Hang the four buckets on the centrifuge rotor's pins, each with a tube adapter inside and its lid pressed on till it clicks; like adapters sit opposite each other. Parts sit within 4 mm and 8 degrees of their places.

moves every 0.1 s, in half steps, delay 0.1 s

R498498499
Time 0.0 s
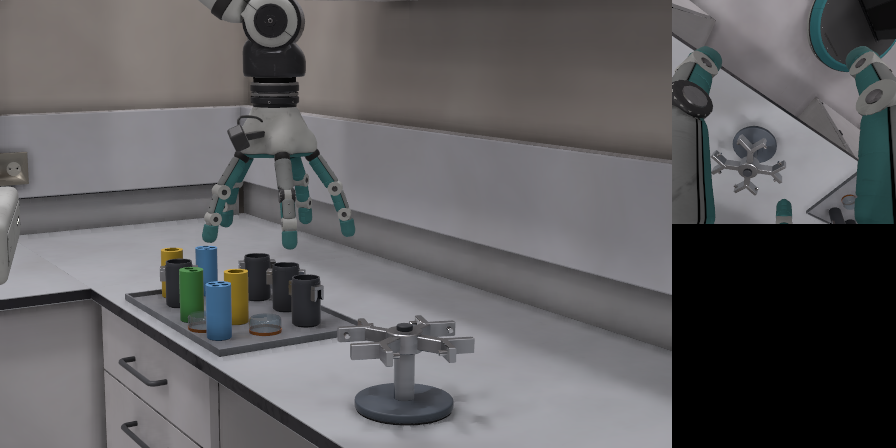C510 R479551583500600500477500597158t500410647i585472647m553573647r447573647l415472647e392436587

B501504500
B503513500
B506525500
B509537500
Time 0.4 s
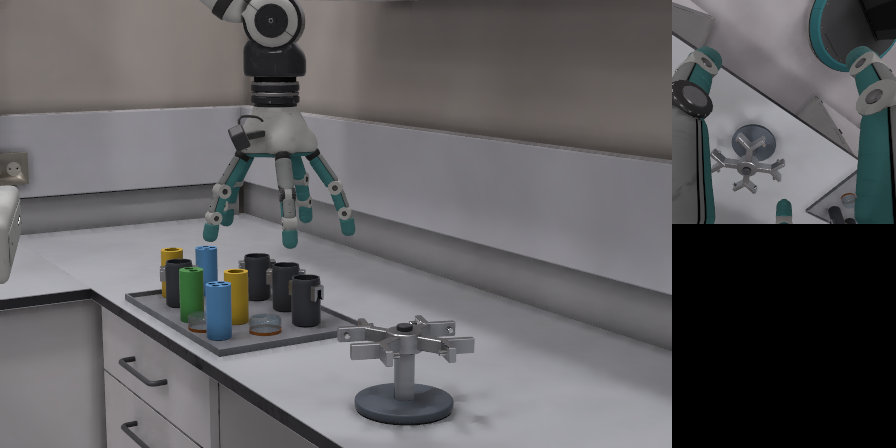C510 R479551585500600500477500597158t500410647i585472647m553573647r447573647l415472647e392436589

B511547500
B513554500
B514559500
B515562500
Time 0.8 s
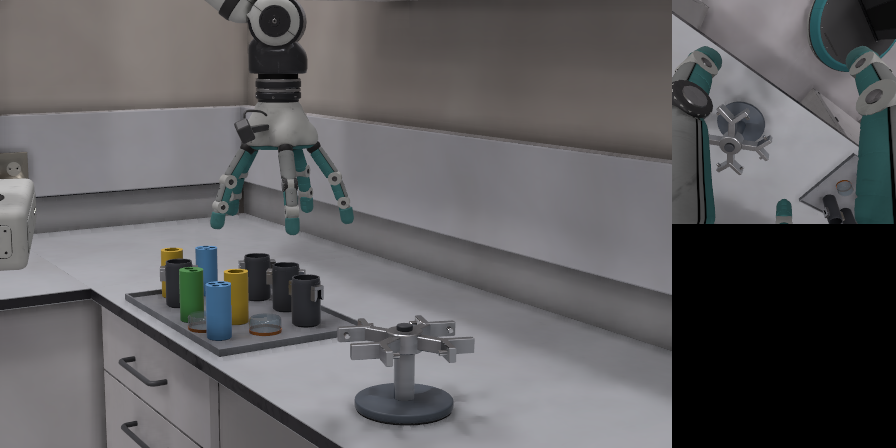C510 R479551611500600500477500597158t500410647i585472647m553573647r447573647l415472647e392436616

B515561500
B514557500
B512551500
B510543500
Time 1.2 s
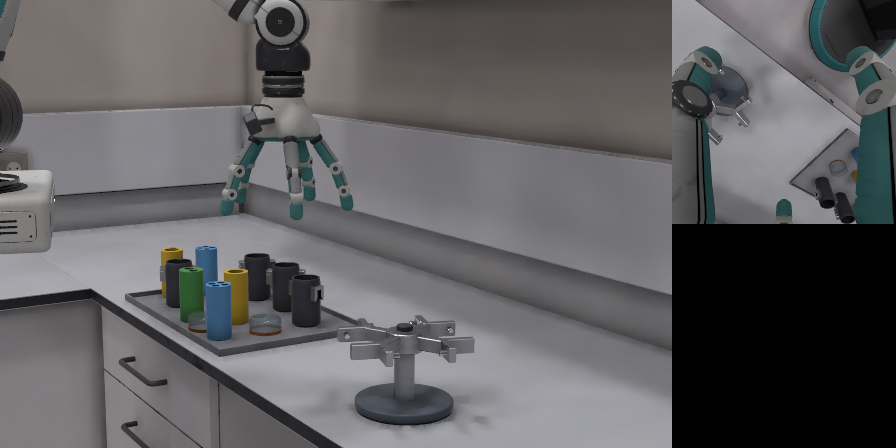C510 R480551638500600499477501597158t500410647i585472647m553573647r447573647l415472647e392436641

B507533500
B505521500
hold
hold
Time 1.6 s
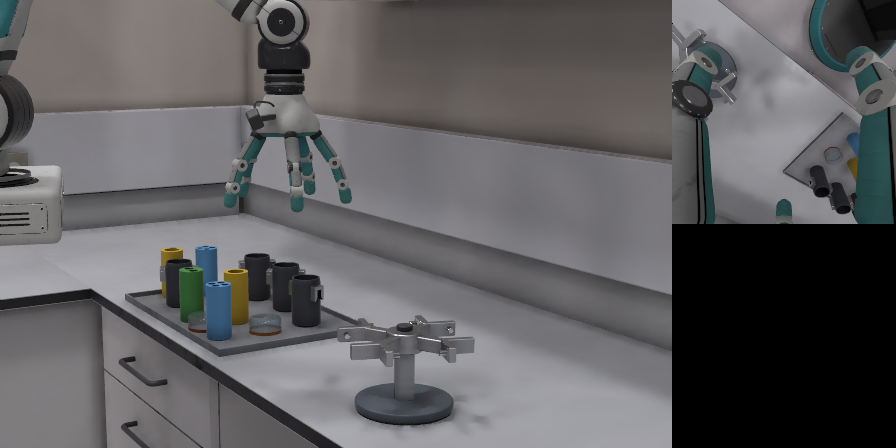C510 R479551648500600499477501597158t500410647i585472647m553573647r447573647l415472647e392436651

hold
hold
hold
hold
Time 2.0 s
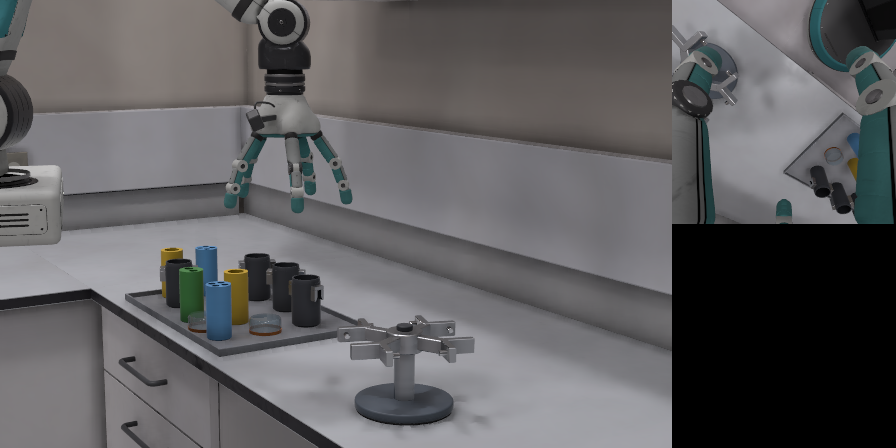C510 R479551647500600500477500597158t500410647i585472647m553573647r447573647l415472647e392436651

hold
hold
hold
Ri505499498l495499498
Ri513496493l487496493
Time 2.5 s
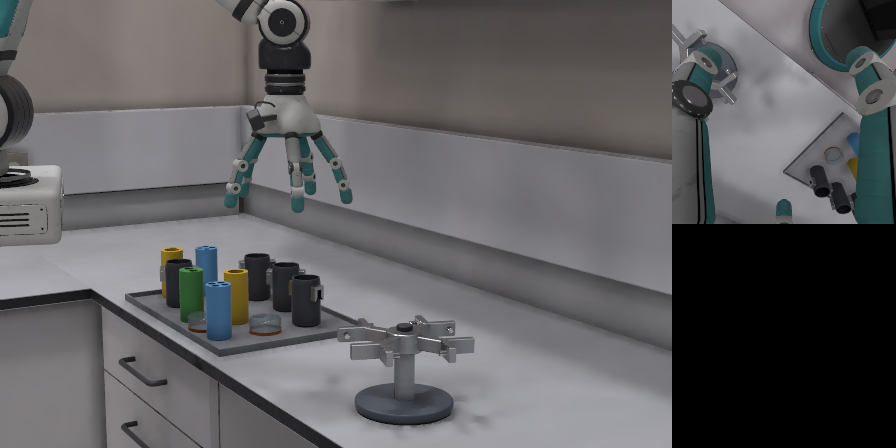C510 R479551647500600500477500597158t500410647i586472646m553573647r447573647l414472646e392436651

Ri519494489l481494489
Ri518494489l482494489
Ri512496491l488496491
Ri509497492l491497492
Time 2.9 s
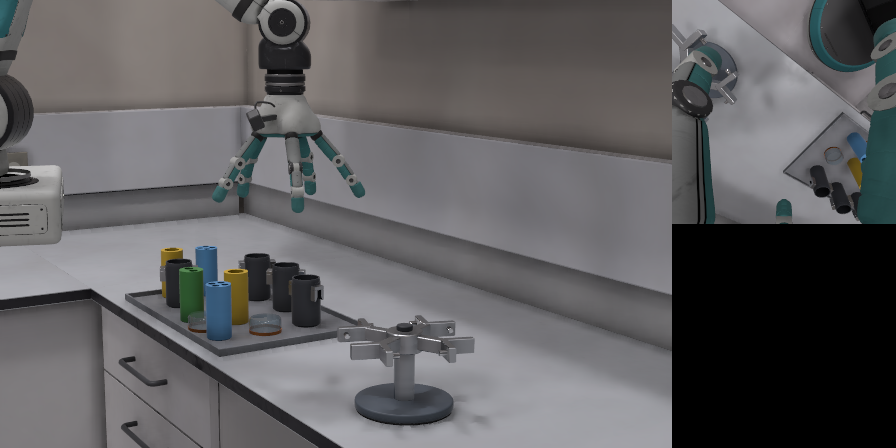C510 R479551647500600500477500597158t500410647i606466635m553573647r447573647l394466635e392436651

Ri504499496l496499496
Ri504499497l496499497
R497498501t500502500i505498495m499499500r501499500l495498495
R496500507t500503501m498498501r502498501
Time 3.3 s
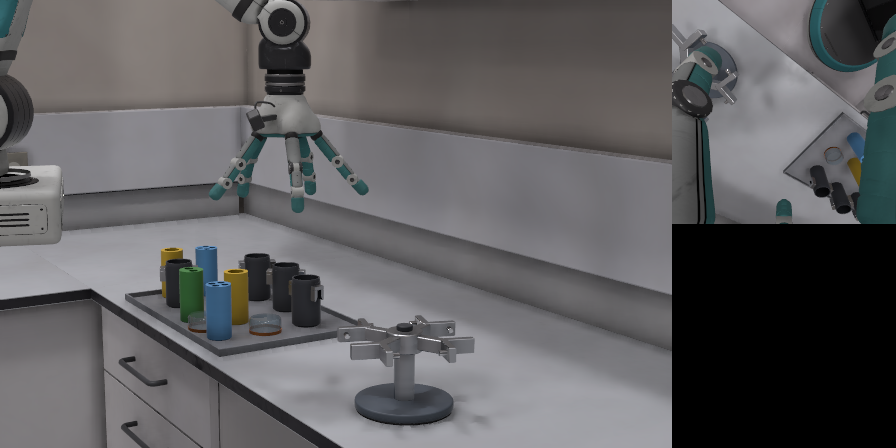C510 R479551647500600500477500597158t500410647i609465633m553573647r447573647l391465633e392436651

R495504518t500511503i500500499m494492503r506492503l500500499
R493506533t500502500i501500499m499498500r501498500l499500499
R492510548t500502499m499498499r501498499
R490514563m500500498r500500498
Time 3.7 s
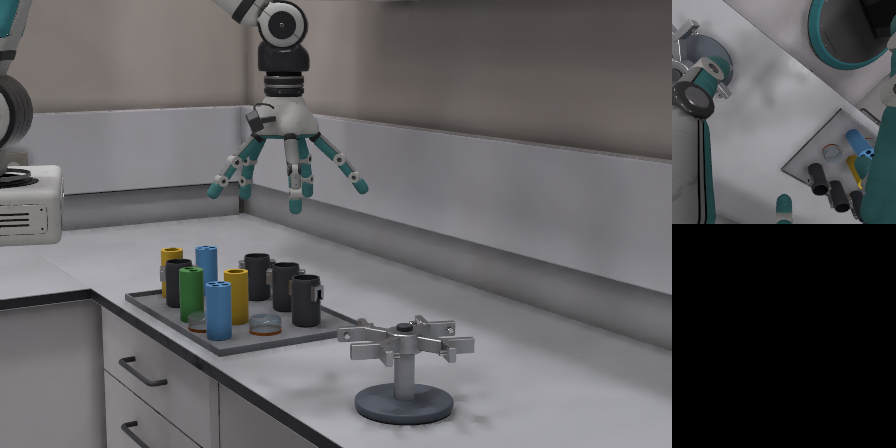C510 R479552653500600499477501597152t500417648i612464630m549568648r451568648l388464630e392436652

R488518576t500502499m499498499r501498499
R484520587t500503499m498497499r502497499
R482520595t500504500m497497500r503497500
R483522598t500504500m497496500r503496500
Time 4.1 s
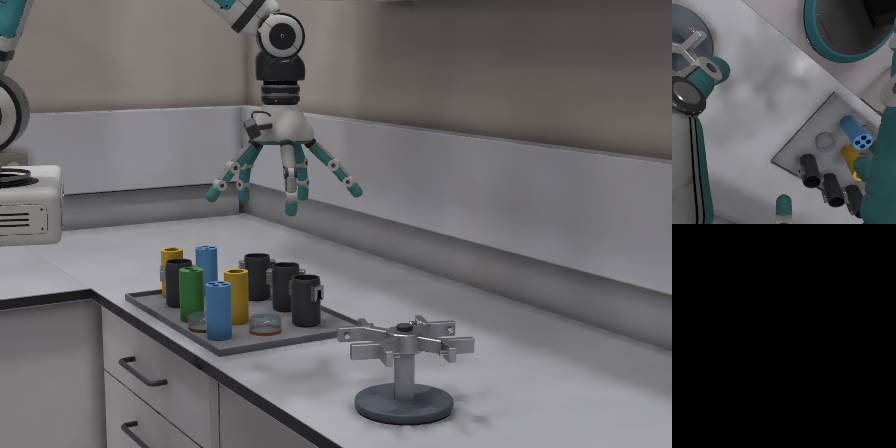C510 R476557671500600499477501597146t500419647i612464629m547565647r453565647l388464629e393436656

R484524599t500504500m497496500r503496500
R485526597m497496500r503496500
R486524595t500503500m497496500r503496500
R485522594t500506500m497496500r503496500
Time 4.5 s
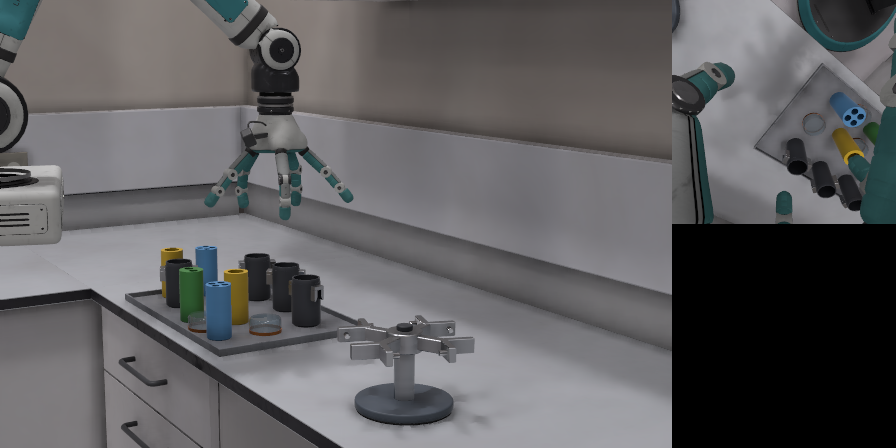C510 R473563692500600499477501597135t500424647i612464629m544561647r456561647l388464629e397438663

R483520593503502499500t500504500m497496500r503496500
R480518594t500505500m497496500r503496500
R480520594m497496500r503496500
R482522595t500506500m497496500r503496500
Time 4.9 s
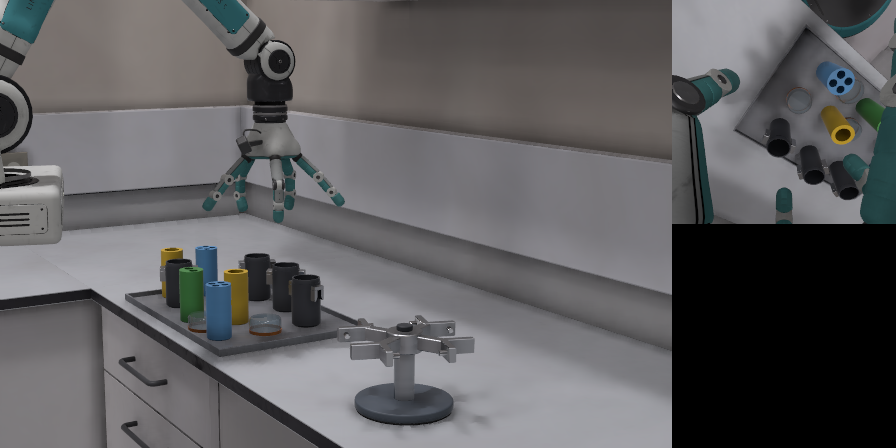C510 R470567714500600499478501598123t500430647i612464629m540556647r460556647l388464629e400441671

R484524596t500508500m497496500r503496500
R483524598t500508500m497496500r503496500
R483522598t500507500m497496500r503496500
R482522595t500505500m497496500r503496500
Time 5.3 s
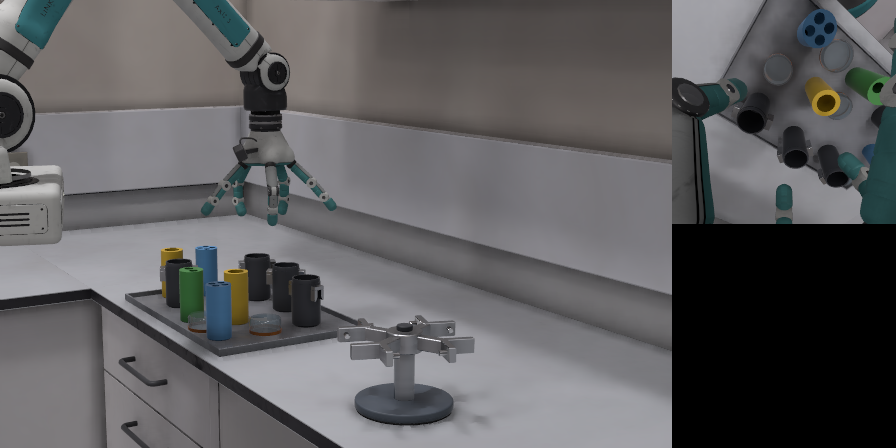C510 R466574738500600499478501598108t500439647i612464629m536551646r464551646l388464629e405448685

R482524595t500501500m497496500r503496500
R486526595t500502500m497496500r503496500
R488526596t500504500m497496500r503496500
R487530593m497496500r503496500
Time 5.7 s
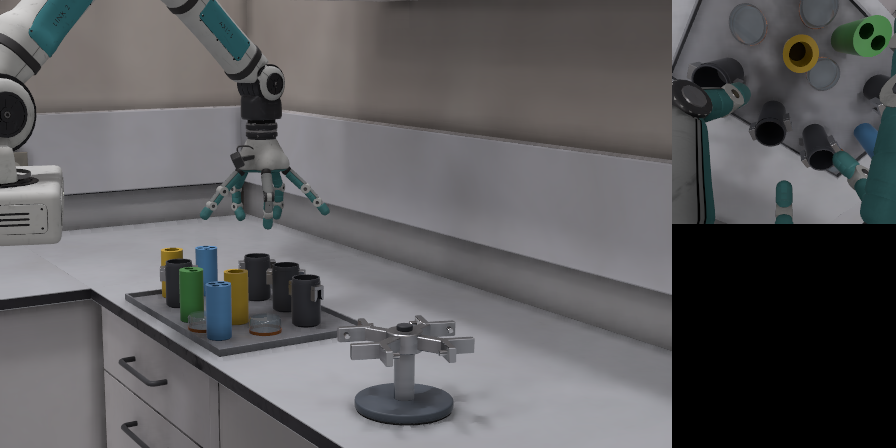C510 R463580760500600499478501597098t500443647i612464629m533546646r467546646l388464629e408457698

R487536591t500505500m497496500r503496500
R487536582t500505500m497496500r503496500
R487534573t500505500m497496500r503496500
R489528558t500505500m497496500r503496500
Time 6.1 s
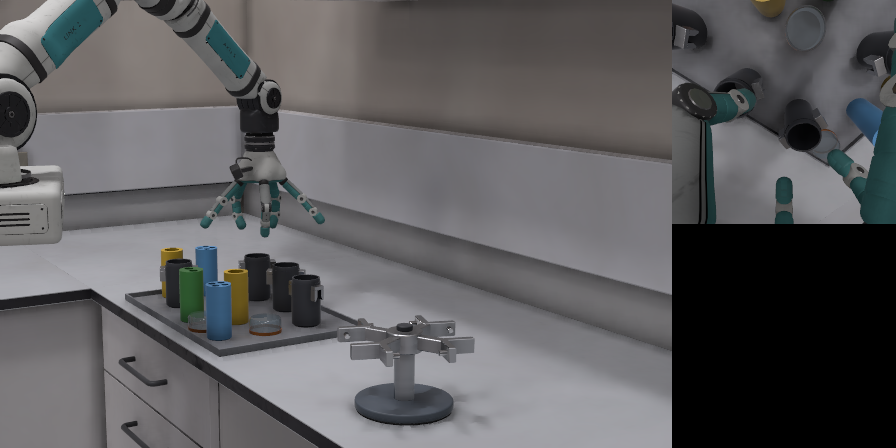C510 R460588779500600499478501597086t500449647i612464629m530541647r470541647l388464629e410468710

R491522545t500506499i499500501m497495499r503495499l501500501
R493514530t500516496i496501504m492488497r508488497l504501504
R495510518t500501500i501500500m500499500r500499500l499500500
Rt500496501
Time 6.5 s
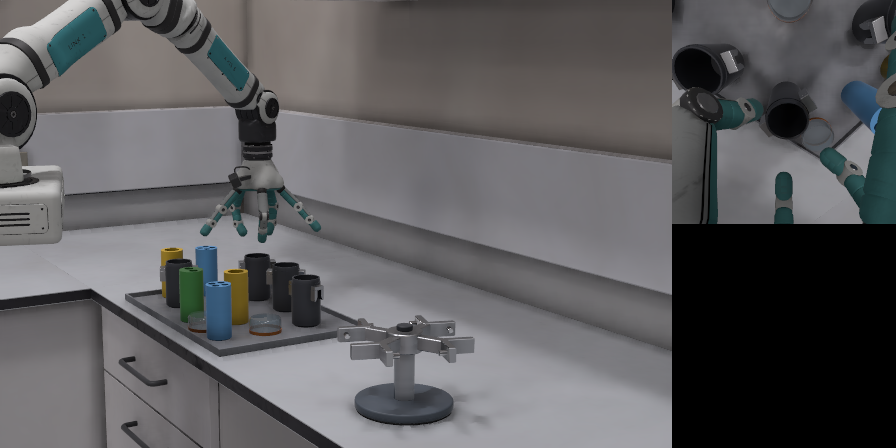C510 R459592787500600499478501597065t500461645i611464631m524533645r476533645l389464631e410475715

hold
R499496497i501499498l499499498
hold
Ri503499497l497499497
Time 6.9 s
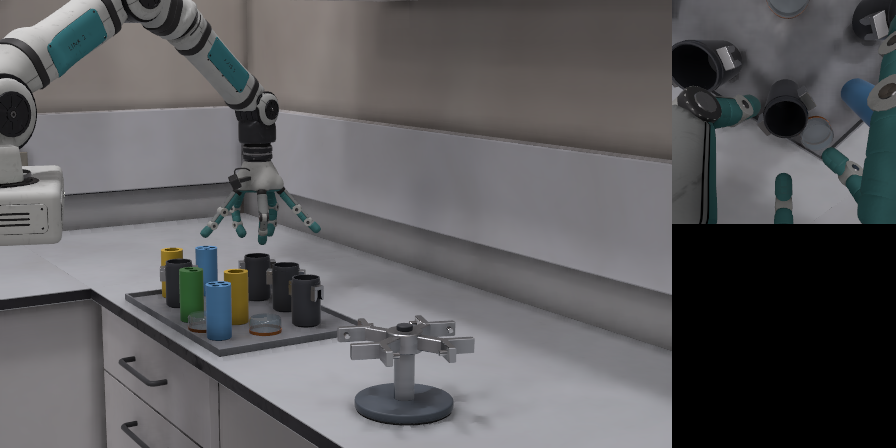C510 R459592787500600500478500597077t500454646i611464631m528537646r472537646l389464631e410475715

hold
R497496496500502500500
R497494496
Ri502499498l498499498
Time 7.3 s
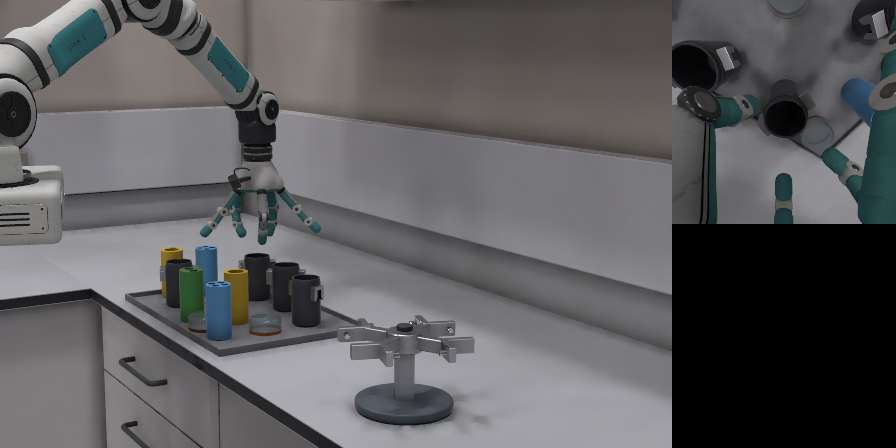C510 R459592787500600500479500598077t500453646i612464630m528538646r472538646l388464630e410475715

hold
R497498496i501500499l499500499
hold
R497500496t500502500i499500500m499499500r501499500l501500500
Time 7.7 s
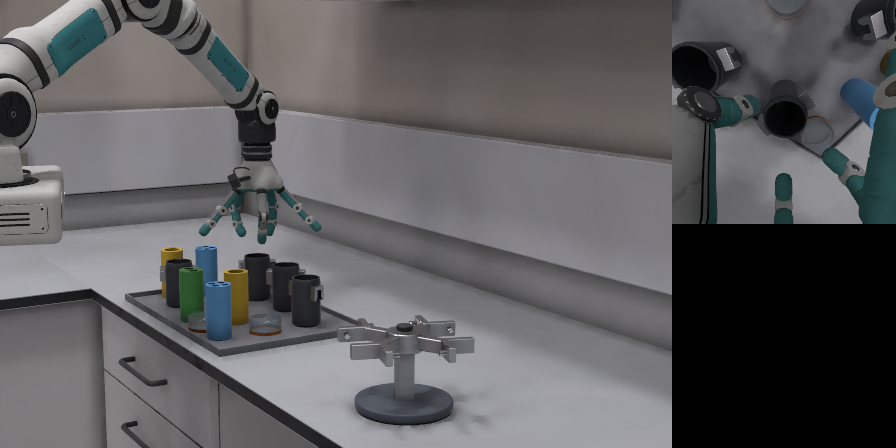C510 R459592787500600500479500598077t500453646i613463629m528538646r472538646l387463629e410475715

R497504496t500505499i497501502m497497499r503496499l503501502
R497510494t500501500i500499500m499500500r501500500l500499500
R495516493i501499499m500500501r500500501l499499499
R493520492t500499501m500500501r500500501
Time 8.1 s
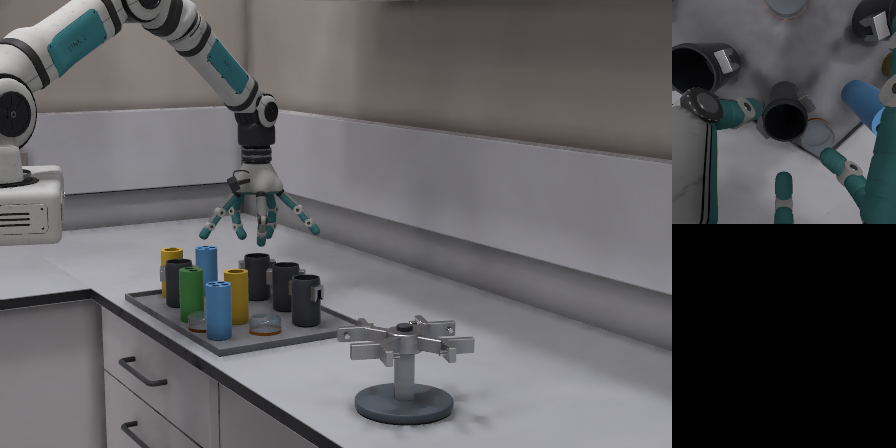C510 R458594786500600500479500598073t500456646i612463629m526536646r474536646l388463629e410475715

R494522494
R496524495
R497526496t500501500i502500498m499499500l498500498
R499524497t500502500i504499496m499499500r501499500l496499496
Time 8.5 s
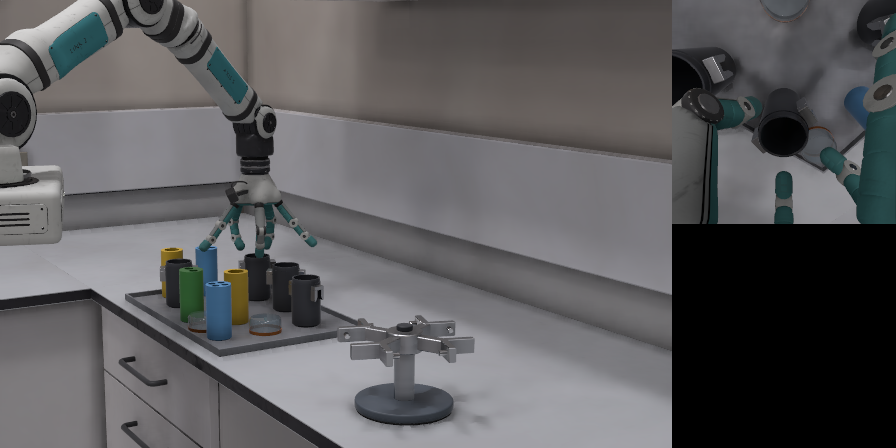C510 R458600786500600499479501598073t500456647i608464633m526536647r474536647l392464633e411478716

R499522497t500505499i503499497m497496499r503496499l497499497
R499518497t500501500i505499496m500499500r501499500l495499496
R499512497i502499498m500499500l498499498
R499504497t500499500i503499497l497499497
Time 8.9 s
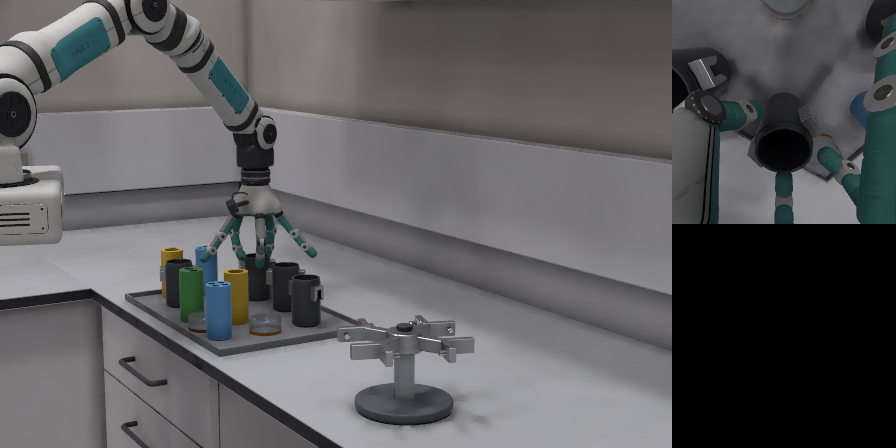C510 R458604786500600500479500598068t500458646i609465633m525534646r475534646l391464633e412480717

R497500496i504499496l496499496
Rt500502500i504499496m499499500r501498500l496499496
Rt500505500m497496500r503496500
Rr503496500
Rt500505500m497496500r503496500
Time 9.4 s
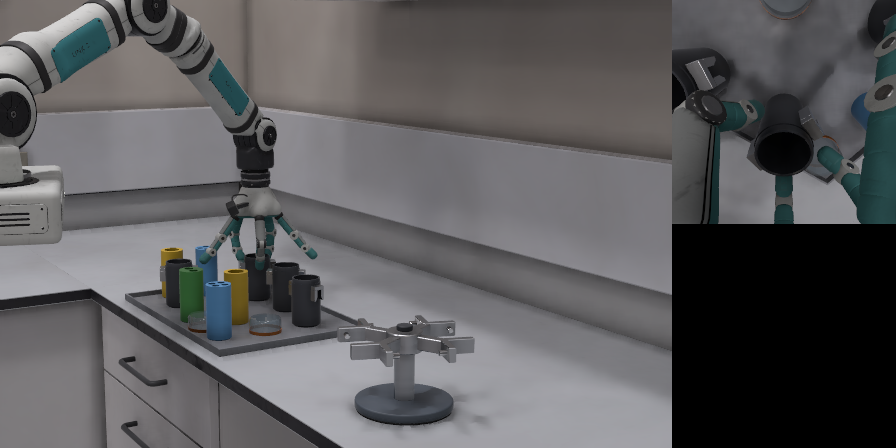C510 R458605786500600500479500598065t500460647i609465633m524533647r476533647l391465633e412480718

Rt500505500m497496500r503496500
Rt500505500m497496500r503496500
Rt500505500m497496500r503496500
Rt500505500m497496500r500500499
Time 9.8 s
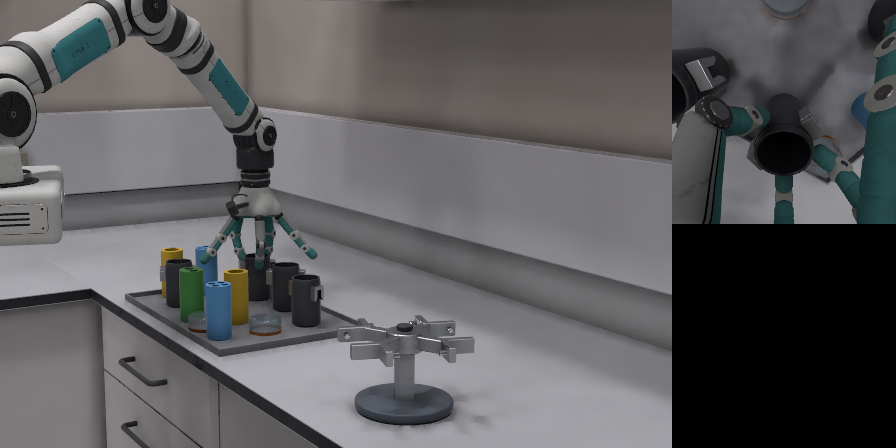C510 R458605786500600500479500598053t500467646i609465633m521528647r479528647l391465633e412480718

Rt500503499m498497499r503496499
Rt500510495i501500499m494492496r507490496l499500499
Rt500517492i498501502m490487493r511485493l502501502
Rt500519491i495501504m489486492r511485492l504501504
Ri495501504m490487493l505501504
Ri495501504l505501504
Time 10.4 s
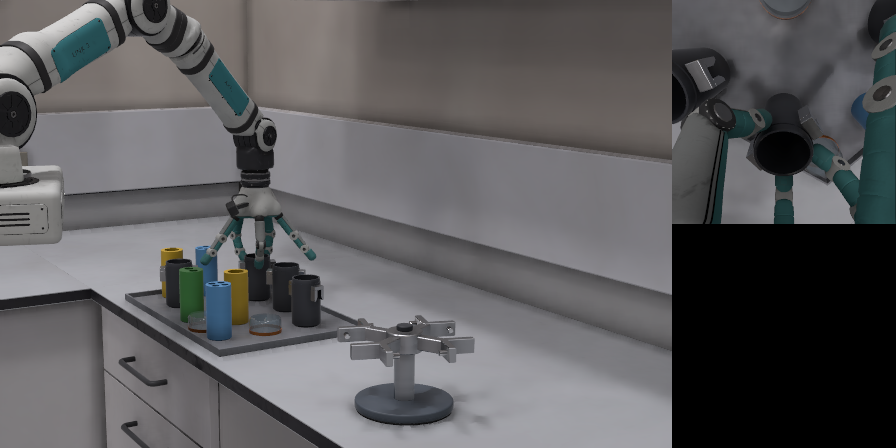C510 R458605786500600500479500598048t500469646i606466635m519526646r481527646l394466635e412480718

Rl505502503
Ri497501502
Rl503501502
Rl506502504
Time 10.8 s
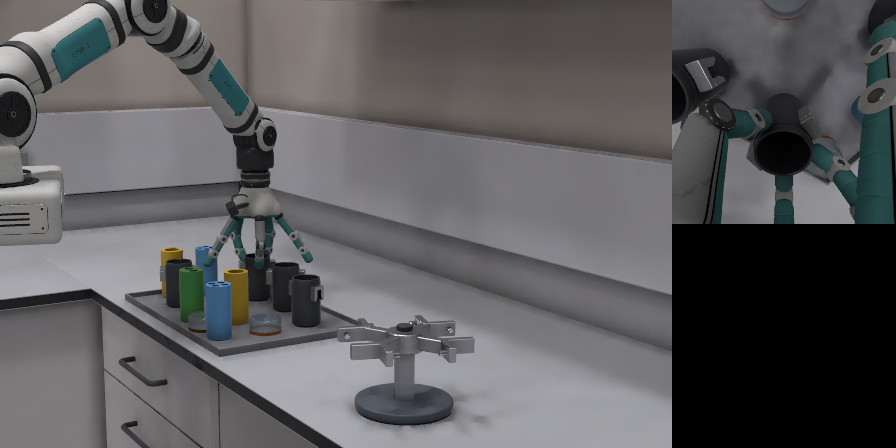C510 R458605786500600500479500598048t500469646i600467639m519525646r481527646l401468640e412480718

R498488499i497501502
R498476499l503501502
R499460497
R498448495
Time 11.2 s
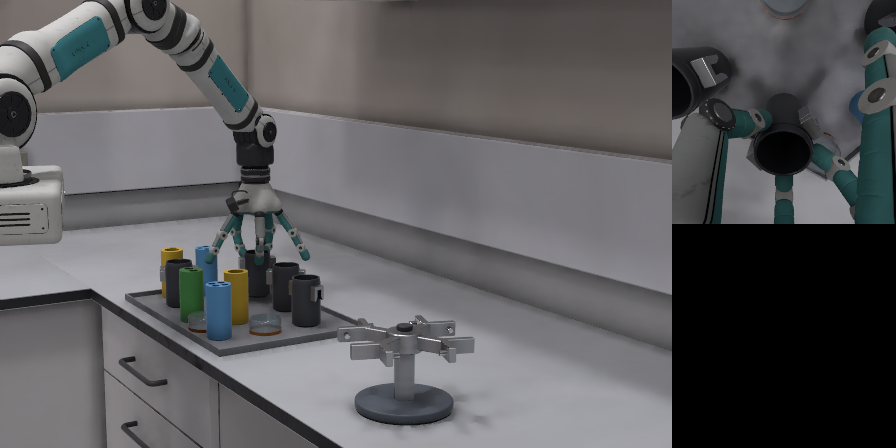C510 R458602786500600500479500598048t500469646i598468641m519525646r481527646l405469643e411479717

R500430496
R499416497
R498406499
R499400497
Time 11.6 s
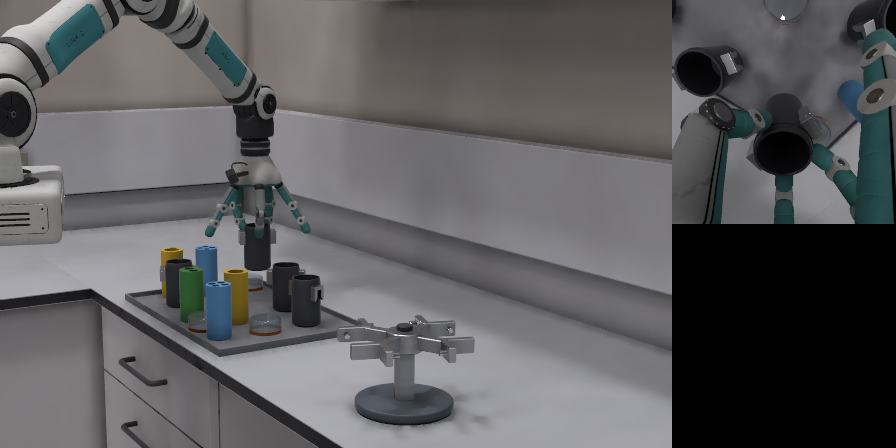C510 R458587785500600500479500598048t500469646i597468642m519525646r481527646l405469643e409472713

R506404481
R515418460
R526444437
R533468420
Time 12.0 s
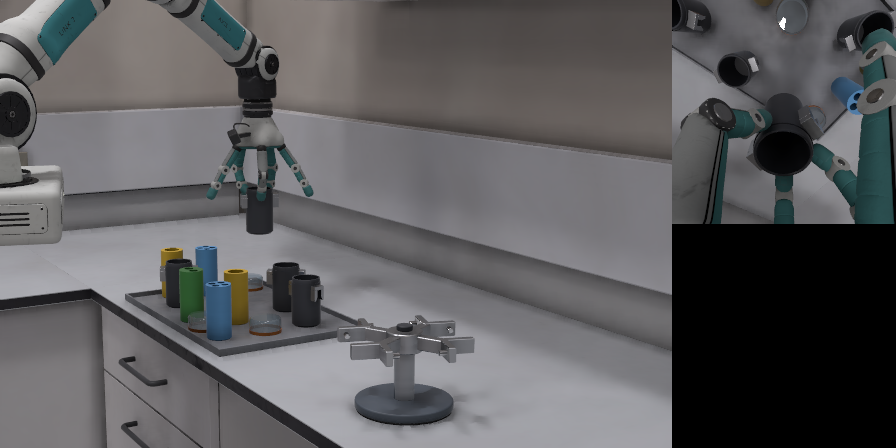C510 R461567778500600500479500598048t500469646i597468642m519525646r481527646l405469643e406460704

R537488408
R538494407
R536496406
R536496406500502500500
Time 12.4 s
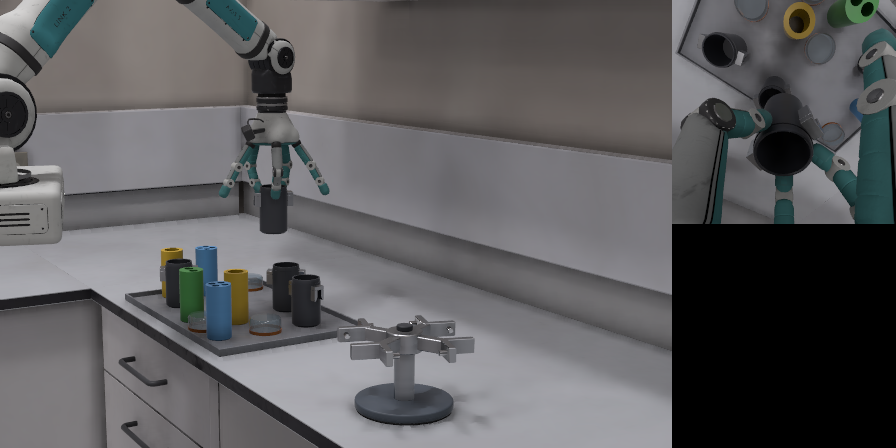C510 R470566759500600500479500598048t500469646i597468642m519525646r481527646l405469643e407454694

R537498404
R539498405
R540496408
R540496408i499501500m489488493r510485493
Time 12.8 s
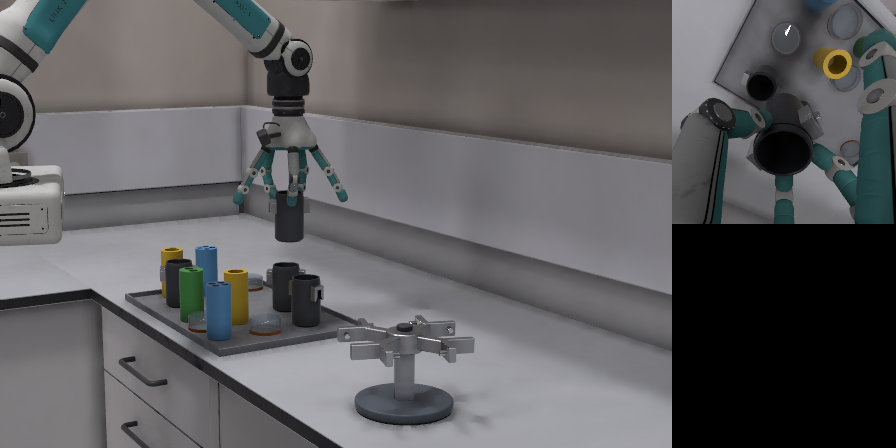C510 R477566741500600500479500598048t500469646i597468642m519525646r481527646l405469643e409451687

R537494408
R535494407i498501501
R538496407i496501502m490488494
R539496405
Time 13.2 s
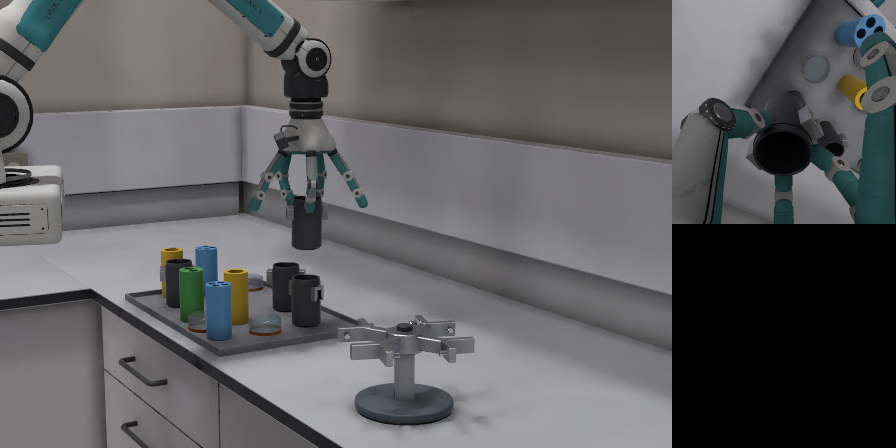C510 R486566721500600500479500598048t500469646i595469642m518526646r480527646l405469643e411448679

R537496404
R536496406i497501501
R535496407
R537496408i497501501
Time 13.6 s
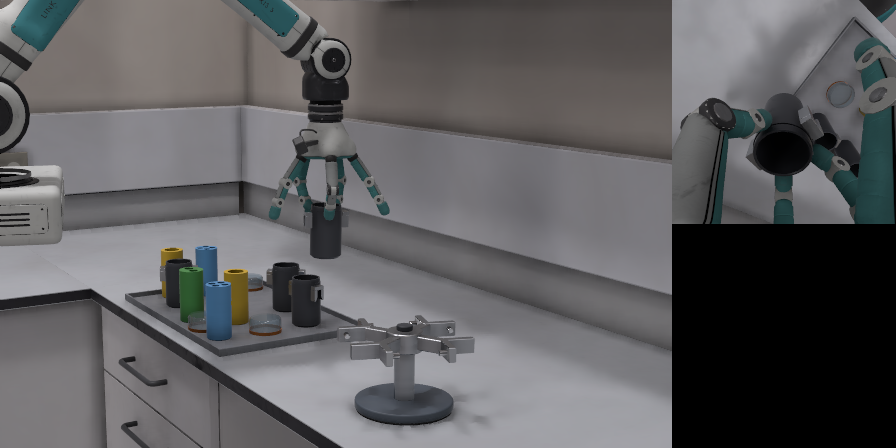C510 R496566699500600500479500598048t500469646i590471644m518526646r480527646l405469643e415448669

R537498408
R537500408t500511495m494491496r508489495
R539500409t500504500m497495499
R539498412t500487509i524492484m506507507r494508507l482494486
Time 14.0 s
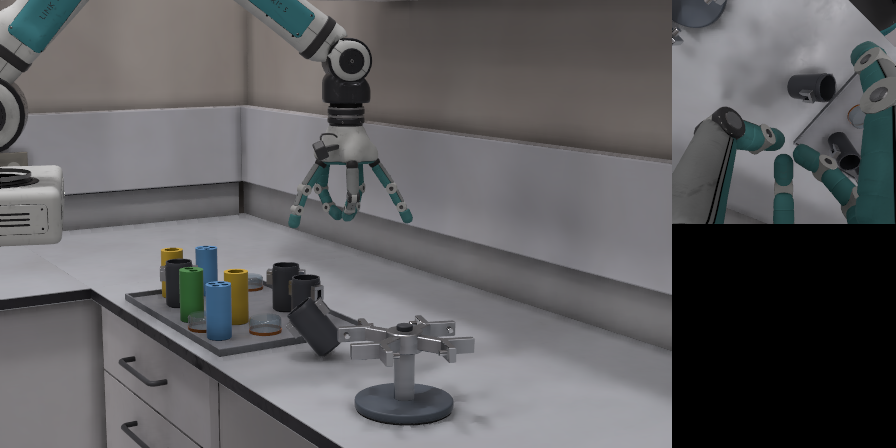C510 R503566681500600500479500598013t500487638i589471645m509513640r491512640l405469643e418449664

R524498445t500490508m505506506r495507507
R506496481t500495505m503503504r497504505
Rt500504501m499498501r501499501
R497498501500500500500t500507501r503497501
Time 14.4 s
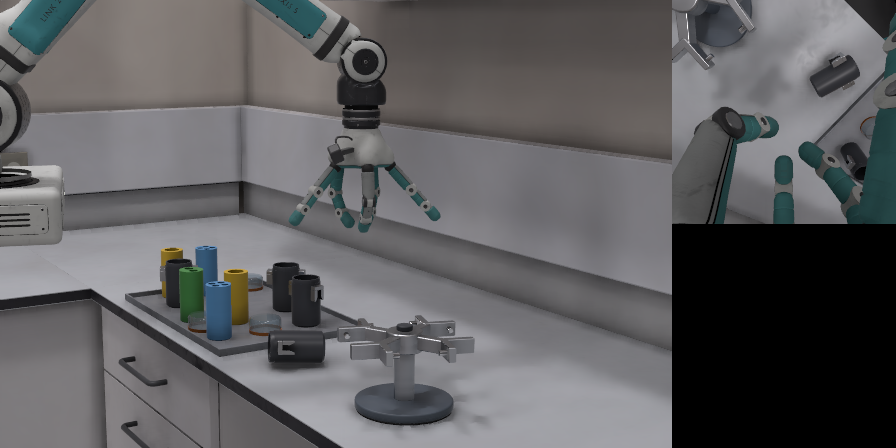C510 R508566672500600500479500598028t500479646i612463630m513518646r487518646l388464630e421451660

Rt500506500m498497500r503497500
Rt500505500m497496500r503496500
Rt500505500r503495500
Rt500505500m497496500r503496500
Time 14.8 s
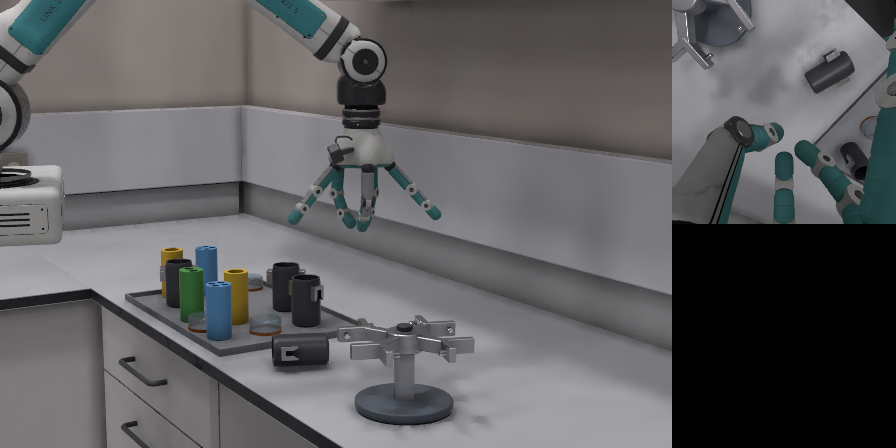C510 R508566672499600500479500598016t500486647i613463629m510514646r490514647l387463629e421451660

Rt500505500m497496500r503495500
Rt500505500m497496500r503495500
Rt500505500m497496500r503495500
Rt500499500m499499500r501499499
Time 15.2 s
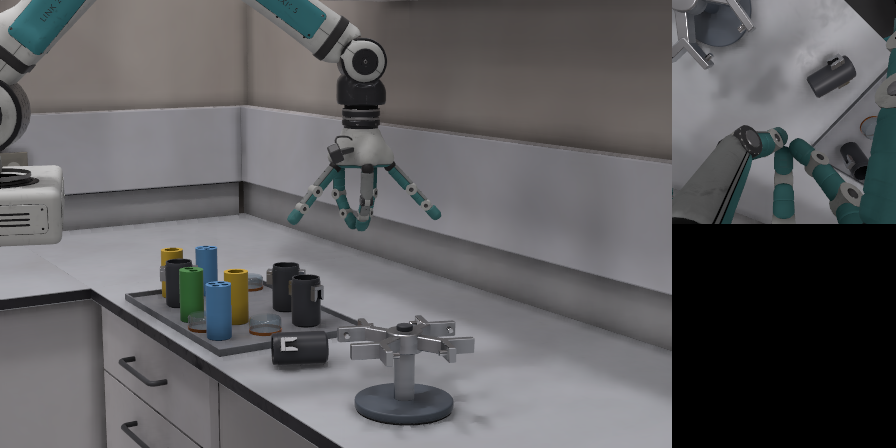C510 R508566672499600500479500598004t500493647i613463629m507509647r493508648l387463629e421451660

R496500498500512496500t500492500m501502500r498504499
R492502498500526491500t500488499m503506499r496507499
R487504499502532488500t500488500m505508500r495509500
R486508501503534486500t500488500m507509500r494510500
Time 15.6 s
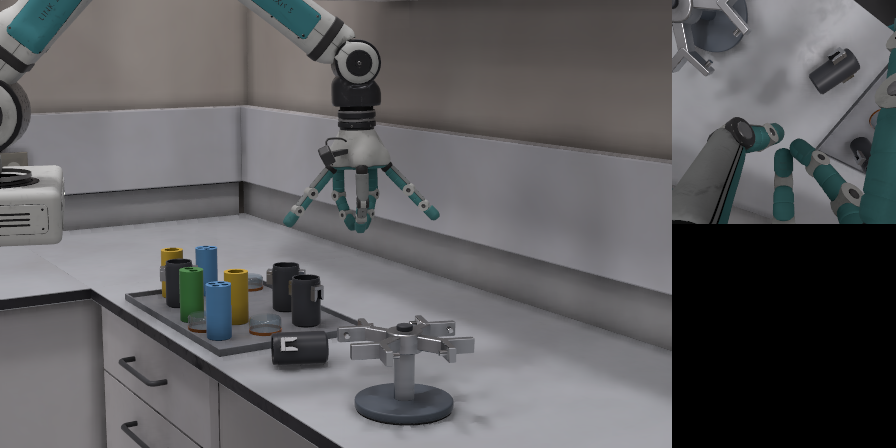C510 R507566672504600500492500600015t500484646i613463629m509512646r491512646l387463629e419450660

R484514500505534487500t500489500m507509500r493509500
R479518500507534488500t500493500
R477522501507534488500
R471524502508532486500
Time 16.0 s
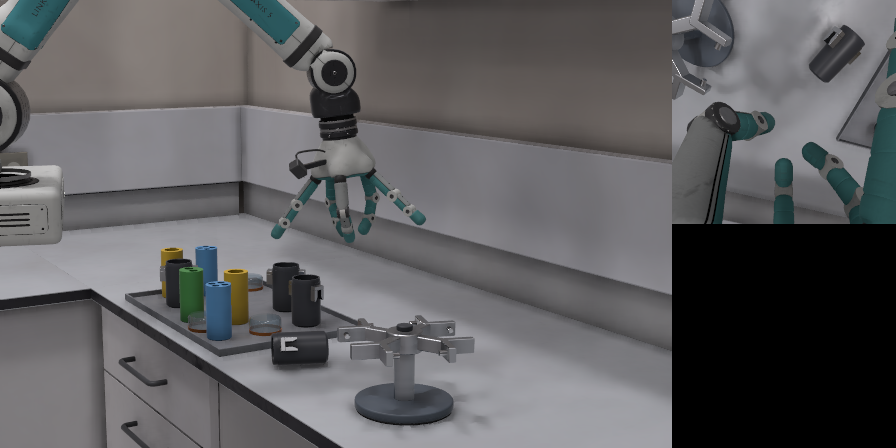C510 R504570673514599502517496598038t500472646i613463629m516521646r484521646l387463629e415447659

R467528502508532486500
R464530503510534485500
R461534504512532486500
R459536505512532486500
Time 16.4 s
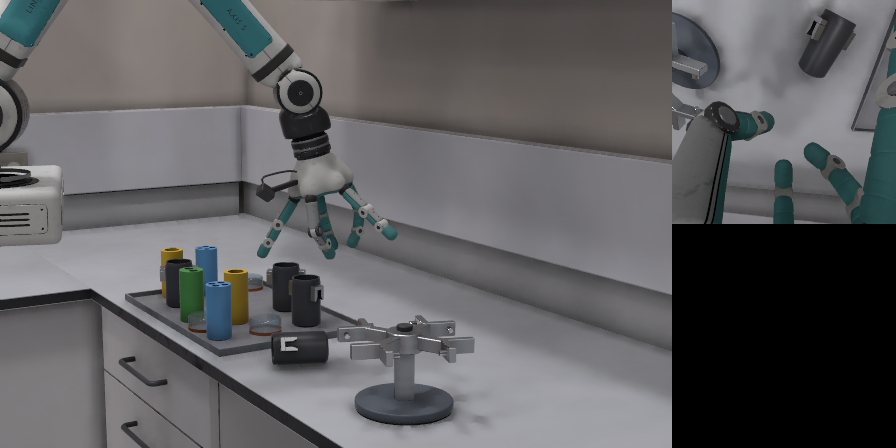C510 R497577674525597504540486590040t500472647i613463629m516522646r483522646l387463629e411444659

R457538504514532487500
R456538505517532486500
R458538506517530486500
R458538506517530486500
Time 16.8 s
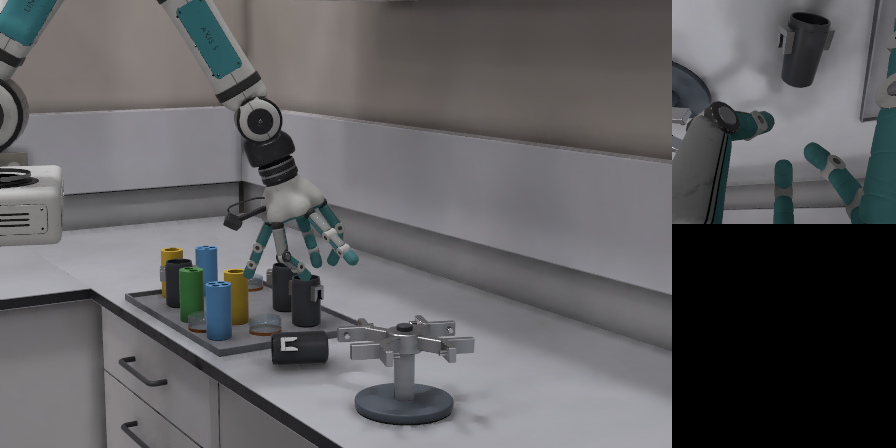C510 R489585675536593507559472576040t500472647i613463629m516522646r483522646l387463629e409443660

R459538505518530487500
R459540505518530487500
R460540506521528487500
R464540503523528487500
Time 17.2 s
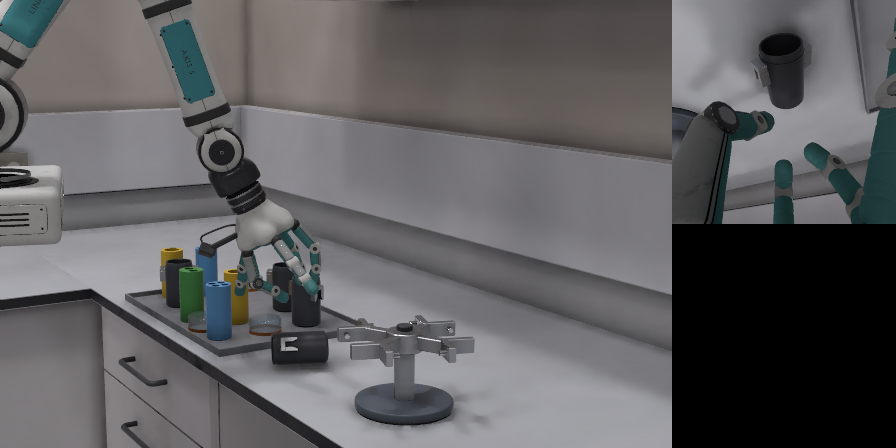C510 R481594677547588509570456556040t500472647i613463629m516522646r483522646l387463629e411445662

R467540502523528487500
R468542500523528487500
R476540498526526487500
R481538497526526487500
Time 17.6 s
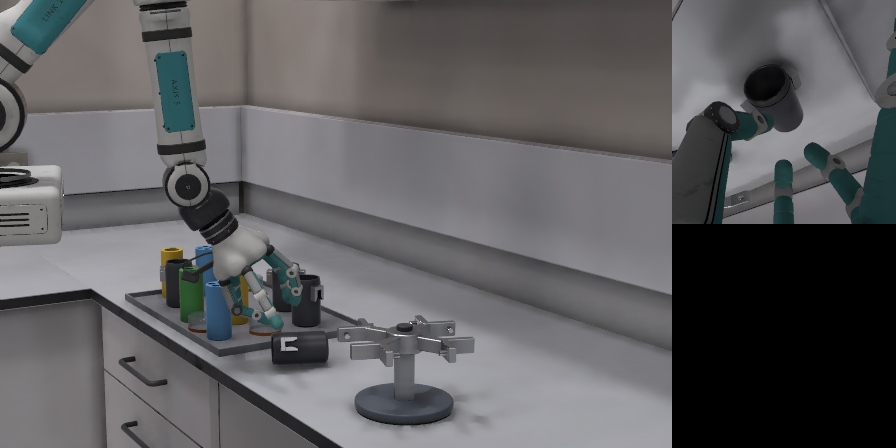C510 R474603678557581513575442532040t500472647i613463629m516522646r483522646l387463629e420451665

R489534496519518486500
R492530498510506482500
R494524499505500482500
R494518499503498481500
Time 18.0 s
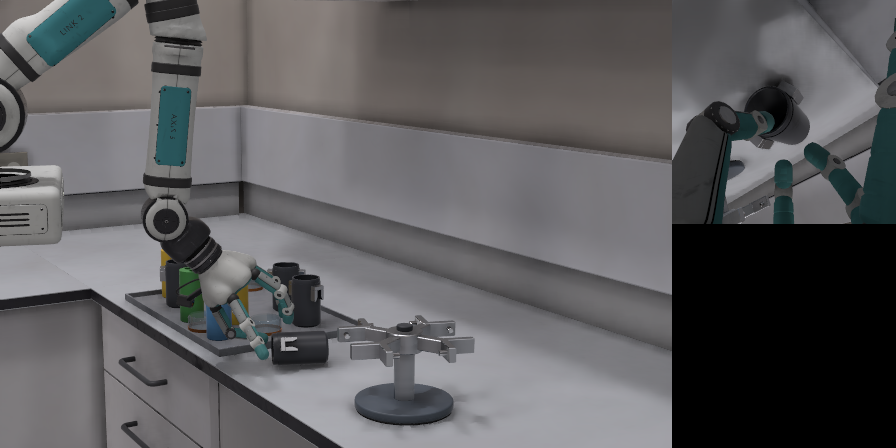C510 R472610678569571516569430516040t500472647i613463629m516522646r483522646l387463629e434464668

R496514498503500481500
R496510498505500482500
R496504498504500489500
hold
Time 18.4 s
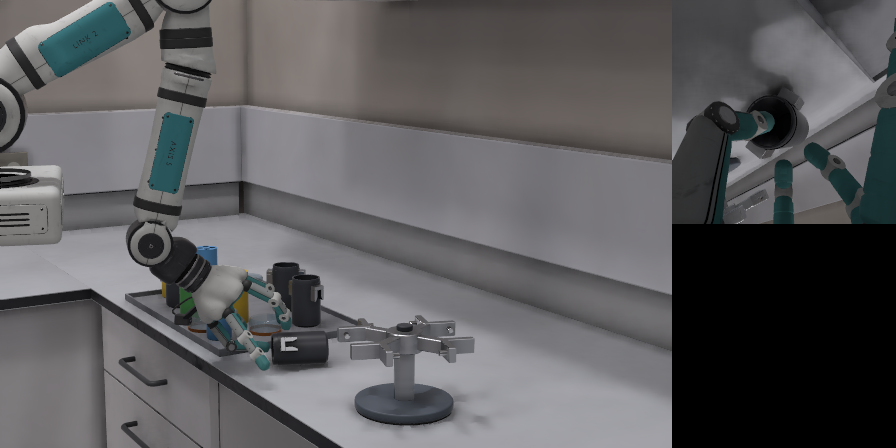C510 R472613678576562518560422514040t500472647i613463629m516522646r483522646l387463629e440473670

hold
R504498497
R508498498
R514500499
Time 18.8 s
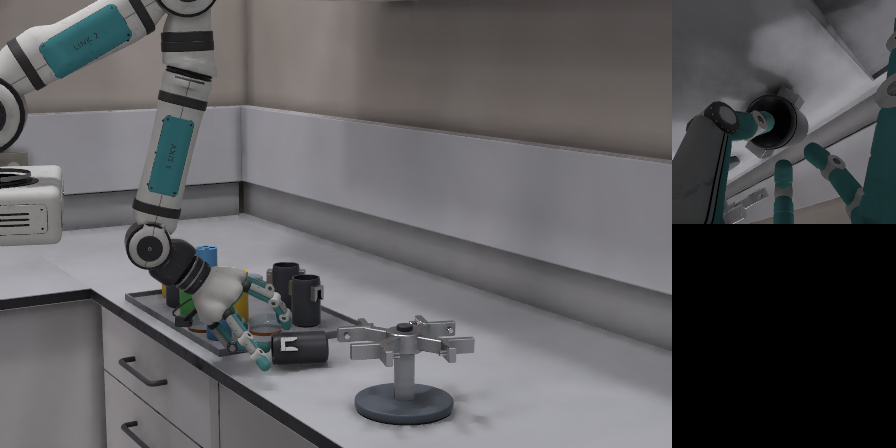C510 R473612678576562518560421514040t500472647i613463629m516522646r483522646l387463629e440473670

R516500500
R518498501498500499500
R516498500
R518496501
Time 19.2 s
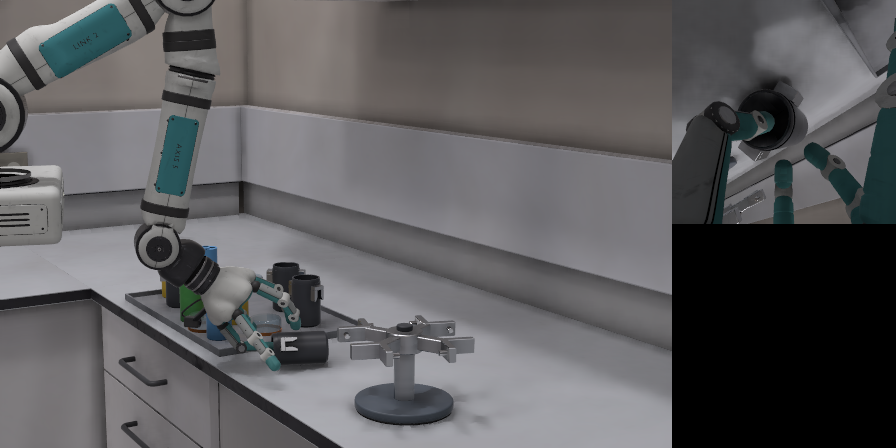C510 R477613678577562518560421515040t500472647i613463629m516522646r483522646l387463629e440473669

R517496502t500502500m499499500r501499500
R512496500
R507498499t500506497i498501502m497496498r503496498l502501502
Rt500501500i500501500m500501500r500501500l501500500
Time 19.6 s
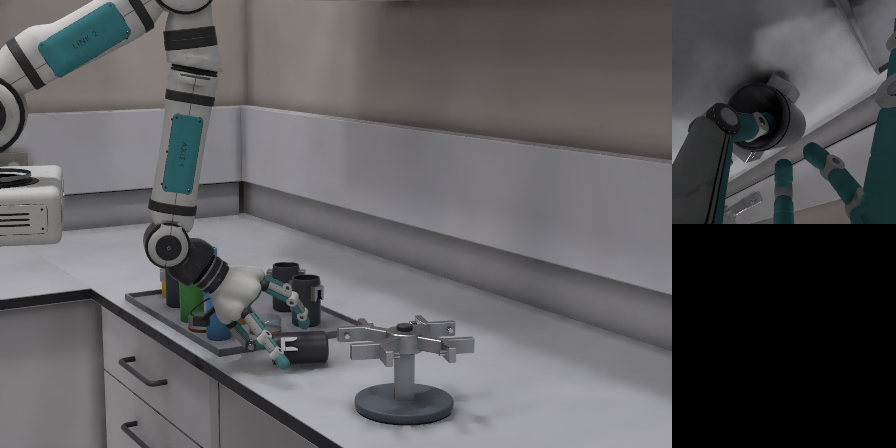C510 R480612679577562518560421515037t500474646i613463629m516521646r484522646l387463629e439472669

Rt500504499i499501501m498498499r502498499l501500501
Rt500498501i501500499m501501501r499501501l499500499
Rt500500501m499498501r501498501l499500499
R497498496t500502500i500499500m499499500r501499500
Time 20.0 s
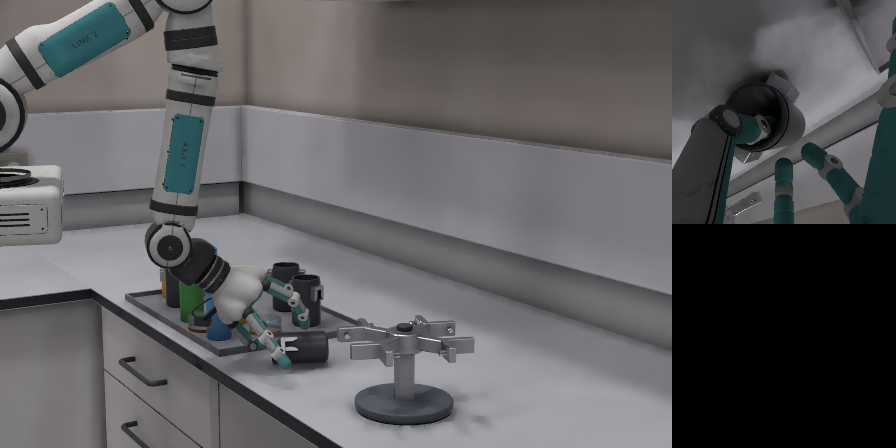C510 R480612679577562518560421515034t500476646i612464630m515521646r485521646l388464630e439472669

Rt500500501i501499499m500500501r500500501
Rt500502500m499498500r502498500l497499497
R498496499m499499500r501499500
Rt500506498i498501502m497496498r503496498l498499499
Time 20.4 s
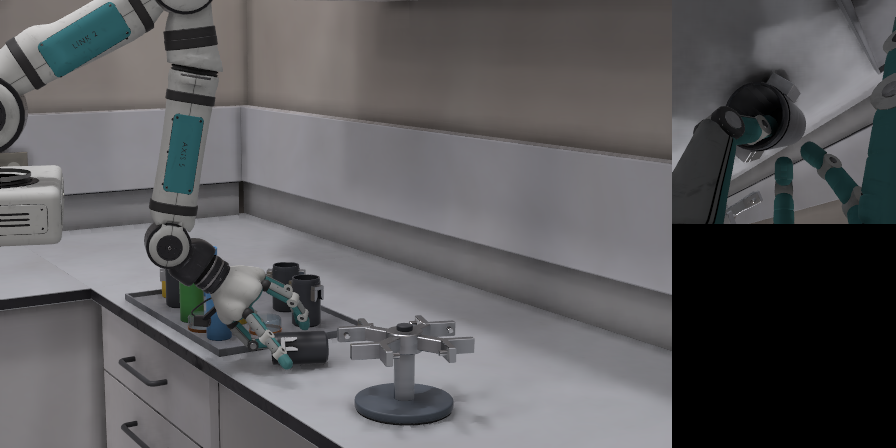C510 R480612679577562518560421515031t500477646i612463629m514519647r486519647l391465632e439472669

R496494498t500502500i501500499m499498500r501498500l497499497
R499492497t500503501i501500499m498497501r502497501
R501488498t500498501r502498501
R504486497m497496500r503496500
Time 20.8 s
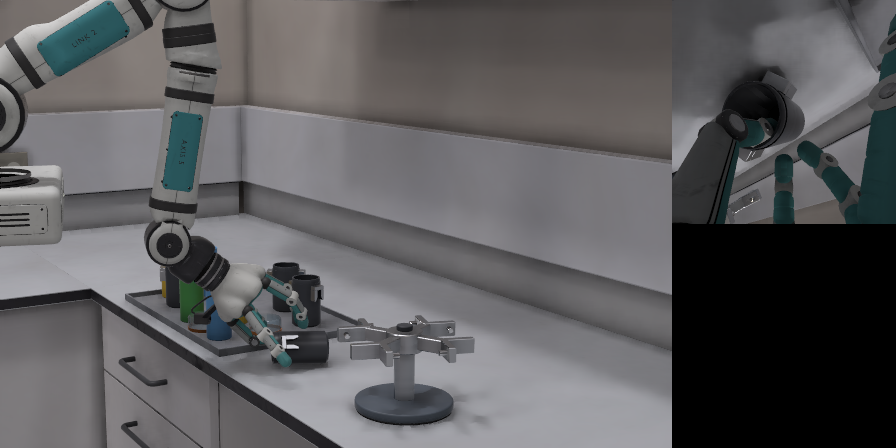C510 R480611679577562518560421515024t500480647i611464631m512516647r488516647l388464630e438471669

R507486499t500501500
R509486500t500507498i501500499m498497498r502498498l501500501
R511484501t500511495i499500501m497495496r503495496l505502505
R512484500t500513493i496501504m495493495r505493495l506502505
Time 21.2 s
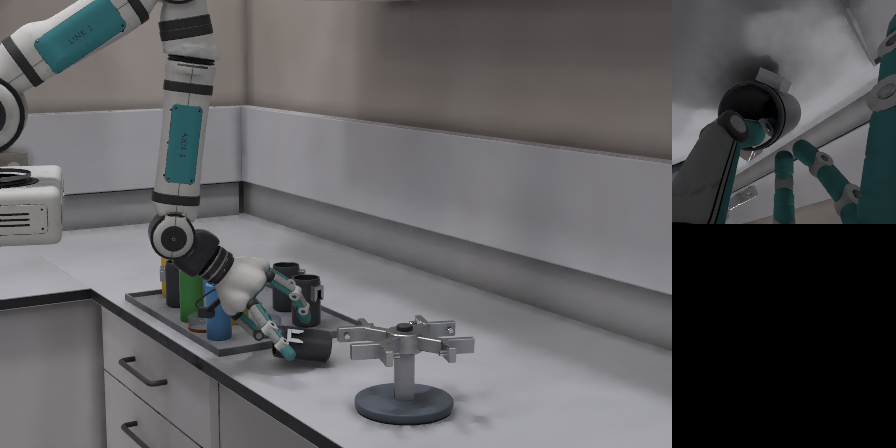C510 R482608679577562518560421515017t500482646i610464632m509513646r491513645l388464630e437469668

R513486498t500511494i494502505l506502505
R513486498i493502505l506502505
R513488501i494502505m497497498r503497498l506502505
R513488501i494502504l506502505
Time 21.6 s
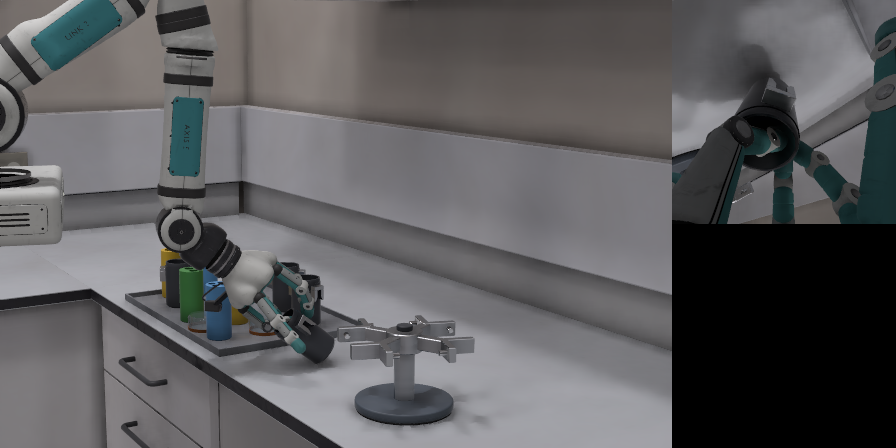C510 R486606680577562518560421515004t500491642i603467638m507508642r493508642l396466637e435465667

R512490500i494502504
R510492499i496501502
R505496498t500504498i496501502
R501500498i496501502
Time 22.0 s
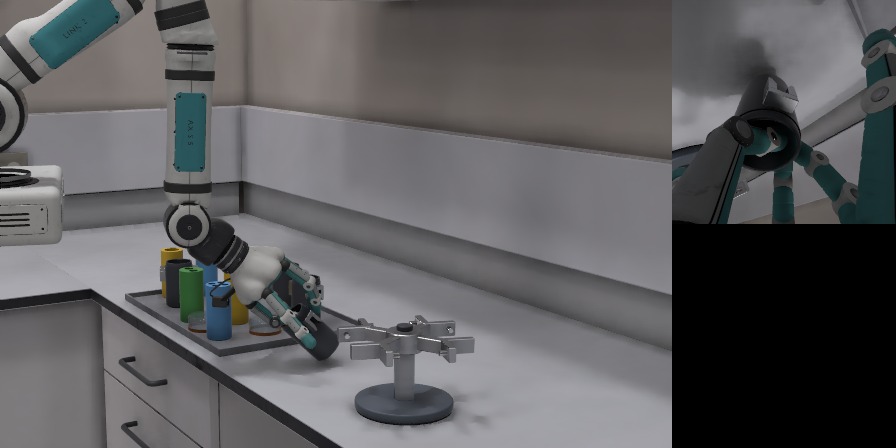C510 R488604680577562518560421515003t500491642i597468641m507507642r493507642l400468640e434464667

Ri495502503
hold
Ri497501502
hold
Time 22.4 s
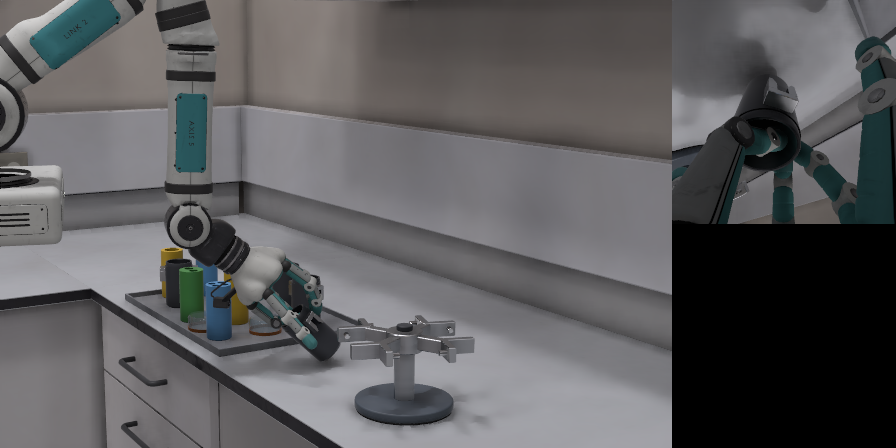C510 R488605680577562518560421515003t500491642i592470644m507507643r493507642l400468640e434465667

Ri499500500
Ri500500499
hold
R501498498498500504500i498501500
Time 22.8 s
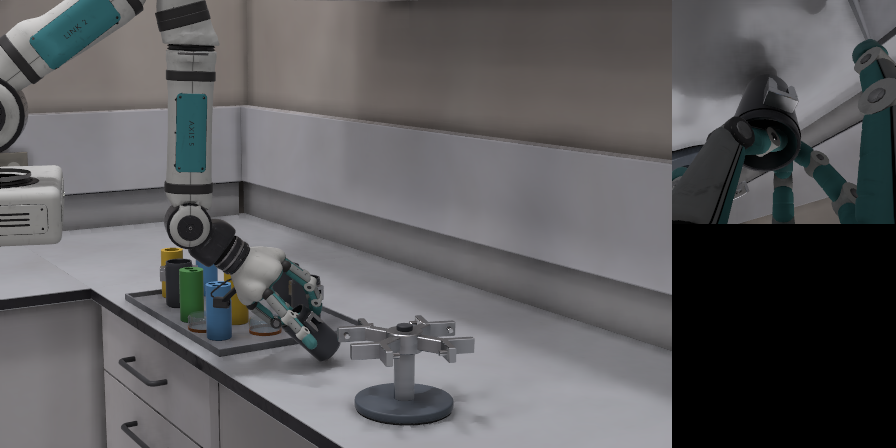C510 R488605680577562518560421515003t500491642i591470644m507507643r493507642l400468640e434465667

R504496500497500510500
R511494501497500514500
R515492502497500519500
R518494501495500522500
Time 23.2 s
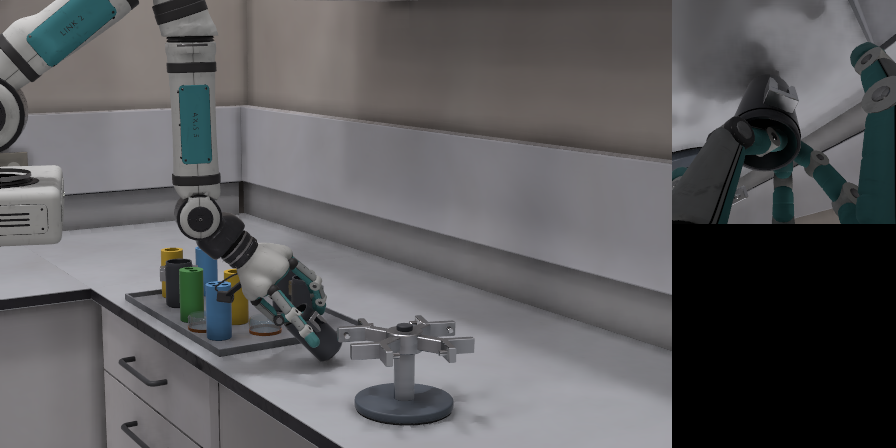C510 R490605680571568516566427516003t500491642i588471645m507507643r493507642l400468640e432462667

R520494502495500525500
R519496503493502528500
R520498504493500528500
R522498505493500528500
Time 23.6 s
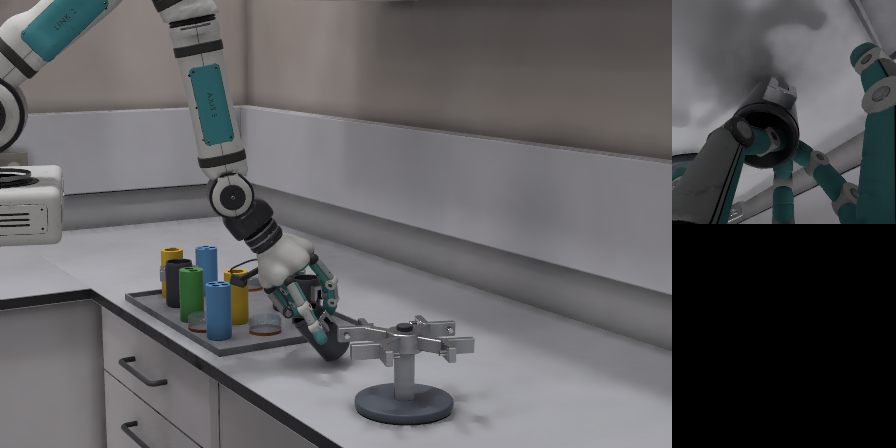C510 R495605682555583512580444520003t500491642i588471645m507507643r494507642l400468640e427457666

R521500503493500528500
R520502504493500528500
R519504503493500528500
R517506502493500528500
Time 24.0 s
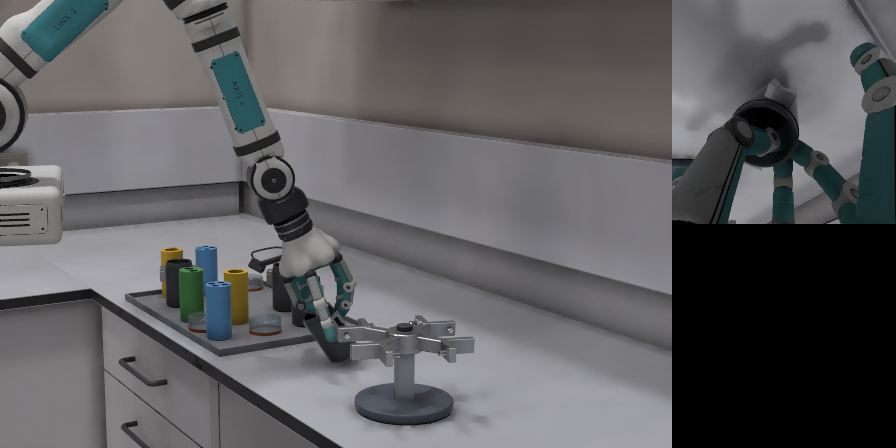C510 R499606683536593508590463522003t500491642i588471645m507507642r494507642l400468640e428458666

R516506500494500527500m497497498
R513508501495500525500
R512510500496500520500r503497498
R510510499495500518500
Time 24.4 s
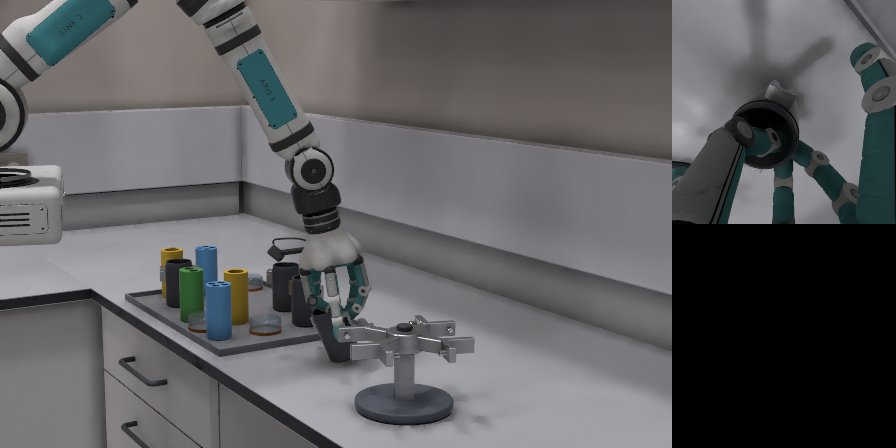C510 R502607683519598504595480523003t500492642i588471645m507508643r494508642l400468640e432462667

R505510498497500514500
R501510498499500511500
Rm496496498
hold
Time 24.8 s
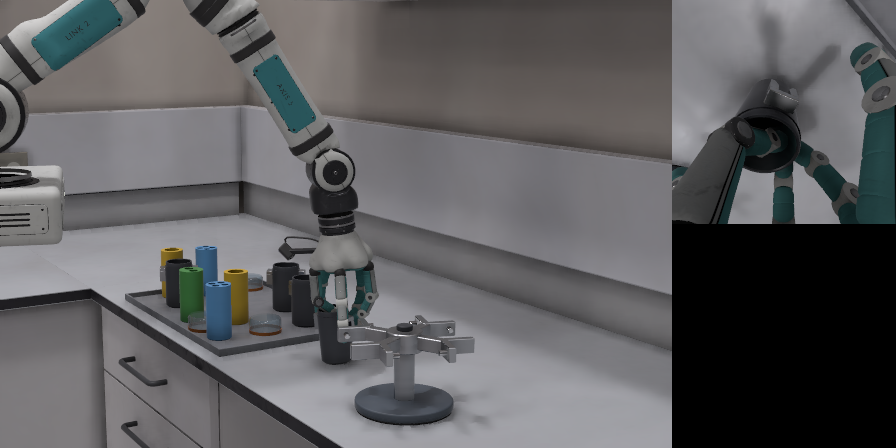C510 R503609683511599503597489523003t500492642i588471645m507508643r494508643l400468640e435466668

R498498499500500500500m496496497
hold
hold
hold
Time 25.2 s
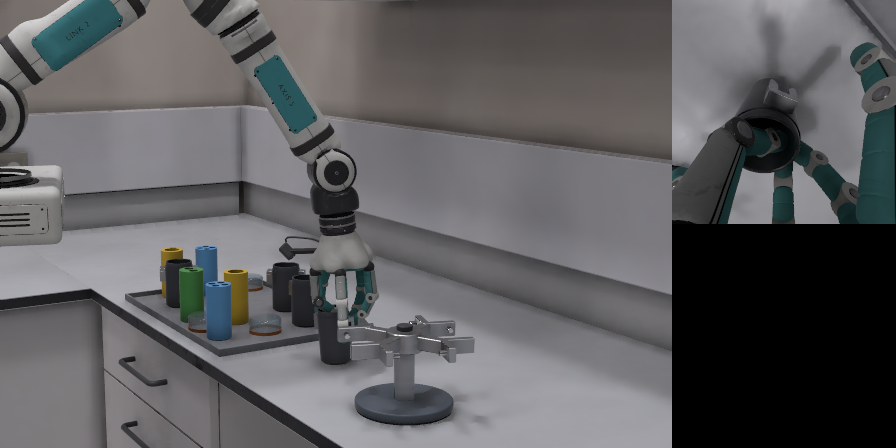C510 R503609683511599502597489523003t500492642i588471645m506507643r493508643l400468640e435466668

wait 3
R499500497t500503499
hold
Rm496496497
Rt500504498r504496498
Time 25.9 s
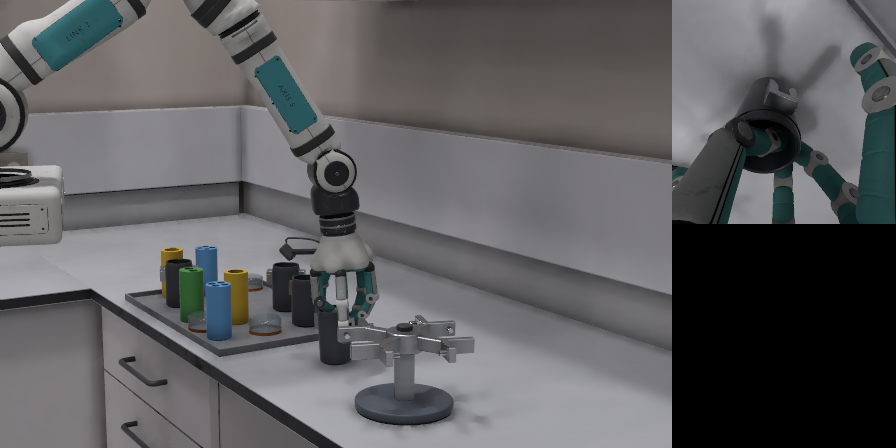C510 R504609683511599503597489523003t500492642i588471645m507507643r493508643l400468640e435466668

Rt500502499m498498498r502498499
Rt500499500m500499500r500500499
R501498498m500501500r500500499
Rm500500499
R500496500
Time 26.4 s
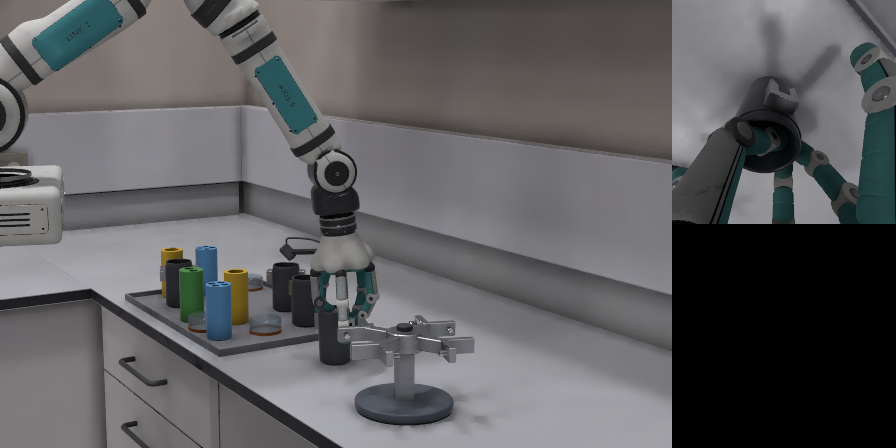C510 R504609683511599502597489523005t500491643i588471645m507508644r493509643l400468640e435466668

R502494501i502499499m499500500r501499500l499500499
R503490499t500499501i504499498m500501501r500500501l498499498
R499486497
R497480496t500497500i503499499m501502500r499502500
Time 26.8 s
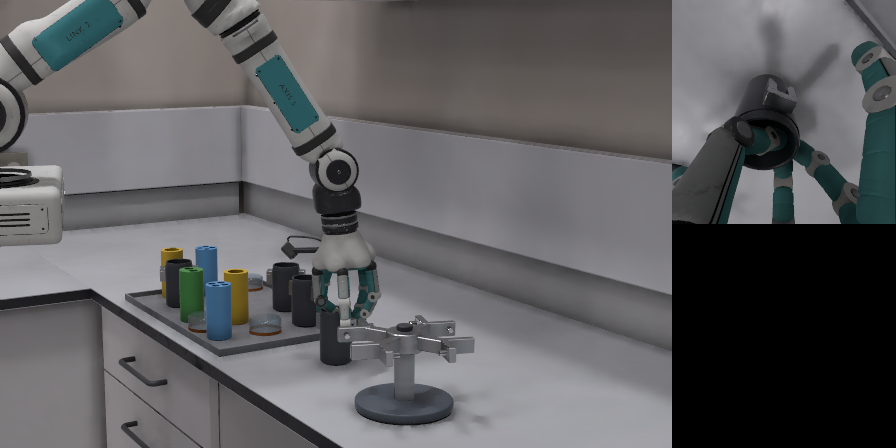C510 R504608684511599502597489523006t500490643i590471644m508509644r493509644l402468641e435466668

R496478498
R496476498t500495501i509497495m502504501r498504501
R496474498t500492503i512496493m504506502r496506502l489497492
R495476497t500492503i512496492m504506502r496506502l490497493
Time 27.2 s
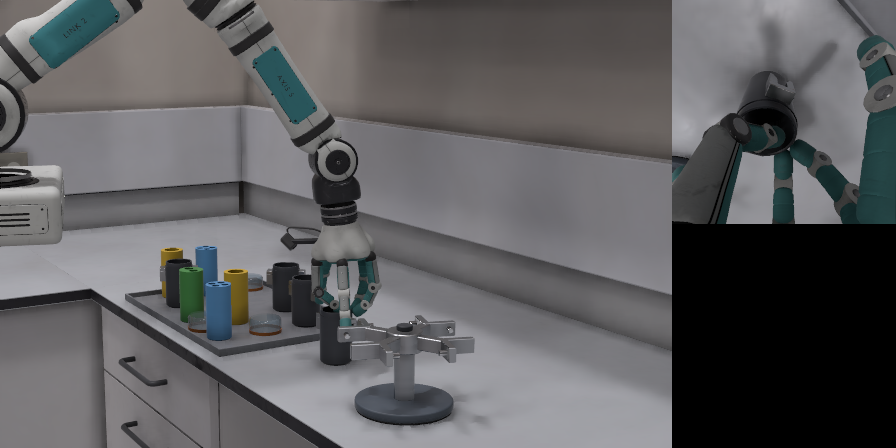C510 R504604684511599503597489523011t500487643i595469642m509511644r492511644l403468642e433463667

R495482497499496502500t500492502i510496492m504507502r495507502l486496489
R495486497499492502500t500496501i509497493m502504501r497504501l492497493
R495490497499488502500t500494501m503505501r496505501
R492492498498484504500t500497500m502503500r498503500l497499497
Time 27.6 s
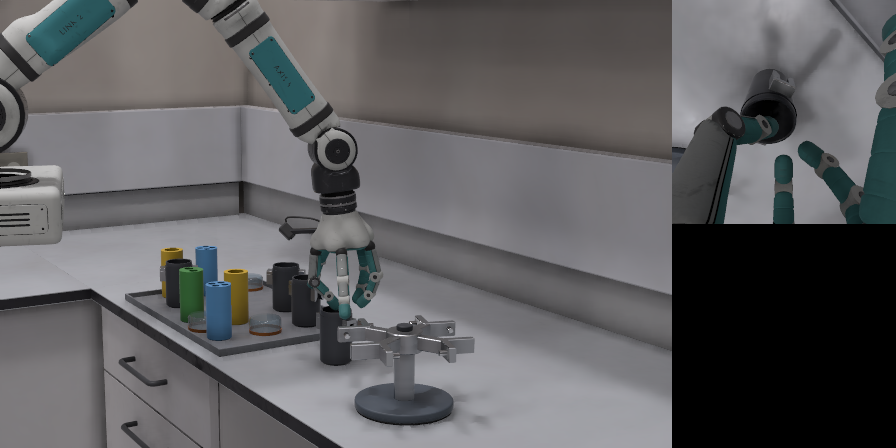C510 R503600684510599502596490527030t500477646i611464631m513518646r486518646l389464631e431461667

R490494497498480504500t500495500i501500499m503505500r497505500
R489494496498476504500t500498500m501502500r499502500
R488496493497474505500t500496500m503504500r498504500
R488496493497474505500i502499498m502502500
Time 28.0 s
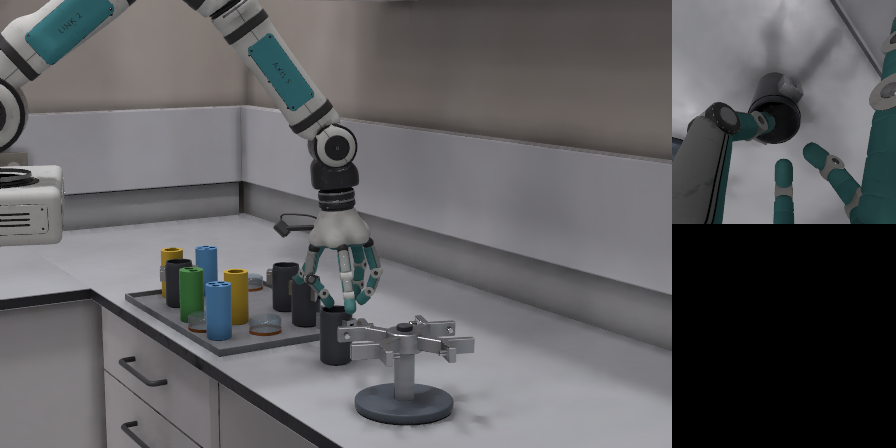C510 R502599683507600502591492540039t500472647i612464630m516522647r484522646l389464631e430460667

R487496495497474505500t500495500m504504500r497505500
R489496496497476505500t500498500i502499498m502502500r498502500
R490498497498476504500t500495500m503504500r497504500
R491498495498478504500t500497500m501502500r498502500
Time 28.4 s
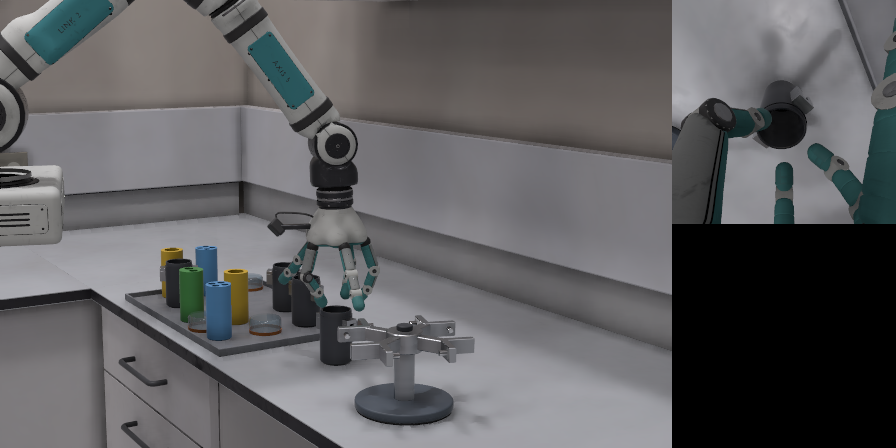C510 R499598683503600501582497557048t500468647i613463629m519526647r481526646l389464631e430460667

R491498495498482504500t500495500m503505500r497504500
R493496496498486504500t500498500m501502500r498502500
R494498499499490502500t500495500m503504500r497504500
R496498498t500493500m504506500r496506500
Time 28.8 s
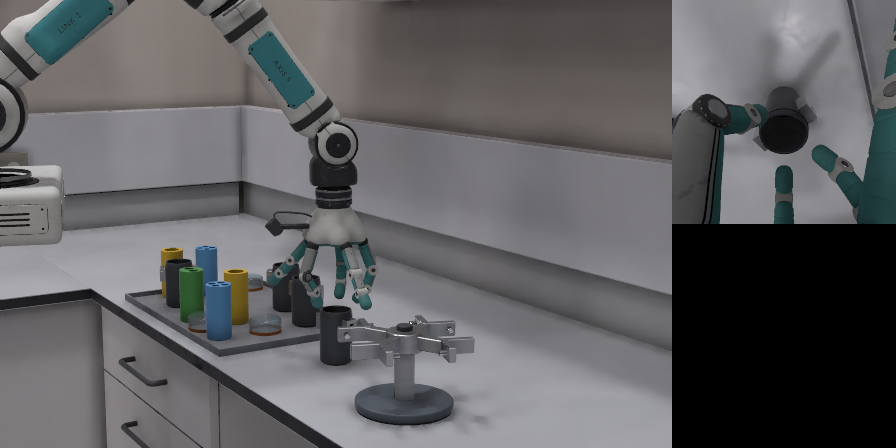C510 R497598682500600499572500569058t500463647i613463629m521530647r478530646l389464631e430460667

hold
Rm503504500
hold
Rr499501500
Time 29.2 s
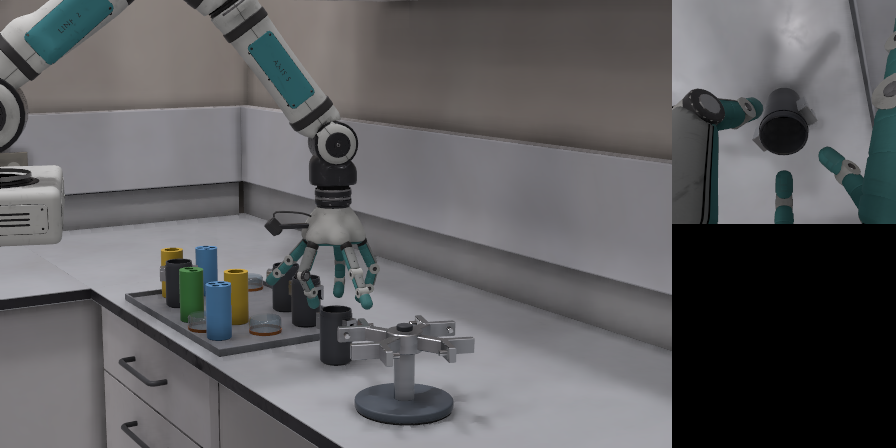C510 R497598682500600500572500570071t500456647i613463629m526536647r475535646l389464631e430460667

R498500499t500501500m500499500r500499500
R499506497r500499500
R501514498m499499500
R501522498t500505499i498501501m497496499r503496499l499500499
R500526500t500501500i499500500m499500500r500501500l498499498
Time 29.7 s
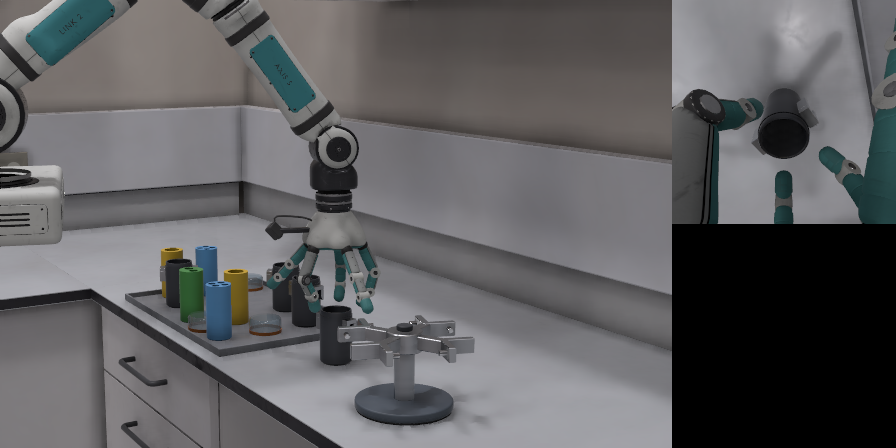C510 R498601682500600499572500570070t500458647i613463629m525535647r475535646l389464631e431461667

R498526499500502500500t500504499i499500501m498497499r502497499l499500499
R499522497t500500501i502499499m500499500r500500501l498499498
R499514497t500502500m499498500r501499500
R499508497t500506498i498501502m497496499r503496499l501500500
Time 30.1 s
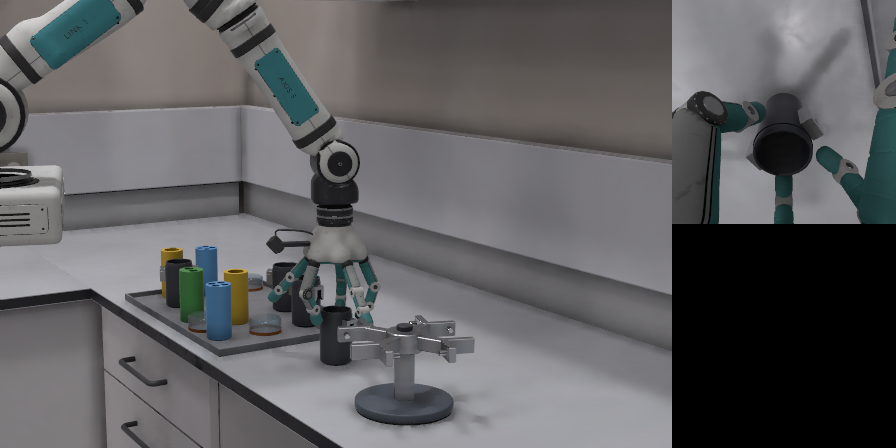C510 R498607682500600499572500569064t500461647i612463630m524532646r476533646l389464631e434465668

Rt500499500i501500499m500500501r501499500l498500498
Rl497499497
Rt500499501m500500501r500500501l496499496
Rt500504501m497496500r502497501l497499497
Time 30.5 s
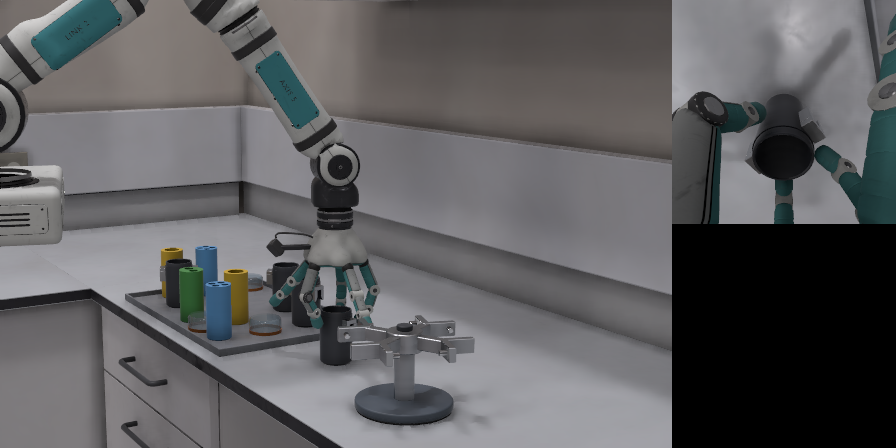C510 R498607682500600499572500569062t500461646i611464631m523532647r477531646l389464631e434465668

hold
Rt500505500m496496500r503496500
Rt500506500i502500498m497496500r504495500
Rt500506500m497496500r504495500
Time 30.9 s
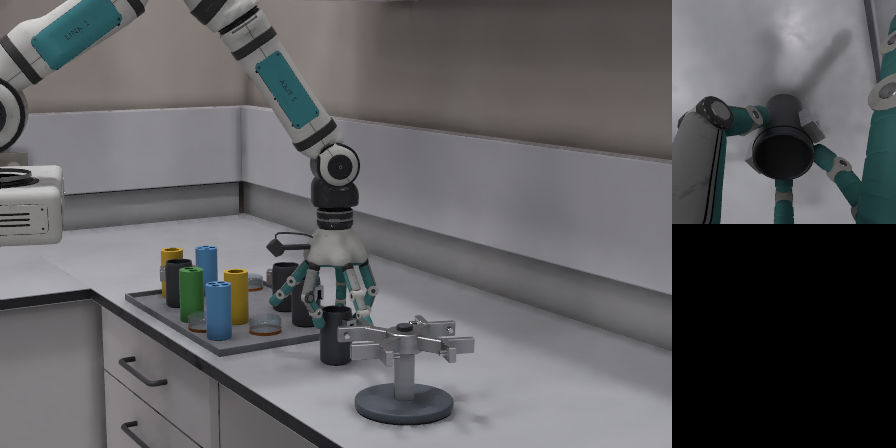C510 R498607682500600499572500569052t500466647i611464631m520527647r480528647l390464632e434465668

Rt500502499m499498499r502498499
Rt500507497i500500499m496495498r504495497l499500499
Rt500511494i497500502m494492495r506491495l502501502
Rt500513494i495501504m493491495r507490495l505502504
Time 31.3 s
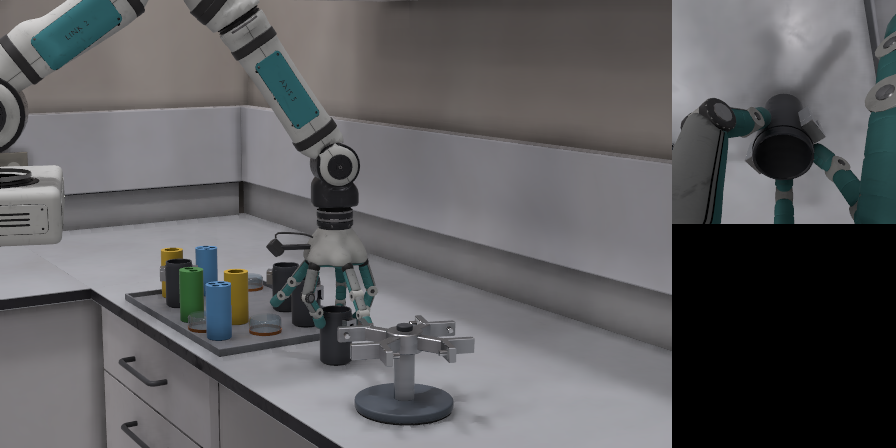C510 R498607682500600499572500569049t500468647i607465634m519526647r481527647l391465633e434465668

Rt500512495i495501504l506502505
Ri497501502l506502504
Ri498501501l506502504
Ri499501501l505501503
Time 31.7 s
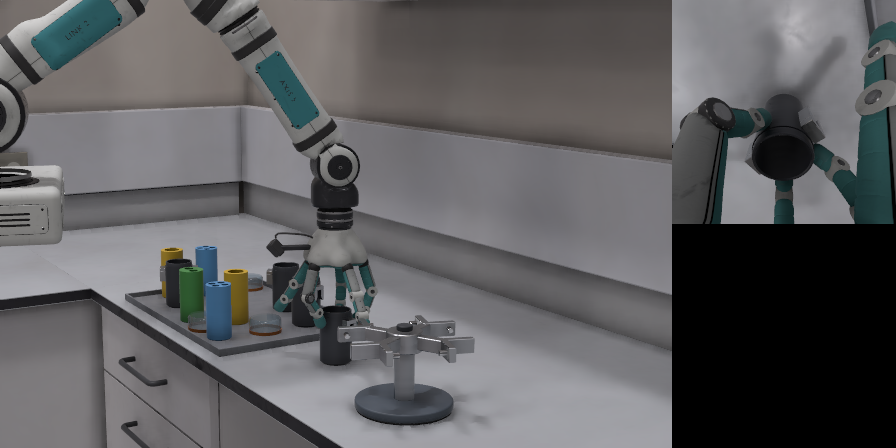C510 R498607682500600499572500569049t500468646i600467640m519526646r481527647l398467638e435465668

Rl507502504
hold
Ri501499499l506502503
R498496499m494492497l505502503
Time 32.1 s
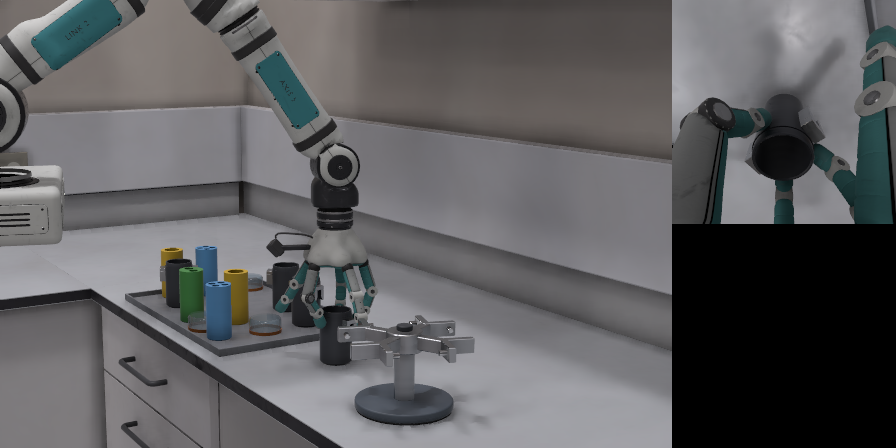C510 R498607682500600499572500569049t500468646i600468640m519526646r481527647l405469642e435465668

Rl505501502
Ri499501501l504501502
hold
R497496496
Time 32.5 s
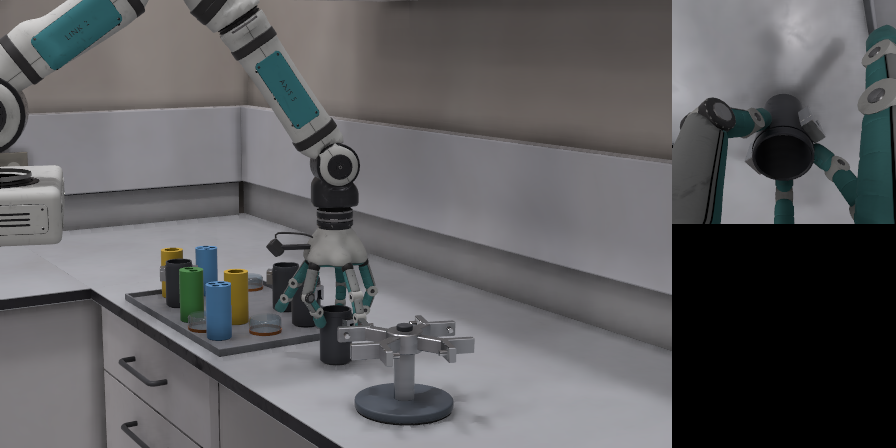C510 R498607682500600499572500569049t500468646i599468640m519526646r481527647l411471645e434465668

Ri500499500m493492496
R498494499
R498492499
R498490499
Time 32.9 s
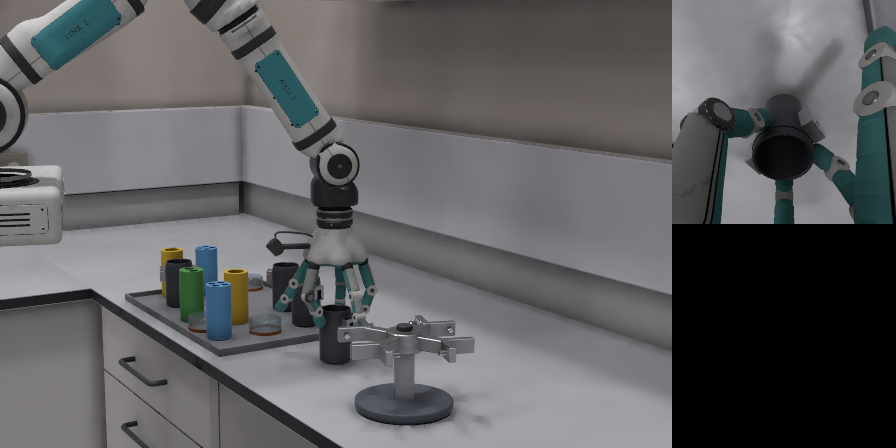C510 R498606682500600499572500569049t500468646i599467641m519526646r481527647l411471645e434465668

hold
hold
hold
R499496497
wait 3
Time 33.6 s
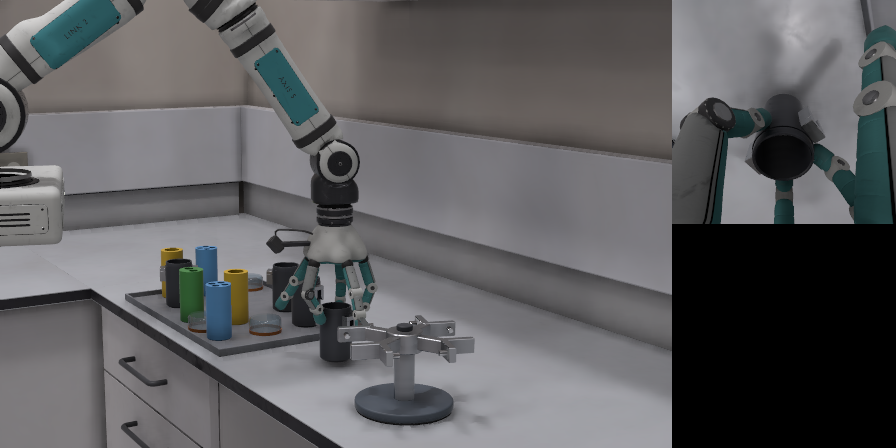C510 R498606682500600499572500569049t500468646i599467641m519526646r481527647l411471645e434464668

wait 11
Rr505490496
hold
hold
hold
hold
hold
hold
hold
hold
hold
Rr507491495
hold
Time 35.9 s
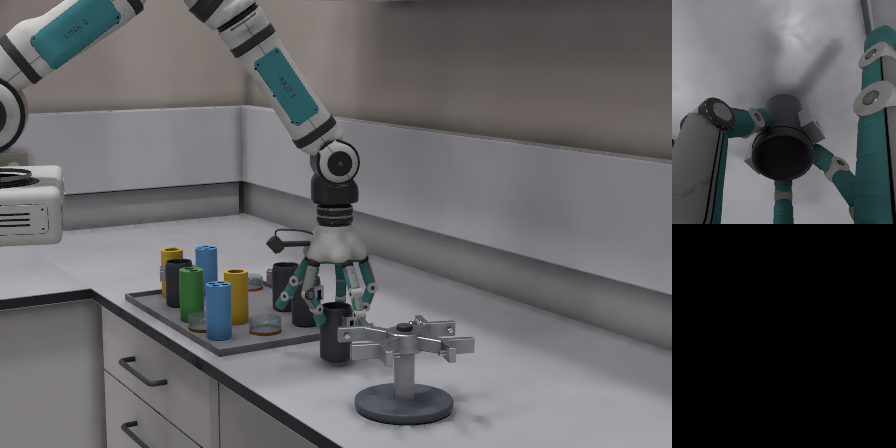C510 R498606682500600499572500569049t500468646i599467641m518526646r480526647l411471645e434464668

Rt500510496m494493497r507491496
Rr506491497
hold
hold
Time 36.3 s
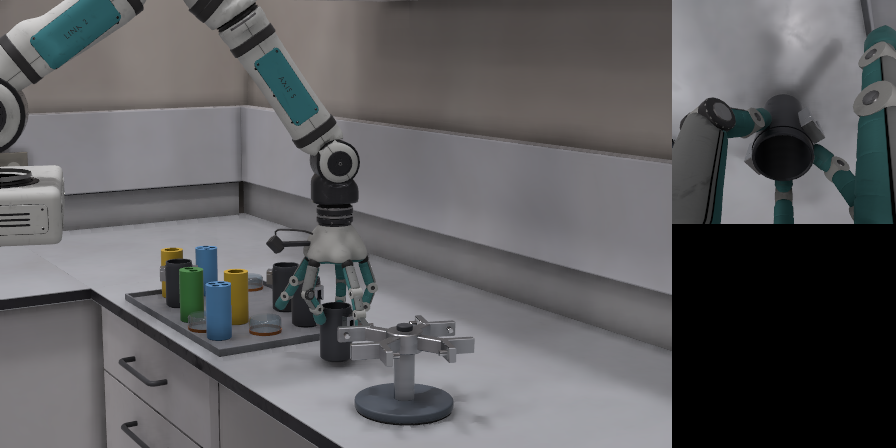C510 R498606682500600499572500569049t500468646i599467641m518526646r480527646l411471645e434464668

hold
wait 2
Rt500509497m495493497r506492496
Rm496493497
hold
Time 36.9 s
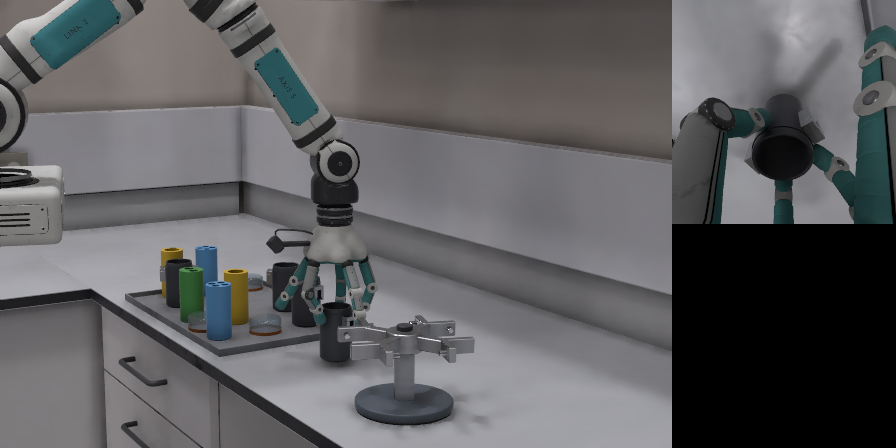C510 R498606682500600499572500569049t500468646i599467641m518526646r480527647l411471645e434464668

Rt500509497m495494497r505493497
hold
Rm495495498
Rt500509497
Rt500508497r504494498
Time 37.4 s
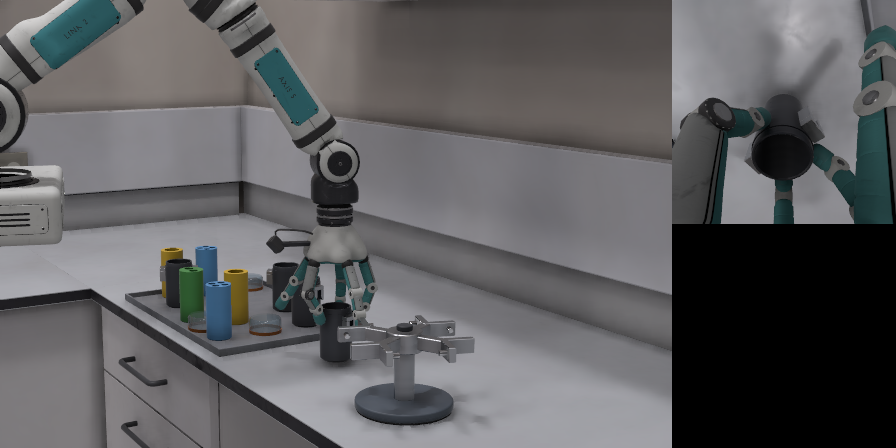C510 R498606682500600499572500569049t500468647i599467641m519526646r480527646l411471645e434464668

Rm496495498
hold
Rt500507497m496496498
Rr504495497
Rm497496498r504495498
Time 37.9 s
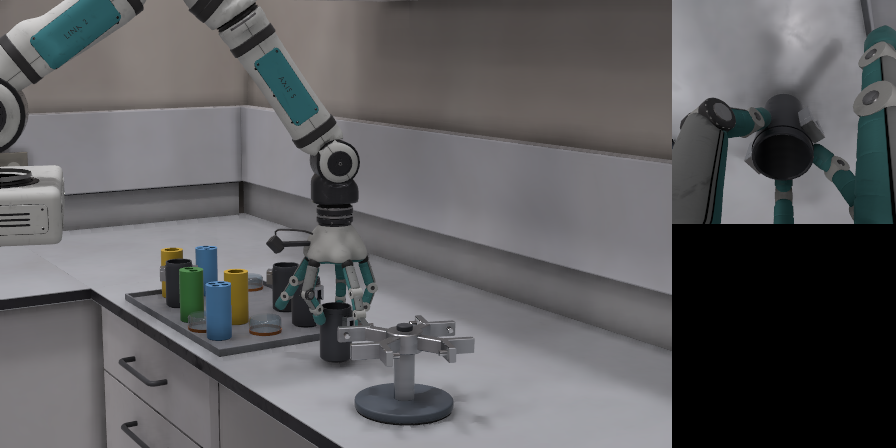C510 R498606682500600499572500569049t500468647i599467641m519526647r480527647l411471645e434464668

Rr504494498
Rt500509497m495494497r505493497
Rm495493497r506492497
Rt500510496
Rt500509496
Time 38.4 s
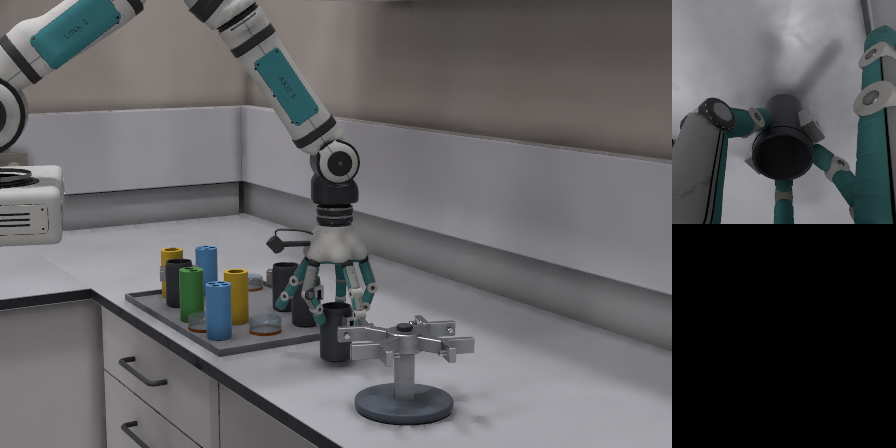C510 R498606682500600499572500569049t500468647i599467641m519526646r480527647l411471645e434464668

hold
Rt500508497m495494497
hold
Rt500509496m494493497
R497496496
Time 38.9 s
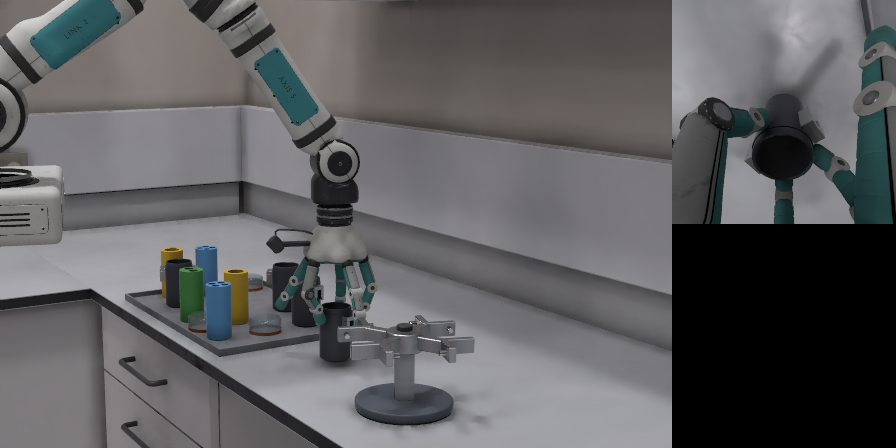C510 R498606682500600499572500569049t500468646i599467641m519526646r480527647l411471645e434464668

R498490495502502501500
R499484493t500510496r506491496
R500478491500504500500t500511496m494492497
R501472487500506500500r507490496
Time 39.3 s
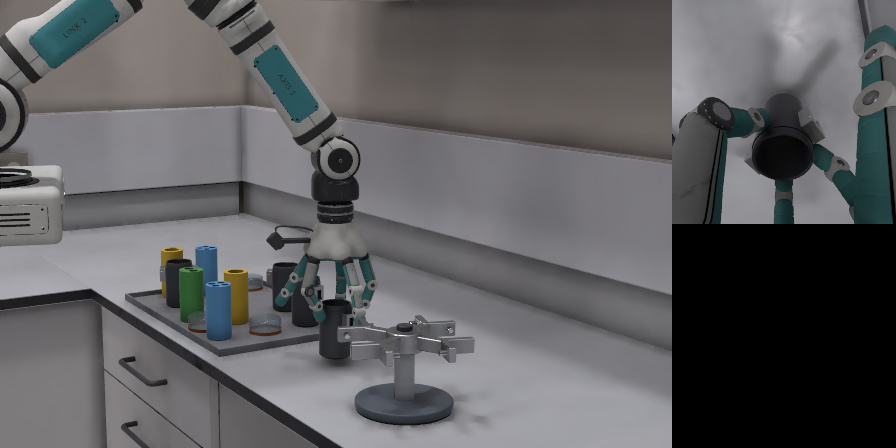C510 R498603681500600500574500568049t500468646i599467641m519526646r480527647l411471645e433463667

R500464484500508500500m494492496
R499458481500508500500
R500452479500510500500m494493496r506491496
R499448477500510500500
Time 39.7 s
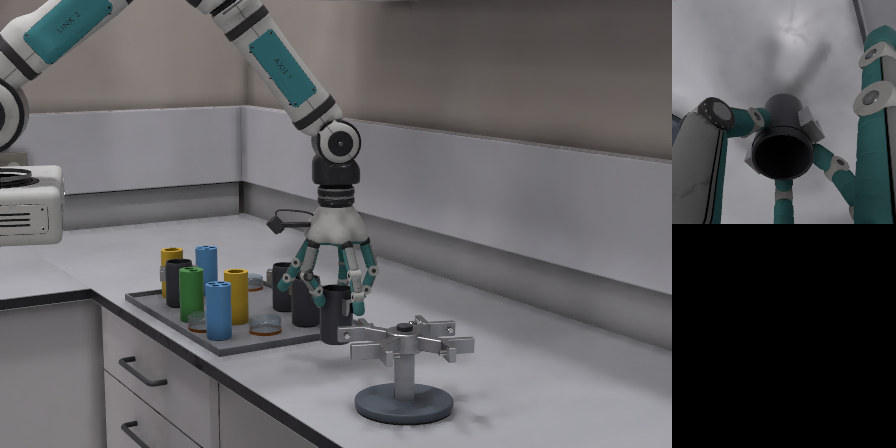C510 R498596678500600500577500564049t500468646i599467641m519525646r480526647l411471645e430460665

R499446477500510500500
R500448475500512500500
R502450471500512500500
R502452467500510500500
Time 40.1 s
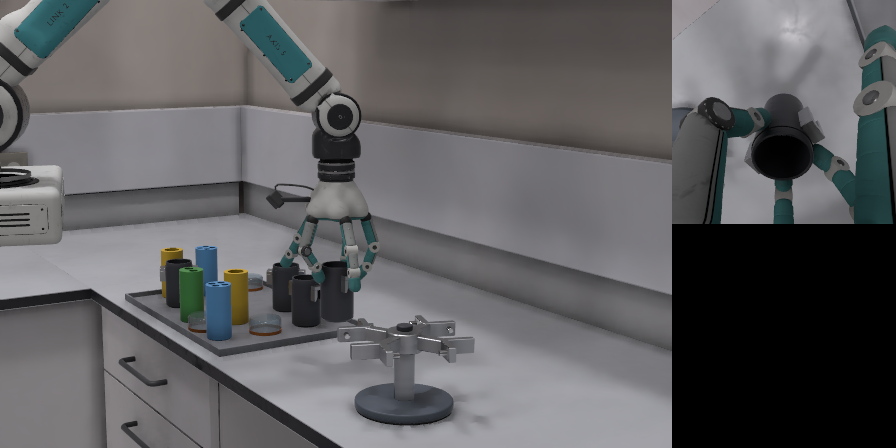C510 R498585673500600500582500557049t500468646i599467641m518526646r480526647l411471645e425454662

R502456463500510500500
R500460459500510500500
R502464455500512500500
R502470451500512500500
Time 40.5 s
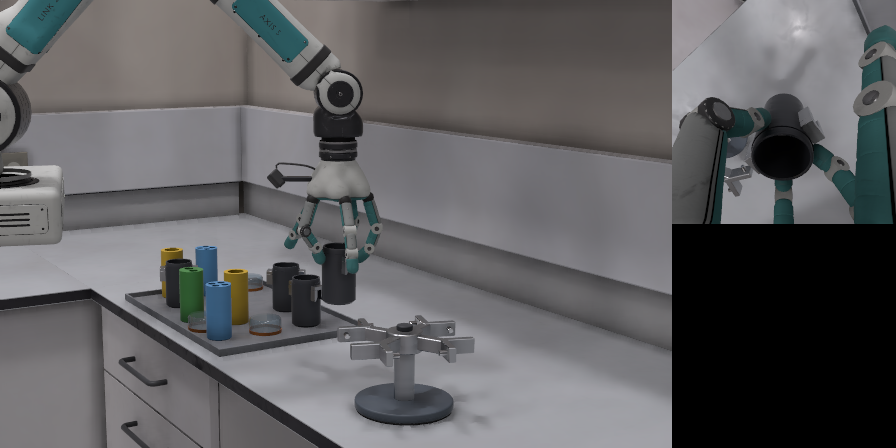C510 R499577665500600500586500550049t500468646i599467641m518526646r480526647l411471645e420450658

R504476447500510500500
R504482447500510500500
R503490445500510500500
R503496445498510499500
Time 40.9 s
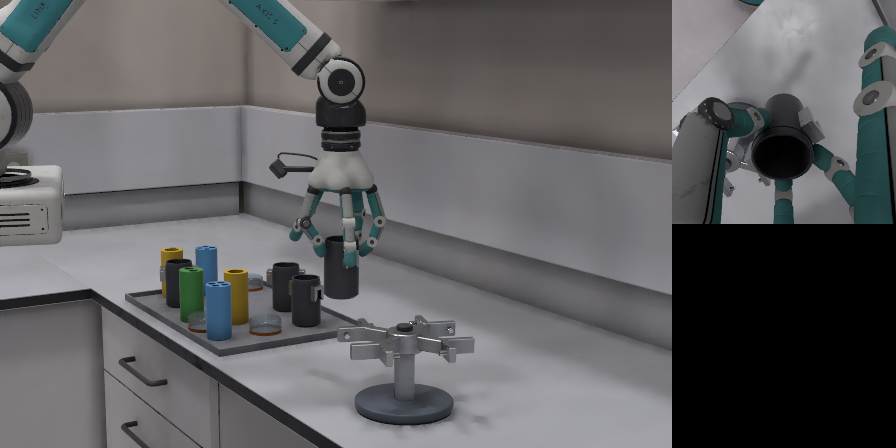C510 R500572653500600500591500542049t500468646i599467641m518526646r480526647l411471645e418449652

R503498445498512499500
R504496443500512500500
R504496443500510500500
R503498445500510500500
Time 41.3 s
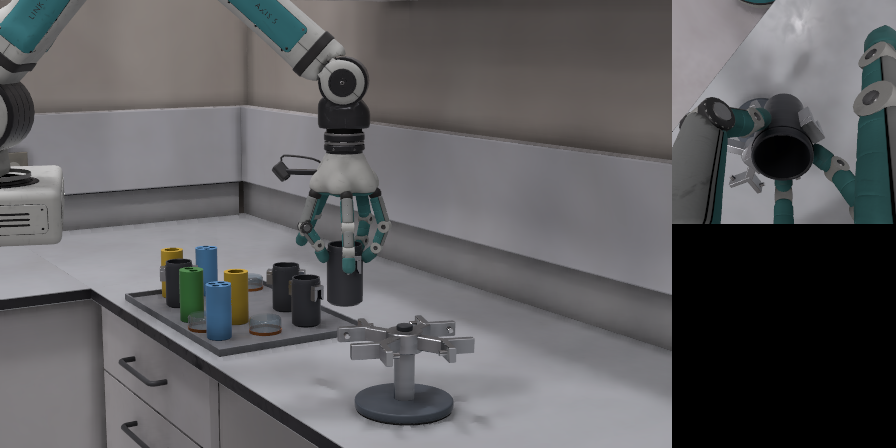C510 R502572642500600500594500535049t500468646i599467641m518526646r480526647l411471645e419449649

R503498445499512502500m495493497
R503498445499512502500
R503498445498510499500
R505500450499508497500
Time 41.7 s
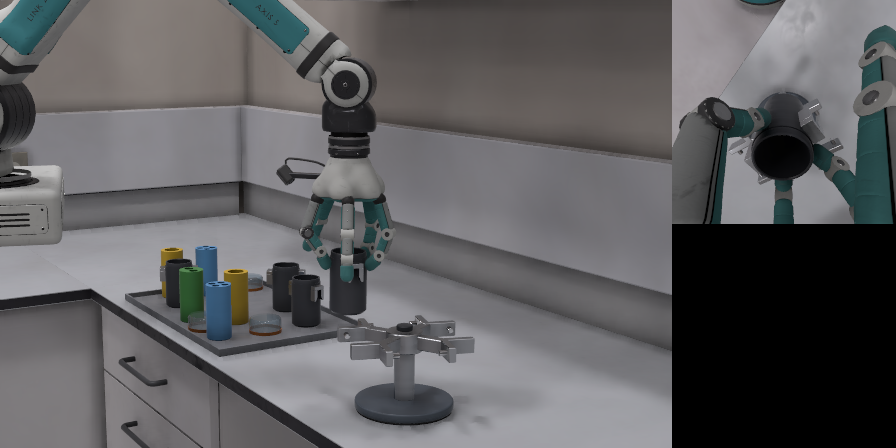C510 R503572630499600500596501527049t500468646i599467641m519525646r480526647l411471645e420451644

R504504456500508500500
R504510468500508500500
R502514480498506499500
R498514492498504499500
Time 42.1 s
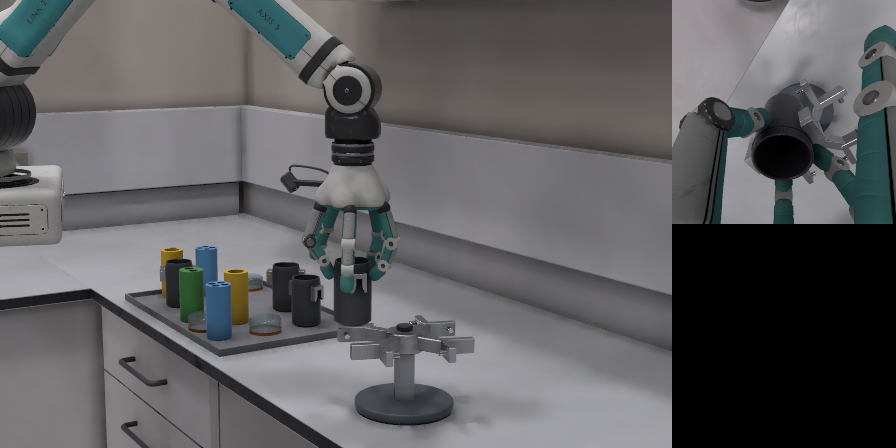C510 R504574622500600500598500522049t500468646i599467641m519525646r480526647l411471645e422453640

R496510498
R498506499500502500500
hold
hold
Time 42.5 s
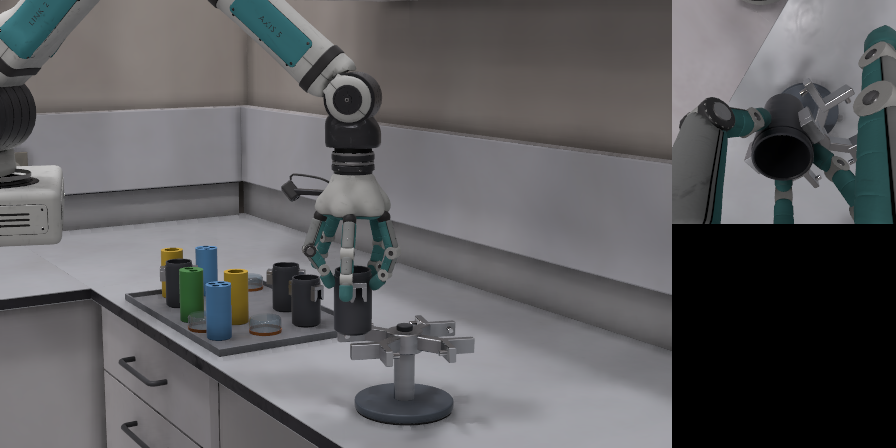C510 R504577621500600500598500520049t500468646i599467641m519525646r480526647l411471645e424454639

hold
hold
hold
R496498503
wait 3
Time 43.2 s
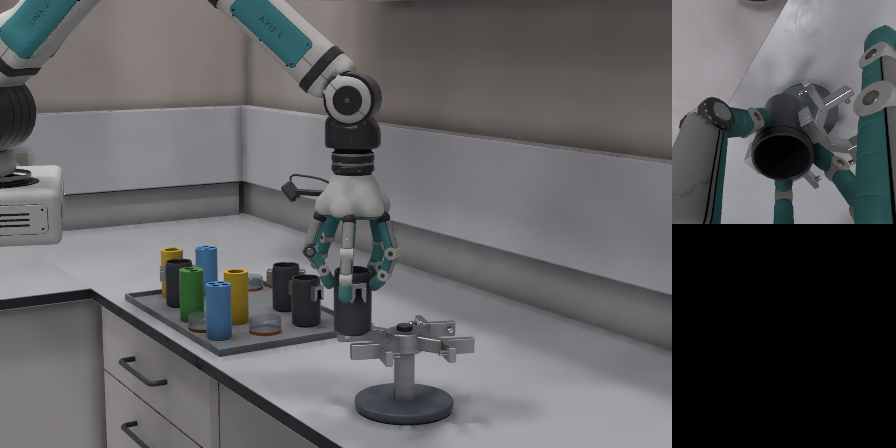C510 R504577621500600500598500520049t500468646i599467641m519525646r480526647l411471645e424454640

R496498498
R496504500
R496508500498502499500
R497510501
R497508501
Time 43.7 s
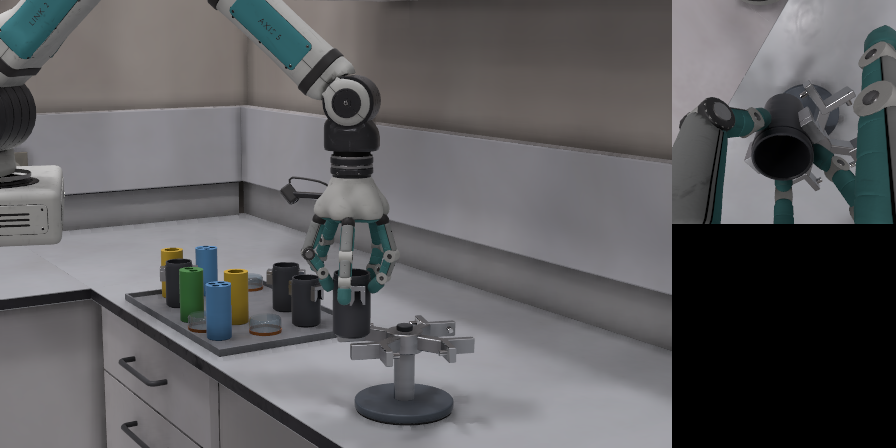C510 R504578621500600499598500519049t500468646i599467641m519525646r480526647l411471645e424454640

R497508501
R497508501
R498508499
R498508499
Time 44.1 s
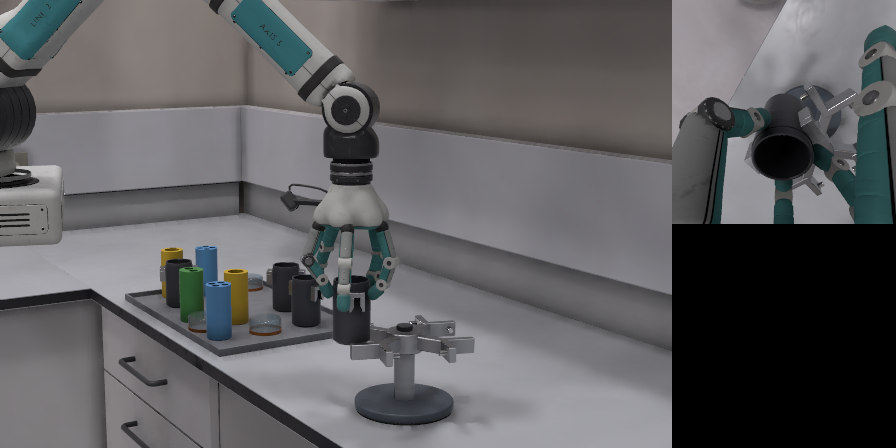C510 R504581622500600499598500519049t500468646i599467641m519525646r480526647l411471645e425455640

R498508499
R497508501
R497508501
R497508501
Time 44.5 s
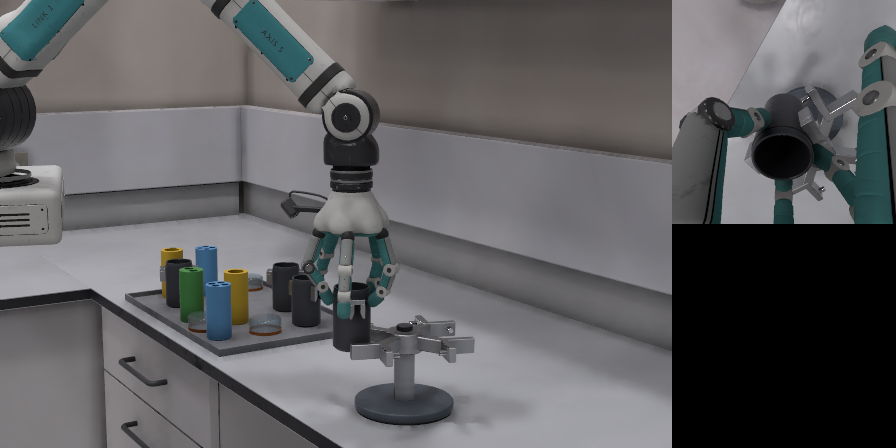C510 R504583621500600499598500519049t500468646i599467641m519525646r480526647l411471645e426456639

R498510499
R498510499
R498508499
R497506501499500497500
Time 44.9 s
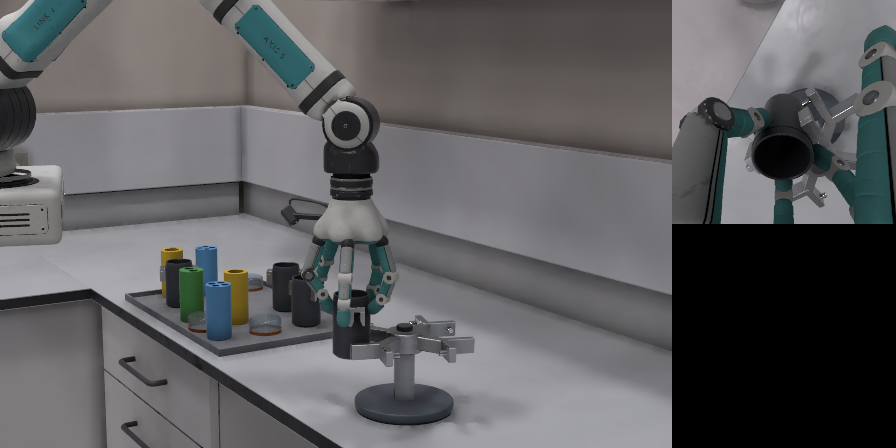C510 R504586621500600499598500519049t500468646i599467641m519525646r480526647l411471645e428457639

R497508501m495494497
R497508501
R498508499
R498508499
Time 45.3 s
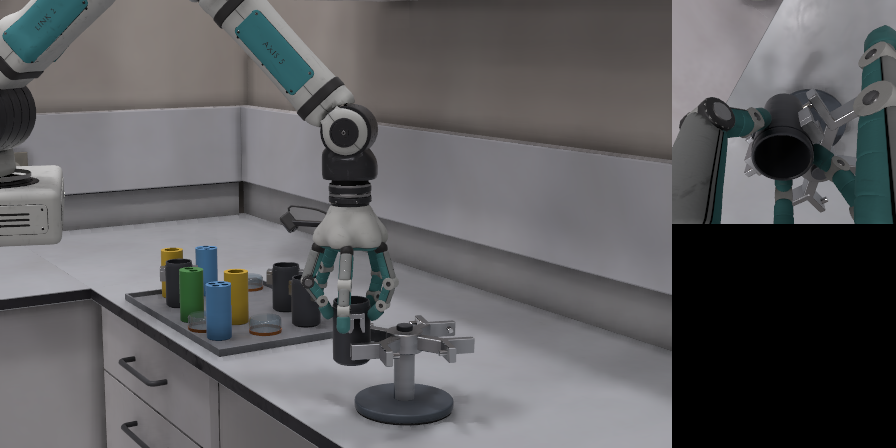C510 R504588622501600499598499519049t500468646i599467641m519526646r480526647l411471645e428458639

R498510499
R497510501
R497508501
R497508501
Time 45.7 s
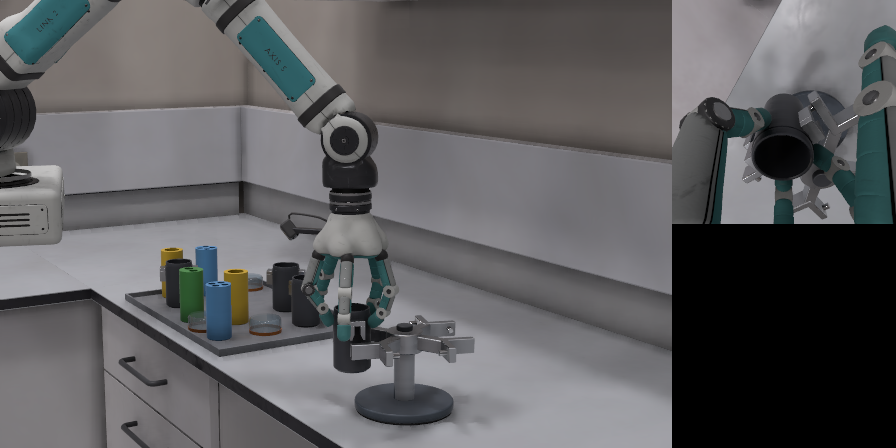C510 R504591622501600499598499519049t500468646i599467641m519526646r480526647l411471645e429459639

R498508499
R498508499
R498510499
R497510501
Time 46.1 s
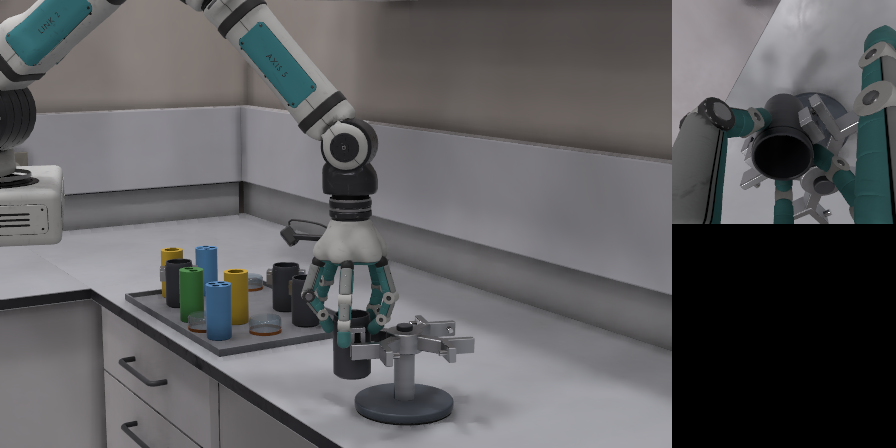C510 R504593622501600499598499519049t500468646i599467641m519526646r480526647l411471645e430460638

R497508501
R498508499
R498508499
R498506499
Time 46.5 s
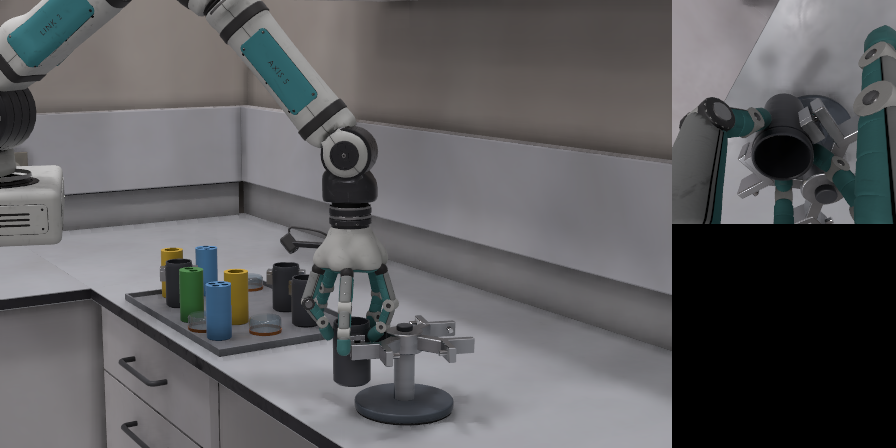C510 R504596622501600499598499519049t500468646i599467641m519526646r480526647l411471645e432462638

R497504501
R497502501
R497502501
hold
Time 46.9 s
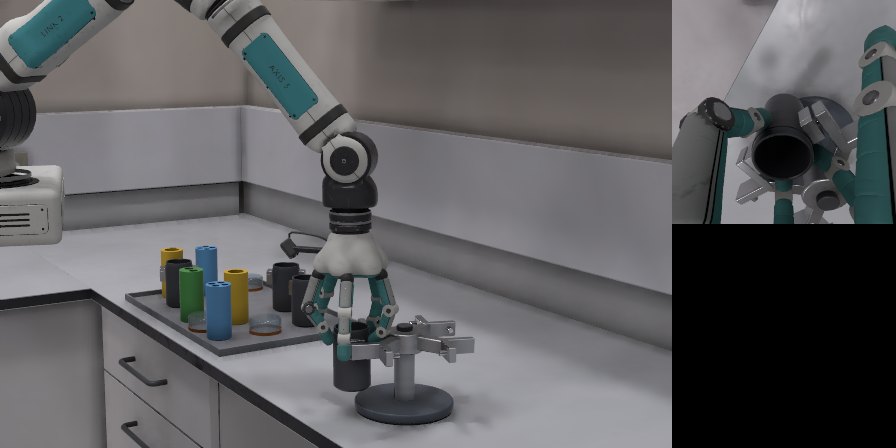C510 R504598622501600499598499519049t500468646i599467641m519526646r480526647l411471645e432463638

Rm496494498r507491495
hold
hold
Rt500507498m497496499r504494498
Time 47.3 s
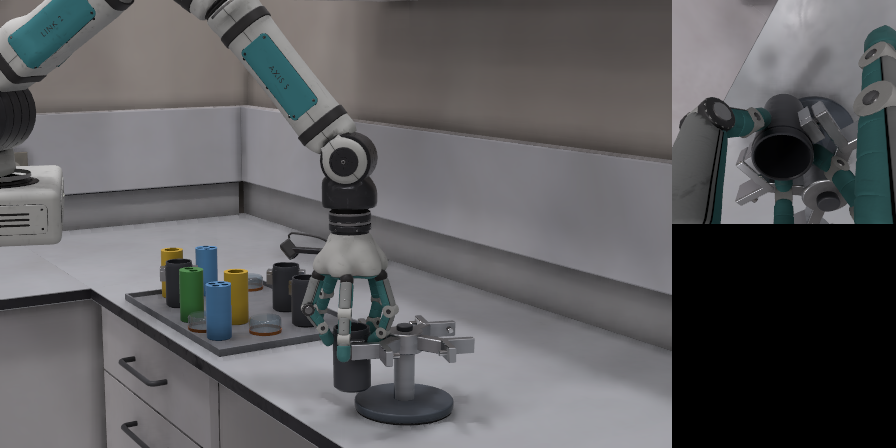C510 R504598622501600499598499519048t500468646i599467641m519525646r481526646l411471645e432463638

Rt500501500m499499500r501499500
Rt500499500m500501500r499500500
Rm501501500r500501500
Rt500500499r499501500
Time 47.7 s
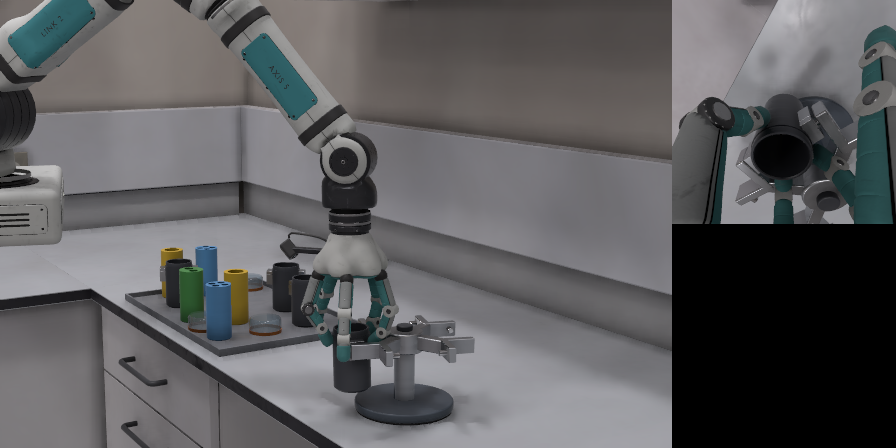C510 R504598622501600499598499519050t500466647i599467641m518526646r480527647l411471645e432463638

Rt500499500m502502500
Rt500499500r499502500
Rm502503500
R498498499r499502500
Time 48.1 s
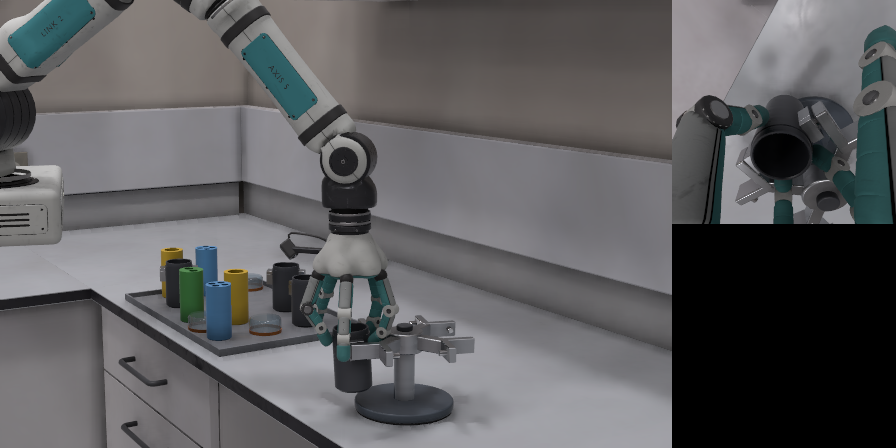C510 R504598622501600499598499519052t500465647i599467641m519526646r479527646l411471645e432463638

Rm503503500r499502500
R497496501t500499500m504505501r498504500
R497494501
R497492501t500498499m504505501r498503500
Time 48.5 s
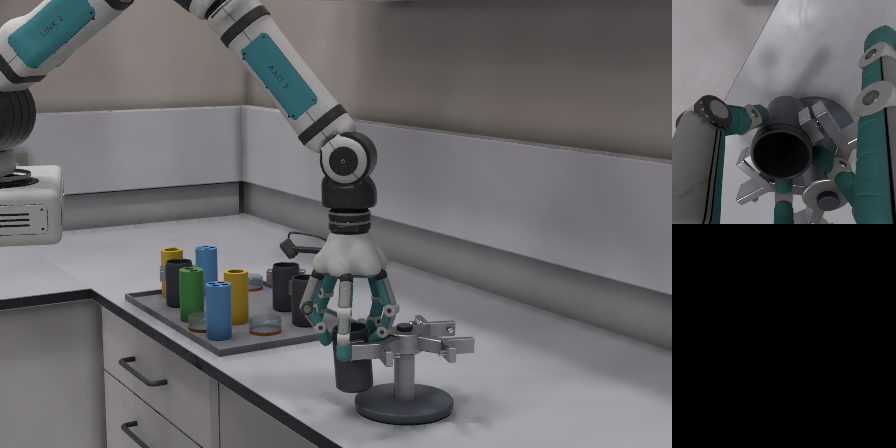C510 R504598622501600499598499519054t500464647i599467641m520528645r479529646l411471645e432462638

R500490500t500498500i506498495m505506501l489497494
R500486500t500497500m505506501l487496492
R500482500t500497500i505499497m505506501r499502500l487496492
R497476501t500496500i510497492m504505501r498502500l487496490
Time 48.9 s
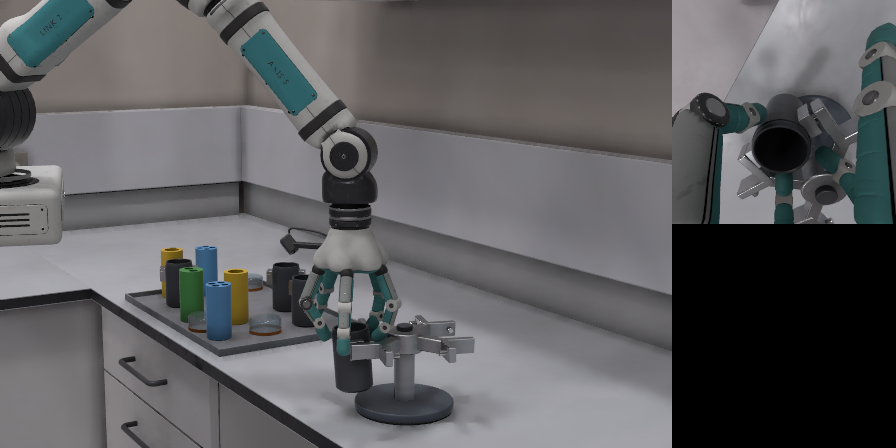C510 R504595622501600499598499519064t500461647i601467639m525534646r477532646l401468640e431461638

R498472499t500496500m501501500r498503500l489496492
R498472499t500497500
R498470499t500497500i505499496r498502500l496499497
R497474501l499500499
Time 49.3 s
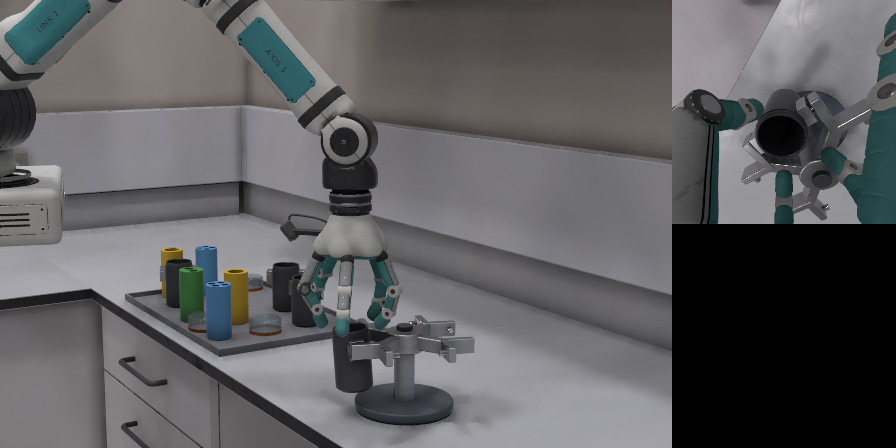C510 R504591622501600498598499519071t500457646i610464632m527536647r475534646l389464631e429459639

R497486501l499500499
hold
R498498499i502499498l498499498
hold
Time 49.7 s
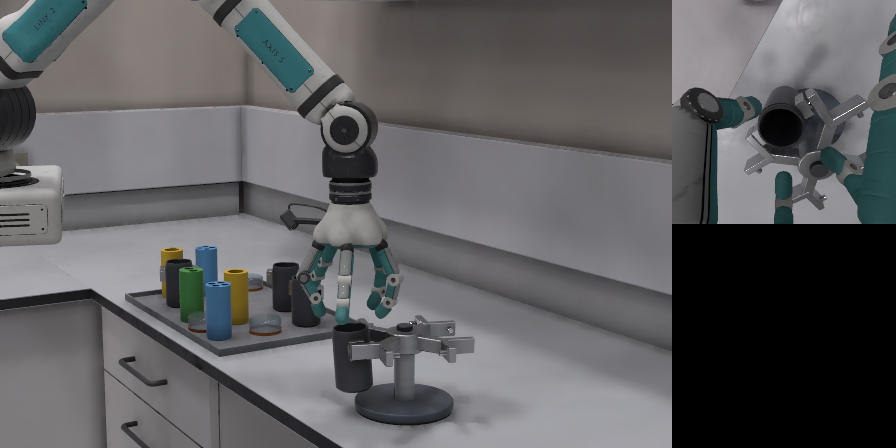C510 R504587622501600498598499519073t500455647i611464631m527536647r474536646l389464631e428457639

R496498503
R495496509500498500500
R494494519
R491494529500496500500
R488492542500494500500
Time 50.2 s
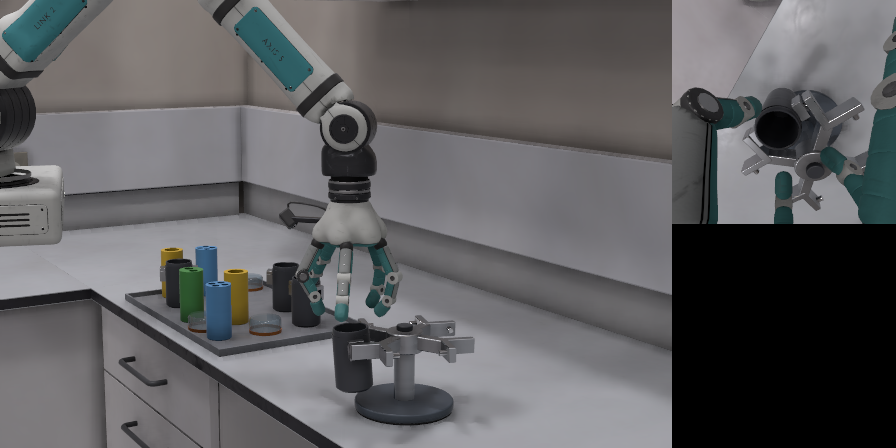C510 R503587624501600499598499520073t500455647i613463629m527536647r474536646l387463629e427457640

R488490555500492500500
R486488567502490501500
R484488578502488501500
R482490586500488500500
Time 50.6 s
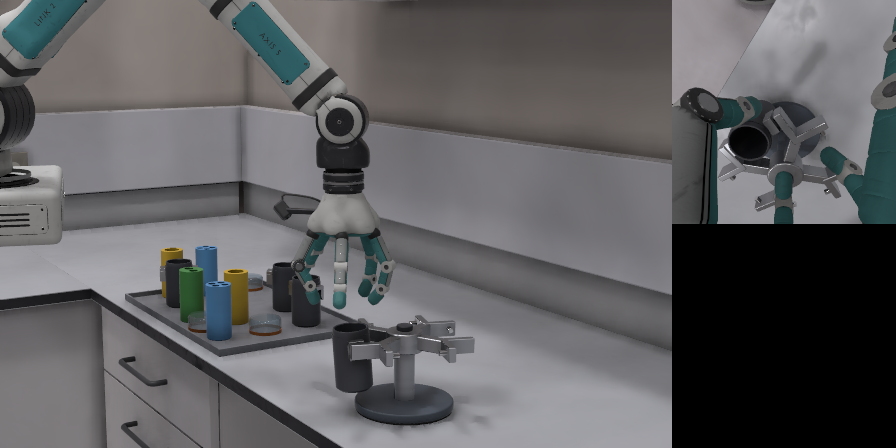C510 R501585635501600499597500526073t500455647i613463629m527536647r474536646l387463629e425454645

R483490589500488500500
R483494589502488501500
R485496590502488501500
R485498590502488501500
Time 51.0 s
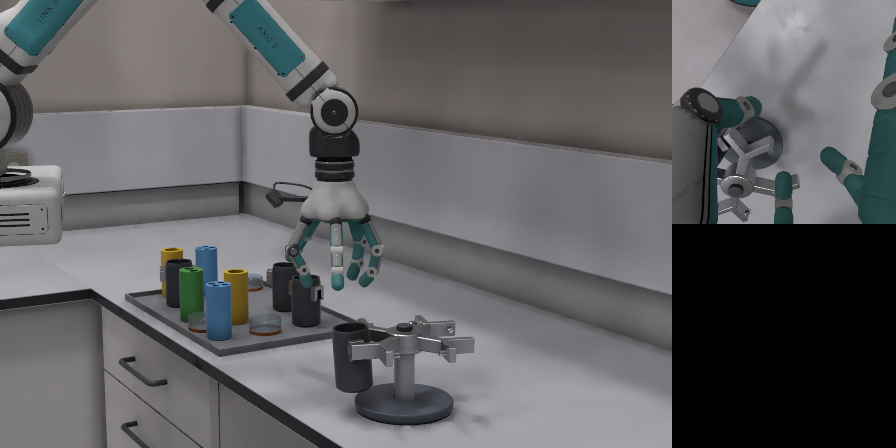C510 R497583657501600499594500535073t500455647i613463629m527536647r474536646l387463629e422451656

R482500591502486501500
R480502590502486501500
R480500590502488501500
R482500591503488499500
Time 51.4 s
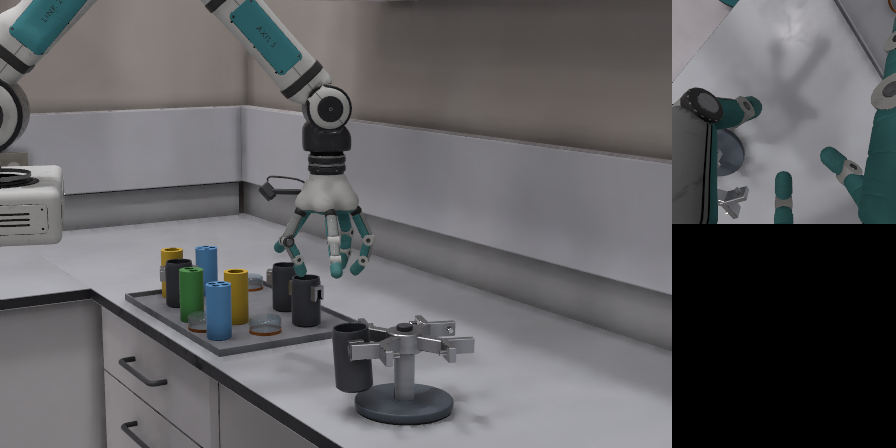C510 R494584675500600499590500544073t500455647i613463629m527536647r474536646l387463629e421451662

R485502590501488498500
R485506590500488500500
R484506592502486501500
R484506592502486501500
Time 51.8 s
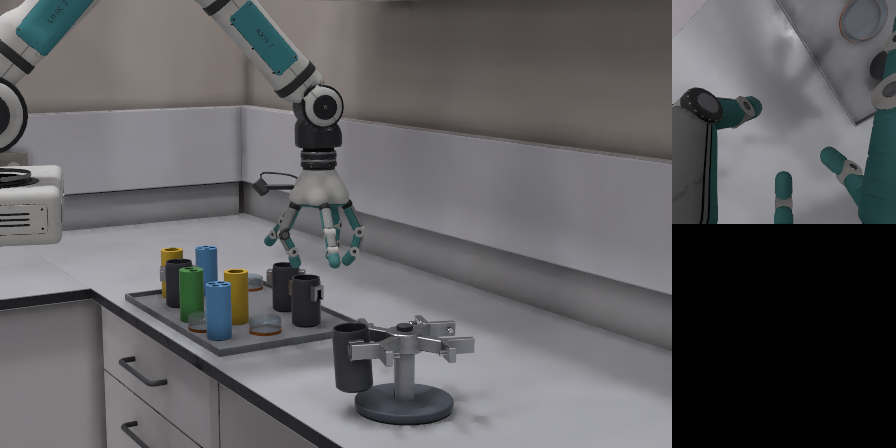C510 R491585695500600499586500551073t500455647i613463629m527536647r474536646l387463629e420452671

R485508590502488501500
R486510588503488499500
R485516585503488499500
R488520580502488501500
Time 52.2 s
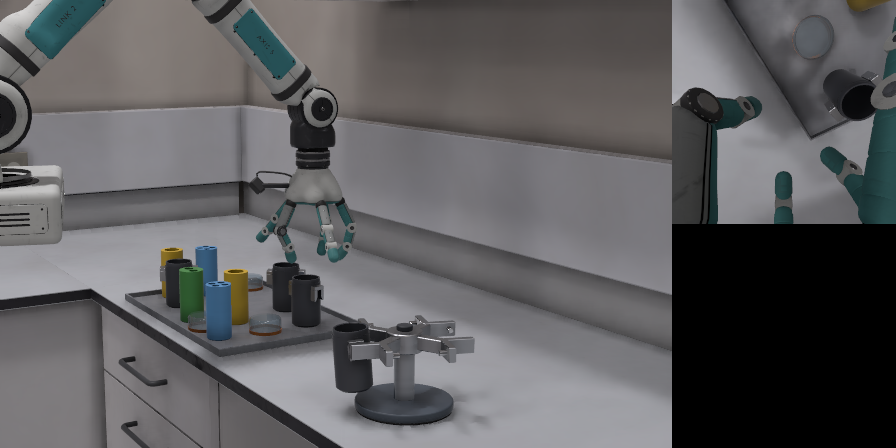C510 R488587718500600499580500561073t500455647i613463629m527536647r474536646l387463629e421457683

R489522569502490501500
R490520556503492499500
R490516543503492499500
R492512532
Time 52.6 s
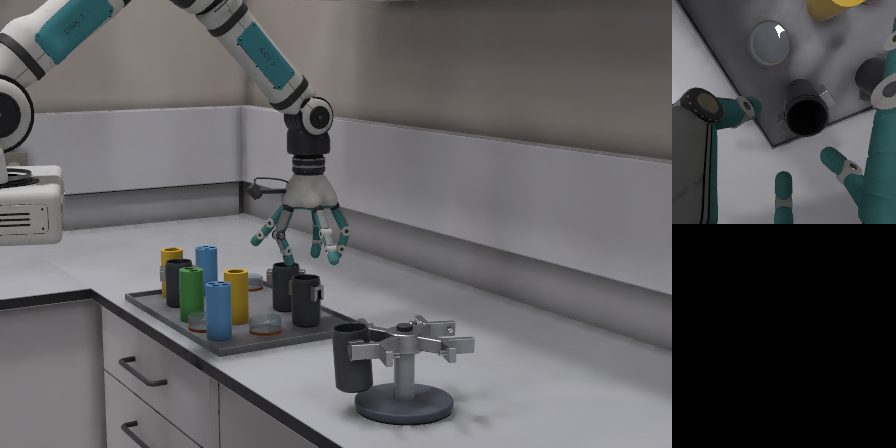C510 R485592733500600500575500566073t500455647i613463629m527536647r474536646l387463629e422462690

R493508521500496500500
R493506512
hold
hold
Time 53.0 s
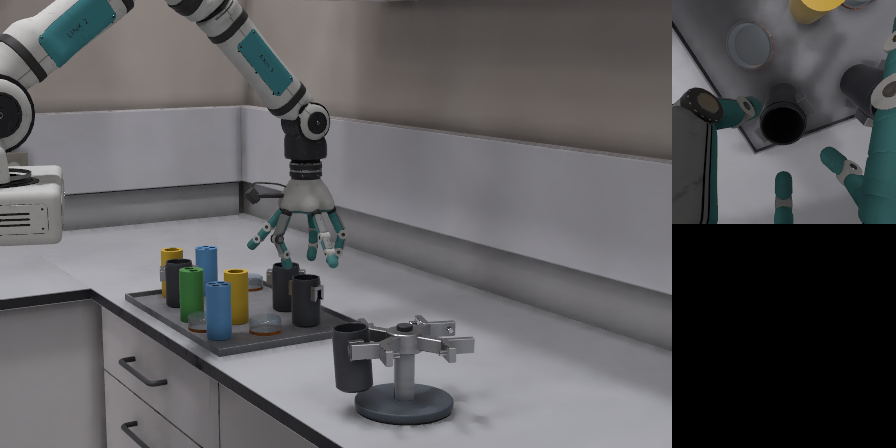C510 R484594737500600500573500568073t500455647i613463629m527536647r474536646l387463629e422464692

hold
hold
hold
R500498496
hold
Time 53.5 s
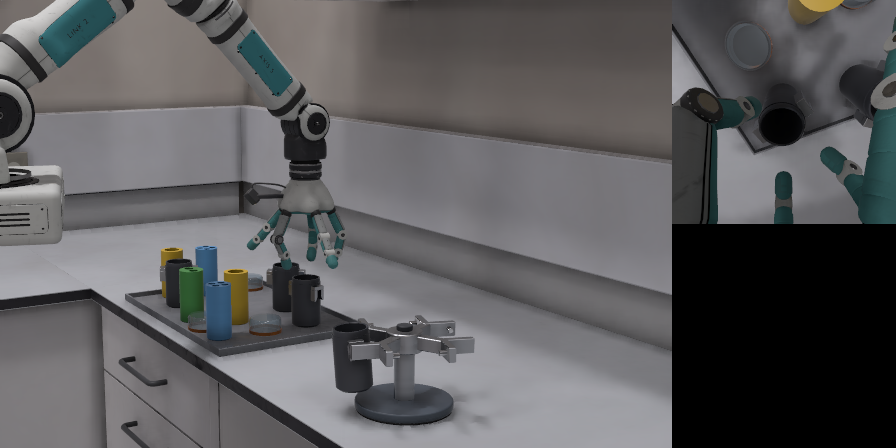C510 R484595737500600500573500568073t500455647i613463629m527536647r474536646l387463629e422464692

hold
hold
R499502497t500501500m499499500r501500500
R499508497t500504499i499500501m497497499r502497499l501500501
R497514496t500501500i500500499m499499500r501499500l500500499
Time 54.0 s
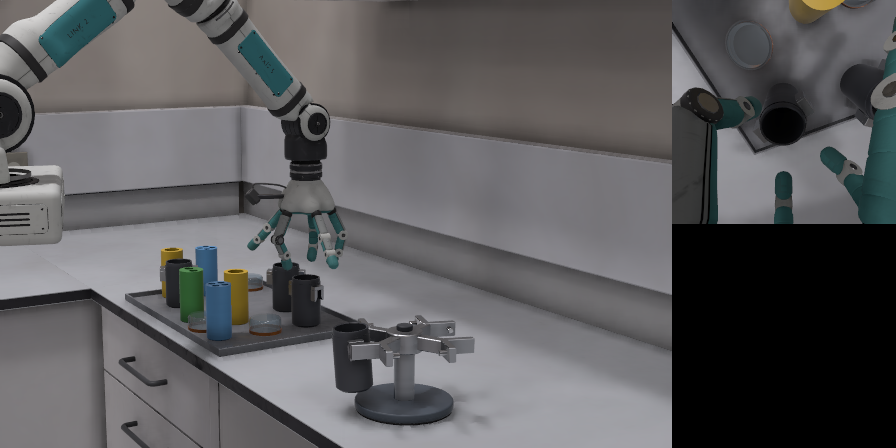C510 R485595737500600500573500568073t500455647i613463629m526536647r474536646l387463629e422464692

R497520496t500501500m499499500l500501500
R497524496t500504499i499500501m497496499r502497499l501501501
R497526496t500502500i502499498m499498500r501498500l498499498
R497526496i503499497m499499500r501499500
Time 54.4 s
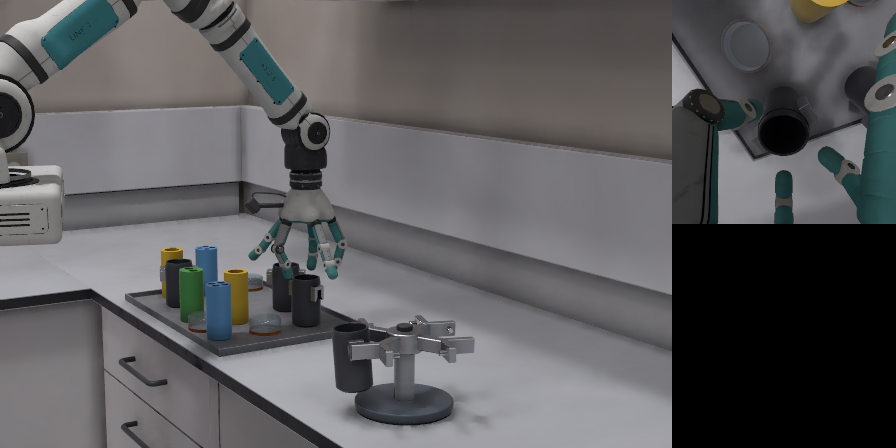C510 R484600737500600500573500568065t500460646i609464632m524533646r476533646l391465632e425467693

R497524496t500504500i501500499m498497500r502497500l499499499
R499516497t500501501i503500497m499499501r501499501l497499497
R499508497t500501500i503499497m499499500r501499500l498499498
Rm500501500r500500501l497499497
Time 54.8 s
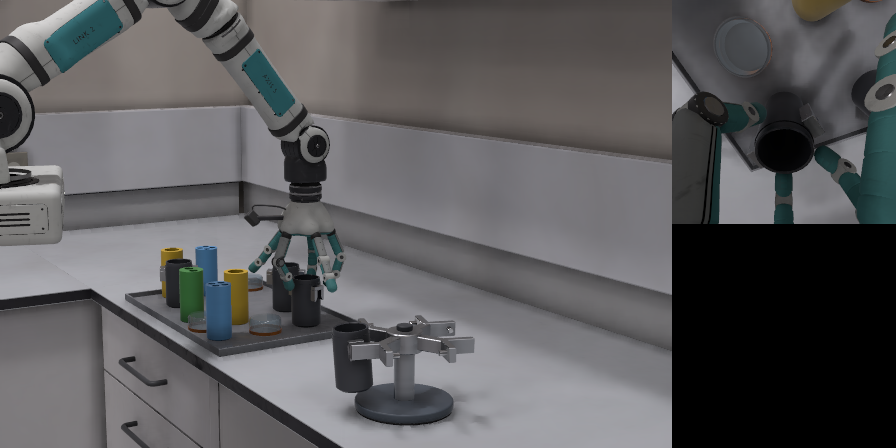C510 R484605737500600500573500568061t500462646i609464632m522531646r477531646l390464631e426469694

hold
Rt500501500i503499497m499499500r501499500l498500498
Rt500504500m498496500r503496500
Rr503496500
Rt500504500m498496500r503496500
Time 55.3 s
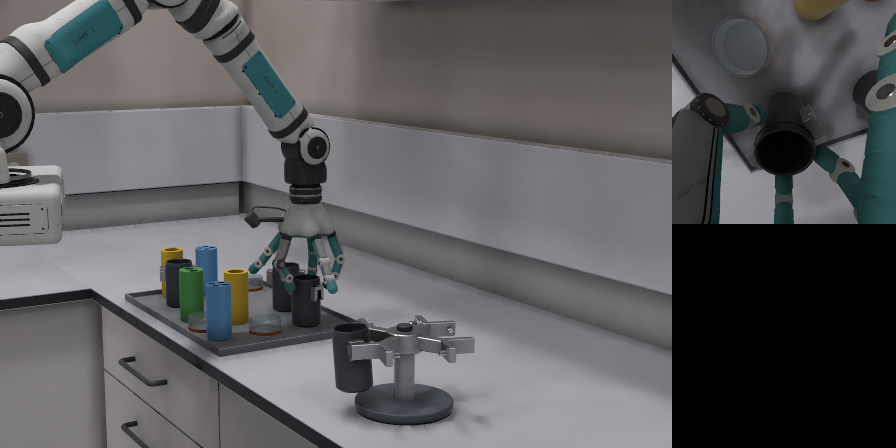C510 R484605737500600500573500568057t500464646i610464632m521529646r479529647l389464631e426470694

Rt500504500m498497500r502497500
Rt500502499m498498499r502498499l498499498
Rt500506498i500501500m497496498r503495498l501500500
Rt500509497i496501503m495493497r505493497l504501503
Ri494502505l506502505
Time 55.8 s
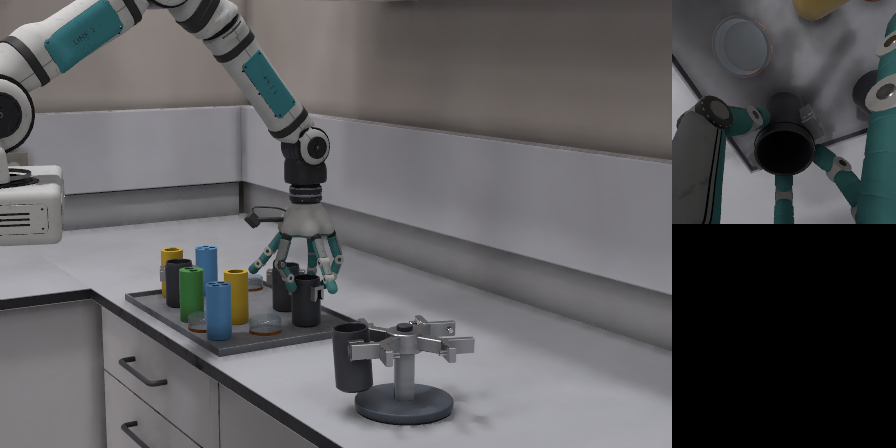C510 R484605737500600500573500568051t500467646i609464632m520527646r481526646l390464632e426470694

Rt500509497i495501504m495493497r505493497l505501504
Ri497501502l503501502
hold
Ri499501501l501501501
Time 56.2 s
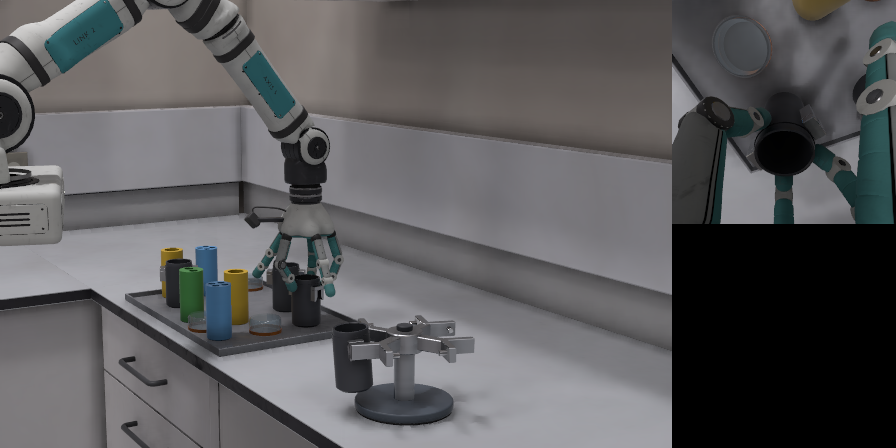C510 R484605737500600500573500568049t500467646i601467639m519526646r481526646l399467639e426470694

Ri497501502l503501502
R496496498
R496492498i499500501l501500501
R497488496i499500501l501500501
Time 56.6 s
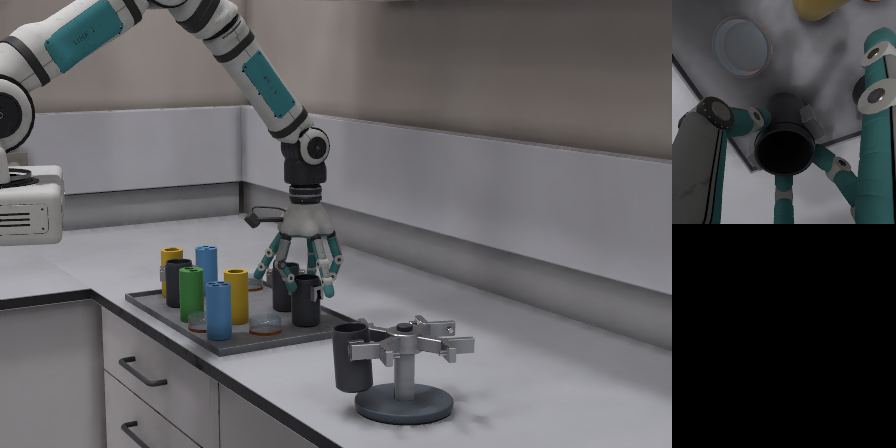C510 R484605737500600500573500568049t500467646i598468641m519527646r481526646l402468641e426469694

R497484496
R497480496i501500500l499500499
R499476497
R499478497
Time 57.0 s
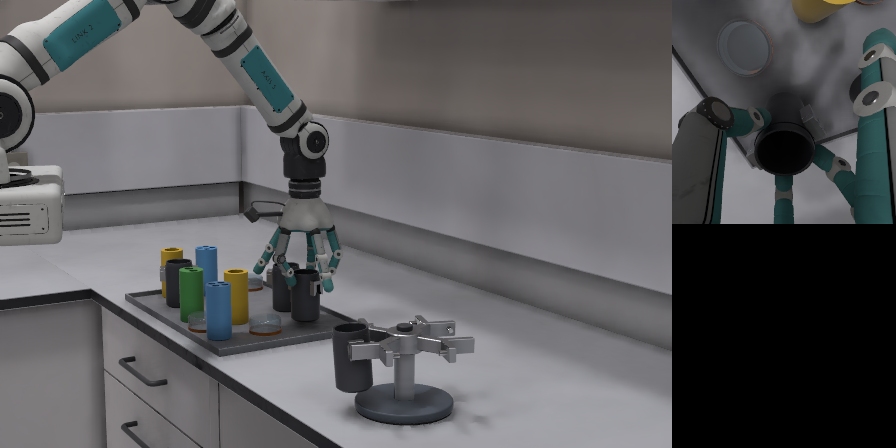C510 R484602737500600500573500568049t500467646i598468641m519527646r481526646l403468642e425468694

R499482497i499500500r505494497
R496488498
Ri497501502
Ri496501502
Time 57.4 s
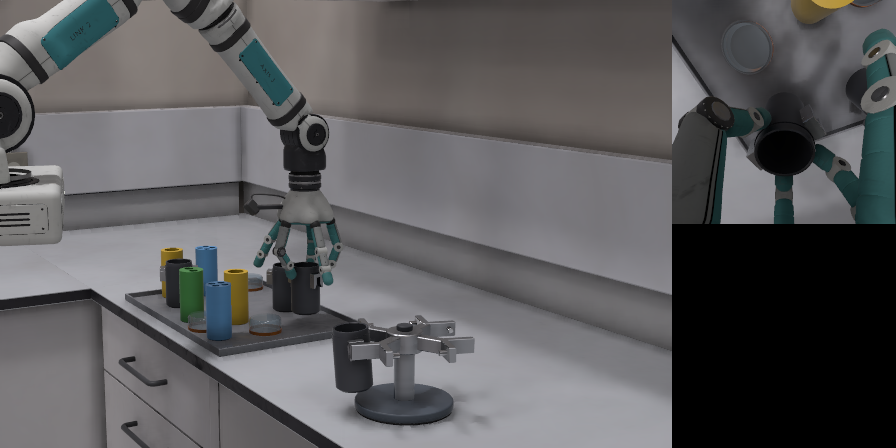C510 R484599737500600500573500568049t500467646i597468641m519527646r481526646l405469643e424466693

R499496497
hold
R501494494i497501501
R501490489500498500500
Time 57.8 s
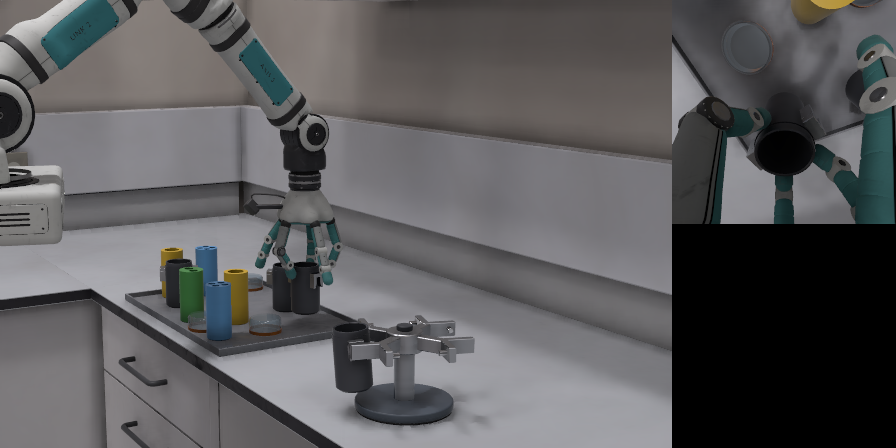C510 R484599737500600500573500568049t500467646i593470643m519527646r481526646l405469643e424466693

R502482485500496500500i497501502
R504476480501494498500
R507470472501492498500
R509468464500490500500
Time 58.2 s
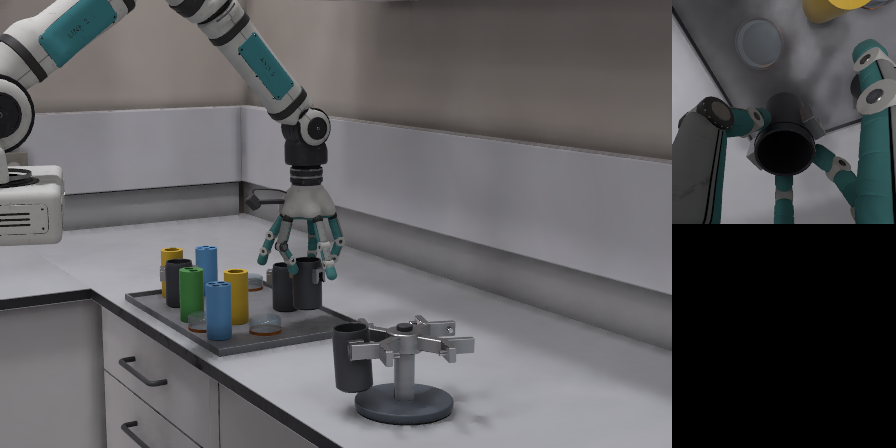C510 R485596733500600500571500571049t500467646i590470645m519526646r481526646l405469643e423464691

R512466457499490502500i501500499
R516466450500488500500
R517468443500486500500
R517474436500486500500i499500500
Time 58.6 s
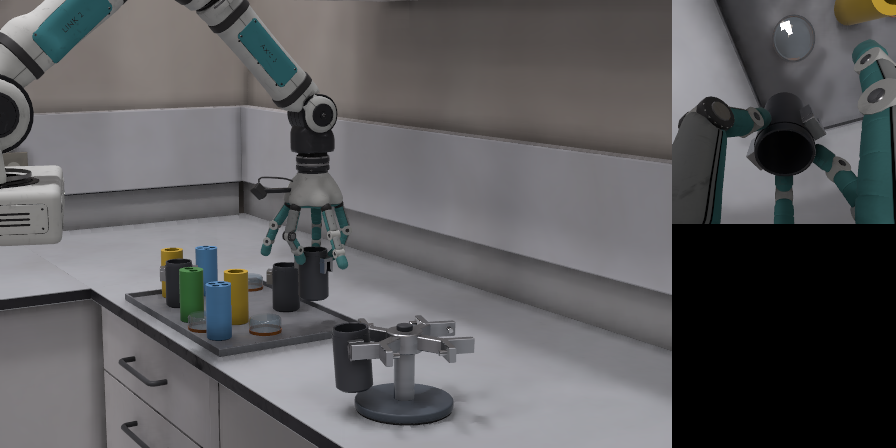C510 R489589724500600500564500577049t500467646i591471645m519526646r481526646l405469643e422459685

R520478435500486500500
R522478435500488500500
R521480434500488500500
R520480435500486500500
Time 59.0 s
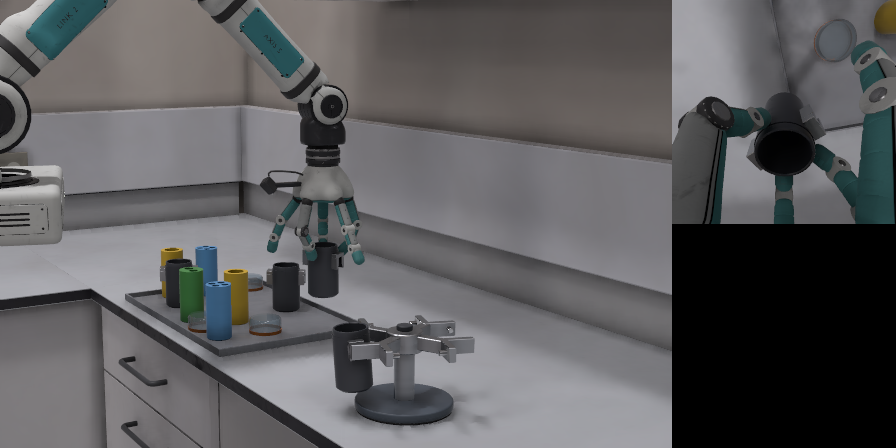C510 R494584708500600501555500583049t500467646i589471645m519526646r481526646l405469643e422456676

R520480435498486499500
R521482434498486499500
R521480434500486500500
R522476435500486500500
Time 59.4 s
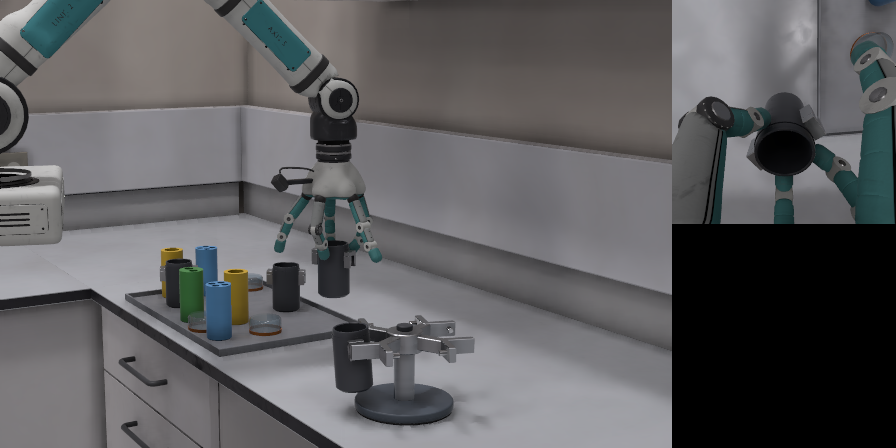C510 R498581694500600500546500589049t500467646i589471645m519526646r481526646l405469643e422454670

R523478433500486500500
R521480434500486500500
R518482434498486499500
R518482434498486499500
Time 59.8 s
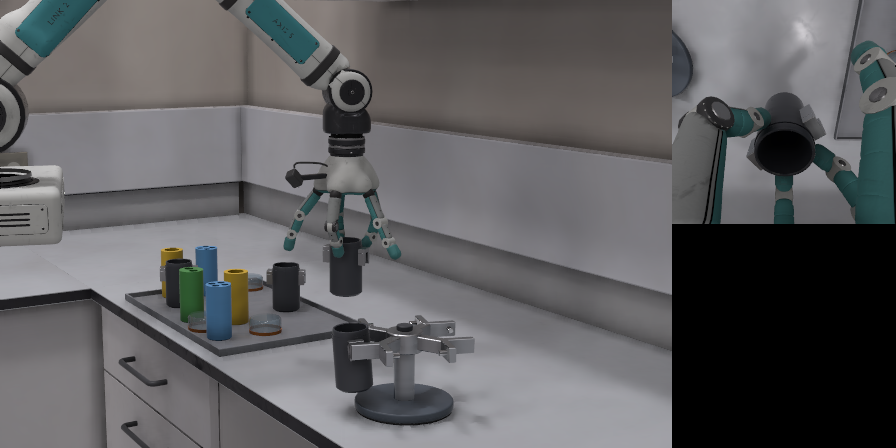C510 R503577682500600501537500593049t500467646i589471645m519526646r481526646l405469643e423453665

R519484433500488500500
R519482433500488500500
R519484433500486500500
R521484434498486499500
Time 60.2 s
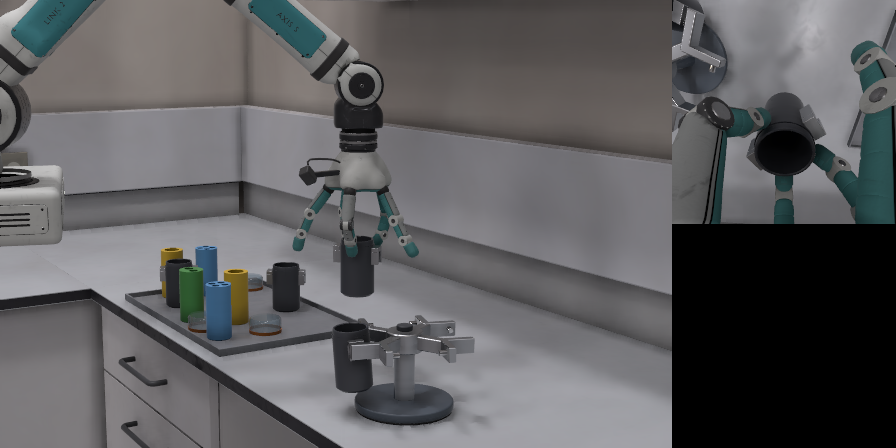C510 R507574668500600500528500596049t500467646i589471645m519526646r481526646l405469643e424453659

R521488434498486499500
R519490433500486500500
R519492433500486500500
R519494433500486500500
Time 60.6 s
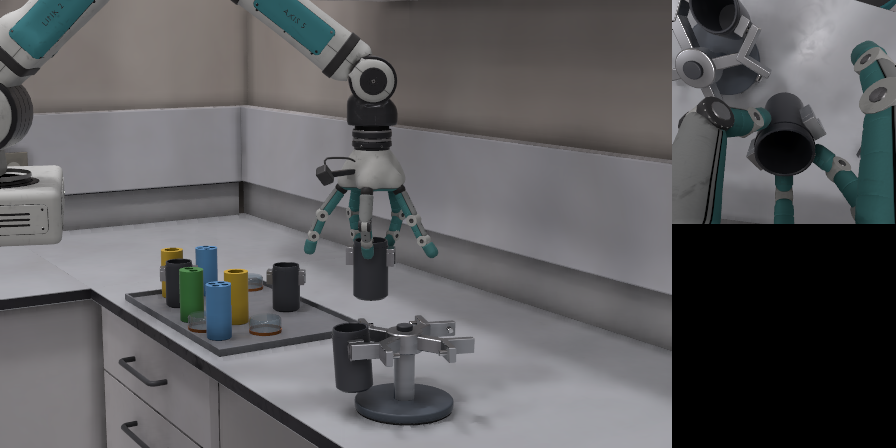C510 R513572652500600500516500599049t500467646i589471645m519526646r481526646l405469643e426455652

R519496433500486500500
R519496433498486499500
R517498432498488499500m496492498r505494498
R516498434501488498500
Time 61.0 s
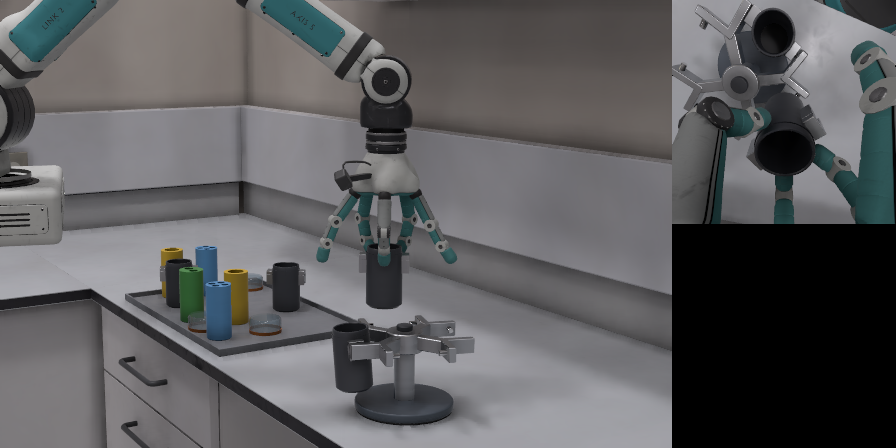C510 R517572637500600500505500600049t500467646i589471645m520526646r481526646l405469643e429458646

R518498434501486498500
R518500434498486499500
R516500434498486499500
R516500434500486500500
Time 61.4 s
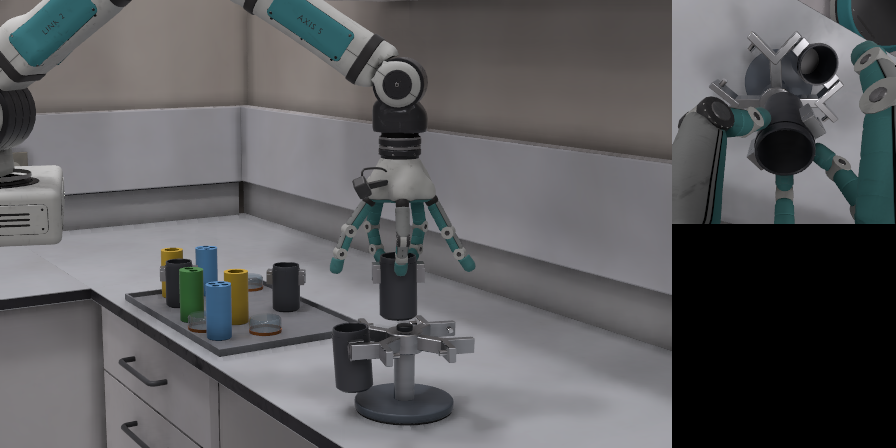C510 R521572625500600500496500600049t500467646i589471645m520526647r482526647l405469643e432461641

R514498437500488500500
R512500441498488499500
R510502448498488499500
R512504458500490500500
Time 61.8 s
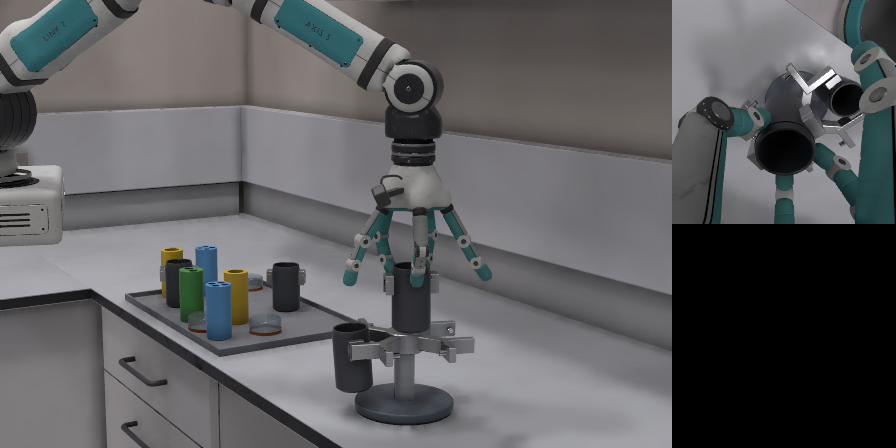C510 R525573611500600500486500599049t500467646i589471645m520526647r482526647l405469643e435466635

R508512473500494500500t500509496m494493496r503494497
R503518486498494499500
R500516496
R498508499501498498500
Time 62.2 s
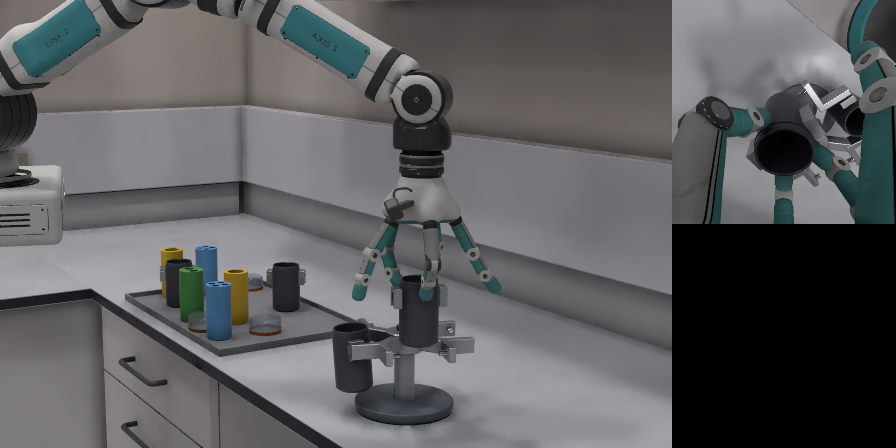C510 R526576606500600500481500598049t500467646i589471645m519526646r481526646l405469643e437471632

hold
hold
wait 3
R496496503
hold
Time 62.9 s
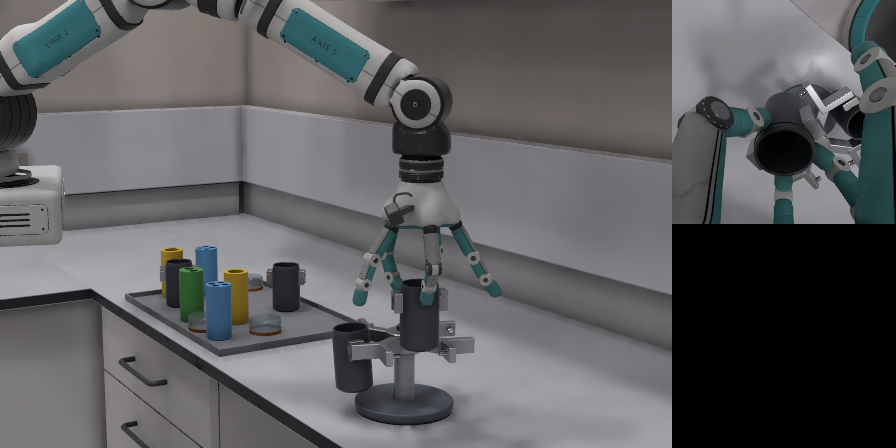C510 R527577606500600500480500598049t500467646i589471645m519526646r481526646l405469643e437471632

hold
hold
R499500502m496492497r505495498
R499504502499498502500
R499508502499496502500
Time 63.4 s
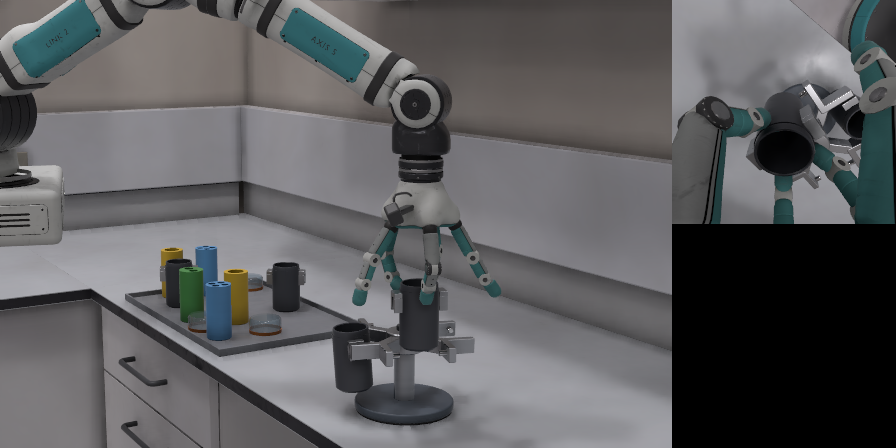C510 R527578606500600500480500598049t500467646i589471645m519526646r481526646l405469643e438471632

R499508502499496502500
R499506502
R497506501
R497508501
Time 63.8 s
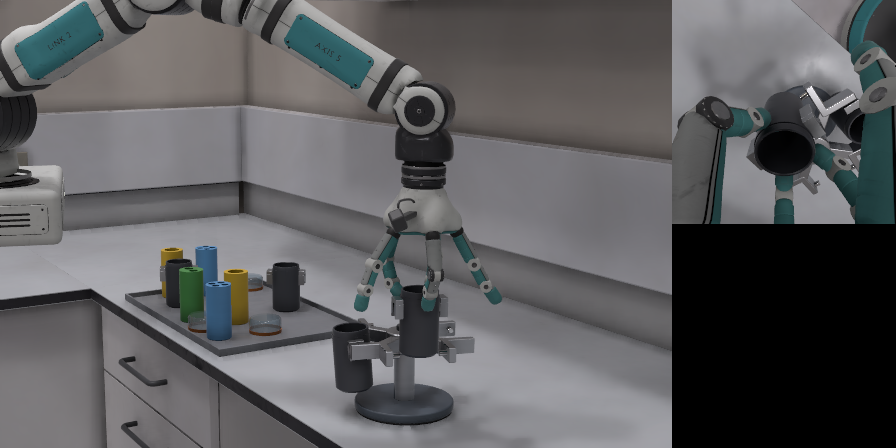C510 R527580606499600500478500598049t500467646i589471645m520526646r481526646l405469643e439473632

R497508501
R497508501
R497508501
R497508501
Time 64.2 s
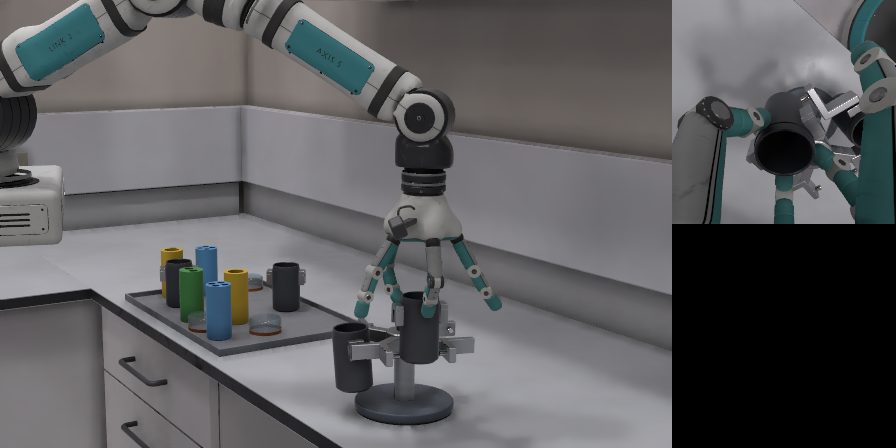C510 R527582606499600500478500598049t500467646i589471645m520526646r481526646l405469643e439474632

R497508501
R497508501
R497508501
R497508501
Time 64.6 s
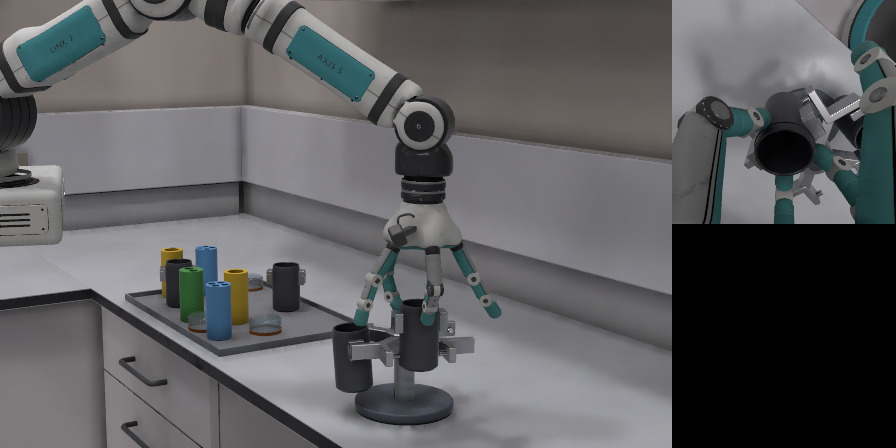C510 R527585606499600500478500598049t500467646i589471645m520526646r481526646l405469643e440475631

R496508503
R496508503
R497508501
R498508499
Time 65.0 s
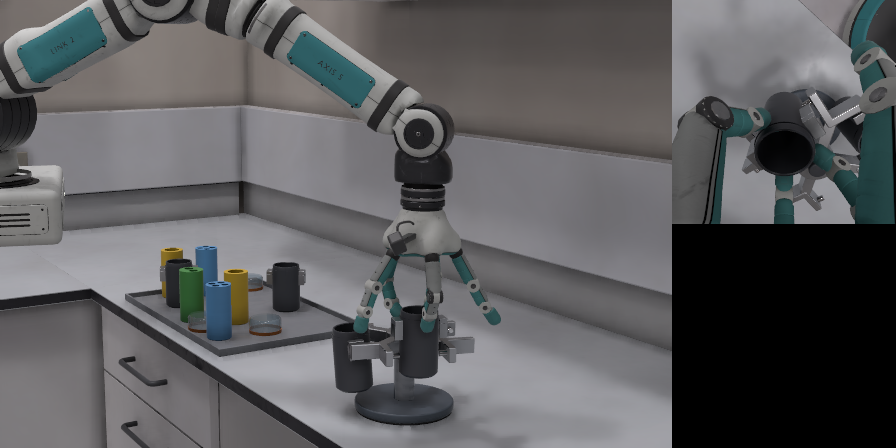C510 R527588607499600500478500598049t500467646i589471645m520526646r481526646l405469643e441476631

R498508499
R497508501
R497508501
R497508501
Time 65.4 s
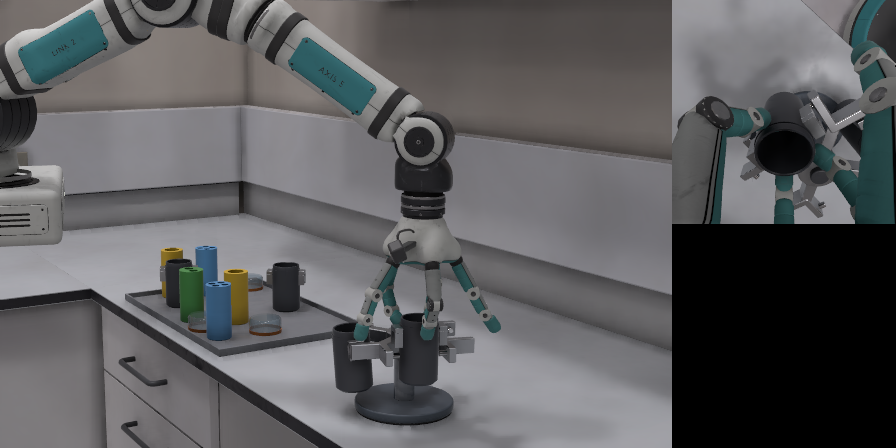C510 R527590606499600500478500598049t500467646i589471645m520526646r481526646l405469643e441477631

R497508501
R497508501
R497508501
R498508499
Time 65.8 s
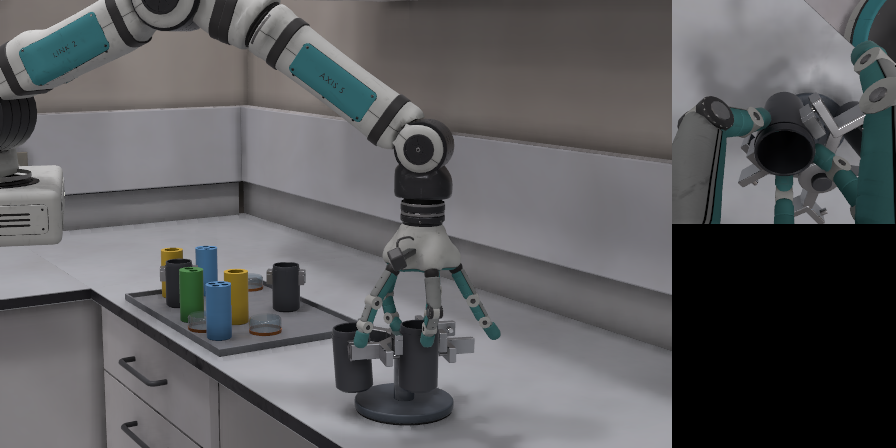C510 R527593606499600500478500598049t500467646i589471645m520526646r481526646l405469643e442479631

R498508499
R497508501
R497506501
R497506501
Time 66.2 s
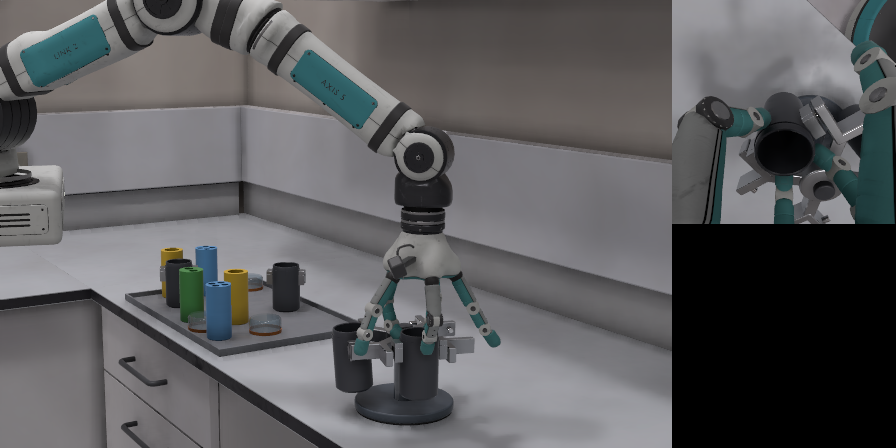C510 R527595606499600500478500598049t500467646i589471645m520526646r481526646l405469643e443480631

R497504501
R497504501
R497504501
hold
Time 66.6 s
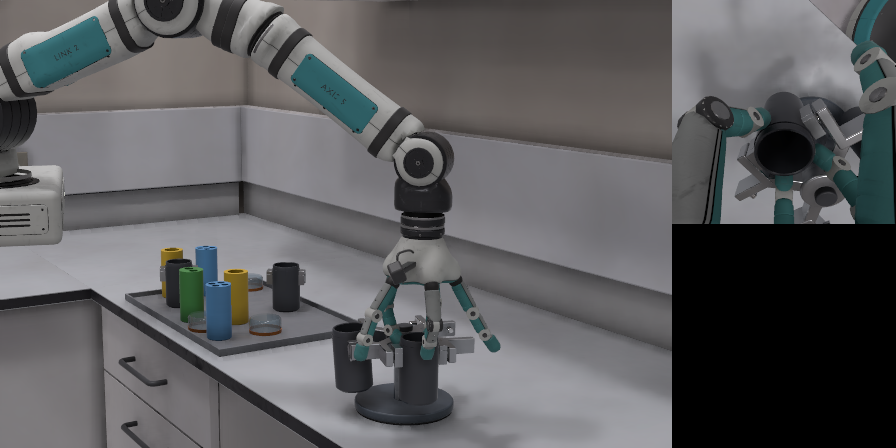C510 R527597606499600500478500598049t500467646i589471645m520526646r481526646l405469643e443481630

hold
R497498501
R497502501t500507498m496495498r503496499l497499498
Rt500502499m499498499r501498499l499500499
Rt500499500m501500500r500501500l499500500
Rm501500500r500501500
R498500499t500499500m501501500r499501500l498499499
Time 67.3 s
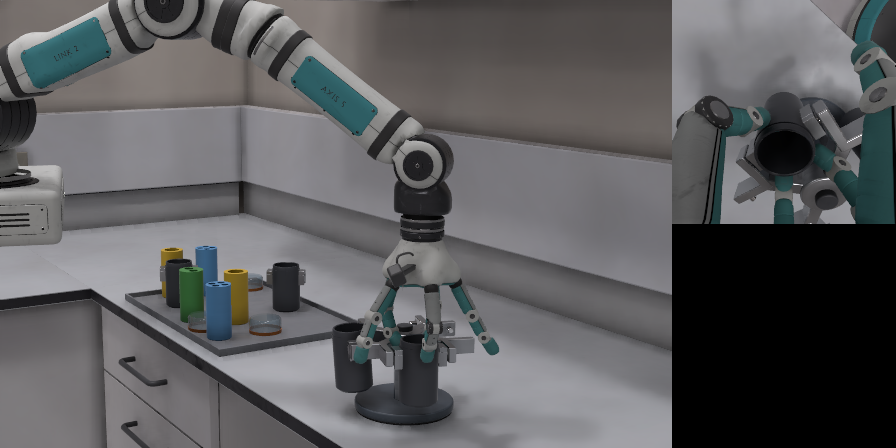C510 R527597606499600500478500598051t500466646i589471645m520527646r481526646l406470644e443481630

R498496499
Rt500499500i504499498m501502500r498502500l497499498
R498494499t500498500m501503500r498503500
R498492499m501502500r499502500
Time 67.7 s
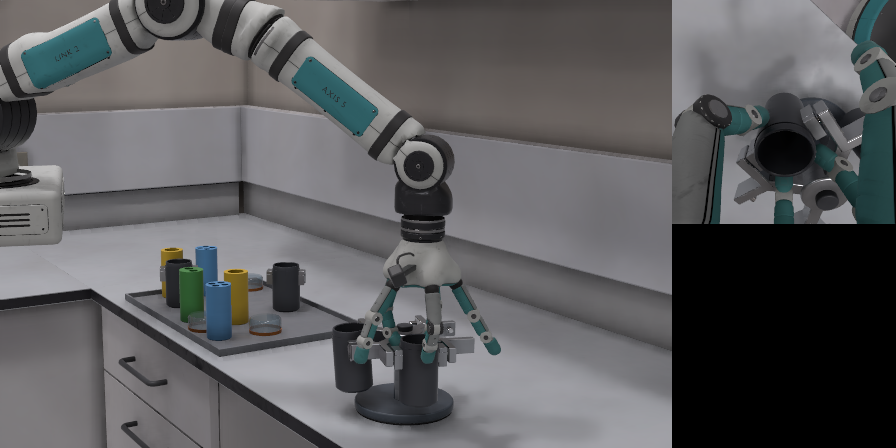C510 R527597606499600500478500598054t500465646i590471645m521528646r480527646l404469643e443481630

R497488501t500498500i505498497m502502500r498503500l495498496
R497486501t500498500i511496493m501501500l494498496
R498482504t500496500i512496492m502503500r497503500l489496492
R498478504t500498500i511497492m501502500r499502500
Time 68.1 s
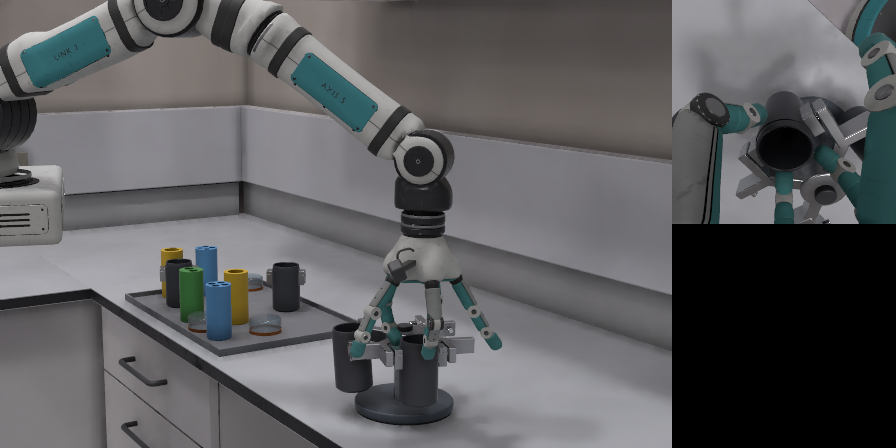C510 R527595606499600500478500598060t500462646i599467639m523531646r478531646l401468641e443480630

R497474501t500496500i508498494m502504500r497503500l489496491
R498472499t500498500i506498496m501502500r499502500
R497472501t500496500i504499497m502503500r498503500l494498494
R497474501i503499497
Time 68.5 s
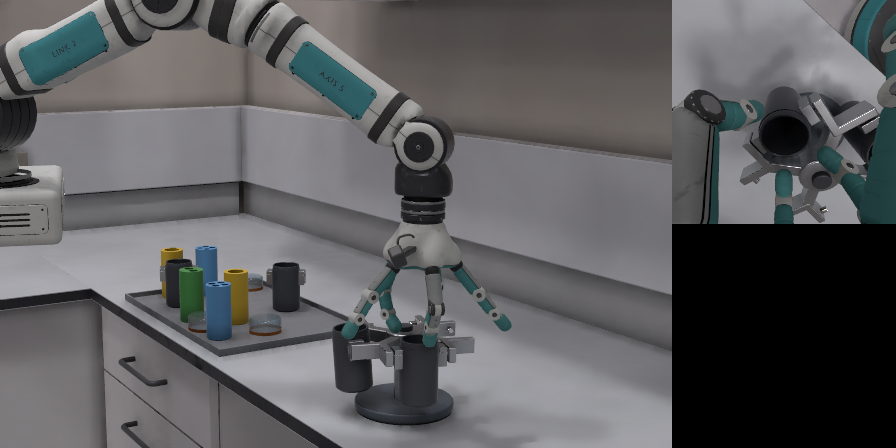C510 R527591606499600500478500598067t500458646i609465632m524534647r475534647l391464633e442478631

R497482501l497499497
Ri504499496r499501500
Ri504499496
Rl496499496
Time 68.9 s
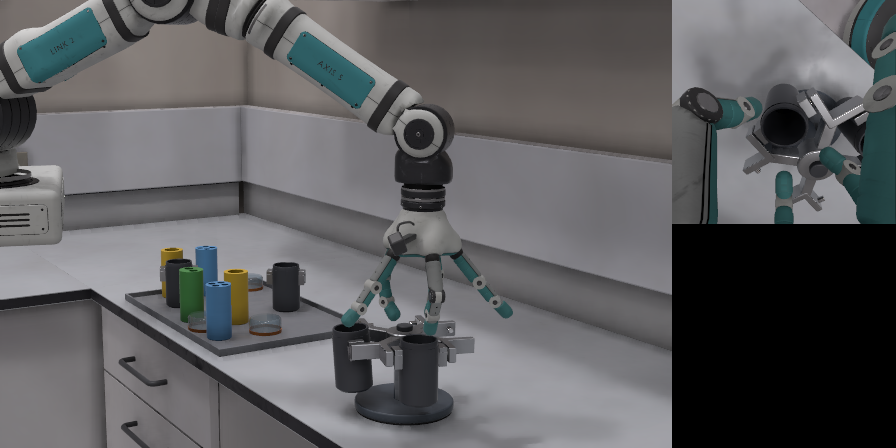C510 R527587606499600500478500598072t500456646i609465633m526536647r474536647l390464632e441476631

hold
R493496508
R490494515i504498496l498499498
R481492526l497499497
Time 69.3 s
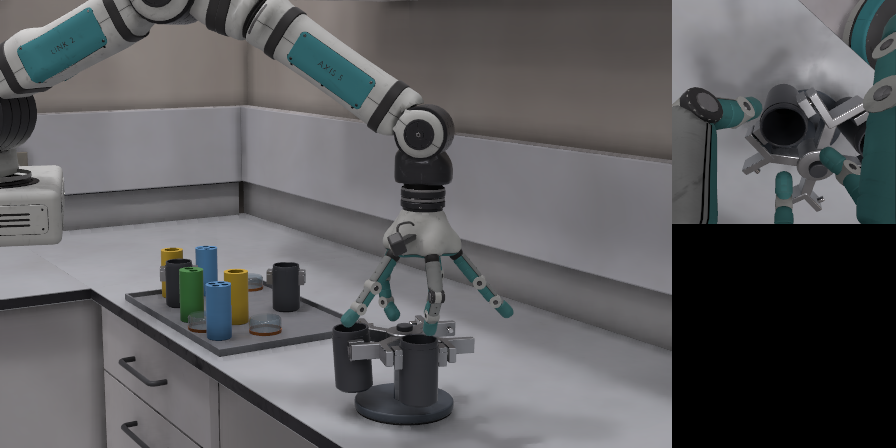C510 R526587607499600500478500598073t500456646i609465633m526536647r474536647l389464631e441476631

R475490537
R467488548500502500500
R462488557t500501500r500499500l498500498
R455486569t500502500m498498500r502498500l499500499
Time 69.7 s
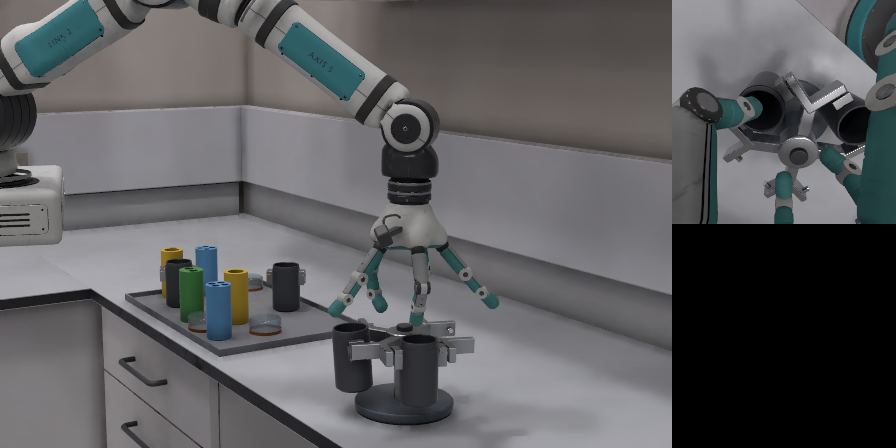C510 R522586614499600500479500598073t500456646i610464632m526536647r474536647l389464631e437470635

R450486578500502500500t500500501m500499500r501500500l498499498
R445492584i504499496l497499497
R443496587t500500501r499500500
R442498589500502500500t500501500
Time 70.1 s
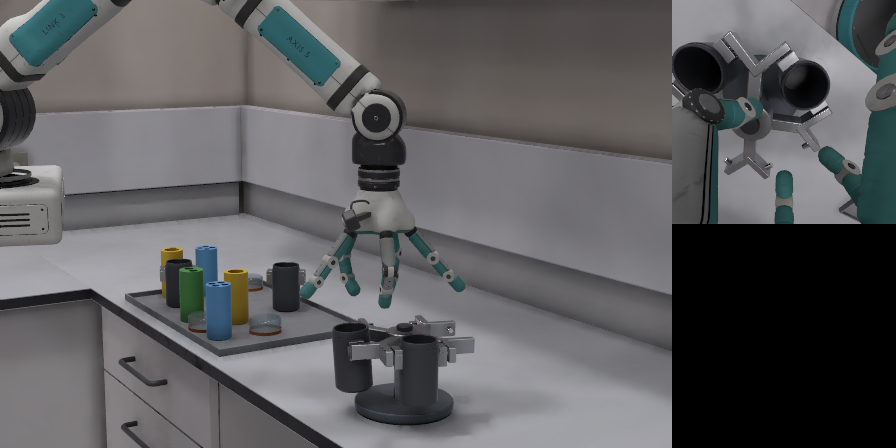C510 R511584631499600499480501598071t500456647i610464632m525534647r475535647l389464631e431460643

R442498589
R441500586502502501500
R442500585m499500500r501500500
R444500585
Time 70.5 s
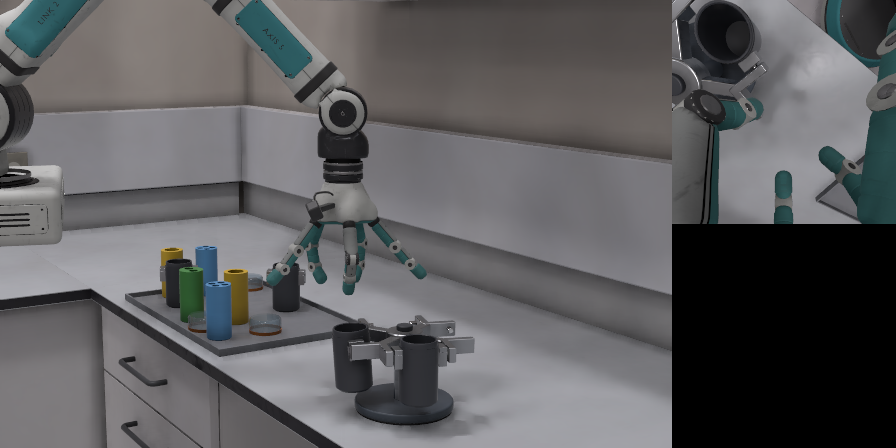C510 R497584652499600499481501598070t500457647i611464631m526534647r474535647l389464631e422451653

R445500588500502500500
R442500589
R442500589502502501500t500501500r500499500
R443502587
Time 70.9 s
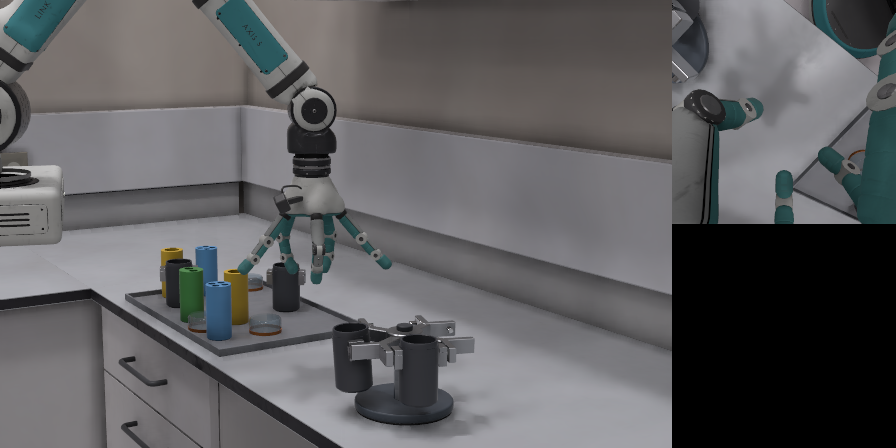C510 R487584670500600499482501598070t500457647i611464631m525535647r475535647l389464631e417448660

R441504586
R439502585502502501500
R439502585m500499500r501500500
R441500586503502499500
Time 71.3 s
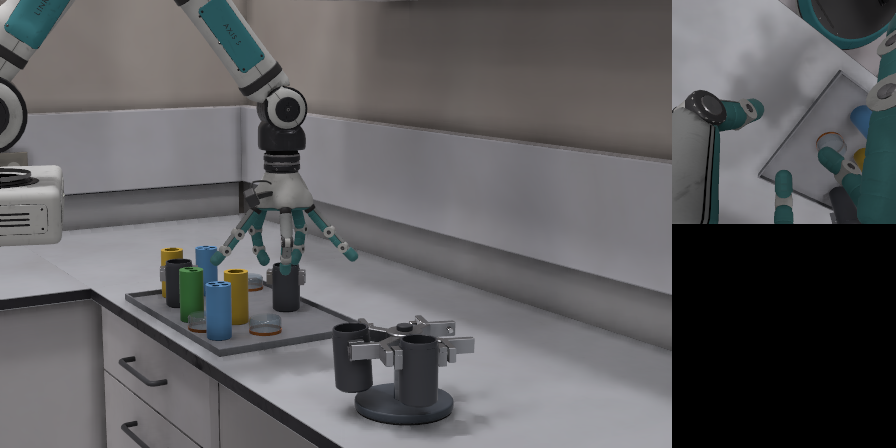C510 R474585689499600499484501599069t500458647i611464631m525535647r475534647l389464631e411445667

R442500585
R442500585500502500500
R444498585t500501500i502499498l499499499
R444500585502502501500i503499497r500499500l498499498
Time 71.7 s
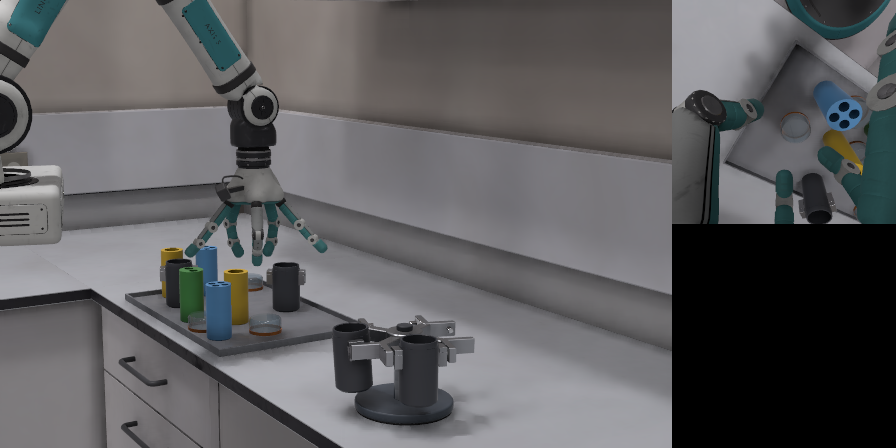C510 R460585711500600499485501599068t500458647i611464631m525534647r476534647l389464631e404444677

R442502585m499500500
R442502585l499500499
R442502585502502501500i502500498m499499500
R444502585i502499498
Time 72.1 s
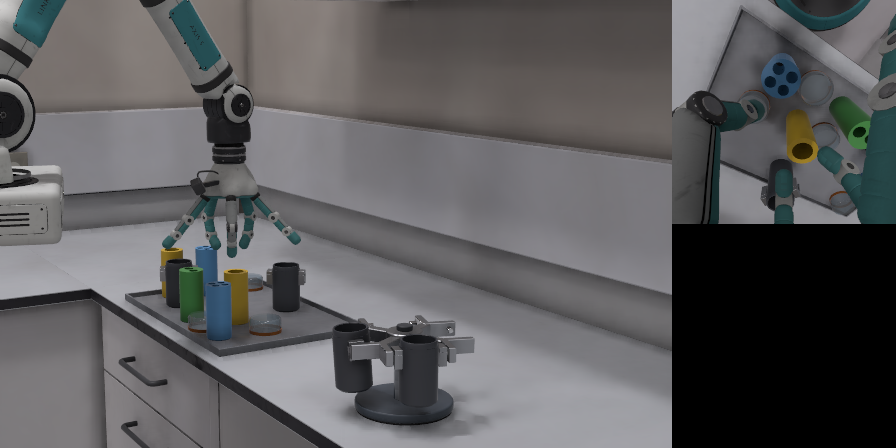C510 R448586730500600499486501599067t500459647i611464631m524534647r476534646l387463629e400445685

R446502586
R443506583502502501500
R442510580t500501500i501500499r501499500
R444514577
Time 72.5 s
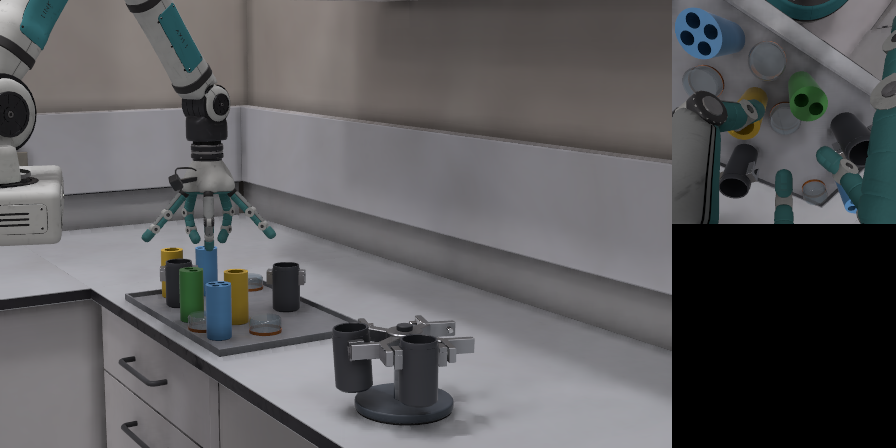C510 R436587749500600499488501599066t500459647i613463629m524533646r476533646l387463629e396449695

R450518575
R454520566502502501500i502500498
R460520556m500499500
R470518543
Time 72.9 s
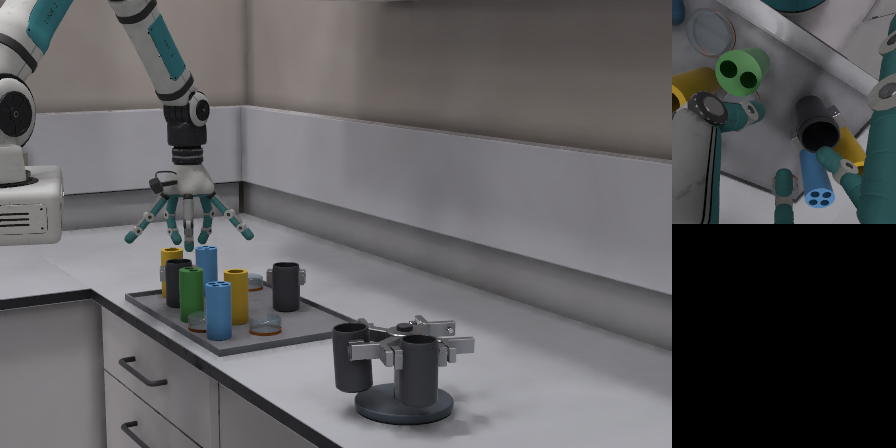C510 R425592765500600499489501599065t500460647i611464631m524533646r476533646l387463629e393454705

R478514531i503499497
R484510521501500498500
R487506511
R493502505i502499498
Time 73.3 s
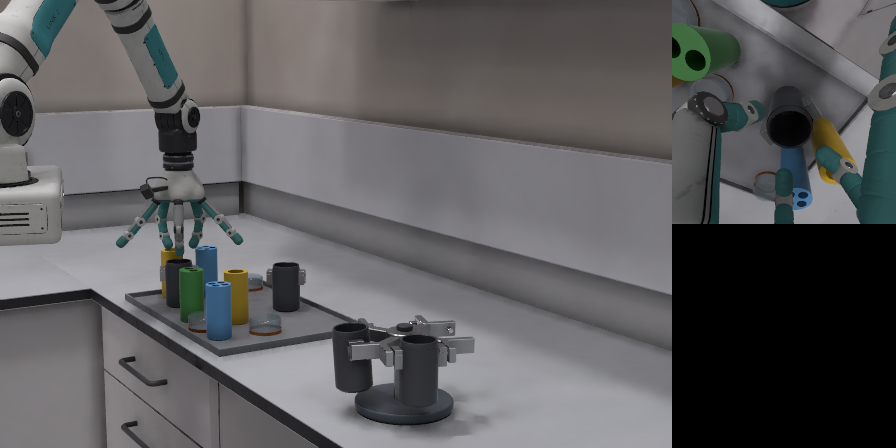C510 R421595772500600499489501599064t500460647i612464630m524532646r476532646l387463629e392457709

hold
hold
Ri500500499
hold
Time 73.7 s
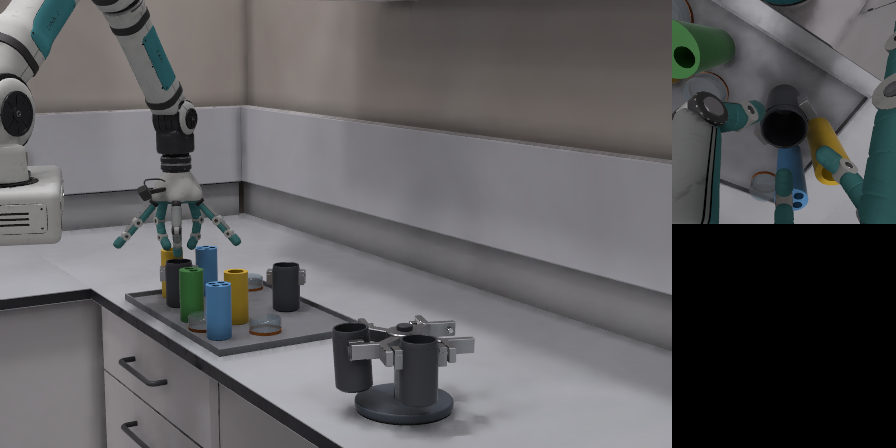C510 R420596772500600499489501599064t500460647i613463629m524532646r476532646l387463629e392457709

hold
R498498495i502499498
Ri502499498
R500496496
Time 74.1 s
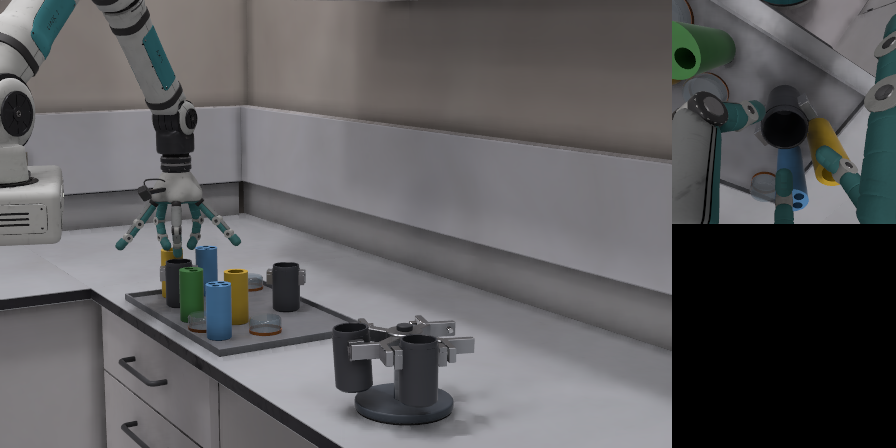C510 R420596772500600499489501599064t500460647i610464632m524532646r476532646l387463629e392457709

Ri504499496
R499498497i504499496
hold
R498500499t500502500i503499497
R498504499t500505498i502499498m498497499r502497499l502501502
R498510499502502501500t500502500i503499497m499499500r501499500l500500499
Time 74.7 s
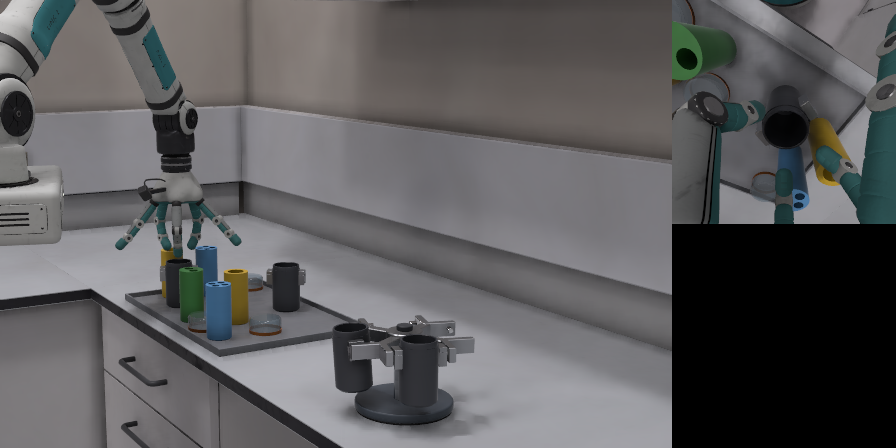C510 R421596772500600499489501599063t500461647i610464632m524532646r476532646l387463629e392458709

R496518500t500502500l501500500
R496522498t500504499i501500499m498497499r502497499l502500502
R496524498t500499500i503499497m500500501r500499500l499500499
R499522497
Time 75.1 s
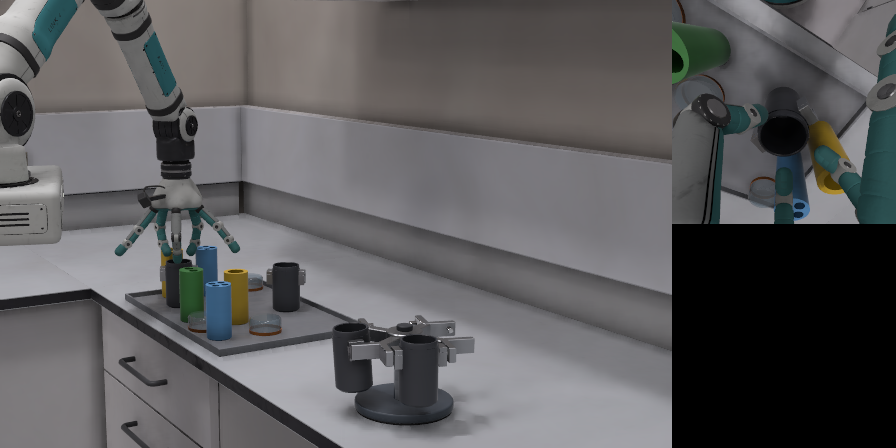C510 R420600772500600500490500599057t500465646i610464632m522530646r478530646l388463630e393460711

R497520496m501501501
R497516496l496499496
R498510499i503499497l496499496
R500506500
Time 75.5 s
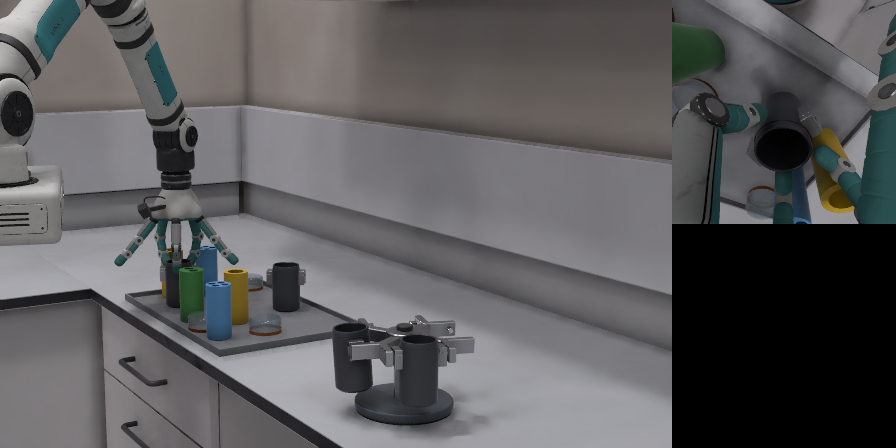C510 R420605772500600500490500599060t500462646i611464631m523531647r478530646l390465632e394462713

Rl496498496
Rl496498496
Rt500501500i501500499m498498499r501500500l497499497
Rt500504500m496495499r503497500
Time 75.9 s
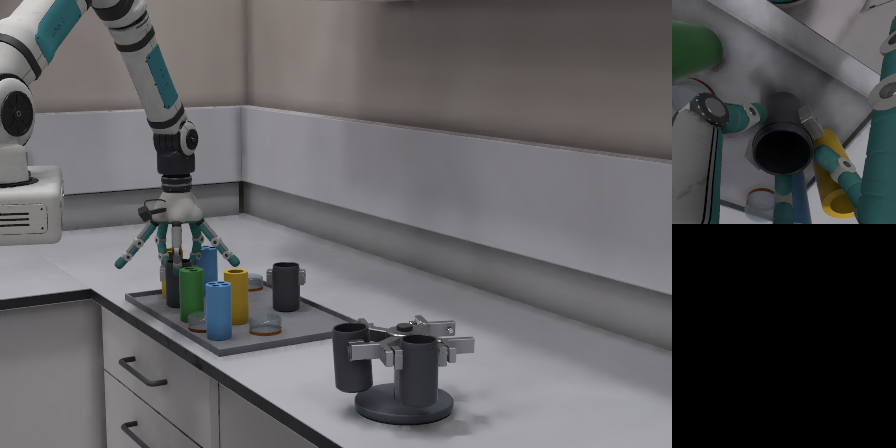C510 R420605773500600500490500599060t500462646i612464630m523531647r478530646l388464630e394463714

hold
Rt500504500i502499498m497497500r502497500
Rt500501500m500501500r499500500
Rt500504498i501499499m498498499r501498499l500500499
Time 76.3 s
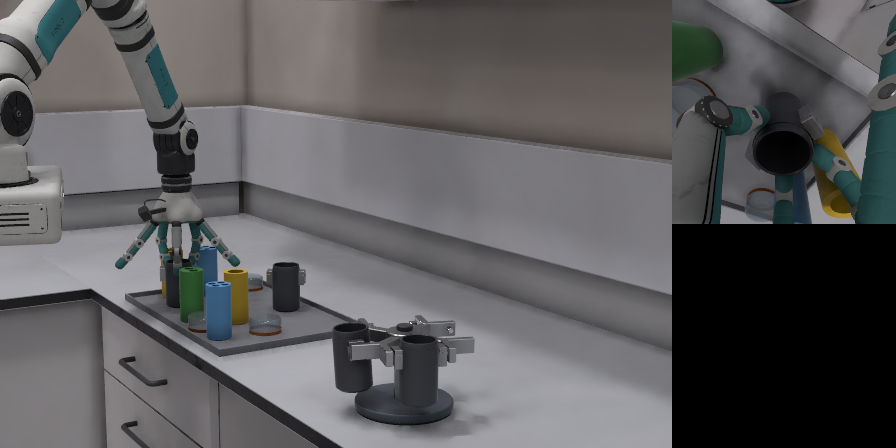C510 R420605773500600500490500599052t500465647i611464631m519527646r480527646l389464631e394463713

Rt500508497i497501502m497495498r503495498l503501502
Rt500509496i493502506m496493497r505494497l505502505
Rm495493497r505494498l505501504
Rt500508497i494502505l504501503
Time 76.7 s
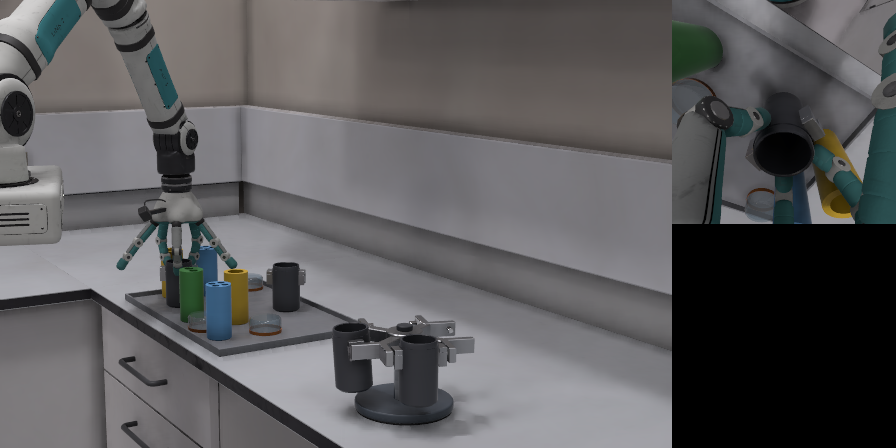C510 R420605773500600500490500599049t500467646i607465634m519526646r481527646l395466636e394463714

Ri494502505r504494498l504501503
Ri494502504
hold
R497496496
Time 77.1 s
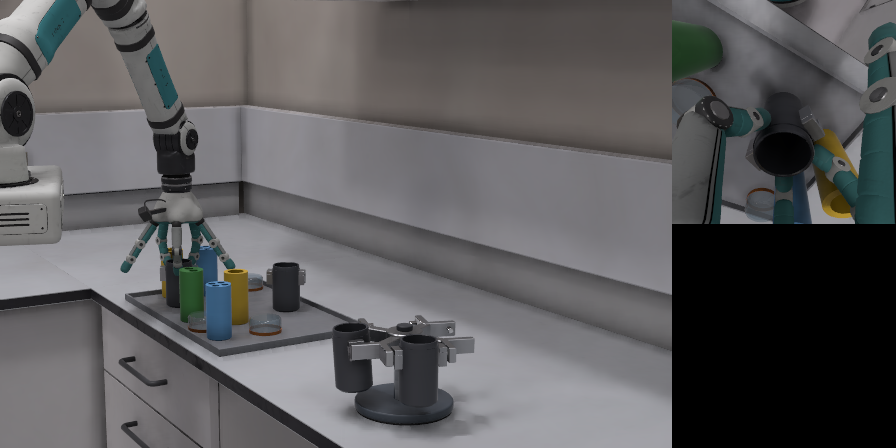C510 R420605773500600500490500599049t500467646i599468640m519526646r481526646l399467639e394463714

R497492496i496502502l501500501
R498486499i495502503
R499476497i495502503
R497468496i495501503
R497458496
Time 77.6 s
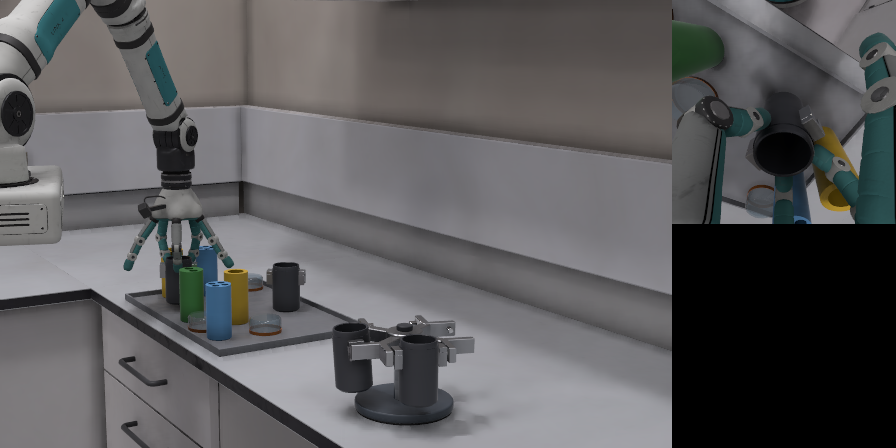C510 R420602773500600500490500599049t500467646i594470643m519526646r481526646l401468641e393460711

R499450497500504500500
R499438497500512500500
R497432496499522502500
R497426496500530500500
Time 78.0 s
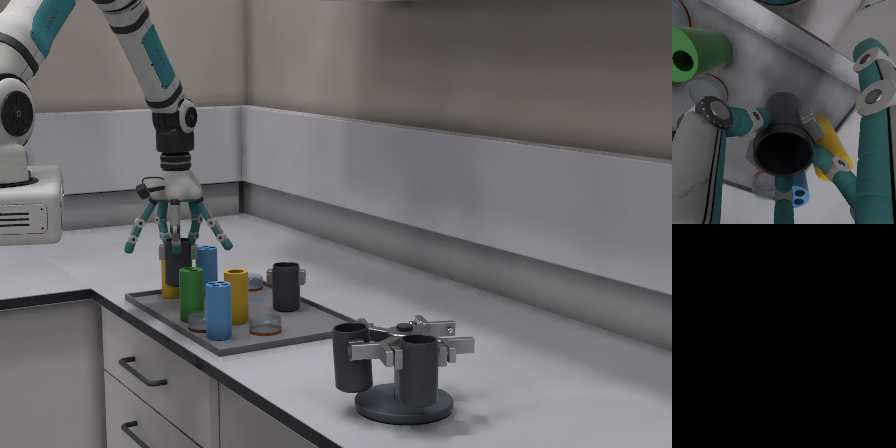C510 R420593772500600500494500600049t500467646i591470645m519526646r481526646l401468641e392456707

R500424496500536500500
R509428484500538500500
R521438470500538500500
R532460454499538502500
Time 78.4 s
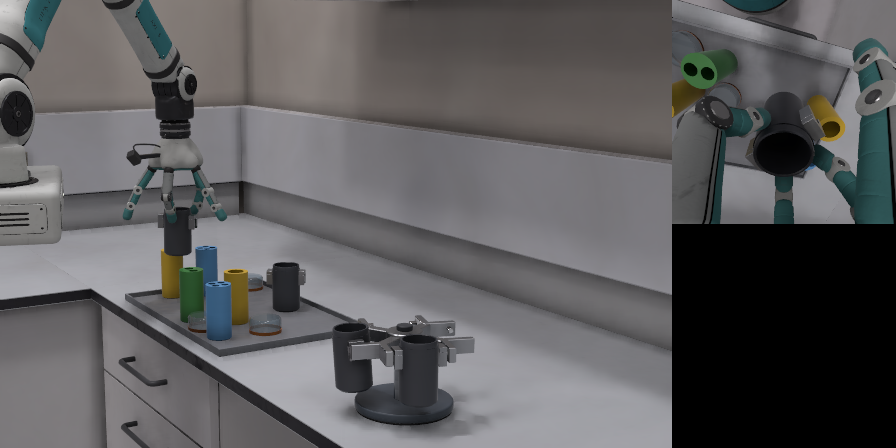C510 R422576770500600500523500597049t500467646i591470645m519526646r481526646l402468641e388447697

R539480442499538502500
R544492437500538500500
R545494436500538500500
R545496436498538499500
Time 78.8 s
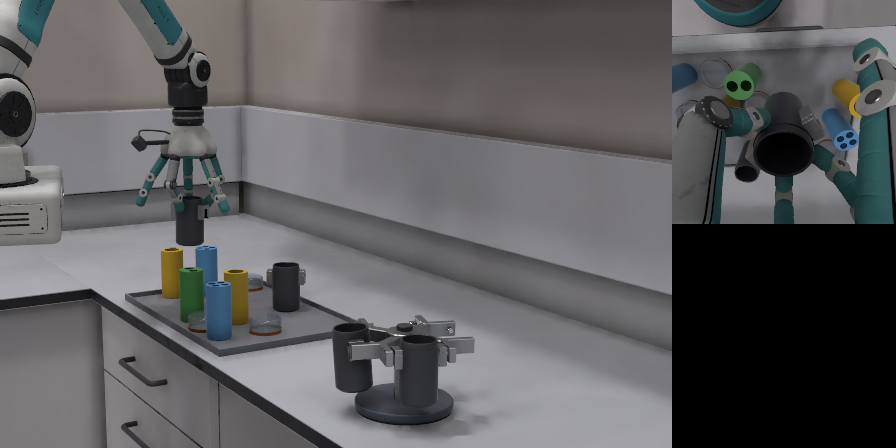C510 R431572758499600501550500587049t500467646i591470645m519526646r481526646l402468641e391444689

R546496437498538499500
R548496437500538500500
R547496439500538500500
R545496438498538499500
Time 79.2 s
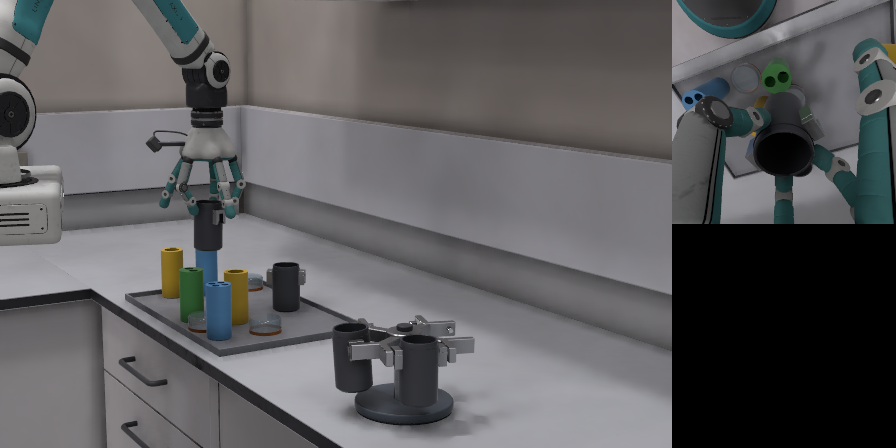C510 R440572747499600500570501571049t500467646i591470645m519526646r481526646l402468641e393442685

R544500437498536499500
R545500436500536500500
R545498436500538500500
R546496437498538499500
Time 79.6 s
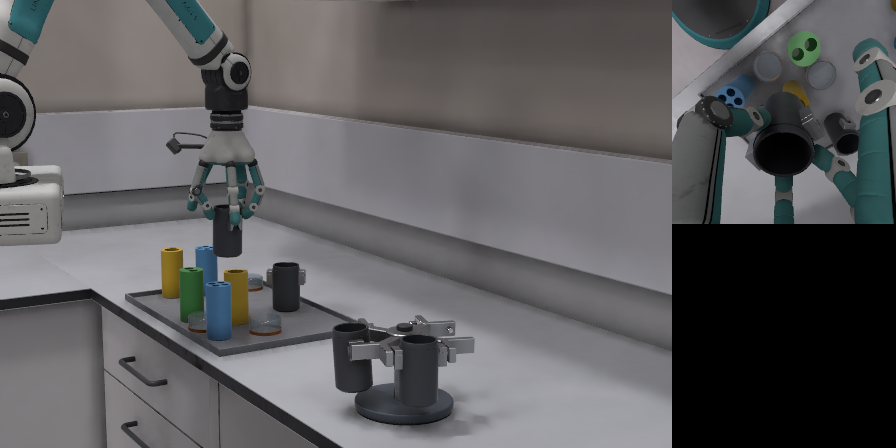C510 R450572734499600501587501549049t500467646i591470645m519526646r481526646l402468641e396442680

R545496438498538499500
R546498437498538499500
R546498434498538499500
R545496436500538500500
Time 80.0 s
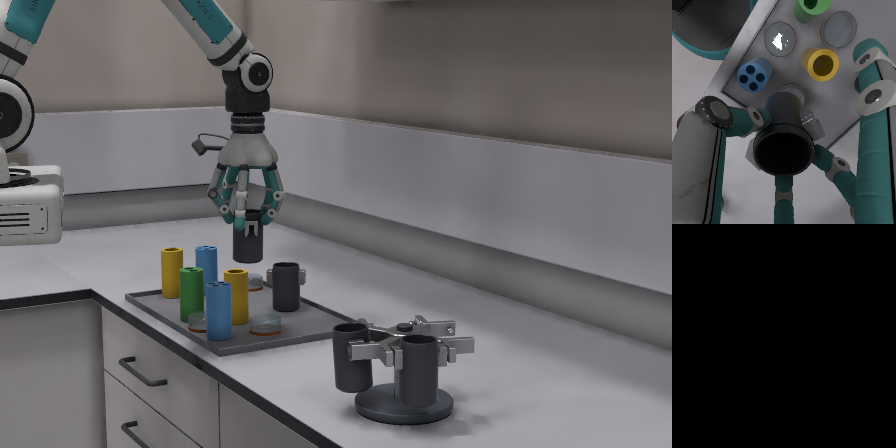C510 R462572718499600500598501518049t500467646i591470645m519526646r481526646l402468641e400442674

R542496436500538500500
R544498437498538499500
R546498437499538497500
R548498437499538497500
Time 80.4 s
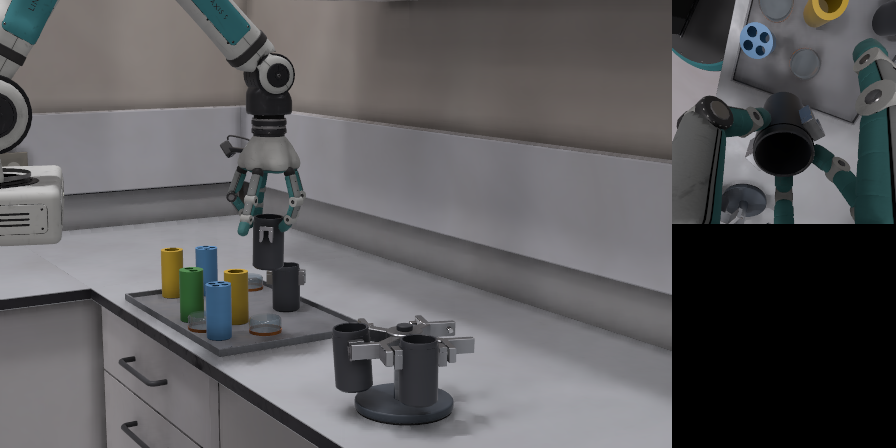C510 R472572705499600500599501489049t500467646i591470645m519526646r481526646l402468641e404442670

R546498437500538500500
R545498438500538500500
R545498436498538499500t500507498m496493497r505494497l499500499
R545496436498538499500
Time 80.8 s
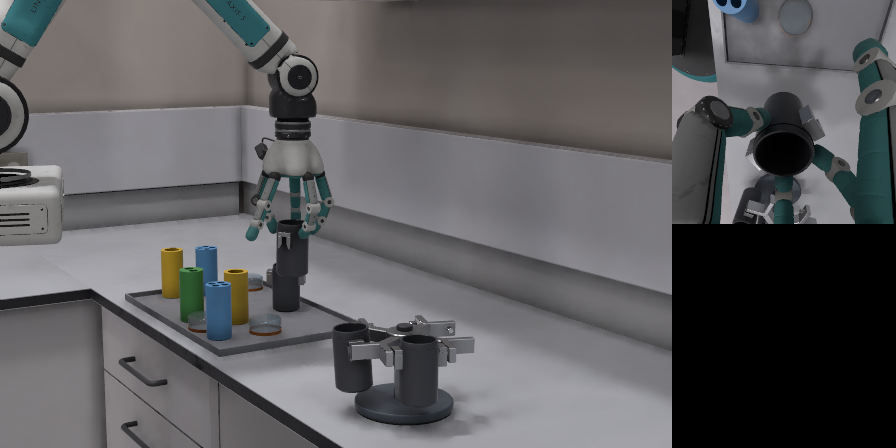C510 R481572693499600501593501464049t500467646i591470645m519526646r481526646l402468641e408444667

R545496436500538500500
R544496437500538500500
R544496437498538499500
R545498438498538499500
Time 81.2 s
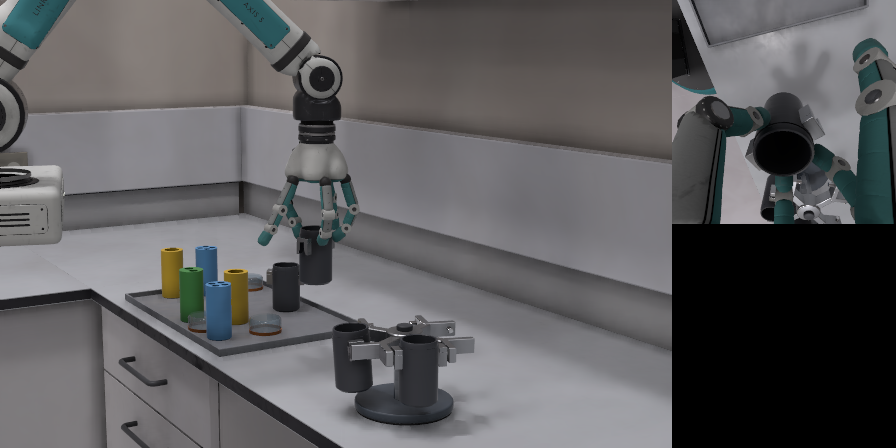C510 R493572678499600501577501436049t500467646i591470645m519526646r481526645l405469643e415447661

R547498439500538500500
R546498437500536500500
R546498434498536499500
R542496436498538499500
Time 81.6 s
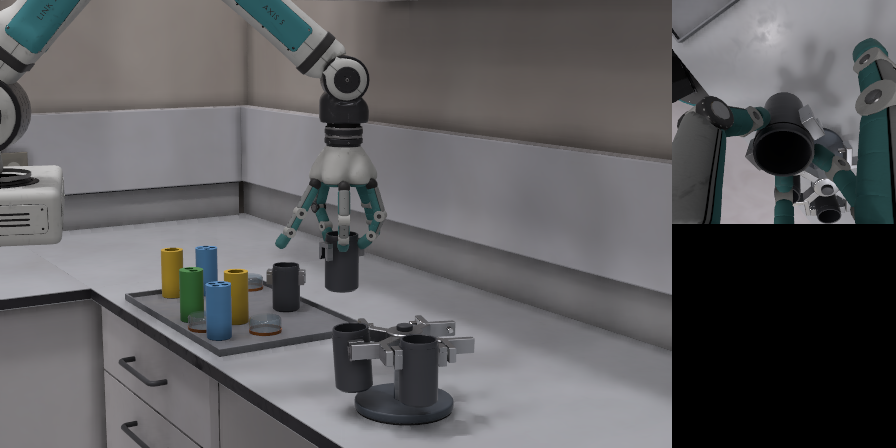C510 R502572667499600501558502419049t500467646i591470645m519526646r481526645l405469643e420450658

R538496439500538500500
R539496442501536498500
R539498446498532499500
R532502454498526499500
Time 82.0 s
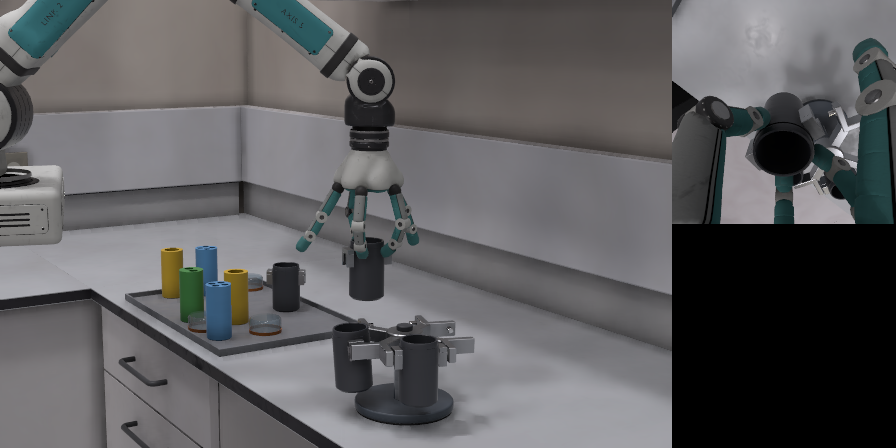C510 R513572652499600501530502405049t500467646i591470645m519526646r481526645l405469643e427456651

R527508460498518499500
R517512473t500508497m495494498r503494498
R509516484501502498500
R503514495
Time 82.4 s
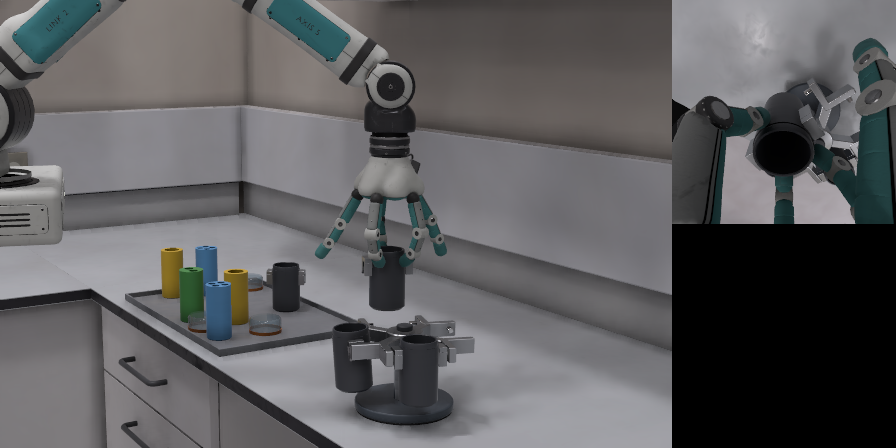C510 R518575645499600501520501402049t500467646i591470645m519526646r481526645l405469643e431460649

R499508497
R498502499
hold
hold
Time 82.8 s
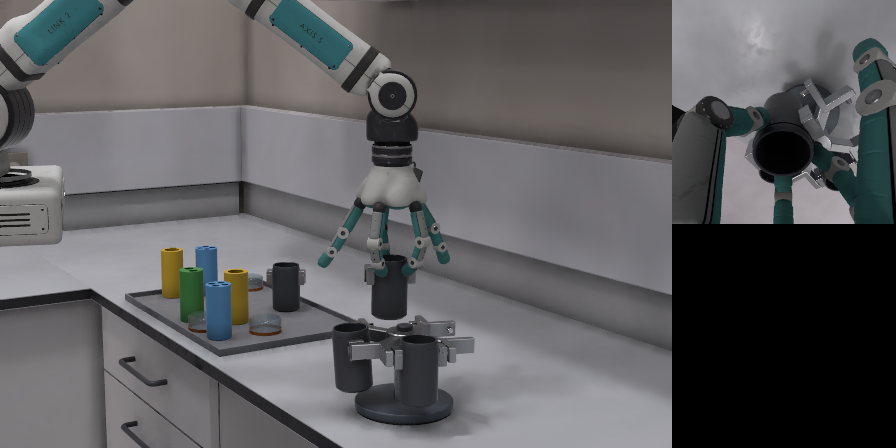C510 R519577644500600501520501402049t500467646i591470645m518526646r480526646l405469643e432460649

hold
hold
R497498501
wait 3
R498500499
R498504499498498499500
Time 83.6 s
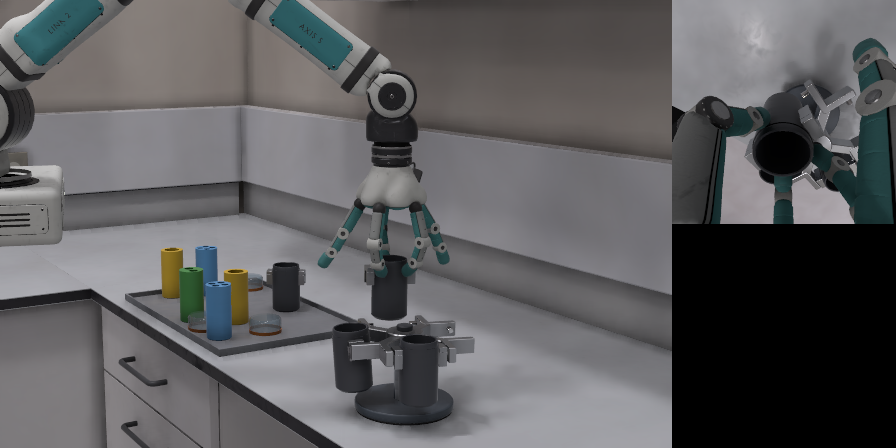C510 R519577644500600501520501402049t500467646i591470645m518526646r480526646l405469643e432460649

R501508498496496498500
R501508498
R499508497
R498508499
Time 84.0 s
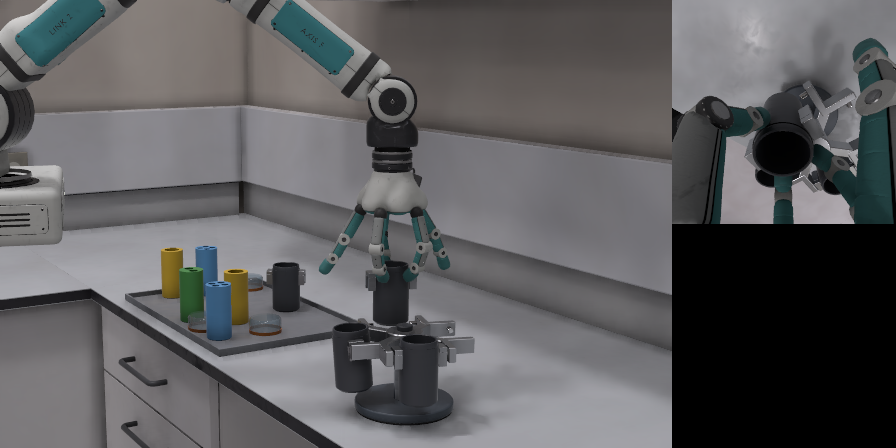C510 R519580644500600499521499402049t500467646i591470645m518526646r480526646l405469643e433461649

R498508499
R498508499
R496508498
R496508498
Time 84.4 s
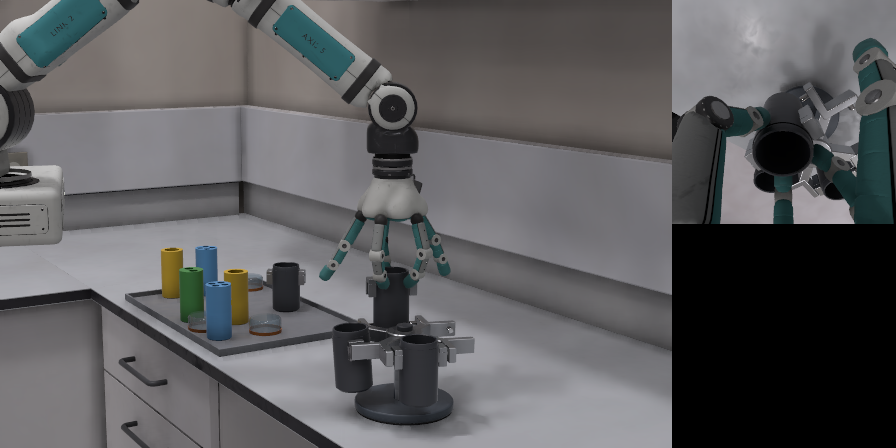C510 R519582644500600499521499402049t500467646i591470645m518526646r480526646l405469643e434462649

R498508499
R498508499
R498508499
R498508499
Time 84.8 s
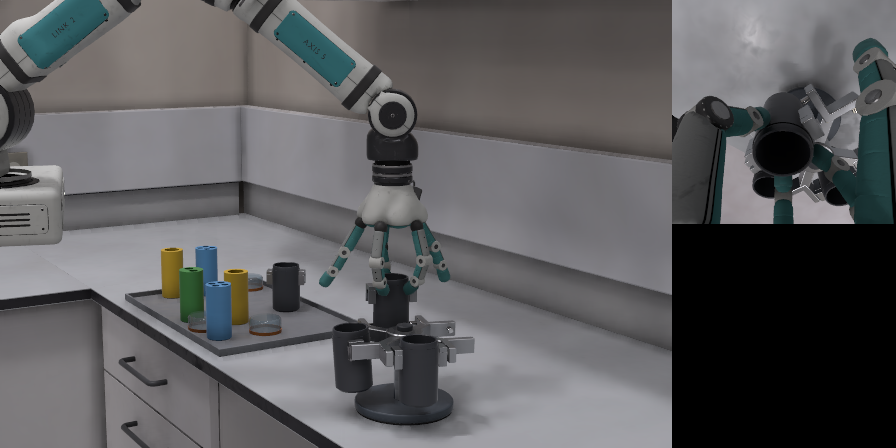C510 R519584644500600499521499402049t500467646i591470645m518526646r480526646l405469643e434463649

R498508499
R496508498
R496508498
R498510499
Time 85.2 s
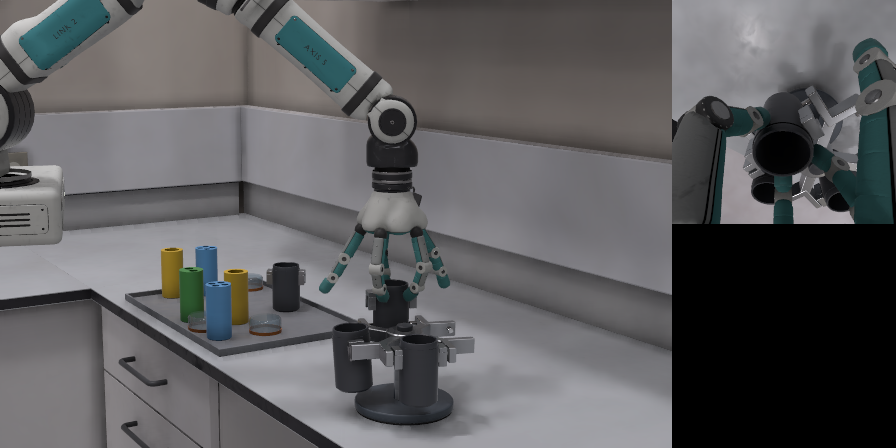C510 R519587644500600499521499402049t500467646i591470645m518526646r480526646l405469643e436465649

R498510499
R498508499r505495498
R498508499
R498508499
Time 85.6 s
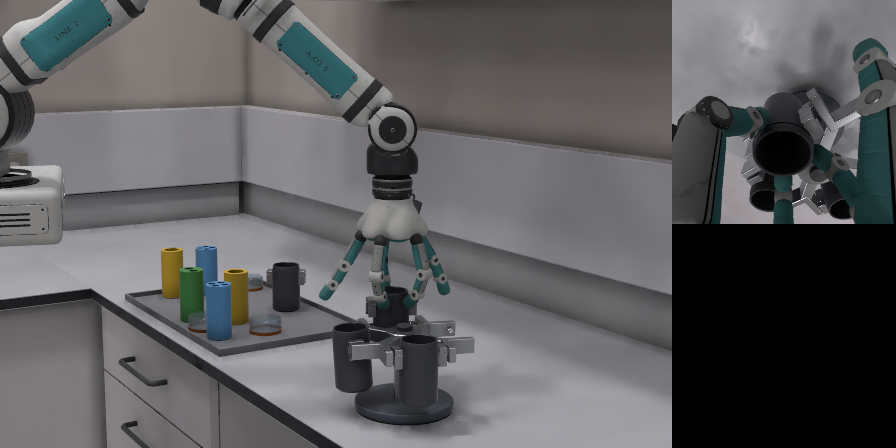C510 R519589644500600499521499402049t500467646i591470645m518526646r481526646l405469643e436466649

R498508499
R498508499
R498508499
R498508499
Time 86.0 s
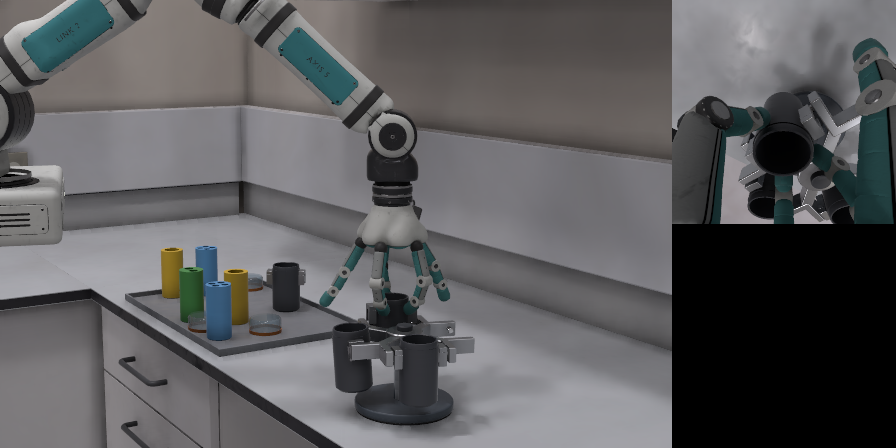C510 R519592644500600499521499402049t500467646i591470645m519526646r481526646l405469643e437467649

R498508499
R498508499
R498508499
R498510499
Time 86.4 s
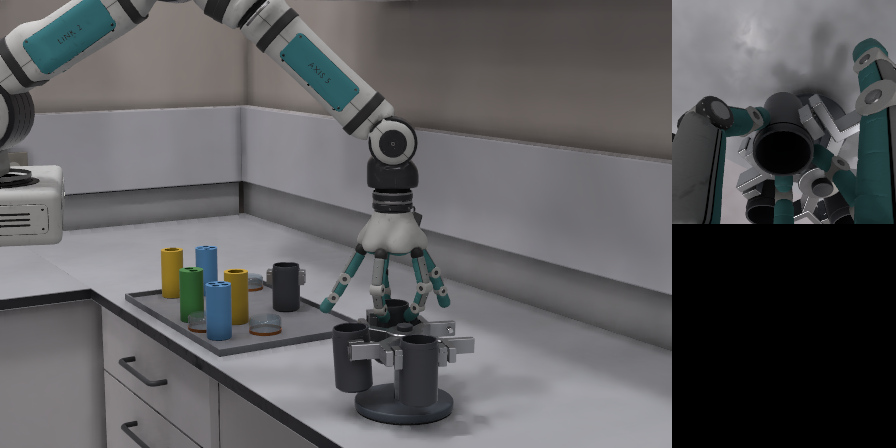C510 R519594644500600499521499402049t500467646i591470645m519526646r481526646l405469643e438468649

R498508499
R498508499
R498504499
R498504499
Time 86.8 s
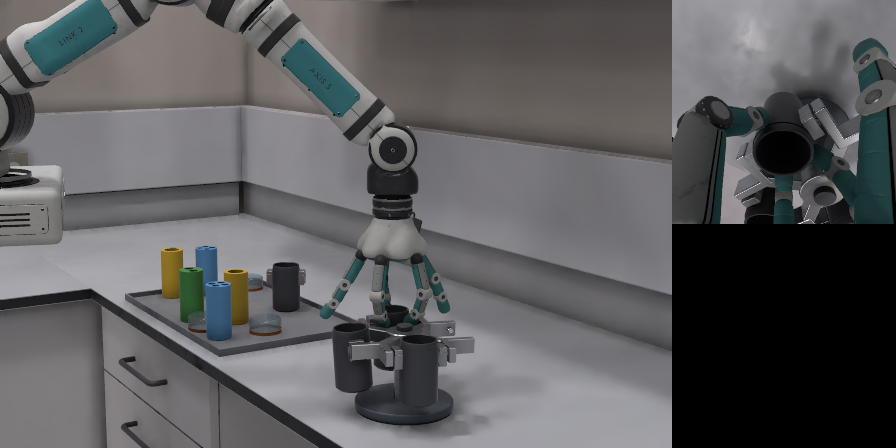C510 R519597644500600499521499402049t500467646i591470645m519526646r481526646l405469643e439469649

R498502499
hold
R498498499
hold
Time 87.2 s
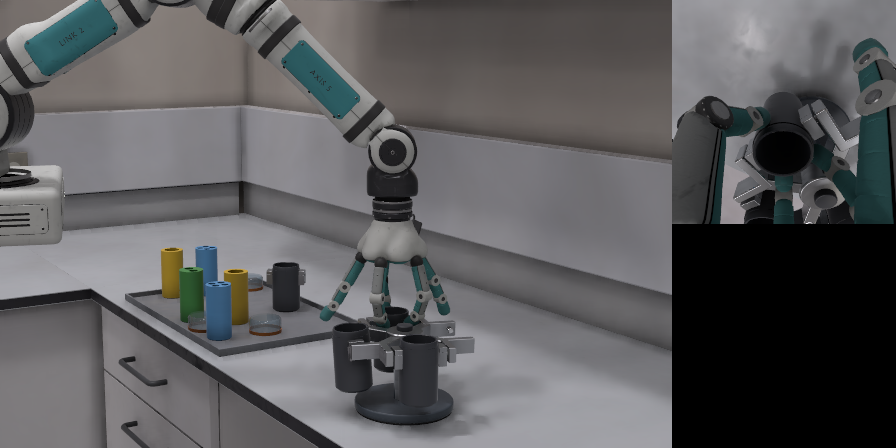C510 R519597644500600499521499402049t500467646i591470645m519526646r481526646l405469643e440470649

hold
hold
hold
hold
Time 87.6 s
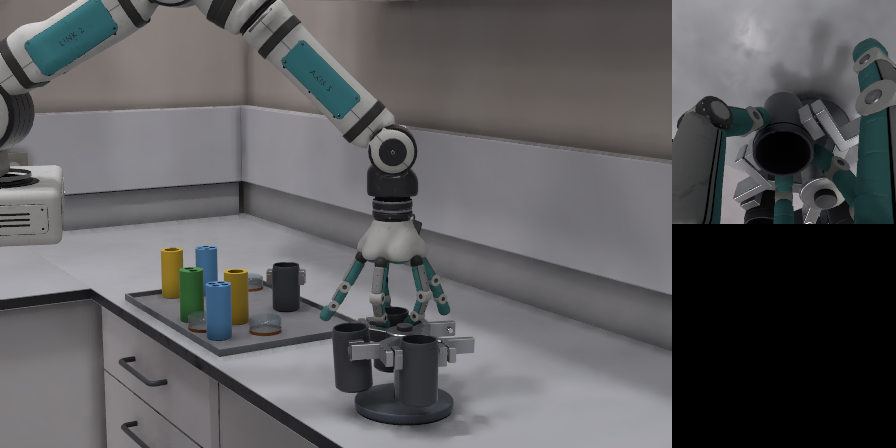C510 R519597644500600499521499402049t500467646i591470645m519526646r481526646l405469643e440470649

R496500498
R496502498t500506498m497495498r503496498l496499498
Rt500502499m499498499r501499499l499500499
R496502498t500499500m500501500r500501500l501500500
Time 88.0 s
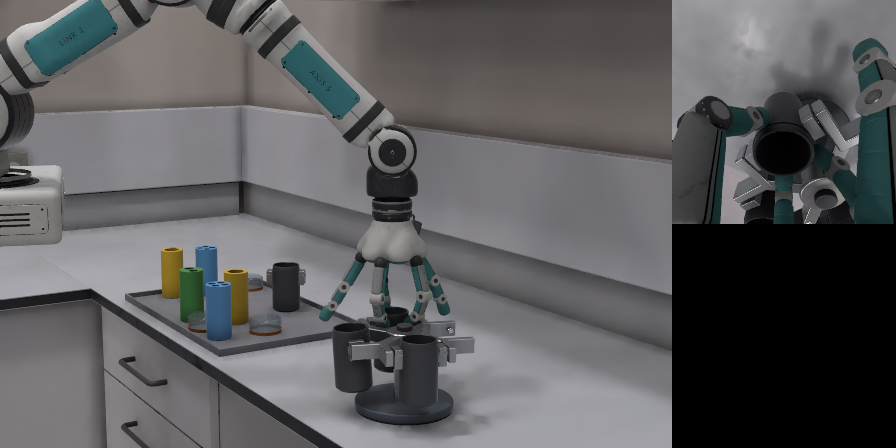C510 R519597644501600499521499402049t500466646i591470645m519526646r481526646l403469642e440470649

Rm500501500r499501500
Rt500499500m500501500l503501502
Rl501501501
R497496501t500499500i504499498m502503500r498502500l499500500
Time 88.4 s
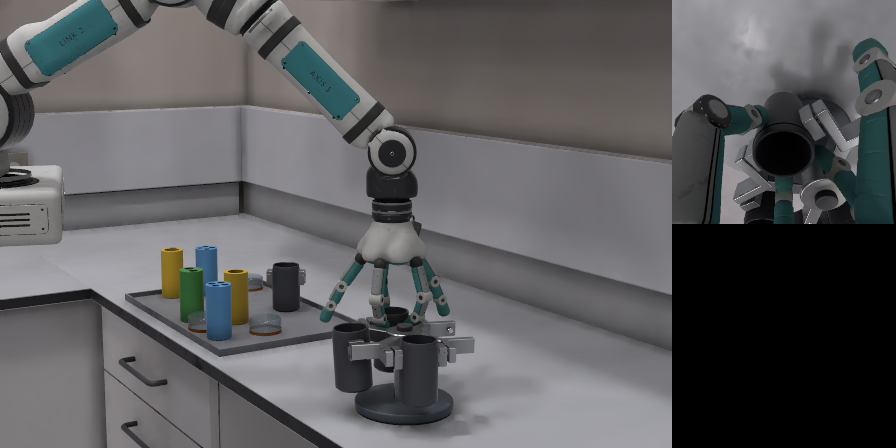C510 R519598644501600499521499402052t500464646i591470645m519526646r481527645l406470644e440470649

R497494501t500498500m503504500r498503501l498499499
R498492499l497499498
R498490499r499502500l497499498
R498486499t500499500i504499497m501502500r499502500l495498497
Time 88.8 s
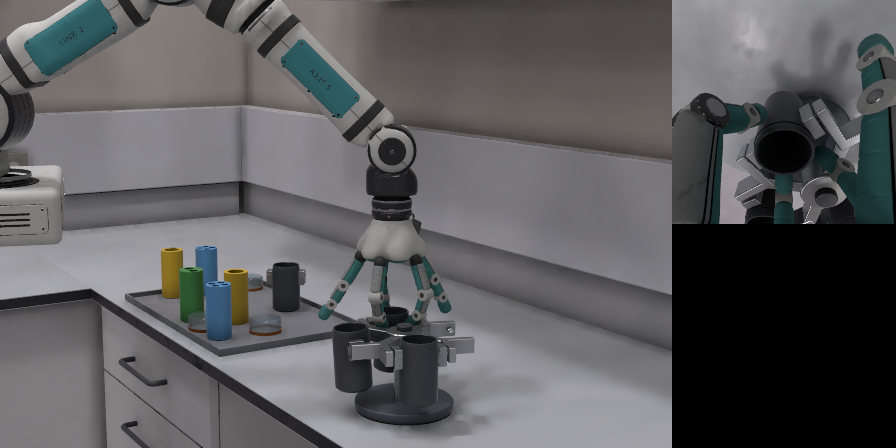C510 R519597644500600499521499402058t500463646i594469643m522530646r479529646l404469643e439470649

R496482498t500497500i510497493m502503500r498503500l491497493
R496480498t500498500i511496492m501502500l488496491
R498476499t500496500i512496491m503503500r497504500l489497491
R499472502t500498500i509497492m501502500r498502500l492497493
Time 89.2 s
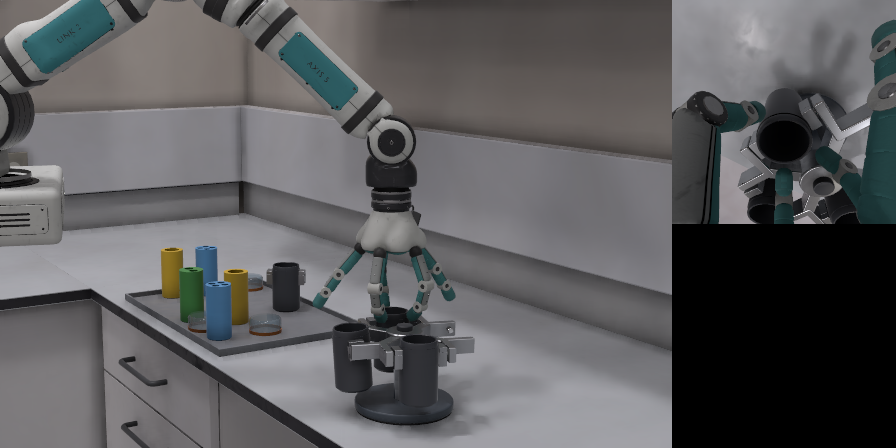C510 R519593644500600499521499402064t500460646i604466636m523532646r477532646l394466635e438468649

R499470502t500496500i506498494m502503500r497503500l495498495
R498474499i504499497
R499482497
Rl499500499
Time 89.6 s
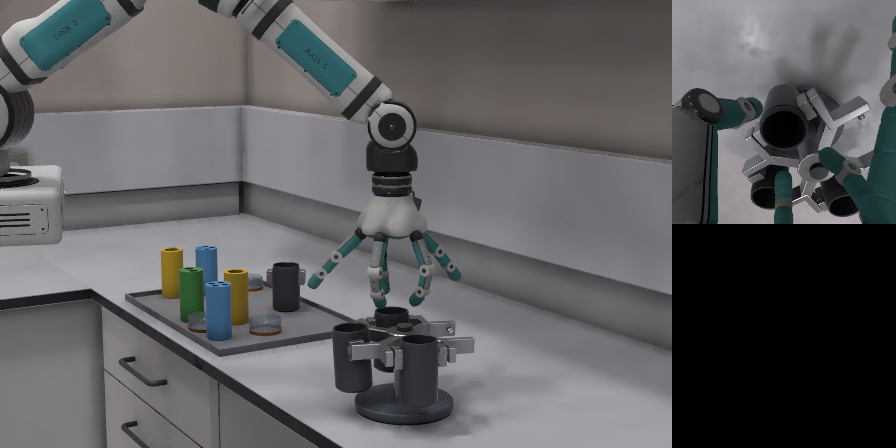C510 R519587644501600499521499402072t500456646i613463629m525535646r474535646l388463630e436465649

hold
hold
hold
R494498506i501500499
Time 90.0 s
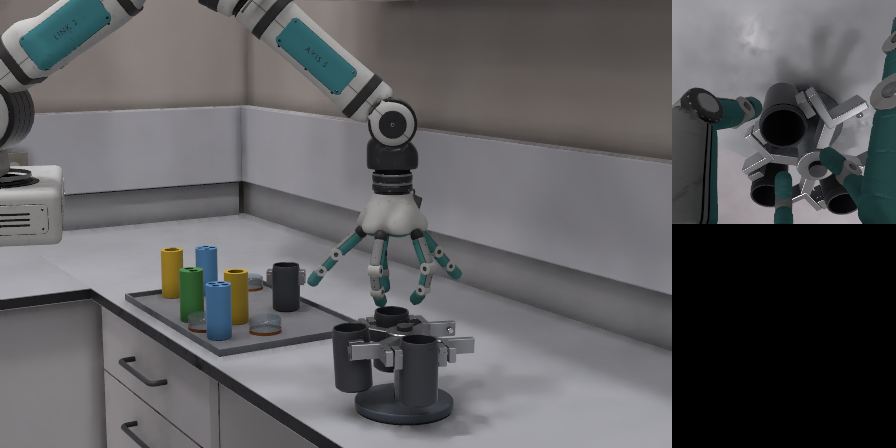C510 R519587644500600499521499402072t500456646i612464630m526536646r474535646l388463629e436465649

R490496515
R486494526500502500500
R483492539r501500500
R478490552500504500500i502499498
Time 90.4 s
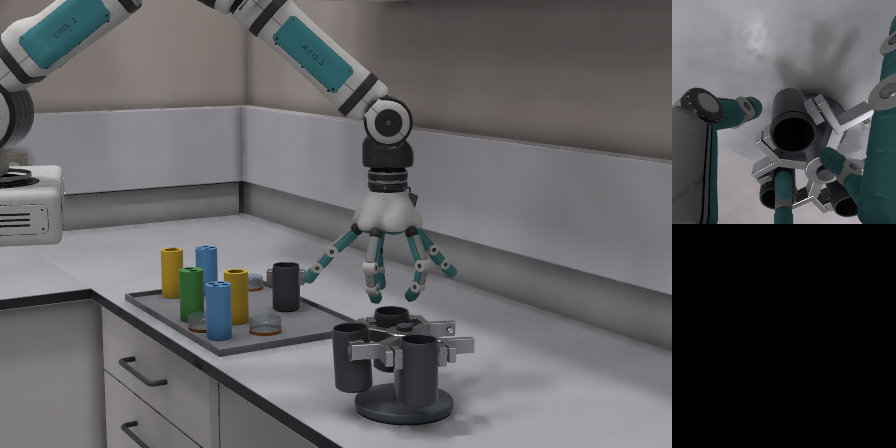C510 R517587650500600499520499402072t500456646i611464631m526536646r474536646l388463629e434463651

R473490561500506500500t500501500i501499498
R467492573500506500500t500503500i501500499m499498500r501498500l501500501
R464492585503506499500t500501500i501500499m500500501r500500501l499500500
R461496595502506501500
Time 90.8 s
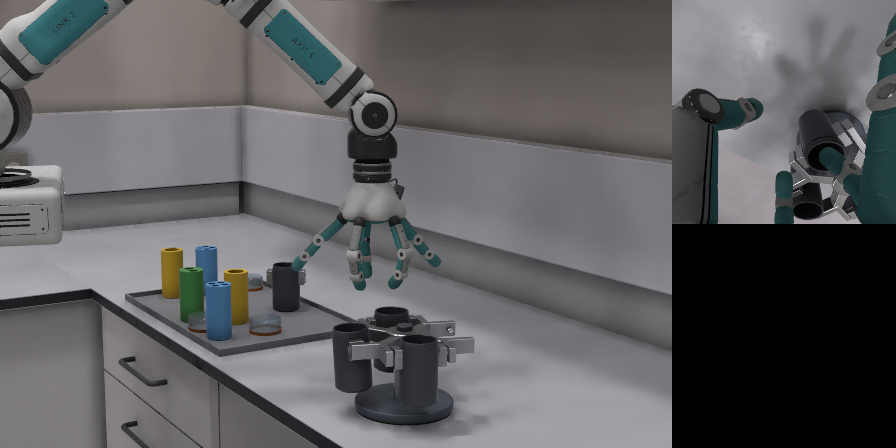C510 R510585666501600500516499401070t500458646i610464632m525535646r475535646l387463629e430459658

R459498599500508500500i503499497m500500501
R458502600500508500500m500499500r500499500
R462502598502506501500i503499497
R461500595502506501500
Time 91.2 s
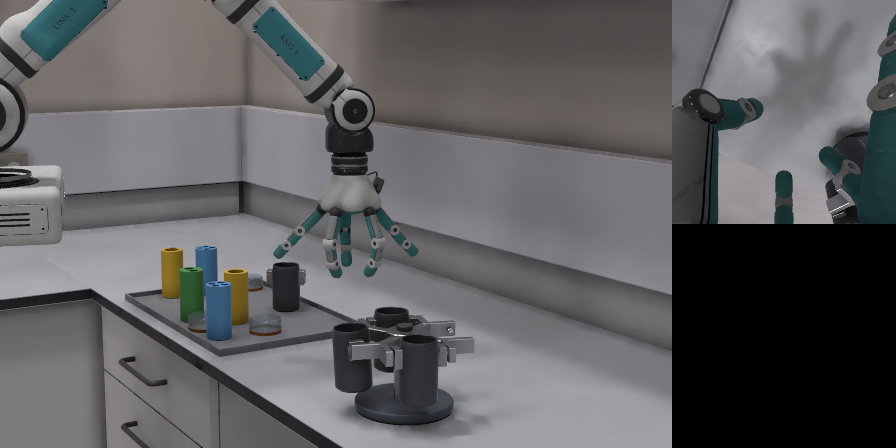C510 R502585688500600499511499401071t500457646i611464631m526535647r474535647l387463629e426457668

R460500592503508499500
R462500593503508499500
R464502594502508501500
R461502595502508501500
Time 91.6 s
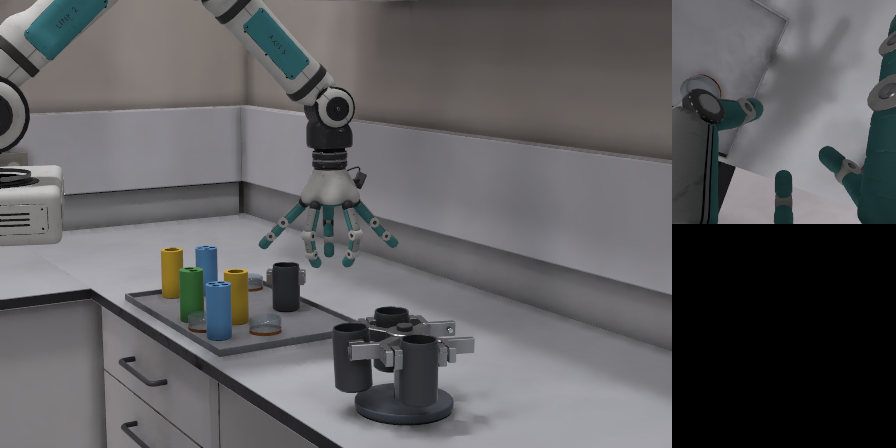C510 R494586709500600500505500400070t500457646i611464631m526535647r474535647l387463629e423457677

R460500594502506501500t500501500i502499498m499499499r501499499
R460500594500506500500
R460500594500508500500m499500500r501500500
R461504595502508501500i501500499
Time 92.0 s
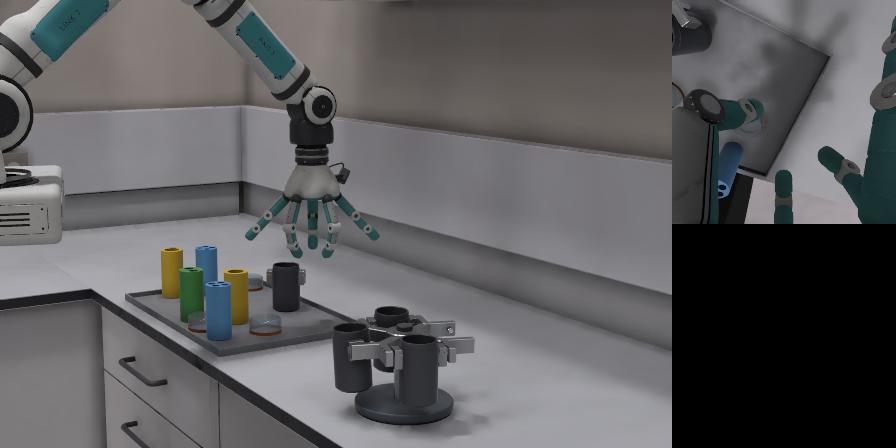C510 R486587727500600499500499400068t500458646i612463630m525534646r475534646l387463629e420458685

R464508594503506499500
R464512590503506499500r500499500
R465516584502506501500m500499500
R472518571502506501500i502499498
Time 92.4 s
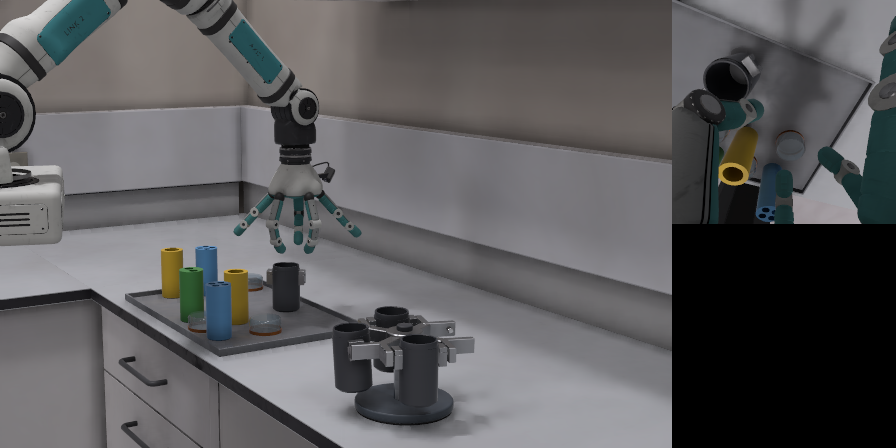C510 R478590750500600500494500400068t500458646i611464631m525534647r475534647l387463629e418463697

R477520558502506501500t500501500r501499500
R481518547t500503499i501500499m498498499r502497499l502500501
R485516535501504498500t500501500i501500499m499500500r501500500l501500500
R489510524
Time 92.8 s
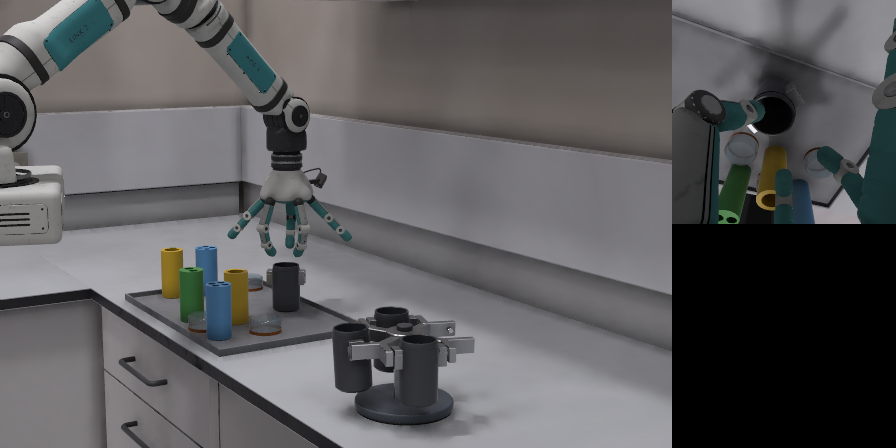C510 R474594761500600500491500400065t500460646i612464630m524533646r476532646l388464630e417468703

R492504514t500499501
R495502504502500501500l499500500
Rl500500501
Rl500500501
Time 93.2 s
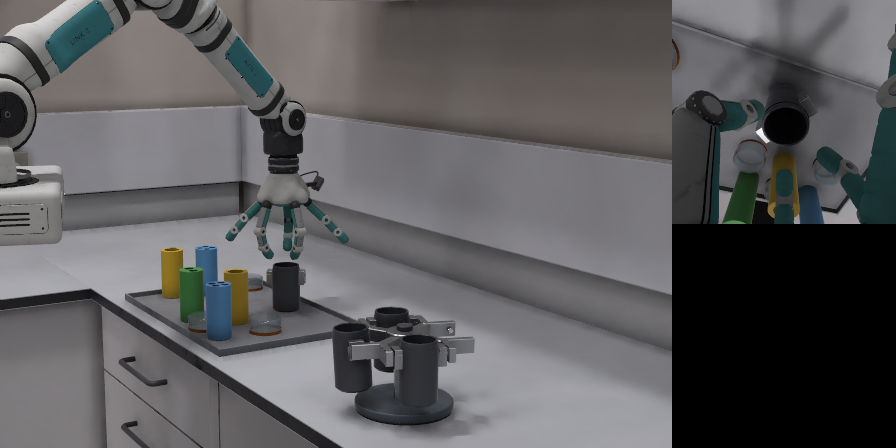C510 R473595764500600500490500401066t500459647i613464629m524534647r476533647l387463629e417470705

hold
hold
Rl499500499
hold
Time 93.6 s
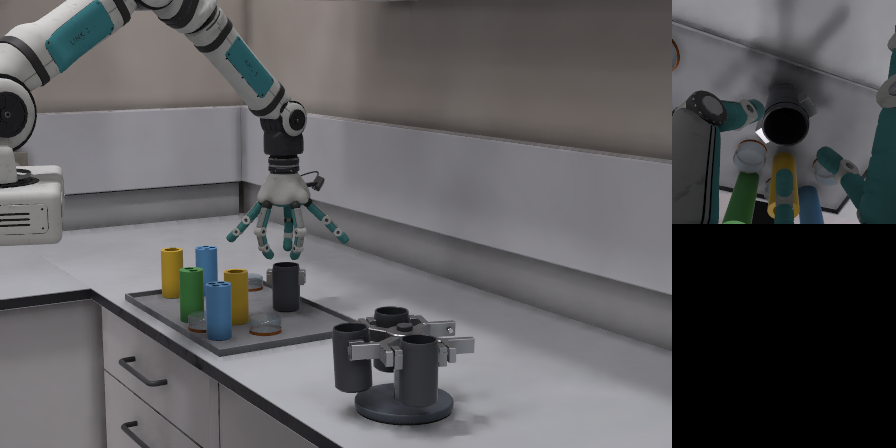C510 R473595764500600500490500401066t500459647i613464629m524534647r476533647l389464631e417470705

R498496495l498499498
hold
hold
hold
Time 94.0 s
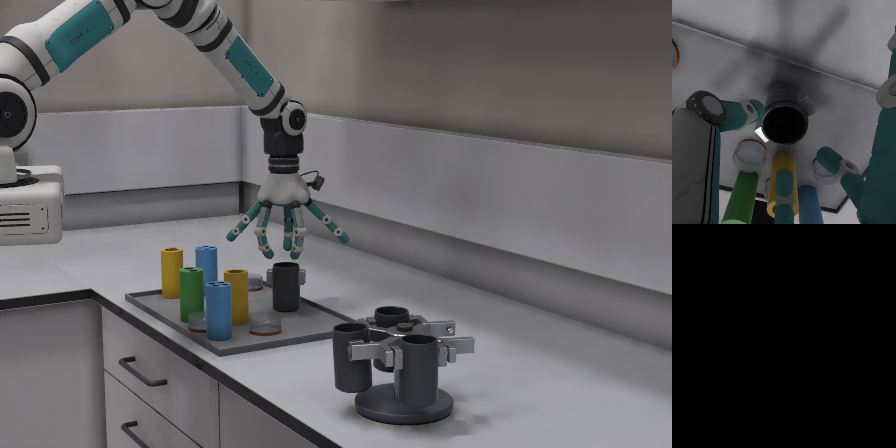C510 R473595764500600501490501401066t500459647i613464629m524534647r476533647l387463629e417470705

hold
hold
hold
hold
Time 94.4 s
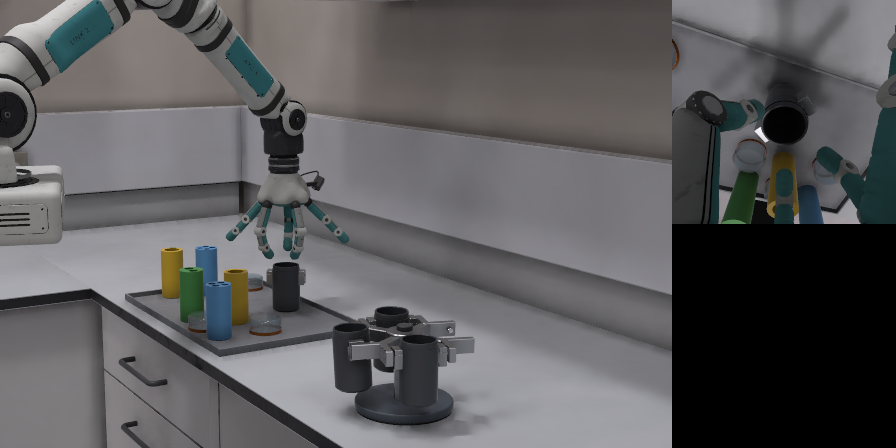C510 R473595764500600500490500401066t500459647i613464629m524534647r476533647l387463629e417470705

R499502497t500501500m500499500r500499500
R501508498t500503499i499500501m499498499r501498499
R502516501t500506498i497501503m497496499r503496499l502501502
R502520501t500501500i499500500m500499500r500499500l501500500
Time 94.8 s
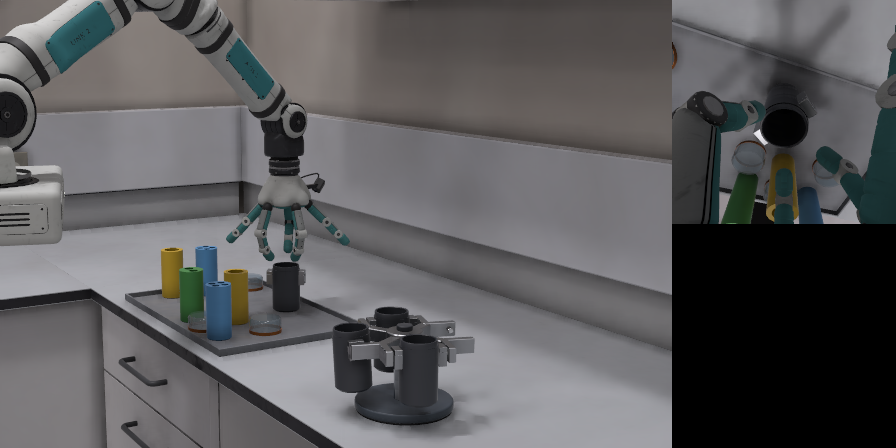C510 R474597764500600500490500401061t500462646i612464630m523532646r477531646l387463629e418471705

R500524500t500503500i499500500m499498500r501498500l501500501
R499524497t500498501i502499498m501501501r499501501l499500499
R497522496i502499498
R497520496i504499496
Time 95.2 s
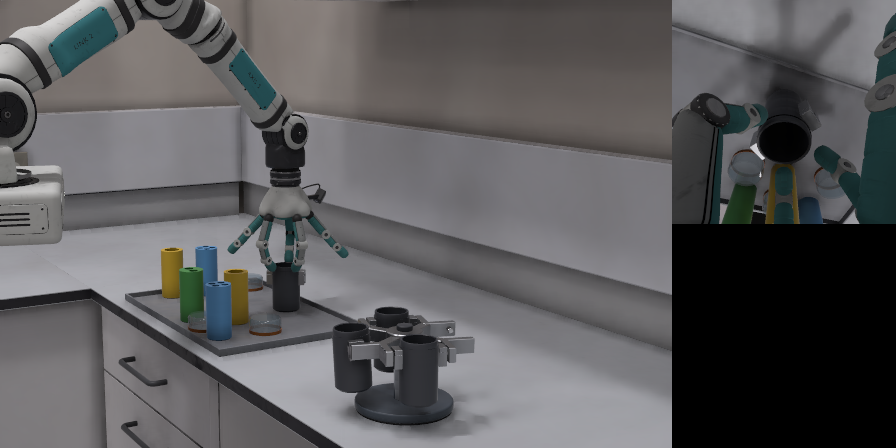C510 R474603764500600500490500401061t500462646i611464631m523531647r477531647l389464631e419474707

R497516496l498499498
R499510497
Rl497499497
Rl499500499
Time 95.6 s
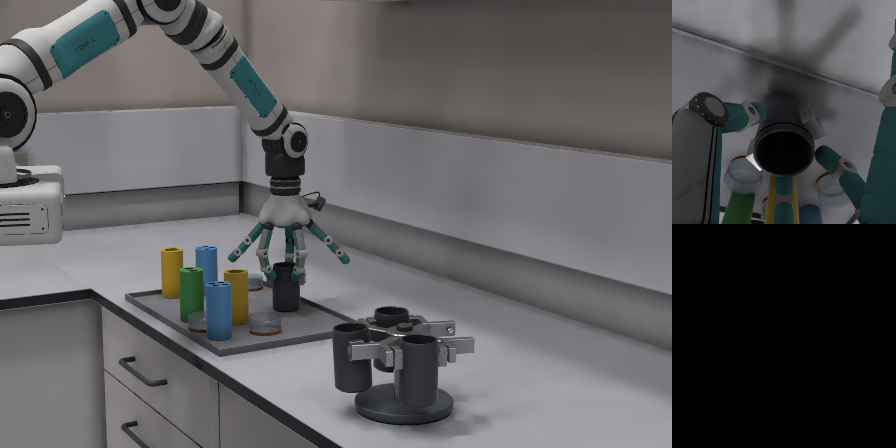C510 R474606764500600500490500401062t500461647i613464629m523532647r477531647l388463630e420476708

Rt500502500m499498500r501498500
Rt500505500m497496500r503496500
Rm497496500r503496500
Rt500505500m497496500r503496500
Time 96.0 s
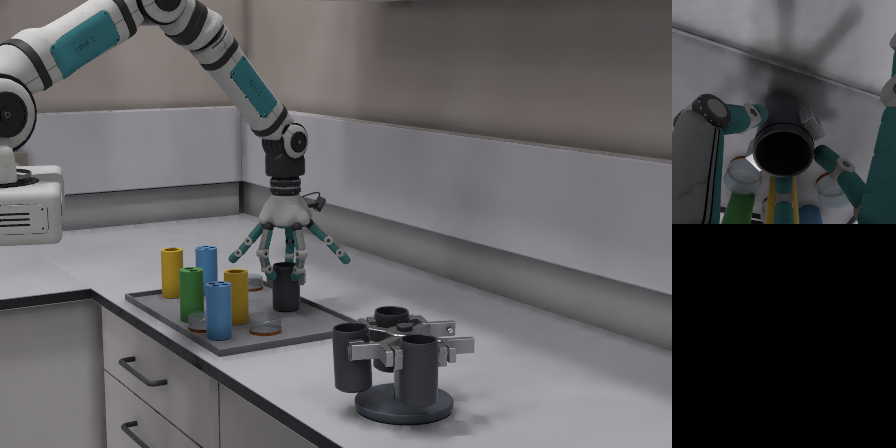C510 R474606764500600500490500401055t500465647i613463629m521529647r479528647l389464631e420476708

Rt500502499i499500501m498498499r502498499
Rt500505498i496501504m497496498r503496498l501500500
Rt500509496i494502505m496494497r505494497l504501503
Ri494502505m496494497r505494497l506502505
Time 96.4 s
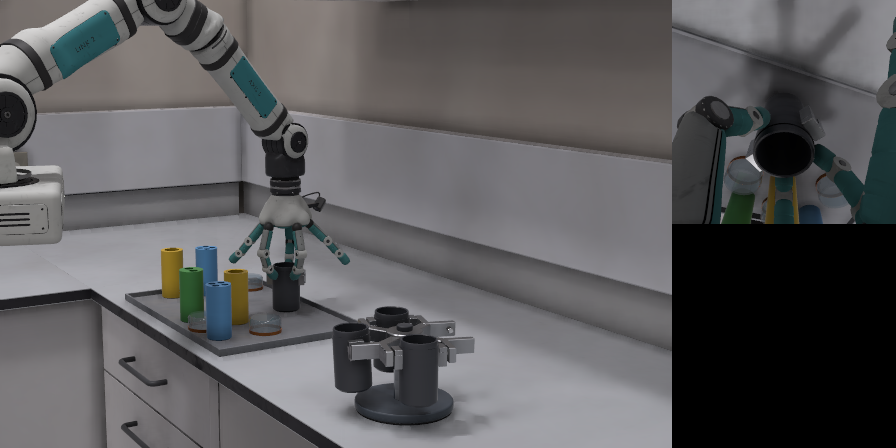C510 R474606764500600500490500401050t500467646i610464632m519527646r481527646l393465634e420476708

Rt500509497i494502505m495494498r505493497l505502504
Ri494502505l503501502
Ri494502505
Ri494502504l500500499
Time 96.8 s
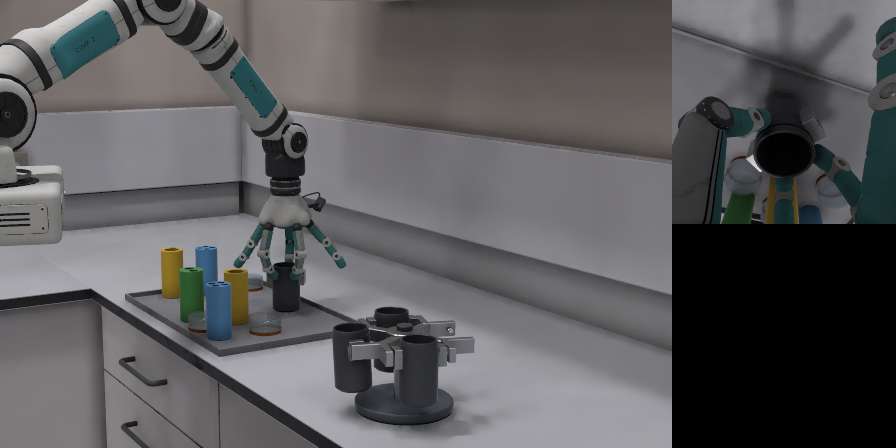C510 R474606764500600500490500401049t500468646i603467638m519527646r481526646l402468641e420476708

Ri494502504
Ri495502503l497499498
Ri494502503
hold
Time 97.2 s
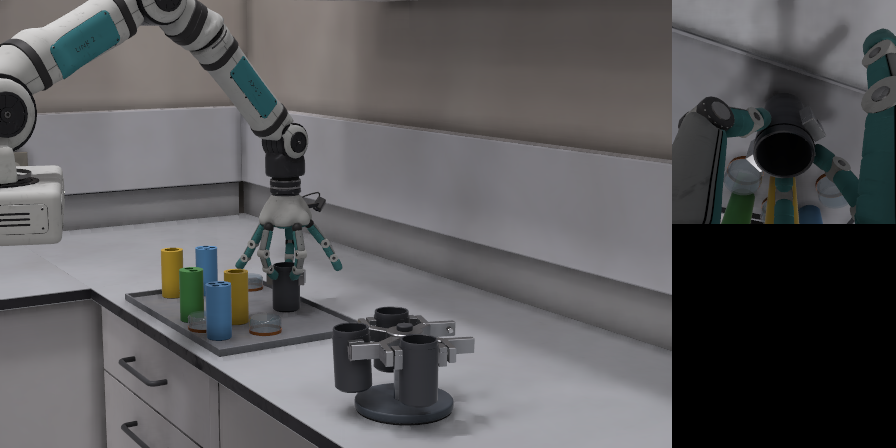C510 R474606764500600500490500401049t500468646i597469641m519527646r481526646l404469642e420476708

Ri495501502
R496492498i495501502m496493497
R496486498
R499476497
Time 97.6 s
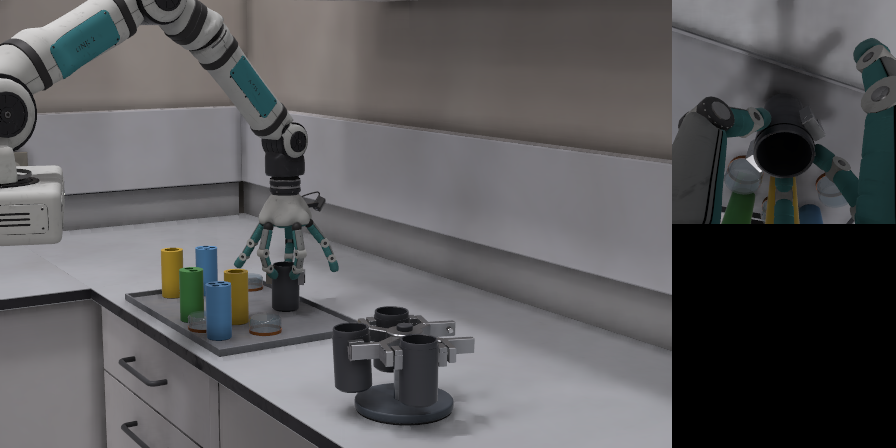C510 R474605764500600500490500401049t500468646i590470644m519526646r481526646l402468641e420476708

R500468496
R500458496
R499452493500502500500
R506448481
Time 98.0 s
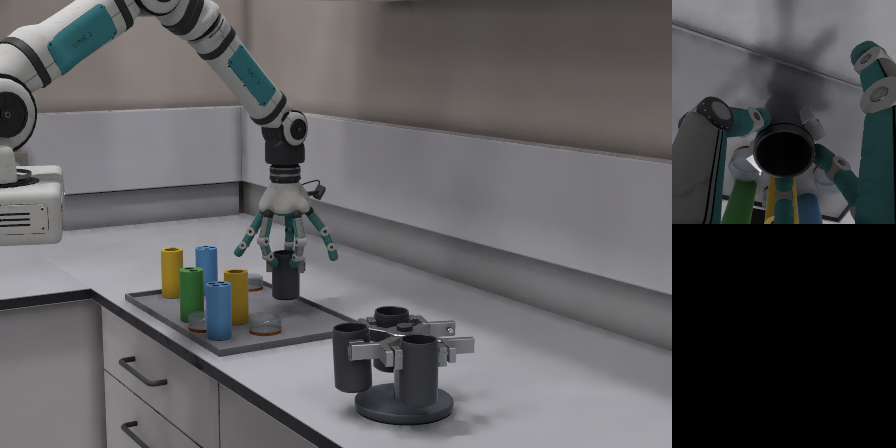C510 R474597763500600501489501401049t500467646i589471645m519526646r481526646l402468641e418471705

R513448464500502500500
R522458448500508500500
R530472437500516500500
R533480432500520500500
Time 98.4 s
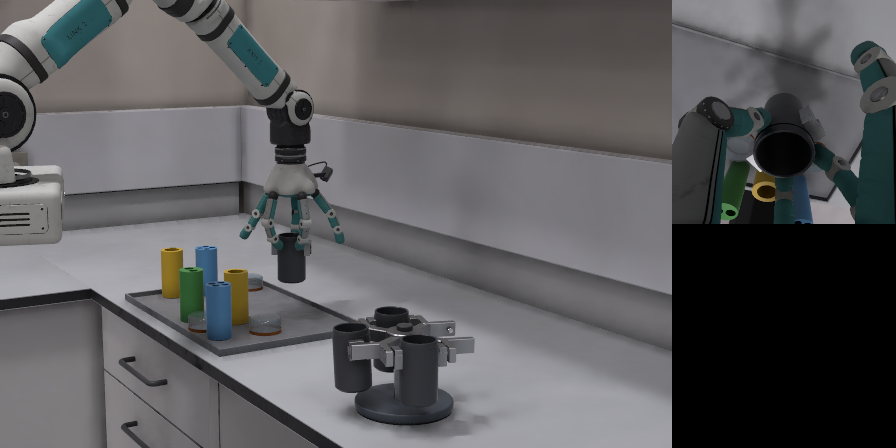C510 R479589754500600501483501401049t500467646i589471645m519526646r481526646l402468641e418464698

R533482432498520499500
R533480432498520499500r503493498
R532480429500520500500
R534480430500518500500
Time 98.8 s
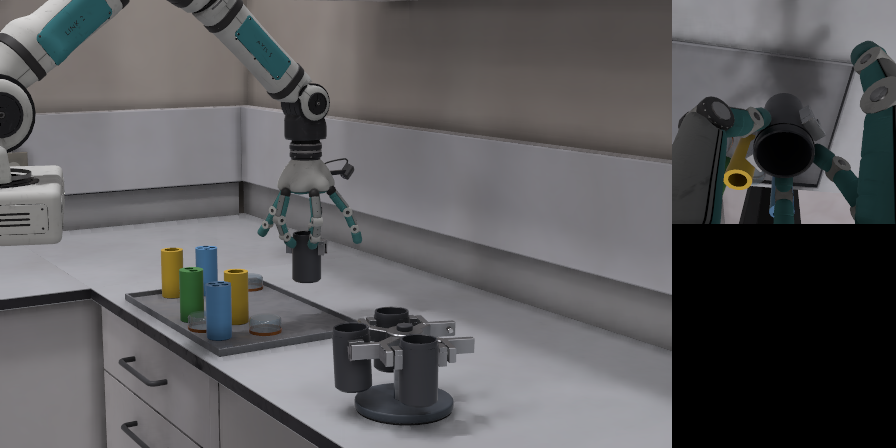C510 R486585739500600501468501405049t500467646i589471645m519526646r480526646l402468641e420461690

R533482432500518500500
R530484432500520500500
R530484432500520500500
R530482432498520499500
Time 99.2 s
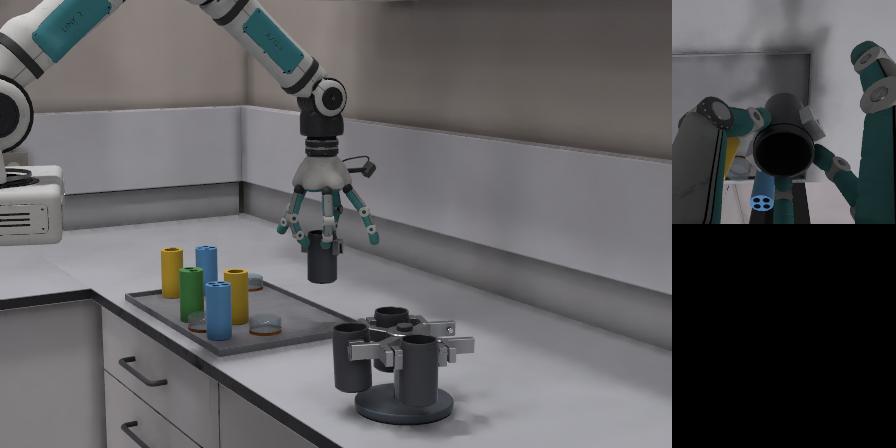C510 R493583726500600501456501410049t500467646i589471645m519526646r480526646l402468641e422459685

R531482431498520499500
R532482429500520500500
R533480427500518500500
R532478429500518500500
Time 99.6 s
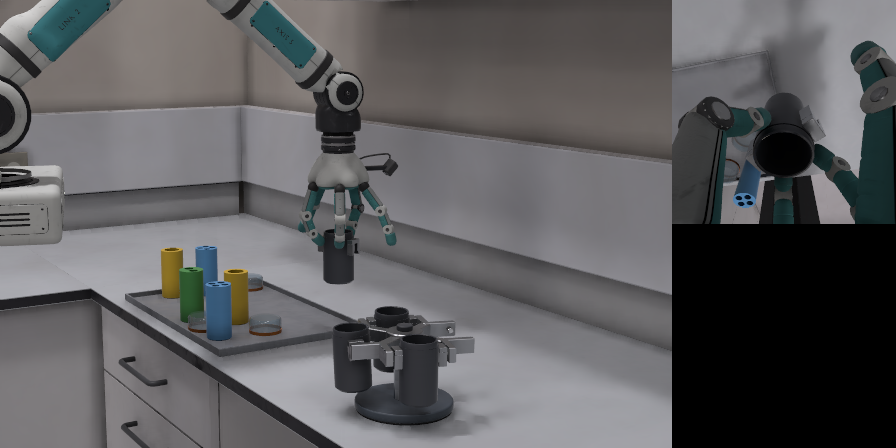C510 R500579711500600501443501418049t500467646i589471645m519526646r480526646l402468641e423457678

R534478430500520500500
R534480430500520500500
R532482429498520499500
R532482429498520499500m496494498r505494497
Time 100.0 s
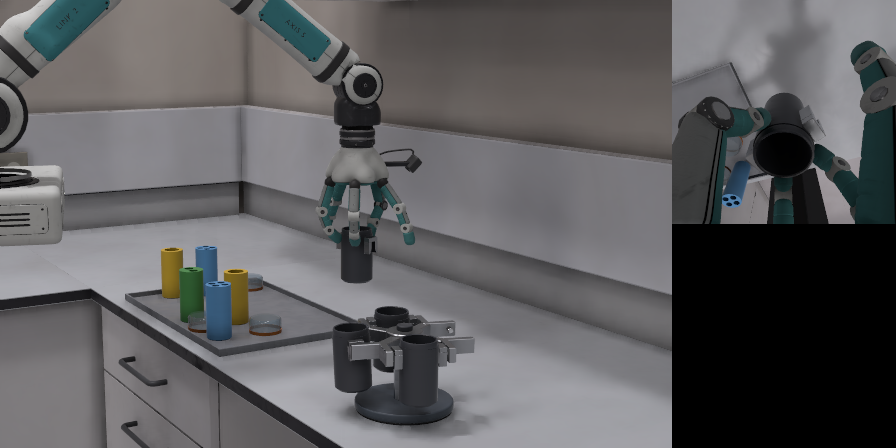C510 R508575696500600501432501427049t500467646i589471645m519526646r480526646l402468641e426457671

R531482431500518500500
R531484431500518500500
R532486429500520500500
R532488429500520500500
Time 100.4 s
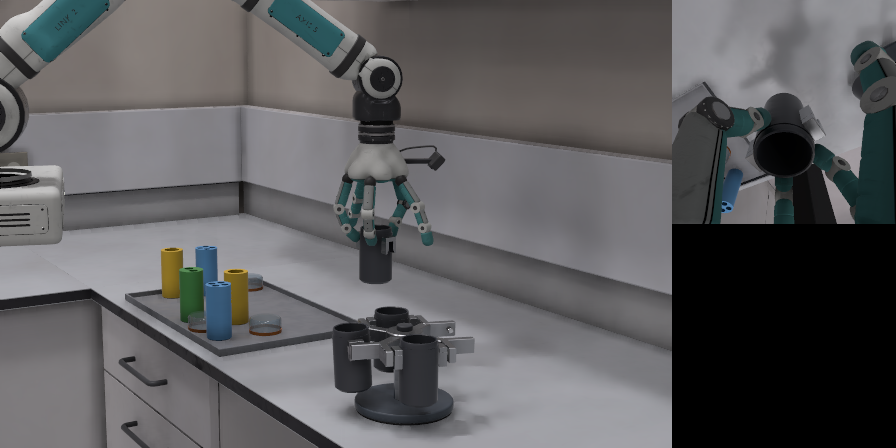C510 R516572680500600500421500439049t500467646i589471645m519526646r481526646l402468641e429458664

R533488432498520499500
R533490432498520499500
R530492432500520500500
R530496430500518500500
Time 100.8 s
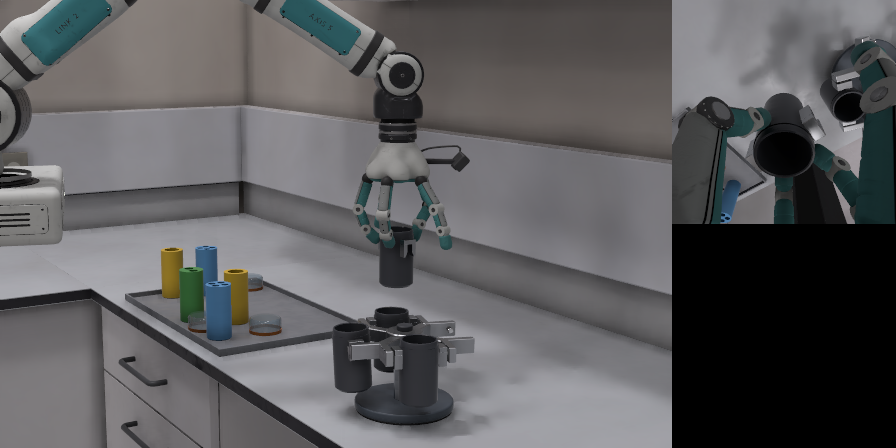C510 R524571665500600500412500452049t500467646i589471645m519526646r481526646l402468641e433462658

R531496431501518498500
R533496432500520500500
R533496432498520499500
R531496431498520499500
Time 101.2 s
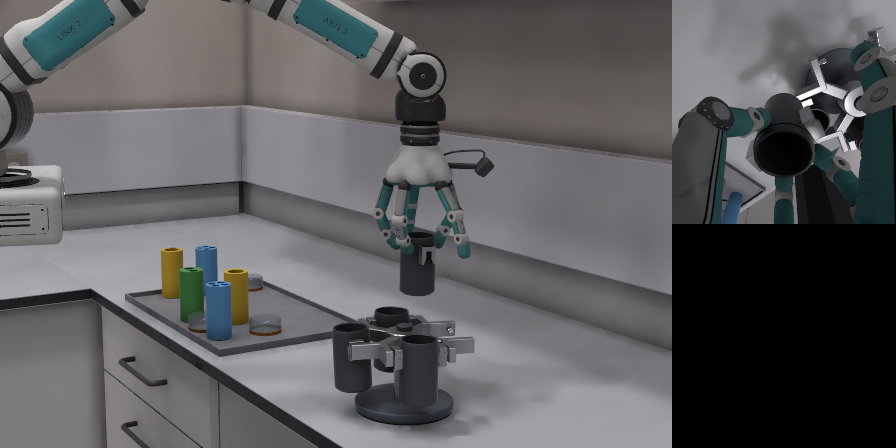C510 R531570650500600500406500465049t500467646i589471645m519526646r481526646l402468641e438467651

R530496430500520500500
R530496432501518498500
R529500439499516497500
R522502448498510499500
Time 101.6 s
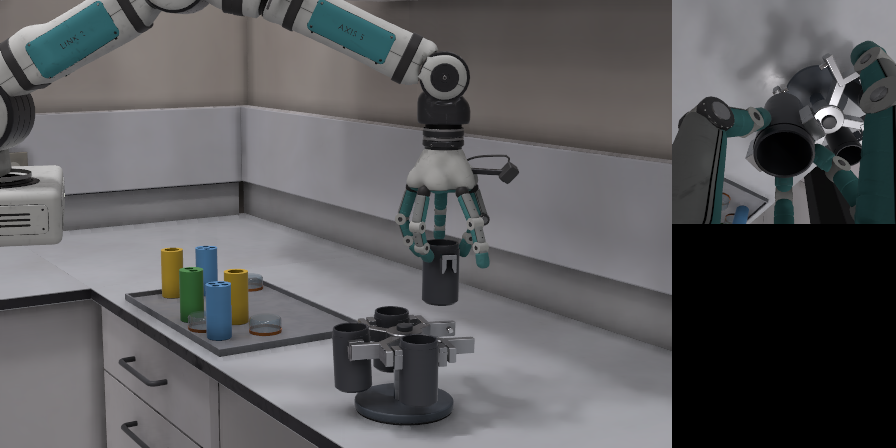C510 R538570637500600501403501477049t500467646i589471645m519526646r481526646l402468641e441472646

R517508457
R511514472
R507520483
R501516494
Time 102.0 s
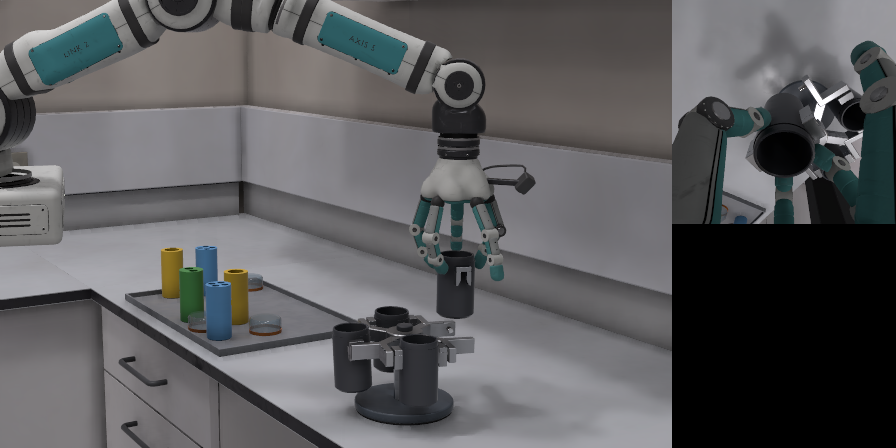C510 R541573629500600500402500480049t500467646i589471645m519526646r481526646l402468641e445479642

R498510499
R497502501
hold
Rr503493497
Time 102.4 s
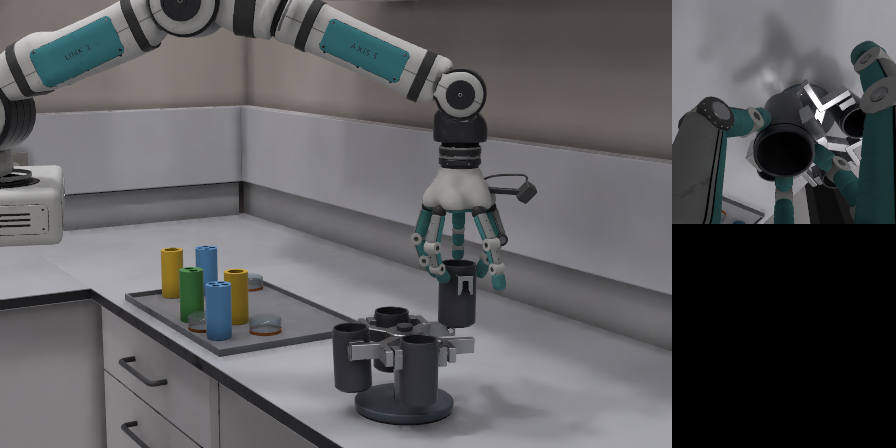C510 R542576629500600500402500480049t500467646i589471645m519526646r481526646l402468641e445481642

hold
hold
hold
R496498503500502500500
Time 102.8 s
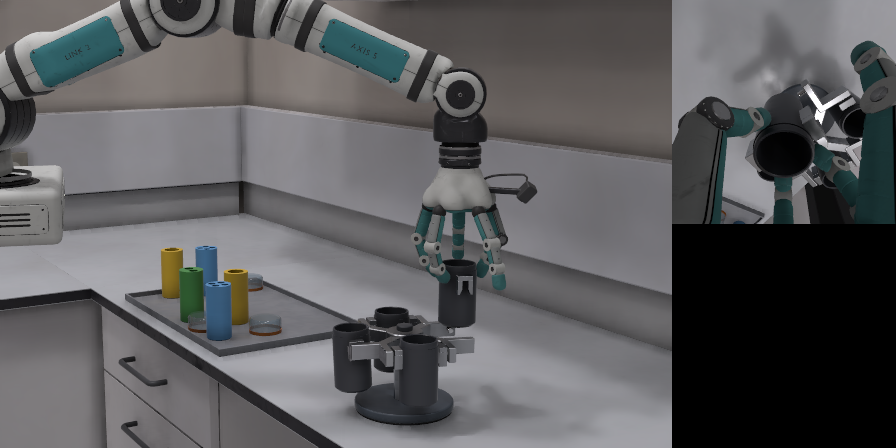C510 R542576629501600500402500480049t500467646i589471645m519526646r480526646l402468641e445481642

hold
hold
R497496501
hold
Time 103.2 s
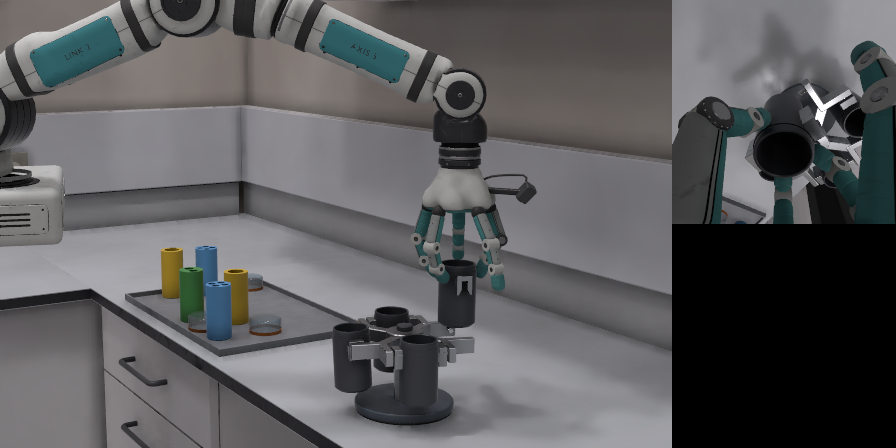C510 R542576629500600500402500481049t500467646i589471645m519526646r480526646l402468641e445481642

hold
R498498499500498500500
R498504499
R498508499498496499500
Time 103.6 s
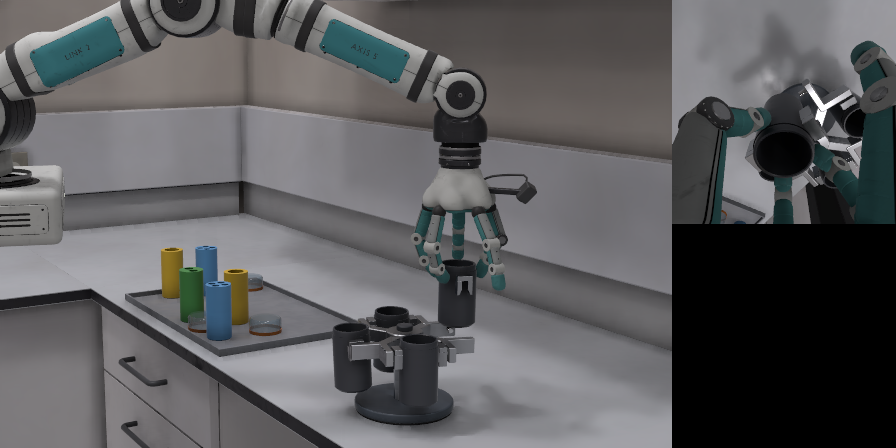C510 R542576629500600500402500480049t500467646i589471645m519526646r480526646l402468641e446481642

R497508501
R497508501m497493497r505494498
R496508500
R496508500
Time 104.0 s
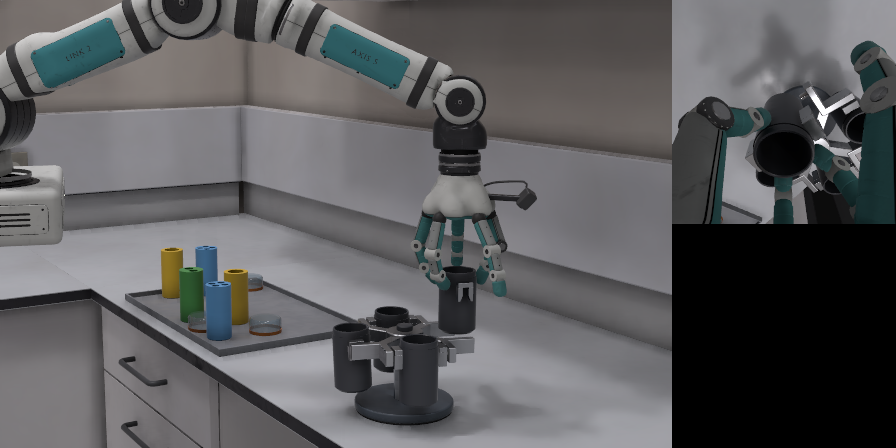C510 R542579629501600499402500478049t500467646i589471645m519526646r481526646l402468641e446482642

R496508500
R497508501
R498508499
R498508499
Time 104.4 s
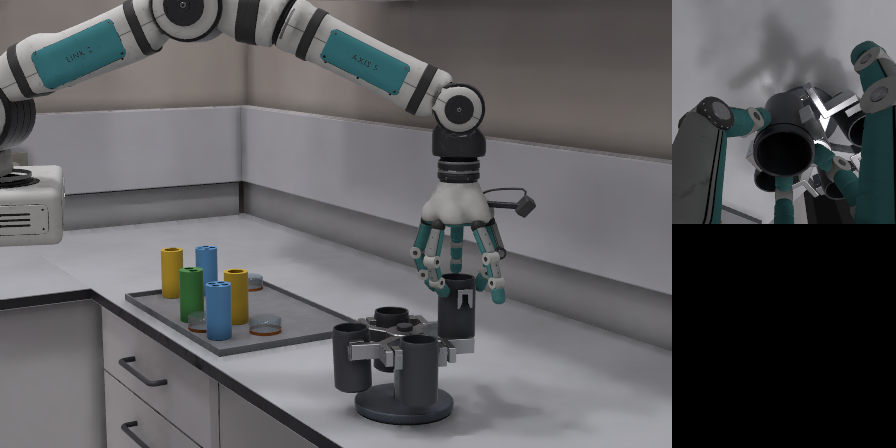C510 R542581629501600499402500478049t500467646i589471645m520526646r481526646l402468641e446483642

R498508499
R497508501
R497508501
R496508500
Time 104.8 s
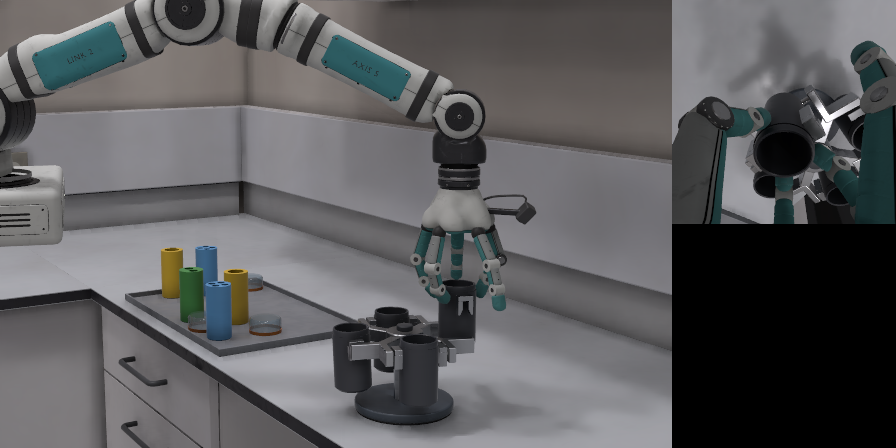C510 R542584629501600499402500478049t500467646i589471645m520526646r481526646l402468641e447483642

R496508500
R497508501m495494497r503493497
R497508501
R498508499
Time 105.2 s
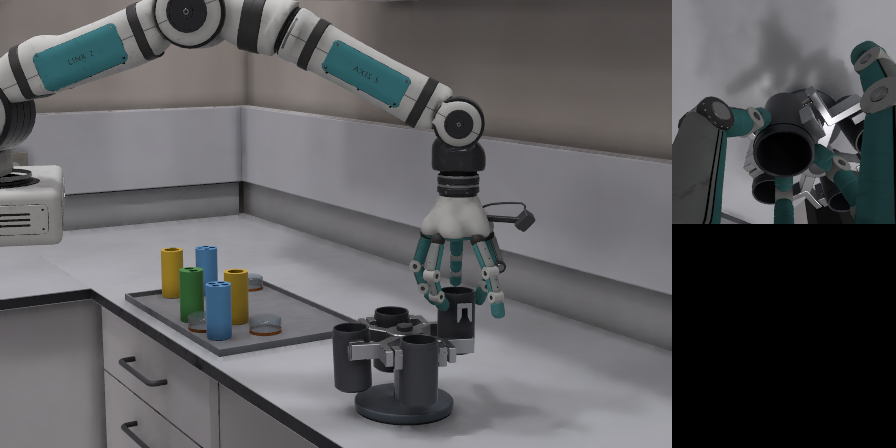C510 R542586629501600499402500478049t500467646i589471645m519526646r481526646l402468641e447484642

R498508499
R497508501
R497508501
R496508500
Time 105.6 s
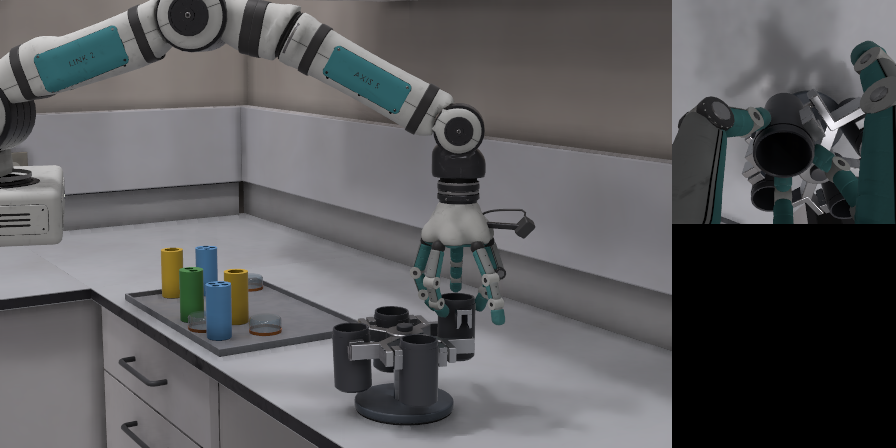C510 R542589629501600499402500478049t500467646i589471645m519526646r480526646l402468641e448486642

R496508500
R497508501
R498508499
R498508499
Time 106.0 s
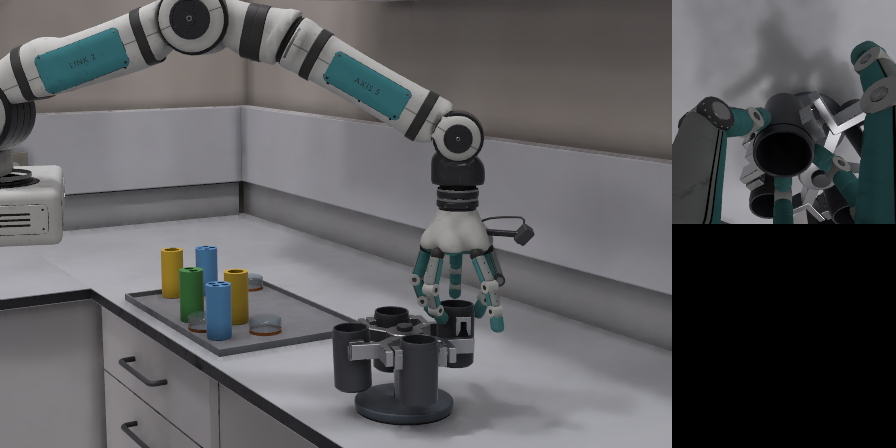C510 R542592629501600499402500478049t500467646i589471645m519526646r480526646l402468641e449487642

R498508499
R497508501
R497508501m497494498r505494498
R496508500
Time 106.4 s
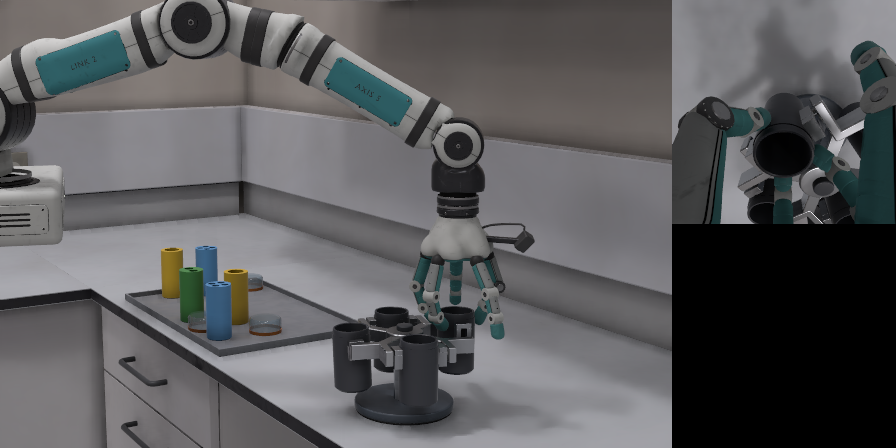C510 R542594629501600499402500478049t500467646i589471645m519526646r480526646l402468641e449488642

R497508501
R497508501
R497506501
R496504500
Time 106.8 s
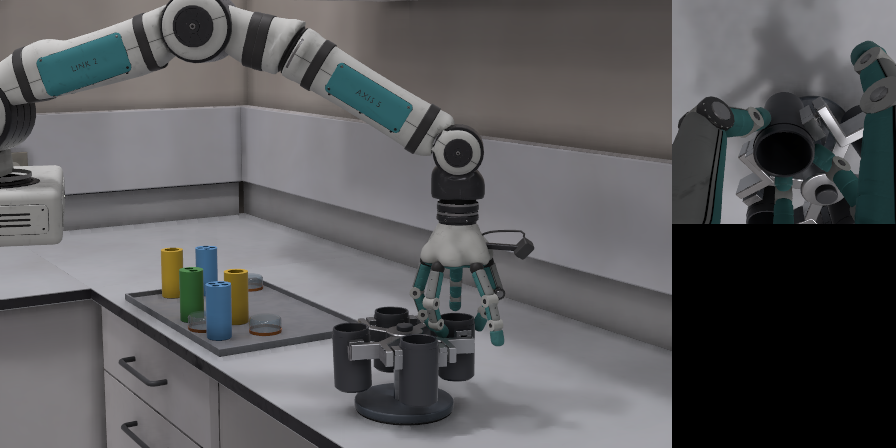C510 R542596629501600499402500479049t500467646i589471645m519526646r481526647l402468641e449489642

R497502501
R497502501
hold
hold
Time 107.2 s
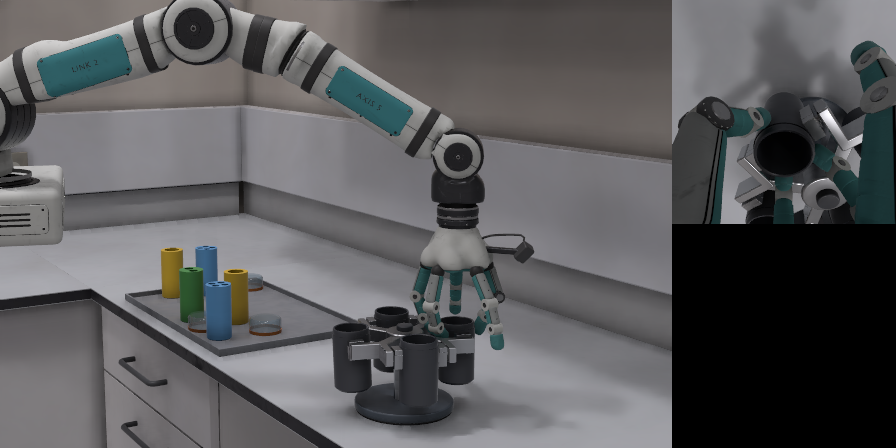C510 R542597629501600499402500479049t500467646i589471645m519526646r481526647l402468641e450490642

hold
hold
hold
hold
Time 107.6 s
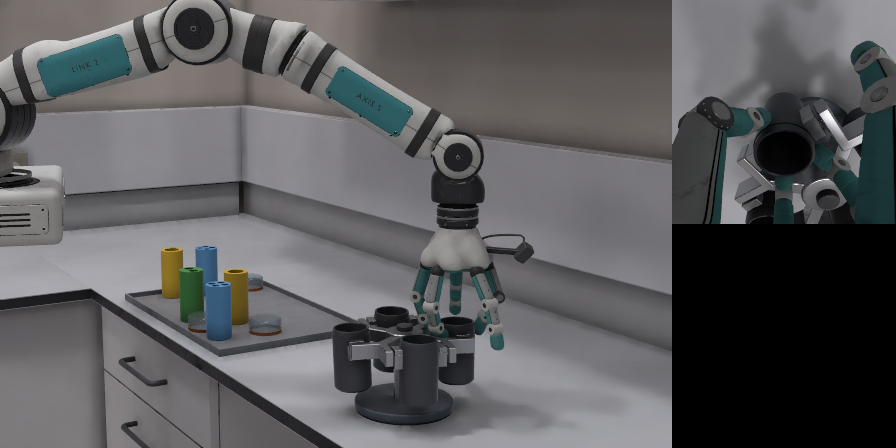C510 R542597629501600499402500479049t500467646i589471645m519526646r481526647l402468641e450490642

R499500497
R499502497t500507498m497495498r503495498l499500499
R499502497t500502499m499498499r501498499l499500500
Rt500499500m500501500r500501500
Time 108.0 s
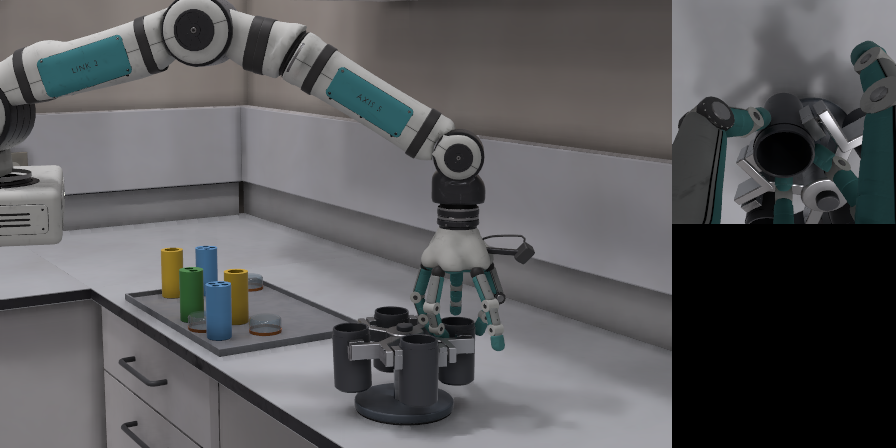C510 R542597629501600499402501478050t500467646i589471645m519526646r481526647l403469642e450491642

Rm501501500
R500500500t500499500r500501500
Rt500499500m501501500r499501500l501500501
Rt500499500l500500501
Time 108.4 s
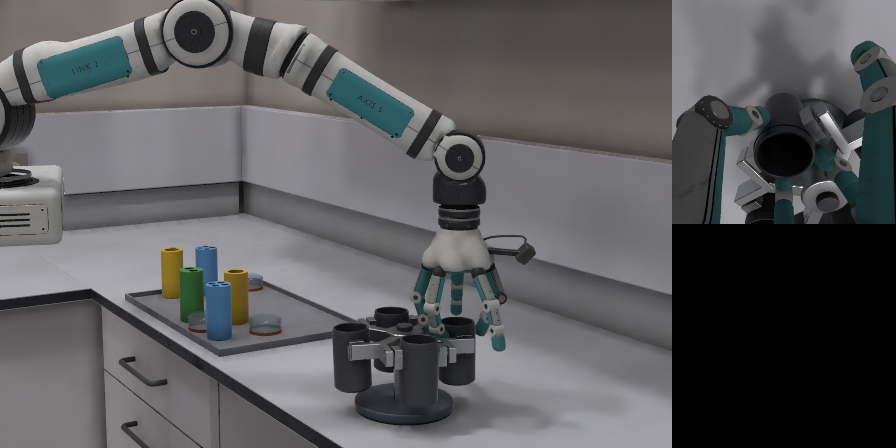C510 R542598629501600499402500478053t500466646i589471645m520528646r480528647l401468641e450491642

Rm501500500
R498498499t500499500m502501500r499501500
R498496499t500499500m503502500r498502500
R498494499
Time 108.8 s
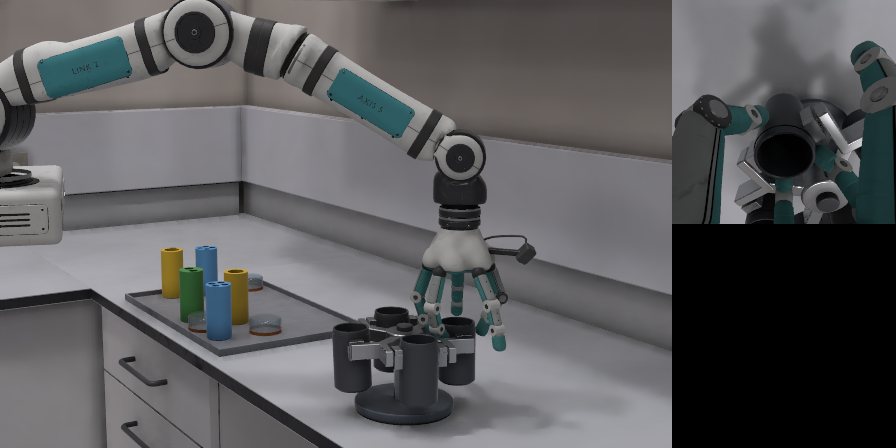C510 R542598629500600499402500478054t500465646i589471645m520528646r480528647l402468642e450492642

R498490499t500498500m503503500r497503500
R497486501t500499500r499501500
R496482500t500496500i510497495m502503500r498503500l493498495
R496478500t500498500i516495491m500501500r499502500l491497493
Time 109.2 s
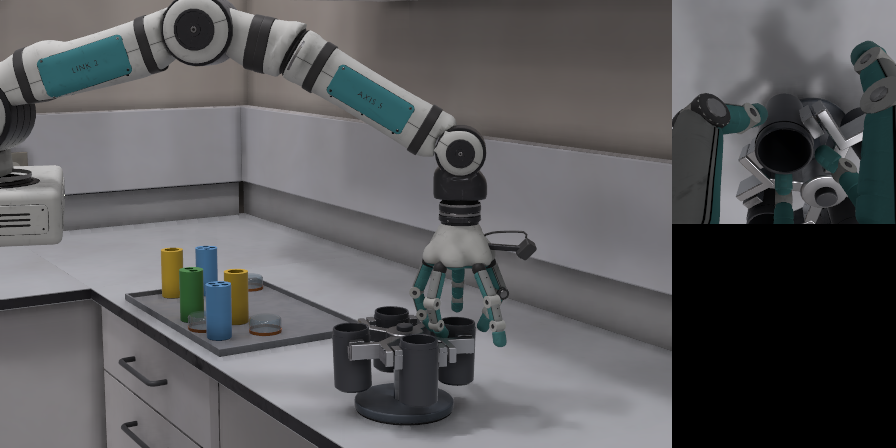C510 R542596629501600499402500478060t500463646i589471645m523531646r477531647l402468642e450491642

R498470499t500495500i516495490m502503500r497504500l488496490
R498466499t500498500i512496491m500501500r499502500l491497493
R498466499t500495500i509497493m502504500r498504500
R497468501t500495500i506498495m502504500r498503500l496499497
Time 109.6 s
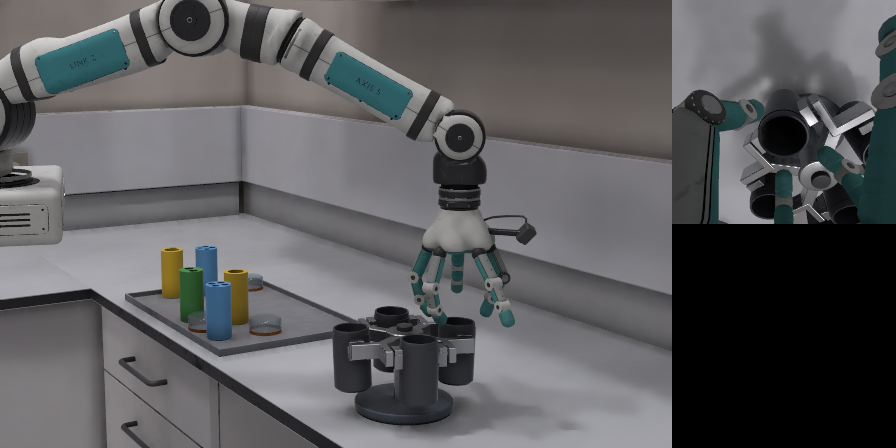C510 R542590629501600499402501478067t500459646i607465634m525533646r475534647l393465634e449487642

R497480501t500496500i504499497r498503500l496498496
R497492501
R498498499l497499497
hold
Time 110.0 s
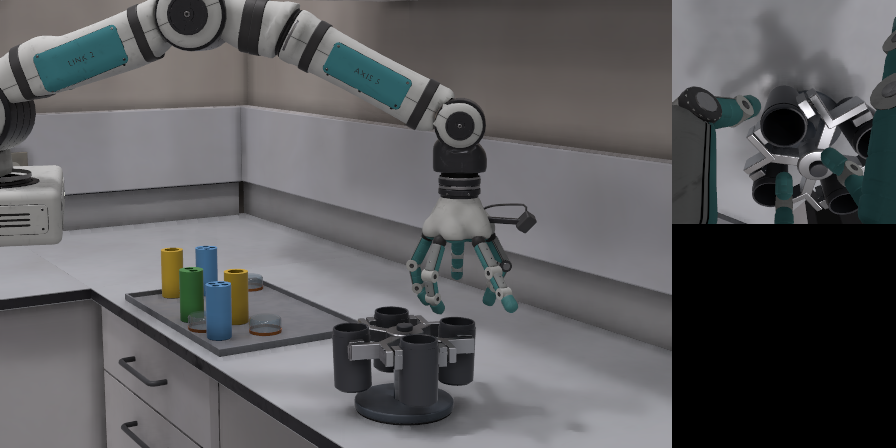C510 R542586629501600499402501478076t500454646i612464630m527537646r473537647l390464631e448485642

Ri501500499
Rl497499497
hold
Ri502499498
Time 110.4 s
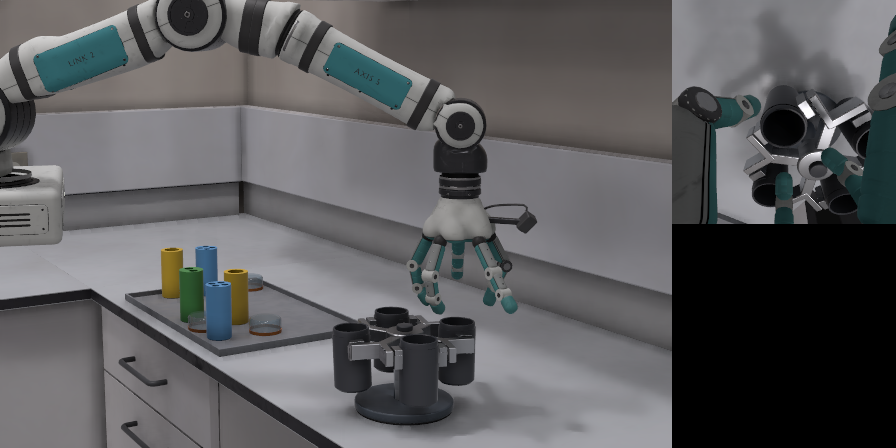C510 R542586629501600499402500478076t500454646i611464631m527537646r473537647l389464631e448485642

hold
Rm501501500
Rt500493502i497501502m505506502r495506502l503501502
Rt500481504i487504510m513518504r487518504l512504509
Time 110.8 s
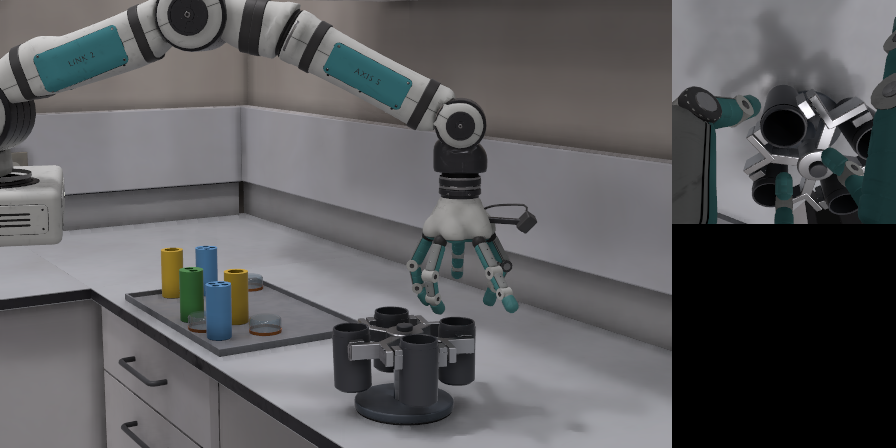C510 R542586629501600499402500478077t500454647i613463629m527538646r473537647l389464631e448485642

Rt500468502i479507514m521528502r479529501l520506513
Rt500466499i480507512m520528498r480528498l519506511
Rt500478497i488504505m513519496r486519496l512504505
Rt500487496
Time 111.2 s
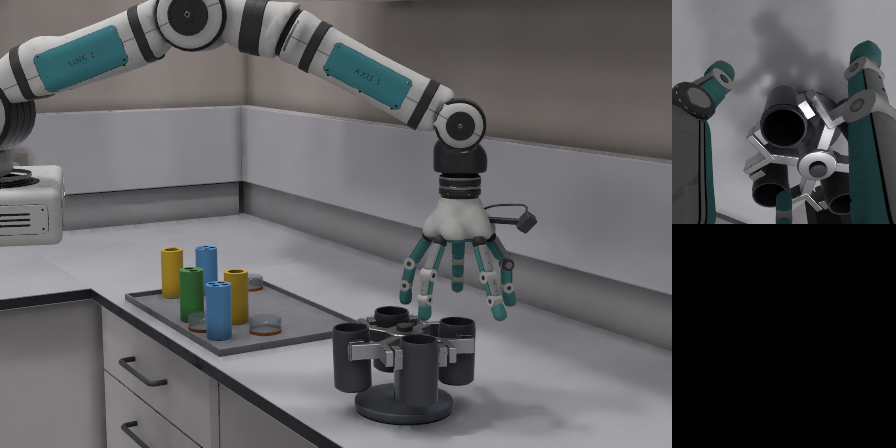C510 R542586629501600499402500478151t500417649i587472648m549567649r451568649l413472648e448485642

Rt500494498
Rt500497499
Rt500501500m501500500
Rt500501500
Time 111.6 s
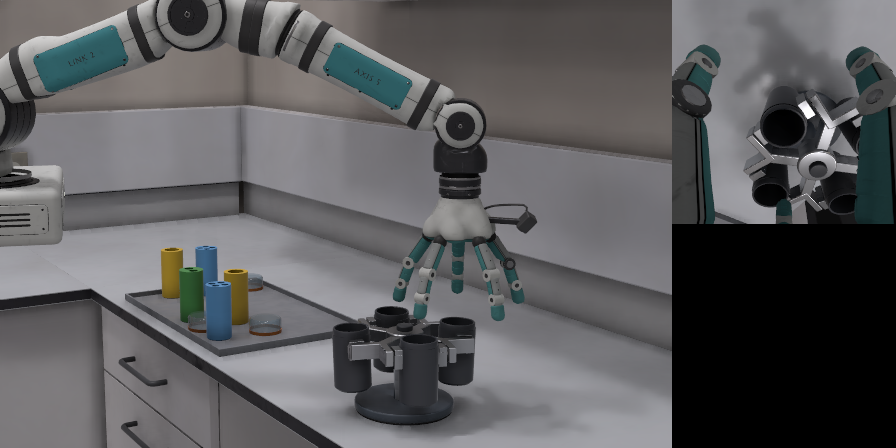C510 R542586629501600499402500478158t500410646i586472646m552573647r447573647l415472647e448485642

R495498502500498500500t500502500i499500500m500499500r501499500l501500500
R490498506500496500500t500505501i493502502m496495502r504495502l506502502
R484496512500492500500t500502500i498501500m499499500r501499500l501500500
R477494517500488500500t500503500i497501500m498498500r502498500l503501500
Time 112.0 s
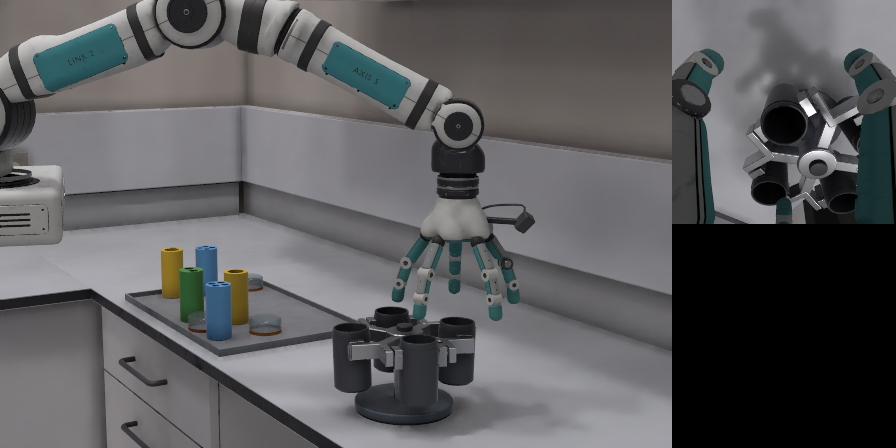C510 R541587630500600499403500476158t500413647i582473647m551570648r449570648l418473648e447485642

R471492523500484500500t500503500i497501499m499498499r501498499l502501499
R463490530500482500500t500504500m498497499l503501499
R457490536500478500500t500503499i496501499m498497499r502497499l503501499
R450490541500472500500t500503500i496501500m498497500r502497500l504501500
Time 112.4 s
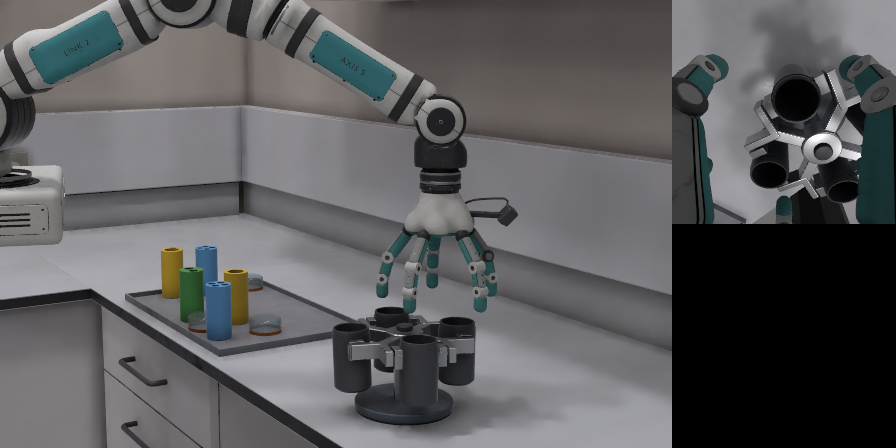C510 R535585635501600499407500464151t500417647i578475647m549567647r451568647l421474647e444477644

R445492545502468501500t500503500i495502500m497496500r502497500l504501500
R441492550502468501500t500503500m497496500r503497500l505502500
R438494550500468500500t500503500i495502500m497496500r503497500
R438496550500466500500t500503500m497496500r502497500l504502500
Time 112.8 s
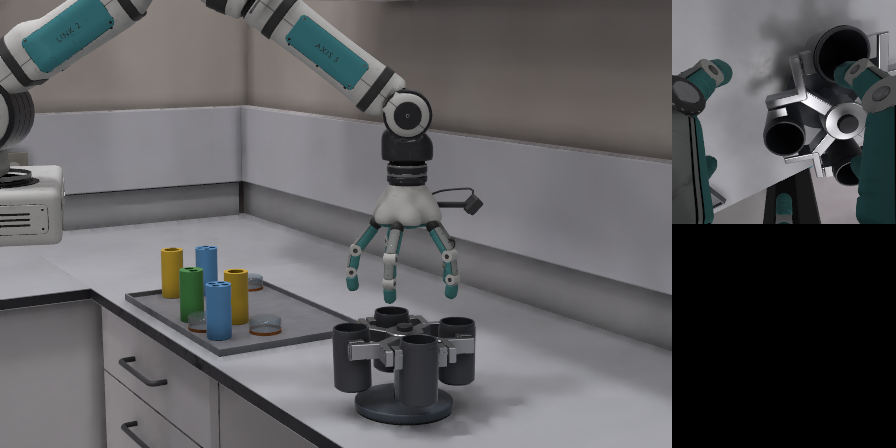C510 R523584645501600500418501443141t500421647i573476646m545563647r454564647l427476647e437467649

R440498551499466502500t500503500i495501500m497496500r502497500l505501500
R442500552501466503500t500503500i496501500m497496500r502496500l505501500
R441500550502466501500t500505500i495502500m497496500r502496500l505501500
R441500550502468501500t500503500r502496500l504502500
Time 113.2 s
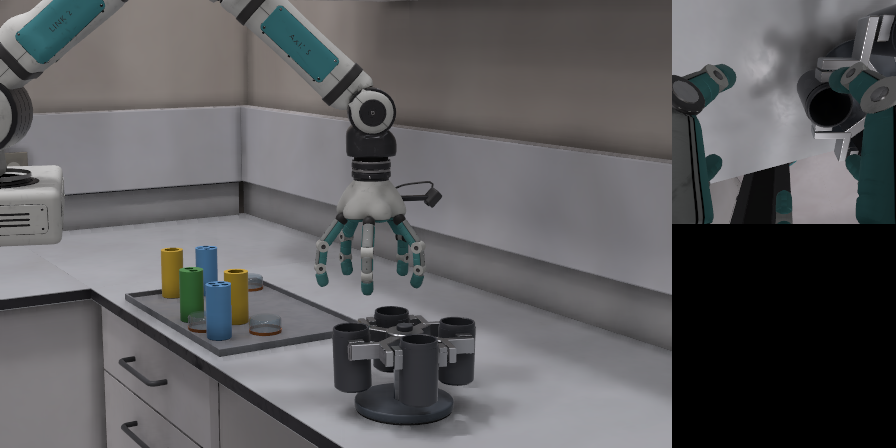C510 R510584657501600499435500424131t500425647i568478646m542558647r457560647l432478647e430459654

R440500551500468500500t500505500i495502500m497496500r503497500l505502500
R440500551500466500500t500503500r503497500
R440500551502466501500t500506500i495501500m497496500r503497500l505501500
R442500551502468501500t500503500i496501500m497496500r503496500l504501500
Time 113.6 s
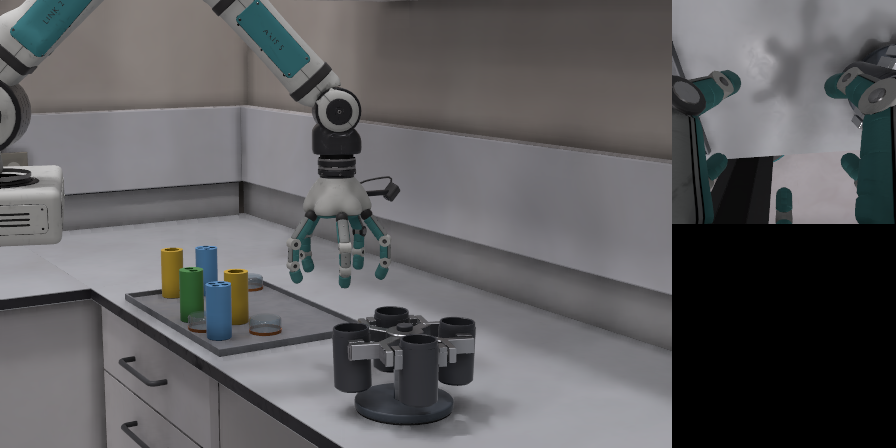C510 R497584668501600500456500410121t500431647i563480646m539554647r460556647l437480647e423453659

R442500551500468500500t500505500i495502500m497496500r503496500l505502500
R441502550499466502500t500503500i496501500m497496500r503496500
R441502550501466503500t500506500i495502500m497496500r503496500l505502500
R441500550502466501500t500503500m497496500r503496500l504501500
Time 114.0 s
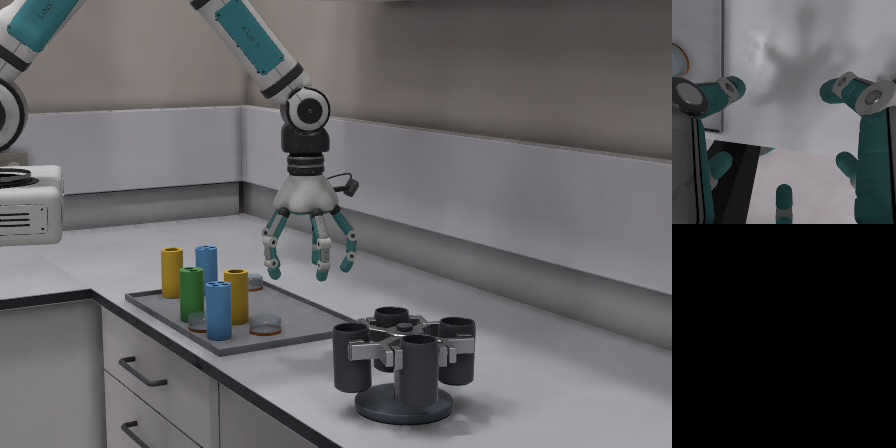C510 R485585680501600499480500402110t500436647i558481646m536549647r463551647l442481647e417448663

R439500549502468501500t500505500i495502500m497496500r503496500l505501500
R440500547502468501500t500503500r503496500l504501500
R442502548502466501500t500504500i495501500m497496500r503496500l505502500
R441506550500466500500t500505500i496501500r503496500l504502500
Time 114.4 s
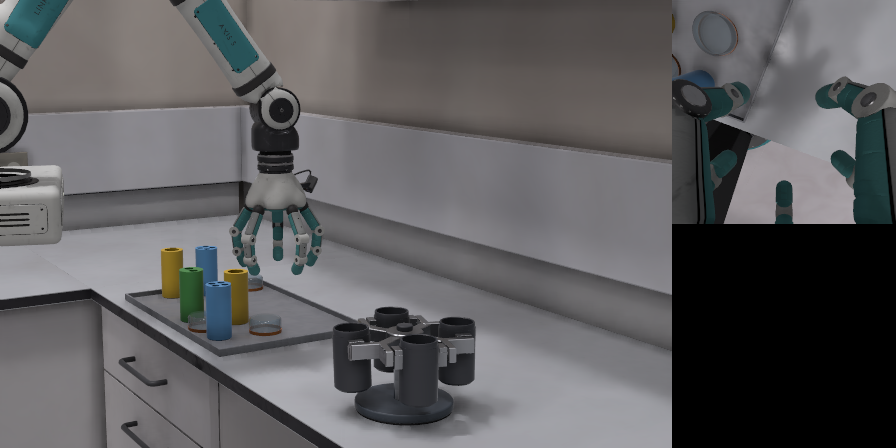C510 R472585691500600500506500400099t500441647i553483646m533545647r466547647l447483647e411445668

R439510549500466500500t500505500i495501500m497496500r503496500l505502500
R440512547502466501500t500505500i496501500m497496500r503496500l504501500
R444512544502468501500t500505500i495501500m497496500r503496500l505501500
R447514542502470501500t500505500i496502500m497496500r503496500l505501500
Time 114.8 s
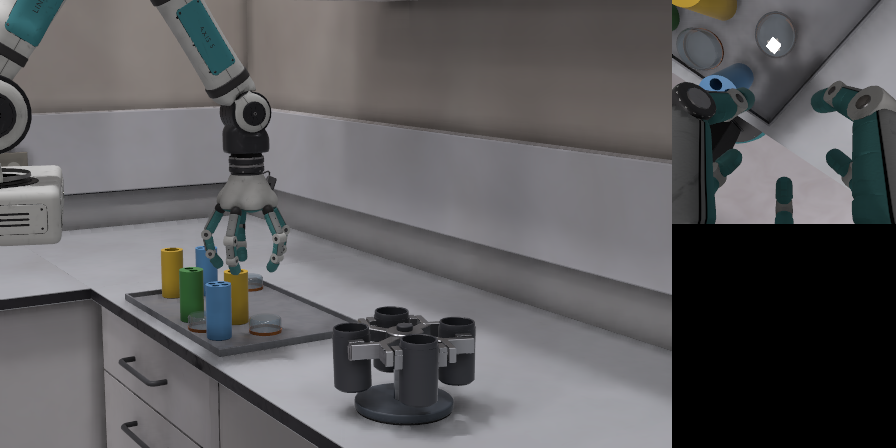C510 R459588702500600500531500405087t500447647i548484646m529541647r470542647l452485647e406444672

R452516537502472501500t500505500i496502500m497496500r503496500l505502500
R458516534502476501500t500505500i496502500m497496500r503496500l504502500
R464514528500480500500t500505500i495501500m497496500r503496500l505502500
R471510520500484500500t500505500i495501500m497496500r503496500l504501500
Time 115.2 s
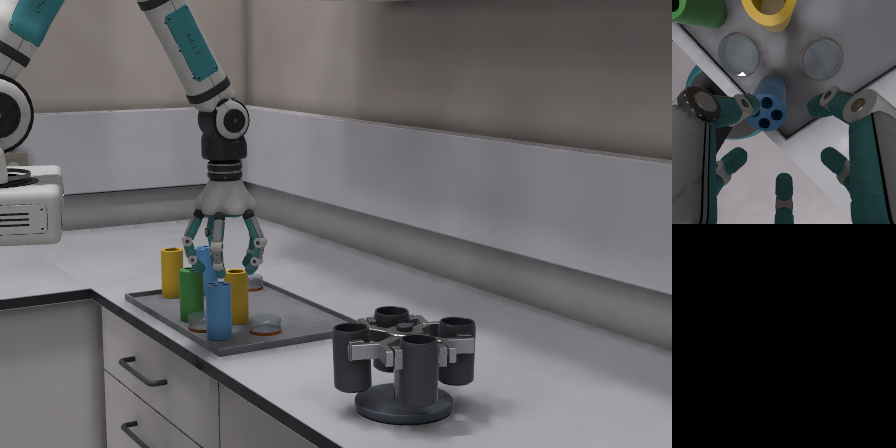C510 R450592711500600500549500413076t500453647i543486646m526536647r473538647l457486647e403444677

R479508513502488501500t500505500i495501500m497496500r503495500l505501500
R486504508502492501500t500505500i496502500m497497500r503495500l504501500
R493502505t500502499m498498499r502498499l503501499
R496500500500498500500t500506498i493502498m495493498r505494498l508503498
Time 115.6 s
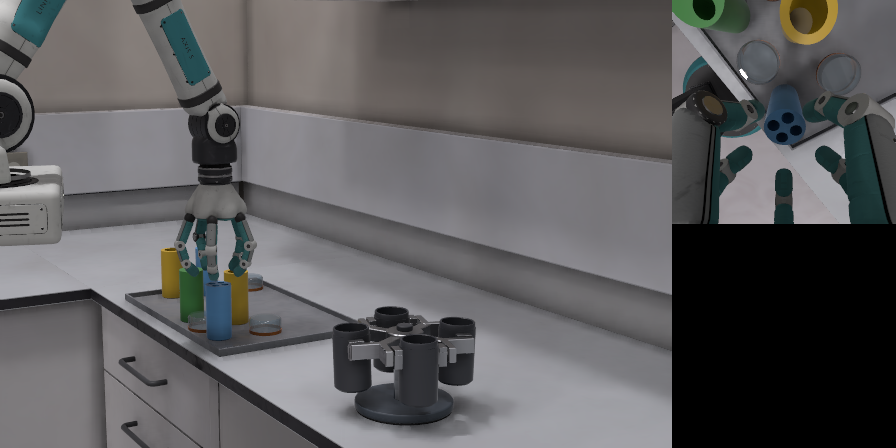C510 R446593714500600500556500417064t500460647i538488646m523532647r476532647l463488647e403444680

Rt500501500i499500500m500499500r501499500l501500500
Rt500503500i496501499m498496499r503496499l504501499
Rt500499501i502499501m502502501r499501501l497499501
hold
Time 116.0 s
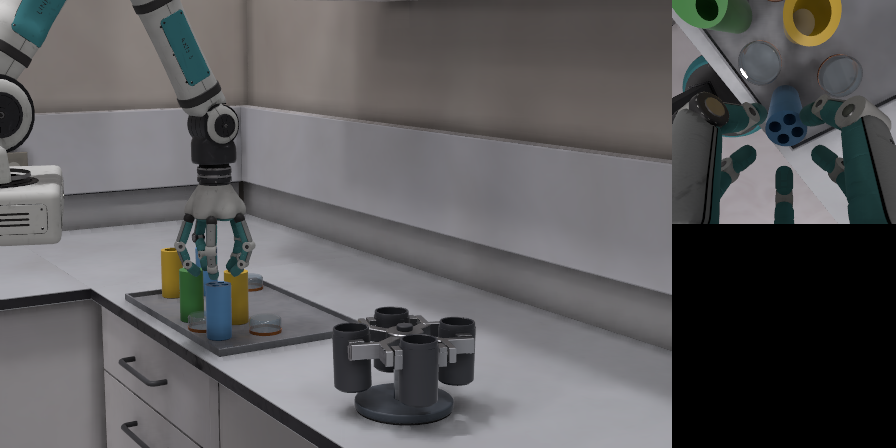C510 R446594714500600500557500418056t500463646i534489646m521528646r479529646l467489646e403445680

hold
R500498496
hold
hold
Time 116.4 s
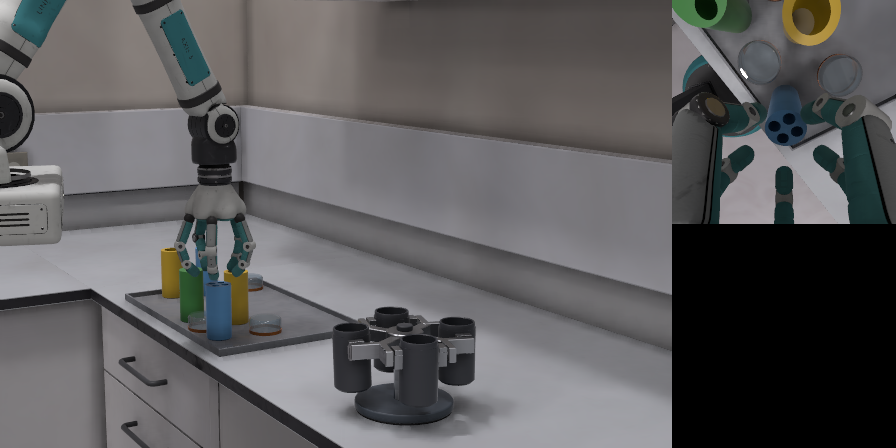C510 R446594714500600500557500418059t500462646i536488646m522530646r478530647l464488646e403445680

Rm500501500
hold
hold
hold
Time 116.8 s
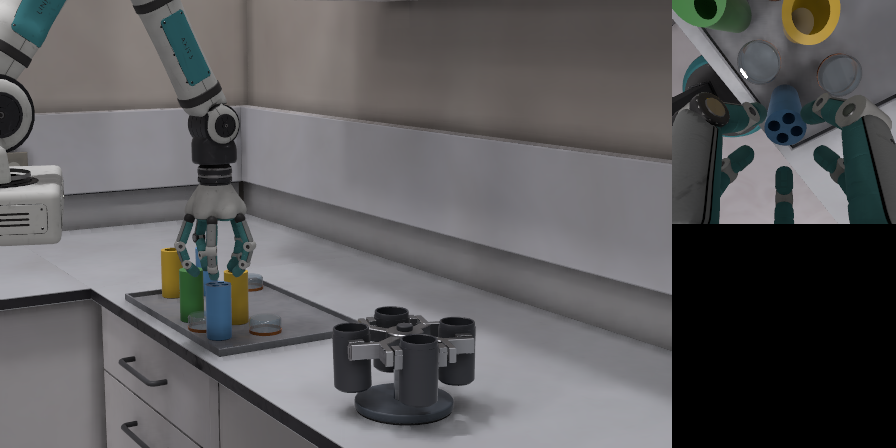C510 R446594714500600500557500418060t500462646i536488646m522531646r478530647l464488646e403445680

hold
hold
hold
hold
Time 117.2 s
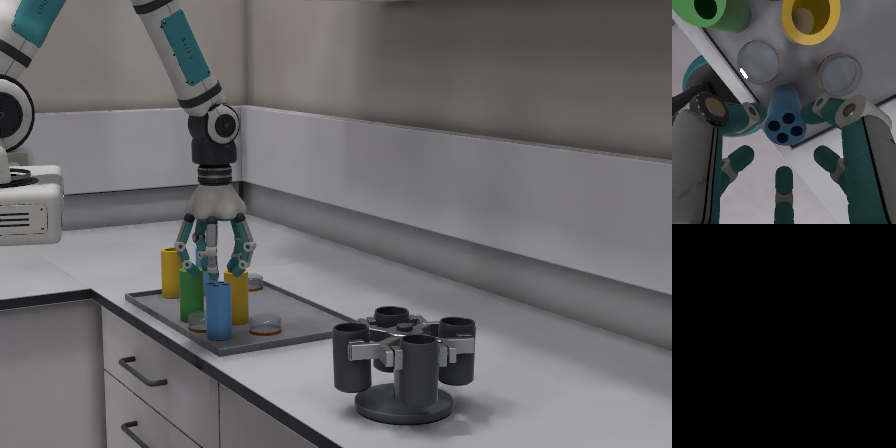C510 R446594714500600500557500418060t500462646i536488646m522531646r478530647l464488646e403445680

hold
hold
hold
hold
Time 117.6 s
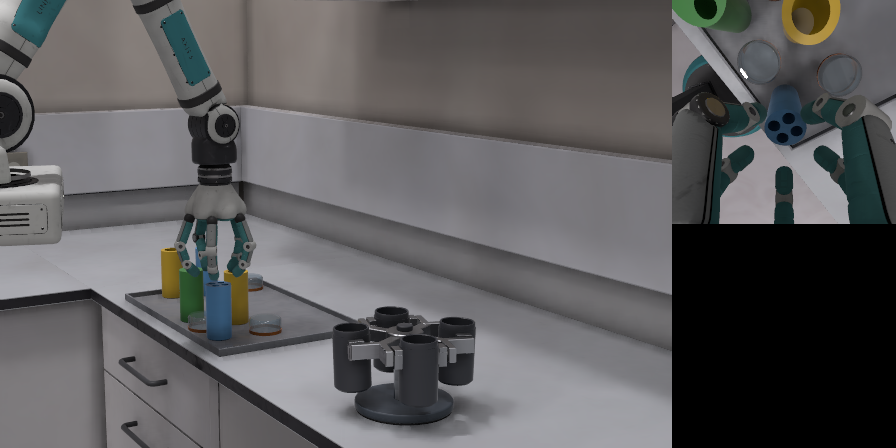C510 R446594714500600500557500418060t500462646i536488646m522531646r478530647l464488646e403445680

hold
hold
hold
hold
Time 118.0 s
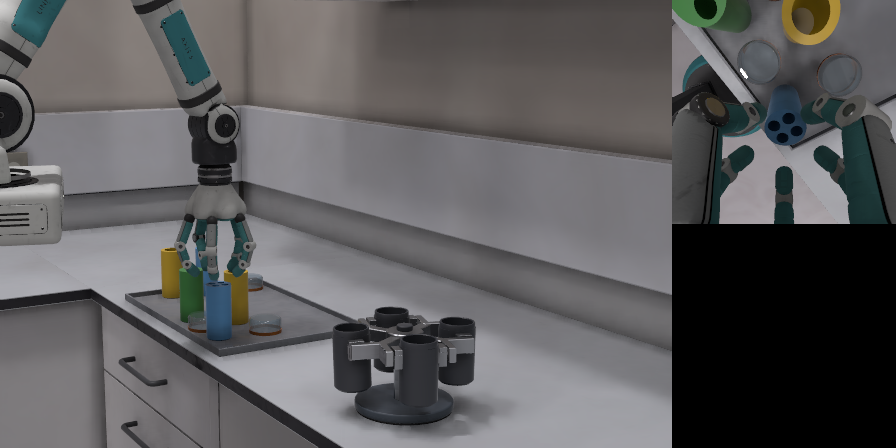C510 R446594714500600500557500418060t500462646i536488646m522531646r478530647l464488646e403445680

hold
hold
hold
hold
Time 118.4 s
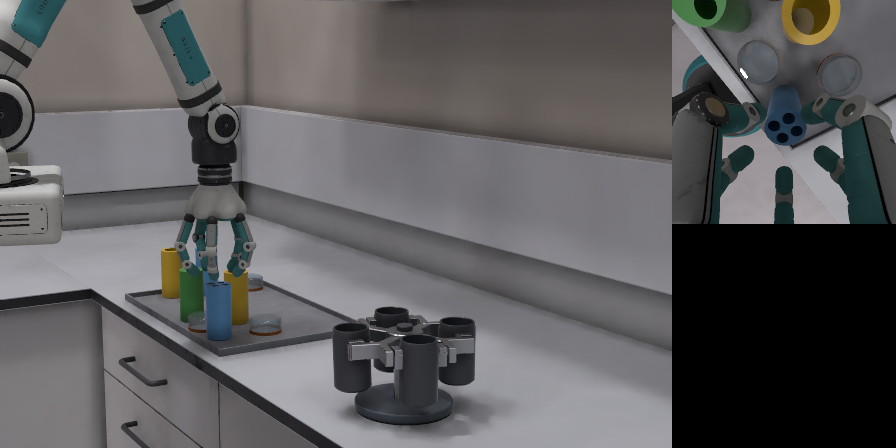C510 R446594714500600500557500418060t500462646i536488646m522531646r478530647l464488646e403445680

hold
hold
hold
hold
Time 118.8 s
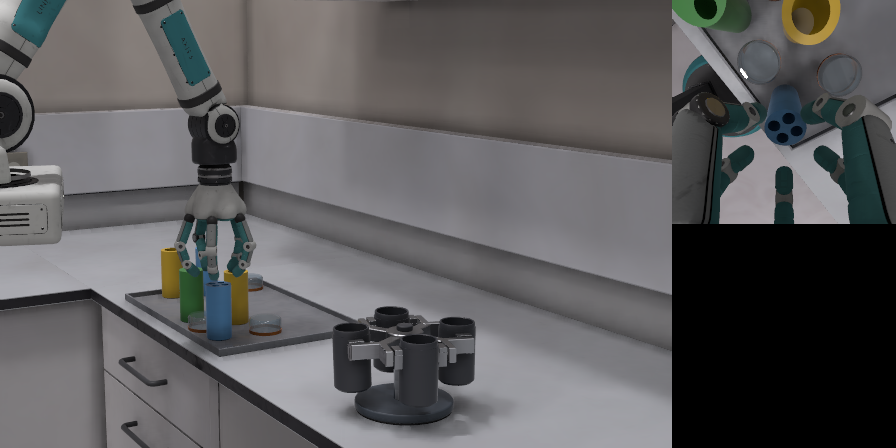C510 R446594714500600500557500418060t500462646i536488646m522531646r478530647l464488646e403445680

hold
hold
hold
hold
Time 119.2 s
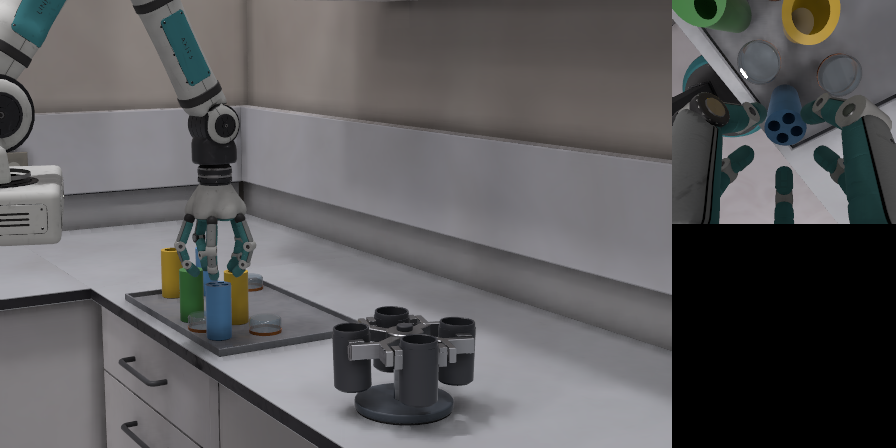C510 R446594714500600500557500418060t500462646i536488646m522531646r478530647l464488646e403445680

hold
hold
hold
hold
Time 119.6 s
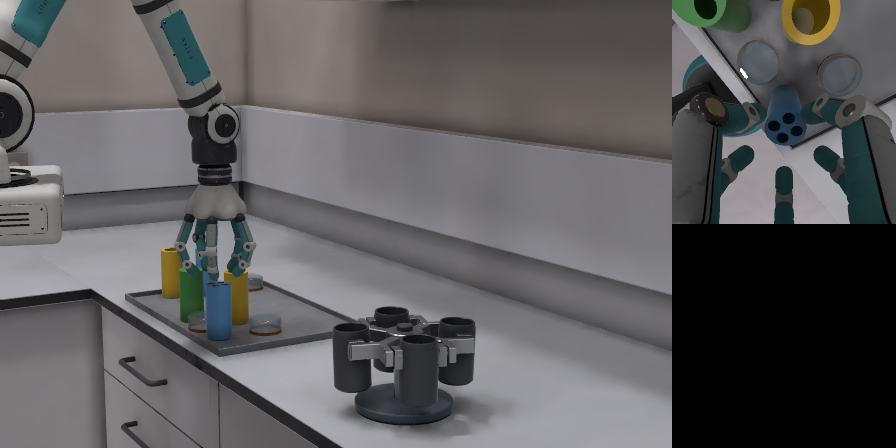C510 R446594714500600500557500418060t500462646i536488646m522531646r478530647l464488646e403445680

hold
hold
hold
hold
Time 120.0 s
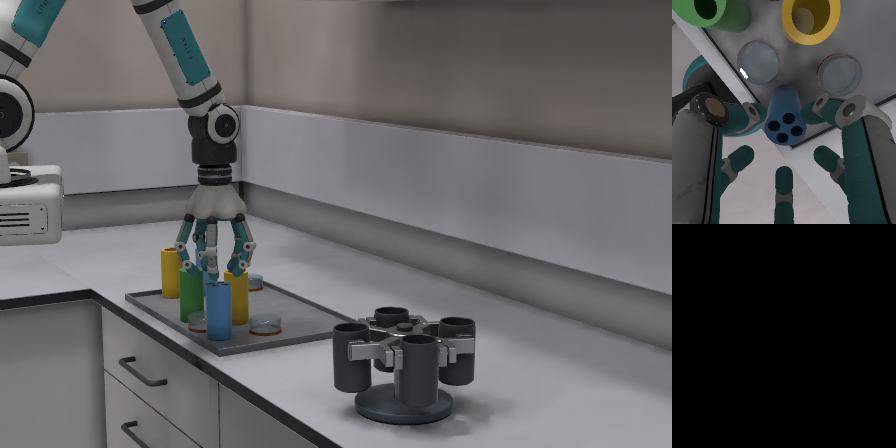C510 R446594714500600500557500418060t500462646i536488646m522531646r478530647l464488646e403445680

hold
hold
hold
R498504499t500502500i499501500m499498500r501499500l502501500
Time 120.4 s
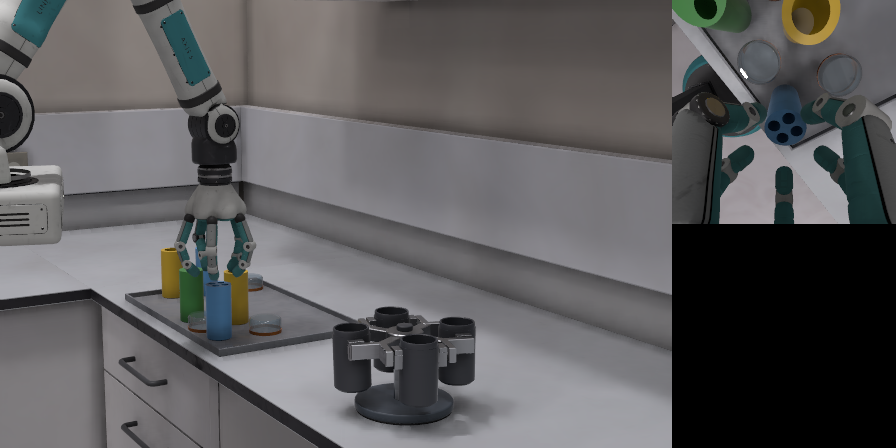C510 R446594714500600500557500418060t500462646i536488646m522531646r478530647l464488646e403445680

R500510500t500503499i496502499m497496499r503496499l504502499
R502516501t500501500i499500500m500499500r501499500l501500500
R502522501t500501500i498500500m499499500r501498500l502500500
R501526498t500505499i493502498m496494498r504494498l507502498
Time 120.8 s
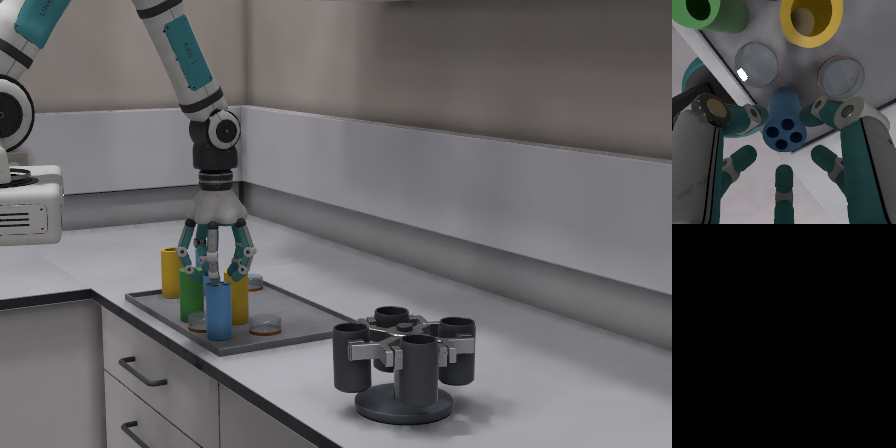C510 R446597714500600500557500418055t500464646i534489646m521529646r480528646l466489646e405447682

R499524497t500499500i501500500m500500501r500499500l499500500
R499516497t500504499i495502498m497495498r503496498l505502498
R499510497t500499501i503499501m502502501r498503501l497499501
hold
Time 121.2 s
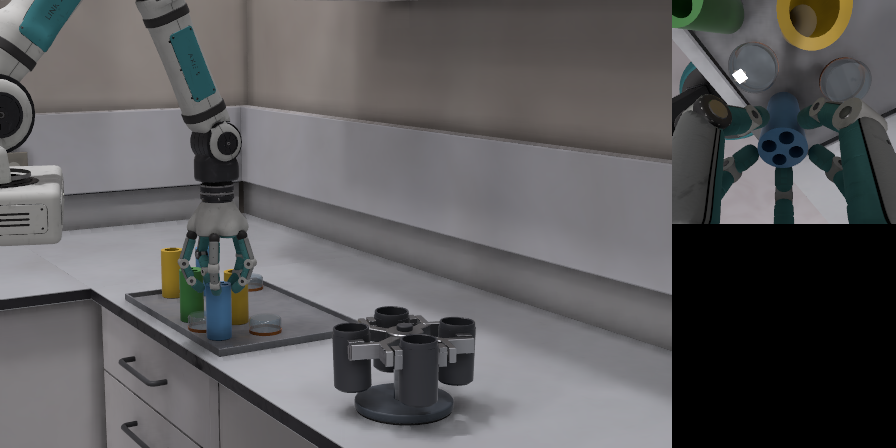C510 R447601714500600500557500418048t500467646i530490645m519525645r482525645l470490645e408449684

hold
Rt500501501i500500501m499500501r500500501l500500501
Rt500505500i496501500m497497500r502497500l503501500
Rt500506500m497496500r503496500l504501500
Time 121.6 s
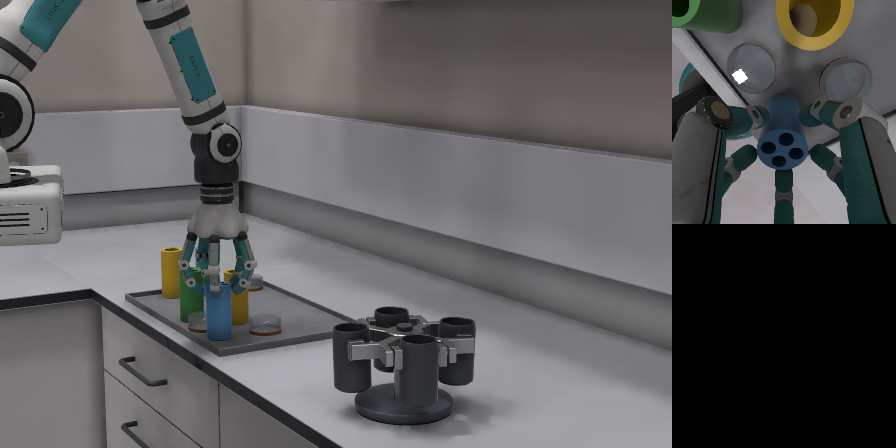C510 R447602714500600500557500418050t500467647i532490646m519527647r481527647l468490646e408449684

Rt500505500i496502500m497496500r503496500l504501500
Ri496501500m498497500r502497500l504501500
Rt500503499i498501499m498497499r502497499l502501499
Rt500507497i493502497m495493496r505492496l508503497
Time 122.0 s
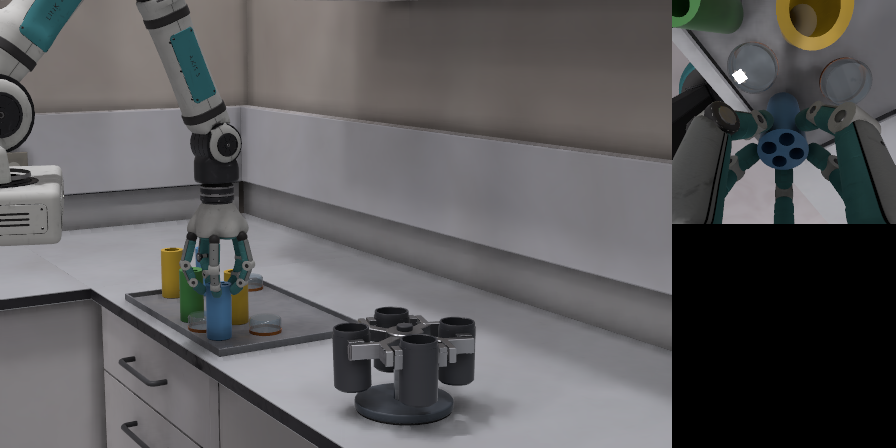C510 R447602714500600500557500418042t500471647i528491646m517523647r483524647l472491647e408449684

Rt500511494i488504494m492489493r509488493l513504494
Rt500510495i490503495m493490494r508489494l511504495
Rt500511495i489503495m492489494r508488493l512504494
Rr508487493
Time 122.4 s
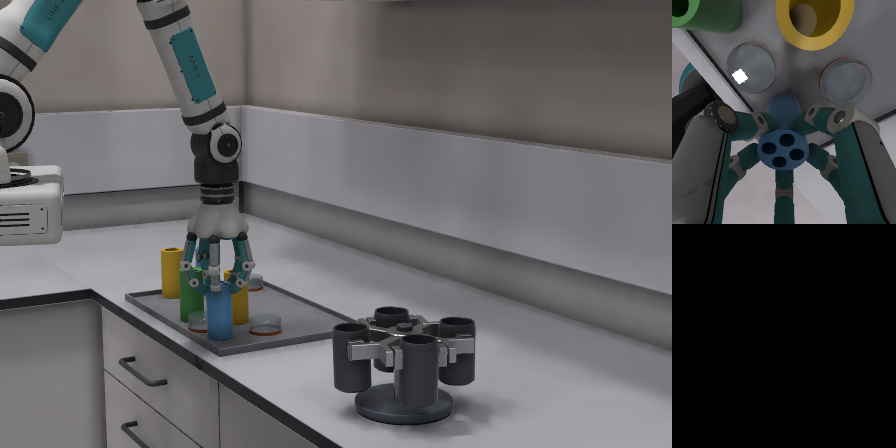C510 R447602714500600500557500418039t500472646i526492645m516522645r484523646l473491645e408449684

Ri489503495l513504494
Rt500511495
hold
hold
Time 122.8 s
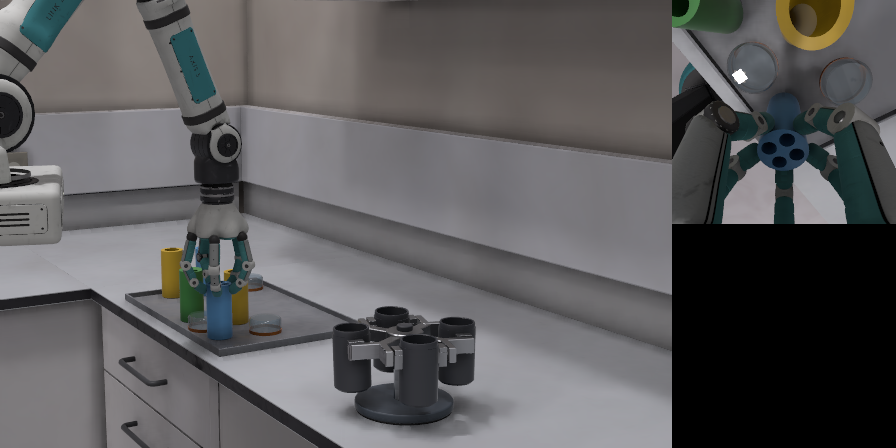C510 R447602714500600500557500418039t500472646i526492645m516522645r484523646l473491645e408449684

hold
hold
hold
hold
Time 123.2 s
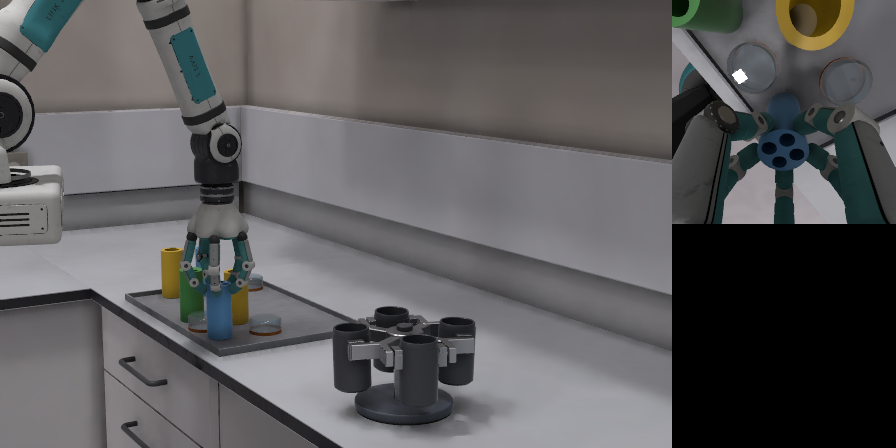C510 R447602714500600500557500418039t500472646i526492645m516522645r484523646l473491645e408449684

R499492497
R499484497
R499476497
R499468497
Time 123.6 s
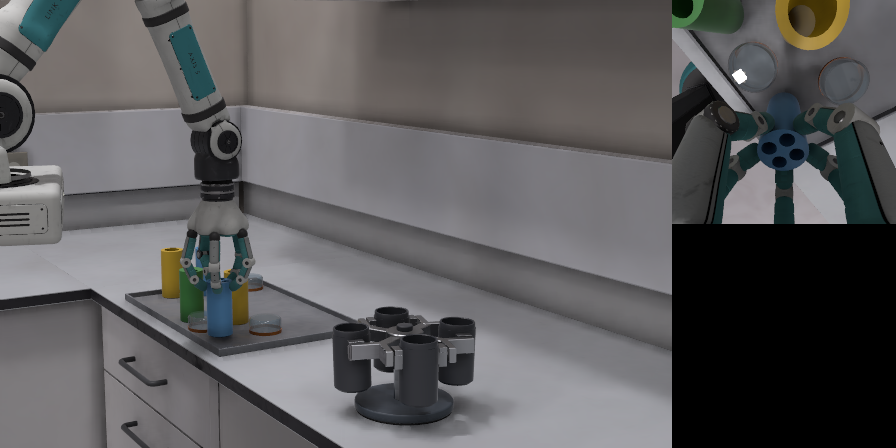C510 R447599714500600500557500418039t500472646i526492645m516522645r484523646l473491645e407448683

R498458495r508487493l512505494
R500450491
R508444482
R516444468
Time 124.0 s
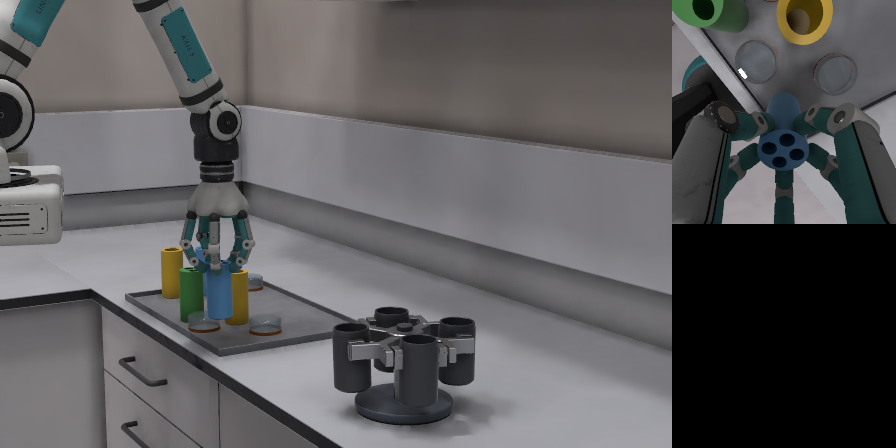C510 R447591713500600500557500418039t500472646i526492645m516522645r484523646l473491645e402444679

R527452451
R537462438
R540470431
R539472430500500500500
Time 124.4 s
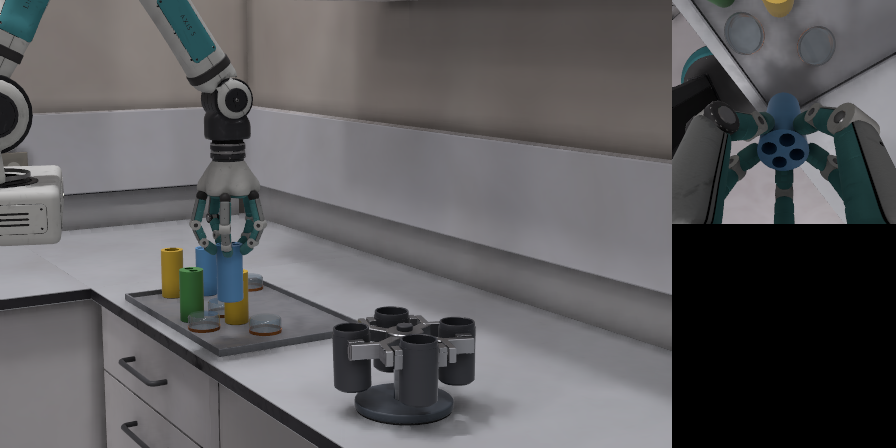C510 R454581702500600501557501418039t500472646i526492645m516522645r484523646l473491645e398440671

R539472430
R541472429
R542474432
R542474432
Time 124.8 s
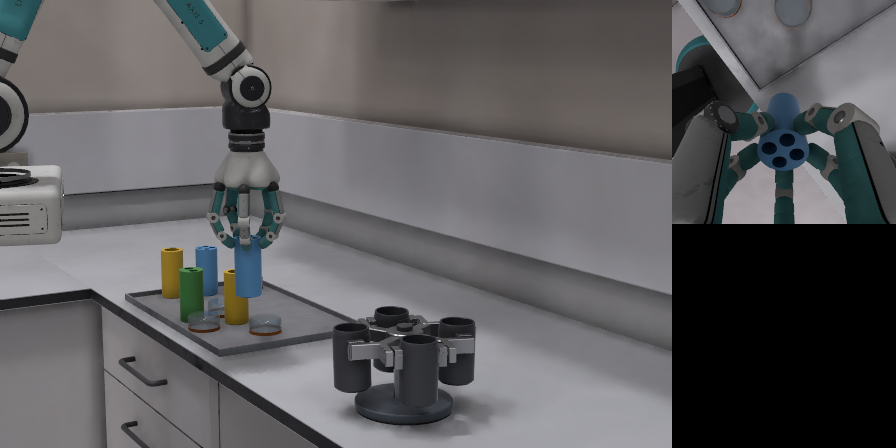C510 R463576688500600501557501418039t500472646i526492645m516522645r484523646l473491645e397438664

R541472429
R541470429
R540470428
R539474425
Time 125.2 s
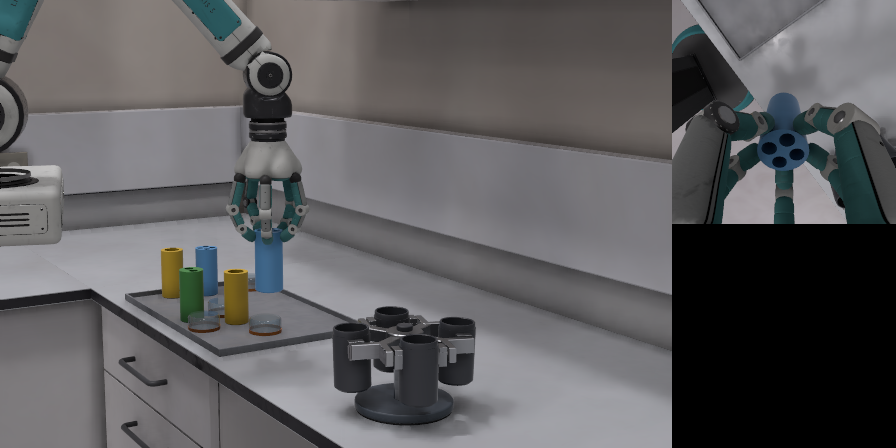C510 R472570673500600501557501418039t500472646i526492645m516522645r484523646l473491645e398438659

R541478426
R541480426
R542484427
R544488428
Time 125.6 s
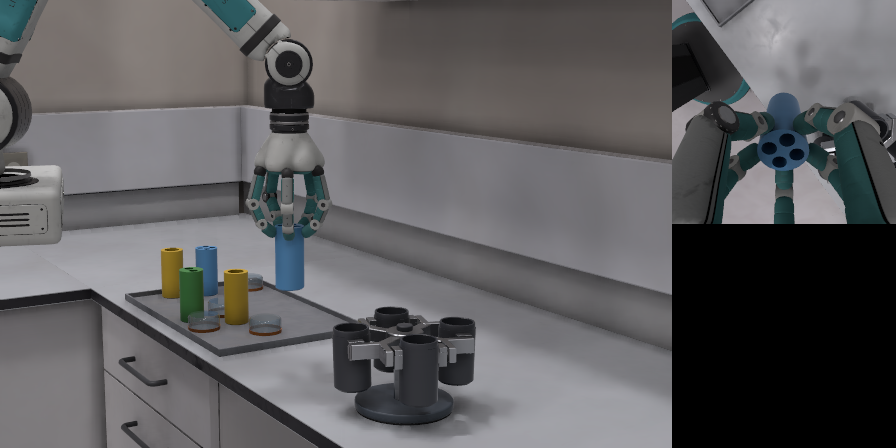C510 R483565655500600501557501418039t500472646i526492645m516522645r484523646l473491645e403440653

R543494426
R542496423t500512495i488502495r507486493
R542496425
R543496426
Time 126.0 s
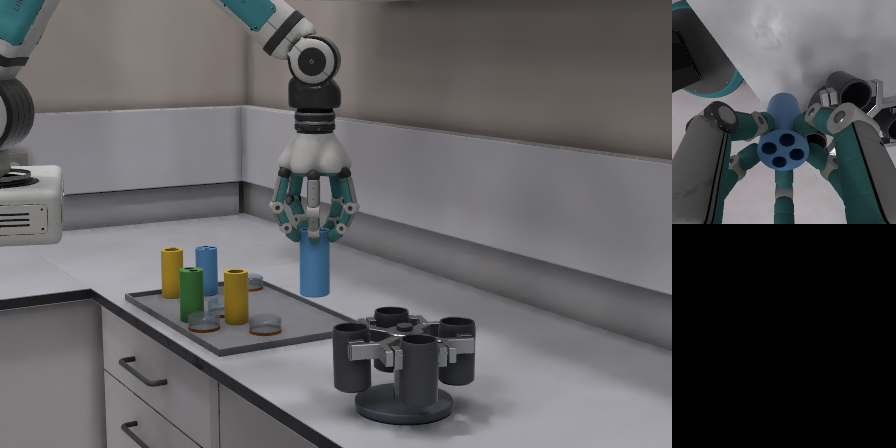C510 R493565639500600501557501418039t500472646i525492645m516522645r483523646l473491645e410443648

R540498431
R536498440
R531500448
R523504458
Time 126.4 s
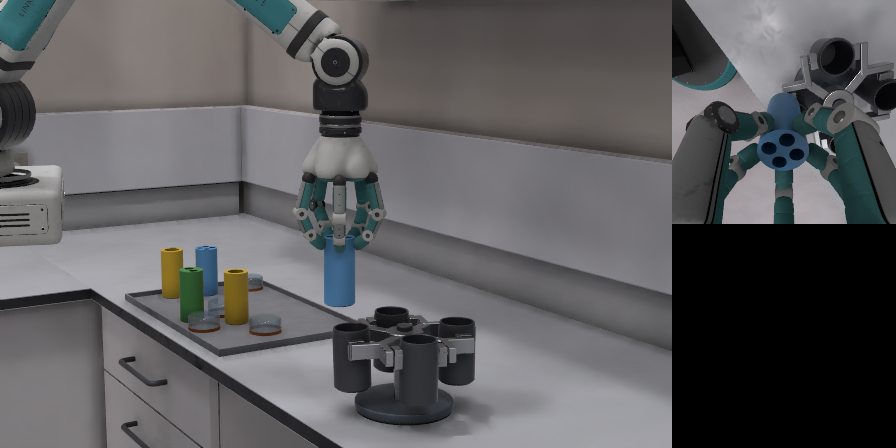C510 R501565626500600501557501418039t500472646i525492645m516522645r483523646l473491645e416448642

R515512469
R510516482
R503516490
R502510496
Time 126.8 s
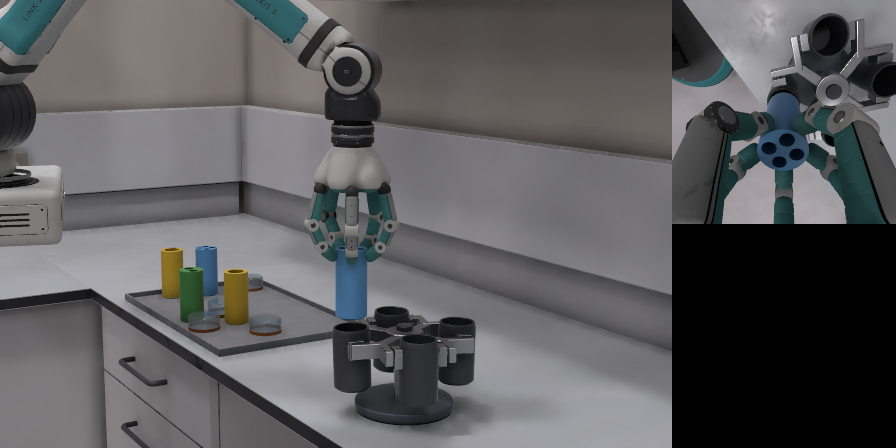C510 R504568621500600501557501418039t500472646i525492645m516522645r483523646l473491645e420450640

R498506499
hold
hold
hold
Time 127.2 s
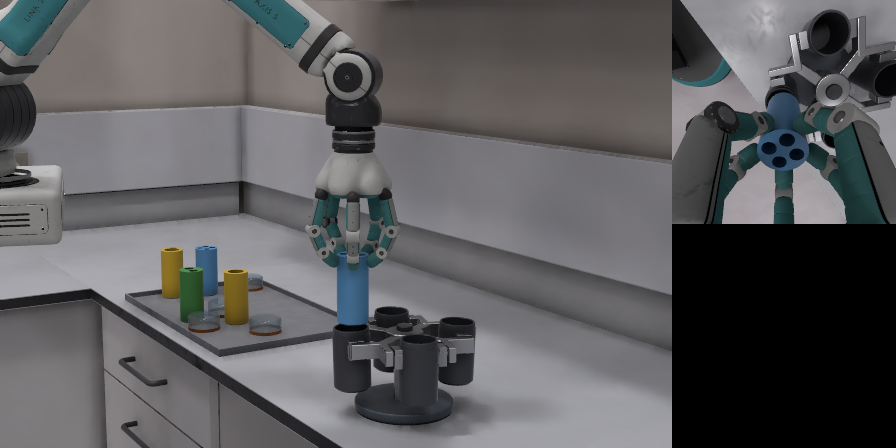C510 R504569621500600501557501418039t500472646i525492645m516522645r483523646l473491645e421451640

hold
R497496501
R496496503i489502495m493490495
hold
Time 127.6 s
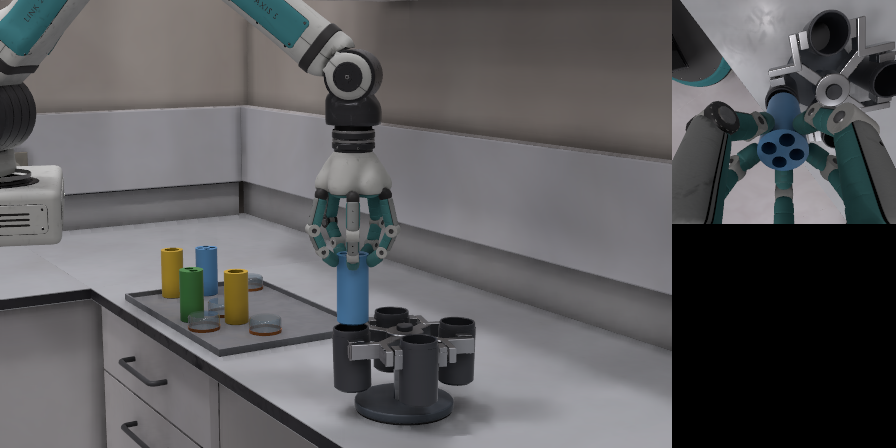C510 R504569621500600501557501418039t500472646i525492645m516522645r483523646l473491645e420451640

hold
hold
hold
hold
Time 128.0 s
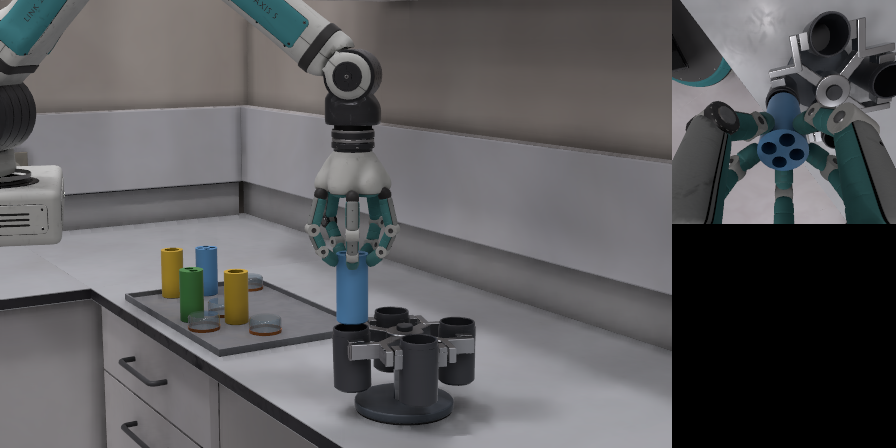C510 R504569621500600501557501418039t500472646i525492645m516522645r483523646l473491645e420451640

hold
hold
hold
hold
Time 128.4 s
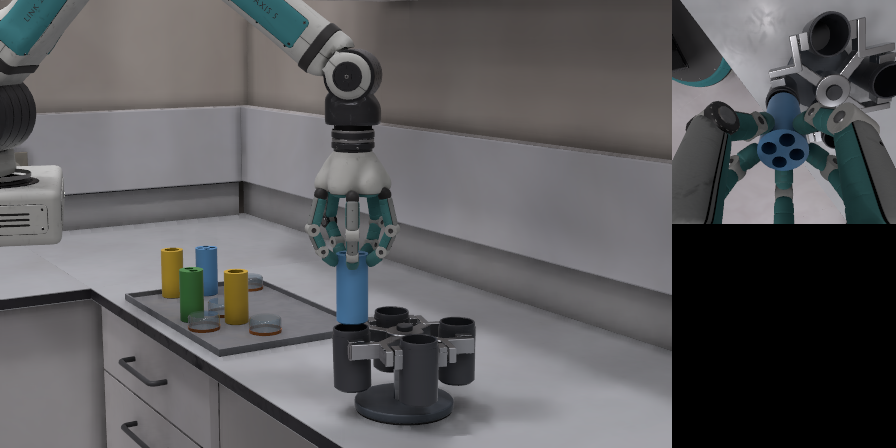C510 R504569621500600501557501418039t500472646i525492645m516522645r483523646l473491645e420451640

hold
hold
hold
hold
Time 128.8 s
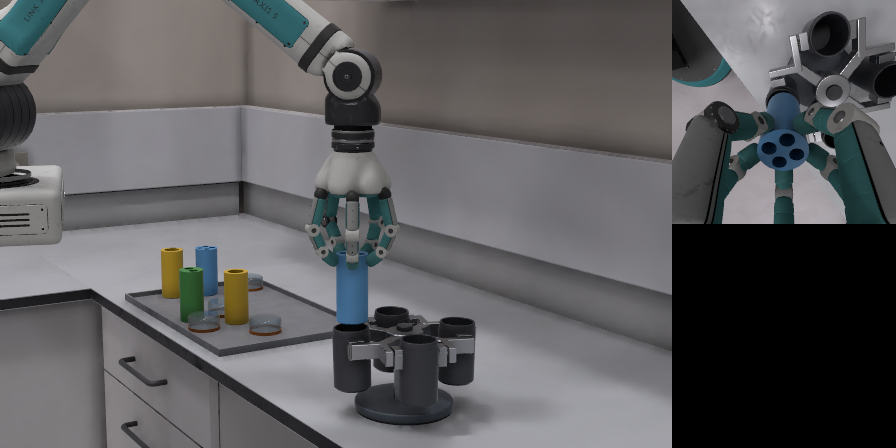C510 R504569621500600501557501418039t500472646i525492645m516522645r483523646l473491645e420451640

hold
hold
hold
hold
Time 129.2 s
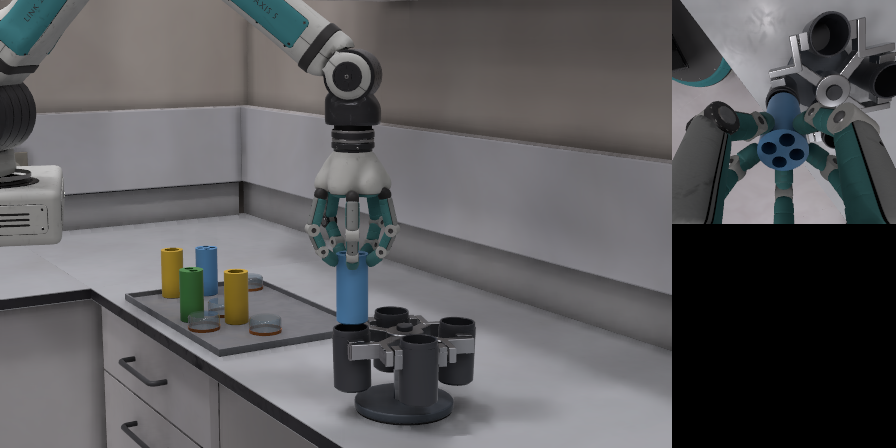C510 R504569621500600501557501418039t500472646i525492645m516522645r483523646l473491645e420451640

hold
hold
hold
hold
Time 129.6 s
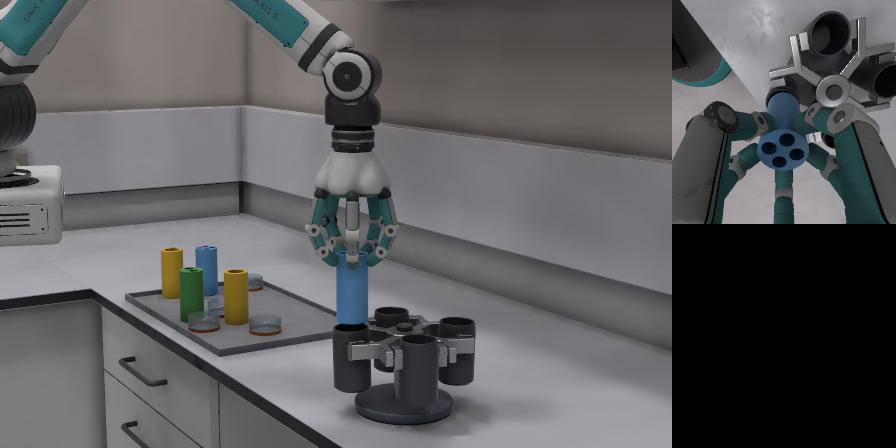C510 R504569621500600501557501418039t500472646i525492645m516522645r483523646l473491645e420451640

hold
hold
hold
hold
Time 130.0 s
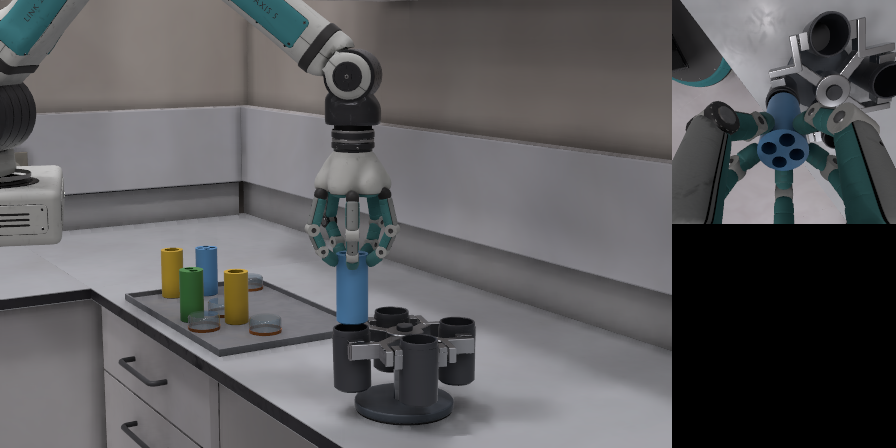C510 R504569621500600501557501418039t500472646i525492645m516522645r483523646l473491645e420451640

hold
hold
Rt500512494m492491495r508486492
hold
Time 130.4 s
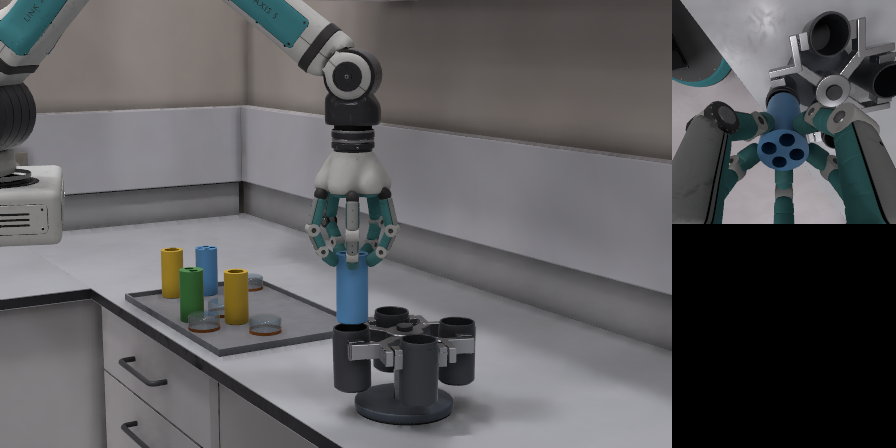C510 R504569621500600501557501418039t500472646i525492645m516522645r483523646l473491645e420451640

hold
hold
hold
hold
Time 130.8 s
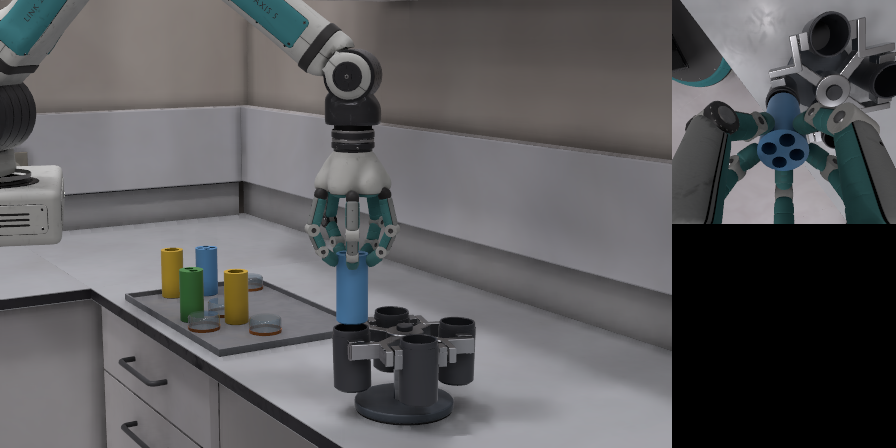C510 R504569621500600501557501418039t500473646i525492645m515522645r483523645l473491645e420451640

hold
hold
hold
hold
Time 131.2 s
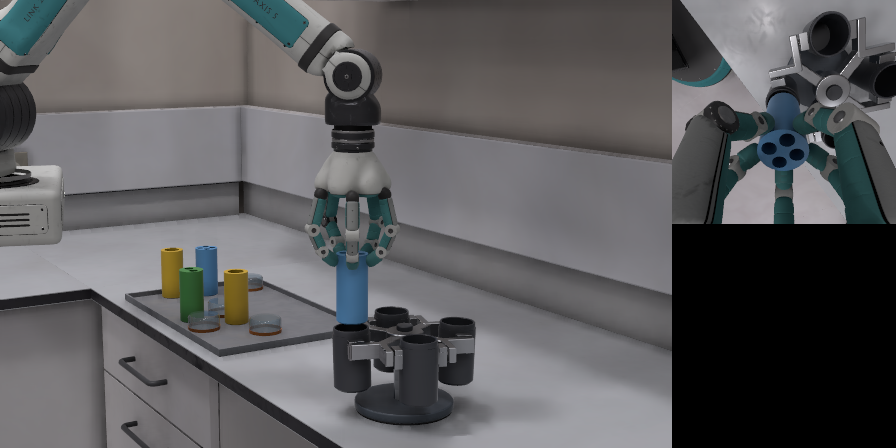C510 R504569621500600501557501418039t500473646i525492645m515522645r483523645l473491645e420451640

hold
hold
hold
hold
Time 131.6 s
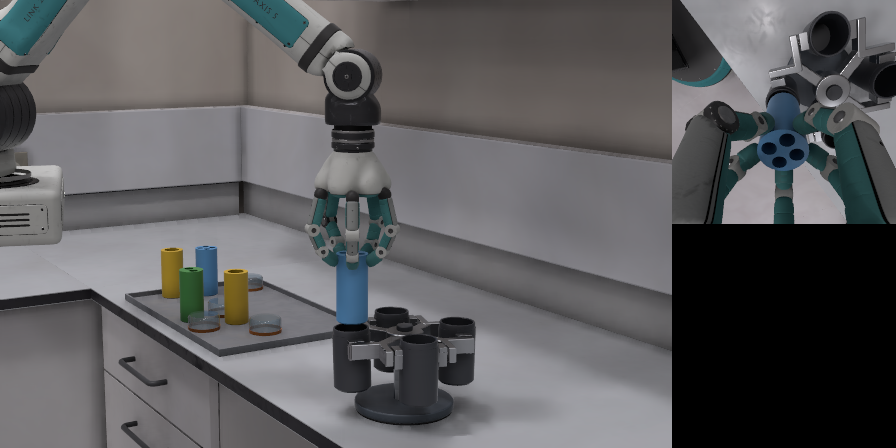C510 R504569621500600501557501418039t500473646i525492645m515522645r483523645l473491645e420451640

R498500499
R496504500
R496506500m493491496
R496508498
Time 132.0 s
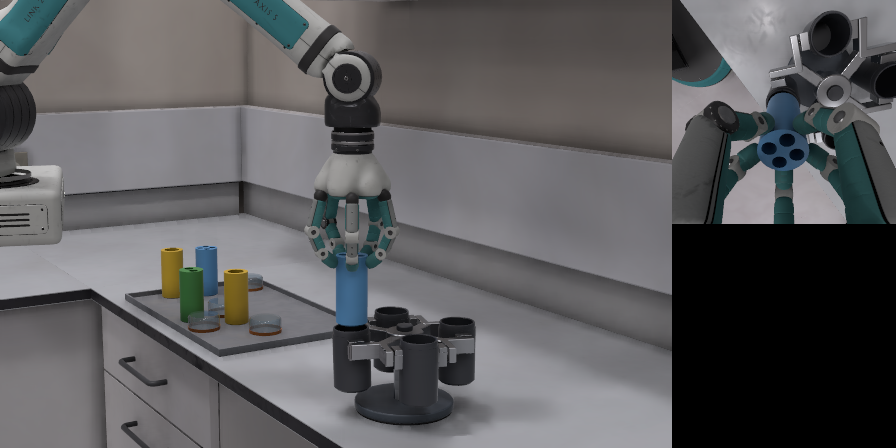C510 R504570621500600501557501418039t500473646i525492645m515522645r483523645l473491645e421451640

R496508498
R496508498
R496508498
R497508501
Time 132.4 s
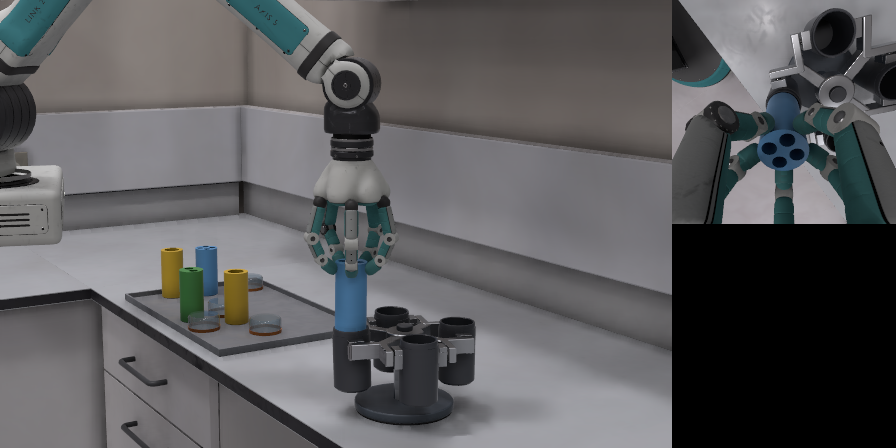C510 R504573621500600501557501418039t500473646i526492645m516522646r483523645l473491645e421452640

R497508501
R497508501m493490495l511506495
R496510500
R497510501
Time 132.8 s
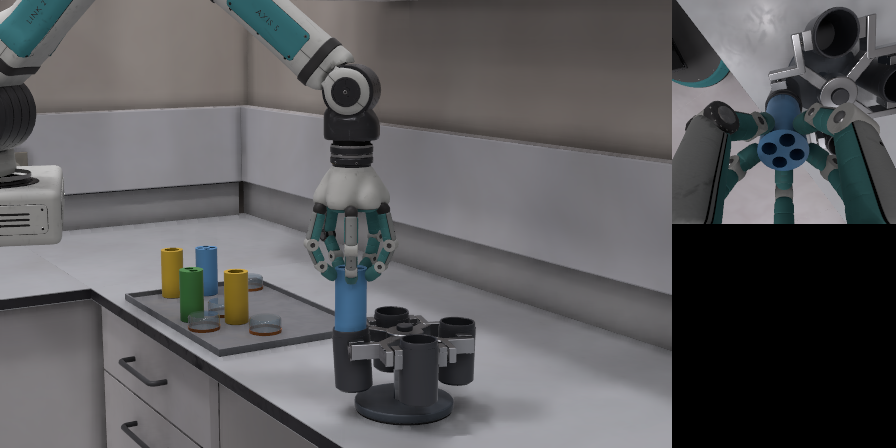C510 R504575621500600501557501418039t500473646i526492645m516522646r484523645l473491645e422453640

R497510501
R497508501
R496508500
R498508499
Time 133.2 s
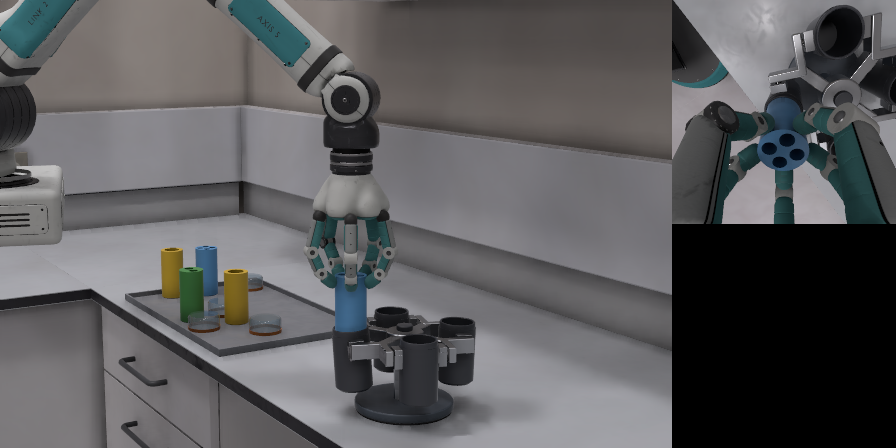C510 R504577621500600501557501418039t500473646i525492645m516522646r484523645l473492645e423454639

R498510499
R497510501
R496510500
R497508501
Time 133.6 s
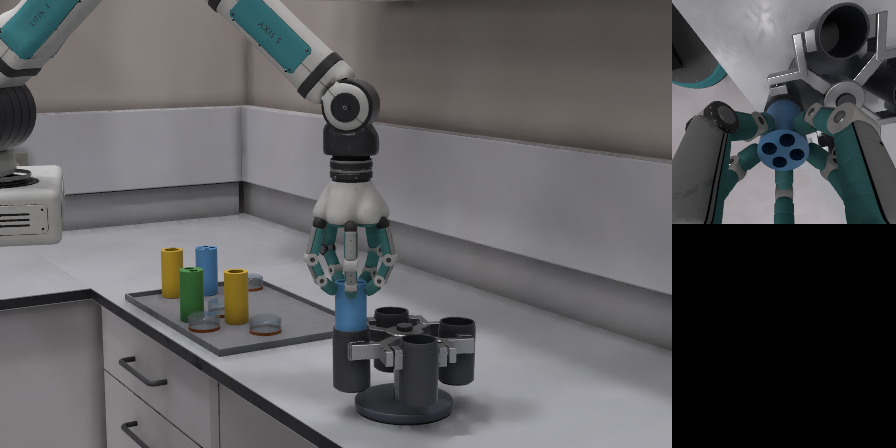C510 R504580621500600501557500418039t500473646i525492645m516522646r484523645l473492645e424454639

R497508501i489502496r508485492l512504495
R497508501
R498510499
R498510499
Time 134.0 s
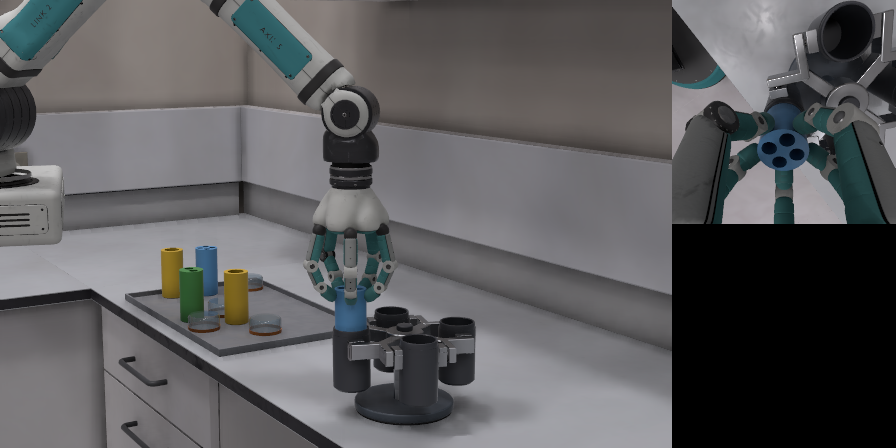C510 R504583621500600501557500418039t500473646i526492645m516522646r484523645l473491645e426456639

R498508499
R496508500
R496510500
R497510501
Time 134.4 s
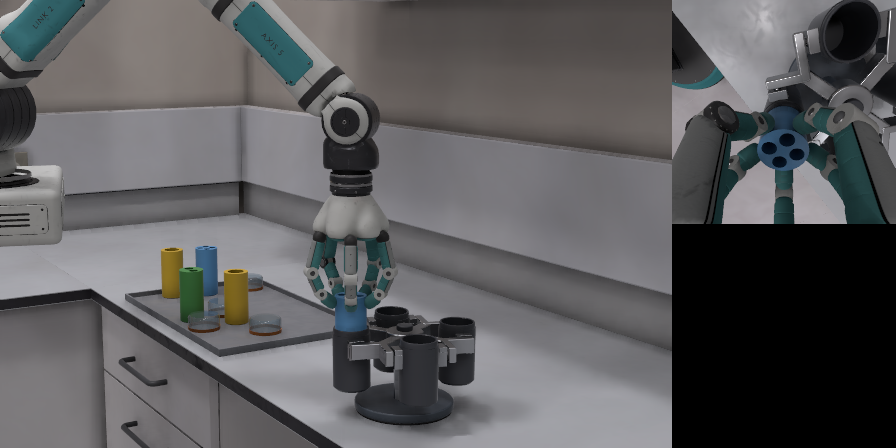C510 R503585621500600501557500418039t500473646i526492645m516522646r484523645l473491645e427457639

R498508499
R498508499
R498510499
R497510501
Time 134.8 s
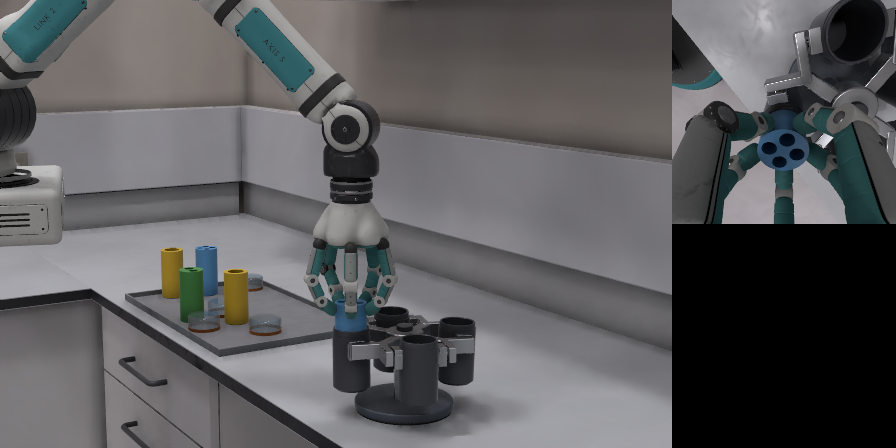C510 R504587621500600501557501418039t500473646i526492645m516522646r484523645l473491645e428458638

R497508501
R497508501
R498510499
R496508498
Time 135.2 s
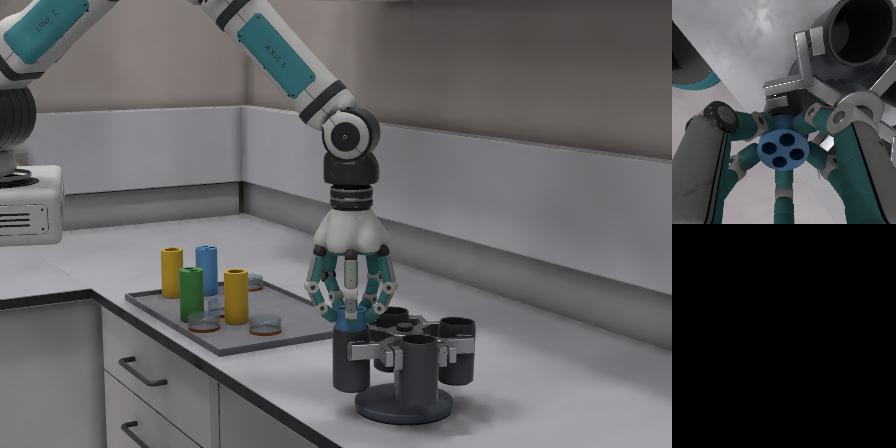C510 R504590621500600501557501418039t500473646i526492645m516522646r484523645l473491645e429459638

R496506498
R497504501
R497504501
R498504499
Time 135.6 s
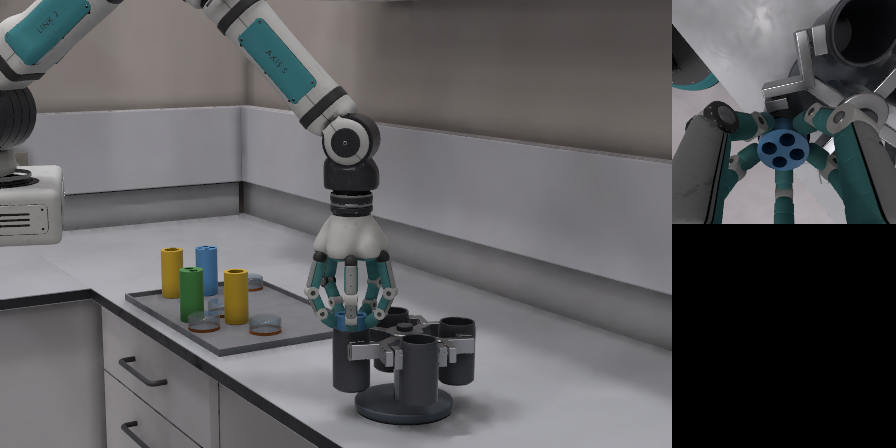C510 R504591621500600501557501418039t500473646i526492645m516522646r484523645l473491645e430460638

R496504498
hold
R498498499
R497498501
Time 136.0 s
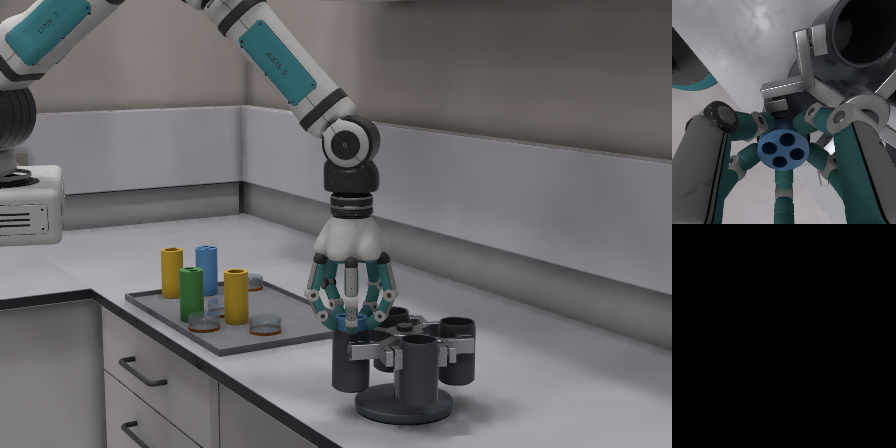C510 R504592621500600501557500418039t500473646i526492645m516522646r484523645l473491645e430460638

hold
hold
hold
hold
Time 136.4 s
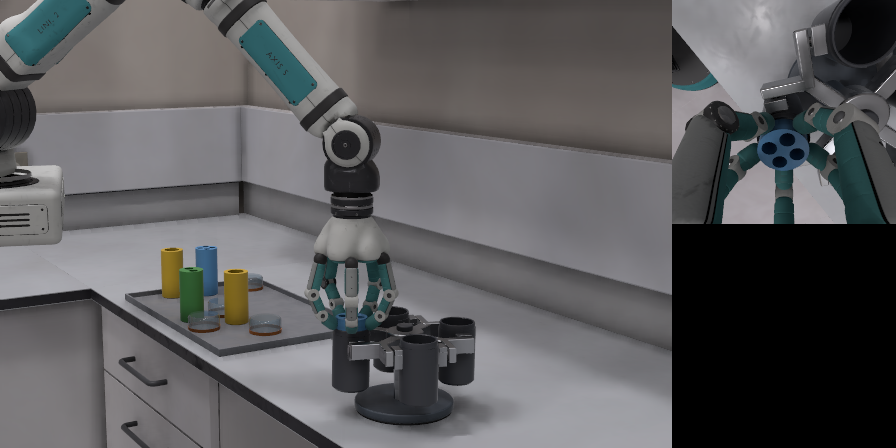C510 R504592621500600501557501418039t500473646i526492645m516522646r484523645l473491645e430460638

hold
hold
hold
hold
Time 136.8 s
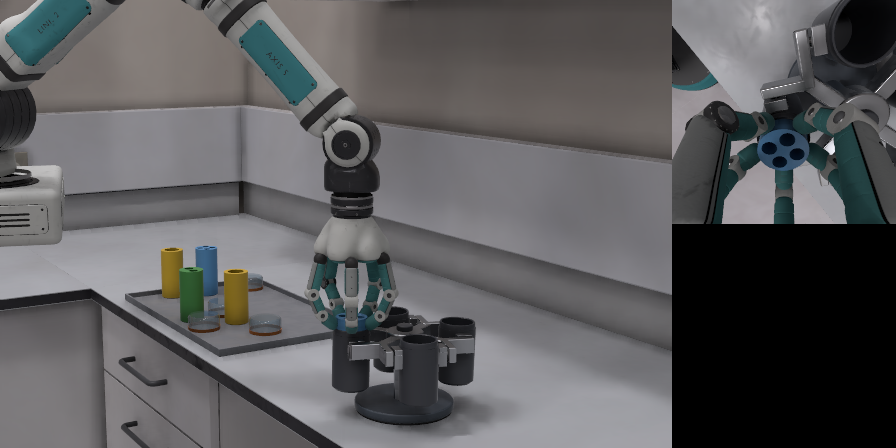C510 R504592621500600501557501418039t500473646i526492645m516522646r484523645l473491645e430460638

hold
hold
hold
hold
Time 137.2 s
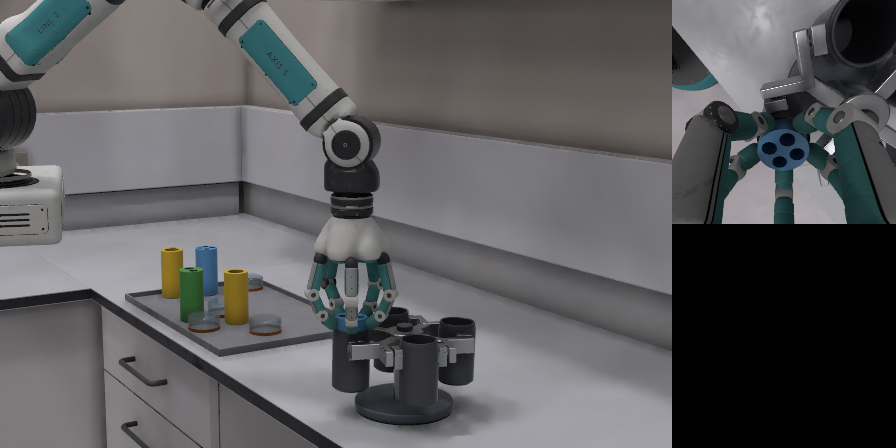C510 R504592621500600501557501418039t500473646i526492645m516522646r484523645l473491645e430460638

hold
R496498500t500507497i493501497m495495497r504492496l506503497
Rt500501500i499500500m500499500r500499500l501500500
Rt500499500i501500500m500501500r500501500l499500500
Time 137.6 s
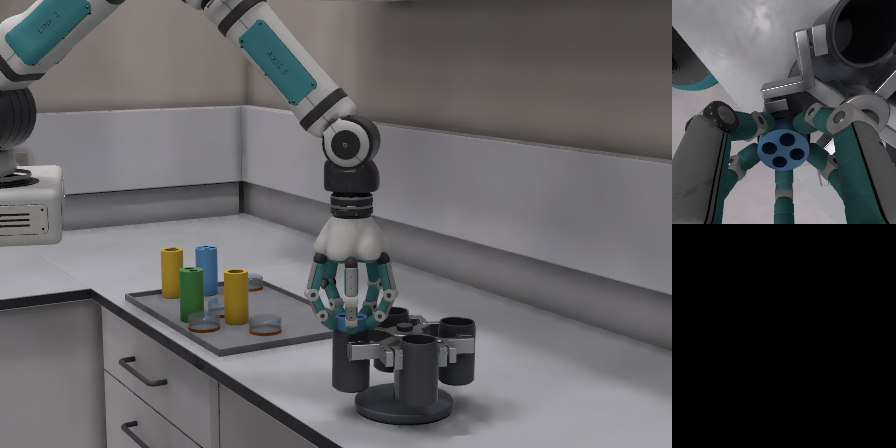C510 R504592621500600501557501418041t500472646i526492645m516522646r483524646l473491646e430460638

hold
Rt500499500i501499500m500501500r500500499l499500500
Rm501501500r499500500
Rt500497500i502499500m502502500r498502500l498499500
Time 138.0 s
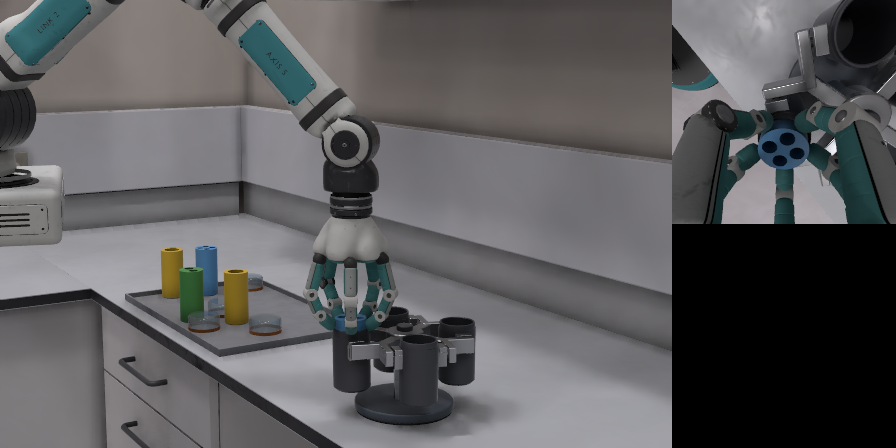C510 R503592621500600501557501418044t500470646i528491646m517524646r483525646l471491646e430460638

hold
Rr499501500
Rt500499500i502499500m501502500l499500500
Rt500497500i504499500m502504500r498502500l497499500
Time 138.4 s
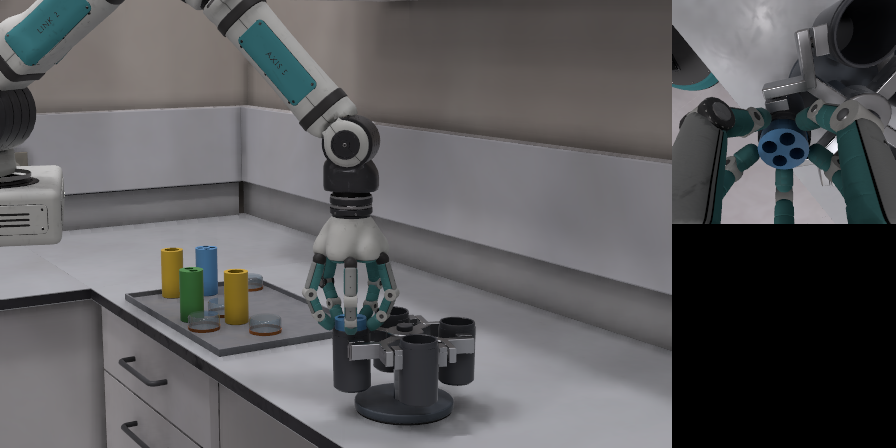C510 R504592621500600501557501418048t500468646i529490646m519525646r481526646l470490646e430460638

Ri504499501r498502501l496499501
R498496499m502502500r498502501
Rt500499500
R498496499t500497500i503499500m502502500r498503500l497499500
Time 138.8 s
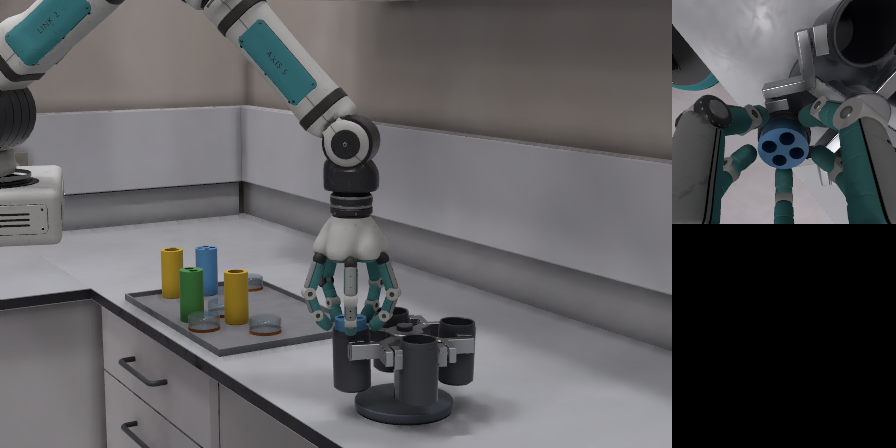C510 R504592621500600501557501418054t500465646i533489646m521529646r479528647l466489647e430460638

R497492501
R497484501r499502500
R498476499
R498472499
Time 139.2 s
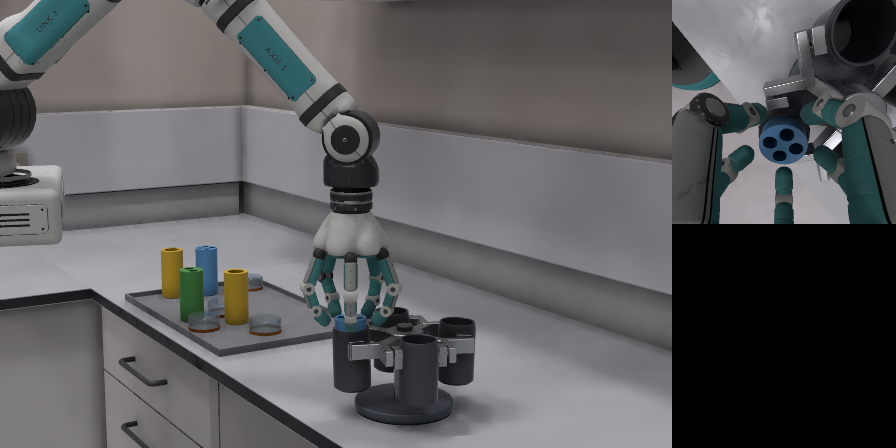C510 R504589621500600501557501418060t500462646i536488646m522530646r478531647l464488647e429459638

R498472499
R497476501
hold
hold
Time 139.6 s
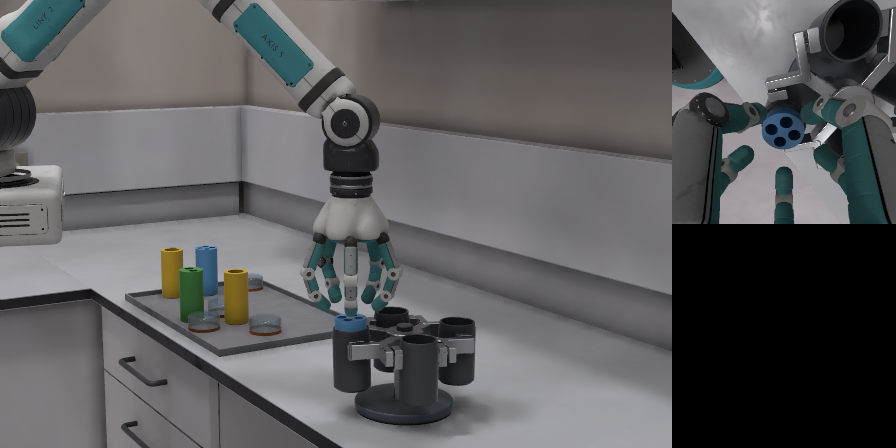C510 R504584621500600501557500418060t500462646i536488646m522531646r478531647l464488647e427457639

hold
R498498499
hold
hold
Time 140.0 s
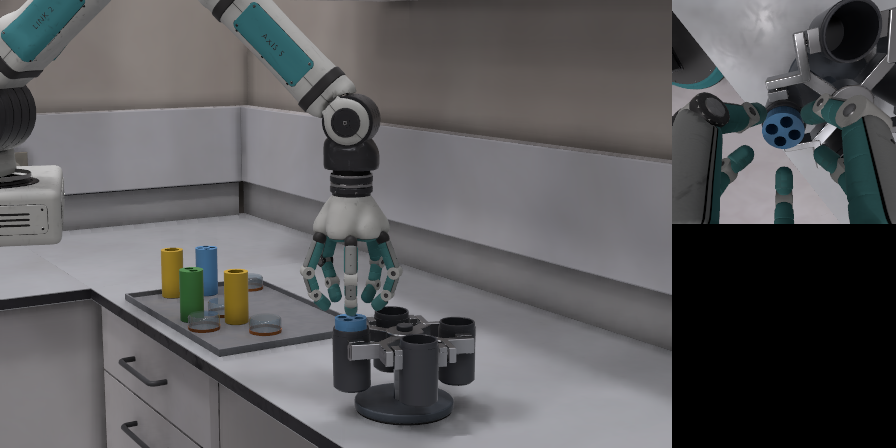C510 R504584621500600501557501418060t500462646i536488646m522531646r478531647l464488647e427457639

hold
R494496506
R491496516
R487494527
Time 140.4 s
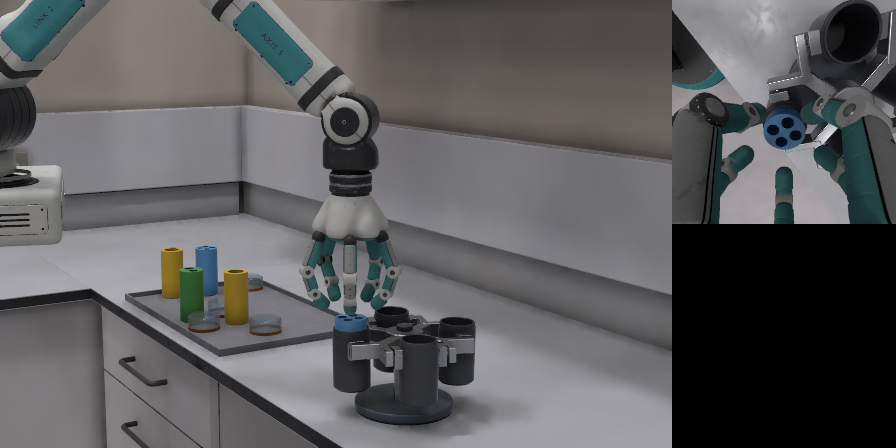C510 R503584622500600501557501418060t500462646i536488646m522531646r478531647l464488647e426456639

R481490538
R475488550
R471488561
R466490575
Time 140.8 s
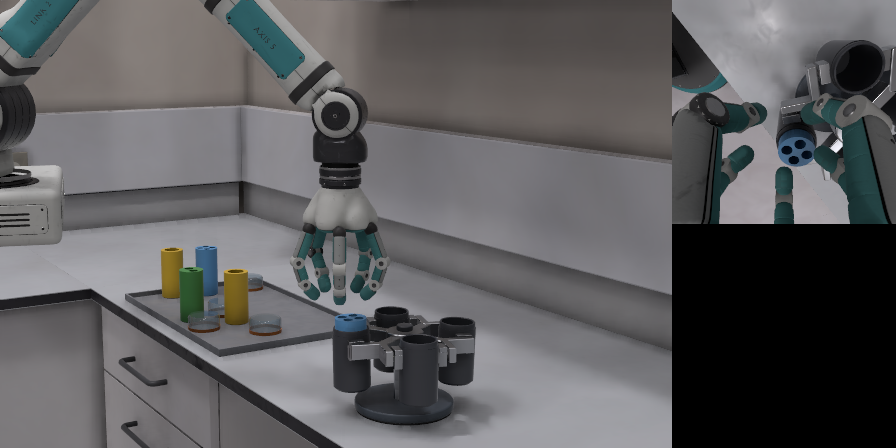C510 R498582633500600500557500418060t500462646i536488646m522531646r478531647l464488647e422452644

R460492585
R456494592
R457496595
R456500597
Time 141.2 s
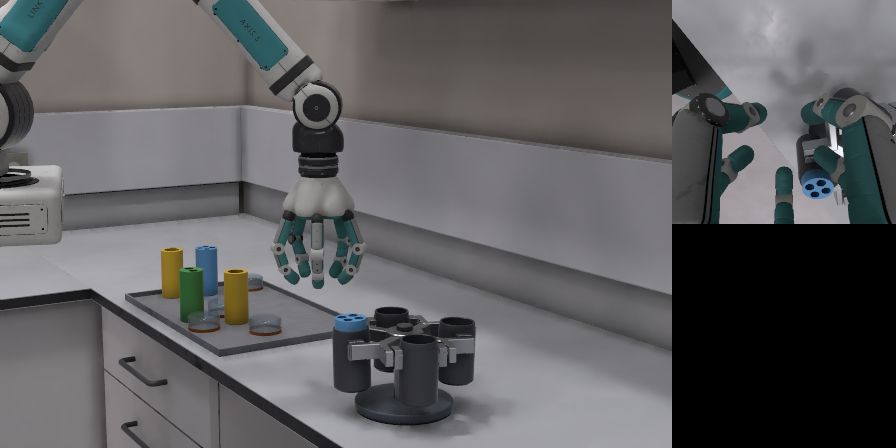C510 R491581650500600500557500418060t500462646i536488646m522531646r478531647l464488647e418448650

R457504595
R457506595
R457506595
R457504595
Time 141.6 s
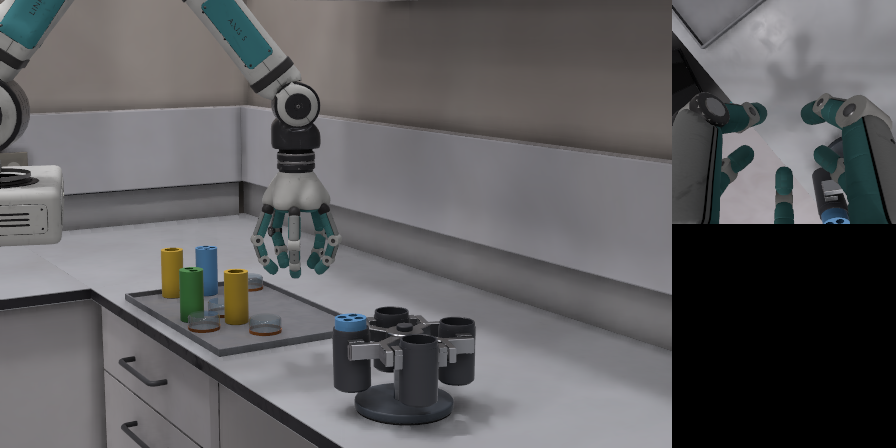C510 R480583674500600500557500418060t500462646i536488646m522531646r478531647l464488647e412445661

R457504595
R457504595
R458504593
R457502595
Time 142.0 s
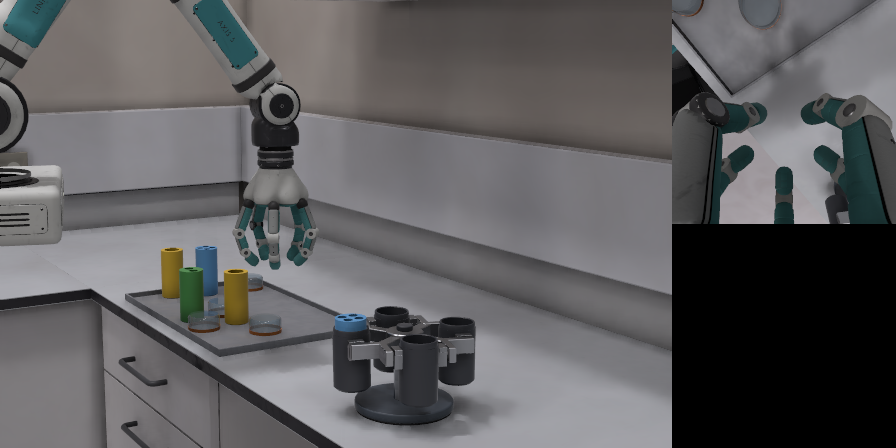C510 R471584696500600500557500418060t500462646i536488646m522531646r478531647l464488647e409445670

R456502597
R458506598
R458510598
R457514590
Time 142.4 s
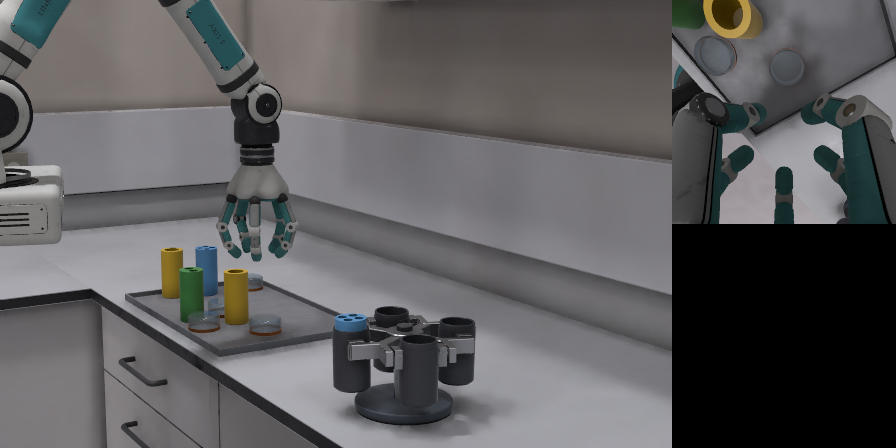C510 R462586718500600500557500418060t500462646i536488646m522531646r478531647l464488647e406446679

R459516583
R463520571502500501500
R470520559
R478518545
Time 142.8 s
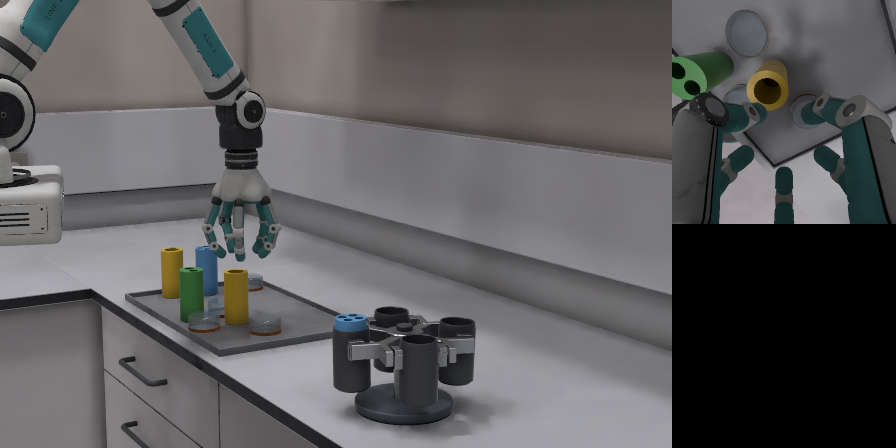C510 R455590732500600500557500418060t500462646i536488646m522531646r478531647l464488647e406449687

R483516534
R489512524
R492506514
R494500506
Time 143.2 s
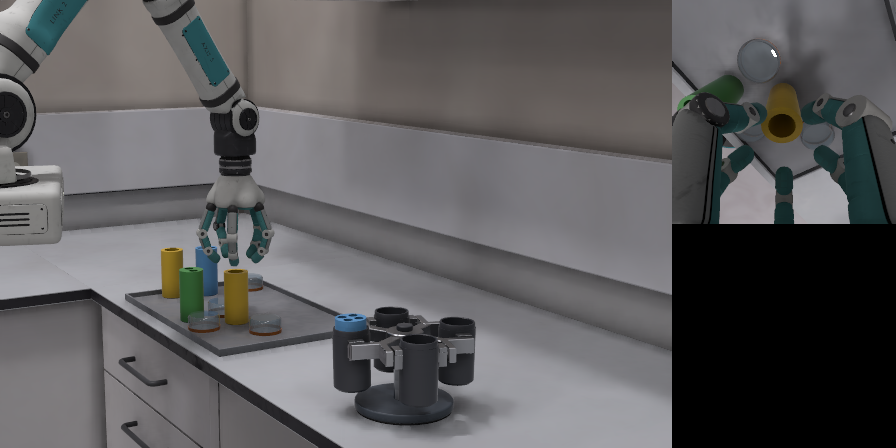C510 R452593740500600500557500418060t500462646i536488646m522531646r478531647l464488647e406452693

hold
hold
R499498497
hold
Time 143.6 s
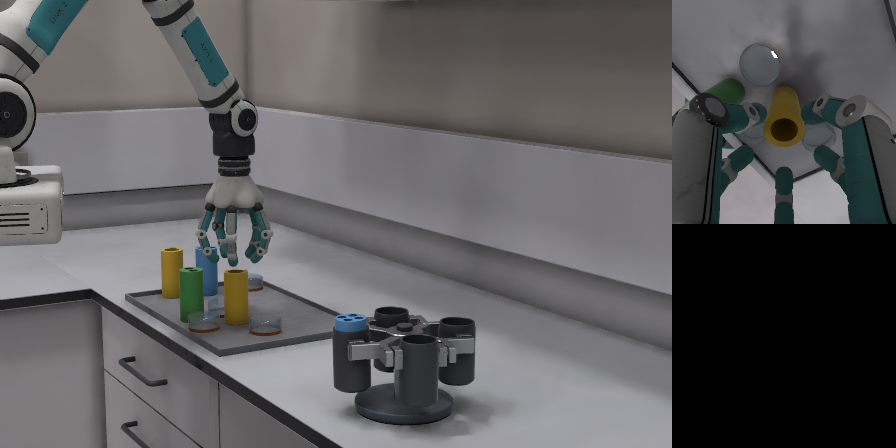C510 R452593740500600500557501418060t500462646i536488646m522531646r478531647l464488647e406452693

hold
hold
R500498496
hold
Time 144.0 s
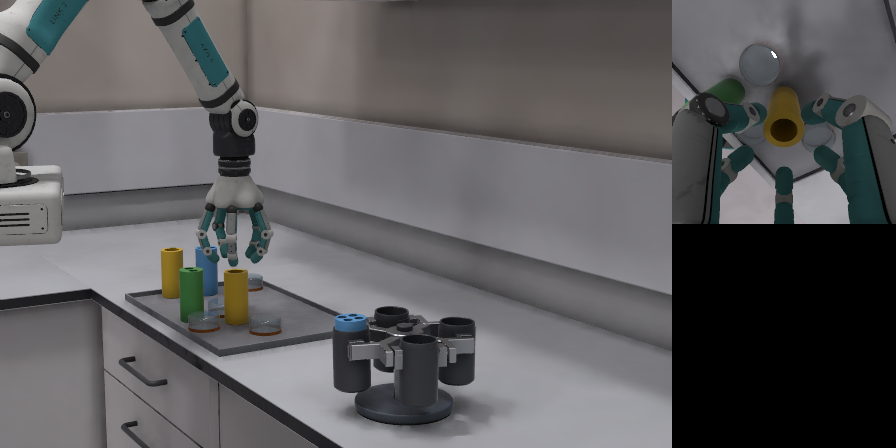C510 R452593740500600500557501418060t500462646i536488646m522531646r478531647l464488647e406452693

hold
hold
hold
hold
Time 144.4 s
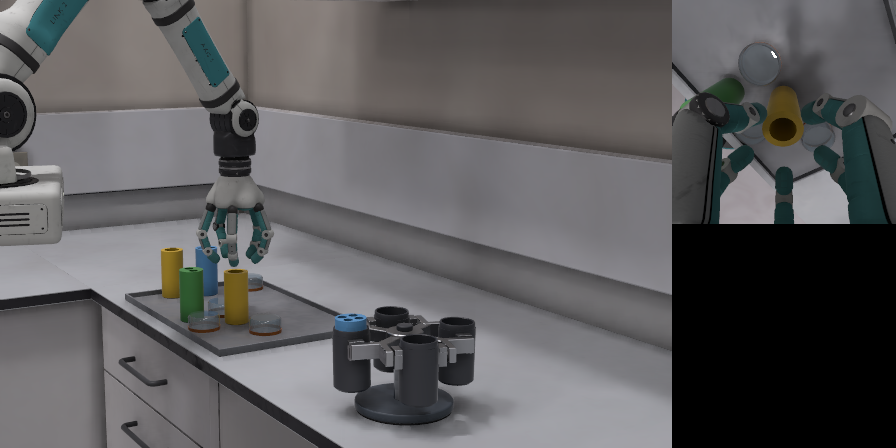C510 R452593740500600500557501418060t500462646i536488646m522531646r478531647l464488647e406452693

hold
hold
hold
hold
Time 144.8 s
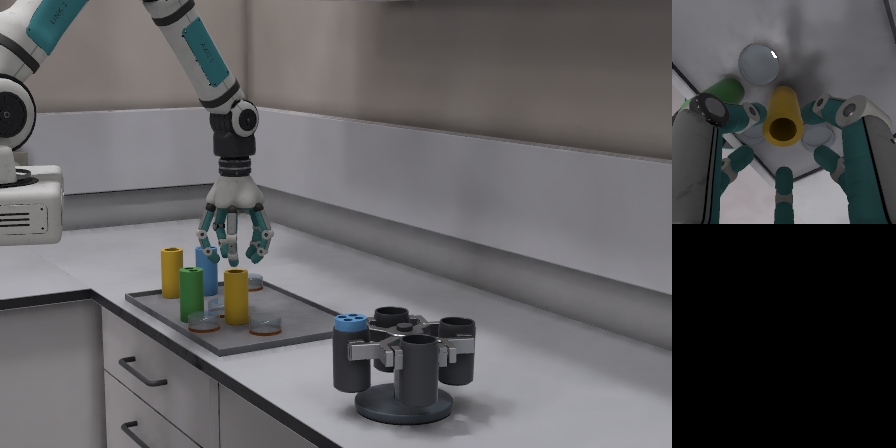C510 R452593740500600500557501418060t500462646i536488646m522531646r478531647l464488647e406452693

hold
hold
hold
hold
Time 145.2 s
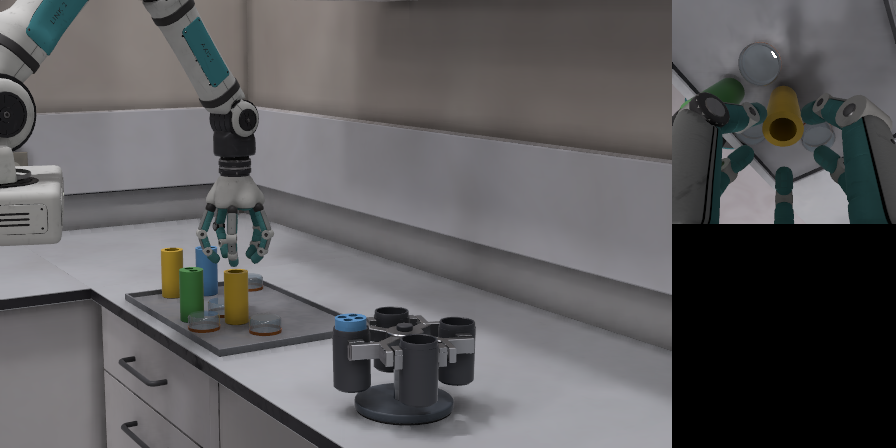C510 R452593740500600500557501418060t500462646i536488646m522531646r478531647l464488647e406452693

hold
hold
hold
hold
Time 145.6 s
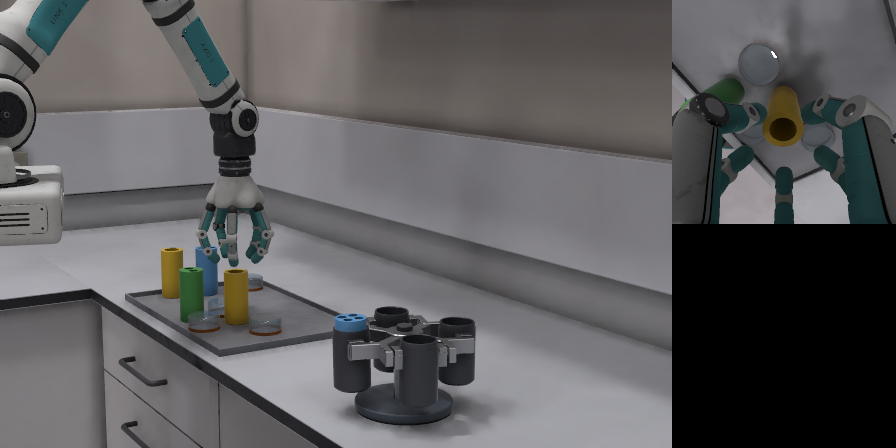C510 R452593740500600500557501418060t500462646i536488646m522531646r478531647l464488647e406452693

hold
hold
hold
hold
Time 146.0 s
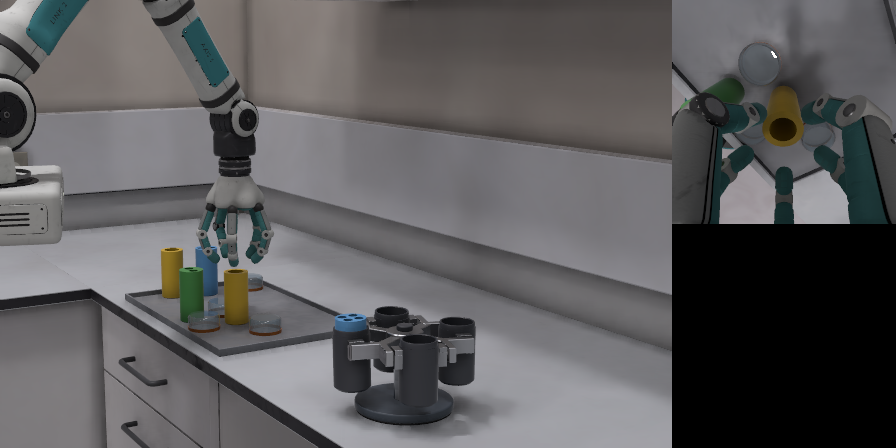C510 R452593740500600500557501418060t500462646i536488646m522531646r478531647l464488647e406452693

hold
hold
hold
hold
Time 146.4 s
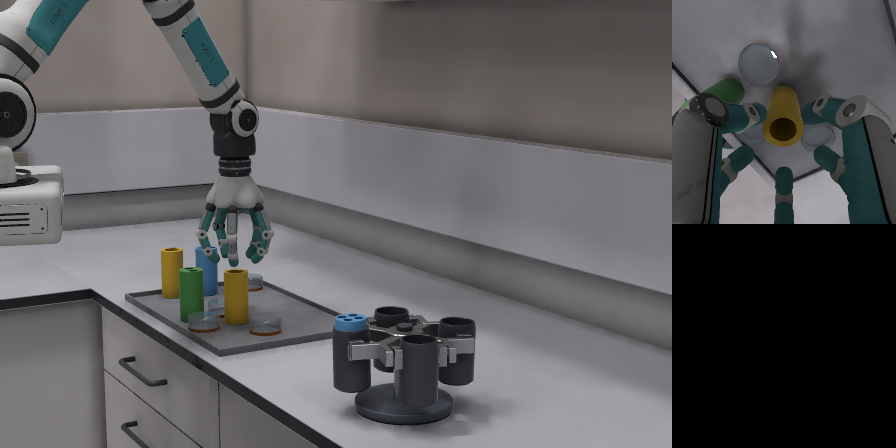C510 R452593740500600500557501418060t500462646i536488646m522531646r478531647l464488647e406452693

hold
hold
hold
hold
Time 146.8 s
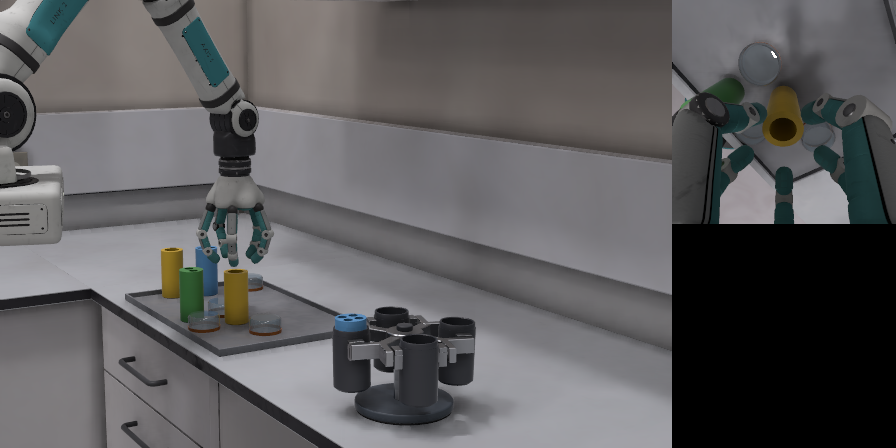C510 R452593740500600500557501418060t500462646i536488646m522531646r478531647l464488647e406452693

hold
hold
hold
hold
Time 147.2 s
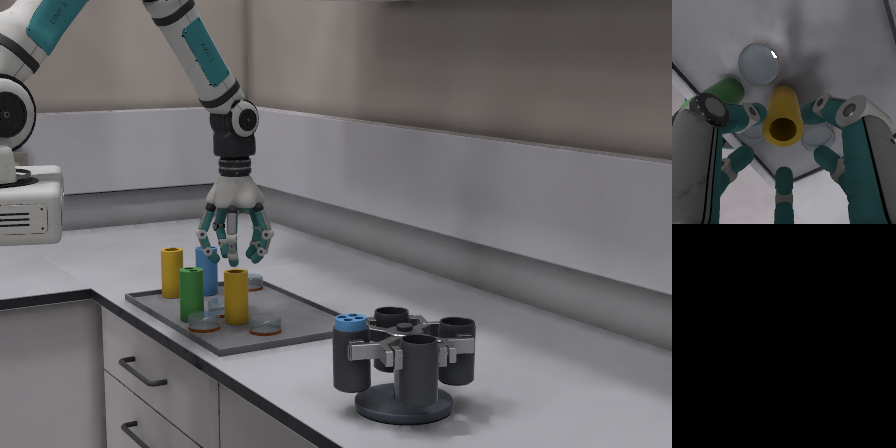C510 R452593740500600500557501418060t500462646i536488646m522531646r478531647l464488647e406452693

hold
hold
hold
hold
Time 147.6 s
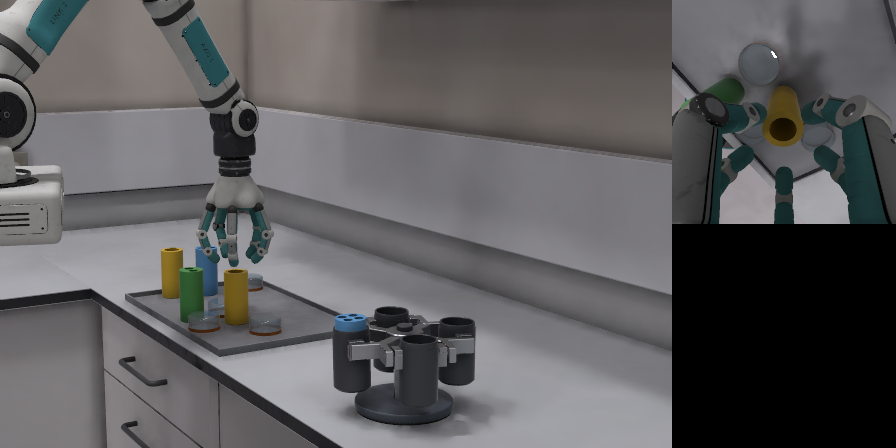C510 R452593740500600500557501418060t500462646i536488646m522531646r478531647l464488647e406452693

hold
hold
hold
hold
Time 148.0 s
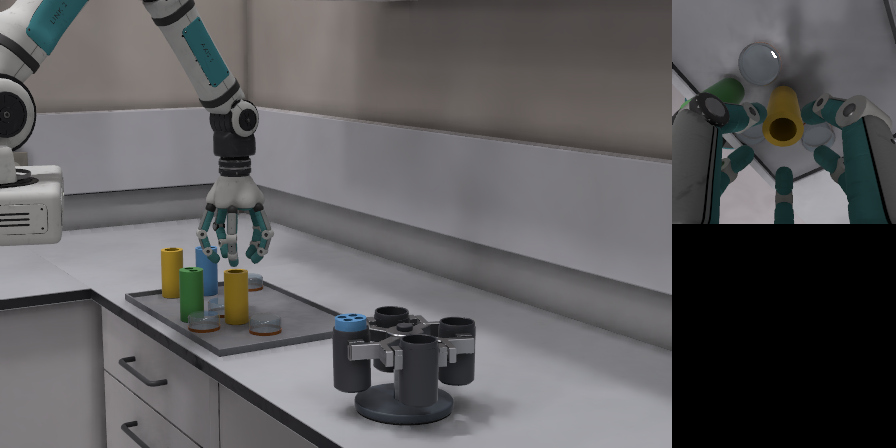C510 R452593740500600500557501418060t500462646i536488646m522531646r478531647l464488647e406452693

hold
hold
hold
hold
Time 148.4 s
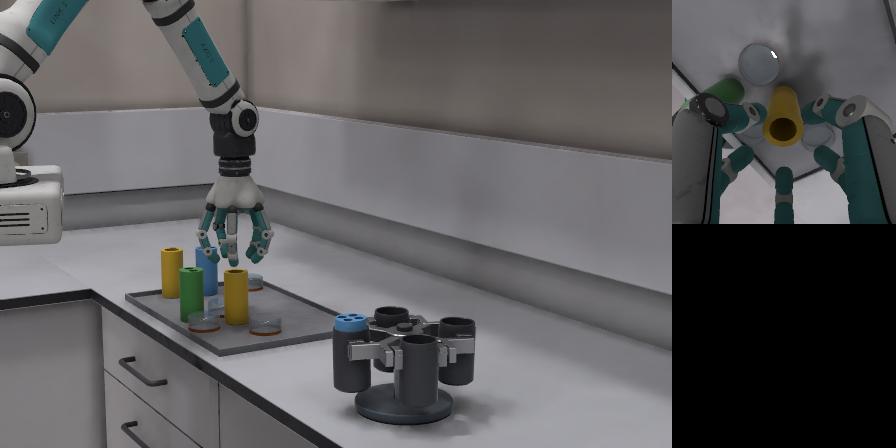C510 R452593740500600500557501418060t500462646i536488646m522531646r478531647l464488647e406452693

R497502496i499500500r501499500l501501500
R497510496t500504499i494502498m497495498r504495498l506502498
R497518496t500501500i499500500m499500500r501499500l501500500
R497524496i499500500m500500501r500499500l501500500
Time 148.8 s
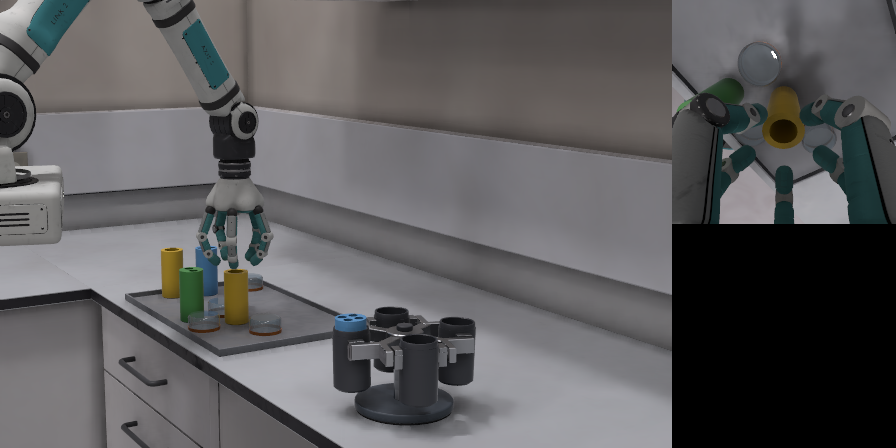C510 R452595740500600500557501418055t500464646i533489646m521528645r480528646l467489646e407453693

R497526496t500504499i494502499m497496499r504495499l506502499
R497524496t500500501i500500501m500500501r500500501l500500501
R497518496t500501500i499500500m499498500r501498500l501501500
R498510499t500499501i503499501m501501501r498502501l498499501
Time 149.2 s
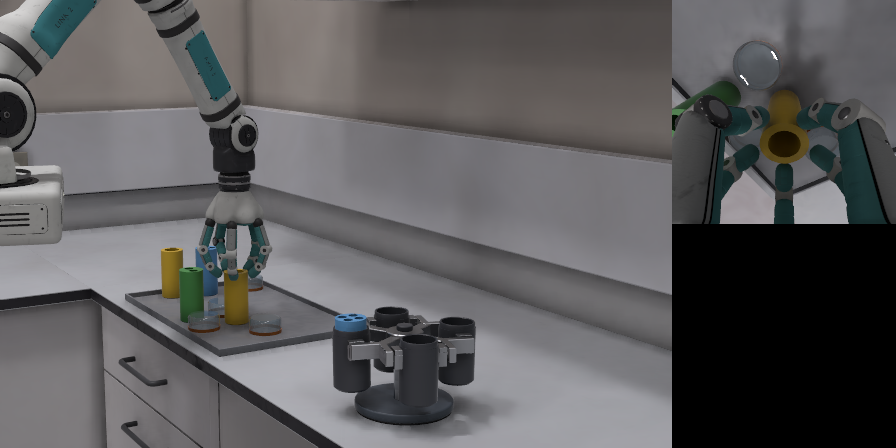C510 R452601740500600500557501418053t500465646i532490646m520528646r481527646l468490646e409456696

hold
hold
R497498496t500502500i499501500m499499500r501499500l501501500
Rt500505500i496502500m497496500r503496500l505502500
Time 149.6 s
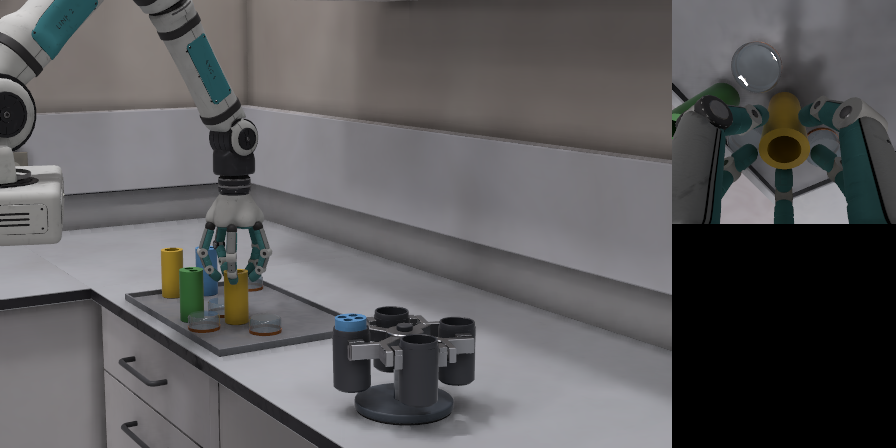C510 R452602740500600500557501418054t500465647i533489646m520528647r480528647l468489647e410457696

Rt500505500
Rt500505500i496501500m497496500r503496500l505502500
Rt500501500i499500500m499499500r501499500l502500500
Rt500505498i494502498m496495498r504494498l506502498
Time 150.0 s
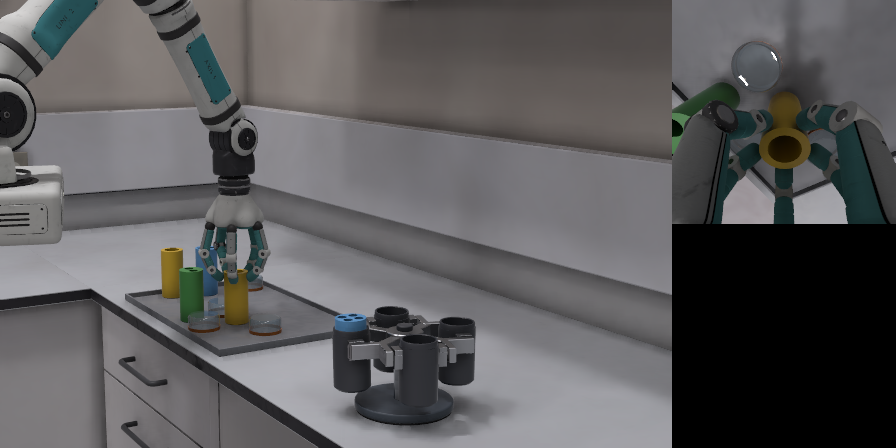C510 R451602740500600500557501418043t500471647i529491646m518524647r483524647l473491647e410457696

Rt500509496i488504495m492490495r508490495l512504495
Rt500512495i484505493m490486492r510486492l516505492
hold
hold
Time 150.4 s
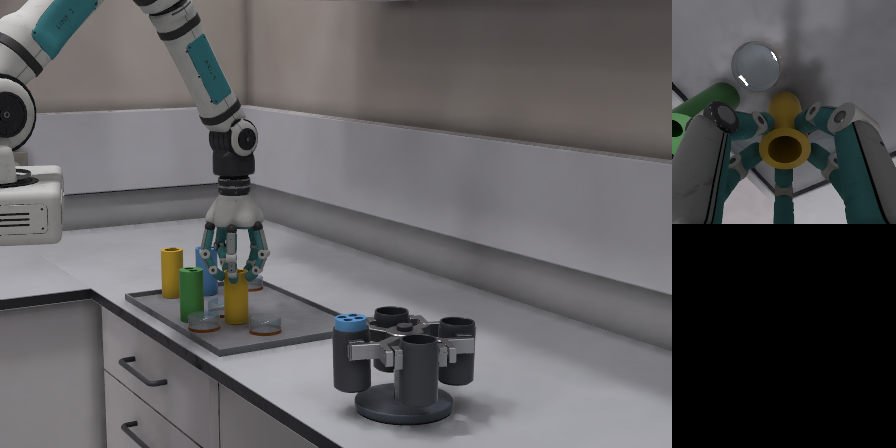C510 R451602740500600500557501418039t500472646i527492646m517522646r484522646l475492646e410457696

hold
Rr509488493
hold
hold
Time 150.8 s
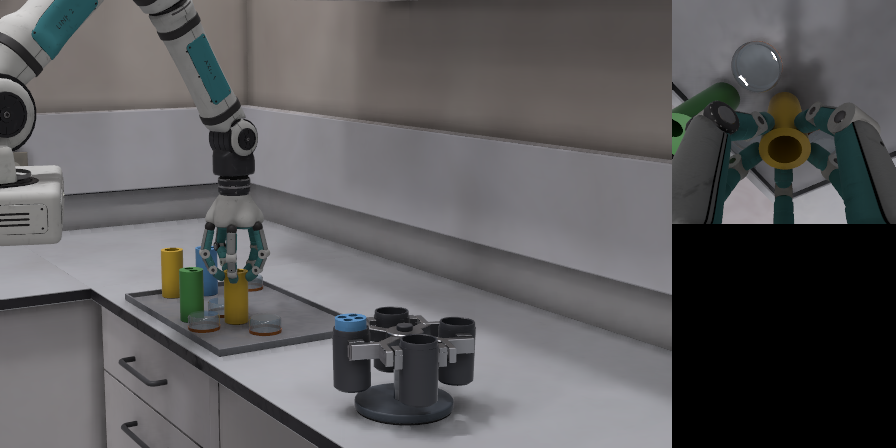C510 R451602740500600500557501418039t500472646i527492646m517522646r484521646l475492646e410457696

R499492497
R499484497
R499474497
R499466497
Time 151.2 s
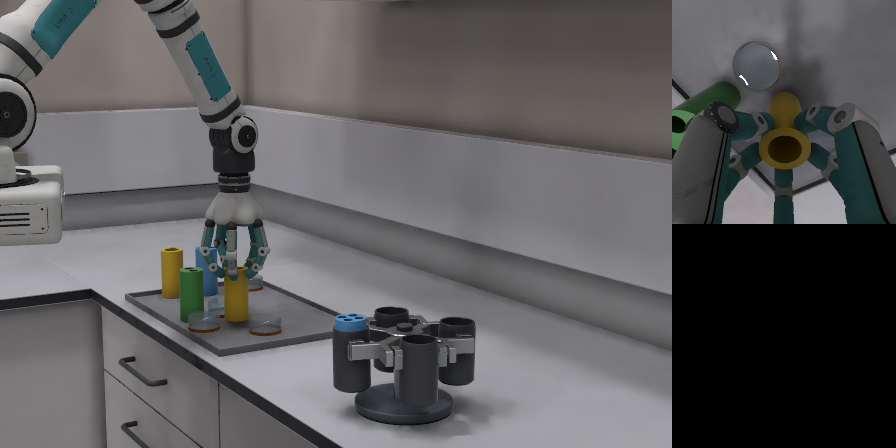C510 R451600740500600500557501418039t500472646i527492646m517522646r484521646l475492646e409456696

R499454497
R500446491
R509444480
R519448462
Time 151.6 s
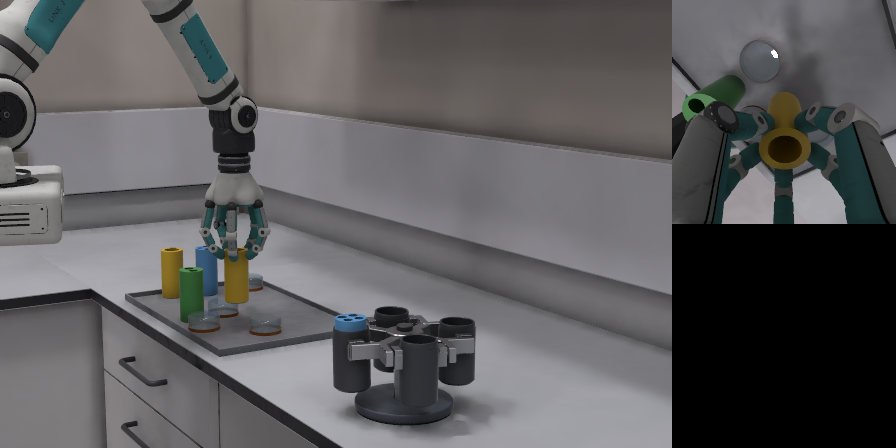C510 R452590739500600501557501418039t500472646i527492646m517522646r484521646l475492646e405451691

R531460444
R540472431
R542478425i485504493r510489493l513505493
R541480422
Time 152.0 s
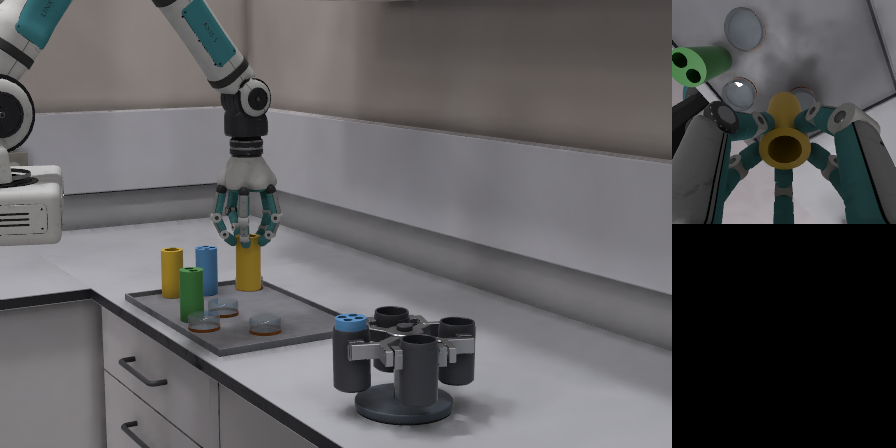C510 R461582725499600501557501418039t500472646i527491646m517522646r484522646l475492646e404446681

R541482422
R542482423
R542482423
R542482425
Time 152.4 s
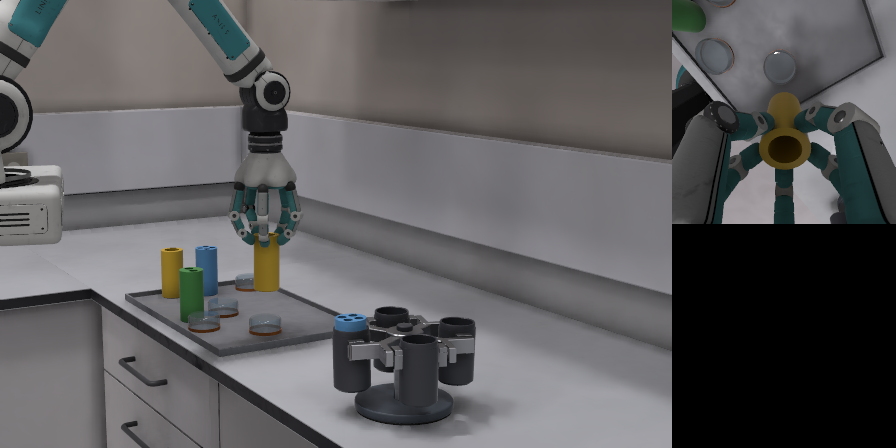C510 R469579710499600501557501418039t500472646i527491646m517522646r485522646l475492645e406444675

R540480424
R538480423
R537482420
R540484419
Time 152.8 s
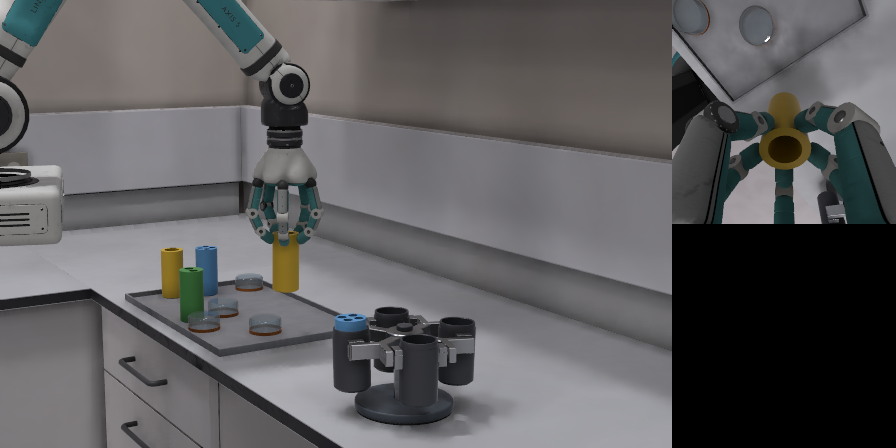C510 R478575694499600501557501418039t500472646i527491646m517522646r485522646l475492645e407443668

R542482420m490488493l513504494
R542482420
R541482422
R540480424
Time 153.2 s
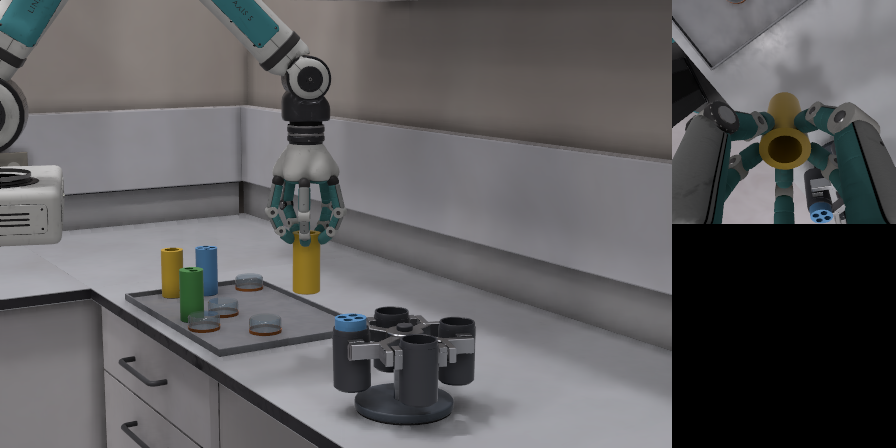C510 R487572677499600501557501418039t500472646i527491646m517522646r484522646l475492645e410444662

R538480423
R539480421
R539482421
R539484421
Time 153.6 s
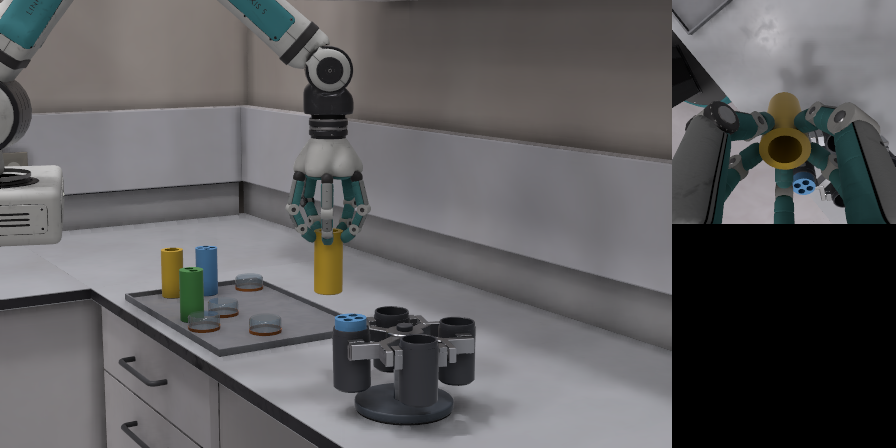C510 R497568658499600501557501418039t500472646i527491646m517522646r484522646l475492645e414446654

R540484424
R542486425
R544488424
R543490421
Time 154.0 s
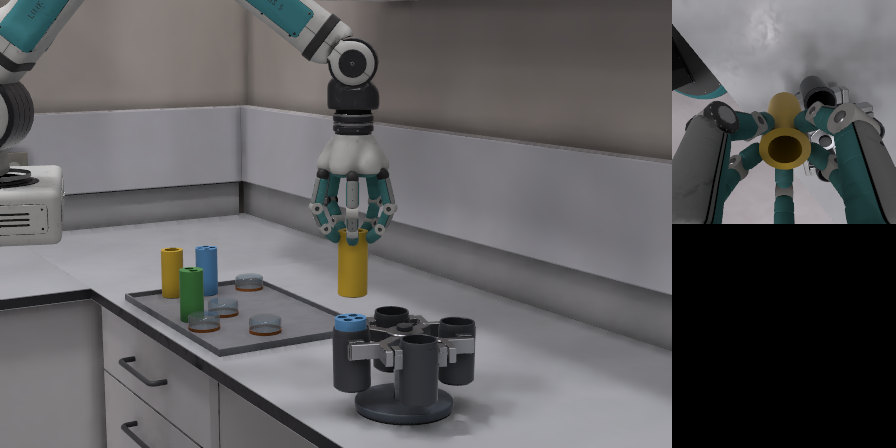C510 R506565644499600501557501418039t500472646i527491646m517522646r484522646l475492645e418448650

R541494422
R541496422
R540498424i484505492m489489493l513503494
R539498425
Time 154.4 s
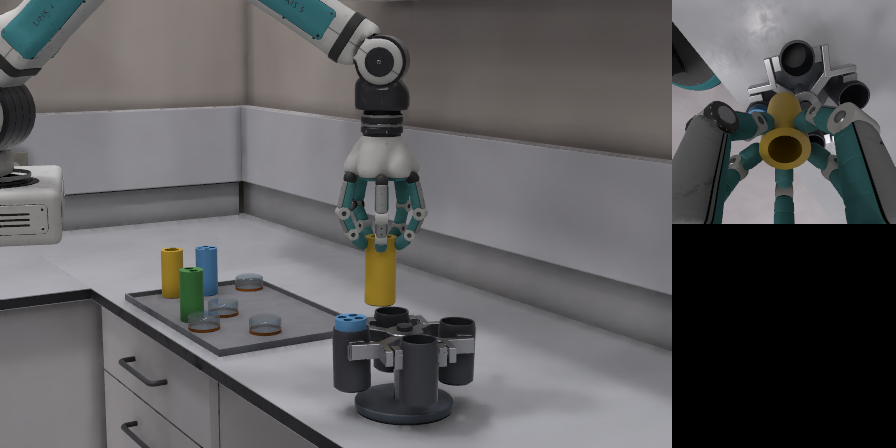C510 R515564627499600501557501418039t500472646i527491646m517522646r484522646l475492645e425454643

R536498431
R533500436
R528500445
R522502455
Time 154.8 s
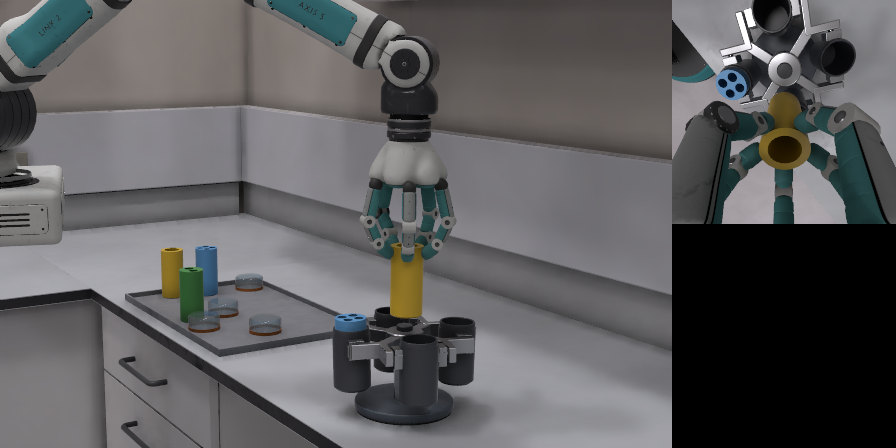C510 R523565612499600501557501418039t500472646i527492646m516522646r484522646l475491646e432462636

R513510468
R508516482
R503514490
R500510496
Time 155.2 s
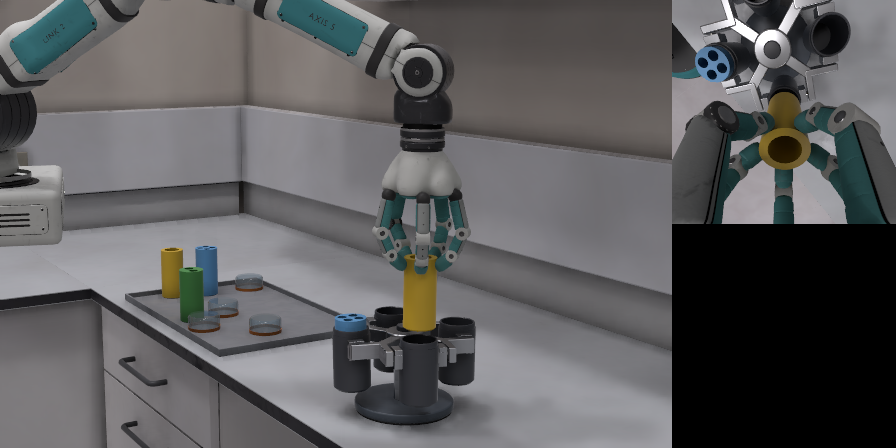C510 R527568606499600501557501418039t500472646i527492646m516522646r484522646l475491646e436468632

hold
hold
hold
hold
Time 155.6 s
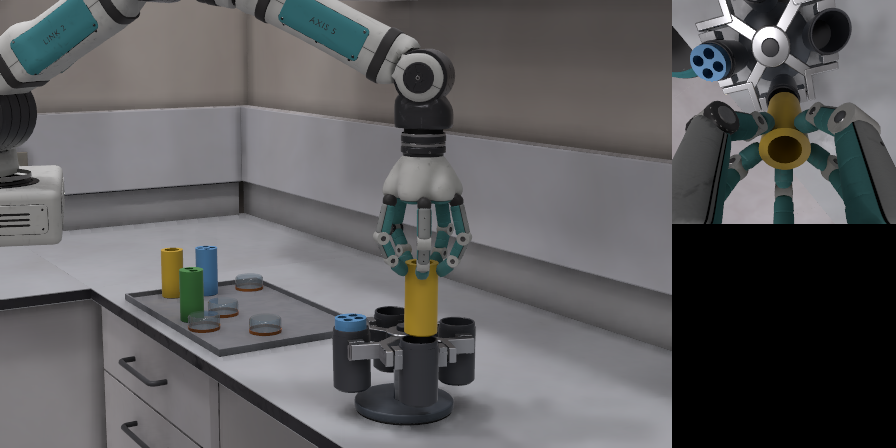C510 R527569605500600501557501418039t500472646i527492646m516522646r484522646l475491646e436469632

R496498503
R495498504
hold
hold
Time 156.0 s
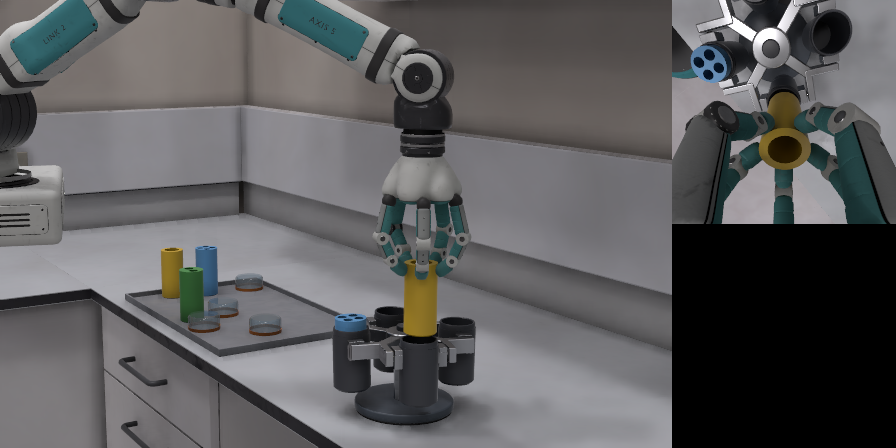C510 R527569606500600501557501418039t500472646i527492646m516522646r484522646l475491646e436468632

hold
hold
Rt500511495i484503493m491488493r510489494l513504495
hold
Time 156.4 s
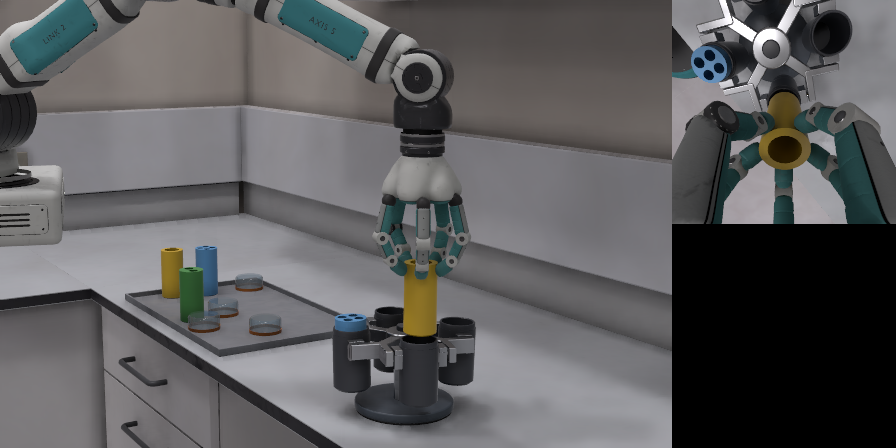C510 R527569606500600501557501418039t500472646i527492646m516522646r484522646l475491646e436468632

hold
hold
hold
hold
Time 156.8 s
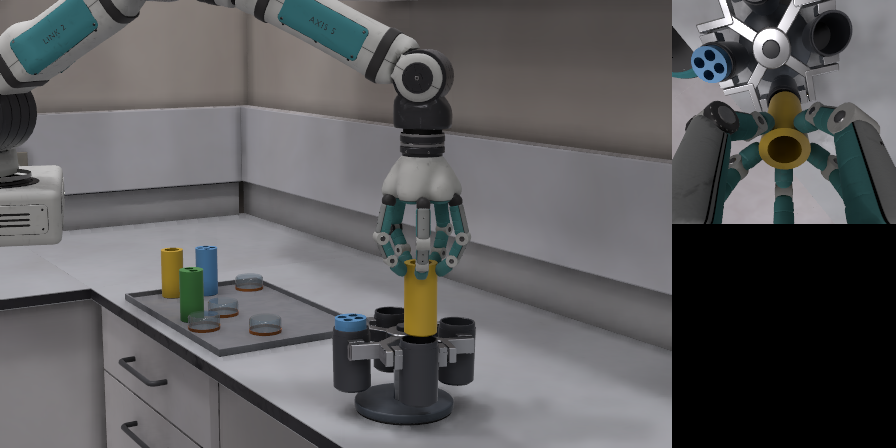C510 R527569606500600501557501418039t500472646i527491646m516522646r484522646l475492646e436468632

hold
hold
hold
hold
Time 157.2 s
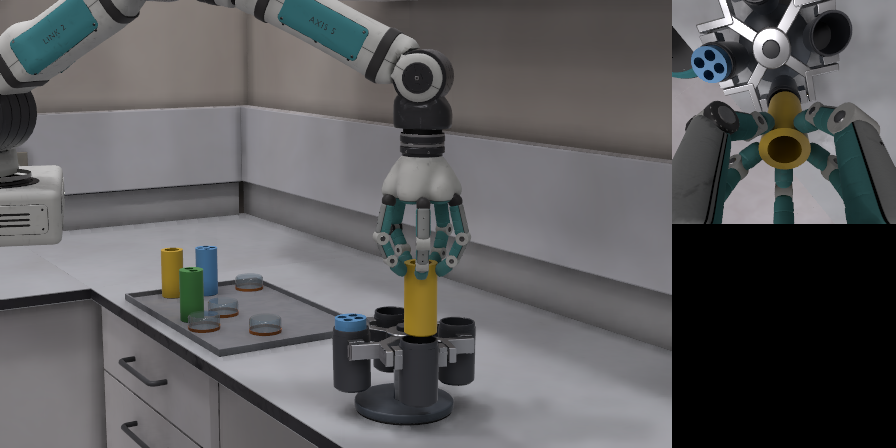C510 R527569606500600501557501418039t500472646i527491646m516522646r484522646l475492646e436468632

hold
hold
hold
hold
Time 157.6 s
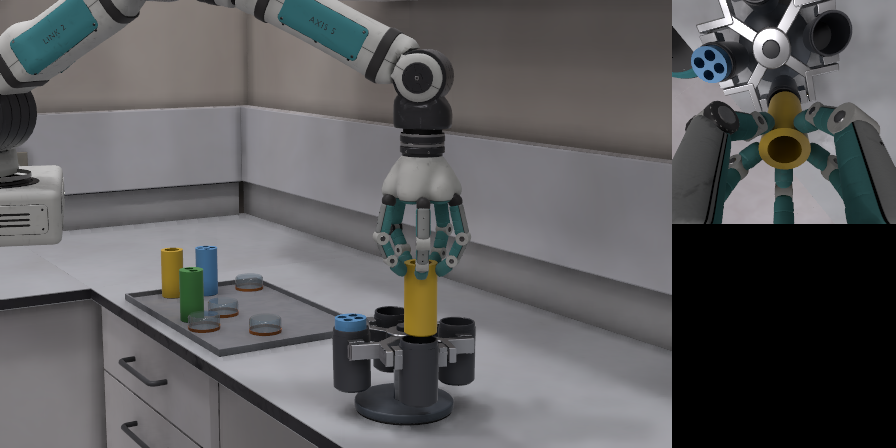C510 R527569606500600501557501418039t500472646i527491646m516522646r484522646l475492646e436468632

hold
hold
hold
hold
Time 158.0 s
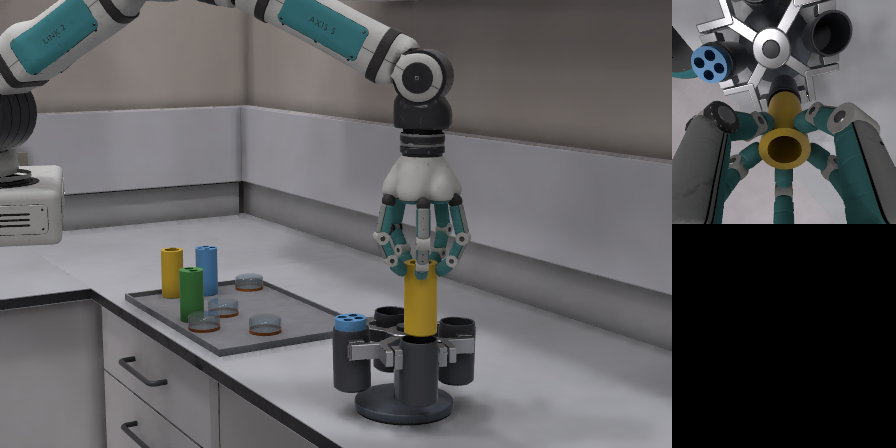C510 R527569606500600501557501418039t500472646i527491646m516522646r484522646l475492646e436468632

hold
hold
hold
hold
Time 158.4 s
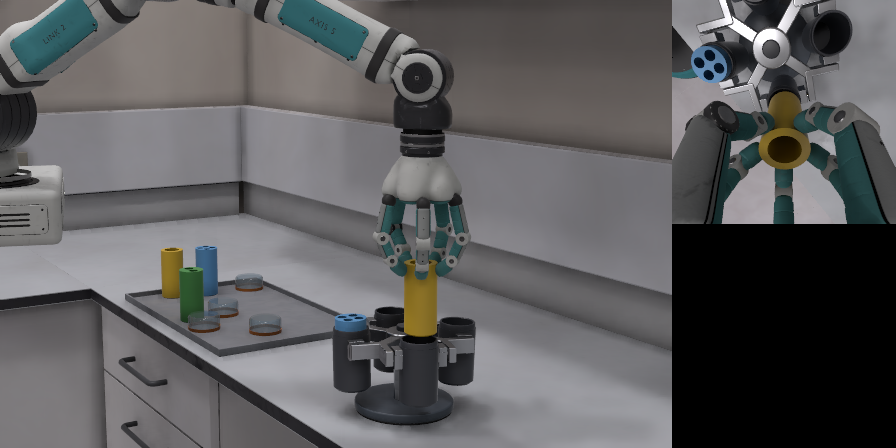C510 R527569606500600501557501418039t500472646i527491646m516522646r484522646l475492646e436468632

Rr510489493l514504493
hold
hold
hold
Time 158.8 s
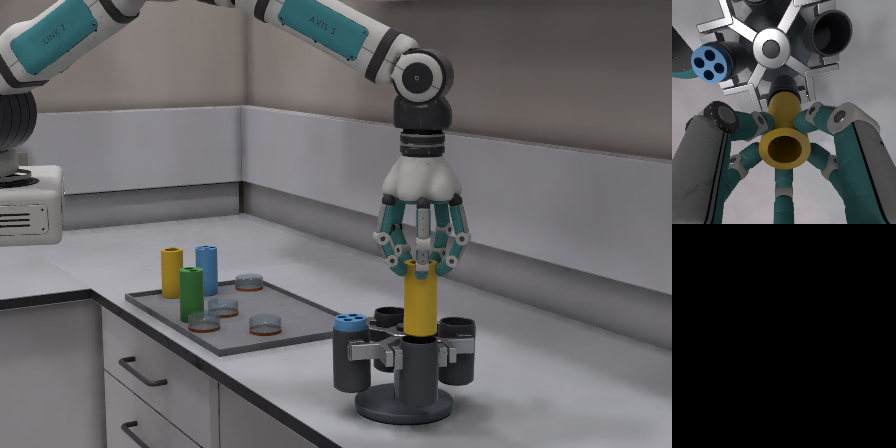C510 R527569606500600501557501418039t500472646i527491646m516522646r484522646l475492646e436468632

hold
hold
hold
hold
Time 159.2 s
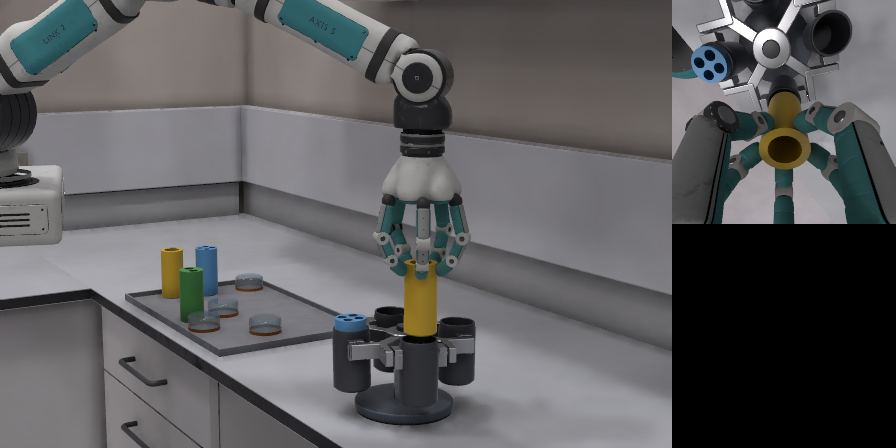C510 R527569606500600501557501418039t500472646i527491646m516522646r484522646l475492646e436468632

hold
hold
hold
hold
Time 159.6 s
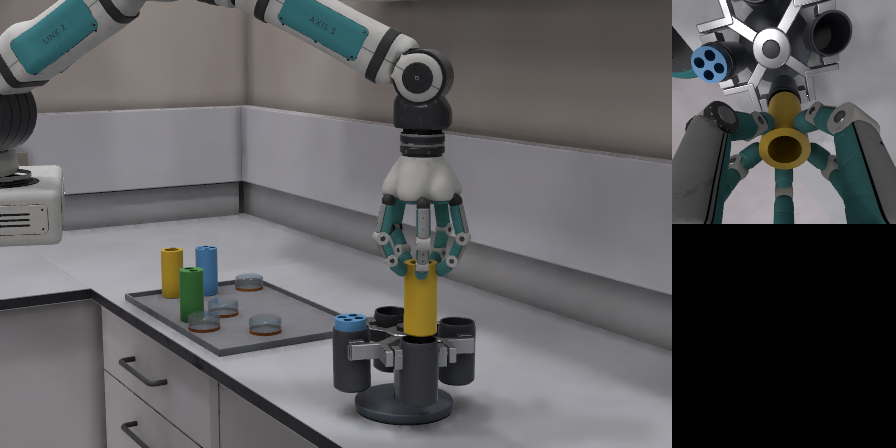C510 R527569606500600501557501418039t500472646i527491646m516522646r484522646l475492646e436468632

hold
hold
hold
R497500501
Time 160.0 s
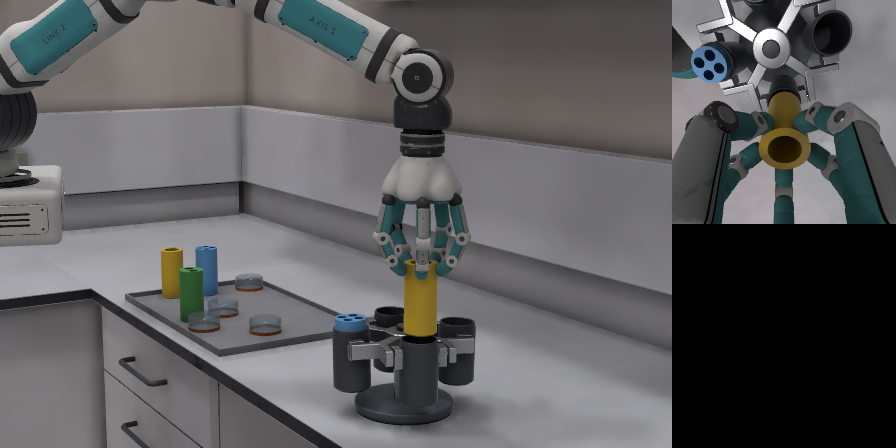C510 R527569606500600501557501418039t500472646i527491646m516522646r484522646l475492646e436468632

R498504499i484505492
R496508498
R496508498
R497508501
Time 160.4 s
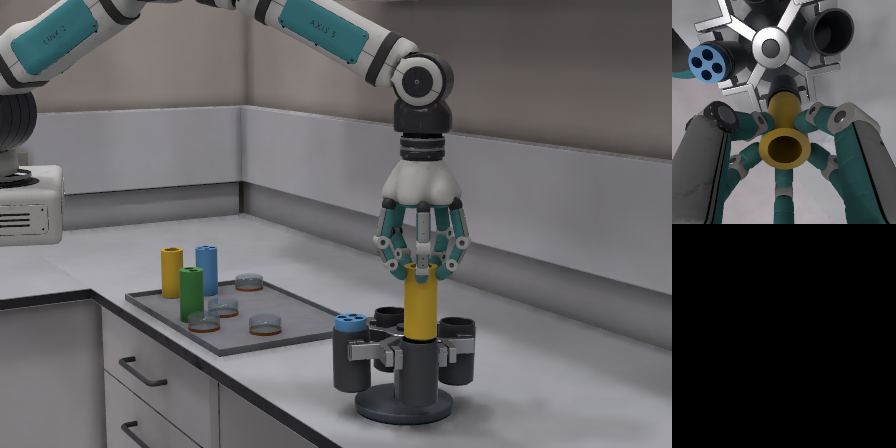C510 R527571606500600501557501418039t500472646i527492646m516522646r484522646l475492646e436469632

R497508501
R497510501
R498510499
R498508499
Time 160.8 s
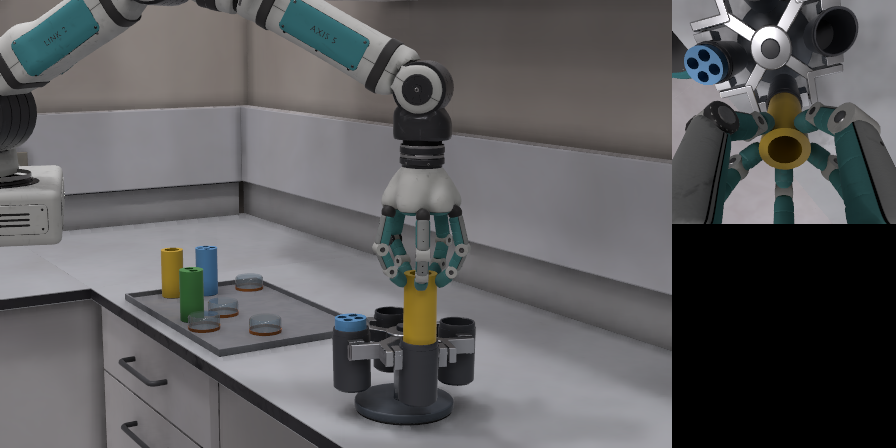C510 R527573606499600501557501418039t500472646i527492646m516522646r484522646l475492646e437470632

R497508501
R497508501
R497508501
R497508501
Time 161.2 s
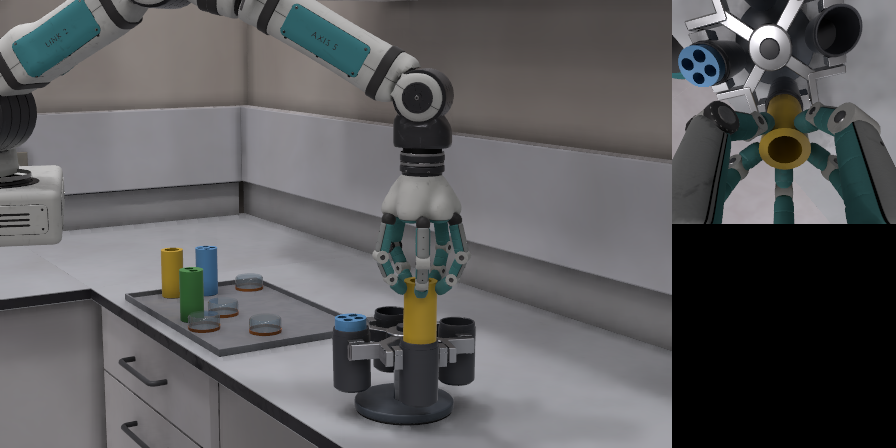C510 R527576605499600501557501418039t500472646i527492646m516522646r484522646l475492646e437471632

R497510501
R497510501
R498510499
R498510499
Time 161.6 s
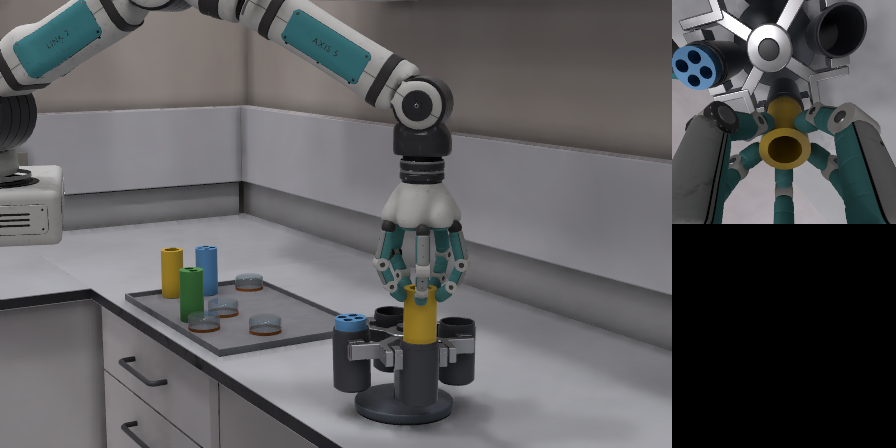C510 R527579606499600501557501418039t500472646i527492646m516522646r484522646l475492646e438472631

R497508501
R497508501
R497508501
R498508499
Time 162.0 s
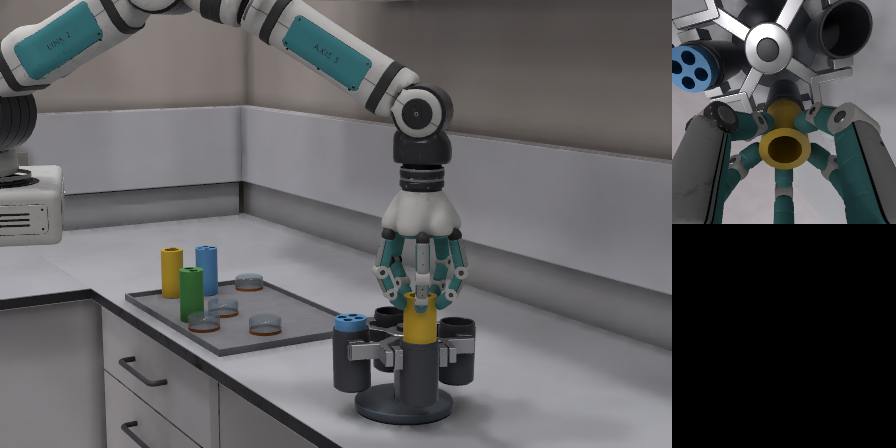C510 R527581606499600501557501418039t500472646i527492646m516522646r484522646l475492646e439473631

R498510499
R497510501
R497510501
R497508501
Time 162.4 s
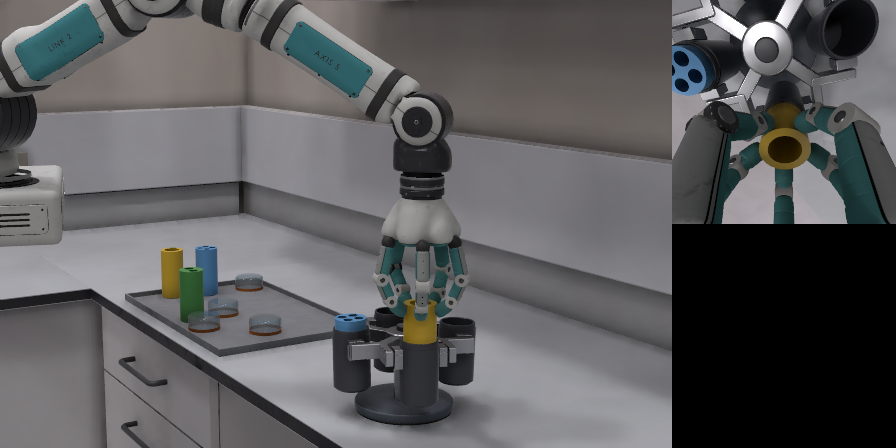C510 R527583605499600501557501418039t500472646i527492646m516522646r484522646l475492646e439474631

R497508501
R497508501
R497510501
R497510501
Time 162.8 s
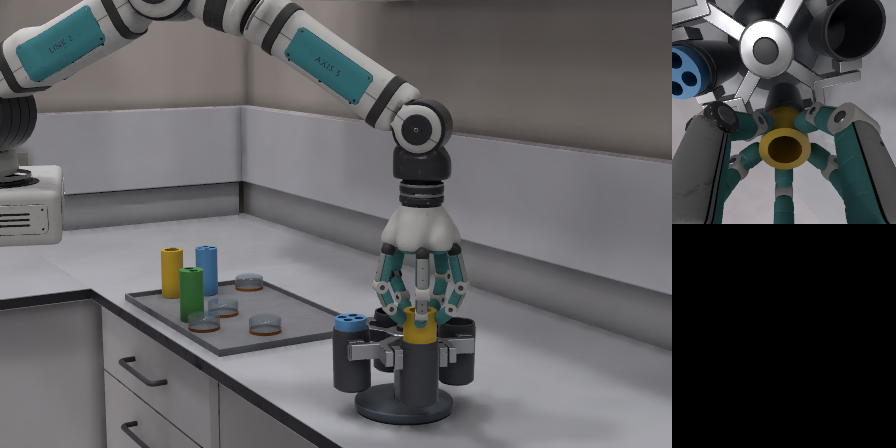C510 R527586606499600501557501418039t500472646i527492646m516522646r484522646l475492646e440475631

R496508500
R496508500
R497510501m490489493l513505493
R497510501
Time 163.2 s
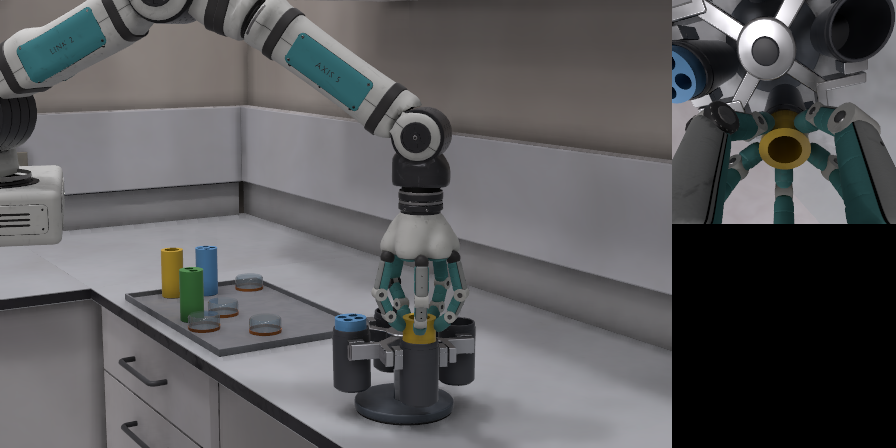C510 R526589606500600501557501418039t500473646i527492646m516522646r484522646l475492646e441476631

R497508501
R497508501
R497506501i484503493
R500504500
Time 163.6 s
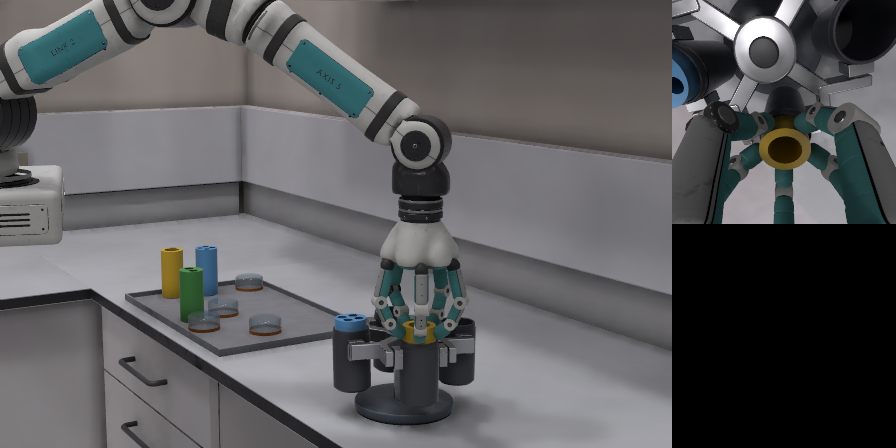C510 R526591606499600501557501418039t500473646i527492645m516523646r484522646l475492646e441477631

R499504502
R497504501
R497504501
R497504501
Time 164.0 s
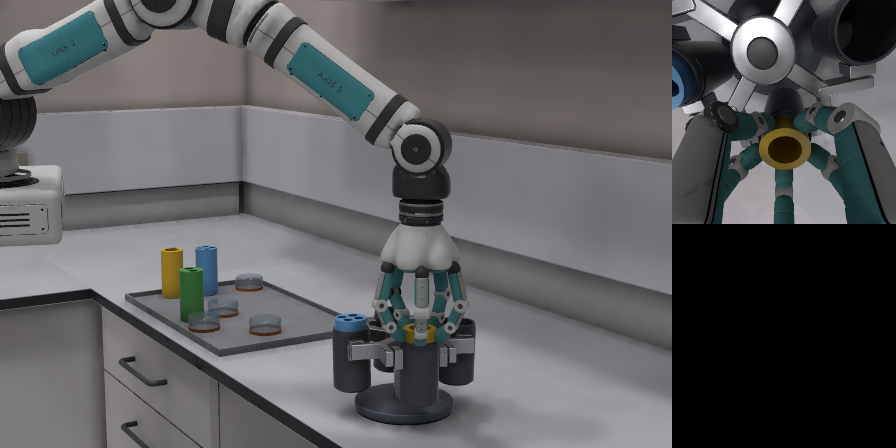C510 R527592606500600501557501418039t500473646i527491646m516523646r484522646l475492645e442478630

R497498501
hold
Ri484504493l514503494
hold
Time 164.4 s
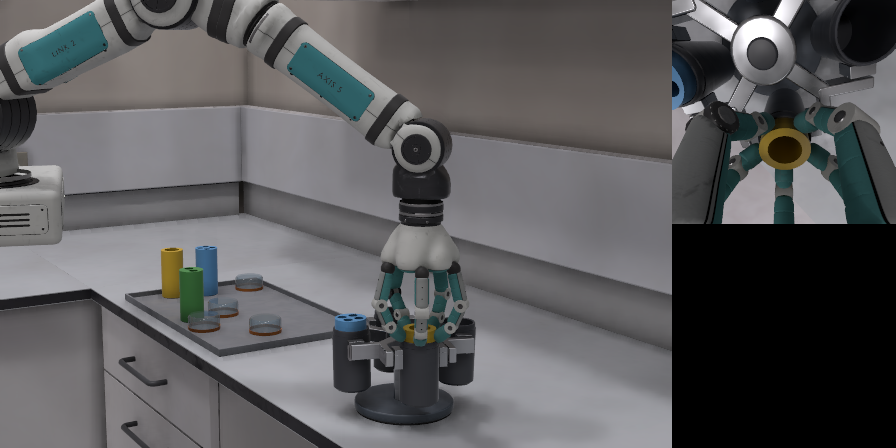C510 R527592606499600501557501418039t500473646i527491646m516523646r484522646l475492645e442478631

hold
hold
hold
Rt500508497i488503495m492491496r508492496l510503496
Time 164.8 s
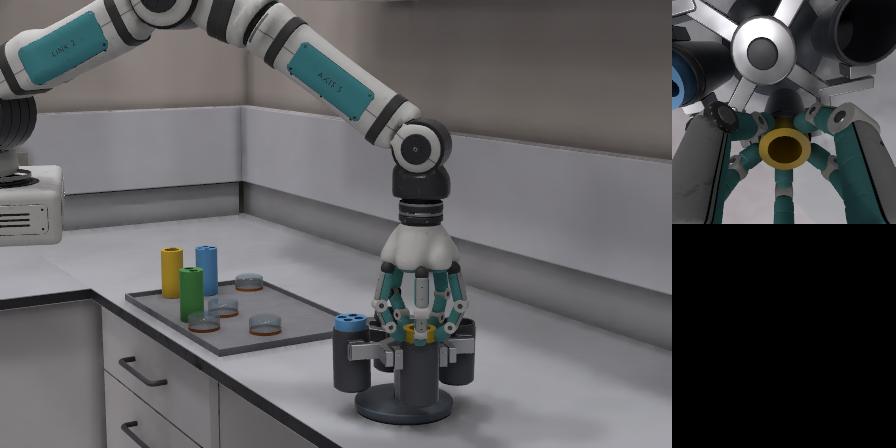C510 R527592606500600501557501418039t500473646i527491646m516523646r484522646l475492645e442478631

Rt500503499i496501499m497497499r503497499l504501499
Rt500499500i501500500m500501500r500501500l499500500
R498496499
Rm500500499r500500499
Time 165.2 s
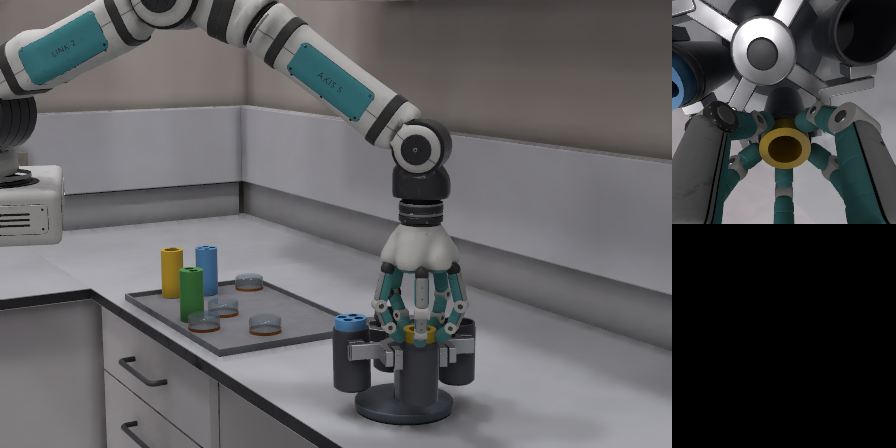C510 R526592606500600501557501418042t500471646i529491646m517524646r483523647l474491646e442478631

Rt500500499i500500499m500500499r500500499l500500499
Rt500499500i500499500l499500500
Rt500497500i503499500m502502500r498502500l497499500
R497496501
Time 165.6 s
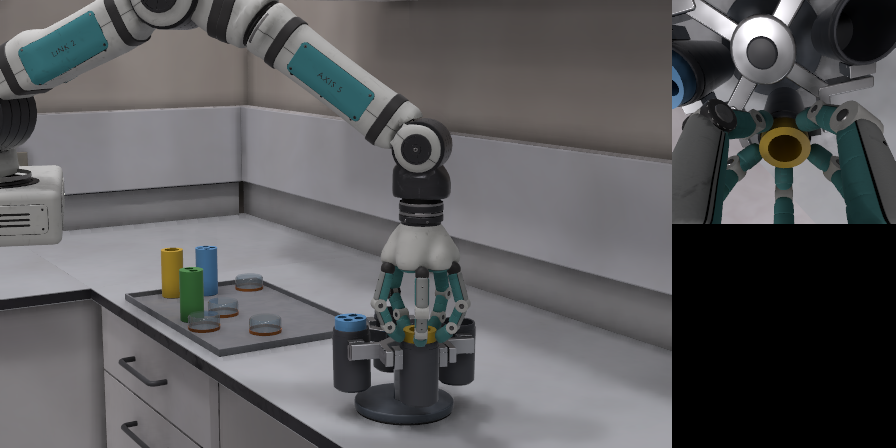C510 R527592606500600501557501418044t500470646i529491646m518524646r483524646l473491646e442478630

Ri502499500m501502500r498502500l497499500
Rt500498500m501502500r499503500l497499500
Rt500497500i502499500m502503500r498504500l496499500
R498496499m502502501l497499501
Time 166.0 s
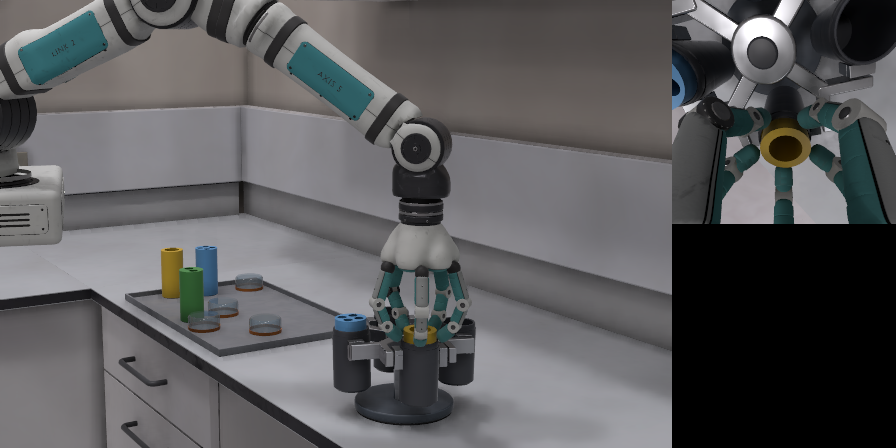C510 R527592606500600501557501418051t500466646i532490646m520527646r481527646l468490646e442478630

Rt500498501i502499501m501502501l497499501
Rt500497501i503499501m501502501r498502501l497499501
R499492502t500497500m501502500l497499500
R499486502i502499500
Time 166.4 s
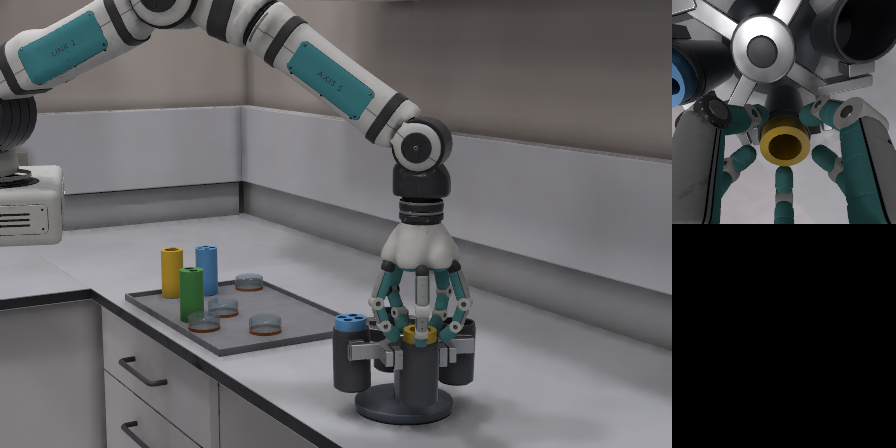C510 R527591605500600501557501418057t500463647i534489647m521529647r479530647l466489647e441478630

R497478501m501501500
R496474500
R497472501
R496474503
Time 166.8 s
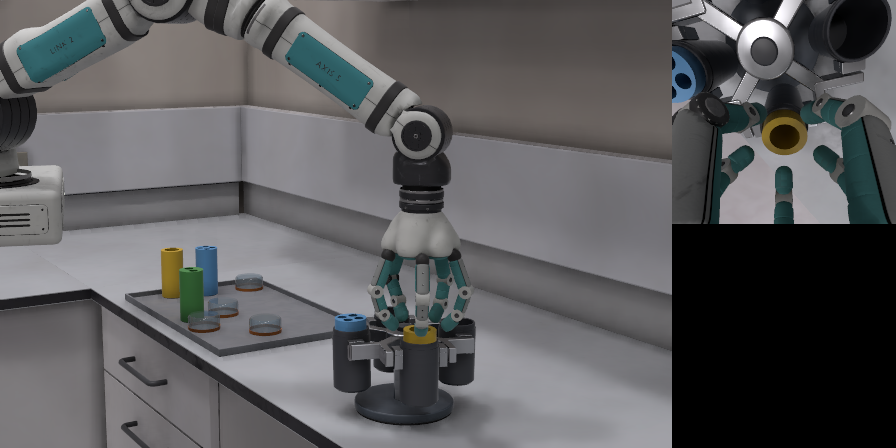C510 R527587606500600501557501418059t500462646i536488647m522530647r478530647l464488647e440476631

R499482502
hold
hold
hold
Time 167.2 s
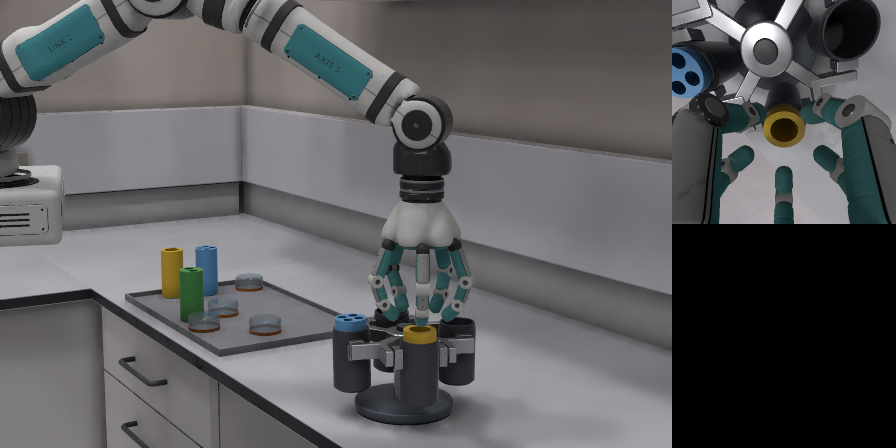C510 R527584606500600501557501418059t500462646i536488647m522530647r478530647l464488647e440474631

hold
hold
hold
hold
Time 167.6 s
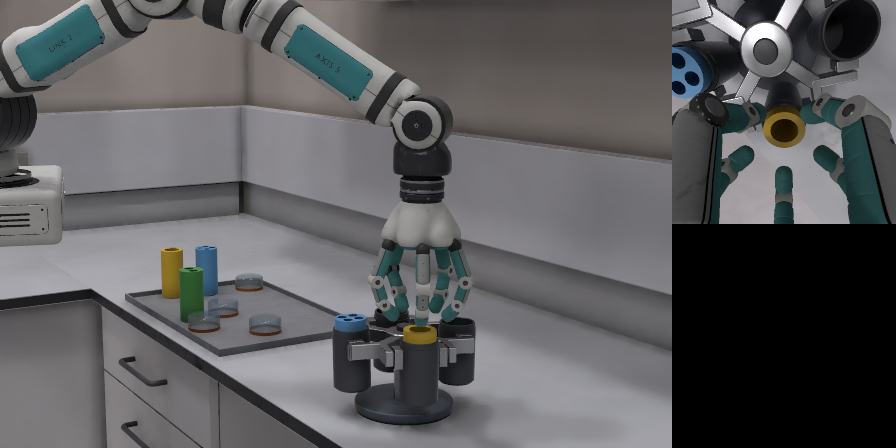C510 R527584606500600501557501418059t500462646i536488647m522530647r478530647l464488647e440474631

R493496508
R487494516
R480492528
R474490538
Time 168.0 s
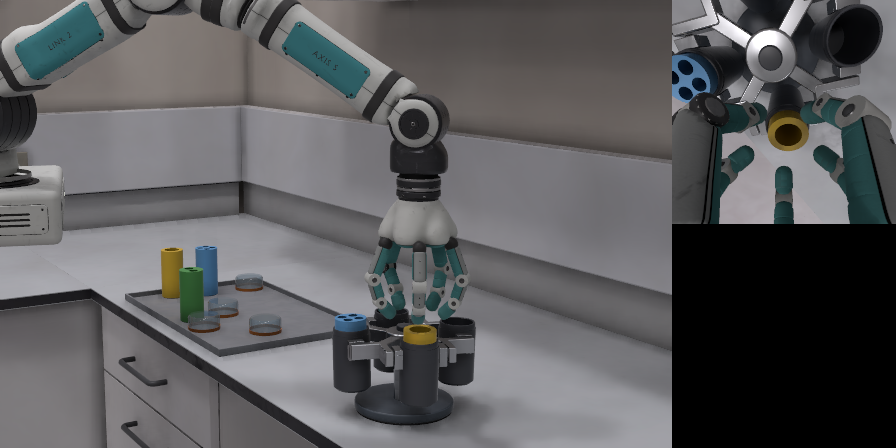C510 R525584608500600501557501418059t500462646i536488647m522530647r478530647l464488647e439473632

R470488550
R464488558
R454490571
R446492582
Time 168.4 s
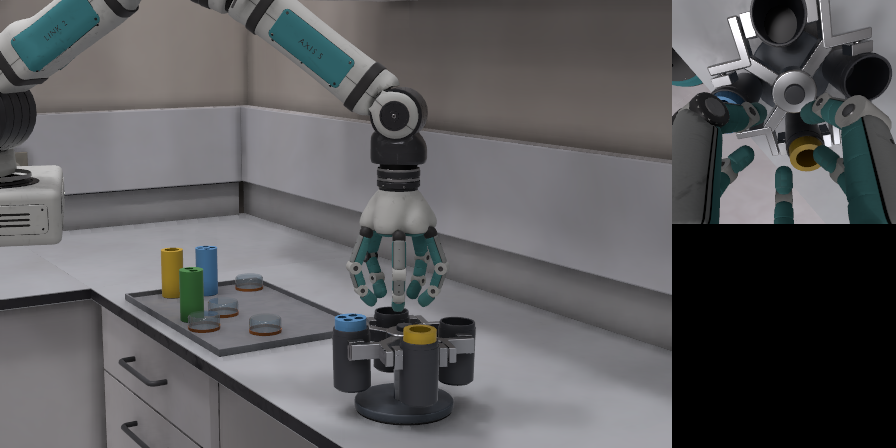C510 R517582621500600500557500418059t500462646i536488647m522530647r478530647l464488647e433463639

R441494591
R440498592
R440500592
R440500592
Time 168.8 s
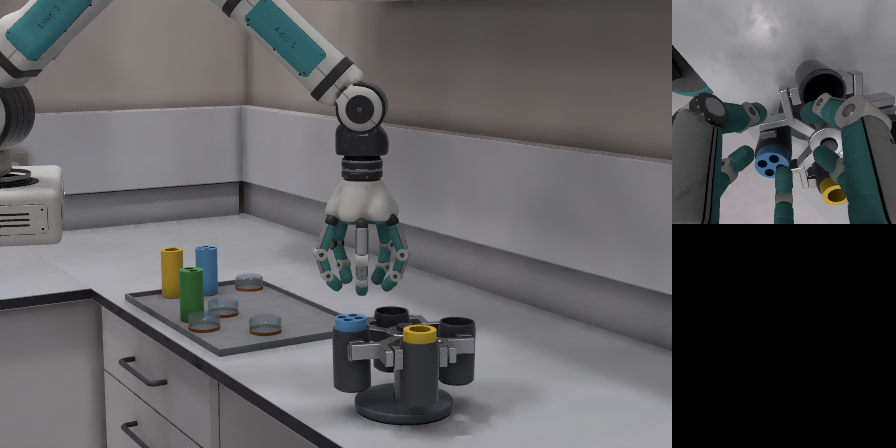C510 R506581639500600500557500418059t500462646i536488647m522530647r478530647l464488647e427456646

R443500592
R444500590
R443502592
R442502593
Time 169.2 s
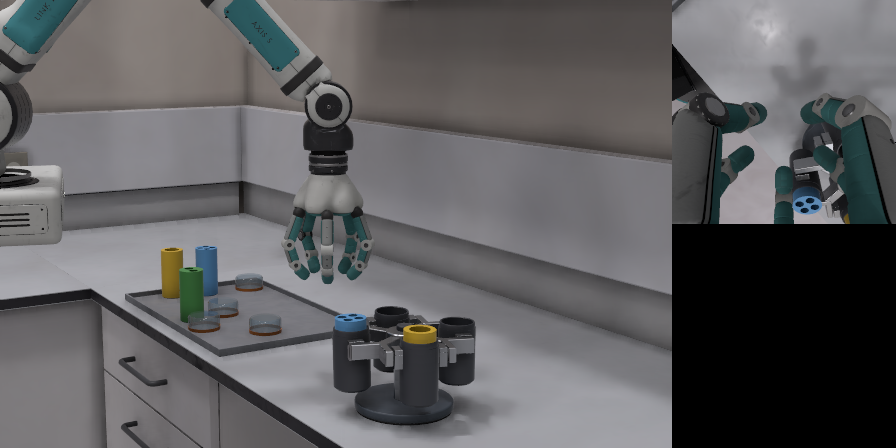C510 R494582659500600500557500418059t500462646i536488647m522530647r478530647l464488647e420450654

R442500593
R444498593
R444500593
R444504593
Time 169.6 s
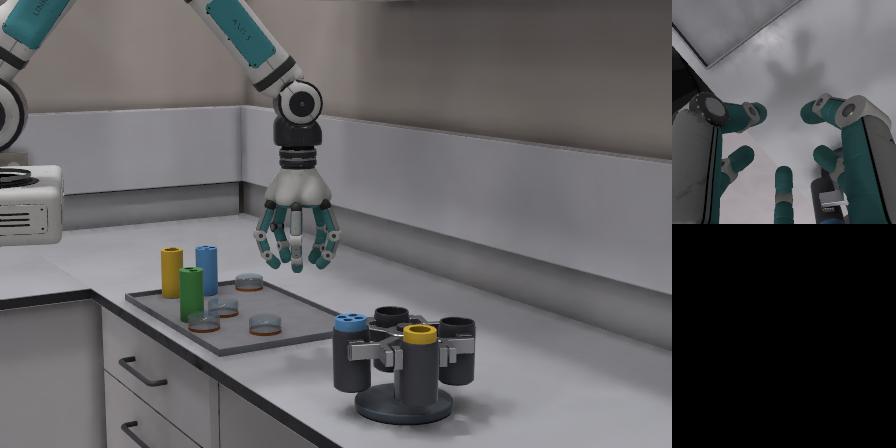C510 R482582680500600500557500418059t500462646i536488647m522530647r478530647l464488647e413446662

R445504591
R444502590
R442500589
R440500588
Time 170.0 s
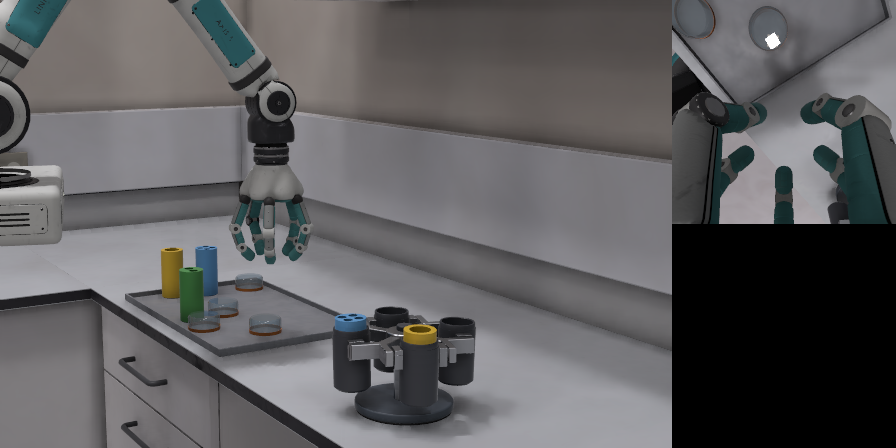C510 R470583701500600500557500418059t500462646i536488647m522530647r478530647l464488647e408445671

R442500589
R443502592
R443502592
R443500592
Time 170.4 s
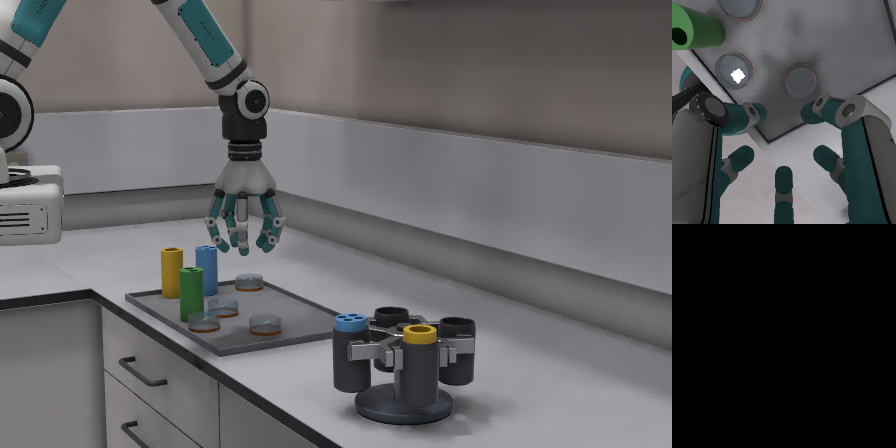C510 R456584724500600500557500418059t500462646i536488647m522530647r478530647l464488647e403445681

R444500590
R445502588
R445500588
R443500587
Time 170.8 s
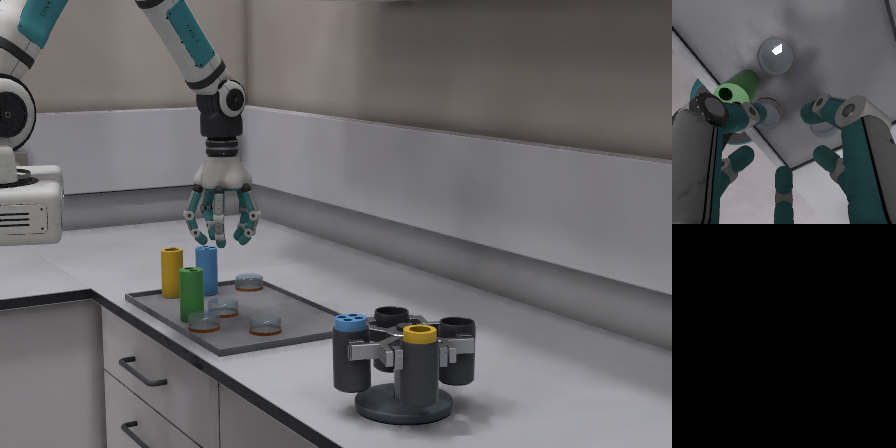C510 R445584741500600500557500418059t500462646i536488647m522530647r478530647l464488647e400446688

R442498589
R443498592
R443502592
R442508589
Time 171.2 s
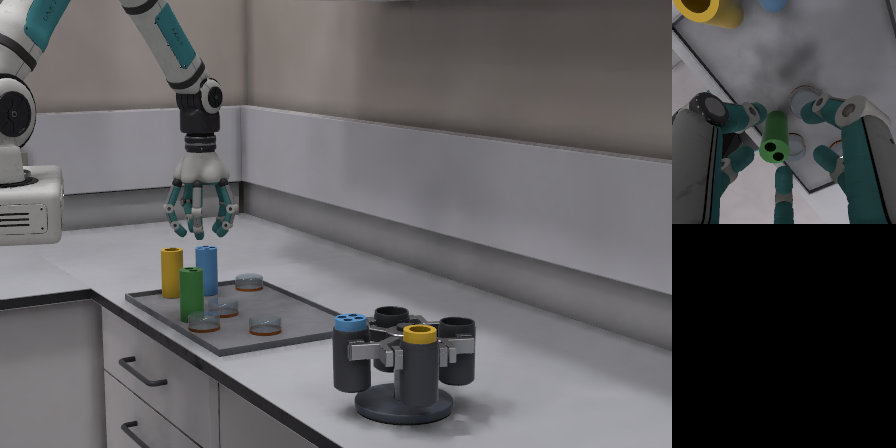C510 R433585762500600500557500418059t500462646i536488647m522530647r478530647l464488647e395450697

R446516586500500500500
R451520580
R458524568
R465522556
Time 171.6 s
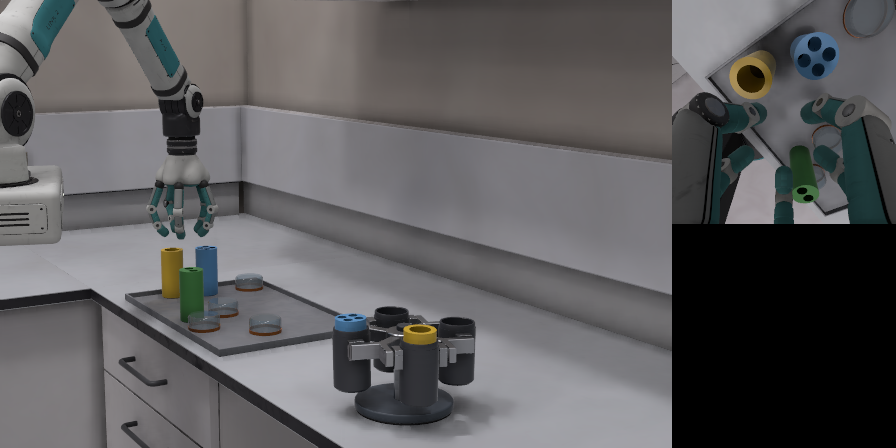C510 R421589782500600499557499418059t500462646i536488647m522530647r478530647l464488647e391459711

R470518545
R474514534
R481510522
R489506512
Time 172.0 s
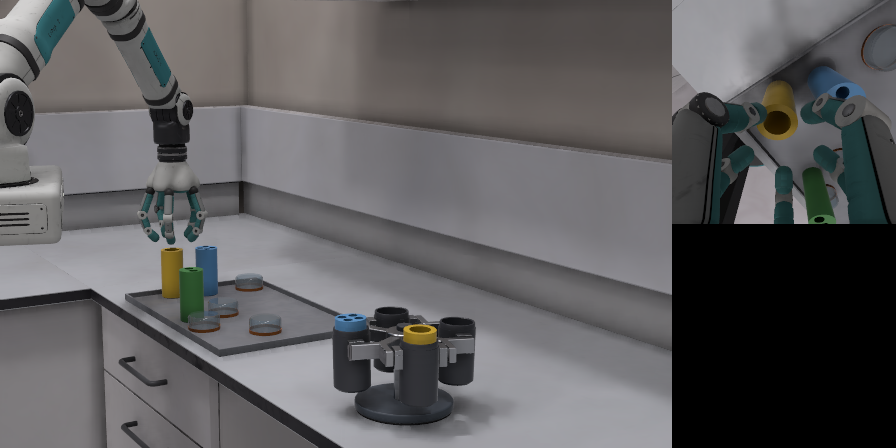C510 R415593791500600499556499417059t500462646i536488647m522530647r478530647l464488647e390464717

R494502503
hold
hold
hold
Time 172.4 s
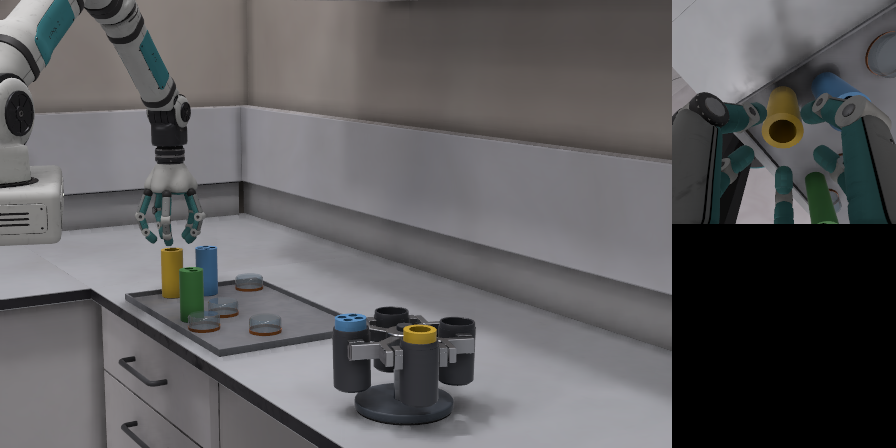C510 R415594791500600500557500418059t500462646i536488647m522530647r478530647l464488647e389465717

hold
hold
R500498496
hold
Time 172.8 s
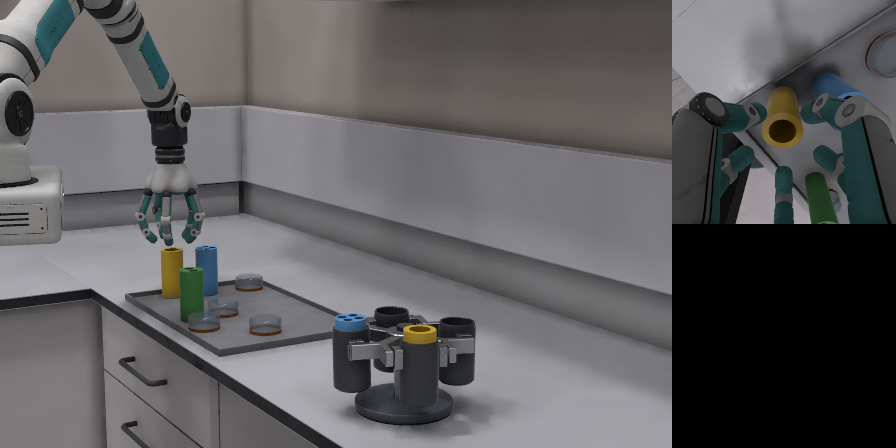C510 R415594791500600500557500418059t500462646i536488647m522530647r478530647l464488647e389465717

hold
hold
hold
hold
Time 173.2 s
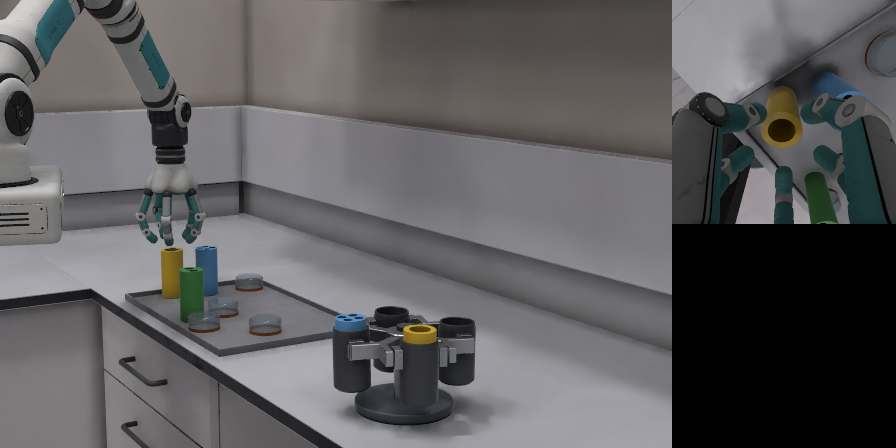C510 R415594791500600500557500418059t500462646i536488647m522530647r478530647l464488647e390465717

hold
hold
hold
hold
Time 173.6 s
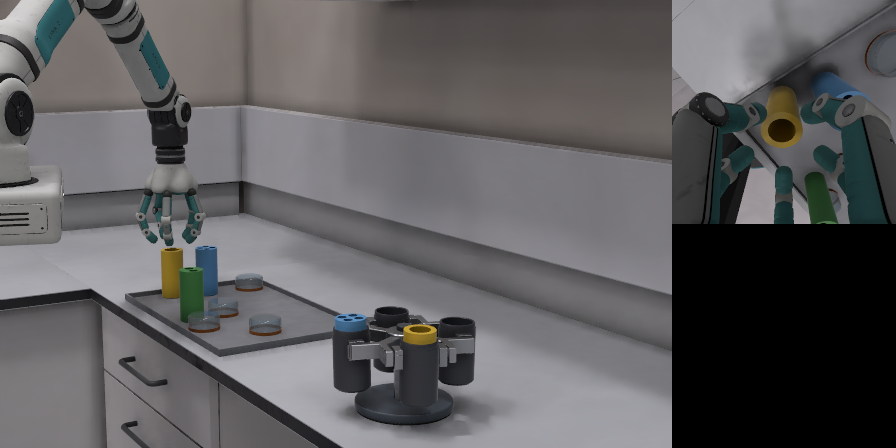C510 R415594791500600500557500418059t500462646i536488647m522530647r478530647l464488647e390465717

hold
hold
hold
hold
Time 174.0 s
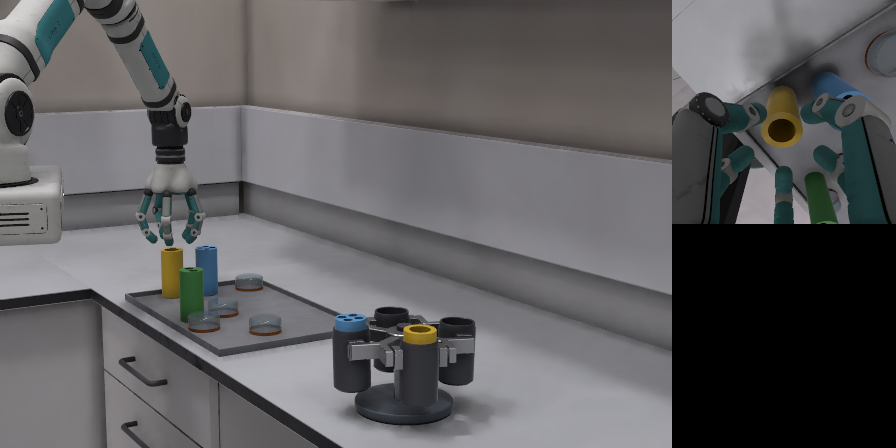C510 R415594791500600500557500418059t500462646i536488647m522530647r478530647l464488647e390465717

hold
hold
hold
hold
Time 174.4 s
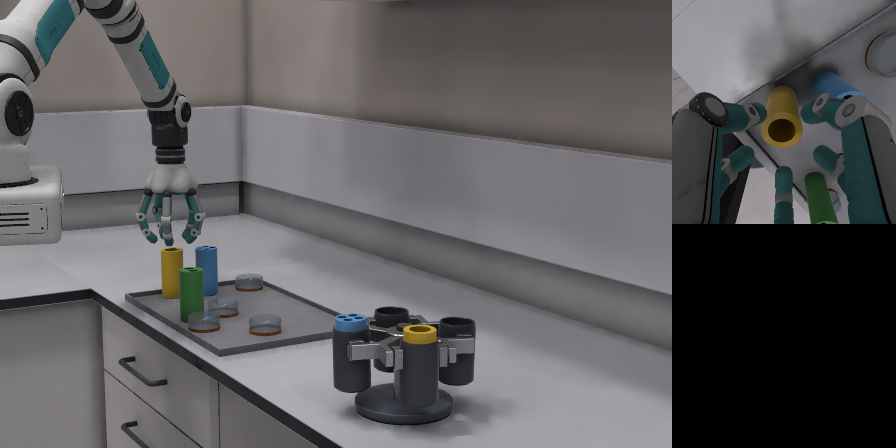C510 R415594791500600500557500418059t500462646i536488647m522530647r478530647l464488647e390465717

hold
hold
hold
hold
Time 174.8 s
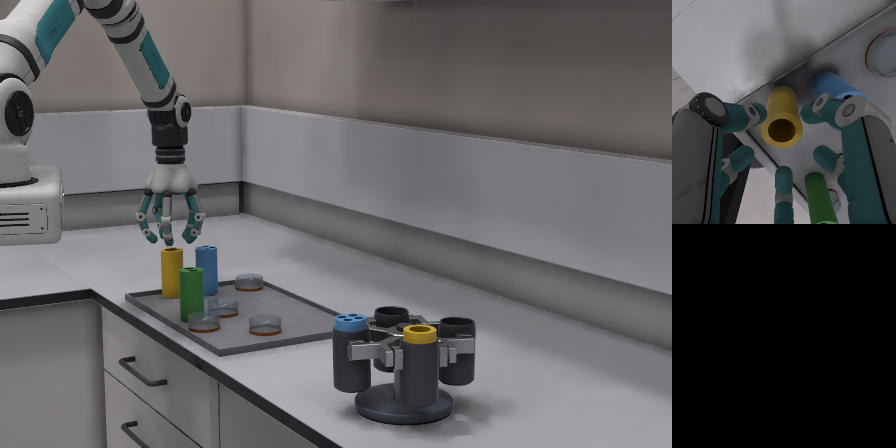C510 R415594791500600500557500418059t500462646i536488647m522530647r478530647l464488647e390465717

hold
hold
hold
hold
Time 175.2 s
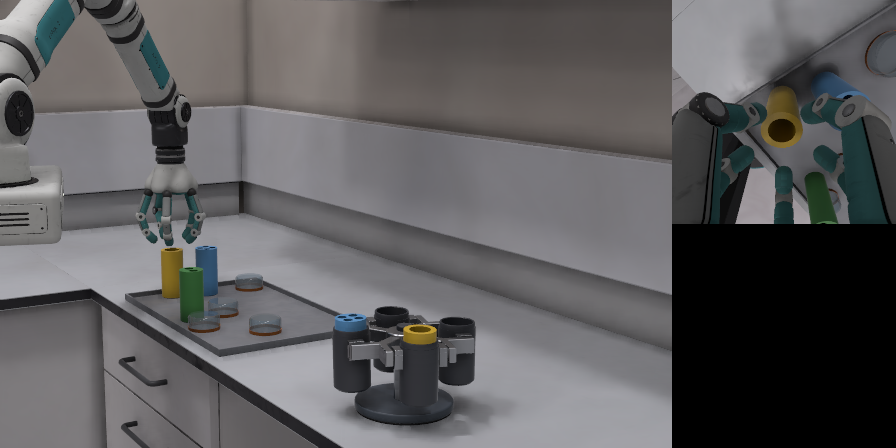C510 R415594791500600500557500418059t500462646i536488647m522530647r478530647l464488647e390465717

hold
hold
hold
hold
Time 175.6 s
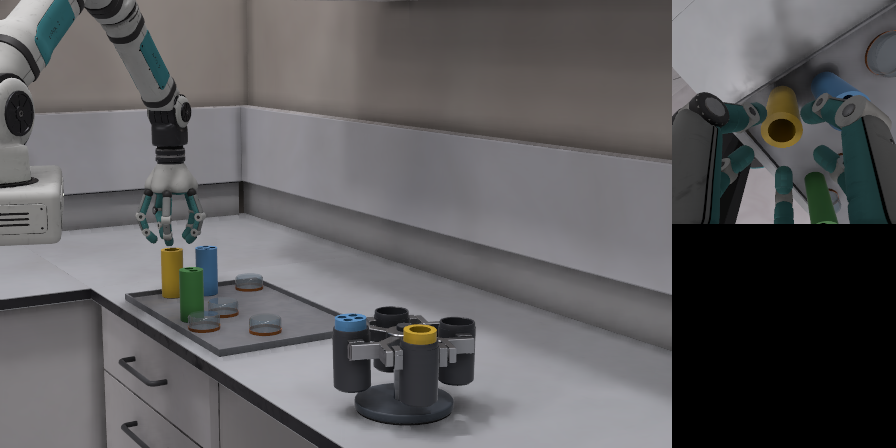C510 R415594791500600500557500418059t500462646i536488647m522530647r478530647l464488647e390465717

hold
hold
hold
hold
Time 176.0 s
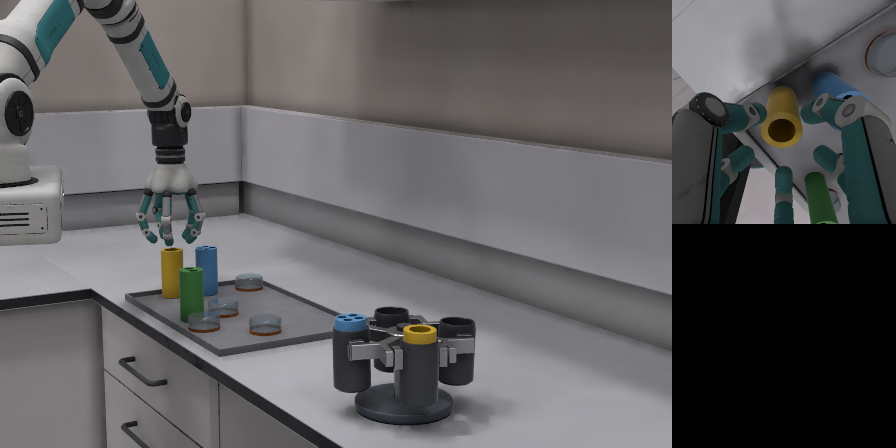C510 R415594791500600500557500418059t500462646i536488647m522530647r478530647l464488647e390465717

hold
hold
hold
hold
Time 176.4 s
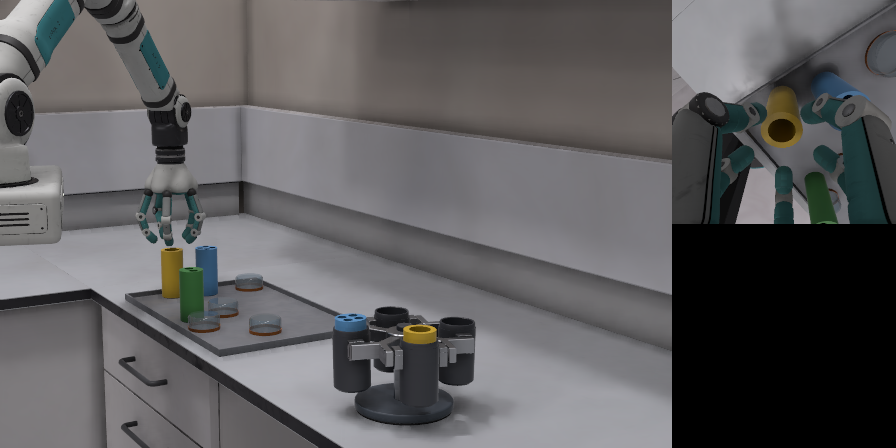C510 R415594791500600500557500418059t500462646i536488647m522530647r478530647l464488647e390465717

hold
hold
hold
hold
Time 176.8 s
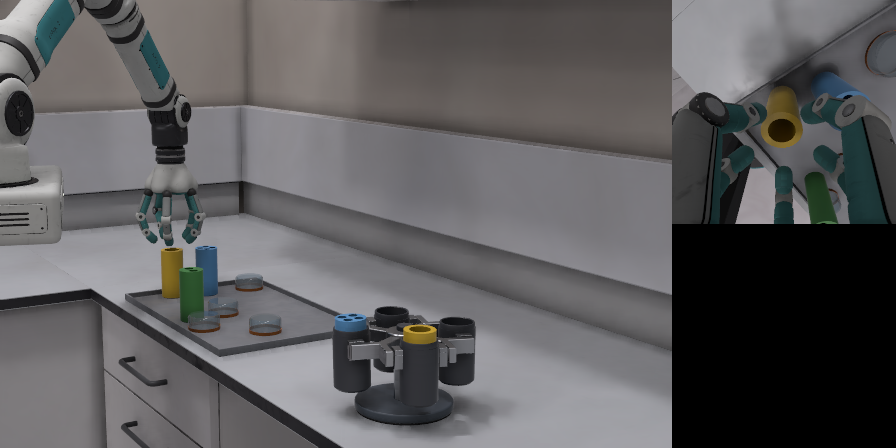C510 R415594791500600500557500418059t500462646i536488647m522530647r478530647l464488647e390465717

hold
hold
hold
R497502496i499501500m499499500r501499500l501500500
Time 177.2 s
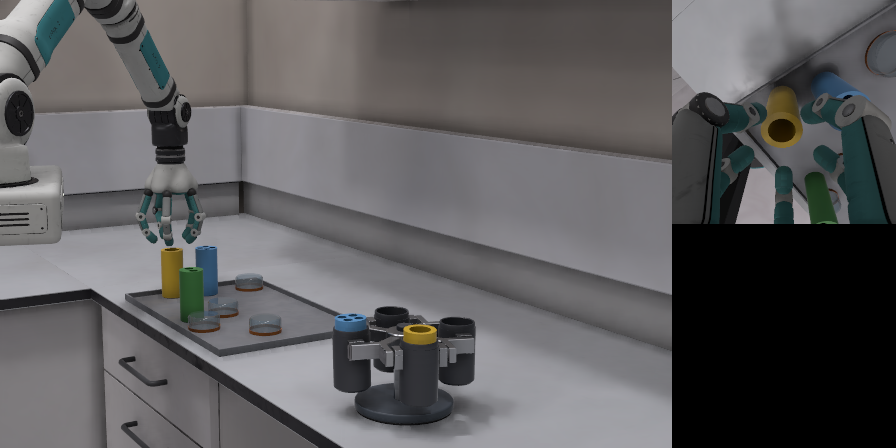C510 R415594791500600500557500418059t500462646i536488647m522530647r478530647l464488647e390465717

R497508496t500504499i494502498m496495498r504495498l506502498
R496516495t500501500i499501500m499499500r501498500l501500500
R496522495i499500500m500499500r501499500
R495524497502500501500t500504499i494502498m497495498r504495498l505502498
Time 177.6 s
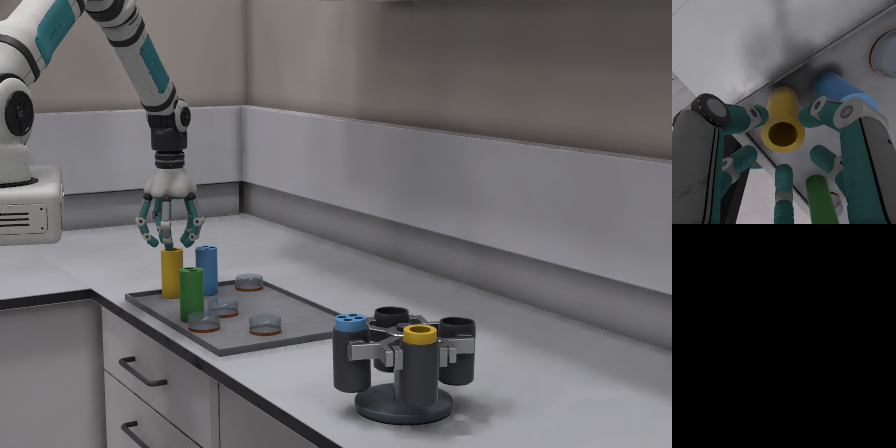C510 R414597791500600500557500418054t500464646i533489646m520528646r480527646l466489646e390466718

R496522498t500500501i500500501m500500501r500501500l500500501
R499516497t500501500i499500500m499499500r501499500l502501500
R499510497t500499501i503499501m502503501r498503501l498499501
hold
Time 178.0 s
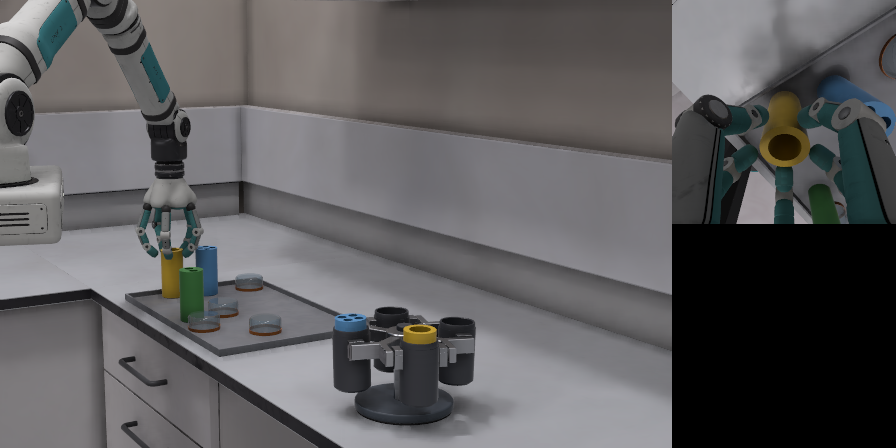C510 R414602791499600500557501418052t500465646i532490646m520527646r481527646l468490646e390468720

hold
Rt500502500i499500500m499499500r500499500l501500500
Rt500505500i496501500m497496500r502496500l504501500
Rt500505500
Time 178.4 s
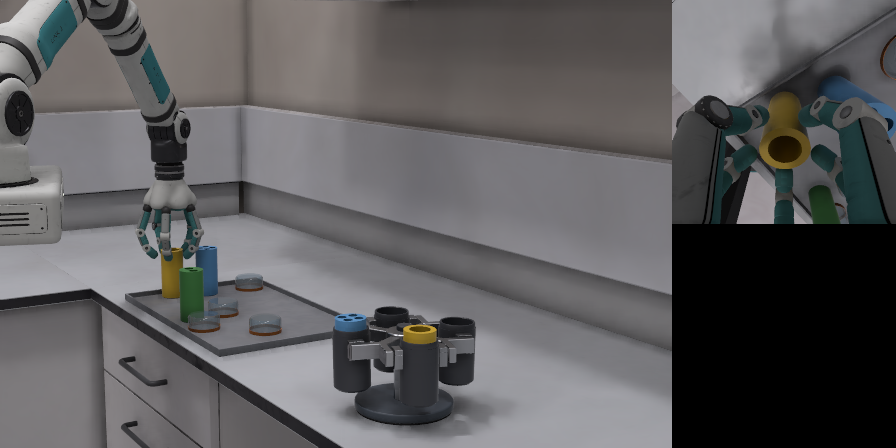C510 R414602791499600500557501418052t500466647i532489646m520528646r480527646l467489646e390469720

Rt500505500i496502500m497496500r503497500l504501500
Rt500504500i496502500m498497500r502497500l504502500
Rt500503499i497501499m498497499r502498499l503501499
Rt500506498i492502497m495493497r505493497l507503497
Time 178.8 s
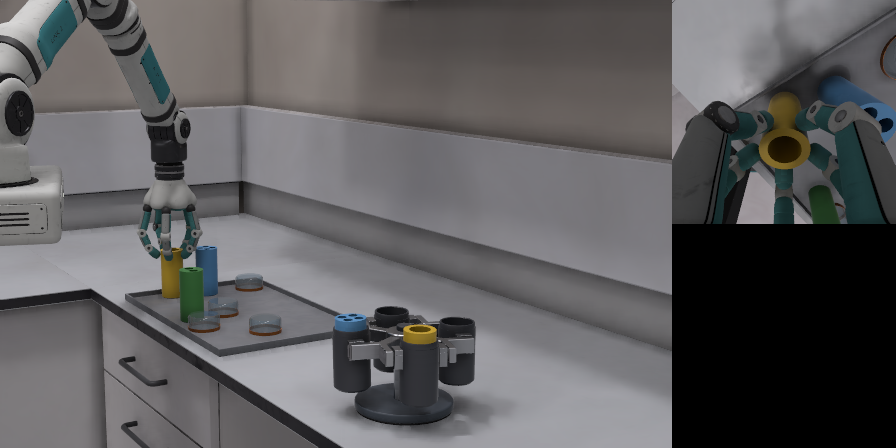C510 R414602791499600500557501418042t500471647i528491647m517524647r483524647l472491646e390469720

R499498497t500510495i487504493m492488493r509488493l512504494
Rt500511495i485505493m491487493r510487493l514504494
Rr509488493
hold
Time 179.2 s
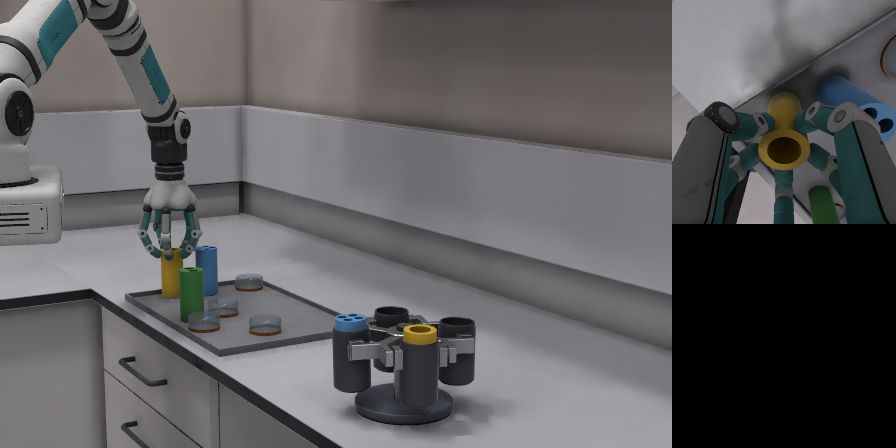C510 R414602791499600500557501418039t500473646i527491645m516522646r484522646l474491645e390469720

hold
hold
hold
hold
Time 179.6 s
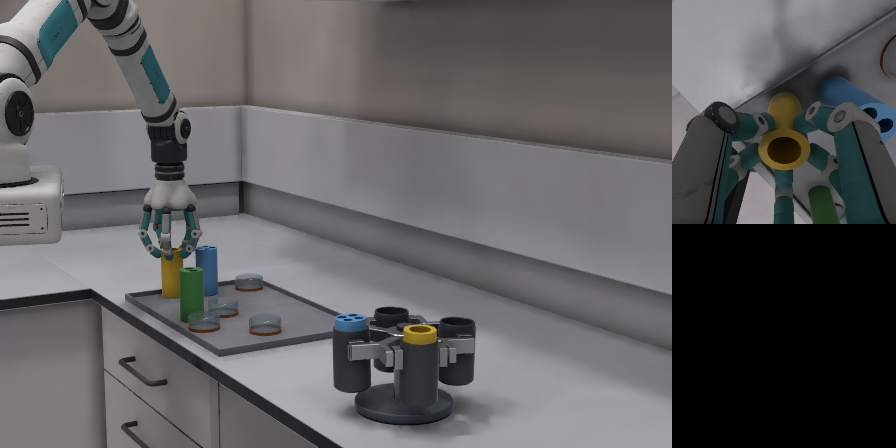C510 R414602791499600500557501418039t500473646i527491645m516522646r484522646l474491645e390469720

hold
R499492497
R499484497
R499474497
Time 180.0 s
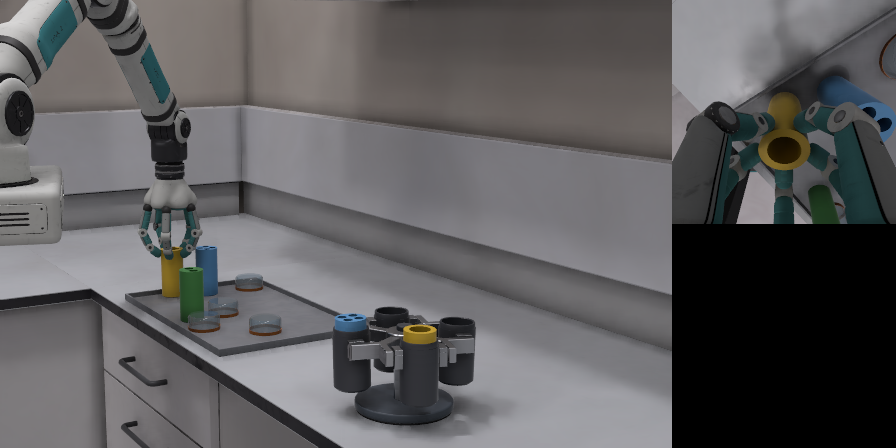C510 R414601791499600500557501418039t500473646i527491645m516522646r484522646l474491645e390468720

R498466499
R496454498l512505494
R496442498
R498432499
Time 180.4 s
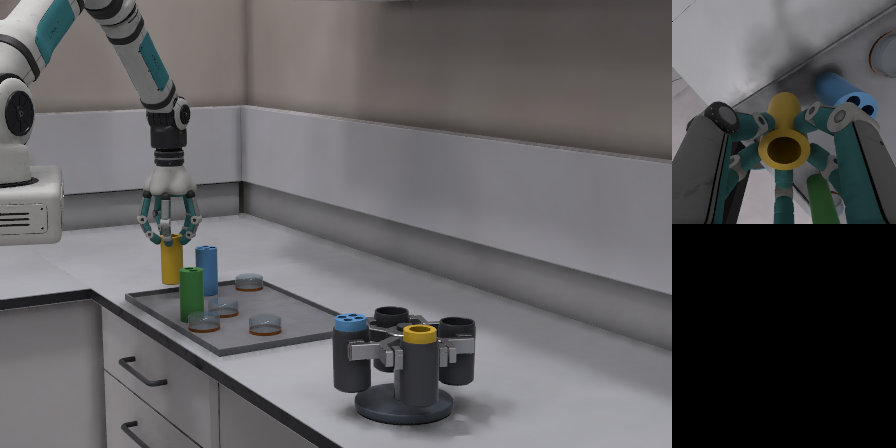C510 R414591791499600500557501418039t500473646i527491645m516522646r484522646l474491645e389463716

R500428496
R502420492
R507418483
R523436462
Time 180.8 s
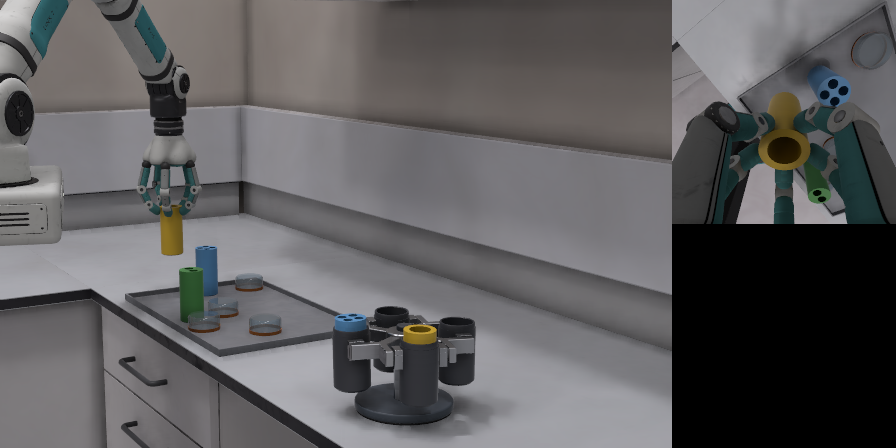C510 R415575790500600501557501418039t500473646i527491645m516522646r484522646l474491645e387455709

R537460441
R549478429
R550488425
R549492427
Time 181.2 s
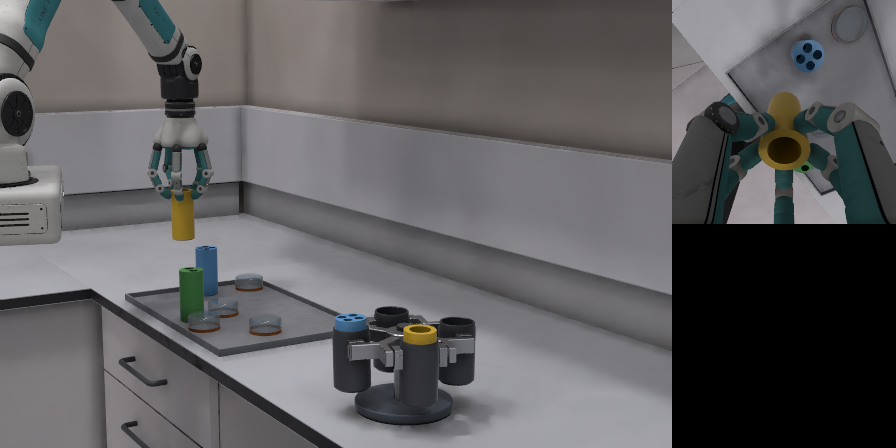C510 R423570778499600501557501418039t500473646i527491645m516522646r484522646l474492645e388450701

R546494429
R549494429
R550494425
R550496425
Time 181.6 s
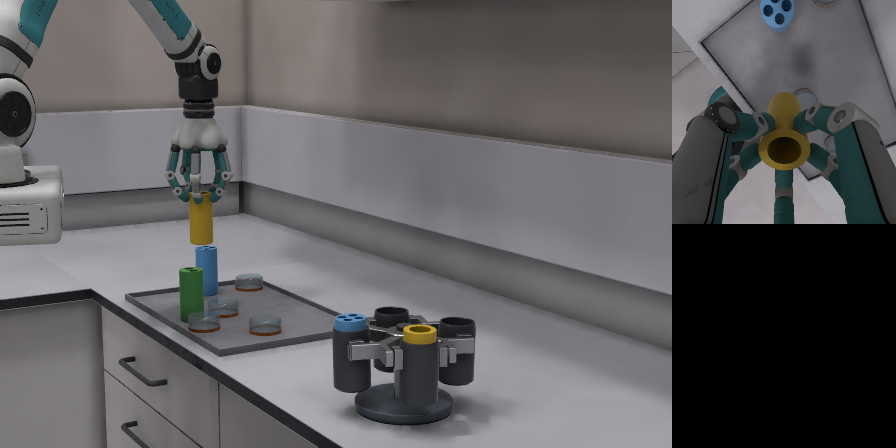C510 R436569760499600501557501418039t500473646i527491645m516522646r484522646l474492645e392445691

R549496427i487506494r508487493
R548496426
R548494426
R548492426
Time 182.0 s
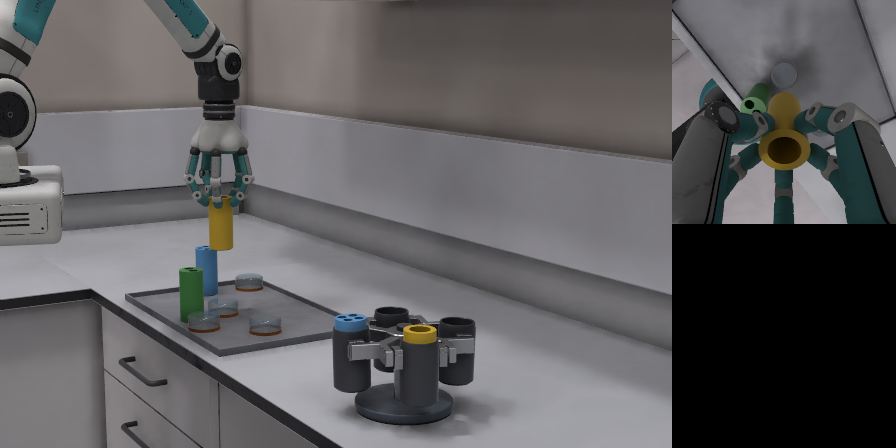C510 R447568745499600501557501418039t500473646i527492645m516522646r484522646l474491645e394443683

R548492426
R549494424
R549496424
R549494427
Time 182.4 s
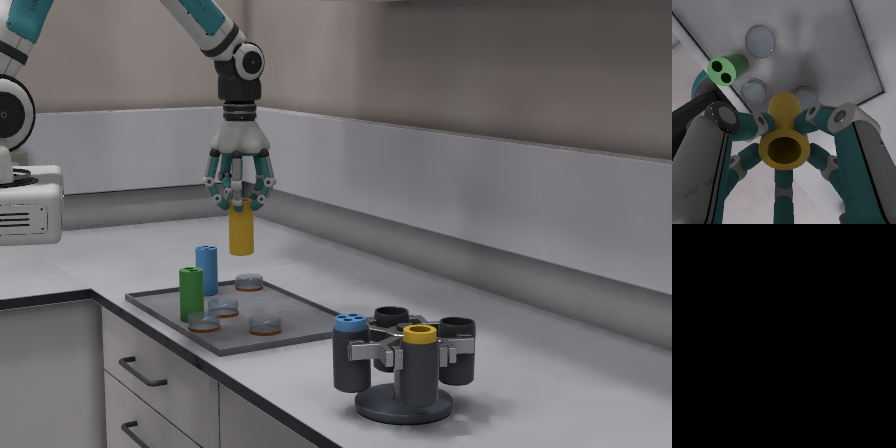C510 R456568731499600501557501418039t500473646i527492645m516522646r484522646l474491645e396441678

R549494427
R550494425
R551494423
R551494423
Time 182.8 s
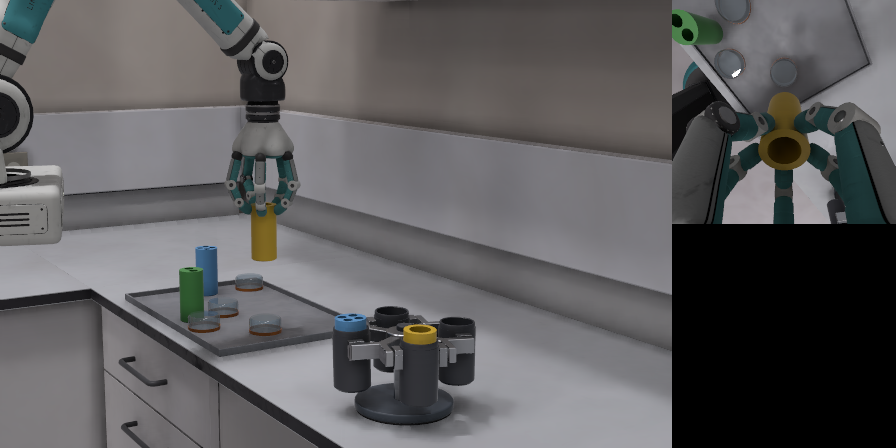C510 R468567715499600501557501418039t500473646i527492645m516522646r484522646l474491645e399441673

R549494424
R548494426t500510495i487505494m493487493r509488493
R549494427
R550496425
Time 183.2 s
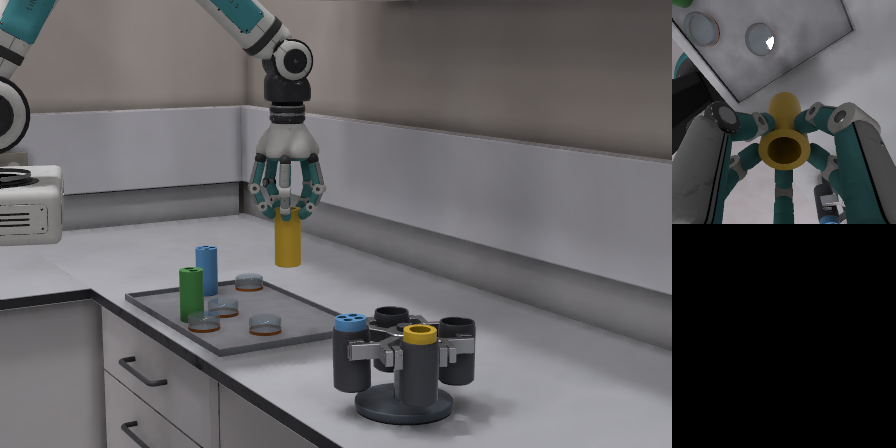C510 R481566697499600501557501418039t500473646i527491645m516522646r484522645l474492645e405442667

R549496424
R549494427
R549494427
R549494427
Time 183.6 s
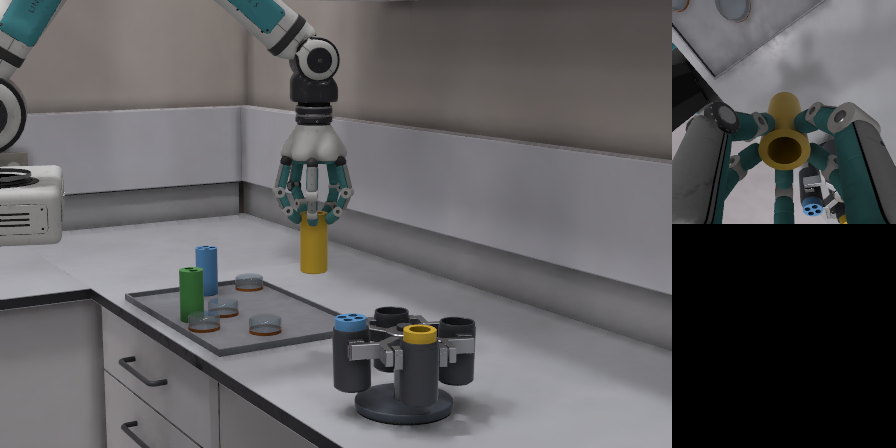C510 R490565683499600501557501418039t500473646i527491645m516522645r484522645l474492645e409444663

R549492427
R549494427
R548496426
R546498425
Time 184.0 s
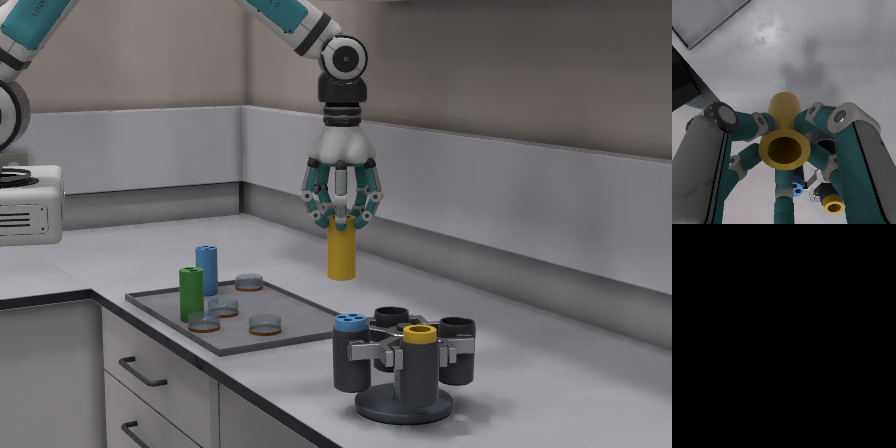C510 R502565668499600501557501418039t500473646i527491645m516522645r484522645l474492645e415447658

R548498426
R545498431
R540500440
R533500448
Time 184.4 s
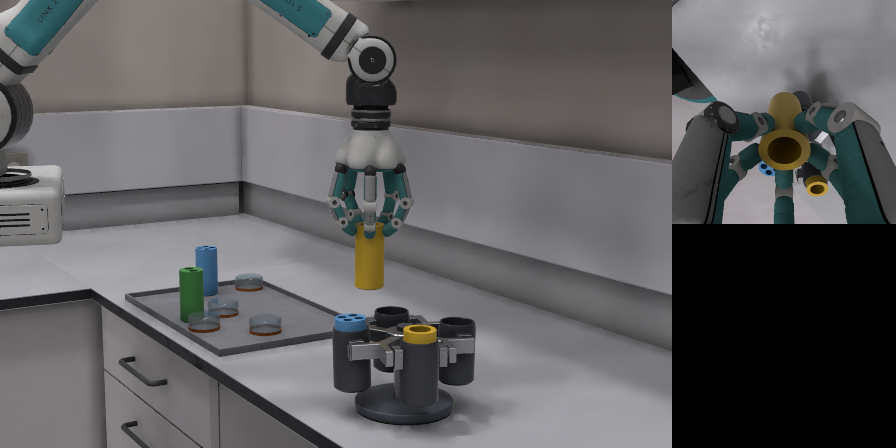C510 R513565651499600501557501418039t500473646i527491645m516522645r484522645l474492645e424453652

R530502457
R522510469
R513520480
R505518491
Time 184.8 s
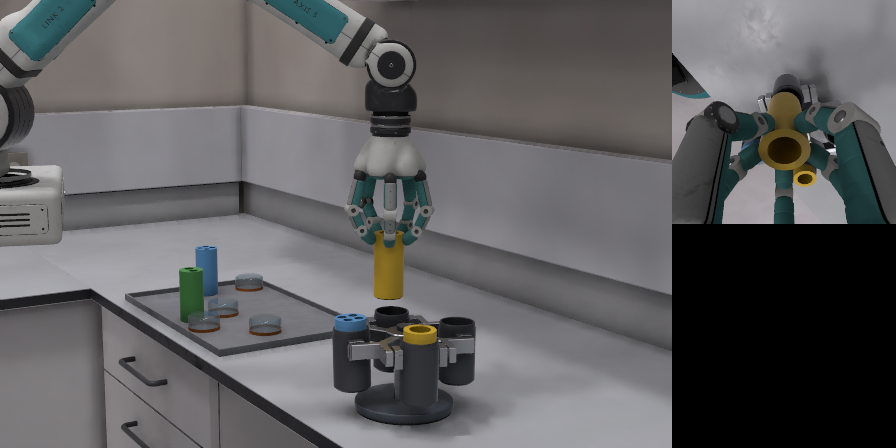C510 R518567644499600501557501418039t500473646i527491645m516522645r484522645l474492645e428456649

R499512497
R498504499
hold
hold
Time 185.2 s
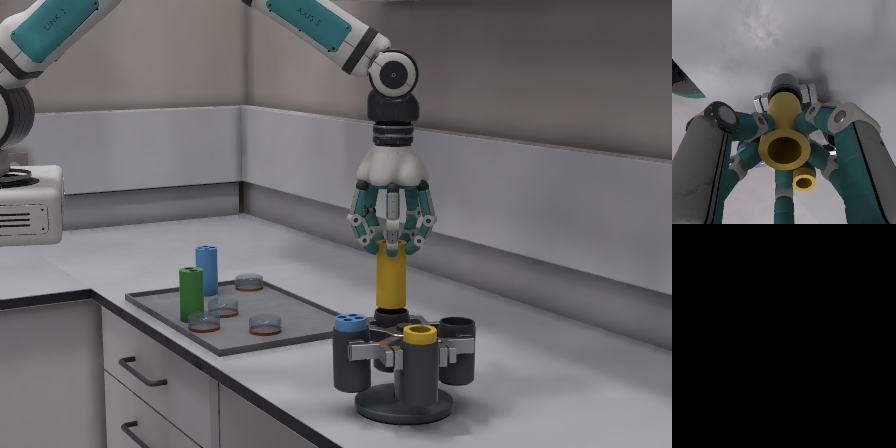C510 R519569643499600500557501418039t500473646i527491645m516522645r484522645l474492645e429458649

hold
hold
hold
R497498501
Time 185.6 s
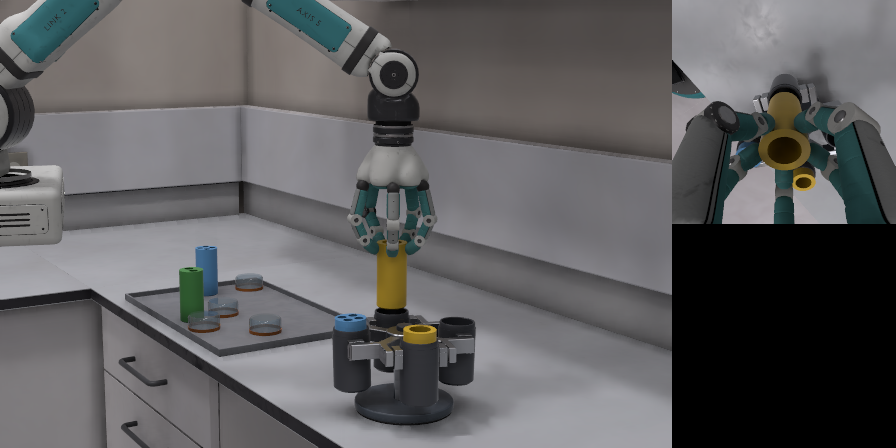C510 R519569644499600500557501418039t500473646i527491645m516522645r484522645l474492645e429458649

hold
hold
hold
hold
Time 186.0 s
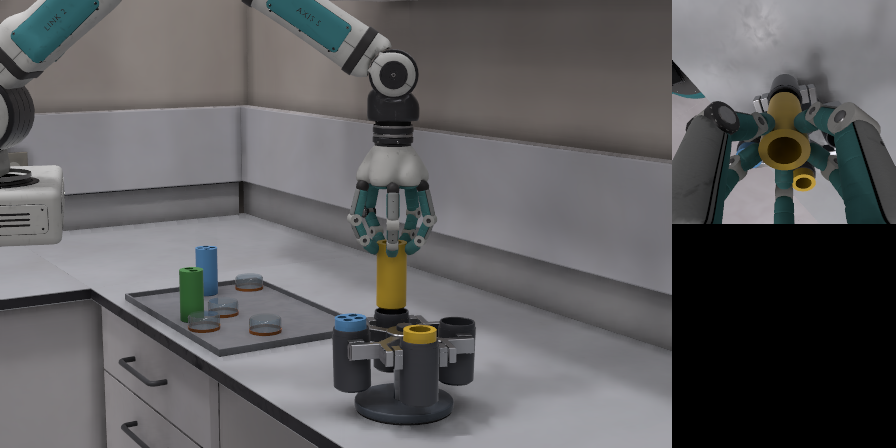C510 R519570644499600500557501418039t500473646i527491645m516522645r484522645l474492645e429458649

hold
hold
hold
hold
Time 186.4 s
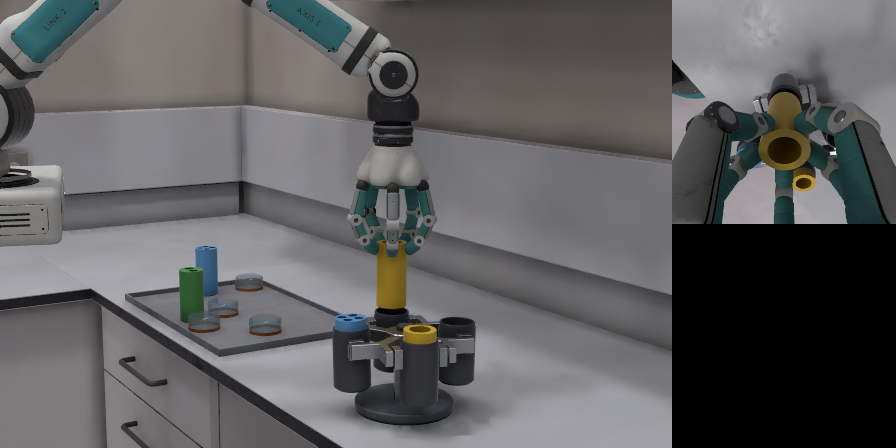C510 R519570644499600500557501418039t500473646i527491645m516522645r484522645l474492645e429458649

hold
Ri486505494m492488494r508487493l511505495
hold
hold
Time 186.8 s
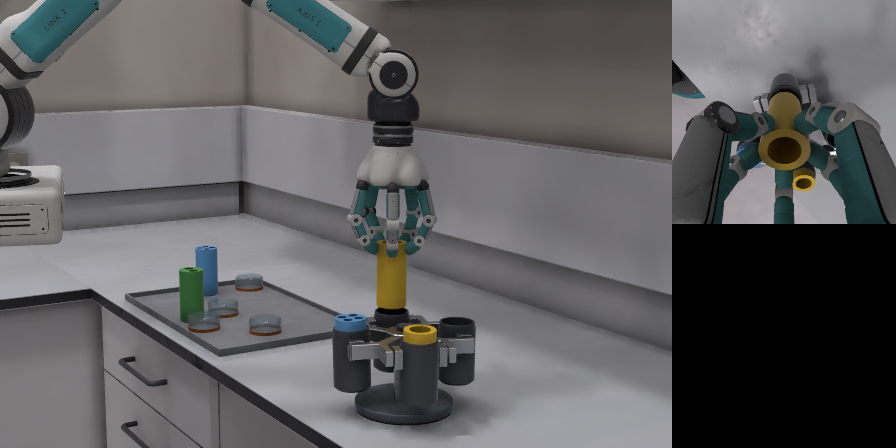C510 R519570644499600500557501418039t500473646i527491645m516522646r484522645l474492645e429458649

hold
hold
hold
hold
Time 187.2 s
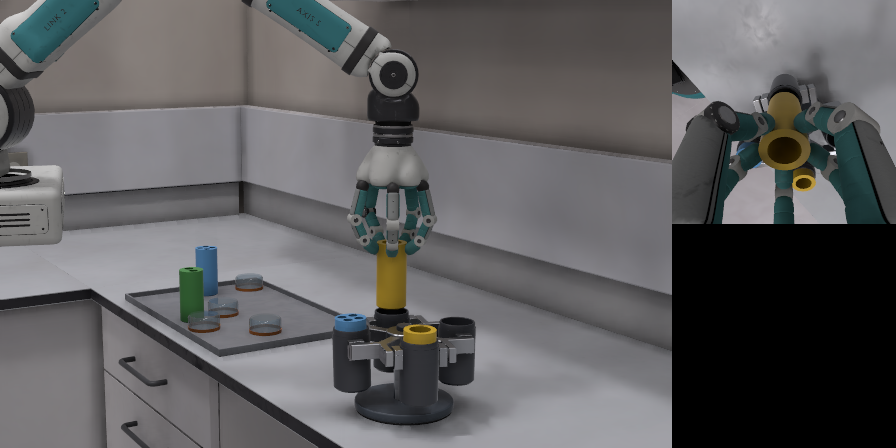C510 R519570644499600500557501418039t500473646i527491645m516522646r484522645l474492645e429458649

hold
hold
hold
hold
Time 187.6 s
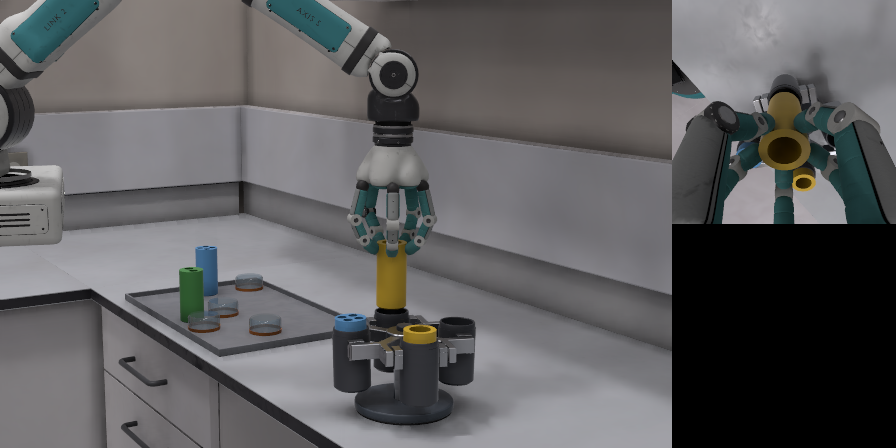C510 R519570644499600500557501418039t500473646i527491645m516522646r484522645l474492645e429458649

hold
hold
hold
hold
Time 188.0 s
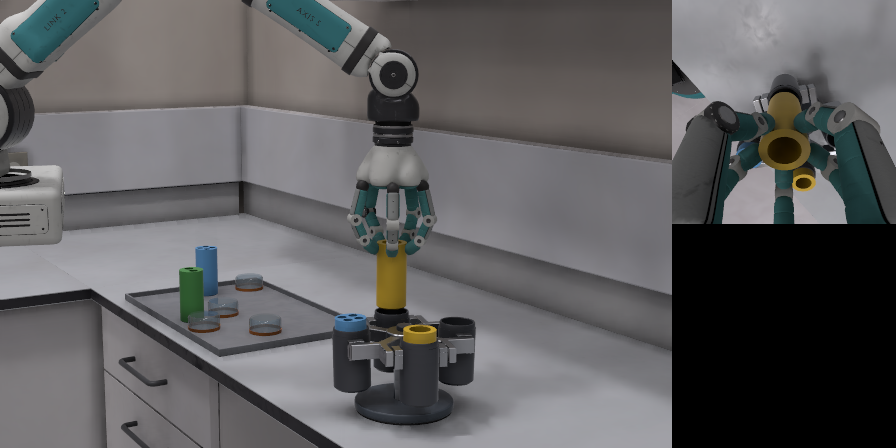C510 R519570644499600500557501418039t500473646i527491645m516522646r484522645l474492645e429458649

hold
hold
hold
hold
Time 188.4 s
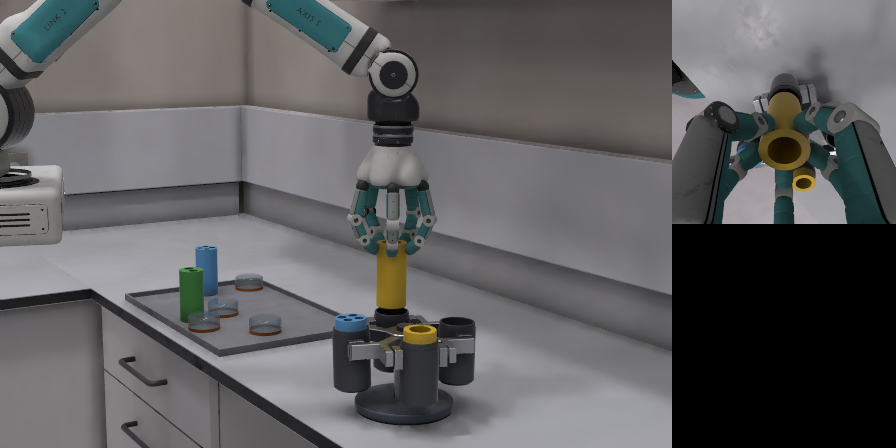C510 R519570644499600500557501418039t500473646i527491645m516522646r484522645l474492645e429458649

hold
hold
hold
hold
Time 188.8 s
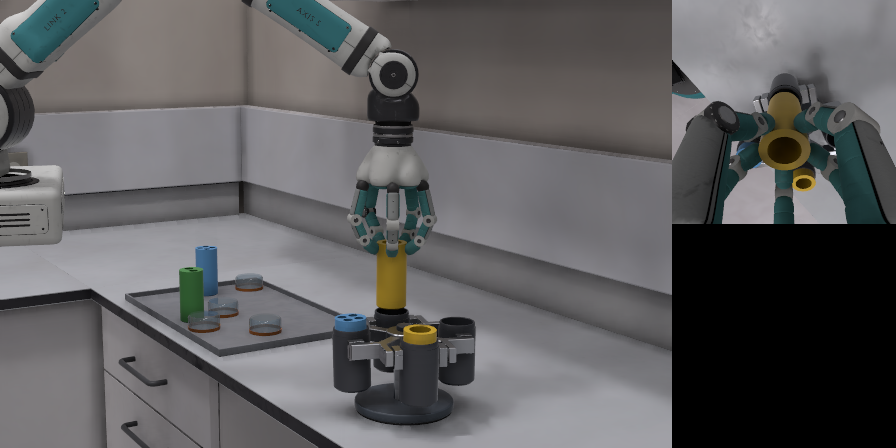C510 R519570644499600500557501418039t500473646i527491645m516522646r484522645l474492645e429458649

hold
hold
hold
R497500501
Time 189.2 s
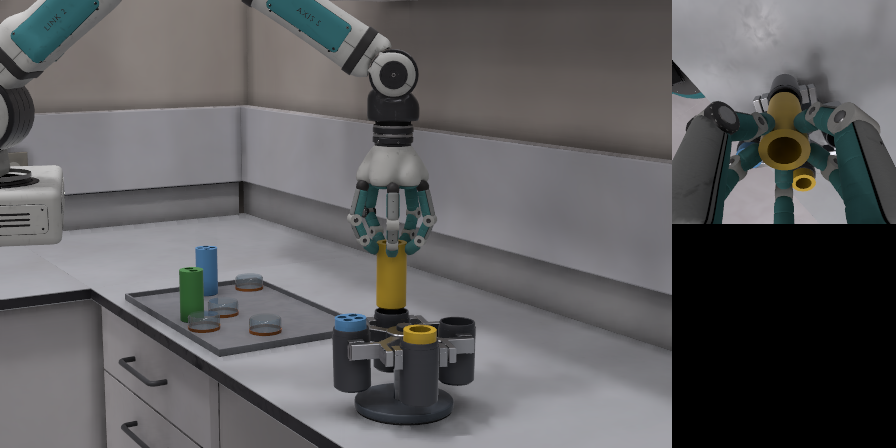C510 R519570644499600500557501418039t500473646i527491645m516522646r484522645l474492645e429458649

R499502502
R499506502
R499508502
R497510501
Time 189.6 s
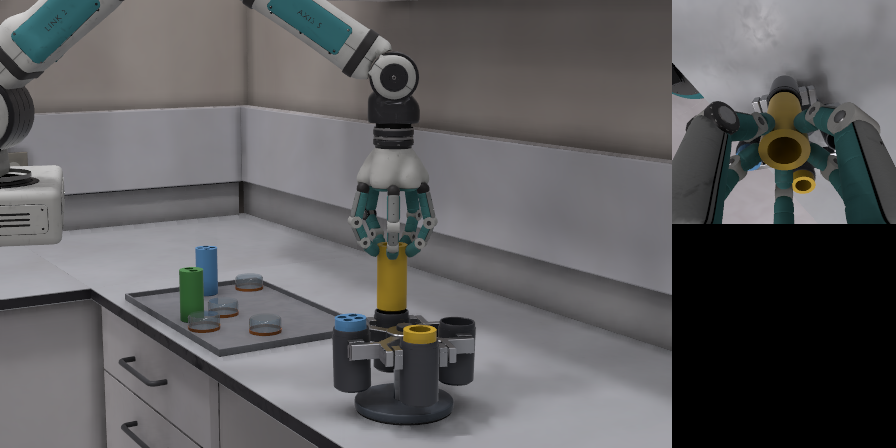C510 R519571644499600500557501418039t500473646i527491645m516522646r484522645l474492645e430459649

R496508498
R496508498
R498508499
R500510500
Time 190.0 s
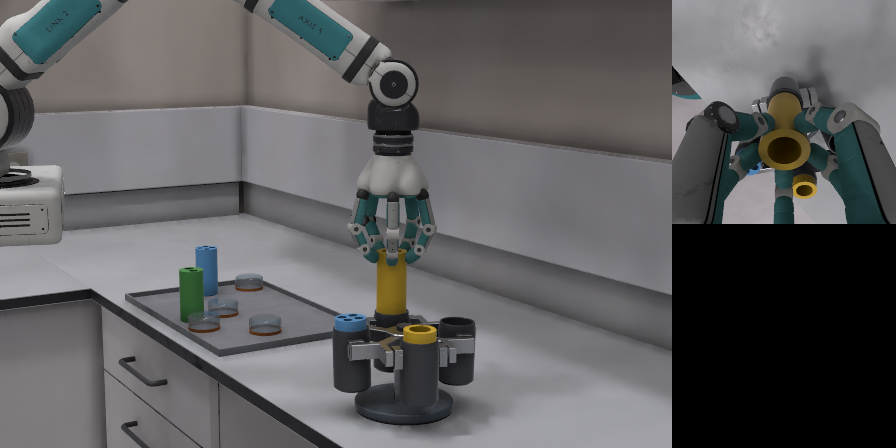C510 R519574644499600500557501418039t500473646i527491645m516522646r484522645l474492645e431459649

R500510500
R498508499
R498508499
R498510499
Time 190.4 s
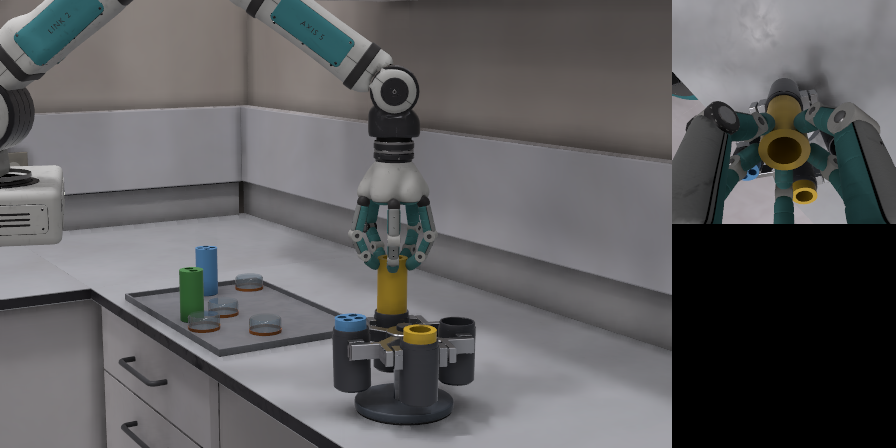C510 R519576644499600500557501418039t500473646i527491646m516522646r484522645l474492645e432460649

R498510499
R498508499
R498508499
R498508499
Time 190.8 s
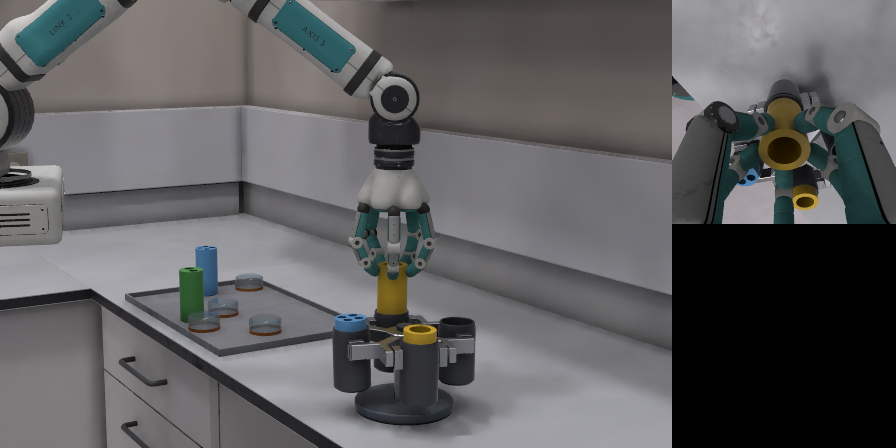C510 R519578644499600500557501418039t500473646i527491646m516522646r484522645l474492645e433461649

R498510499
R498510499
R498510499
R498508499501500498500
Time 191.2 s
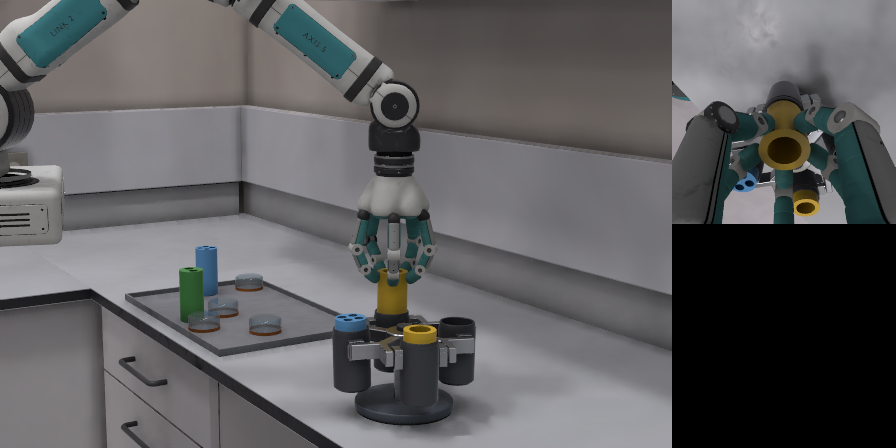C510 R519581644499600500557501418039t500473646i527491646m516522646r484522645l474492645e434463649

R498508499
R498508499
R498510499
R498510499
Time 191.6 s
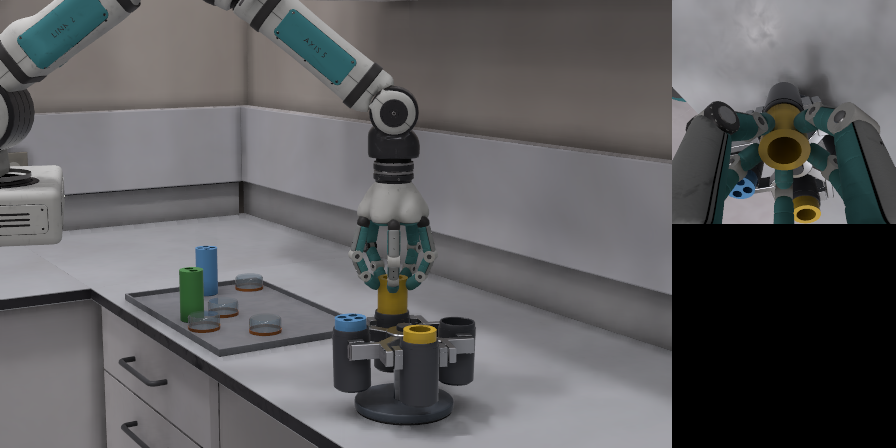C510 R519583644500600501557501418039t500473646i527491646m516522646r484522645l474492645e434463649

R498508499
R498508499
R498508499
R498510499
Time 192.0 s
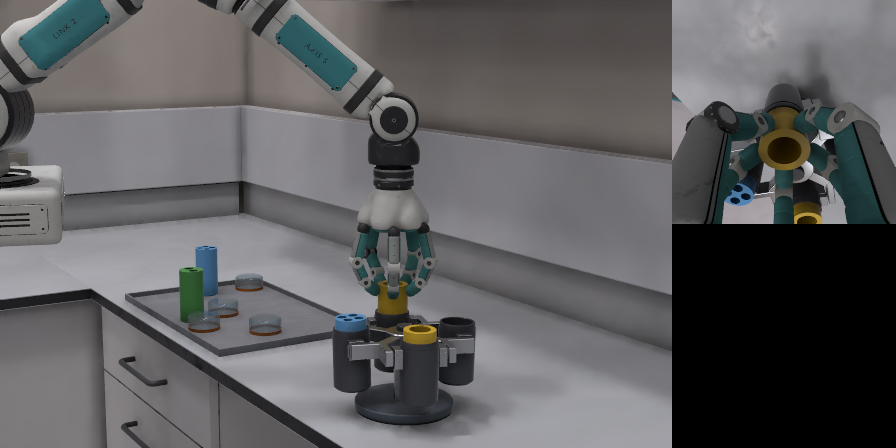C510 R519586644500600501557501418039t500473646i527491646m516522646r484522645l474492645e436465649

R498510499
R498508499
R498508499
R498508499
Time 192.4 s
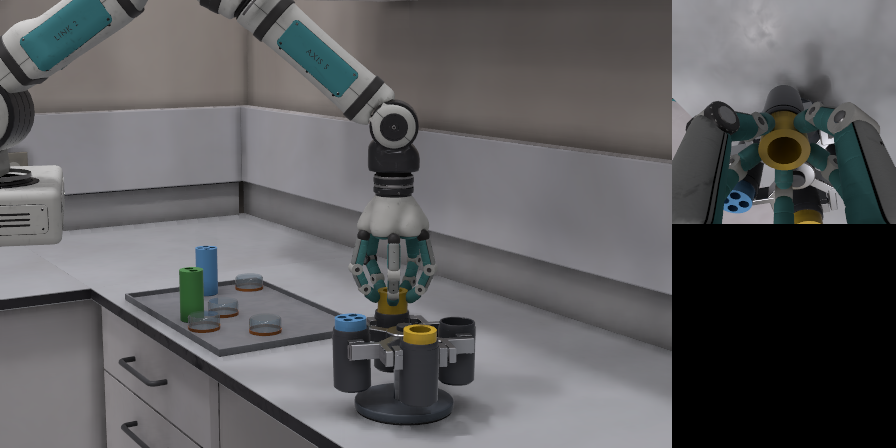C510 R519588644500600501557501418039t500473646i527491646m516522646r484522645l474492645e436466648

R498510499
R497508501
R497508501
R498506499
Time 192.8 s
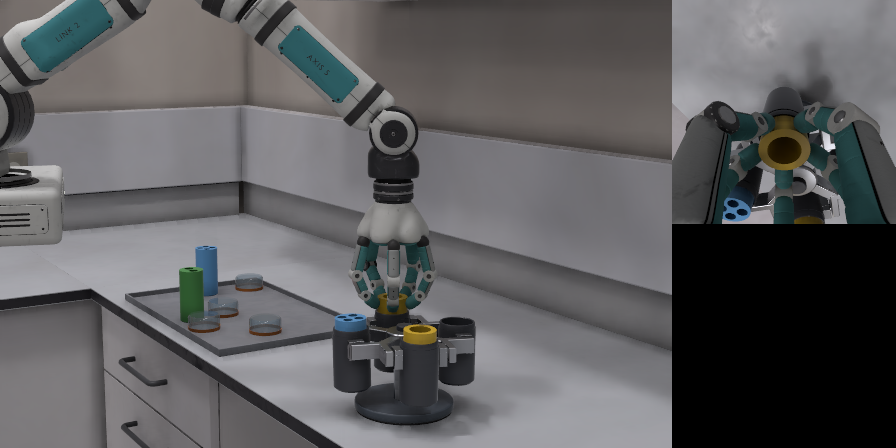C510 R519591644500600501557501418039t500473646i527491646m516522646r484522645l474492645e437467648

R496506498
R496504498
R496502500
R497502501
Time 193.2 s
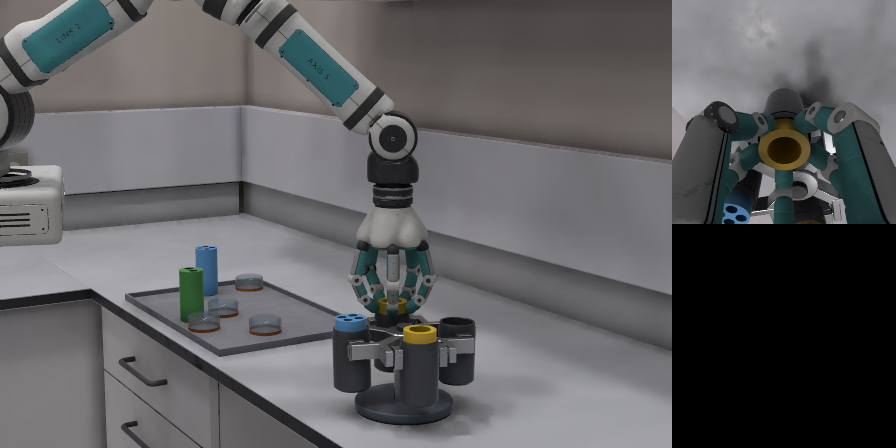C510 R519592644500600501557501418039t500473646i527491646m516522646r484522645l474492645e438467648

hold
R498498499
hold
hold
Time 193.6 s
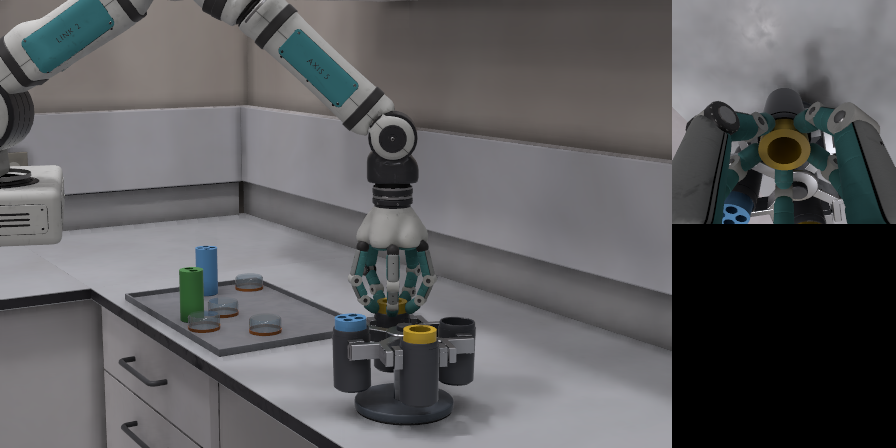C510 R519592644500600501557501418039t500473646i527491646m516522646r484522645l474492645e438467648

hold
hold
hold
hold
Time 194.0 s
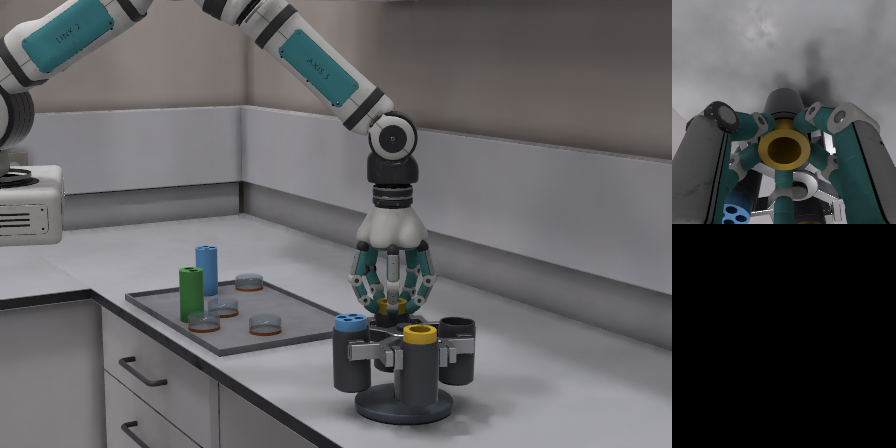C510 R519592644500600501557501418039t500473646i527491646m516522646r484522645l474492645e438467648

hold
Rt500509497i488505495m493488494r508488494l510504496
Rt500504499i494502498m497495498r504495498l505502499
R497500501t500500499i499500500m500500501r500500501l500501500
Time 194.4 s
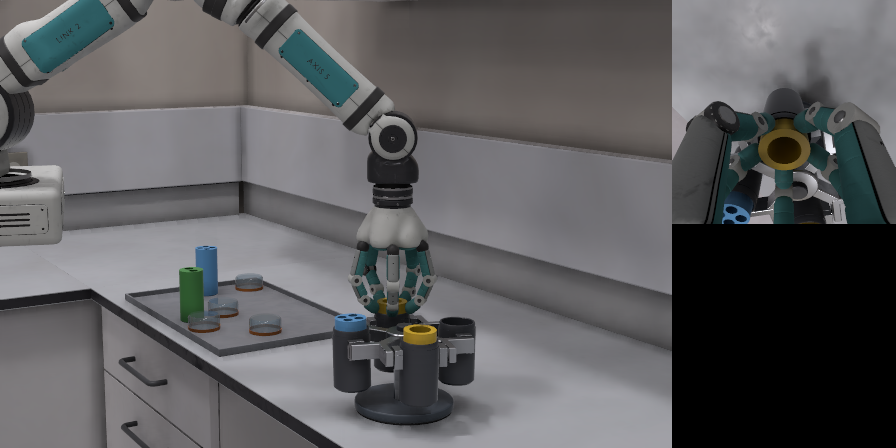C510 R519592644500600501557501418039t500473646i527491646m516522646r484522646l474491646e438467648

Rt500500499i501500500m500501500r500501500l499500500
Rt500499499r500500499
Rt500499500i501500499m501500499r500500499l499500499
Rt500498500i502499499m501501499r499501499l498499499
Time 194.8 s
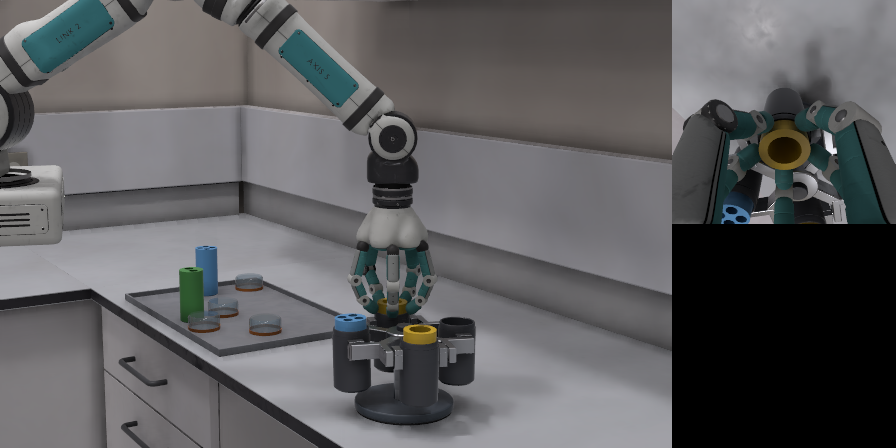C510 R519592644500600501557501418043t500471646i528491646m517524646r483524646l472491646e438467648

R496498498t500498500i503499500m502502500r498502500l497499500
Rt500499500i501500500m501501500r499501500l499500500
Rt500496500i503499500m502503500r498503500l497499500
Rt500496501i503499501m502503501r498503501l497499501
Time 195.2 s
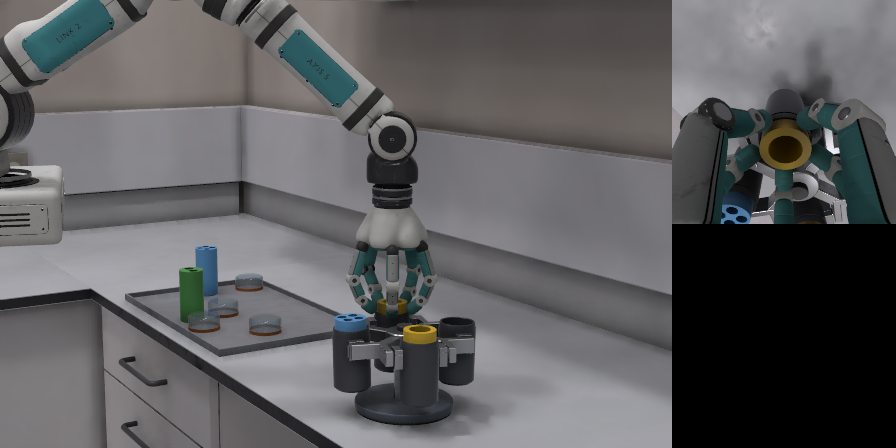C510 R519592644500600501557501418047t500469646i531490645m519526646r481526646l470490645e438467648

Rt500496501m502503501r498503501l496499501
hold
R498494499t500497500i503499500m502503500r498503500l496499500
R498488499t500497500i503499500l497499500
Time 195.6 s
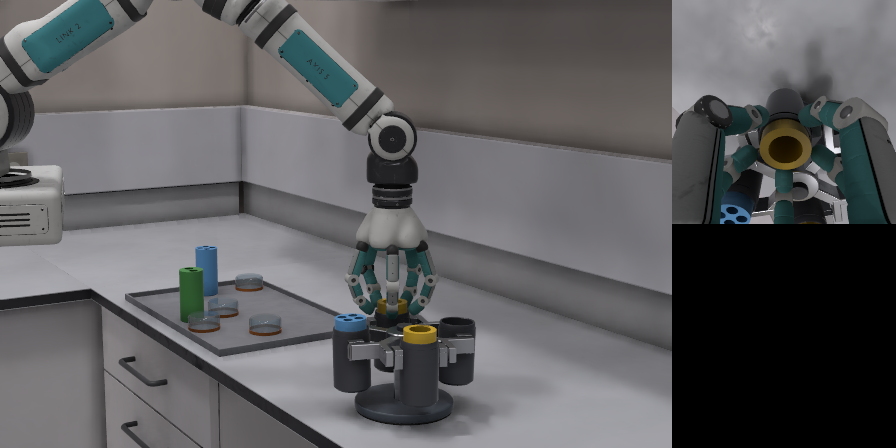C510 R519592644500600501557501418055t500464647i534489646m521529647r479529646l466489646e438467648

R498480499
R496476498
R497472501
R497470501
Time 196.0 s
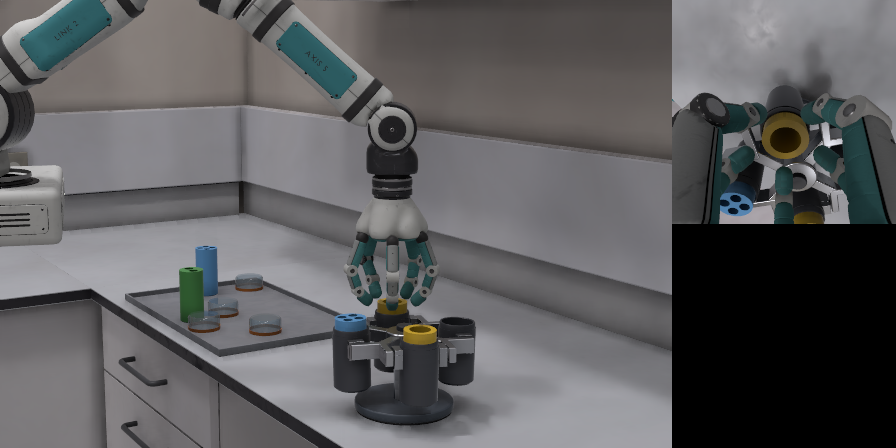C510 R519587644500600501557501418060t500462647i536488646m522530646r478530646l464489646e436465649

R498478499
hold
hold
hold
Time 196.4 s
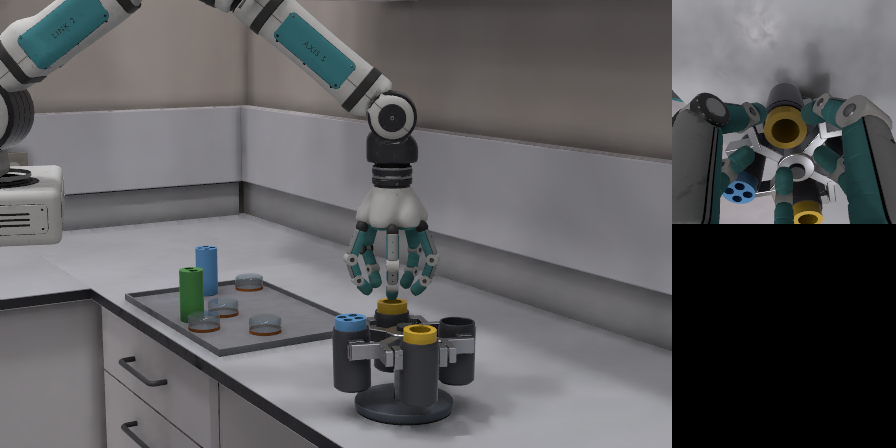C510 R519585644500600501557501418060t500462647i536488646m522531646r478530646l464489646e435464649

hold
hold
hold
hold
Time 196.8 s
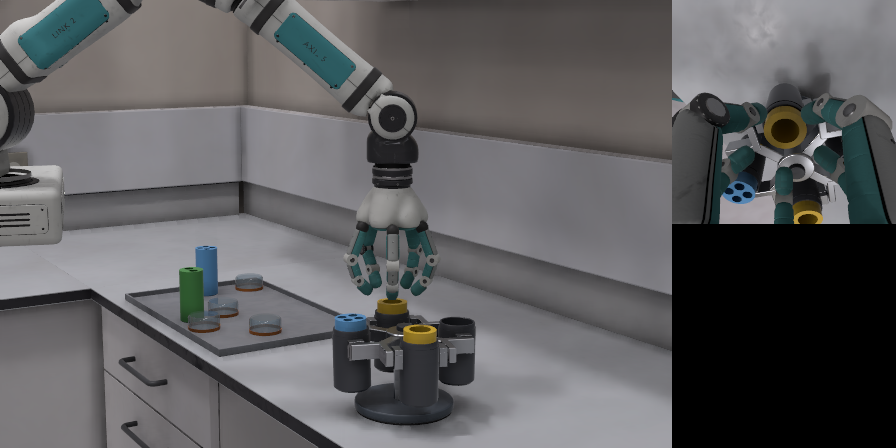C510 R519585644500600501557501418060t500462647i536488646m522531646r478530646l464489646e435464649

R494496506
R490496515
R482494524
R476490535
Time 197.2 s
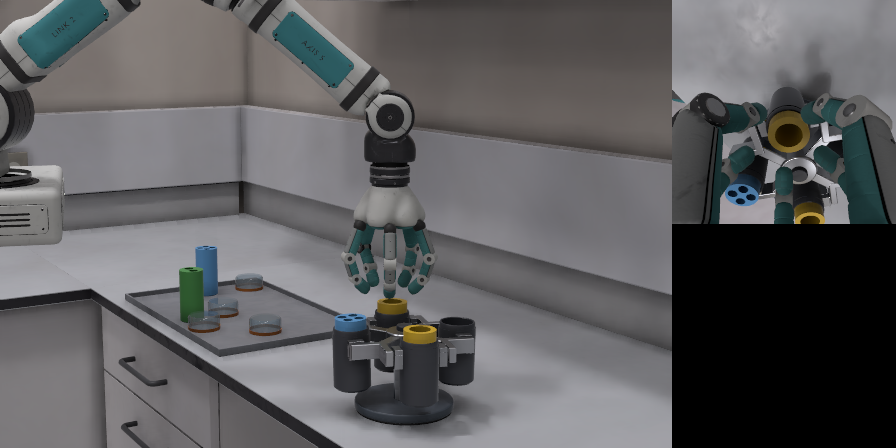C510 R517584647500600501557501418060t500462647i536488646m522531646r478530646l464489646e434462650

R469488547
R464488558
R455488569
R449488579
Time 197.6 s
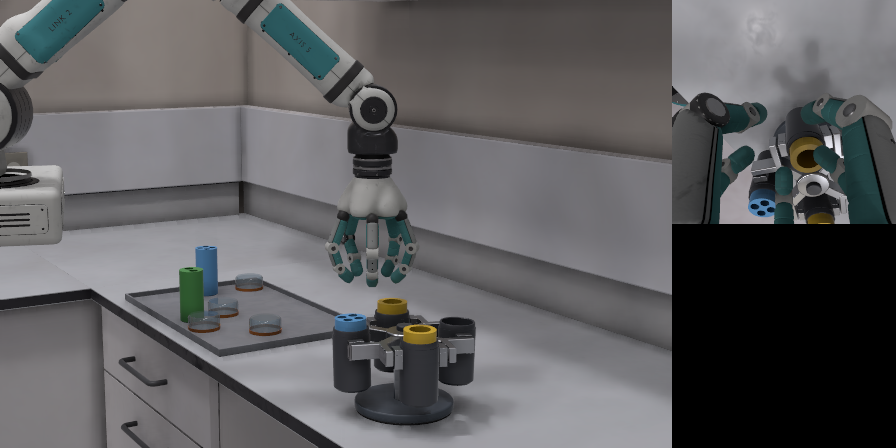C510 R510582660500600500557500418060t500462647i536488646m522531646r478530646l464489646e428457655

R445490586
R444494590
R448496590
R451500589
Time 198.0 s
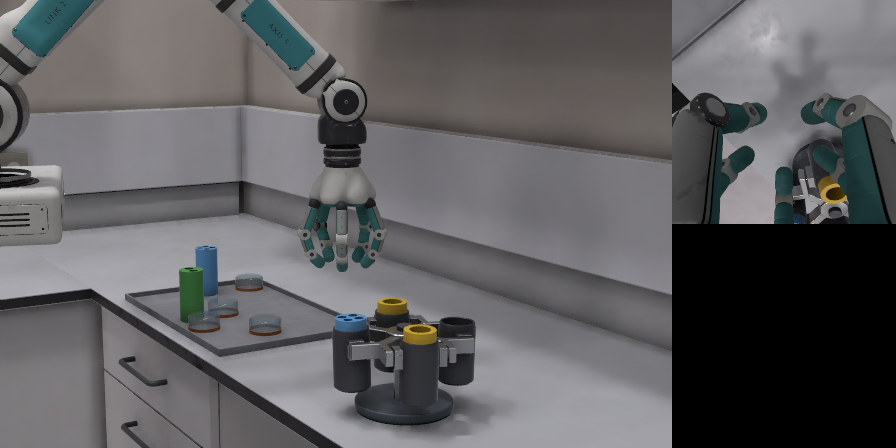C510 R498581679500600500557500418060t500462647i536488646m522531646r478530646l464489646e422452664

R449504588
R445504588
R445504588
R445504588
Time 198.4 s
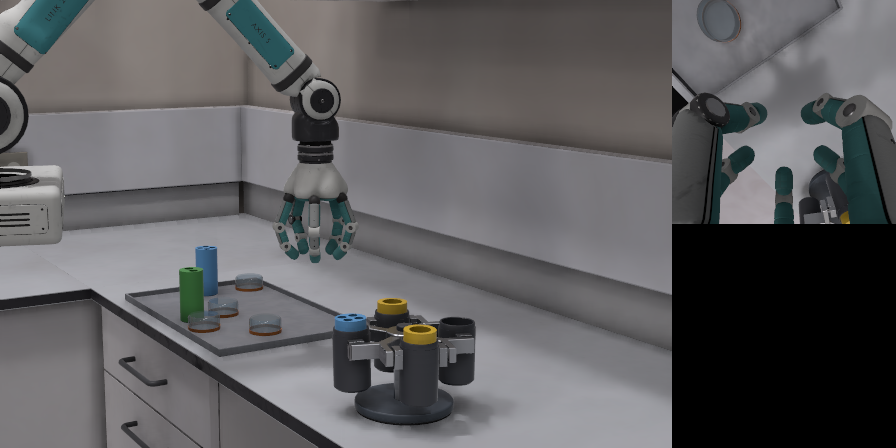C510 R487582699500600500557500418060t500462647i536488646m522531646r478530646l464489646e417450672

R447502587
R447500587
R447500587
R446502589
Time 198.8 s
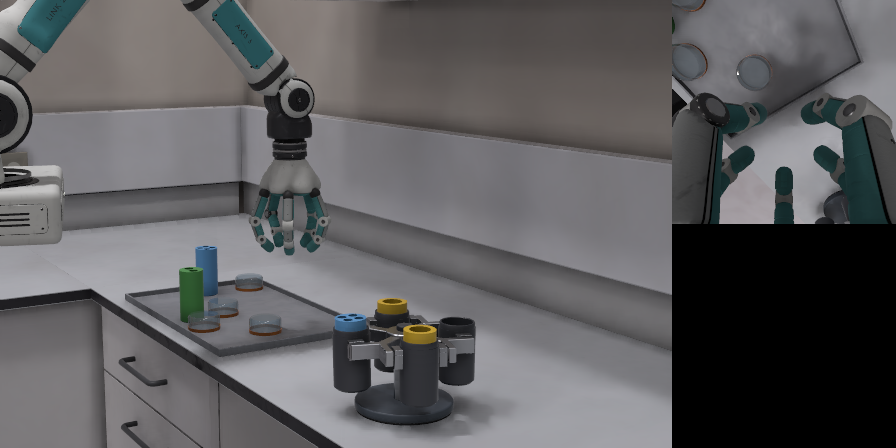C510 R477583717500600500557500418060t500462647i536488646m522531646r478530646l464489646e413450678

R446504589
R446502589
R445502588
R445500588
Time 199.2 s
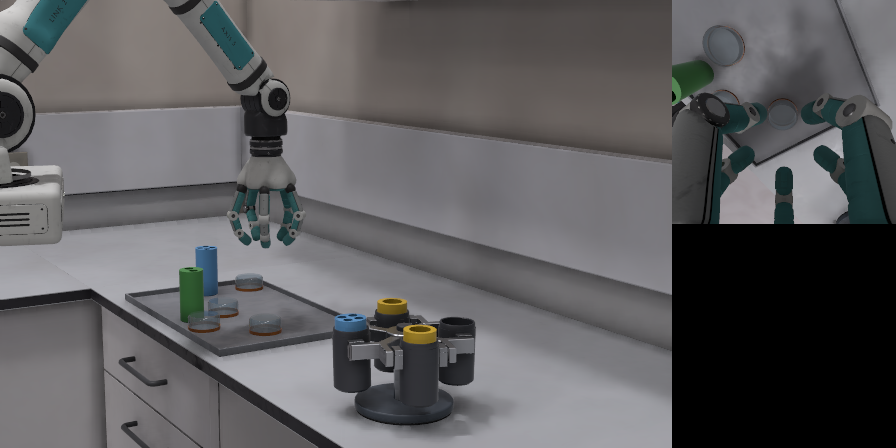C510 R464584739500600500557500417060t500462647i536488646m522531646r478530646l464489646e408451689

R445500588
R446500589
R446504589
R446504589
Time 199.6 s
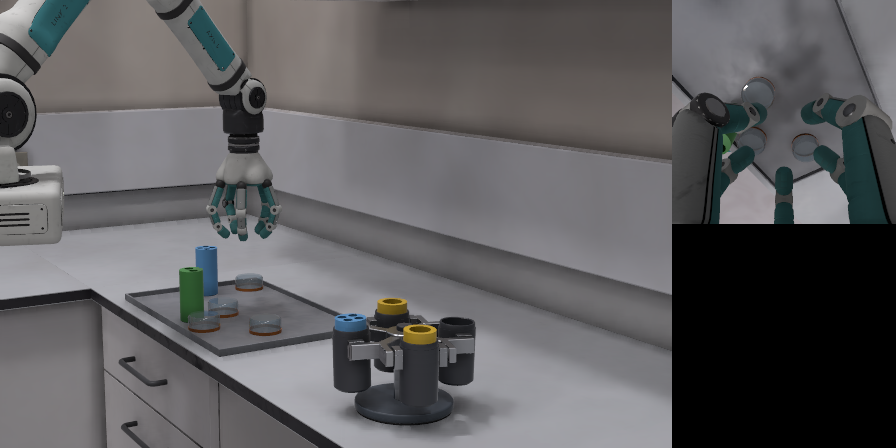C510 R454584757500600500557500418060t500462647i536488646m522531646r478530646l464489646e405454696

R446506589
R447508587
R451514585
R454516580
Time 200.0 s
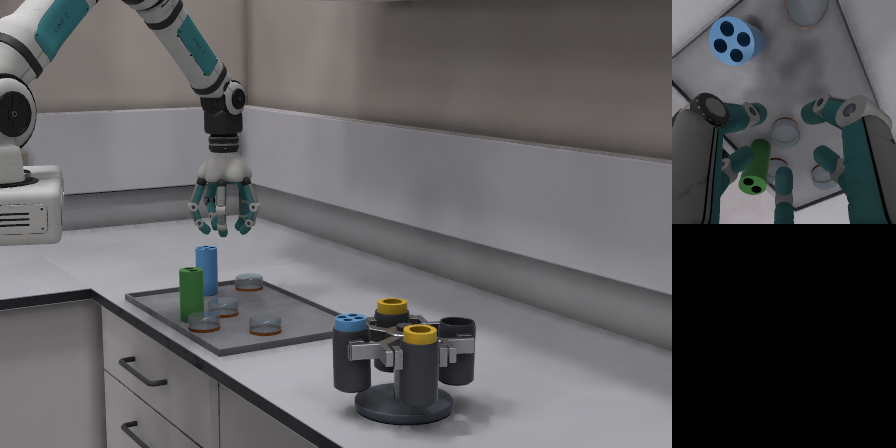C510 R442587777500600500557500418060t500462647i536488646m522531646r478530646l464489646e401459707

R461518567
R465518556
R473518545
R479514534
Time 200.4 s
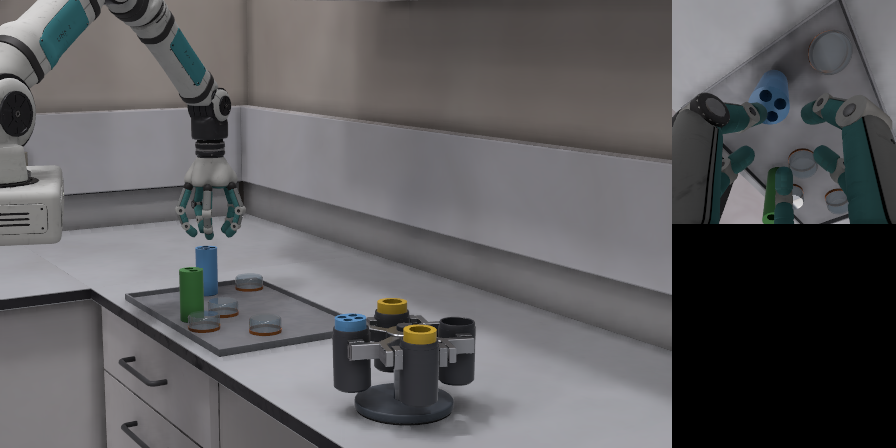C510 R434591792500600500557500418060t500462647i536488646m522531646r478530646l464489646e398467716

R486510522
R491506513500500500500
hold
R497498501
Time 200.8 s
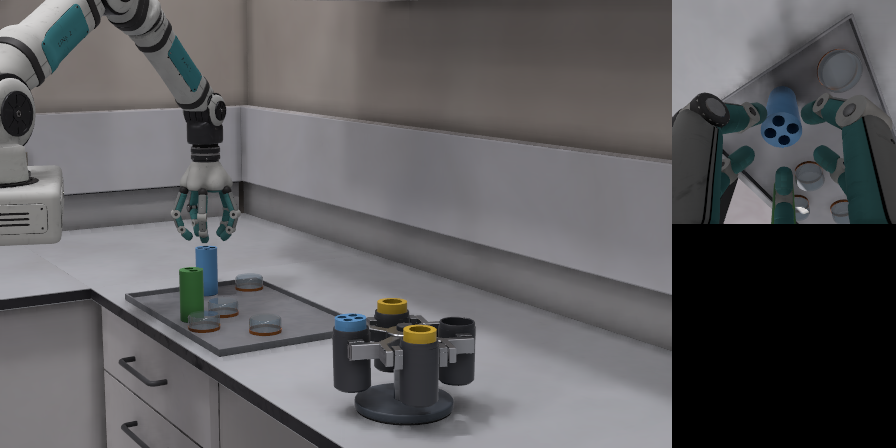C510 R432594796500600500557500417060t500462647i536488646m522531646r478530646l464489646e397472720

hold
hold
hold
hold
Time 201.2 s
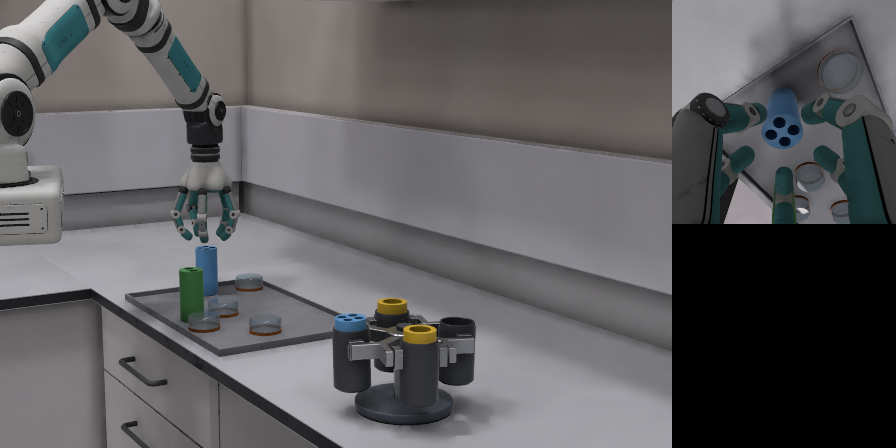C510 R432594797500600500557500417060t500462647i536488646m522531646r478530646l464489646e397472720

R498498495
hold
R500496496
hold
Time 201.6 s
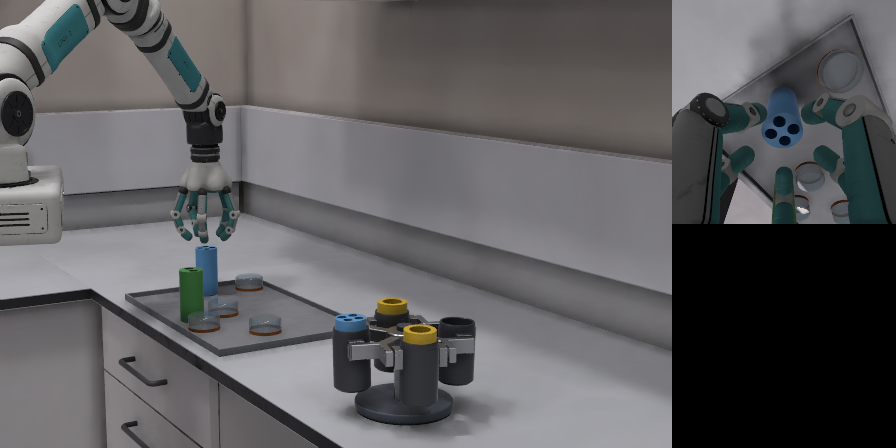C510 R432594796500600500556500417060t500462647i536488646m522531646r478530646l464489646e397472720

hold
hold
hold
hold
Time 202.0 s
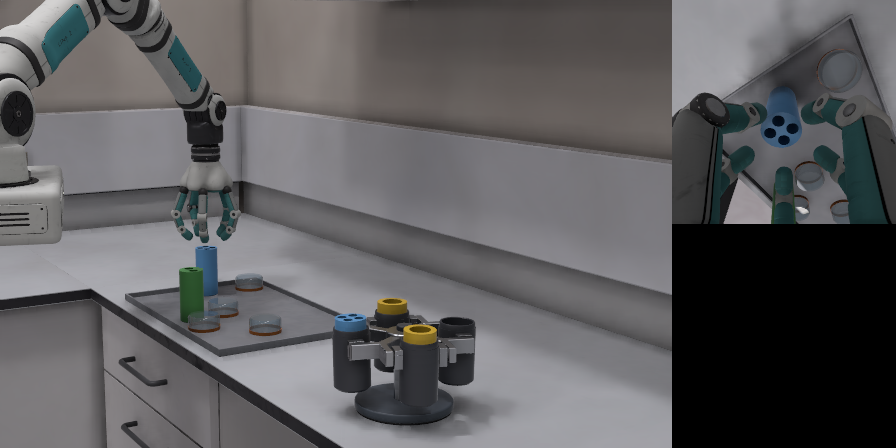C510 R432593796500600500556500417060t500462647i536488646m522531646r478530646l464489646e398472720

R496504495t500502500i498500500m499499500r501499500l501500500
R496510495t500502499i497501499m498498499r502498499l502500499
R493516496t500506498i492503498m495493498r505493498l508502498
R493522496502500501500t500501500i499501500m499498500r501499500l501500500
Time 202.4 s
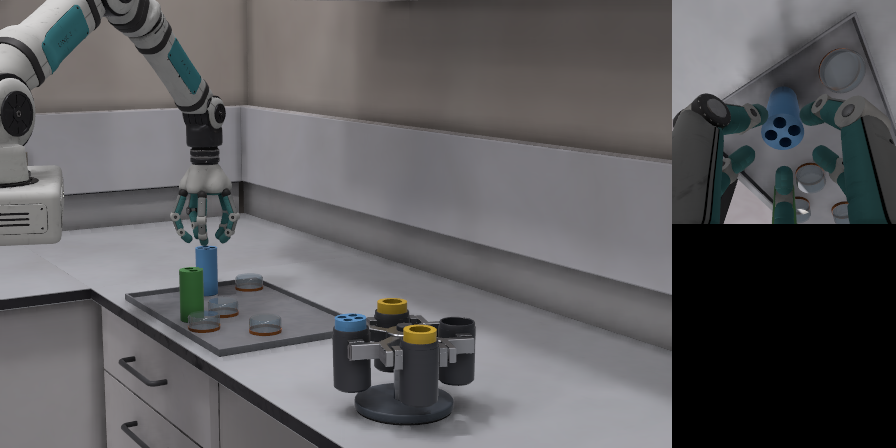C510 R432595796500600500556500417056t500464646i534489646m521529646r479529646l465489646e398472720

R496524495t500501500i498501500m499498500r501499500l501500500
R498522495t500505499i493502498m496494498r504494498l506502498
R499516497t500499501i500500501m500500501r500500501l499500501
R499510497t500498501i503499501m502503501r498502501
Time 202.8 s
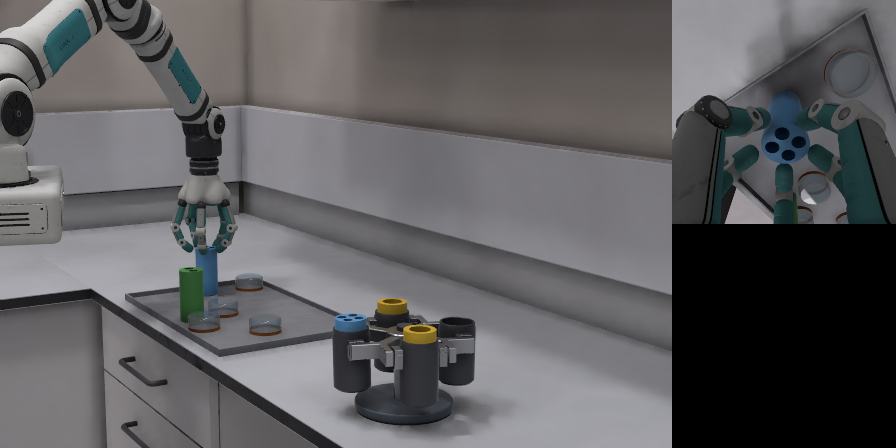C510 R431601796499600501556501417045t500468645i528491645m517524645r483524645l471490644e398475722

Ri505498502r497504502l496499502
hold
Rt500501500i499500500m499499500r500499500l500500501
Rt500504500i495502500m498497500r503496500l504501500
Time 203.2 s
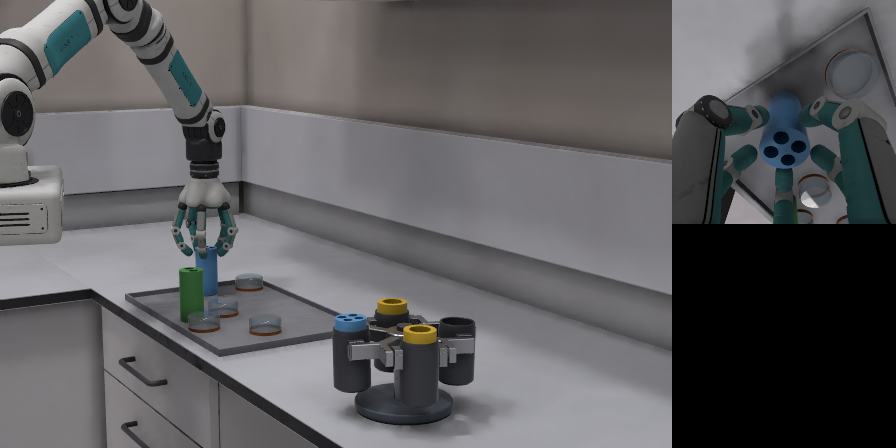C510 R431602796499600501556501417053t500465646i533489647m520528646r480528647l467489647e398475722

Rt500504500
Rt500504500i495502500m498497500r503496500l505502500
Rt500504500i497501500m498497500l504502500
Rt500502499i496501498m498497499r502497498l503501498
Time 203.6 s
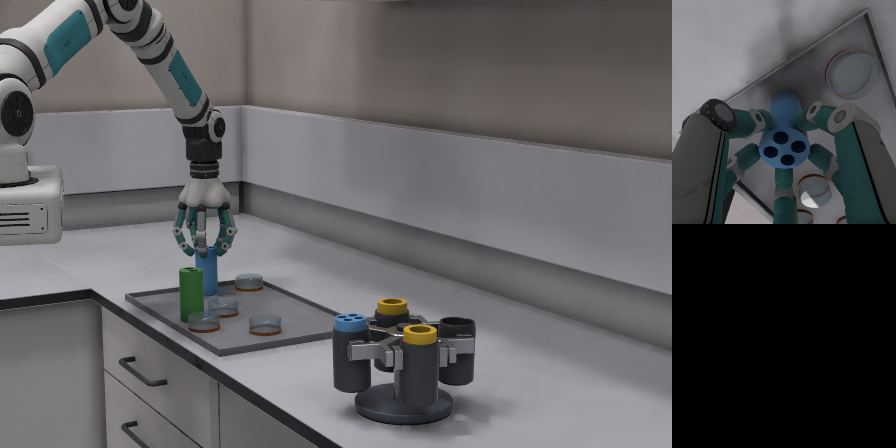C510 R431602796499600501556501417043t500471646i528491647m518524646r483524647l472491647e398475722

Rt500505498i490503496m495493497r506492496l508502496
Rt500509495i484505492m492489493r509487492l513504493
Rt500510496m492489494r509487493l513504494
Rt500509496
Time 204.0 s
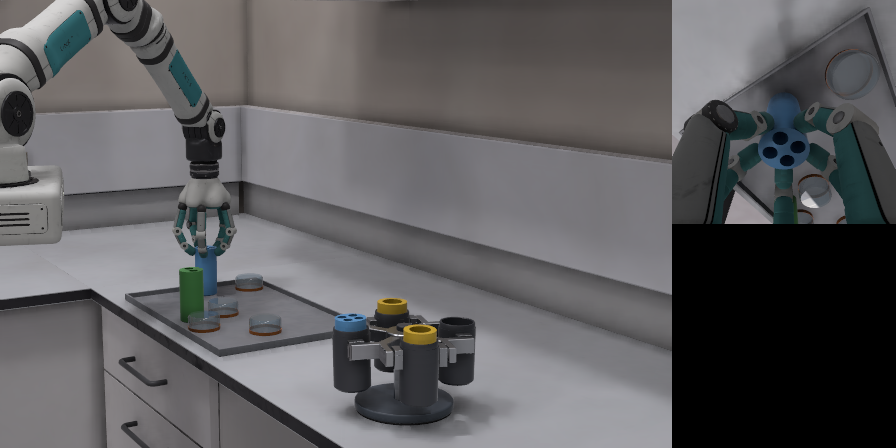C510 R431602796499600501556501417039t500472645i526491646m516522645r483522645l474491645e398475722

Rr509489494l512505495
hold
hold
hold
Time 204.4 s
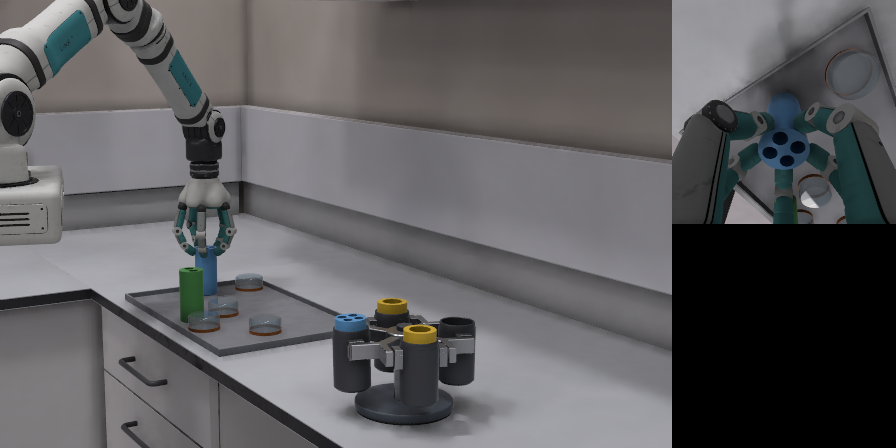C510 R431602796499600501556501417039t500472645i526491646m516522645r484522645l474491645e398475722

hold
hold
R499492497
R499486497
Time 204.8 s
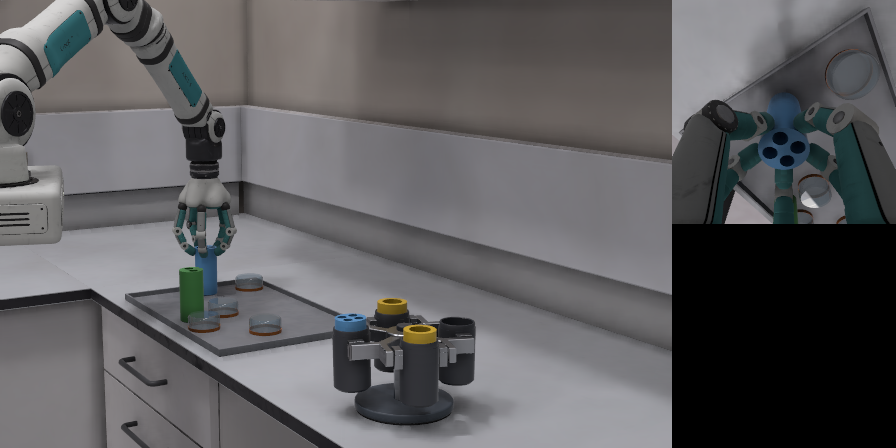C510 R431602796499600501556501417039t500472645i526491646m516522645r484522645l474491645e398475722

R499476497
R500466496
R500456496
R501448494
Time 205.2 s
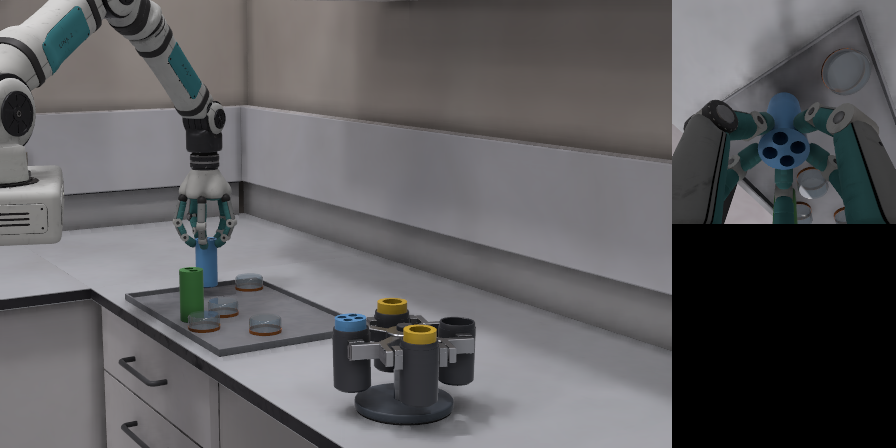C510 R431595796499600501556501417039t500472645i526491646m516522645r484522645l474491645e398472720

R509440484
R516440470
R530454450
R540470435
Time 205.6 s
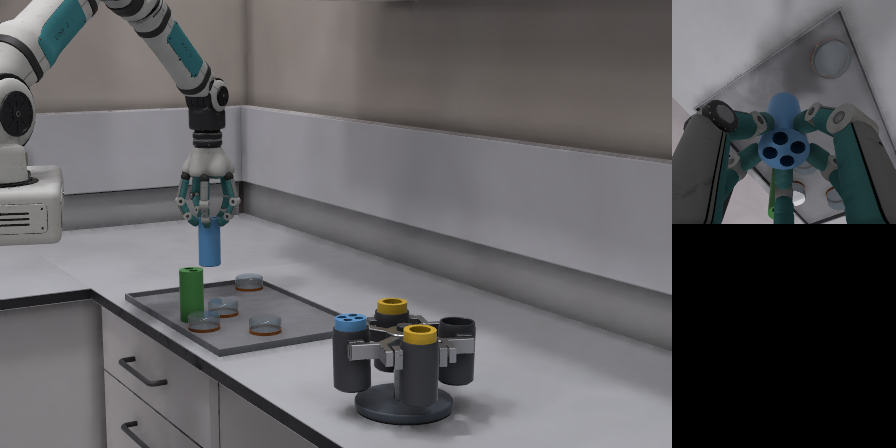C510 R434585791500600501557501418039t500472645i526491646m516522645r484522645l474491645e397466715

R545480427
R545484427
R543486426
R544486424
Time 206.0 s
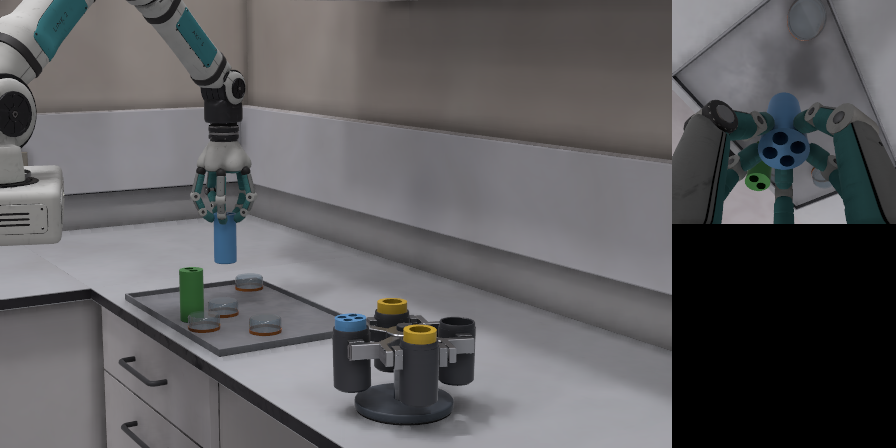C510 R444581776499600501556501418039t500472645i526492646m516522645r484522645l474491645e400459706

R546486425
R548488426
R548486426
R546486425
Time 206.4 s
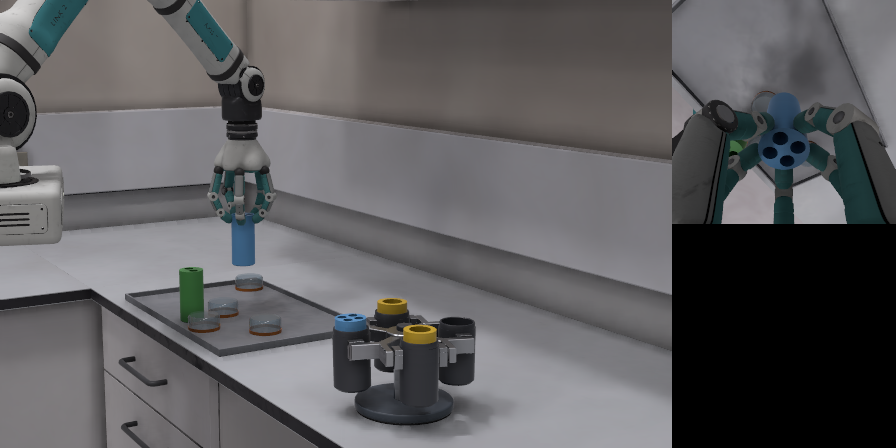C510 R456578758499600501556501418039t500472645i526492646m516522645r484522645l474491645e404453696

R546486425i485504493m493490495r508488494
R546488425
R546490425
R544490424
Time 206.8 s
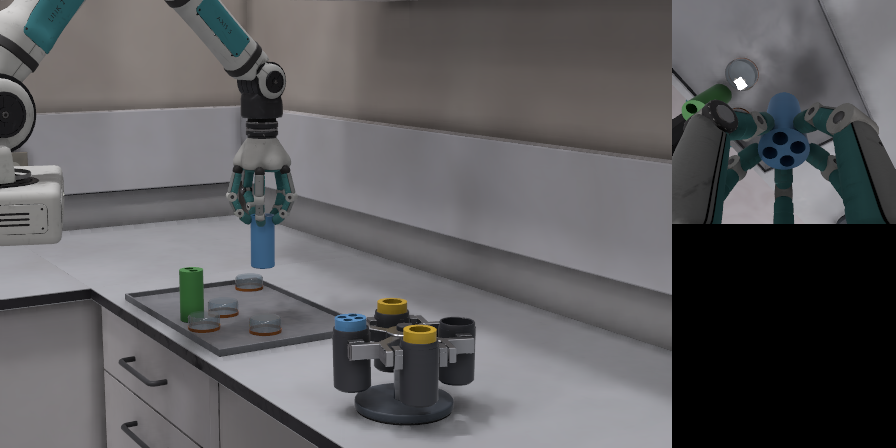C510 R465576744499600501557501418039t500472645i526491646m516522645r483522645l474491645e406451690

R544488424
R544486424
R546486425
R546488425
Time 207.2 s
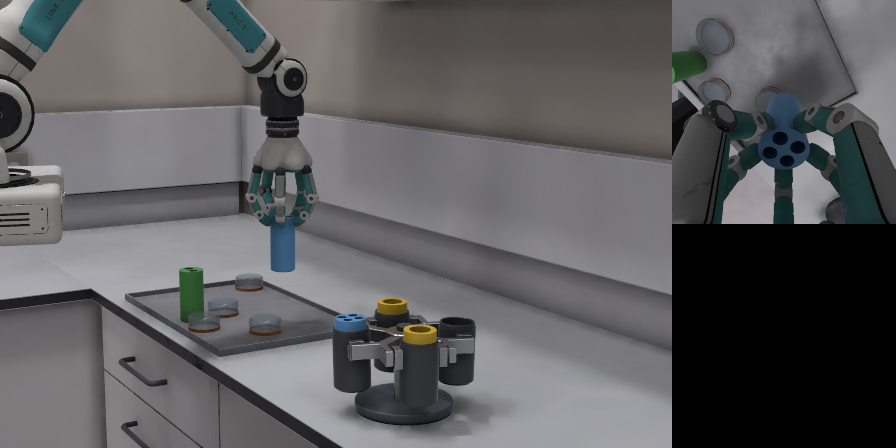C510 R477574726499600501557501418039t500472645i526491646m516522645r483522645l474491645e410449681

R546486425
R545486422
R545484422
R545484422
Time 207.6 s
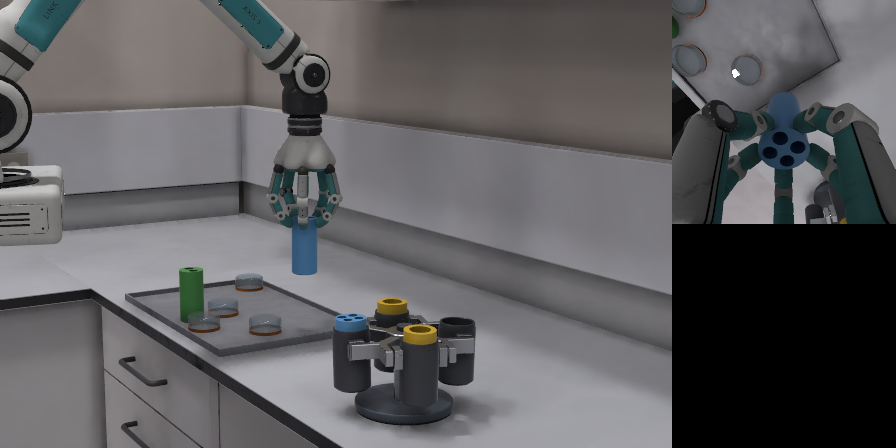C510 R487572710499600501557501418039t500472645i526491646m516522645r483522645l474491645e413448674

R548486426
R547490428
R547488428
R546486425
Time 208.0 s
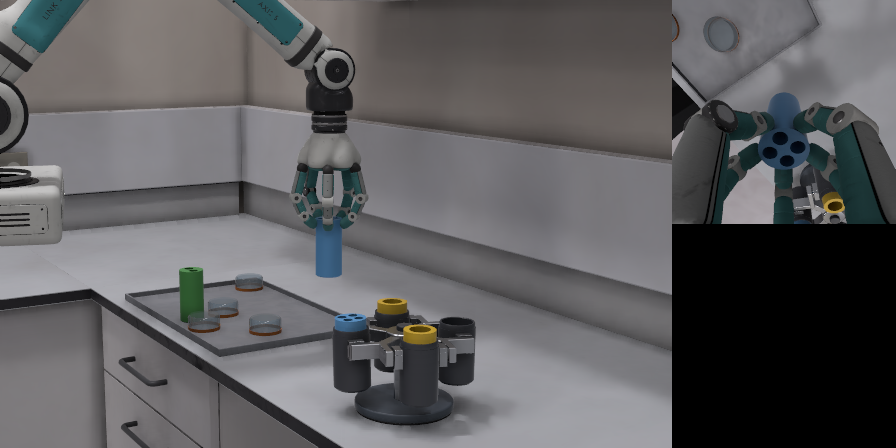C510 R496570696499600501557501418039t500472645i526491646m516522645r483522645l474491645e416449670

R547486423
R546488425
R546490425
R546490425
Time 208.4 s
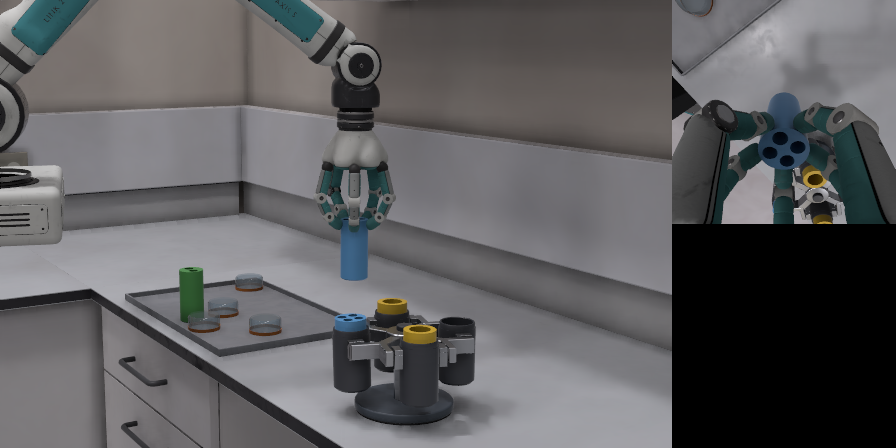C510 R508567678499600501557501418039t500472645i526491646m516522645r483522645l474491645e422452662

R547488423
R547490423
R546492425t500509496i484503493m494490495l511505495
R545494427
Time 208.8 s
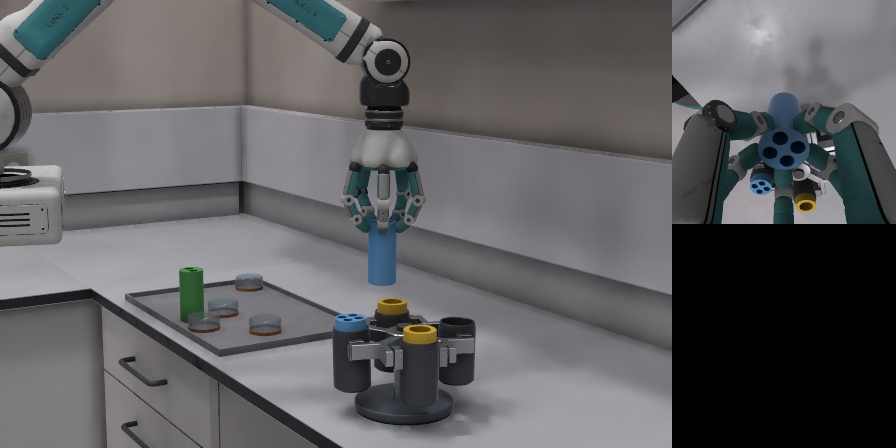C510 R518566664499600501556501417039t500472645i526491646m516522645r483522645l474491645e427455658

R547496428
R548498426
R548498426
R545496427
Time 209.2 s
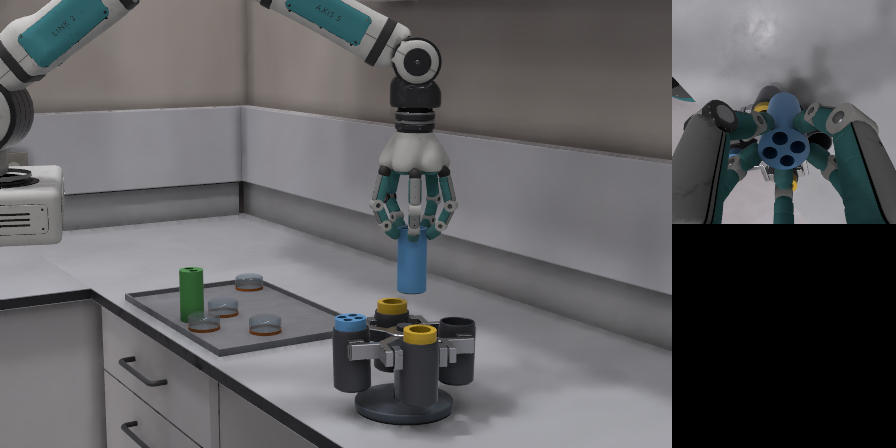C510 R530565646499600501557501418039t500472645i526491646m516522645r484522645l474492645e435464650

R539496433
R536498440
R531500448
R526504457
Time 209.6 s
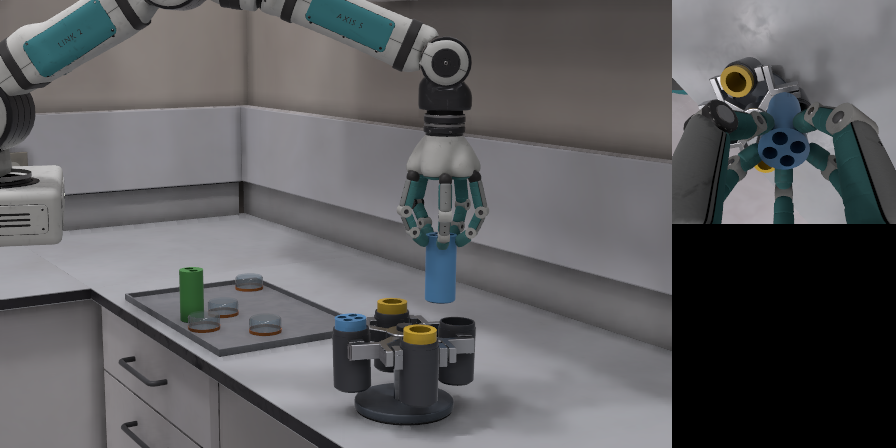C510 R538565634499600501556501417039t500472645i526491646m516522645r484522645l474492645e440471645

R518512471
R510518482i485504493m493491495l511503495
R503516490
R500510496
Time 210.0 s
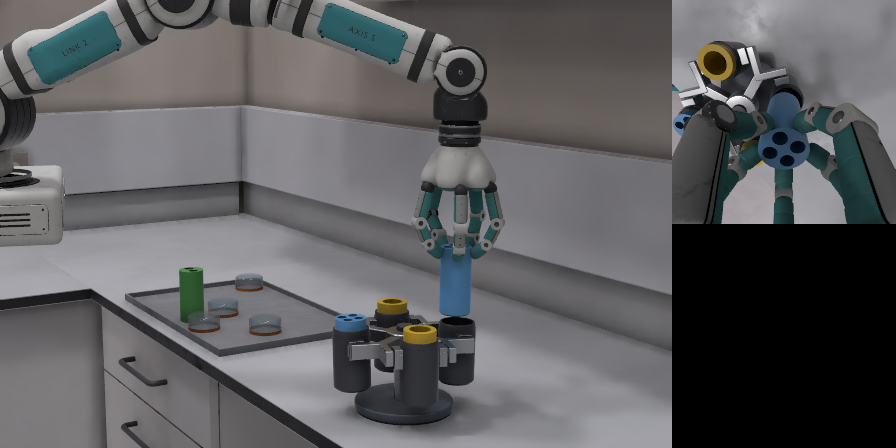C510 R541568628499600501556501417039t500472645i526491646m516522645r484522645l474491645e444478642

hold
R497500501
hold
hold
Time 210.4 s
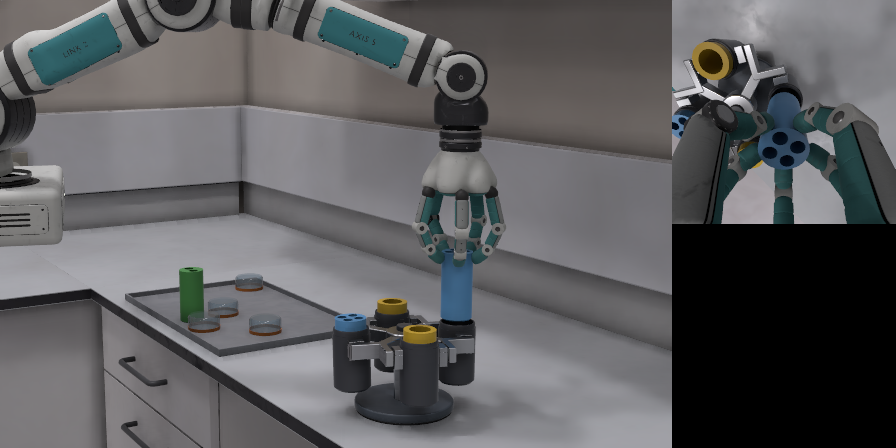C510 R542570628499600501556501417039t500472645i526491646m516522645r483522645l474491645e444479641

R497498501
hold
R496498503
hold
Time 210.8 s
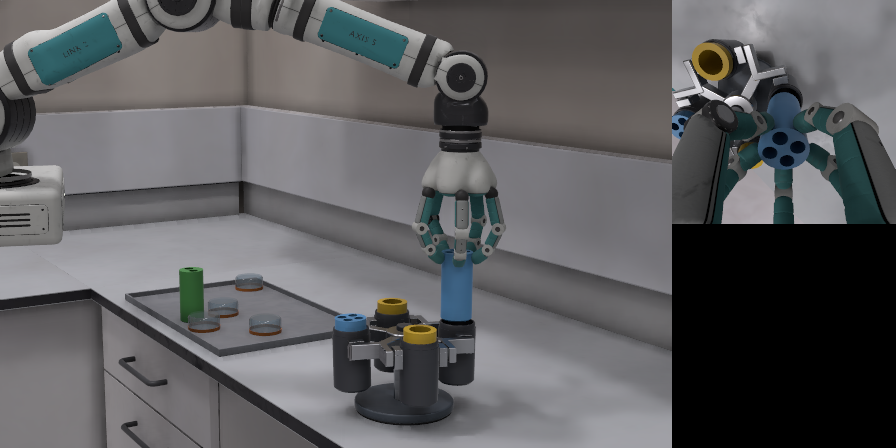C510 R542570628499600501556501417039t500472645i526491646m516522645r483522645l474491645e444479642

R496498503
hold
hold
hold
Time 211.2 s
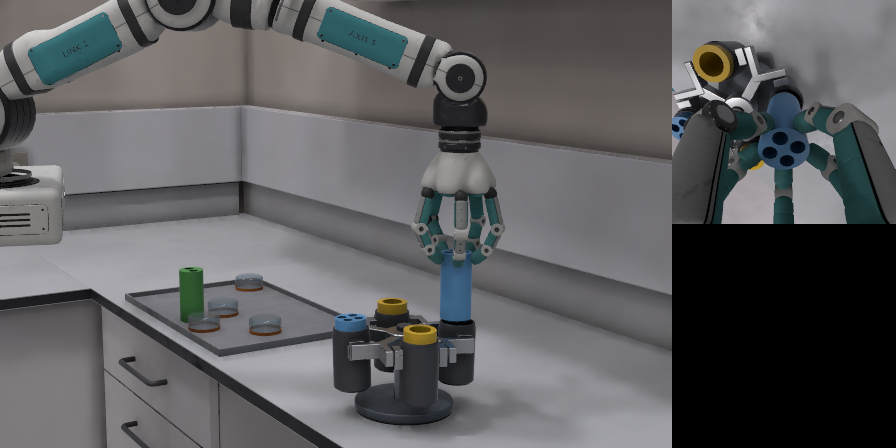C510 R541570629499600501557501418039t500472645i526491646m516522645r483522645l474491645e444478642

hold
hold
hold
hold
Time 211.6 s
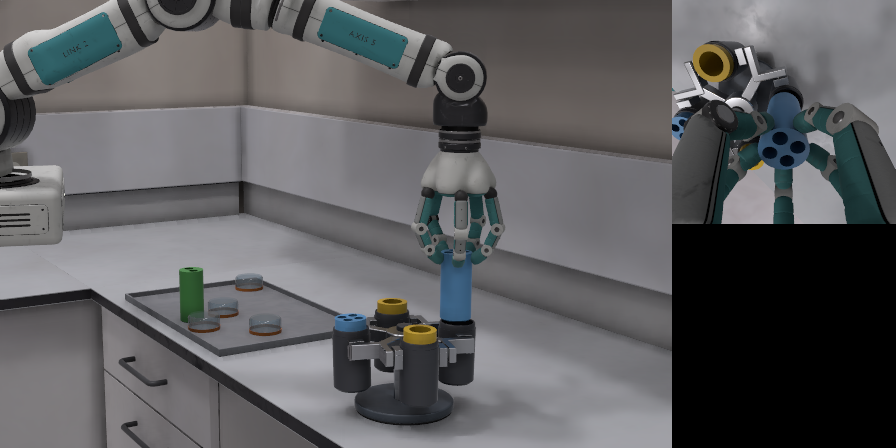C510 R541570629499600501557501417039t500472645i526491646m516522645r483522645l474491645e444478642

hold
hold
hold
hold
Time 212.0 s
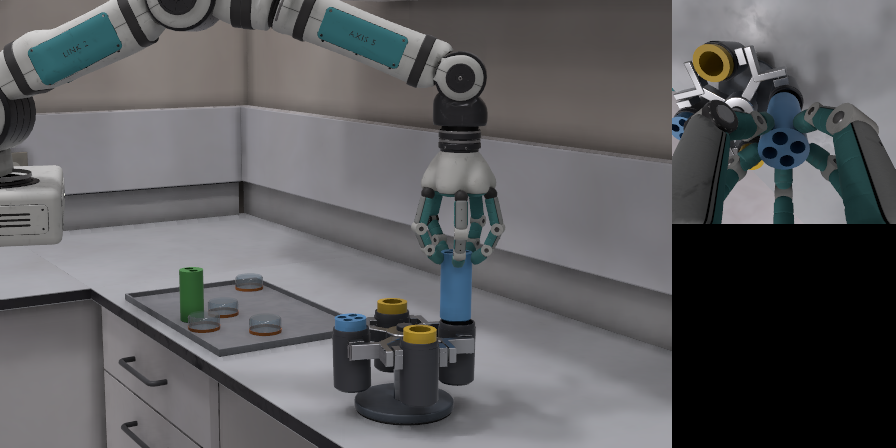C510 R541570629499600501556501417039t500472645i526491646m516522645r483522645l474491645e444478642

hold
hold
hold
hold
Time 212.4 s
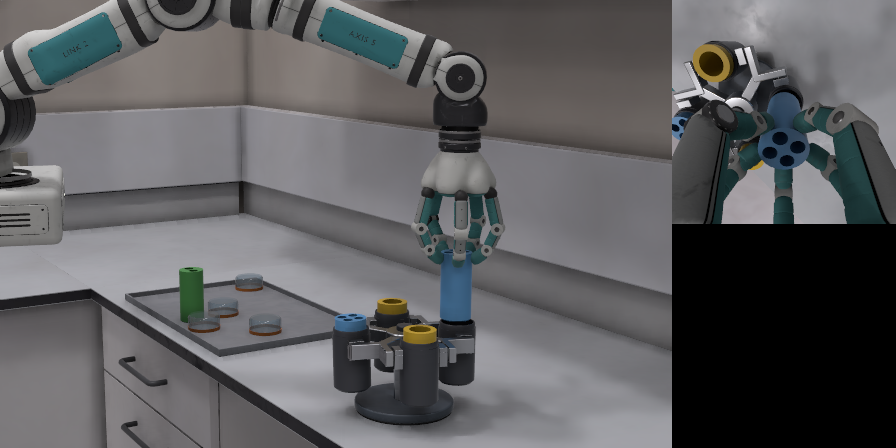C510 R541570629499600501556501417039t500472645i526491646m516522645r483522645l474491645e444478642

hold
hold
hold
hold
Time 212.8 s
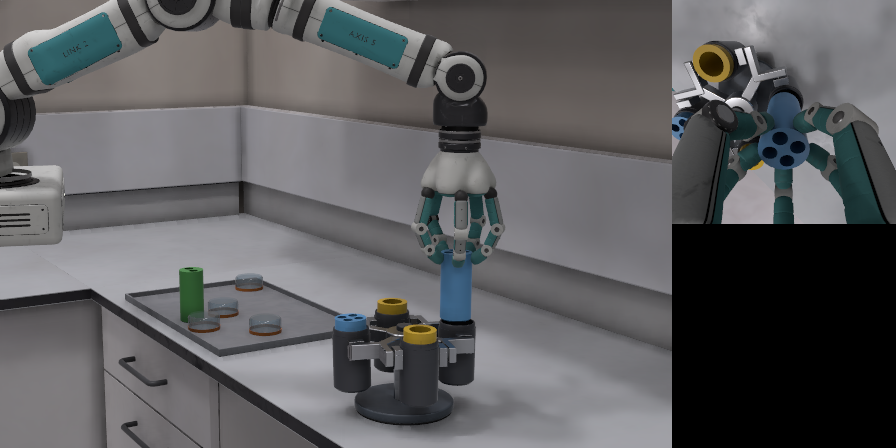C510 R541570629499600501556501417039t500472645i526491646m516522645r483522645l474491645e444478642

hold
hold
hold
hold
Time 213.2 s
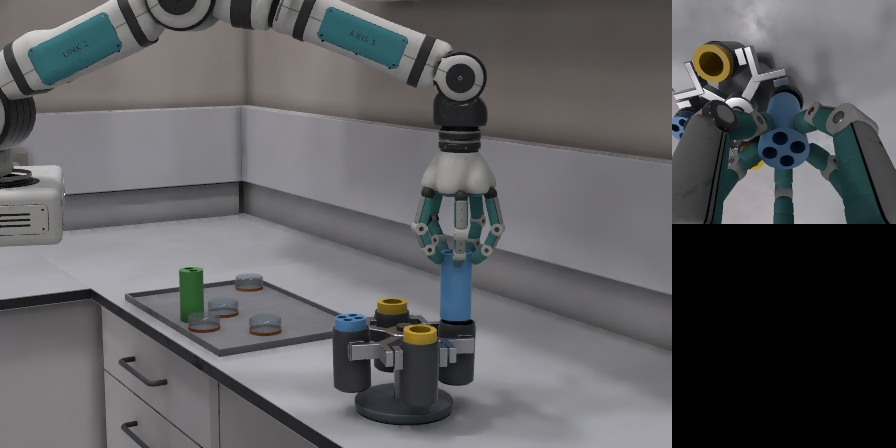C510 R541570629499600501556501417039t500472645i526491646m516522645r483522645l474491645e444478642

Rt500510495i484504492l511505495
hold
hold
hold
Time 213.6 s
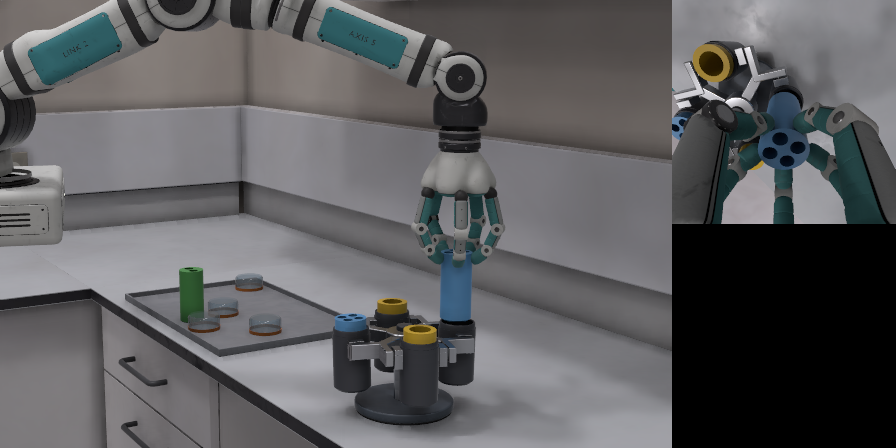C510 R541570629499600501556501417039t500472645i526491646m516522645r483522646l474492645e444478642

hold
hold
hold
hold
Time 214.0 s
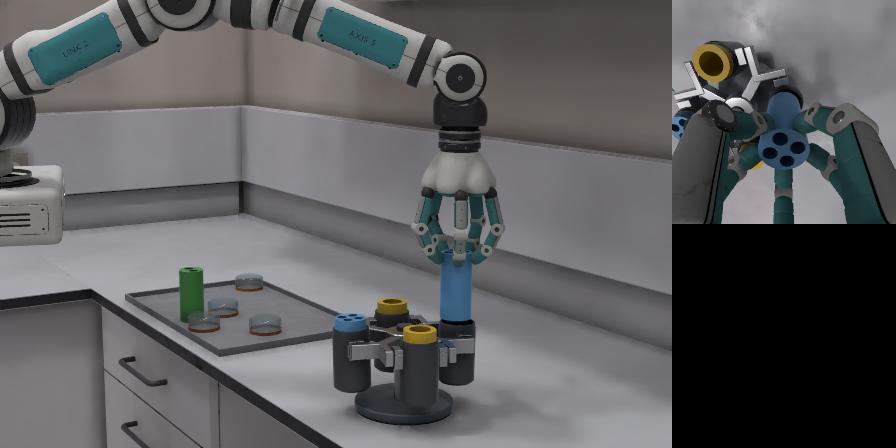C510 R541570629499600501556501417039t500472645i526491646m516522645r483522646l474492645e444478642

hold
hold
hold
hold
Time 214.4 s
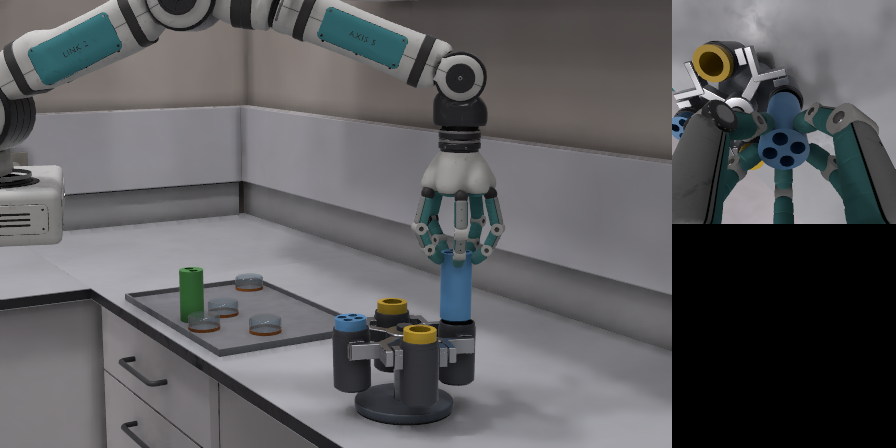C510 R541570629499600501556501417039t500472645i526491646m516522645r483522646l474492645e444478642

hold
hold
hold
hold
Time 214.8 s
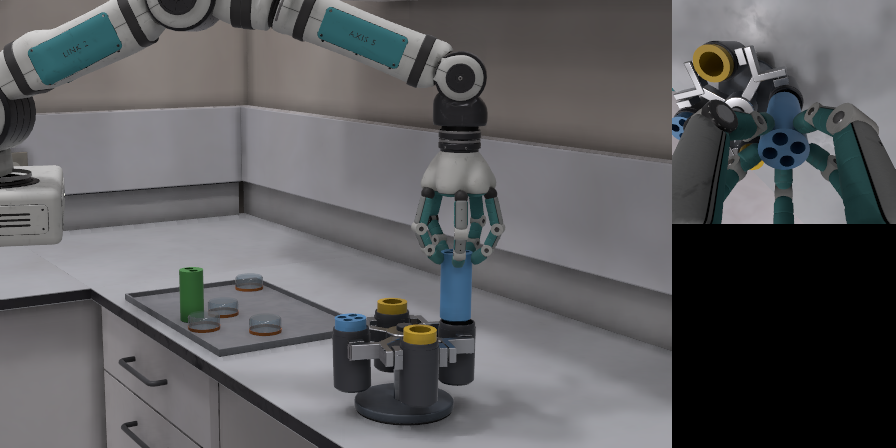C510 R541570629499600501556501417039t500472645i526491646m516522645r483522646l474492645e444478642

hold
hold
hold
hold
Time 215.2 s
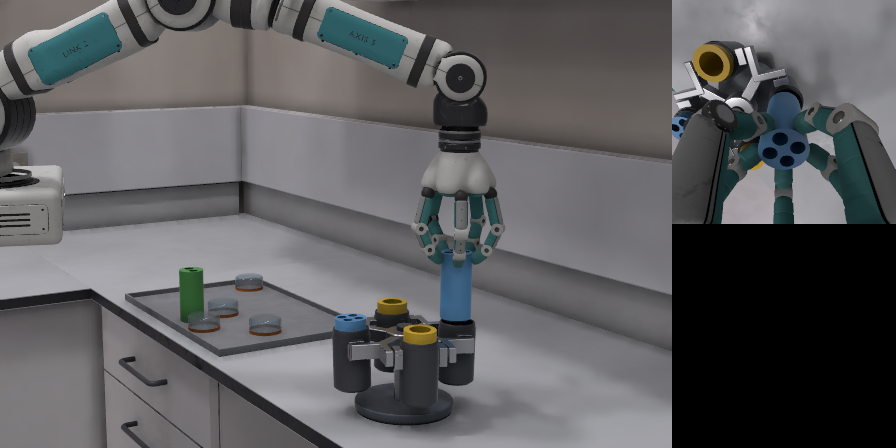C510 R541570629499600501556501417039t500472645i526491646m516522645r483522646l474492645e444478642

hold
hold
hold
hold
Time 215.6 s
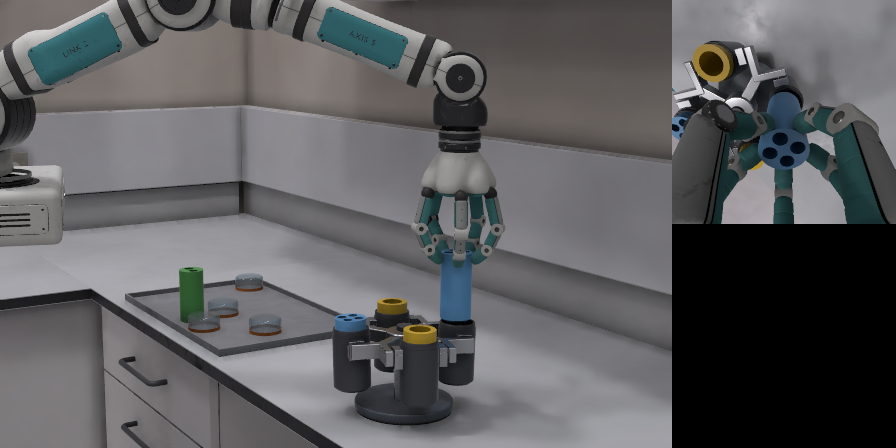C510 R541570629499600501556501417039t500472645i526491646m516522645r483522646l474492645e444478642

hold
hold
hold
hold
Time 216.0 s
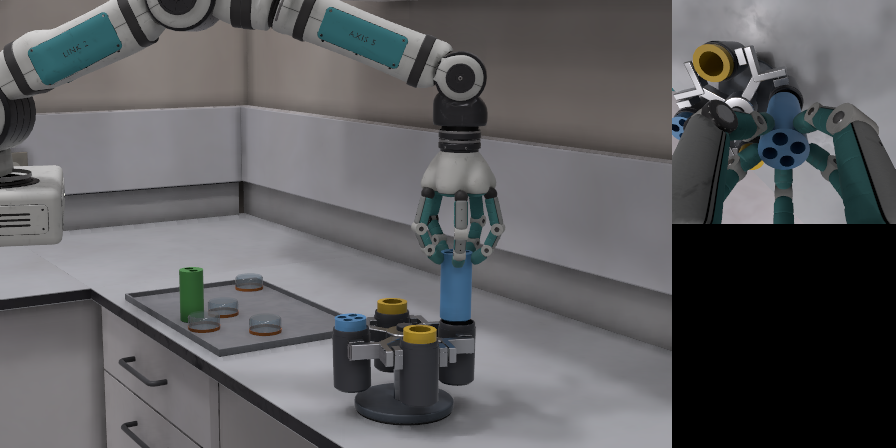C510 R541570629499600501556501417039t500472645i526491646m516522645r483522646l474492645e444478642

hold
hold
Ri485504493l511503496
hold
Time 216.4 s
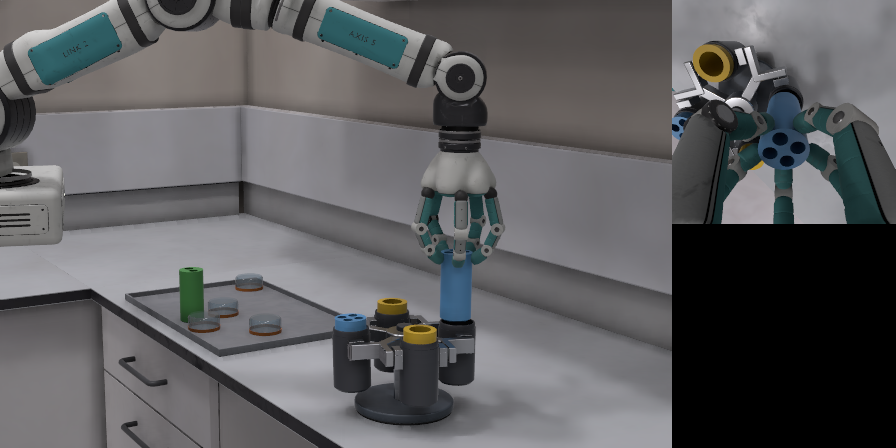C510 R541570629499600501556501417039t500472645i526491646m516522645r483522646l474492645e444478642

hold
hold
R499498502
R501498503
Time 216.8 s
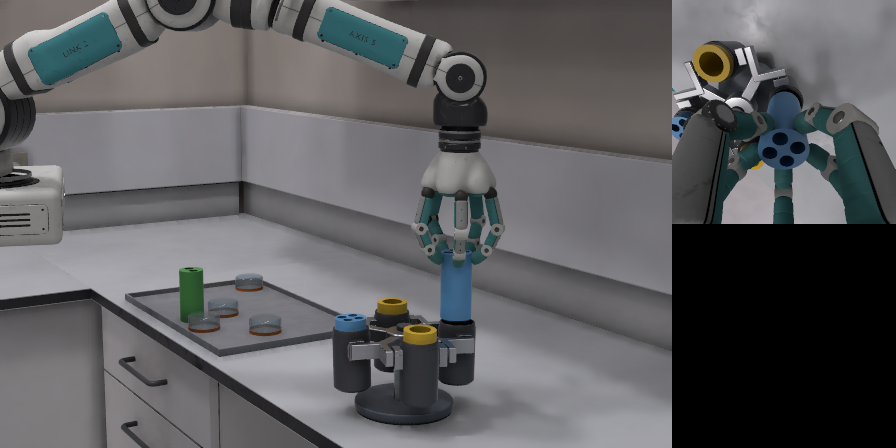C510 R542570629499600501556501417039t500472645i526492646m516522645r483522646l474491645e444478642

R501500503
R499504502
R498506499
R498506499
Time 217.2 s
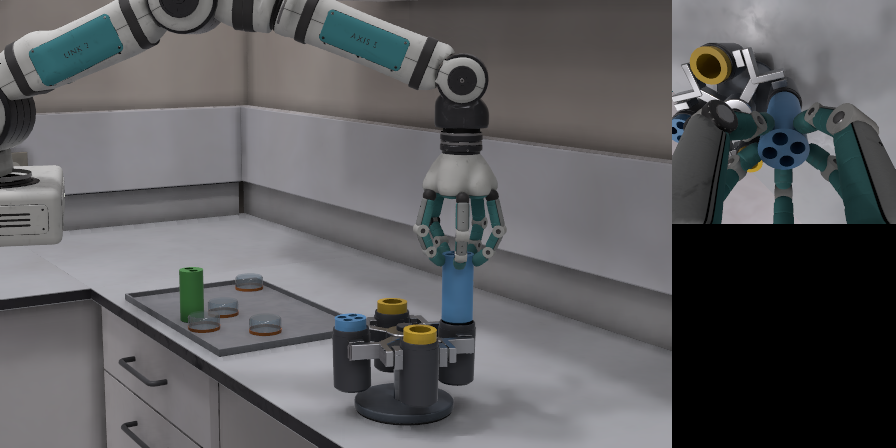C510 R542571629499600501557501418039t500472645i526492646m516522645r483522646l474491646e445480642

R496506498i485503493l511505495
R496508498
R496510498
R497510501
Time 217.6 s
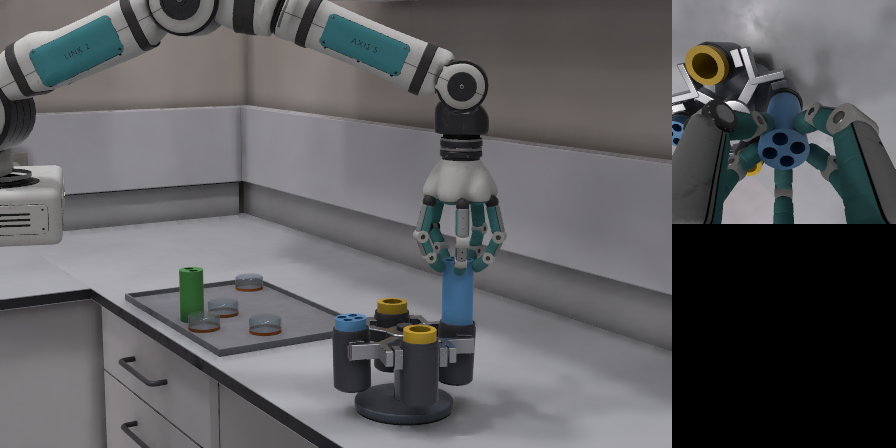C510 R542574629499600501556501417039t500472645i526491646m516522645r483522646l474492645e445480642

R497508501
R497508501
R497510501
R497510501
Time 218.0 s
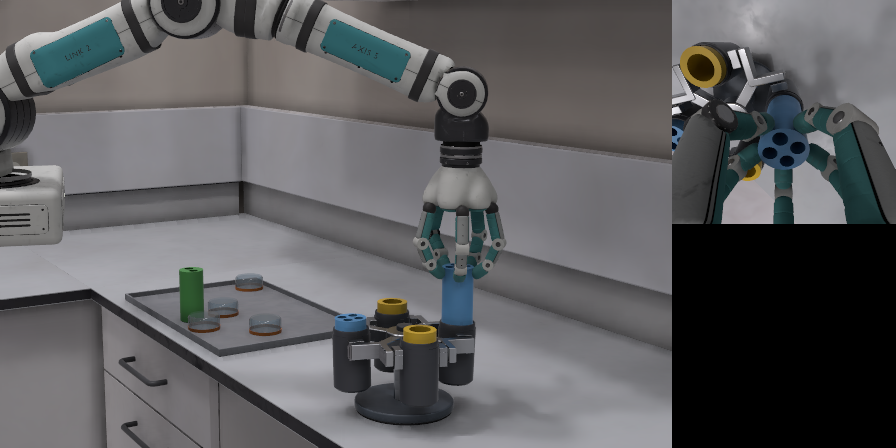C510 R542576629499600501556501417039t500472645i526491646m516522645r483522646l474492645e446481642

R498508499
R496508498
R496508500
R497508501
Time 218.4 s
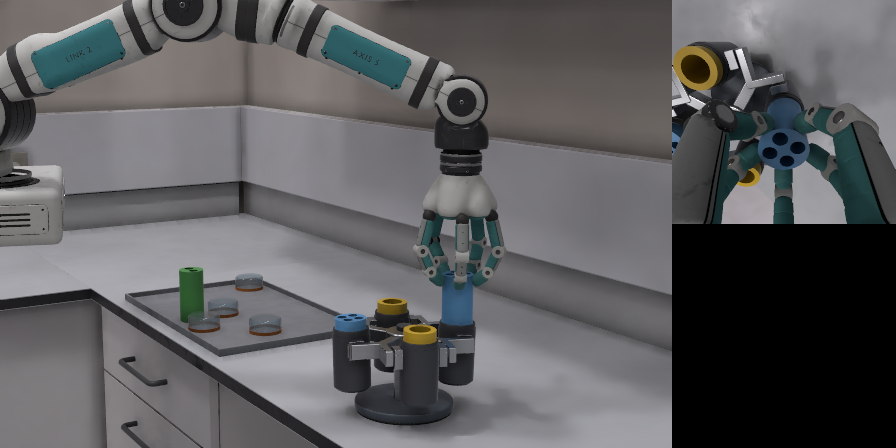C510 R542578629499600501556501417039t500472645i526491646m516522645r483522646l474492645e446482642

R497508501
R498508499
R498510499
R497510501
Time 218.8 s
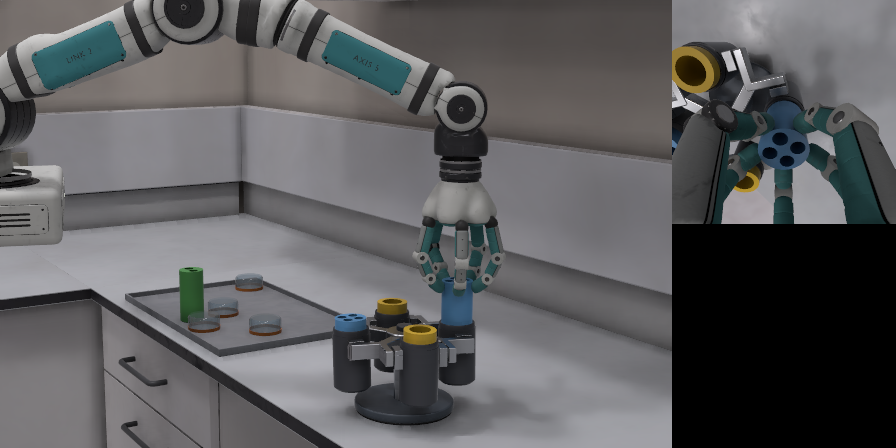C510 R542581629499600501557501417039t500472645i526491646m516522645r483522646l474492645e447484642

R497508501
R497508501
R498508499
R498508499
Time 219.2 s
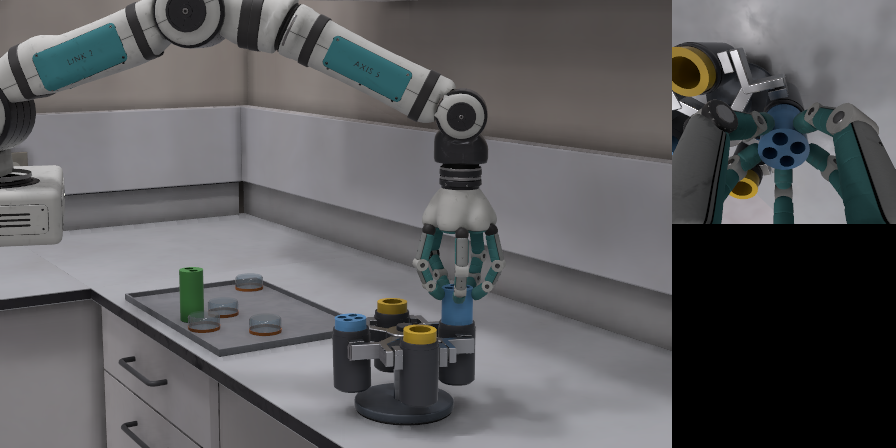C510 R542584629499600501557501417039t500472645i526491646m516522645r483522646l474492645e447485642

R498508499
R497508501
R497508501
R497508501
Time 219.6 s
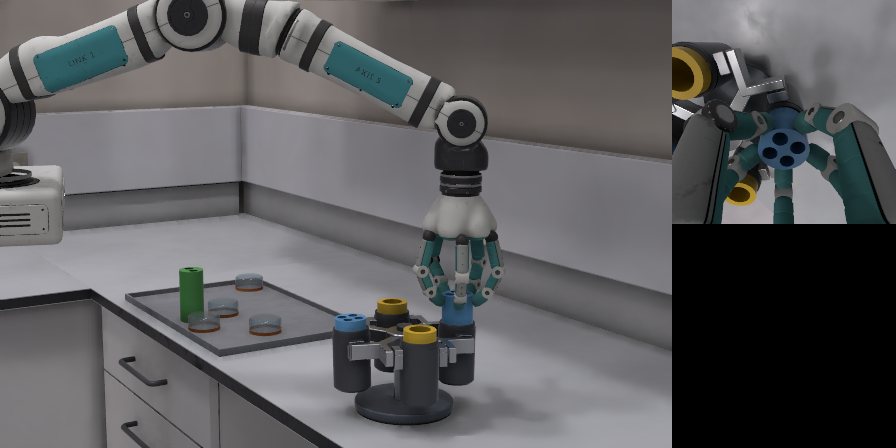C510 R542586629499600501556501417039t500472645i526491646m516522645r483522646l474492645e448486641

R497510501
R497508501
R498508499
R498508499
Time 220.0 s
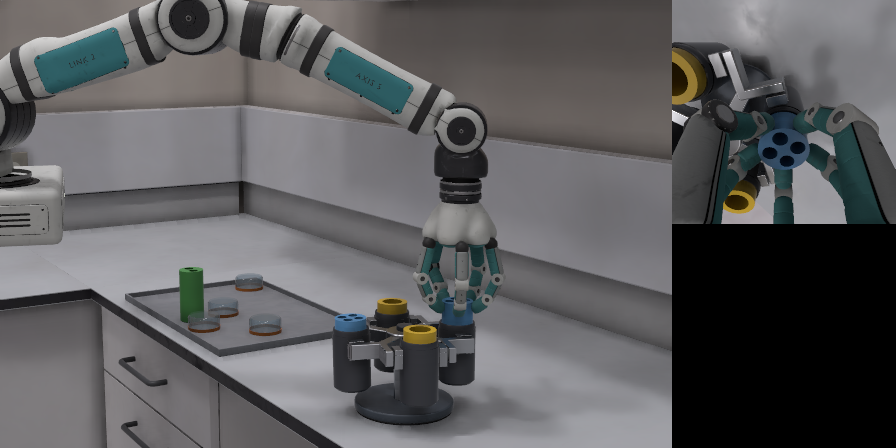C510 R542589629499600501557501418039t500472645i526491646m516522645r483522646l474492645e448487641

R497508501
R497506501
R498506499
R498506499
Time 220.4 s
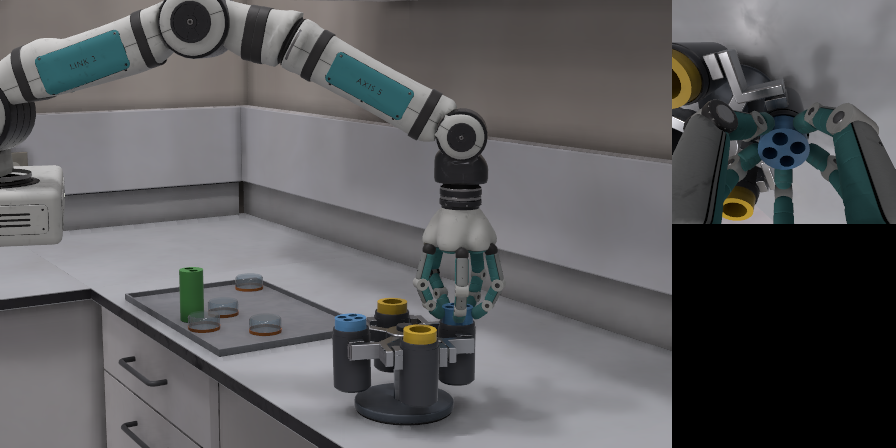C510 R542590629499600501557501417039t500472645i526491646m516522645r483522646l474492645e449488641

R497504501t499509496m494490495r510488493l512504494
R497502501
R498502499
hold
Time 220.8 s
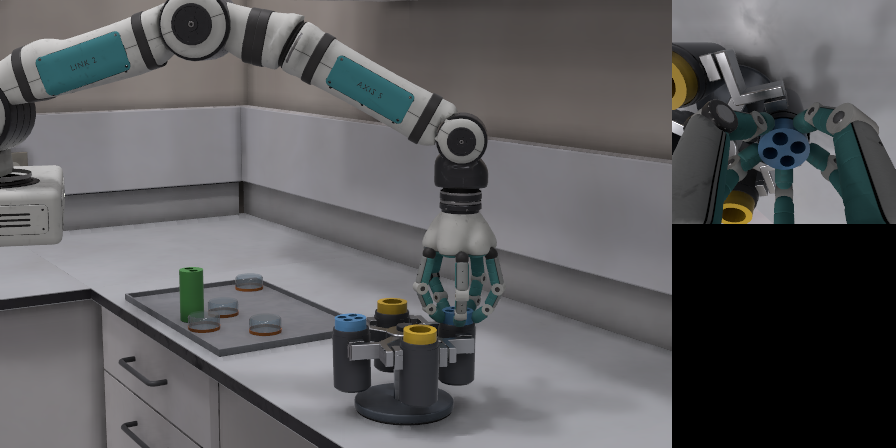C510 R542592629499600501557501417039t500472645i526491646m516522645r484522646l474492645e449489641

hold
hold
Rt499509496i486503494m494491495r508488494l511504495
Rt500504498i493502497m497496498r504494497l505502498
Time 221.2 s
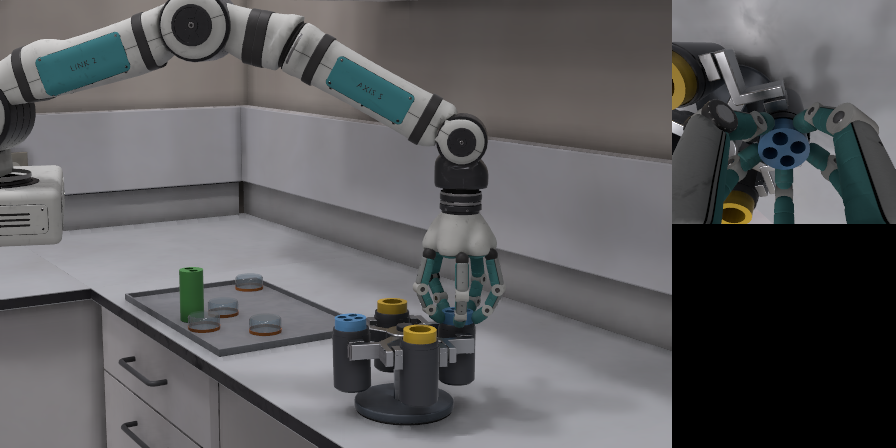C510 R542592629499600501556501417039t500472645i526491646m516522645r484522645l474492645e449489641

Rt500499500i499500500m500500501r501500500l501500500
R497498501i501500500m500501500r500501500l499500500
Rr500501500
Rt500499500m500501500r499501500l499500500
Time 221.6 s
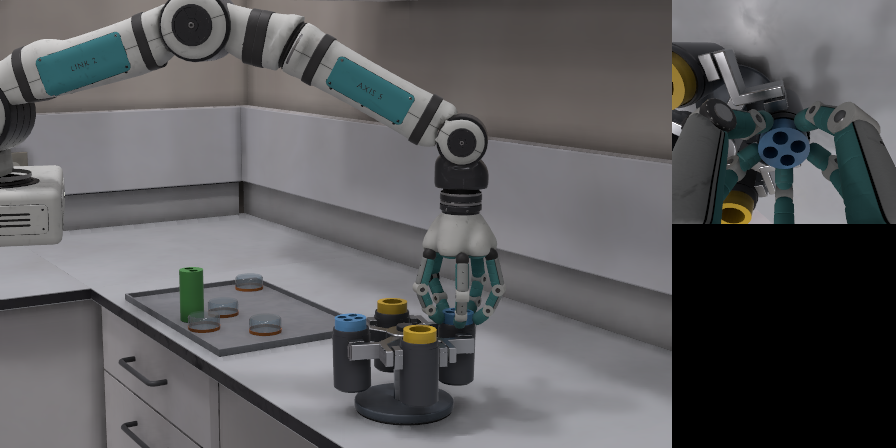C510 R542592629499600501557501417043t500471645i528491646m517523646r483524646l473491645e449489641

Ri501499500m501501500l499500500
Rt500499500
Rt500501499i499500499m500499499r500499499l501500499
Rt500497500i504499500m502503500r498503500l497499500
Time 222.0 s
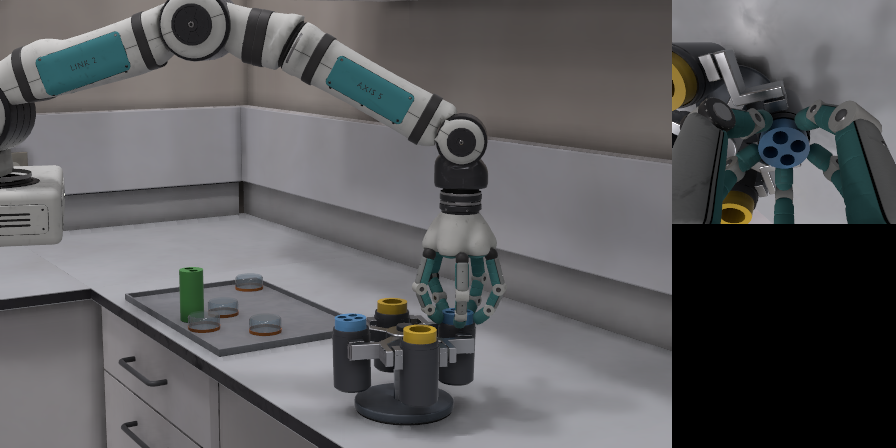C510 R542592629499600501557501417044t500470645i529490646m518524646r482524646l472491645e449489641

R496496498r497504500l496498500
Rt500496501m502504501l496499501
Rt500498501r499502501
R497496501t500496501i504499500m503504501r498503501l496499501
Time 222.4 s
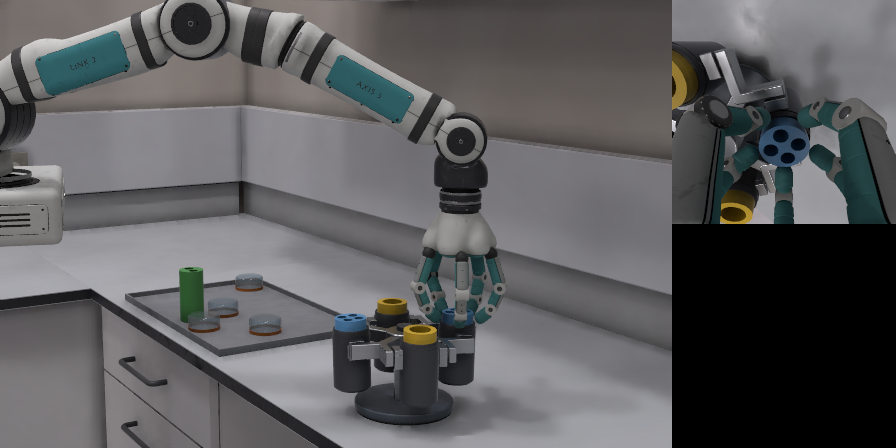C510 R542592629499600501556501417052t500466646i532489646m520527646r480528646l468490646e449489641

R497490501t500496501l496499501
R497482501
R497476501
R498472499
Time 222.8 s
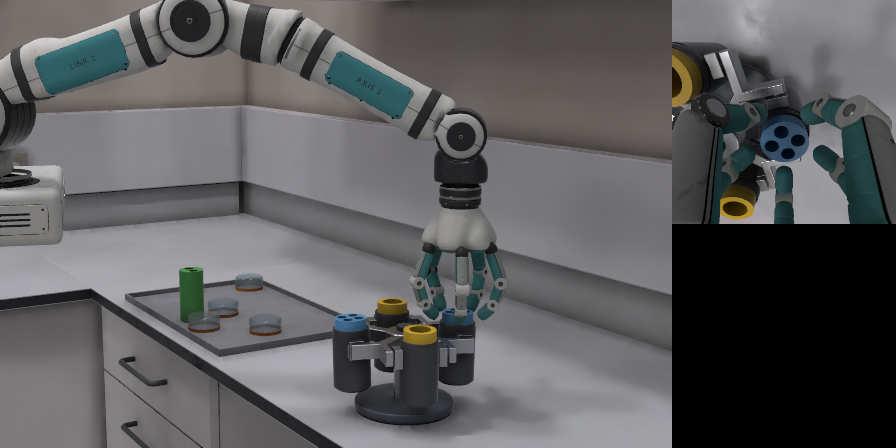C510 R542589629499600501557501417059t500462647i536488646m522530647r478530647l465489647e449488641

R498470499
R497476501
hold
hold
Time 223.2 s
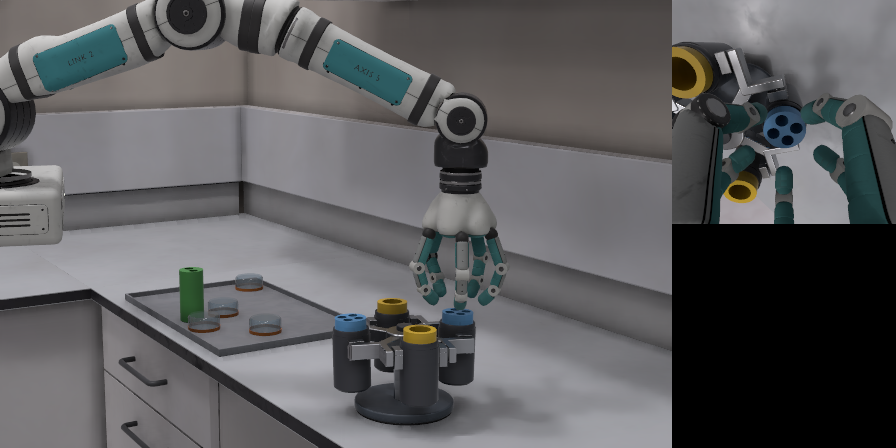C510 R542584629499600501557501418059t500462647i536488646m522530647r478530647l465489647e448485642

hold
hold
R493498505r499501500l499499500
R488496514t500499500i501500500m501501500
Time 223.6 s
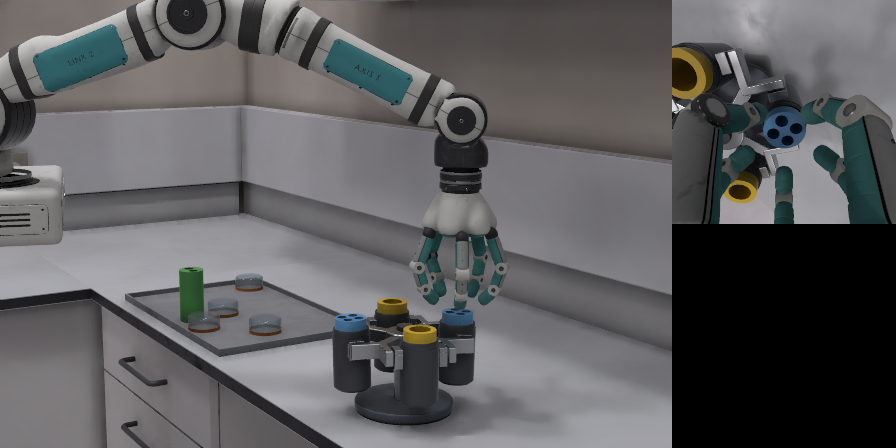C510 R542584629499600501556501417059t500462647i536488646m522530647r478530647l465489647e448485642

R480494523r499501500
R471494532l499500500
R461492542
R454490555t500499500i501500500m500501500r499501500l499500500
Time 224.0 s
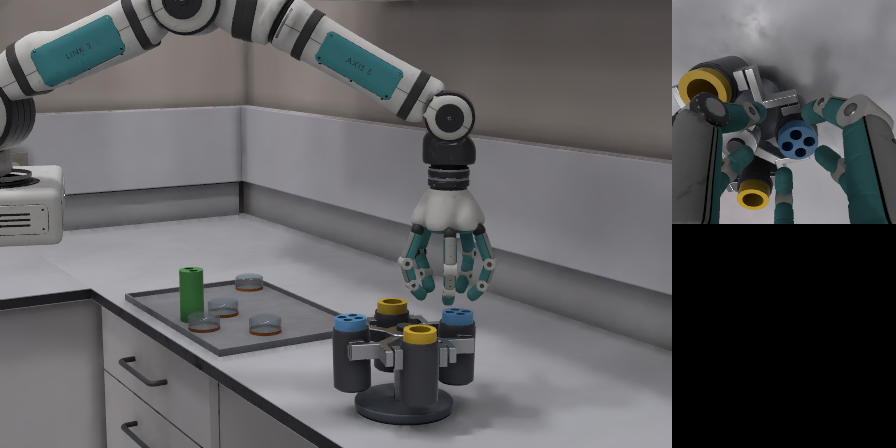C510 R536584636500600501557501418062t500461647i537488646m523531647r477531647l463488647e444477645

R445488566
R439486574t500499500m501501500l499500500
R437488577
R438492580t500499500i501499500r500501500
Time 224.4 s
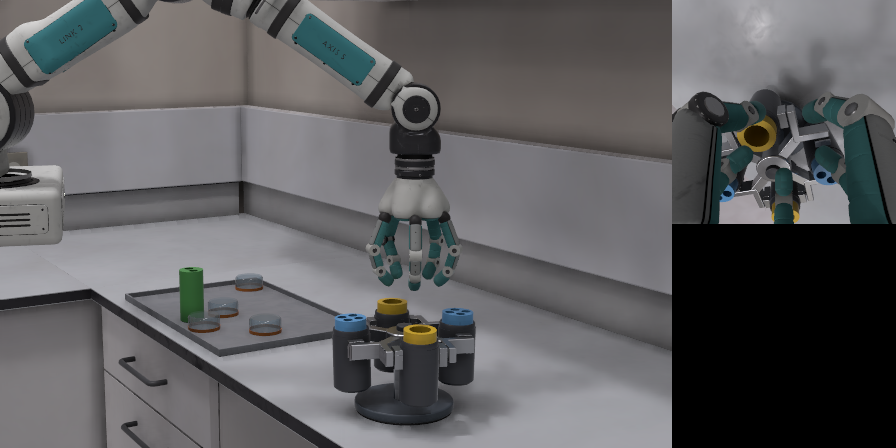C510 R526582650500600500556500417064t500460647i538488646m523532647r477532647l463488647e438468650

R435496581
R432498581m500501500l499499500
R433506580
R434514578t500499500i501500500r499501500
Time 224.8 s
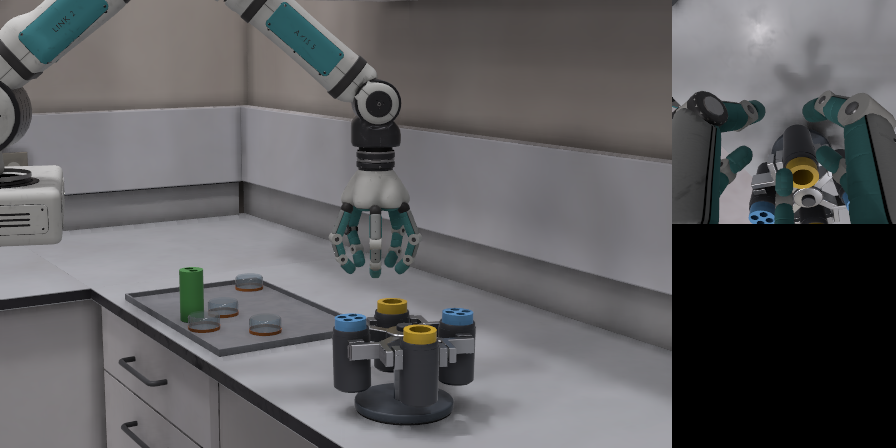C510 R512581668500600500556500417065t500460647i538487646m524533647r477533647l462488647e430459658

R436522574l499500500
R439526574
R439532574
R439532574t500499500i501500500m501501500l499500500
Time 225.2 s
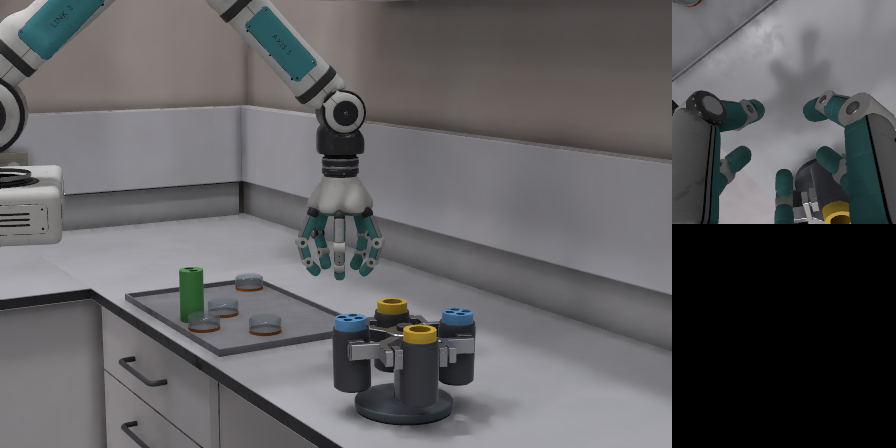C510 R498587684500600500556500417066t500459647i539487647m524533647r476534647l461487647e425455665

R439532574
R440530572r499501500
R438532571501500498500
R436532570
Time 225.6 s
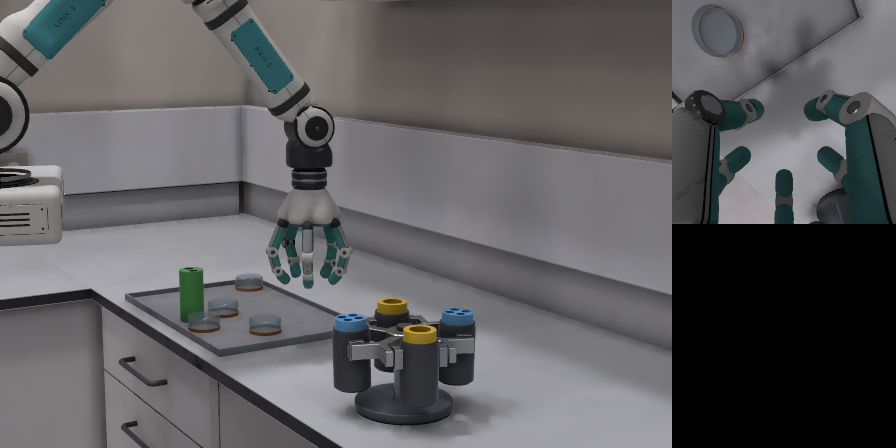C510 R484595703500600500556500417068t500458647i540487647m524534647r475534647l460487647e422455676

R439534569
R445536566t500499500i501499500m501501500l499499500
R454538555
R462538543
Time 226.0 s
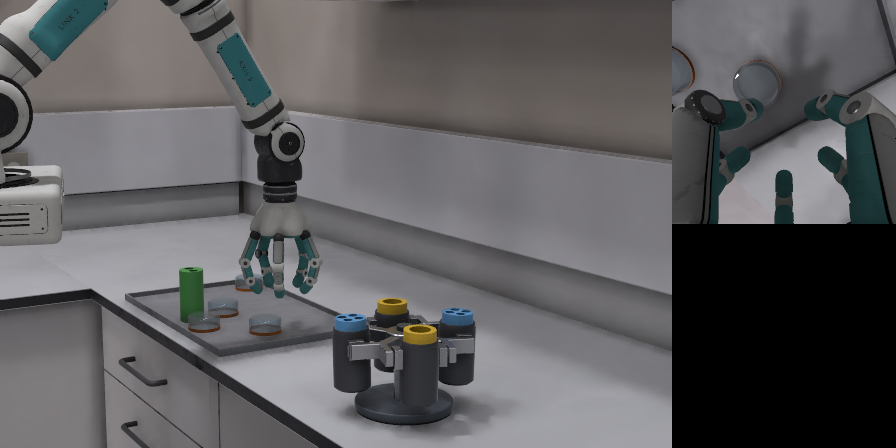C510 R473602716500600500556500417069t500457647i540487647m525534647r475535647l460487647e420457683

R469536531t500499500i501500500l499500500
R477532521i501500500m501501500r499501500
R486522513
R493512508
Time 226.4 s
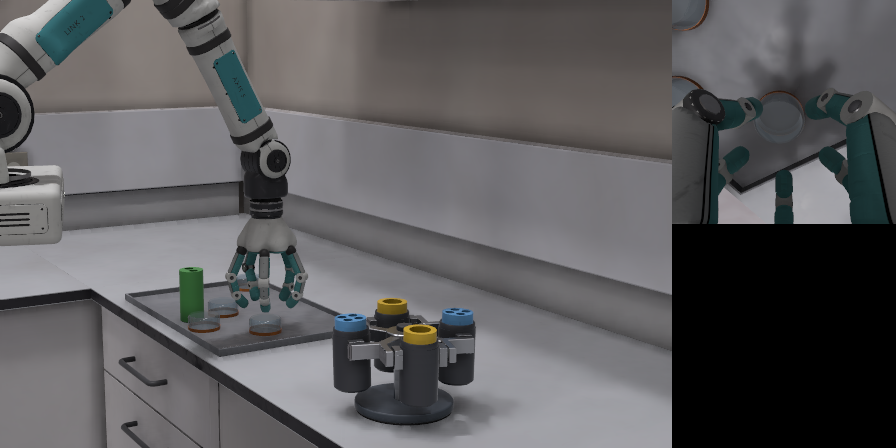C510 R467611723500600500556500417072t500456647i541486647m526536647r474535647l459487647e421462691

R496506503
hold
hold
hold
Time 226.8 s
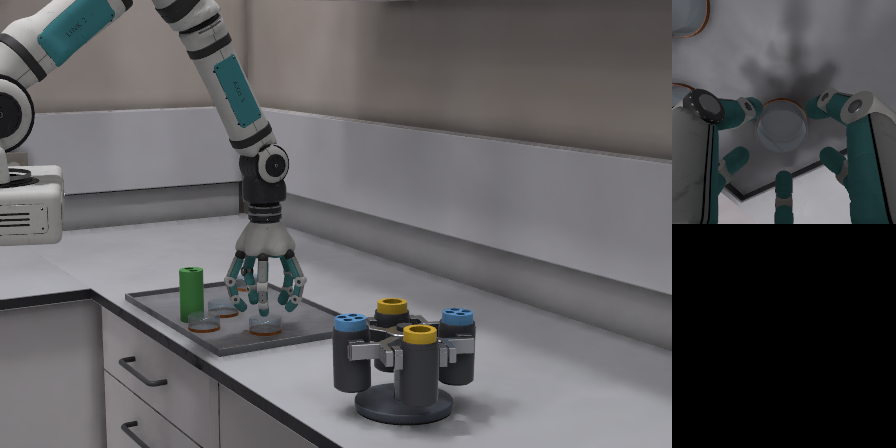C510 R467612724500600500556500417072t500456647i541486647m526536647r474536647l459487647e422463691

hold
hold
R498496495
hold
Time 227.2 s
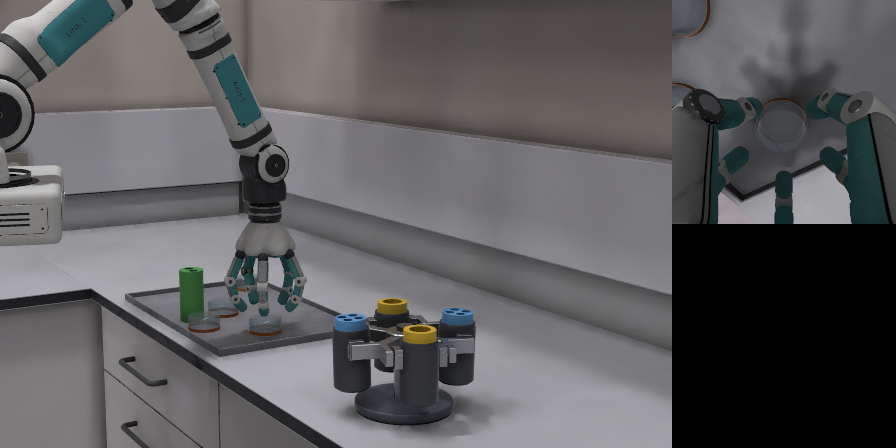C510 R467612724500600500556500417072t500456647i541486647m526536647r474536647l459487647e422463691

R500498496
hold
hold
hold
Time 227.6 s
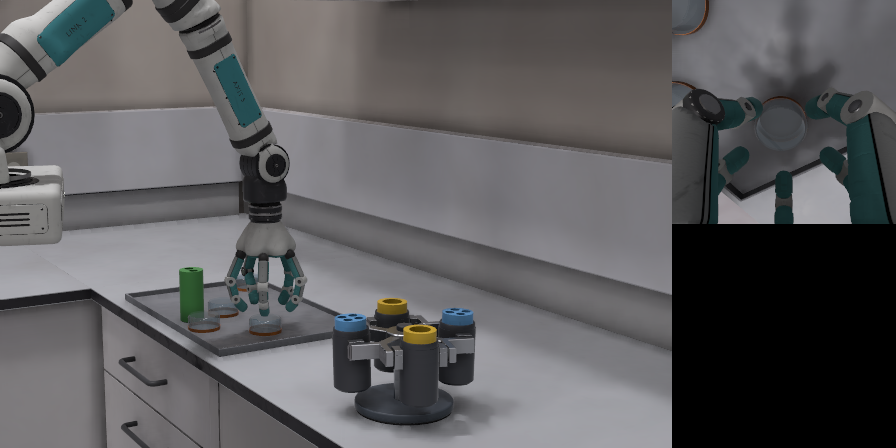C510 R467612723500600500556500417072t500456647i541486647m526536647r474536647l459487647e422463691

hold
hold
hold
hold
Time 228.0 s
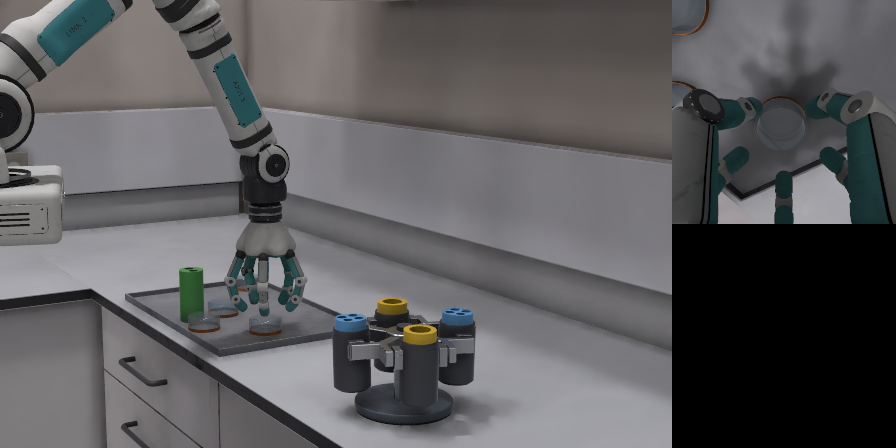C510 R467612723500600500556500417072t500456647i541486647m526536647r474536647l459487647e422463691

hold
hold
R496500498t500501500i499500500m499499500r501499500l501500500
R496506498t500502500i498501500m499498500r502498500l502501500
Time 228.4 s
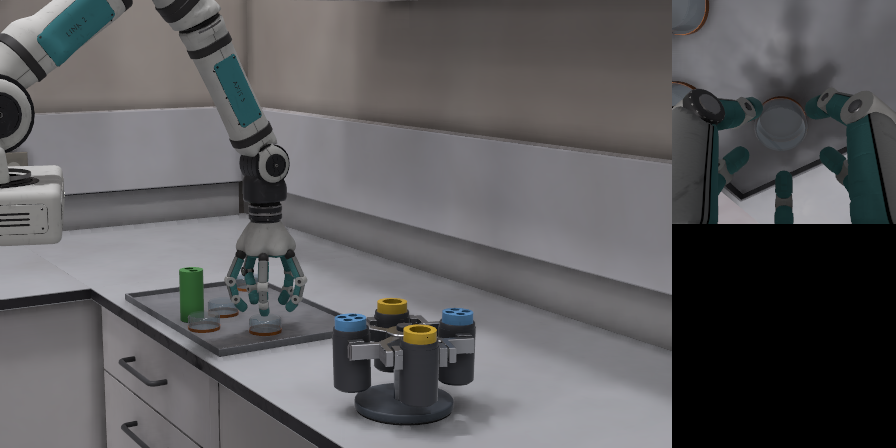C510 R467612723500600500556500417072t500456647i541486647m526536647r474536647l459487647e422463691

R495512497t500503499i497501499m497497499r503496499l504501499
R495516497t500507498i491503498m494492497r506492497l510503497
R496520498t500501500i499501500m499498500r501498500l502501500
R496522498i501500501m501501501r499502501l498499501
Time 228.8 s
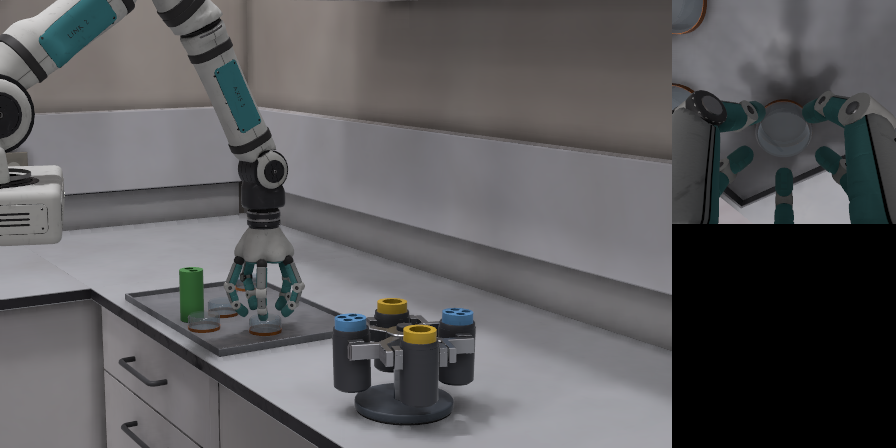C510 R466616723500600500556500417059t500462646i536488645m522530645r479530645l466489645e423465693

R497522496
R499516497500500500500
R499510497r499501500
R498506499l499500500
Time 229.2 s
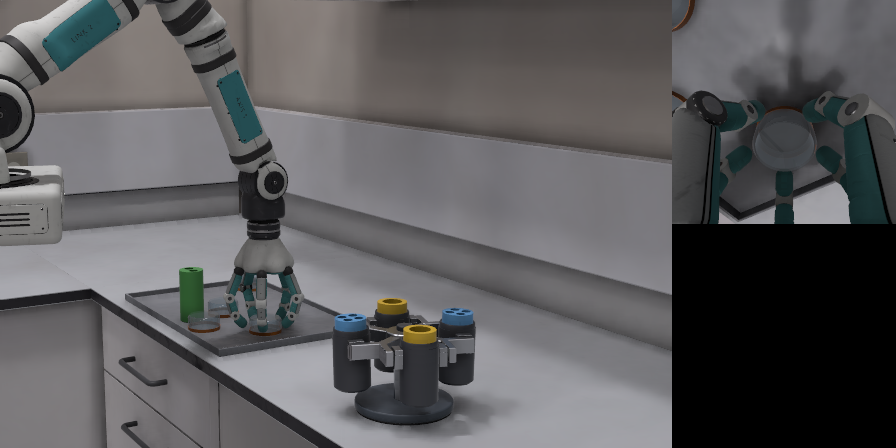C510 R466620723500600500556500417065t500459647i538488647m524533647r476533647l462487647e425468694

hold
R499498497
Rt500502500i498500500m499498500r501498500l502501500
R499498497t500505500i495501500m497496500r503496500l505502500
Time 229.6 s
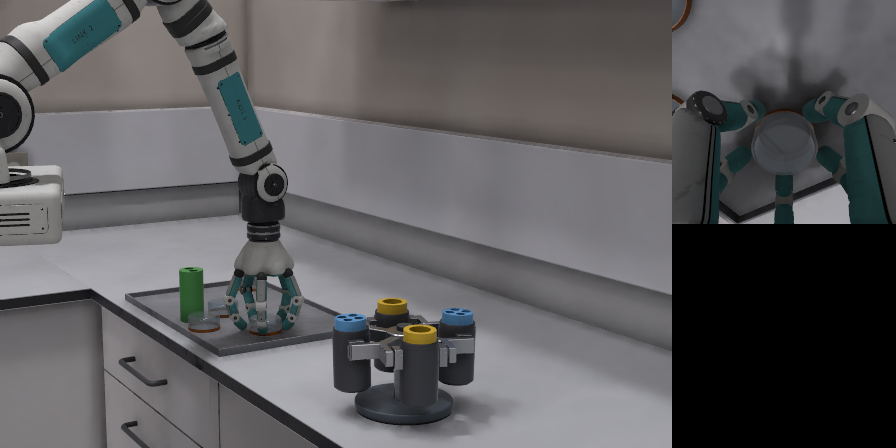C510 R466620723500600500556500417066t500459647i538488647m524533647r476533647l461487647e425468694

Rm497496500r503496500
Rt500505500i495502500m497496500r503496500l505502500
Rt500505500i496502500m497496500r503496500l505501500
Rt500504499i494502498m496495498r504495498l506502498
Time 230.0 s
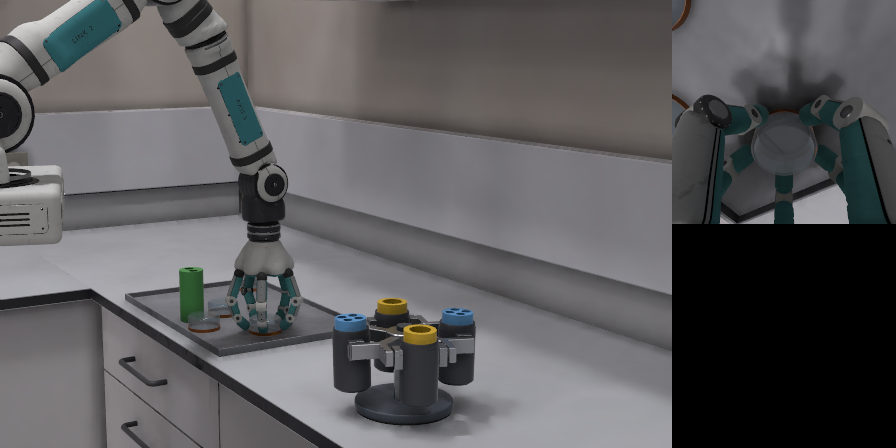C510 R466620723500600500556500417056t500465647i534489647m521529647r479529647l466489647e425468694

Rt500508497i488504495m492490495r507490495l512504495
Rt500511494i483505492m489485492r510486492l517505492
Rt500511495i484505493m490486493r510487493l516505493
Rr509487494
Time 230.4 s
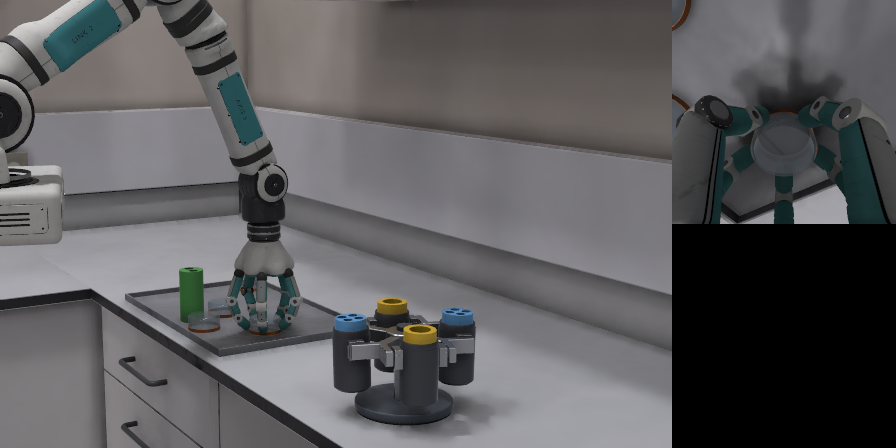C510 R466620723500600500556500417053t500466646i532489646m520528646r480528646l467489646e425468694

Rm491487494
hold
hold
hold
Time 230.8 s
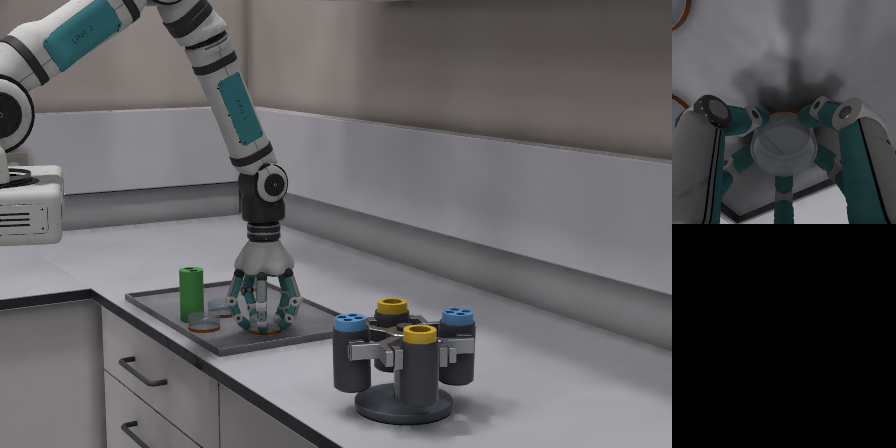C510 R466620723500600500556500417053t500466646i532489646m520527646r480528646l467489646e425468694

hold
hold
R499492497
R499484497
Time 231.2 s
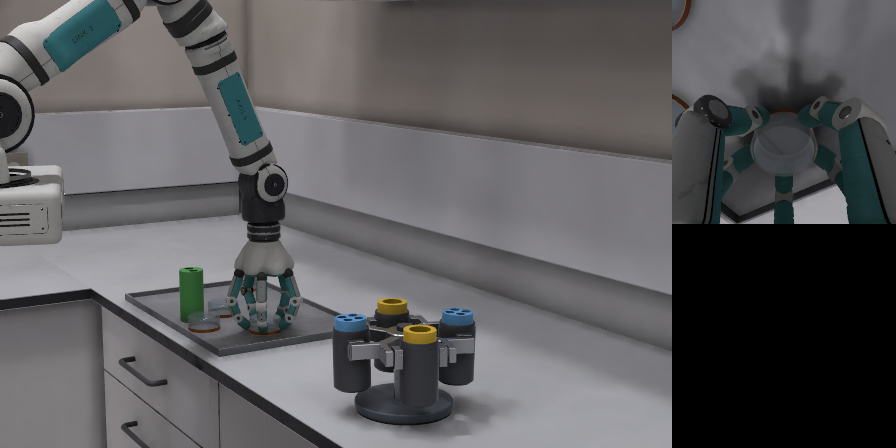C510 R466620723500600500556500417053t500466646i532489646m520527646r480528646l467489646e425468694

R498472499
R500462500
R501452494
R503444481
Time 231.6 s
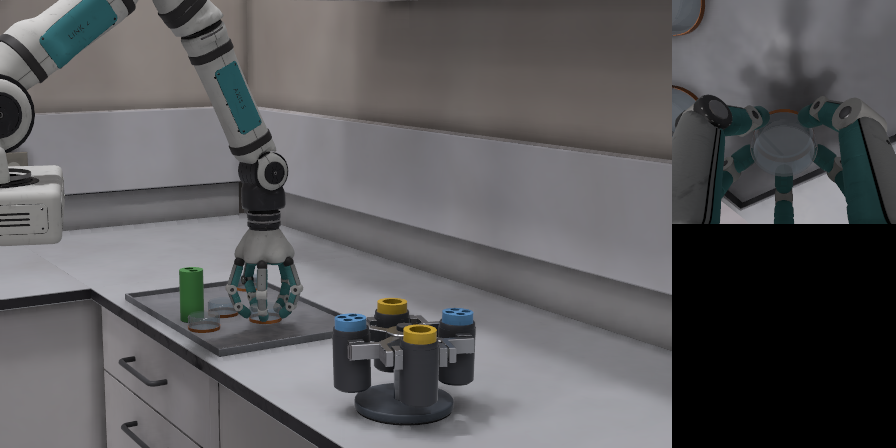C510 R466612723500600500556500417053t500466646i532489646m520527646r480528646l467489646e422463691

R511442463
R517446443
R524454427
R529460418
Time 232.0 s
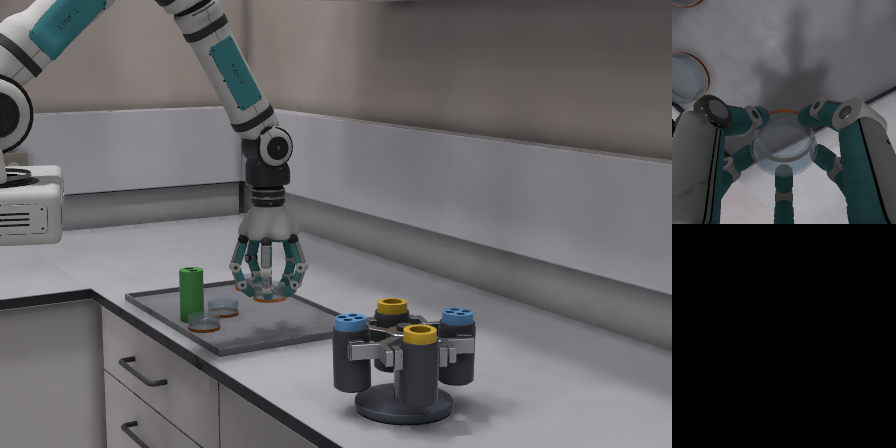C510 R470601712500600501556500417053t500466646i532489646m520527646r480528646l467489646e419455682

R533462415
R532460417
R528460415
R528462412
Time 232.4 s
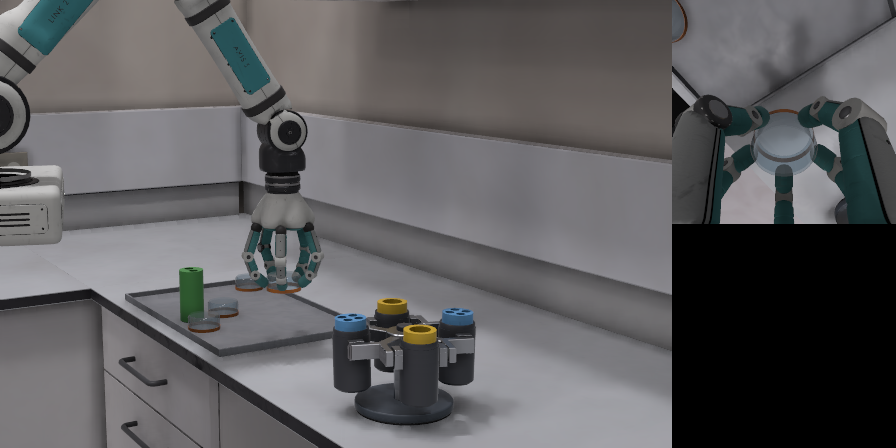C510 R477593694500600501556501417053t500466646i532489646m520527646r480528646l467489646e417450671

R527464410
R530466409
R531466410
R531466410
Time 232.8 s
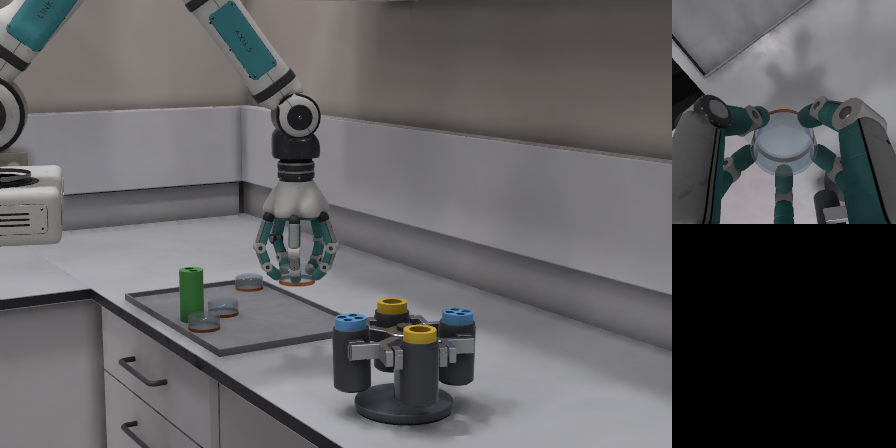C510 R483586677500600501556501417053t500466646i532489646m520527646r480528646l467489646e416448664

R530470409
R530476409
R531482407
R533488406
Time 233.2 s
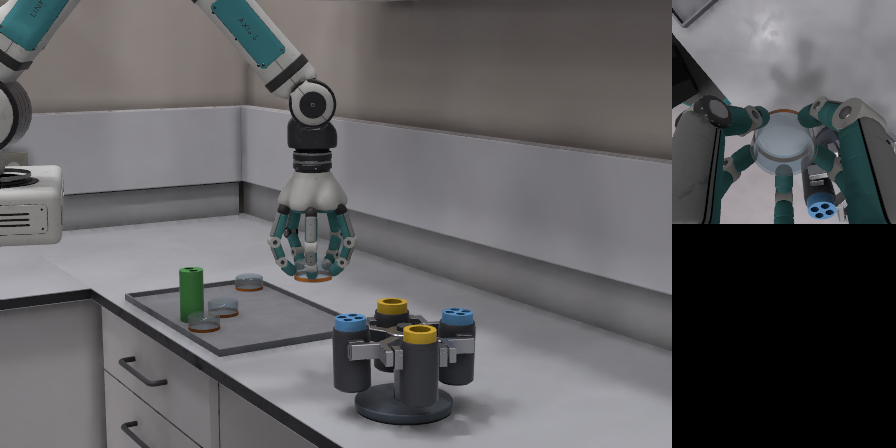C510 R490581658500600501556501417053t500466646i532489646m520527646r480528646l467489646e416447655

R532492405
R530494409
R527496414
R525498422i484504494r509488495l516504494
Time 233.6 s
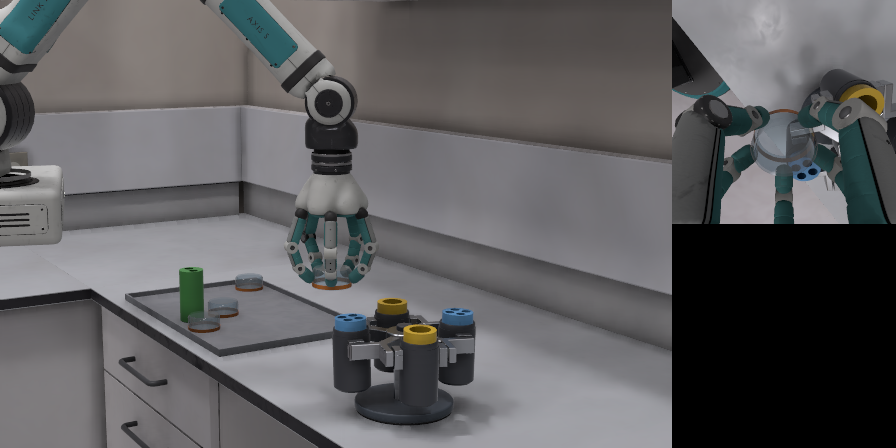C510 R498579636500600501556501417053t500466646i532489646m520527646r480528646l467489646e421451645

R523498430
R517500441
R512506457
R509514471
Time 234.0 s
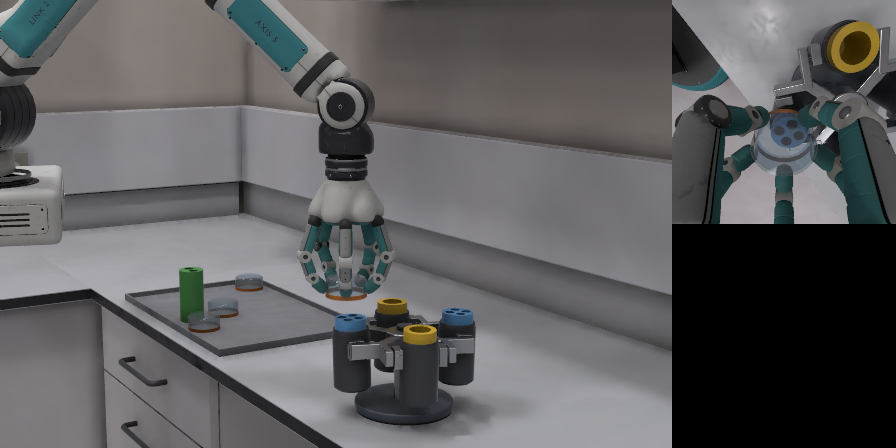C510 R503580623500600501556501417053t500466646i532489646m520527646r480528646l467489646e424454640

R505516487
R500514496
R498506499
hold
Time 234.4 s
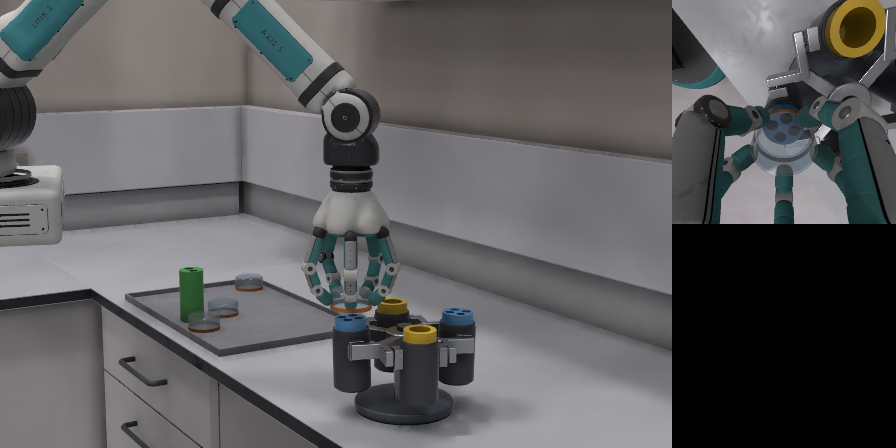C510 R503583621500600500556500417053t500466646i532489646m520527646r480528646l467489646e426456639

hold
hold
hold
R496498503
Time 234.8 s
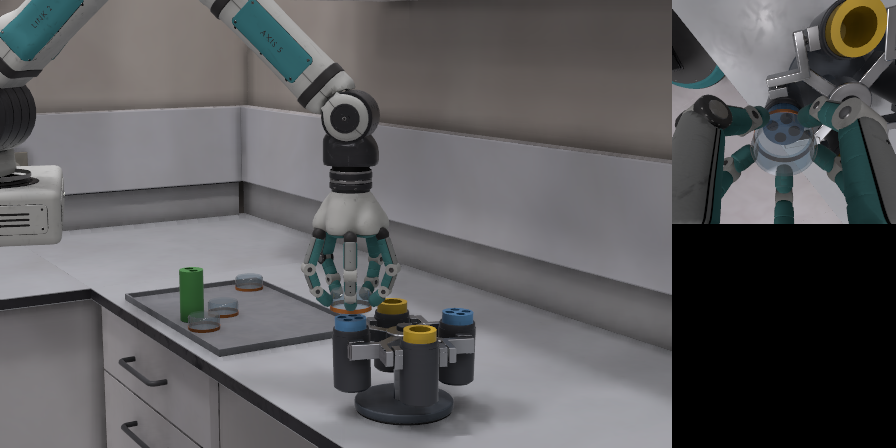C510 R503583621500600500556500417053t500466646i532489646m520527646r480528646l467489646e426456639

hold
hold
hold
hold
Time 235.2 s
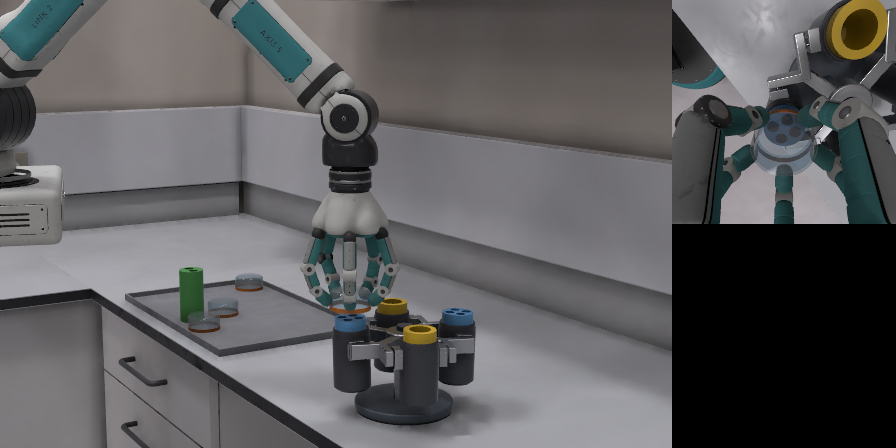C510 R503583621500600500556500417053t500466646i532489646m520527646r480528646l467489646e426456639

hold
R500500500
R500504500
R498508499
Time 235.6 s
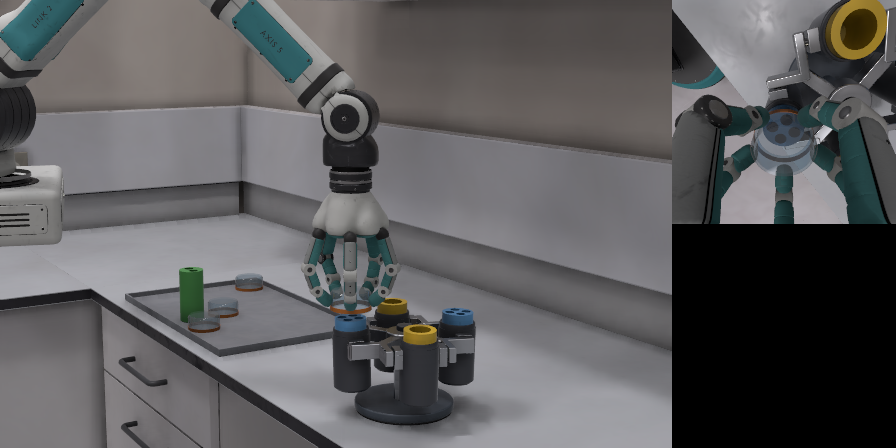C510 R504583621500600500556500417053t500466646i532489646m520527646r480528646l467489646e426456639

R498510499
R498510499
R498510499
R498510499
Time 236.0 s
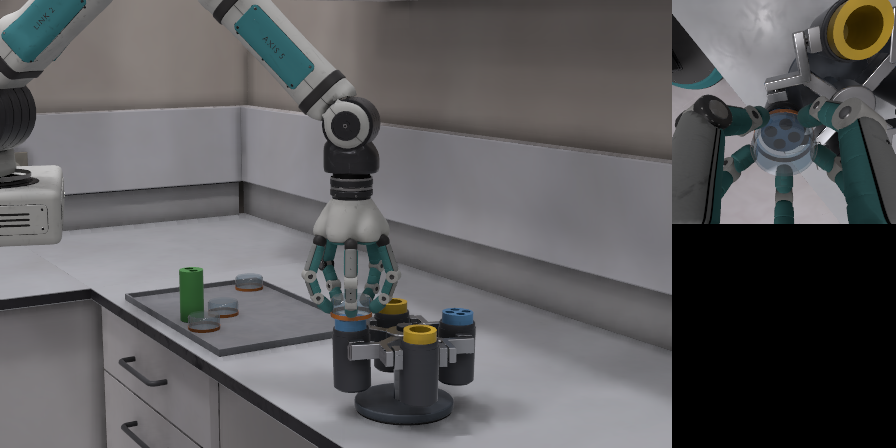C510 R504586621500600500556500417053t500466646i532489646m520527646r480528646l467489646e427457639

R498510499
R498510499
R496510498
R498508499
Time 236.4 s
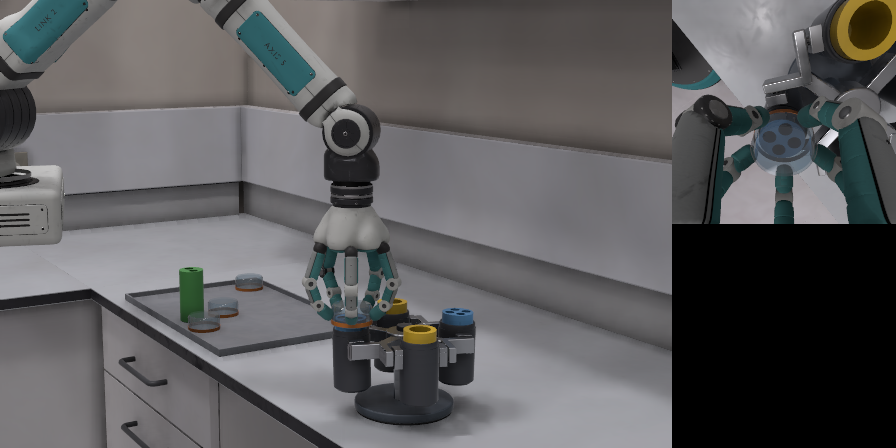C510 R504589621500600500556500417053t500466646i532489646m520527646r480528646l467489646e428458638

R497506501
R497504501
hold
R498502499
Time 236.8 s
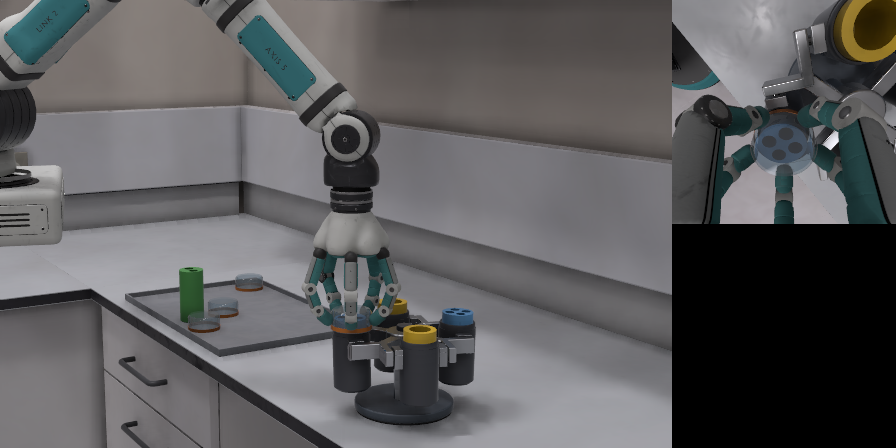C510 R504590621500600500556500417053t500466646i532489646m520527646r480528646l467489646e429459638

R498502499r508487495l516503494
R497502501
R497502501
R498504499
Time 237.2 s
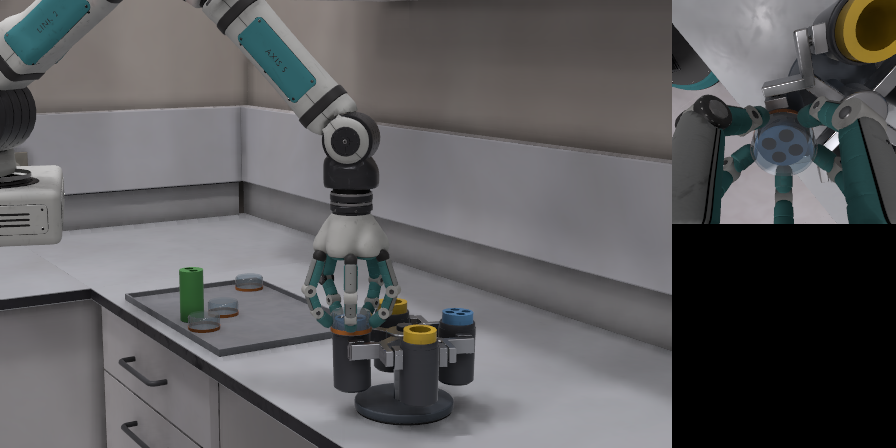C510 R504591621500600500556500417053t500466646i532489646m520527646r480528646l467489646e430460638

R500504500
R498504499
R497504501
R498498499
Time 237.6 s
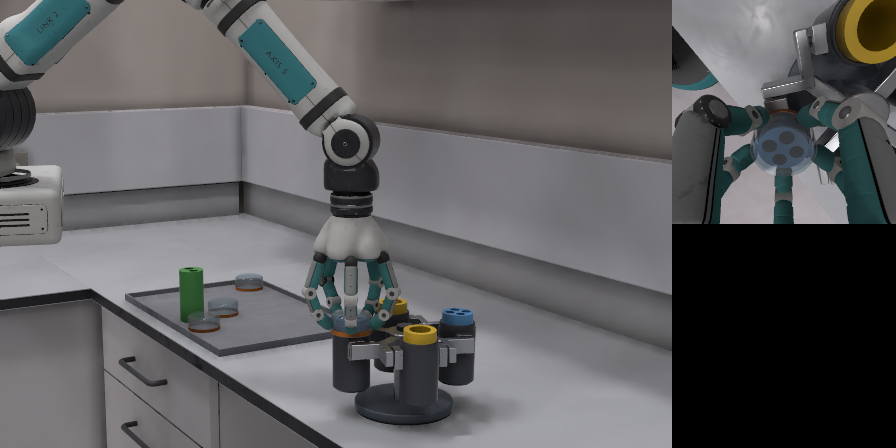C510 R504592621500600500556500417052t500465646i532489646m520527646r480527646l467489646e430460638

hold
hold
hold
hold
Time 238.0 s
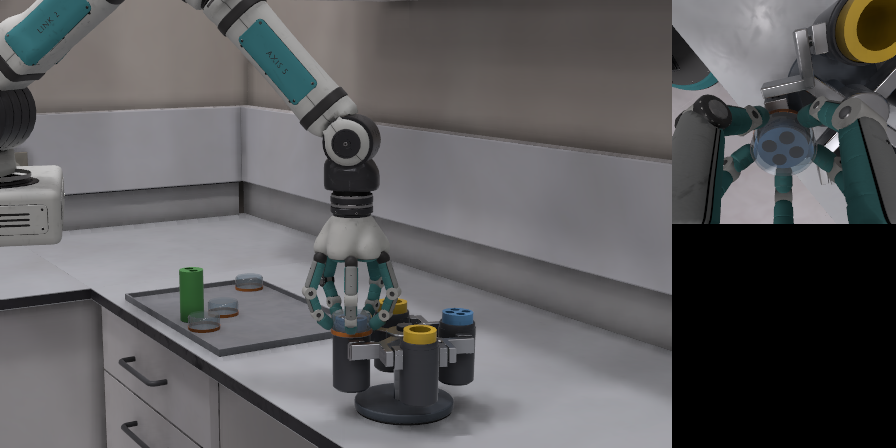C510 R504592621500600500556500417053t500465646i532489646m520527646r480527646l467489646e430460638

hold
hold
hold
hold
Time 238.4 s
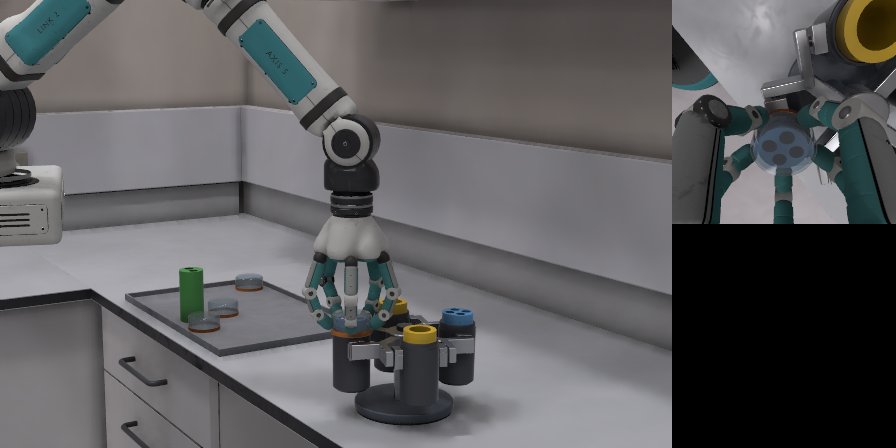C510 R504592621500600500556500417053t500465646i532489646m520527646r480527646l467489646e430460638

hold
hold
hold
R497500501
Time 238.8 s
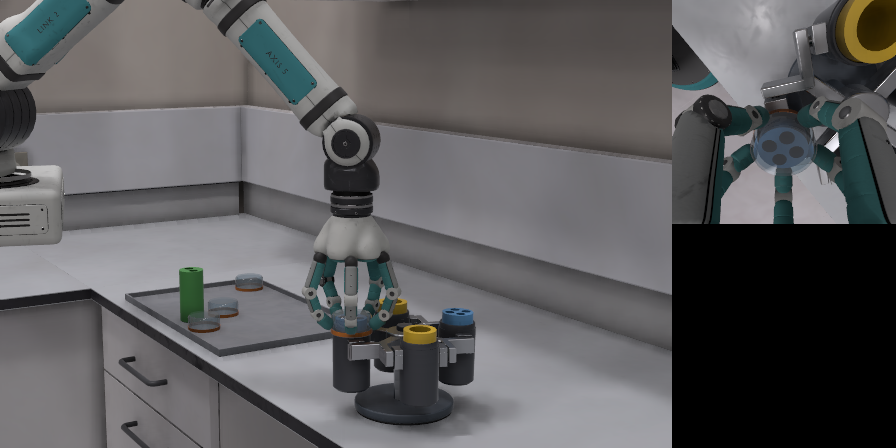C510 R504592621500600500556500417053t500465646i532489646m520527646r480527646l467489646e430460638

hold
R497502501
hold
hold
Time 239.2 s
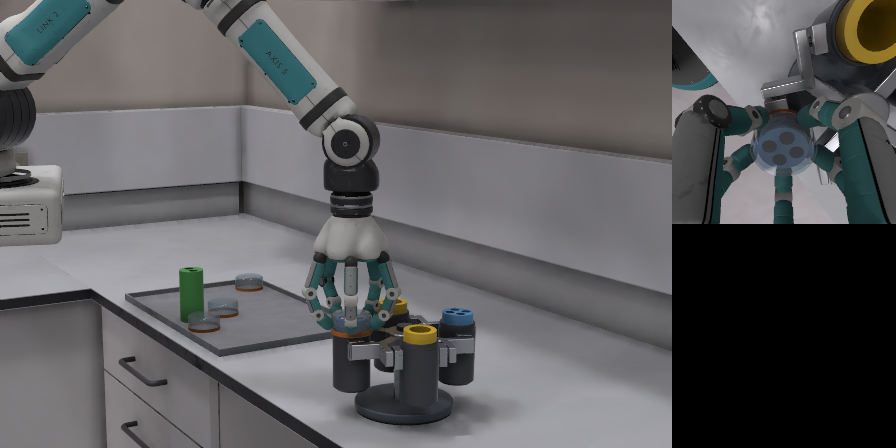C510 R504592621500600500556500417053t500465646i532489646m520527646r480527646l467489646e430460638

R497504501i484503493r509488494l516505493
R497506501
hold
R497506501
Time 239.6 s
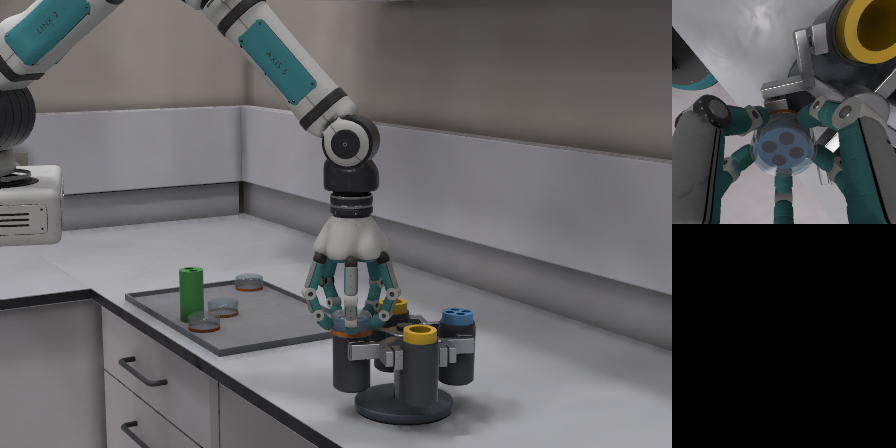C510 R504592621500600500556500417052t500465646i532489646m520527646r480527646l467489646e430460638

hold
hold
hold
R497500501
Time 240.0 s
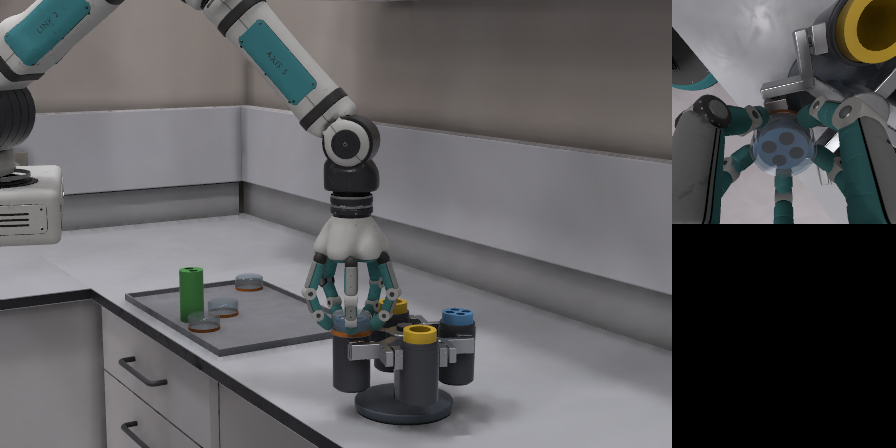C510 R504592621500600500556500417052t500465646i532489646m520527646r480527646l467489646e430460638

R497494501
R497492501
R497490501
hold
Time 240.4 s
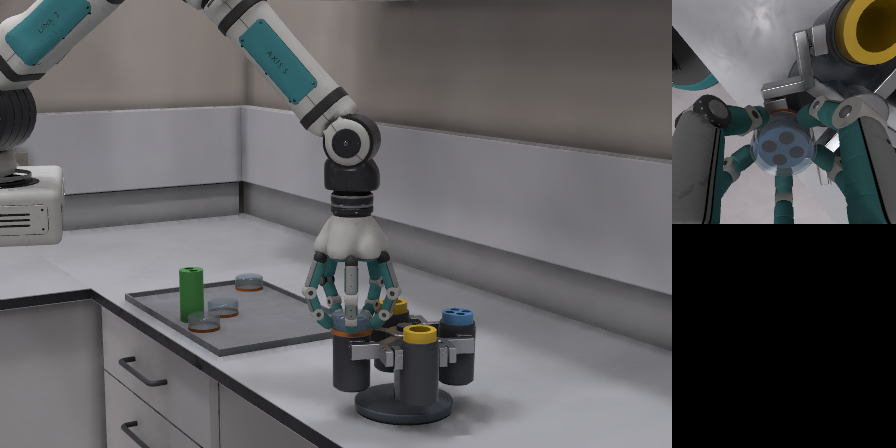C510 R504591621500600500556500417052t500465646i532489646m520527646r480528646l467489646e430460638

hold
hold
hold
Ri485504494l517504493
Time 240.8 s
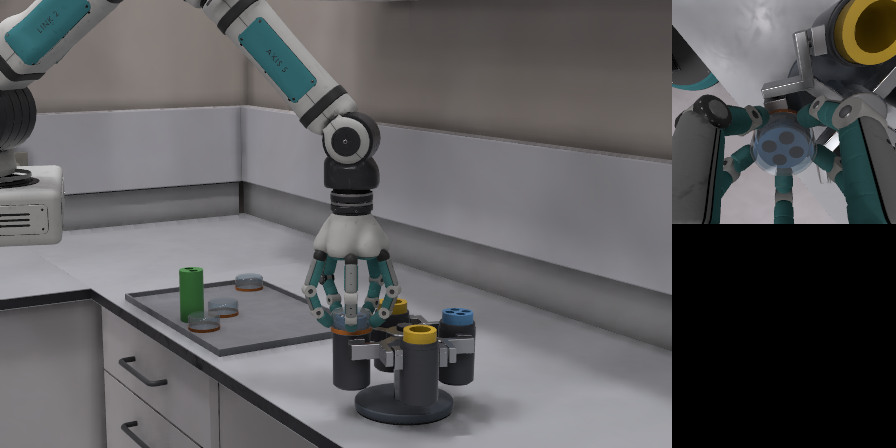C510 R504591621500600500556500417052t500465646i532489646m520527646r480528646l467489646e430460638

hold
hold
hold
hold
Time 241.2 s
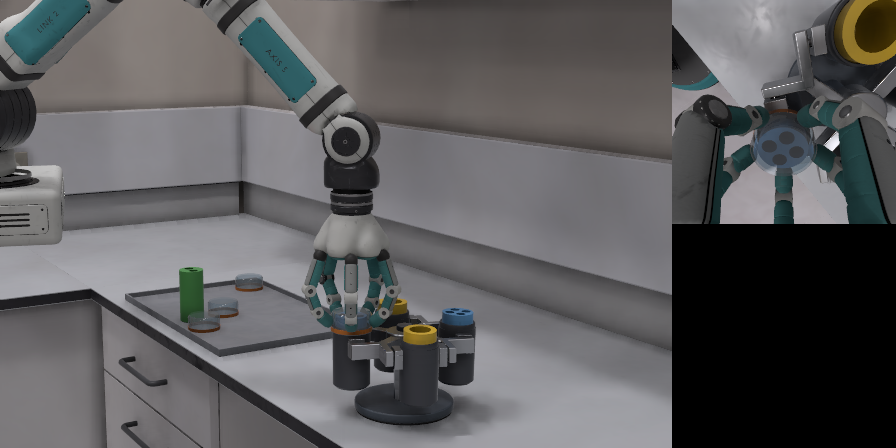C510 R504591621500600500556500417052t500465646i532489646m520527646r480527646l467489646e430460638

hold
hold
hold
hold
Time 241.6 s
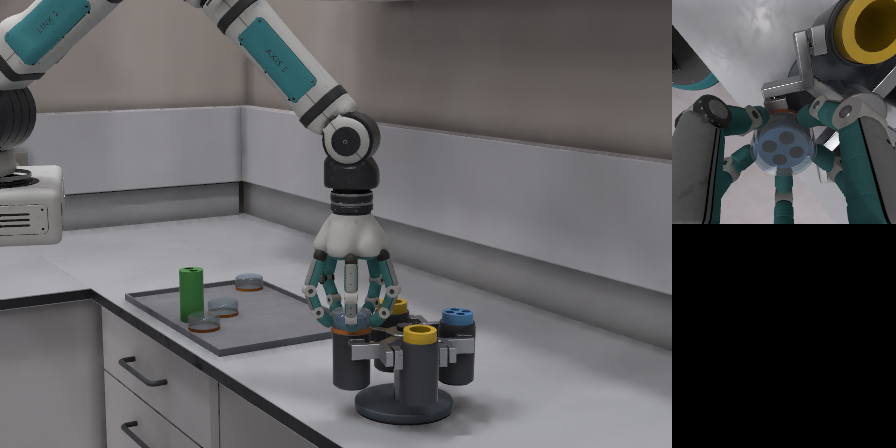C510 R504591621500600500556500417052t500465646i532489646m520527646r480527646l467489646e430460638

hold
hold
R498500499
R496502498t500508497i489503496m493491496r506491496l513503496
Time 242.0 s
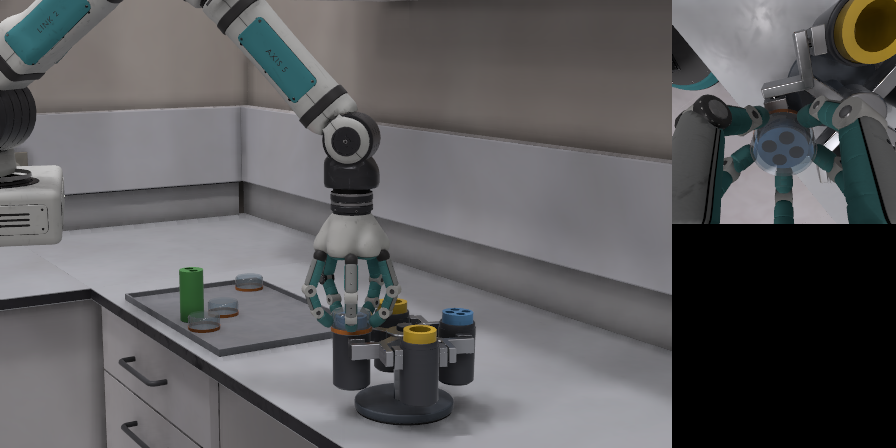C510 R504591621500600500556500417052t500465646i532489646m520527646r480527646l467489646e430460638

Rt500503499i496501499m498497499r502497499l504501499
R497498501t500499500i501500500m500501500r500501500l499500500
hold
Rt500499500m501500500r500501500
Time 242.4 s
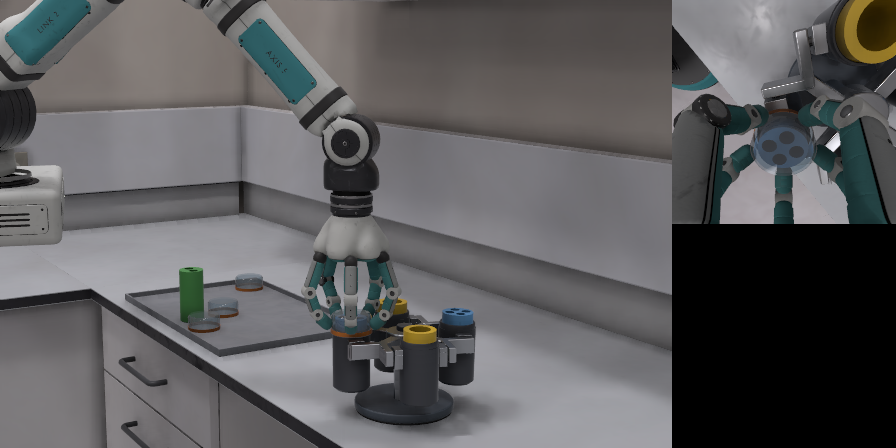C510 R504591621500600500556500417056t500464646i534488646m521529646r479529646l465489646e430460638

Ri500499500m501500500l499500500
Rt500498500i501499500m501501500r499501500l499499500
hold
Rt500499500
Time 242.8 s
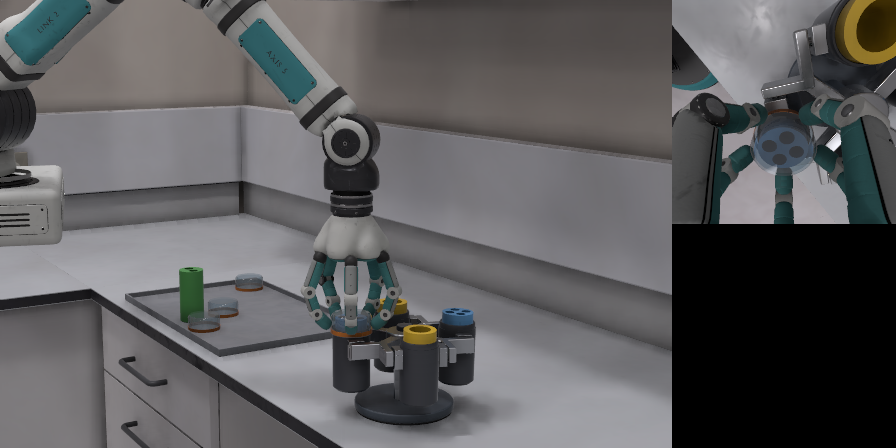C510 R504591621500600500556500417059t500462646i535488646m522530646r478530646l464488646e430460638

R498496499t500497500i504499500m502503500r498503500l497499500
Ri504499500m503504500l496499500
Rt500497500i504500500r498503500
Rm501502500
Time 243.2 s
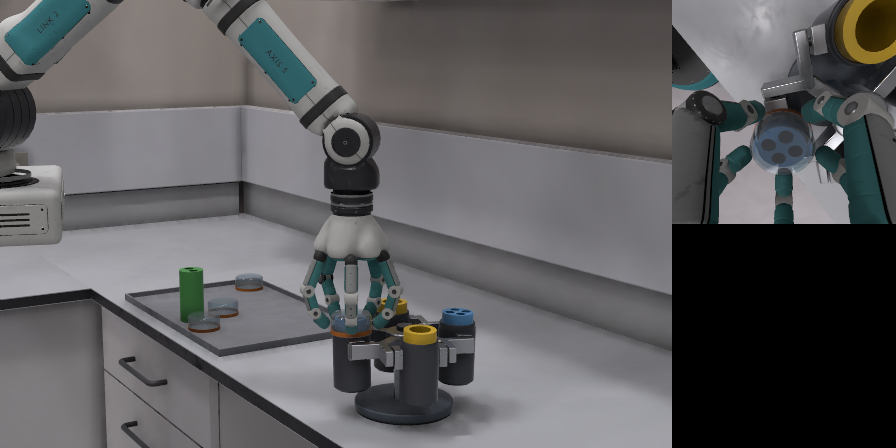C510 R504591621500600500556500417065t500459646i538487646m524532646r476532646l462487646e430460638

R497492501t500497500i503499500m502503500r498503500l497499500
R497486501
R497478501l498500500
R497474501i501500500
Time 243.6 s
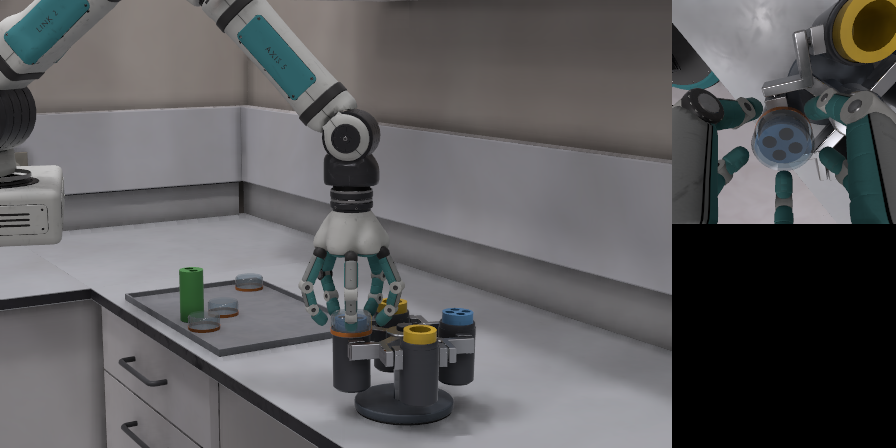C510 R504589621500600500556500417072t500456646i541486646m526535646r474535646l459486647e429458638

R497470501
R498472499
R498482499
R498492499
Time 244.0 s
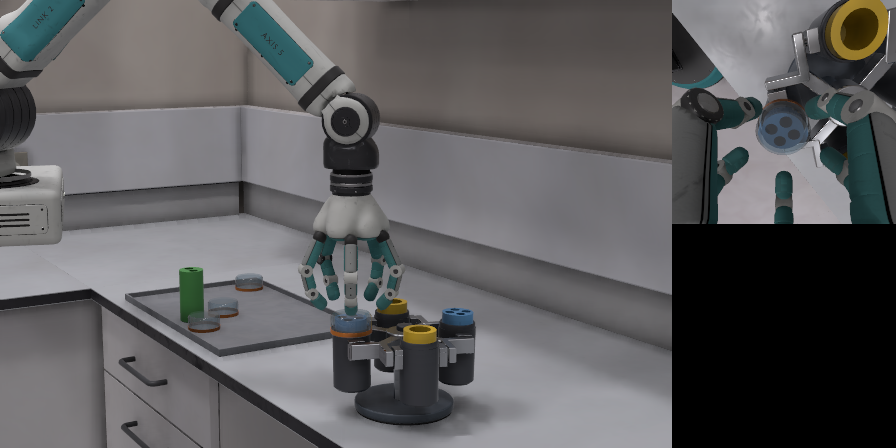C510 R504584621500600500556500417072t500456646i541486646m526536646r474535646l458487647e426456639

hold
hold
hold
hold
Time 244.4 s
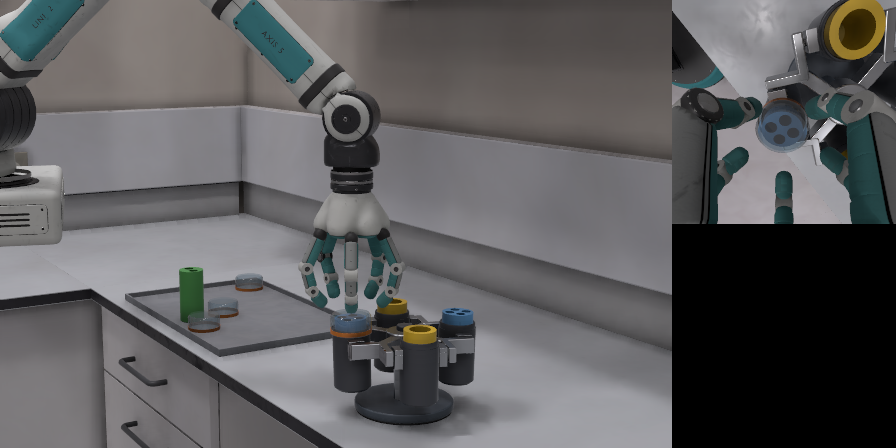C510 R504583621500600500556500417072t500456646i541486646m526536646r474535646l458487647e426456639

hold
R497500501
R493500508500502500500
R488500514
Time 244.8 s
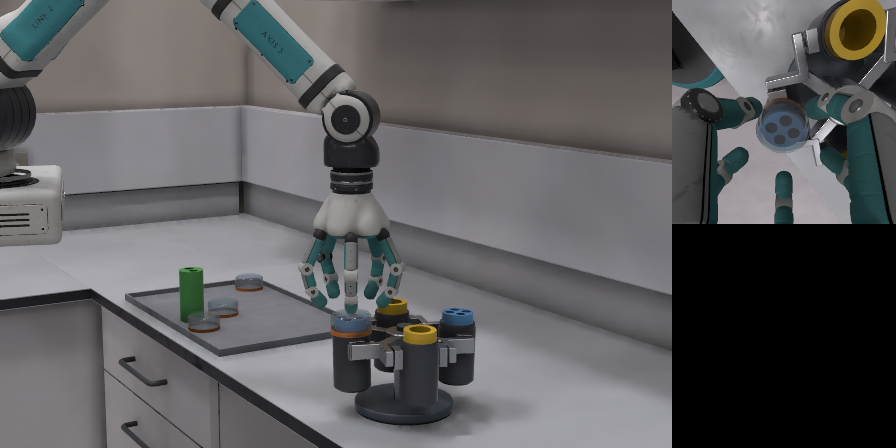C510 R503584622500600500556500417072t500456646i541486646m526536646r474535646l458487647e426456639

R482496524500504500500
R476494535500508500500
R469492547500510500500
R462492557500512500500
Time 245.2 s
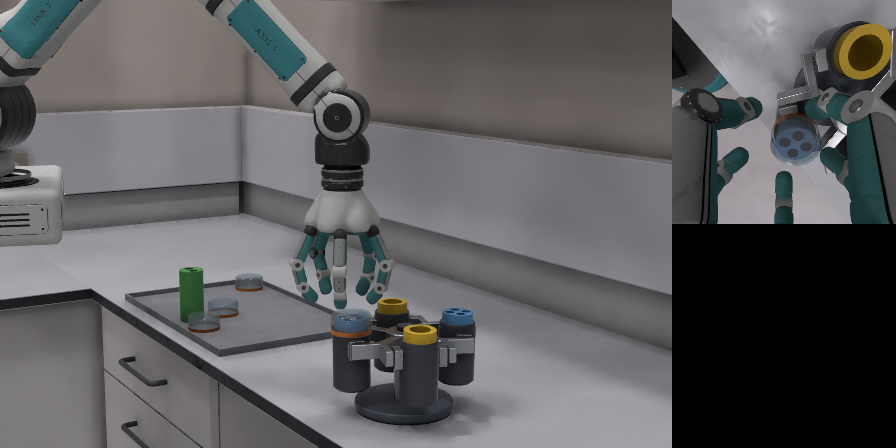C510 R500583628500600500552500415072t500456646i541486646m526536646r474536646l458487647e424454641

R455488569500514500500
R452488579500516500500
R450490587502518501500
R446490589502518501500
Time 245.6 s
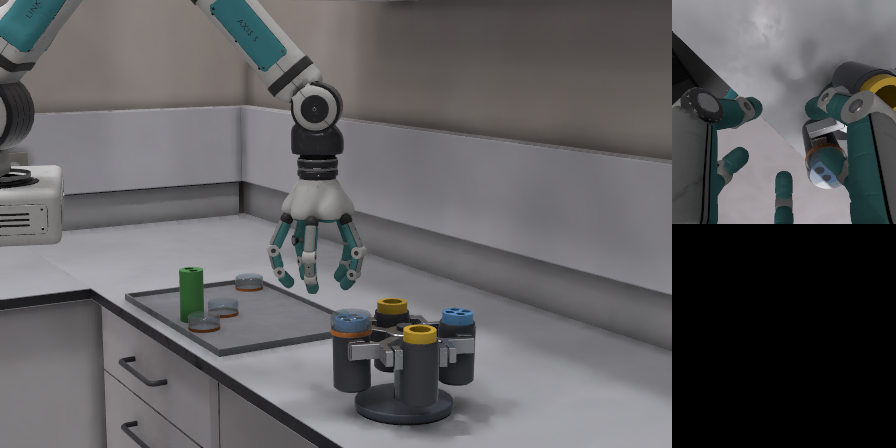C510 R490581644500600500543500410072t500456646i541486646m526536646r474536646l458487647e418448648

R446494589500518500500
R445498586500518500500
R446502585502516501500
R444502585502516501500
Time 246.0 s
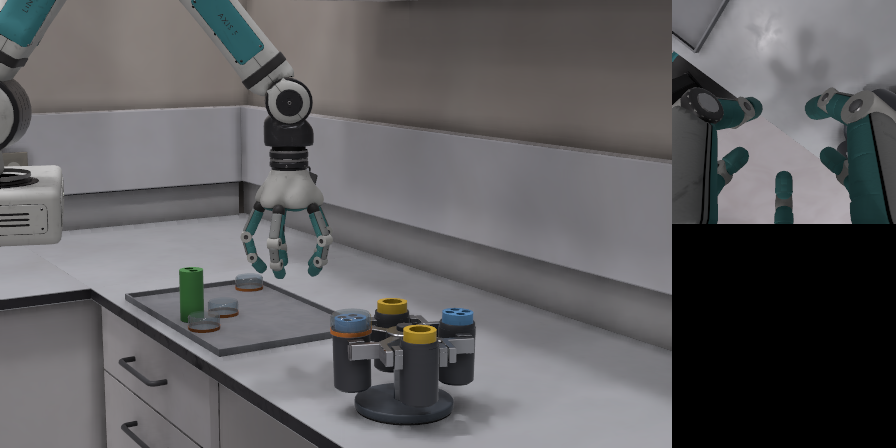C510 R477581666500600500528500404072t500456646i541486646m526536646r474536646l458487647e409443657

R444504585502518501500
R446506585502518501500
R445508584502518501500
R444508581502518501500
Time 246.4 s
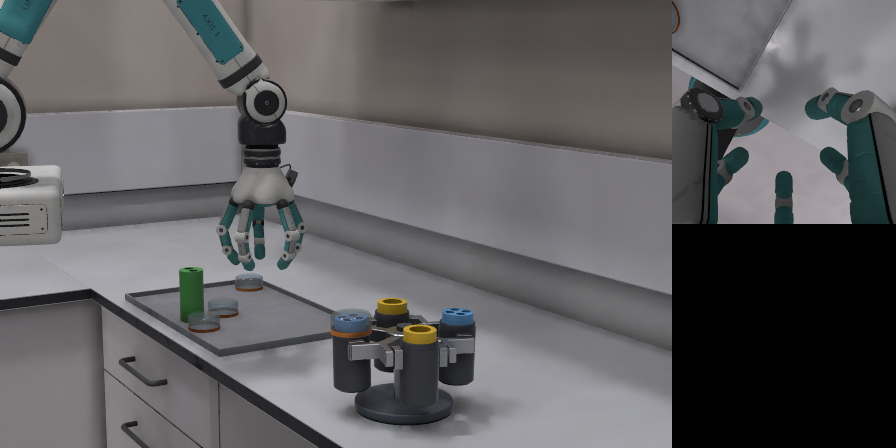C510 R467582682500600499517500401072t500456646i541486646m526536646r474536646l458487647e405441663

R444508581503516499500
R446508582503516499500
R444510581502518501500
R444512581502518501500
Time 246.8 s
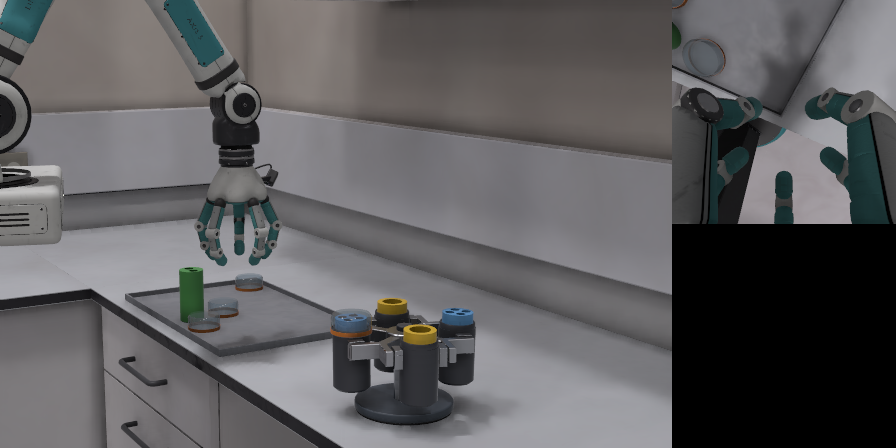C510 R455584701500600500504500400072t500456646i541486646m526536646r474536646l458487647e401441670

R448516578502518501500
R451522576502516501500
R459524566502514501500
R465522556502512501500
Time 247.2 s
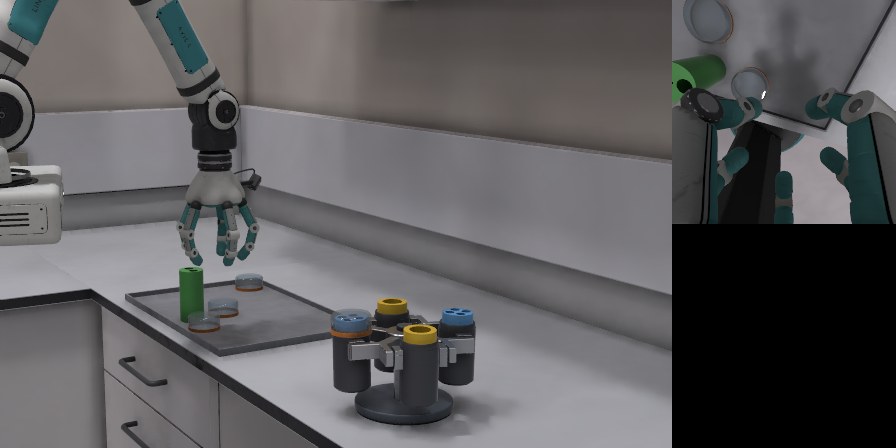C510 R444589718500600500491500400072t500456646i541486646m526536646r474536646l458487647e399443679

R471518544502510501500
R477516533502508501500
R484512521502506501500
R489506512
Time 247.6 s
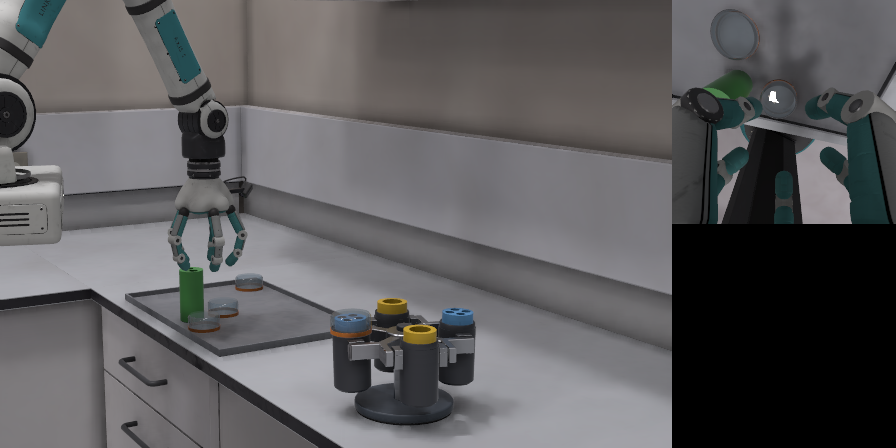C510 R438593728499600500483500401072t500456646i541486646m526536646r474536646l458487647e400446687

hold
R498498499501500498500
hold
R496498498500500500500
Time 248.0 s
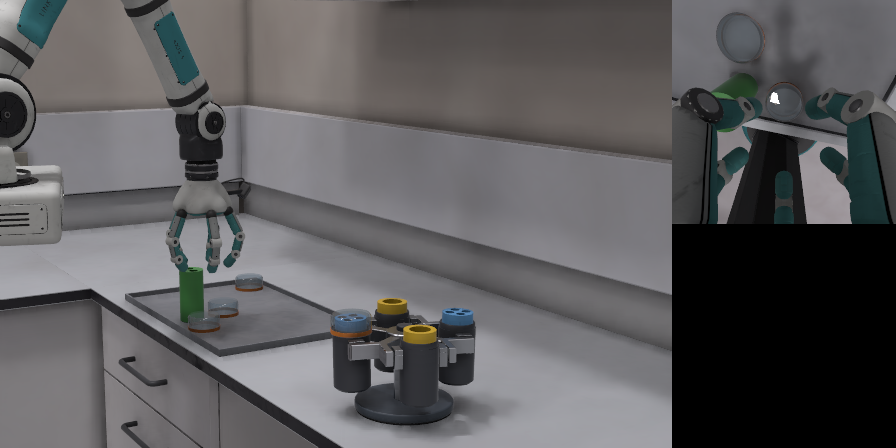C510 R438594729500600500483500401072t500456646i541486646m526536646r474536646l458487647e399446687

hold
R499498497
hold
hold
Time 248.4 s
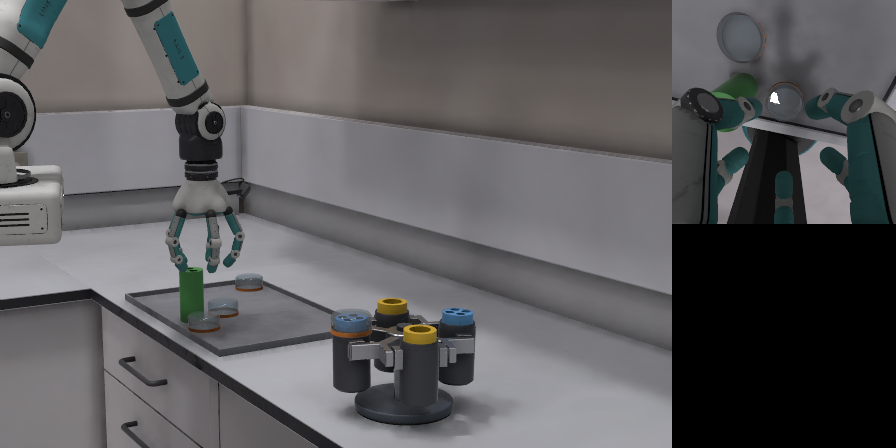C510 R438594729500600500483500401072t500456646i541486646m526536646r474536646l458487647e399446687

hold
hold
hold
hold
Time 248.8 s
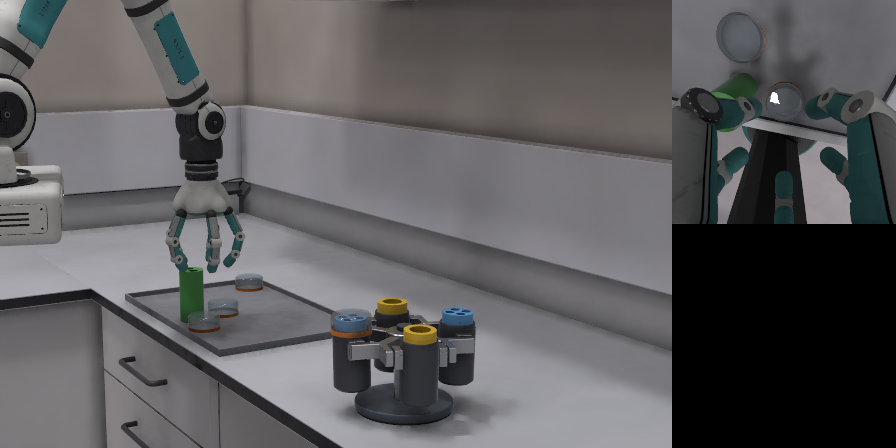C510 R438594729500600500483500401072t500456646i541486646m526536646r474536646l458487647e399446687

hold
hold
hold
hold
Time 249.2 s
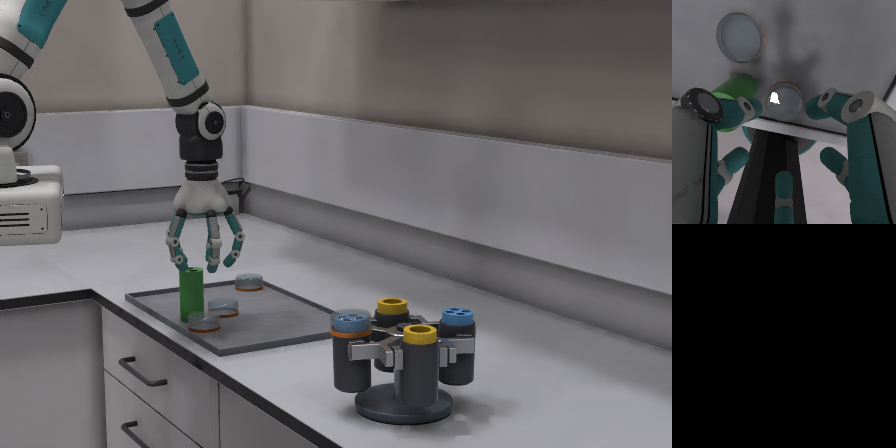C510 R438594729500600500483500401072t500456646i541486646m526536646r474536646l458487647e399446687

hold
hold
hold
hold
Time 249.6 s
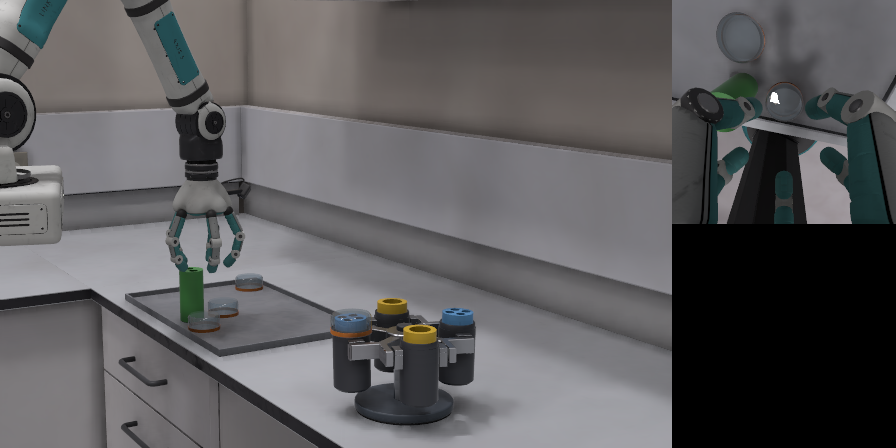C510 R438594729500600500483500401072t500456646i541486646m526536646r474536646l458487647e399446687

hold
hold
hold
hold
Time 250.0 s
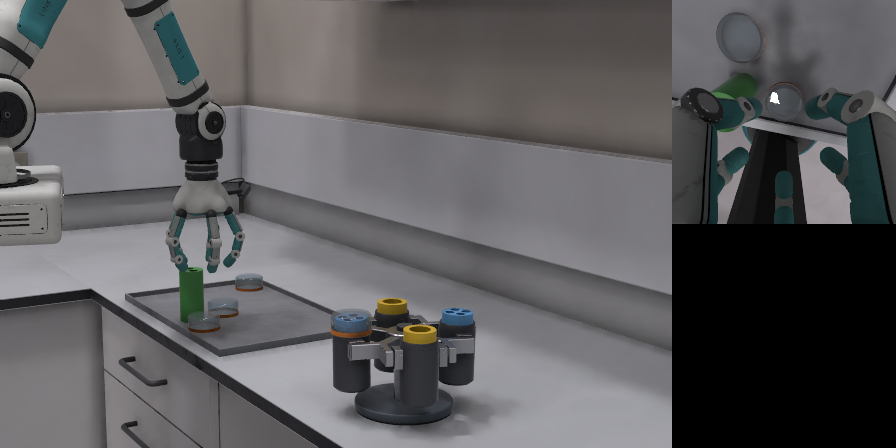C510 R438594729500600500483500401072t500456646i541486646m526536646r474536646l458487647e399446687

hold
hold
hold
R497502496r501499500l501500500
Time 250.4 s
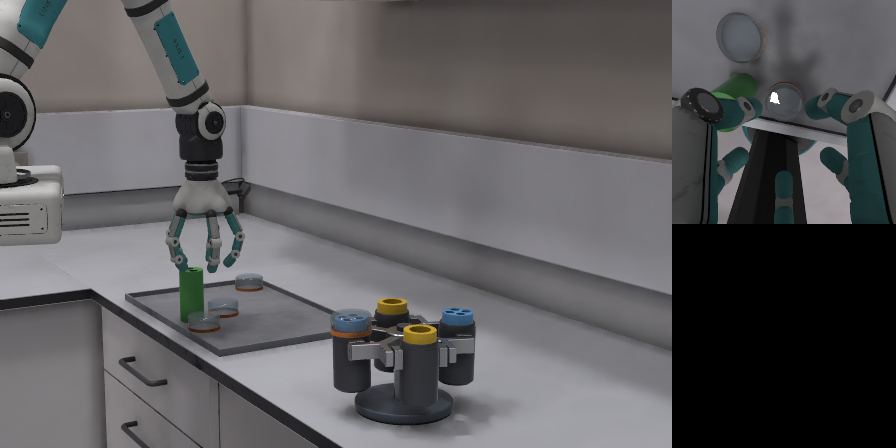C510 R438594729500600500483500401072t500456646i541486646m526536646r474536646l458487647e399446687

R497508496t500504499i495502499m496495499r504495499l506502499
R497514496t500501500i499500500m499499500r501499500l501500500
R498520495t500501500i498501500m498498500r501498500l502501500
R498528495t500505499i493502498m496494498r504494498l507502498
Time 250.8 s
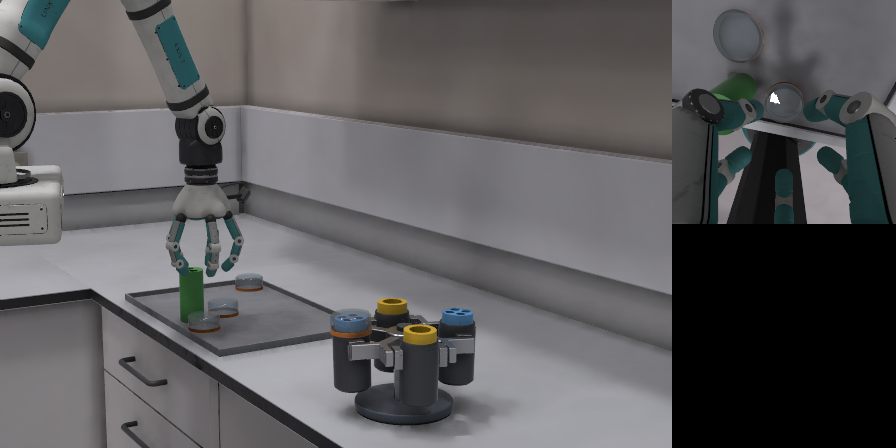C510 R438596729500600500483500401067t500458646i539487646m524534646r476533646l461487646e400447688

R498532495t500501500i500500501m500499500r500500501l500500501
R499534497t500502500i497501500m498497500r502497500l504501500
R499534497t500498501i503499501m502503501r498503501l497499501
R498534499t500499501
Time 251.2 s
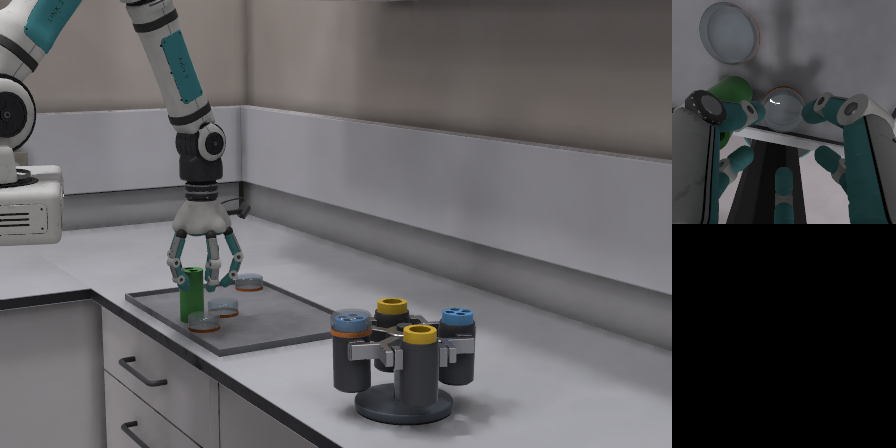C510 R438604728500600500483500401061t500460646i537488646m523531646r478531646l464488646e404451692

R498534499
R498534499
R497532496
R498532499
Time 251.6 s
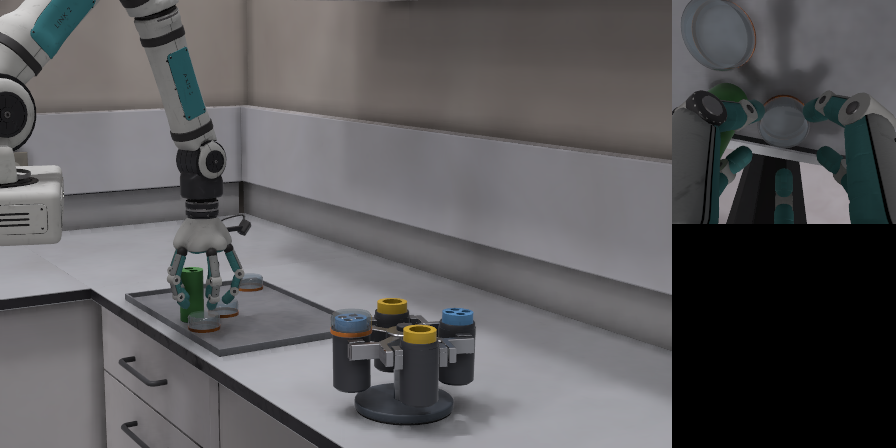C510 R438612728500600500483500401066t500459647i538487646m524533646r476533646l462488647e409457697

R498532499
R498528499
R497522496
R497514496
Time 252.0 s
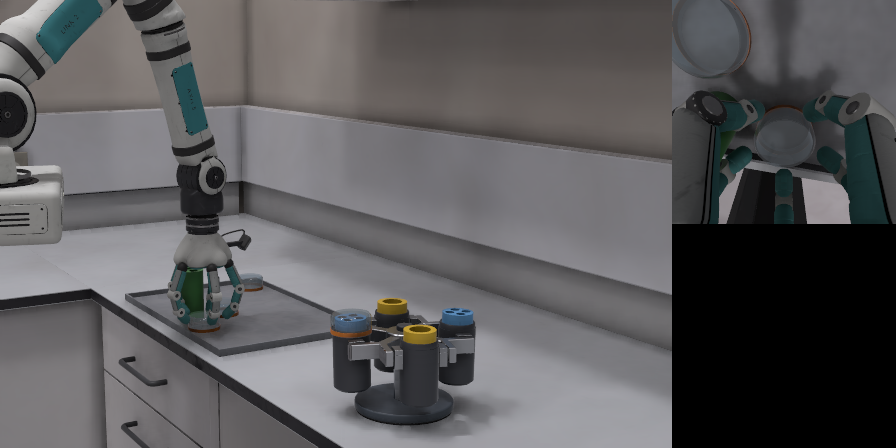C510 R438618729500600500483500401066t500459647i539487646m524533646r476533646l462488647e411461700

R499508497
hold
hold
hold
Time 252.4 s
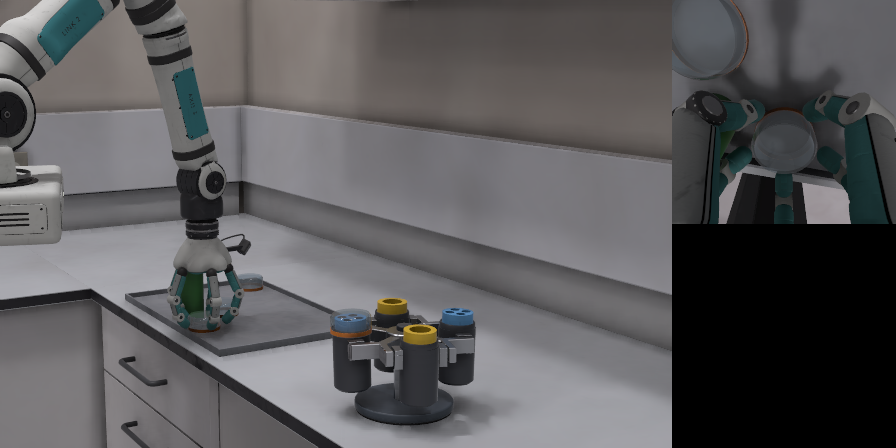C510 R438620729499600500483500401066t500459647i539487646m524533646r476533646l462488647e413462701

Rt500504500i498501501m498498501r501498501l503501500
Rt500505500i496501501m497497501r502497501l505501500
Rt500505500m497496500
Rt500505500i494502500m497495500r503496500l505502500
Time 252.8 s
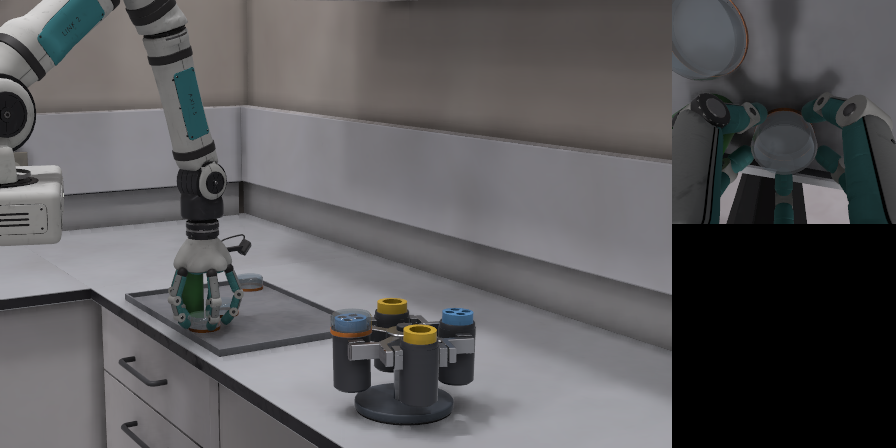C510 R438620729499600500483500401060t500463647i536488647m522531647r478531647l465488647e413462701

Rt500504500m497495500r503496500l504502500
Rt500504499i493502498m496494498r504495498l506502498
Rt500508496i488504494m492489494r507490495l512504495
Rt500512495i483506492m489486492r510486493l517505493
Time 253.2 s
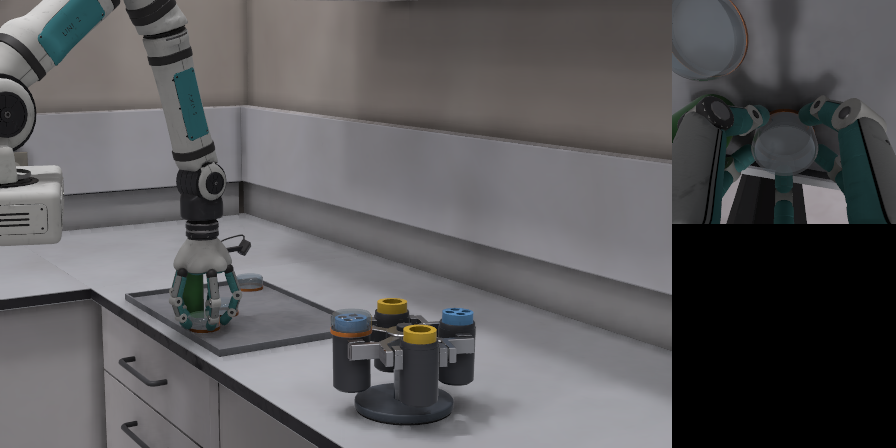C510 R438620729500600500483500401054t500465647i533489647m521529647r479528647l467489647e413462701

hold
Ri485505494
Rm491487494
hold
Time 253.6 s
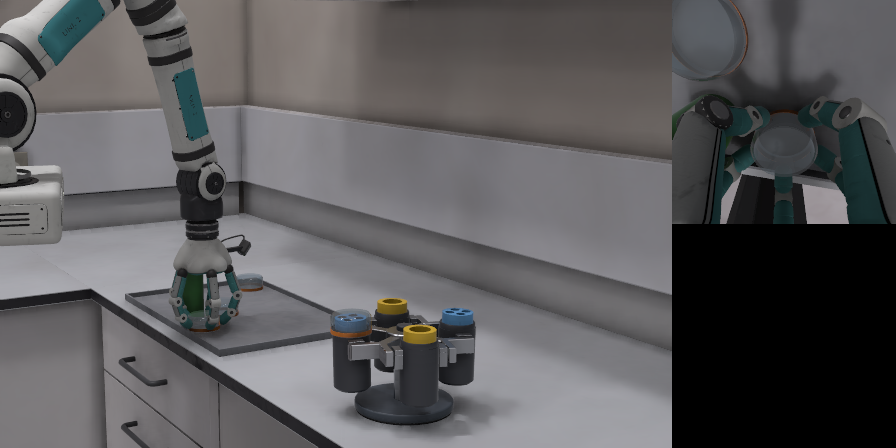C510 R438620729500600500483500401053t500466646i532489646m520528646r479528646l467489646e413462701

hold
hold
hold
R498498495
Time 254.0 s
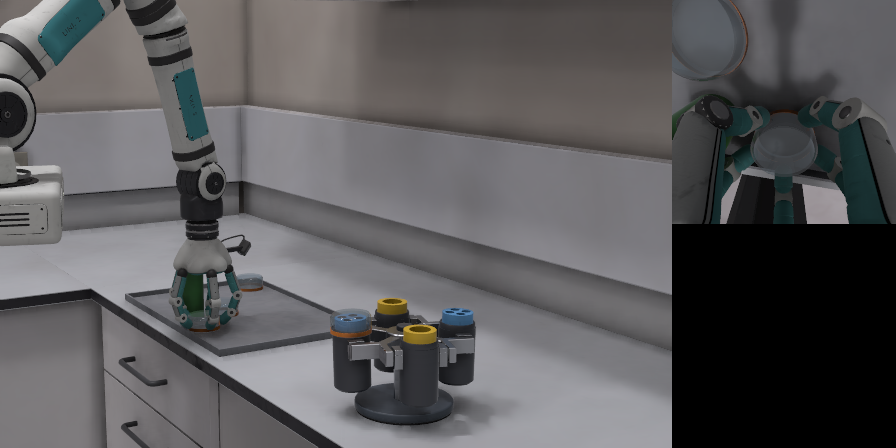C510 R438620729500600500483500401053t500466646i532489646m520528646r479528646l467489646e413462701

hold
R499498497
hold
hold
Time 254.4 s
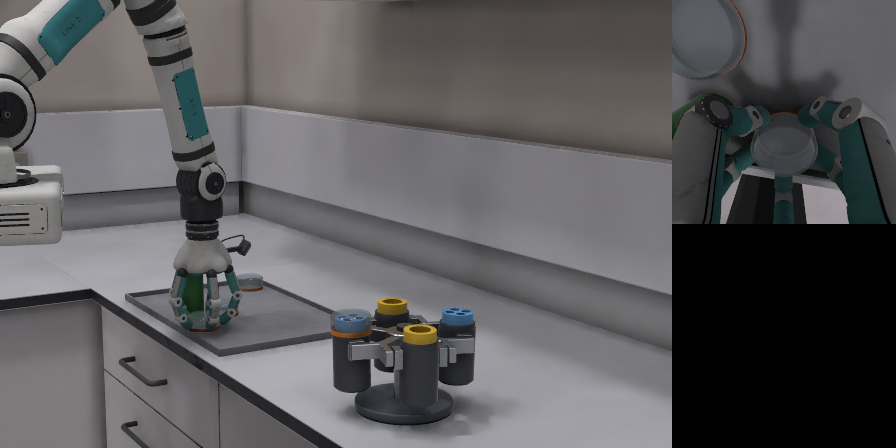C510 R438620728500600500483500401053t500466646i532489646m520528646r479528646l467489646e413462701

hold
hold
hold
hold
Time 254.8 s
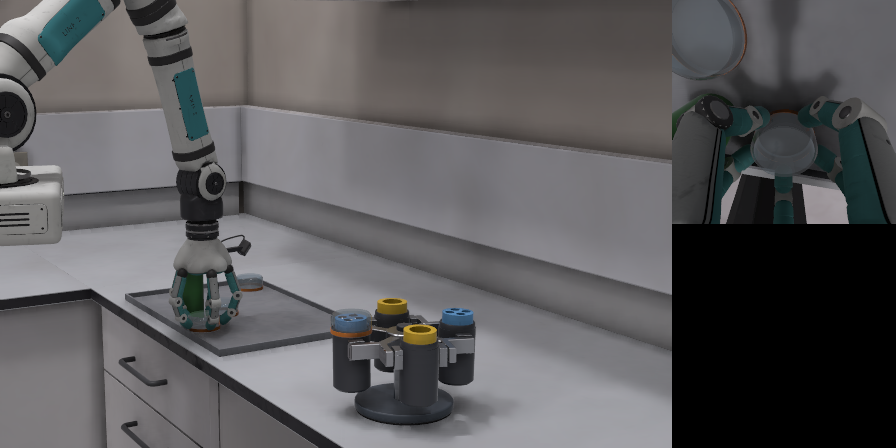C510 R438620728500600500483500401053t500466646i532489646m520528646r479528646l467489646e413462701

R499492497l517504493
R499484497
R499474497
R499464497
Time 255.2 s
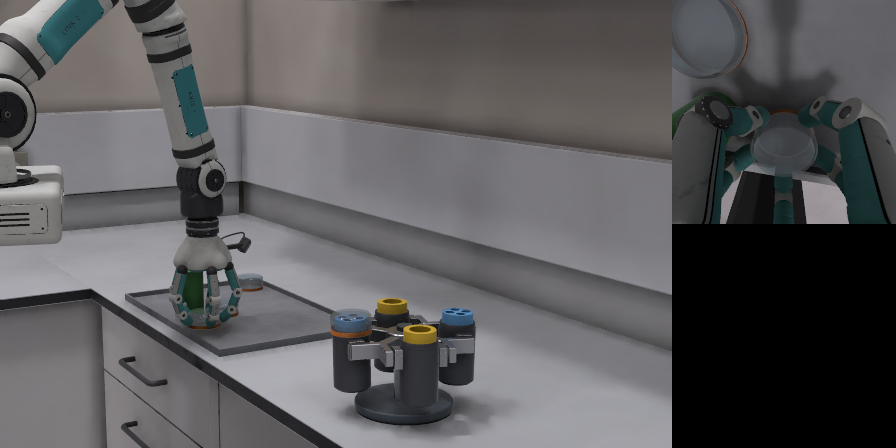C510 R438618728500600500483500401053t500466646i532489646m520528646r479528646l468489646e412461700

R496452498
R496440498
R500430496
R507426488
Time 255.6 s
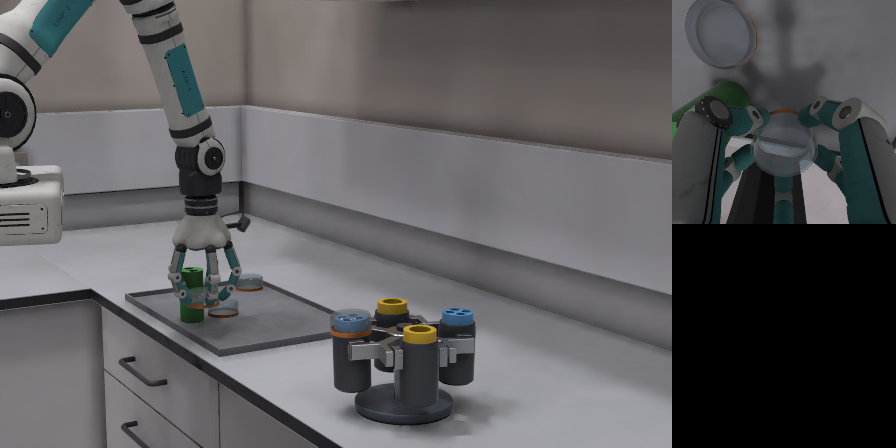C510 R438607728500600500483500401053t500466646i532489646m520528646r479528646l468489646e407455695

R522432469
R535442449
R542460432
R549474424i485504495
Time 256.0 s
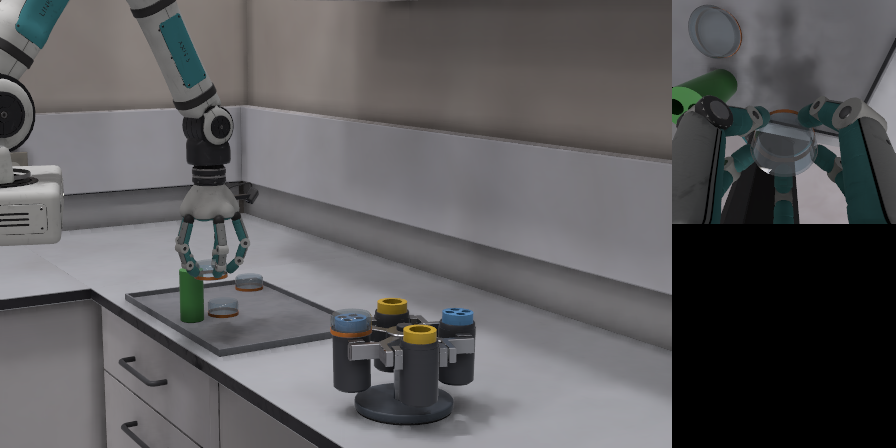C510 R445593718500600501483501401053t500466646i532489646m520528646r479528646l468489646e402445682

R553480420500494500500
R555482421500488500500
R555482421498486499500
R557482422498484499500
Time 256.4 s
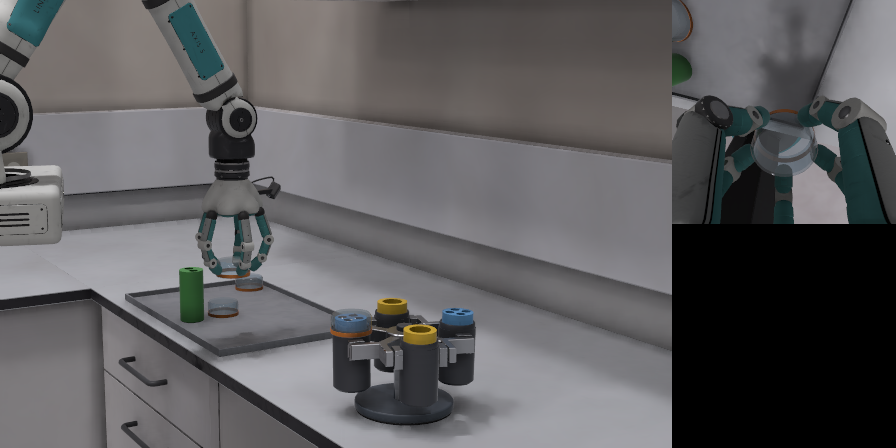C510 R455590704499600501489501401053t500466646i532489646m520528646r480528646l468489646e404444675

R554482423498482499500
R552482422498482499500
R552482422498484499500
R555482421501484498500
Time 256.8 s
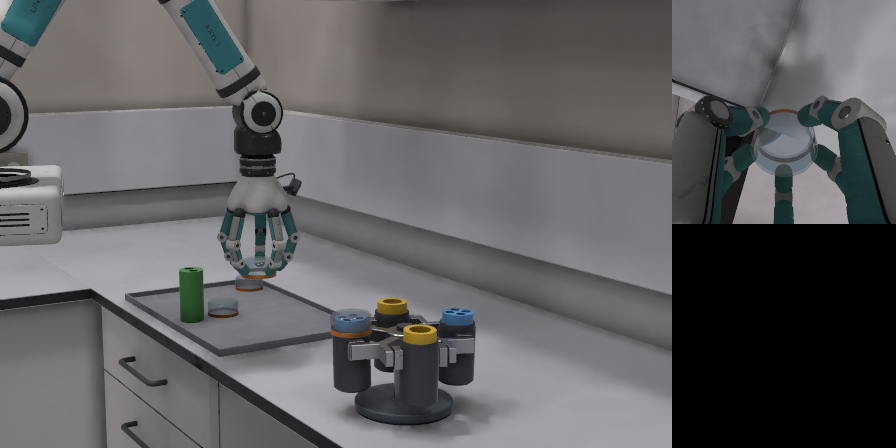C510 R469586685499600501503501400053t500466646i532489646m520528646r480528646l468489646e408443665

R555482421500482500500m490488494r509487494
R554482423498482499500
R557482422498484499500
R557484417498484499500
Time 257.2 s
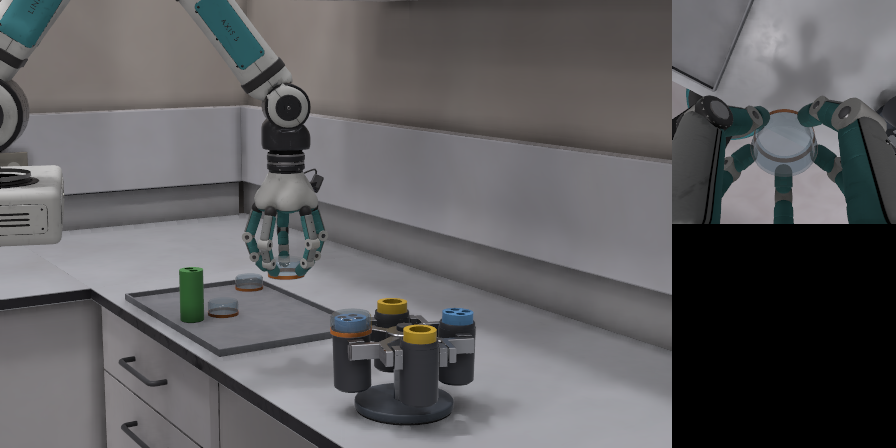C510 R480582670499600501515501401053t500466646i532489646m520528646r479527646l468489646e411444660

R555486416500482500500
R553490420501482498500
R553494420499484497500
R553498420498484499500
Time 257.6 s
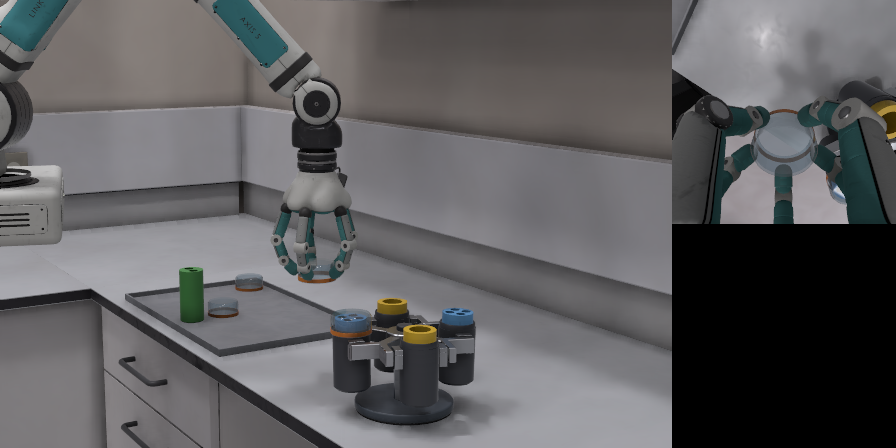C510 R492580653500600501527501404053t500466646i532489646m520528646r479527646l468489646e417447653

R555500421498484499500
R554500423498482499500
R552498422500482500500
R552498422500484500500t500512495l517504492
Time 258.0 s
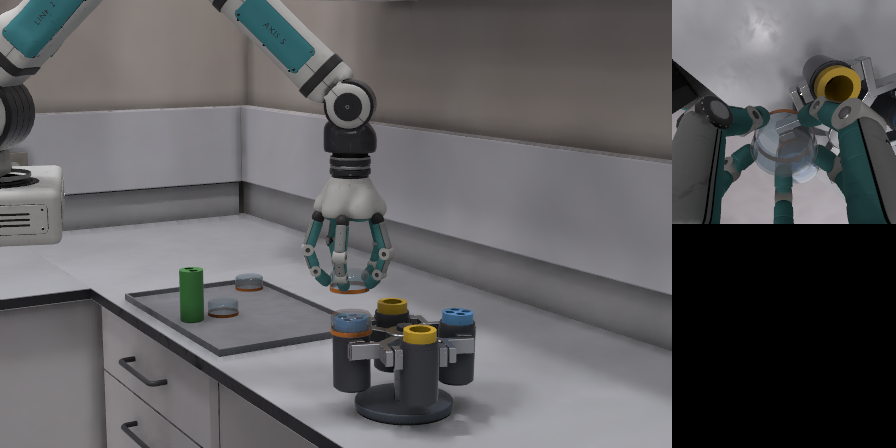C510 R505580636499600501540501408053t500466646i532489646m520528646r479527646l468489646e424453646

R556498423498484499500
R556498423498482499500
R551496428499484497500
R545496436501486498500
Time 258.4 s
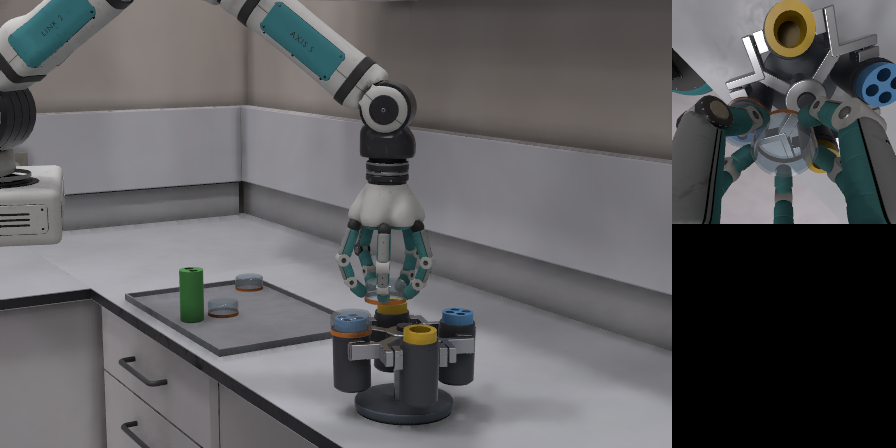C510 R517580619499600501551501414053t500466646i532489646m520528646r479527646l468489646e432462639

R537496445500490500500
R531500453
R522508464498498499500
R514516478
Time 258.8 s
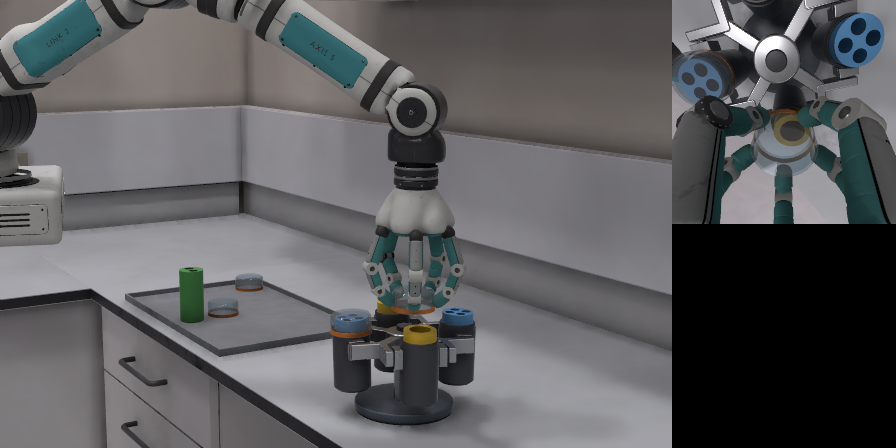C510 R526581607499600501557501418053t500466646i532489646m520528646r479527646l468489646e438472632

R506516489
R500512496
hold
hold
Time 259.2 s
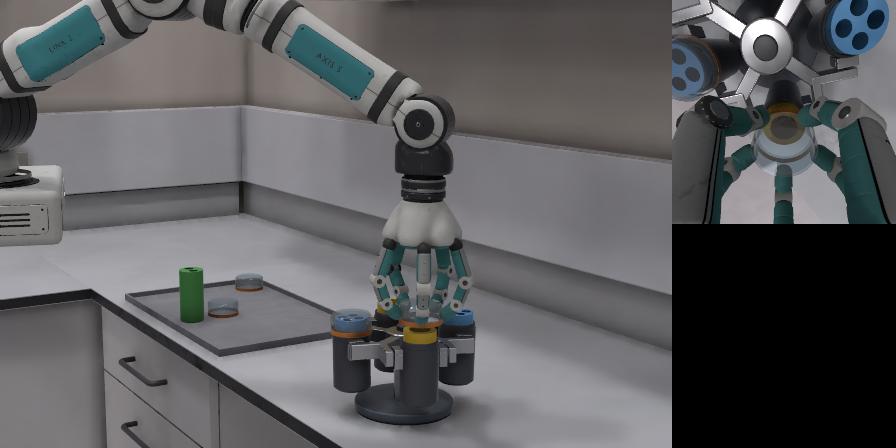C510 R527584605499600501557501418053t500466646i532489646m520528646r479527646l468489646e440475631

hold
hold
hold
R498498504
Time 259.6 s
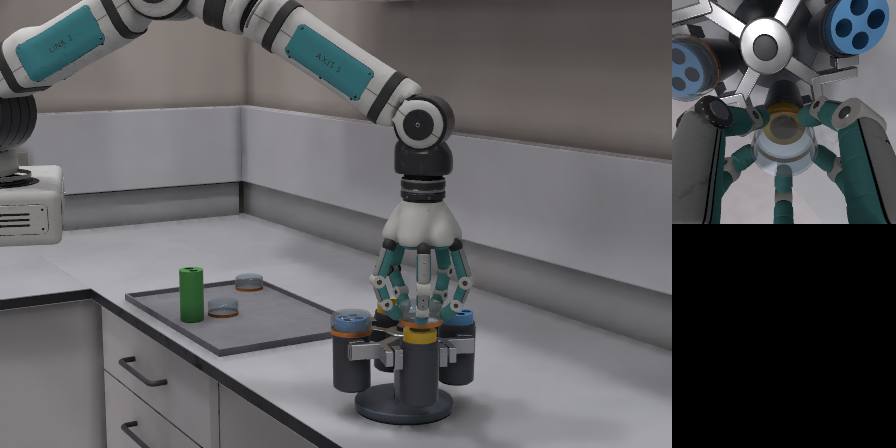C510 R527584605499600500557501418053t500466646i532489646m520528646r479527646l468489646e440475631

hold
R496498503
hold
hold
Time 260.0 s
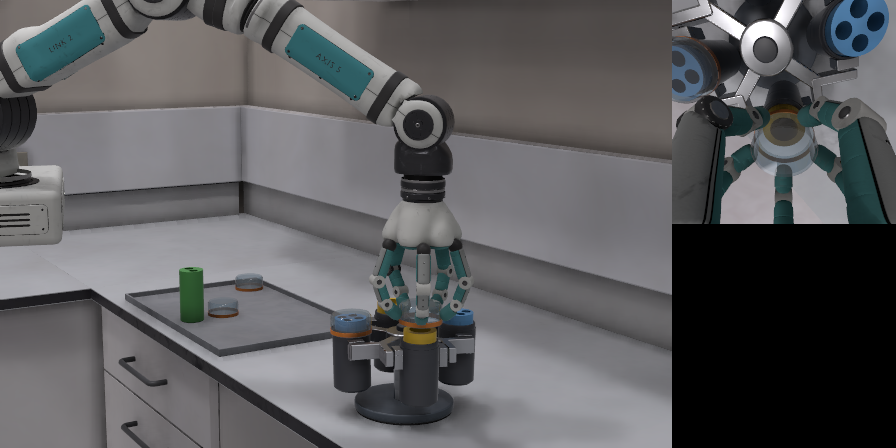C510 R527584605499600500557501418053t500466646i532489646m520528646r479527646l468489646e440475631

hold
hold
hold
Ri485504494m491488495r508487494l517503493
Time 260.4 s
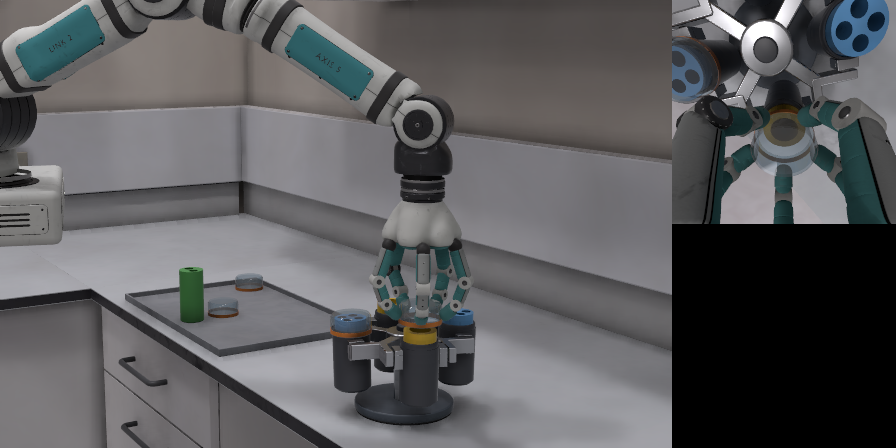C510 R527584605499600500557501418053t500466646i532489646m520528646r479527646l468489646e440475631

hold
hold
R497498501
R498504504
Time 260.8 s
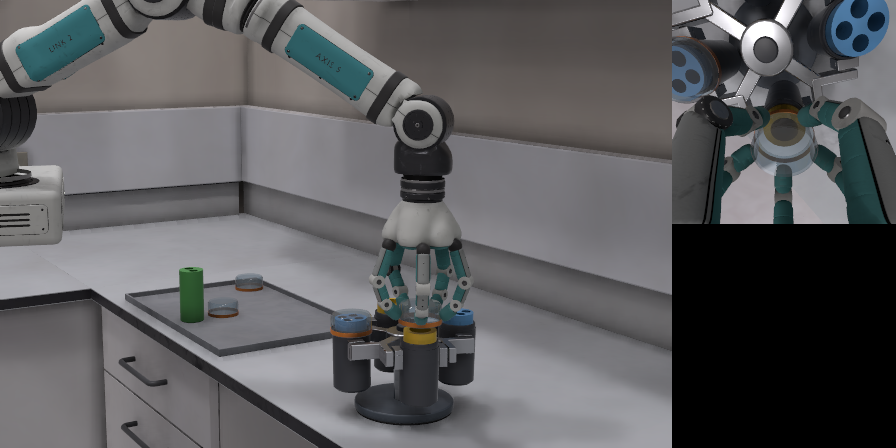C510 R527584605499600500557501418053t500466646i532489646m520528646r479527646l468489646e440475631

R497508505
R497510505
R496508503
R497508501
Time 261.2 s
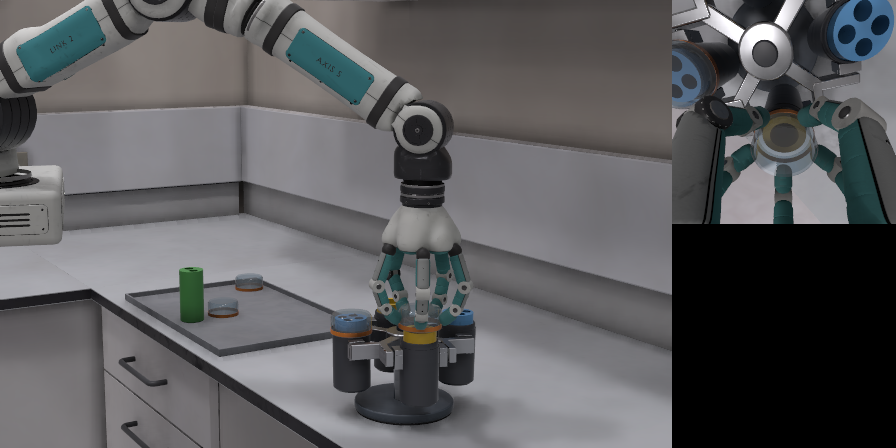C510 R527586606499600500557501418053t500466646i532489646m520528646r479527646l468489646e440475631

R498510499
R498510499
R497510501
R497508501
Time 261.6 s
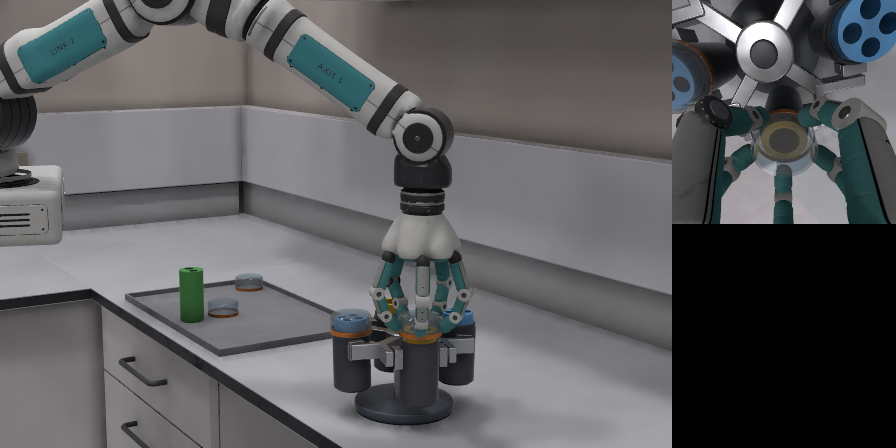C510 R527589606499600501557501418053t500466646i532489646m520528646r479527646l468489646e441477631

R497506501
R497502501
R497502501
R497502501
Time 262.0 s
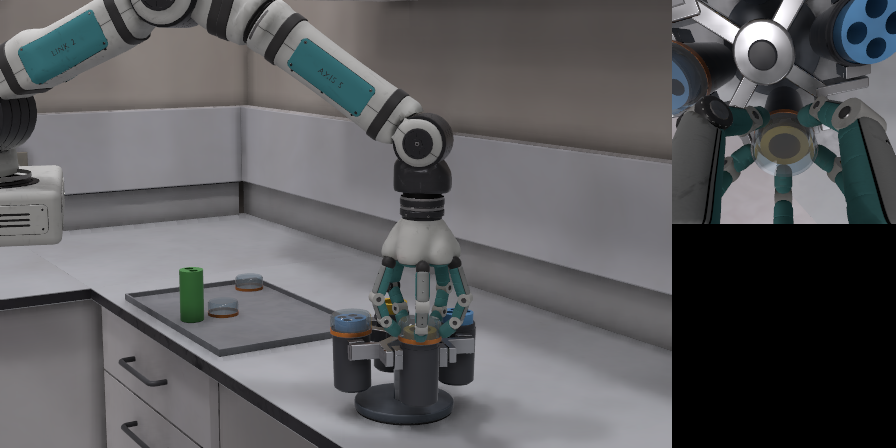C510 R527590606499600500557501418053t500466646i532489646m520528646r479527646l468489646e441477631

R497502501
R497502501
R497504501
R497504501
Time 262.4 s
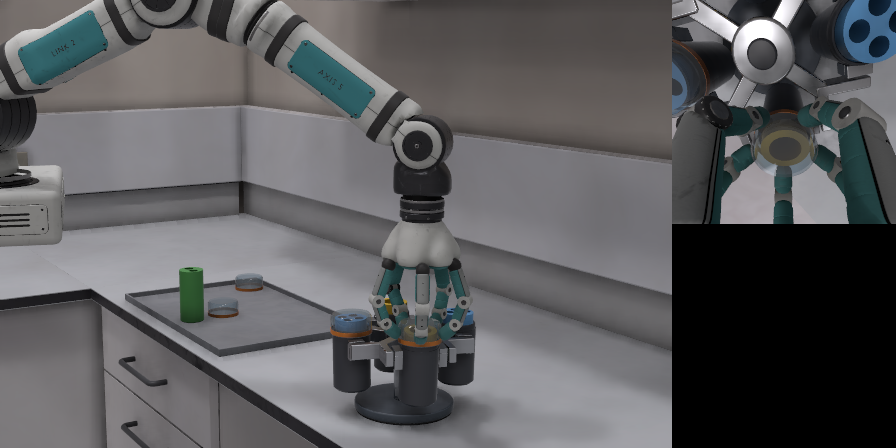C510 R527591606499600500557501418053t500466646i532489646m520528646r479527646l468489646e442478631

R497504501
R497502501i485503494r509488494l517505493
R496502500
hold
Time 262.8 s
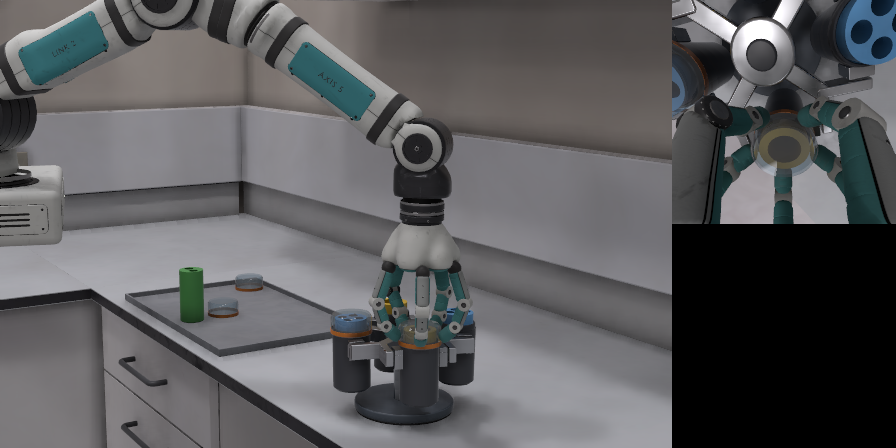C510 R527592606499600500557501418053t500466646i532489646m520528646r479527646l468489646e442478631

R497502501
R497504501
hold
R497506501
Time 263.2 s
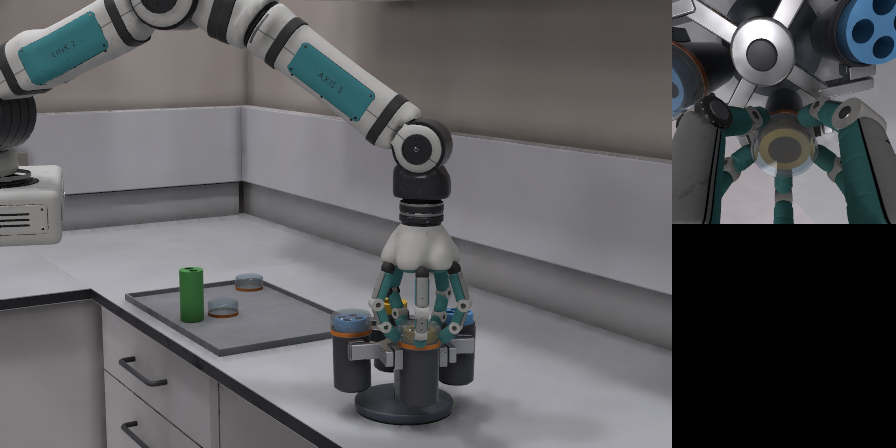C510 R527592606499600500557501418053t500466646i532489646m520528646r479528646l468489646e442478631

hold
hold
R497508501
hold
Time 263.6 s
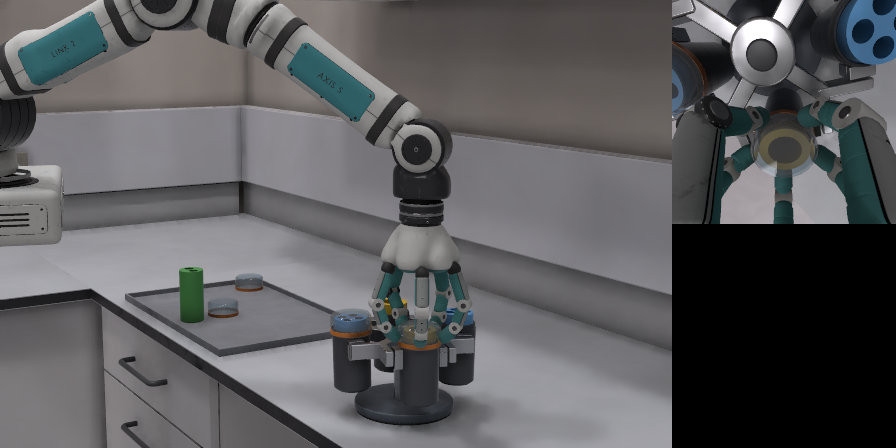C510 R527592606499600500557501418053t500466646i532489646m520528646r479528646l468489646e442478631

hold
R497498501
hold
hold
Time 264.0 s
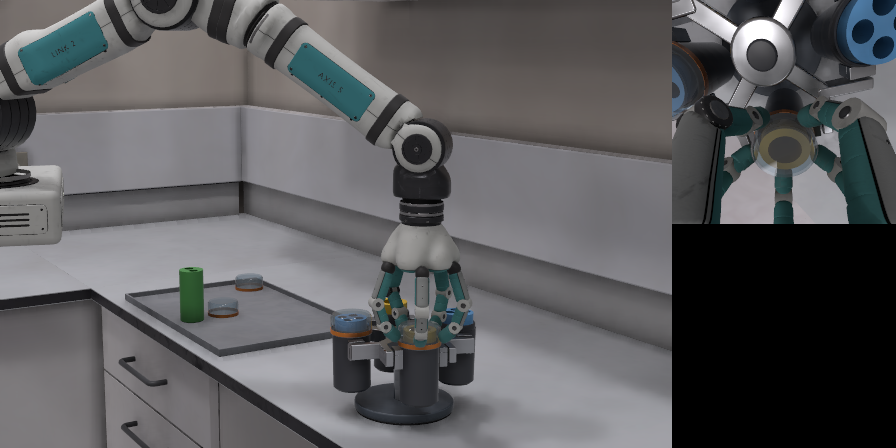C510 R527592606499600500557501418053t500466646i532489646m520528646r479528646l468489646e442478631

hold
hold
hold
hold
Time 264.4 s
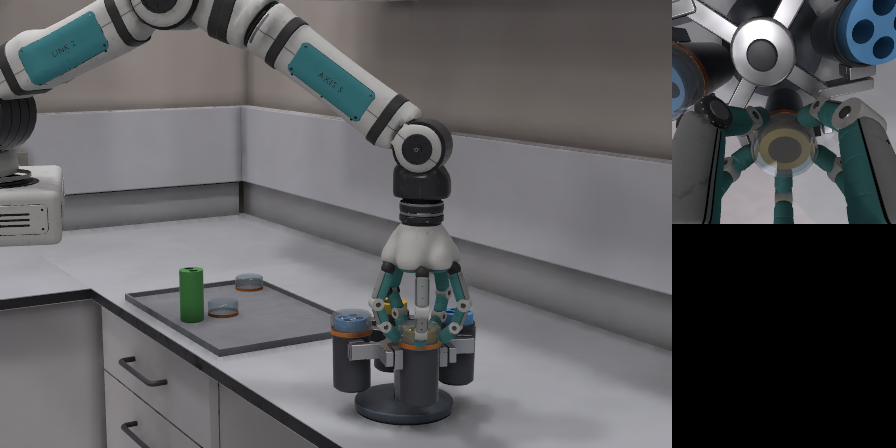C510 R527592606499600500557501418053t500466646i532489646m520528646r479528646l468489646e442478631

R497498501
R497496501
R497494501
R498492499
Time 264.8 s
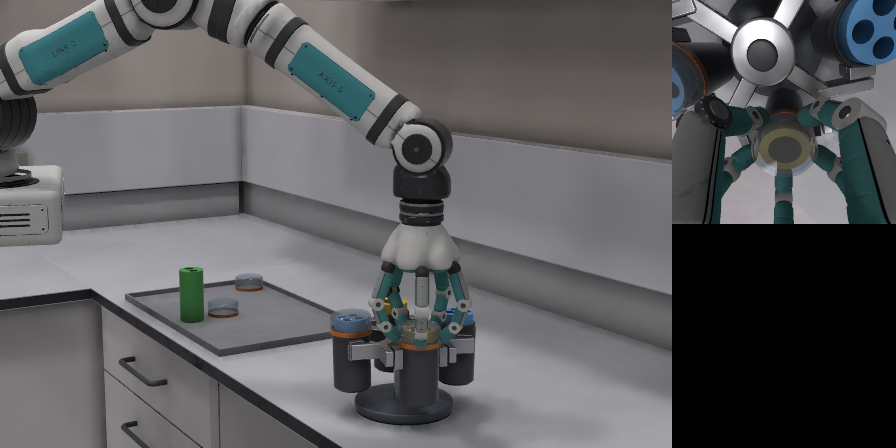C510 R527592606499600500557501418053t500466646i532489646m520528646r479528646l468489646e442478631

hold
hold
hold
hold
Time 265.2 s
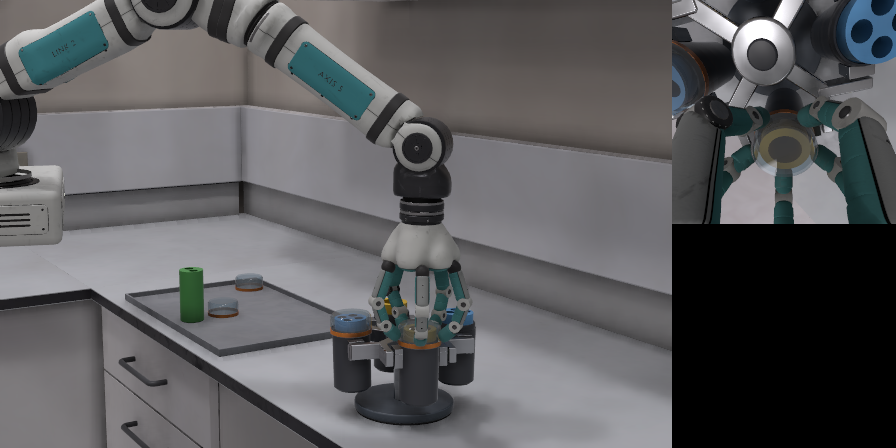C510 R527591606499600501557501418053t500466646i532489646m520528646r480528646l468489646e442478631

hold
R497498501
R497500501t500509496i489502496m494491496r506491496l513503495
Rt500503499i496501499m498497499r502497499l505501499
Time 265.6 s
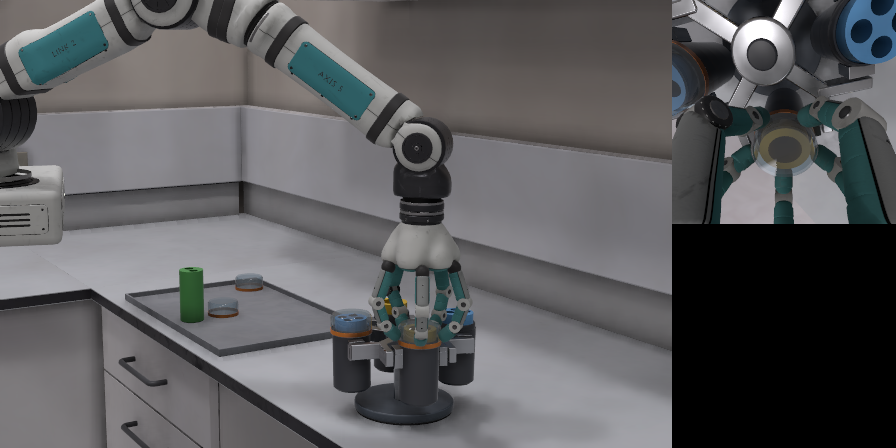C510 R527592606499600501557501418053t500466646i532489646m520528646r480528646l468489646e442478631

Rt500499500i501500500m500501500r500501500l499500500
hold
Rm500501500r500501500
Rt500499500i501500500m500501500r499500500l499500500
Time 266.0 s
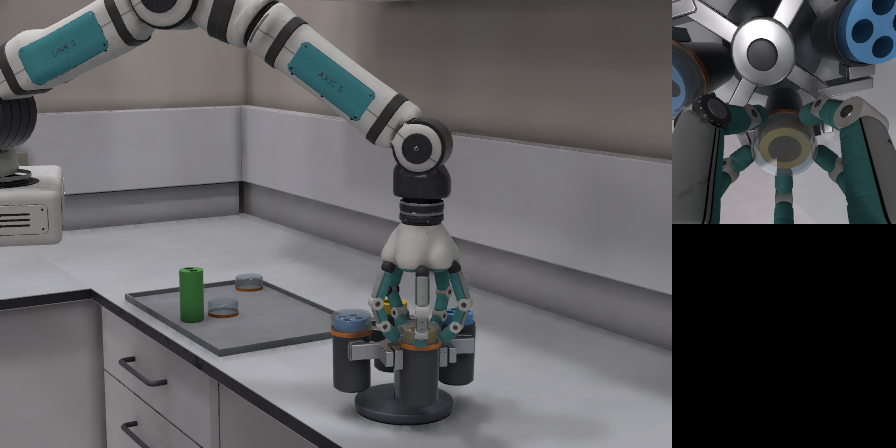C510 R527592606499600501557501418057t500464646i534488647m521529647r479529646l466489646e442478631

R496498503t500498500i502499500m501502500r499501500l498499500
hold
R497498501m501501500
hold
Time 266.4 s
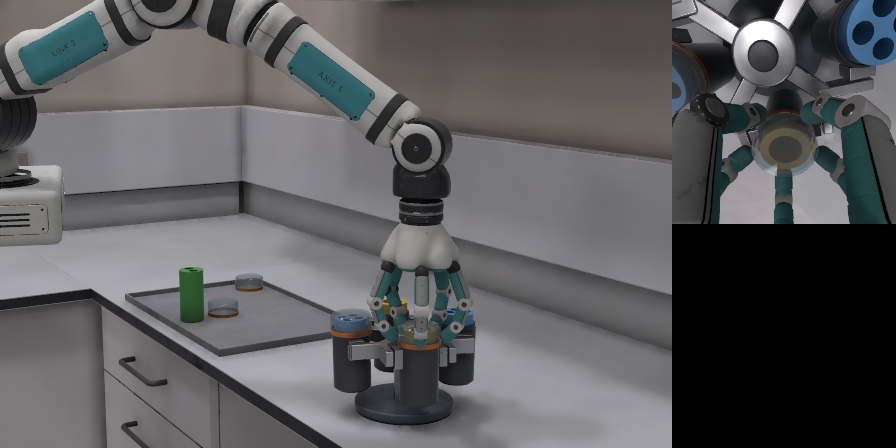C510 R526592606499600500557501418060t500462646i536488647m522531647r478530646l464488646e442478631

Rt500498500i502500500m501501500r499502500l499500500
Rt500496500i504499500m502503500r498503500l497499500
Rl497499500
Rr499502500
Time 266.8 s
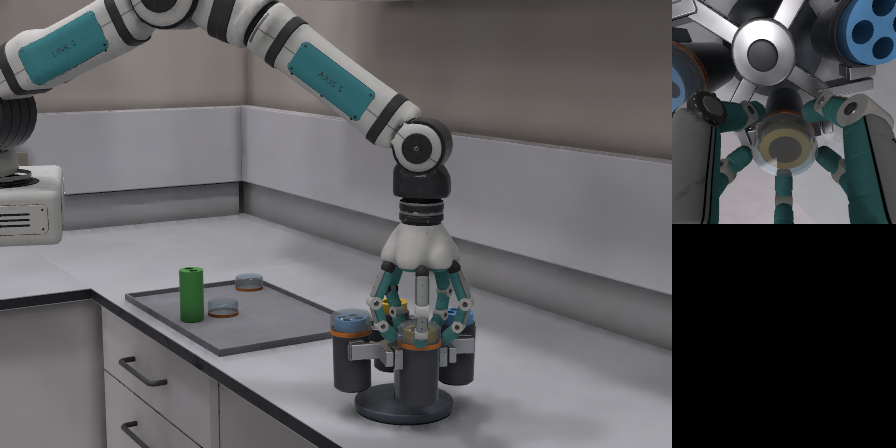C510 R527592606499600500557501418065t500459646i538487647m523533647r476532646l462487646e442478631

R497496501t500498500i502500500m501501500r499502500l498499500
R497490501t500498500i502500500m502502500r498503500l497499500
R500484500
R500478500
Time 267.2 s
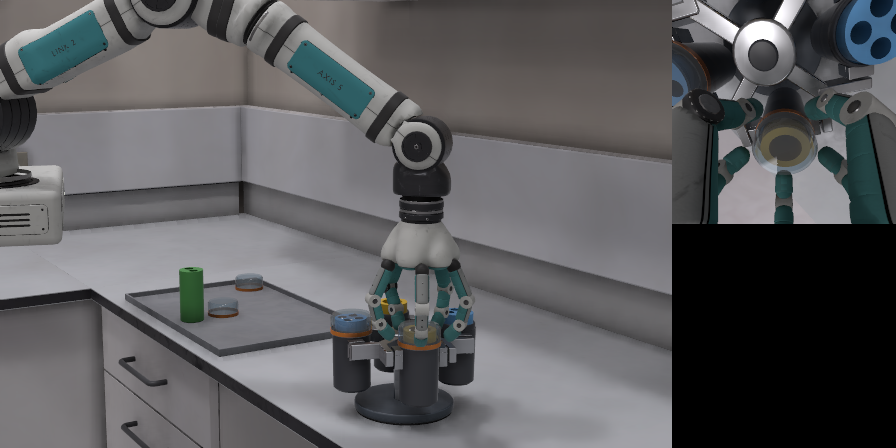C510 R527591606499600500557501418070t500457646i541487647m525535647r475535646l459486646e441478631

R497472501
R497470501
R497472501
R498480499
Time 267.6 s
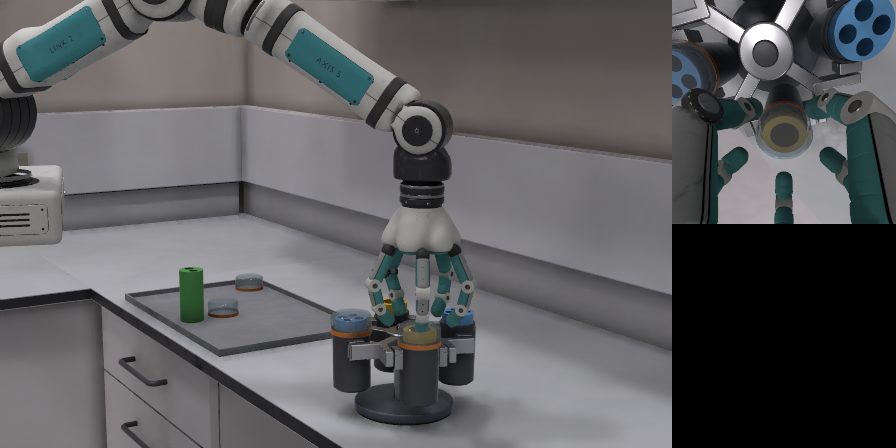C510 R527585606499600500557501418072t500457646i541487647m526536647r474536646l458486646e440475631

hold
R497498501
hold
hold
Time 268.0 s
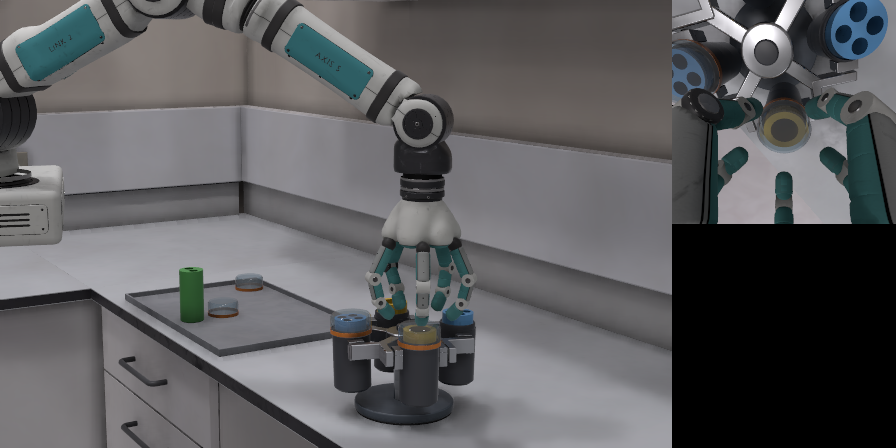C510 R527584606499600501557501418072t500457646i541487647m526536647r474536646l458486646e440474631

hold
R494498506
R490496515
R483496527501502498500
R477496538
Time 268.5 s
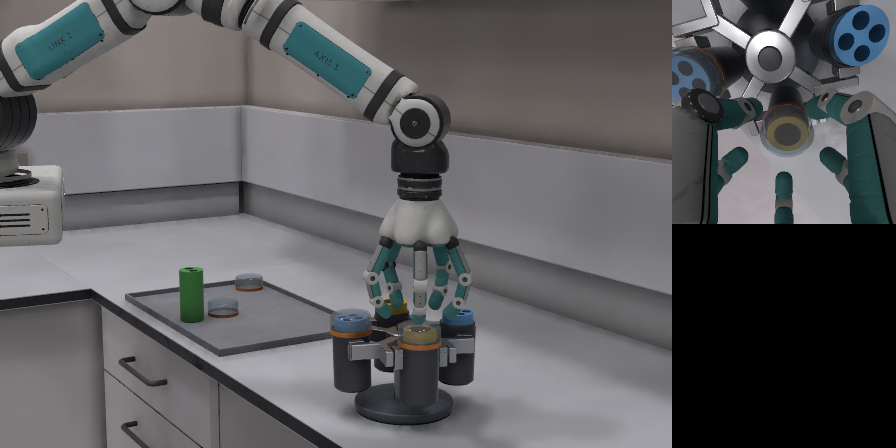C510 R526584608499600501556501417072t500457646i541487647m526536647r474536646l458486646e439473632

R470494550500502500500
R463494562500504500500
R457492574500504500500
R450490582500504500500
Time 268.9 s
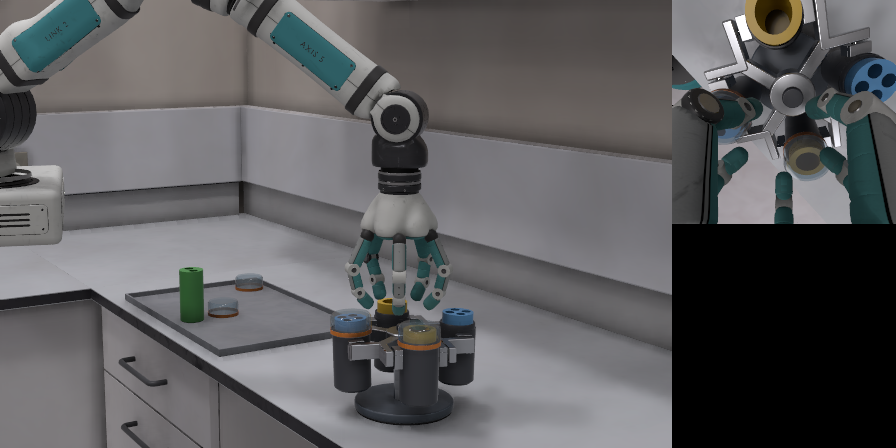C510 R518583622500600501554501416072t500457646i541487647m526536647r474536646l458486646e434464639

R450490587500504500500
R450492587500504500500
R451492585500504500500
R448492586502504501500
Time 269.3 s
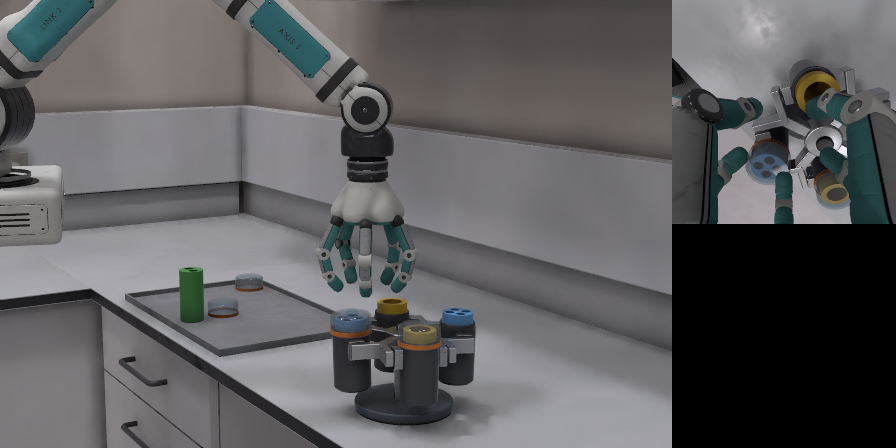C510 R508581639500600500552500414072t500457646i541487647m526536647r474536646l458486646e428457646

R447496587502504501500
R449498588502504501500
R450500587502504501500
R451500585500504500500
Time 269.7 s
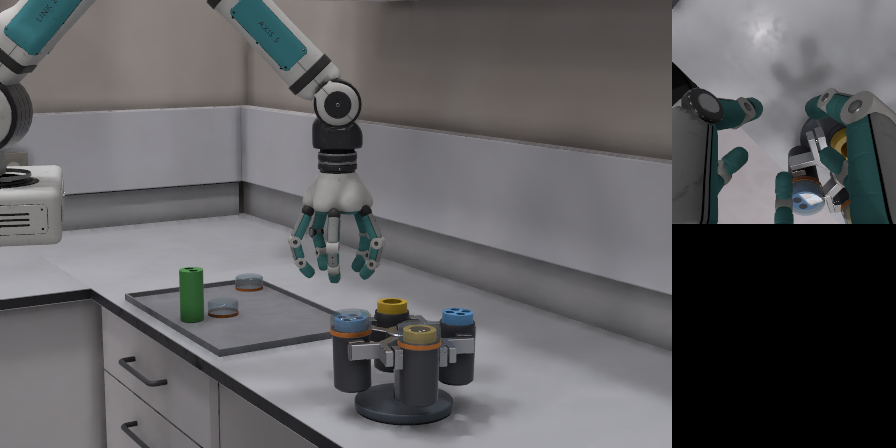C510 R496581660500600500549500413072t500457646i541487647m526536647r474536646l458486646e420450656

R451502585500504500500
R453502586502504501500
R453502586502504501500
R450502587502504501500
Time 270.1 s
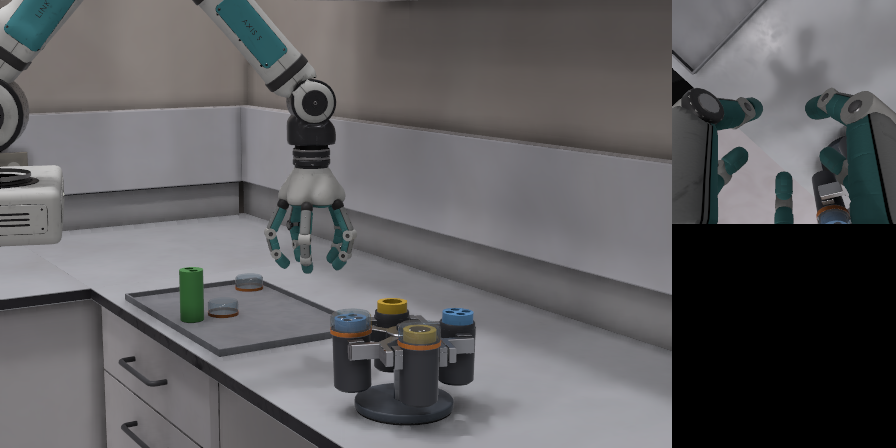C510 R488581677500600500546500411072t500457646i541487647m526536647r474536646l458486646e416448661

R447504587502506501500
R447504587
R447506587500504500500
R446506589500504500500
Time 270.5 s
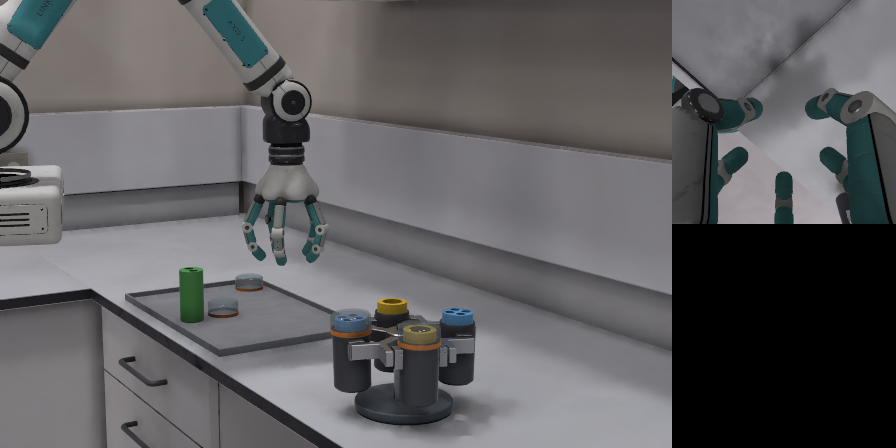C510 R476583697500600500543500410072t500457646i541487647m526536647r474536646l458486646e412446669

R449504588502504501500
R451504585502504501500
R452504583503504499500
R449504584503504499500
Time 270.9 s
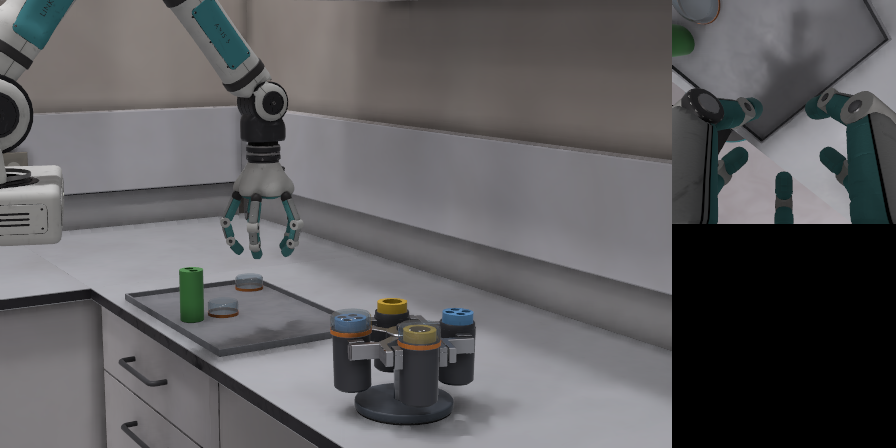C510 R464584719500600500540500408072t500457646i541487647m526536647r474536646l458486646e407447680

R449506584502504501500
R449508584502504501500
R450514582502504501500
R454518580502504501500
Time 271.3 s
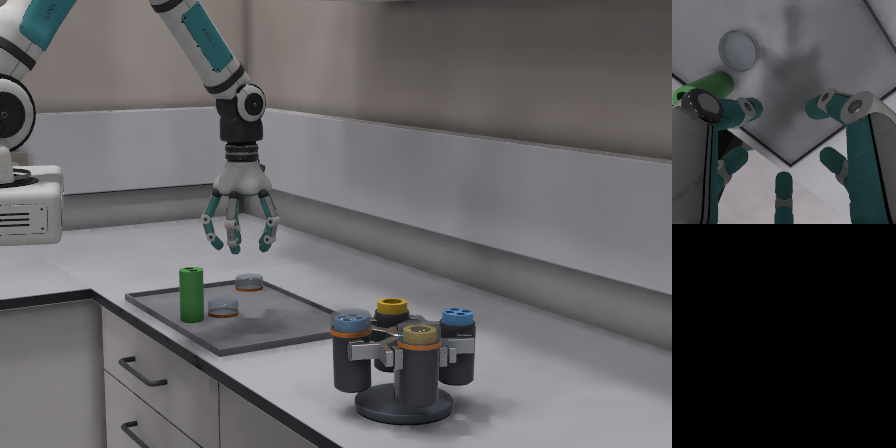C510 R455586735500600500537500407072t500457646i541487647m526536647r474536646l458486646e405448686

R460522569502504501500
R466522557
R474520543501502498500
R477514533501502498500
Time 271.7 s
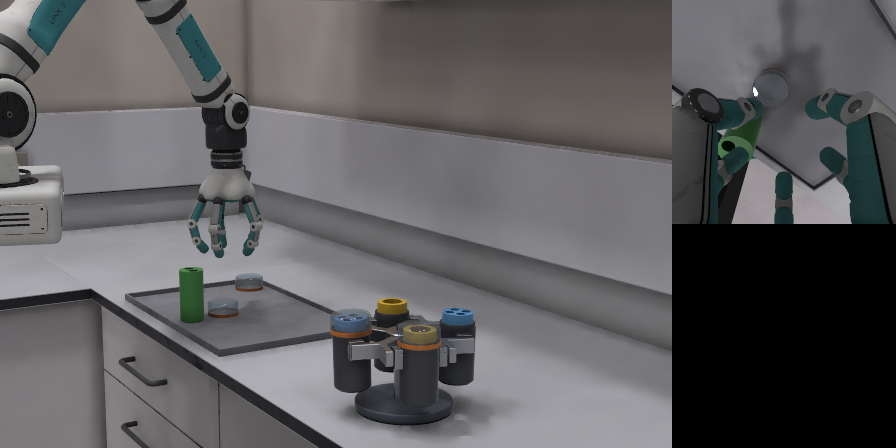C510 R446592751500600500535500406072t500457646i541487647m526536647r474536646l458486646e403454697

R483510523502502501500
R489506512
hold
R498498499
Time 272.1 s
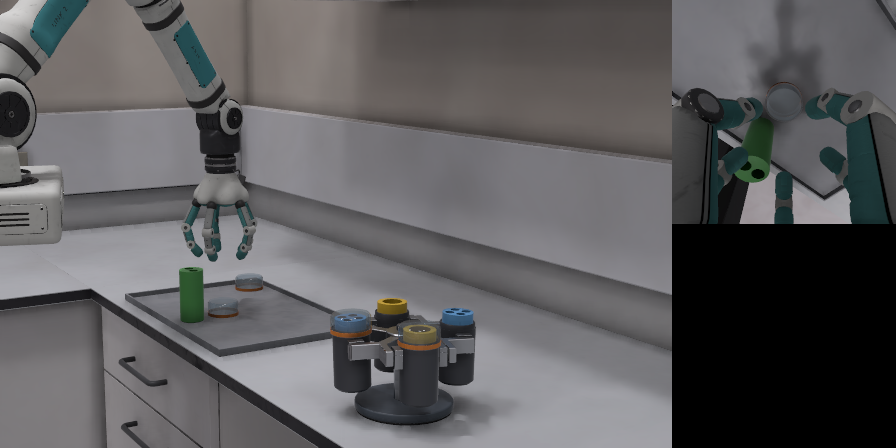C510 R444594755500600500534500406072t500457646i541487647m526536647r474536646l458486646e403455700

hold
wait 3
R498498495
hold
hold
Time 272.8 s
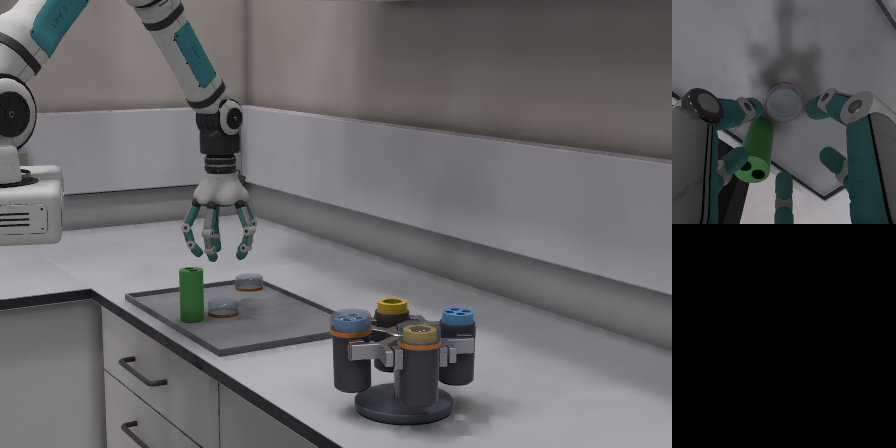C510 R444594755500600500534500406072t500457646i541487647m526536647r474536646l458486646e403455700

hold
R499502497t500501500i498501499m499498499r501499500l501501500
R498508495t500504499i493502498m496494498r504495499l506502499
R498514495t500501500i499500500m499499500r501498500l501501500
R498520495t500503499i496501499m497497499r502496499l504501499
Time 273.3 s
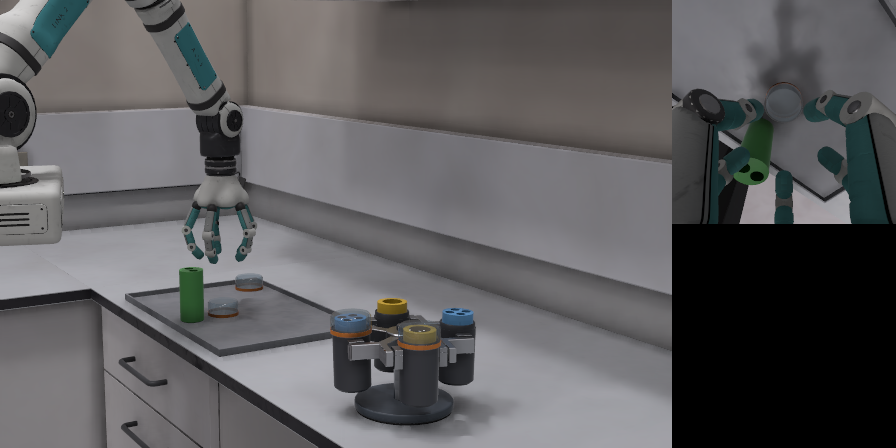C510 R444596754500600500534500406066t500459646i538488646m524532646r476533646l461487646e404456700

R499526497t500500501i502499501m501501501r500500501l499500501
R499530497t500502500i497501500m498498500r502498500l503501500
R499532497t500499501i502500501m501501501r500501501l499500501
R499532497
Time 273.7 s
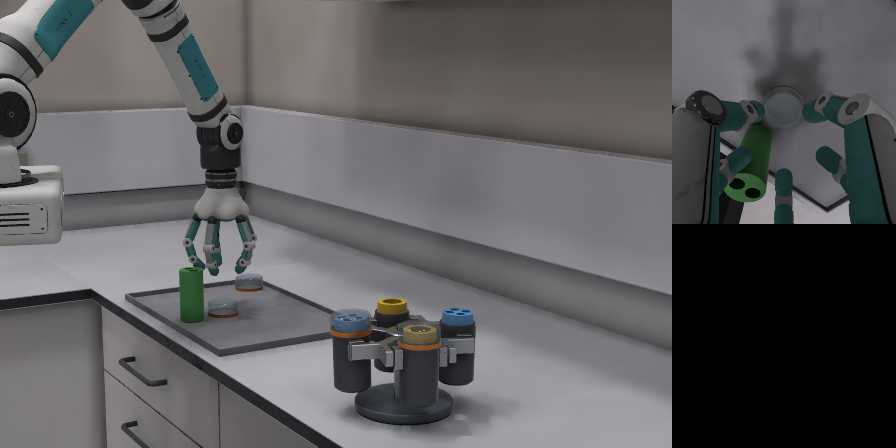C510 R444603754500600500534500406064t500460646i537488646m523532646r477532646l462488646e406460703

R498532499501500498500
R497532496
R499530497
R499532497
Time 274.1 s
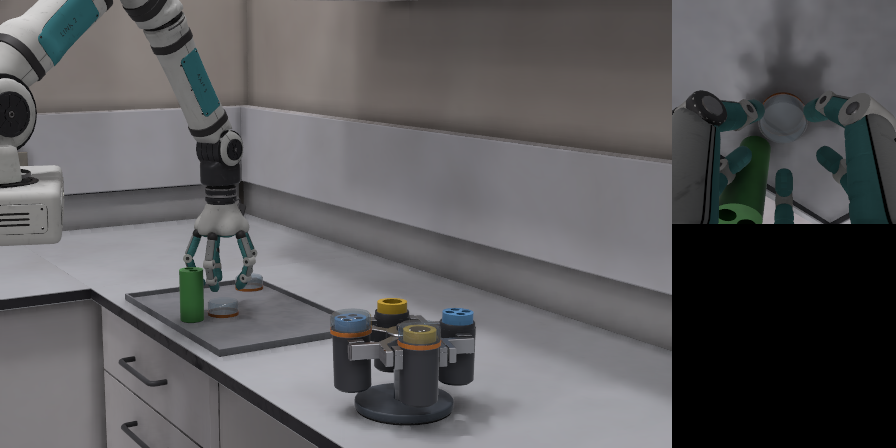C510 R444610754500600500534500406066t500459647i539488647m524533647r476533647l461488647e408464707

R499534497
R499534497
R499526497
R498520499
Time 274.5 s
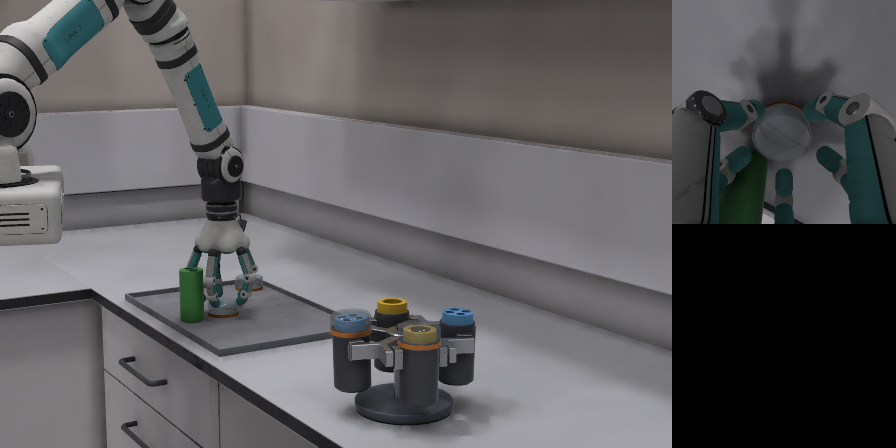C510 R444617754500600500534500406066t500459647i539488647m524533647r476533647l461488647e410468709

R498514499
R499510497
R499504497
hold
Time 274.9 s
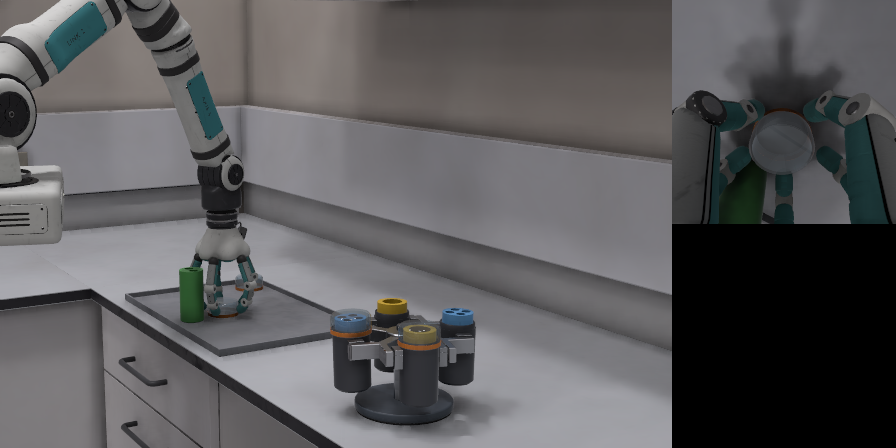C510 R444620754500600500534500406066t500459647i539488647m524533647r476533647l461488647e411470711

hold
Rt500504500i497501500m498497500r502497500l504501500
Rt500505500i495501500m497496500r503496500l505501500
Rt500505500m497496500r503496500l505502500
Rt500505500i495501500m497496500r503496500l505502500
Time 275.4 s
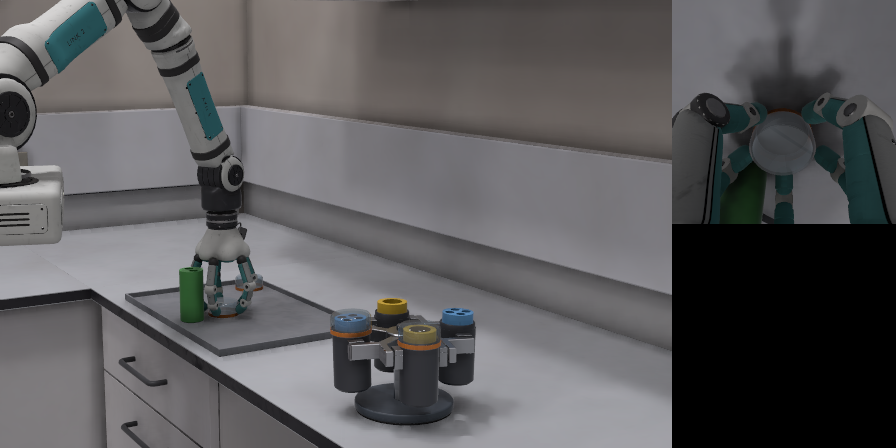C510 R444620754500600500534500406059t500463647i536489647m522530647r478530647l464488647e411471711

Rt500505500i495501500m497496500r503496500l505501500
Rt500504498i495502498m497495498r504495498l506502498
Rt500508496i489504495m493490495r507489495l512504495
Rt500512495i484505493m490486493r510485492l517506492
hold
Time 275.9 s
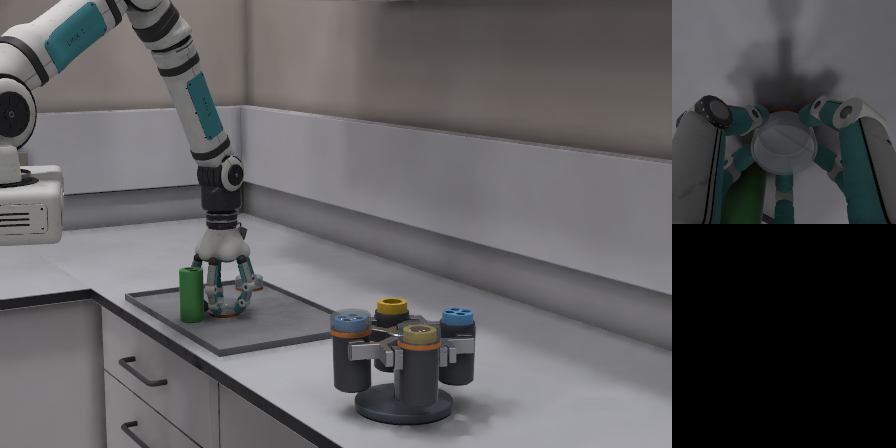C510 R444620754500600500534500406054t500465646i533489646m521528646r480528647l467489647e411471711

hold
R497492496
R497484496
R499470497
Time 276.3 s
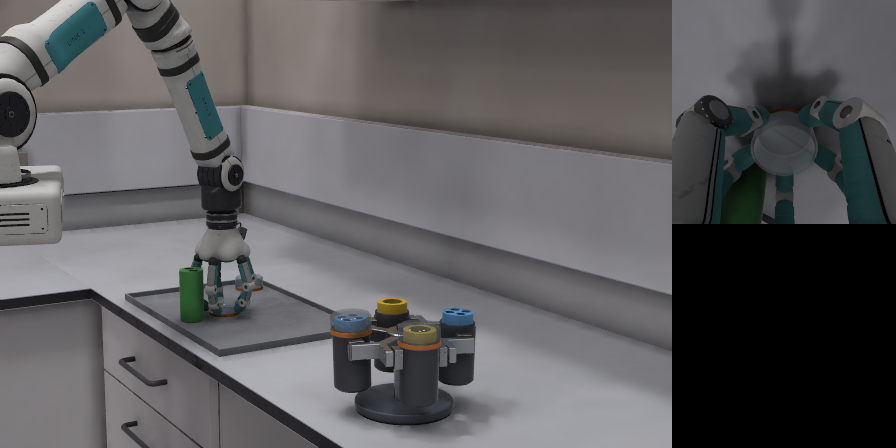C510 R444619754500600500534500406052t500466646i533489646m521527646r481528646l468489646e411470710

R499460497
R499450497
R499440497
R496428498
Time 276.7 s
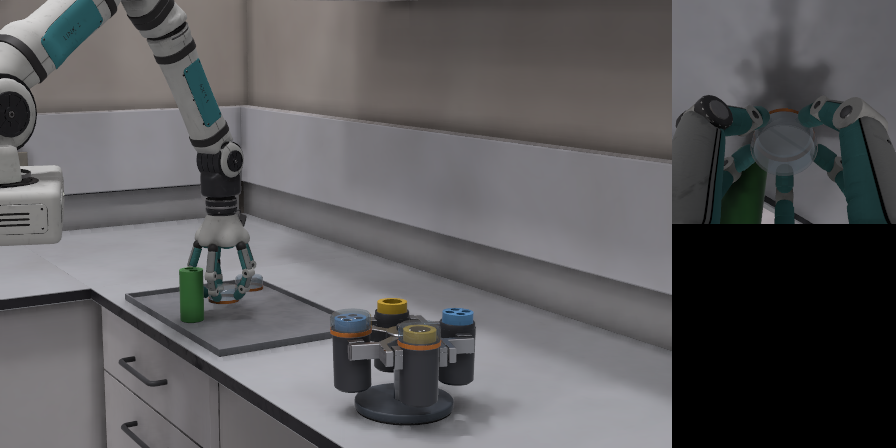C510 R444610754501600501534500406052t500466646i533489646m521527646r481528646l468489646e408463706

R496420498
R499410493
R506410481
R526430457
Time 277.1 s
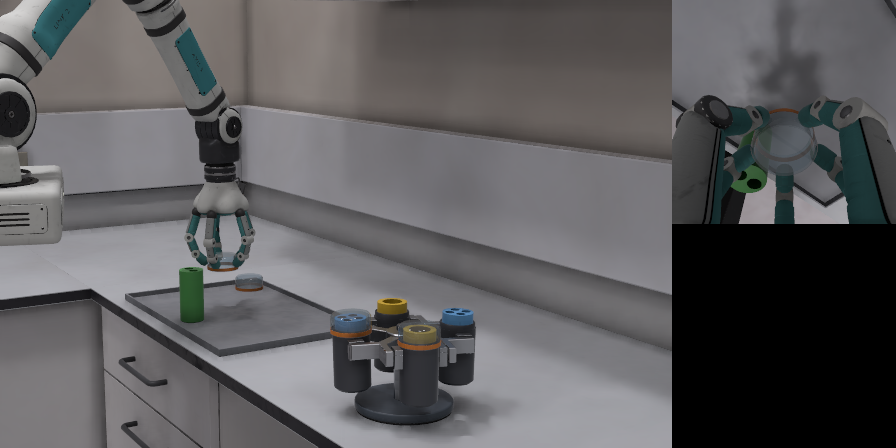C510 R444595754501600501534500406052t500466646i533489646m521527646r481528646l468489646e403455700

R547456435
R560478424
R563488423500498500500i485506494m489488494r508486494l515505494
R560492424500496500500
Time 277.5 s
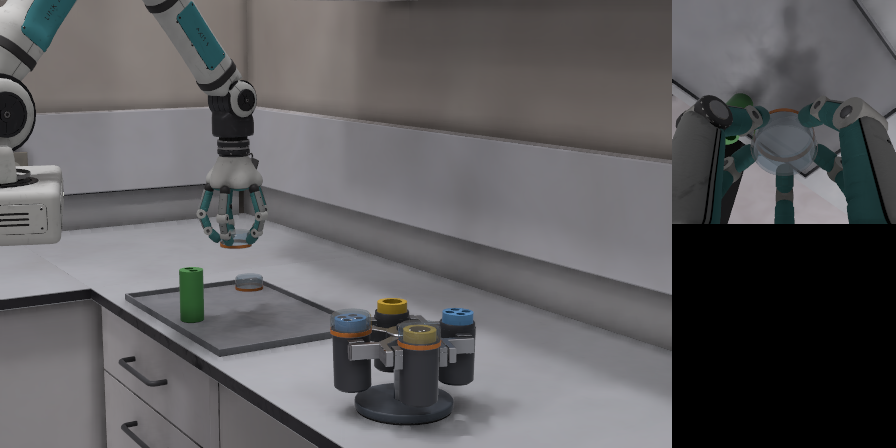C510 R453584742500600501534501406052t500466646i533489646m521527646r481528646l468489646e403449689

R559490423498496499500
R560490421498494499500
R559492418498494499500
R559492418500494500500
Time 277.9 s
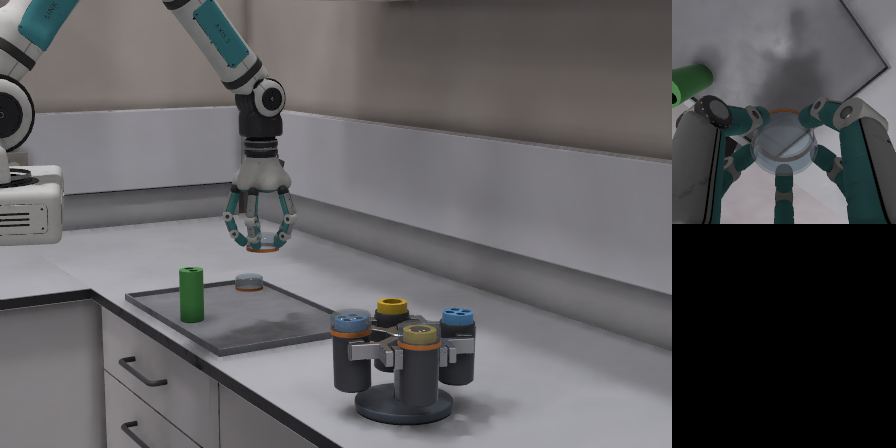C510 R467583725500600501537501407052t500466646i533490646m520528646r480528646l468489646e408448682

R561492419
R561492419498496499500
R559492418498494499500
R558490420498494499500
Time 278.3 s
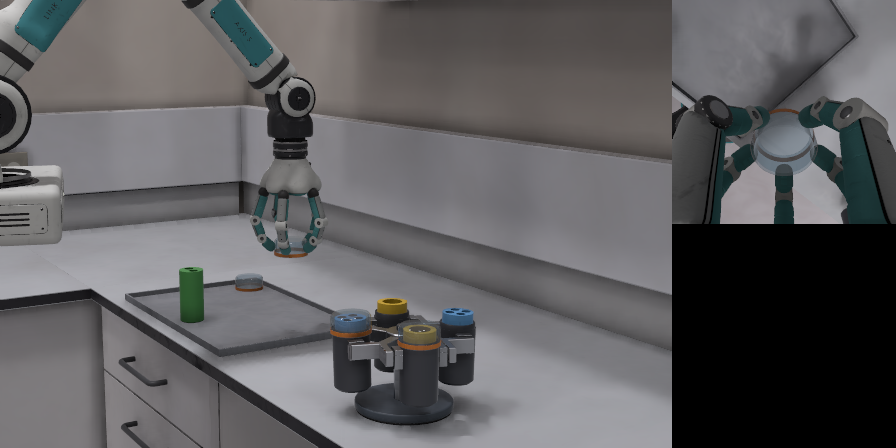C510 R480582708500600501540501409052t500466646i533490646m520528646r480528646l468489646e413449675

R560490421499494497500
R557490422501494498500
R557492422500496500500i485504495m490487494l515507494
R559492423498496499500
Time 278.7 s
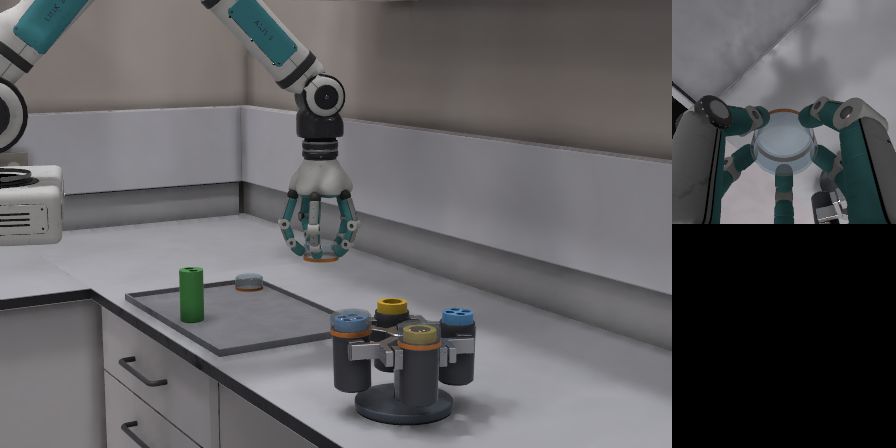C510 R495580689500600501545501411052t500466646i533490646m520528646r480528646l468489646e420451666

R559494423498494499500
R560494421500494500500
R561494419500494500500
R559496418
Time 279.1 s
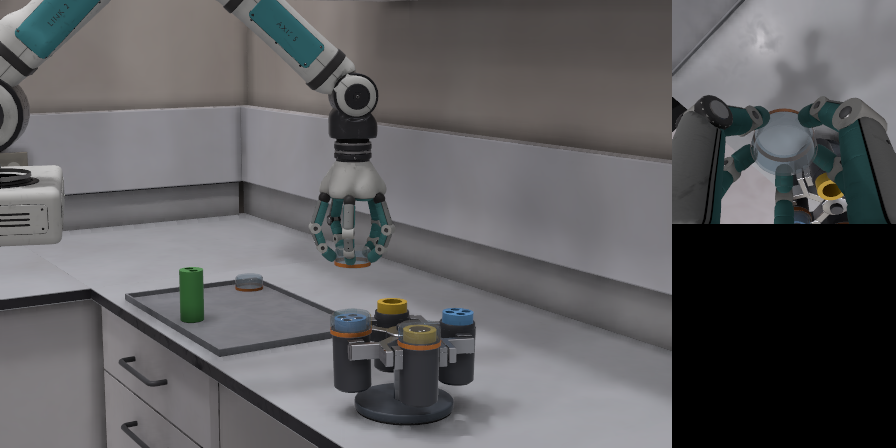C510 R508579672500600501549501413052t500466646i532489646m520528646r480528646l467489646e428456660

R557498417499496497500
R558500420499494497500
R560500421498494499500
R560498421500494500500
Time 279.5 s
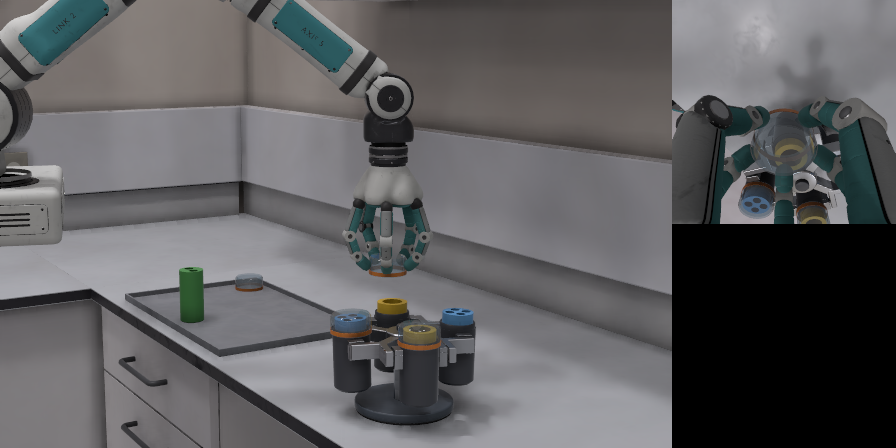C510 R522579655500600501552501415052t500466646i532489646m520528646r480528646l467489646e435464652

R557496422500494500500
R552496426
R547496432499496497500
R539498442
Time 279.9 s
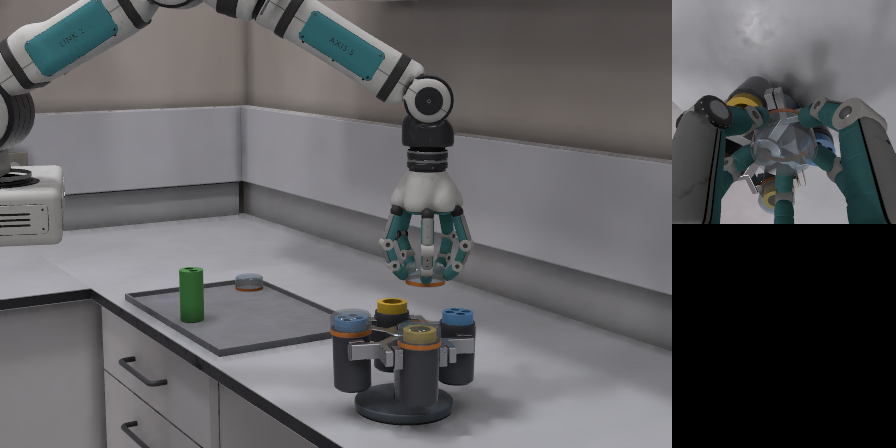C510 R533579640500600501555501416052t500466646i532489646m520528646r480528646l467489646e441472647

R533500452
R526510466
R517518477
R507516488
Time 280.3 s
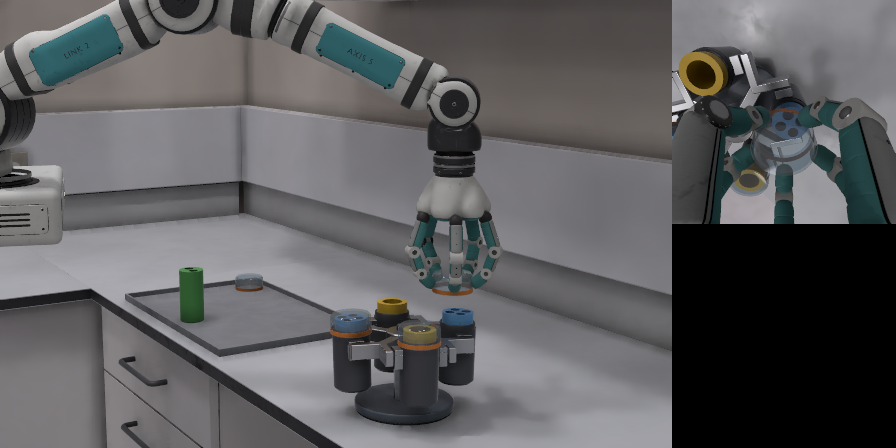C510 R541580629500600501556501417052t500466646i532489646m520528646r480528646l467489646e446482641

R500510496
R497504501
hold
hold
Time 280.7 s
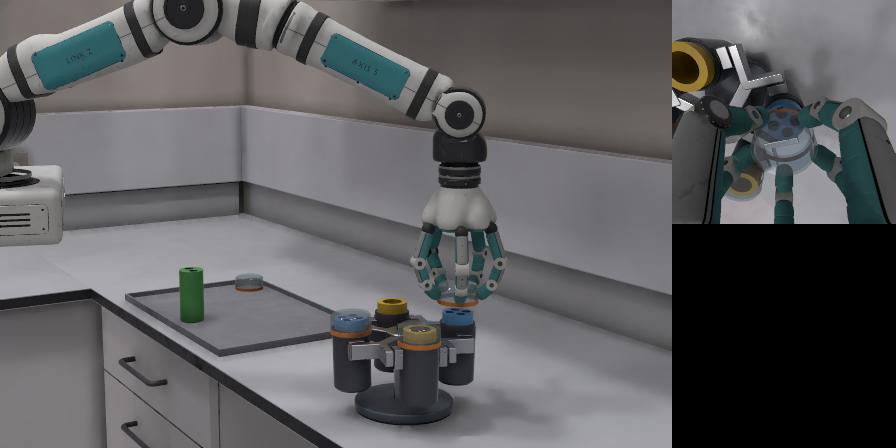C510 R542582628501600501556500417052t500466646i532489646m520528646r480528646l467489646e447483641

hold
hold
hold
R496498503
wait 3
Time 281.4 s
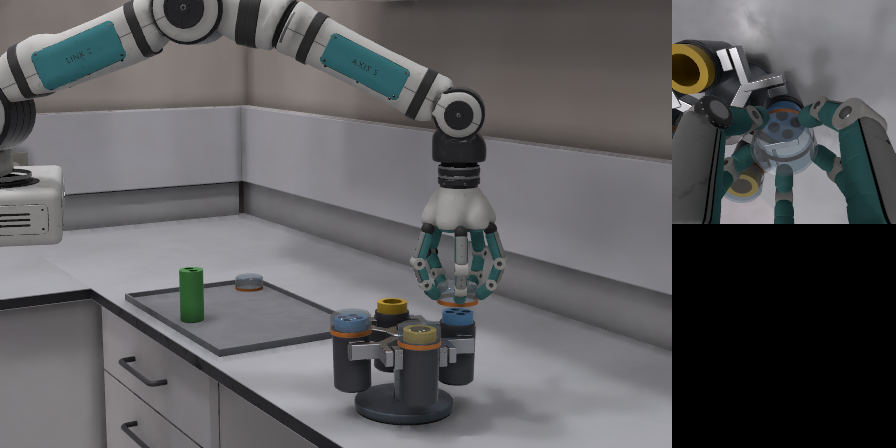C510 R542583628501600501556500417052t500466646i532489646m520528646r480528646l467489646e447483641

R497500501
R498506504
R497508505
R497508505
R496508503
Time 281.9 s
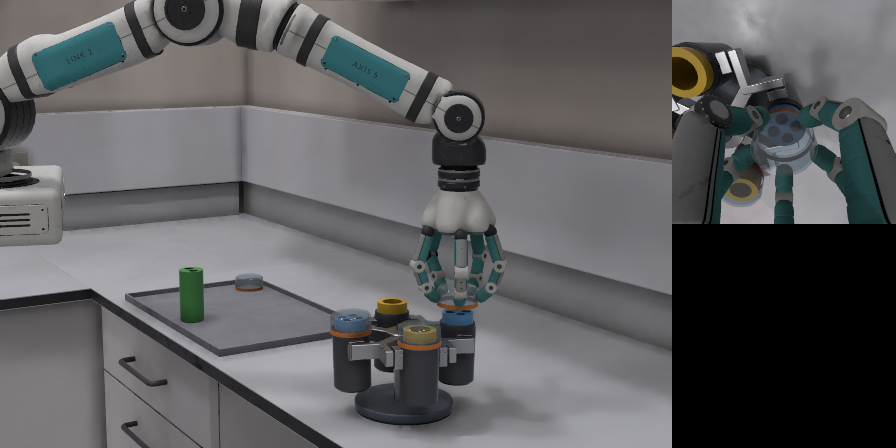C510 R542584629501600501556500417052t500466646i532489646m520528646r480528646l467489646e447484642

R496510500
R498510499
R498510499
R498508499
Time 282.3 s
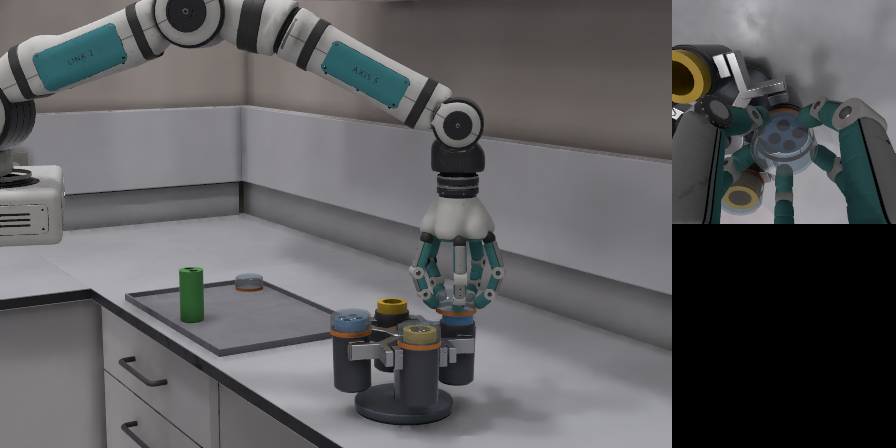C510 R542587629501600501556500417052t500466646i532489646m520528646r480528646l467489646e448485642

R497508501
R497508501
R497508501
R498506499
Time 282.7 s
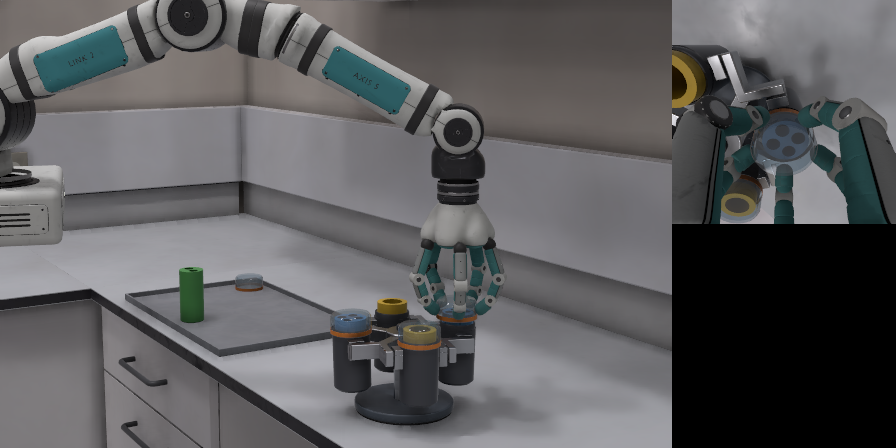C510 R542589629501600501556500417052t500466646i532489646m520528646r480528646l467489646e448486642

R498502499
R496502498
R496504500
R497504501
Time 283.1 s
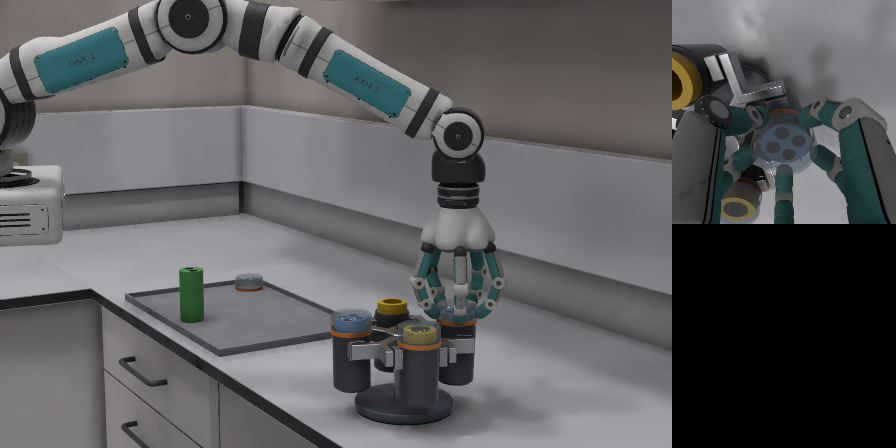C510 R542590629501600501556500417052t500466646i532489646m520528646r480528646l467489646e448486641

R497504501
hold
R496502500
R496504500
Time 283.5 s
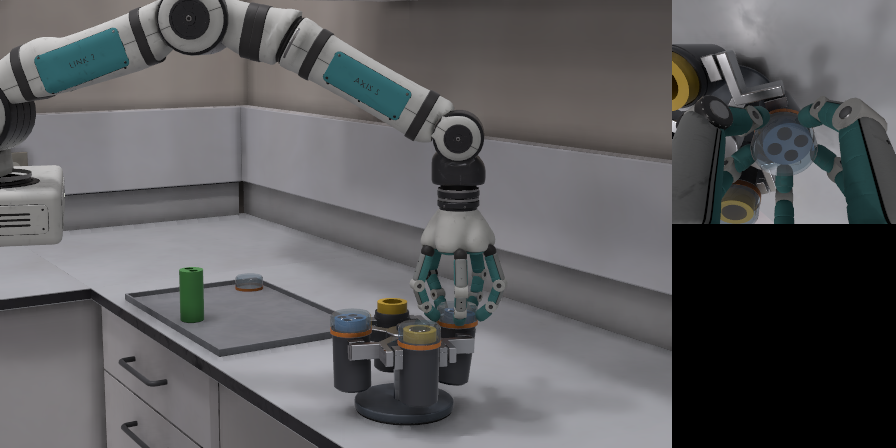C510 R542591629501600501556500417052t500466646i532489646m520528646r480528646l467490646e448487641

R496506500
R496506500
hold
R497508501
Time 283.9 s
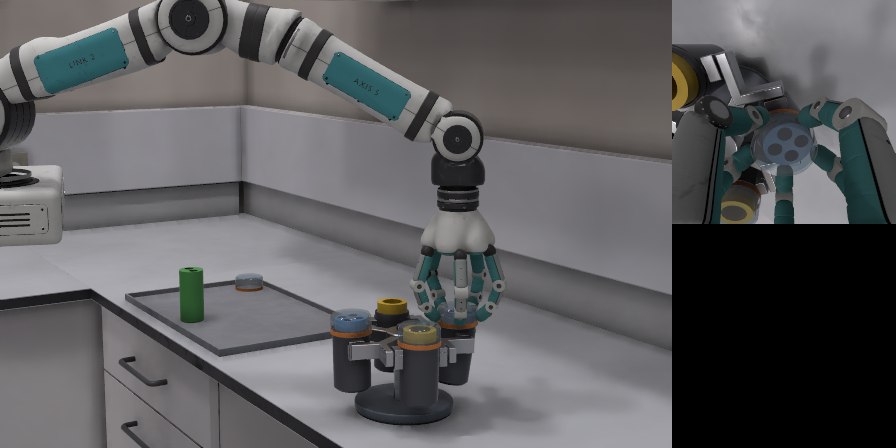C510 R542591629501600501556500417052t500466646i532489646m520528646r480528646l467490646e448487641

hold
R496510500
hold
R498498499500500500500
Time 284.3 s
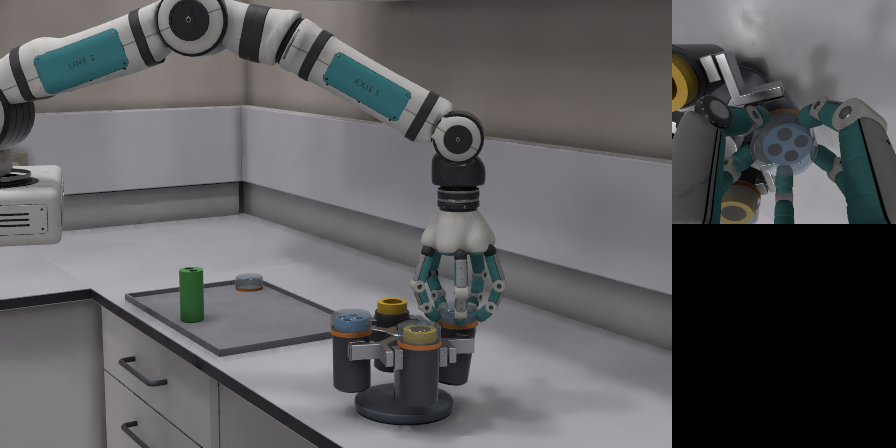C510 R542591629501600500556500417052t500466646i532489646m520528646r480528646l467490646e449487642

hold
hold
hold
R497496501i485505493r508485493
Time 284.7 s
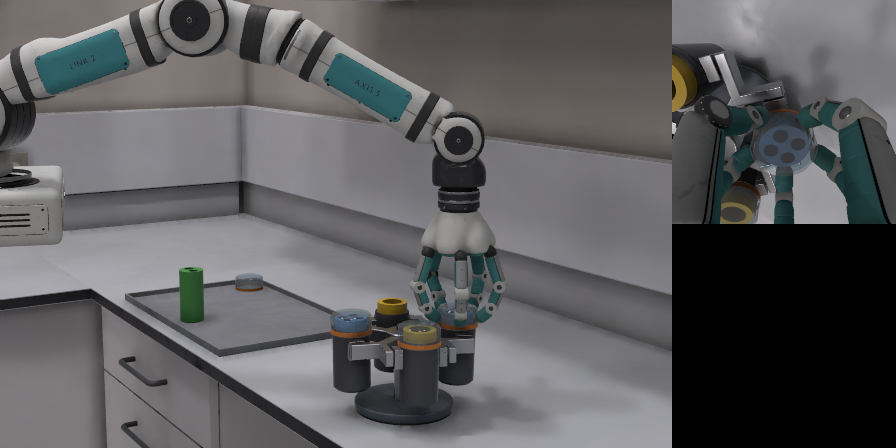C510 R542591629501600500556500417052t500466646i532489646m520528646r480528646l467490646e449487642

hold
hold
R496498500
R496500500
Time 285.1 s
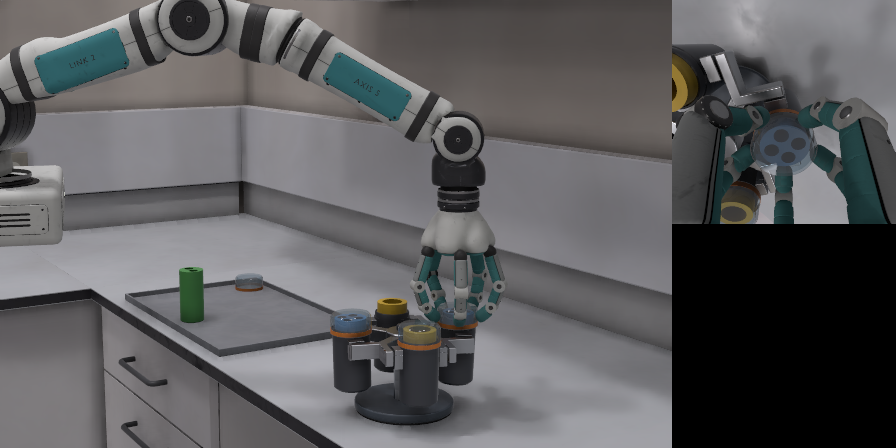C510 R542591629501600500556500417052t500466646i532490646m520528646r480528646l467489646e448487642

R496502500
R498504499
R498504499
R498506499501500503500
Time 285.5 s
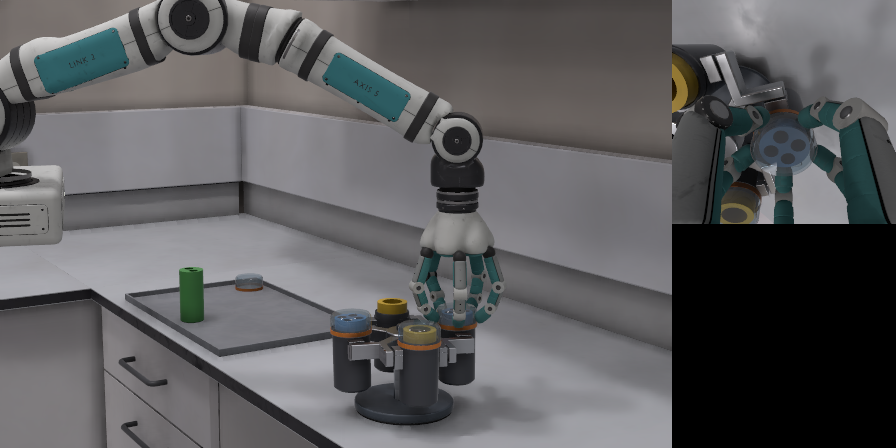C510 R542592629501600500556500417052t500466646i532490646m520528646r480528646l467489646e449487641

R497506501
R497508501500500500500
hold
R497510501t500510496i486504495m491487494r509486494l516507493
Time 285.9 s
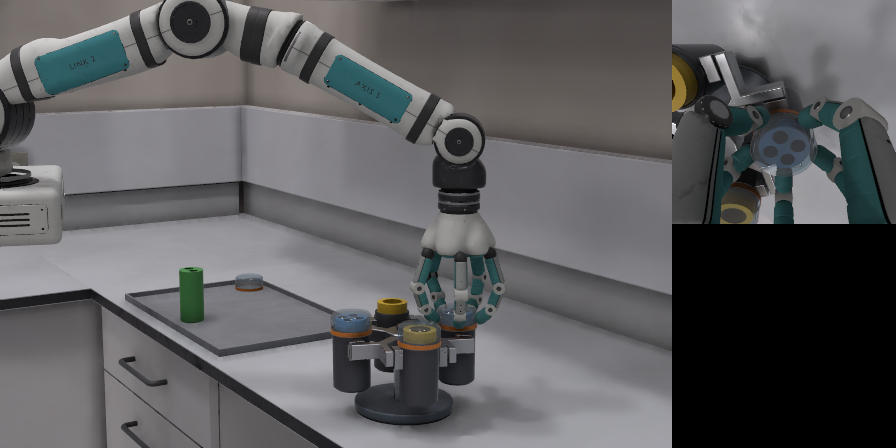C510 R542592629500600500556500417052t500466646i532490645m519528646r479528646l467489646e449488641

hold
R496512503
hold
hold
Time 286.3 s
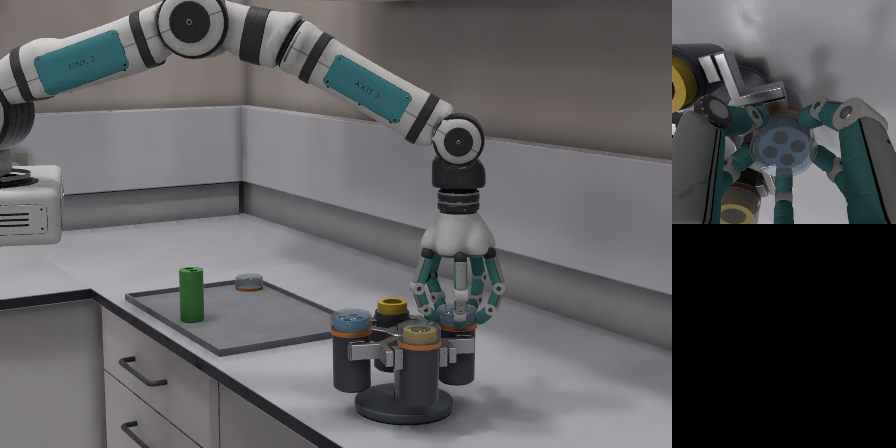C510 R542592629501600500556500417052t500466646i532490645m519528646r480528646l467489646e449488642

hold
R496504500
R496496500
R496494500
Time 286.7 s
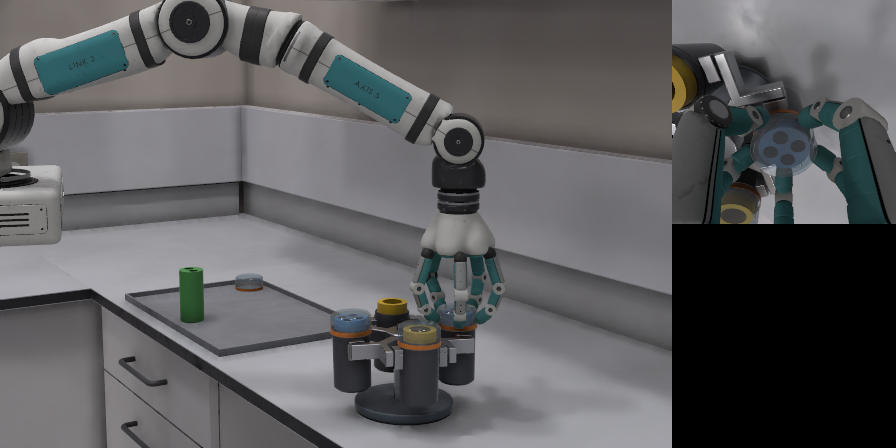C510 R542592629501600500556500417052t500466646i532490646m520528646r480528646l467489646e449488642

R496492500
hold
R497492501
hold
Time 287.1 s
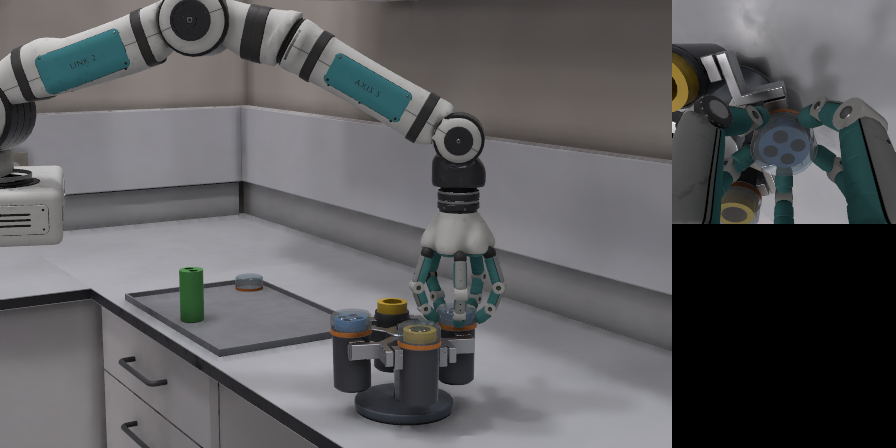C510 R542591629500600500556500417052t500466646i532490646m520528646r480528646l467489646e448487641

R497494501
hold
hold
R497496501
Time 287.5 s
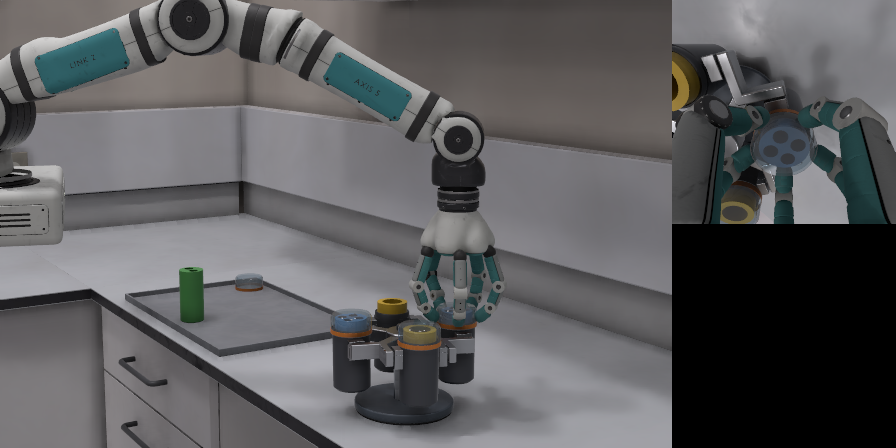C510 R542591629500600500556500417052t500466646i532490646m520528646r480528646l467489646e448487642

R497498501t500508497i489503496m493490495r507489495l512506495
Rt500503499i496501499m498496499r502496499l504502499
Rt500499500i501500500m500501500r499500500l499500500
hold
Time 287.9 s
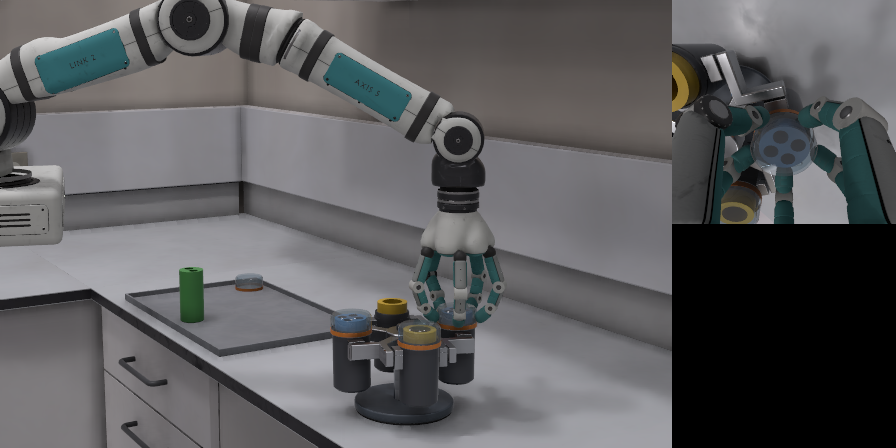C510 R542591629500600500556500417053t500466646i533489646m520528646r480528646l467489646e448487641

Rt500499500m500500499r500500499
Rt500499500i501500500m501500500r500500499l500500499
Rt500498500i502499500m501501500r499501500l498499500
Rm501501500r499501500l498499500
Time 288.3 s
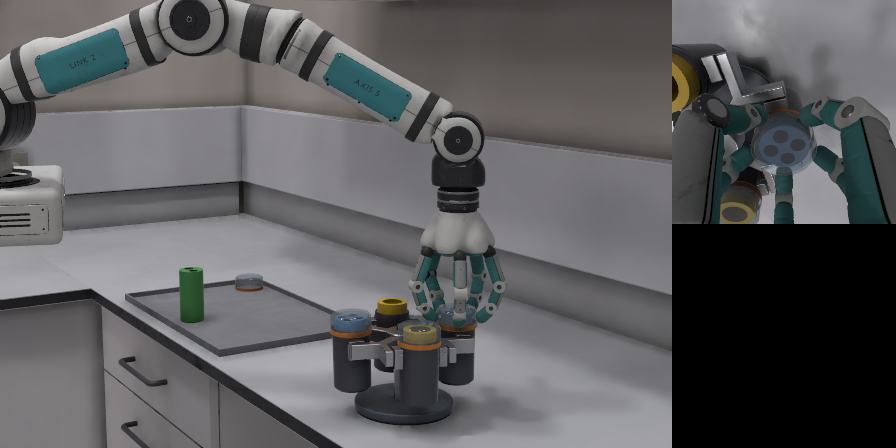C510 R542591629500600501556500417057t500464646i534489646m521530646r478530646l465489646e448487641

hold
Rt500497500i503499500m502503500r498503500l497499500
Rt500497500i504499500m503503500l497499500
Rt500497500
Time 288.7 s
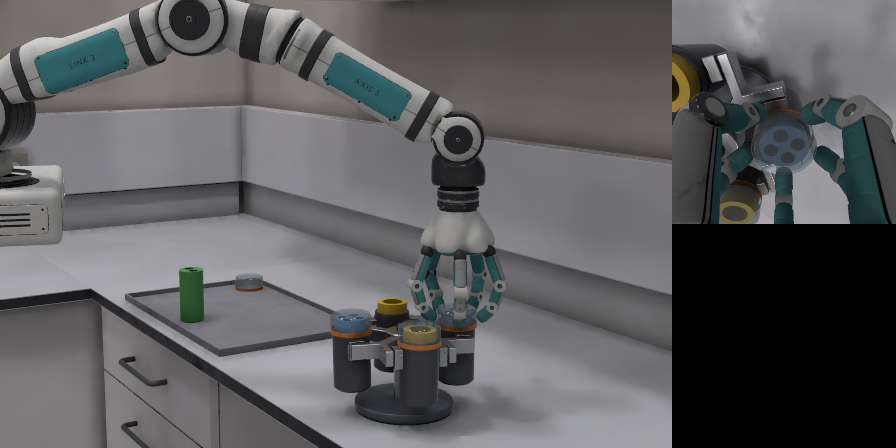C510 R542591629500600501556500417061t500461646i536488646m522531646r477531646l463488646e448487642

R498496499
R498492499t500497500i503499500m502503500r498503500l497499500
R496486500
R496478500
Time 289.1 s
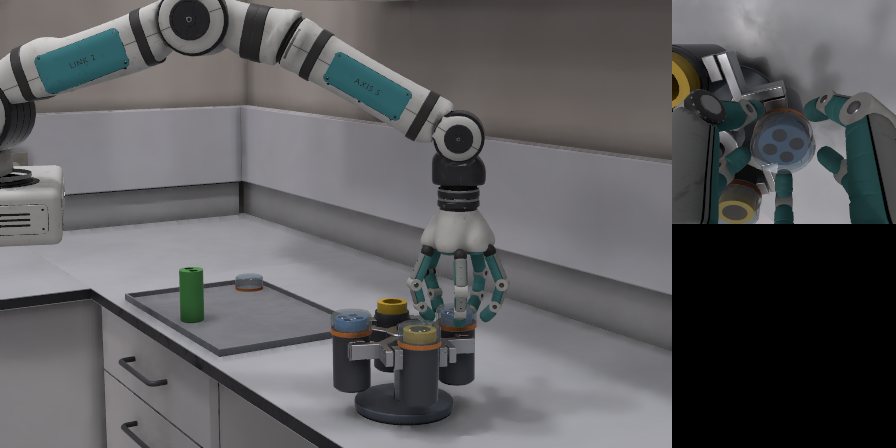C510 R542591629500600501556500417068t500458646i540487646m525534646r475534646l460487646e448487641

R497474501
R499470502
R499470502
R498480499
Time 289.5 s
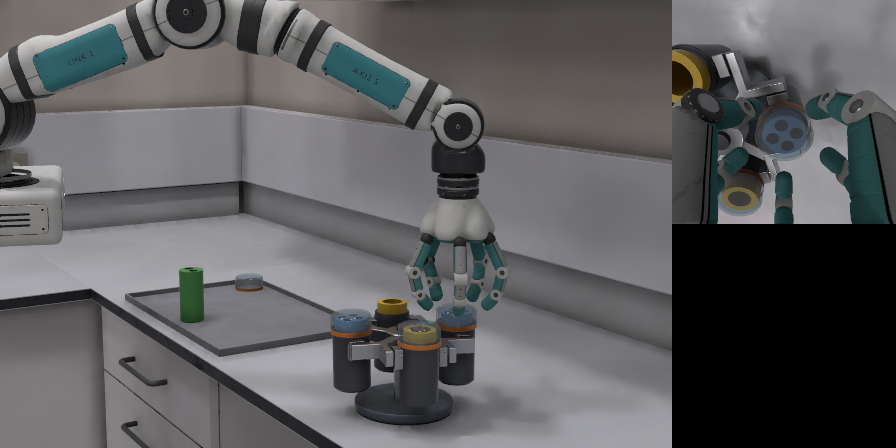C510 R542585630501600501556500417072t500456646i542487646m526536646r474536646l458486646e447484642

hold
hold
hold
R497498501
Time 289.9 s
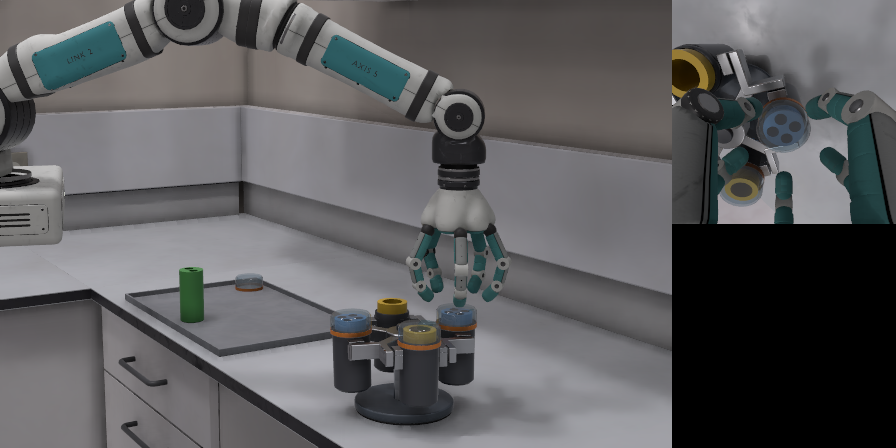C510 R542583629500600501556500417072t500456646i542487646m526536646r474536646l458486646e447483642

hold
hold
R494498506
R489498512500498500500
R484496521
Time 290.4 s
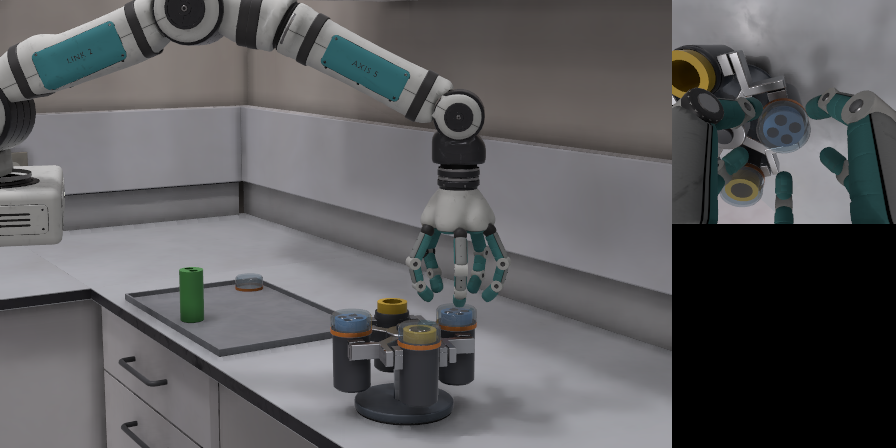C510 R541583630500600501556500417072t500456646i542487646m526536646r474536646l458486646e446482642

R483494532
R477492547500498500500
R468492558
R461490570500498500500
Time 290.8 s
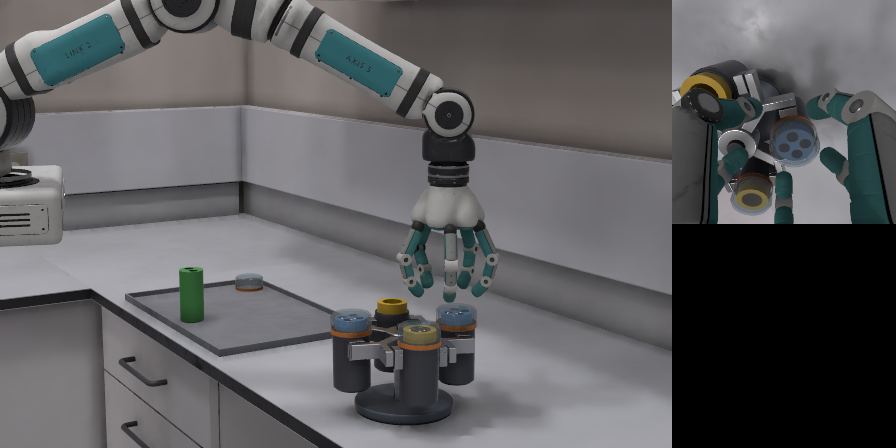C510 R537583638500600500557500418072t500456646i542487646m526536646r474536646l458486646e443476647

R456488581500496500500
R454488587500496500500
R453490590500496500500
R452494588502496501500
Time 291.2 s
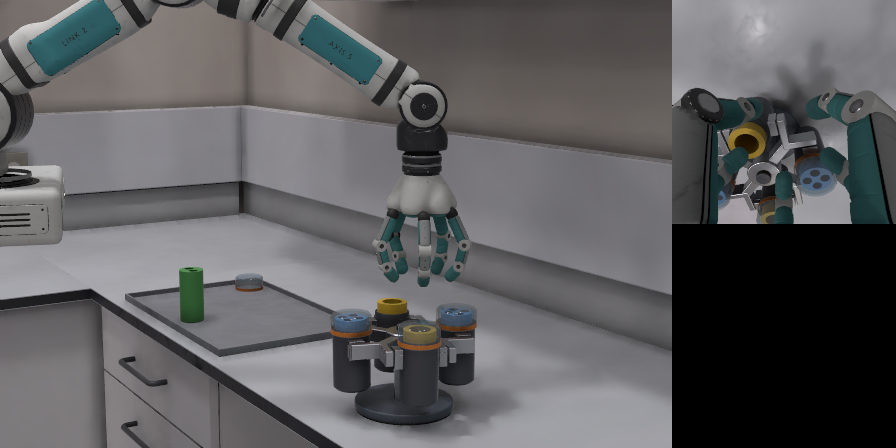C510 R528581656501600500559500419072t500456646i542487646m526536646r474536646l458486646e438467655

R454496587502496501500
R454502587
R453506589500496500500
R454510587
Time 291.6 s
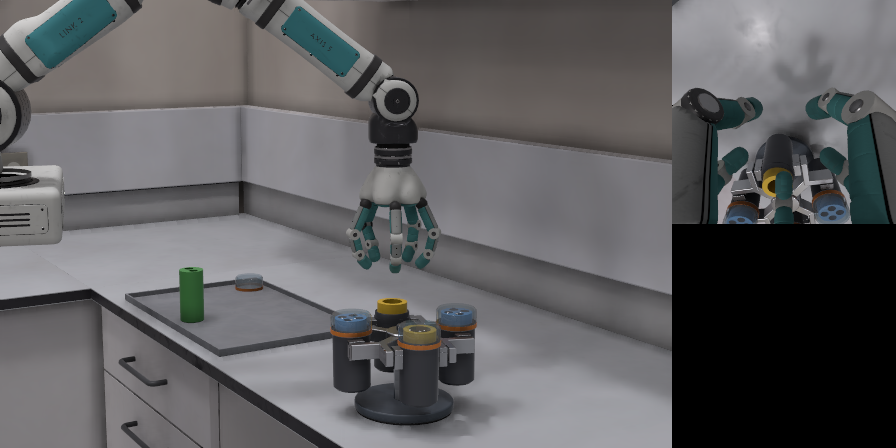C510 R520581673500600500561500421072t500456646i542487646m526536646r474536646l458486646e434463662

R454512587502496501500
R453514586502496501500
R452512588
R450512587500496500500
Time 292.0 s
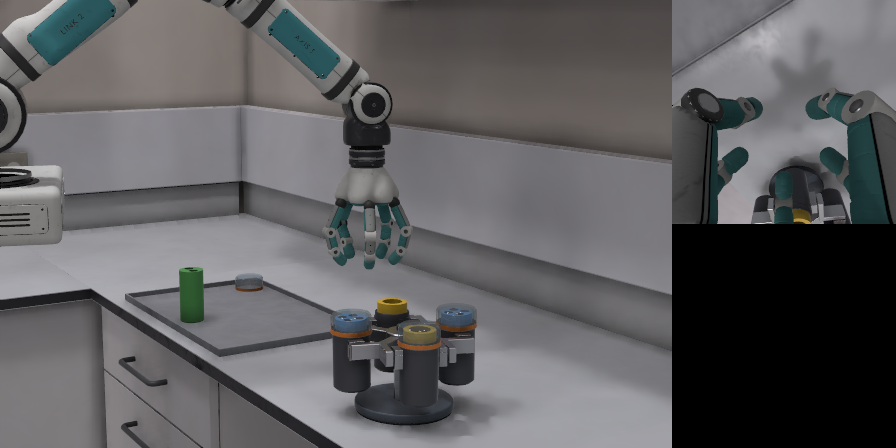C510 R508584695500600500563500423072t500456646i542487646m526536646r474536646l458486646e429460672

R451510585
R451512585502496501500
R453512586502496501500
R452514588502496501500
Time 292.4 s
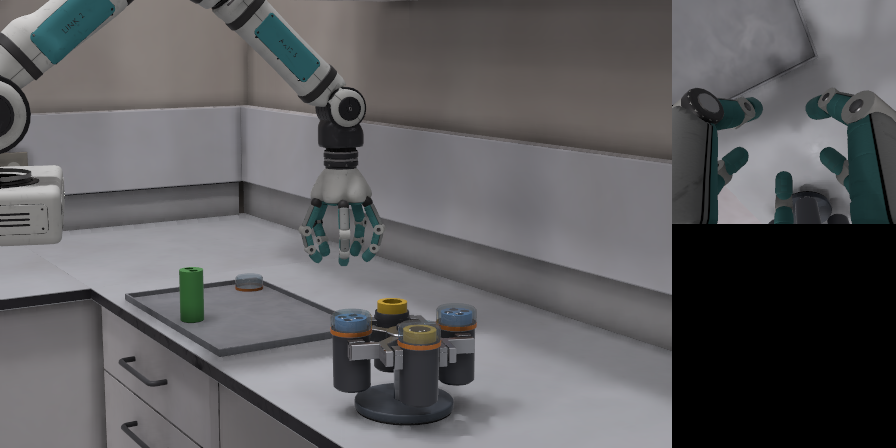C510 R498587715500600500566500425072t500456646i542487646m526536646r474536646l458486646e425461681

R453512589502496501500
R456512588
R455512585500496500500
R452512583
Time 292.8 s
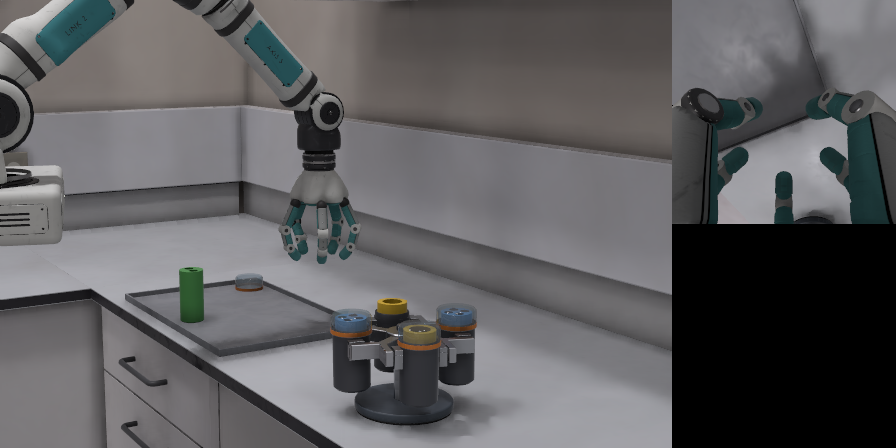C510 R490590732500600500567500426072t500456646i542487646m526536646r474536646l458486646e423462689

R451514585502496501500
R453512586503496499500
R454512584
R454510587502496501500
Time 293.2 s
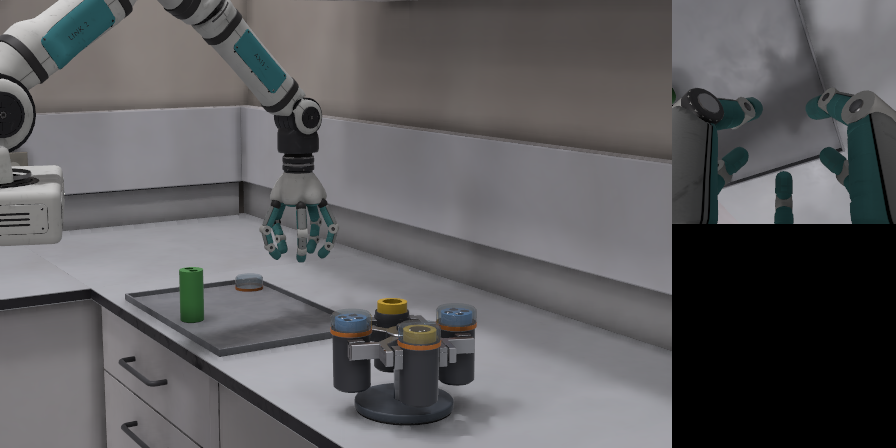C510 R479593751500600500569500428072t500456646i542487646m526536646r474536646l458486646e420466699

R453512589
R453514589500496500500
R453514586501496498500
R454512584503496499500
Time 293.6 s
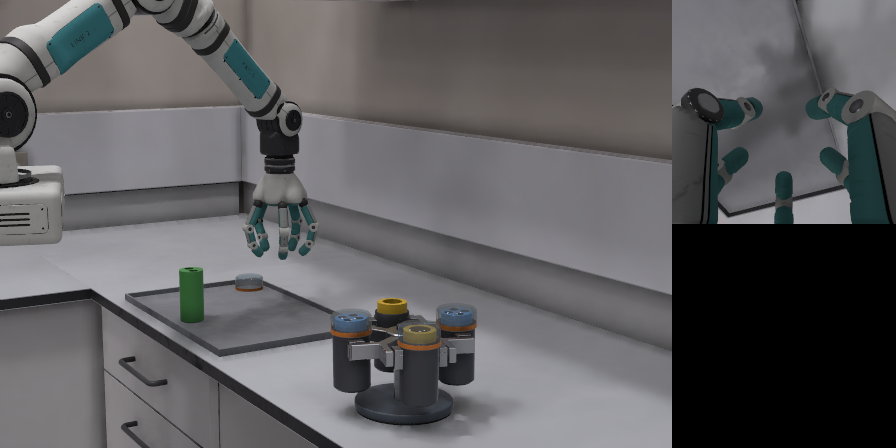C510 R468597774500600499572500430072t500456646i542487646m526536646r474536646l458486646e415475711

R454510584502496501500
R455514582
R455520582502496501500
R460526572
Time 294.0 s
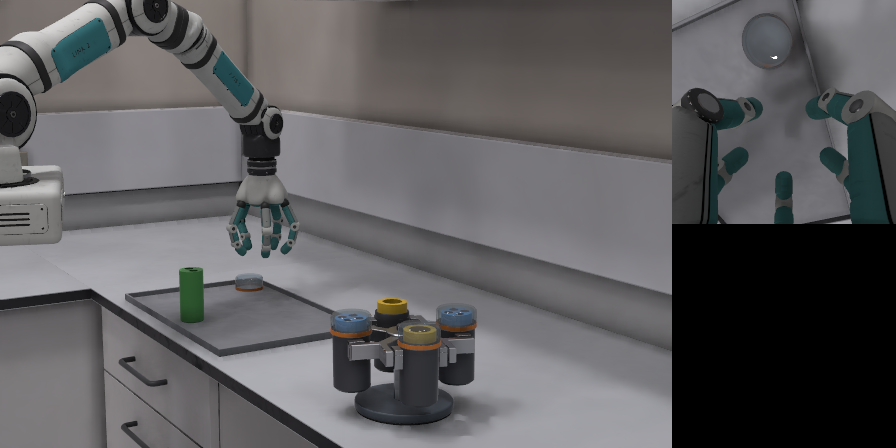C510 R459600792499600500573500432072t500456646i542487646m526536646r474536646l458486646e411485721

R468530558
R477530542501498498500
R482528529
R486522517502498501500
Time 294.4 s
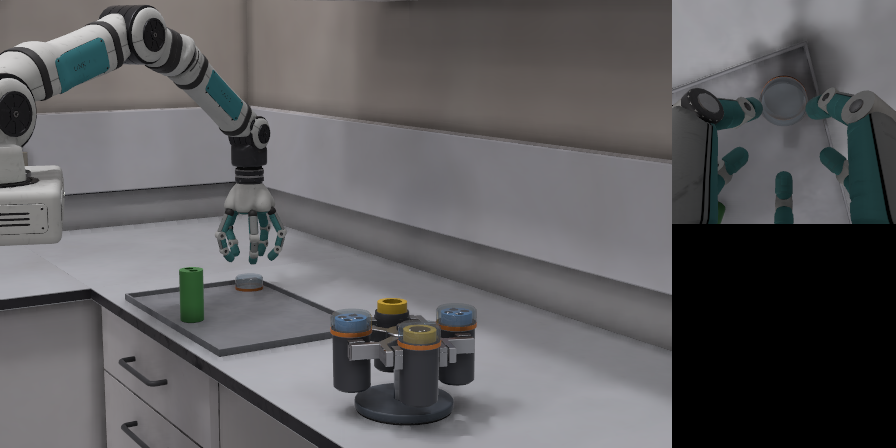C510 R453606804500600500574500433072t500456646i542487646m526536646r474536646l458486646e409494726

R492516510
R496508503
hold
hold
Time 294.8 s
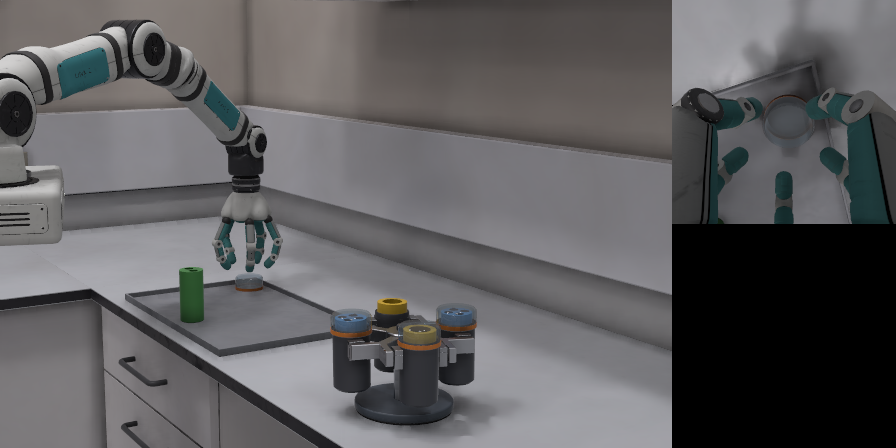C510 R451611807499600500575501434072t500456646i542487646m526536646r474536646l458486646e408499728

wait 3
R500496496
hold
R500496496
hold
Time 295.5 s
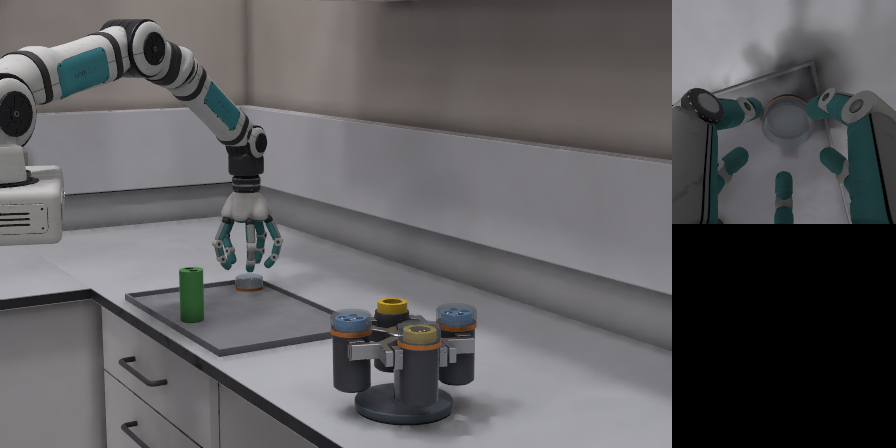C510 R451610807499600500575501434072t500456646i542487646m526536646r474536646l458486646e408498728

hold
R499500497t500501500i499500500m499499500r501499500l501500500
R500506500t500503499i496501499m497496499r503496499l505501499
R502512501501500498500t500501500i499500500m500499500r501499500l501500500
R503518499m500500501
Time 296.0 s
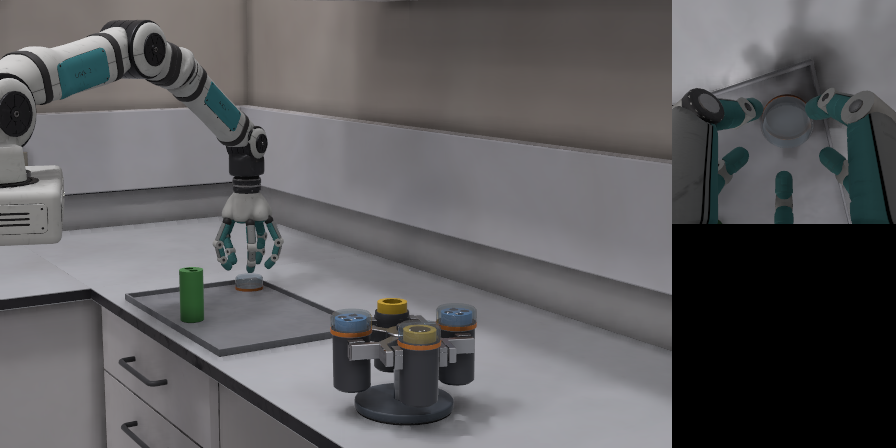C510 R452611807499600500575501434070t500457646i541487646m525535646r475535646l459487646e409499728

R501522498t500504500i494502499m496495499r504495499l506502499
R501526498t500500501i500500501m499500500r500499500l501500500
R498524499t500502500i497501500m498497500r502497500l503501500
R498520499t500499501i502499501m501501501r499502501l498500501
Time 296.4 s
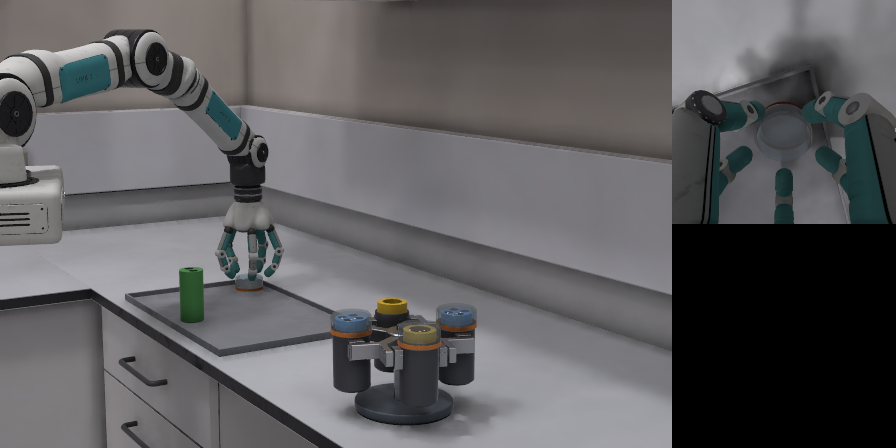C510 R452616807500600500575500434063t500460646i537488646m523532646r477532646l463488646e409504729

R498512499501500498500
R499506497t500499500
R497502496
hold
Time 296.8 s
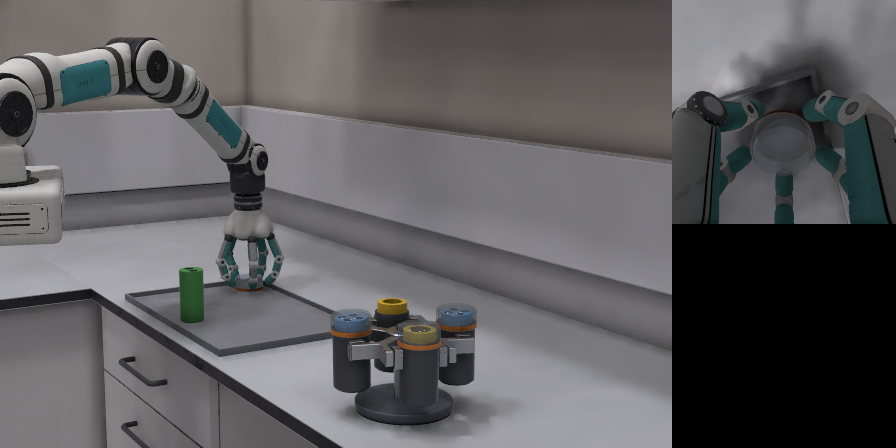C510 R452620808500600501575500434065t500459647i539487647m524532647r476533647l461488647e409506729

hold
Rt500502500i498501500m499498500r501498500l502500500
Rt500505500i495502500m497496500r503496500l505501500
Rt500505500m497496500r503496500
Rt500505500i495502500m497496500r503496500l505502500
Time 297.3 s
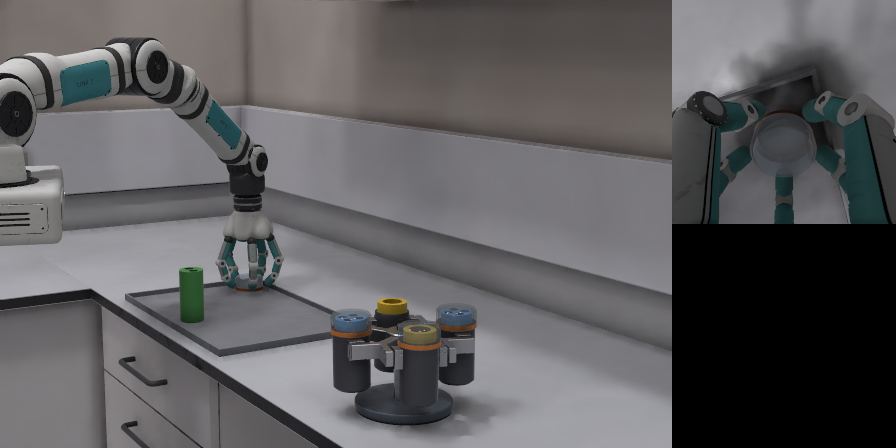C510 R452620808500600501575500434062t500461647i537488647m523531647r477532647l463488647e409506729

Rt500505500i495502500m497496500r503496500l505502500
Rt500503499i495501498m497496498r503496498l505502498
Rt500507497i490503495m493490495r506491495l511504495
Rt500511495i484505493m489485492r510486493l517506492
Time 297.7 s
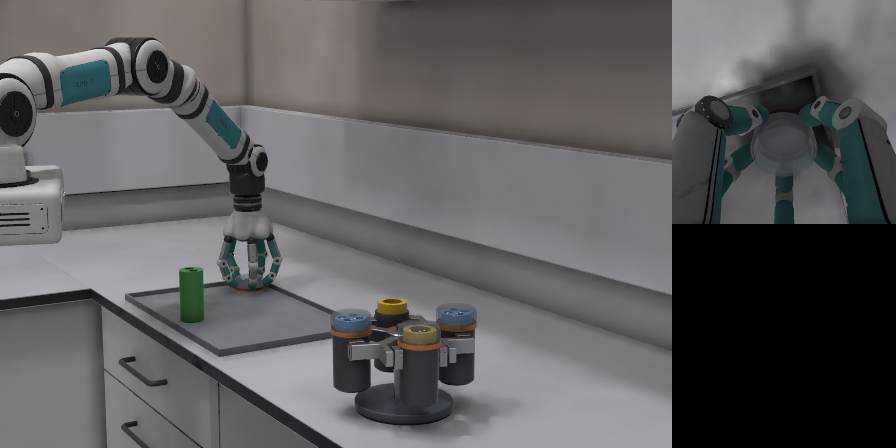C510 R452620808500600501575500434054t500465647i533489647m521528647r480529647l466489647e409506729

Rm490486493
Rl516505494
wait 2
R499490497
R499482497
R499470497
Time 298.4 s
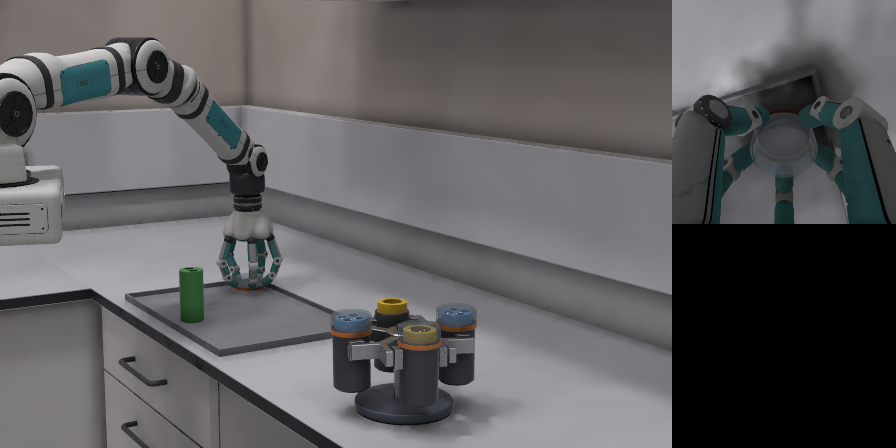C510 R452619808500600501575500434053t500465646i533490646m520527646r480528646l467489646e409505729

R498462495
R500452491
R503444486
R512444466
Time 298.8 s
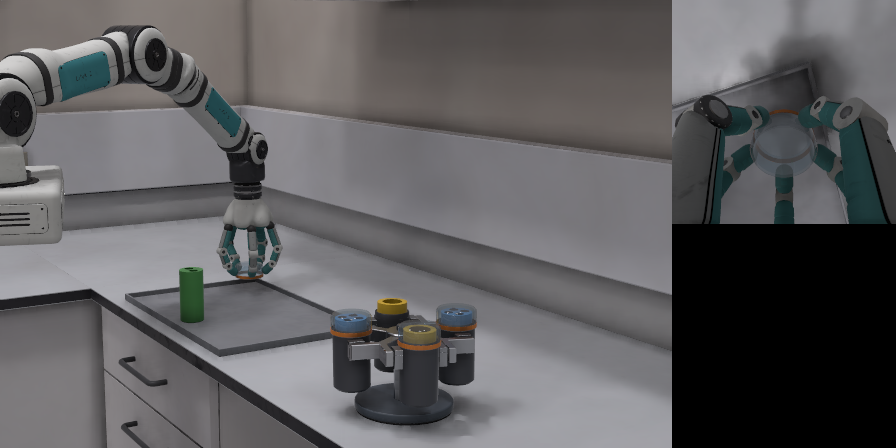C510 R453611807500600501575500434053t500465646i533490646m520527646r480528646l467489646e409497727

R523452442
R531464423
R534474414
R534478409
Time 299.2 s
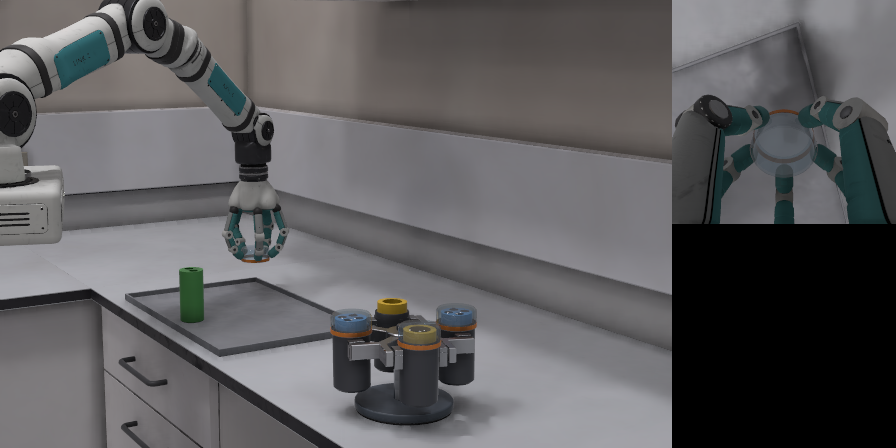C510 R458602794500600501575500434053t500465646i533490646m520527646r480528646l467489646e412483719

R532478408
R532480405
R533480406498502499500
R538480407497504501500
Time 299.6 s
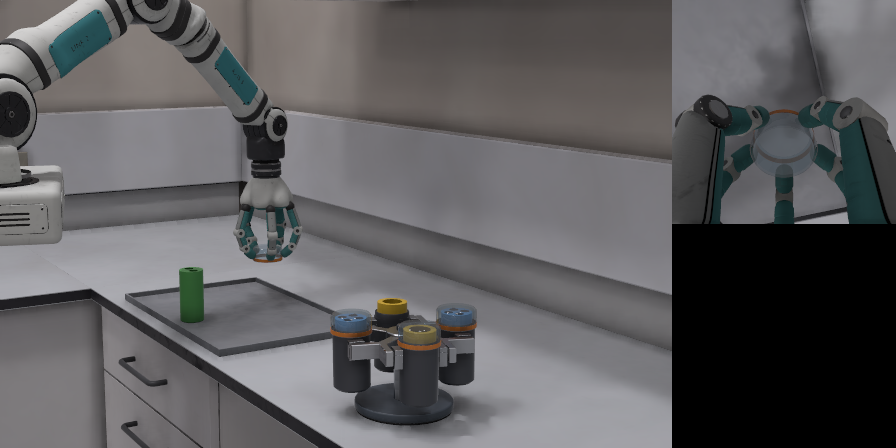C510 R466598774500600501575500434053t500465646i533490646m520527646r480528646l467489646e415472709

R540478408497506501500
R537478408500506500500
R534480409500504500500
R532480408498504499500
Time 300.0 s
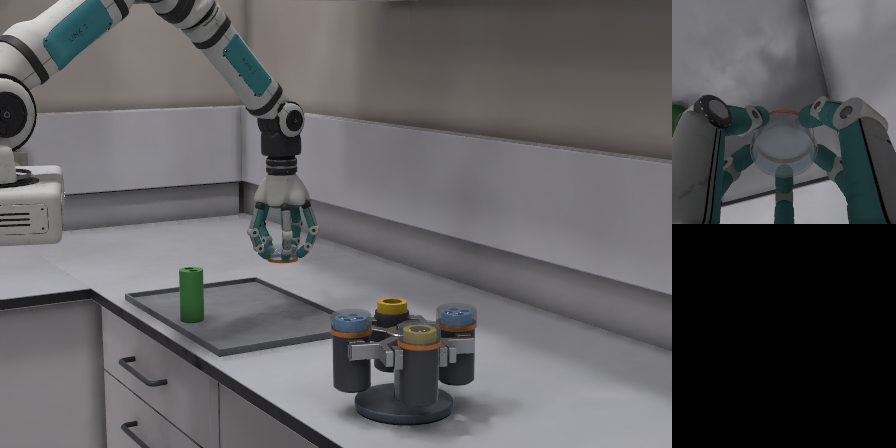C510 R473595757500600501572500431053t500465646i533490646m520527646r480528646l467489646e417466701

R532480408498506499500
R534480409500506500500
R536482410500506500500t500511496m489487494r508487495
R536480410
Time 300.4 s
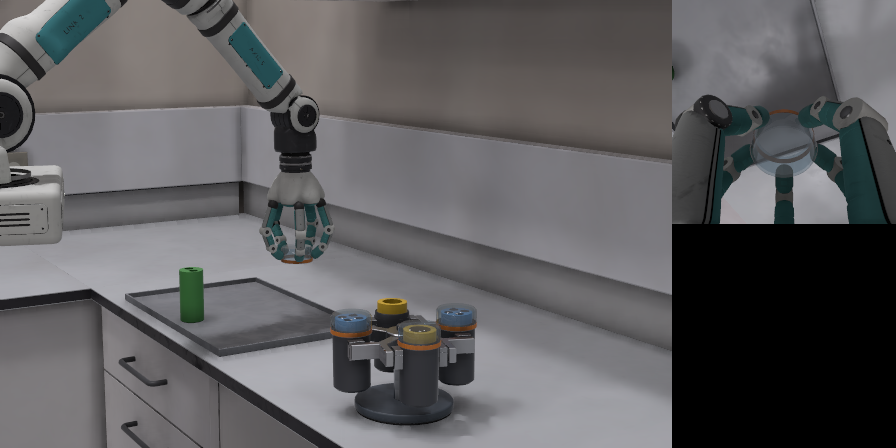C510 R481591737500600501570500428053t500465646i533490646m520527646r480528646l467489646e419460691

R535478407498504499500
R536476406498506499500
R538478407500506500500
R537480408500506500500
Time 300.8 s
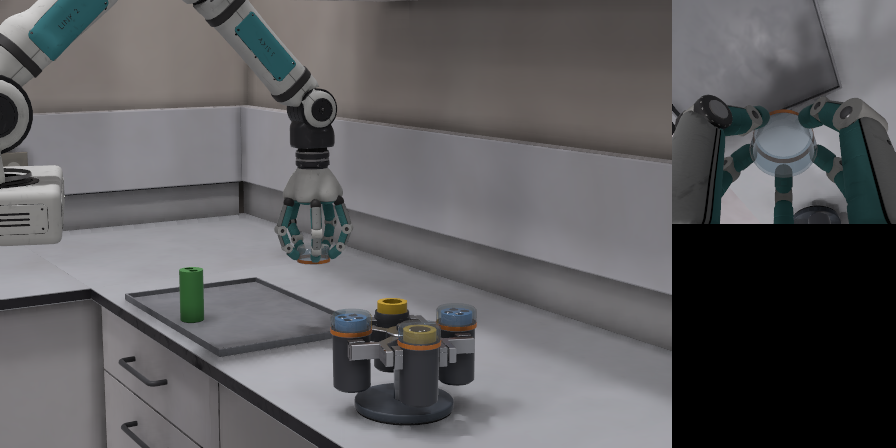C510 R489587718501600501567500426053t500466646i532490646m519528646r480528646l467489646e421456681

R537480408
R535480407498504499500
R533482406498506499500
R535484407500506500500i485503495m491487494r510488494
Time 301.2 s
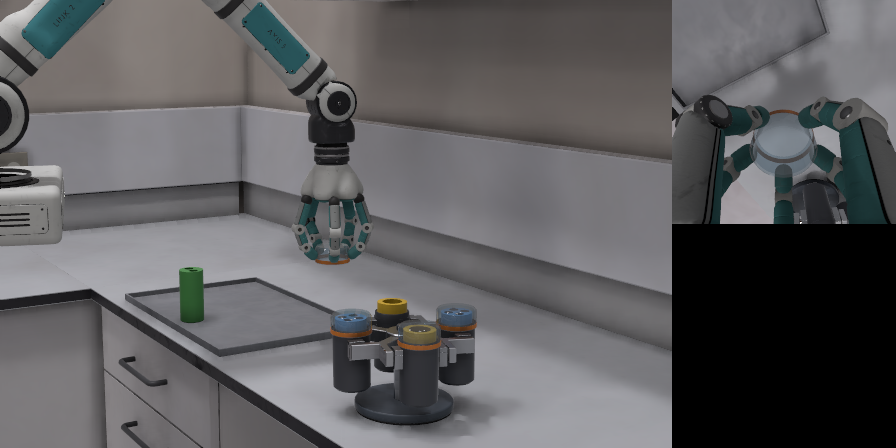C510 R498583698501600501564500424053t500466646i532490646m519528646r480528646l467489646e423455672

R538486407500506500500
R537490404499506502500
R537492404498506499500
R538494407498504499500
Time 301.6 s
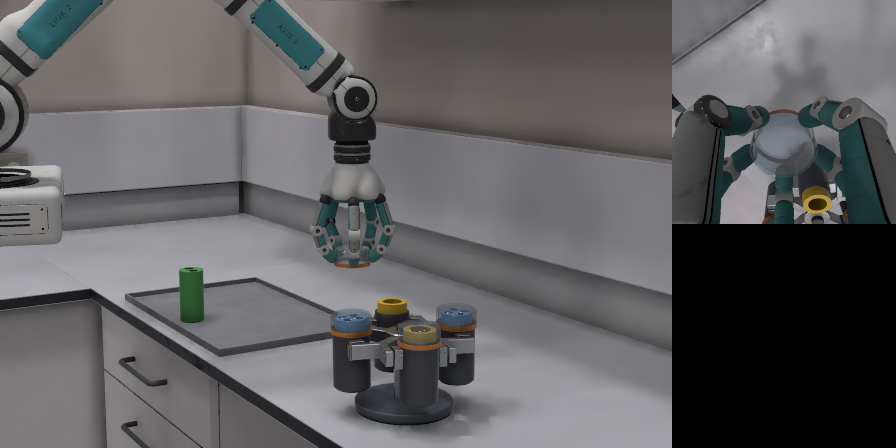C510 R507580675500600501560501420053t500465646i532489646m520527646r480528646l467489646e427456661

R539496409500504500500
R536498415500506500500
R531498423
R523498433498502499500
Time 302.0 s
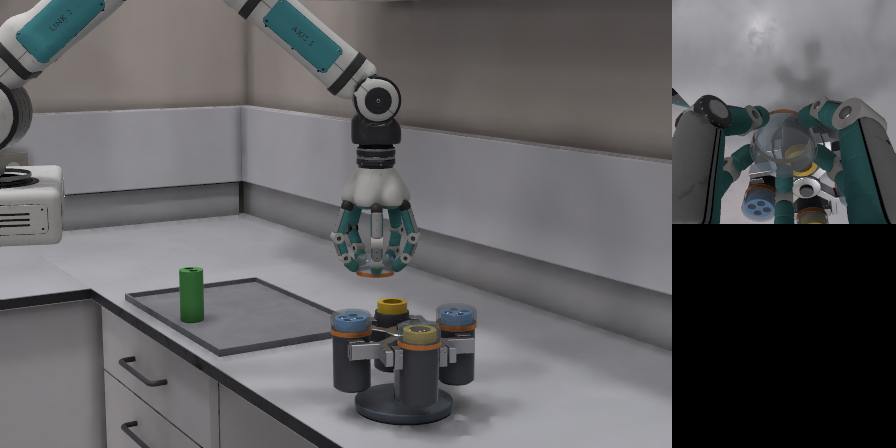C510 R515579656500600501557501418053t500465646i532489646m520527646r480528646l467489646e431460653

R517500443
R512508458
R507516472
R502516485
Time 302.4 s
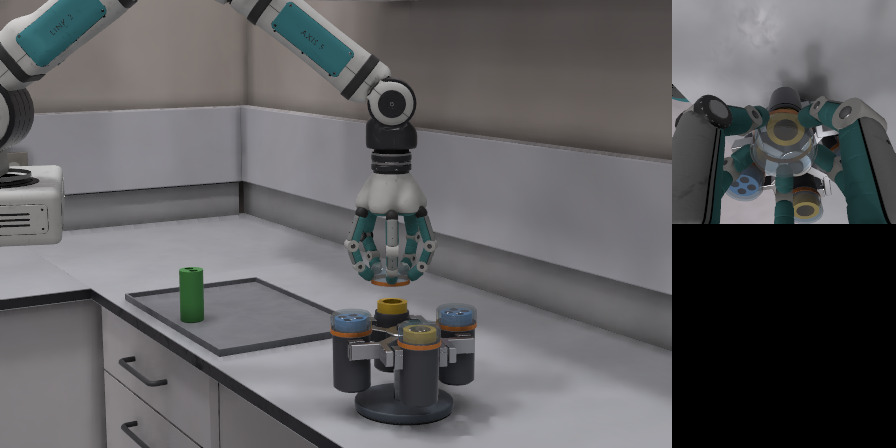C510 R519581645500600500557500418053t500465646i532489646m520527646r480528646l467489646e434463649

R499512497
R497506501
hold
hold
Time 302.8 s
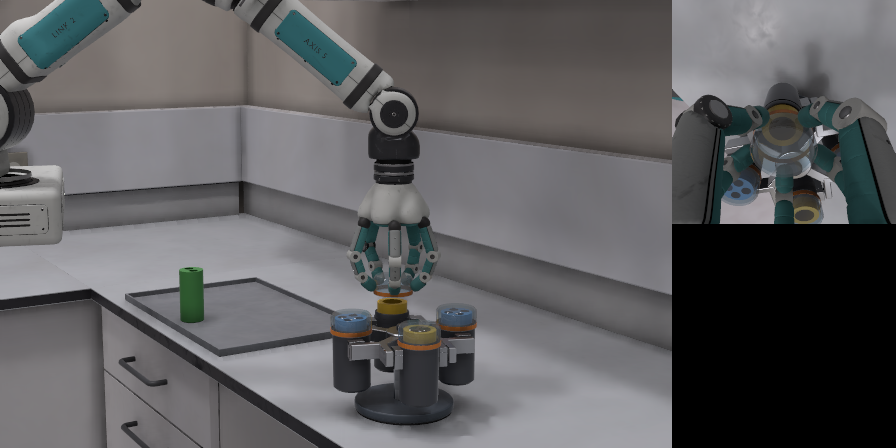C510 R520584644500600500557500418053t500465646i532489646m520527646r480528646l467489646e435463649

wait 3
R497498501
hold
R497498501
hold
Ri485505494r508487495
hold
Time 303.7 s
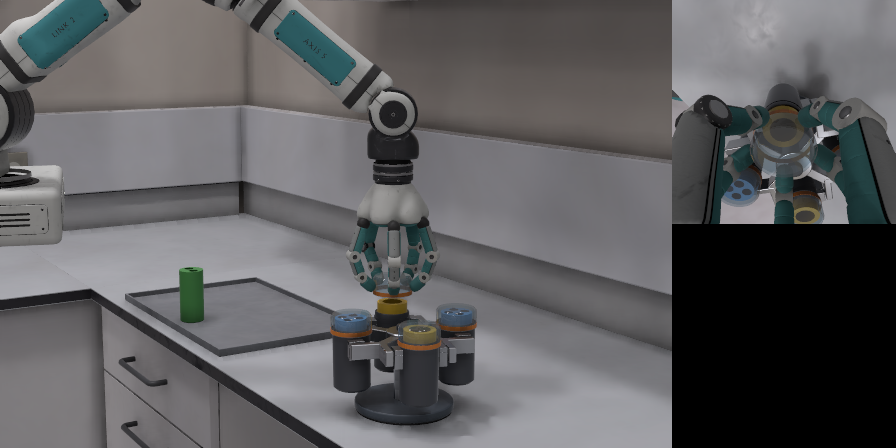C510 R519584645500600500557500418053t500465646i532489646m520527646r480528646l467489646e434463649

R496504498
R497508496
R497510496
R496508498
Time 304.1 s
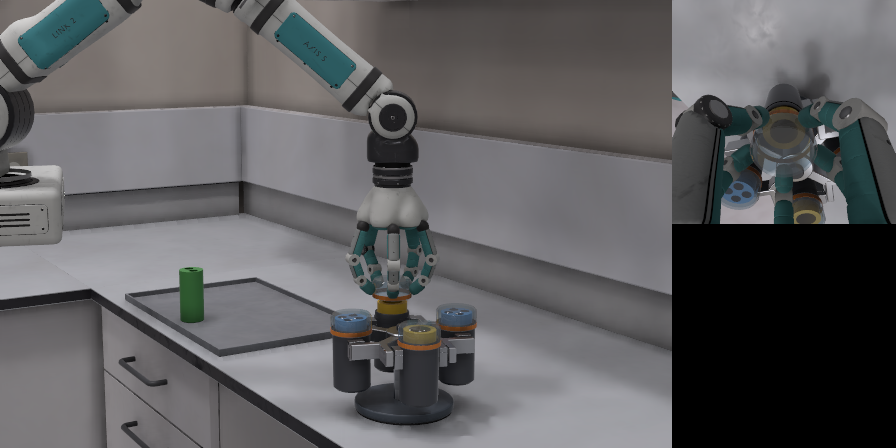C510 R519585644500600500557500418053t500465646i532490646m520527646r480528646l467489646e435464649

R496510500
R497510501
R497510501
R497510501
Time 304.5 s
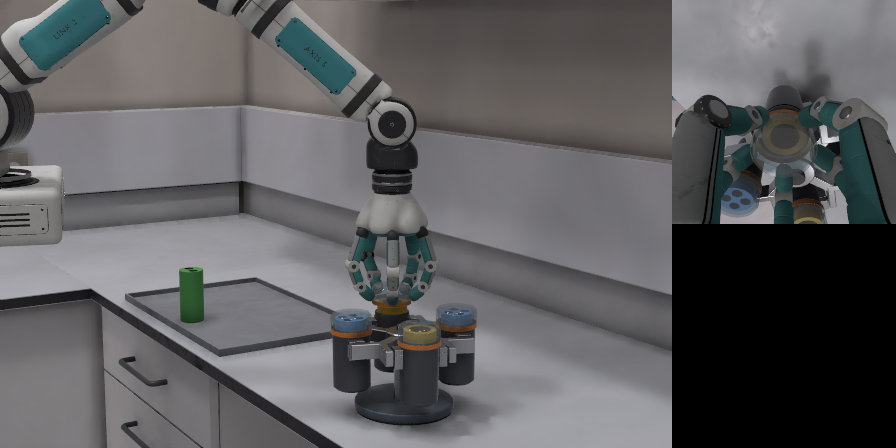C510 R519587645500600500557500418053t500465646i532490646m520527646r480528646l467489646e436465649

R497510501
R498508499
R498506499
R496504498
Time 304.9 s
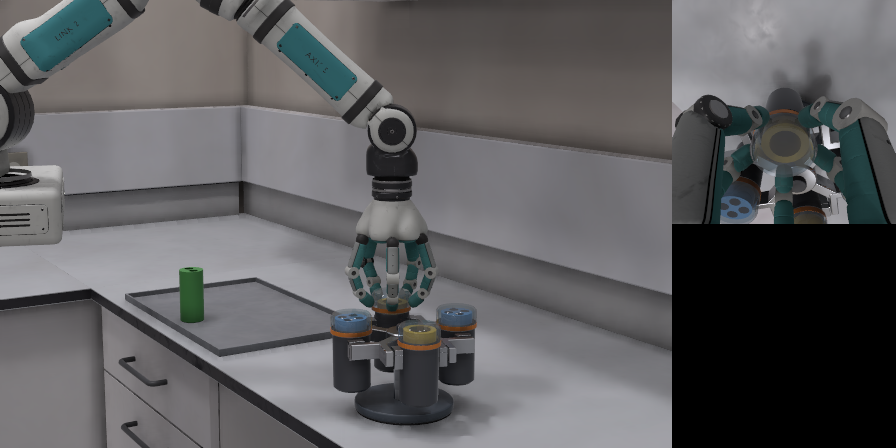C510 R519590645500600500557500418053t500465646i532490646m520527646r480528646l467489646e437466649

R496502498
R498502499
R498504499i485503494r509488494
R498504499
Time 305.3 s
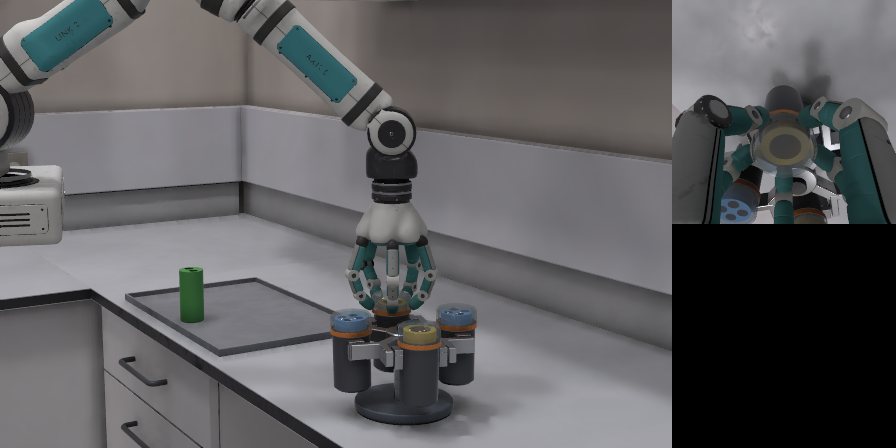C510 R519591644501600500557500418053t500465646i532490646m520527646r480528646l467489646e437466649

R498504499
R497504501
R497502501
R498500499
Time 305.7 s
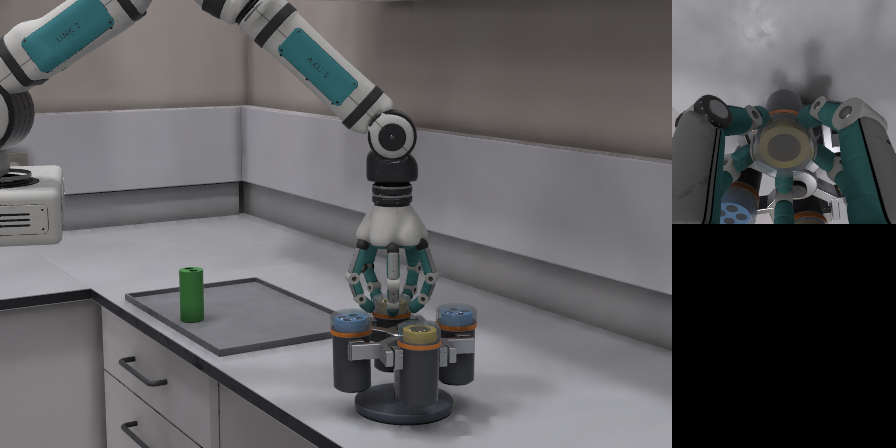C510 R519592645500600500557500418052t500465646i532489646m520527646r480528646l467489646e437467649

R498502499
R498504499
hold
R496504500
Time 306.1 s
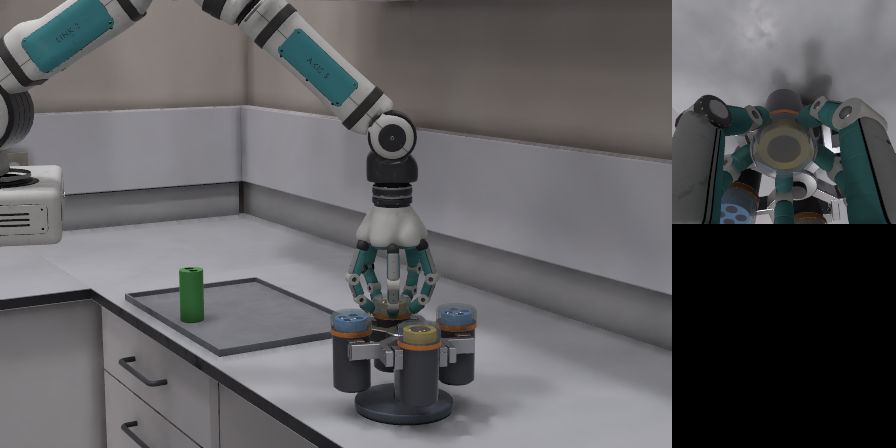C510 R519592644500600500557500418052t500465646i532489646m520527646r480528646l467489646e438467649

R496504500
hold
R497506501
hold
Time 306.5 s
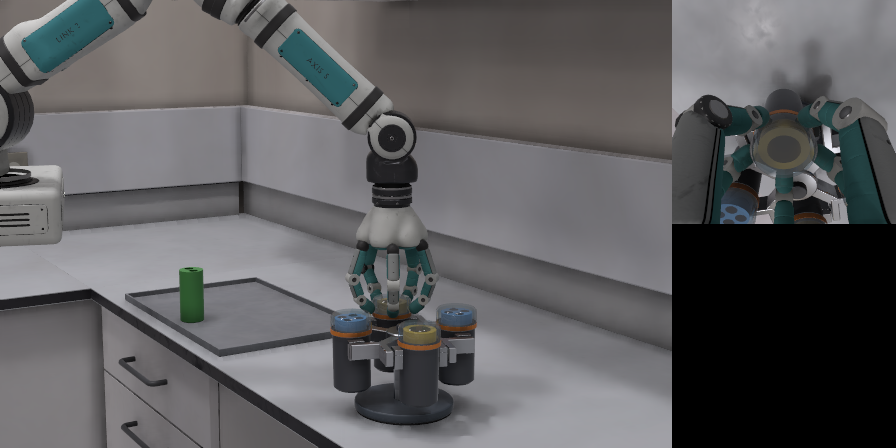C510 R519592644501600500557500418052t500465646i532489646m520527646r480528646l467489646e438467649

R498508499
hold
hold
R497510501
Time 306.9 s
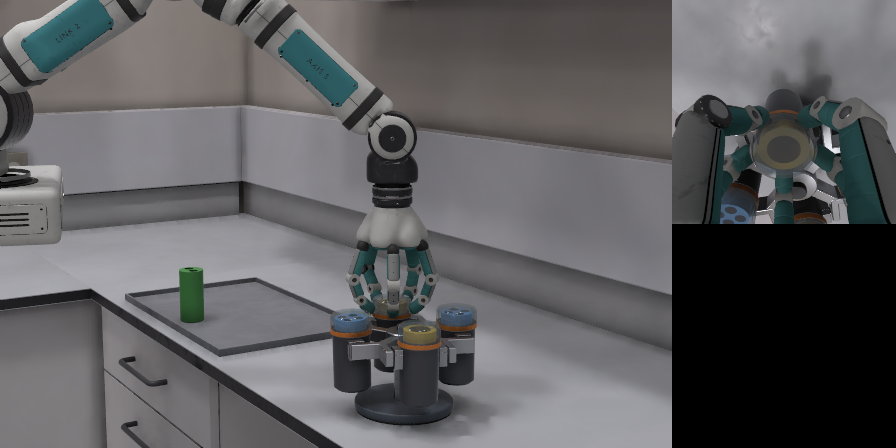C510 R519592644501600500557500418052t500465646i532489646m520527646r480528646l467489646e438468649

hold
hold
R498504499
R498498499
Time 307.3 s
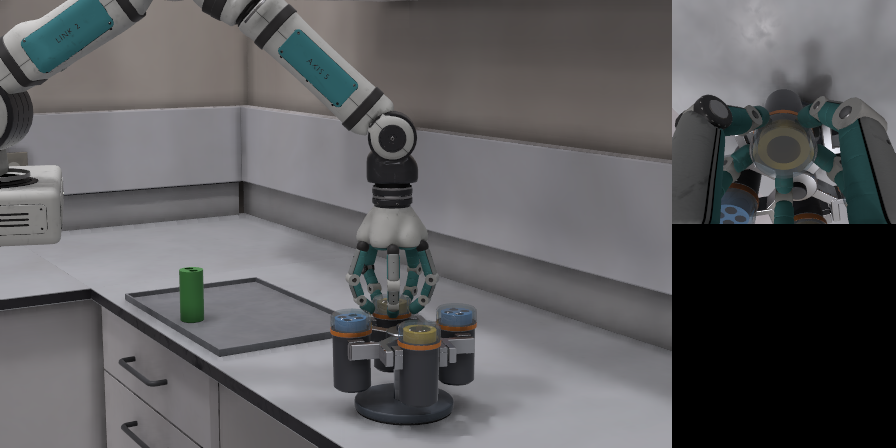C510 R519592644500600500557500418052t500465646i532489646m520527646r480528646l467489646e438468649

R498494499
R496492498
hold
R498492499
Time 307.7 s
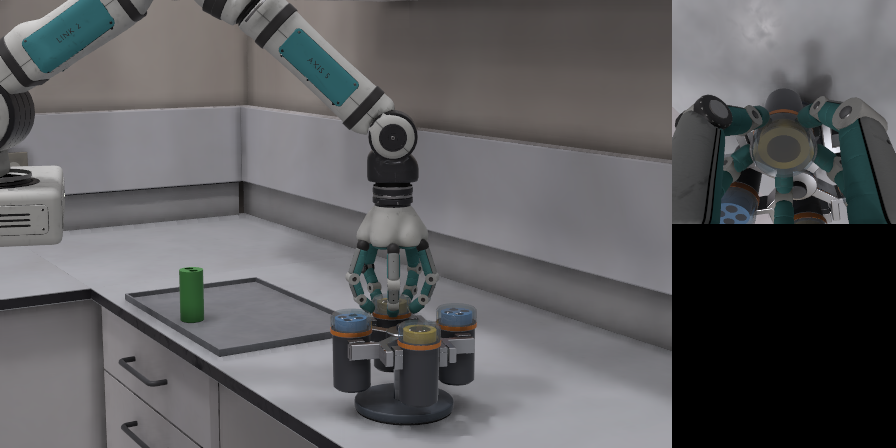C510 R519592644500600500557500418052t500465646i532489646m520527646r480528646l467489646e437467649

hold
hold
hold
R497500501
R496502500t500509496i489503496m493491496r506491496l513503495
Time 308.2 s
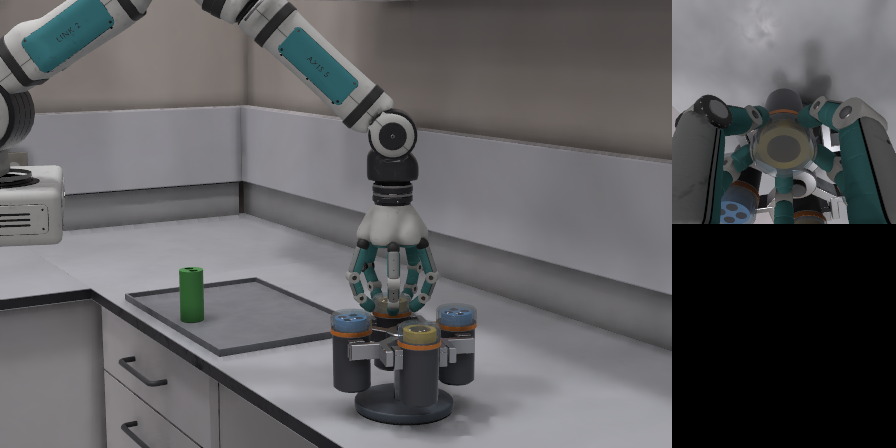C510 R519591644500600500557500418052t500465646i532489646m520527646r480528646l467489646e437467649

Rt500503499i496501499m497497499r502497499l504501499
Rt500499500i501500500m500501500r500501500l499500500
R498496499
R498496499t500499500m500500499r499500500l499500500
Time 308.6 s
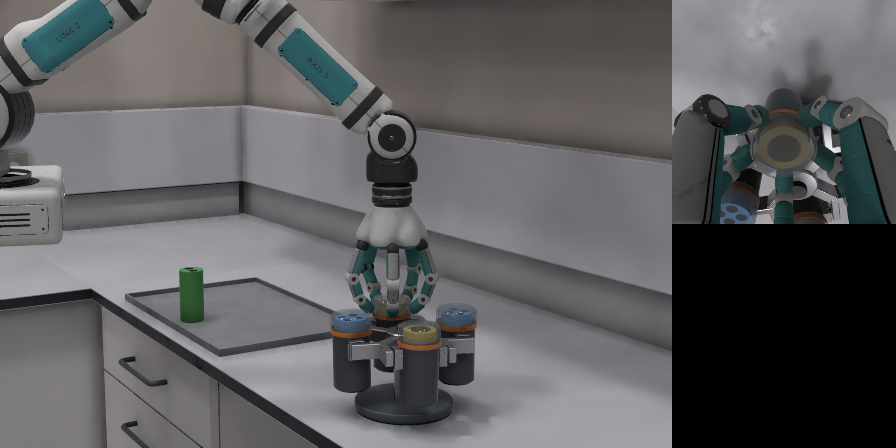C510 R519592644500600500557500418055t500464646i533489646m521528646r479529646l466489646e437467649

Rt500499500i500499500m500500499r499500500
Rt500498500i502499500m501501500r499501500l498499500
hold
Rl499500500
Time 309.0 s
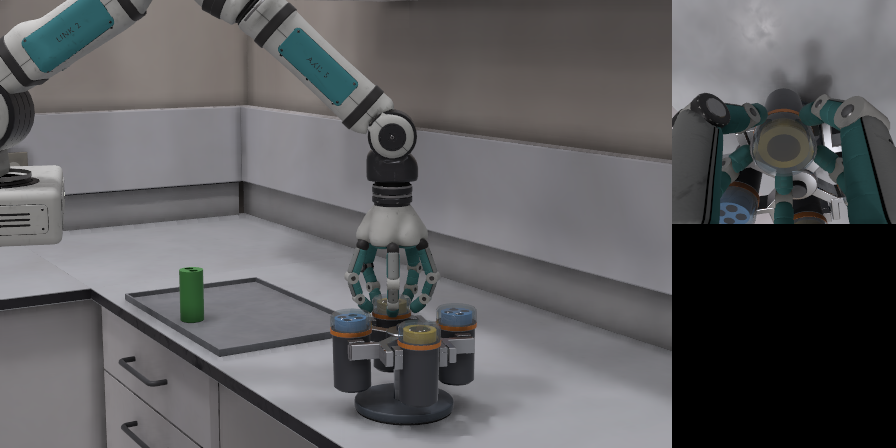C510 R519592644500600500557500418058t500462646i535488646m521529646r478530646l465488647e437467649

Rt500497500i504499500m503504500r498503500l497499500
R498498499t500497500r498503500l497499500
Rr498503500l497499500
R498496499
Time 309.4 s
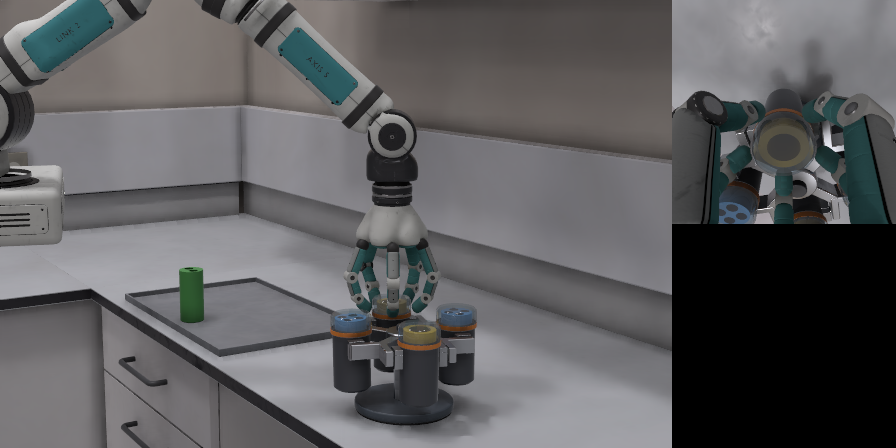C510 R519591644500600500557500418064t500459646i538487646m523532646r477532646l462487647e437467649

R497492501t500497500i503499500m502503500r498503500l497499500
R497486501t500498500i502499500m501502500l498500500
R496478500t500498500i503499500m501502500l498500500
R496470498t500498500m501502500r499502500l498500500
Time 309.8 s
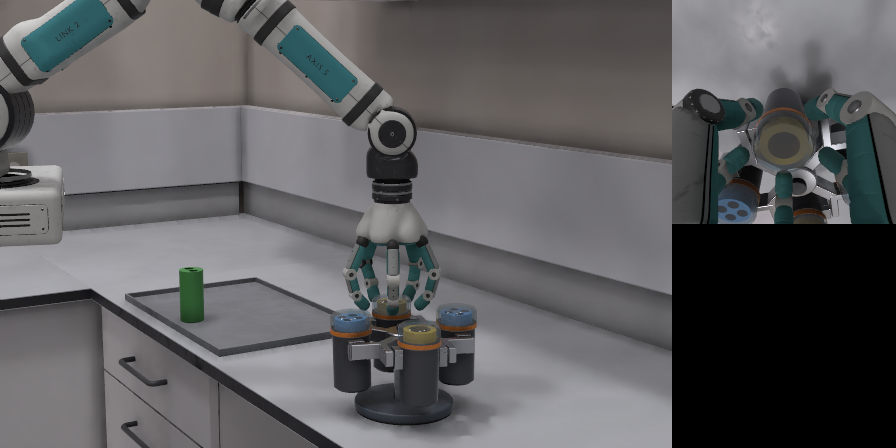C510 R519590645500600500557500418070t500457646i541487646m525535646r475535646l459486647e437466649

R498460499t500498500i502499500m502502500r499502500l498499500
R498450499t500498500l498499500
R500440496t500496500i504499500m502503500r498503500l496499500
R497434489t500498500i502500500m501501500r499501500l498499500
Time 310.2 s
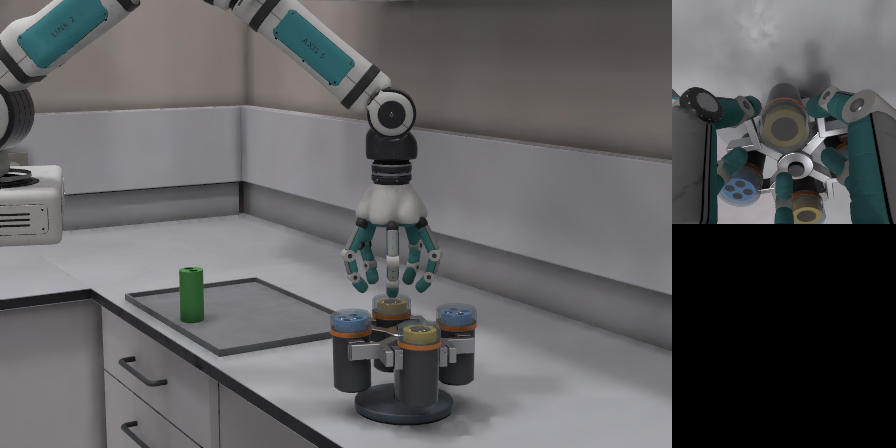C510 R519582645501600500557500418075t500455646i543486646m527537646r474537646l457486647e434462649

R494432481t500496500i505499500m503504500r497504500l496499500
R492434473t500498500i502500500m501502500r498502500l498499500
R492438464t500495500i505498500m503504500r497504500l495498500
R493440459t500498500i502499500m501501500r499501500l498499500
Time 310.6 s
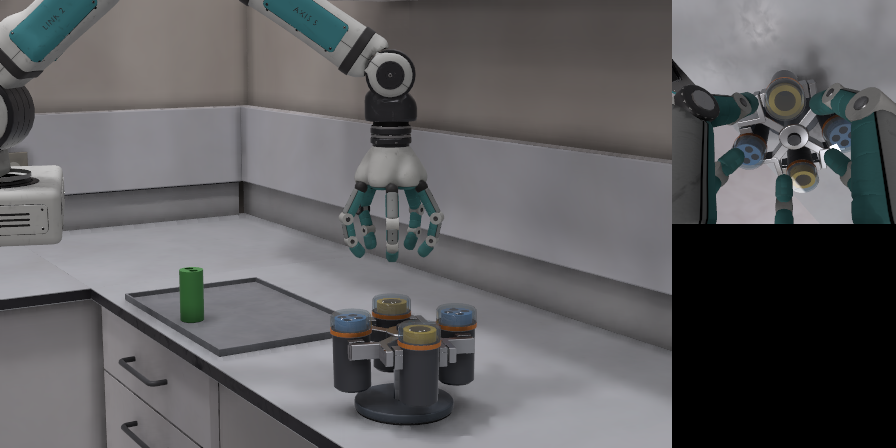C510 R518568641501600500557500418083t500451646i547485646m529540646r471540646l454485647e428457648

R493448459t500496500i504498500m503504500r497504500l496499500
R493454459t500499500i502499500m501502500r499502500l498500500
R492464464t500496500i505499500m503504500r497504500l495499500
R493474471t500498500i502500500m501501500r499501500l498499500
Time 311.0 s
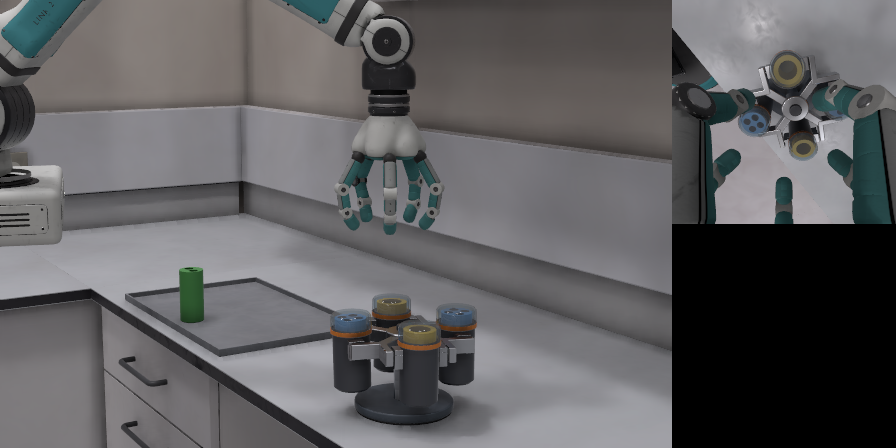C510 R517556631501600500557500418090t500447646i550483646m531543646r469543646l450484647e423453644

R494484481t500495500i504499500m503504500r497504500l496498500
R498488487t500495500i504498500m503504500r497504500l496498500
R498492495l496499500
hold
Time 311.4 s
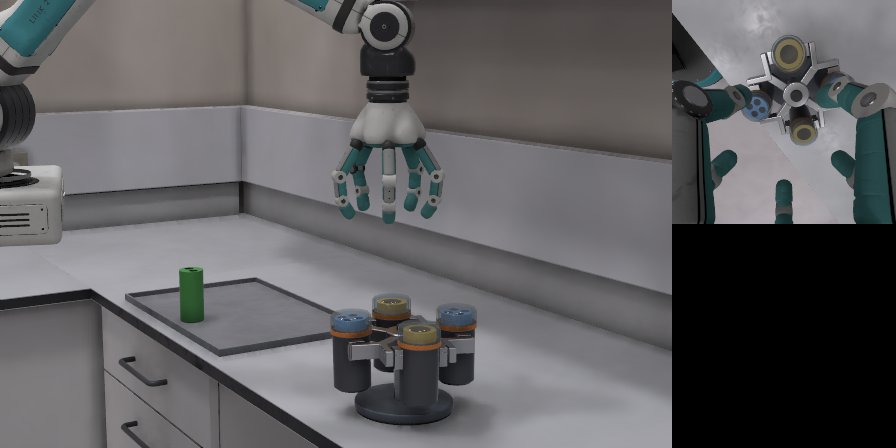C510 R517553628500600500557500418099t500442646i554482647m534546646r466546646l446482647e422452643

Ri501500500
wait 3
R496498498
hold
hold
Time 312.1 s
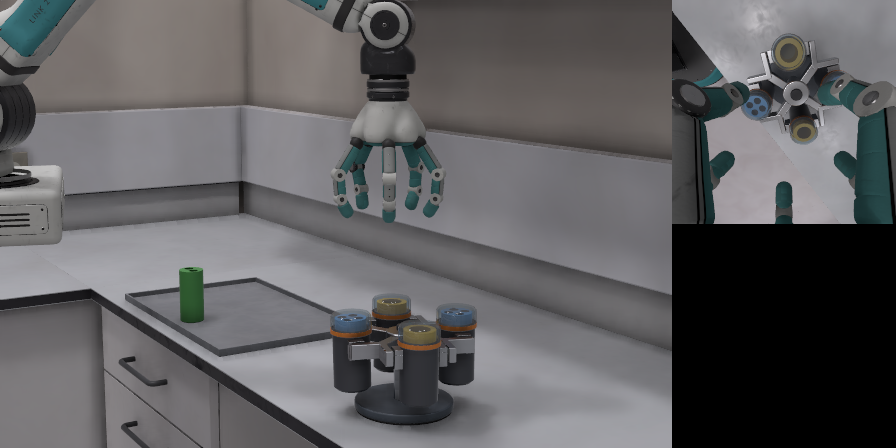C510 R517552628500600500557500418103t500440646i556482646m535548646r465548646l444482647e422452643

hold
hold
hold
hold
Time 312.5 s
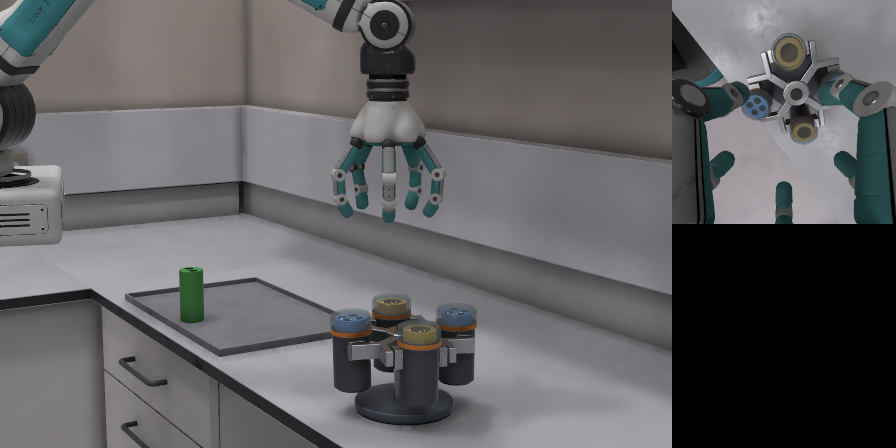C510 R516552627500600500557500418103t500440646i556482646m535548646r465548646l444482647e422452643

hold
hold
hold
hold
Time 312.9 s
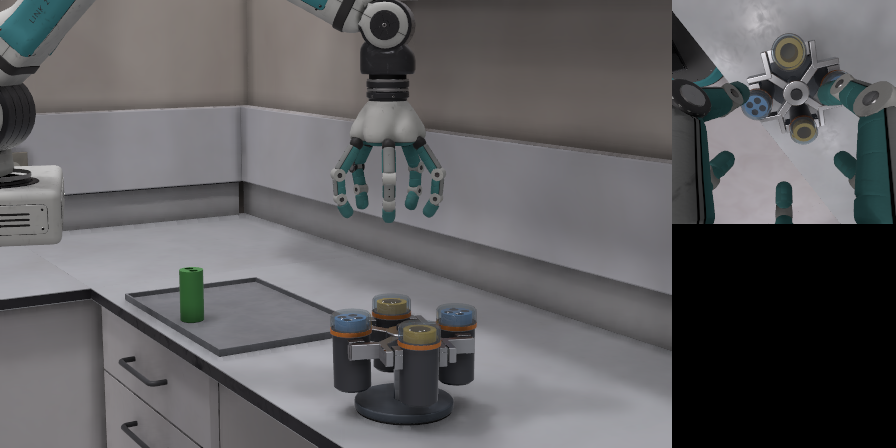C510 R516552628500600500557500418103t500440646i556482646m535548646r465548646l444482647e422452643

done
